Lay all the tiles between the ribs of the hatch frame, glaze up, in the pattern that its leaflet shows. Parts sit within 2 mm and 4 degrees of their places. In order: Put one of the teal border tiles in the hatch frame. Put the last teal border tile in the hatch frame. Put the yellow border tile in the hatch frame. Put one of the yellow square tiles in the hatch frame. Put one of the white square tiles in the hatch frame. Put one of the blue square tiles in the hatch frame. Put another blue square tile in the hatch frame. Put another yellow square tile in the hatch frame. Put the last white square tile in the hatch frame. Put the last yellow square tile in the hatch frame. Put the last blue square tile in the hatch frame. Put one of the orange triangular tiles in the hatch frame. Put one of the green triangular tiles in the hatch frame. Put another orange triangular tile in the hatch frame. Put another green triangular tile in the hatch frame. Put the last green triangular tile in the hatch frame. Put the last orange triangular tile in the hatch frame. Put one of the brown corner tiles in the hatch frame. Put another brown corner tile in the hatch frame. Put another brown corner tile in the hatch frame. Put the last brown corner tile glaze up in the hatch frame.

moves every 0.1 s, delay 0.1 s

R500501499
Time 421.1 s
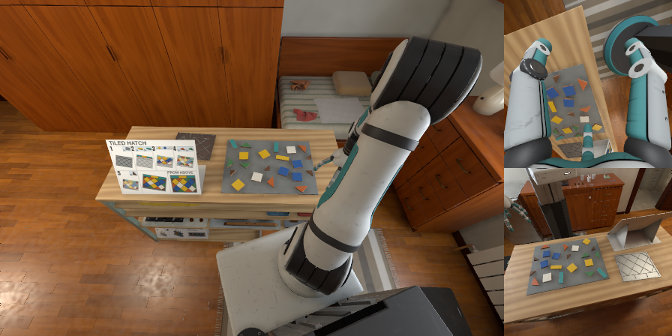C555 R591685375500600500405500468158t500410647i585472647m553573647r447573647l415472647e559545319

B501503499
B504509495
B508518490
B511528485
B515536480
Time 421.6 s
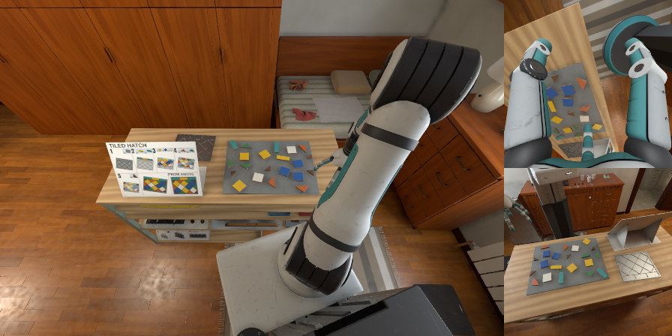C555 R590686375500600500405499468158t500410647i585472647m553573647r447573647l415472647e559546320

B518543476
B521549473
B523553470
B525557468
B526560467
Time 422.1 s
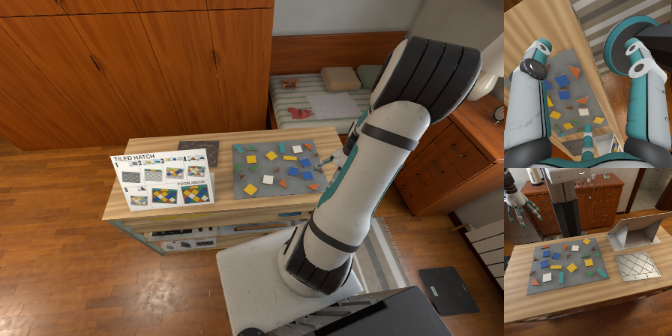C555 R591686375500600500405500468158t500410647i585472647m553573647r447573647l415472647e559545320

B527561466
B527561466
B526558467
B524554469
B522550471
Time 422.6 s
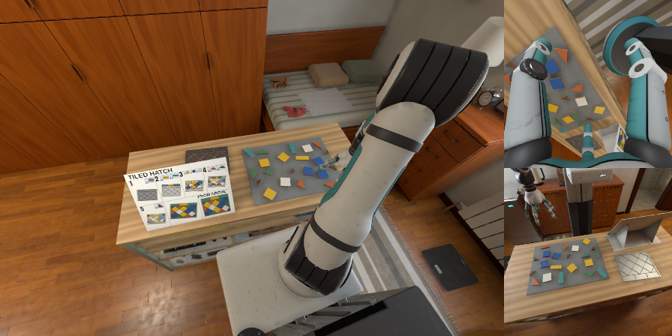C556 R599685373500600500405500468158t500410647i586472647m553573647r447573647l414472647e570545318

B519545474
B516539479
B513532483
B510523487
B506513492
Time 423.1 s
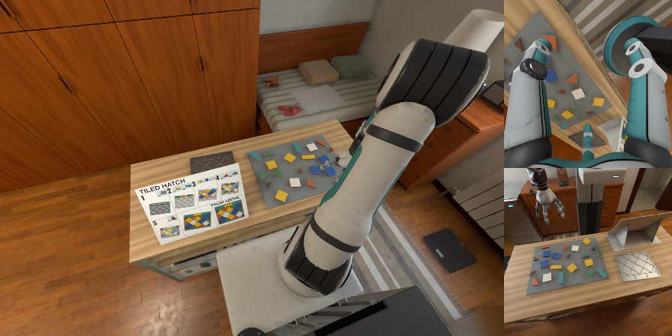C556 R600684373500600500405500468158t500410647i586472647m553573647r447573647l414472647e571545318

hold
hold
hold
hold
hold
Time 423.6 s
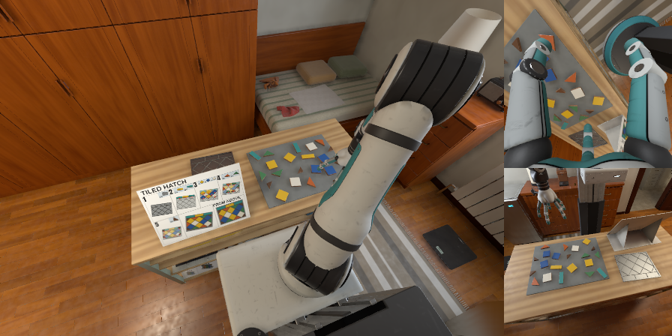C555 R598685376500600500405500468158t500410647i586472647m553573647r447573647l414472647e569545321

hold
hold
hold
hold
hold
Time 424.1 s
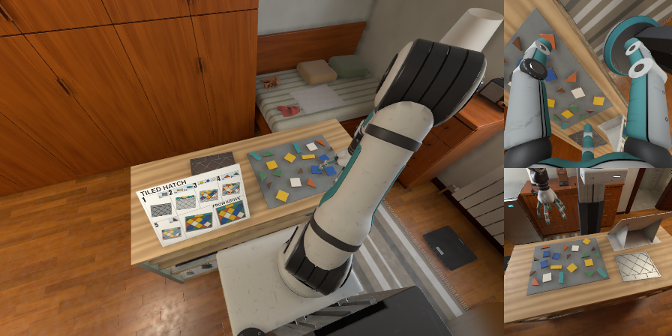C555 R598685375500600500405500468158t500410647i586472647m553573647r447573647l414472647e569545320

R502502499
R502506499e489499496
R502513500e489506496
R502520500e489513497
R501525500e490516498
R501526500e491517498
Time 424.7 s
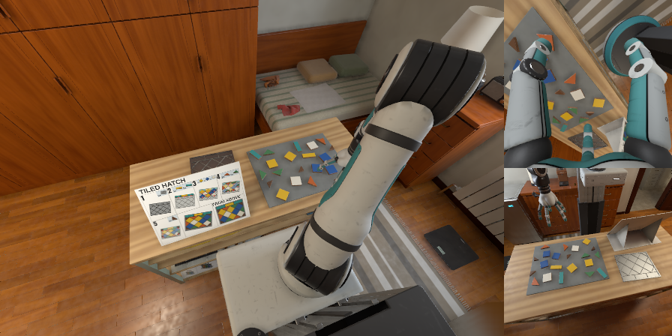C555 R598685375500600500405500468158t500410647i586472647m553573647r447573647l414472647e569545320

R502524500e490516497
R502522500e490515496
R502521500e489514496
R501521500e489514496
R501521500e489514496
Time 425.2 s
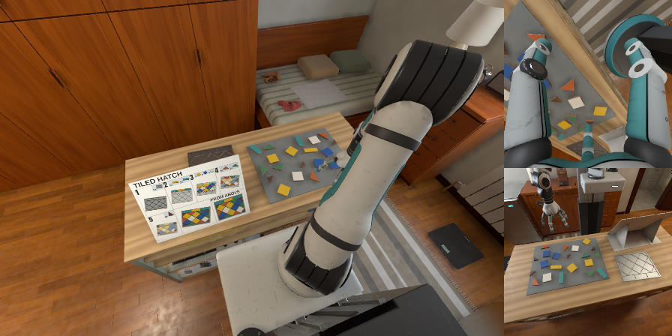C555 R598686375500600500405500468158t500410647i586472647m553573647r447573647l414472647e569547321

R502519499e489513494
R502513499e488510492
hold
hold
hold
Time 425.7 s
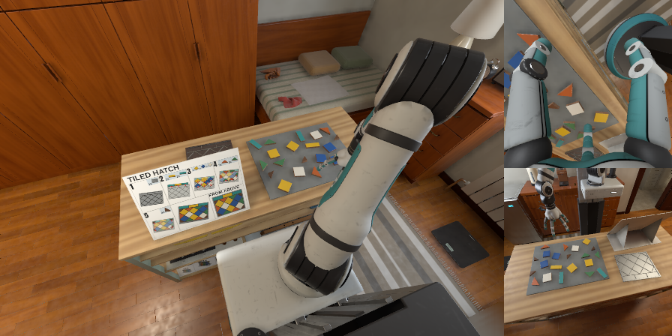C555 R598684375500600500405500468158t500410647i586472647m553573647r447573647l414472647e568545320

hold
hold
hold
Ri505498498l495498498
Ri514496493l486496493
Ri518494490l482494490
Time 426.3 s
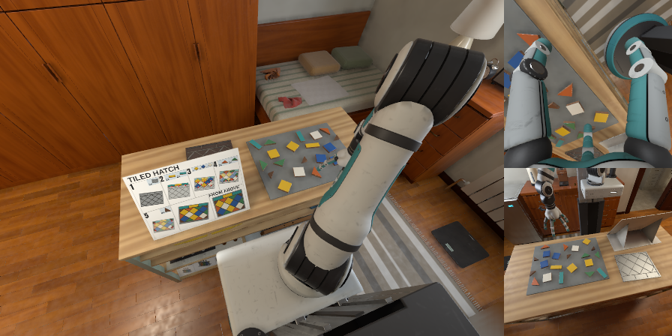C555 R598685375500600500405500468158t500410647i591470645m553573647r447573647l409470645e568545320

Ri520494486l480494486
Ri515495489l485495489
Ri510497492l490497492
hold
hold
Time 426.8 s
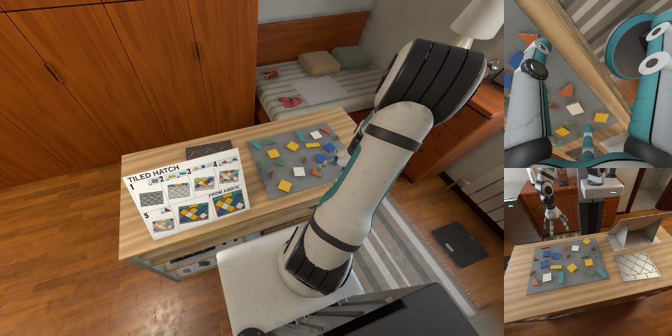C555 R598685375500600500405500468158t500410647i613464629m553573647r447573647l387464629e568545320

R501501501t500502500m499498500r501498500
R500501504t500505500m497496500r503496500
R498502511t500508500m495493500r505493500
R496502519t500510500m494492500r506492500
R493501530500501500500t500510500m494492500r506492500
R490501540t500508500m494492500r506492500
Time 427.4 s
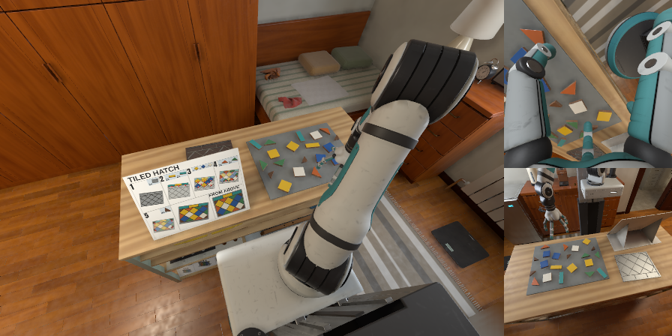C555 R596685380500600500405500468146t500419647i613464629m548565647r452565647l387464629e568546323

R488506550500501501500t500506500m494491500r506491500
R486510557t500505500m494491500r506491500
R485513559501501500500t500506500m494491500r506491500
R485515558501502500500t500507500m493491500r507491500
R485516557t500508500m493491500r507491500
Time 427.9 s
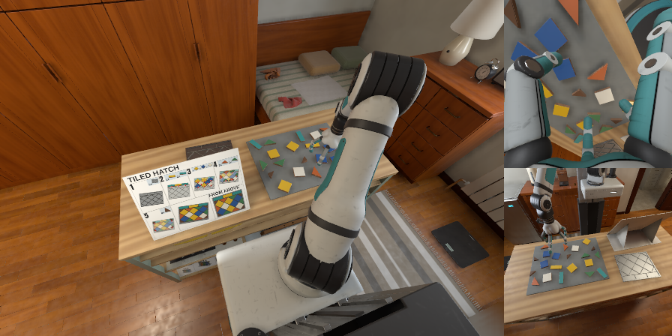C555 R588689411500600499404500470114t500431647i613464629m538551647r462551647l387464629e565562342

R484517556t500508500m493491500r507491500
R485520556501501500500t500508500m493491500r507491500
R487523555t500508500m493491500r507491500
R488521550501501500500t500508500m493491500r507491500
R488517545t500509500m493490500r507490500
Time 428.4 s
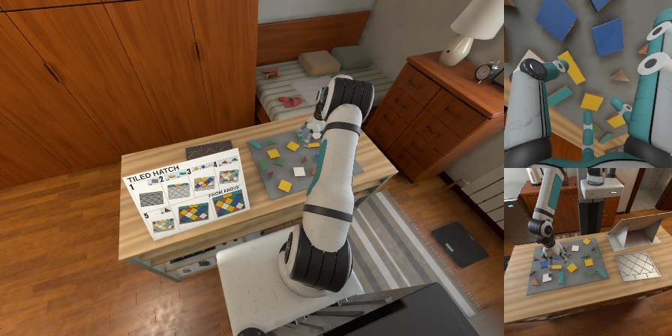C555 R579699442500600499404500472084t500444647i613464629m527538647r473538647l387464629e562588358

R489516538501501500500t500510500m493490500r507490500
R493518531t500511500m493490500r507490500
R496518521502500500500t500511499m496495499r504495499
R499515511503500500500t500511499m496495499r504495499
R501509505t500511500m497496500r503496500
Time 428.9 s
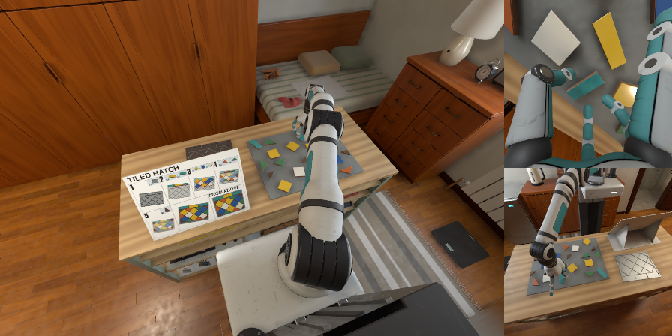C556 R573708458500600499404500473054t500458647i613464629m519526647r481526647l387464629e559611364

R501506502t500511500m498497500r502497500
R501505501t500504499m497496499r503496499
Rt500514494i497501502m491488494r509488494l503501502
Rt500502500i500499500m501500500r499500500l500499500
Rt500505499i499500500m498497499r502497499l501500500
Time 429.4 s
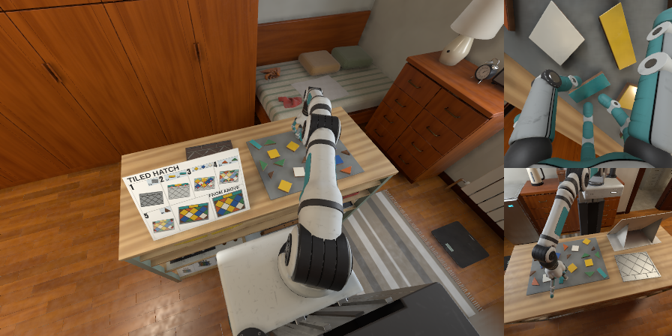C555 R573711459500600501404501473027t500476644i611464631m512517644r488517644l389464631e559614364

Rt500496503i502499498m504506503r496506503l498499498
Rm503504502
hold
hold
R502501500r499501500
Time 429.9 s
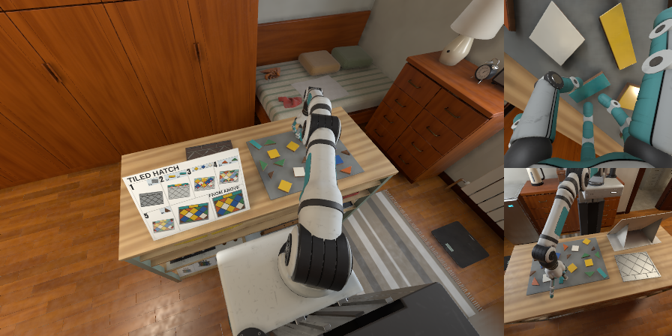C555 R573710459500600502404501473038t500473646i613463629m516522647r485522647l387463629e559614364

R503501500
hold
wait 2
R501503500
R501504500
R501505500500501500500
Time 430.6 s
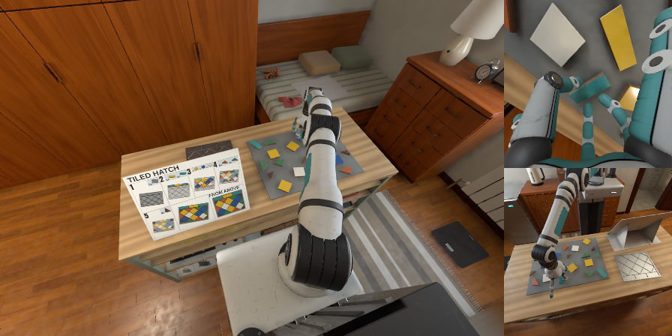C555 R574711459500600502404501473038t500473646i613463629m516522647r484522647l387463629e559614364

R500506499
R500507499
R501506500
R501505500
R501505500
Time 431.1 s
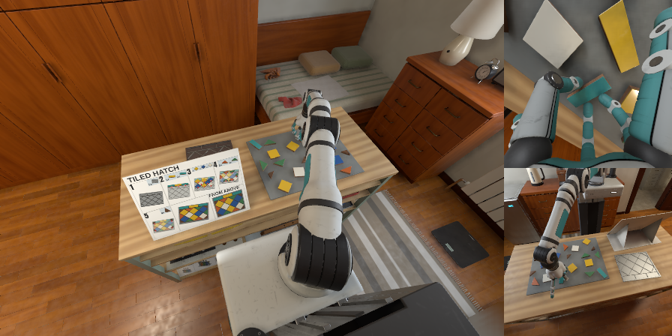C555 R573713459500600502403501474038t500473646i613463629m516522647r484522647l387463629e559616364

hold
hold
hold
Rt500503500m498497500r502497500
Rt500507500m495494500r504494500
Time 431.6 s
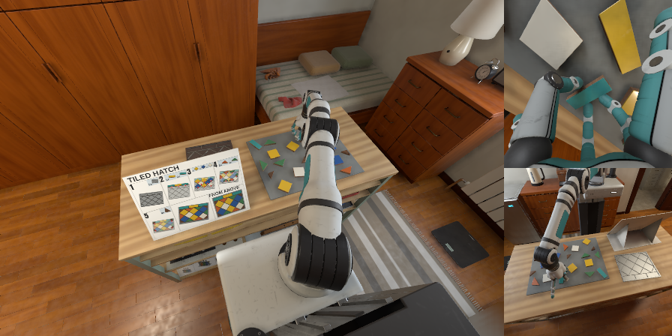C555 R573715459500600501403501474038t500473646i613463629m516522647r484522647l387463629e559617364

Rt500510500m494491500r506492500
Rt500505500m496495499r503496500
Rt500501499m499498498r501498499
Rt500504497i496501503m497496497r502496497l504501503
R501500500t500505497i494502505l506502505
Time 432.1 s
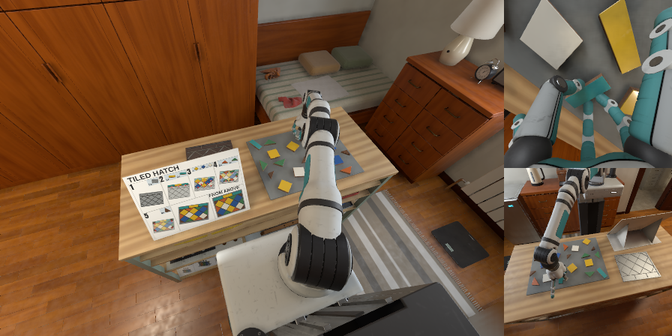C555 R573715459500600501403501474027t500478647i612463629m512517647r487518647l388463629e559617364

R502496500t500506497i494502505m497496498l506502505
R502491501i495502504l505502504
R501488500i495502504l505502504
R499487499500501501500t500505498i495502504m498495498l505502504
R497487499500502501500
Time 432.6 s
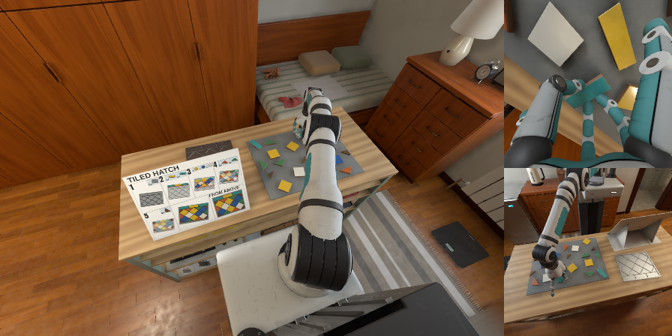C555 R573709459500600502403500475027t500479646i604466636m512517647r487518647l396466636e559611364

R491490499499506500500i495502503m499495498r502496498l505502503
R481494498499511500500i495502503l505502503
R469498496499516500500
R457499494499520501500
R448499493500522501500
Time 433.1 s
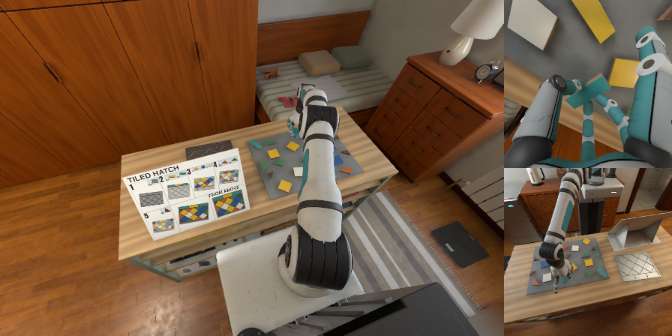C555 R561706458500600500400500495027t500478647i598468640m512517647r488517646l402468640e555605364

R443497491500523500500
R440497490499523500500
R439499492499524501500
R439501492500524501500
R438501492500523500500r501496499
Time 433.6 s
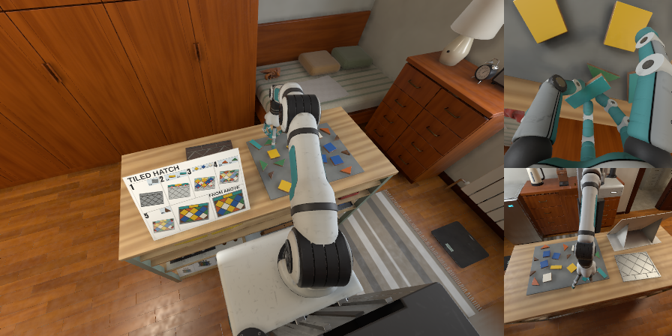C555 R525705453500600500410500543027t500478647i598468640m512517647r488517646l402468640e536595363

R436501492500523500500
R436502491500524501500
R437502491500524501500
R438504490500524501500
R442506490500524501500
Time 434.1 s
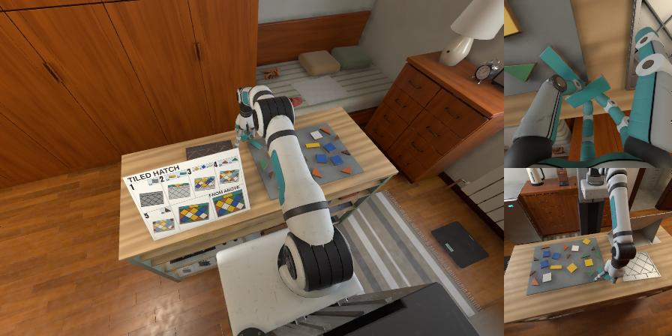C555 R489706448500600500439500579027t500478647i598468640m512517647r488517647l402468640e519598360

R448506491500523501500
R457506491500520501500
R467506492500517501500t500506497r500495498
R478505494501513501500
R488505495501508501500
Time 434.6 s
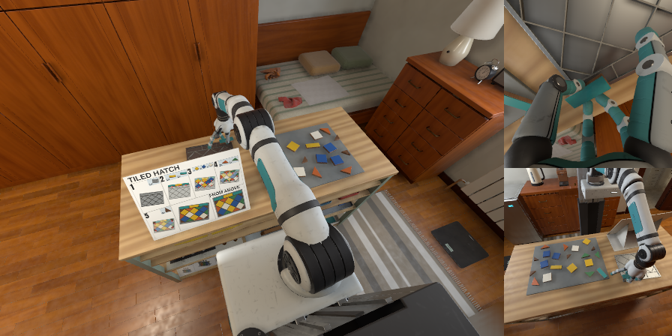C555 R467709445500600500469500595027t500478647i598468640m512517647r487517647l402468640e509605359

R496503497501504501500
R500502498
R502501498m500496499
hold
hold
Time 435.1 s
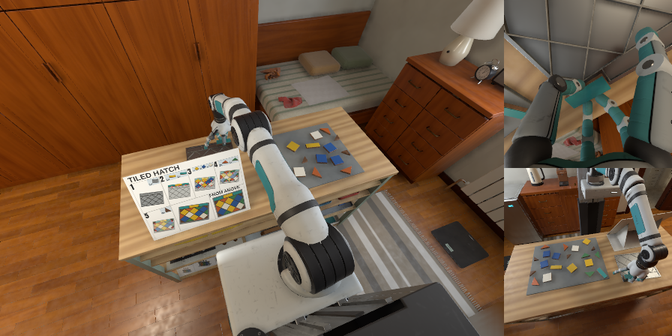C555 R464711444499600501474499597027t500478647i598468640m512517647r487517647l402468640e507607358

hold
R502501499
R502503499
R502504499
R502505498
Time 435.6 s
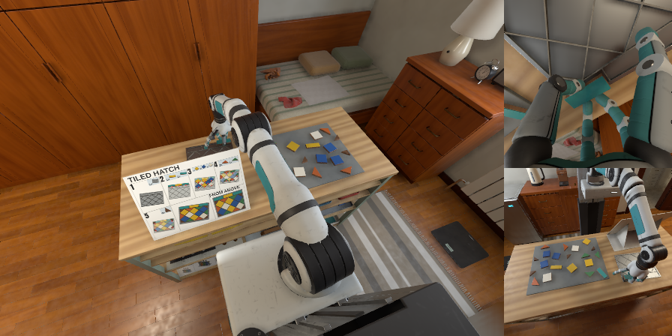C555 R464712445499600501474499597027t500478647i598468640m512517647r487517647l402468640e508608358

R502504498
R502502498
R502501497
hold
hold
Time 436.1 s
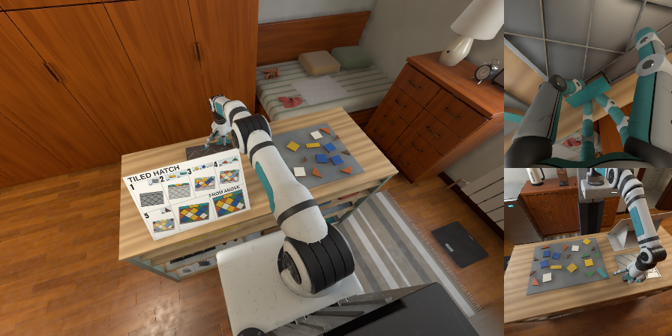C555 R464713445499600501474499597027t500478647i598468640m512517647r487517647l402468640e507610358

hold
R502499497
R501498497
R501499497
R501501497
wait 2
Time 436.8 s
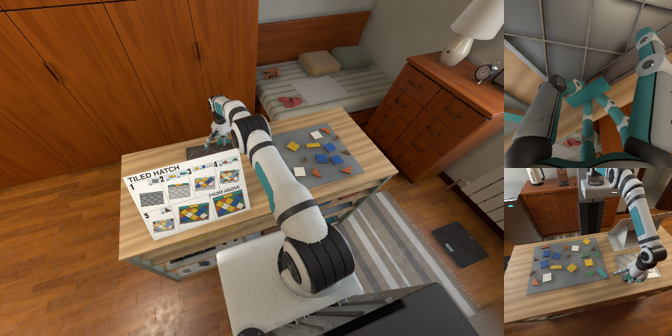C555 R464713445499600501474499597027t500478647i598468640m512517647r487517647l402468640e507610358

hold
hold
hold
R502499496
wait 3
Rt500503498m500498499r500498499
R503500497t500501500m500499500r500499500
Rt500499500m500501500r500501500
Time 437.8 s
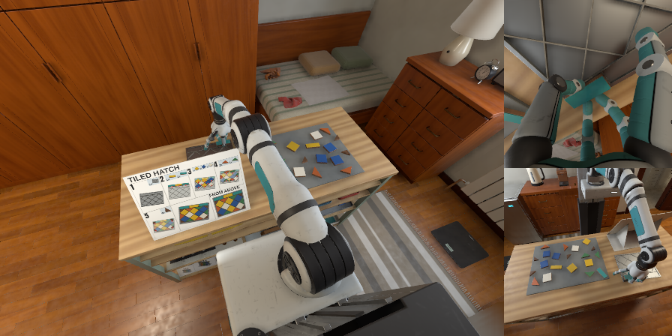C555 R464713445499600501474499597027t500478647i598468640m512517647r487517647l402468640e507609358

Rm501501500r499501500
Rt500499500m501501500
Rm502501500r499501500
Rt500497500i503499498m503504500r498503500l497499498
Ri508497495l492497495
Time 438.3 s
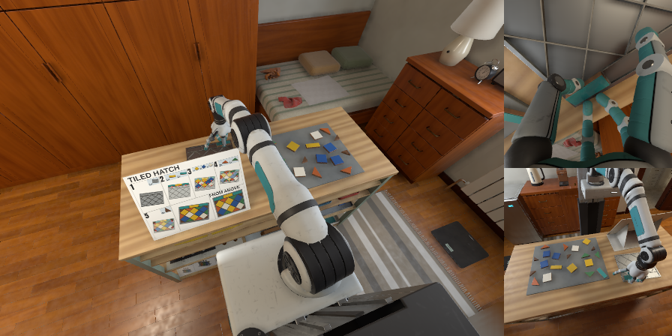C555 R464713445499600501474499597030t500476647i598468640m513518647r486518647l402468640e507609358

Ri511496492m502502500l489496492
Ri510496492l490496492
Ri507498494l493498494
Ri505499496l495499496
Ri503499498l497499498
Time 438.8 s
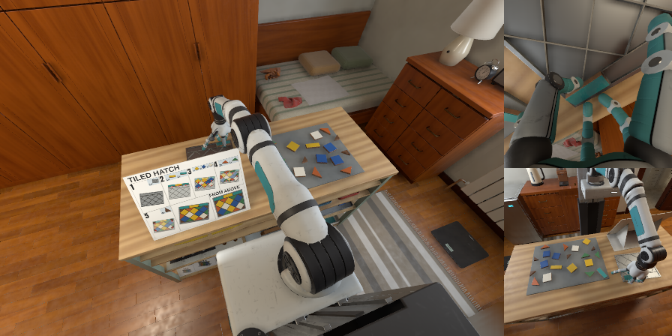C555 R464713445499600501474499597037t500474647i610464631m516521647r484521647l390464632e507609358

hold
hold
R502498498
R502497498
R501497500501500500500
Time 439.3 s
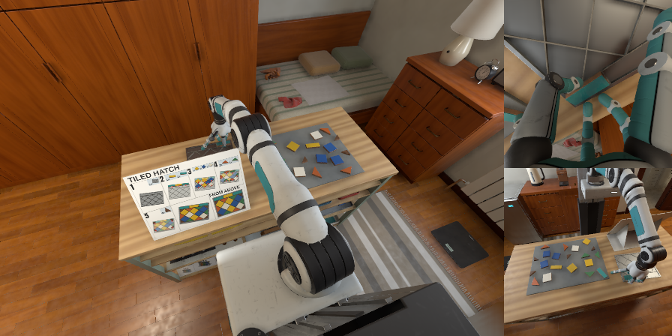C555 R464713445499600501474499597037t500474647i613463629m516521647r484521647l387463629e507609358

R501499502502500501500
R501499503
R501499502501500501500
R502499499
R503497495500500500500
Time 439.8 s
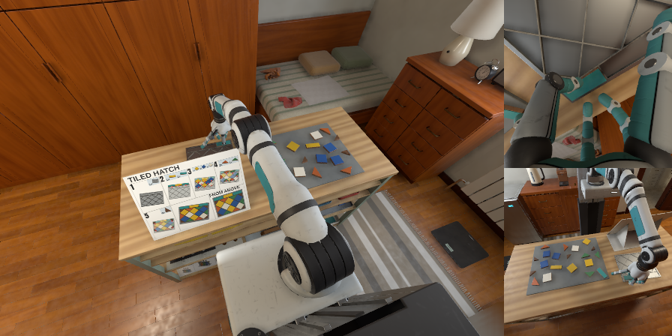C555 R463712447498600503474496597037t500473647i613463629m516521647r484521647l387463629e507610358

R504496493499500500500
R504496493
R503497494499500499500
R503499495
hold
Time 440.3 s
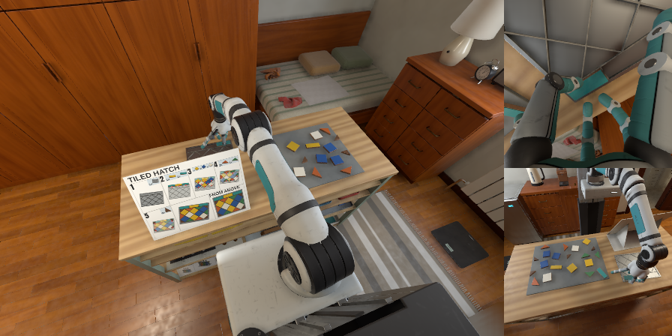C555 R464710445499600502474498597037t500473647i613463629m516521647r484521647l387463629e507607358

hold
R502499497
hold
hold
hold
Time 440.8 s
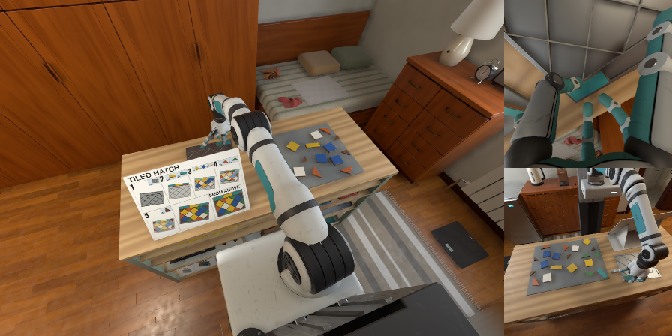C555 R464710445499600502474498597037t500473647i613463629m516521647r484521647l387463629e507606358

R503498498t500499500m500501500r500501500
R504495498499501500500
R509493498499505500500
R514492498499510500500
R523492499499515500500
R532495498499520500500
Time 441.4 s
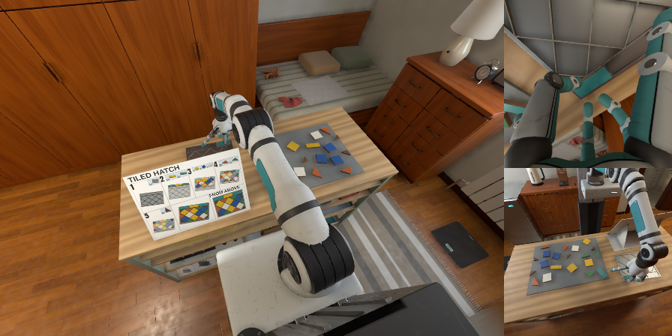C555 R468707445500600500485500599038t500473647i613463629m516522647r484522647l387463629e510602358

R540497496500524500500
R546499495500526500500
R549501496500526500500
R549503497500526500500
R545505497500526500500
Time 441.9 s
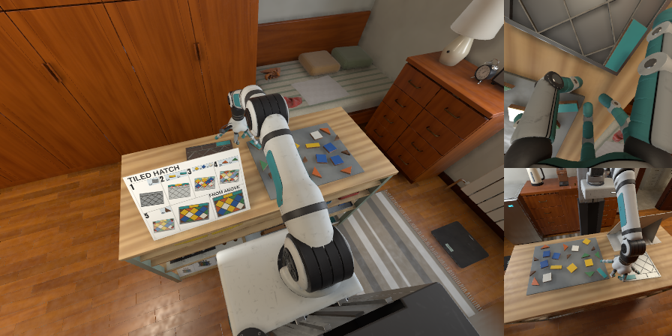C555 R491706444500600500532500595038t500473647i613463629m516522647r484522647l387463629e521591359

R541507497500525500500
R533506497500521500500
R524505497500517500500
R515505497500511500500
R509504499500506500500
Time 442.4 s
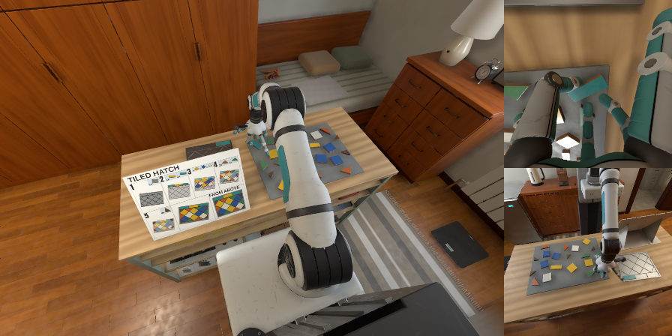C555 R509709442500600500567500574038t500473647i613463629m516522647r484522647l387463629e529588360

R505502499500503500500
R502501499
hold
hold
hold
R501502500
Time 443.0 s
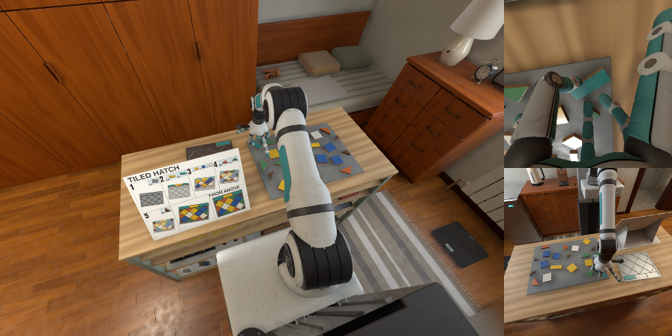C555 R510710442500600501570500571038t500473647i613463629m516522647r484522647l387463629e529588360

R500503501
R499505501
R499506501
R500506500
R500506499
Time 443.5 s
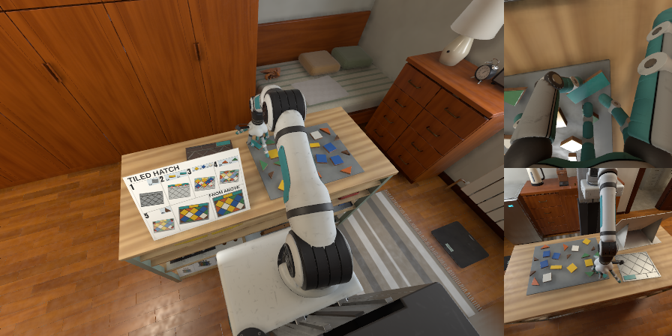C555 R510712443500600500570500571038t500473647i613463629m516522647r484522647l387463629e528591361

R500505499
R501504500
hold
hold
R501500499
hold
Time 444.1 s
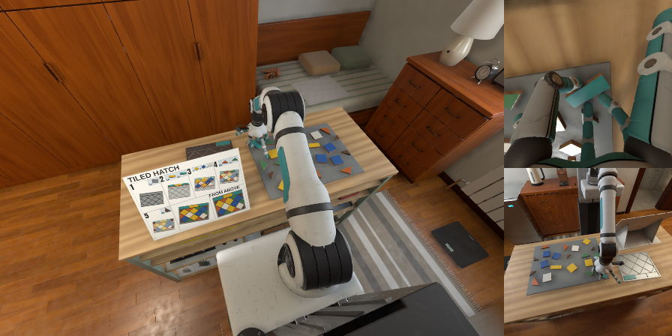C555 R509714443500600500570500571038t500473647i613463629m516522647r484522647l387463629e528592361

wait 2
Rt500504500m497496500r502496500
Rt500508500m495493500r504494500
Rt500511500m496495500r506491500
Rt500506499m496494499r504495499
Rt500503498m498497498r502498498
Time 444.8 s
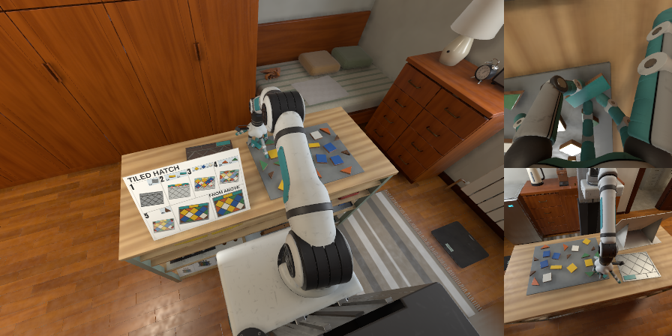C555 R509714443500600501570500571027t500479648i613463629m513518648r487518648l387463629e528592361

Rt500505496i498501502m497495496r503496496l502501502
R501499499i495502504m497495497r502496497l505502504
R501495499i494502505l506502505
R502491499500499500500i494502505l506502505
R502488499i494502505m498496498l506502505
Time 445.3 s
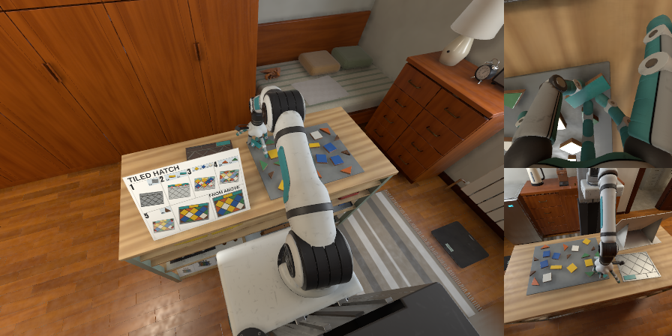C555 R509712443500600501570500572026t500478647i607465634m512517647r488517647l393465634e528591361

R501487499499499500500i494502505l506502505
R498487500499497500500
R492491501500492500500i498500501r501496498l502500501
R484497501500486500500i501500499l499500499
R474500501500481500500
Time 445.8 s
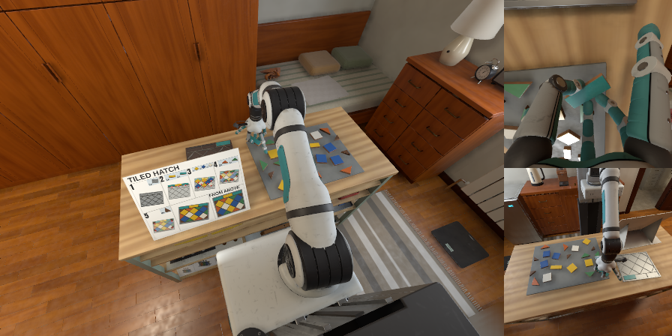C555 R506706444500600500563500578026t500478647i601467639m512517647r488517646l399467639e527588359

R464499501500476500500i499501501r501497499l501501501
R457498501500472501500
R453499502500471501500
R453502502500471500500
R456503501500471500500m499495498r501496498l500499499
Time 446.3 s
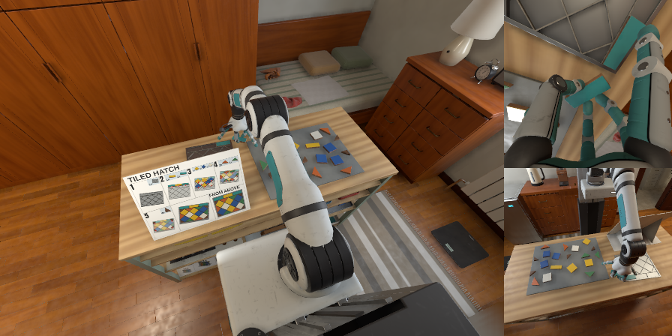C555 R483706445500600500518500598027t500478647i600468640m512517647r487517647l400468640e518594359

R463503500501474501500i501499499
R472503500502478502500l500499500
R482503500503484501500l502501501
R491503499502491501500i499500500
R498502499501496501500
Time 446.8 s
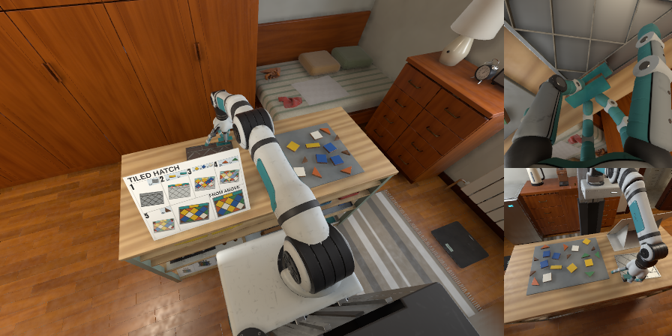C555 R466708446499600502475498597026t500478647i601467639m512517647r488517646l402468640e509605358

R502502500i498501501
Ri498501501m499496498r500496499
hold
hold
B500503500
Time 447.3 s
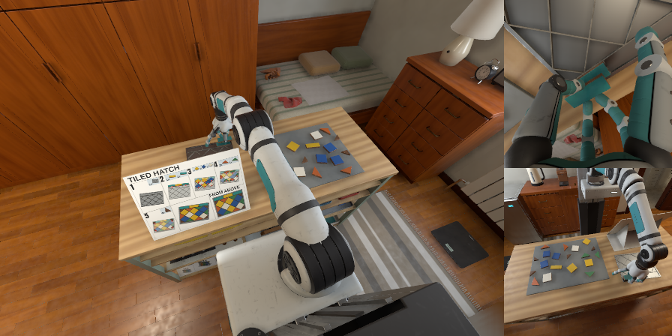C555 R466708447499600503474497597027t500478647i598468640m512517647r487517647l402468640e509606358

B500513500
R501500498500499500500 B501527500
B500540500
R496508506 B501550499
Rt500506497m500496499 B502555498
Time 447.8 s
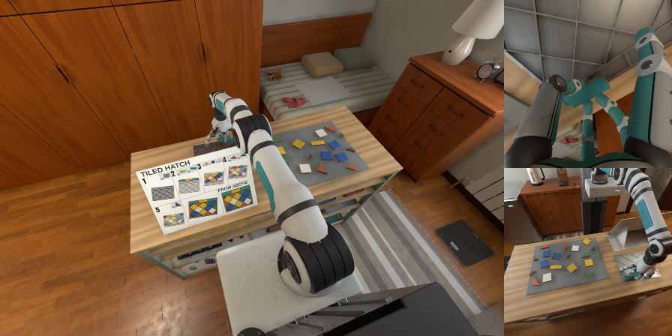C555 R463707451498600503474497596027t500478647i598468640m512517647r487517647l402468640e507610365

B502555498
B501550498
B501541499
B500529500
B500515500
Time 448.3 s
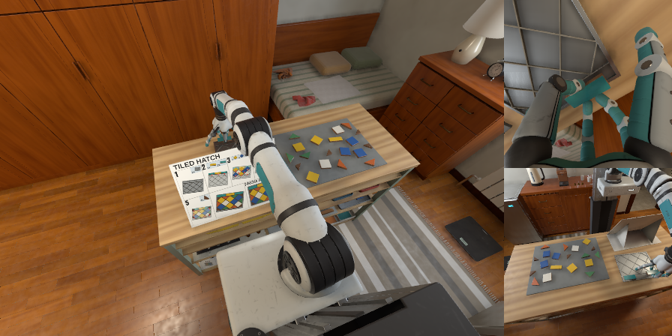C555 R465707452499600503474497596027t500478647i598468640m512517647r487517647l402468640e508612365

hold
hold
hold
hold
hold
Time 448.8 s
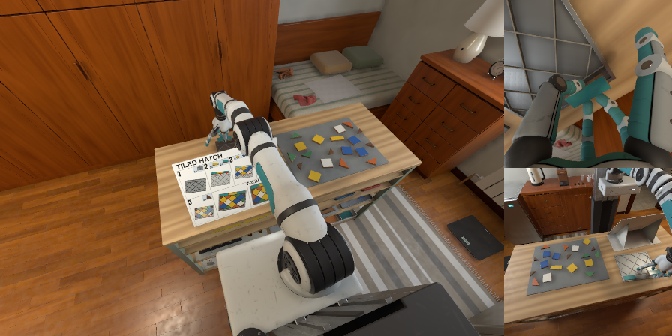C555 R464707451498600503474497596027t500478647i598468640m512517647r487517647l402468640e506613364

hold
hold
hold
R499502503
R497503503501500501500
R497505502
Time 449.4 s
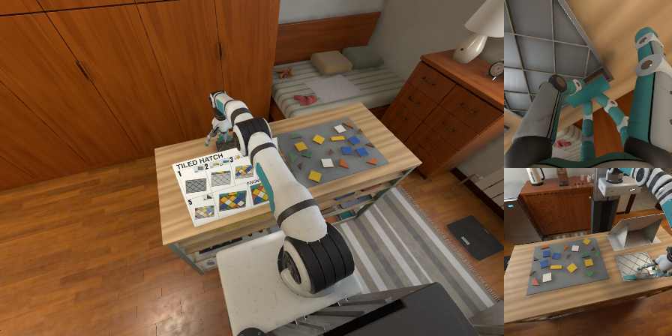C555 R464708451498600504474496596027t500478647i598468640m512517647r487517647l402468640e506612364

R497506502501499500500
R497507503
R497508504
R499508503
R500508502
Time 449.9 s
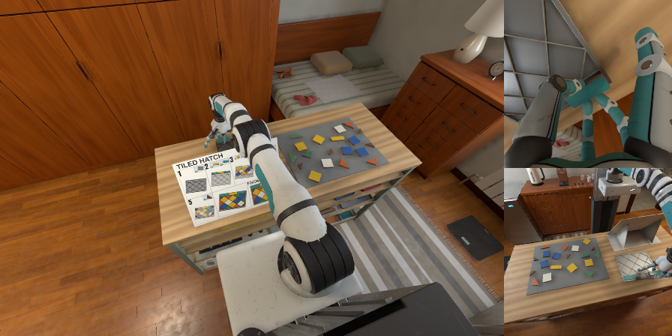C555 R462710452498600505473495596027t500478647i598468640m512517647r487517647l402468640e506614364

R500507503
R499507503
R499506503
R500504503
hold
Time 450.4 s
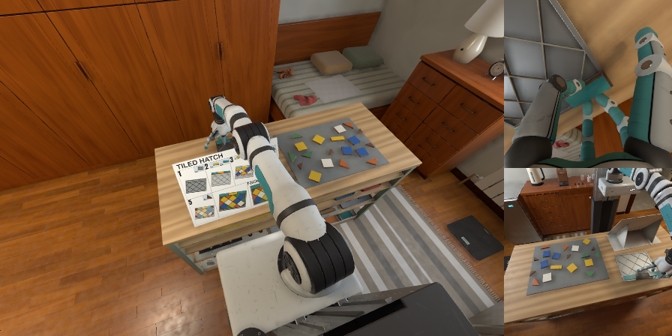C555 R462713452498600505473495596027t500478647i598468640m512517647r487517647l402468640e505617364

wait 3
R500501503
R500500504
R501502504
R501504504
hold
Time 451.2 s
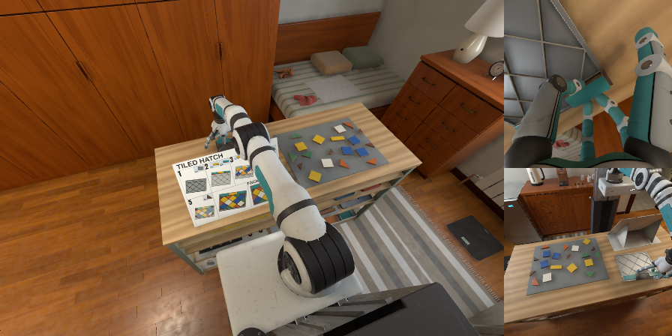C555 R463713452498600505473495596027t500478647i598468640m512517647r487517647l402468640e506618364

hold
hold
hold
R501501502
R502500502
R502501503
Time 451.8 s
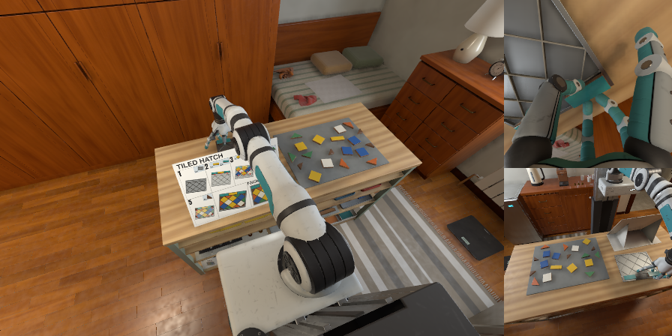C555 R463713452498600505473495596027t500478647i598468640m512517647r487517647l402468640e506618364

R501504503
hold
hold
hold
hold
hold
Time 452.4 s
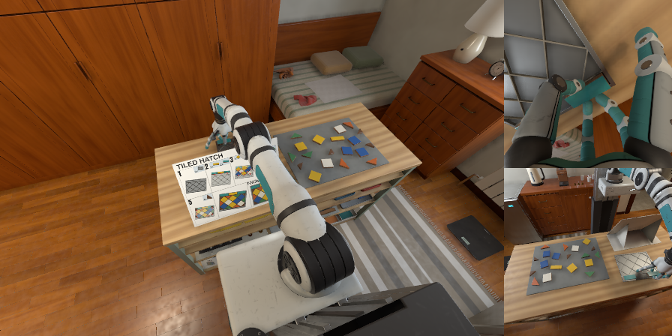C555 R463713452498600505473495596027t500478647i598468640m512517647r487517647l402468640e506617364

R499503505
R499504506
hold
hold
hold
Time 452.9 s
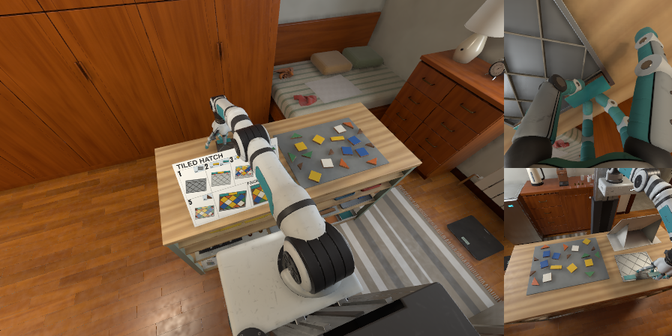C555 R463713453498600505473495596027t500478647i598468640m512517647r487517647l402468640e506620365

Rt500503498m500498499r501499499
Rt500501500m499500500r500500501
Rt500499500m500501500r499500500
Rm501501500r499501500
Rt500499500
Rt500499500m502501500r498502500
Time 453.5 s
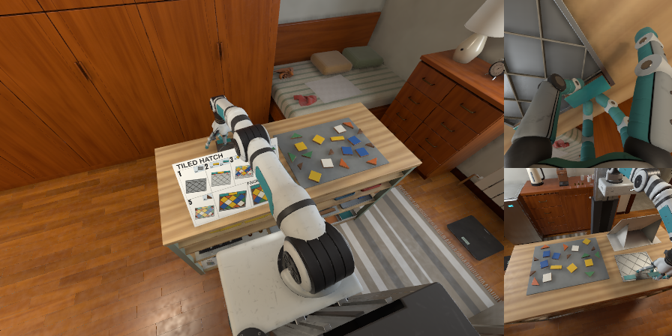C555 R463713453498600505473495596029t500476647i598468640m512518647r487518647l402468640e506620364

Rt500496500m503503500r497503500
Rt500497500i501500499l499500499
Rt500499500i508497495m502503500r499502500l492497495
Ri511496492l489496492
Ri511496492l489496492
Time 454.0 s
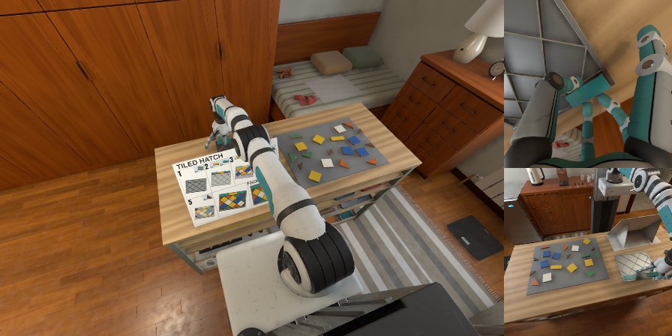C555 R463713453498600505473495596036t500473647i602467638m515521647r484521647l398467638e506620364

Ri507498494l492498494
Ri505499496l495499496
hold
hold
R499501503
R499499502
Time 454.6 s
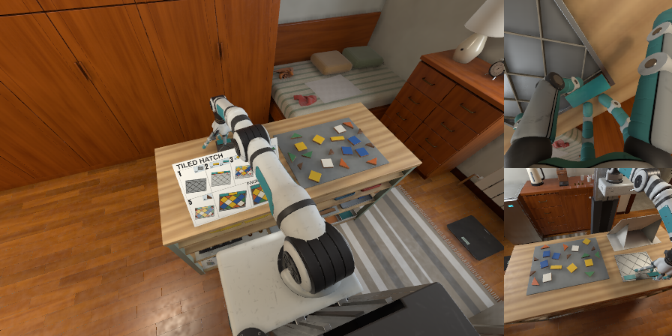C555 R463713453498600505473495596037t500474647i613464629m516522647r485521647l388464630e506620364

R500499500499500500500l499500499
R501500498498500499500
R502502496498500499500
R502502497498500499500l499499498
R501500502499500500500
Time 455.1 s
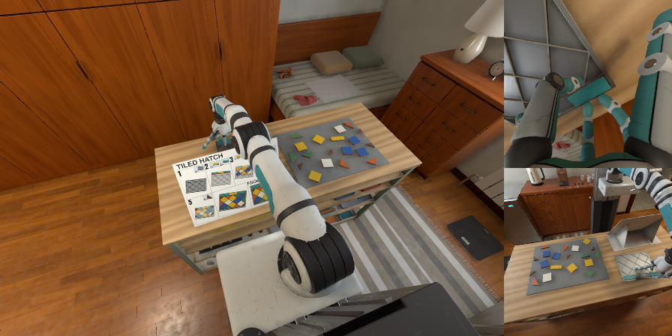C555 R463712450499600503473497596037t500474647i613464630m516522647r485521647l389464631e506617364

R499499506l497499497
R499498507501500501500l498499498
R499498507
R499498507501500500500l497499497
R499500506501500500500
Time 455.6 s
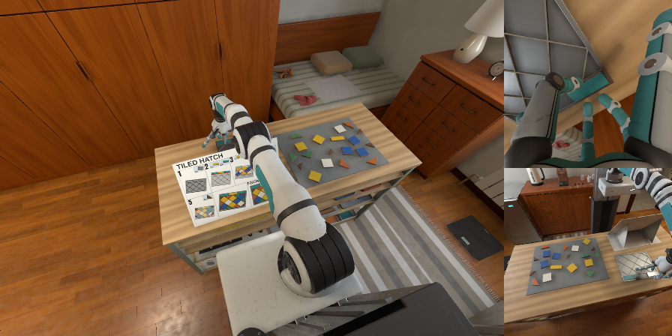C555 R463710452498600504473496596037t500474647i613464630m516522647r485521647l389464631e506617364

hold
hold
hold
R502500503t500499500r499501500
R505498503
R511496503499500500500
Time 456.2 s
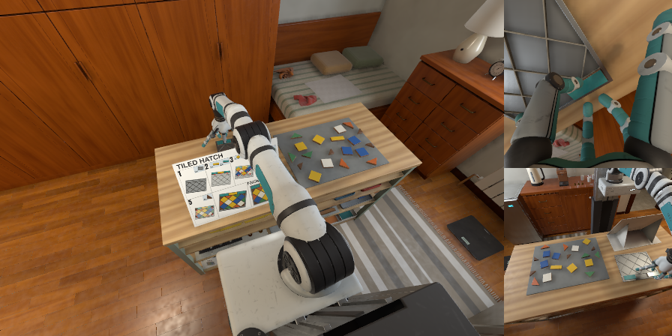C555 R463710453498600504473495596037t500474647i613464630m516522647r485521647l389464630e506616364

R520497502497501499500
R531497503497501499500
R542498503497501499500
R552500502498502499500
R558503499
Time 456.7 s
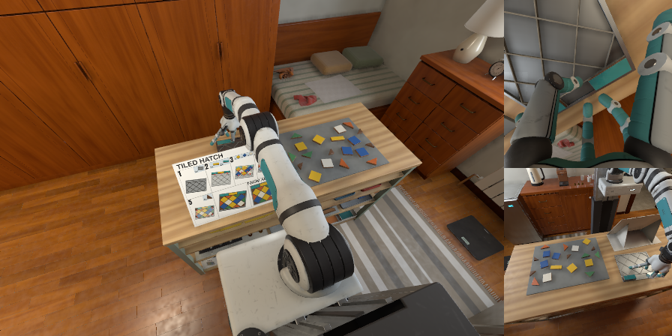C555 R477707453500600501474499597038t500473647i613464630m516522647r484522647l389464630e512608366

R559502499499502500500
R559501500i500500499
R558502501500502499500
R558502501500502499500i501499499
R559502501499502500500i502499498
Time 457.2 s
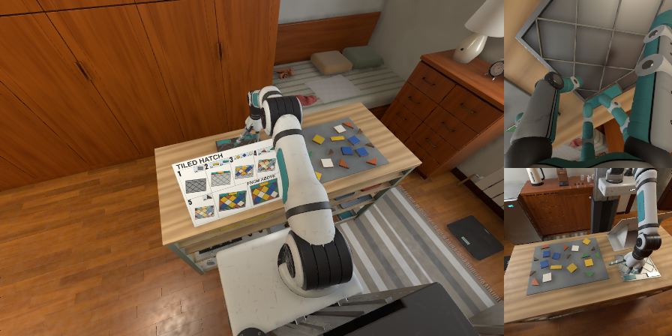C555 R509707452500600500477500597038t500473647i611464631m516522647r484522647l389464630e527595368

R560501501
R561500501500502500500
R561500501500502499500
R560501500
R558504500500502499500
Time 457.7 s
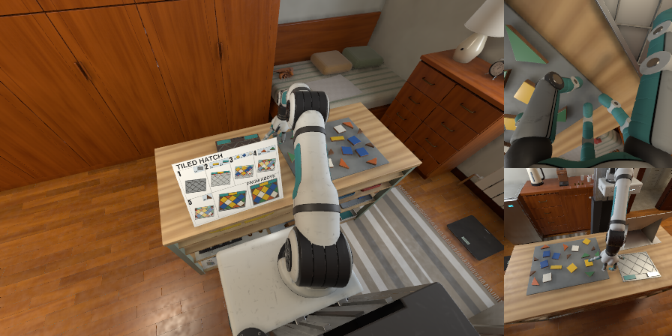C555 R543706451500600500481500598038t500473647i612464630m516522647r484522647l388464630e543592368

R559505499
R559504499499502500500
R555503500499502500500
R549503500
R540503501500501499500
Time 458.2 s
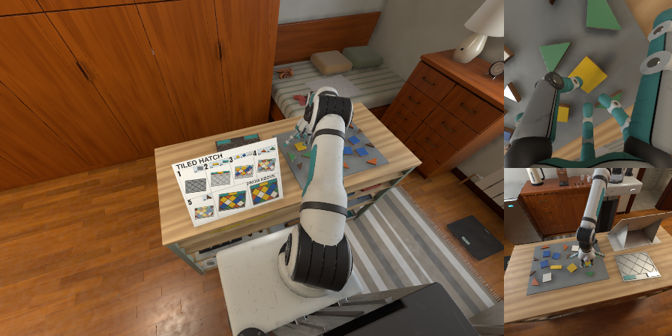C555 R574707449499600500484500599038t500473647i612463629m516522647r484522647l388464630e559596367

R530505501
R520505503500501500500
R512505503500501500500
R507505503
hold
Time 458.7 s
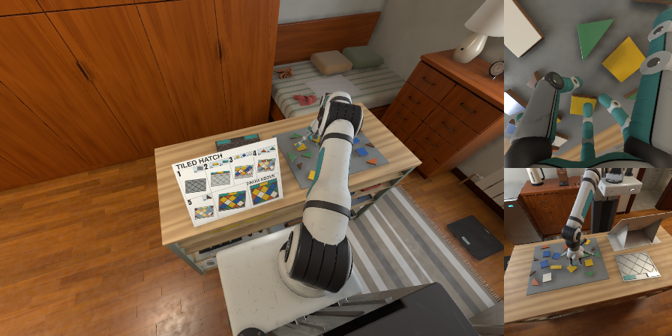C555 R589708448500600500485500599038t500473647i612463629m516522647r484522647l388464630e566600366

hold
hold
B500496500
B501485500
R503503504 B502470500
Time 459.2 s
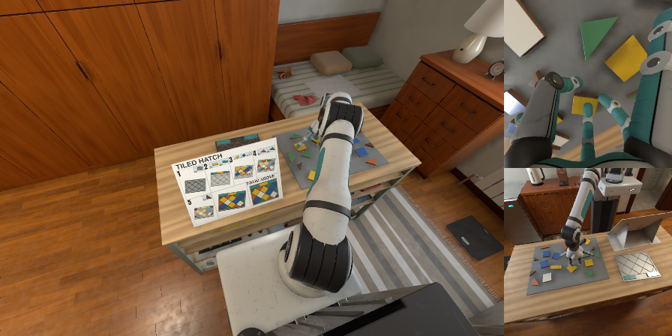C555 R590708448500600500485500599038t500473647i612463629m516522647r484522647l388464630e566600366

B502457499
B502449499
B503446499
B503449500
B502457500
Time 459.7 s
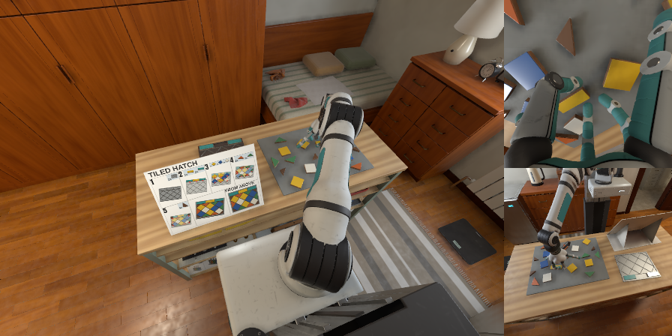C555 R590709448500600500485500599038t500473647i612463629m516522647r484522647l388464630e563601365

B502470499
B501486499
hold
hold
hold
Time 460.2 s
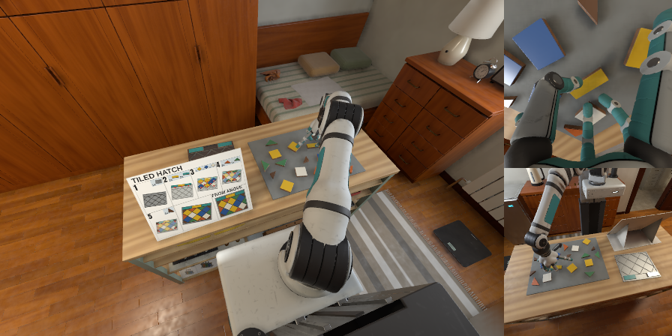C555 R589708447500600500485500599038t500473647i612463629m516522647r484522647l388464630e566599365

hold
hold
hold
hold
R501504502
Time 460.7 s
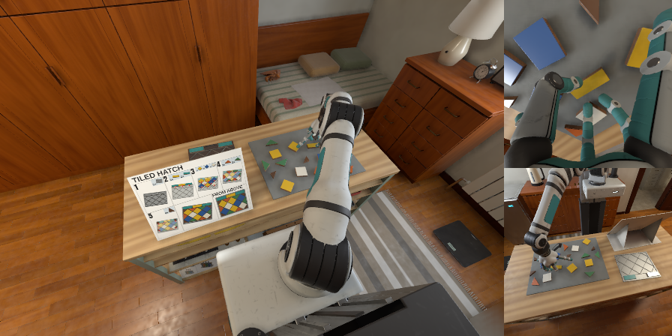C555 R590708447500600500485500599038t500473647i612463629m516522647r484522647l388464630e566600365

R501506502
R500509502
R500511502
R500511503
R500510503
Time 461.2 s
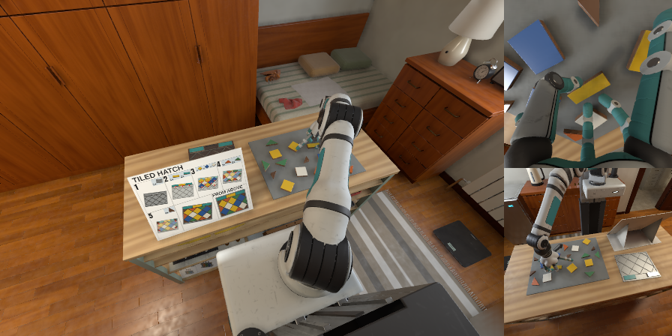C555 R589712447500600500485500599038t500473647i612463629m516522647r484522647l388464630e566601365

R500509503
R501507504
hold
R501503503
hold
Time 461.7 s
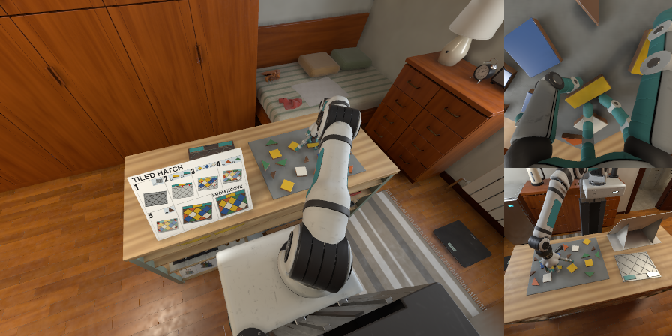C555 R589714447500600500485500599038t500473647i612463629m516522647r484522647l388464630e566603366

hold
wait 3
R502503504
R503503504
hold
hold
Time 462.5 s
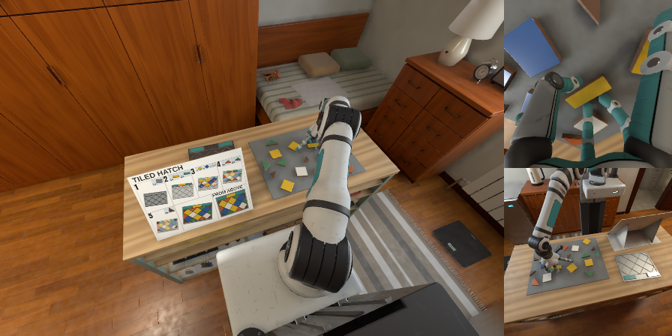C555 R589714447500600500485500599038t500473647i612463629m516522647r484522647l388464630e566603366

R501502503
Rt500503500m499498500r501498500l499500499
Rt500506500m497496500r503496500
Rt500509500m495493500r505493500
Rm497496500r505494500l498499498
Rt500501499m499499499r502498499
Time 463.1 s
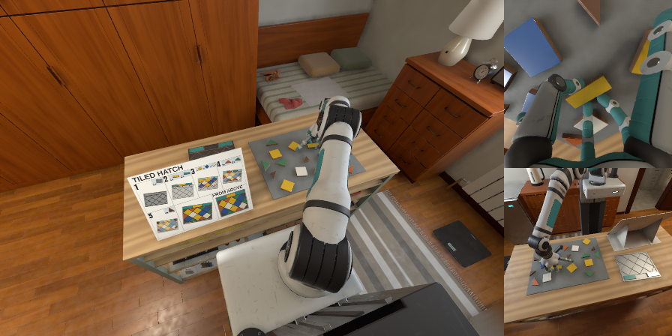C555 R589714447500600500485500599029t500479648i612463629m513518648r486518647l390464631e566603366

Rt500505497i499500501m498497498r502497498l499499498
Rt500507496i495501504m497495497r502496497l502501502
R501498503i494502505l504501504
R502494503i494502505l504501503
R502491503i494502505l503501503
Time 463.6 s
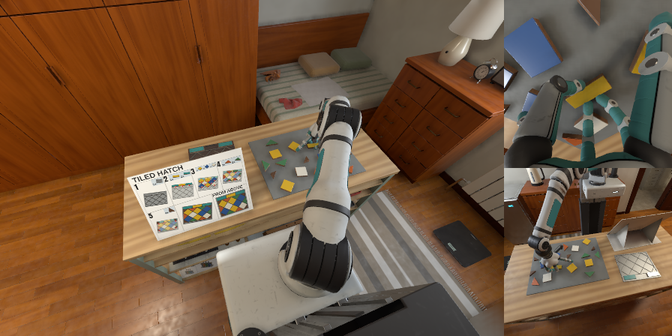C555 R589713447500600500485500599027t500479647i608464633m513518647r487518647l392465633e566602366

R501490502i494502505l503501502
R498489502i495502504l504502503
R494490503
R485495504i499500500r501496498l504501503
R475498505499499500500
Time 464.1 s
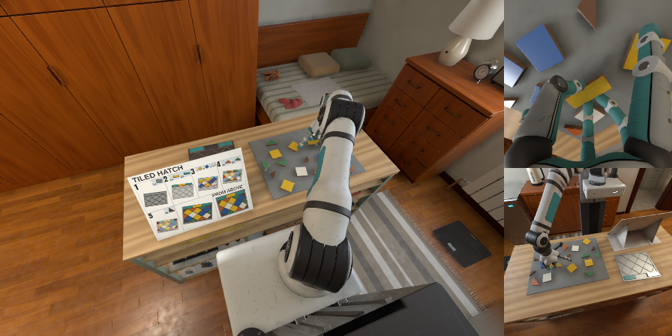C555 R588707446500600500485500599027t500479647i601467639m513518647r487518647l397467638e565597365

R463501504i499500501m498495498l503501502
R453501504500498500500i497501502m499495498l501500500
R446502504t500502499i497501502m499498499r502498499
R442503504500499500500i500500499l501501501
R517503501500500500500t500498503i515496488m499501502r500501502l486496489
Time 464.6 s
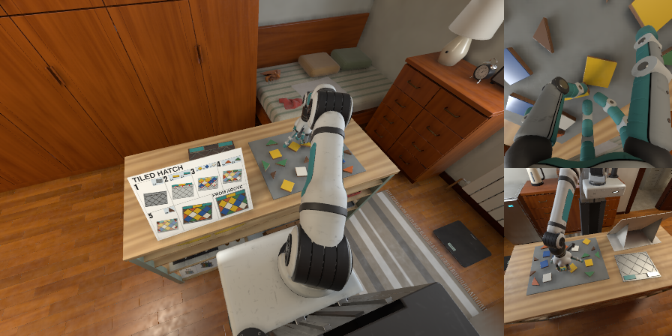C555 R565706447500600500483500599018t500485644i598468641m511513645r488514645l401467640e554591366

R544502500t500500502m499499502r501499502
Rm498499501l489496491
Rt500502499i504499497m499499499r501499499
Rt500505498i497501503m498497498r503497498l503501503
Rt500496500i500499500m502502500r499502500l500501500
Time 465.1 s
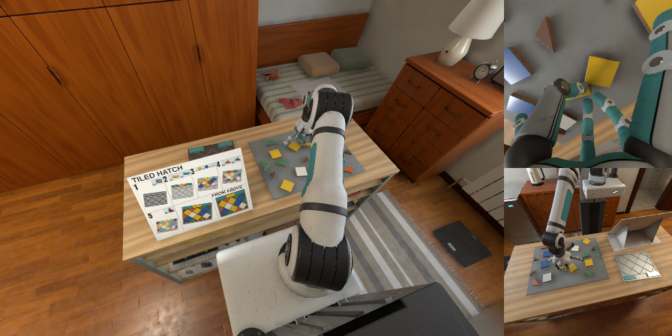C555 R569706447500600500483500599016t500485646i613464629m509513646r490514647l387463629e556591365

R504504503500502500500t500492501m504505501r497505501l499500499
R507505504500505501500t500488501i502499498m506509501r494508501
R512505506500510501500t500490501m506508501r495507501
R517506507499514500500r496505500
R520507508499516500500m502503500
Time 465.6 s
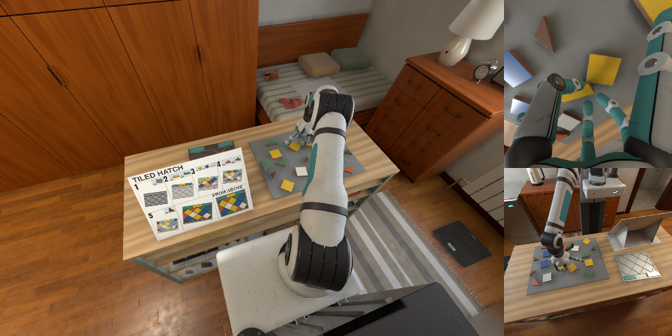C555 R573707448500600500494500600035t500474647i613463629m515520647r485520647l389464631e559595366

R519508508500516500500
R515507506500512500500
R509506505500507499500
R504505504500503499500
R501504503
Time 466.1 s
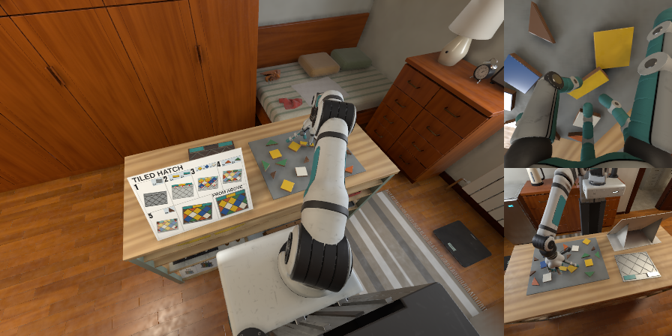C555 R580709449500600500515500599039t500473647i613463629m516522646r484522646l389464631e562599366

hold
hold
hold
R500504503
R500505502
R500507501500499501500
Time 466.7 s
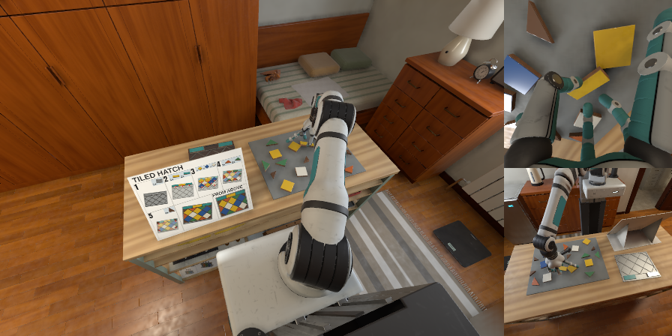C555 R580710449501600500516500599039t500473647i613463629m516522646r484522646l389464631e561600366

R500508502
R500509502
R501510502
R501509503
R501506504
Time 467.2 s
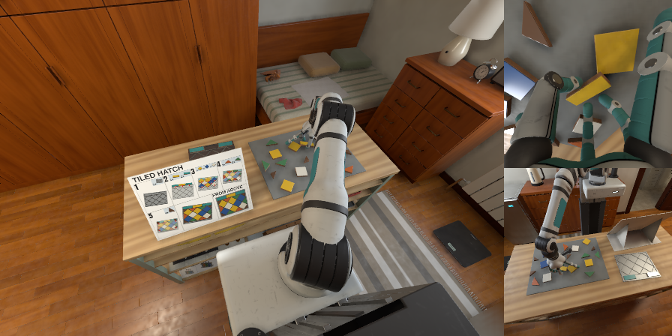C555 R579713448500600500515500599039t500473647i613463629m516522646r484522646l389464631e562601367

R500504504
hold
hold
hold
Rt500504500m498497500r502498500
Rt500508500m496495500r504495500
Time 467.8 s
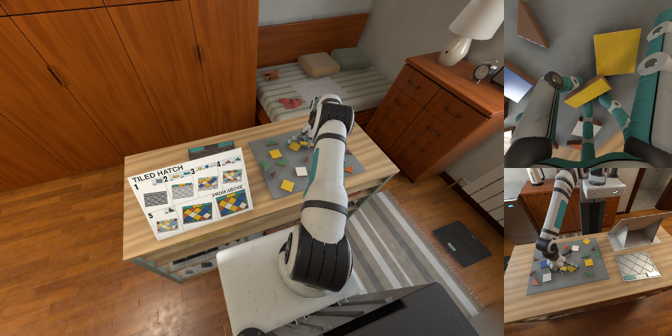C555 R579714449500600500515500599038t500473647i613463629m516522646r484522646l389464631e562602367

Rt500511500m494492500r506492500
Rt500506500m497496500r504494500
Rt500503498m500498499r500499499
Rt500506496i498501502m498496497r502497497l501500500
R501501503i495502504l503501503
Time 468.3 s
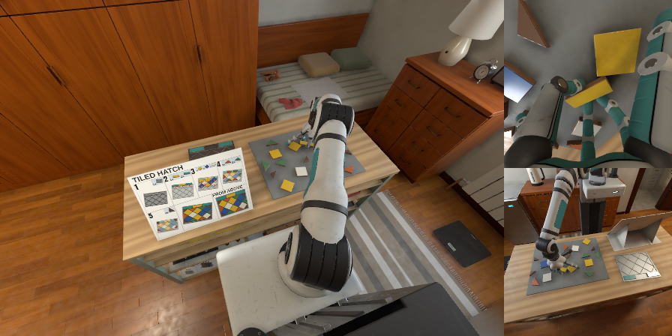C555 R579714449500600500515500599029t500478648i613463629m513519647r487518647l389464631e562602367

R501498503i494502506l504501503
R501493503i494502505m499496498r501497499l503501502
R501489503i494502505l502501502
R499488503i494502504l505502504
R496489503499499500500
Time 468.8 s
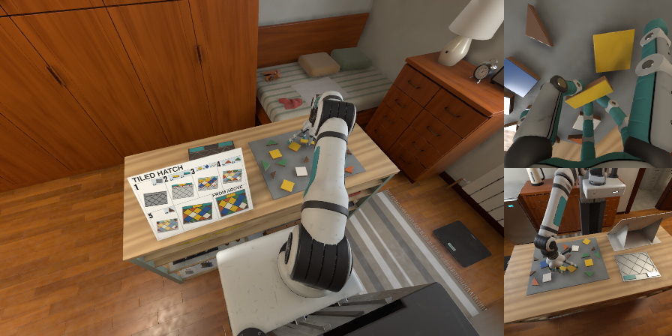C555 R579709449500600500515500599028t500479647i603466637m513519646r487518647l395466636e561598366

R489492503499498500500i496501502l503500502
R479496504500497500500i496501503l501500501
R468501504500496500500
R456502504500495500500
R447503503500494500500l498500499
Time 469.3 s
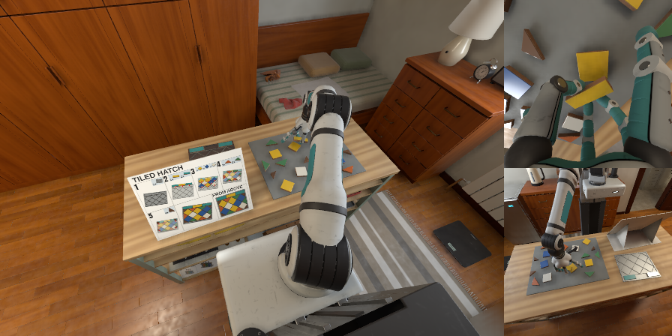C555 R564706449500600500509500600028t500479647i598468641m513519646r487518647l398467638e554593366

R442502503499494500500
R441502505499494500500
R441504505500493501500
R441504504500493501500
R440502502500494500500
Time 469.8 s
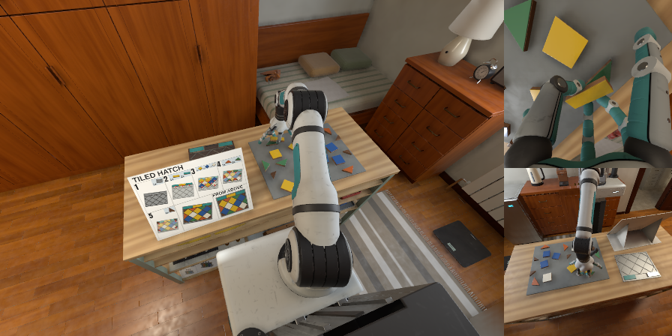C555 R534707450500600500497500600028t500479647i598468641m513519646r487518647l397467638e541591367

R438500502500494500500
R437500502500494501500
R437502503500494501500
R437504503500494501500
R439505503500494500500
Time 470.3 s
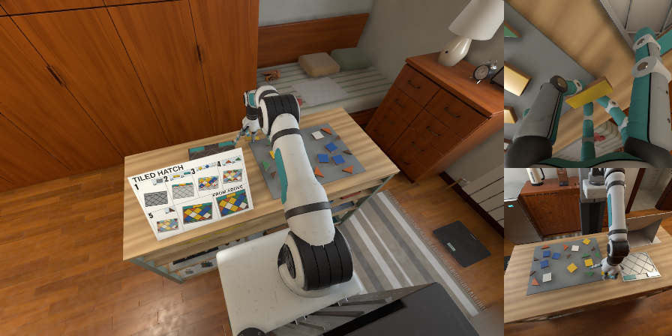C555 R496706450500600500484500599028t500479647i598468641m513519646r487518647l397467638e520597366

R445504503499493500500
R454504503500494501500
R464504503501496501500i501500499r500496498l499499499
R475504503501497501500
R485504503
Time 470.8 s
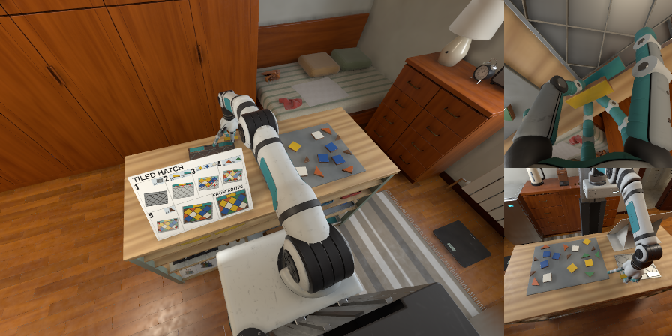C555 R473707450500600500475500597028t500479647i598468641m513519646r487518646l397467638e511606365

R493503503500499501500i499500500m500496499r500497499
R498502504
hold
R500502502
R500502502
hold
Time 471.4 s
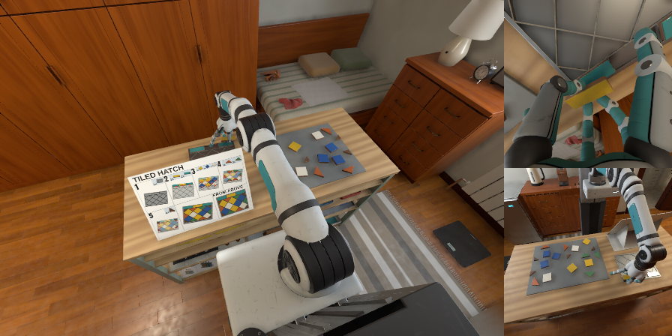C555 R470708450499600501474499597028t500479647i597468641m513519647r487518646l398467638e509609365

hold
B500504500
B500516500
B500530500
B499542500
B499546501
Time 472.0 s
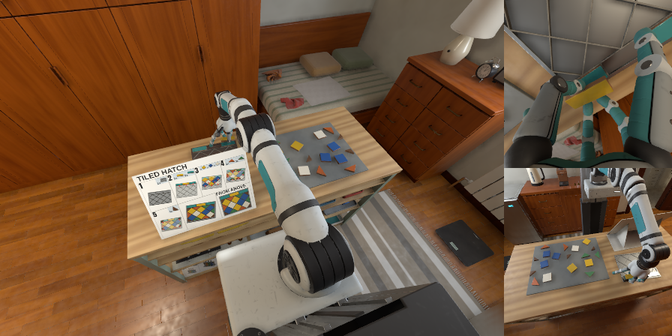C555 R469708450499600501474499597028t500479647i597468641m513519647r487518646l398467638e504610364

B500542501
R503502504500500500500 B500531500
B500516500
hold
R502501503
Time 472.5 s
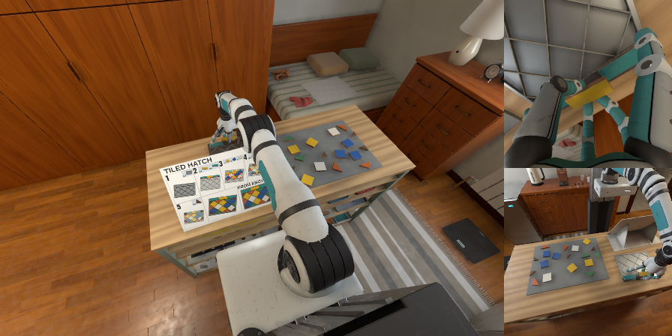C555 R471708451500600501474499597028t500479647i597468641m513519647r487518646l398467638e511610366

hold
hold
hold
hold
hold
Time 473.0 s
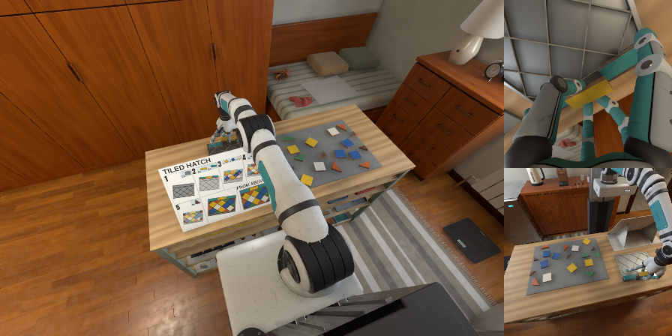C555 R470708451499600501474499597028t500479647i597468641m513519647r487518646l398467638e509610365

R501502502499499500500
R502502502499498500500
R502504502499497500500
R502505502499497500500
R502507502500497500500
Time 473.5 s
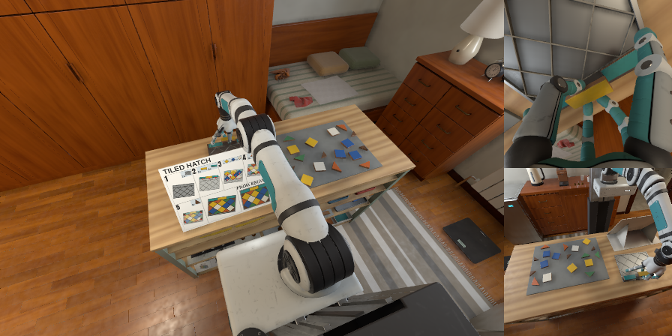C555 R470708451500600500471500596028t500479647i597468641m513519647r487518646l398467638e509611365

R501507503500498500500t500506497m499495498r500498500
R501508503
R501509503
R500509503
R500508503
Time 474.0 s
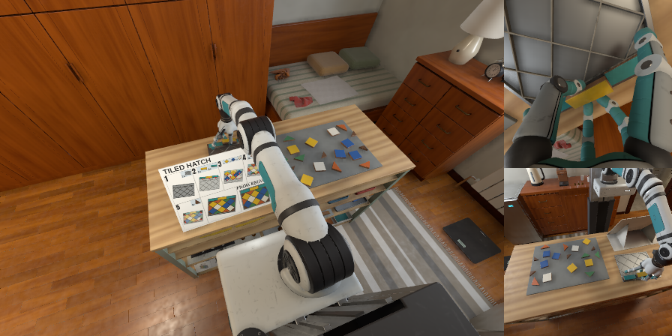C555 R471711451500600500468500595028t500479647i597468641m513519647r487519647l398467638e509613366

R499506503
R500505503
R500504503
hold
hold
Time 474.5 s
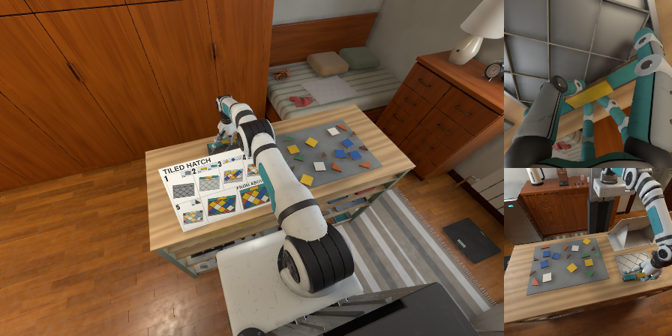C555 R471714451500600500468500595028t500479647i597468641m513519646r487519647l398467638e509615366

hold
hold
hold
R499502503
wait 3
R500501503
R501500503500499500500
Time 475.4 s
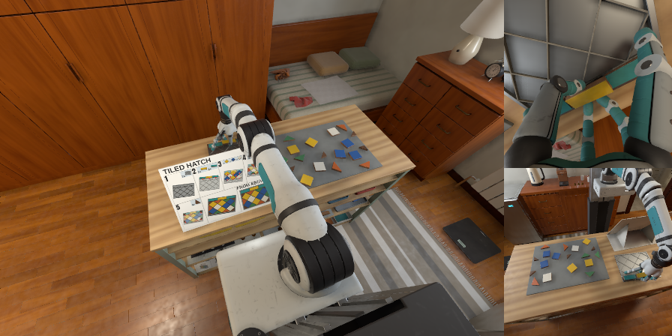C555 R471714451500600500468500595028t500479647i597468641m513519646r487519647l398467638e509616366

R501501503r500496498
R501503503
hold
hold
hold
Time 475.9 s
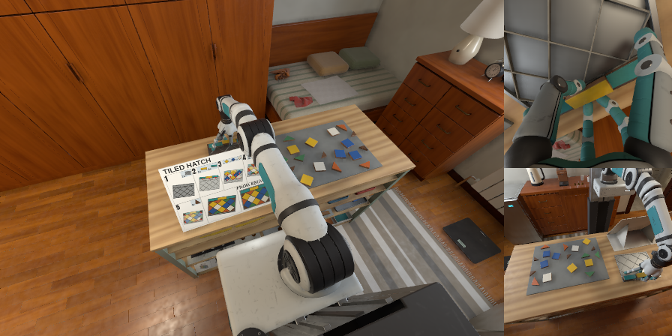C555 R471713451500600500467500595028t500479647i597468641m513518646r487518646l398467638e509615366

R501501503
R501500503500501500500
R501501503
R501503504
hold
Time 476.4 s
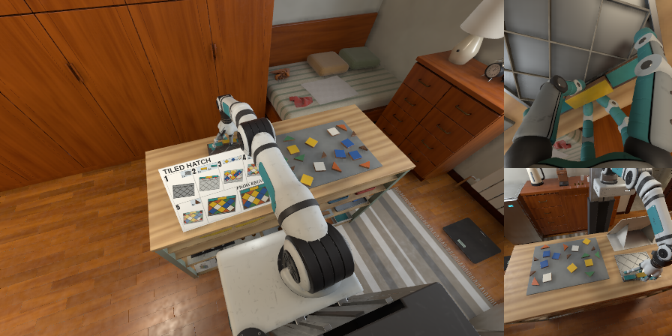C555 R471713451500600500468500595028t500479647i597468641m513518646r487518646l398467638e509614366

hold
hold
Rt500504498m500497499r500498500
Rt500501499m500499500r500499500l499500500
Rt500499500m500501500r500501500
hold
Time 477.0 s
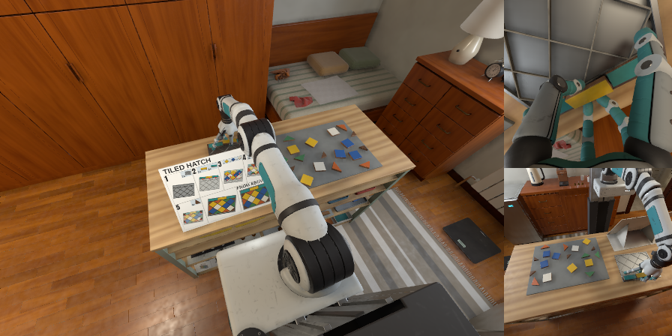C555 R471713451500600500468500595029t500478647i597468641m513519647r487519646l398467638e509615366

Rm501501500r499501500l500500501
Rt500499500l502500501
Rt500497500m502502500r498502500l501500501
Rm502502500r498502500
Rt500497500i504499498l495499496
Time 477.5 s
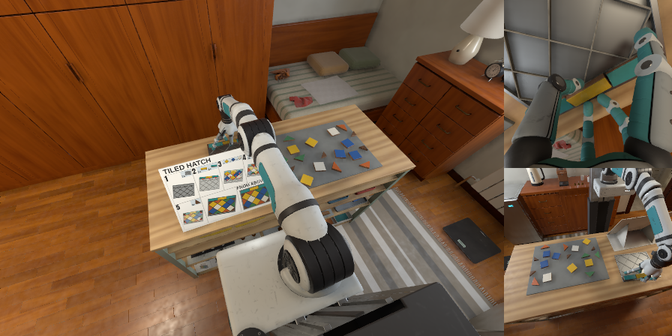C555 R471713451500600500468500595035t500475647i597468641m515521647r485521646l400467640e509615366

Ri509497494m501500500l491497493
Ri511497493
Ri510497492l494498495
Ri507498494l496499496
Rl495498495
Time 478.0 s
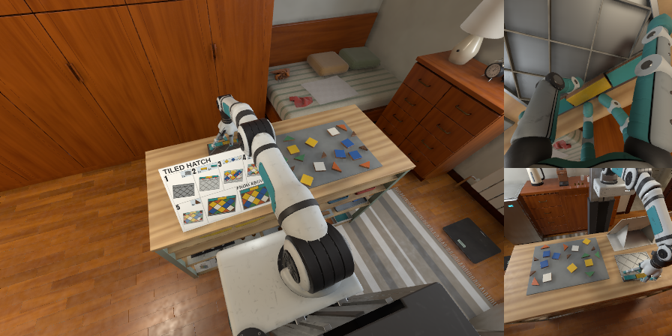C555 R471713451500600500468500595037t500474647i609465633m516521647r485522646l393465634e509615366

Ri502499498
hold
R500501502
R500500503t500500499i504499496l499500499
R499499505
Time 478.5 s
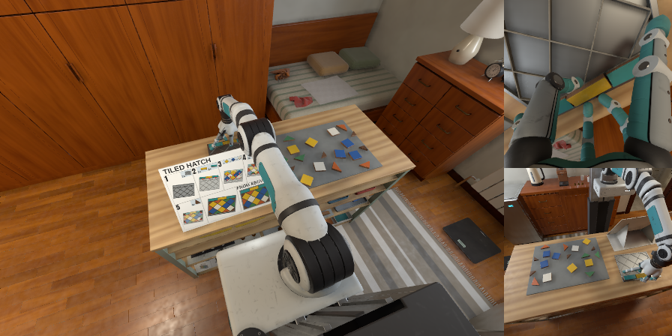C555 R471713451500600500468500595037t500474647i608465634m516521647r485522646l388463630e509615366

R499500507501500500500
R499501508
R499502508501500501500
R499502507501500501500
R500501506
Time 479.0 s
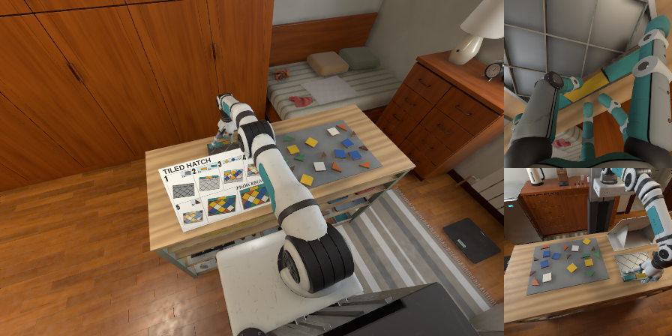C555 R471712453499600502468498595037t500474646i608465634m516521647r485522646l387463629e509617366

R501501503
R501500500
R501498499499500499500
R502499498498500499500
R502500498
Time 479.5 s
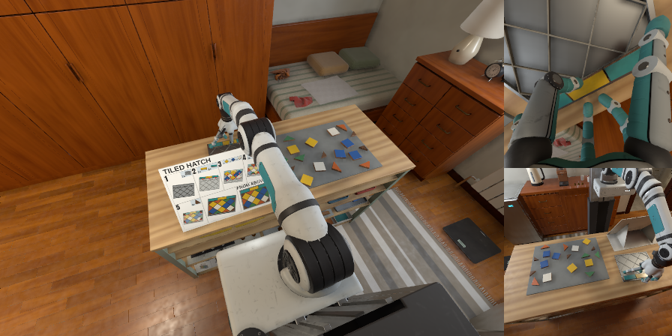C555 R471711452500600501468498595037t500474646i608465634m516521647r485522646l387463629e509614366

R501499499499500500500
hold
R500502502
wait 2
R501500503t500496500m502503500r497503500
R504498502499498500500t500493500m504506500r495506500
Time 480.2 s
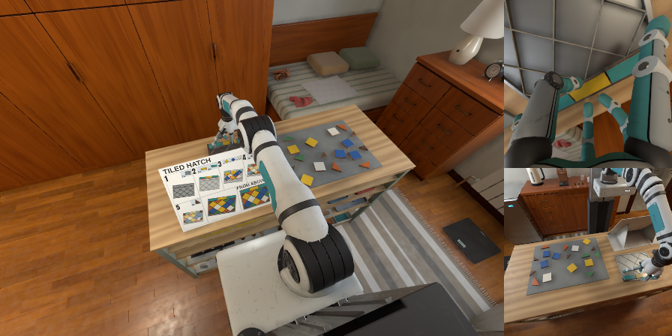C555 R472710451500600500468500595037t500473646i608465634m516521647r485522646l387463629e509611366

R510496502499493500500t500490500m506509500r494508500
R517495503500488500500t500489500m507510500r493509500
R528495502500481500500t500491500r495508500
R539496502500476500500
R549499501500473500500m502502500
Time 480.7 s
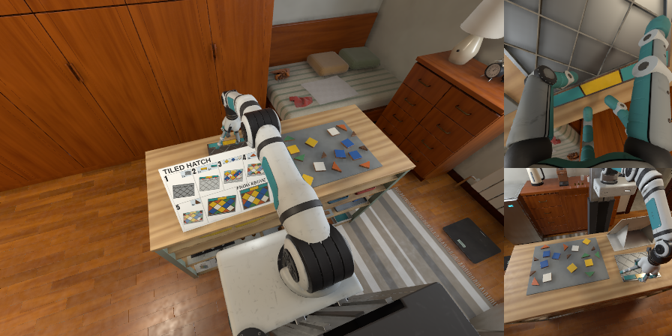C555 R480707451500600500451500587063t500460646i608465634m523532647r477531646l387463629e513604366

R555501501499470500500r499501500
R559501500499469500500
R561502500500470500500
R561503501500470499500
R560503502500469499500
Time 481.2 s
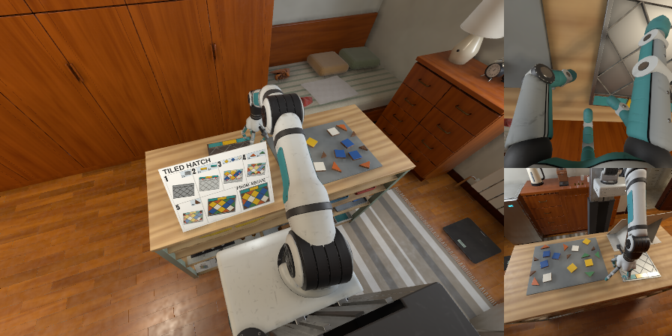C555 R514706450499600500409499542068t500458646i608465634m525534647r475534647l387463629e531592367

R560503503500469500500
R561502505500470500500
R561503505500470499500
R561505504500469499500
R560505502500469499500
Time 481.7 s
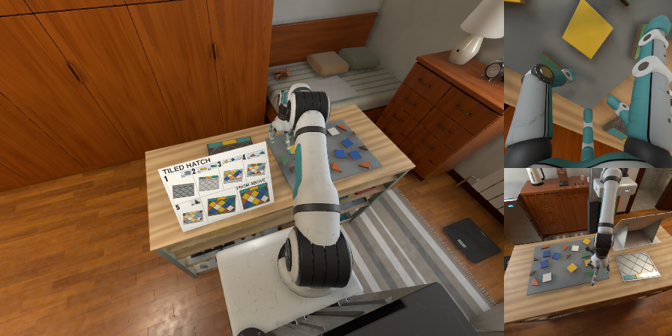C555 R544706451499600500401499490068t500458646i608465634m525534647r475534647l387463629e544593368

R559505502500470500500
R556505504500470500500
R552505505500471499500
R542505504500475499500
R531505504500481500500
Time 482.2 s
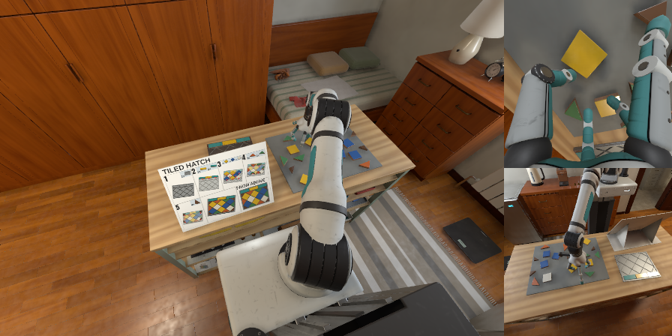C555 R575708451499600500423500436068t500458646i608465634m525534647r475534647l387463629e559599367

R520506504500487500500
R511507505500493499500
R505506506500497499500
R503504505
R502503505
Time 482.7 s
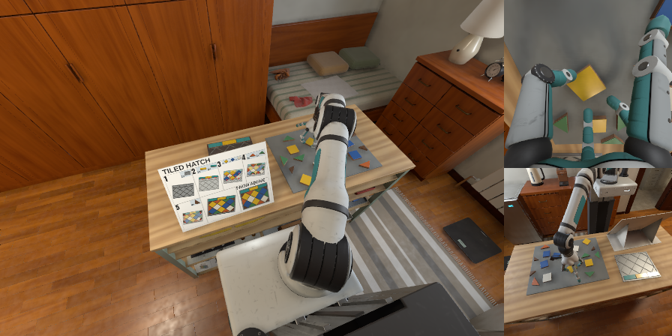C555 R585710451500600500439500421068t500458646i608465634m525534647r475534647l387463629e563604367

hold
hold
hold
R502504504
R502506504
R502508504
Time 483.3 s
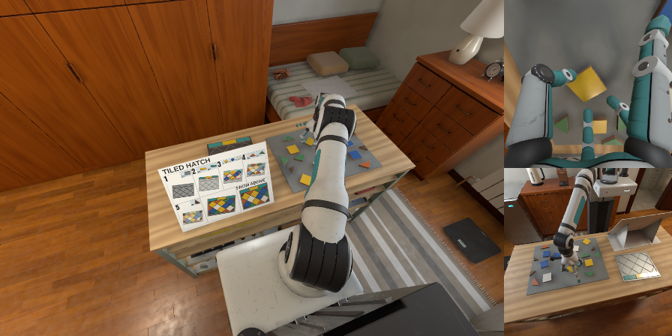C555 R585710452500600500439500421068t500458646i608465634m525534647r475534647l387463629e564605367

R503509504
R503509504
R502508505500501500500
R502508505
R501507504
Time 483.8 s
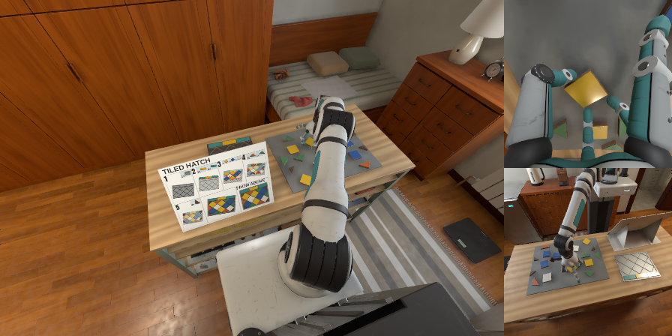C555 R585714452500600500438500421068t500458646i608465634m525534647r475534647l387463629e564608368

hold
hold
hold
Rt500503500i505498495m497497500r502497500
Rt500506500m495495500r504494500
Rt500509500m494492500r506492500
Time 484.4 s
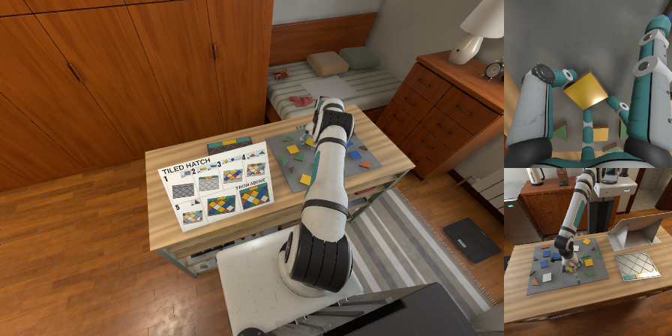C555 R585715452500600500438500421065t500460646i608465633m524532647r476533647l387463629e564608368

Rt500509500m497496500r503496500
Rt500501500m499499500r500499500
Rt500503498i502499498m498497498r502497498l503501503
R501502504i499500501m498496498r502496498l505502504
R501498504t500506498i498501502m497495498r503495498l506502505
R502493504i498501502l506502505
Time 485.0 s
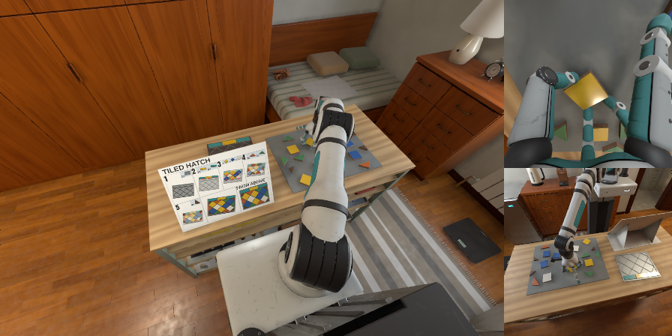C555 R585714452500600500438500421056t500463647i608465633m521529647r479529646l390464631e564608368

R502489504i498501502r502496499l505501504
R500488504i498501502l505502504
R497489504l506502504
R491493502499499500500
R483496501i499500501l505501503
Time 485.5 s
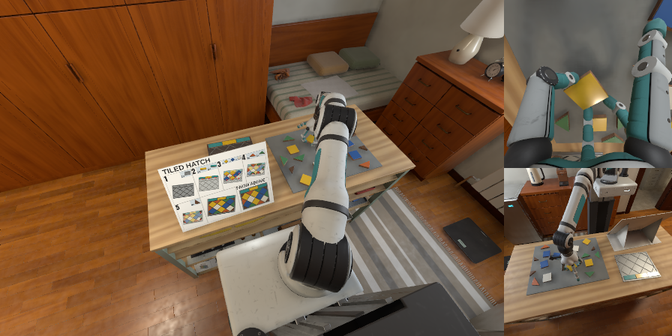C555 R584707452500600500438500421056t500463647i605466636m520529646r479529646l399467638e563601367

R473499499500499500500
R463500499500498500500
R454501498499498501500
R448502496499498501500
R444502497500498500500
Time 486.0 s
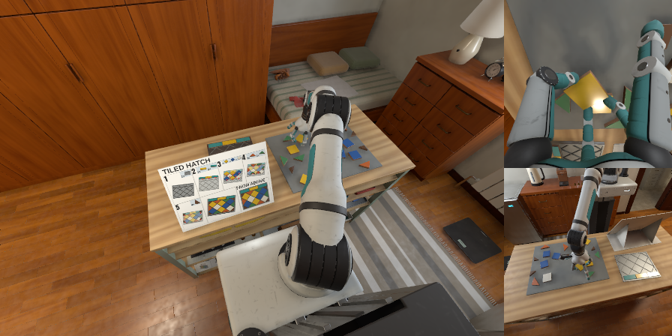C555 R564706449500600500441500419056t500463647i604466637m520529646r479529646l402468640e552592367

R442502498500498500500
R441502497
R442500495499498501500m499495499
R443499493
R443499493500498500500
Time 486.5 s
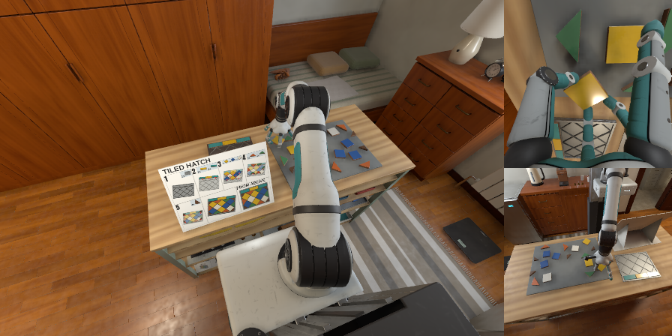C555 R534706446500600500444500417056t500463647i604466637m520529646r479529646l402468640e539587366

R443500494500498500500
R444503494500498501500
R444504494500498501500
R444503494499498500500r501495499
R446504495499498500500
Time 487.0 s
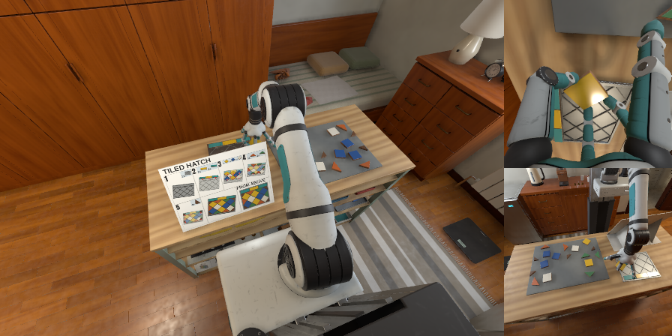C555 R503705441500600500447500415056t500463647i604466637m521528647r480529646l402468640e523585363

R450506495500498501500
R458507496500498501500
R469508497
R479508499500499500500
R488507501
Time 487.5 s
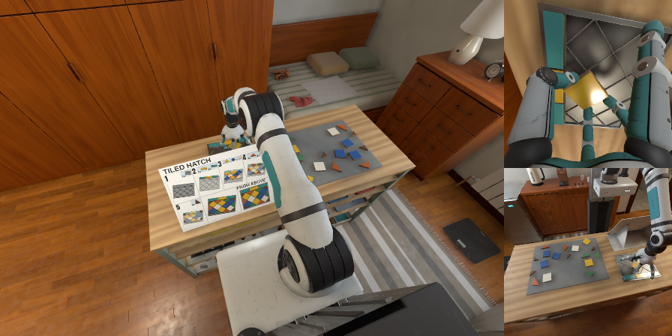C555 R478708437500600499449500414056t500463647i604466637m521528647r479529646l402468640e511590362

R495507502
R498505503500500501500
hold
R500503502
hold
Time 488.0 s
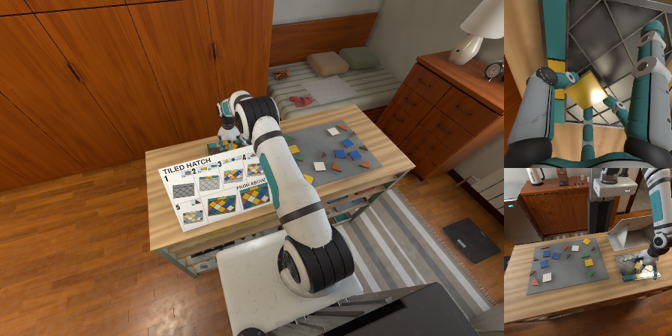C555 R474710437500600500450500413056t500463647i604466637m521528647r479529646l402468640e509593362

hold
hold
R502503502
R503504502500499500500r500495499
R503506502
R503507502
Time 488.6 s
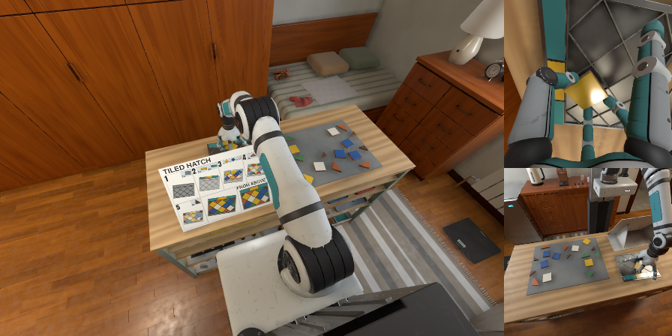C555 R474711437500600500451500413056t500463647i604466637m521528647r479528647l402468640e509593362

R502508502
R501508502
R501506502
R500504502
R500503502
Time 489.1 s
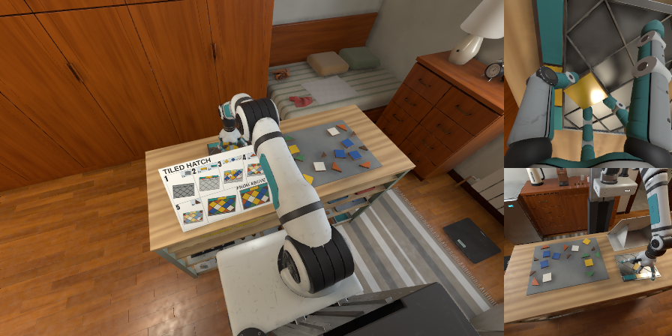C555 R475714437500600500451500413056t500463647i604466637m520528647r479528647l402468640e509595363

hold
hold
R500501502500499500500
R499500501
R499502501
R499504501
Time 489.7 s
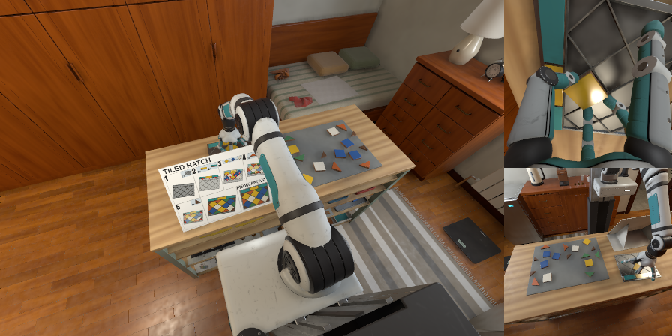C555 R474714437500600500452500412056t500463647i604466637m520528647r479528647l402468640e509595363

hold
hold
Rt500507498m500496499r501496499
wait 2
R501501501
R501499501
R500500501
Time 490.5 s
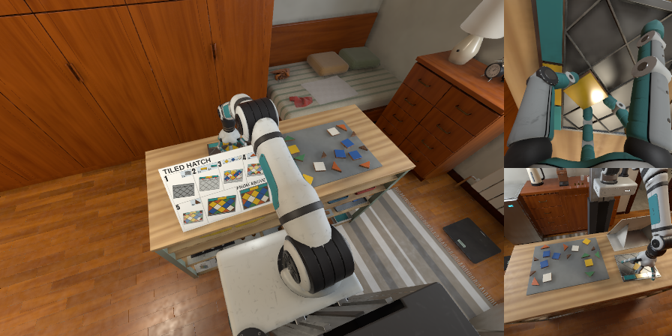C555 R474714437500600500452500413056t500463647i604466637m521528646r479528647l402468640e509595362

R500503501
hold
hold
hold
Rt500503499m500498500r500498500
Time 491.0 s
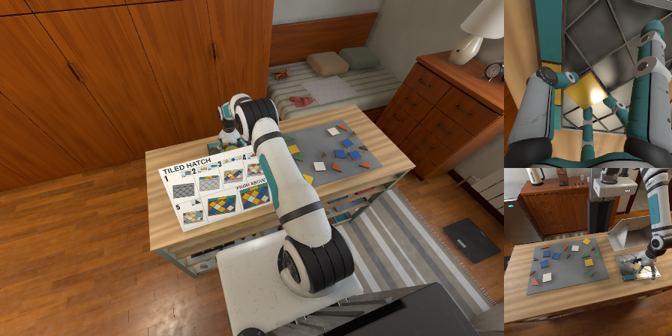C555 R474714437500600500452500412056t500463647i604466637m521528646r479528647l402468640e509595362

Rt500499500m500499500r500499500
Rm500501500r500501500
Rm501501500r499501500
Rt500499500
Rm501501500r499501500
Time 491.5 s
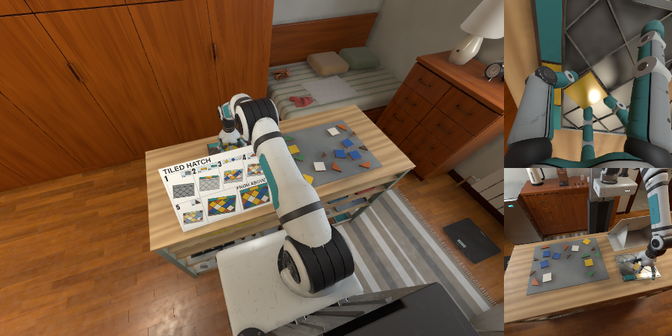C555 R474714437500600500452500413059t500461647i604466637m521530647r478530647l402468640e509595362

Rt500496500m502503500r498503500
Rt500498500i503499497m503503500r498503500l494498496
Ri506498495l491497494
Ri507498494l488497492
Rl492498494
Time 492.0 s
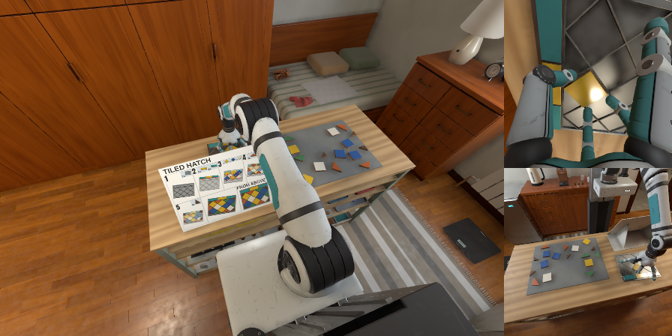C555 R474714437500600500452500413065t500459647i608465634m524532647r476532647l396466636e509595362

hold
Rl499500499
Ri502499498l496499496
Rl496499497
R501501502t500499500m500501500r499501500
R501497502i503499497l496499496
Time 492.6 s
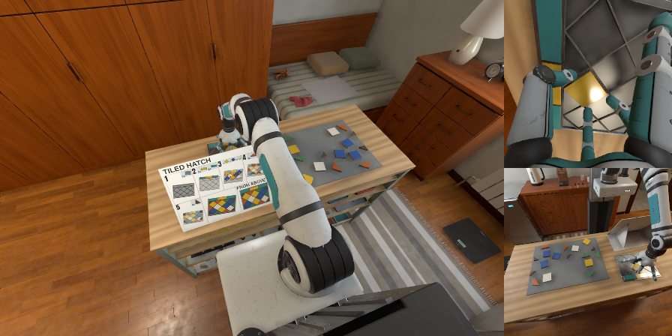C555 R474714437500600500452500412066t500459647i610464632m524533647r476533647l391465633e509595362

R501493502
R501490502l498499498
R503489501i503499497
R506489500499501500500
R512492498499503500500
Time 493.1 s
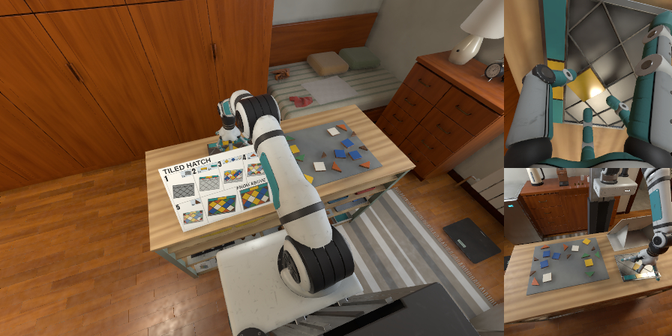C555 R475708437500600500451500413068t500458647i611464631m524533647r475534647l387463629e510589361

R520497498500506500500
R530499496500509500500
R539499493499511500500
R547500491499513500500
R553501490500513500500
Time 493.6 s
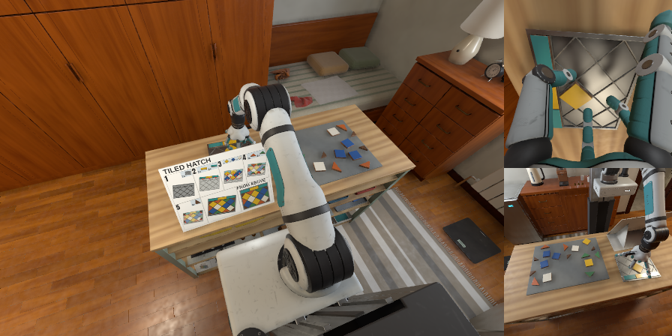C555 R488705434500600500440500420068t500458647i611464631m524533647r475534647l387463629e516582360

R556501489500513499500
R558500488499514499500
R558501487499513500500
R558503487500513500500
R558503488500513499500
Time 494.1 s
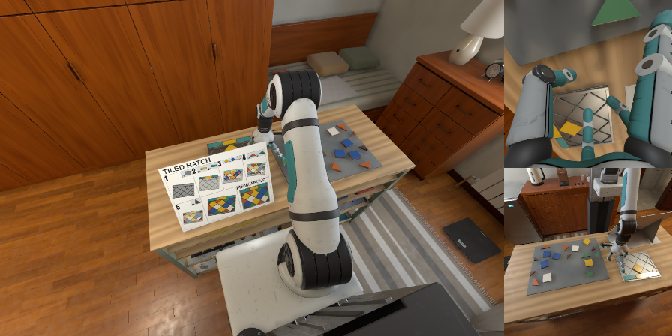C555 R519705427499600500422499438068t500458647i611464631m524533647r475534647l387463629e532572358

R560501489499513499500
R561502488499514500500
R561503488500514500500
R559504488499513499500
R557505489499513499500
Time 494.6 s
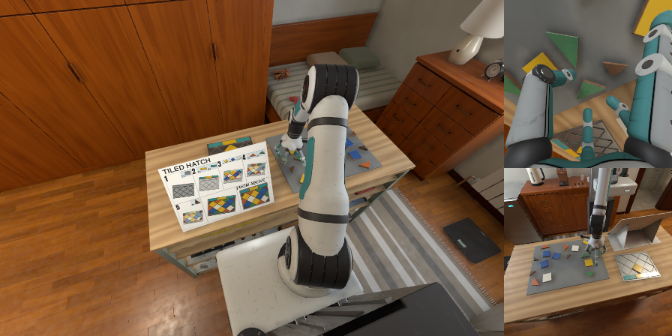C555 R552705419499600500408499461068t500458647i611464631m524533647r475534647l387463629e549568356

R554506489500513499500
R550508489500513499500
R542508490499512499500
R533507493499510500500
R523505496500507500500
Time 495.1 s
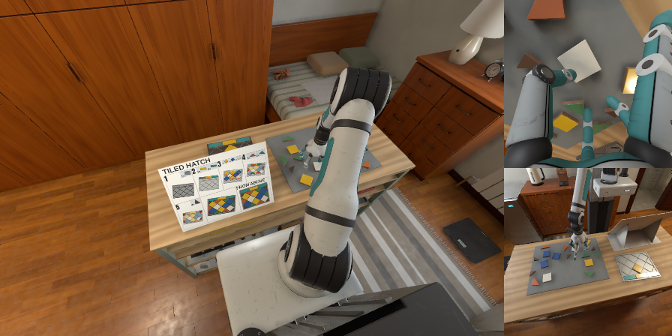C555 R582708411499600500401499486068t500458647i611464631m524533647r475534647l387463629e565570353

R515505499500504499500
R508505502
R504504503
R502503503
hold
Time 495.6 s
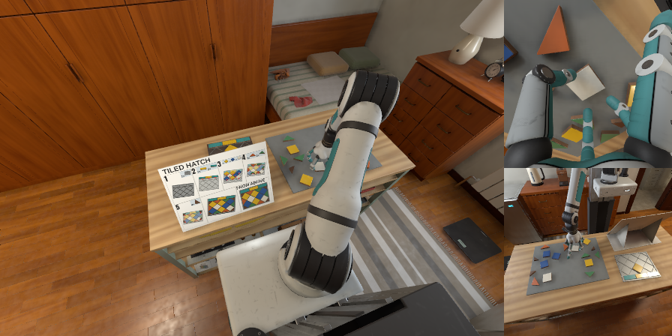C555 R587709410500600500400500491068t500458647i611464631m524533647r475534647l387463629e567571353

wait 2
R502503502
R503504502
R504506502500501500500
R505508503
R504509503
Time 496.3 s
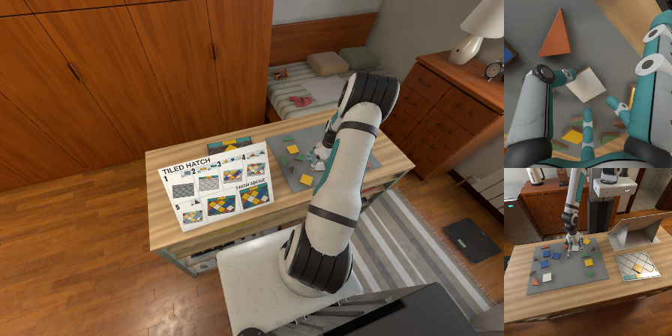C555 R589711411500600500400500492068t500458647i611464631m524533647r475534647l387463629e568573354

R502508502
R501507501
R501506501
R501505502
hold
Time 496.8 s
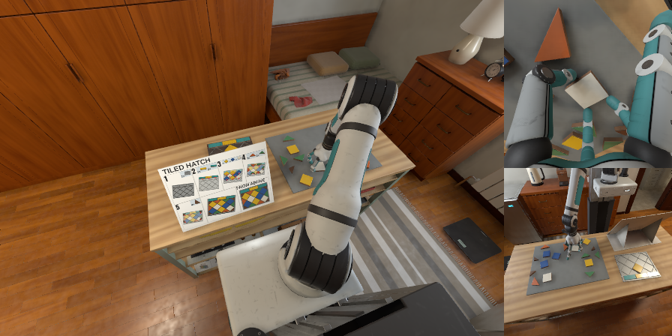C555 R589714411500600500400500492068t500458647i611464631m524533647r475534647l387463629e569574355

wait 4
R502501501
hold
hold
hold
Rt500505500i502500498m498497500r503497500
Rt500508500m495494500r505494500
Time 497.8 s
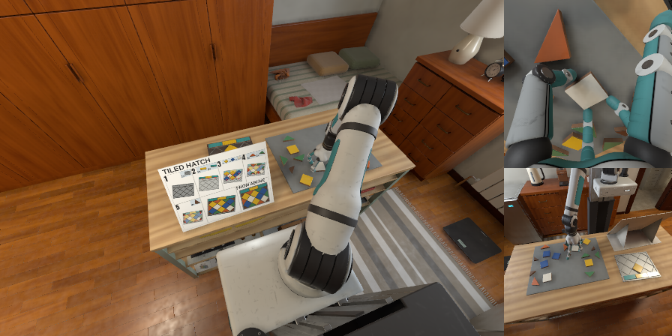C555 R589714410500600500400500492068t500458647i611464631m524533647r475534647l387463629e569574355

Rt500511500m494491500r507491500
Rt500506500m497495500r504495500
Rt500503499m499498499r501498499
R501503502t500506497i500499500m497496497r502496497l504501503
R501501502i498500502l506502505
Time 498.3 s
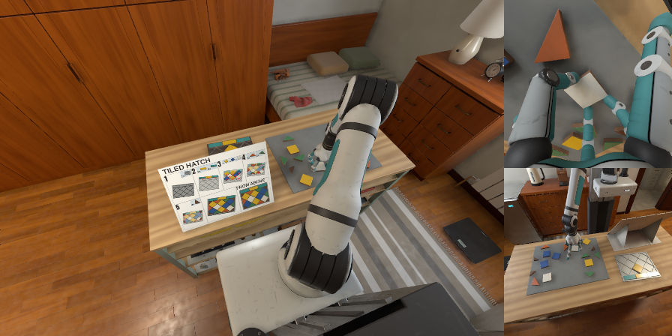C555 R589714410500600500400500492057t500464647i610465632m521530647r479530647l388464630e569574355

R501498502i497501503m498496498l506502505
R501493502i496501503l506502505
R501488502l506502505
R500487503i498501501l506502504
R497489503499501500500l505502504
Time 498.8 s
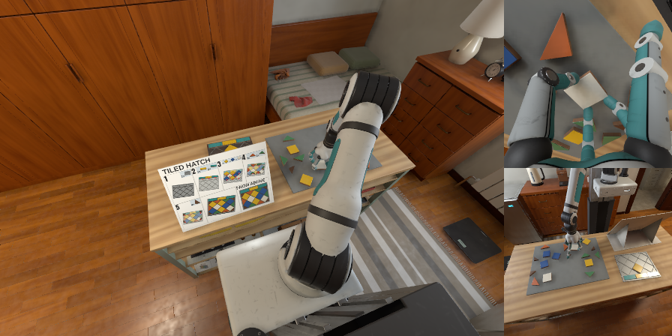C555 R589709410500600500400500492056t500464647i603466638m521530647r479530647l397466637e568572353

R491493504499504500500
R483496507500507500500l503501502
R472499510500510501500i504499497l501500500
R462502512500512501500
R455503514500514500500l501500500
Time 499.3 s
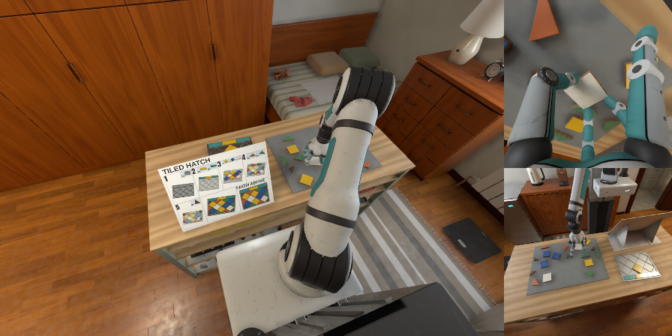C555 R576706414500600500400500507056t500464647i601468639m521530646r479530646l401468640e561568354

R451502516500514500500
R448502517499514500500
R446502519499515500500
R445502519500514501500
R445503516500513501500
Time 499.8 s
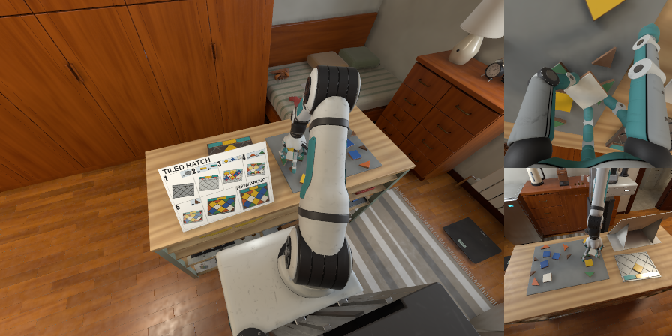C555 R550706421501600499405501532056t500464647i602467639m521530646r479530646l403468640e548570357

R446503513500512500500
R445502513501510500500
R445501513500507501500
R445501513
R445503511500501501500m499495499r501495499
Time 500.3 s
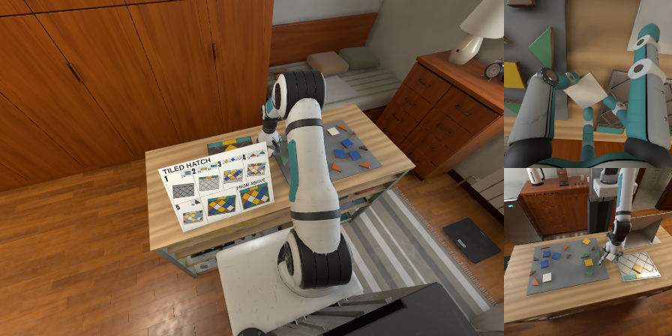C555 R519706428500600499413501549056t500464647i602467639m521530646r479530646l403468640e533573359

R445503507
R445503502
R444502500
R446503498
R450505497
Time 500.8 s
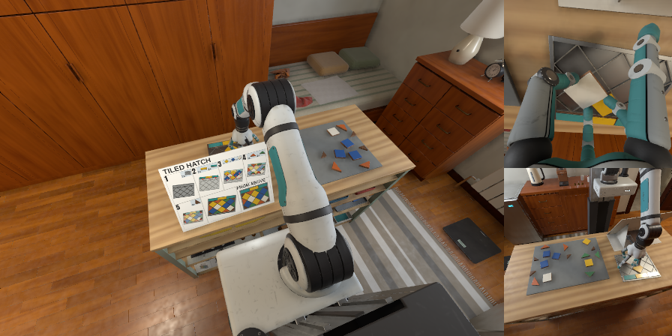C555 R488707429500600500413500550056t500464647i602467639m521529647r479529647l403468640e517579359

R458506497
R467506497
R478505498
R488506499
R495505501
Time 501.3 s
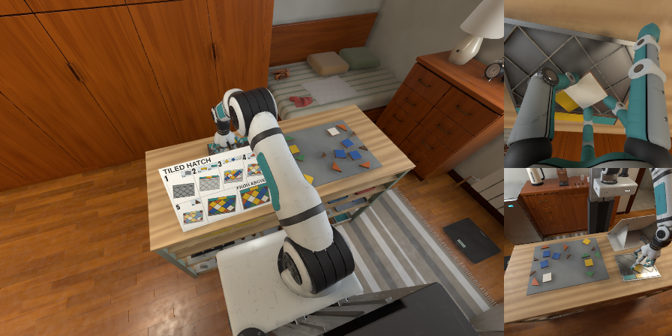C555 R469709426500600500413500550056t500464647i602467639m521529647r479529647l403468640e506585358

R498504501
hold
hold
R500502502
hold
hold
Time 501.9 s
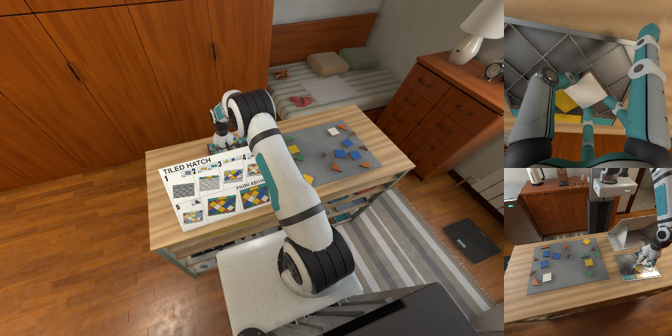C555 R468710426500600500413500550056t500464647i602467639m521529647r479529647l403468640e506585358

hold
R500503501m500496499r500496499
R500504501
R499506501
R499507501
R499507501
R500506501
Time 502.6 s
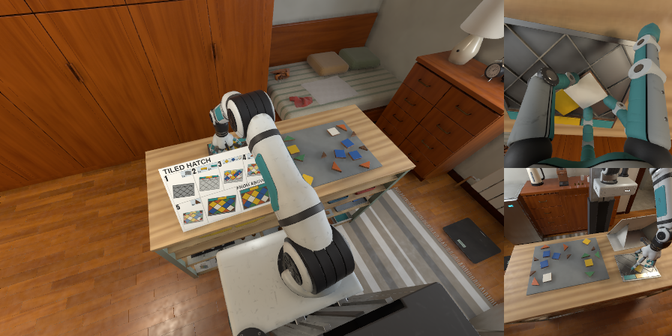C555 R467711426500600500413500550056t500464647i602467639m521529647r479529647l403468640e505586358

R500505502
R500505502
hold
hold
hold
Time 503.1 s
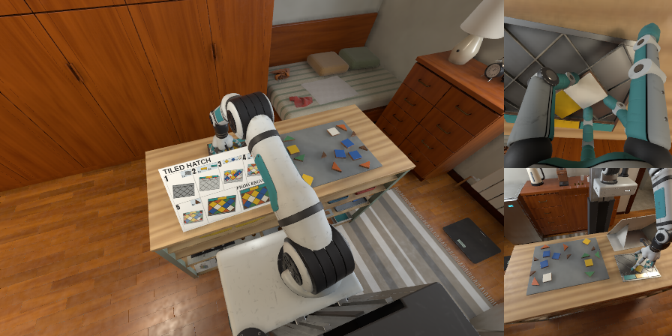C555 R467713426500600500413500550056t500464647i602467639m521529647r479529647l403468640e505588358

Rt500503499i501499499m500498500r500498500
Rt500501500i501500500m500499500r500499500
Rt500499500m500501500r500501500
Rm501501500r499501500
Rt500499500i501500500
Rt500498500m502501500r498501500l498499499
Rt500496500i505498496m502503500r498503500l492497495
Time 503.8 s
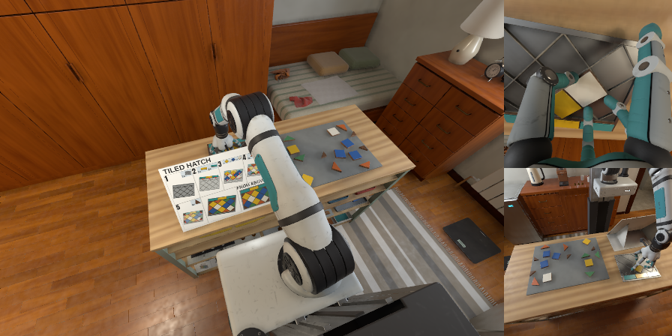C555 R467713426500600500413500550059t500463647i602467638m522530647r478531647l403468640e505588358

Rl490497493
Ri504498496l489497492
Ri504498496l492498493
Ri504498496
Rl498499498
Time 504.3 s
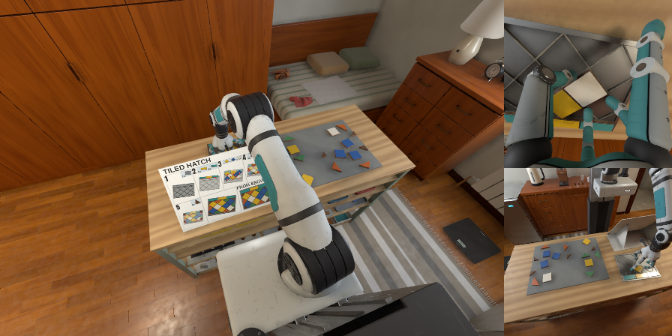C555 R467713426500600500413500550066t500459647i604466637m524533647r476533647l389464631e505588358

Rl498499498
hold
Rl497499497
R501500502t500499500i504499497m501501500r499501500
R501497502
R501493502i504499496l497499497
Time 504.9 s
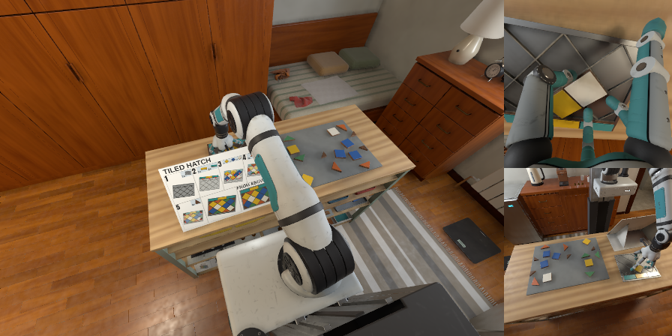C555 R467713426500600500413500550067t500458647i606465635m524534647r476534647l389464631e505587358

R501489502i504499497
R502488502i504499496
R505490502i504499497
R512493503500502500500
R521498503500504500500i504499496
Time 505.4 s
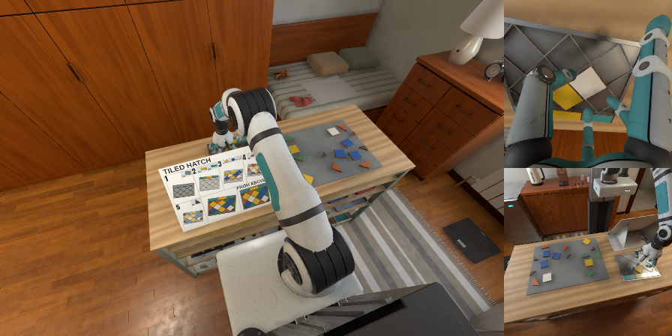C555 R469706426500600500413500550069t500458647i609465632m525534647r475534647l389464631e507582357

R532501504500507500500i503499497
R542501505500511500500
R551501505499514500500
R558503503499516499500
R561503503500516499500
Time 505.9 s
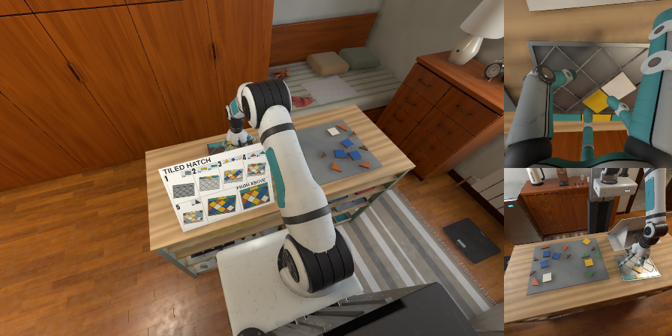C555 R487706428499600500423500564069t500458647i613464629m525534647r475534647l389464631e516578358

R561502504500516500500
R560502504500516500500
R560503503499516499500
R561502503499516499500
R563500504500516500500
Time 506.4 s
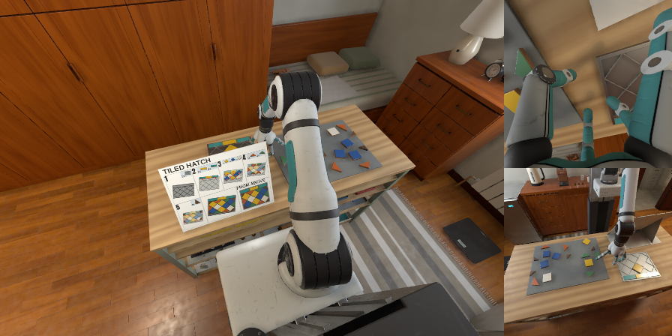C555 R524706429500600500449500586069t500458647i613464629m525534647r475534647l389464631e536574360

R563500504500514500500
R563501505500511499500
R562502505500508499500
R561503504
R561503503499501499500
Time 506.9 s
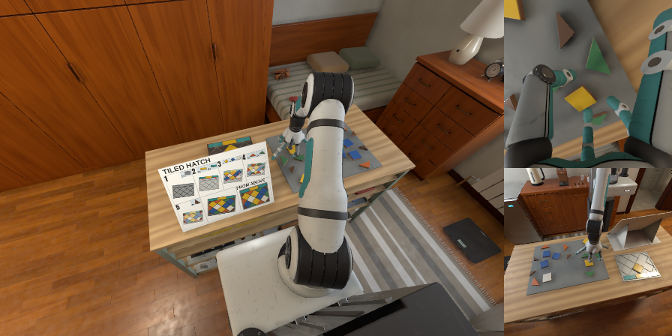C555 R555705430499600500468500595069t500458647i613464629m525534647r475534647l389464631e550575360

R561503502
R561502502
R562500503
R561499504
R559501505
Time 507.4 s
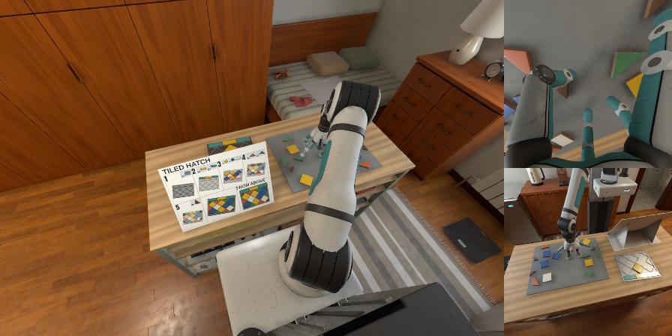C555 R593705430500600499469500595069t500458647i613464629m525534647r475534647l389464631e570583359

R559502507
R560504507
R559507506
R556509504
R549509504501501499500
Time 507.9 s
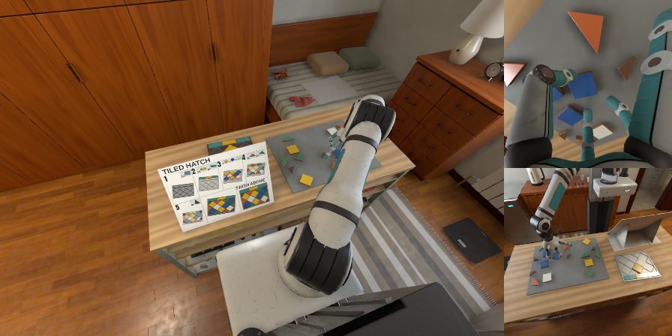C555 R624706432500600499469501595069t500458647i613464629m525534647r475534647l389464631e584601358

R540509505
R529508506
R518508506
R511506506
R507505506
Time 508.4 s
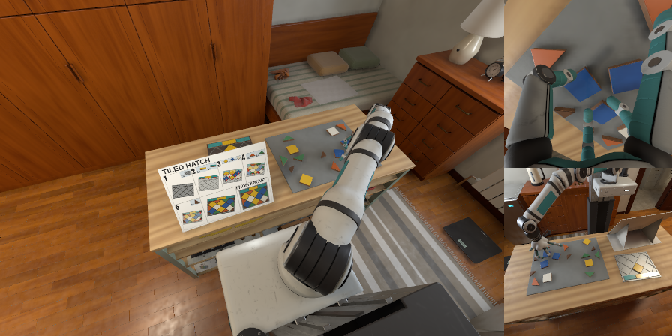C555 R639709432500600500469500595069t500458647i613464629m525534647r475534647l389464631e589614356

hold
hold
hold
hold
R504504504
R505505504
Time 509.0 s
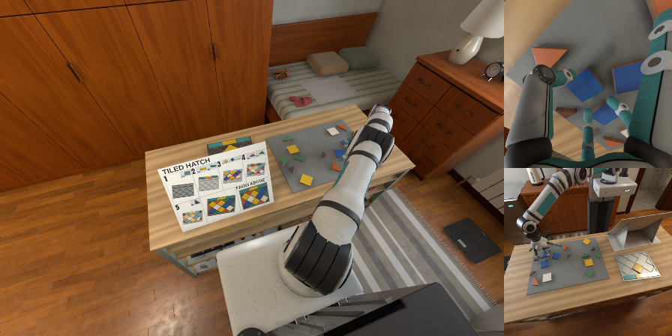C555 R640710432501600500469500595069t500458647i613464629m525534647r475534647l389464631e590614356

R506507504
R505509504500501500500
R504510505
R504510505
R504509506
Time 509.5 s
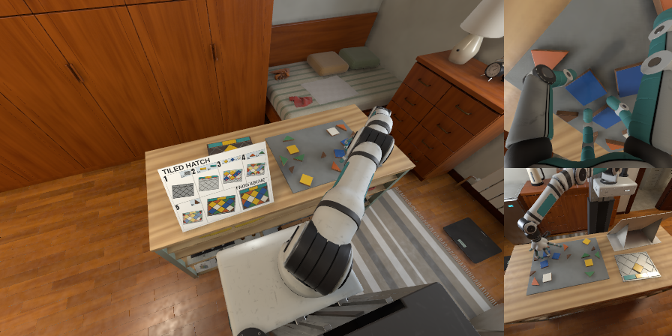C555 R641712431501600501470500595069t500458647i613464629m525534647r475534647l389464631e590615356

R504506506
hold
hold
hold
Rt500505500m498496500r503496500l499500498
Rt500509500m495494500r505494500
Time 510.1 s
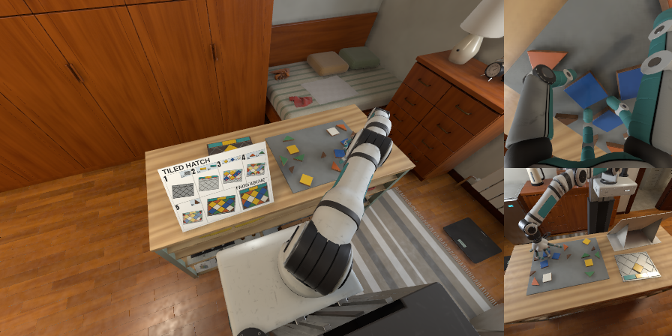C555 R641714431501600501470500595068t500458647i613464629m525534647r475534647l389464631e590617356

Rt500507500m494491500r506491500
Rt500504499m496495499r503495499l497499497
Rt500504498m499498499r501498499
Rt500508497i496501504m498497498r502497498l499499499
R504502505i494502505m499497498l501500501
R504498505t500507498i494502505l503501502
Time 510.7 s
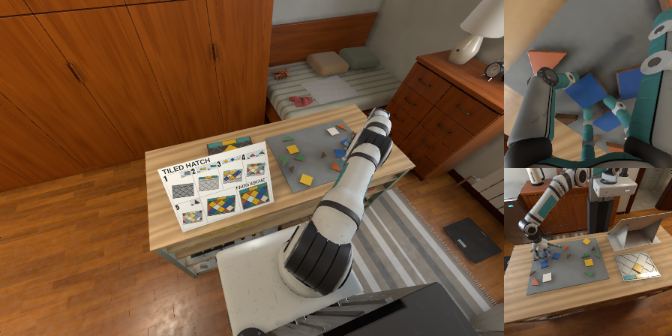C555 R641714431501600501470500595057t500464647i612464630m521530647r479530647l391465633e590617356

R504493505t500506498i495502504l503501502
R504489505i494502505m498496499r501495498l503501502
R502489504i494502505l505502504
R498489504499501501500r501495499l506502504
R491493505499502501500i499500501m499495499
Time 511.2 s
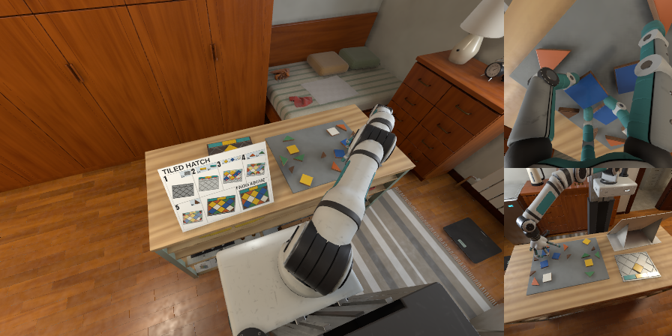C555 R641709431501600501470500595056t500465647i603467638m521530647r479530646l396466636e590612356

R482498505500504500500
R471501504500506500500i502499498l502501502
R462502504499507501500
R454503503499508501500
R447504504499508500500i503499497l500500499
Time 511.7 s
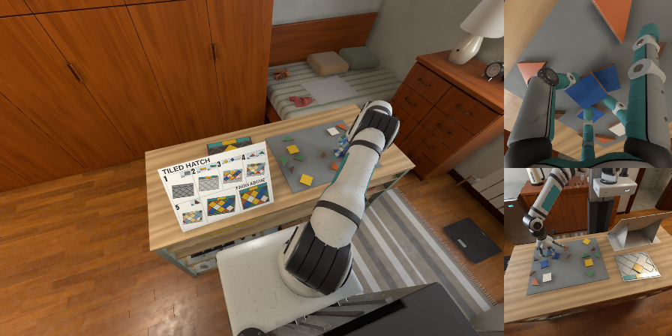C555 R624706431500600500480500598056t500464647i600467640m521530647r479530647l401468640e582595358

R443503504500508500500
R442500504500509501500
R443498503499509501500l501500500
R442499501499508500500
R442502501500508500500
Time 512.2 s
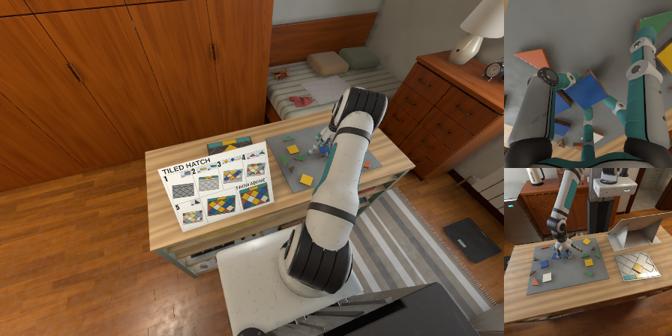C555 R592706431500600500497500600056t500464647i599468640m521530647r479530647l402468640e566582360

R443505503500508501500
R444505504500508501500
R443502504500508501500
R443500504499508501500
R444500505499509501500
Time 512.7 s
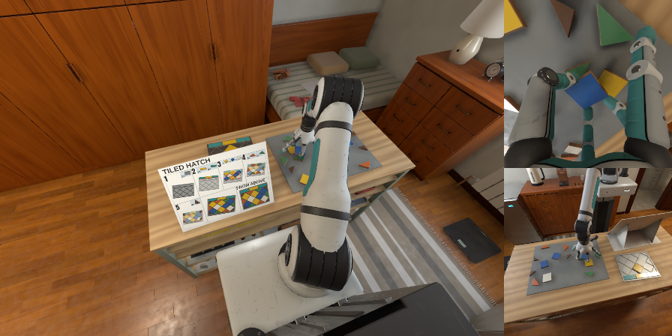C555 R559706431500600500513500599056t500464647i599468640m521530647r479530647l403468640e550577361

R444500505500509500500
R443502502500508500500
R443503501500508501500
R442503502500508501500
R442504502500508501500
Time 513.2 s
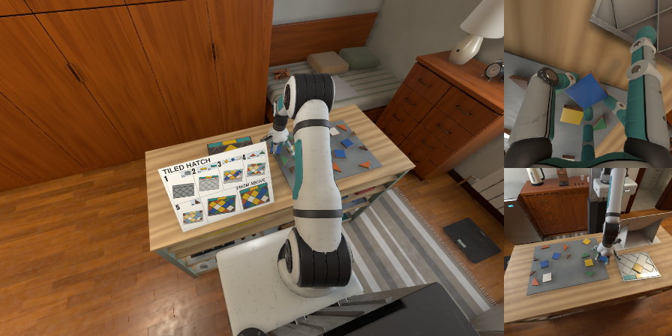C555 R527706432500600500530500596056t500464647i599468640m521530647r479530647l403468640e534576361

R443507501500508501500
R446507501500508500500
R449506502499508500500
R456505503500507501500m500495499
R466505502500506501500
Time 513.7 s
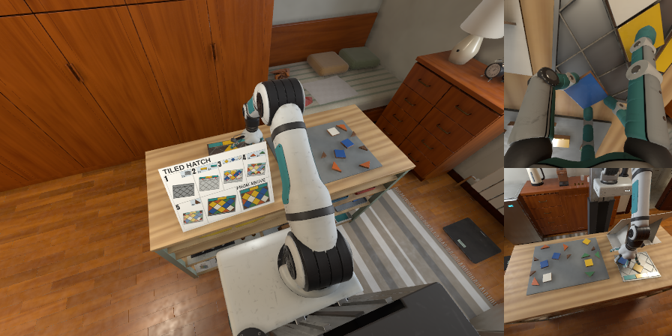C555 R500708432501600499543500590056t500464647i599468640m521530647r479530647l403468640e521580361

R477505501500505501500
R487505502500503500500
R495505502
R498503502
R500502502500500501500
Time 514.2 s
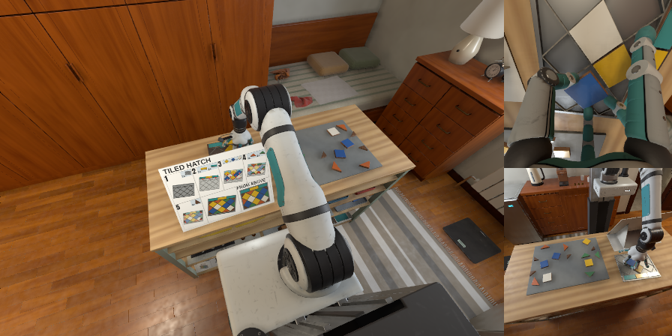C555 R488710432500600500550500587056t500464647i599468640m522529647r479530647l403468640e515584361

hold
hold
hold
R500503501
R500503501500501500500r500495498
R500504502
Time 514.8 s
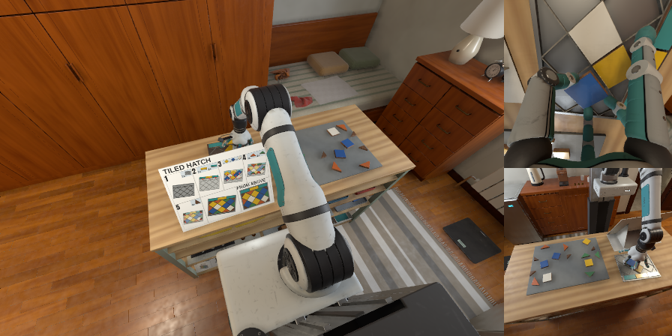C555 R488710432500600500550500587056t500464647i599468640m522529647r479530647l403468640e515584361

R501505502
R501506502
R501506502
R501506502
R501505501
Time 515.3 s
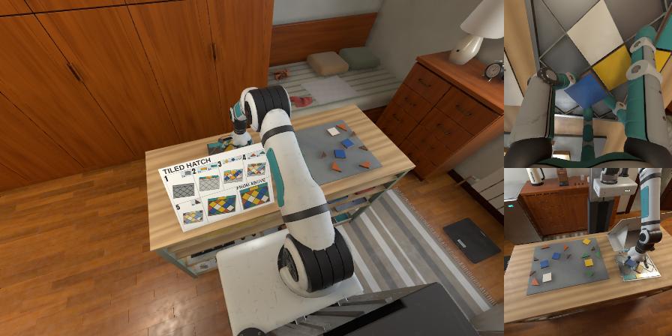C555 R488712432500600500551500586056t500464647i599468640m521529647r479529646l403468640e515585361

hold
hold
hold
R500502502t500503499i503499498m500498499r500498499
Rt500499500i501500500m500499500r500499500
Rm500501500r500501500
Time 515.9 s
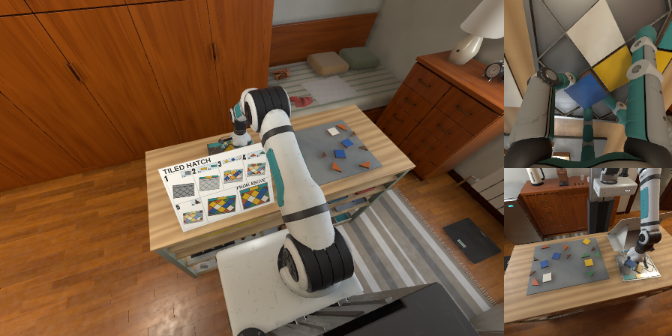C555 R488713432500600500551500586057t500464647i600468640m521529647r479530646l403468640e515585361

Rm501501500r499501500
Rt500500499i499500501m501501500r499501500
Rt500499500m501501500r499501500
Rt500496500i505498496m502503500r498503500l494498496
Ri509497493l489497493
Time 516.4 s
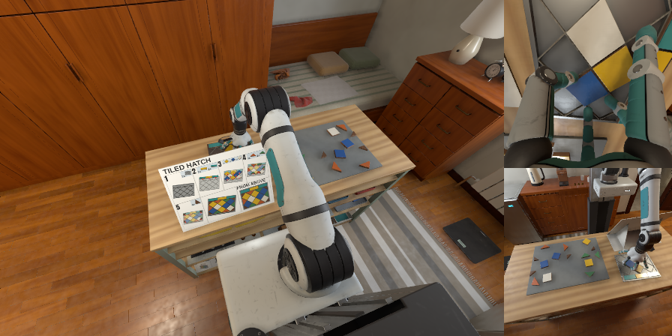C555 R488713432500600500551500586060t500462647i599468641m522531647r478531646l403468640e515585361

Ri508498494l488496492
Rl491497493
Ri504499496l495498496
Ri505498496l497499497
Ri506498495
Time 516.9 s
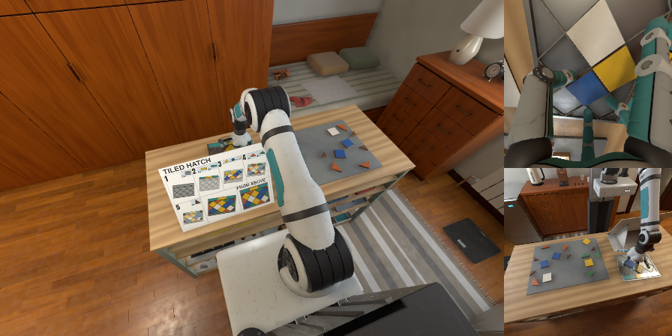C555 R488713432500600500551500586066t500459647i607465634m524533647r476533646l389464630e515585361

hold
hold
R501499501t500499500m501501500r499501501
R501495501i501499498
R501492502500501500500r499501500
R501490502i503499497
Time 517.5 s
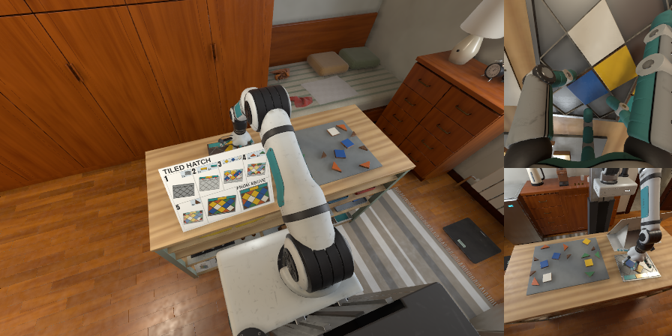C555 R488712431500600500551500586068t500458647i611464631m525534647r476534647l388463629e515584361

R505490502499504500500
R512492502499508500500i504499496
R521495503500514500500
R530499503500521500500
R541502501499526500500
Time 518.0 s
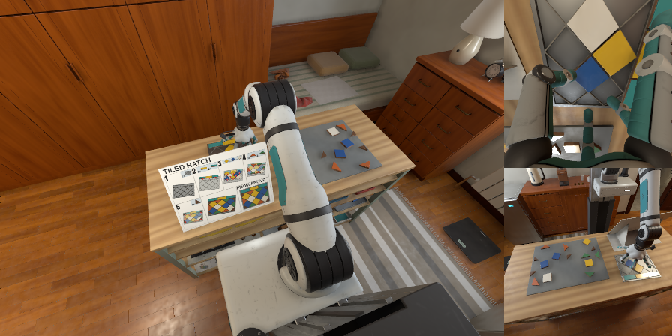C555 R495706432500600500565500576069t500458647i611464631m525534647r475534646l388463629e520579360

R551502499499530500500
R557502501500531500500
R560502503500531499500
R562501503500532499500
R562501501500532500500
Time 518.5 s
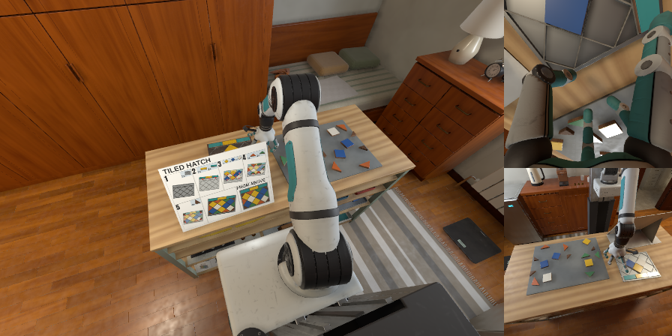C555 R521706432500600500594500533069t500458647i610464631m525534647r475534646l388463629e532576361

R560502501499531500500
R559502503499531499500
R560504503500531499500
R561506501500531499500
R560504502499532499500
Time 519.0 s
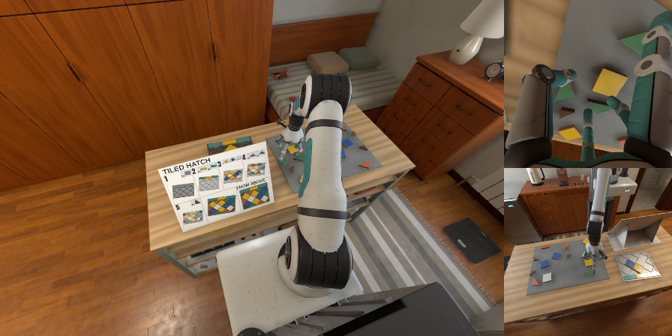C555 R554706432499600500596501473069t500458647i610464631m525534647r475534646l388463629e550577361

R559502504500532500500
R560502503500531500500
R560502501500531499500
R559503502500531499500
R559504504499531499500
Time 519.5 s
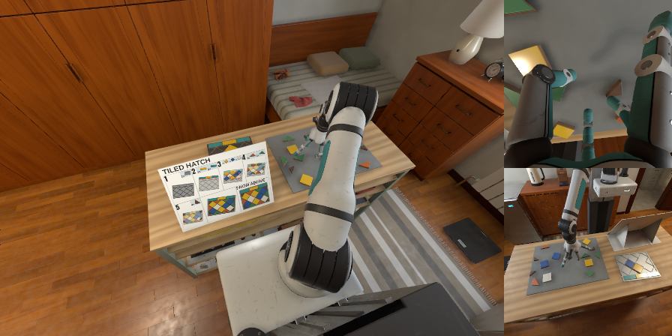C555 R591707432499600500558501418069t500458647i610464631m525534647r475534646l388463629e569584360

R556507504499531499500
R550508503500530499500
R541507503500526499500
R532506503500520500500
R521506504500513500500
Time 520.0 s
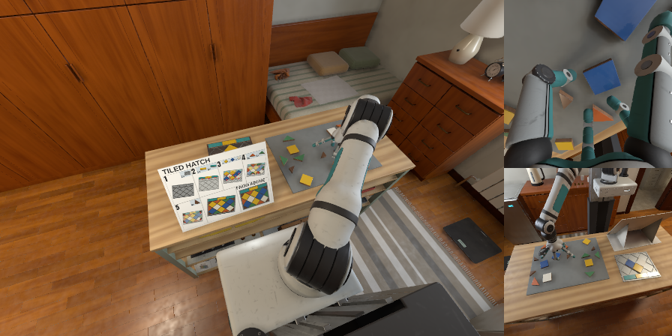C555 R615709432500600499510499400069t500458647i610464631m525534647r475534646l388463629e579595359

R512505504500507499500
R506504504500503499500
R504504504
hold
hold
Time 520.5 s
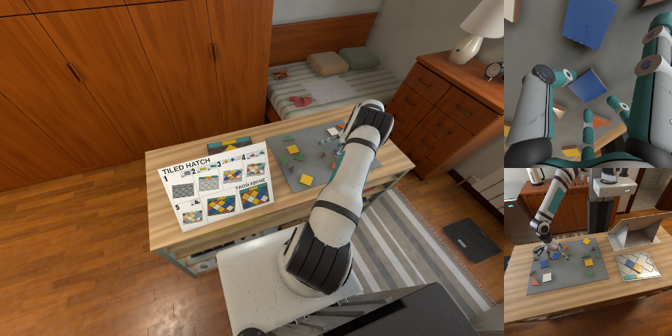C555 R621710432500600500496500400069t500458647i610464631m525534647r475534646l388463629e582599359

hold
R502503503
R502505503
R503507503
R503507503
R502508503500501500500
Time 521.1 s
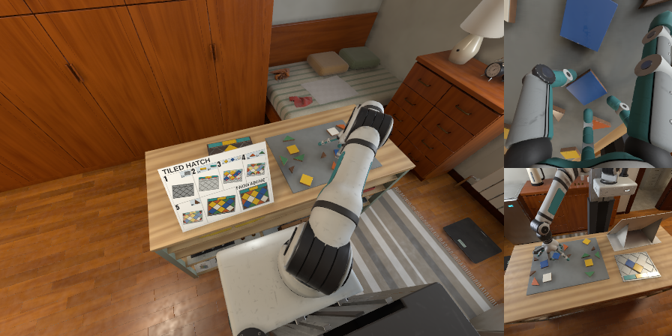C555 R622711432500600500496500400069t500458647i610464631m525534647r475534646l388463629e582600359

R502508503
R502507503
R502506504
hold
hold
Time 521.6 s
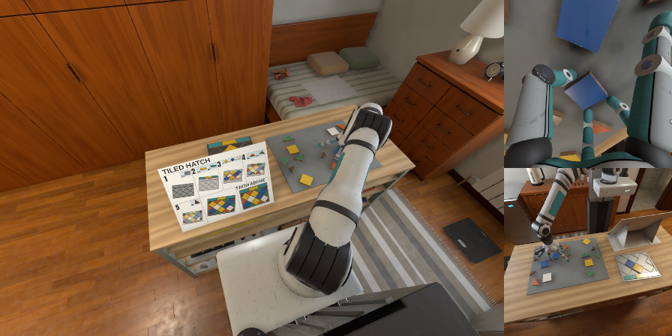C555 R622714432500600500495500400069t500458647i610464631m525534647r475534646l388463629e582602359

hold
Rt500504500i502499498m498497500r502497500
Rt500508500m496494500r504495500
Rt500510500m494492500r505492500
Rt500506500m497496500r506492500
Rt500502499m499499499r500499500
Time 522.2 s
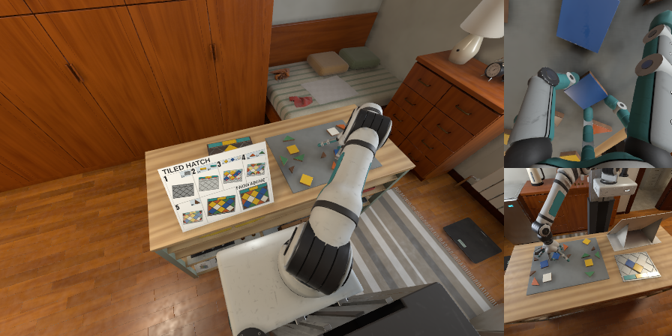C555 R622714432500600500495500400057t500464648i611464631m522530647r479530648l388463629e582602359

Rt500505497i500501500m498496498r502497498l503501503
R501501503t500506497i497501502l506502505
R501498503t500507498i496501503m497495499r502496499l506502505
R502494503i497501502r502496499l506502505
R502490503l506502505
R501488504500499500500i502500499l506502505
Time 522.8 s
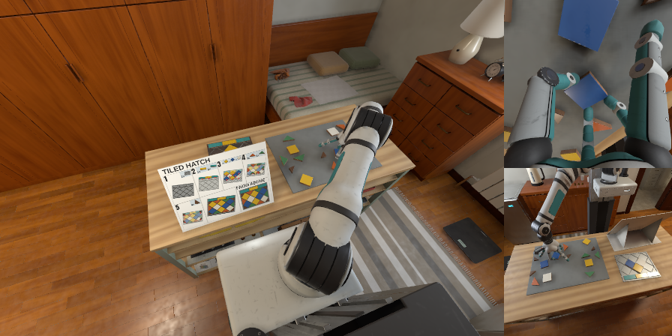C555 R621712432500600500495500400057t500465647i603466638m521530647r479531647l394465634e582600359

R498489504500498500500
R491492504500497500500
R483497505499494500500
R471501506499491501500
R460502506500489501500
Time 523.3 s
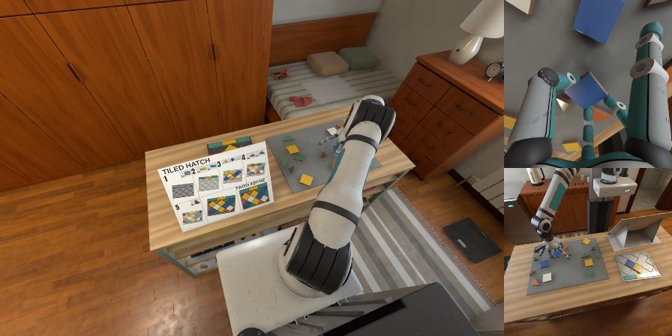C555 R617706432500600500501500400057t500465647i603467637m521530647r479531647l399467639e579594359

R452502506500487500500
R448503507500487500500
R446503507499487500500
R445501507499487501500
R443500506500487501500i501500499m498494498r501495498
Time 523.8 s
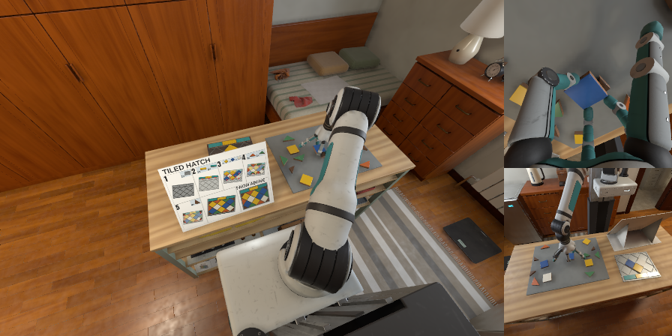C555 R587706434500600500528499404057t500465647i604467637m521530647r479531647l399467639e564584361

R443501506500487500500
R442502507500486500500
R441501510500486501500
R441500510500487501500
R442500510500487501500
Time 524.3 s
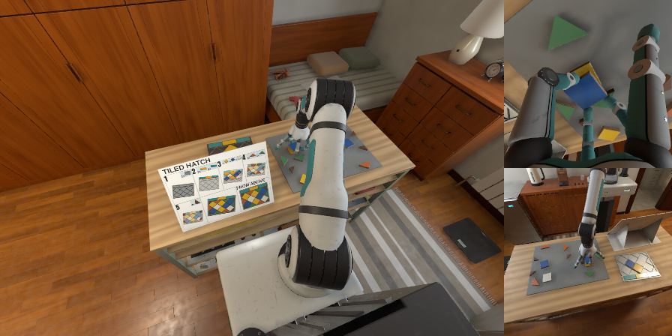C555 R557706437500600500549500413056t500465647i601468639m521529647r478530646l399467639e550581363

R443501510499487501500
R444503508499487500500
R444504506500487500500
R443504506500487501500m499495498r501496499
R444505507500487501500
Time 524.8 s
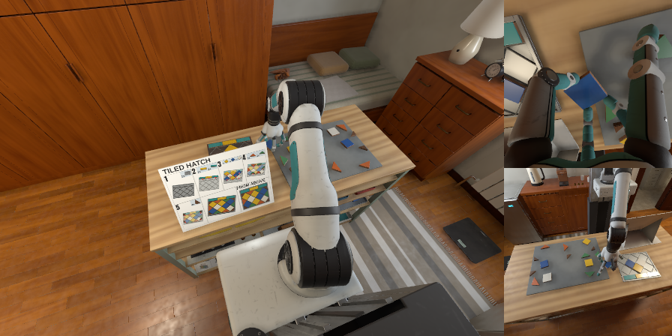C555 R525706440501600500570499428056t500465647i601468639m521529647r478530646l399467639e534583364

R448506508500487501500
R456506507500488501500
R466507505500490500500
R477507503500493500500
R487506503500496501500
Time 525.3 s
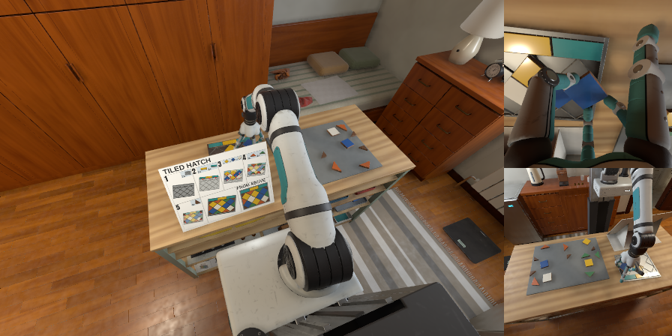C555 R499708443500600499585499447056t500465647i601468639m521529646r478530646l399467639e521589365

R495505503500498501500
R499505502
Rm500495499
R500502502
hold
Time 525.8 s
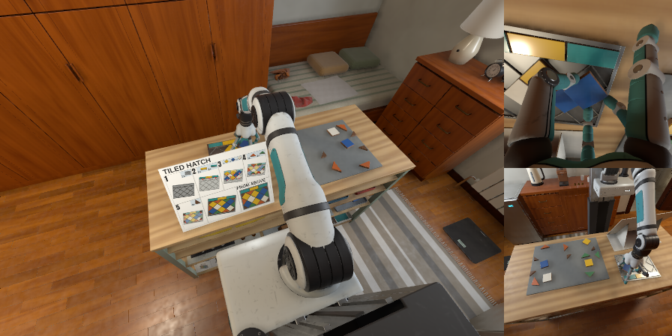C555 R495710443500600500587500450056t500465647i601468639m522529646r479530646l399467639e519591365

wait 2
R501503502
R501504503500501500500
R501505504
R501506503
R501507502
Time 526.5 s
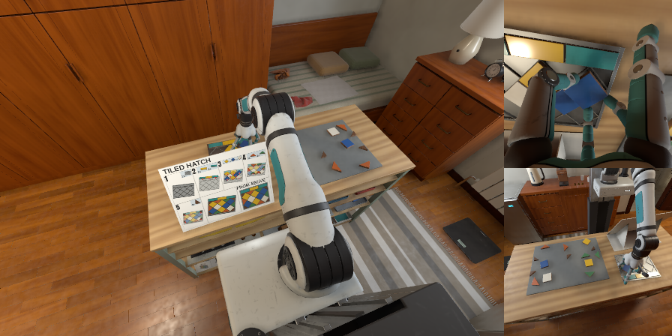C555 R495711443500600500586500449057t500465647i601468639m522529646r479530646l399467639e519592365

R501506502
R501505502
R500504502
R500503502
hold
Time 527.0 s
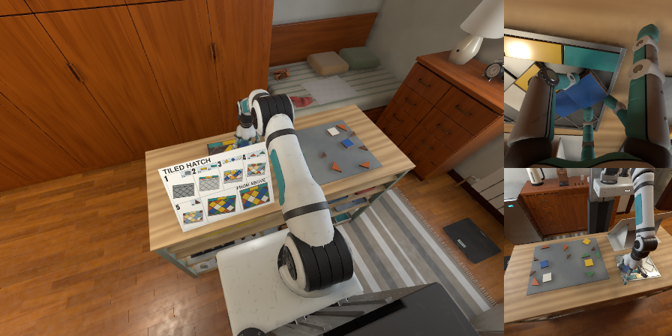C555 R495713443500600500586500449057t500465647i601468639m522529646r479530646l399467639e519594366

hold
Rt500503499i502499499m500497500r500498500
Rt500499500i501500500m500499500r500499500
Rm500501500r500501500
Rm501501500r499501500
Rt500500499
Rt500499500m501501500r499501500l499500499
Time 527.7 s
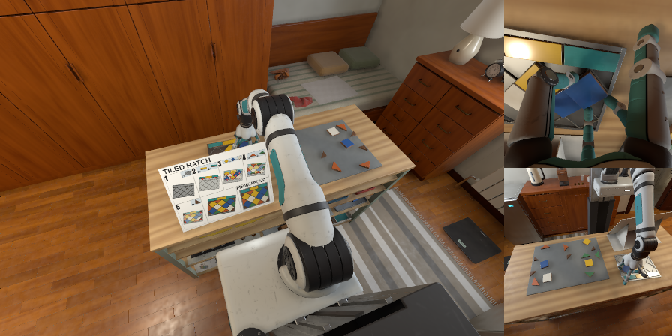C555 R495713443500600500586500449059t500463647i601468640m522530647r478531646l399467639e519594366

Rt500495500i506497495m502503500r497503500l494498495
Rt500496500i508497493r498502500l491497493
Ri506497495l491497492
Ri505498496l493498494
Ri510497492
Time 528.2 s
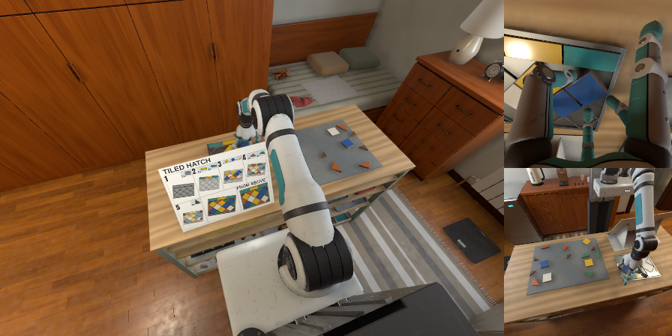C555 R495713443500600500586500449066t500459647i604466637m524533647r476533646l390464632e519594366

Ri508498493
Ri506498495
hold
Rl499500499
R501501502
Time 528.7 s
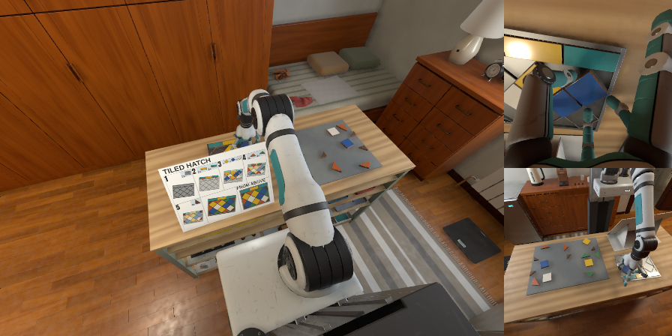C555 R495713443500600500586500449066t500459647i612464630m524533647r476533646l388464630e519594366

R501498501
R504496502
R511496504
R517498506
R522501508
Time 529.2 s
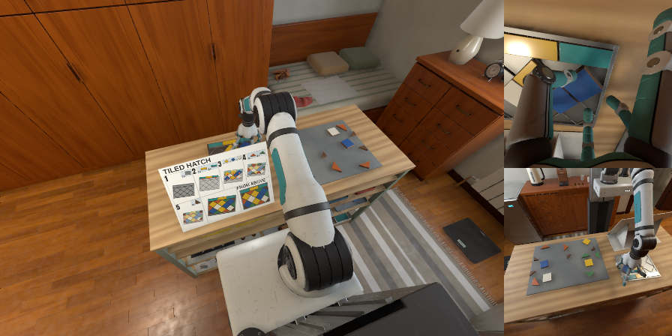C555 R498710444500600500586500450066t500459647i613463629m524533647r476533646l387464629e521592365

R522503508
R521504507
R516505505
R508508503
R500508500
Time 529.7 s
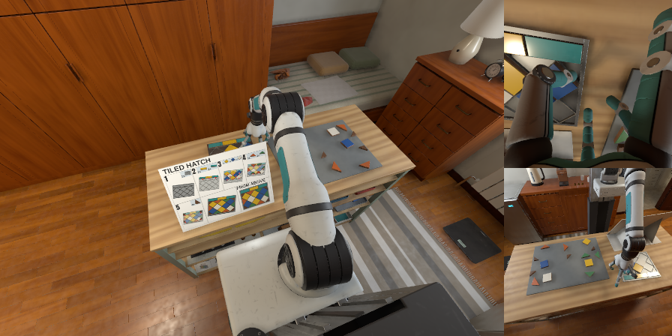C555 R508712446500600500586500449066t500459647i613463629m524533647r476533646l387464629e526593367

R497505497
R497502496
R497500497
R494498498
R489498498
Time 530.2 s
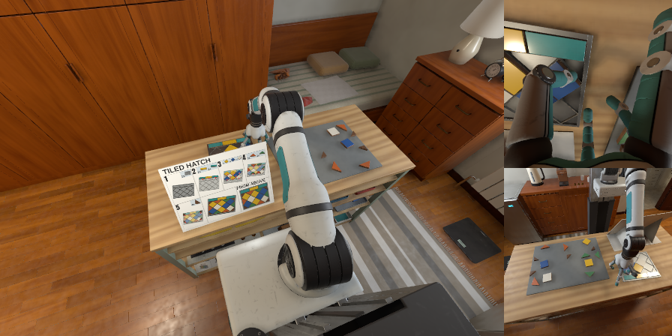C555 R506711444500600501586501449065t500460646i613463629m524533647r476533646l387464629e525591366

R483500497
R478502496t500496501
R476505494t500492502
R477508493t500486505
R480511492t500480507
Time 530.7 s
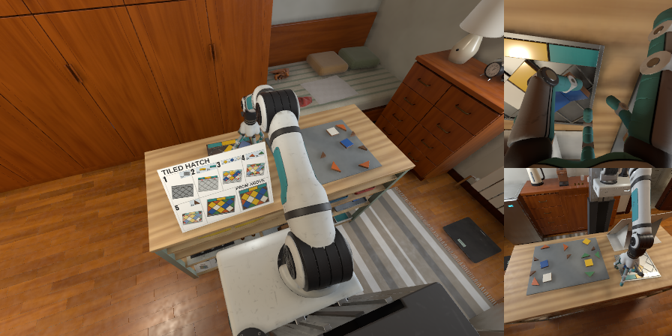C555 R499708445499600503585502447057t500473640i613463629m524533647r476533646l387464629e521590365

Rt500477508
Rt500474508
Rt500479506
Rt500497501
Rt500509499
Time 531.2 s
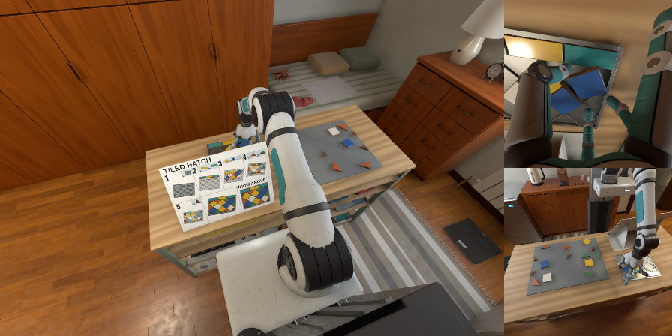C555 R495710443500600500586500449075t500446649i613463629m524533647r476533646l387464629e520591365

Rt500512498
Rt500509498
hold
hold
R501502503
hold
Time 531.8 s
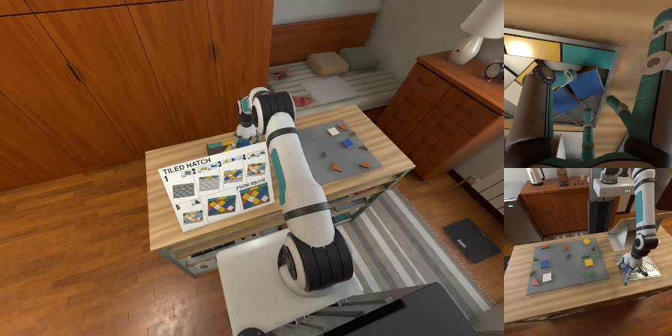C555 R495711443500600500586500449067t500458647i613463629m524533647r476533646l387464629e520592365

R501502502
hold
R501502502
R506501505
R513500508
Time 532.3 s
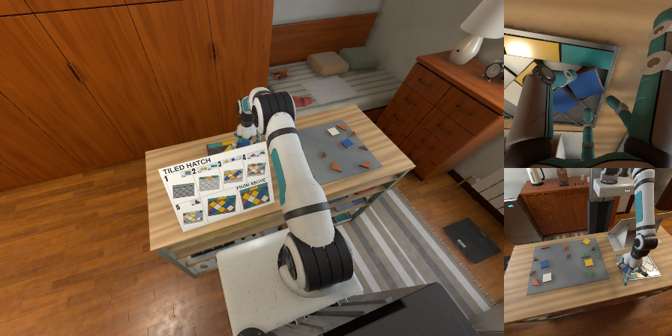C555 R497710443500600500586500450067t500458647i613463629m524533647r476533646l387464629e520592365

R518500509
R520501509
R520502509
R519504509
R512507506
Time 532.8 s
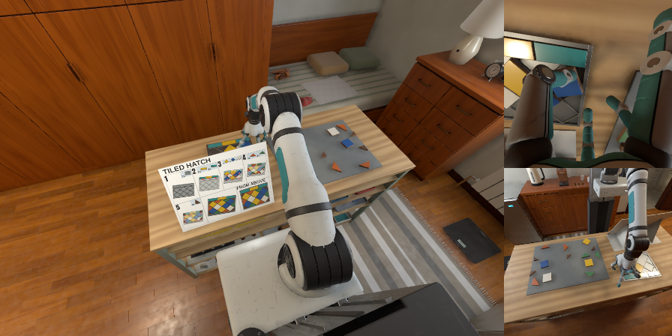C555 R506710447500600500586500449067t500459647i613463629m524533647r476533646l387464629e525593366

R505510502
R500507499
R497503497
R496501497
R497502497
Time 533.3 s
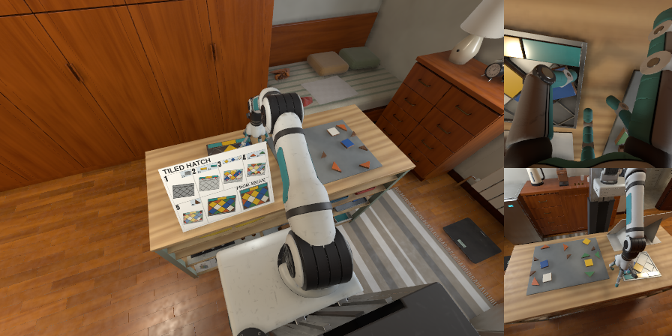C555 R507712446500600500586500449067t500459647i613463629m524533647r476533646l387464629e525593367

R498502497
R497500498
R495497500
R491497500
R485499500
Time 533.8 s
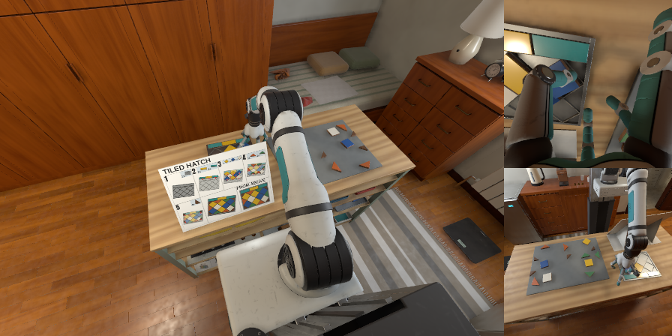C555 R505710444500600500586500449067t500459647i613463629m524533647r476533646l387464629e524591366

R481500501
R482501501
R485502501
R491502501
R498502502
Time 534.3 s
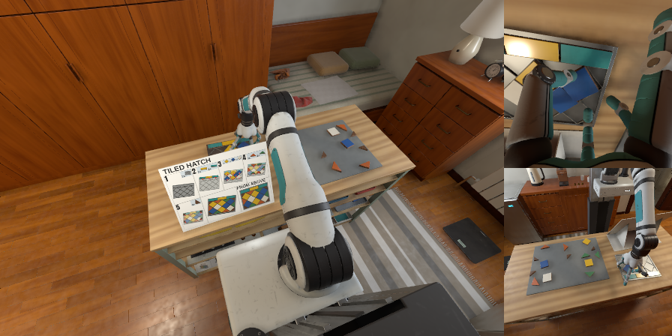C555 R495710443500600500586500449067t500459647i613463629m524533647r476533646l387464629e520591365

hold
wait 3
R500502502
R499502501
hold
hold
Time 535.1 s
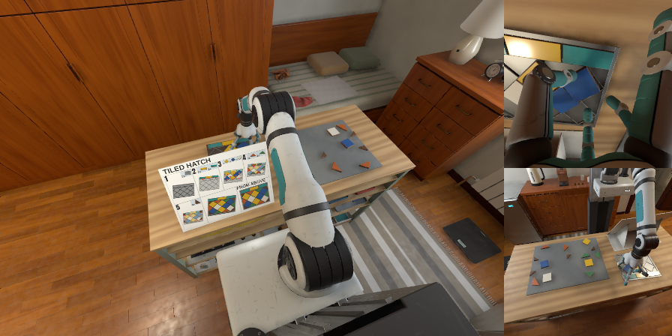C555 R495710443500600500586500449067t500459647i613463629m524533647r476533646l387464629e520591365

hold
R500504503
R500505503
R501507502
R501507502
R502505501
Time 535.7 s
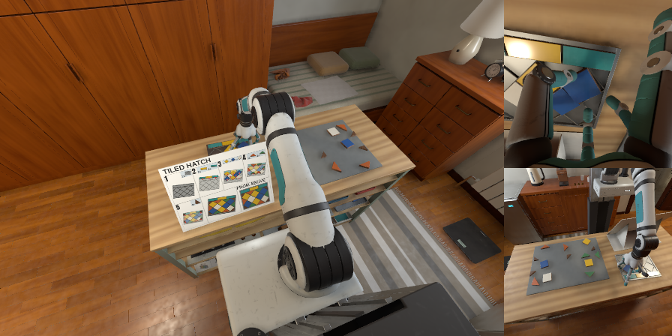C555 R495711443500600500586500449067t500459647i613463629m524533647r476533646l387464629e520592365

R504503500
R504502500
R502500501
R499499502
R498498503
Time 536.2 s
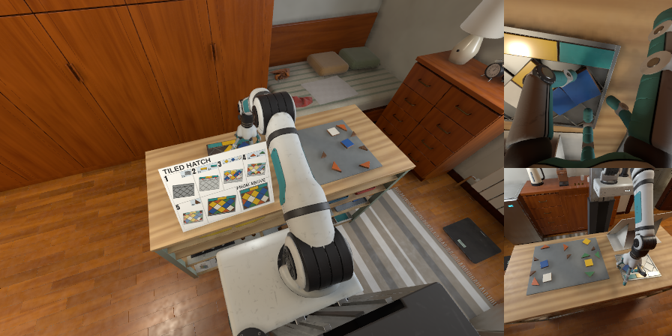C555 R496711442500600500586500449067t500459647i613463629m524533647r476533646l387464629e520591365

R498498504
R498499504
hold
hold
hold
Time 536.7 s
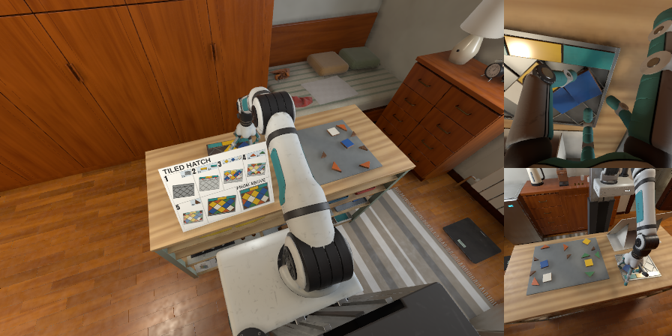C555 R495710443500600500586500449067t500459647i613463629m524533647r476533646l387464629e520591365

R500502501500501500500
R499502501
R497504501500501500500
R496507501500502500500
R497508501
R499508501500501500500
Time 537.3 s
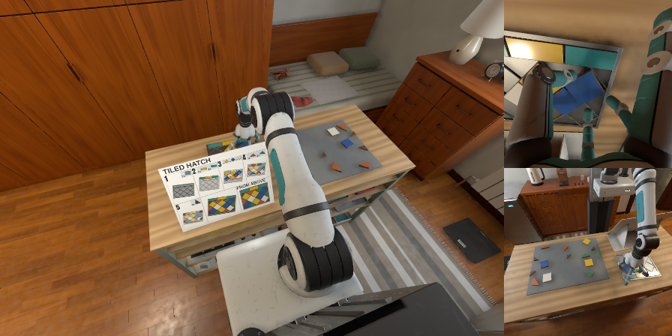C555 R494711442500600500585500447067t500459647i613463629m524533647r476533646l387464629e519592365

R500507501
R500506502
hold
hold
hold
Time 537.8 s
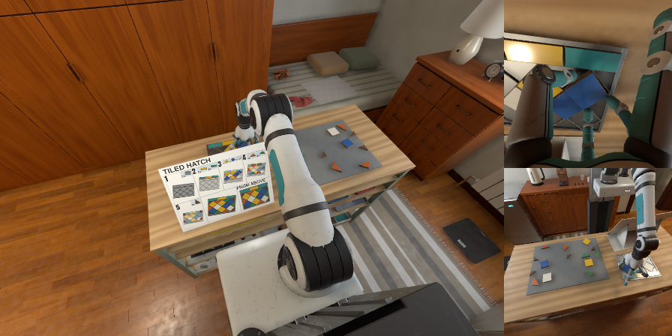C555 R493713442500600500585500447067t500459647i613463629m524533647r476534646l387464629e518593365

hold
Rt500504500m497497500r502497500
Rt500507500m495494500r504494500
Rt500510500m494491500r499500500
R500502502t500506500m500499500r499501500
Rm499498499r501499500
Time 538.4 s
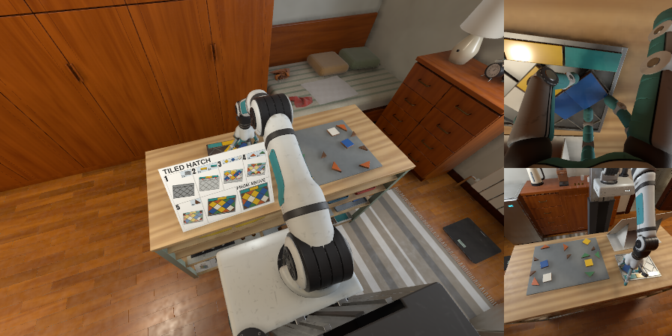C555 R493713442500600500585500447058t500466647i613463629m521530648r477533647l387464629e518593365

Rt500503498i498501502m497495498r503495499l502500502
Rt500504498i495502504m495493498r504494499l505501505
Ri494502505l506502505
Ri494502505l506502505
Ri494502505m497495498l505502504
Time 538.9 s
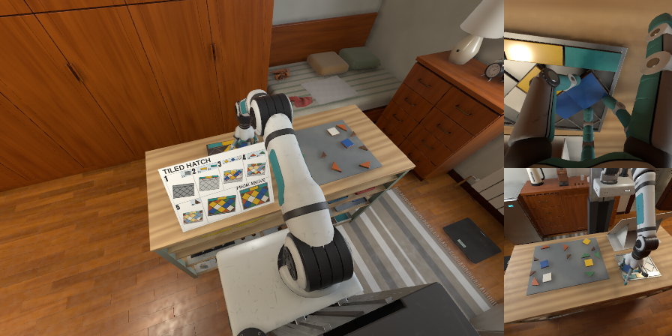C555 R493713442500600500585500447055t500467646i608465633m520529647r478532647l392465634e518593365

R500502502i494502505m498495498l506502505
R500501502i494502504l506502504
R500499502
R501498502499499500500
R501498503499498500500i498500501m497496499r502495498l503501501
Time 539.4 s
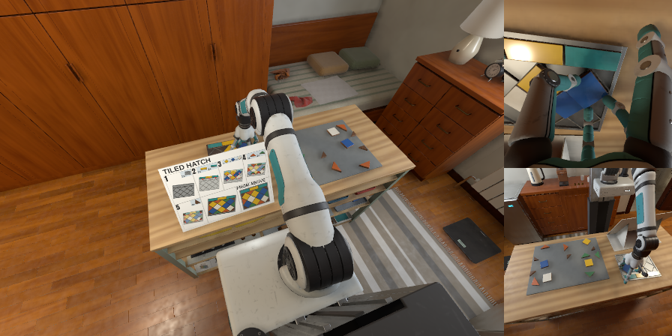C555 R493712442500600500585500447052t500470646i599468640m520528646r479531647l400468639e518592365

R501498503500497500500t500502500i498500501r502496499
R501499503m498497499l502500501
R500503502500501500500
hold
Rt500501499m498496499r501497499
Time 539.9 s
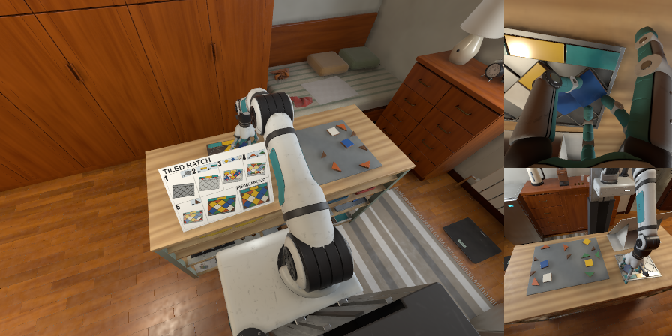C555 R494712442500600500586500448046t500472645i598468640m518526646r481528646l403468640e519592365

hold
Rt500501500
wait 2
Rm499497499l499500500
Rt500495501i505499497m502500500r499500500l495499497
Rt500489501i511497493m505505500r496504500l490497493
Rt500487501i512496491m507508501r495506501l488496491
Ri510497491l490497492
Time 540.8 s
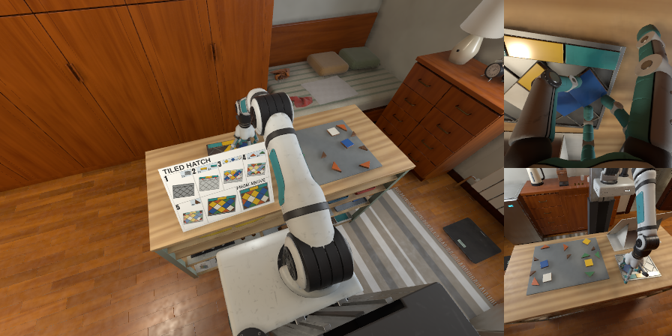C555 R494712442500600500586500448050t500468646i603467638m519527646r480528646l398467638e519592365

Ri504499496l493498494
Ri502499498r499501500
Ri505498496
R501502502
Ri504499496
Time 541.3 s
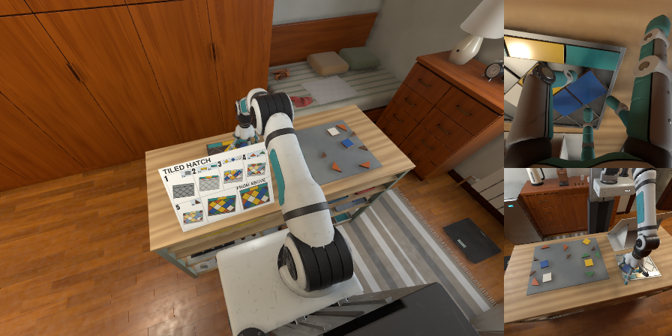C555 R494712442500600500586500448066t500459646i610464632m524533647r476533647l387464629e519592365

hold
hold
R500499502t500499500m501501500r499501500
R501496501
R503493500499498501500t500499500
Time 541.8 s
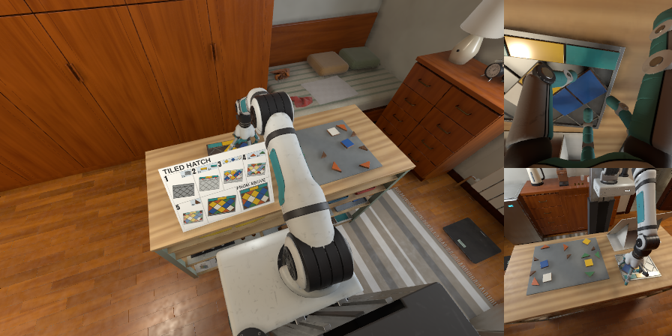C555 R494710442500600500586500448067t500459646i612464629m524534647r475534647l387464629e519591364

R506491498499496501500
R512492494500491500500
R519493489500485500500
R528497482500479500500
R537501477500475500500
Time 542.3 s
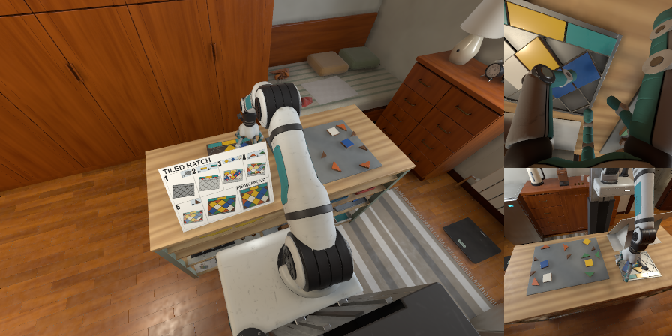C555 R501705437500600500594500465068t500458646i612464629m525534647r475534647l387464629e522584362

R545503472499472500500
R551503470499471500500
R553502468500471500500
R554502467500471500500
R553502468499471499500
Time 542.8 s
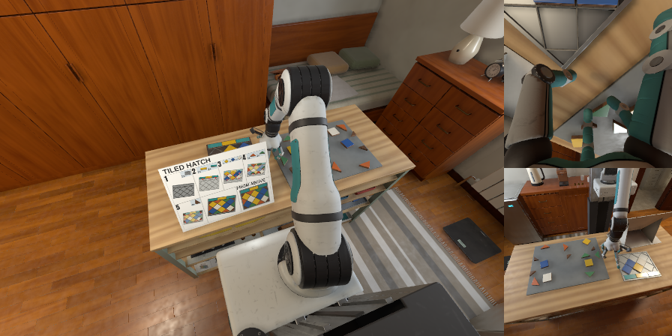C555 R527706420499600501598501519068t500458646i612464629m525534647r475534647l387464629e534570357

R551502470499470499500
R550503468499470500500
R550505466499471500500
R547507469499471499500
R541508473500472499500
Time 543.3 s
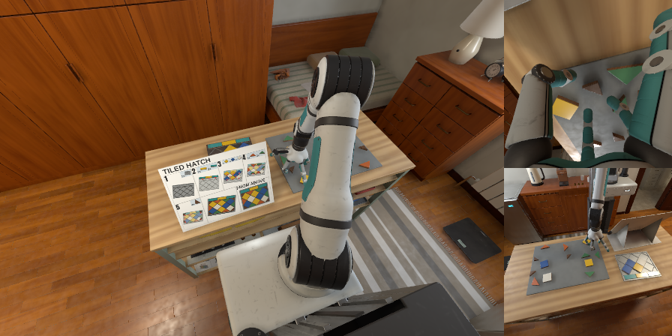C555 R557707399499600500568501573068t500458646i612464629m525534647r475534647l387464629e552560350

R533508479500476499500
R526508485499481499500
R517507491499488500500
R509505496499493500500
R504504499
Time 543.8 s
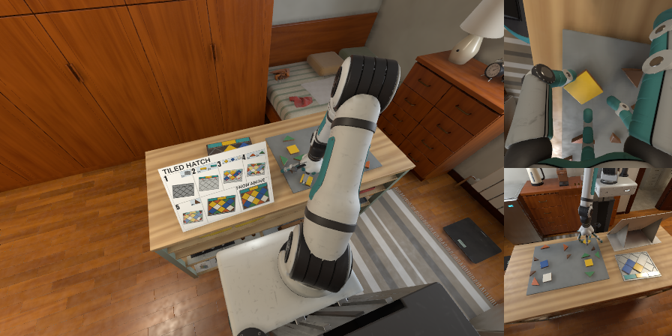C555 R569710391499600500542501591068t500458646i612464629m525534647r475534647l387464629e559560348

hold
R501502502
hold
R501502502500500500500
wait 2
R501503502
R501504502
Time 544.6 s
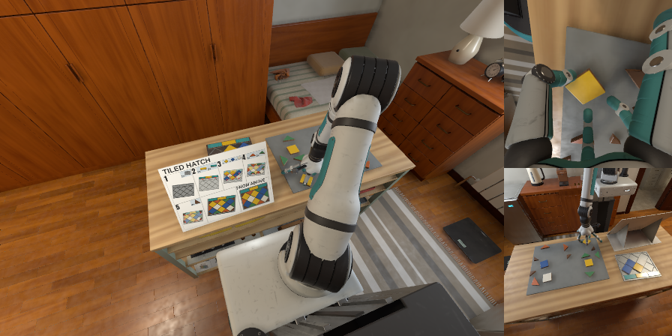C555 R570710391500600500541501591068t500458646i612464629m525534647r475534647l387464629e559560348

R501505502500501500500
R501507502
R501508502
R501508501
R502507501
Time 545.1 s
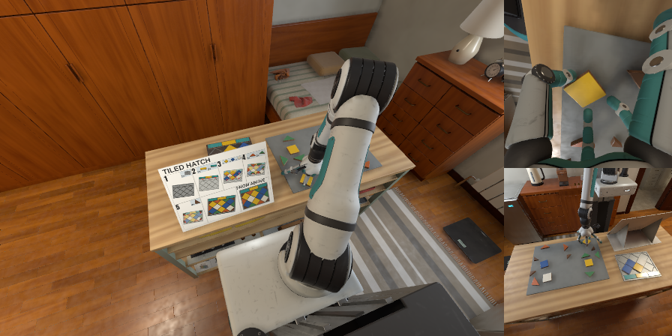C555 R570713391500600500542500591068t500458646i612464629m525534647r475534647l387464629e560562349

R502505502
R501504502
hold
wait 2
Rt500503500m498497500r502497500
Rt500507500m496494500r504494500
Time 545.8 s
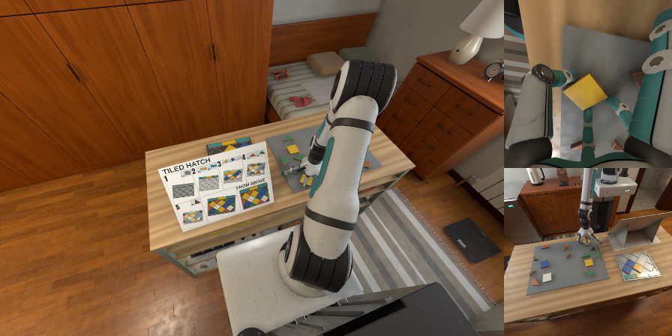C555 R570714391500600500542500591068t500458646i612464629m525534647r475534647l387464629e560563350

Rt500509500m494491500r506492500
Rt500501500m499498500r501499500
Rt500503498i497501503m498497498r502497498l503501503
Ri495502505r501498498l505502505
R501500502t500506499i494502505m497496499r502496499l506502505
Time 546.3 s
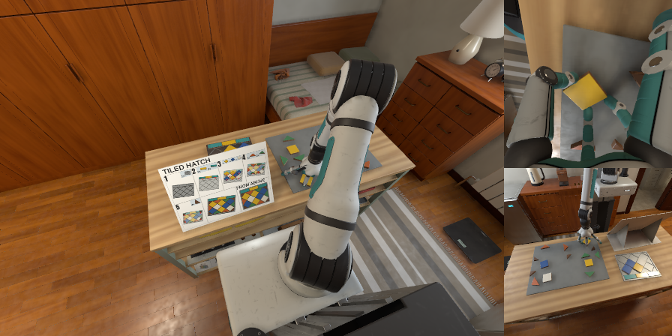C555 R570714391500600500542500591057t500463646i611464631m521529646r479530646l389464631e560563350

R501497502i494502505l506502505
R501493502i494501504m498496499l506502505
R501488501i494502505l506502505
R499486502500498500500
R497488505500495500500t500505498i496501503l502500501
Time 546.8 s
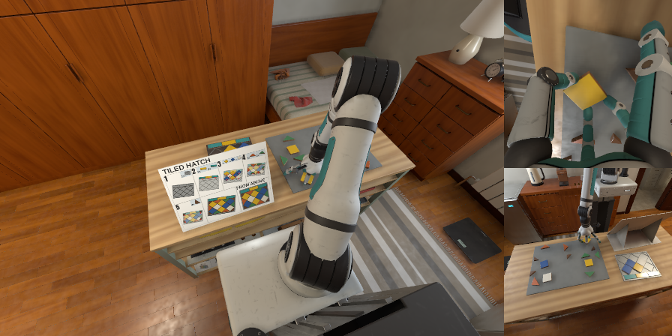C555 R570709391500600500542500591056t500464647i603467638m521529647r479529647l397467638e559561348

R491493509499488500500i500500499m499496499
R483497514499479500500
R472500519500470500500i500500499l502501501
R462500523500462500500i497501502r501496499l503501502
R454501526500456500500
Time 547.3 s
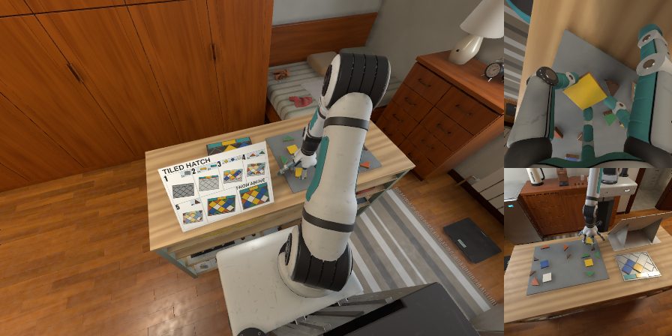C555 R557706399500600500495500600056t500464647i600467639m521529647r479529646l400468639e551559349

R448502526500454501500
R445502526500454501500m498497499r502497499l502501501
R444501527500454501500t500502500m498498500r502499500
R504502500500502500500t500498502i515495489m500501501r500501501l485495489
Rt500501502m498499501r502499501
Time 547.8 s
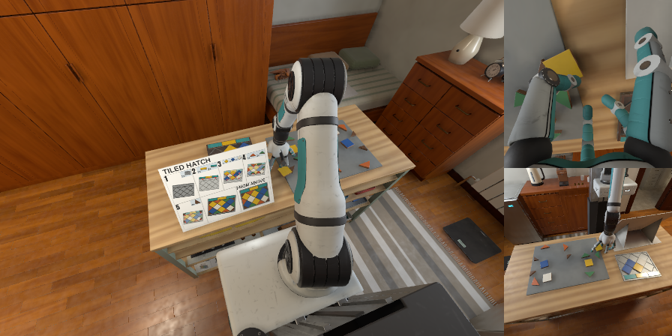C555 R533706410501600500431501573048t500469645i598468640m519526646r481526646l402469641e538563353

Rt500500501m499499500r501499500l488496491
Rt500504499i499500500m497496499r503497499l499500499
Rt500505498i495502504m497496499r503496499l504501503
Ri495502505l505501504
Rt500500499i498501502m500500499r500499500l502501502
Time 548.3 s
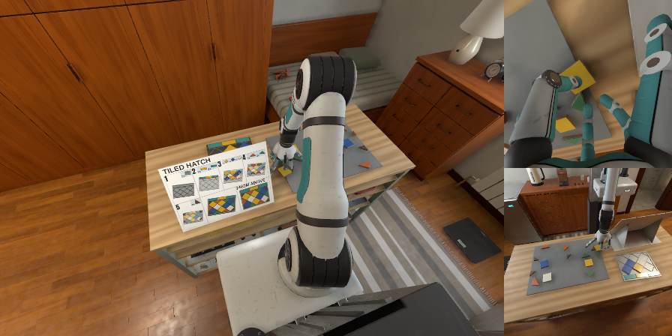C555 R540706407500600500446500584040t500472645i608465633m516523646r483523646l391465633e542562352

R502501502500502501500t500492501i502499498m505506501r496506501l498500498
R504501504499508501500t500486502i505498495m508511501r492511501l495499496
R507501506499514500500t500487501i506498495m508511501r492510501l495498495
R510501509500523499500r495507500
R514500511500533500500t500497500
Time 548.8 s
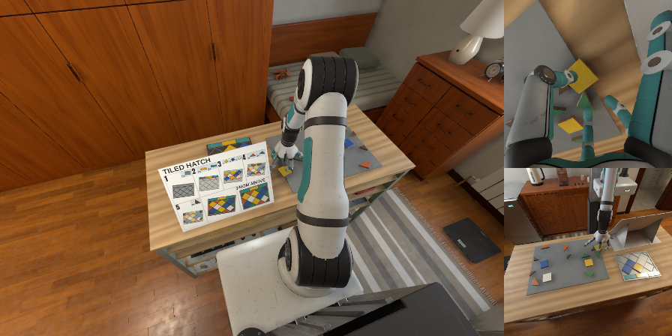C555 R542705408500600499461501592064t500459646i612464630m523532646r477532647l388464630e543562352

R518501511500539500500
R521502512500543500500l498499498
R523503510500545500500
R525502507500545499500
R524502499499545499500l496499496
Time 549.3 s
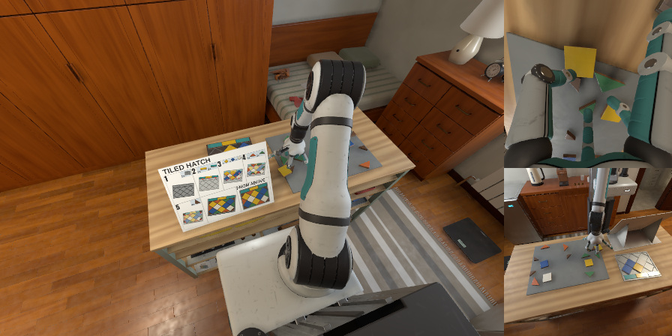C555 R552705413500600500538500592069t500458647i613463629m525534647r475534646l391464632e548565354

R521502491500545500500
R516502484500545500500
R509502480500545500500
R500503480500545499500
R491503483499545499500
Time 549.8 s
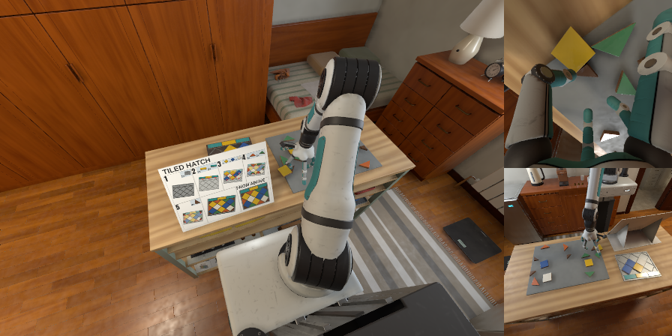C555 R560705404500600500598500521069t500458647i613463629m525534647r475534646l390464632e553561350

R483504489499545500500
R478504497500545500500
R478504502500545500500
R480505505500544500500
R484506506499539500500
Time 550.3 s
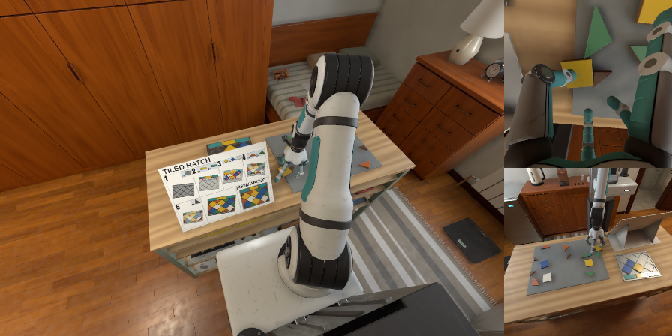C555 R550706401500600500584500446069t500458647i613463629m525534647r475534646l390464632e548560350

R488506506499532500500
R493506505500522500500
R496506504500513500500
R498506503500506500500
R500505502500502500500
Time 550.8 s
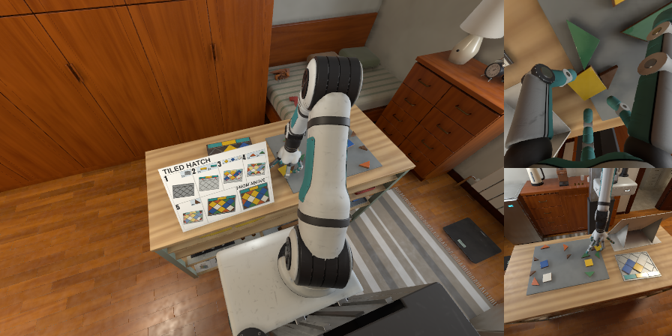C555 R545709402500600499552499414069t500458647i613463629m525534647r475534646l390464632e545562352

hold
hold
hold
R501504502
R501506502500499500500
R501507502
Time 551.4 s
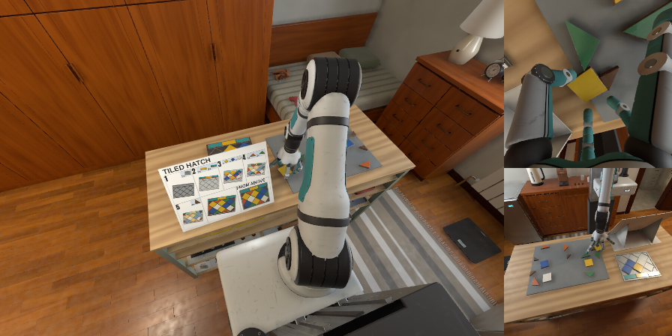C555 R545710402500600499551499414069t500458647i613463629m525534647r475534646l390464632e545563352

R501508502500499500500
R501509502
R501510501
R501508501
R501506502
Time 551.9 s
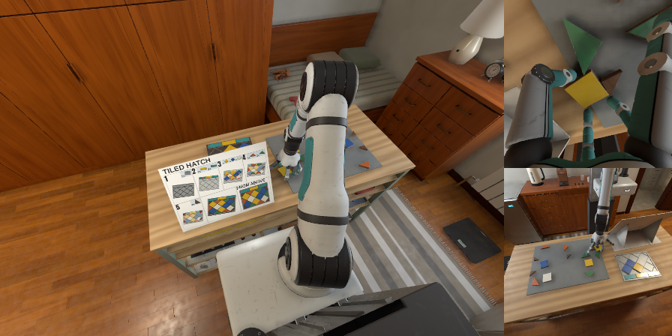C555 R545714402500600500552500415069t500458647i613463629m525534647r475534646l390464632e545566354

hold
hold
hold
Rt500503500m498497500r502497500l497499497
Rt500507500m496495500r504495500
Rt500510500m494492500r506492500
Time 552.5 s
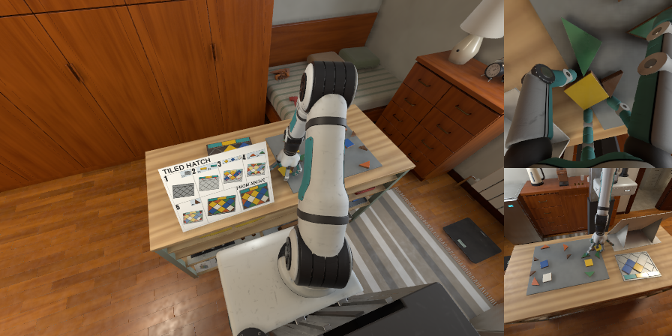C555 R545714402500600500552500415068t500458647i613463629m525534647r476534646l390464632e545566355

Rt500502500m499499500r500499500
Rt500503499i498501501m498498499r501498499l499500499
Rt500503498i496501504m499498498l501501501
R500500502t500505498i494502505m498496499r503496499l503501503
R501497502i494502505l503501502
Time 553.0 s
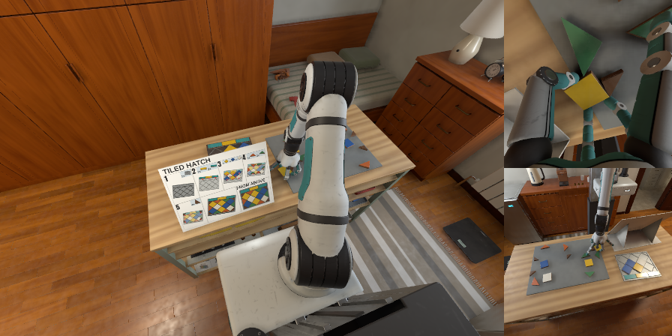C555 R545714402500600500552500415057t500464646i610464632m521530646r479530646l392465634e545566355

R501492502i494502505l502500502
R501488501i494502505
R500487502500498500500i495502504r501496499l504501503
R499488503500494500500i498501502l503501502
R495491505500488500500i501500499m498496499
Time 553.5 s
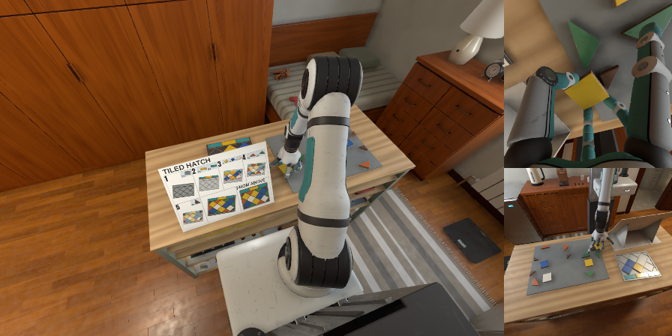C555 R545708403500600500554500416057t500464646i602467639m521530647r479530646l396466637e545562352

R490496507499479501500l502501501
R486499510499469501500l503501502
R483501512500462500500i499500501l503501502
R478502514500457500500i497501502l503501502
R474502515500455500500i498500501
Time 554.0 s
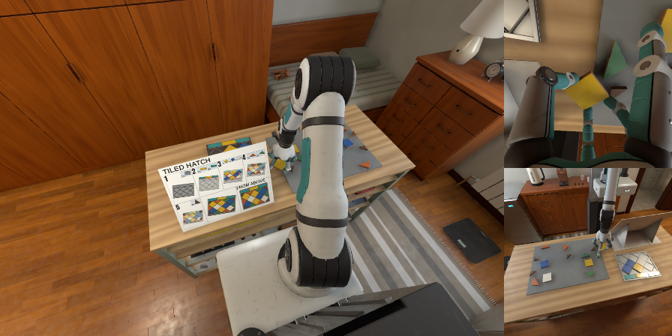C555 R537706407500600500590500457057t500464646i603467638m521529647r479529646l400468640e541562351

R473502515500454501500i501500499
R473502514500454501500i499500500
R472502513500454500500
R471501513500454500500i497501502m499496499
R471501512500454501500
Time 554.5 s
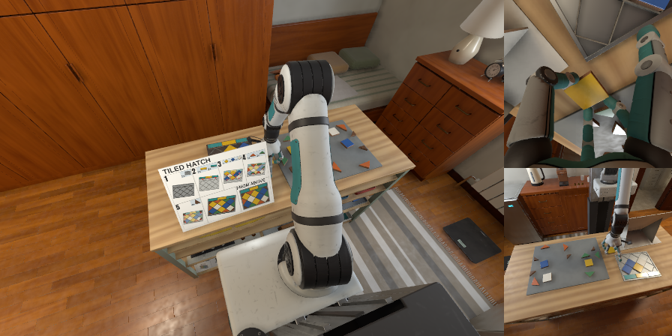C555 R521706413500600500590500544056t500464646i599468639m521529647r479529646l402468640e533565354

R471503512500454501500
R471503513500454501500
R471503513500454501500
R471503512500454500500
R470502511500454500500
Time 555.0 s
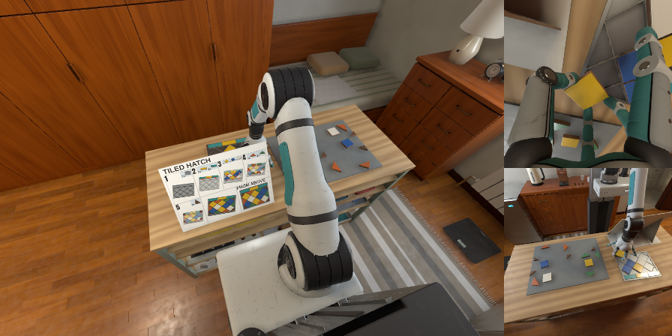C555 R505706419500600500522500598056t500464646i598468640m521529647r479529646l402468640e525570356

R470501510500454501500
R472500509500454501500
R472501508500454500500
R470502508501454500500
R470502509500454501500
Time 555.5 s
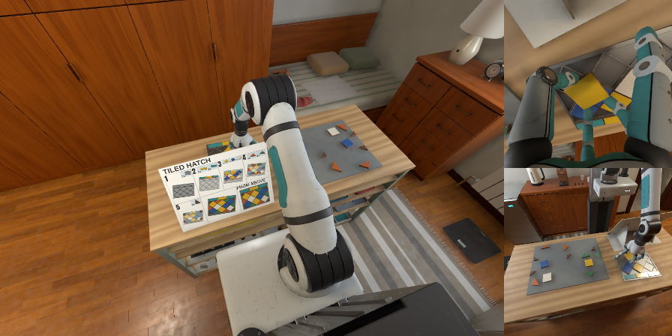C555 R488706424500600500438500578056t500464646i598468640m521529647r479529646l402468640e516575357

R471501509500454501500
R470501509500454500500
R470502509500454500500
R470504509500454501500
R470505509500454501500
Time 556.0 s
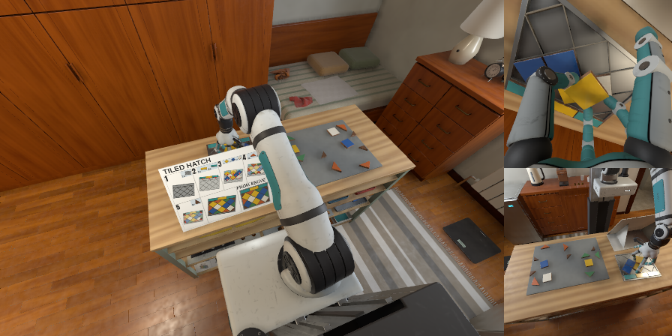C555 R471706428500600500400500500056t500464646i598468640m521529647r479529646l402468640e508582357

R472505508501454500500
R474505508501455500500
R479506506500460500500
R484507505500466501500
R489507504500475501500
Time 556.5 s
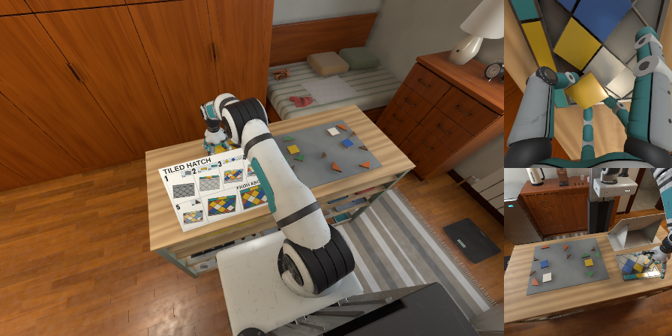C555 R457708431500600500433500426056t500464646i598468640m521529647r479529646l402468640e501592358

R493506503500485500500
R497506503500493500500
R499505502
hold
R501502501500500500500
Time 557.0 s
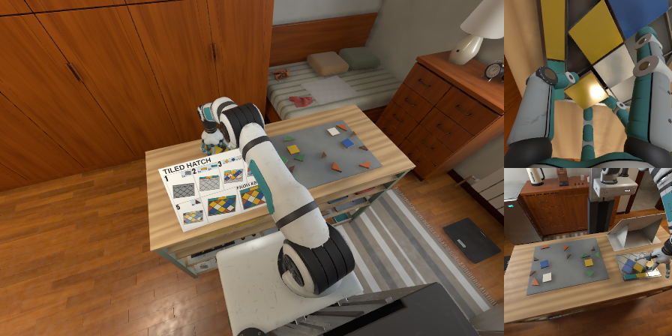C555 R454711431500600500449500414056t500464646i598468640m521529647r479529646l402468640e500596358

hold
hold
R501503502
R501504502500499500500
R501505502
R501505501
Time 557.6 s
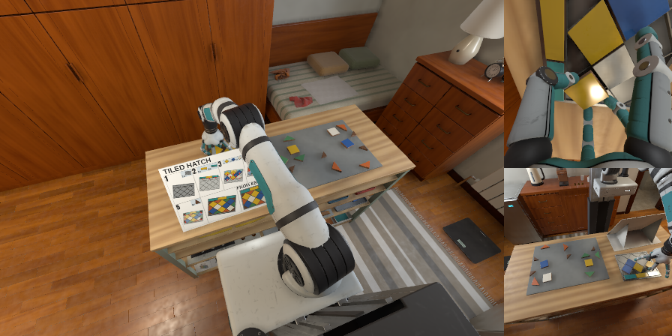C555 R454711431500600500450500414056t500464646i598468640m521529647r479529646l402468640e500596358

R501506502
R500505503
R500505503
R501504502
R501504501
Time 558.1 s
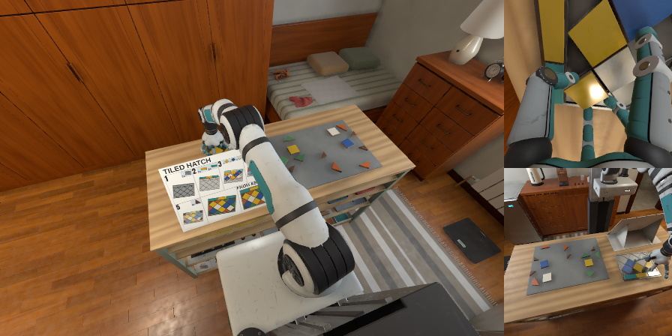C555 R454713432500600500450500413056t500464646i598468640m521529647r479529646l402468640e499598359

hold
Rt500504499i499500500m500496499r501495499
hold
hold
R501500501500499500500
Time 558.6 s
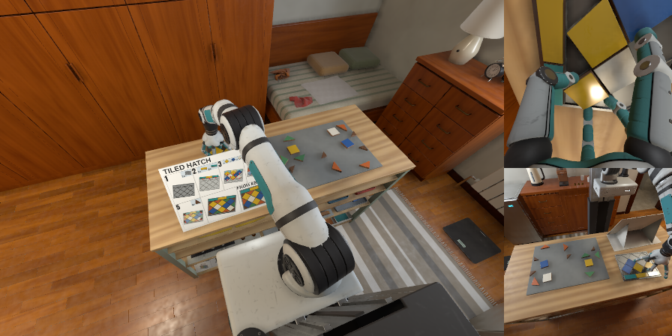C555 R454714432500600500450500413056t500463647i597468641m522529646r479529646l402468640e499598359

R501499501
R500501501
R500503501
R500503501
hold
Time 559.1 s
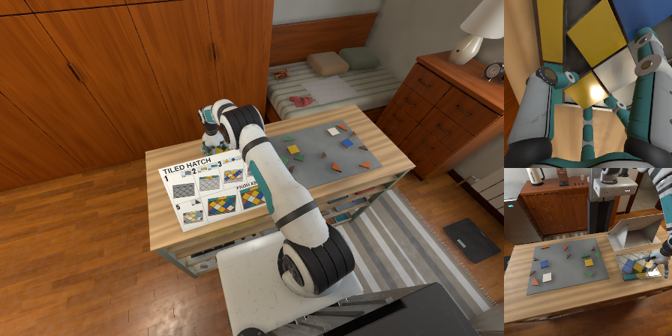C555 R454714431500600500451500413056t500463647i597468641m522529646r479529646l402468640e499598359

hold
Rt500504499m499497499r500497499
Rt500501500m500499500r500499500
Rt500499500m500501500r500501500
Rm501501500
Rt500499500m501501500r499501500
Rm501501500
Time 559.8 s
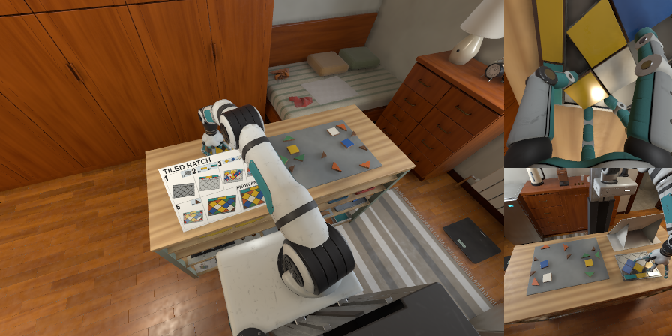C555 R454714431500600500451500413058t500462647i597468641m522530647r479530647l402468640e499598359

Rt500497500i504499497m502503500r497503500l496499497
Ri509497494m502503500r497503500l491497493
Ri512496492r498503500l489496492
Ri510497492l491497493
Ri506498495m500501500l494498495
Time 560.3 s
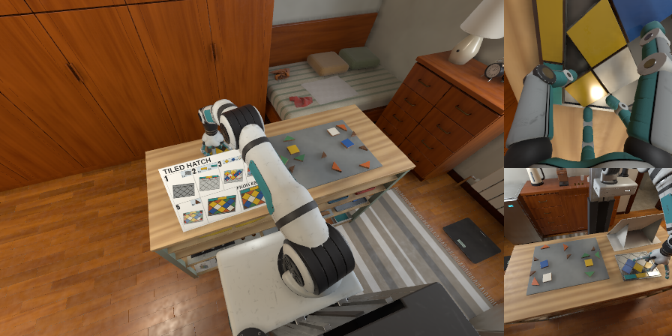C555 R454714431500600500451500413066t500459647i608465634m524533647r476533647l392465633e499598359

Ri503499497l497499497
hold
hold
R500499502t500499500i504499496m501501500r499501500l496499496
R500495502
R501491502
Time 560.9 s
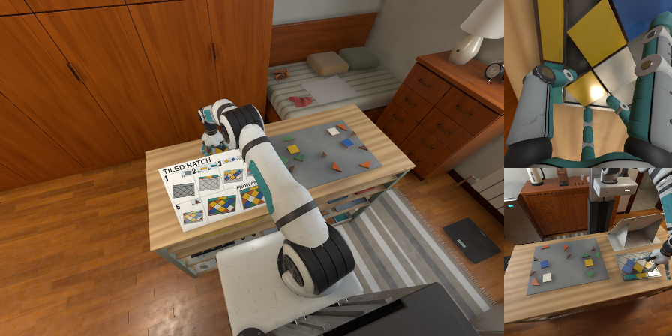C555 R454713431500600500451500413067t500458647i610464632m525534647r476534647l390464632e499598359

R502489503
R504490503499502500500
R508491503499506500500
R517495506500511500500
R526499508500517500500
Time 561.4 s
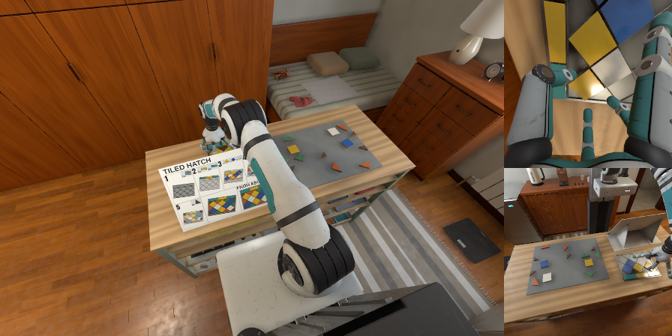C555 R457706432500600500445500416069t500458647i610464632m525534647r475534647l390464632e501593358

R538500510499523500500
R547500513499527500500
R555502514500529500500
R560503514500530500500
R562504515500530500500
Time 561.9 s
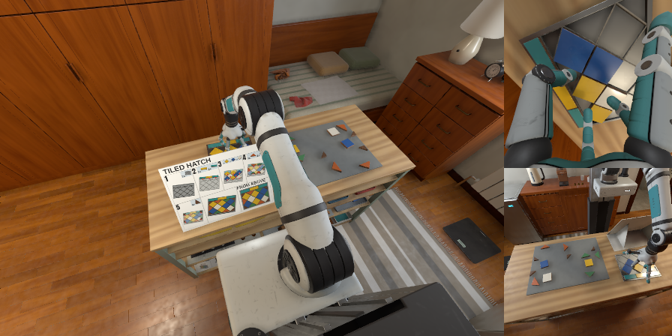C555 R485706439499600500410499457069t500458647i610464632m525534647r475534647l390464632e515587362

R563505516499530499500
R562503515499529499500
R562502515500529499500
R562502514500530500500
R561503514500530500500
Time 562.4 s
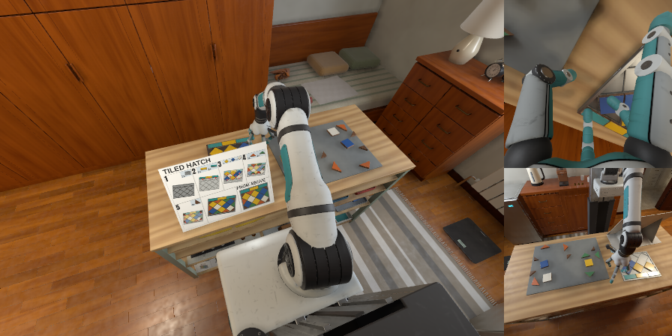C555 R520707446499600500401499514069t500458647i610464632m525534647r475534647l390464632e532588366

R560504515500530499500
R560504516500530499500
R561502517500530500500
R561501517499529500500
R557502516499529499500
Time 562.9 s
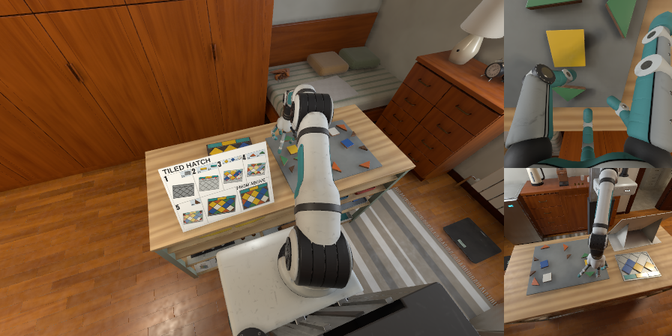C555 R550707452499600500422499562069t500458647i610464632m525534647r475534647l390464632e545594368

R551503516500528499500
R541504515501524499500
R531505514500520500500
R519505511500513500500
R510505508500507499500
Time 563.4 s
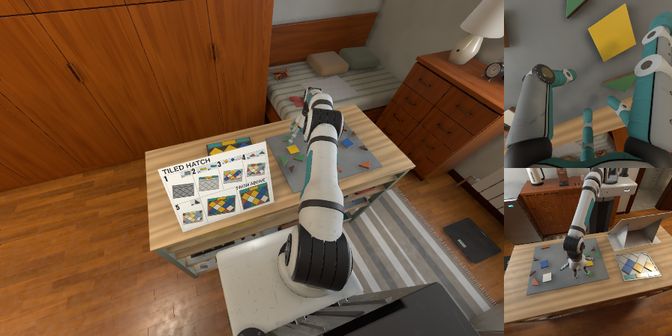C555 R572708458499600500457500590069t500458647i610464632m525534647r475534647l390464632e557608369

R505504506
hold
hold
R501503505
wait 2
B500497500
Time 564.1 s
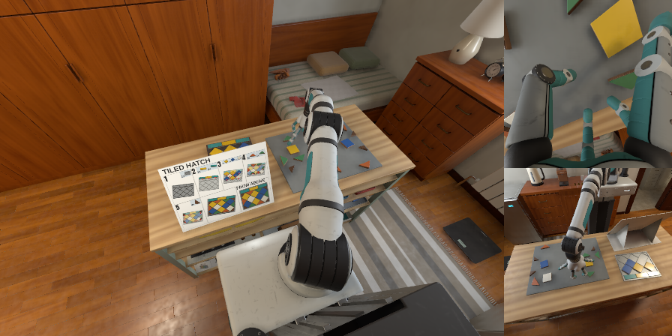C555 R573708459500600500461500592069t500458647i610464632m525534647r475534647l390464632e558611369

B500487500
B500472500
B501459500
B501450499
B501444499
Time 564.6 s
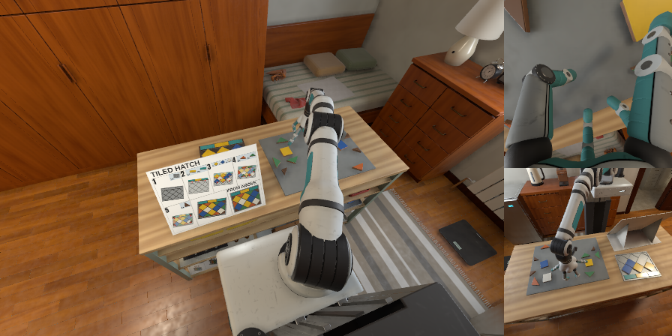C555 R575708459500600500461500592069t500458647i610464632m525534647r475534647l390464632e556611369

B501441500
B501443500
B502445503
R506492489 B501455501
R504492489 B499469499
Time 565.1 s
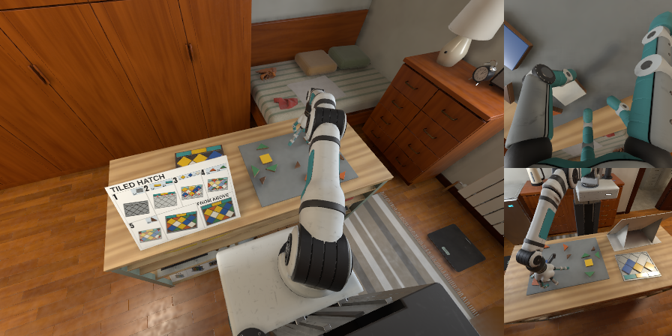C556 R575710453500600500461500592069t500458647i610464632m525534647r475534647l390464632e560604360

R497499493 B499484498
hold
hold
hold
hold
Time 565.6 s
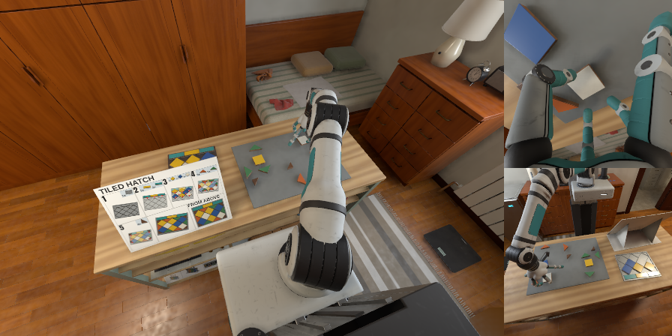C556 R575709452501600500461500592069t500458647i610464632m525534647r475534647l390464632e561603361

hold
hold
hold
hold
R501501498
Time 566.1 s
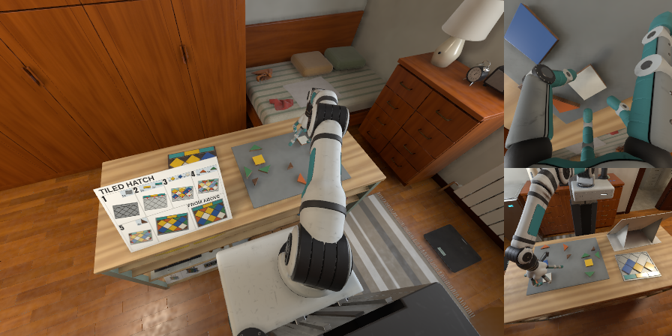C556 R576709452500600500461500592069t500458647i610464632m525534647r475534647l390464632e561603361

R502502497
R502504497
R501506498
R501508498
R501508498
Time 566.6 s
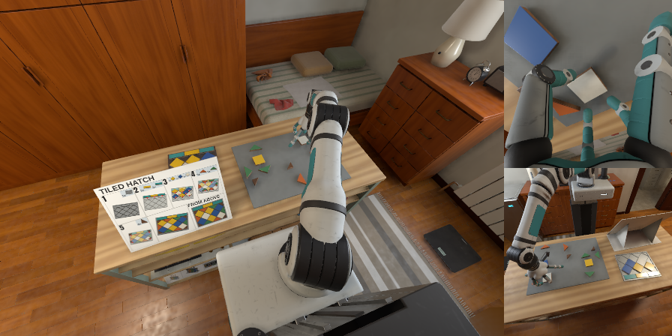C556 R576711451500600500461500592069t500458647i610464632m525534647r475534647l390464632e561603361

R501508499
R501508499
R501507499
R501504499
R501502499
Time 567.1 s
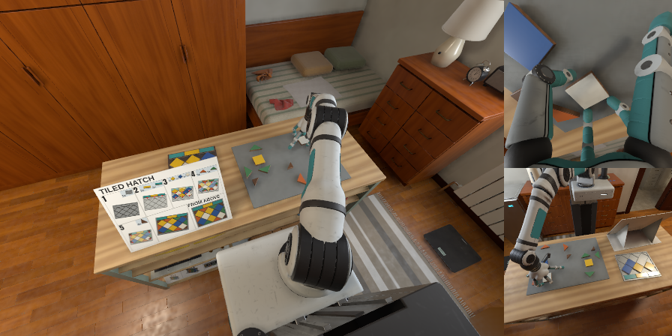C556 R576715451500600500461500592069t500458647i610464632m525534647r475534647l390464632e561606362

hold
hold
R501501499
hold
R501500497
R502499496
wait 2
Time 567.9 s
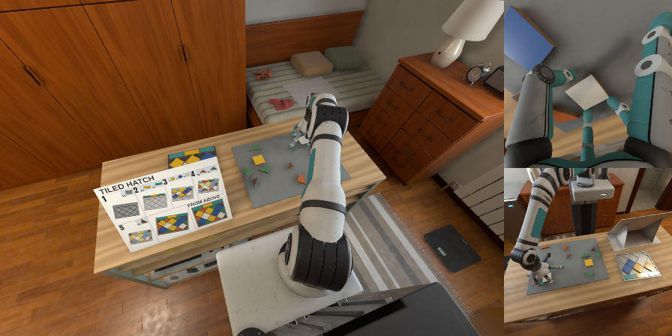C556 R576714450500600500461500592069t500458647i610464632m525534647r475534647l390464632e561604361

hold
Rt500504500i502499498m498497500r502497500l497499498
Rt500507500m496495500r504494500
Rt500510500m494492500r506492500
Rt500506500m496495500r503496500
Rt500502499m499499499r501499499
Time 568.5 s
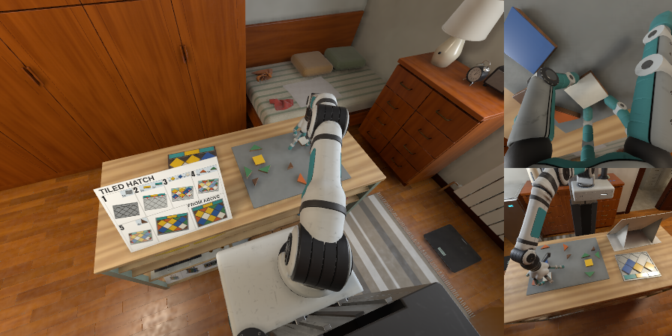C556 R576714450500600500461500592057t500464647i611464631m522530647r478530647l388464629e561604361

Rt500505497i500500499m498497498r502496498l502501502
R501500499i498501502r503496498l505502504
R501497499t500506498i496501503m498496499l506502505
R501492499501500501500i497501502l506502505
R501487499i497501502r502495499l505501504
R500485499500499500500i495502504l505501504
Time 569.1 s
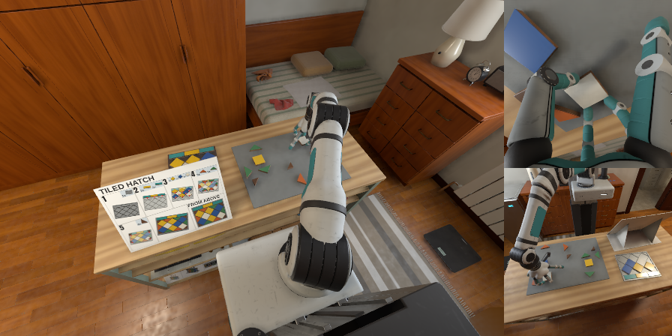C556 R576713450500600500461500592057t500465646i606466635m522530647r479530647l393465634e561602361

R498487498499497500500i494502504l505502504
R492490496500494500500l505502504
R484495491500488500500m498496499l505502503
R473499487500482500500i498501501
R462502482500478500500
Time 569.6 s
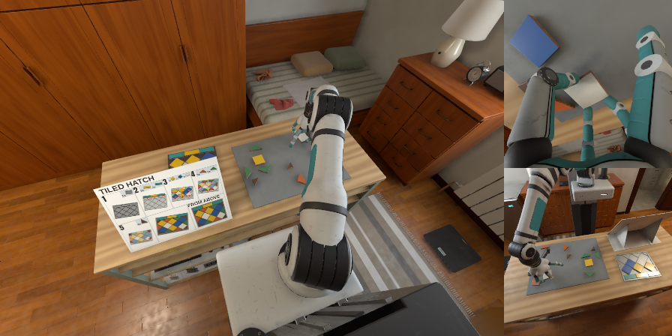C556 R571706448500600500451500587057t500464647i599468639m521530647r478530647l400468639e559594359

R453502479500475501500
R447499476499473501500
R446498475499473500500
R446499476500473500500
R446500476500473501500
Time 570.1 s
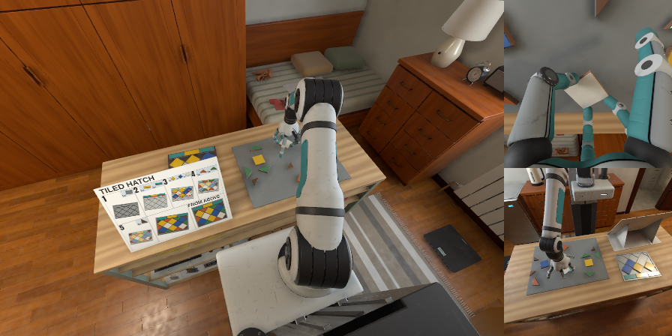C556 R542706435500600500413500550057t500464647i598469640m521530647r478530647l402468640e543578355

R446499476500473501500
R444499475500473500500
R441501474500473500500
R440502473499473501500
R443500472499473501500
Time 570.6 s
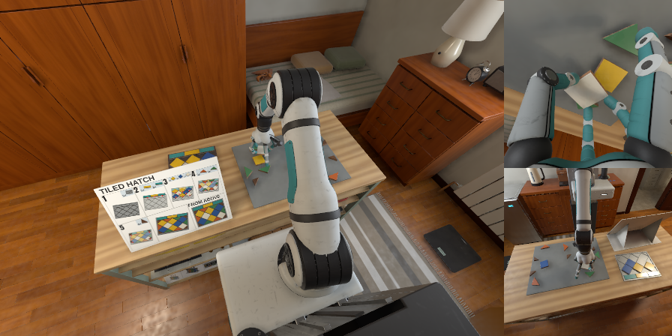C556 R510706422500600501400500499057t500464647i598469640m521530647r479530647l402468640e527571349

R446500472500473501500
R446501474500474501500
R446503476500474500500m499495499
R446503478500473500500
R447503478499473501500
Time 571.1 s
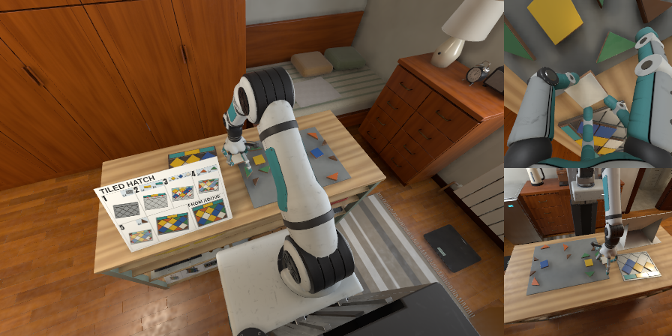C556 R478707407501600501414501449057t500464647i598469640m521530647r479529647l402468640e511569342

R450504479499474501500
R457505482500476501500
R467505486500479501500
R479505490500485501500
R488504495500491501500
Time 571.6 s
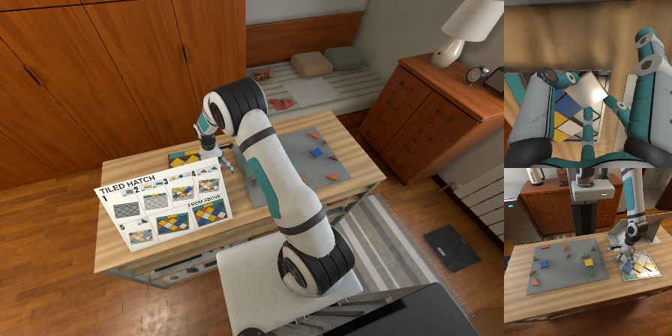C556 R456709398500600500443500418056t500464647i598469640m522529647r479529647l402468640e501572339

R495503497500495501500r500495499
R500502499
R501501500
hold
hold
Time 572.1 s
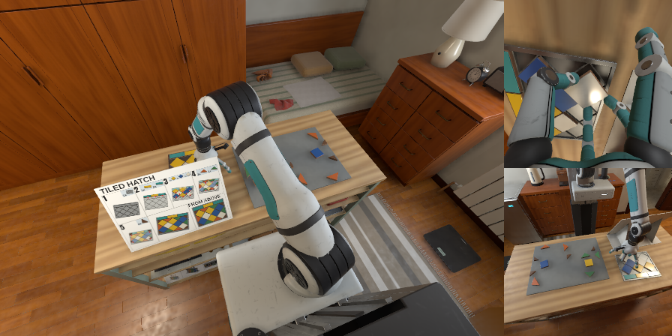C556 R451710397500600500451500413056t500464647i598469640m521529647r478529647l402468640e499574338

R502500499
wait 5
R502499499
hold
hold
hold
R502501500
R503502500500499500500
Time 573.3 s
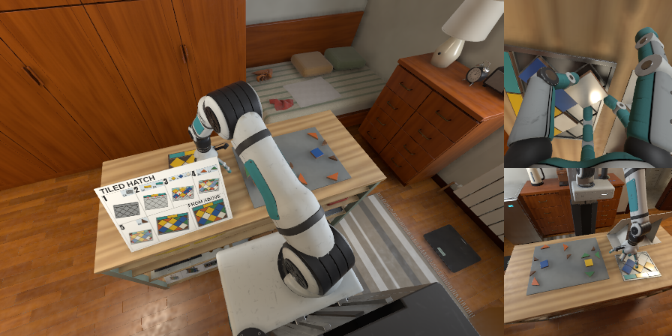C556 R452710397499600500450500413056t500464647i598469640m521529647r478529647l402468640e499573338

R503503500
R503504501
R503505501
R502505500
R501503499
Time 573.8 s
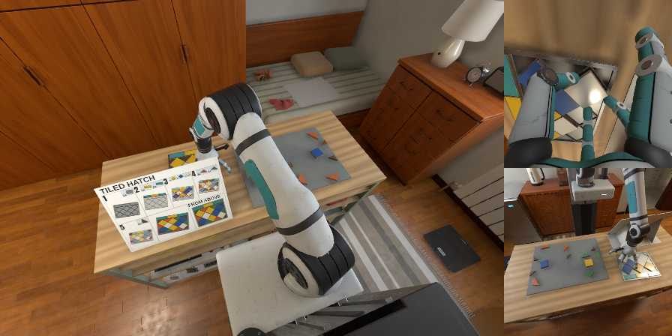C556 R452712398500600500451500413056t500464647i598469640m521529647r478529647l402468640e499575339

R501502499
hold
R502501499500499500500
hold
hold
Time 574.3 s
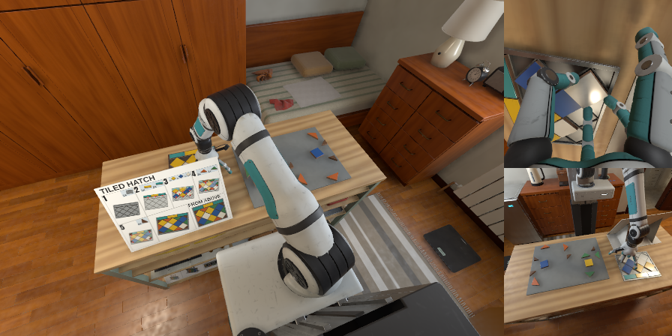C556 R452713398500600500452500413056t500464647i598469640m521529647r478529647l402468640e498576339

hold
Rt500503499m500498499r500498499
Rt500499500m500499500r500499500
Rm500501500r500501500
Rm501501500r499501500
Rt500499500m501501500r499501500
Rt500498500i504499497m502502500r498502500l496499497
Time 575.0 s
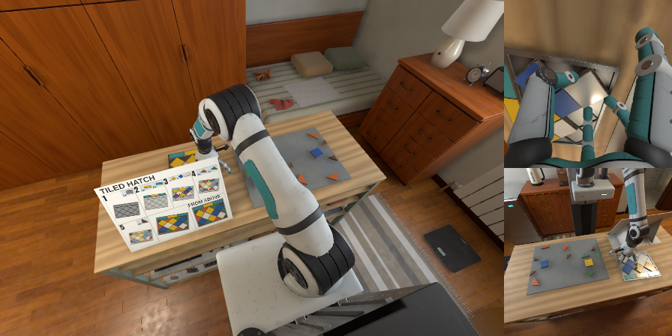C556 R452714398500600500452500412058t500463647i598469640m522530647r478530647l402468640e498576339

Rt500496500i509497494m502503500r498503500l491497494
Ri510497493l491497494
Ri508497494l492497494
Ri507497494l493498494
Rl494498495
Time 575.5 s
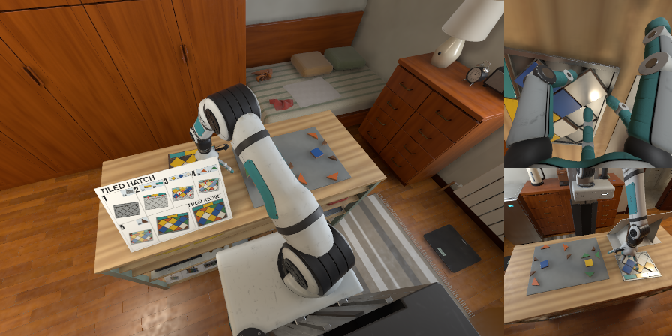C556 R452713398500600500452500412066t500459647i607466634m524533647r476533647l393465634e498576339

hold
hold
R502497499t500499500m501501500r500501500
R502494500
R502489501
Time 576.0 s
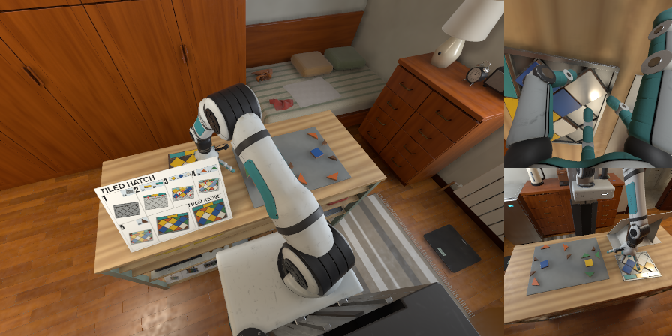C556 R452712398500600500452500412068t500458647i612463630m525534647r476533647l387464629e499575339

R503486500500501500500
R505487500500505500500
R509491501500510500500
R516495503500518500500
R524498505500527500500
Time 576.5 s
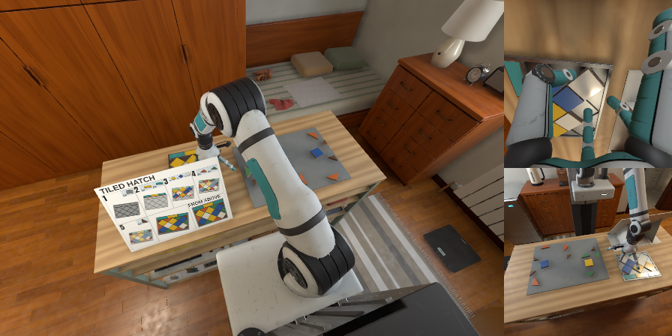C556 R456706399500600500438500422068t500458647i612463630m525534647r476534647l387464629e502571338

R533499507500535501500
R539500509500541501500
R542500511500543500500
R544501513500543500500
R546501514500544500500
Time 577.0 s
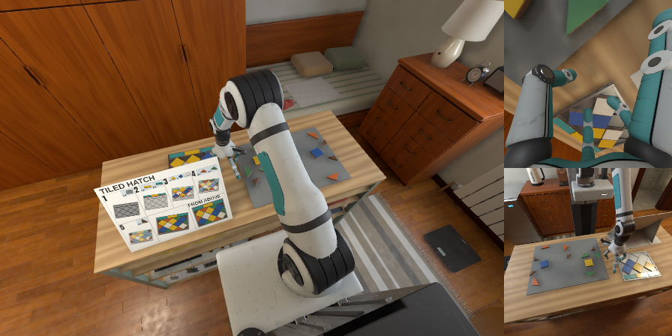C556 R474706404500600501402500479068t500458647i612463630m525534647r476534647l387463629e509568341

R548501514499544500500
R547502514500543500500
R545504513500543500500
R542504511500543500500
R538503510500542500500
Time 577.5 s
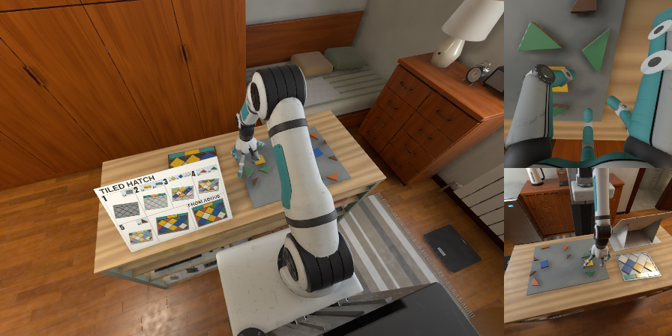C556 R501708413500600500425500566068t500458647i612463630m525534647r476534647l387463629e524568346

R532503507500536500500
R525504505500528500500
R516504503500518500500
R509504502500510500500
R504503500
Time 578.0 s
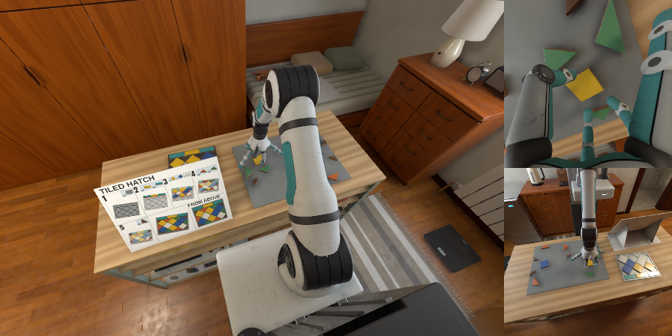C556 R512709416500600500462500593068t500458647i612463630m525534647r476534647l387463629e529569348

R502502499500501500500
R501501499
hold
hold
R501502498
R502504498
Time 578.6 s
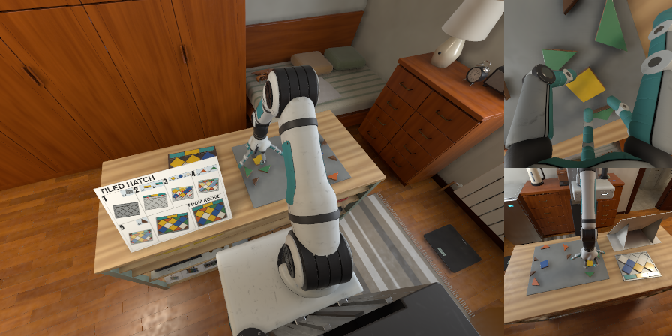C556 R512710416500600500465500594068t500458647i612463630m525534647r476534647l387463629e529570349

R502506498
R502507498
R502508497
R502508497
R502506498
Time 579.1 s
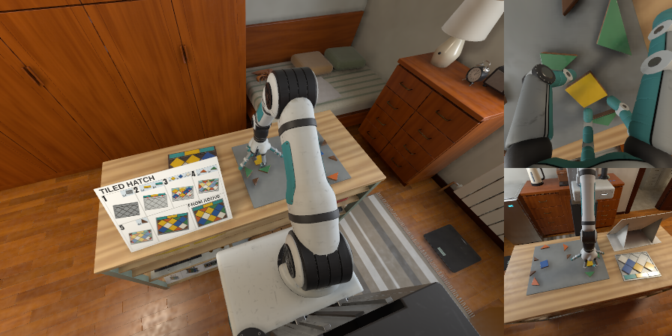C556 R513714415500600500465500593068t500458647i612463630m525534647r476534647l387463629e529572350

R501504500
hold
R501501499
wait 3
Rt500504500m497497500r502496500
Rt500508500m495494500r504494500
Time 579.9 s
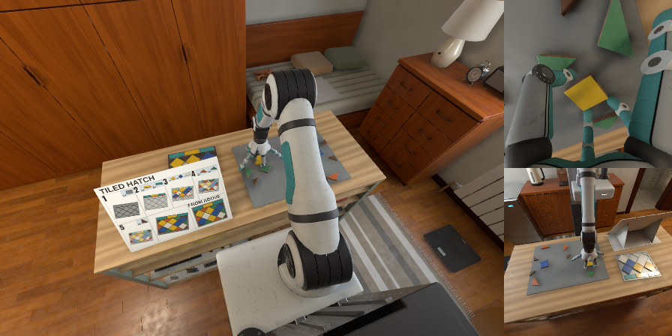C556 R512715415500600500465500593068t500458647i612463630m525534647r476534647l387463629e529572351

Rt500511500m494492500r506491500
Rt500506500m497495500r504495500
Rt500502499m499498499r501498499
Rt500505497i497501503m498496498r503496497l504501503
R502499499i494502505l506502505
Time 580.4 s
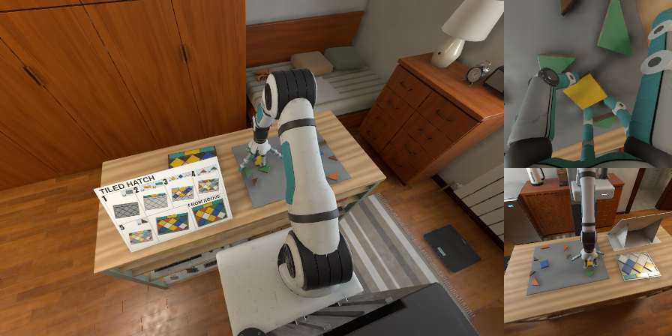C556 R512714415500600500465500593057t500464647i612463630m521530647r479530648l387464629e529572350

R502495500t500507498m497495498r503495498l506502505
R501491500i494502505l506502505
R500487500i494502505l506502505
R499485499i494502505l506502504
R498486499i496502503r502495499l506502504
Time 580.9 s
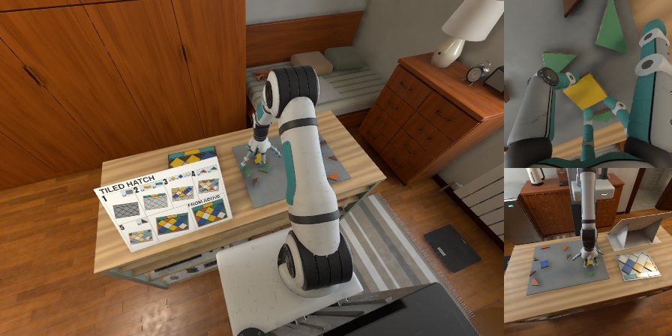C556 R512709415500600500464500593056t500464647i603466638m521529647r479529647l397467637e529569348

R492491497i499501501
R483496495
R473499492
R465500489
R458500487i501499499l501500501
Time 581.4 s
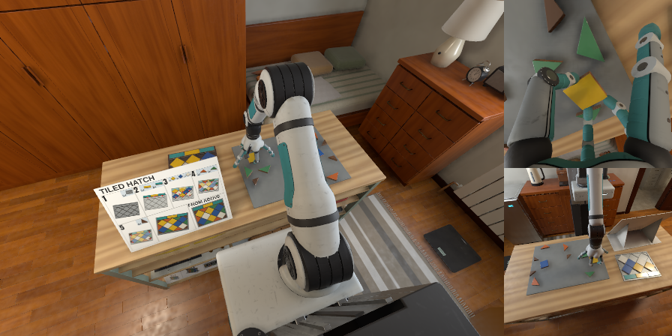C556 R502706412500600500465500594056t500464647i602467639m521529647r479529647l401468640e525567346

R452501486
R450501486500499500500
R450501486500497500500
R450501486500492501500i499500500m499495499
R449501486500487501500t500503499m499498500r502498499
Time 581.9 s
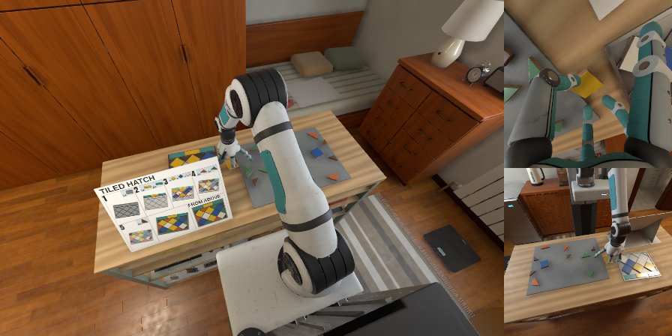C556 R474706405501600500461500592047t500469646i603466638m519526645r481526646l402468641e512568342

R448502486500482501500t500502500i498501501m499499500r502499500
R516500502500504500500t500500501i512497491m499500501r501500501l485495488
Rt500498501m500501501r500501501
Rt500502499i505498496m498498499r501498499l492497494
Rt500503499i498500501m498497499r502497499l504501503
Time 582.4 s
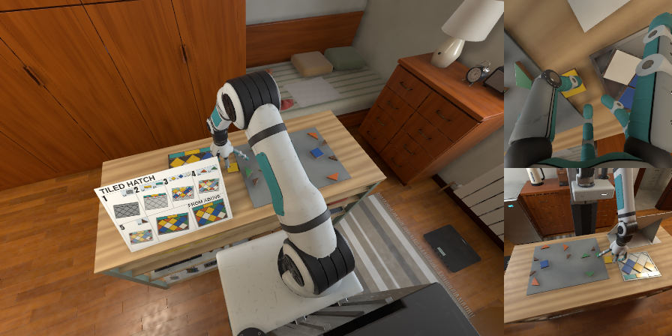C556 R469706404500600501457500590045t500470646i611464631m518525646r482525646l390464632e507569340

Ri496501503l506502505
R502501499t500501500i500500501m499499500r501499500
R505502499500501501500t500496501m502503501r497503501l499500499
R508503499500502501500t500489501i507498494m506508501r494509501l494499495
R512505500500503501500t500486501i508498493m508511501r492511501l493498494
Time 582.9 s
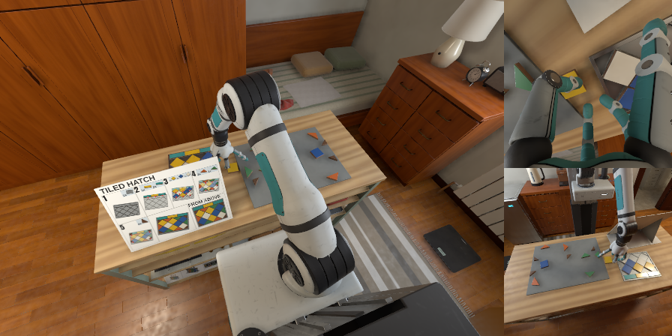C556 R470707403500600500458500591043t500471646i606465635m517524646r483524646l394465635e508569341

R515506501500505500500t500489501i506498495l494498495
R518507501500506500500
R518507500500506500500
R513507499500504500500
R508507498500502500500
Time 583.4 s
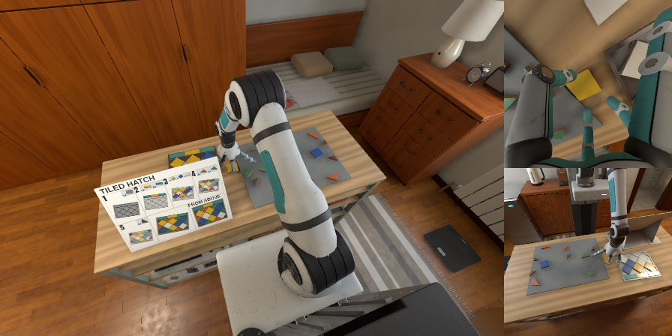C556 R478711404500600500467500595068t500458647i613463629m525534647r476534647l387463629e511570343

R504506498
R502504499
hold
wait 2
R501501499
R500502499500501501500
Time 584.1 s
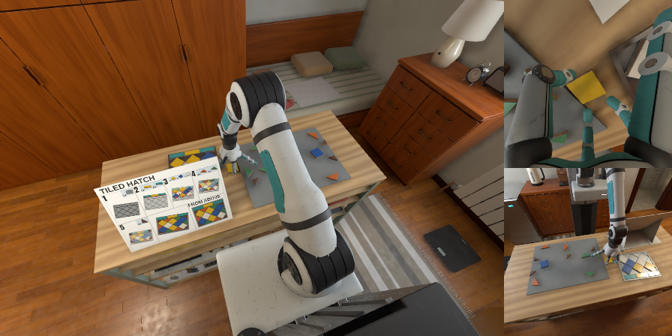C556 R479713404500600500468500595068t500458647i613463629m525534647r476534647l387463629e511571344

R499504499
R500506499
R500506499
R500505499
R501504499
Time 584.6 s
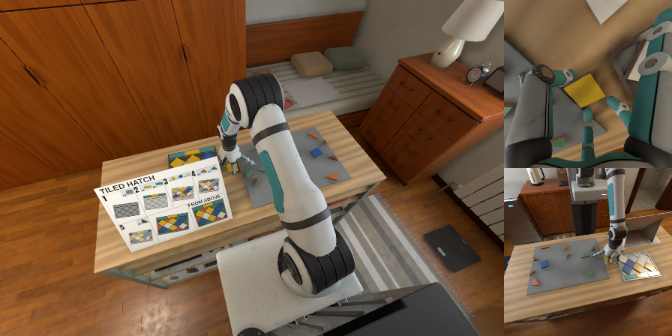C556 R478715404500600500469500595068t500458647i613463629m525534647r476534647l387463629e511572344

R502504499
hold
hold
hold
Rt500504500m498497500r502497500
Rt500507500m496494500r504494500
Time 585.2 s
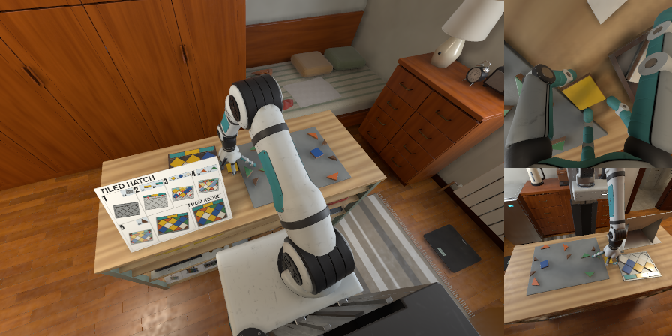C556 R478716404500600500469500595067t500459647i613463629m524534647r476533647l387463629e510573345

Rt500510500m494492500r506492500
Rt500505500m497496500r503496500
Rt500501500m499499500r500499500
Rt500505498i499500501m498496499r502497499l501500501
Rt500508497i496501504m496494498r503495498l504501504
Ri493502506l507502506
R502499499t500508497i493503506m496493497r504495498l507502506
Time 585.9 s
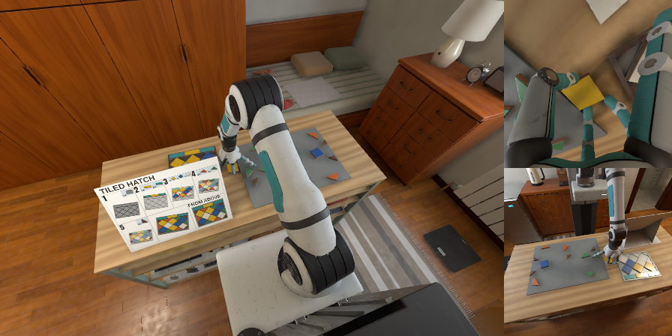C556 R478716404500600500469500595056t500464647i611464631m522530647r479529647l389464631e510573345

R502495499i494502505l506502505
R501490499i494502505l506502505
R501485499i494502505l506502505
R499483498
R497484498i498501501r503495498l501501501
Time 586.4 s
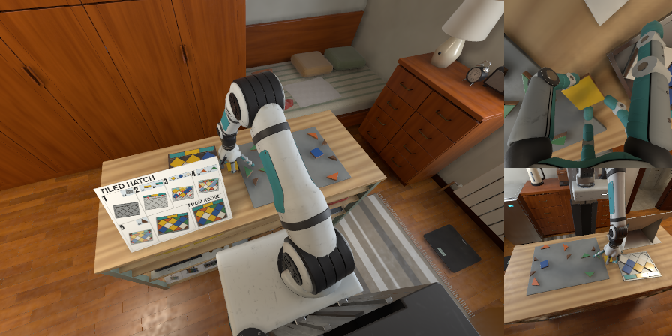C556 R478712403500600500469500595055t500465647i602467638m521530647r480529647l398467638e511570343

R491488497499499500500
R483493496499497500500
R473496495500493500500i497501502
R463498492500487500500i495501503
R456501490500482500500
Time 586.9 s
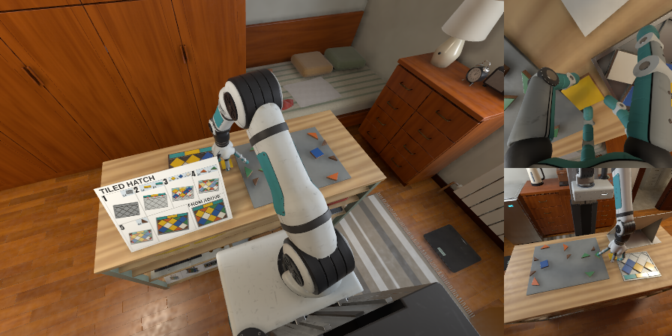C556 R469706402500600500464500593055t500465647i600468640m521530647r480528647l399467639e508568340

R453503488500477501500
R454504488500475501500
R458503489500474500500i498501501
R464503491500476501500
R471504492500480501500
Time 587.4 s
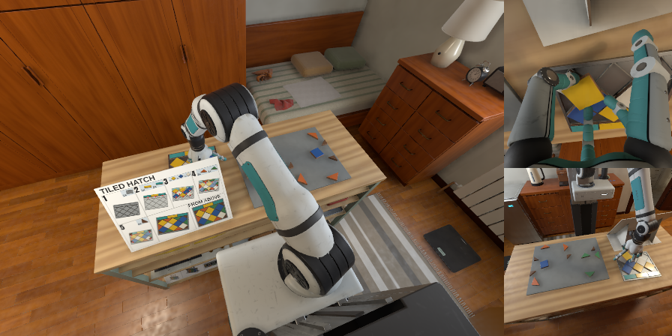C556 R444708396501600500428501569055t500465647i595469643m521530647r480528647l399467639e495575336

R480504495500485501500
R490504497500491501500i498501501m497493498r502495498
R497504498500496500500
R500503498
R501501499501500501500
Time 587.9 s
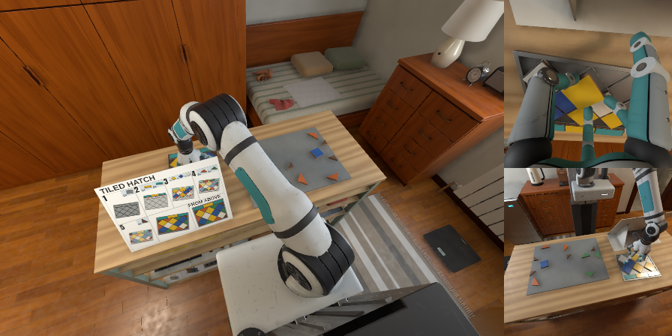C556 R433710394500600500413501549055t500465647i592470644m521530647r480528646l399467639e490579335

hold
hold
hold
R501500499500499500500
R500501498500497500500
R499502497500496500500
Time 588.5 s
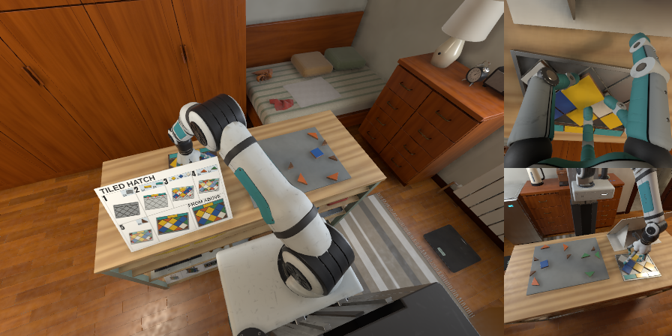C556 R433711394500600500412500548055t500465647i592470644m521530647r480528646l399467639e490580335

R499503497500496500500
R499503498500497500500
R500504499500498500500
R502504498
hold
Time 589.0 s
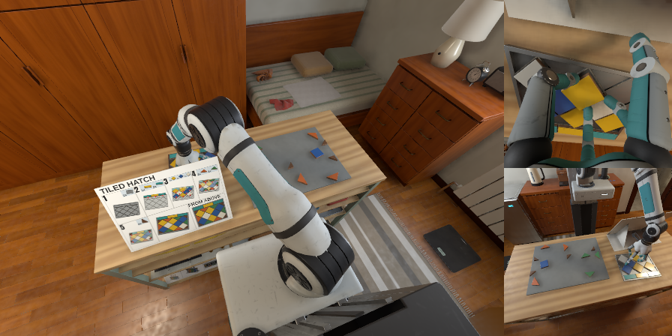C556 R432712393500600500410500543055t500465647i592470644m521530647r480528646l399467639e489581335

R502501499
hold
hold
Rt500506498m498495499r502496499
Rt500502500m499498500r501499500
Rt500499500m500501500r500501500
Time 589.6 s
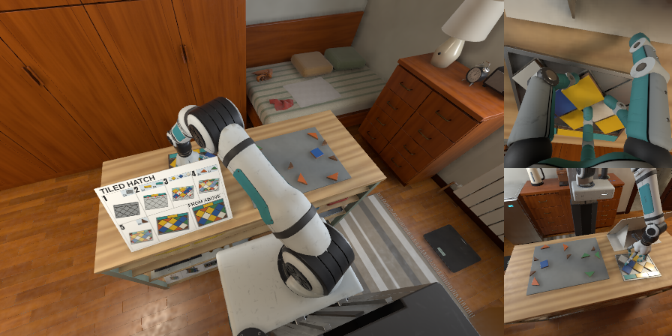C556 R432713393500600500410500543056t500464647i592470644m522529647r480528646l399467639e489581335

Rr499501500
Rt500500499m501501500
Rt500499500m501502500r499501500
Rt500497500m503504500r497503500
Rt500496500m504505500r496505500
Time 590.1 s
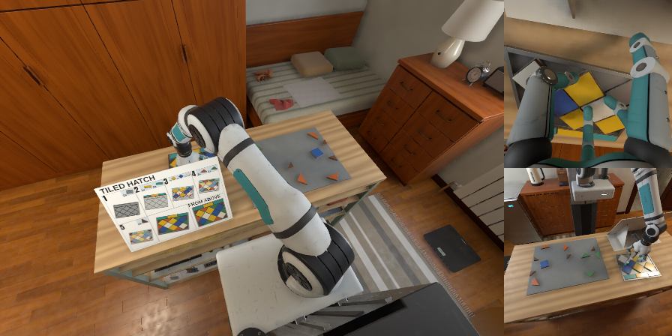C556 R432713393500600500410500543058t500462647i592470644m522530646r479529646l399467639e489581335

Rm504505501r496505500
Rm501501500r497505500
hold
Rm499499500r498502501
Rm499499500r499501501
hold
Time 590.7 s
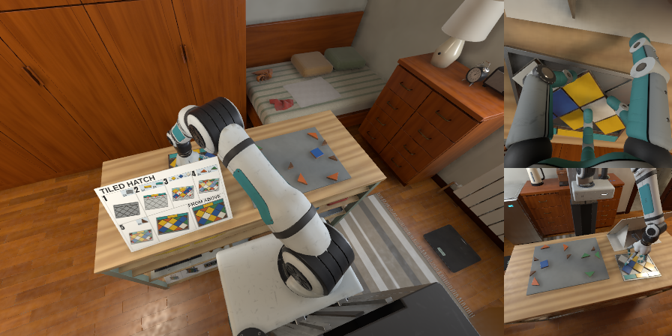C556 R432713393500600500410500543067t500459647i592470644m524533646r475534646l399467639e489581335

hold
R502497499t500499500i510497494m500501500r499502501l495498496
R502494499i513496492l492497493
R502490499i513496492r499500500
R504488501i512496491r500499500l493498494
R509489504500502501500i508497493
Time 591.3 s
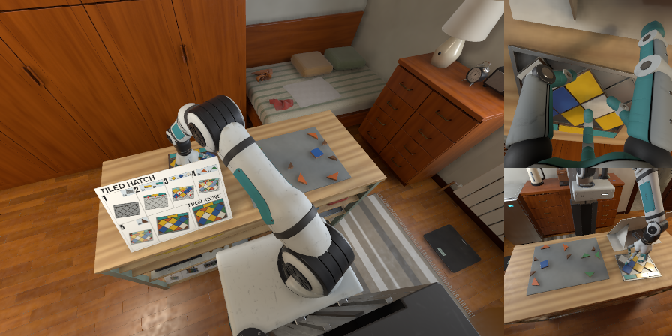C556 R432710393500600500410500543069t500458647i605466636m524534646r474535647l395466636e489579335

R515491508500504500500i505498495r501499500l494498495
R525495512499507500500i503499497
R535498517500510500500i504499496l496499496
R545500521500511500500i502499498l498499498
R552501521500511500500i503499498
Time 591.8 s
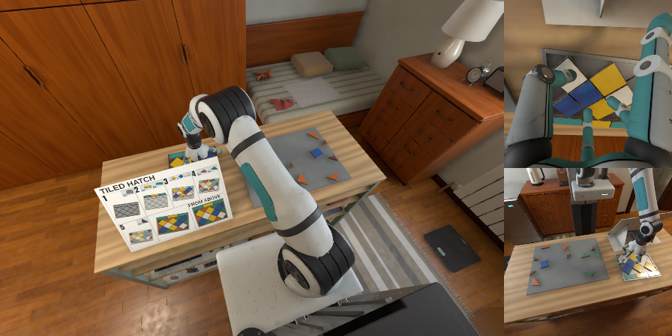C556 R448706401500600500417500556068t500458647i610465632m524534646r475534647l388464630e498575339

R557502520500512500500
R560502517500512500500i503499497
R561500514500512500500
R560498512500512500500
R559497511500512500500
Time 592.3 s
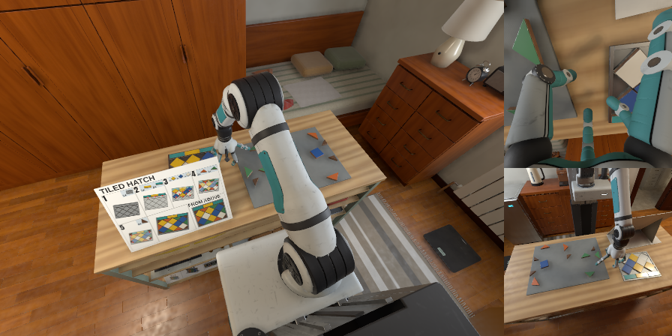C556 R476707410500600500431500572068t500458647i612464630m524534646r475534647l387463629e510571343

R559497512500512500500
R559498513500511499500
R561500512500509499500
R561501510500507500500
R560502508500504500500
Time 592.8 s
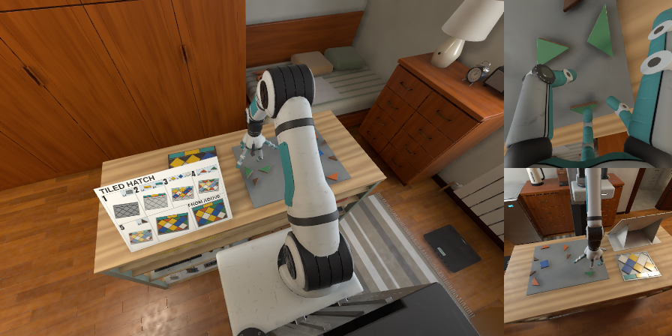C556 R512706418499600500448500585068t500458647i612464630m524534646r475534647l387463629e530568348

R559502506
R559502506
R559501506
R560501506
R559502506
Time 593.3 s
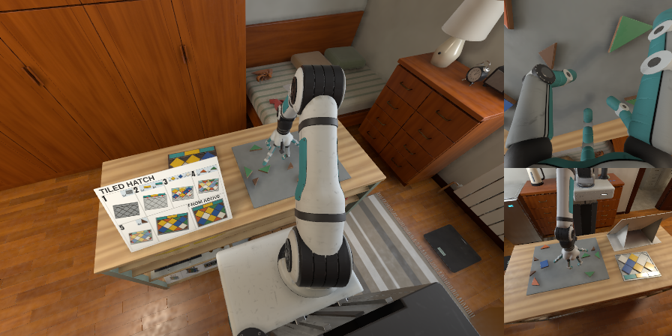C556 R545706422499600500449500586068t500458647i612464630m524534646r475534647l387463629e547570350

R559502507
R559503507
R560504508
R557504508
R551503507
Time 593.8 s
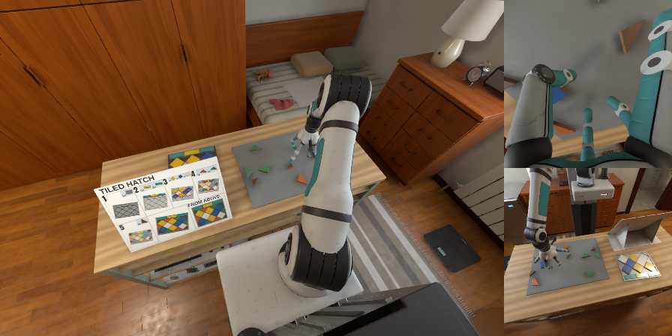C556 R574707426499600500449500586068t500458647i612464630m524534646r475534647l387463629e560576352

R540504506
R530506504
R519506502
R511506502
R505505501
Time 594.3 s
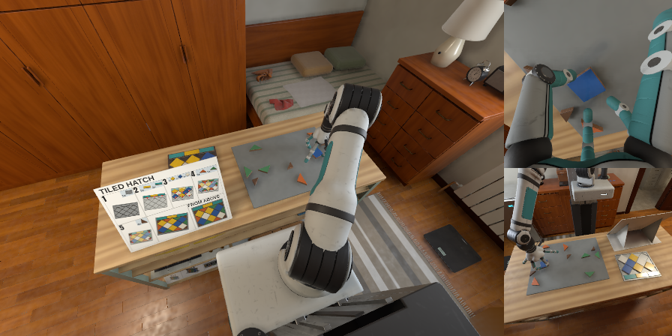C556 R591709429500600500449500586068t500458647i612464630m524534646r475534647l387463629e569583353

R502503500
hold
R501501500
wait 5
R501502500
hold
hold
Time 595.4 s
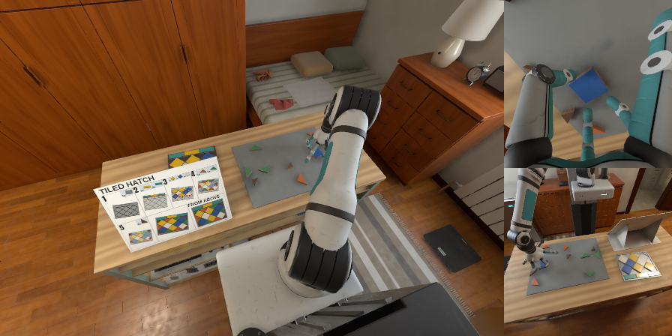C556 R591711429500600500449500586068t500458647i612464630m524534646r475534647l387463629e570585353

hold
R501501499500501500500
R500502498
R499504498
R499506498
R500508498
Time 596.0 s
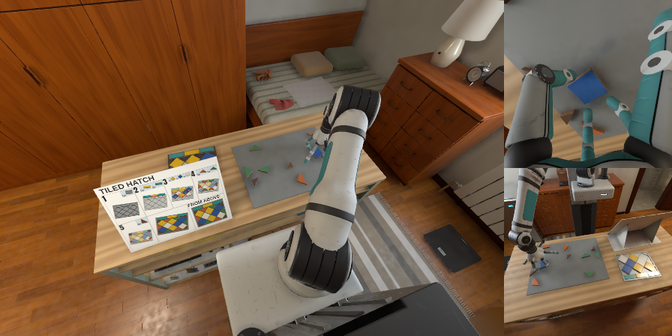C556 R591712429500600500450500586068t500458647i612464630m524534646r475534647l387463629e569585353

R500508498
R500507499
R501505499
hold
hold
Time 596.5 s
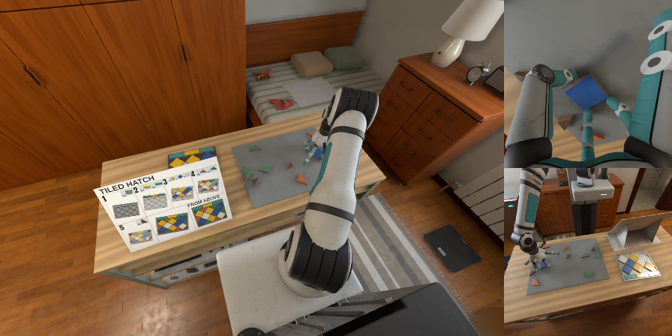C556 R590715428500600500450500586068t500458647i612464630m524534646r475534647l387463629e569586354

hold
Rt500504500m498497500r503497500
Rt500507500m496494500r505494500
Rt500510500m495492500r506492500
Rt500505500m497496500r503495500
Rt500502499m500499499r501498499
Rt500505497i497501503m498497498r502496497l502501502
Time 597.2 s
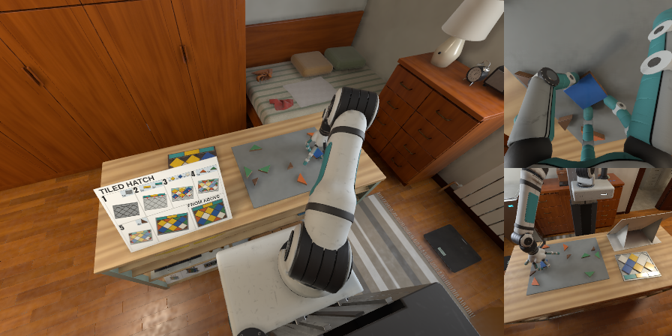C556 R590714428500600500450500586057t500464648i612464630m521530647r479530648l387463629e570586354

R501500500i494502505r503496498l505502504
R501496500t500506498m498496499l506502505
R501492500i494502505l506502505
R501488499i494502505r502495499l506502505
R499487498i494502505l506502505
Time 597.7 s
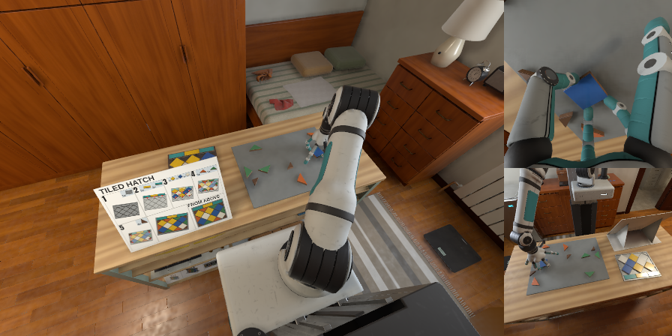C556 R590712428500600500450500586057t500464646i606466635m521530646r479530647l394466635e569585353

R497487498
R490491497i499500500
R482495495i501499499l500500499
R472498493
R463499493i498501501l500500499
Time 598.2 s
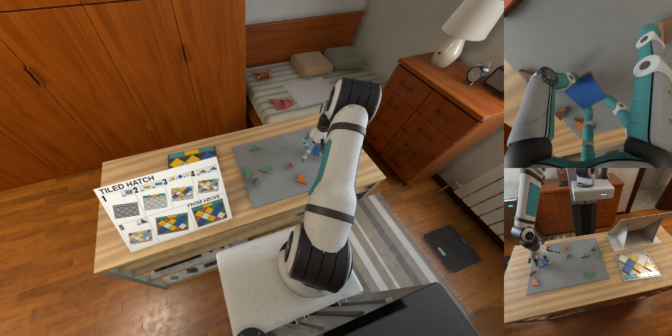C556 R581706426500600500450500586056t500464646i602466638m521530646r479529647l399467639e564577351

R455499490i498501501l503501502
R449498487
R445499487i498501501
R443502488
R442503488
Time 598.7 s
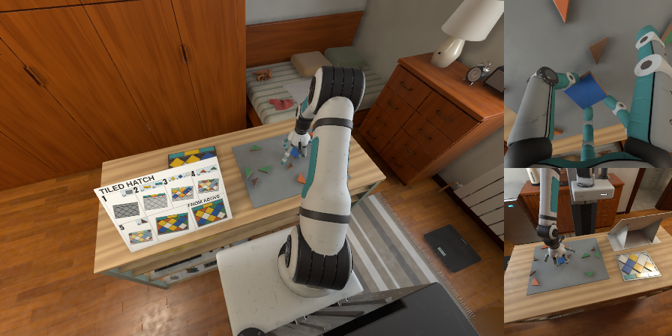C556 R555706421501600500450500586056t500464646i599468640m521530646r479529647l402468640e553570350

R442502487
R442503487
R444503487
R445502487
R445502486
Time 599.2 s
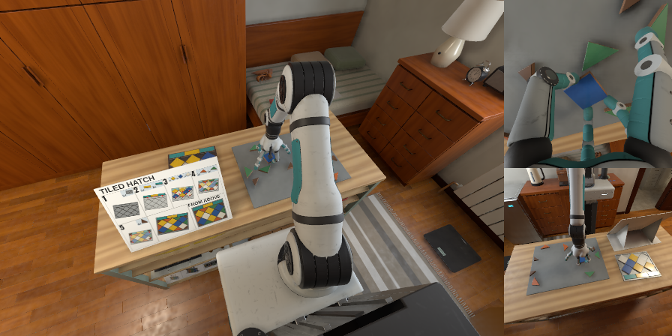C556 R523707414501600500450500586056t500464646i598468640m521530646r479529647l402468641e536566347

R445501486
R445499487
R445498487
R444499487
R445500487
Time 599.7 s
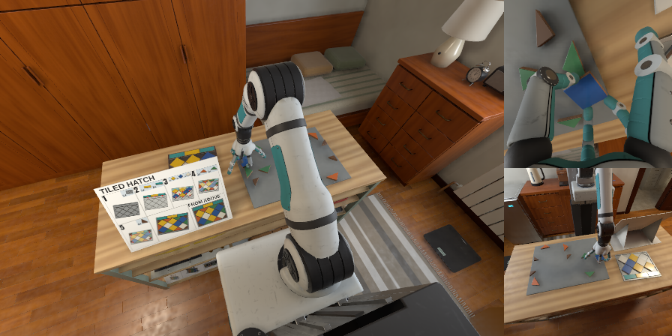C556 R488707406501600500450500586056t500464646i598468640m521530646r479529647l402468641e517566343

R446501488
R446501488500497501500
R446500488500494501500
R445500488500491501500
R444500488500488501500
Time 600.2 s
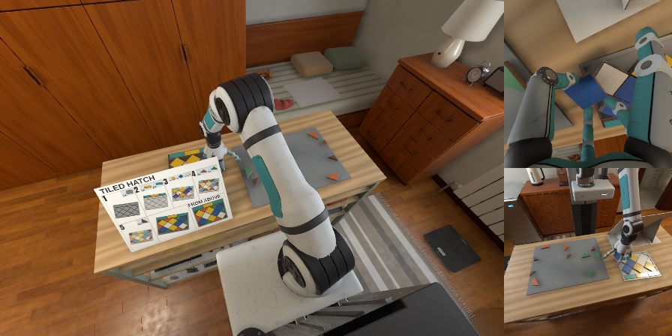C556 R456707399501600500443500582056t500464646i598468640m521530646r479529647l402468641e501571338

R443500487500486501500
R443501486500484501500
R447503485500484501500
R452503486500484501500
R460503489500485501500
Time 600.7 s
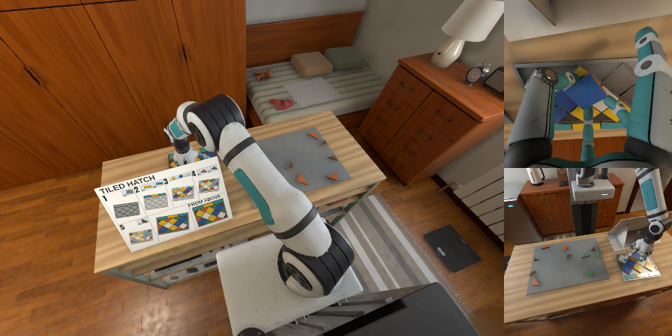C556 R428708393500600500423500564056t500464646i598468640m521530646r479529647l402468641e490579334

R468504491500488501500
R479504493500492501500
R489504495500495500500
R495504496500497500500
R499503497
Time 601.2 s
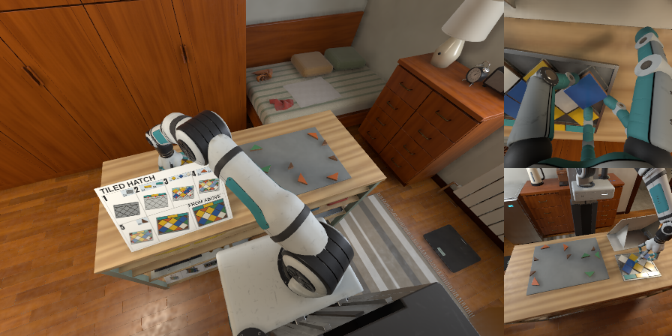C556 R414710389501600500413501550056t500464646i598468640m521530646r479529647l402468641e482587332

R501501498500500501500
hold
hold
hold
R502501499
R502502499
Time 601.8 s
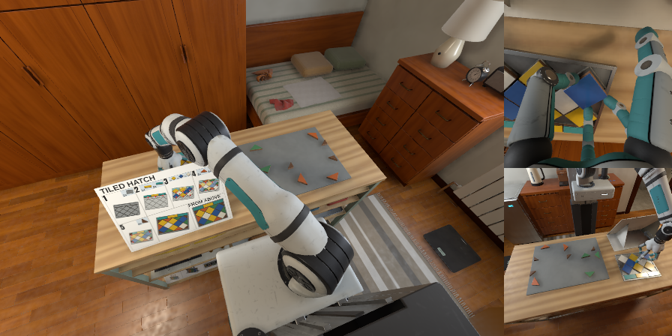C556 R413711388500600500413500549056t500464646i598468640m521530646r479529647l402468641e481588332

R503503499
R503504500
R502505500
R502504499
R502503498
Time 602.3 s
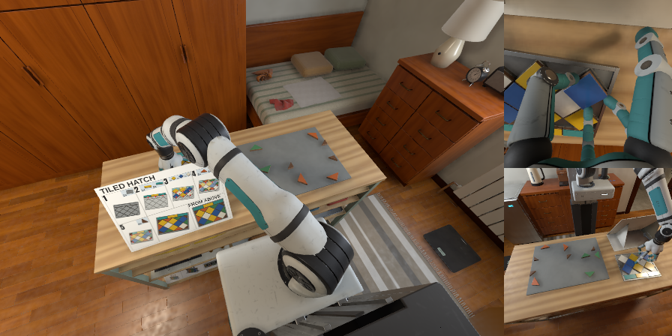C556 R414713389500600500413500549056t500464646i598468640m521530646r479529647l402468641e481590332

R502502498
Rt500505499m499495499r501495498
R502500499
hold
hold
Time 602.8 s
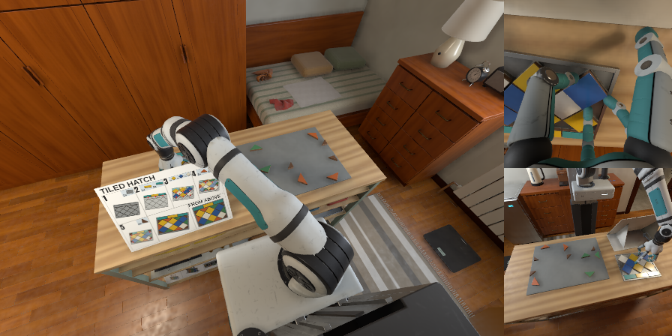C556 R413714389500600500413500549056t500463647i598468640m521529646r479529646l402468641e481591332

Rt500505499m500498500r501497500
Rt500502500m500499500r500499500
Rt500499500m500501500r500501500
hold
Rm501501500r499501500
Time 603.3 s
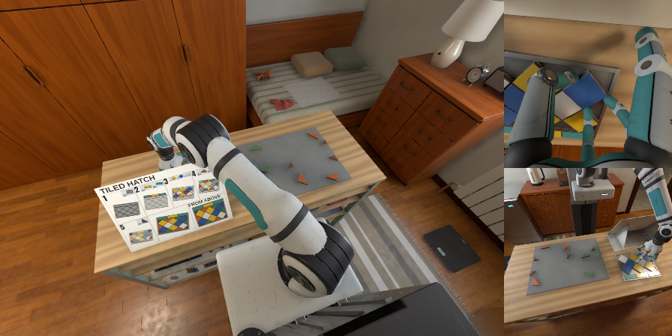C556 R413714389500600500413500549058t500462647i598468640m521530647r479530647l402468641e481591332

Rt500499500
Rt500496500i503499498m503503500r497503500l497499498
Ri507498495m502503500l493498495
Rt500498499i510497493l490496492
Ri509497493l490497492
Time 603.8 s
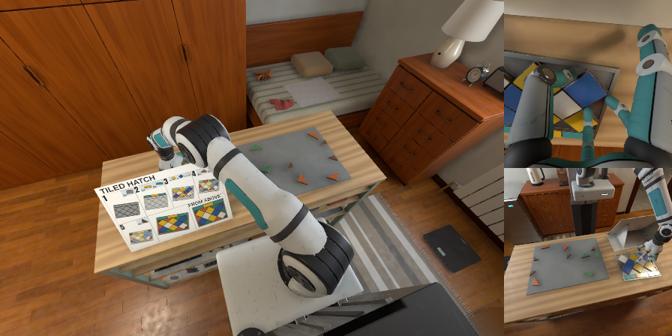C556 R413714389500600500413500549065t500458647i604466636m524533647r476532647l396466636e481591332

Ri507497494l492497494
Ri505498496
Rl498499498
hold
Rl499500499
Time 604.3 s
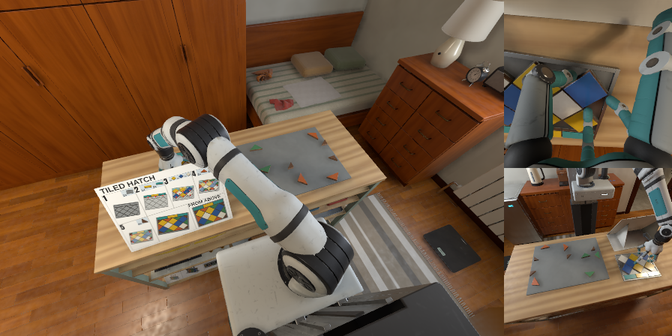C556 R413714389500600500413500549066t500459646i612463630m524533647r476533647l390464632e481591332

Rl498500498
Rl498500498
Rl498499498
R503499498l498499498
Rl498499498
Rl497499498
Ri501500499l496499496
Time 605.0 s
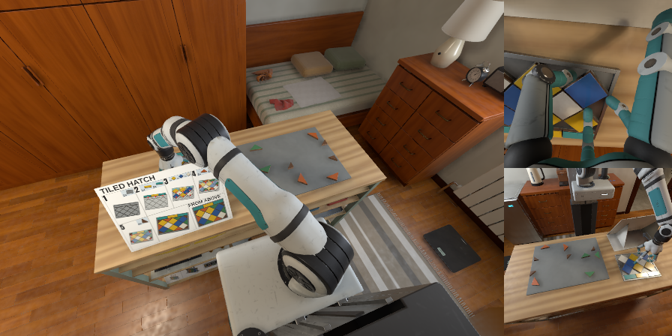C556 R414714388500600500413500549066t500459646i612463630m524533647r476533647l392465634e481590332

hold
R502498499t500503500m498497500r502497500l497499497
R502495499t500507500m496494500r504494500l498499498
R502492500t500510500m494492500r506492500
R501488500t500511500m493491500r506491500
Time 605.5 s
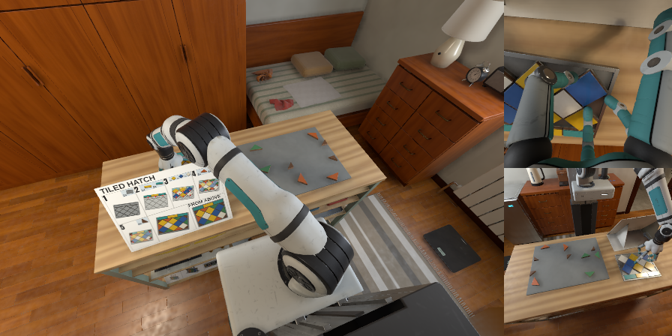C556 R414712389500600500413500549054t500465646i613463629m521528647r480528647l388463629e481589332

R503487499500502500500t500504499i499500501m497496499r502497499
R507488498500505500500t500515493i496501503m491488494r509488494l504501504
R514491499500512500500t500502500i499500500m499498500r501498500l499500500
R522495501500521500500t500503499i499500500m498497499r502497499l501500501
R534497502500529500500t500511495i497501502m493491495r507491495l502501502
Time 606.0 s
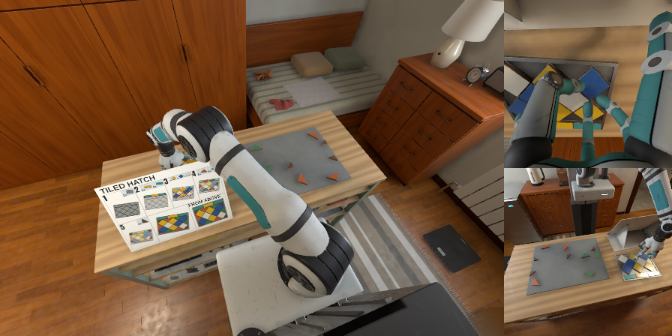C556 R419707389500600500424500565033t500476644i611464631m514520645r485520645l389464631e485582332

R545498502500537500500t500498502i502499498m502502502r499502502l499500499
R555499503500542500500t500502499i501500500m498497499r502498499l499500499
R562501503500543500500t500491505m505507504r495507504l497499497
R564502502500543500500i502500499
R563501502500544500500
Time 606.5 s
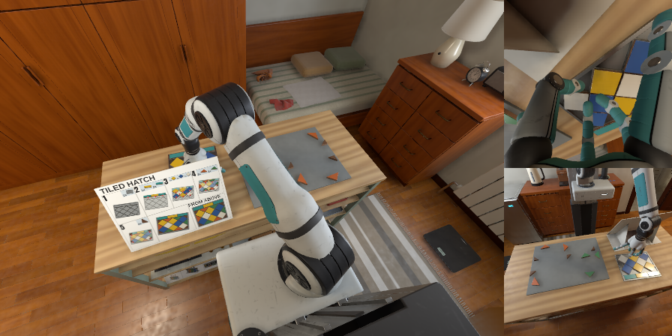C556 R449707391500600500493500600033t500475646i612464630m514520646r485520646l390464632e498569334

R563500502500544500500l497499497
R563499502500544500500
R563499501499544500500
R564501501499544500500
R565501502500544499500
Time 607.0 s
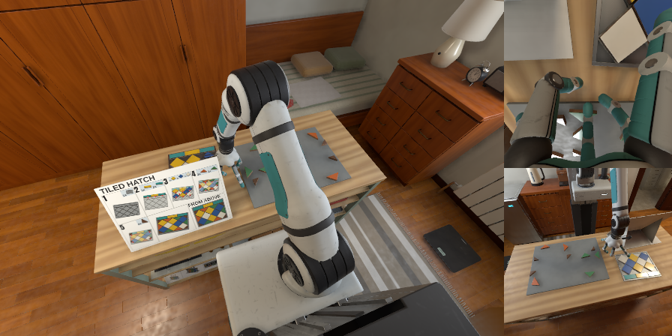C556 R479706392499600500565501576037t500473647i613464629m516522647r484522646l389464631e511562336

R564500502500544499500
R564500501500543500500
R565500501500543500500
R565499500499544499500
R563499498499544499500
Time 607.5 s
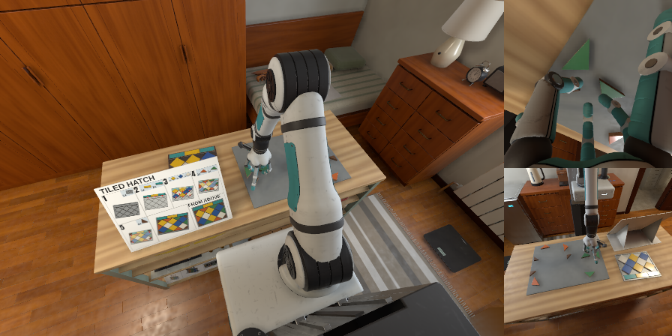C556 R518706394499600500600501492038t500473647i613464629m516522647r484522646l389464631e533557339

R563500497500544499500
R563501497500544500500
R564502497500541500500
R564503497500538499500
R563504497500531499500
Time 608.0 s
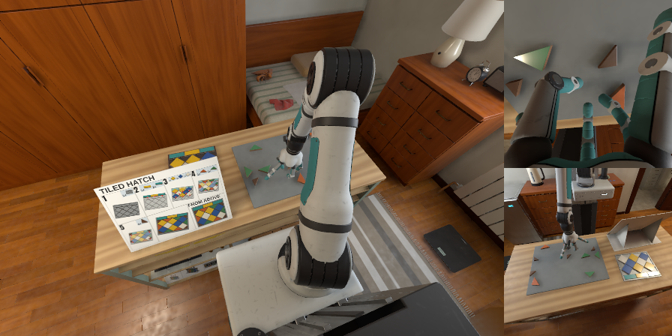C556 R553706392499600500562501421038t500473647i613464629m516522647r484522646l389464631e551557339

R562504496500522499500
R562504497500513499500
R561504498500505500500
R559504499500501500500
R555503499
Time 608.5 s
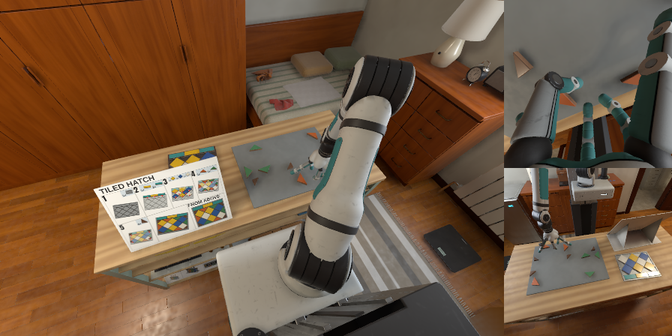C556 R583708391499600501542501409038t500473647i613464629m516522647r484522646l389464631e566560338

R548503500
R538505500
R527505500
R517505500
R509504500
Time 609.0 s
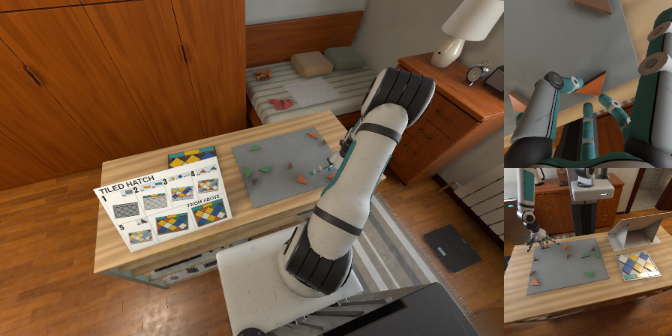C556 R604709391499600500542501409038t500473647i613464629m516522647r484522646l389464631e578566338

R504503500
R502502499
hold
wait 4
R501502500
R501503500
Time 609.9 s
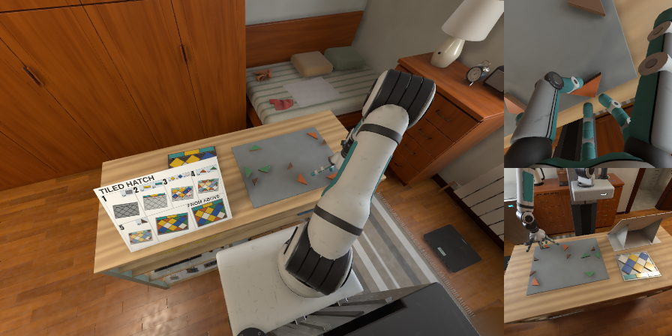C556 R605710391500600500542501409038t500473647i613464629m516522647r484522646l389464631e579567338

hold
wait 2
R502502500
R503504499499501500500
R503506499499502500500
R502507499
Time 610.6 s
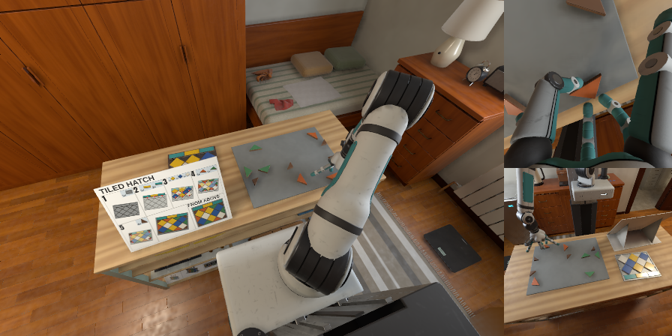C556 R606711391500600499541500409038t500473647i613464629m516522647r484522646l389464631e580568339

R502507499
R502507499
R502506499
R501505500
hold
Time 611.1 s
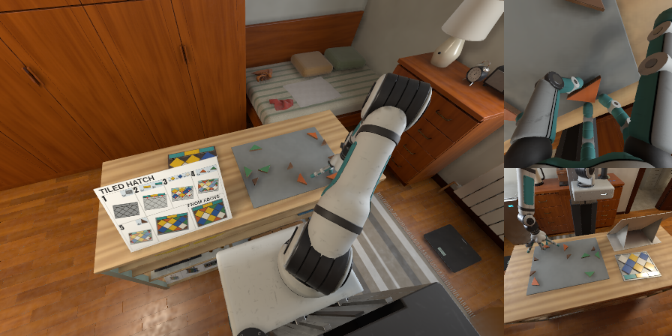C556 R606714391500600499540500409038t500473647i613464629m516522647r484522646l389464631e580570340

hold
hold
Rt500504500m498497500r502498500l498499498
Rt500507500m496494500r504495500
Rt500510500m494492500r506492500
Rt500505500m497496500r506492500
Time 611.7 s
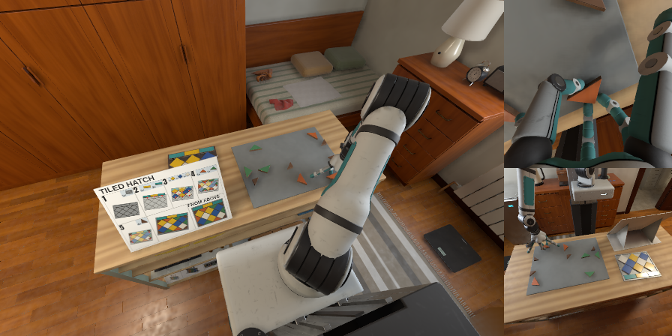C556 R606715391500600500540500409028t500479647i613464629m513518647r487519647l388463630e580570340

Rt500501499m499499499r501499499
Rt500505497i498500502m497496497r502497497l501501501
R502500500t500505497i495501504m497497497r501498497l504501503
R501497500t500504498i495501505m498498498l504501504
R501492499
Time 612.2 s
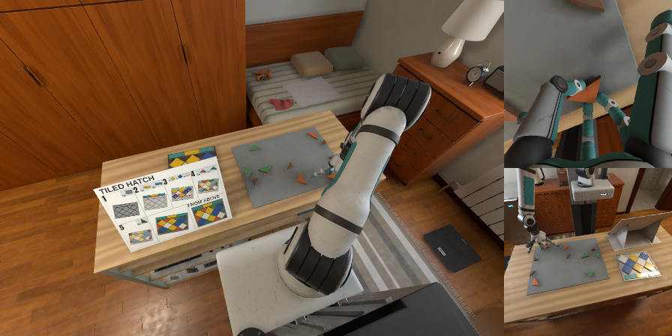C556 R606714391500600500540500409027t500479647i610464632m513517647r487518647l392465634e580570340

R501488499i495502504
R499487499500501500500l500501500
R496488500
R490491500i497501502r503498499l502501501
R482495501i497501502l503501502
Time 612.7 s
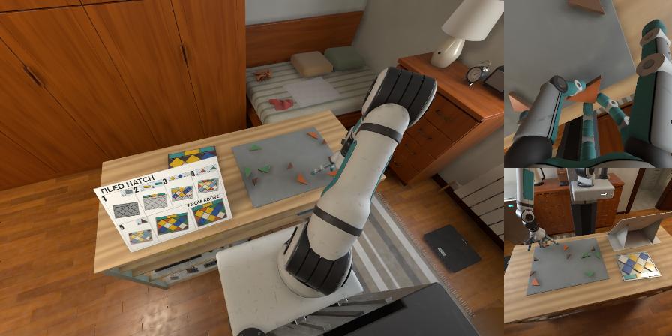C556 R604707391500600500539500408027t500480647i604466636m513518646r487518647l393466635e578565337

R472499501i497501502m498497499l504501503
R462501503i497501502r502497498l505501503
R452502503l504501503
R445502503l503501502
R442500502t500504498i499500501
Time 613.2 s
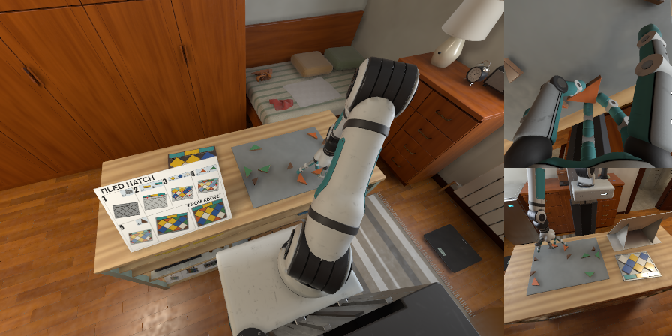C556 R583707392501600500540499408027t500480647i600467639m513517647r487518646l399467639e568561338

R440501500i499500501m497497498l502500501
R439501499i498501501
R440501498l502501501
R441502499
R441502500
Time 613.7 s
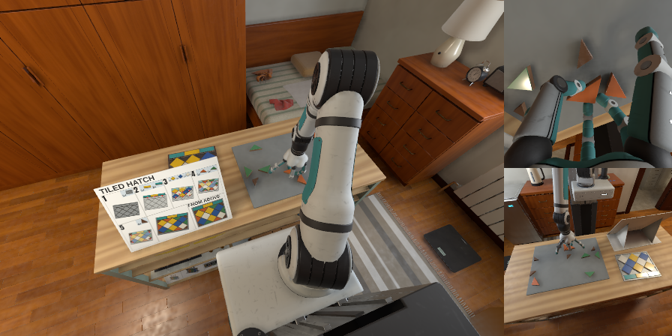C556 R548707392501600500540499408027t500480647i598468640m512517647r487518646l402468640e550557340

R441501500
R441501501
R441501501
R441499501500499502500
R442498501500498503500
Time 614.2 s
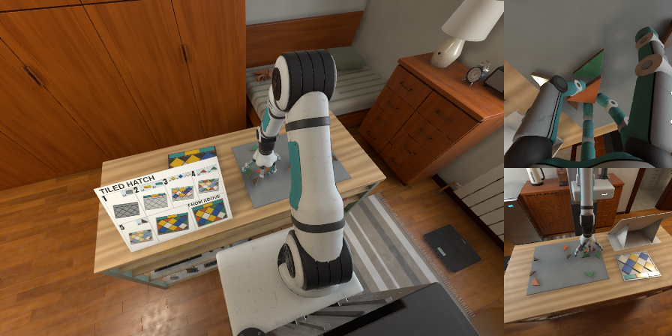C556 R511707393500600500540500408027t500480647i598468640m512518647r487518646l402469640e528558339

R442499500499496504500
R440500501499491503500
R438500502500486501500
R438501502501481499500
R440502503502476499500
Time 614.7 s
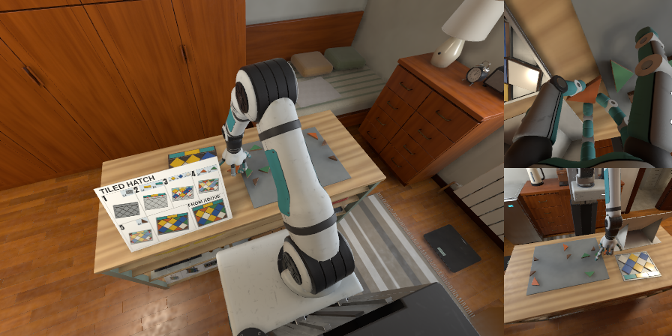C556 R480707393499600499555500417027t500480647i598468640m512518647r487518646l402469640e515561338

R442501503501472500500
R442499501500470501500
R441500501500470501500
R441502502500470501500
R442503502500470501500
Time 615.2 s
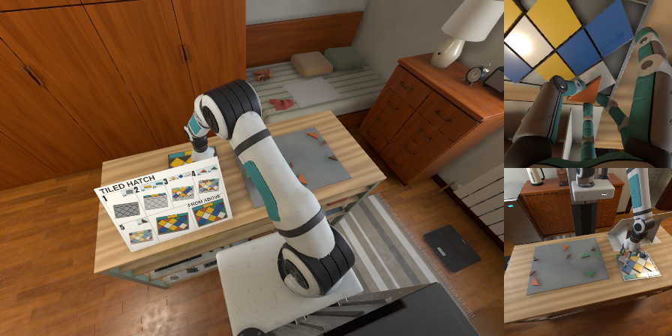C556 R446707395500600500591499458027t500480647i598468640m512518647r487518646l402469640e498571336

R443502501500470501500
R446502501500471501500
R451504501500473501500
R460506500500477501500
R469506500501483501500
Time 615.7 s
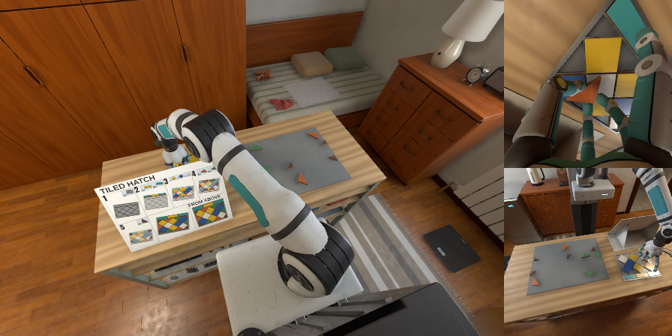C556 R413709396501600499599499516027t500480647i598468640m512518647r487518646l402469640e482593335

R480504499501489501500
R490503498500494501500
R496502498
R500502498
hold
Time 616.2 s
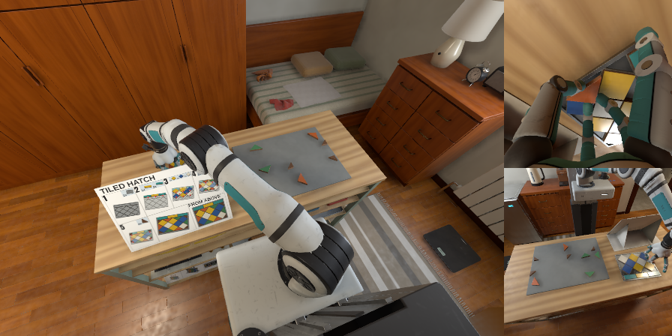C556 R406711396501600499596500527027t500480647i598468640m512518647r487518646l402469640e479601334

hold
hold
hold
R505502497
R506503497
R507504496
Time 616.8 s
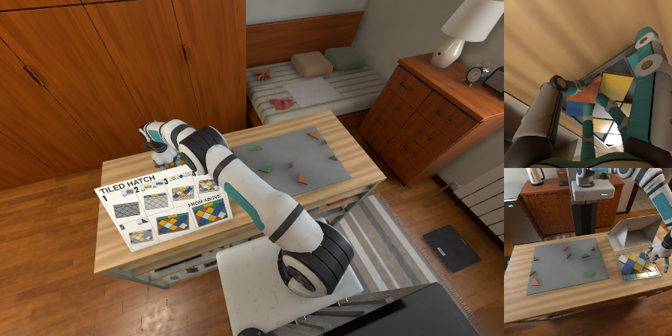C556 R405711397500600500596500526027t500480647i598468640m512518647r487518646l402469640e479601334

R506504496500501500500
R506504496
R505504496
hold
R505501496
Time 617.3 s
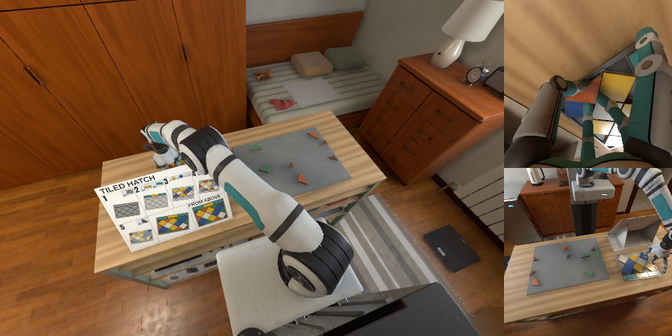C556 R406713397500600500597500526027t500480647i598468640m512518647r487518646l402469640e479602335

R505501496
hold
hold
Ri499500500m499497499r502499499
Rt500501500i499500500m500499500r501500500
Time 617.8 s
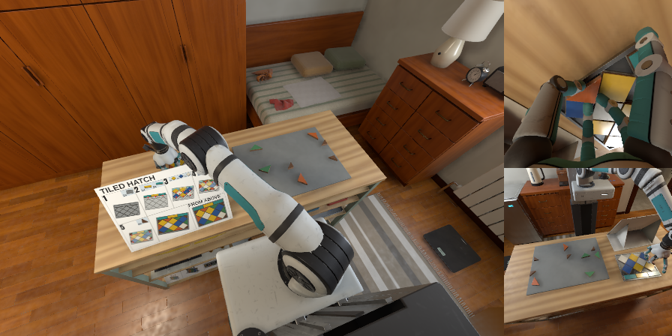C556 R406713397500600500597500526027t500480647i598468640m512518646r487518646l402469640e479602334

Rt500499500i501500500m500501500r499500500
Ri501500500m500501500r499500500
Rt500499500m501501500r499501500
Rm501501500
Rt500497500m502503500r498503500
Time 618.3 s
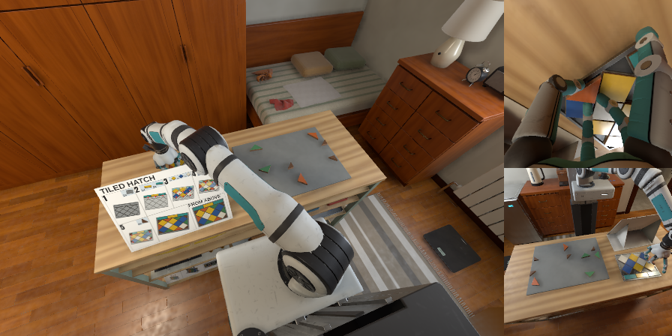C556 R406713396500600500597500526030t500478647i598468640m513518646r486519646l402469640e479602334

Rt500493500i504498497m505506500r496506500l495498497
Ri509497493m504505500l491497494
Ri511496492l490496493
Rl491497493
Ri506498495l493498494
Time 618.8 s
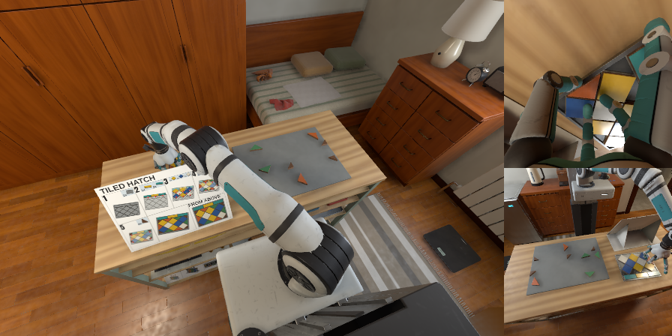C556 R406713396500600500597500526043t500471647i609465632m517523646r482524646l392465634e479602335

Ri503499497
hold
Ri502499498
Rl499499499
hold
R505501496
hold
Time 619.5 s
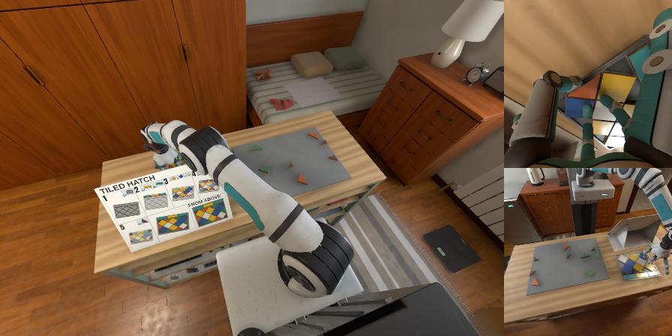C556 R406713396500600500597500526043t500471647i613463629m517524646r482525646l387463629e479602334

R505501496
hold
hold
hold
R503497498t500502500m498499501r501498501
R504493498t500504499m499499500r500499500
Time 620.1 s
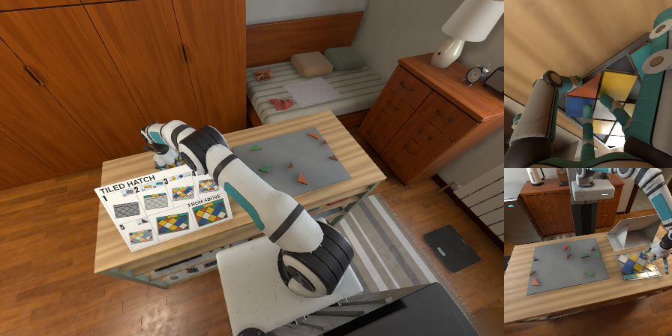C556 R407713396500600500597500526043t500471647i613463629m517523646r482524646l387463629e479601334

R505489499500499500500t500510495i496501503m495494497r504494497l504502503
R507488499500498500500t500501500i500501500m499499500r502498500l500501500
R513490501500495500500t500497501i501500499l499500499
R519492504500492500500t500495502
R528495509500487500500
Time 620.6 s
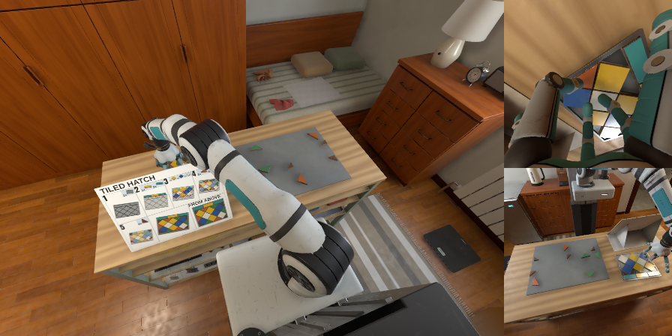C556 R410708397500600500595500531036t500474646i612464629m515521646r484522646l388464629e481596334

R537499514500482501500
R545500516500480501500
R550498516500479500500
R553498518500478500500
R556500520500478500500
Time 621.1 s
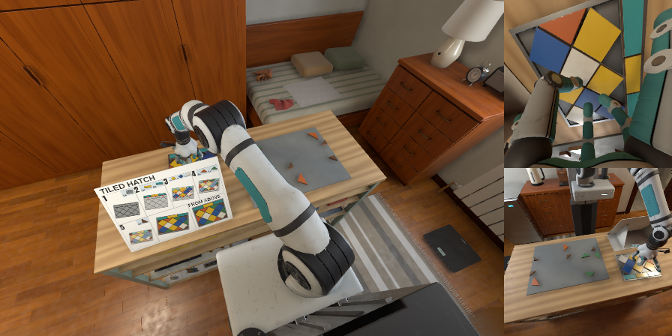C556 R432706406500600500578500563038t500473646i613464629m515521647r484522647l387464629e490586339

R558501520500479500500
R559500519500479499500
R559499519500478499500
R557500520500478500500
R556501520500478500500
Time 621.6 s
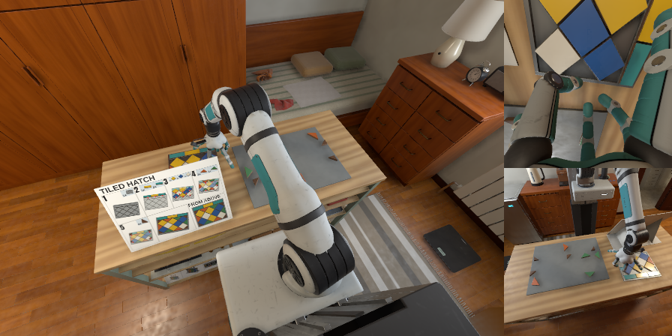C556 R463707417500600500546500589038t500473646i613464629m515521647r484522647l387464629e505579345

R555502519500478500500
R555503518500478500500
R554505518500479499500
R551506517500479499500
R546506516500479500500
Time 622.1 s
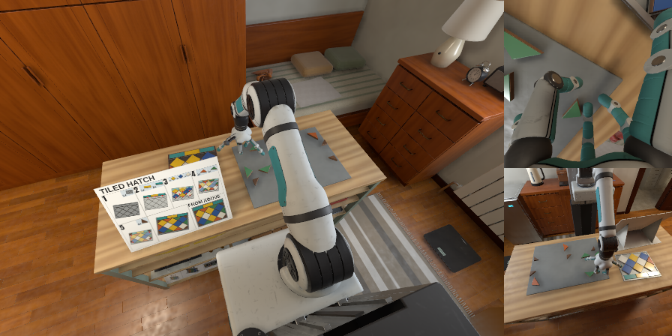C556 R493708429500600500505500600038t500473646i613464629m515521647r484522647l387464629e519579352

R537505512500482500500
R528505508501486500500
R518505505501491500500
R510504503500495500500
R504502502
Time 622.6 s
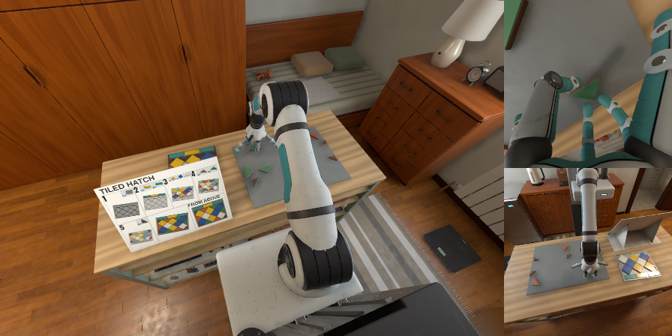C556 R508711434500600500478500598038t500473646i613464629m515521647r484522647l387464629e528583356

hold
hold
R501501499
hold
hold
R501500499
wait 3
R501500499
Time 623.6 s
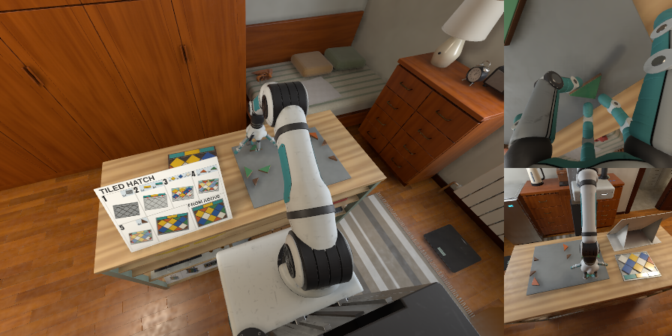C556 R509711435500600500478500597038t500473646i613464629m515521647r484522647l387464629e528584356

hold
R501500500
hold
R501500499
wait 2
R501502499
R501503499
R502505499
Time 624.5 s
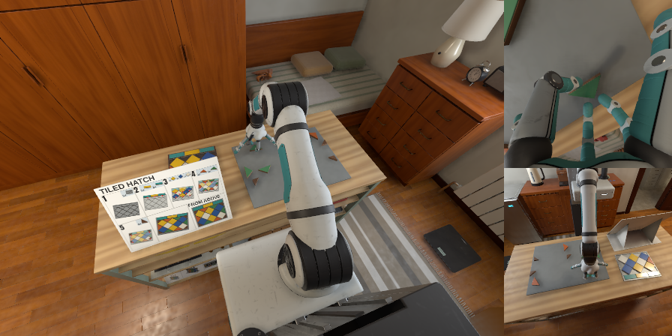C556 R508711435500600500478500597038t500473646i613464629m515521647r484522647l387464629e528584356

R502506500
R501506500
R500505500
R500504499
R501503499
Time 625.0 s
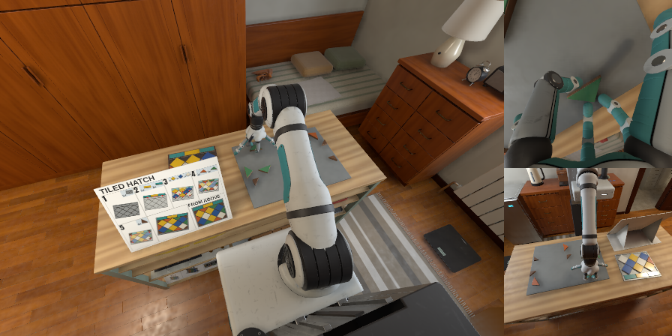C556 R508714435500600500478500597038t500473646i613464629m515521647r484522647l387464629e528586357

hold
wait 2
Rt500503500m498497500r502497500
Rt500506500m496494500r504494500
Rt500509500m494492500r506492500
Rt500510500m497496500r503495500
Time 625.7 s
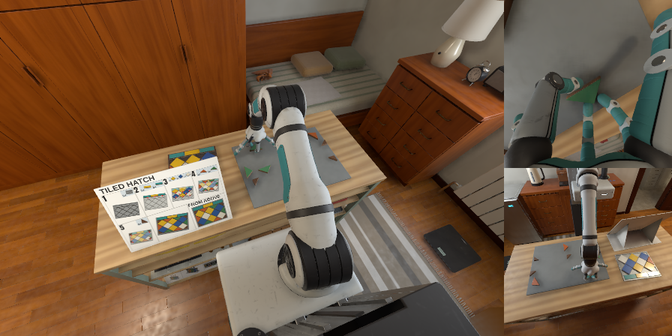C556 R508715435500600500478500597032t500476646i613464629m514519647r486520647l387464629e528586357

Rt500501499m499499499r501498499
Rt500503497i499500502m498497497r503496497l502500502
Rt500504497i497501503m497495497r504495497l505501504
Ri494502505m497496498l506502505
R501498499t500505498i494502505r503496498l506502505
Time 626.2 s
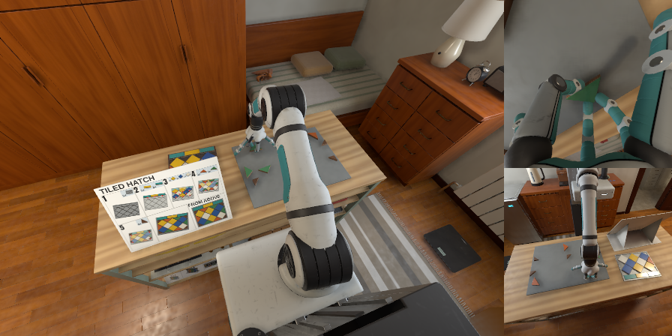C556 R508715435500600500478500597026t500478647i611464631m512516647r488517647l390464632e528586357

R501495499i494502505l506502505
R501492499i494502504l506502504
R501489499i494502504l506502504
R500487499i494502504l506502504
R498487498
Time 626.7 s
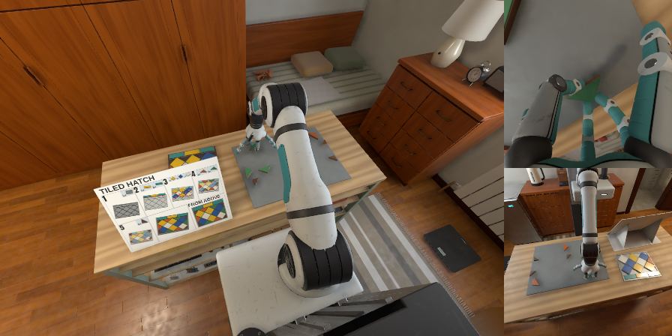C556 R508711435500600500478500597026t500478647i602467637m512516647r488517647l399467638e528584356

R493491494
R485495489i498501502m497497499
R476498484
R468499479
R461499475500499500500
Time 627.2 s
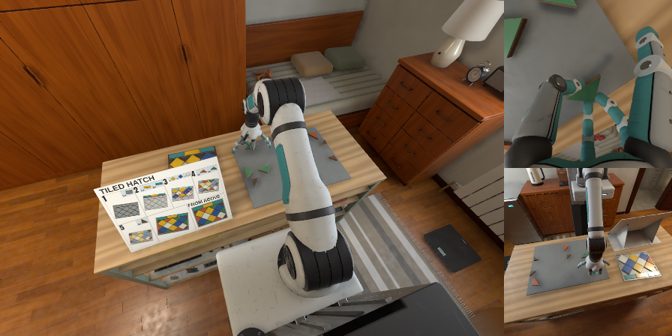C556 R499707430500600500478500597026t500478647i598468641m512516647r488517647l402468640e522578352

R456499472
R455499471
R456501469
R456501470500499500500
R454499471
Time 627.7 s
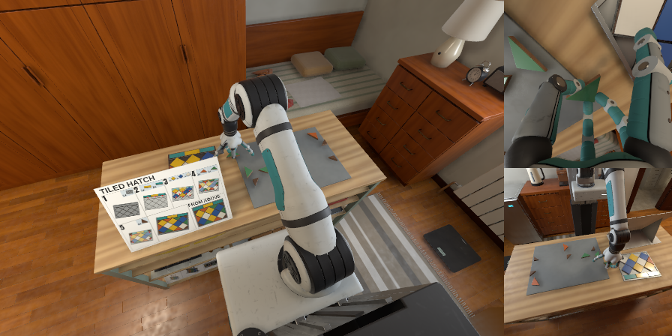C556 R476706416500600500477500597026t500478647i598469641m512516647r488517647l402468641e512574346

R454500470499499501500
R454502469
R454503469500499501500
R454503470
R456503471500499501500
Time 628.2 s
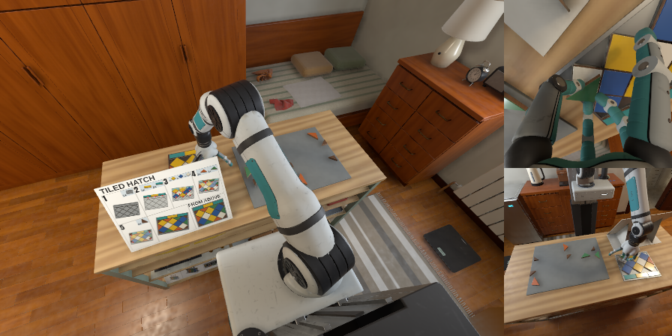C556 R450707400500600500475500597026t500478647i598469641m512516647r488517647l402468641e499573338

R459503473
R465504478499499500500
R474505482
R483506487500499501500
R491504493
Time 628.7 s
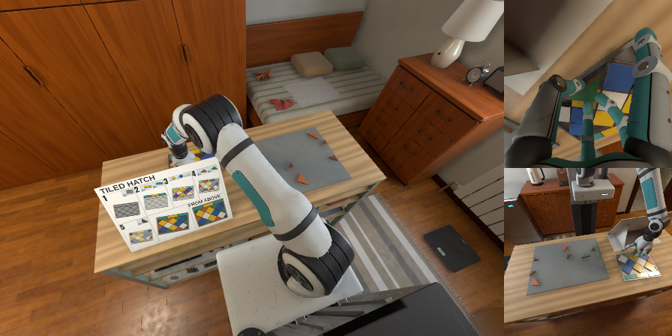C556 R428709386501600500474501597026t500478647i598469641m512516647r488517647l402468641e488578332

R497503496
R500502499
hold
hold
R502500499
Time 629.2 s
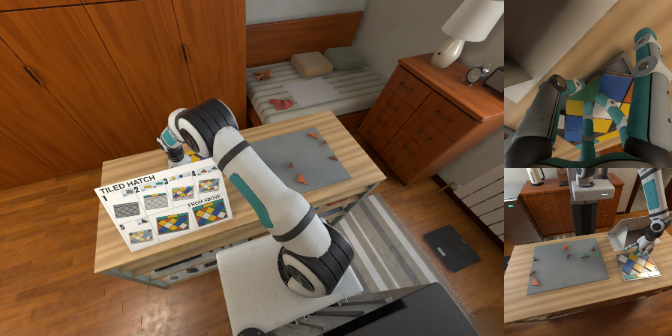C556 R425711385500600500473500596026t500478647i598469641m512516647r488517647l402468641e486579331

hold
R502500499
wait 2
R502500500500501500500
R502501501
R502503501500501500500
R502503501
R502503500500501500500
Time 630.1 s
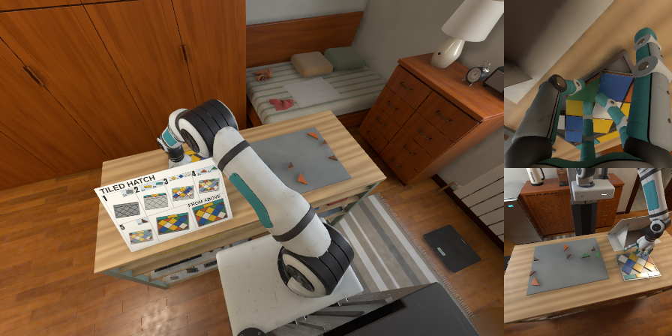C556 R425712385500600500475500597026t500478647i598469641m512516647r488517647l402468641e486580332

R503502499
R503501499m496497497r502496498
hold
hold
R501499500
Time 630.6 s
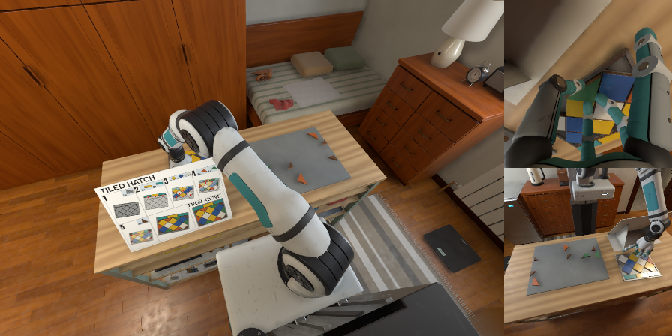C556 R426713385501600500475500597026t500478647i598469641m512516647r487517647l402468641e486580332

R501498500500501501500m498497498
R502499500
R502501500
hold
R502501499
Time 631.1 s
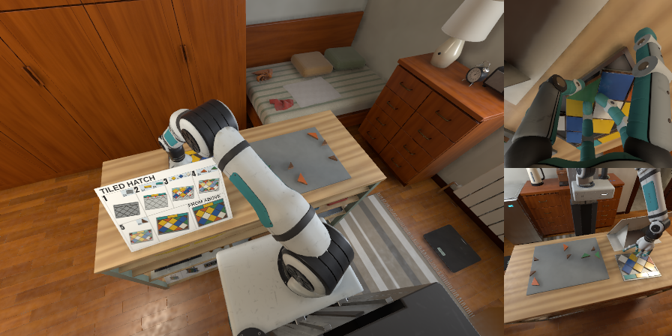C556 R426713386500600500476500597026t500478647i598469641m512516646r487517647l402468641e486581332

hold
R502500499
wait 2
Rt500503498m499499499r501498499
Rt500501500m500499500r501500500
Rt500499500m500501500r500501500
Rt500499500m500501500r499501500
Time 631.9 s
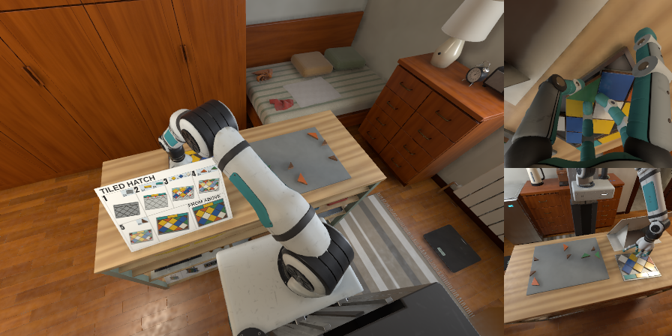C556 R426713386500600500476500597027t500477647i598469641m513517646r487517647l402468641e486581332

Rt500499500m500501500r499501500
Rt500499500m501501500r499502500
Rt500495500i501500499m503504500r496505500l499500499
Ri508497495m504505500r495507500l492498495
Ri511496492m503505500r497505500l490497493
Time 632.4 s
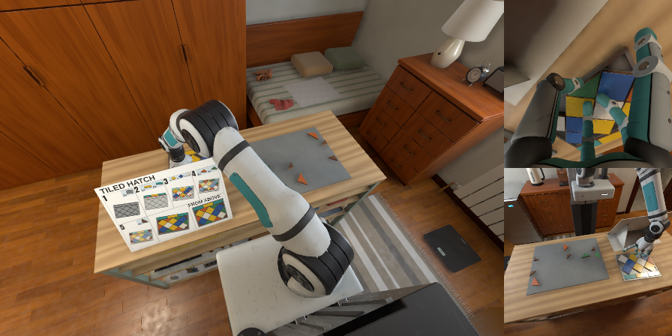C556 R426713386500600500476500597037t500472647i600468640m515520646r484521647l401468639e486581332

Ri511496492m502503500l490497493
Ri507498494l492497493
Ri504499497l494498495
Ri503499497
Ri502499498
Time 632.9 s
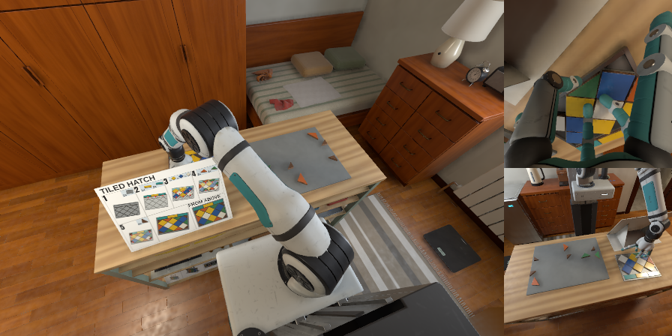C556 R426713386500600500476500597042t500471647i611464631m517523646r483524647l388464630e486581332

hold
hold
R501497499t500503499m500499500r501499500
R501494500t500506497i499500501m498497498r503496498l501500501
R502491500t500502499i500500499m500499500r501499499l500500499
R505489501m500500501r500499500
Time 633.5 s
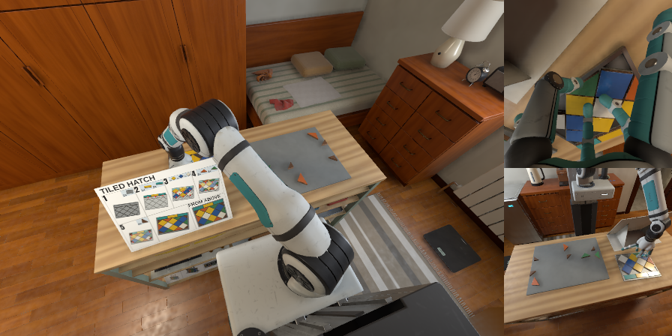C556 R426710386500600500476500597036t500475645i612463630m516521646r485521646l388464630e486579332

R510490504t500498501
R517493507r500500501l498499498
R528496510t500499501i502499498l498499498
R539498513
R549500515i502499498l496499496
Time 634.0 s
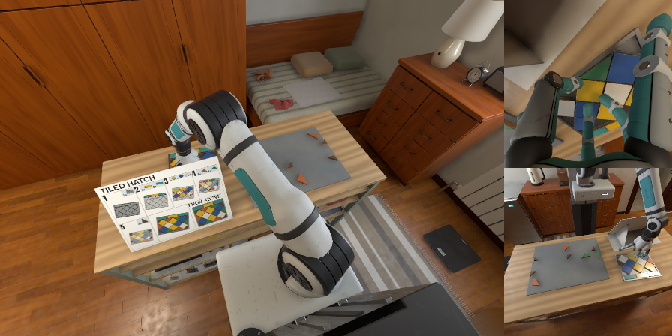C556 R437707391500600500476500597038t500473647i609464633m516522647r484522647l391464633e493574334

R556499516i504499496
R560499514
R561499511
R562500507
R563501505
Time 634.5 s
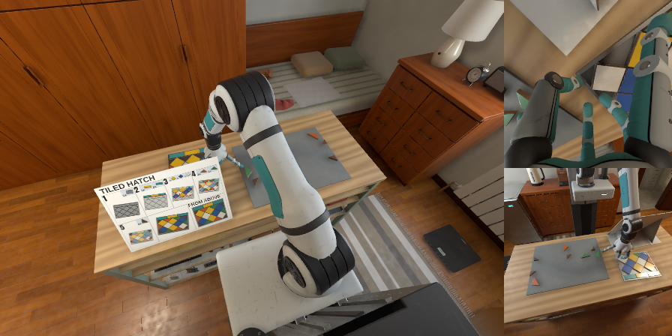C556 R466706398499600500476500597038t500473647i609464633m516522647r484522647l390464632e505568338

R563502501500498499500
R562503497500494499500
R562503495500486500500
R562501494500478500500
R560501492500471499500
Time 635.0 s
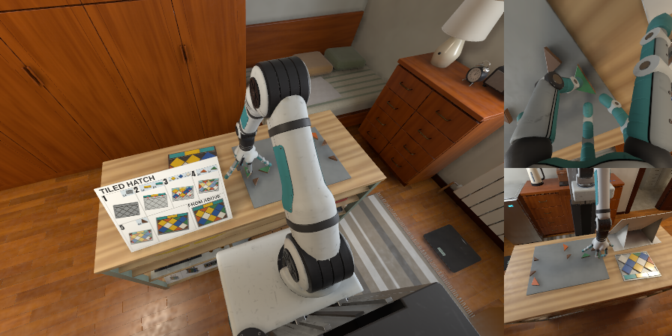C556 R500707398499600500461500592038t500473647i609465633m516522647r484522647l390464632e521562341

R557500492500465499500
R554500492500462500500
R553500491500461500500
R552501490500461499500
R551502489500461499500
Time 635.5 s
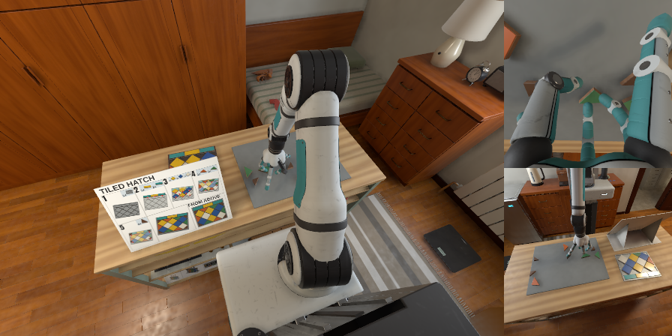C556 R530707393499600500412499547038t500473647i609465633m516522647r484522647l390464632e537557340

R550503489500462500500
R549504488500462500500
R547504488500464499500
R539505491500471499500
R530505494500479500500
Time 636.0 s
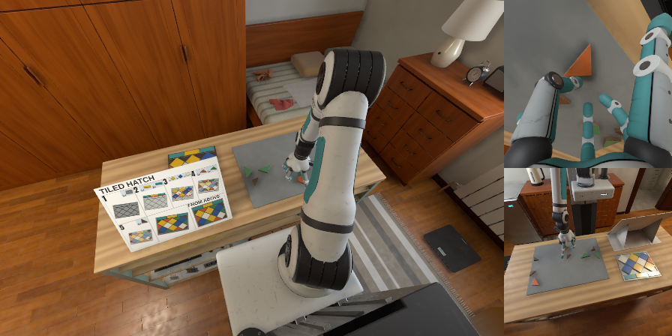C556 R556709388500600500402500478038t500473647i609465633m516522647r484522647l390464632e552557339

R520504496500488500500
R512504497
R506504498500499499500
R503503499
hold
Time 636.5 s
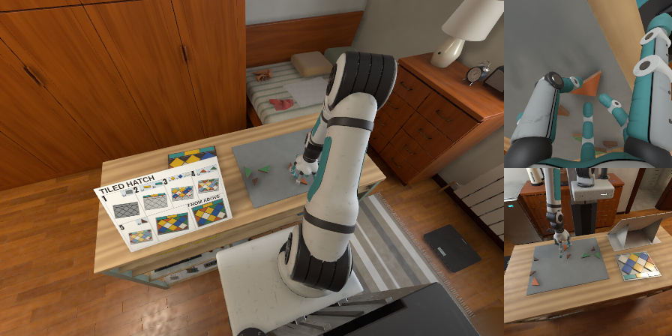C556 R564711386500600500407500463038t500473647i609465633m516522647r484522647l390464632e558558339

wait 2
R502502499
R502503499
R502505498
R501506498
R502506498
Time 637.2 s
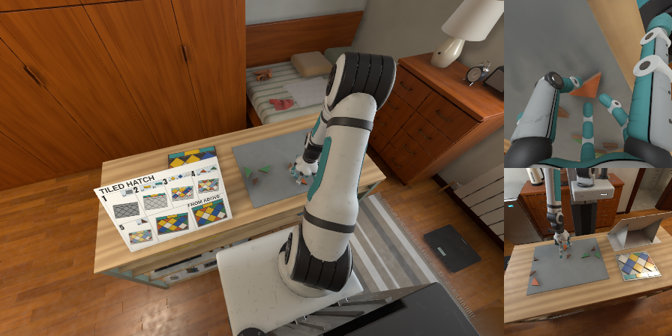C556 R564712386500600500407500463038t500473647i609465633m516522647r484522647l390464632e558559340

R502506499
R502506499
R501505499
hold
hold
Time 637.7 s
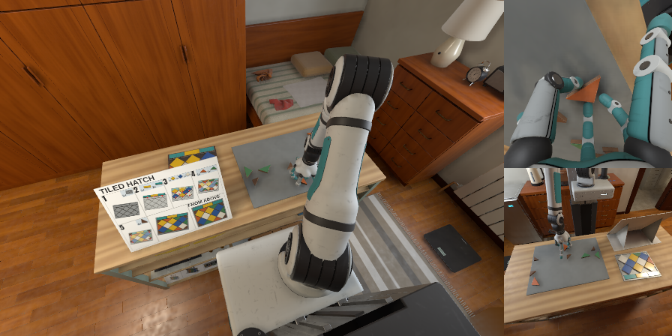C556 R564714385500600500407500464038t500473647i609465633m516522647r484522647l390464632e558561341

hold
Rt500504500m497496500r502497500l497499497
Rt500508500m495494500r504494500
Rt500510500m493491500r506492500
Rt500506500m496495500r503495500
Rt500502499m499498499r502498499
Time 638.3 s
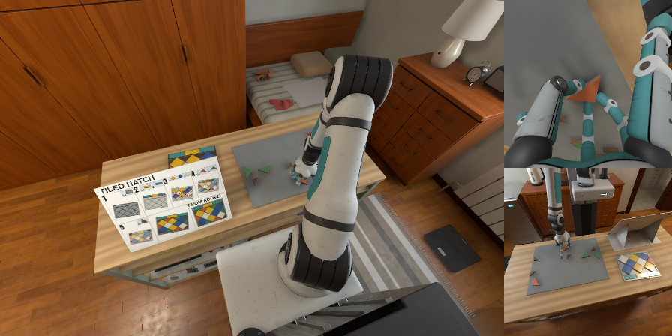C556 R564714386500600500407500463027t500479648i609465633m512517648r487518648l390464632e558561341

Rt500506497i503499497m497496497r503495497l498499498
Rt500507496i499500500r504495496l501500501
Ri498501502l503501502
R502500499i498501502l503501503
R502497499t500506497i499500501l503501502
R502492499l505502504
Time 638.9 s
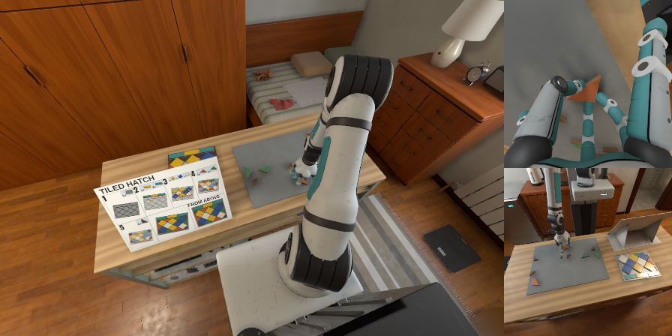C556 R564714385500600500407500464026t500480647i606466636m512517648r487518647l393465635e558560341

R502488499
R501487500i499501501m496496497l505502503
R498488502
R490491504500502501500
R481495506500505501500r503495498l503501502
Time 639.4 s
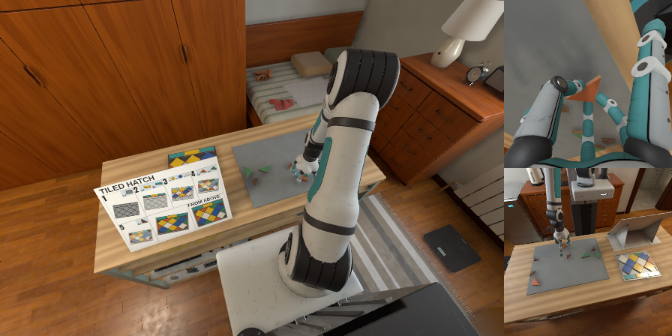C556 R562707386500600501406500465026t500480647i605466636m512517647r487518647l400468639e556556337

R471499508499512500500
R460500512500521500500
R453500514500529501500
R451500513500534501500
R452501512500537501500
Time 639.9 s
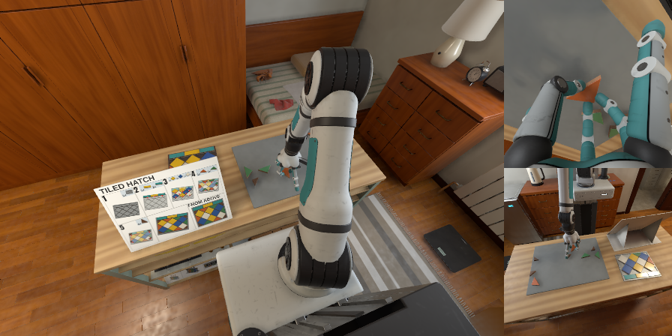C556 R542706392500600500400500501026t500480647i605466636m512517647r487518647l403469641e546556339

R452501510500538501500
R451501510500539501500
R450501509500539501500
R449502509500539501500
R447501508500537501500
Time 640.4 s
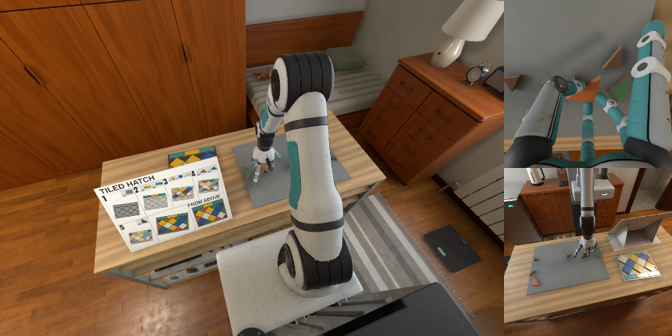C556 R513706398500600500427500568026t500480647i605466636m512517647r486518647l403469641e531559341

R443500506500535501500
R439500504501529500500
R439500500500520500500
R440501496500511501500
R440503494
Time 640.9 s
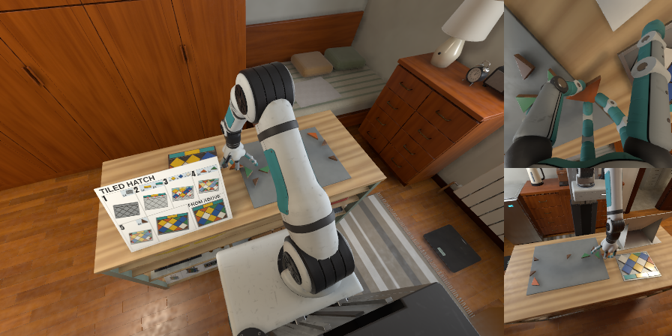C556 R477707400501600500472500596026t500480647i605466636m512517647r486518647l403469641e511566340

R442505492500501501500
R449505486
R458504483m498496498r504494497
R467503484
R476503488
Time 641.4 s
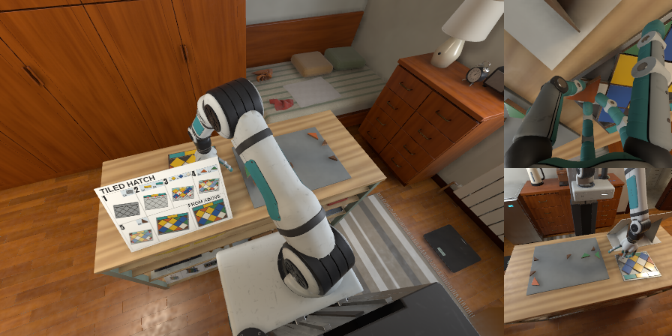C556 R449709393501600500473500596026t500480647i605466636m512517647r487518647l403469641e498571336

R486504493
R493504497
R499503499
R501502499500500501500
hold
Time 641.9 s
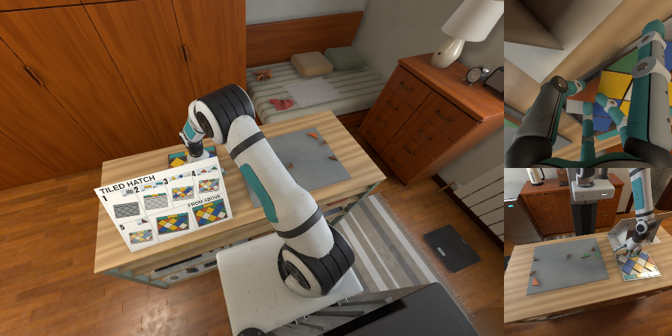C556 R445710391500600500473500596026t500480647i605466636m512517647r487518647l403469641e495573335

hold
hold
R502501499500501500500
R502501498
R501502498500501500500
R501504498500502500500
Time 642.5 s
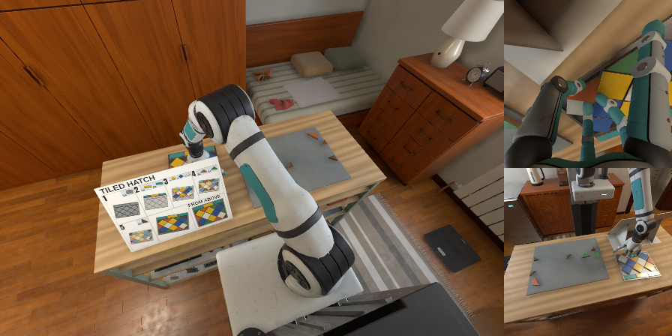C556 R445711391500600500475500597026t500480647i605466636m512517647r487518647l403469641e495573335

R502504498
R502503498
hold
hold
hold
R502499499500499501500
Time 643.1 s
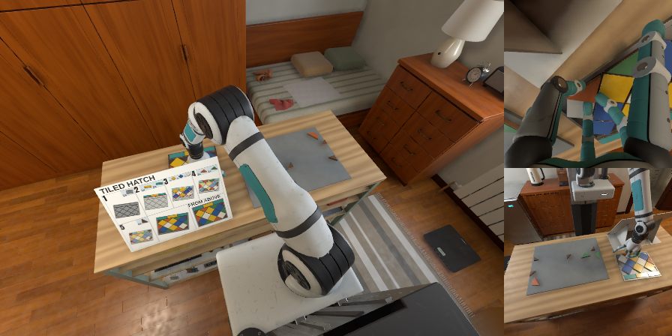C556 R445713390500600500476500597026t500480647i605466636m512517647r487518647l403469641e494574335

R502499500
R501500500500499500500m497497499r505494497
R501502500
hold
hold
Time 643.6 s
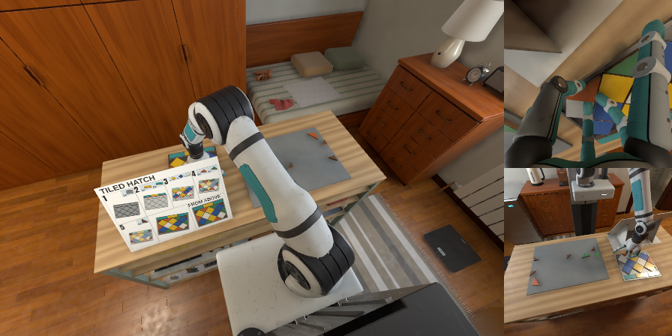C556 R444713390500600500475500597026t500480647i605466636m512516647r487518647l403469641e494574336

hold
Rt500503499m498499499r502497499
Rt500501500m499500500r500499500
Rt500499500m500501500r500501500
Rm501501500r499501500
Rt500499499m501502500
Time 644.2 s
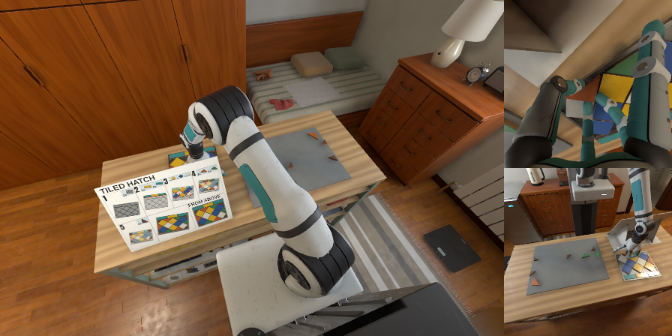C556 R444713390500600500475500597028t500478648i605466636m512517647r487518647l403469641e494574336

Rm501502500r499502500
Rt500495499i501500500m504506500r496505500l499500499
Rt500493500i504498496m506509500r494508500l492497495
Rt500495500i505498496m506509500r494508500l489496492
Ri507497494r496506500l489496491
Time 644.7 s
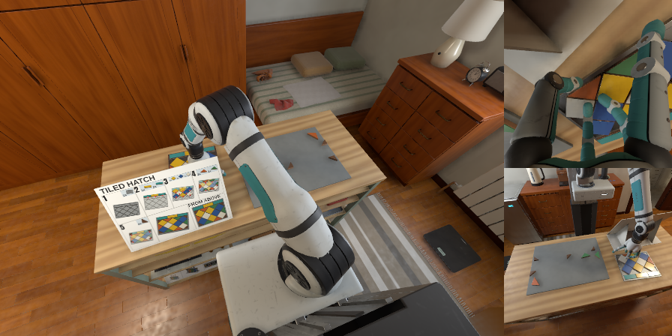C556 R445713390500600500475500597043t500471647i605466636m517524647r482524647l396466637e494574336

Ri507498494m503504500r497504500l492497493
Ri504499496m501502500r499502500
Ri503499497l497499497
Rm499500500r501500500l498500499
Rm499499500r501499500
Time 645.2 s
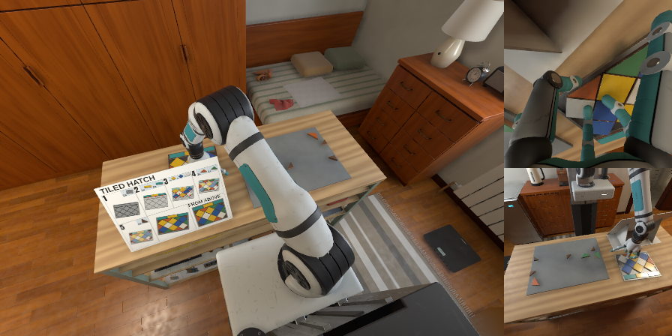C556 R445713390500600500475500597047t500471647i613464629m519527646r481527646l387463629e494574336

Rm498498500r501498500
Rm498497500r502497500
R501499499t500502500m499498500r501498500
R501496499m498497500r503496500
R502493499t500504498i499500500m499498499r501498499
R503490499500502500500t500510496i496501504m495493497r505493497l503501502
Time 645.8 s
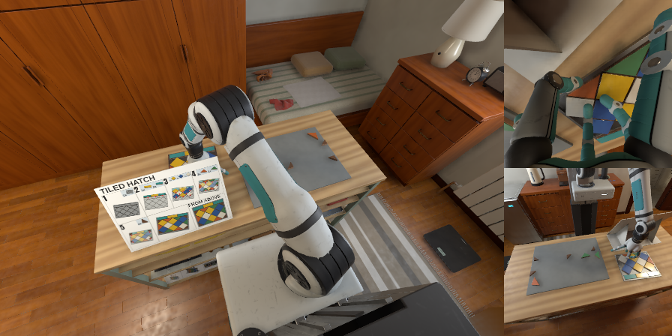C556 R444711390500600500475500597041t500473647i613463629m517524646r483524646l387464629e494574335

R507489500500506500500t500499500i501500500m499499500r501499500l500499500
R514489502500512500500t500502500i500500501m499498500r501498500l501500500
R523492502500520500500t500495502i501500499m502502502r499502502l498499498
R534497502500529500500m501501501
R543499503500535501500l496499496
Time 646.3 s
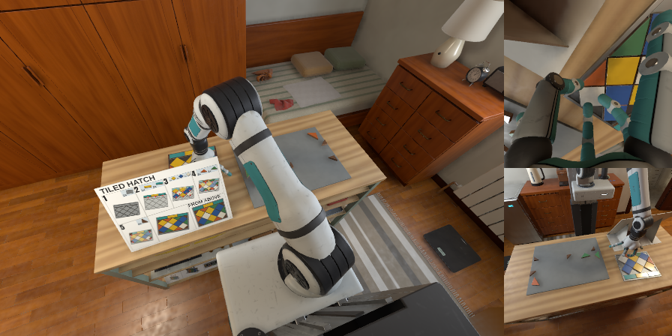C556 R454706391500600500506500600037t500474646i612464630m516521646r484522646l390464632e500568335

R550499505500538501500l496499496
R555500505500539500500
R558501505500540500500
R557502505500540500500
R553503505500539500500
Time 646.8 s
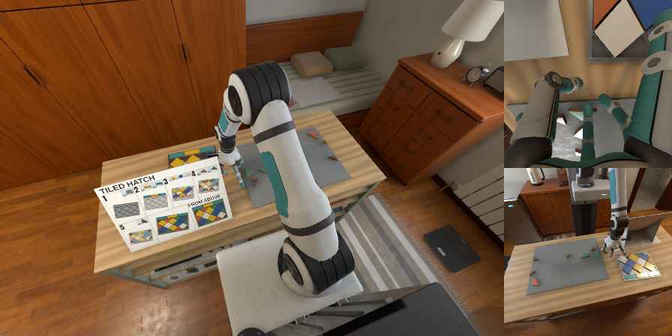C556 R480706394499600500568500573038t500474646i613464629m516521646r484522647l389464631e512562337

R545505503499535499500
R534506502500529499500
R523506500500521500500
R513506499500513500500
R507505500500506500500
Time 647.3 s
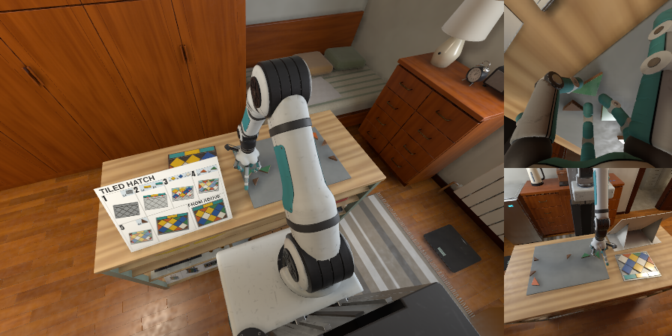C556 R499709396499600500597501526038t500474646i613464629m516521646r484522647l389464631e522561340

R503504500
R501502500500500500500
R501501499
hold
hold
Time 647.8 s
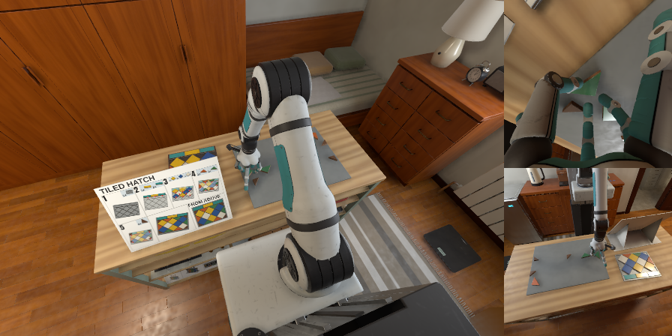C556 R500710396500600500597500523038t500474646i613464629m516521646r484522647l389464631e522562341

hold
R502502499
R502504499500499500500
R502506499500498500500
R501507499
R501507500
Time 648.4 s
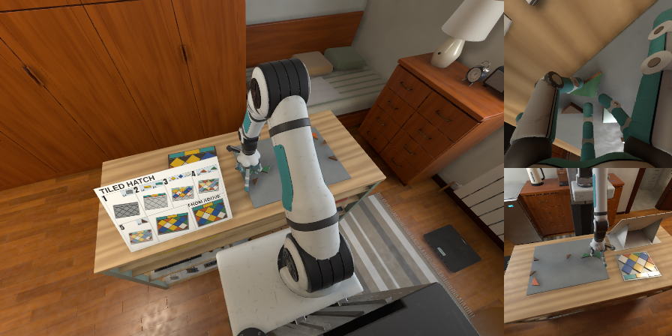C556 R500712396500600500597500524038t500474646i613464629m516521646r484522647l389464631e522563342

R502507501
R502506501
hold
R501501499
hold
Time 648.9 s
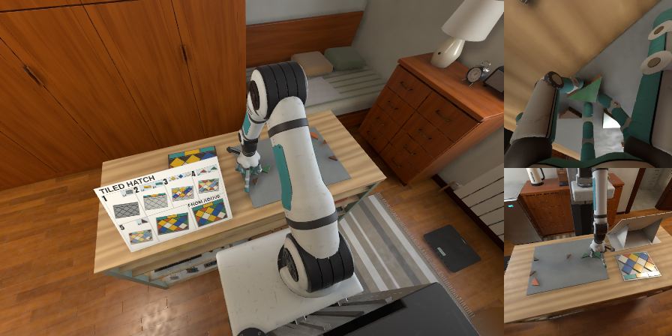C556 R500715396500600500597500524038t500474646i613464629m516521646r484522647l389464631e521565344

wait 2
Rt500503500m498498500r502497500l498499498
Rt500507500m496495500r504494500
Rt500509500m494492500r506491500
Rt500502500m499499500r501498499
Rt500503498i497501503m498497498r502498498l501500500
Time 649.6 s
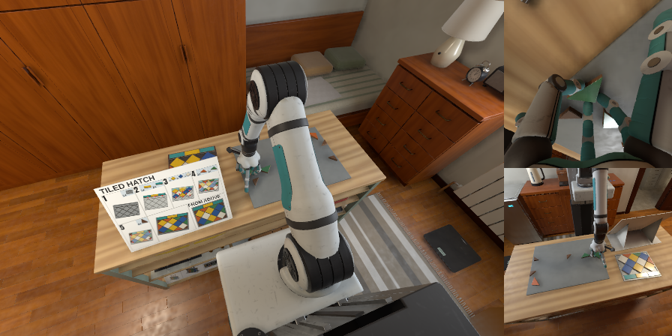C556 R500715396500600500597500524028t500479647i613464629m513518647r487518647l389464631e521565344

Rt500502498i495501505m499498498r501499498l502501502
R502499500t500505498m497496498r502497499l503501503
R502495500
R502491499i498501502l501501501
R502488499
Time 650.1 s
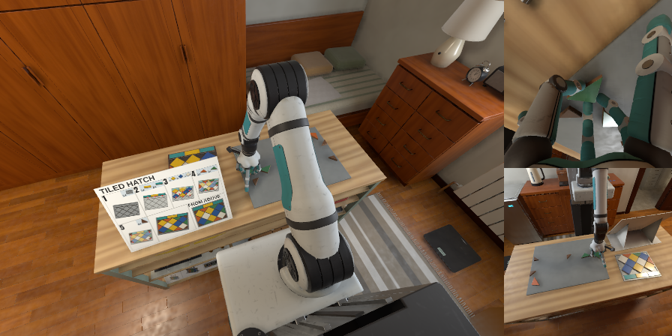C556 R500714396500600500597500524027t500479647i608465634m513518647r487517647l392465634e522564343

R501487500500498500500
R499487500500495500500
R497491500500488500500
R493495501499480500500
R489498503499472500500
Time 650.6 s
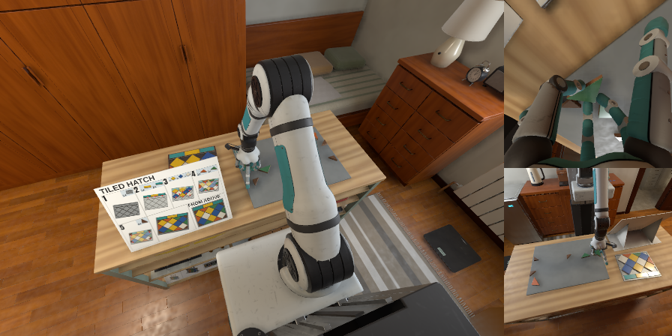C556 R498707397500600500593499537027t500479647i607466635m513518647r487517647l393466635e522560340

R484500505500464501500m498495498r503498498l501500501
R482501505500460501500t500505498i499500501r503497498
R481502506500458500500l502500501
R480502507500457500500i498500501m497495498l502500501
R479500507500457501500
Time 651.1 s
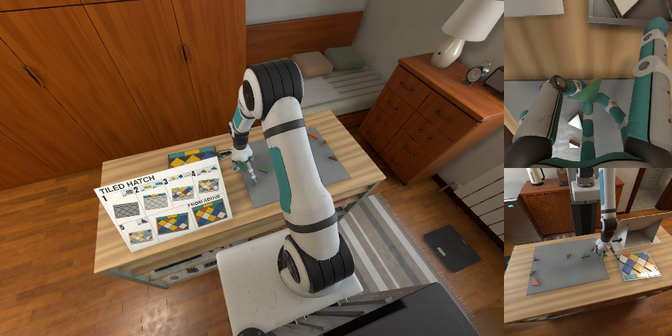C556 R488707400501600500544500590027t500479647i606466635m513518647r488517646l396466637e516564341

R479498506500458501500
R480498505500458501500i496502503r502498499l497499498
R479499505500457500500
R479501507501457500500i495502503
R479502506500457501500
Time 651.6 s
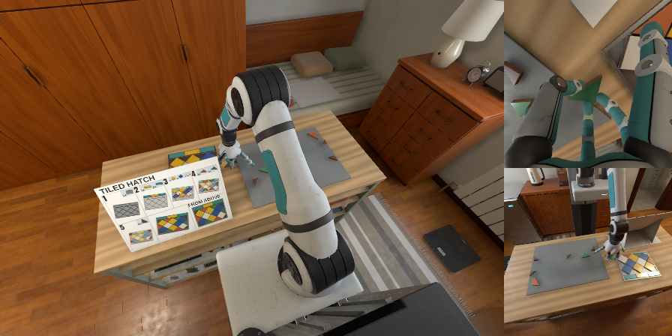C556 R476706404500600500464500593027t500479647i601467639m513518647r488517647l397466638e510568341

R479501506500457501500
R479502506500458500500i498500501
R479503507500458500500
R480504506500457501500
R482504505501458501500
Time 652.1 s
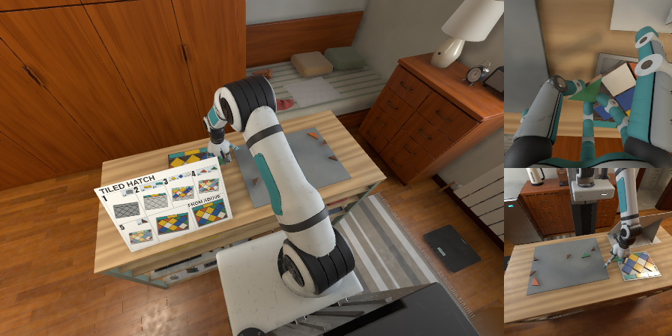C556 R464707407500600500410500544027t500479647i598468640m513518647r488517647l396466637e506573342

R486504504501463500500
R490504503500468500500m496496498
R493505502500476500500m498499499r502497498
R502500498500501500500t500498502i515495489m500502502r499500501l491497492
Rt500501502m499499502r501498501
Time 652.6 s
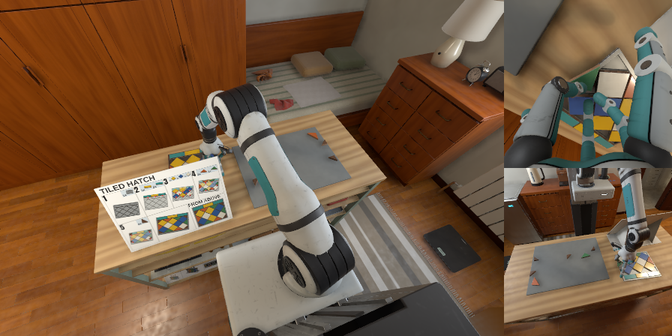C556 R456710410500600500402500480018t500484645i597468641m510513645r490515645l396466637e502578343

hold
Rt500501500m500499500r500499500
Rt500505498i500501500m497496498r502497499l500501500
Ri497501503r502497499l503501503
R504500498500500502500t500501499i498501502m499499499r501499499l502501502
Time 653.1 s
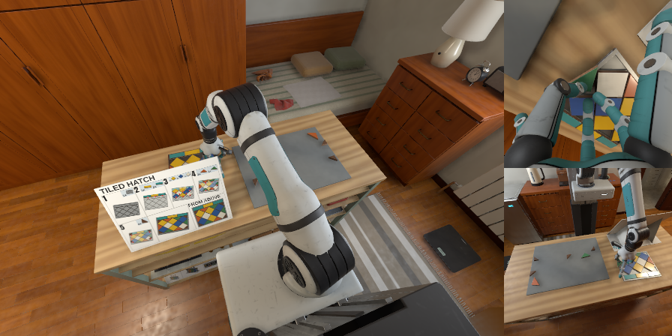C556 R457709409500600500401500488015t500485646i612463630m509513646r490513646l388464630e502577343

R507500496500500503500t500490501i500500499m506508501r495507501l498499498
R508500495500500504500t500481501i502499498m511515501r490514501l497499497
R507501495499500506500t500482501i503499497m511515501r490514501l497499497
R506504496499500506500l497499497
R505507497500500504500l496499496
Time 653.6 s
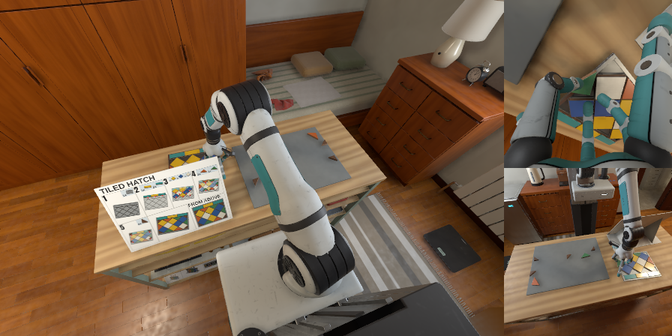C556 R459709407494600499401494488039t500472646i610464632m516522646r484522646l390464632e505575343

R503508498500500502500i503499497
R502507499
R502505499
R502502499
hold
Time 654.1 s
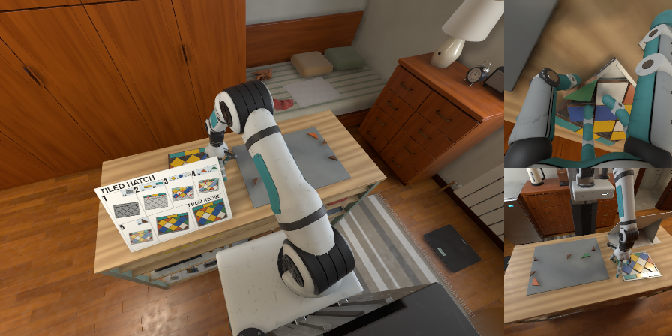C556 R460713407491600499401491488050t500467646i611464631m520527647r481526647l389464631e506576344

hold
R501500499
R500500499
R499501500
R499501501
R498501501
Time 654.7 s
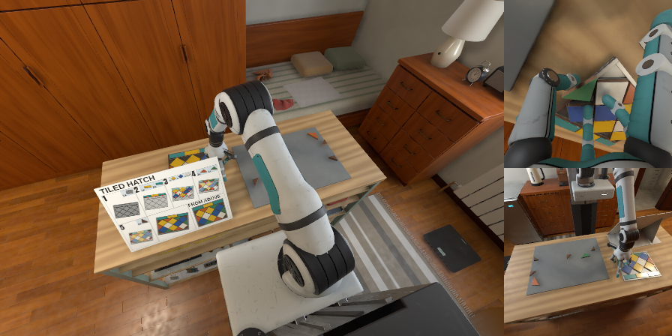C556 R460713407491600499401491488050t500467646i611464631m520527647r481526647l389464631e505576344

R497500501
R498500501
R498501501
R498501501
R498500501
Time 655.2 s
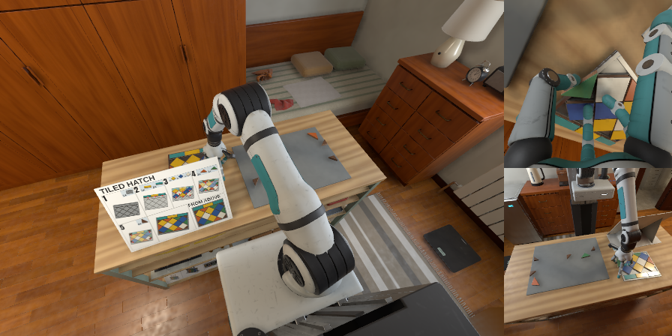C556 R457713408491600499401491488050t500467646i611464631m520527647r481526647l389464631e504578345

R498500501
R497501501
R496501501
R497500501
R499501501
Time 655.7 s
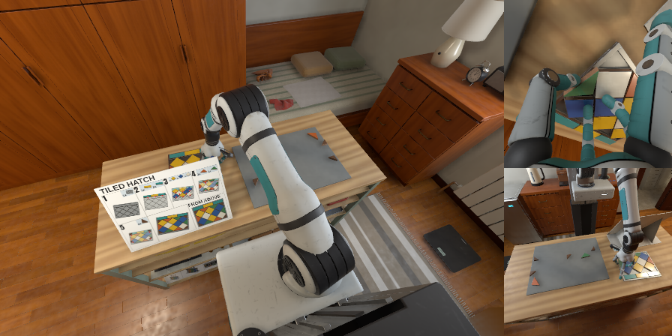C556 R455713409491600499401491488050t500467646i611464631m520527646r481526646l389464631e503580345

R500501501
Rm499500500
hold
hold
R501500499
R500500500
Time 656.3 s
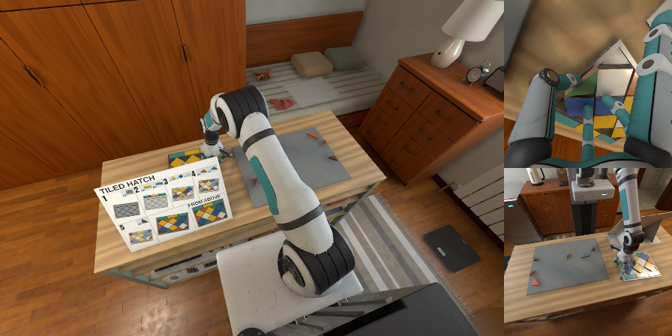C556 R454713410491600499401491488050t500467646i611464630m520526646r481526646l389464631e503580345

R499500500m499501500
R499499500m500501500
R499499500
R500499500m501500500
R501497500500500498500
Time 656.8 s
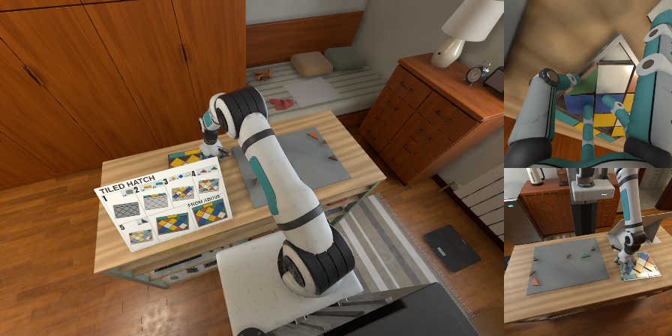C556 R453713411491600499401491488050t500467646i611464630m519527646r481526646l389464631e502581345

R502495500501500495500
R502494499501500494500
R502494499501500495500
R502496500500500497500
hold
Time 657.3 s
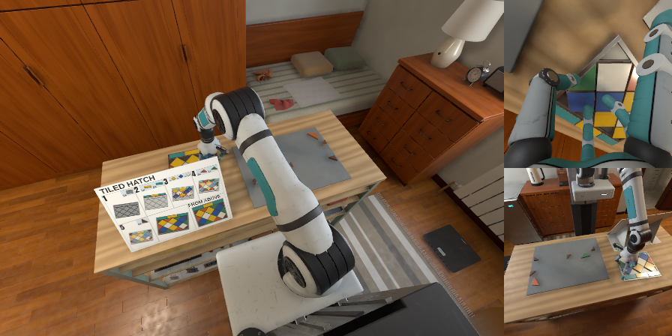C556 R453710411499600500401499488050t500467646i611464630m520527646r481526646l389464631e501580344

R502500499500500500500
R502500499
hold
hold
R502498499500502500500t500503500i501500499m498498500r502498500l498499498
R504497499500505500500t500505500m497496500r503496500
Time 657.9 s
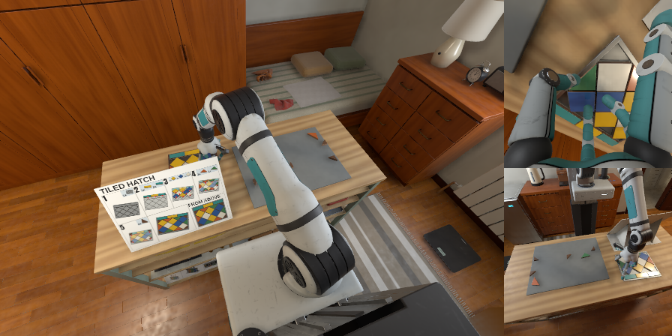C556 R454710411500600500401500489050t500467646i611464630m520527646r481526646l389464631e501580344

R507495499500512500500
R511494498500521500500t500504500m497496500r502497500
R515494496500531500500t500507497i501500499m496495498r503495498l499500499
R519496495500538501500t500501500i502499498m500499500r500499500l498500498
R523498495500543501500i503499497m500500501l498499498
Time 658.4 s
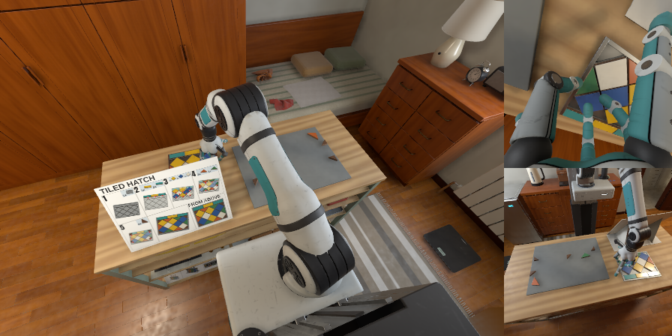C556 R459707410500600500404500529035t500475645i610464632m515521646r485521646l389464631e504575343

R526499494500545500500m501501501r499501501l497499497
R528500495499546500500
R528501495499546500500i503499497l499500498
R528501495500546500500
R527500495500546500500l498499498
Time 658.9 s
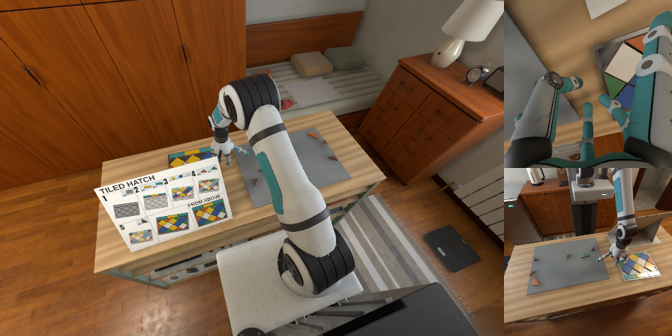C556 R471707408500600500453500588038t500473646i611464631m516522647r484522647l389464631e509571343

R527499496500546500500
R527499496500546500500
R527500495500546500500
R527500495500546501500l499500499
R528501495500546501500
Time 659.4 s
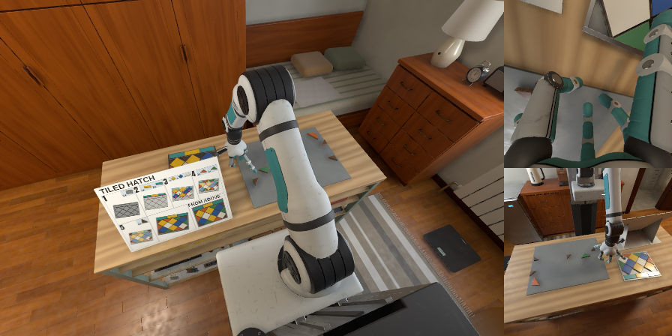C556 R485707406500600500540500592038t500473646i612464630m516522647r484522647l387463629e516566342

R529501494499546500500
R529501494499546500500
R528500494500546500500
R528500495500546500500
R528500496500546500500
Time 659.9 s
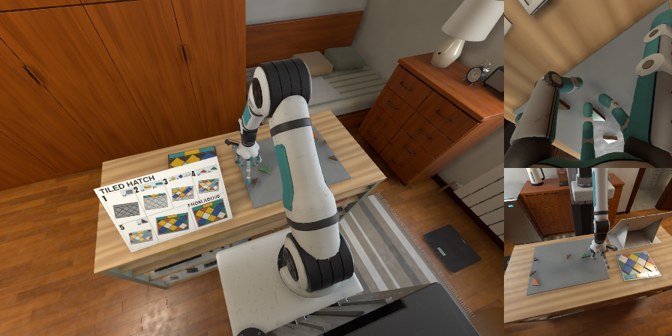C556 R502707403500600500599500517038t500473646i612464630m516522647r484522647l389464631e525562342

R528502495500546500500
R527504494500546500500
R525505494500545500500
R524505494499543500500
R519505496499537500500
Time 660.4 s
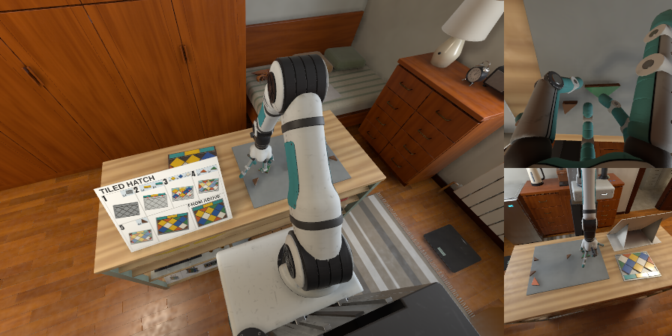C556 R516708400500600500576500434038t500473646i612464630m516522647r484522647l389464631e532561343

R514506498500530500500
R509506498500520500500
R507505498500511500500
R504503499
hold
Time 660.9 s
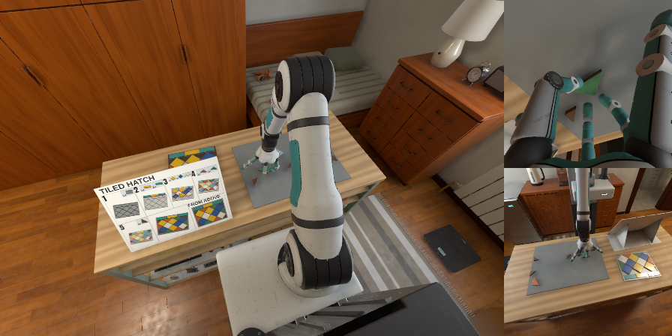C556 R521711399500600500542500409038t500473646i612464630m516522647r484522647l389464631e534562344

hold
hold
hold
R502502499
R502504499
R502506500
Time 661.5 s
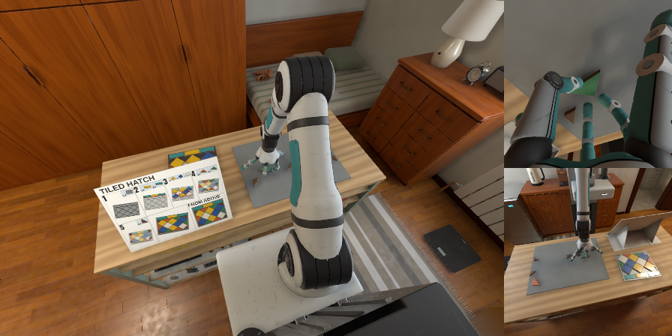C556 R521711399500600500542500409038t500473646i612464630m516522647r484522647l389464631e534562344

R502507501
R502507501
R502506500
R502505499
R502504499
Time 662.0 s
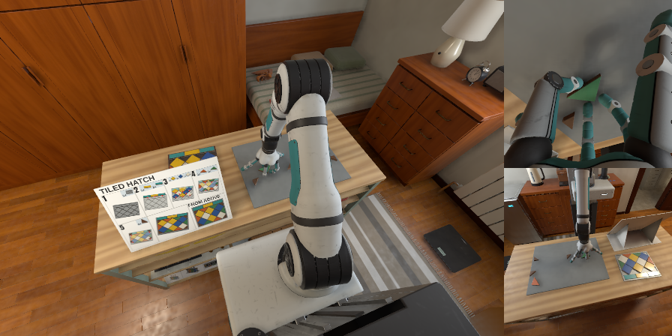C556 R522714400500600500542500409038t500473646i612464630m516522647r484522647l389464631e534564346

hold
hold
R501500500
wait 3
Rt500503500i501500499m498497500r502497500
Rt500506500m496494500r504495500
Rt500509500m494492500r506492500
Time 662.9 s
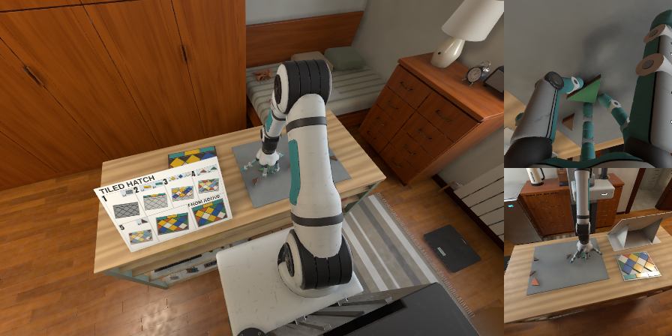C556 R522715400500600500542500409035t500475646i611464631m515521647r485521647l389464631e534565346

Rt500504500i502499498m498498500r502498500
Rt500503498i501499499m498497498r502497498l500499500
Rt500505496i497501502m497496496r503496496l504501503
R502499499t500505497i494502505r503496497l506502505
R502496499t500507498i494502505m496495498r504495498l506502505
R502492499t500506498i494502505l506502505
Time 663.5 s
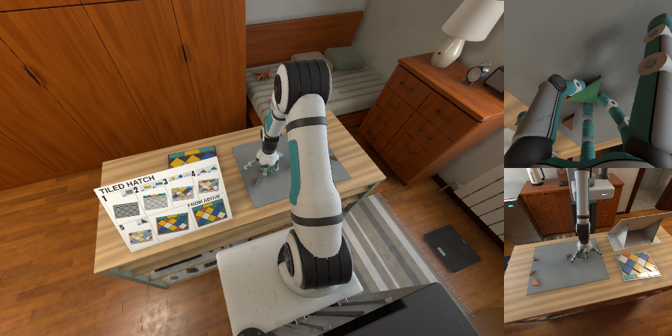C556 R522715400500600500542500409026t500479646i608465634m513517646r487517646l392465634e534565346

R501488499i494502505l506502505
R500486499500498500500t500506497i494502504l506502504
R500486499500495500500
R498490500500488500500i499500501l501501501
R494495502500479500500i497501502l503501502
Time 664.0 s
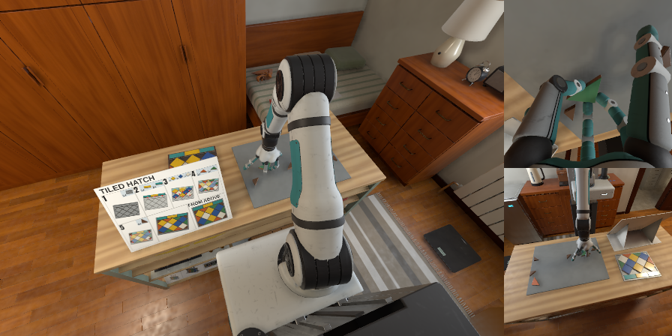C556 R521708400500600500546500411026t500479647i599468640m513517647r487517647l401468640e534560342

R490499503499470501500
R486501504499463501500i499500501m496495497l501500500
R482501504500458500500i499500500l501500500
R479500505501456500500
R478499505500455501500i501500499l503501502
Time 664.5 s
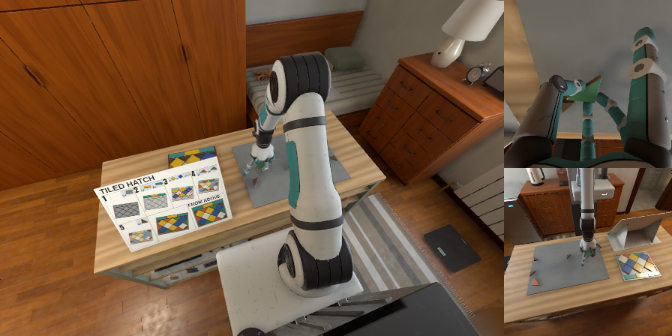C556 R513706402500600500592500461026t500479646i597468642m512517647r487517647l403468641e529561342

R479500505500455501500i498501501l504501502
R479502506500455501500
R479502506500455500500
R479501505500455500500i497501501l502501501
R479501505500456501500
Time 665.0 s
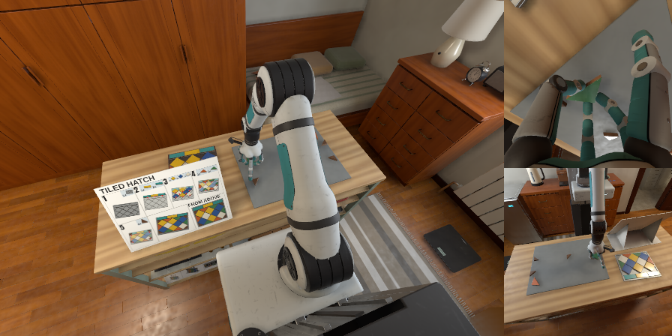C556 R501707405500600500593500538026t500479646i595469643m512517647r487517647l407469644e524564343

R480501505500456501500i497501501
R480501506501455501500
R479501505501455501500
R479500504500455500500
R479500505500455500500
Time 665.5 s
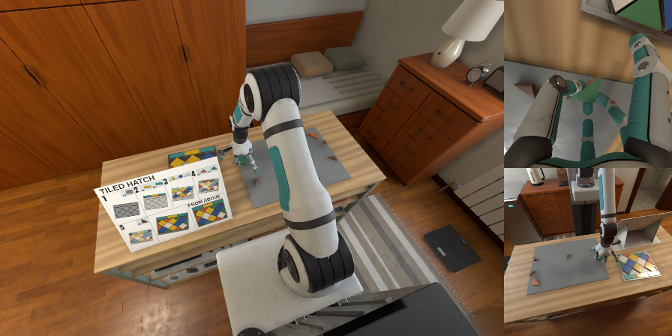C556 R489707408500600500531500595026t500479646i591470644m512517647r487517647l409470644e518567344

R479501505500455500500
R479501504500455500500
R478500504500455501500
R478500504500455501500
R478499504501455500500
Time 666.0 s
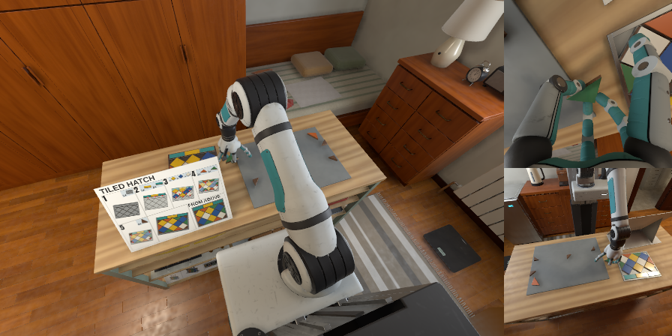C556 R476707411500600500447500585026t500479646i591470644m512517647r487517647l409470644e512572344

R478499505501455500500
R479500504500455500500
R480500504500455500500
R479500505500455501500
R479500505500455501500
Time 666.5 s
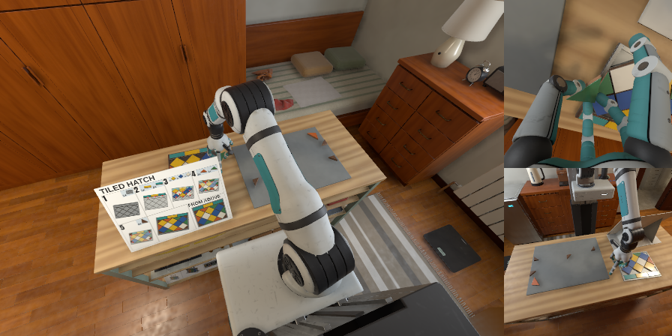C556 R463707414500600500401500514026t500479646i591470644m512517647r487517647l409470644e506577345

R479500505500455500500
R479500505501455500500
R479500504501455501500
R479501504500455501500
R480503504500456500500
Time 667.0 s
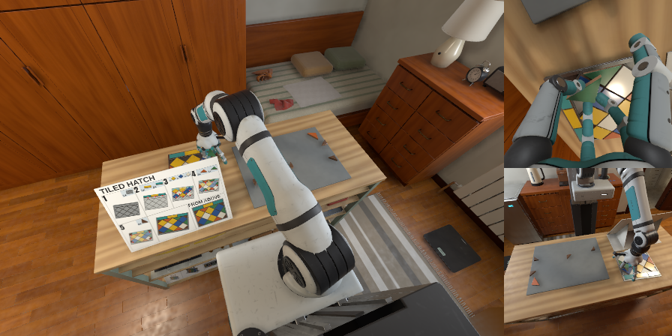C556 R450707417500600500426500433026t500479646i591470644m512517647r487517647l409470644e500584345

R481504503501456500500
R482504502501456500500
R486504502500460500500
R490505502500467501500
R494505501500476501500
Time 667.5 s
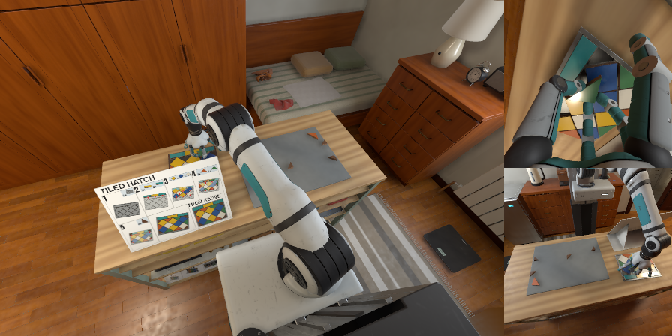C556 R439709420500600500506500400026t500479646i591470644m512517647r487517647l409470644e494595346

R497504500500485501500
R500503499500492500500r505496497
R502502499
R502501499
hold
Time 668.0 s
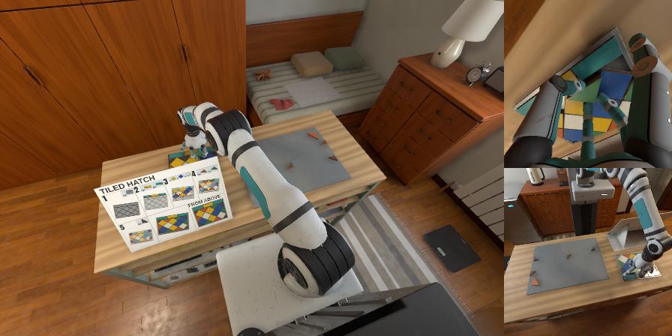C556 R436711421500600500527500404026t500479646i591470644m513517647r488517647l409470644e493599346

hold
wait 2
R502500499
R502501499500501501500
R503503499
R503502499500501500500
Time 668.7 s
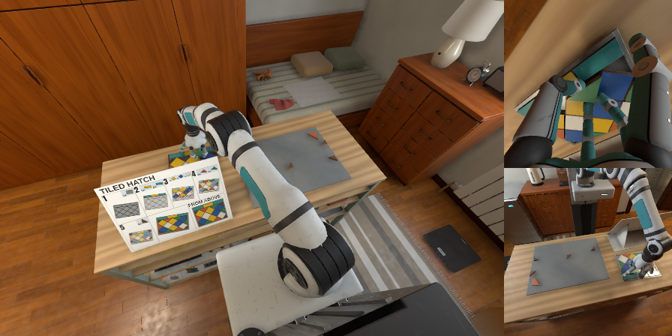C556 R436712421500600500525500403026t500479646i591470644m513517647r488517647l409470644e494599347

R503501498
hold
R502500498
hold
hold
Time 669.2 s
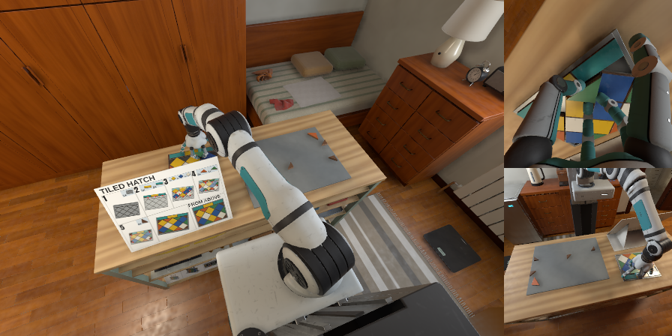C556 R436713421500600500525500403026t500479646i591470644m513517647r488517647l409470644e493600347

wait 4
R502499498
hold
R503499498
hold
Rt500505498m497497498r503496498
Rt500502499m499499499r501499499
R502500498t500499500m500501500r500501500
hold
Rt500499500m500501500r500501500
Rt500499500m501501500r499501500
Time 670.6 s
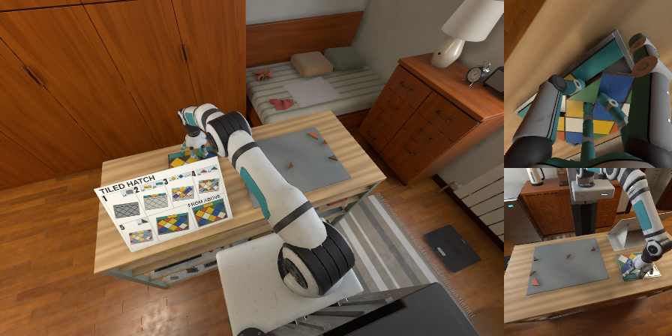C556 R436712421500600500525500403029t500478647i591470644m513518647r487518647l409470644e493600347

Rt500497500m502502500r498503500
Rt500494500i507498496m504505500r496505500l493498496
Ri514495492l487496492
Ri516495490l485495491
Ri513496490l488496491
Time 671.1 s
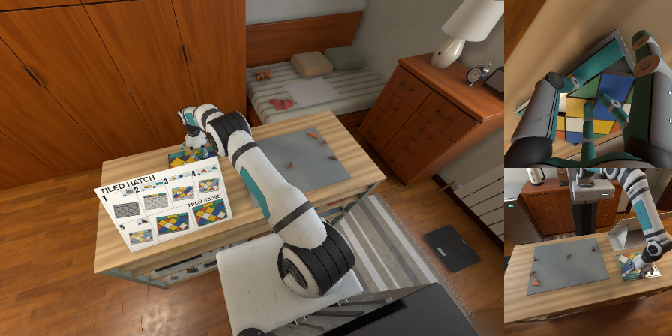C556 R436712421500600500525500403039t500472647i597468641m517522647r484522647l403468641e493600347

Ri508497493m500501500l491497492
Ri506498495l494498494
Rl495499496
hold
hold
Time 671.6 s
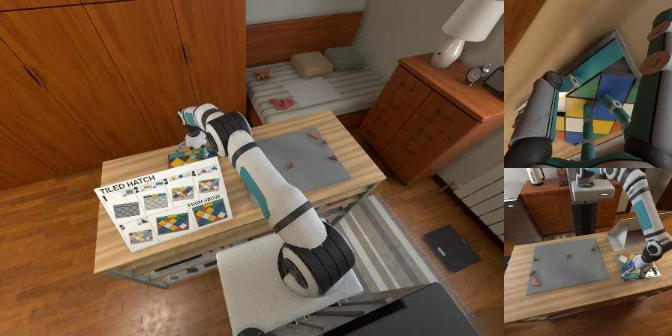C556 R436712421500600500525500403042t500471647i613463629m517523647r483524647l388464629e493600347

R503497498t500502499m498498499r501498499
R503493498t500506498i499501501m496495498r503495498l503500502
R503490499500501500500t500502499i500500499m499498499r501498499l501500500
R505489500500504500500t500504499i499500501m498497499r503497499l502500502
R512490501500512500500t500498501i501499499m501501501r499501501l498499498
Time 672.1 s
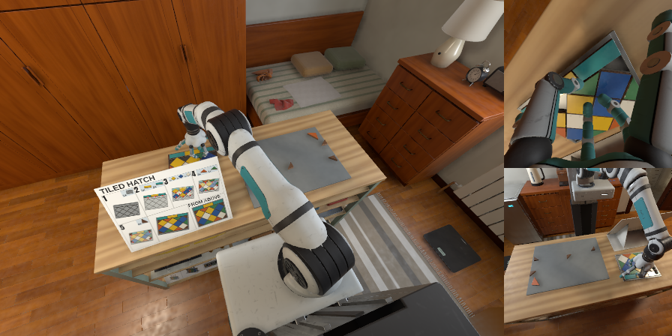C556 R437709422500600500523500403035t500475645i611464630m515520646r485521646l389464630e494598347

R520492503500521501500
R530495505500531501500
R539498508500539500500
R547500511500543500500l498500498
R553500513500545500500i501500499
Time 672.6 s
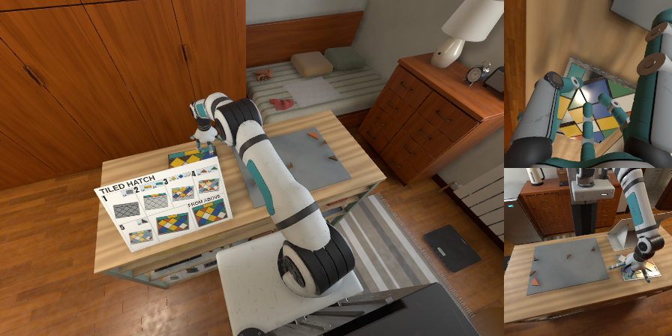C556 R451706426500600500468500405037t500474646i612463630m515521647r484521647l391464633e500591348

R555499512500546500500l498499498
R556500510500547500500l498499498
R556498510500547500500
R557497510499546500500
R556499510499546500500
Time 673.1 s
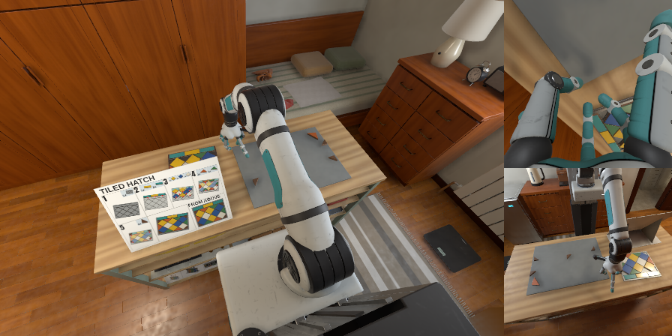C556 R481706433499600500406499466037t500473646i611464631m516521647r484521647l392465634e514584352

R554502510500546500500
R554501511500546499500
R555499513500547500500
R555501514500547500500
R556504515499546500500
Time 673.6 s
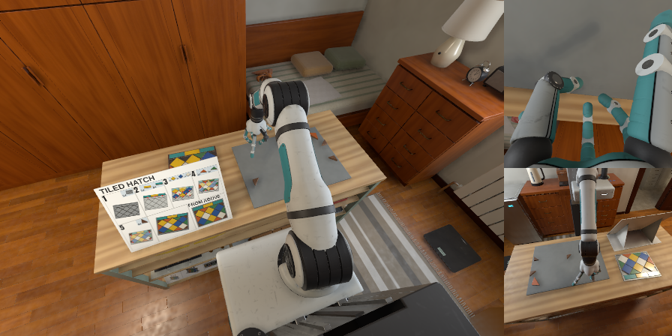C556 R511705440499600501416499554037t500473646i611464631m516521647r484521647l392465634e529583356

R557504516499546500500
R558502517500546500500
R556501516500546500500
R554501514500547500500
R551502512500546499500
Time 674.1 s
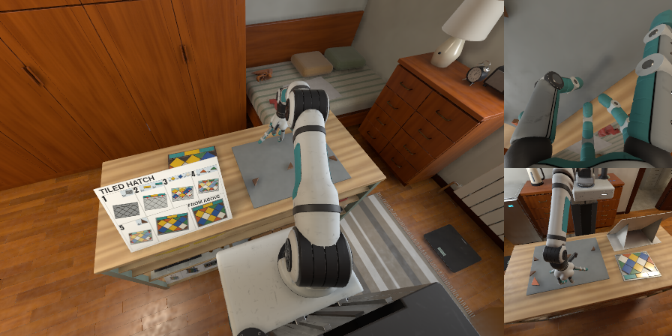C556 R545707450499600500499500600037t500473646i611464631m516521647r484521647l392465634e546593361

R548504510500544499500
R539504508500538500500
R529504505501530500500
R517503502501520500500
R509502500500511500500
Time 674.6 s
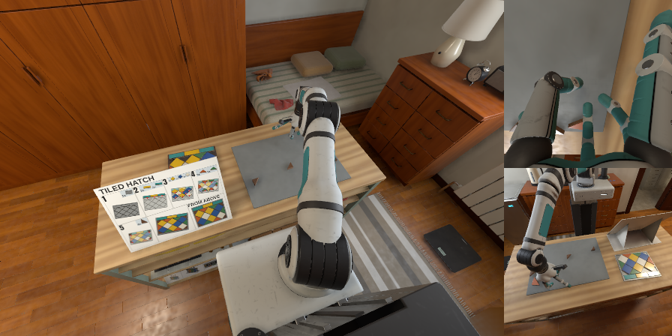C556 R563708454499600500557500582037t500473646i611464631m516521647r484521647l392465634e554601362

hold
R502501499
hold
R501501499500500500500
hold
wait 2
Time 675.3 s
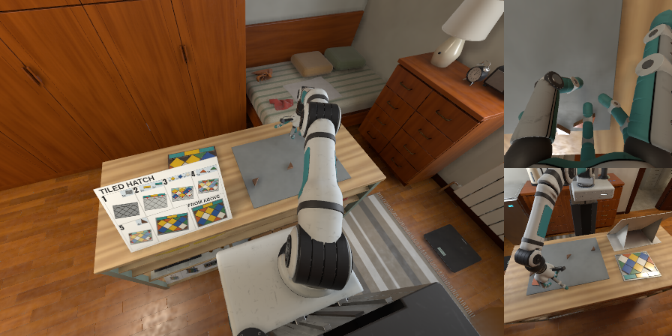C556 R564709454500600500563500578037t500473646i611464631m516521647r484521647l392465634e556603362

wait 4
B500496500
B499484500
R502502499 B497468499
B496456499
B496451499
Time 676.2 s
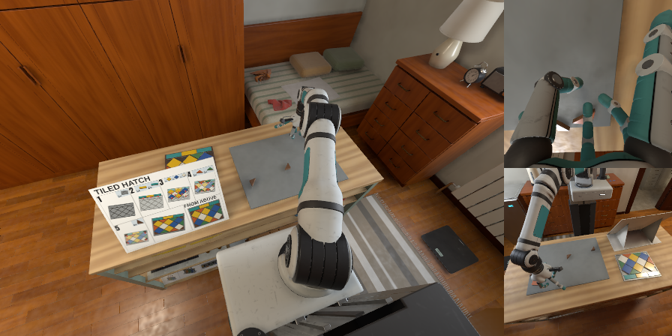C556 R566708455500600500563500578037t500473646i611464631m516521647r484521647l392465634e558603363

B497454499
B498463499
B498478499
hold
hold
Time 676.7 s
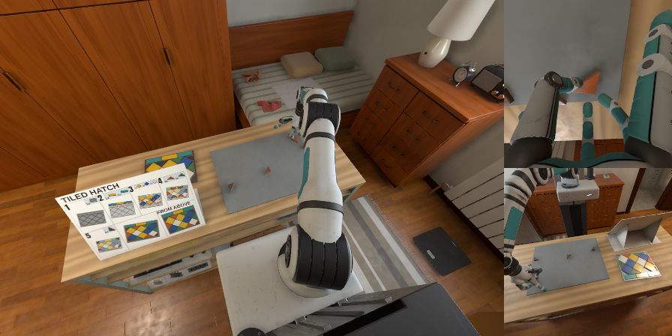C556 R560709454499600500562501578037t500473646i611464631m516521647r484521647l392465634e550603362

hold
R502502500
hold
hold
hold
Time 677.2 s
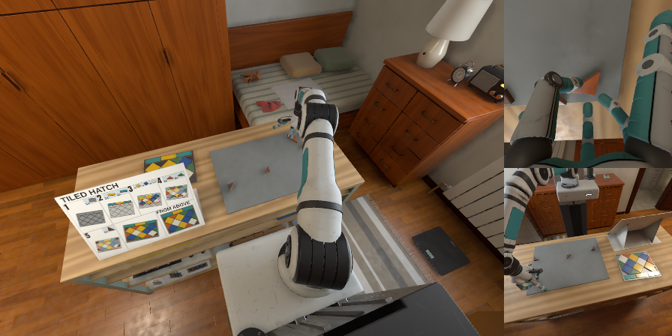C556 R560709455500600500562500578037t500473646i611464631m516521647r484521647l392465634e550604363

hold
hold
hold
R500502499
R500503500
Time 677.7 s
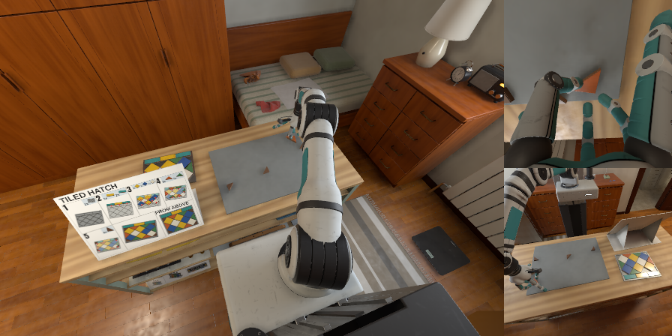C556 R559709455500600500562500578037t500473646i611464631m516521647r484521647l392465634e549604363

R501505500500499500500
R501507500
R501509500
R501510499
R502509498
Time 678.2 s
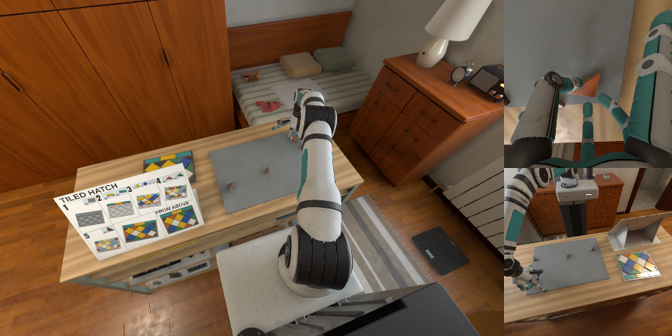C556 R559712456500600500562500579037t500473646i611464631m516521647r484521647l392465634e550607364

R502507498
R501506499
R500504500
hold
R501501499
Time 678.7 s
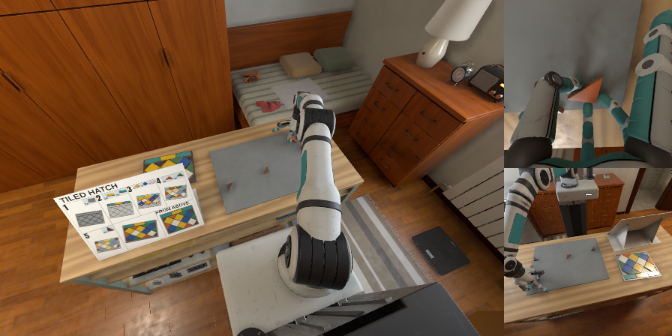C556 R559716455500600500562500579037t500473646i611464631m515521647r484521647l392465634e550609364

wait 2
Rm500501500
hold
R502501500
hold
Rr500501500
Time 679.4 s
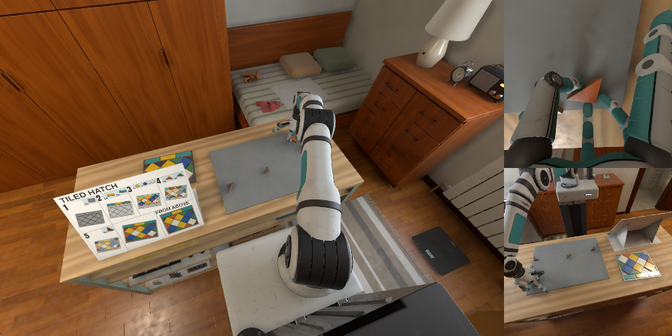C556 R560716456500600500562500579037t500473646i611464631m515521646r484521646l392465634e550610364

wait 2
Rt500503500m498498500r502498500l495499495
Rt500506500m496495500r504495500
Rt500509500m494492500r506492500
Rt500502500m500499500r501499500
Rt500503498i500501500m498497498r501498498l497499497
Rt500505496i496501503m498496496r502497497l501500500
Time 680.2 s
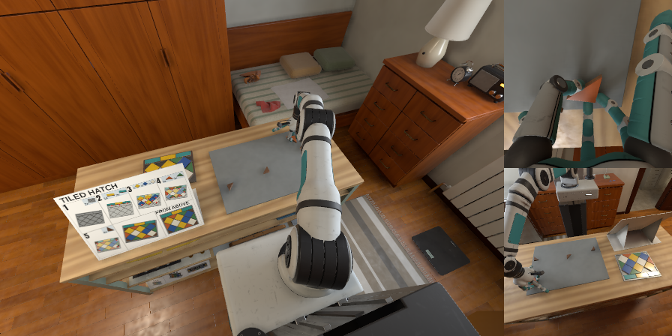C556 R560716456500600500562500579027t500478647i611464631m513518647r488517647l392465633e550609364

R501500499t500505497i494502505r502497498l503501503
R502496499t500506498i495501504m497495498r503497499l504501503
R502490499i497501502l503501502
R501485498
R499485498500498500500l504501503
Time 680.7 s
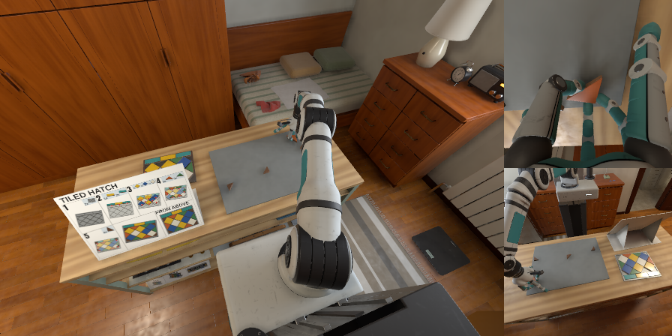C556 R560713455500600500562500579027t500479646i600467640m513518646r488517646l398467638e550606364

R497487499500495500500i502500499l505501503
R492491497500488500500
R485495496500479500500i503499498l501500501
R475498494500470500500l502501501
R466500492500462500500
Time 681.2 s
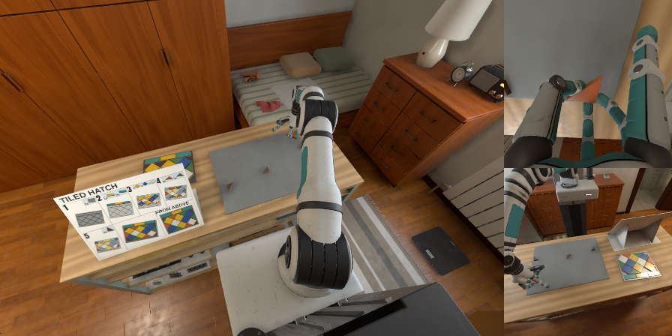C556 R554707454500600500540500592027t500479646i601468640m513518646r488517646l401468641e546599363

R458501488500457500500l500501500
R453502486500455500500l502501501
R450501486500454501500
R449501488499454501500
R449500489500455500500
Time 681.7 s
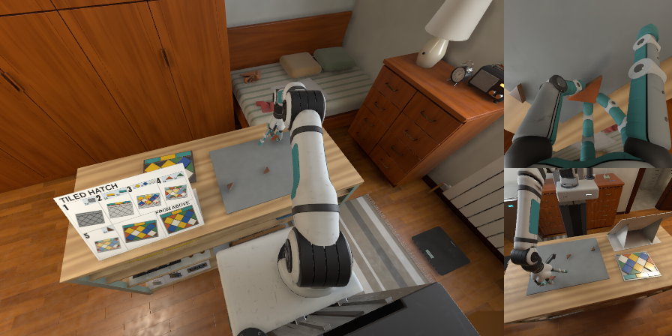C556 R531708448500600500466500594027t500479646i601467639m513518646r488517646l405469642e536592361

R448501489500455500500l502500501
R448500489500455501500
R449501489500455501500
R449502488500454500500
R449503488500454500500
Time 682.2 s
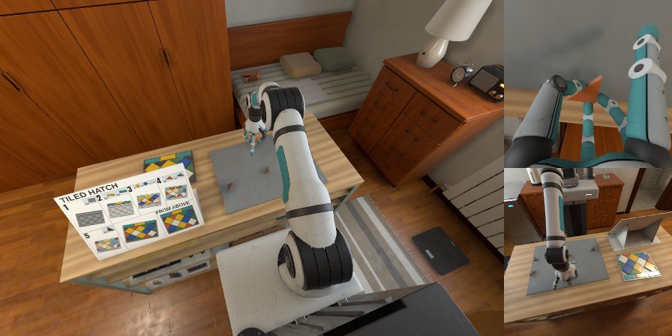C556 R502708443500600500406500534027t500479646i601467639m513518646r488517646l407470643e522589359

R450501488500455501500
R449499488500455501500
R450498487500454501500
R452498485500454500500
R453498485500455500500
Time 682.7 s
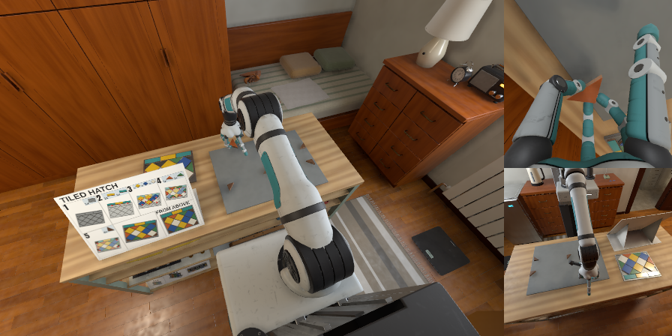C556 R470708435500600500420500441027t500479646i601467639m513518646r488517646l407470644e505592354

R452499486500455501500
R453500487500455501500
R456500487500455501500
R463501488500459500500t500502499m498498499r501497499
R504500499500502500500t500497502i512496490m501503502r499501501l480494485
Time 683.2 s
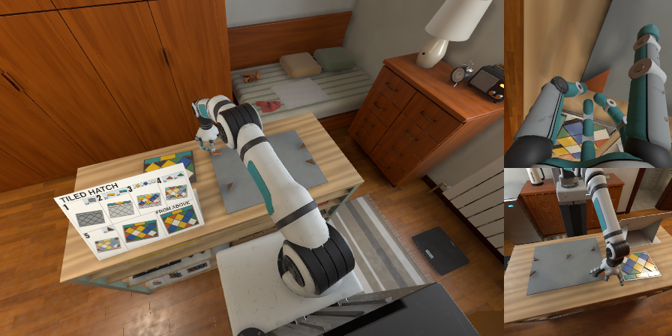C556 R446707429500600499486499401018t500484644i601467639m510514645r490515645l407470644e495598351

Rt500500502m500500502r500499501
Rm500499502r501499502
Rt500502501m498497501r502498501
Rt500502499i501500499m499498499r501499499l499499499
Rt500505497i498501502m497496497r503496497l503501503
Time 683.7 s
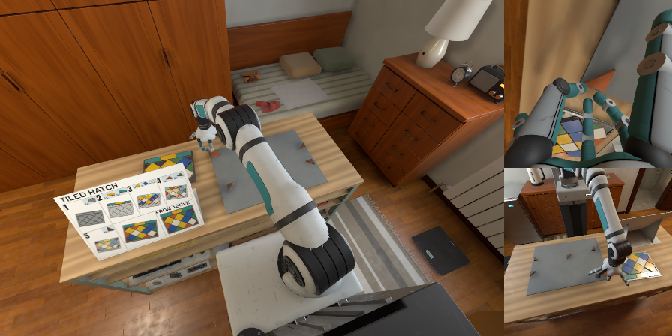C556 R447707429500600499484499401016t500485646i612463630m510513647r491513647l388464629e495598351

R502501498t500502498i498501501m499499498r501499498l503501503
R503502497501501500500t500494501i499500500m503505501r497504501l501500501
R505503496501504500500t500487502i502499498m507510502r493510502l498499498
R507504493500507501500t500487502m507510502r493510502
R509504492500508501500
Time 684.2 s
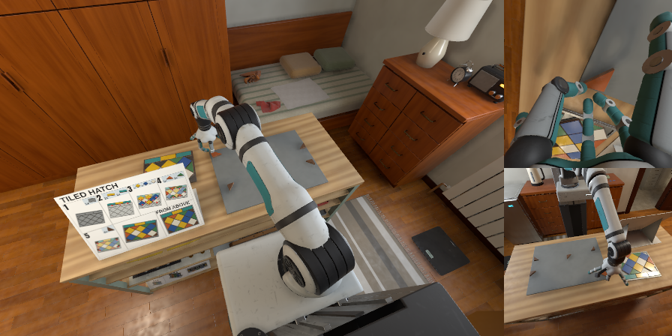C556 R448708428500600500481500402021t500481646i611464631m511515646r489515646l389464631e495596351

R510504492500508500500l499500499
R509505493500507500500
R507505495500505500500
R505504498
hold
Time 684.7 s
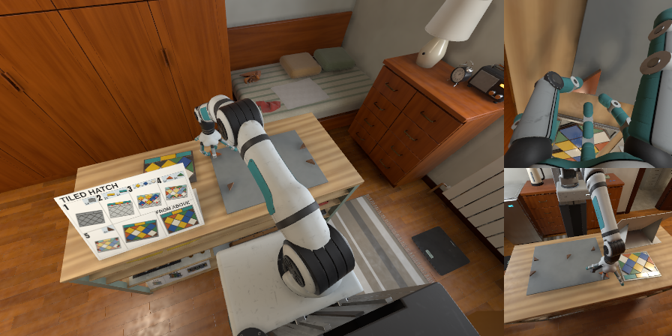C556 R451711425500600500468500405038t500473647i613463629m516522647r484522647l388463629e496593350

R502501499
hold
R501500499
hold
hold
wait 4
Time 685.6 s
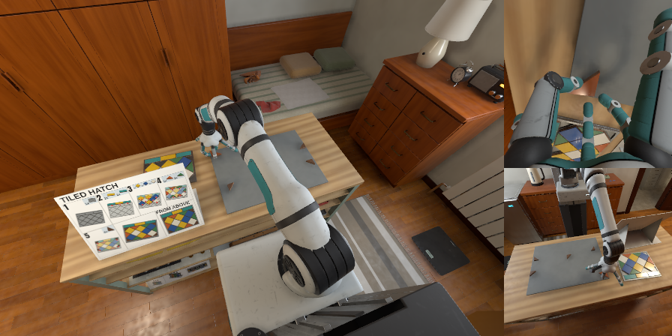C556 R452711425500600500468500405038t500473647i613463629m516522647r484522647l388463629e496593350

R501499499
hold
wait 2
R501502499
R501503499
R501505499
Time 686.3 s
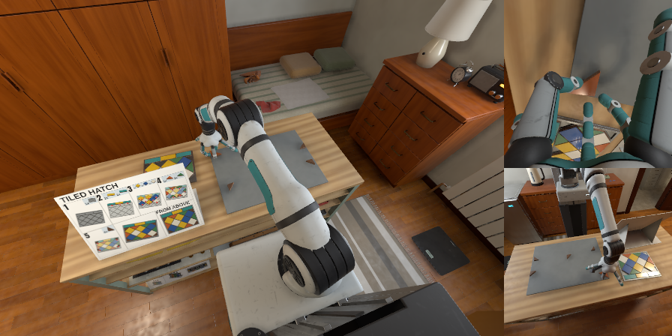C556 R451712425500600500468500405038t500473647i613463629m516522647r484522647l388463629e496593351

R501506499
R502507499
R502507499
R502506498
R501504498
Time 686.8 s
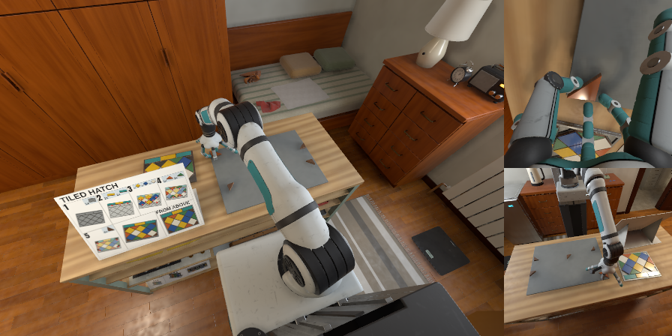C556 R451715425500600500468500405038t500473647i613463629m516522647r484522647l388463629e496596351

hold
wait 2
Rt500503500m498497500r502497500
Rt500507500m496494500r504494500
Rt500510500m494491500r506491500
Rt500505500m496495500r503495500
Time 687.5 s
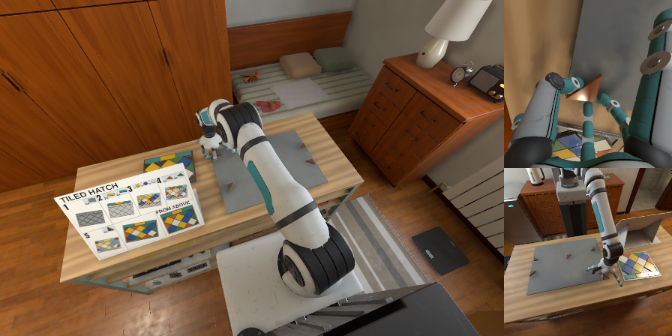C556 R451716425500600500468500405030t500477647i613463629m513518647r487518647l388463629e496596351

Rt500502499m498498499r501498499
Rt500505497i498501501m497496497r503497497l501500501
Rt500508496i495502505m496494496r504495496l505502504
Ri494502505l506502505
R502499499i494502505l506502505
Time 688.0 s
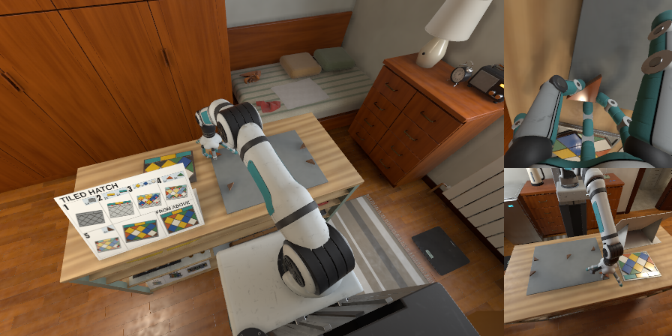C556 R451716425500600500468500405026t500479647i611464631m512517647r488516647l389464630e496596351

R502496499i494502505l506502505
R502492500i494502505l506502505
R502489499i494502504l506502504
R501489499500498500500i494502504l506502504
R497489499500496500500l507502504
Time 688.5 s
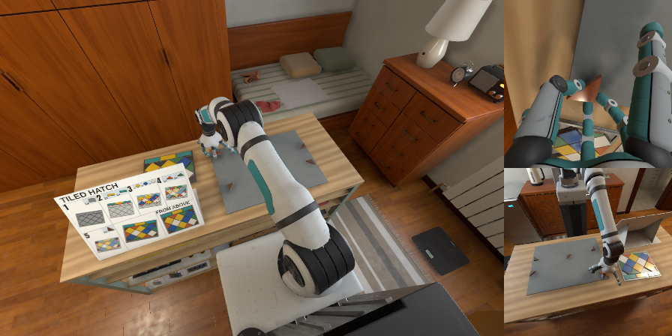C556 R452712425500600500468500405026t500479647i600468639m512517647r488516647l399467638e496593350

R492491500500491500500i495501503l507502504
R487495501500484500500
R482500501500478500500i496501502r504496498l505502503
R478501502500474501500
R478501501500475501500
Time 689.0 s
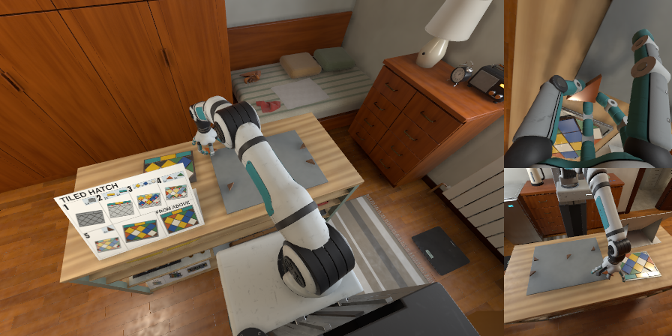C556 R444709426500600500497500400026t500479647i594469643m513517647r488516647l407470643e493598350

R482500502500479500500i498501501
R487500501501485500500
R494500500501492501500
R499500499500497501500
hold
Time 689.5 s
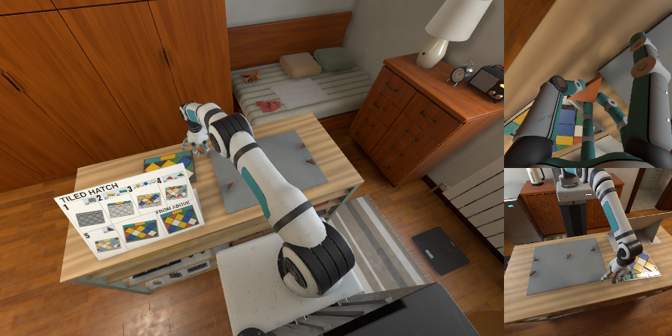C556 R436709427500600500526500403026t500479647i592470644m513517647r488516647l409471644e490603349

R502500499
hold
hold
B500503500
B500512500
B500524500
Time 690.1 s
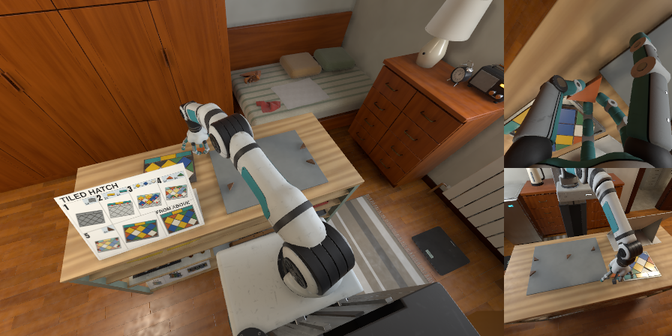C556 R436709427499600500526500404026t500479647i592470644m513517647r488516647l409471644e489604349

B500536501
R506495497500499500500 B500547502
B500554502
R506497496 B500558502
B500558501
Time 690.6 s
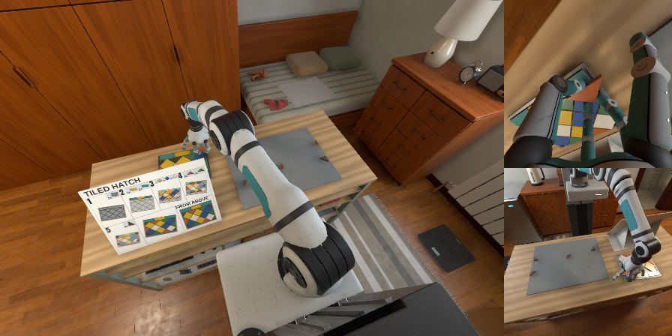C556 R439708426500600500527500404026t500479647i592470644m513517647r488516647l409471644e495600348

B500556501
B500550501
B500542501
B500533501
B500521501
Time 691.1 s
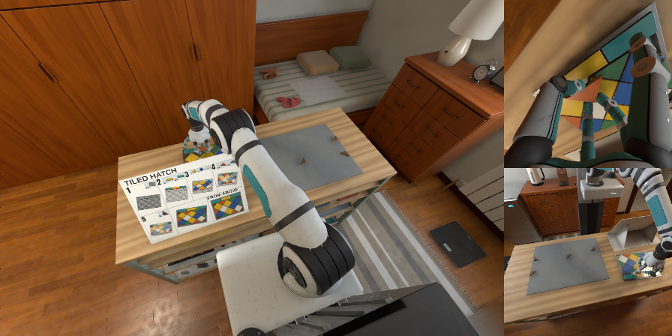C556 R441708426500600500527500404026t500479647i592470644m513517647r488516647l409471644e497599349

R500506506 B499508501
hold
R499506508
R497502503
R496500501
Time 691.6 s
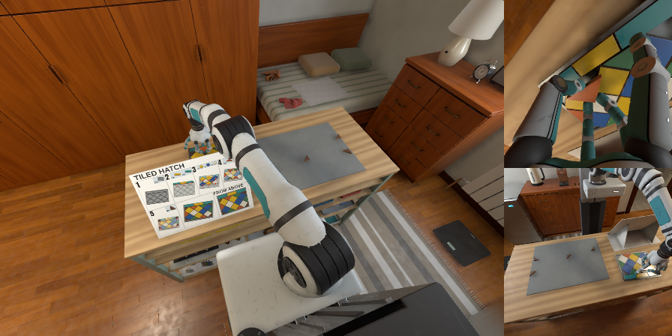C555 R439708432500600499527500404026t500479647i592470644m513517647r488516647l409471644e493606356

hold
hold
hold
R501502502
R501503502500501500500
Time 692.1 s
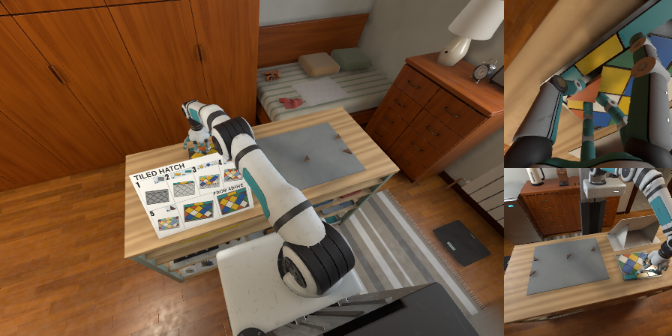C555 R438708432500600500527500404026t500479647i592470644m513517647r488516647l409471644e493607357

R501505502
R501507503500501500500
R501507504
R501507503
R500507502
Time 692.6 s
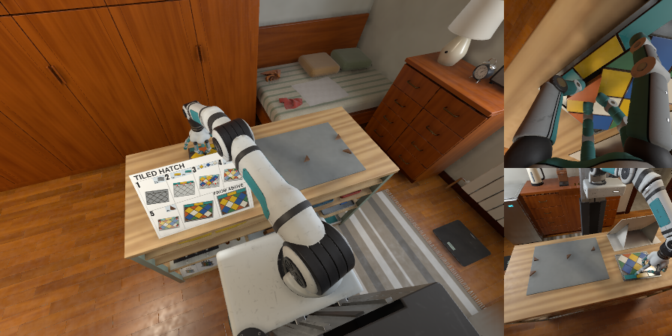C555 R439710433500600500526500403026t500479647i592470644m513517647r488516647l409471644e493609357

R500507501
R501506501
R501505502
hold
hold
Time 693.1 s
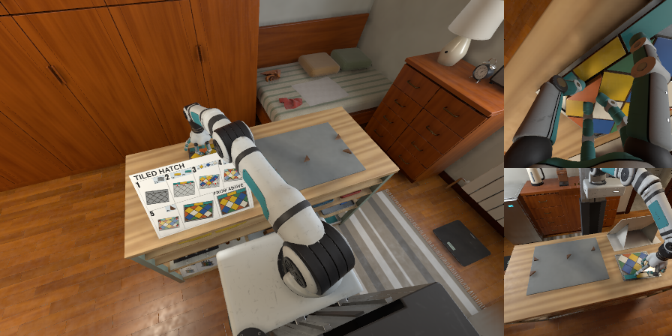C555 R439712433500600500526500403026t500479647i592470644m513517647r488516647l409471644e493611357

hold
hold
R500502502
R500503503
R499504504
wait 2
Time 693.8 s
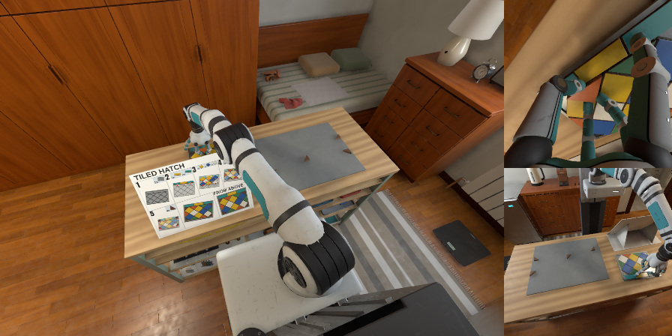C555 R438712434500600500526500403026t500479647i592470644m513517647r489517647l409471644e493613358

Ri499500500m497494497r502496498
Rt500503499m498497499r501498500
Rt500499500i501500500m500501500r499500500
Ri501500500r500501500
Rt500499500m500501500r499501500
Rt500499500m501501500r499501500
Rt500498500m502502500r498502500
Rt500494500i503499498m504506500r496506500l496499498
Rt500491500i512496493m505508500r494508500l488496493
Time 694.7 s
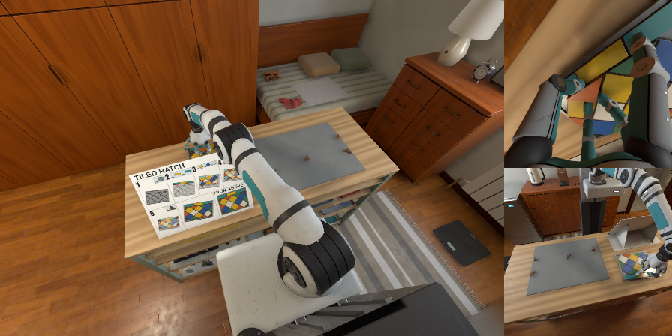C555 R438712434500600500526500403029t500477647i593470644m514518647r488518647l409471644e493613358

Rt500491500i513496492m505508500r494508500l485495490
Rt500493500i512496491m504506500r495506500l486495490
Ri509497492m503504500l489496492
Rt500498500i507498493
Rt500499500i508497493l496499496
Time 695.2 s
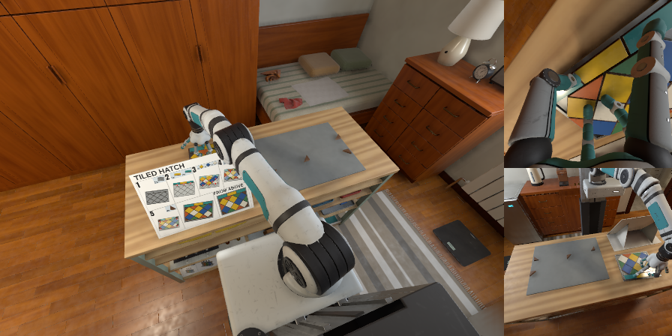C555 R438712434500600500526500403049t500467646i606466635m519526646r481526646l390464632e493613358

Rt500501500m500500501r500500501
Ri504499496
Rt500502500i503499497m499499501r501499501
Rt500503501m499499501r501499501
Rt500503500m499498500r501498500
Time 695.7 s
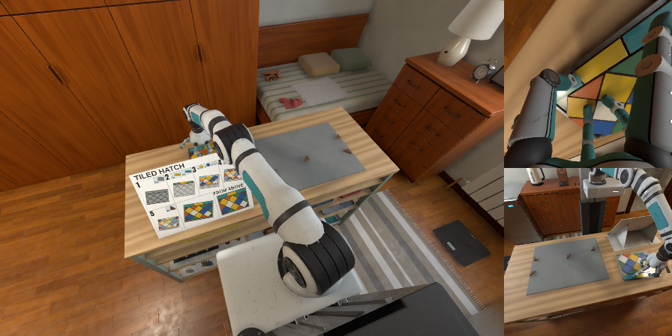C555 R438712434500600500526500403047t500469646i611464631m519526647r481526647l388464629e493613358

Rt500502500m498498500r501498500
Rr502498500
Rm498498500
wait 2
R501501502t500502500i501500499m498498500r502498500l499500500
R501498502t500505500m497496500r503496500
R501493502500501500500m497495500r503496500
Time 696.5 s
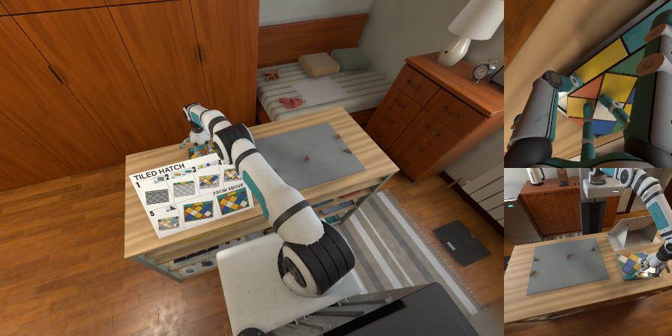C555 R438712434500600500526500403040t500472646i612464630m516523647r483523647l387464629e493613358

R503489501500503500500t500505500r503496500
R510490502500508500500t500507497i501500499m496494497r504494497l502500501
R519493503500513500500t500501500i502499498m499499500r501499500l501500500
R530496503499520500500i503499497
R540498503499526500500
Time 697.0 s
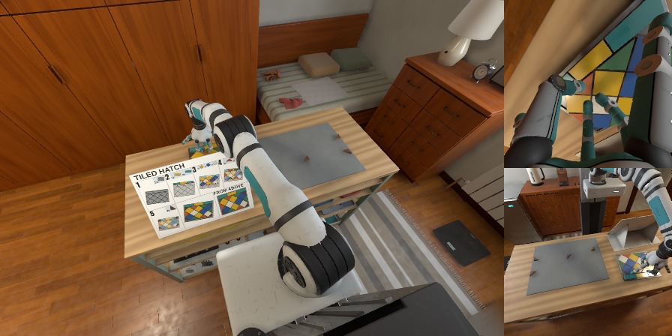C555 R443707434500600500514500401024t500480645i610464632m512516645r488516645l389464630e495604358

R549500503500530500500
R555500502500532500500
R559501501500532500500l500500501
R560503501499532499500
R562503503499532499500l500500501
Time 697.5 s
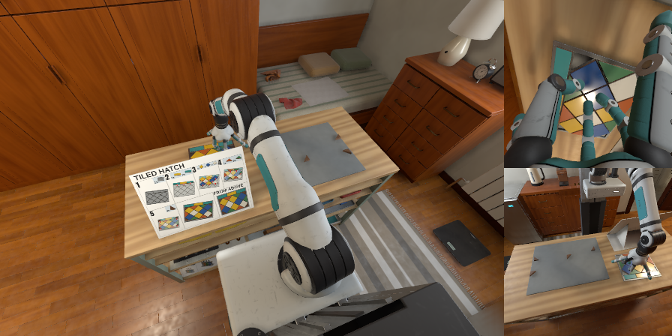C555 R473706434499600501452500412028t500477646i611464631m513517647r487518647l387463629e511586360

R562503504500532500500
R561503503500532500500
R560503502499533499500l499500499
R559502502499533499500l498499498
R559502502500532499500
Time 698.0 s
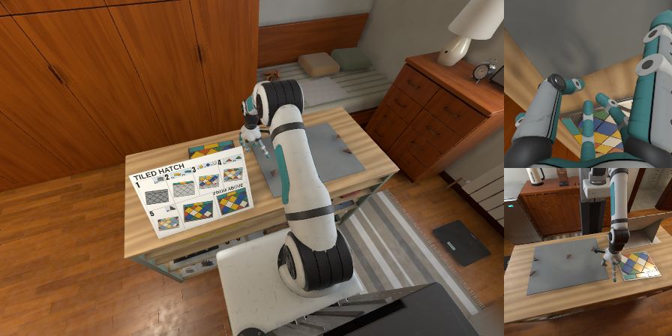C555 R504706435500600500412500452028t500477646i611464631m513517647r487518647l389464631e524580362

R561501503500532500500
R562500503500532500500l499500499
R562501504499532499500
R561501505499532499500
R561502505500532500500
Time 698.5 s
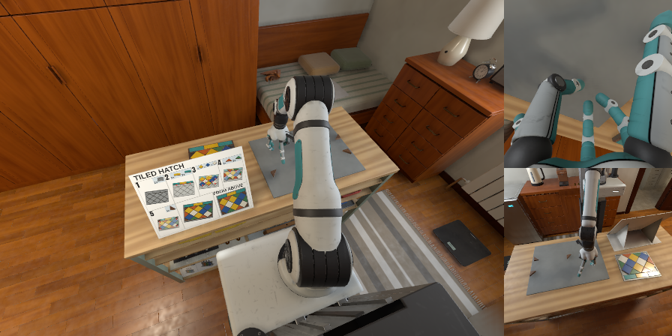C555 R538706435500600500401500513028t500477646i611464631m513517647r487518647l387463629e541578362

R562503504500532500500
R562503505500533499500
R560504505499533499500
R560505505500532499500
R561505504500532499500
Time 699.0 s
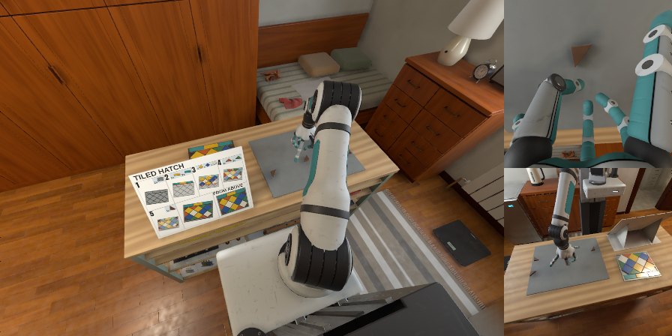C555 R571706437500600500428500570028t500477646i611464631m513518647r487518647l387463629e558583363

R561503504500532500500
R561503503500532500500
R560504504500533499500
R559504506500533499500
R558505508500532500500
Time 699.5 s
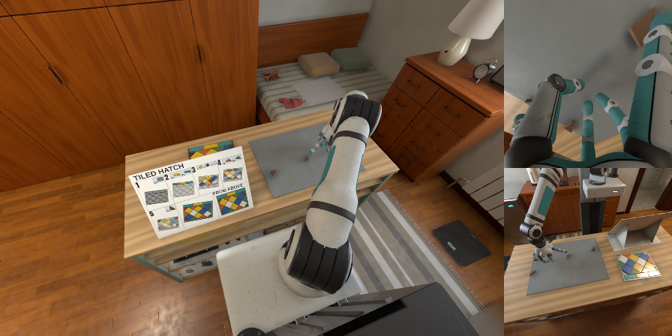C555 R608707438500600500490500599028t500477646i611464631m513518647r487518647l387463629e576598361

R555507509500530500500
R545507508501526499500
R534505508501521498500
R523504508501514499500
R514506508501508499500
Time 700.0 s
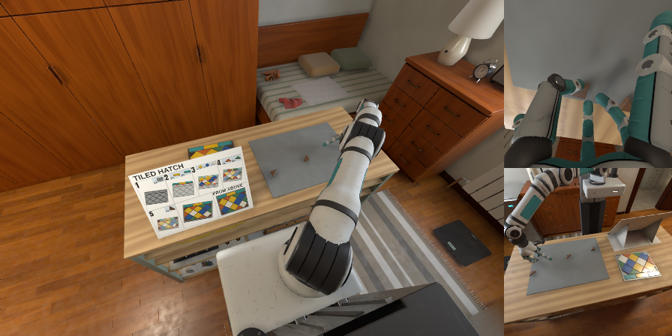C555 R630709439501600500536499593028t500477646i611464631m513518647r487518647l387463629e584614360

R509506507501503499500
R505505507
R504504507
R504503507500500500500
hold
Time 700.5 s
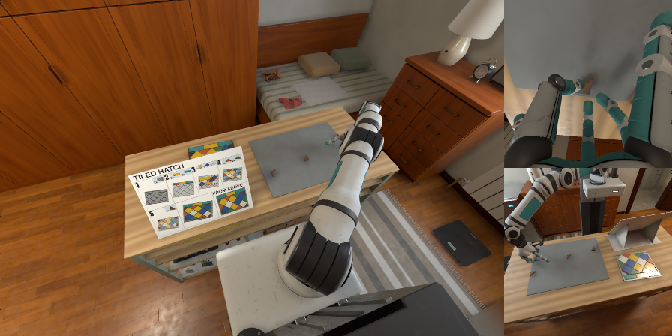C555 R633710439501600502542498591028t500477646i611464631m513518647r487518647l387463629e585617359

hold
R504504505
hold
R504506504500499500500
R504508504
R505510505
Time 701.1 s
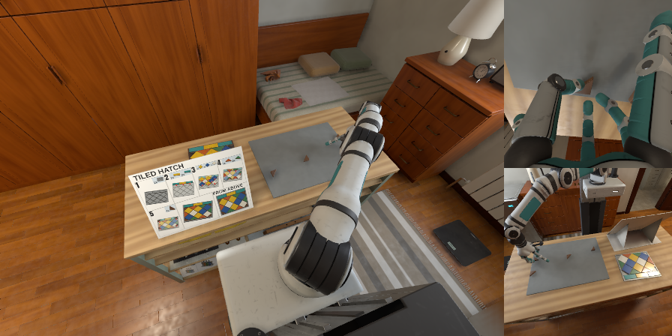C555 R633711439502600502542497591028t500477646i611464631m513518647r487518647l387463629e586617359

R504511506
R504510506
R503508506
hold
hold
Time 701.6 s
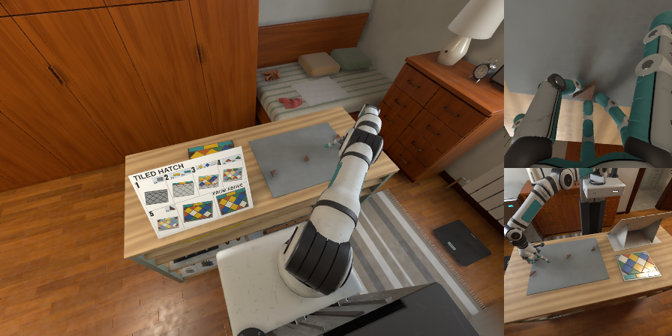C555 R633714438502600502542497591028t500477646i611464631m513518647r487518647l387463629e586619359

hold
Rt500501500i502499498m499498500r501498500
Rt500505500m497496500r503496500
Rm497495500r503495500
Rt500505500m497495500r503495500
Rt500505500m497495499r503495499
Rt500499500m496495499r501499499
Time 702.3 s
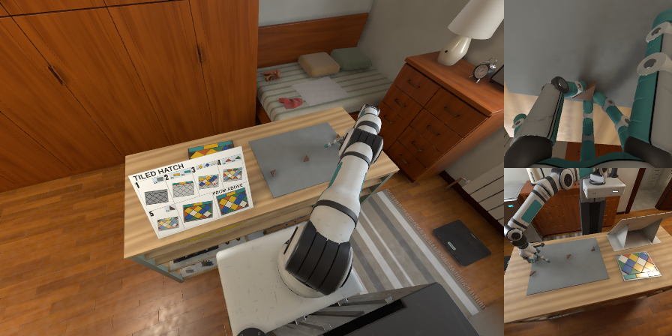C555 R633714438502600502542497591018t500482647i613463629m510513647r490514647l387463629e586619359

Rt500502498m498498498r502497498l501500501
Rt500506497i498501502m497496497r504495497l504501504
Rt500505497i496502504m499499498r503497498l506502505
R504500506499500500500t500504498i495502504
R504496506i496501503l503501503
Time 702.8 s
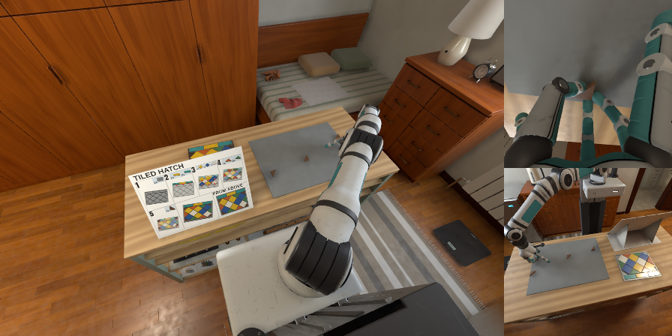C555 R633714438502600502542497591016t500483647i611464631m509512647r490513647l390464632e586619359

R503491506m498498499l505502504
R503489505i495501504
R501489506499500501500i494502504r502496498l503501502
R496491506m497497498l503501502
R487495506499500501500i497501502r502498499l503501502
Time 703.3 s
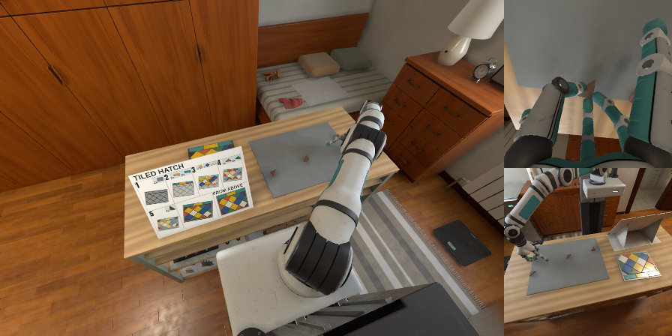C555 R632708438501600501541498591014t500485645i604466637m509511646r491512646l397467637e585614359

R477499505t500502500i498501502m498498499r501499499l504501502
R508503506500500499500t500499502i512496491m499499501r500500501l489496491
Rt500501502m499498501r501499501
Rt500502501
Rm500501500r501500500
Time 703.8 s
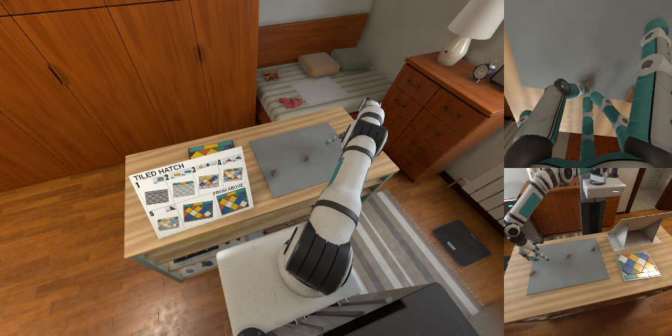C555 R631707438501600501542499591010t500486646i609465633m507509646r492510646l391465633e585611359

Rt500503498i500500499m497497498r502498498l501500500
R503503505500500501500t500503498i499500501l502501502
R505504505t500498499m500501499r500501499l501500501
R507506505499500501500t500491501i501500499m504507501r496507501l499500499
R508507505t500488502i501500499m507510501r495510502l498500498
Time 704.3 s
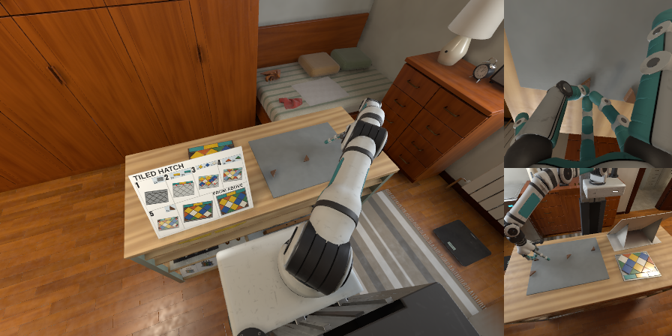C555 R631707439501600501541499591005t500490645i612463630m506507646r493508645l389464631e585612359

R509508505m506509501r495508501
R509507505i503499497
R507507505501500500500
R505507505
hold
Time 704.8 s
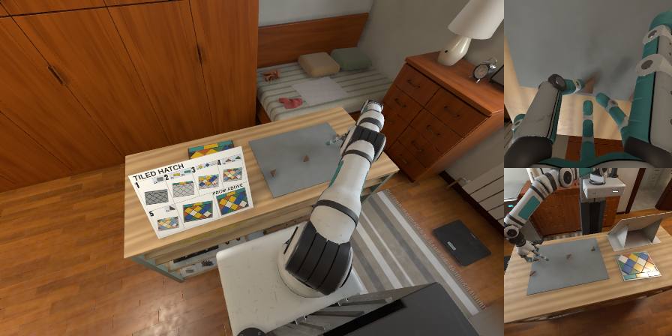C555 R633709438500600502541498591028t500478647i611464631m513518647r487518646l387464629e586616359

R503504506
hold
hold
R503504506499498500500
R504505507499497500500
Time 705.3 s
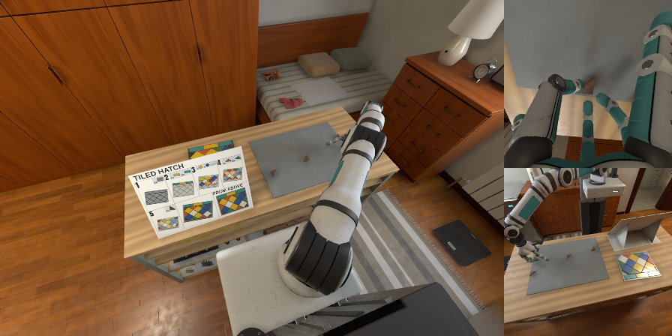C555 R633710438500600501541499591029t500478647i611464631m513518647r487518646l387464629e586616359

R504508508500496500500
R505510508500496500500
R504510507500497500500
R504510507500498500500
R504509508
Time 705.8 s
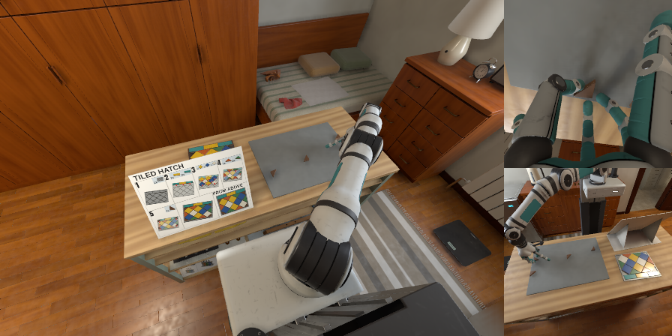C555 R633713438500600501535499594029t500478647i611464631m513518647r487518646l387464629e586620359

R505508507
R505506507500500500500
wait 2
Rt500502500i502500498m499499500r500499500
Rt500505500m497496500r502497500
Rt500505500
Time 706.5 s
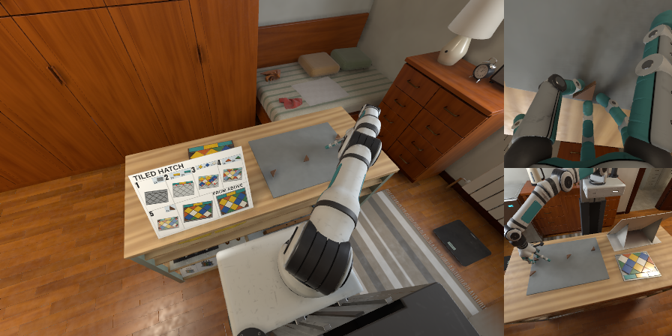C555 R633714439501600502534498594028t500478647i611464631m513518647r487518646l387464629e586622359

Rt500505500i502499498m497496500r503497500
Rt500505500m497496500r503497500
Rt500505500m497496500r503496500
Rt500502499m499499499r500499499
R504501506t500504497i500500499m497497497r502497498l503500503
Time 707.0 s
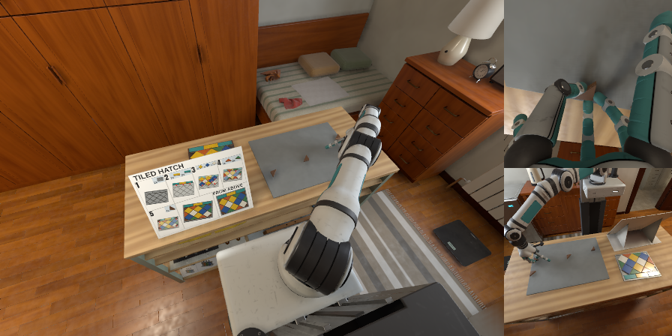C555 R633714439501600502534498594018t500484648i611464631m510513648r490515647l387464629e586621359

R504497506t500505496i497501503m497496496r503496497l506501505
R504491506t500506497i495501504
R504488506i496501503m497496498l506502505
R501488505499500500500i497501503l506502505
R497490505498500501500i496502503l506502505
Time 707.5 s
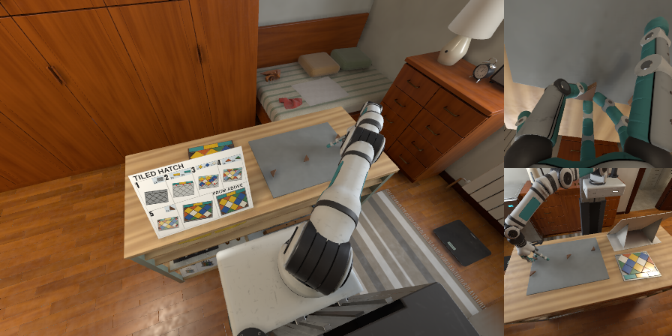C555 R633710438501600502534498594017t500485647i606465635m510513646r489514646l393465634e586616359

R487494507498501501500l506502504
R477498508i499500501
R464499507499501501500l503501502
R453499504499502501500l504502502
R447501505
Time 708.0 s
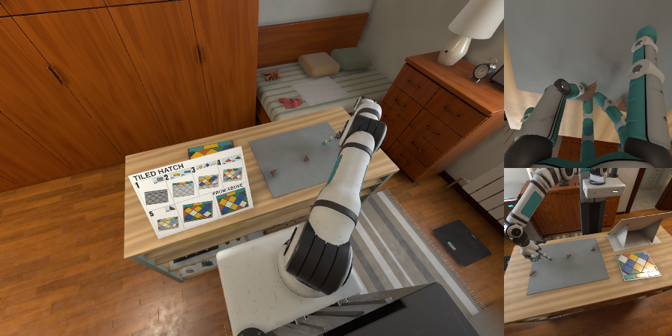C555 R619705439500600500536501593017t500485647i601467639m510513647r490514646l401467640e578601361

R444503506500501500500
R442503506499502501500
R441501506499502501500
R441502505
R440504504500502500500
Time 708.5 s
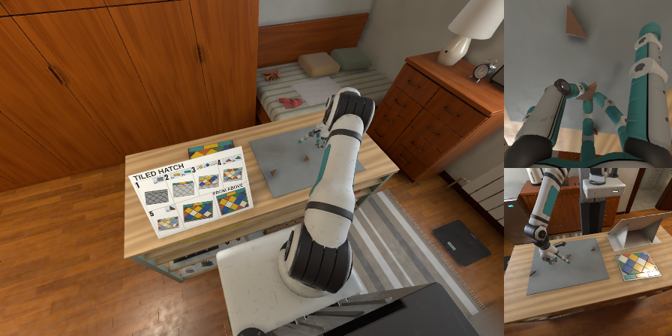C555 R586705440500600499539501592017t500485647i603467638m510513647r490514646l404469641e563588363

R440503504
R441501504500501501500
R441500504500502501500
R441501504499502501500
R440502505499502501500
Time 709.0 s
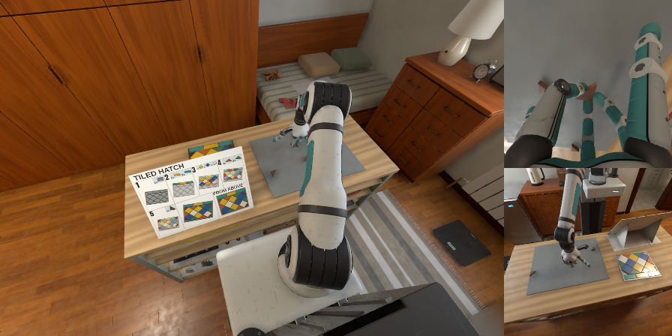C555 R556705441500600500542500591017t500485647i603467638m510513647r489514646l404469641e550583364

R439503506
R440502506500501500500
R441502506500502500500
R439503507
R438503507500501501500
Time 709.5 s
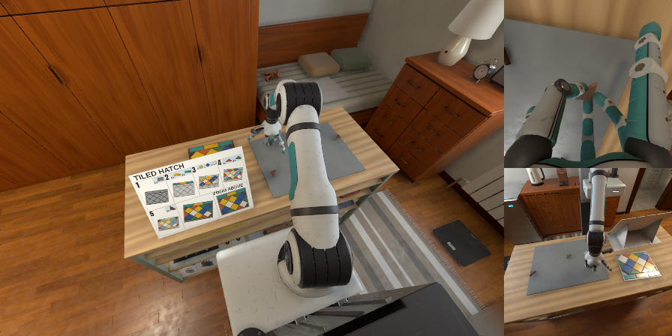C555 R522705443500600499545501589017t500485647i603467638m510513647r489514646l404469641e533584365

R438504505500502501500
R440505504500502501500r504496498l500500501
R445505504500502500500
R451504505
R461505504500501501500
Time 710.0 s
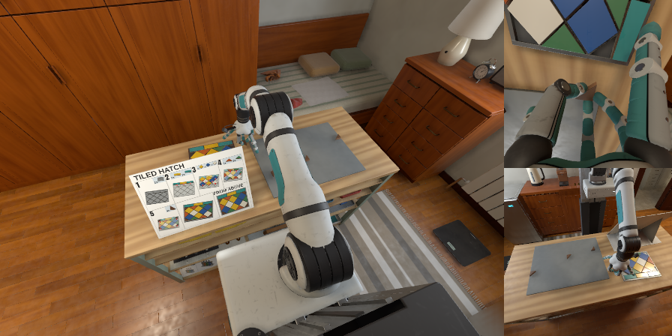C555 R489706444500600499548501588017t500485647i603467638m510513647r490514647l403469642e517593364

R471506503m496496498l500500499
R482507503500501501500
R491507502
R497506501r504496497l500499500
R500504502
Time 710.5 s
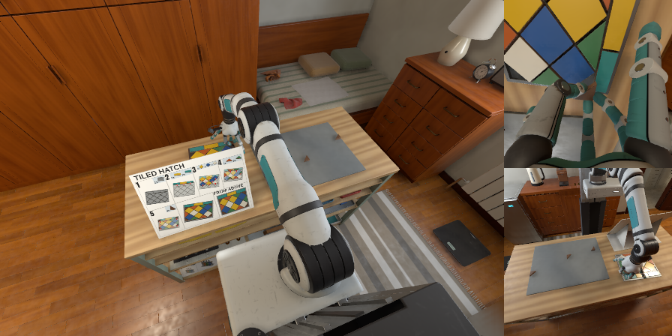C555 R474709445499600499550501587017t500485647i603467638m510513647r490514647l404469641e510600364

hold
hold
R500502502
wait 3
R500503501
R500504500500501499500
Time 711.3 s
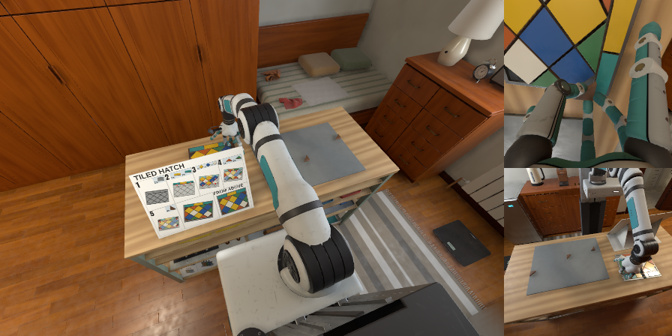C555 R474709444499600499549501587017t500485647i603467638m510513647r490514646l404468642e510600364

R501505500
R501506500
R501507501
R500507502
R500506502
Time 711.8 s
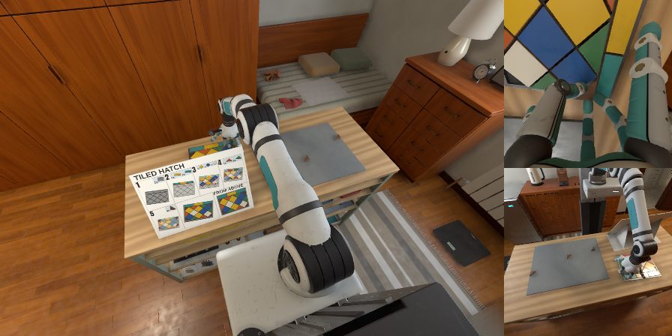C555 R474711444500600500550500586017t500485647i603467638m510513647r490514646l404468642e510600364

R500505501
hold
hold
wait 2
R501502502
R501501502
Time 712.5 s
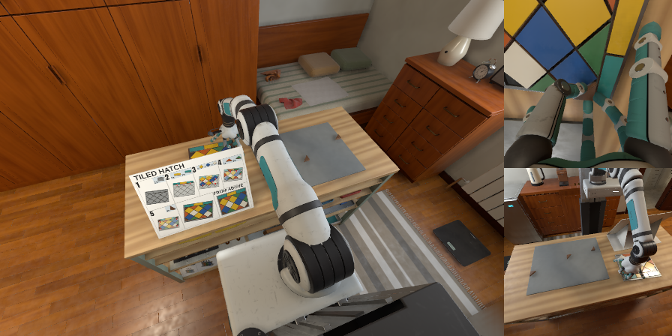C555 R474712444500600500550500586017t500485647i603467638m510513647r490514646l404468642e509601364

hold
R501503503
hold
hold
R500503502
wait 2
Rt500502499m498498499r502498499
Rt500499500i501500500m500499500r501500500
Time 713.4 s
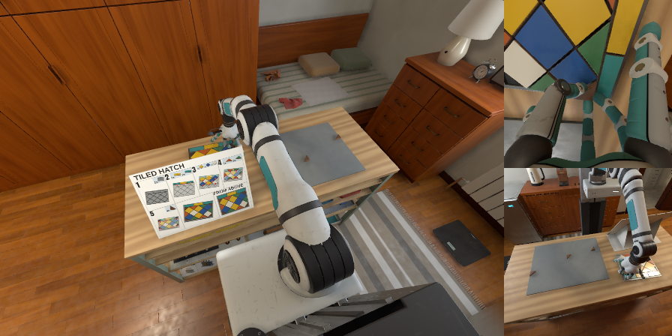C555 R474712444500600500550500586016t500485647i603467638m510513647r490514646l404468642e510601364

Rm500501500r500501500
Rm501501500r500501500
Rt500499500i500499500m501502500r499501500
Ri499500501r499501500
Rt500494500i500500501m504505500r497504500l499500499
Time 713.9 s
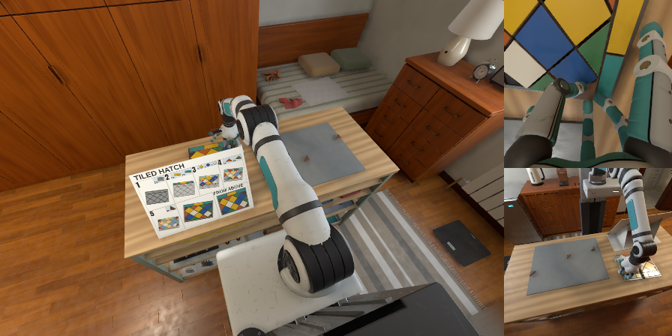C555 R474712444500600500550500586019t500483647i603466638m510514647r489515647l404468642e510601364

Rt500489500i505499496m506509500r495507500l491497494
Rt500484500m509512500r494509500l488497492
Rt500486499i508498494m508511500r496506500l487496491
Rt500490499i507498494m506509500r498502500l491497493
Rt500498500i504499496l494498495
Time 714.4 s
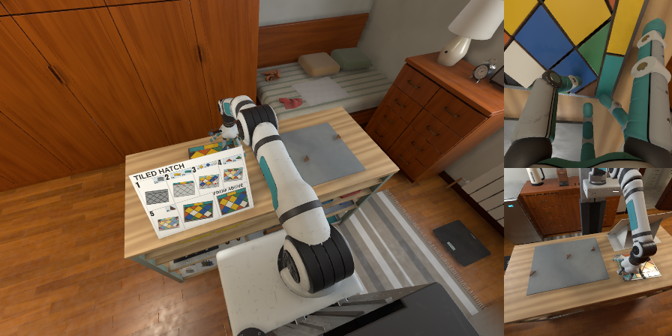C555 R474712444500600500550501586046t500467646i608465634m518525646r483524647l391465633e510601364

Rt500504501i504499496
Rt500506501m500501501
Rm499499501
Rt500503500m497496501
Rt500501500m497496500
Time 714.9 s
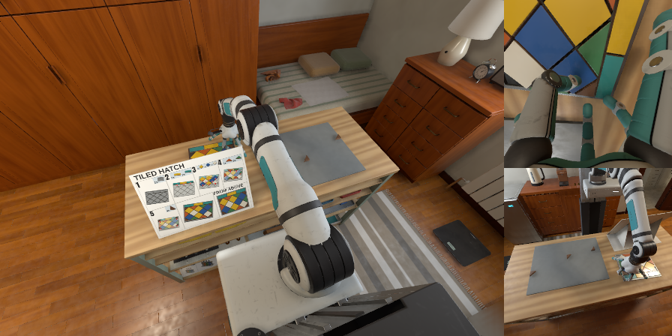C555 R474712444500600500550500586046t500471647i613464629m520528647r483523647l388463630e510601364

Rm497495500
Rm497496500
Rm498497500
hold
hold
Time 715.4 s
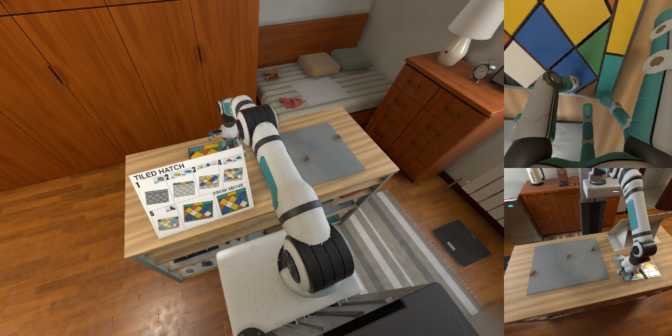C555 R474712444500600500550500586041t500471647i613464629m516523647r483523647l388463630e510601364

R500500502t500503500m498497500r503497500
R500496502t500505500m497496500r503496500
R501492502t500505500m497496500r503496500
R503490502500501500500t500503499m498497499r502497499
R507490502500503500500t500512494i496501504m493491495r507491495l502501502
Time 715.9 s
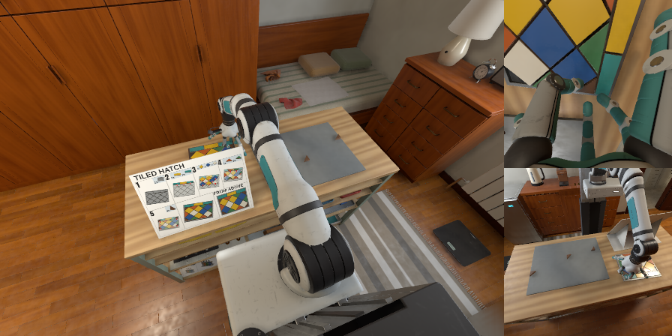C555 R474709444500600500550500586032t500476647i613464629m514519647r485520647l388463630e510600364

R512492501500506500500t500501499i500499500m499499499r501499499l500500499
R520496498499511500500t500506497i497501503m496495497r504495497l501501501
R529500496499515500500t500509496i495501504m495492496r506493496l504501503
R541501494500518500500t500512494i494502505m494491495r507491495l506502505
R549501491500521500500i494502505r504494497l506502505
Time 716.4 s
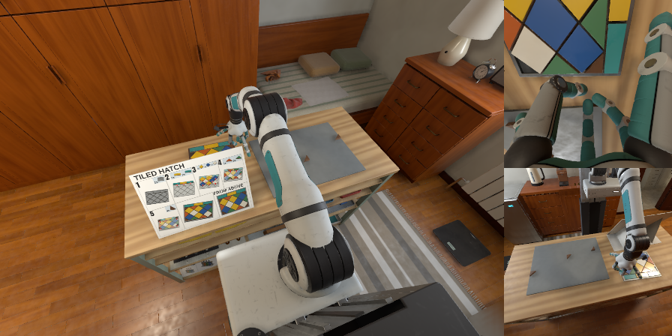C555 R488706441500600500569500572006t500490640i608465634m507509641r493510641l392465633e517589363

R552501490499522500500t500488506i505499495m506509505r494508505l495499496
R553502490499521500500t500486508i507498494
R553503490499521499500
R554503489500521499500
R556503490500521500500m501502501
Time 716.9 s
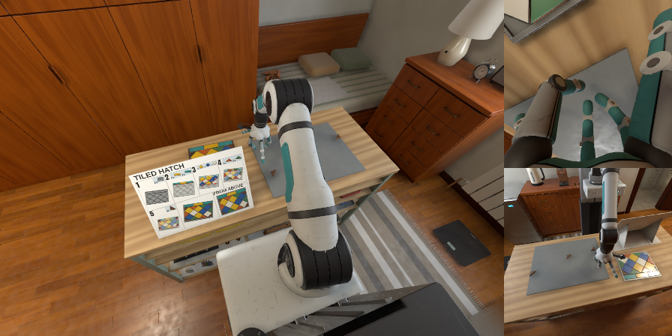C555 R518706434500600500593500538027t500478646i613463629m512517646r487517646l387464629e531578362

R557503491499522500500
R557504491499522499500
R556503492500521499500
R556503491500521499500
R555504489499521500500
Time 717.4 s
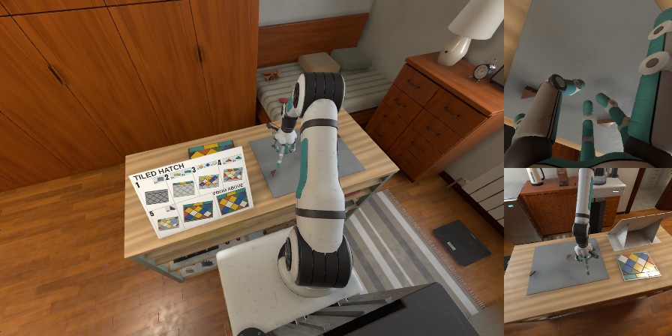C555 R546706429499600500600501501028t500478647i613463629m513518647r487518646l387464629e544575360

R551505492499521500500
R546506494499520499500
R537507496500517499500
R527508497500514499500
R517507498499509499500
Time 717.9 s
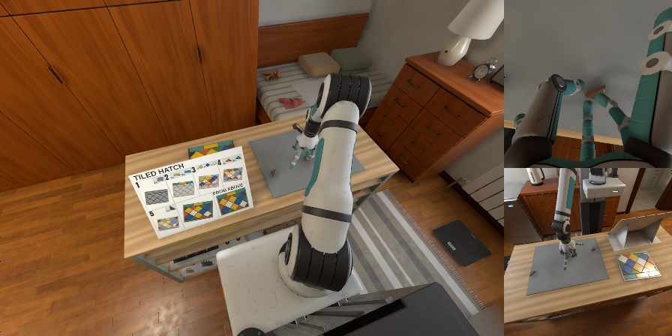C555 R571709424499600500593500462028t500478647i613463629m513518647r487518646l387464629e558576359

R510506500500505500500
R505504502500502500500
hold
R501502502
hold
hold
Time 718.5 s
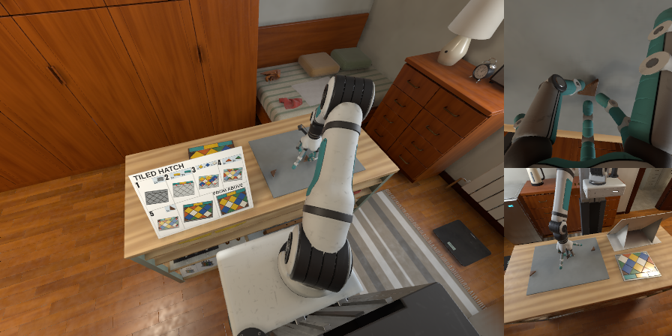C555 R574710423500600499591500458028t500478647i613463629m513518647r487518646l387464629e560577359

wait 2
R502503502
R503504501500501500500
R504505501500502500500
R504507501500502500500
R503509501
R502510501500501500500
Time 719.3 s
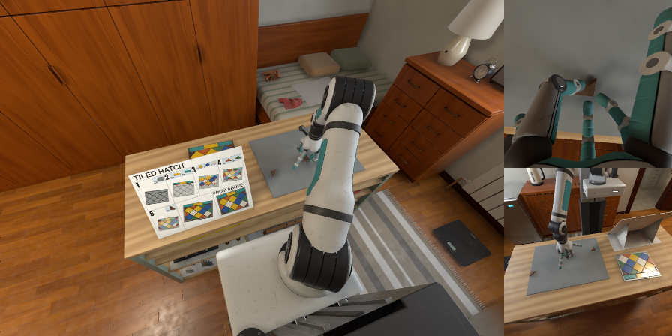C555 R575712423500600500590500456028t500478647i613463629m513518647r487518646l387464629e561578359

R502509502
R501507502
hold
hold
hold
Rt500504500m498497500r502498500
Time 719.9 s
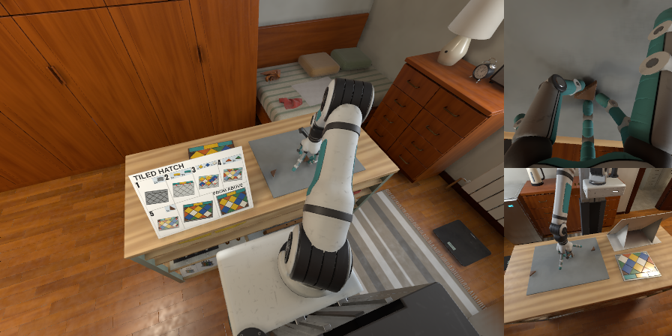C555 R575714423500600500589500455028t500478647i613463629m513518647r487518646l387464629e561579360

Rt500505500m497496500r503497500
Rt500505500m497496500r503497500
Rt500505500m497496500r503496500
Rt500501500r502496500
Rm500500499r502496500
R501501502t500503498m498497498r500499499
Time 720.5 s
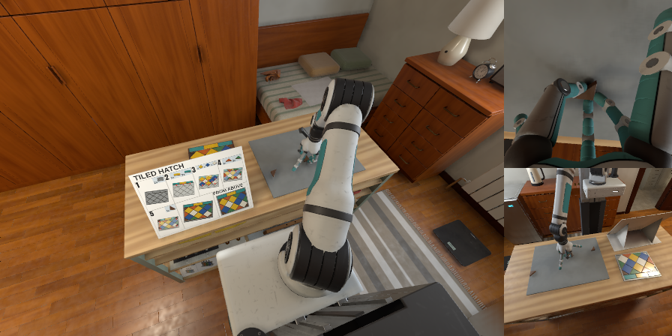C555 R575714423500600500589500455018t500483647i613463629m510514648r490513647l387464629e561579360

R501498502t500507497i498501502m497495497r502498498l502500502
R501493502t500506497i495501504m497496498r501499498l504501504
R501489502t500505498i495502505r502498499l505501504
R500488501i495502505l504501504
R497488501i495502504
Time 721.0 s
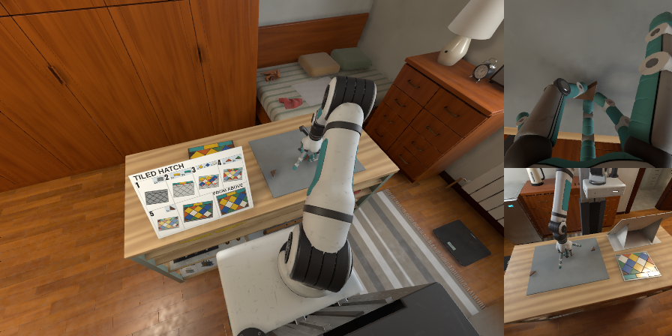C555 R575710423500600500589500455017t500484647i609465633m510514647r490513646l392465634e560575358

R489492501i498501502r502497498l501500500
R480496500
R469500498i502499498m498495498l503501502
R459501497l505502504
R452501498l505502504
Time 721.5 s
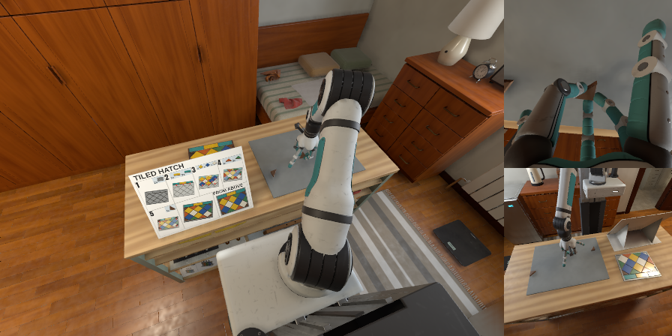C555 R566706421500600500589500455017t500484647i605466636m510514647r490513646l395466635e555571357

R446502499i497501502r502498499
R441502501
R438502503i496501503
R436502503
R436502501499501501500t500505498i497501502m497496498r503497498l501500500
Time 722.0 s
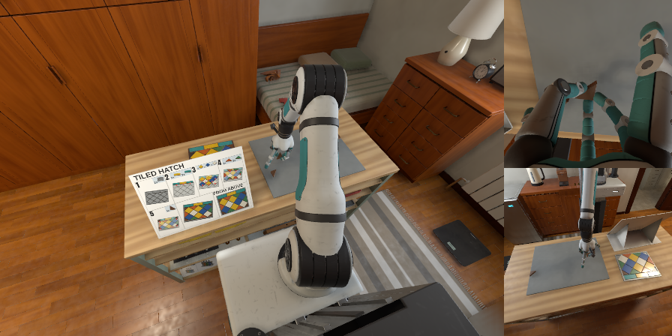C555 R535706420500600500589500455017t500484647i602467638m510514647r491513646l400468639e539569357

R437502498499502501500
R440503496500503500500t500506497m497495497l502501501
R444504494500504500500i498501501l502501502
R448505491500503501500i497501502l503501502
R455507488i497501502
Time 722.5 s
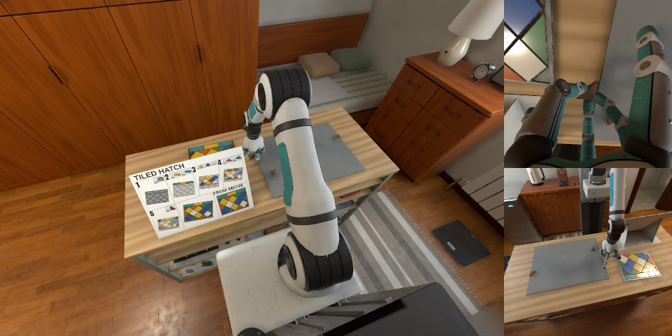C555 R498707417500600499587499451017t500485647i599468640m510514647r491513646l402468640e519570355

R464508488
R476508491
R487506496
R495505499
R499504500
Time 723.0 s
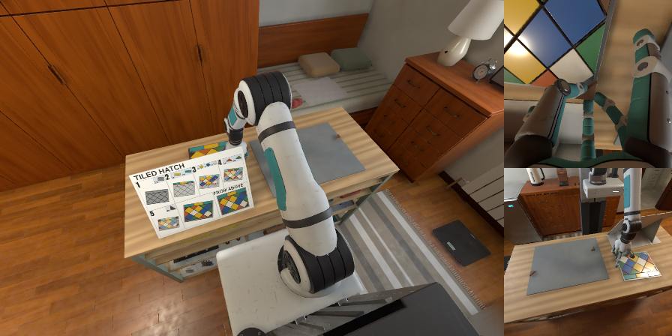C555 R483709412500600500587500450017t500485647i596469642m510514647r491513646l404469642e512572353

hold
hold
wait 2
R501503501
R501504500
R501505500
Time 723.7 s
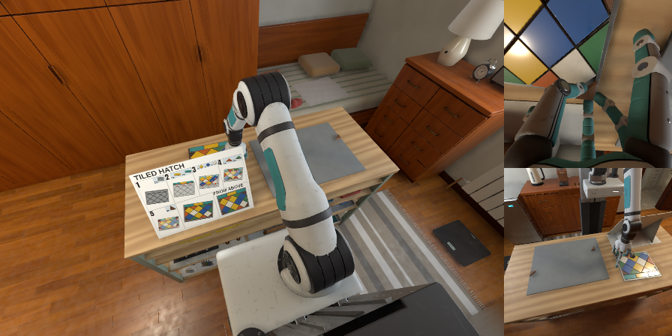C555 R483710411500600500587500450017t500485647i596469642m510514647r491513646l404469642e512572353

R501506500
R501506501
hold
R501503501
hold
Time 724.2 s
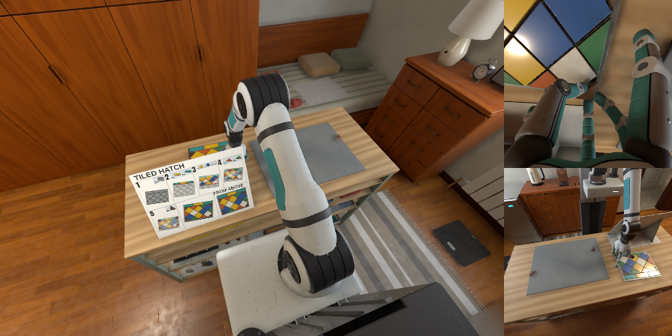C555 R483712411500600499587500450017t500485647i596469642m510514647r491513646l404469642e512573354

hold
R500502502
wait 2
R501500502
R501499503i499500500m496496498r503496498l501500500
R500501503
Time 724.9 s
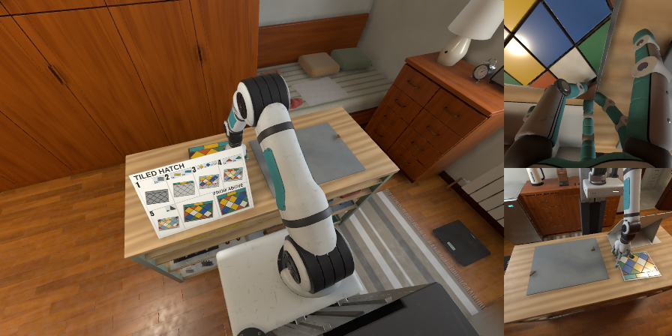C555 R483712411500600500587500450017t500485647i596469642m510514647r491513646l404469642e512573354

R499503503
hold
R500503501t500503499i502499499m497496498r503498498l498499499
Ri503499498l496499498
Ri504499498l496499498
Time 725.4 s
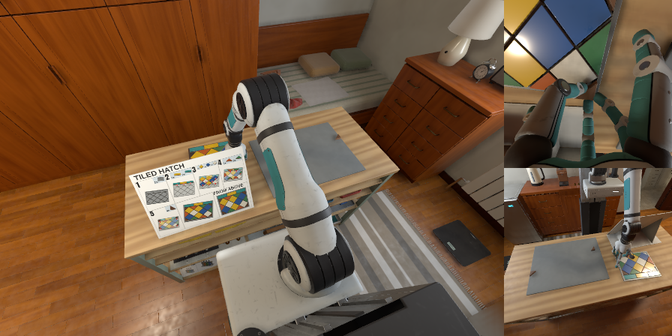C555 R483712411500600499587500450017t500484647i596469642m510514647r491513646l404469641e512573354

Rt500504498i504499498l496499498
hold
Rt500503499m498497499r502498499
Rt500501500i499500500m499499500r501499500l501500501
Rt500499500i498501501m500500499r500501500l502501501
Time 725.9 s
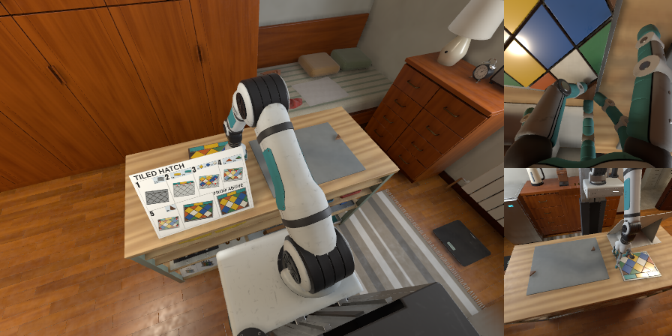C555 R483712411500600500587500450017t500484647i600467639m510515648r491514646l399467639e512573354

Rm500500499
R501502502t500499500m500501500r499501500
Rt500499500m501501500r499501500
Rt500496500m502503500r498503500
Rt500491499i504498497m504505499r496505499l495498497
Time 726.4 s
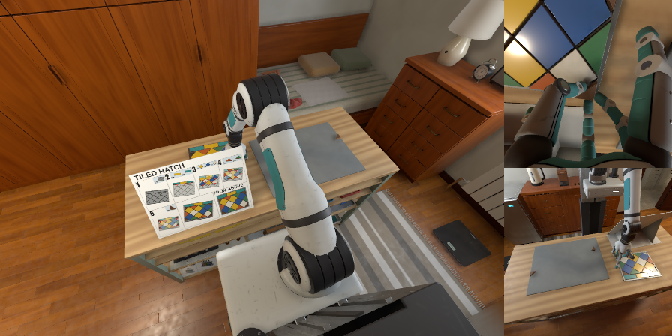C555 R483712411500600500587500450022t500482647i599468640m511516647r489515647l402468640e512573354

Rt500490499i509497494m505506499r494508500l491497493
Rt500492499i510496492m505506499r494507500l489496492
Rt500496500i509497493l491497493
Rm502502500r498502500l494498495
hold
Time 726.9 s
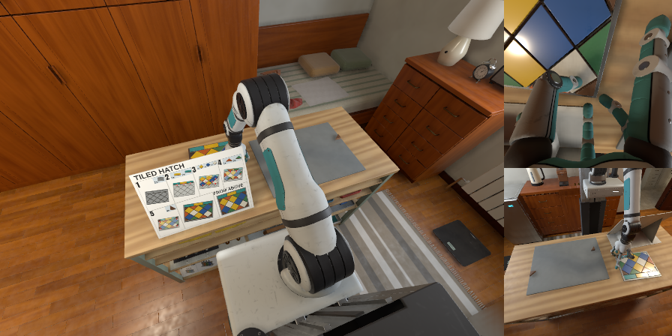C555 R483712411500600500587500450041t500471647i609464632m517523646r483523646l389464631e512573354

Ri503499497l498499498
Rl497499497
hold
Ri503499497
R501501501t500502500i502499498m499499500r501499500l499500499
R501498501t500505500m498497500r503497500
R501494502t500505500
R501490502t500505500m497497500r503496500
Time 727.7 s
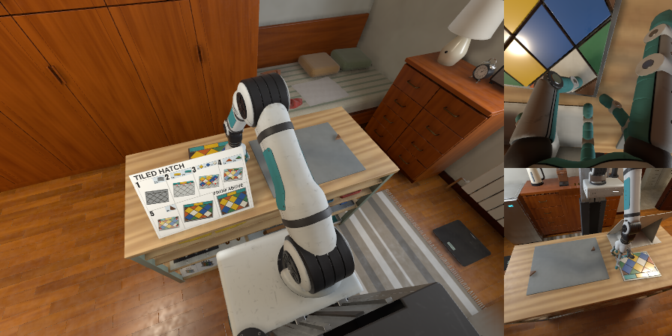C555 R483711411500600500587500450037t500474647i611463631m516522646r484522646l389464631e512572353

R500486503500498500500t500501500m499500500r500499500
R499484506500493500500t500508497i500501500m496495498r503494498l499500499
R498485511500487500500t500501500i502500498m500499500r500499500l498499498
R497490517500477500500t500502499i502500498m500499499r501499499
R499497523499468500500t500507497i500500499m497495498r504495498l500500499
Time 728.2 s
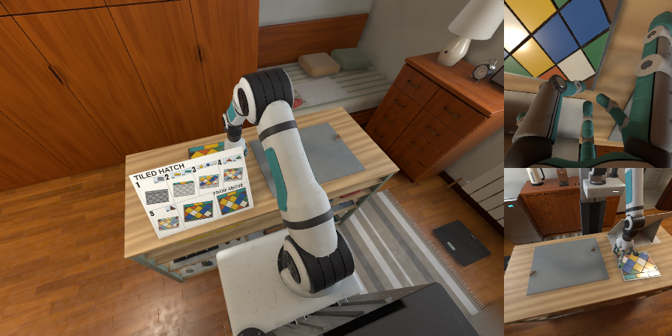C555 R482702415500600500594500465027t500480646i610464632m513518646r487518646l390464632e513569352

R504501528499463500500t500498501i504499496m500500501r500500501l498499498
R509502531500459500500i502499498l497499497
R519502527500457500500i502499498l496499496
R529502520500457500500i502499498
R534502513500457501500i504499496
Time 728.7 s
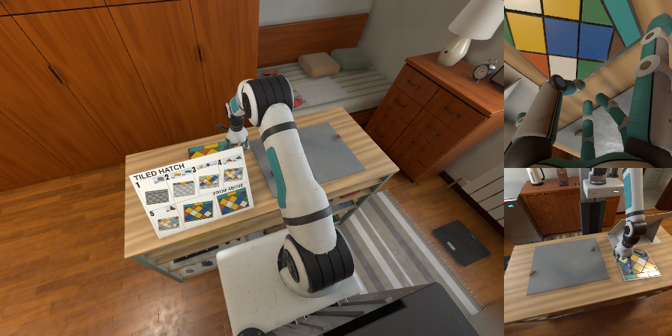C555 R486702427500600499595500531027t500478647i609465633m513518646r487517646l389464631e516576357

R535502506500457501500i504499496l498499498
R536502498501457500500
R536501492500457500500
R536501487500457500500l497499497
R535502484500457500500
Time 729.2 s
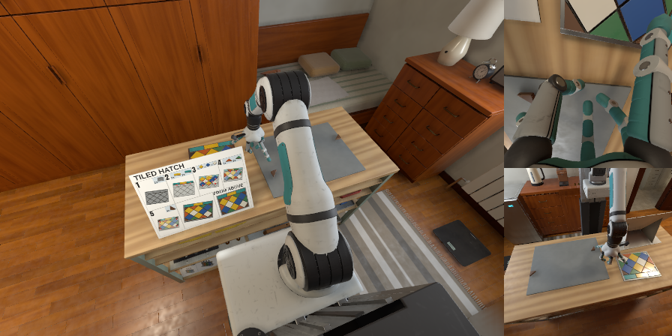C555 R507702427499600500533500594028t500478647i609465633m513518646r487518647l389464631e527571357

R531504480500457500500
R528506476500457500500
R525506473500457499500
R521506473500457499500
R518508474499458500500
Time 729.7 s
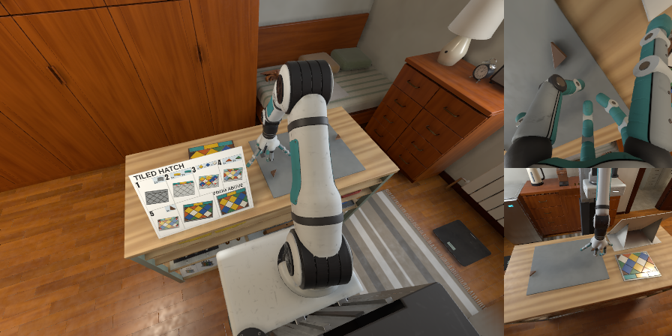C555 R523703413500600501452499588028t500478647i609465633m513518646r487518647l389464631e534563352

R515511476499459500500
R511511480500465500500
R506511485500472500500
R503509491499481499500
R501507496499490499500
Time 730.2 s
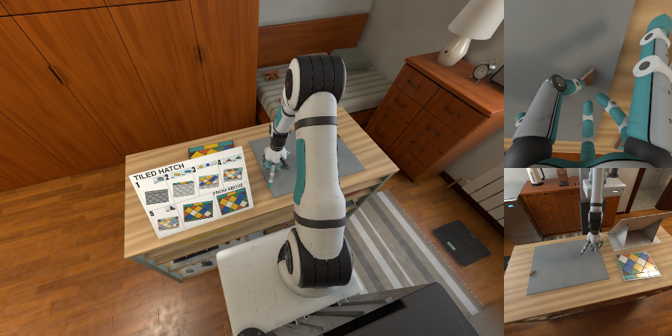C555 R529707402499600500410499543028t500478647i609465633m513518646r487518647l389464631e536561351

R501506499500496500500
hold
hold
R501502502
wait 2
R501503501
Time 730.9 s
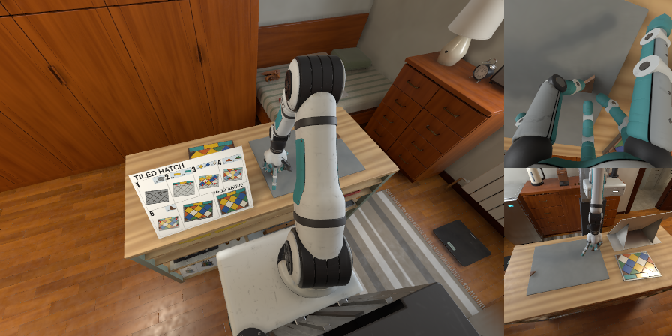C555 R529709401500600500406500535028t500478647i609465633m513518646r487518647l389464631e536561351

R501505501
R502507501
R502508501499501500500
R502509501
R502509502
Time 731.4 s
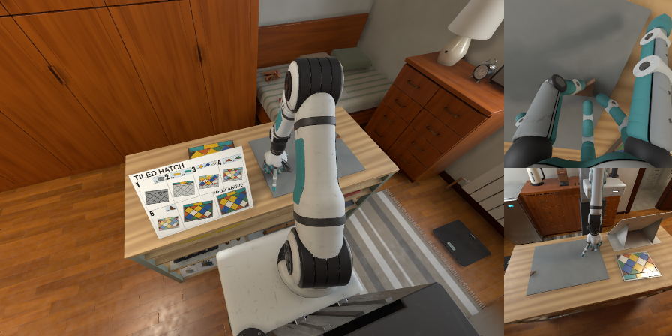C555 R530712400500600499406500535028t500478647i609465633m513518646r487518647l389464631e536563353

R501508502
R501506502
R501504502
hold
hold
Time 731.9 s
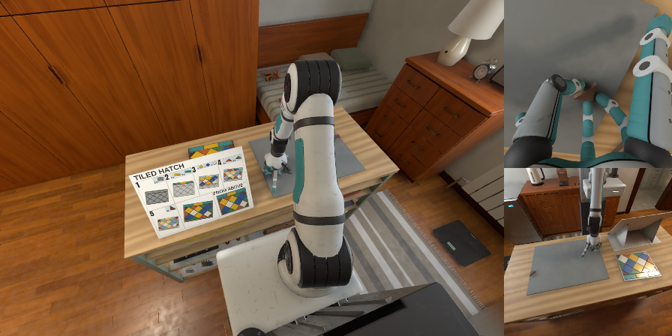C555 R530714400500600499406500535028t500478647i609465633m513518647r487518647l389464631e536565354

Rt500502500m499499500r501499500
Rt500505500m497496500r503496500
Rt500505500
Rt500505500m497496500r503496500
Rt500505500m497496500r503496500
Rt500502500m497496500r502497500
Rt500503498m499498498r502498498l499500498
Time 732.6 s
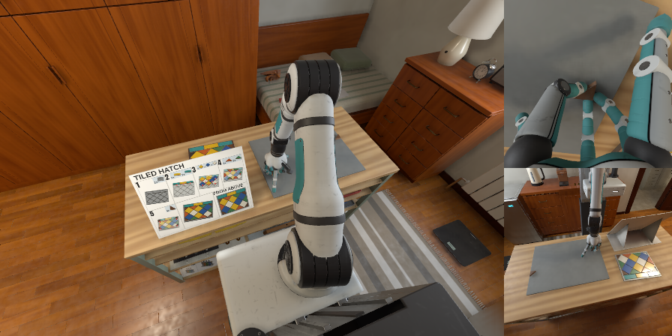C555 R530714400500600499406500535018t500484648i609465633m510514647r490514648l389464631e536565354

R500502501500500500500t500506496i501499499m497496496r503496496l501500501
Ri499500501m497497497r503496497l503501503
R500499502i497501502l504501503
R500495502i497501503l504501504
R500490502i497501502l504501503
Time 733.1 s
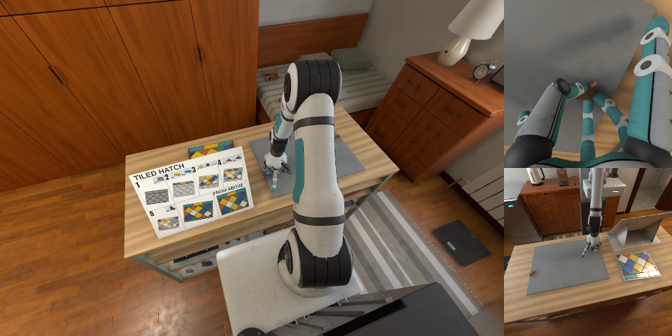C555 R530713400500600500406500535017t500485646i606466635m510514646r490514647l393465635e536564354

R500487502t500504498i495502504l504501503
R499487503500499500500
R495489504500497500500
R486494506500492500500
R477499508500486500500
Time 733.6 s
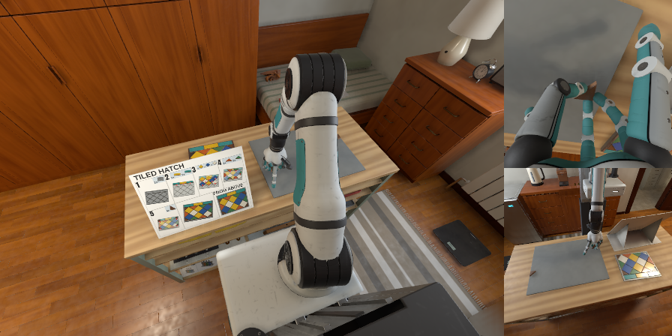C555 R526706402500600500404500529017t500484646i601467639m510514646r490514647l400467640e534560350

R466501510499480500500
R457501513499476500500
R450502513500473500500
R446503511500472501500
R444503509500472501500
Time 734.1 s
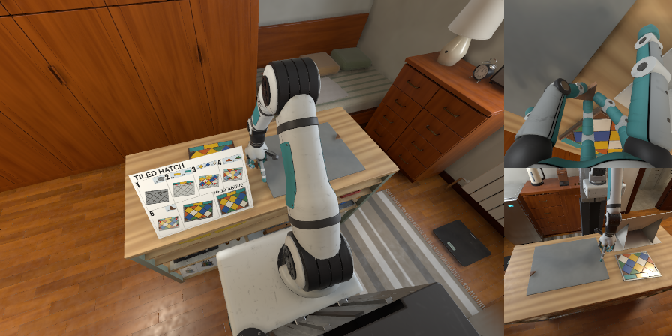C555 R505706406500600500401500488017t500484646i601468639m510514646r490514647l401467640e525563351

R443502507500471501500
R441499504500471501500
R440498500500472501500
R440500499500473501500
R440502498500473501500
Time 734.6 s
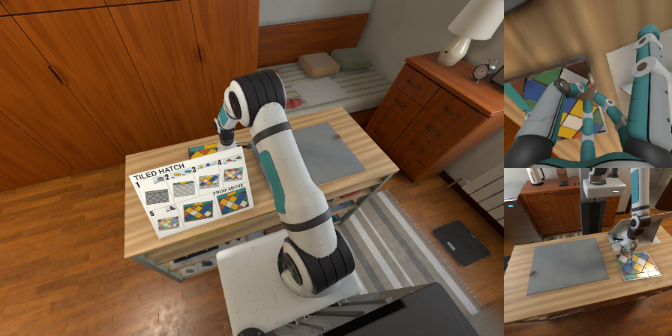C555 R468705407500600500425500434017t500484646i601468639m510514646r490514647l401467640e505570349

R441504497500476501500
R445505494500481500500
R451507490500488500500
R458507487500493501500
R467507487
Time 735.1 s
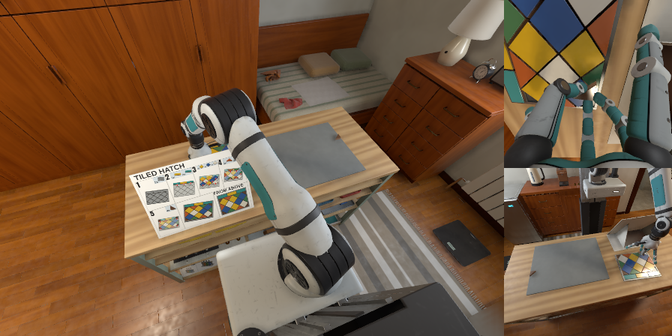C555 R441707403501600500449500414017t500484646i601468639m510514646r490514647l401467640e493578346

R476507488
R486507491
R493506496
R497505499
R500504500
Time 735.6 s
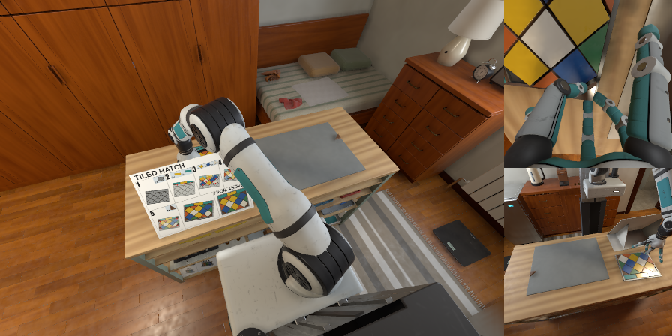C555 R431710398500600500450500413017t500484646i601468639m510514646r490514647l401467640e487582344

R501503501
hold
hold
R501503501500499500500
R501504501
R501505500500499500500
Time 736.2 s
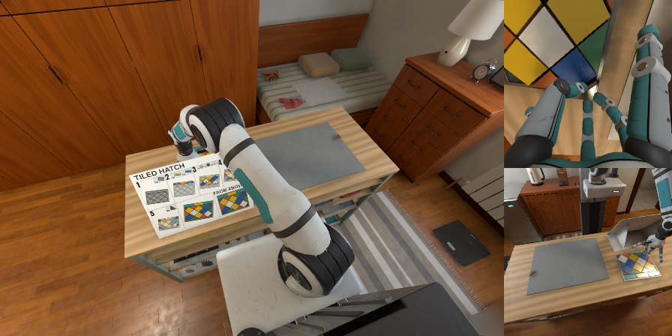C555 R431711397500600500451500413017t500484646i601468639m510514646r490514647l401467640e487582344

R501505501
R502505501
R502504501
hold
Rm498496498r504496497l496499497
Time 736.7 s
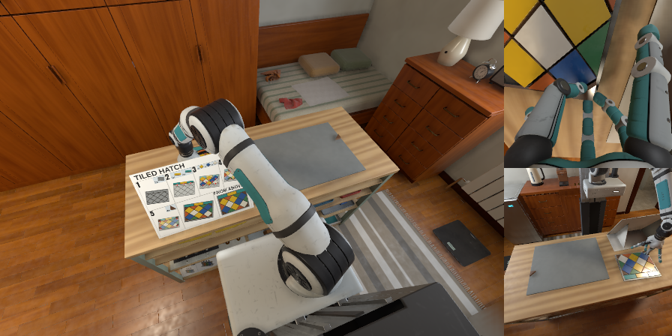C555 R432712397500600500451500413017t500484646i601468639m510514646r490514647l401467640e487583344

hold
hold
R501502502
Rt500503498m498498498r502497498l498499498
Rt500501500m499499500r501499500l499500500
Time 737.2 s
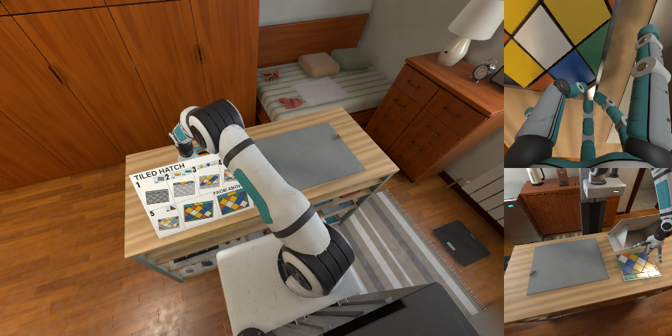C555 R432712397500600500451500413017t500484646i601468639m510513646r491514646l400467640e487583344

Rt500499500m500501500r500501500
Rl499500499
Rt500499500m501501500r499500500
Rt500498500r499501500l502500501
Rt500496500m502502499r498502499l503501502
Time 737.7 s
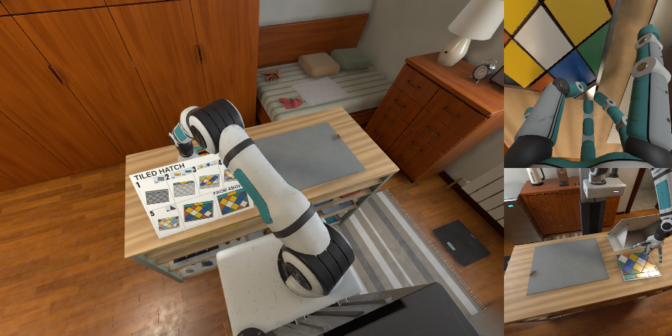C555 R432712397500600500451500413020t500483646i601468639m511515647r490515647l400467640e487583344

Rt500491500i504499497m504505499r496505499l497499498
Rt500487500i508497494m505508500r494508500l491497493
Rt500486500i508497494l489497491
Rt500489500i507497493l490497492
Ri505498495
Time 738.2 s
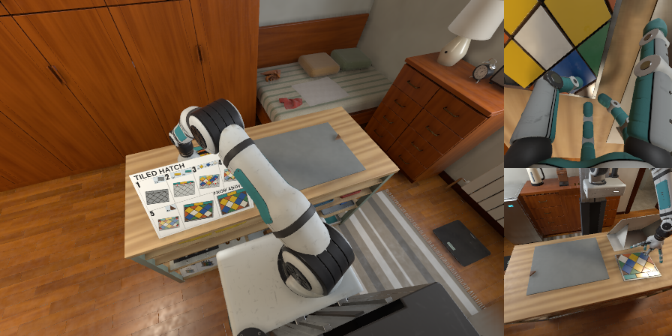C555 R432712397500600500451500413039t500471646i607465635m516521646r484522646l394466635e487583344

Rt500502500l496499497
Rt500505500
Rt500506501i506498494
Ri504499496
hold
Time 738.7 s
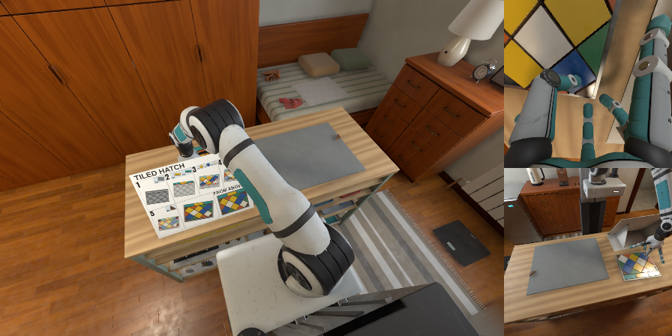C555 R432712397500600500451500413042t500470646i608465633m517523647r483523647l388464630e487583344

Rt500502500i504499496m499499500r501498500
R500499501t500505500m497496500r503496500
R500496501t500506500r503496500
R501491502t500503500m499498500r501498500
R503488503499502500500t500508496i503499497m496494497r504494497l501500500
R504489508499507500500t500501500i504499496m499499500r501499500l499499499
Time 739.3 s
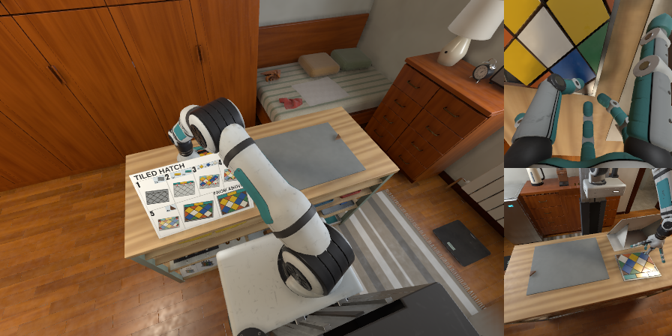C555 R432710397500600500451500413032t500477647i609465633m514520647r486520647l388464630e487581343

R507492513500514500500t500504499i503499497m498497499r502497499
R513495521500524500500t500508496i501500499m496494497r504494497l501500500
R520498529500532500500t500498501i504499496m500500501r500500501l498500498
R528501534500538500500i504499496
R536501537500542500500i504498496
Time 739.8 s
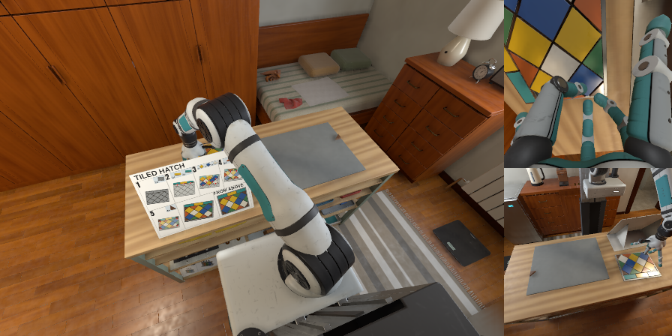C555 R439705408500600500419500442021t500482645i608465633m511515645r489515645l389464631e493581348

R542501537500543500500t500498501m501502501
R547501535500543500500
R550502532499543500500
R551502530499544500500i504499496
R553503527500544499500
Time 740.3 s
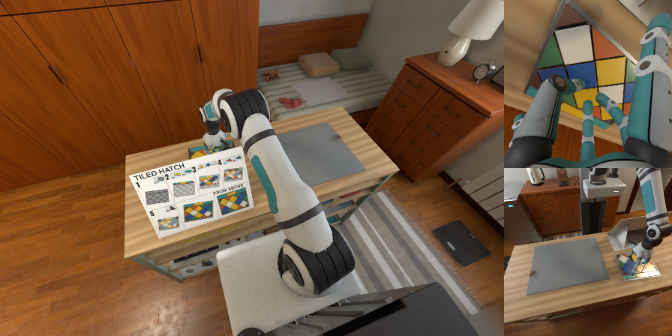C555 R461705425499600500401499513028t500478647i609464633m513518647r487517647l387464629e503583355

R554503523500543499500
R555503519500543499500
R555503515500544499500
R556503513500544500500
R557503512500543500500
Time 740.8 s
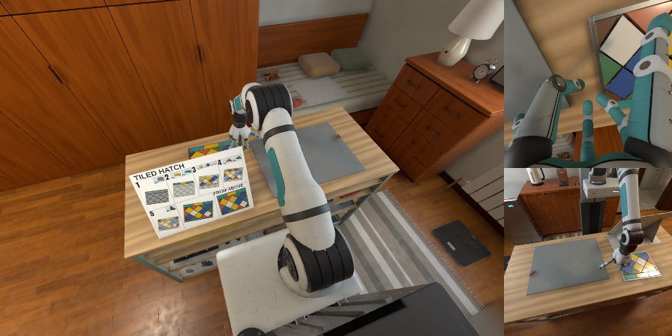C555 R491705436500600499445500583028t500478647i609464632m513518647r487517647l387464629e518583361

R558502511500543499500
R557501511500543499500
R557501511500543500500
R557502511500544500500
R558502509499544499500
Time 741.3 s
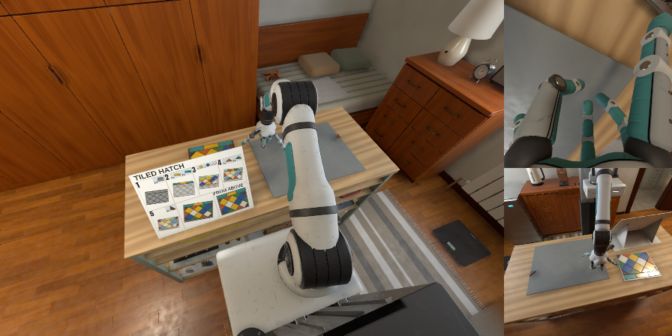C555 R526705442499600500533500594028t500478647i609464632m513518647r487517647l387464629e537583364

R558502507499543499500
R557503508500543499500
R556504508500544499500
R557504508500544500500
R558504508500543500500
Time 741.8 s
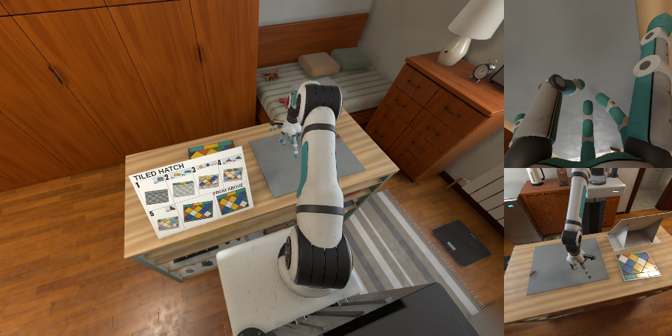C555 R554706445500600499589500545028t500478647i609464632m513518647r487517647l387464629e549587366

R554505507500542499500
R547506506500541499500
R537506506500536499500
R528506507500528499500
R518505507500518499500
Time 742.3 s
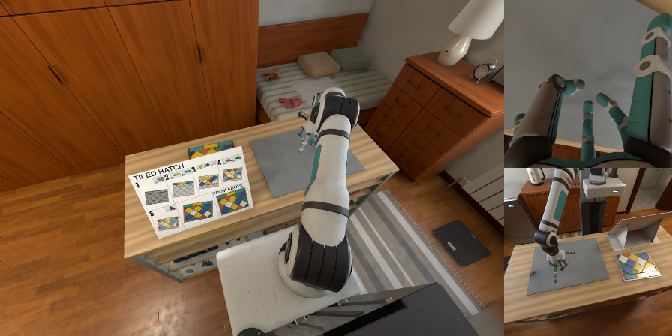C555 R582707447500600500593500463028t500478647i609464632m513518647r487517647l387464629e563597366

R510505506500510500500
R505503505500505500500
hold
hold
hold
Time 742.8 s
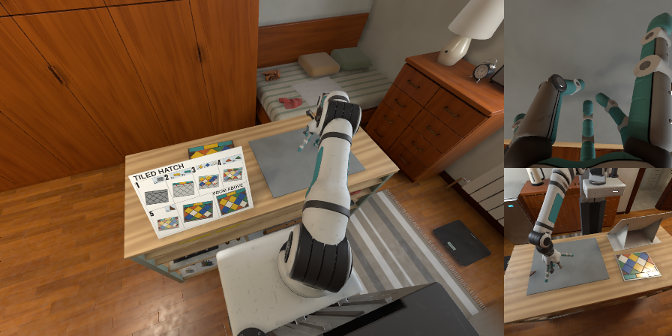C555 R586708448500600500587500450028t500478647i609464632m513518647r487517647l387464629e564599366

B500496500
B501485500
B502471500
B503456501
B504445502
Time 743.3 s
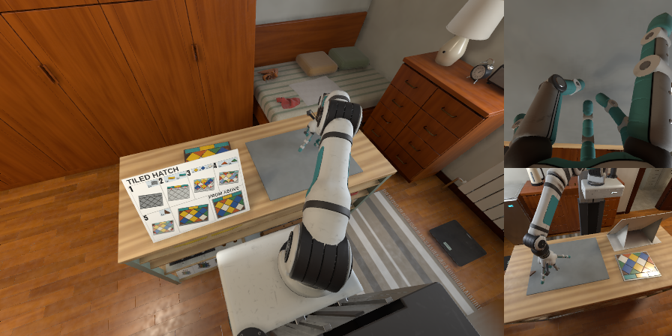C556 R589710445501600499587499450028t500478647i609464632m513518647r487517647l387464629e567599359

B504442499
R502495493 B502446497
B502453498
B503464499
B502477499
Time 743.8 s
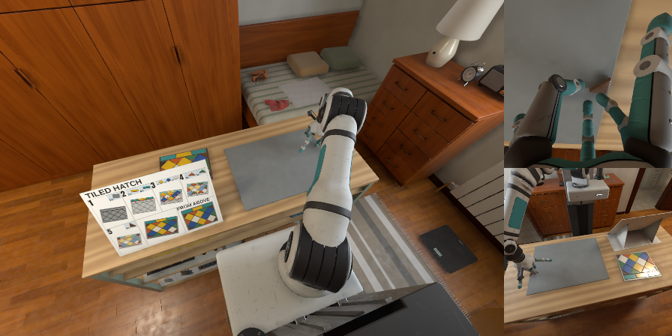C556 R587709442500600500587500450028t500478647i609464632m513518647r487517647l387464629e566594357

B501491499
hold
hold
hold
hold
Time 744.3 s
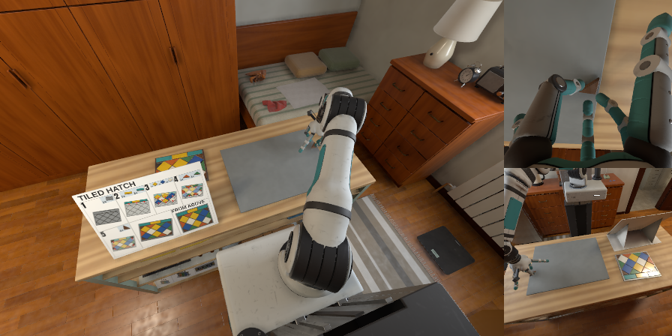C556 R588709442500600500587500450028t500478647i609464632m513518647r487517647l387464629e568594358

hold
hold
hold
R502501498
R504502498
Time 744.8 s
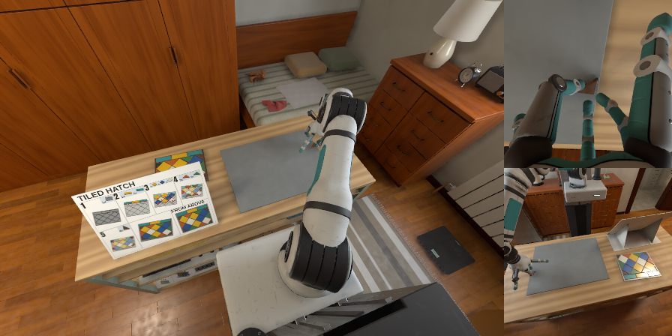C556 R588709442500600500587500450028t500478647i609464632m513518647r487517647l387464629e567594357

R506504498
R505506498
R504508498
R502508499
R501508499
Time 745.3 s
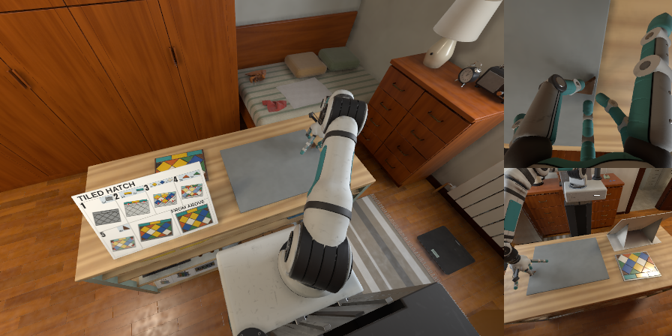C556 R590712441500600499587500450028t500478647i609464632m513518647r487517647l387464629e568596358

R501508499
R501507499
R500505499
hold
hold
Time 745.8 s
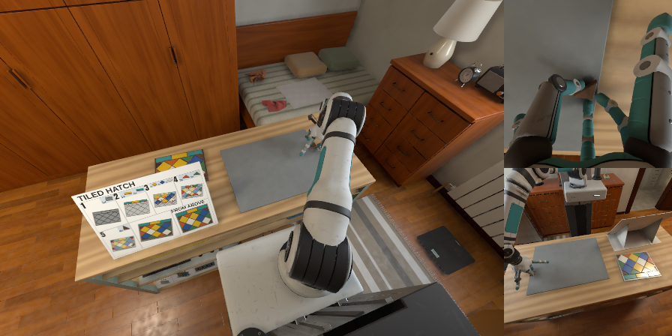C556 R590715441500600500587500450028t500478647i609464632m513518647r487517647l387464629e568597358

R502501500
hold
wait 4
R501500498
R502500497
R502500498
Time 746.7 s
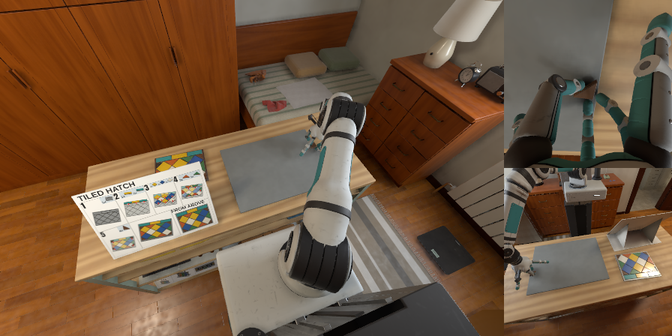C556 R590715440500600500587500450028t500478647i609464632m513518647r487517647l387464629e568597358

hold
hold
Rt500503500m499498500r502498500
Rt500506500m497496500r503496500
Rm497495500r503496500
Rt500506500m497495500r503495500
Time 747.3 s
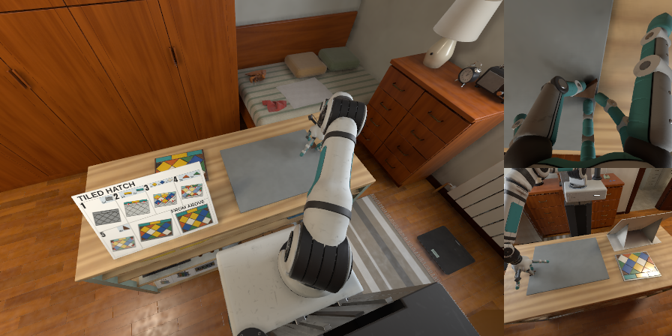C556 R590714440500600500587500450022t500482647i609464632m511516647r489515647l387464629e569597358

Rt500501499m500499499r503495499
Rt500500499r504495500
R501501500t500504498m497496498r501499499
R502497500t500508497i501500499m495494498r502498498l504501503
R502493499t500507498i499500500m496495498r501499498l506502505
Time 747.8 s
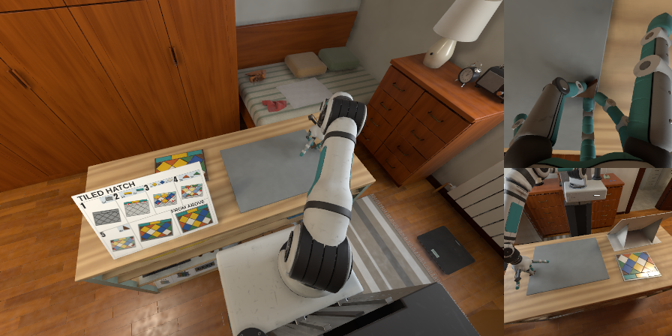C556 R590714440500600500587500450017t500483647i609464632m511515647r492511647l387464629e569597358

R501489499i499500501r502498498
R500487500r502497498l504501504
R498487501501497500500i501500499l504501503
R493490500500493500500l506502504
R485493500500487500500i499500500l504501503
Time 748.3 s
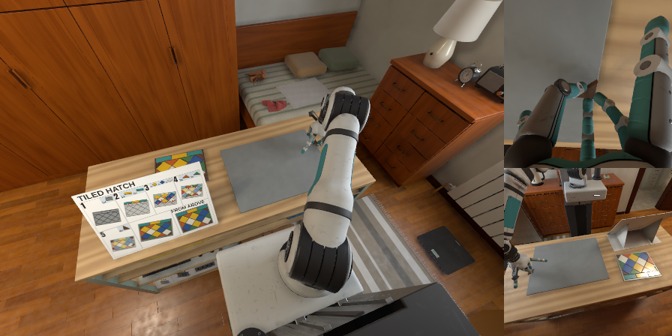C556 R589708440500600500588500453017t500484648i607465635m510515648r491512647l395466636e568592357

R475498500500480501500i497501502l503501502
R464499498500473501500i496501503m497494497
R455500497500468500500t500506497i494502504r503497498l502501502
R448501497500466500500i495502504l503501502
R444502496500465500500t500507497i495502503m497493497l504501502
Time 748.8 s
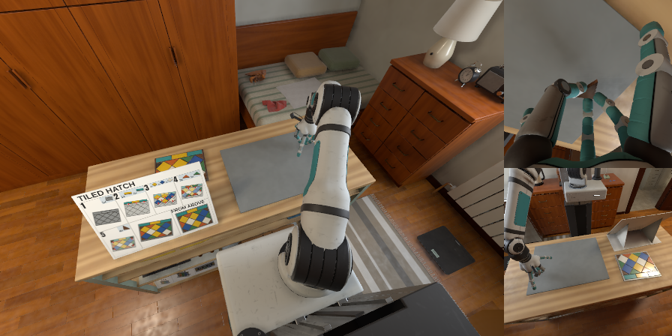C556 R569706440500600500600500500017t500484647i602467638m510515648r491512647l399467639e560586356

R443502496500465500500i496501503l502501501
R442501495500465501500i497501502l502501501
R443500495499465501500i498501501l502500501
R444500495500465500500
R444503496500465501500
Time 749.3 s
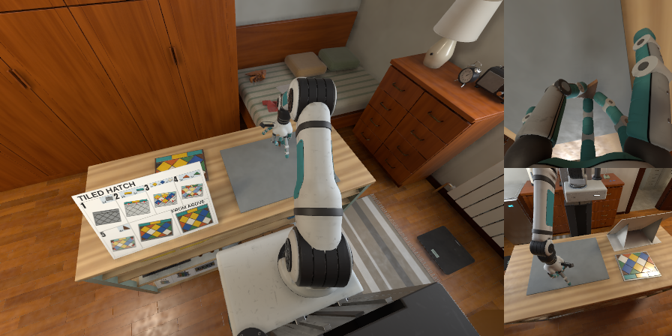C556 R534706437501600500573499568016t500484648i596469642m511515648r491512647l404469641e540580356

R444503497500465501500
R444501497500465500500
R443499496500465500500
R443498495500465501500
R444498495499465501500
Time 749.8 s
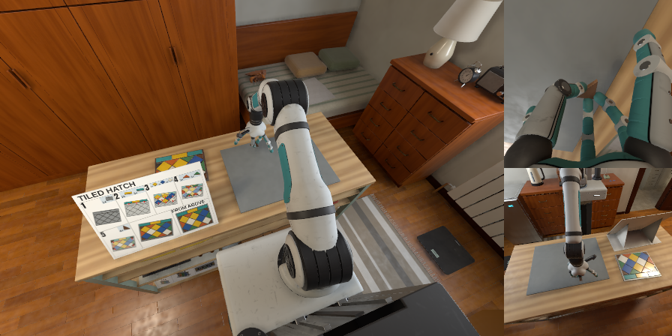C556 R504707436501600501520499598016t500484648i596469641m511515648r491512647l404468641e528581355

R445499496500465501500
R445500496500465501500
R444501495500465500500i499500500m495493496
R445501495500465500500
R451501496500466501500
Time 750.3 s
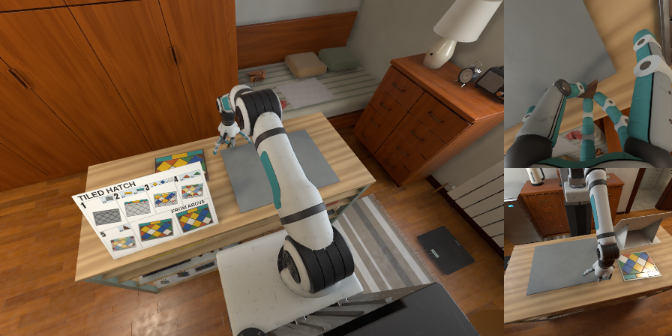C556 R472706434501600500453500588016t500484648i595469642m510515648r491512647l404468641e512587353

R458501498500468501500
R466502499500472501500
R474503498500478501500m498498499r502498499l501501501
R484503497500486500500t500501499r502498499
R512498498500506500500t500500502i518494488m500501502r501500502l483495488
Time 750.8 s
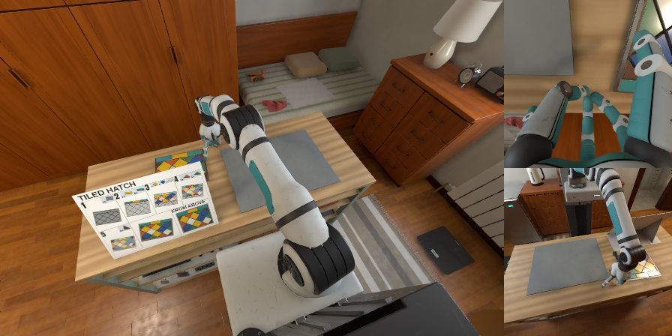C556 R452707433500600500415501553005t500491645i595469642m507509645r493509645l404469642e502599352

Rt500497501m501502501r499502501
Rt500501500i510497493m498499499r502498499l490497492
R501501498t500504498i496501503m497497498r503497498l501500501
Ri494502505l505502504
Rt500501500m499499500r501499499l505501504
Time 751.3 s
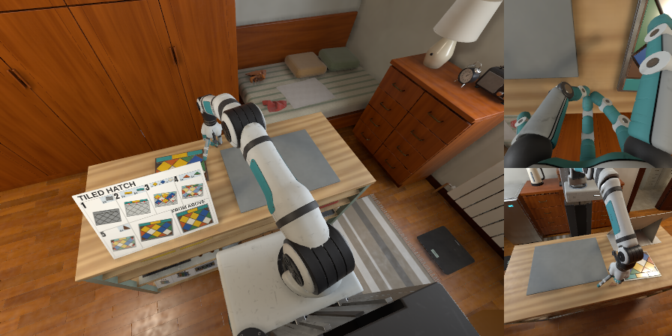C556 R455707433501600499420501559002t500493644i606466635m507508645r494507646l392465634e503597352

Rt500487502i501500499m505509501r495509501l501500500
Rt500474503i506498495m512519502r486521502l495498496
Rt500473501i508497493m515523501r484524501l492498493
Rt500477501i506498495m514520501r486519501l494498495
Rt500487500r492511500
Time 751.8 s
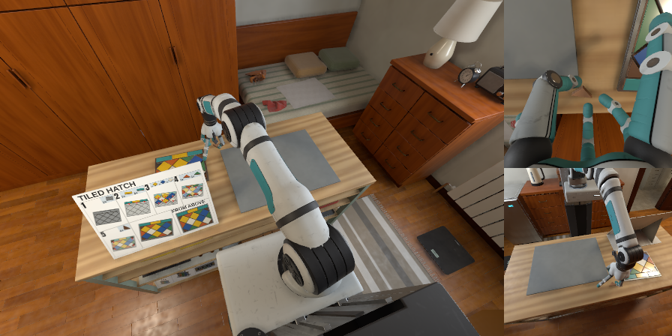C556 R455707433500600500420501559048t500467647i611464631m518525647r481526647l389464631e503597352

Rl498499498
hold
hold
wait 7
R502500498501498501500t500503500m498497500r502497500
R502500498501495501500t500507500m496494500r504494500
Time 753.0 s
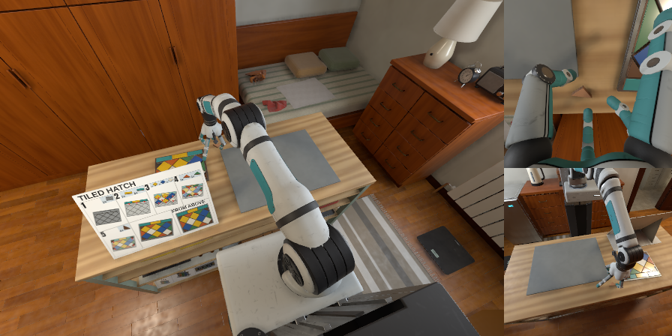C556 R455707433500600500420501559068t500458647i613463629m525534647r475534647l387463629e503597352

R503500499500489501500t500510500m494492500r506492500
R503500500500481500500t500511500m493491500r507491500
R503500500500472500500t500511500m493490500r507491500
R502500501500465500500t500505498m497496498r503496498l501500500
R502500502500461500500t500516493i497501503m491488494r509488494l503501502
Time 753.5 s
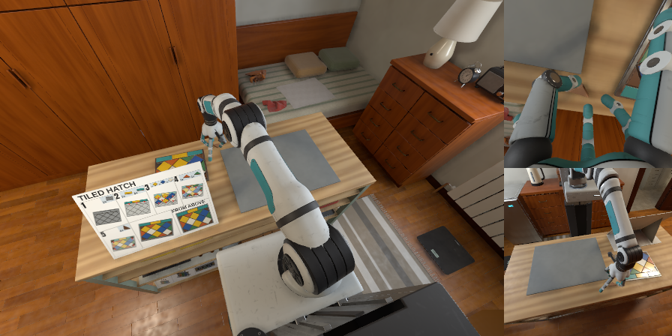C556 R455707434500600500406500533043t500471647i613463629m517524647r483524647l387463629e503597352

R503499502500459500500t500502500i500500499m498498500r502498500l500500499
R503499503501458501500t500506498i499500501m496495498r504495498l498500498
R503500503501458501500t500513492i497501502m492488493r508488493l499500499
R503501502500458500500t500499501i502499498m500500501r499500501l495499496
R503501502500458500500t500503499i500500499m498496499r502496499l497499498
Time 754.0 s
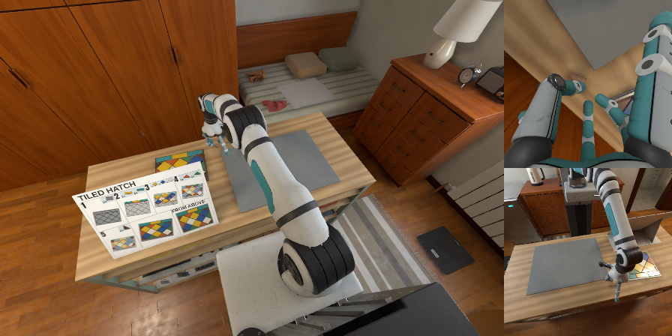C556 R456707437499600500410500456018t500484642i610464632m510515643r490514643l392465634e504600353

R503501502501458500500t500488507i503499497m506508505r494508505l493498494
R503503502501458500500r496506503l497499497
R503504501501459500500
R504505500501461501500
R504506499501466501500
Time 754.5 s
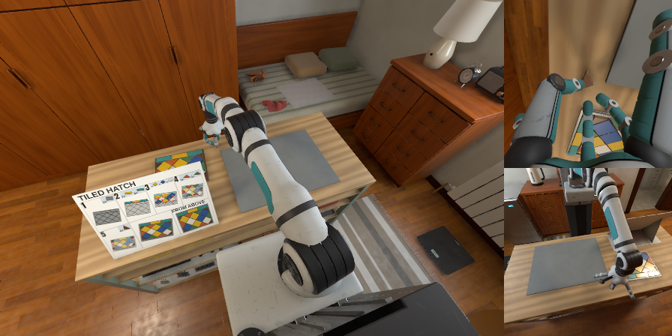C556 R456709440500600501477501403031t500476647i612463629m514518646r486519646l388464630e504605354

R503505499501473500500
R503504498501482500500
R503504497500490500500
R503503497500496500500
R503502496
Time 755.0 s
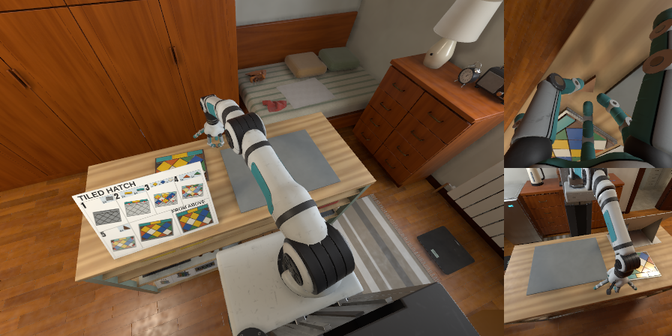C556 R456711441499600501514501401032t500476647i612463629m514519646r486519646l388464630e504608355

hold
hold
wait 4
R503499496
hold
hold
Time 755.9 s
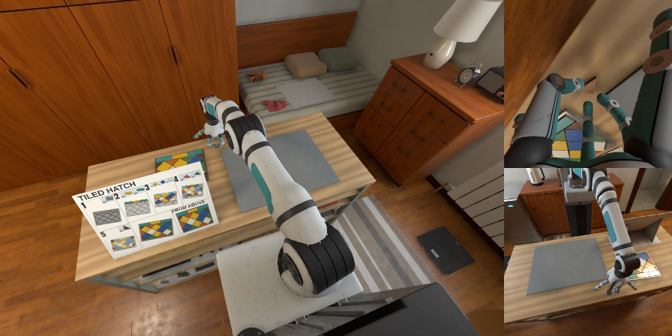C556 R456712440499600501514501401032t500476647i612463629m514519646r486519646l388464630e504608355

hold
R503501496500499501500
R503503496500498501500
R504505496
R504507496500499500500
R503507496
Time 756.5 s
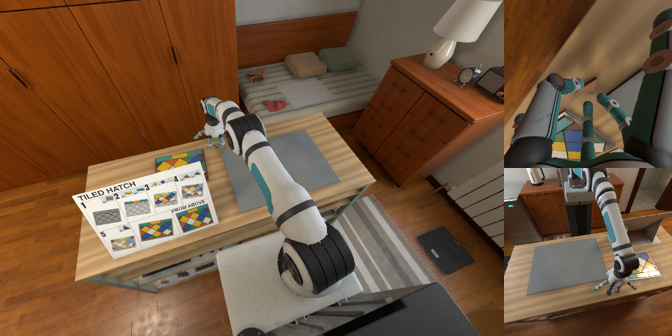C556 R456713440499600501516501401032t500476647i612463629m514519646r486519646l388464630e504609355

R502506495
R502505495
R503503496
R503501496
hold
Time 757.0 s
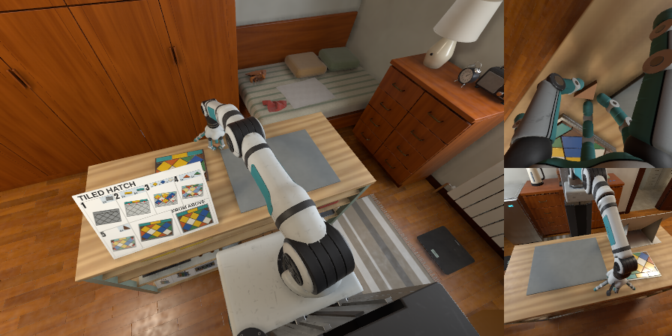C556 R456717440499600501517501401032t500476647i612463629m514519646r486519646l388464630e504611355

hold
hold
Rt500504500m498498500r502498500
Rt500505500m497497500r502497500
Rt500505500m497497500r503496500
Rt500505500m497496500r503496500
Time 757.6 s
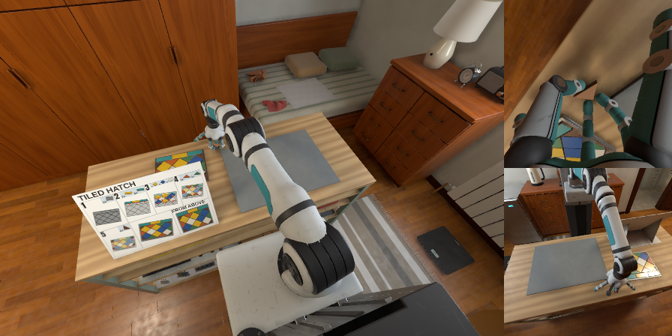C556 R456717440499600501517501401026t500480647i612463629m512517646r488517646l388464630e504611355

Rt500505500m498496500r503496500
Rt500505500m498496500r503496500
Rt500501500m500499500r503496500
Rt500502498m499499499r501499499
Rt500506497i498501502m497496498r502497498l502500502
Ri495502504l506502505
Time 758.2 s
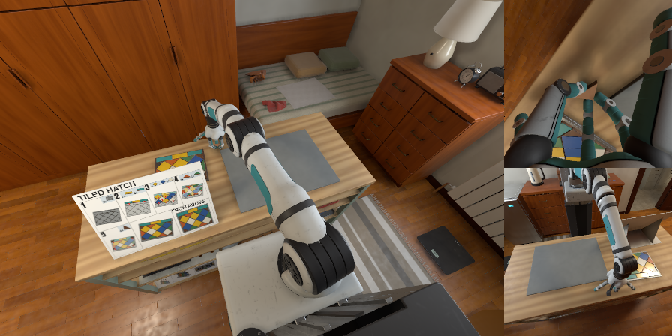C556 R456717440499600501517501401018t500483647i612463629m511515647r491513647l388464630e504611355

Rt500505498i495502505m498497498r501498498
Ri495502504
R504498496i495502504r502498498l505502504
R504495496i495502504l505502504
R503491496i495501504m498496498r502497499l505501504
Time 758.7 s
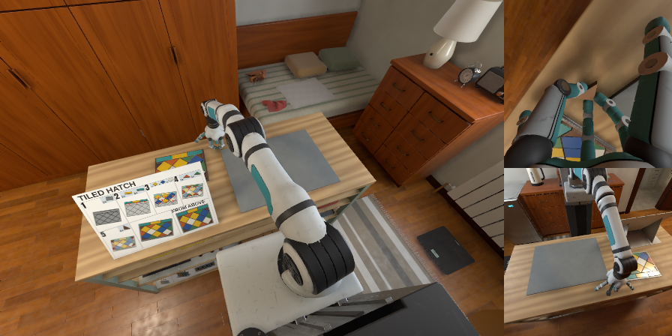C556 R456716440499600501517501401017t500484647i606466635m510515647r490513646l394466635e504611355

R503488496
R503486496500501500500i497501502
R503485495500505500500
R503490493500512500500m497496498r502497498
R503495492499521500500i499500501
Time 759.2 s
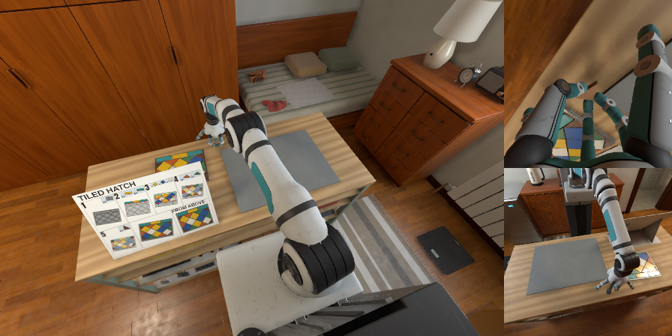C556 R456709439499600501511501401017t500484647i600468639m510514647r491513647l399467639e504603354

R505499490499530500500t500505497i498500501
R506500488500539500500i497501502r503497498
R507500485500544500500i498501501l501501500
R507500484500545500500i498501501m497495498
R507501483500546501500i498501501l502501501
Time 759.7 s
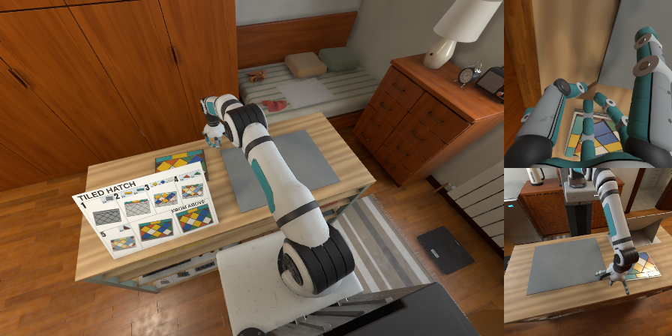C556 R458709434500600501445500417017t500485646i598468641m510515647r491513646l400468639e504595352

R507502483499547501500l504501502
R507501483499547500500
R508500483500546500500
R508499484500546500500
R509499484499547501500
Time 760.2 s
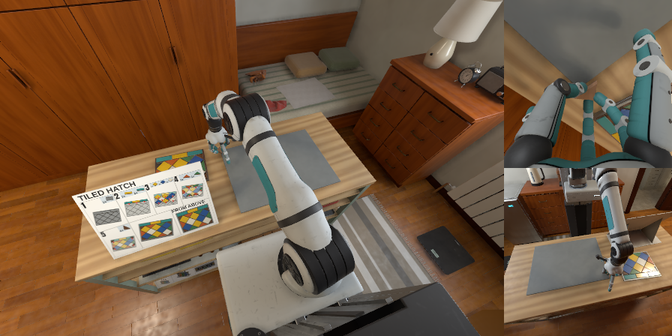C556 R461710426500600501402500483017t500485647i596469642m510514647r491513646l404469641e505587350

R508500483499547501500
R507500483500546500500
R506500482500546500500
R507500482499547500500
R507500482499547501500
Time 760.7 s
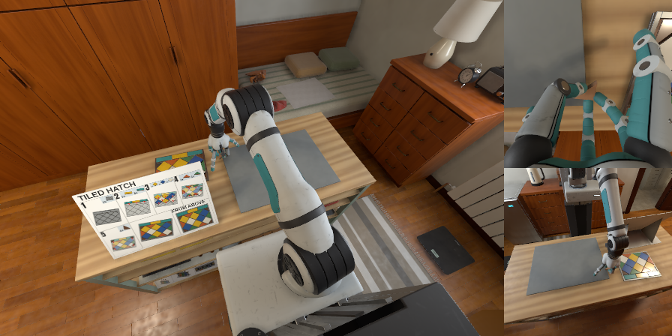C556 R465709416500600501432499573017t500485647i596469642m510514647r491513646l404469641e506578346

R507499482500546501500
R508499481499546500500
R508500482499547500500
R508500483500547500500
R508501483500547501500
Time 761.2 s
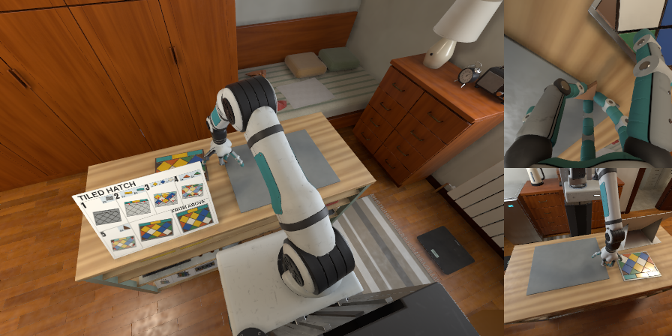C556 R468709407500600500516500599017t500485647i596469642m510514647r491513646l404469641e507572342

R507502484500546501500
R507504486499545500500t500505498m496495497r502496498
R505504488499541500500
R505503490500535500500
R504503492500525500500
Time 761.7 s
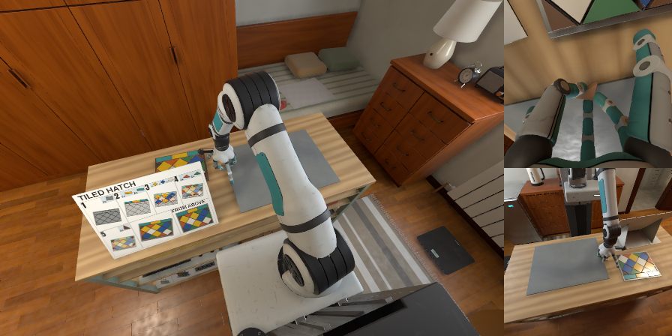C556 R471710400500600500580500560017t500484647i596469642m510514647r490513646l404469641e508569341

R503504495500515501500
R502504497500508501500
hold
R502501499
hold
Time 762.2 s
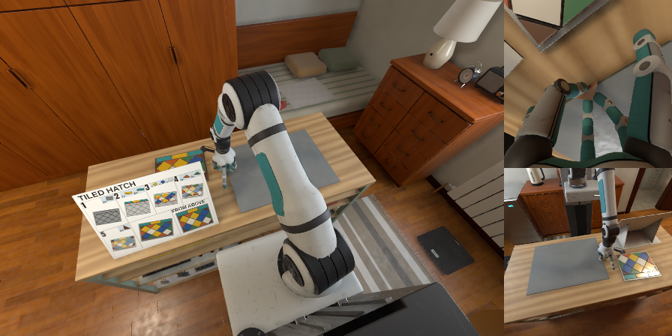C556 R472712397499600500594500535017t500484647i596469642m510514647r490513646l404469641e508569340

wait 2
R502502499500500500500
R502503499t500505498r504497498
R503504500
R503505500
R502505500
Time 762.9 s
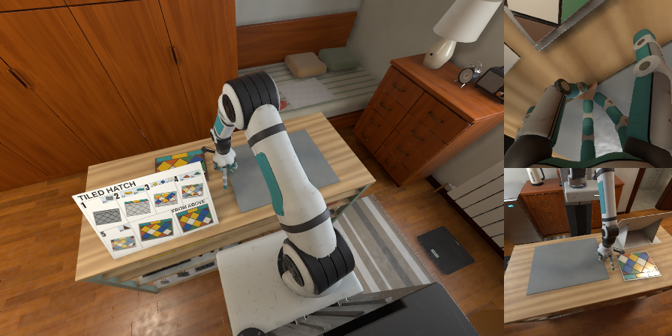C556 R472714397500600500594500535017t500484647i596469642m510514647r491513646l404469641e508570341

R501504500
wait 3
Rt500504498m497496498r502498499
Rt500501499m499499499r501499499
Rt500499500m500501500r500501500
Rr500501500
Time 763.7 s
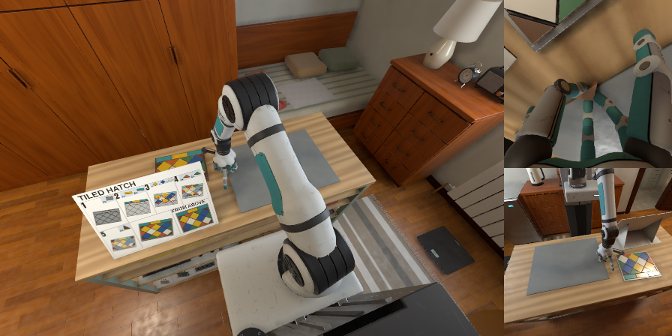C556 R472715398500600500594500535018t500483647i596469642m510515647r490514647l404469641e507570342

Rt500499500m501501500r499501500
Rt500499500r499501500
Rt500497500m502503500r498503500
R502500499t500493500i505498497m504505500r496505500l494498497
Rt500491500i511496493m505507500r495508500l490497494
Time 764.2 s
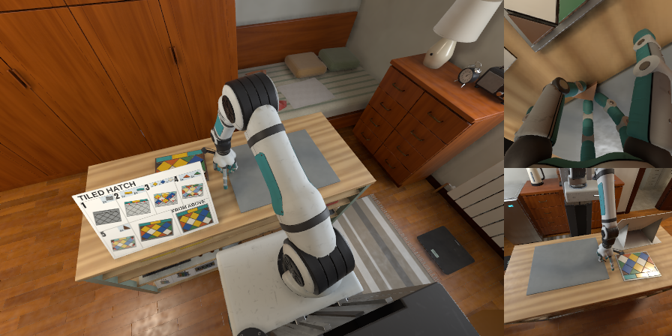C556 R472715398500600500594500535025t500480647i597469641m512517647r488517646l403468641e507570342

Rt500490499i512496491m506508500r493509500l488496491
Rt500489499i510497492m507509500r493510500l490497492
Rt500489499m507510500r493510500l493498494
Rt500492500i502499498m505507500r495506500l495499496
Ri502499498m503503500
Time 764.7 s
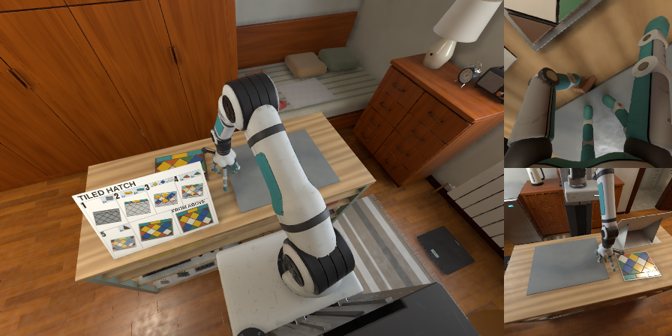C556 R472715398500600500594500535057t500463646i607465634m521530647r479530646l389464630e507570342

Rm501501500
Ri503499497
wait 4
R501496499
R501491499
R501488500
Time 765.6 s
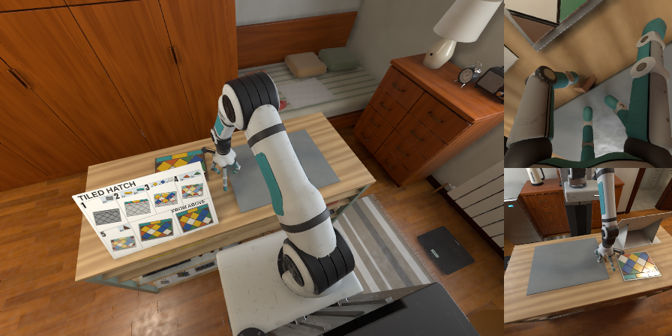C556 R472713398500600500594500535060t500462647i606466636m522531647r478530646l387464629e508570341

R501488500
R501493500500498500500
R501497499500495500500
R501499499500488500500
R501500499500480500500
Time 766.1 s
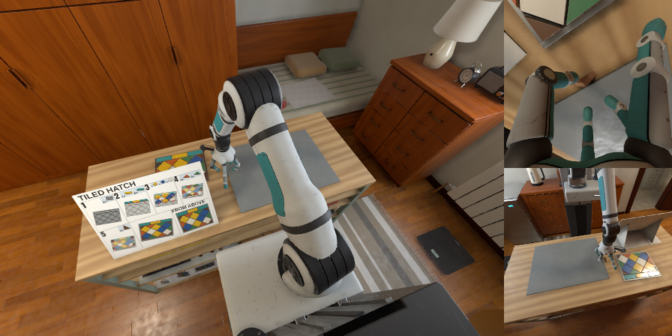C556 R472709398500600501590500544060t500462647i606466636m522531647r478530646l387464629e508567339

R501501499500470500500
R500501498500462500500
R499500498500458500500
R498500499500456500500
R499500499500455500500
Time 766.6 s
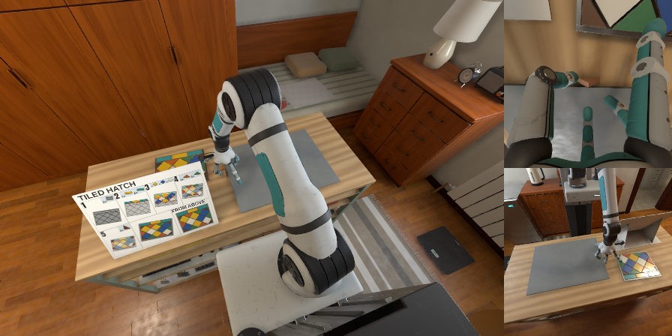C556 R471709397500600501538499592060t500462647i606466636m522531647r478530646l387464629e508567339

R499500499500455500500
R499500498500455500500
R500500498500455500500
R500500498500455500500
R499500498500455500500
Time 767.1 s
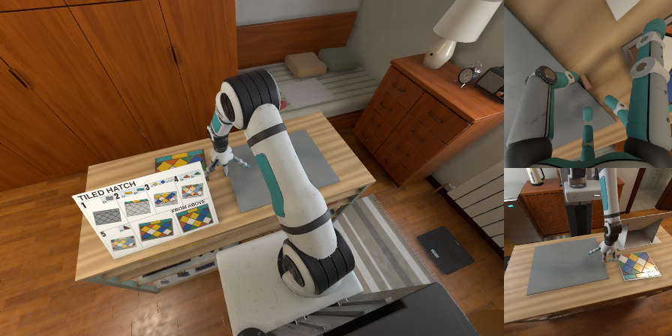C556 R470709397500600501454499589060t500462647i606466636m522531647r478530646l387464629e507567339

R499500498500455500500
R499500499500455500500
R500500499500455500500
R500501498500456500500
R499501498500457500500
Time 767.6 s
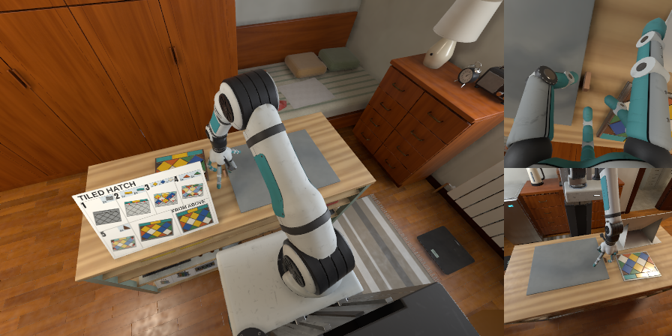C556 R468709396500600500402500522060t500462647i606466636m522531647r478530646l387464629e507567339

R499501499500460500500
R500501499500467500500
R501501499500475500500
R501501499500485501500
R501500499500493501500
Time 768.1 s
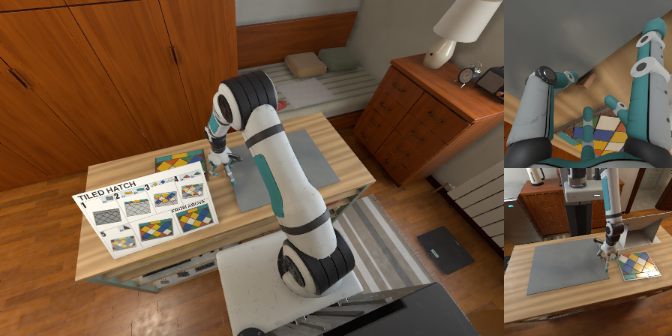C556 R467709396500600500406500467060t500462647i606466636m522531647r478530646l387464629e506568339

R501500499
hold
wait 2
R502503500t500504500i507498493m498497500r502498500
R502507500t500505500m497496500r503496500
R502509500t500505500m497496500
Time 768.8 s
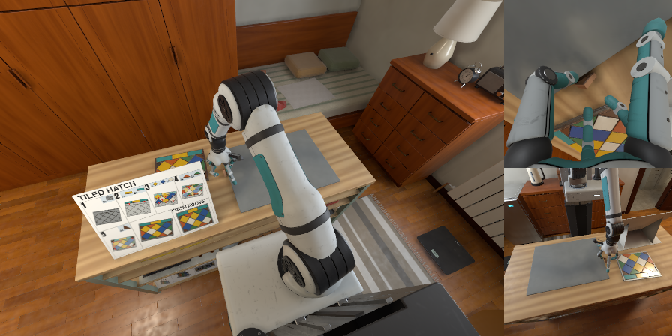C556 R467710396499600500406499465059t500463647i606466635m522530647r478530646l387464629e506568339

R502510500t500505500m497496500r503496500
R502509499t500503499m498497499r502498499
R501507499t500512495i502499498m493490496r507491496l502500502
R501504499t500501500i505498496m499499500r501499500l500499500
R502502499t500505499i504499497m497496499r502497499l501500501
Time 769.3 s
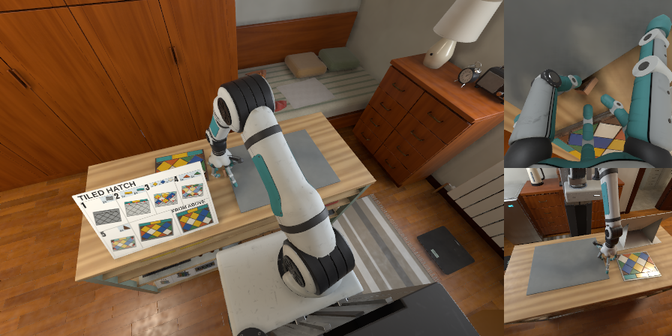C556 R467715396499600500406499465037t500475644i608465634m516521645r484522645l388464630e505571341

Rt500495503m502503502r498503502l499500499
Ri502499498
Rm502503501
Rl498499498
R501500499t500499500
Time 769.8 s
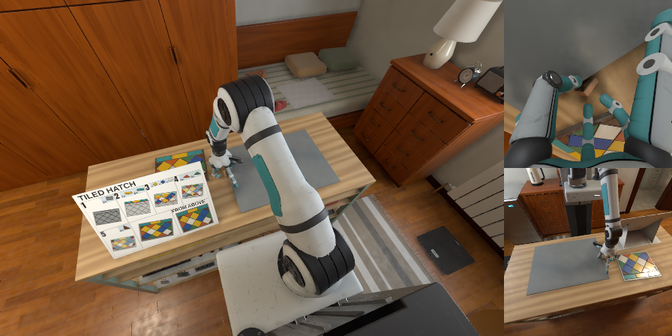C556 R467715396499600500406499465043t500471647i612463630m517524647r483524646l389464631e505571341

R500500499
R498500498l500500499
R497500497
R496499497
R496498497
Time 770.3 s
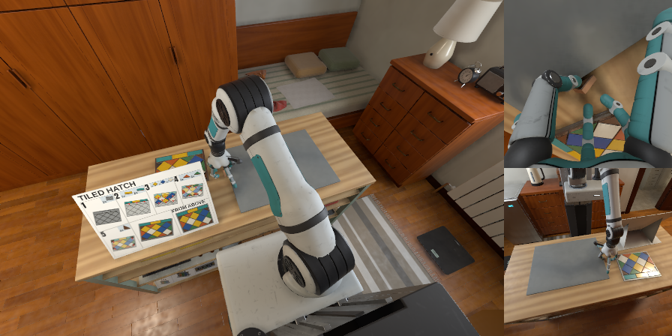C556 R466715396499600500406500465044t500470647i613463629m518524647r483524646l388464629e504571340

R496498497l500500501
R497498497
R497498498l500500501
R496498498
R496498497
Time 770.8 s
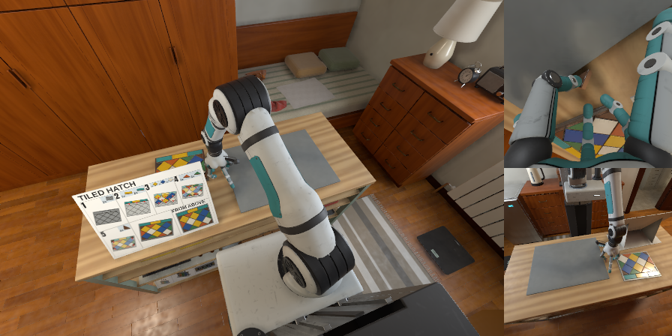C556 R463713394499600500406500465044t500470647i613463629m518524647r483524646l388464630e503571339

R497499497l499500499
R498500497
hold
R501500499l498499498
hold
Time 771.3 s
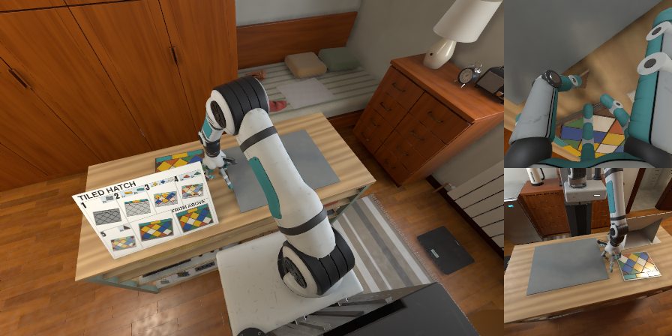C556 R461713394499600500406500465044t500470647i613463629m518524647r483524646l389464631e502571338

hold
R501498500t500504500m498497500r502498500
R501497500t500505500m496494500r504495500
R501496500t500505500m497496500r505492500
R502495500t500505500m497496500r502496500
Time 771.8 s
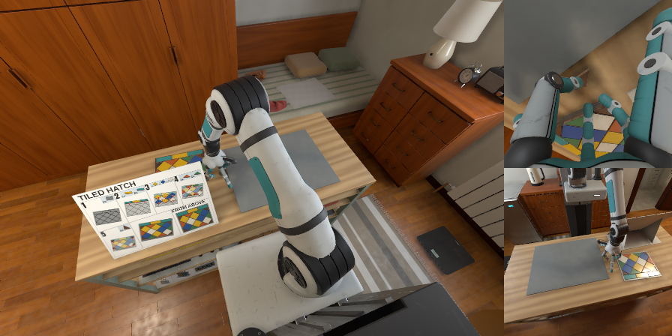C556 R461712394499600500406499465036t500474647i613463629m515521647r485521647l387463629e502570338

R505496500t500505500m497496500r503496500
R508498500500501500500t500504499m498497499r502497499l501500500
R509501501t500513493i498501502m493490494r508490494l503501502
R509503501500501500500t500501500i500500499m499499500r501500500l500500499
R508504501t500506498i499501501m496495498r503496498l499500499
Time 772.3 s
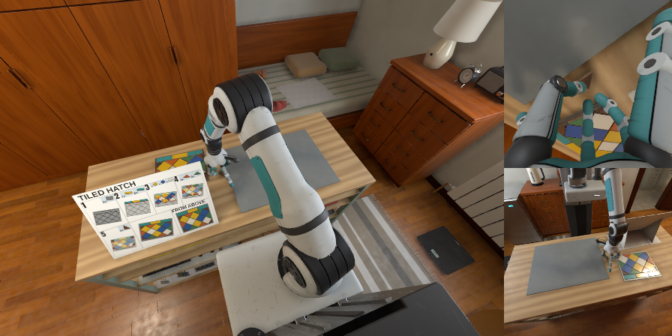C556 R464711395500600500406500466014t500486643i611464631m510513644r491512644l392465633e504569338

R506504501t500509495i496501503m494492496r505493496l500501500
R504503500t500496502i502500499m502502502r498503502l495499496
Rr496505503
R502501499l493497493
Rl496498496
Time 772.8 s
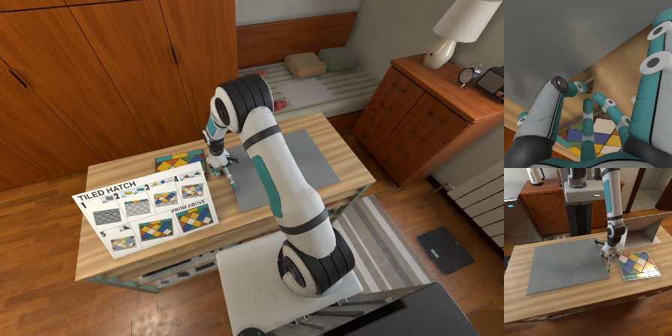C556 R465712395500600500406500467021t500481646i613464629m511515646r489515646l389464631e504570339

hold
Rm500501500l497499497
Rl498500498
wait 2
R501501499l497499497
R501502499
R501504500
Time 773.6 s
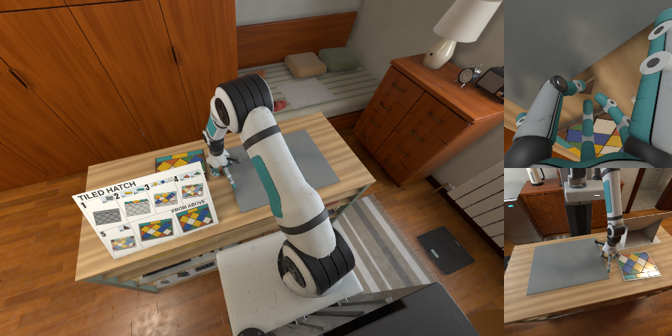C556 R465713395500600500406500467024t500480647i613464629m512516647r489516646l388464631e504570339

R502506500l498499498
R502508500
R502507499
R502506499
hold
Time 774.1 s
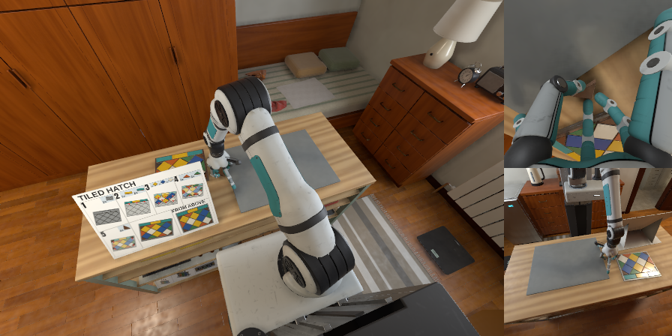C556 R465716395500600500406500467024t500480647i613464629m512516647r489516646l387463629e504572340

R501502500
hold
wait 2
R502500499t500503500m498497500r501498500
Rt500505500m497496500r502497500
Rt500505500m497496500
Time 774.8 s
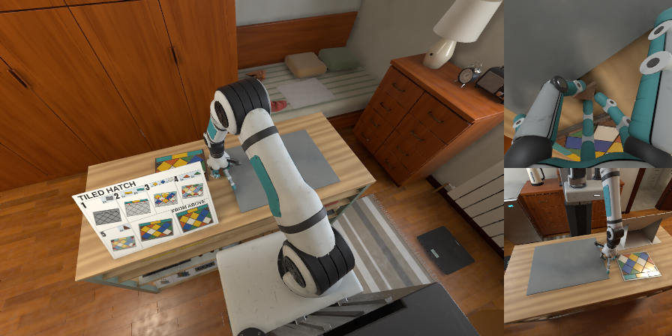C556 R465717395500600500406500467020t500482647i613464629m510514647r489515646l387463629e503573341

Rt500505500m497495500r503497500
Rt500502499m498498499r501499500l501500500
Rt500505497i497501502m497496497r502497498l503501502
R501499499i494501505l505502505
R501496499i494502505l504501504
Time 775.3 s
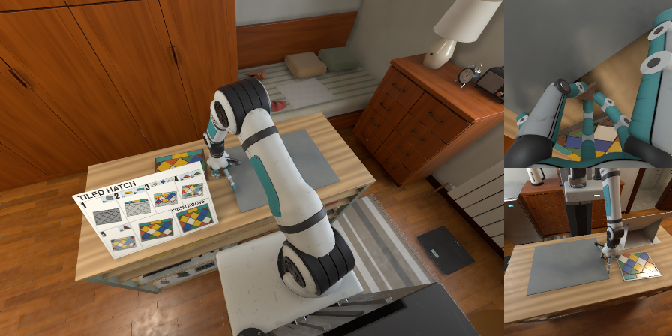C556 R465717395500600500406500467017t500484647i611464631m510513647r490514647l391465633e503573341

R502491499i494502505l503501503
R502487499i494502505l503501502
R502486501500501500500i494502505l502501502
R501487503500503500500i494502504l502501501
R499491509500507500500r503497498l503501502
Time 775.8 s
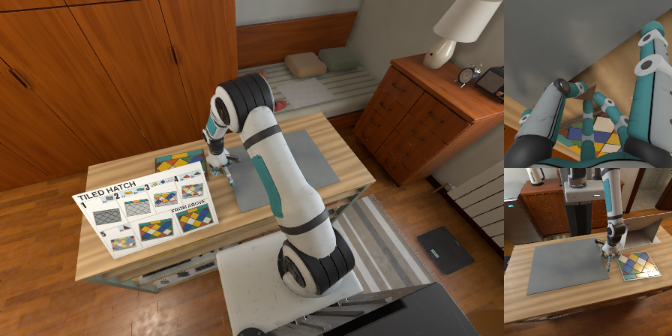C556 R465710396500600501405500469017t500484647i602467639m509513647r490514646l396466637e505568339

R496496516500512500500
R492499524500517500500i496501502l504501503
R488500532500521501500
R485500537500524501500
R483499541500525500500l501500500
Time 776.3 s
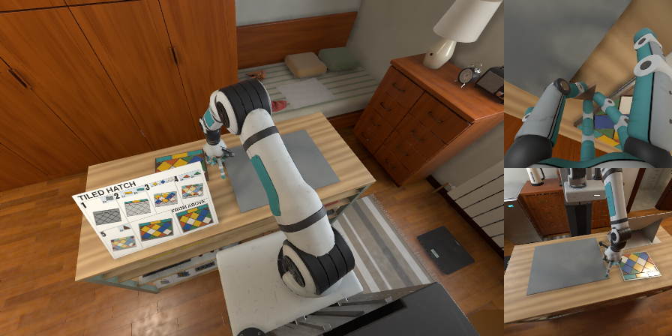C556 R460709409500600500400500498017t500484647i596469641m510513647r490514646l401468640e504574342

R483499540500525500500
R485499537500524501500
R489499530501521501500l502501501
R493499520501516500500
R496499511500511500500
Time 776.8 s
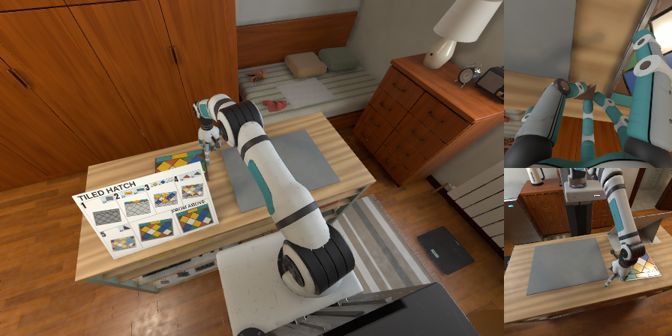C556 R451708430500600500410500544017t500484647i596469641m510513647r490514646l403468641e501596350

R498499505500506501500
R501500501
R502500499
R502500498501500500500
hold
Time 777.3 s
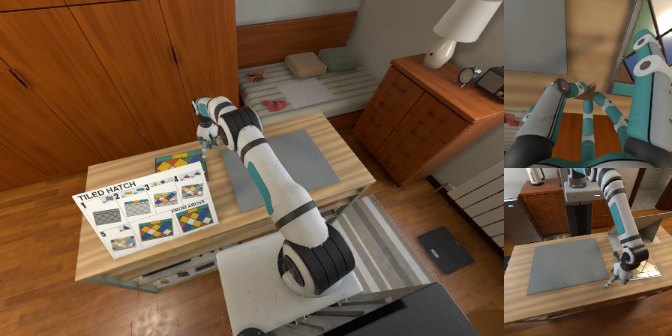C556 R449708432500600500413500549017t500484647i596469641m510513647r490514646l404469641e500599351

hold
B500502500
B499509500
B499519500
B498530500
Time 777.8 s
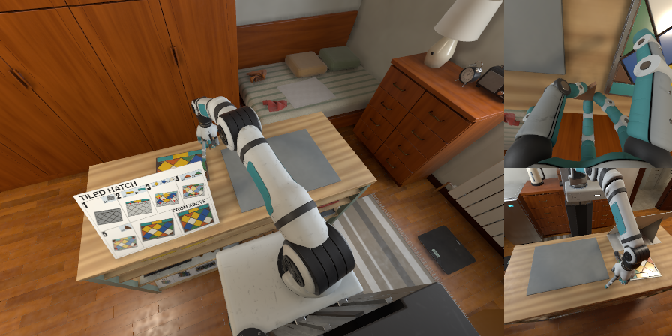C556 R449708432500600500413500549017t500484647i596469641m510513647r490514646l404469641e500599351

B497538500
B497545501
B497551501
B496555500
B496557500
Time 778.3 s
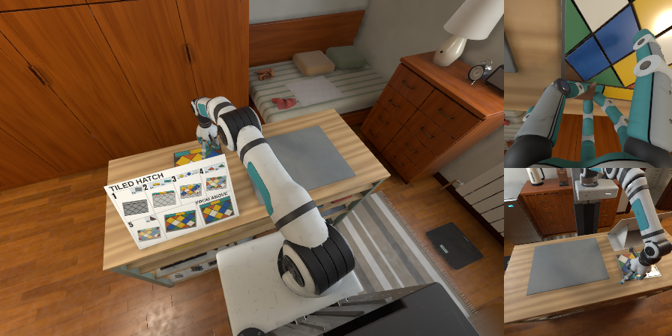C556 R449708432500600500413500549017t500484647i596469641m510513647r490514646l404469641e500599351

B496558501
B496556501
B495553501
R500511511 B498548500
R498505509 B499542500
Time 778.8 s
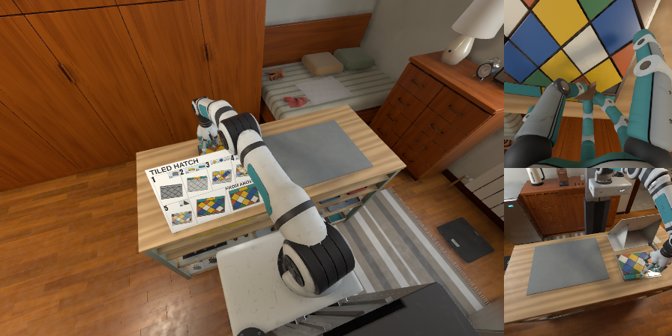C555 R448707438500600501413500549017t500484647i596469642m510513647r490514646l404469641e500605361

B498534500
B498525500
B498515500
hold
hold
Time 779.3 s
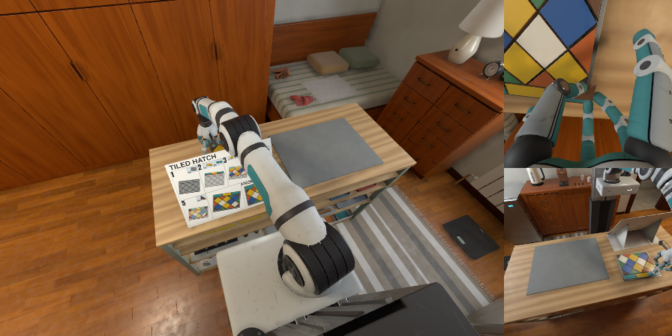C555 R448707439500600501413500549017t500484647i596469642m510513647r490514646l404469641e499607360

hold
hold
hold
hold
hold
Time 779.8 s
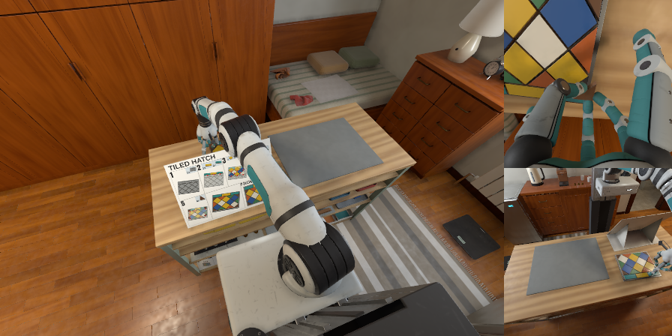C555 R447707438500600501413500549017t500484647i596469642m510513647r490514646l404469641e498607360

hold
R502501503
R503500504499501500500
R504501506499502500500
R506503508500503500500
R505503507
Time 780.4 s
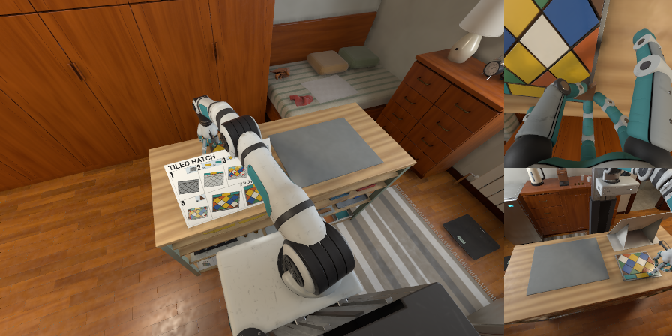C555 R448707439500600500413500550017t500484647i596469642m510513647r490514646l404469641e498608360

R502502505500502500500
R501502503
hold
hold
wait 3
R500503503
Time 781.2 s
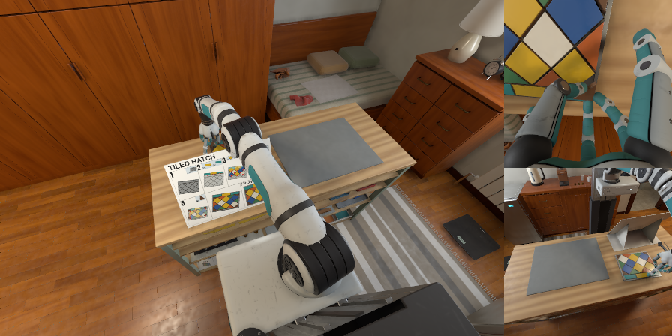C555 R450707441500600500415500553017t500484647i596469642m510513647r490514646l404469641e499609361

R499504505
hold
hold
hold
hold
R501503501
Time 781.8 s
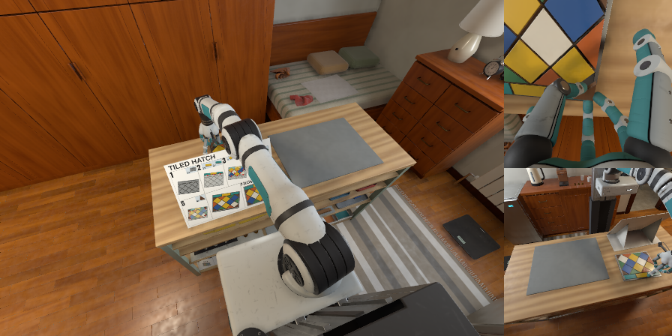C555 R449708442500600500415500553017t500484647i596469642m510513647r490514646l404469641e499611361

R501504501500499501500
R501506501
R500507501
R500509501
R500508501
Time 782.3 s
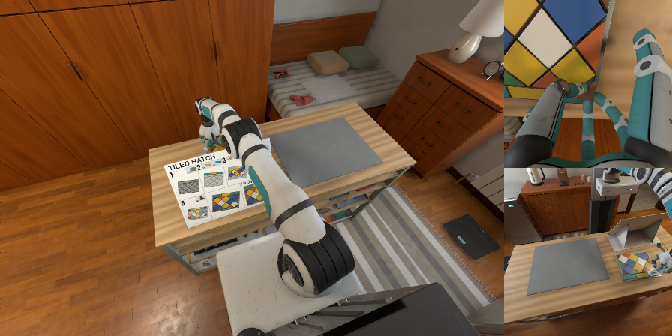C555 R449710441499600501415499552017t500484647i596469642m510513647r490514646l404469641e499611361

R500507502
R500505502
Rm496497497
hold
R500502502
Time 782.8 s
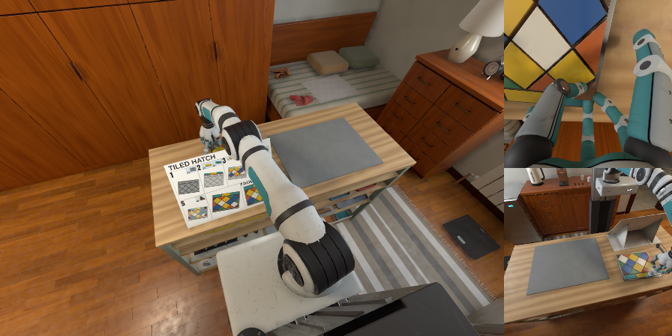C555 R449712441499600501415499552017t500484647i596469642m509513647r490514646l404469641e499613361

hold
hold
hold
R501501502
R501502502
R501503502
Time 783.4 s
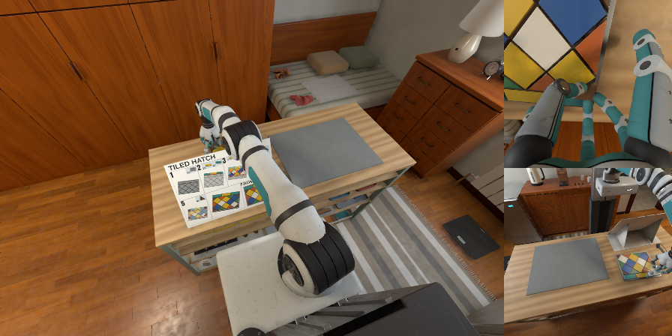C555 R450712441499600501415499552017t500484647i596469642m509513646r490514646l404469641e499612361

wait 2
R500502502
hold
Rm497497499
hold
Rt500503498m498497498r502498498
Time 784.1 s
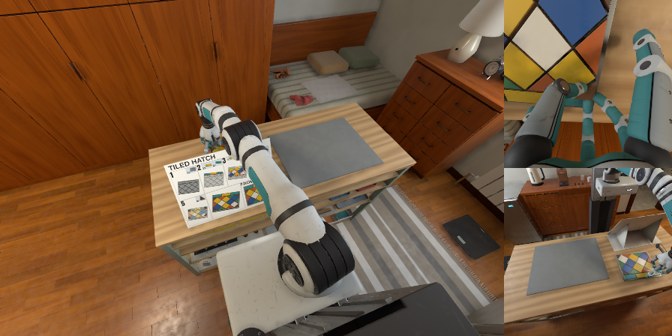C555 R450712441499600501415499552017t500484647i596469642m509514647r490514646l404469641e499613361

Rt500501499m499499499r501499499
Rt500499500m500500499r500501500
Rm500501500
Rt500499500m500501500r499501500
Rt500499500m501501500r499501500
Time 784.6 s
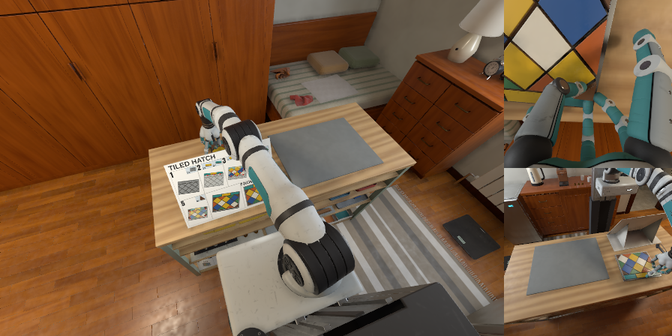C555 R450712441499600501415499552019t500483647i596469642m510514647r489515646l404469641e499613361

Rt500497500m502503500r498503500
Rt500493500i506498497m504505500r496505500l495498497
Rt500490500i510497493m506508500r495508500l489496493
Ri512496491r495506500l488496491
Rt500495500i510497492r497504500l490497492
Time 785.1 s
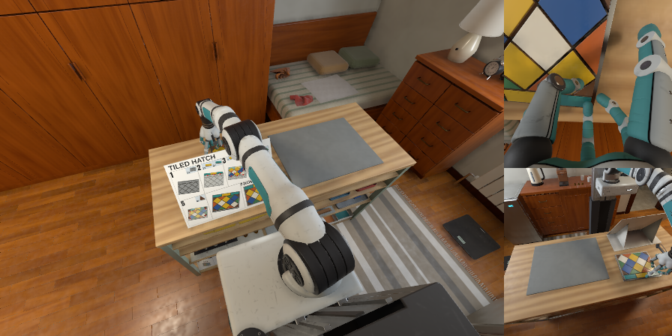C555 R450712441499600501415499552037t500473647i604466636m515521647r484522646l394465635e499613361

Ri508498494m502502500l496499497
Ri505498496
Ri502499498l496499496
Rl497499497
Rl497499497
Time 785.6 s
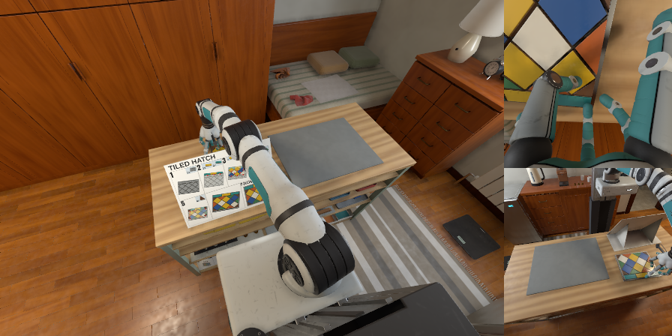C555 R450712441499600501415499552042t500471647i612464630m517523647r483523646l390464631e499613361

hold
R500501502t500498500m501502500r499502500
R501495501t500495500m503504500r497504500
R502488501499500499500t500492500m505507500r495507500
R507480499t500490500m506509500r494509500
R513476496t500489500m507509500r493509500
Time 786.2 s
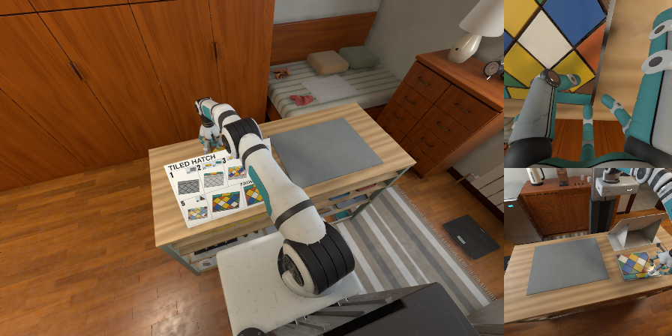C555 R450709441500600500415500552051t500466647i612463629m519527647r480527646l387464629e499610361

R521473493t500489500m507510500r493510500
R526474491t500489500m507510500r493510500
R528474488t500489500m507510500r493510500
R527474487t500489500m507509500r493509500
R527473487t500489500m507509500r493509500
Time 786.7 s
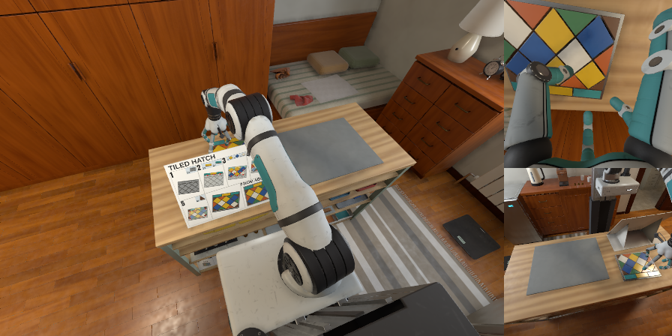C555 R461694436500600500415499552085t500449647i612463629m529541647r470541646l387464629e505586357

R526474487t500489500m507509500r493509500
R526475488t500489500m507510500r493510500
R526477488t500489500m507510500r493510500
R525479488t500489500m507510500r493510500
R523481489t500489500m507509500r493509500
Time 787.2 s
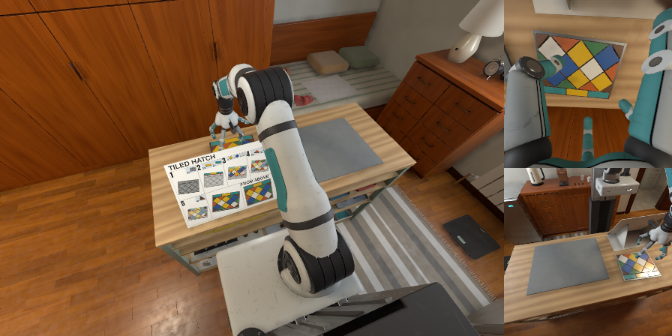C555 R477677427500600500415499552124t500430647i612463629m541557647r459557647l387464629e515563348

R517485492t500489500m507509500r493509500
R511490496t500489500m507509500r493509500
R505497499t500490500m506509500r494509500
R502501501t500493500
Rm502503500
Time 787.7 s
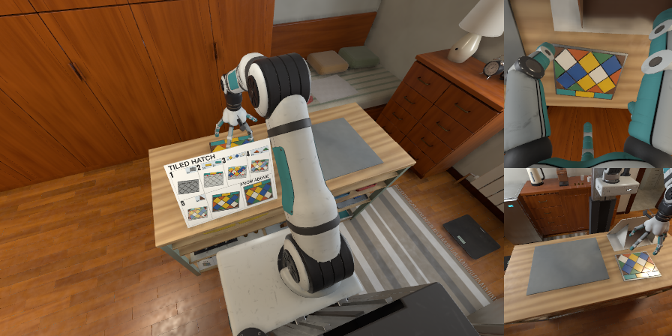C555 R484671423500600500415500552157t500414647i612463629m551570647r449570647l387464629e518558345

R500501502500500500500
hold
hold
hold
R501502502
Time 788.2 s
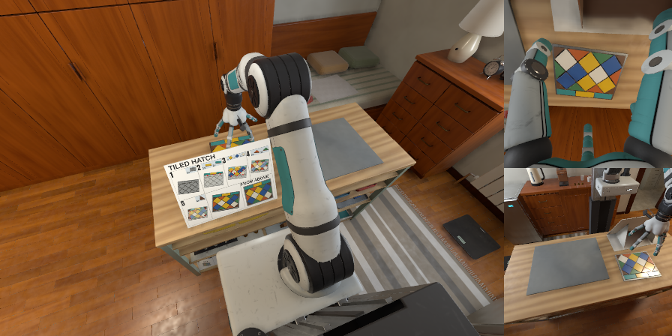C555 R484671423500600500415500552158t500410647i612463629m553573647r447573647l387464629e518558344

hold
hold
hold
hold
hold
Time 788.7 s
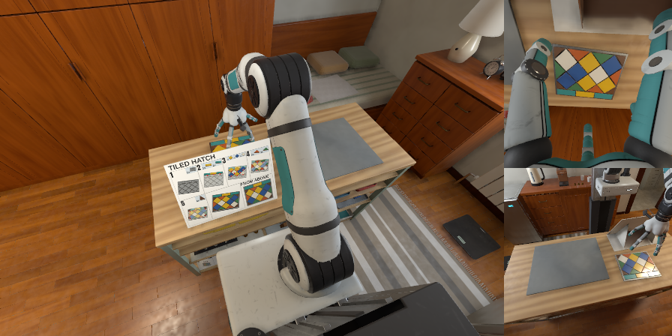C555 R484671423500600500415500552158t500410647i612463629m553573647r447573647l387464629e518558344

done
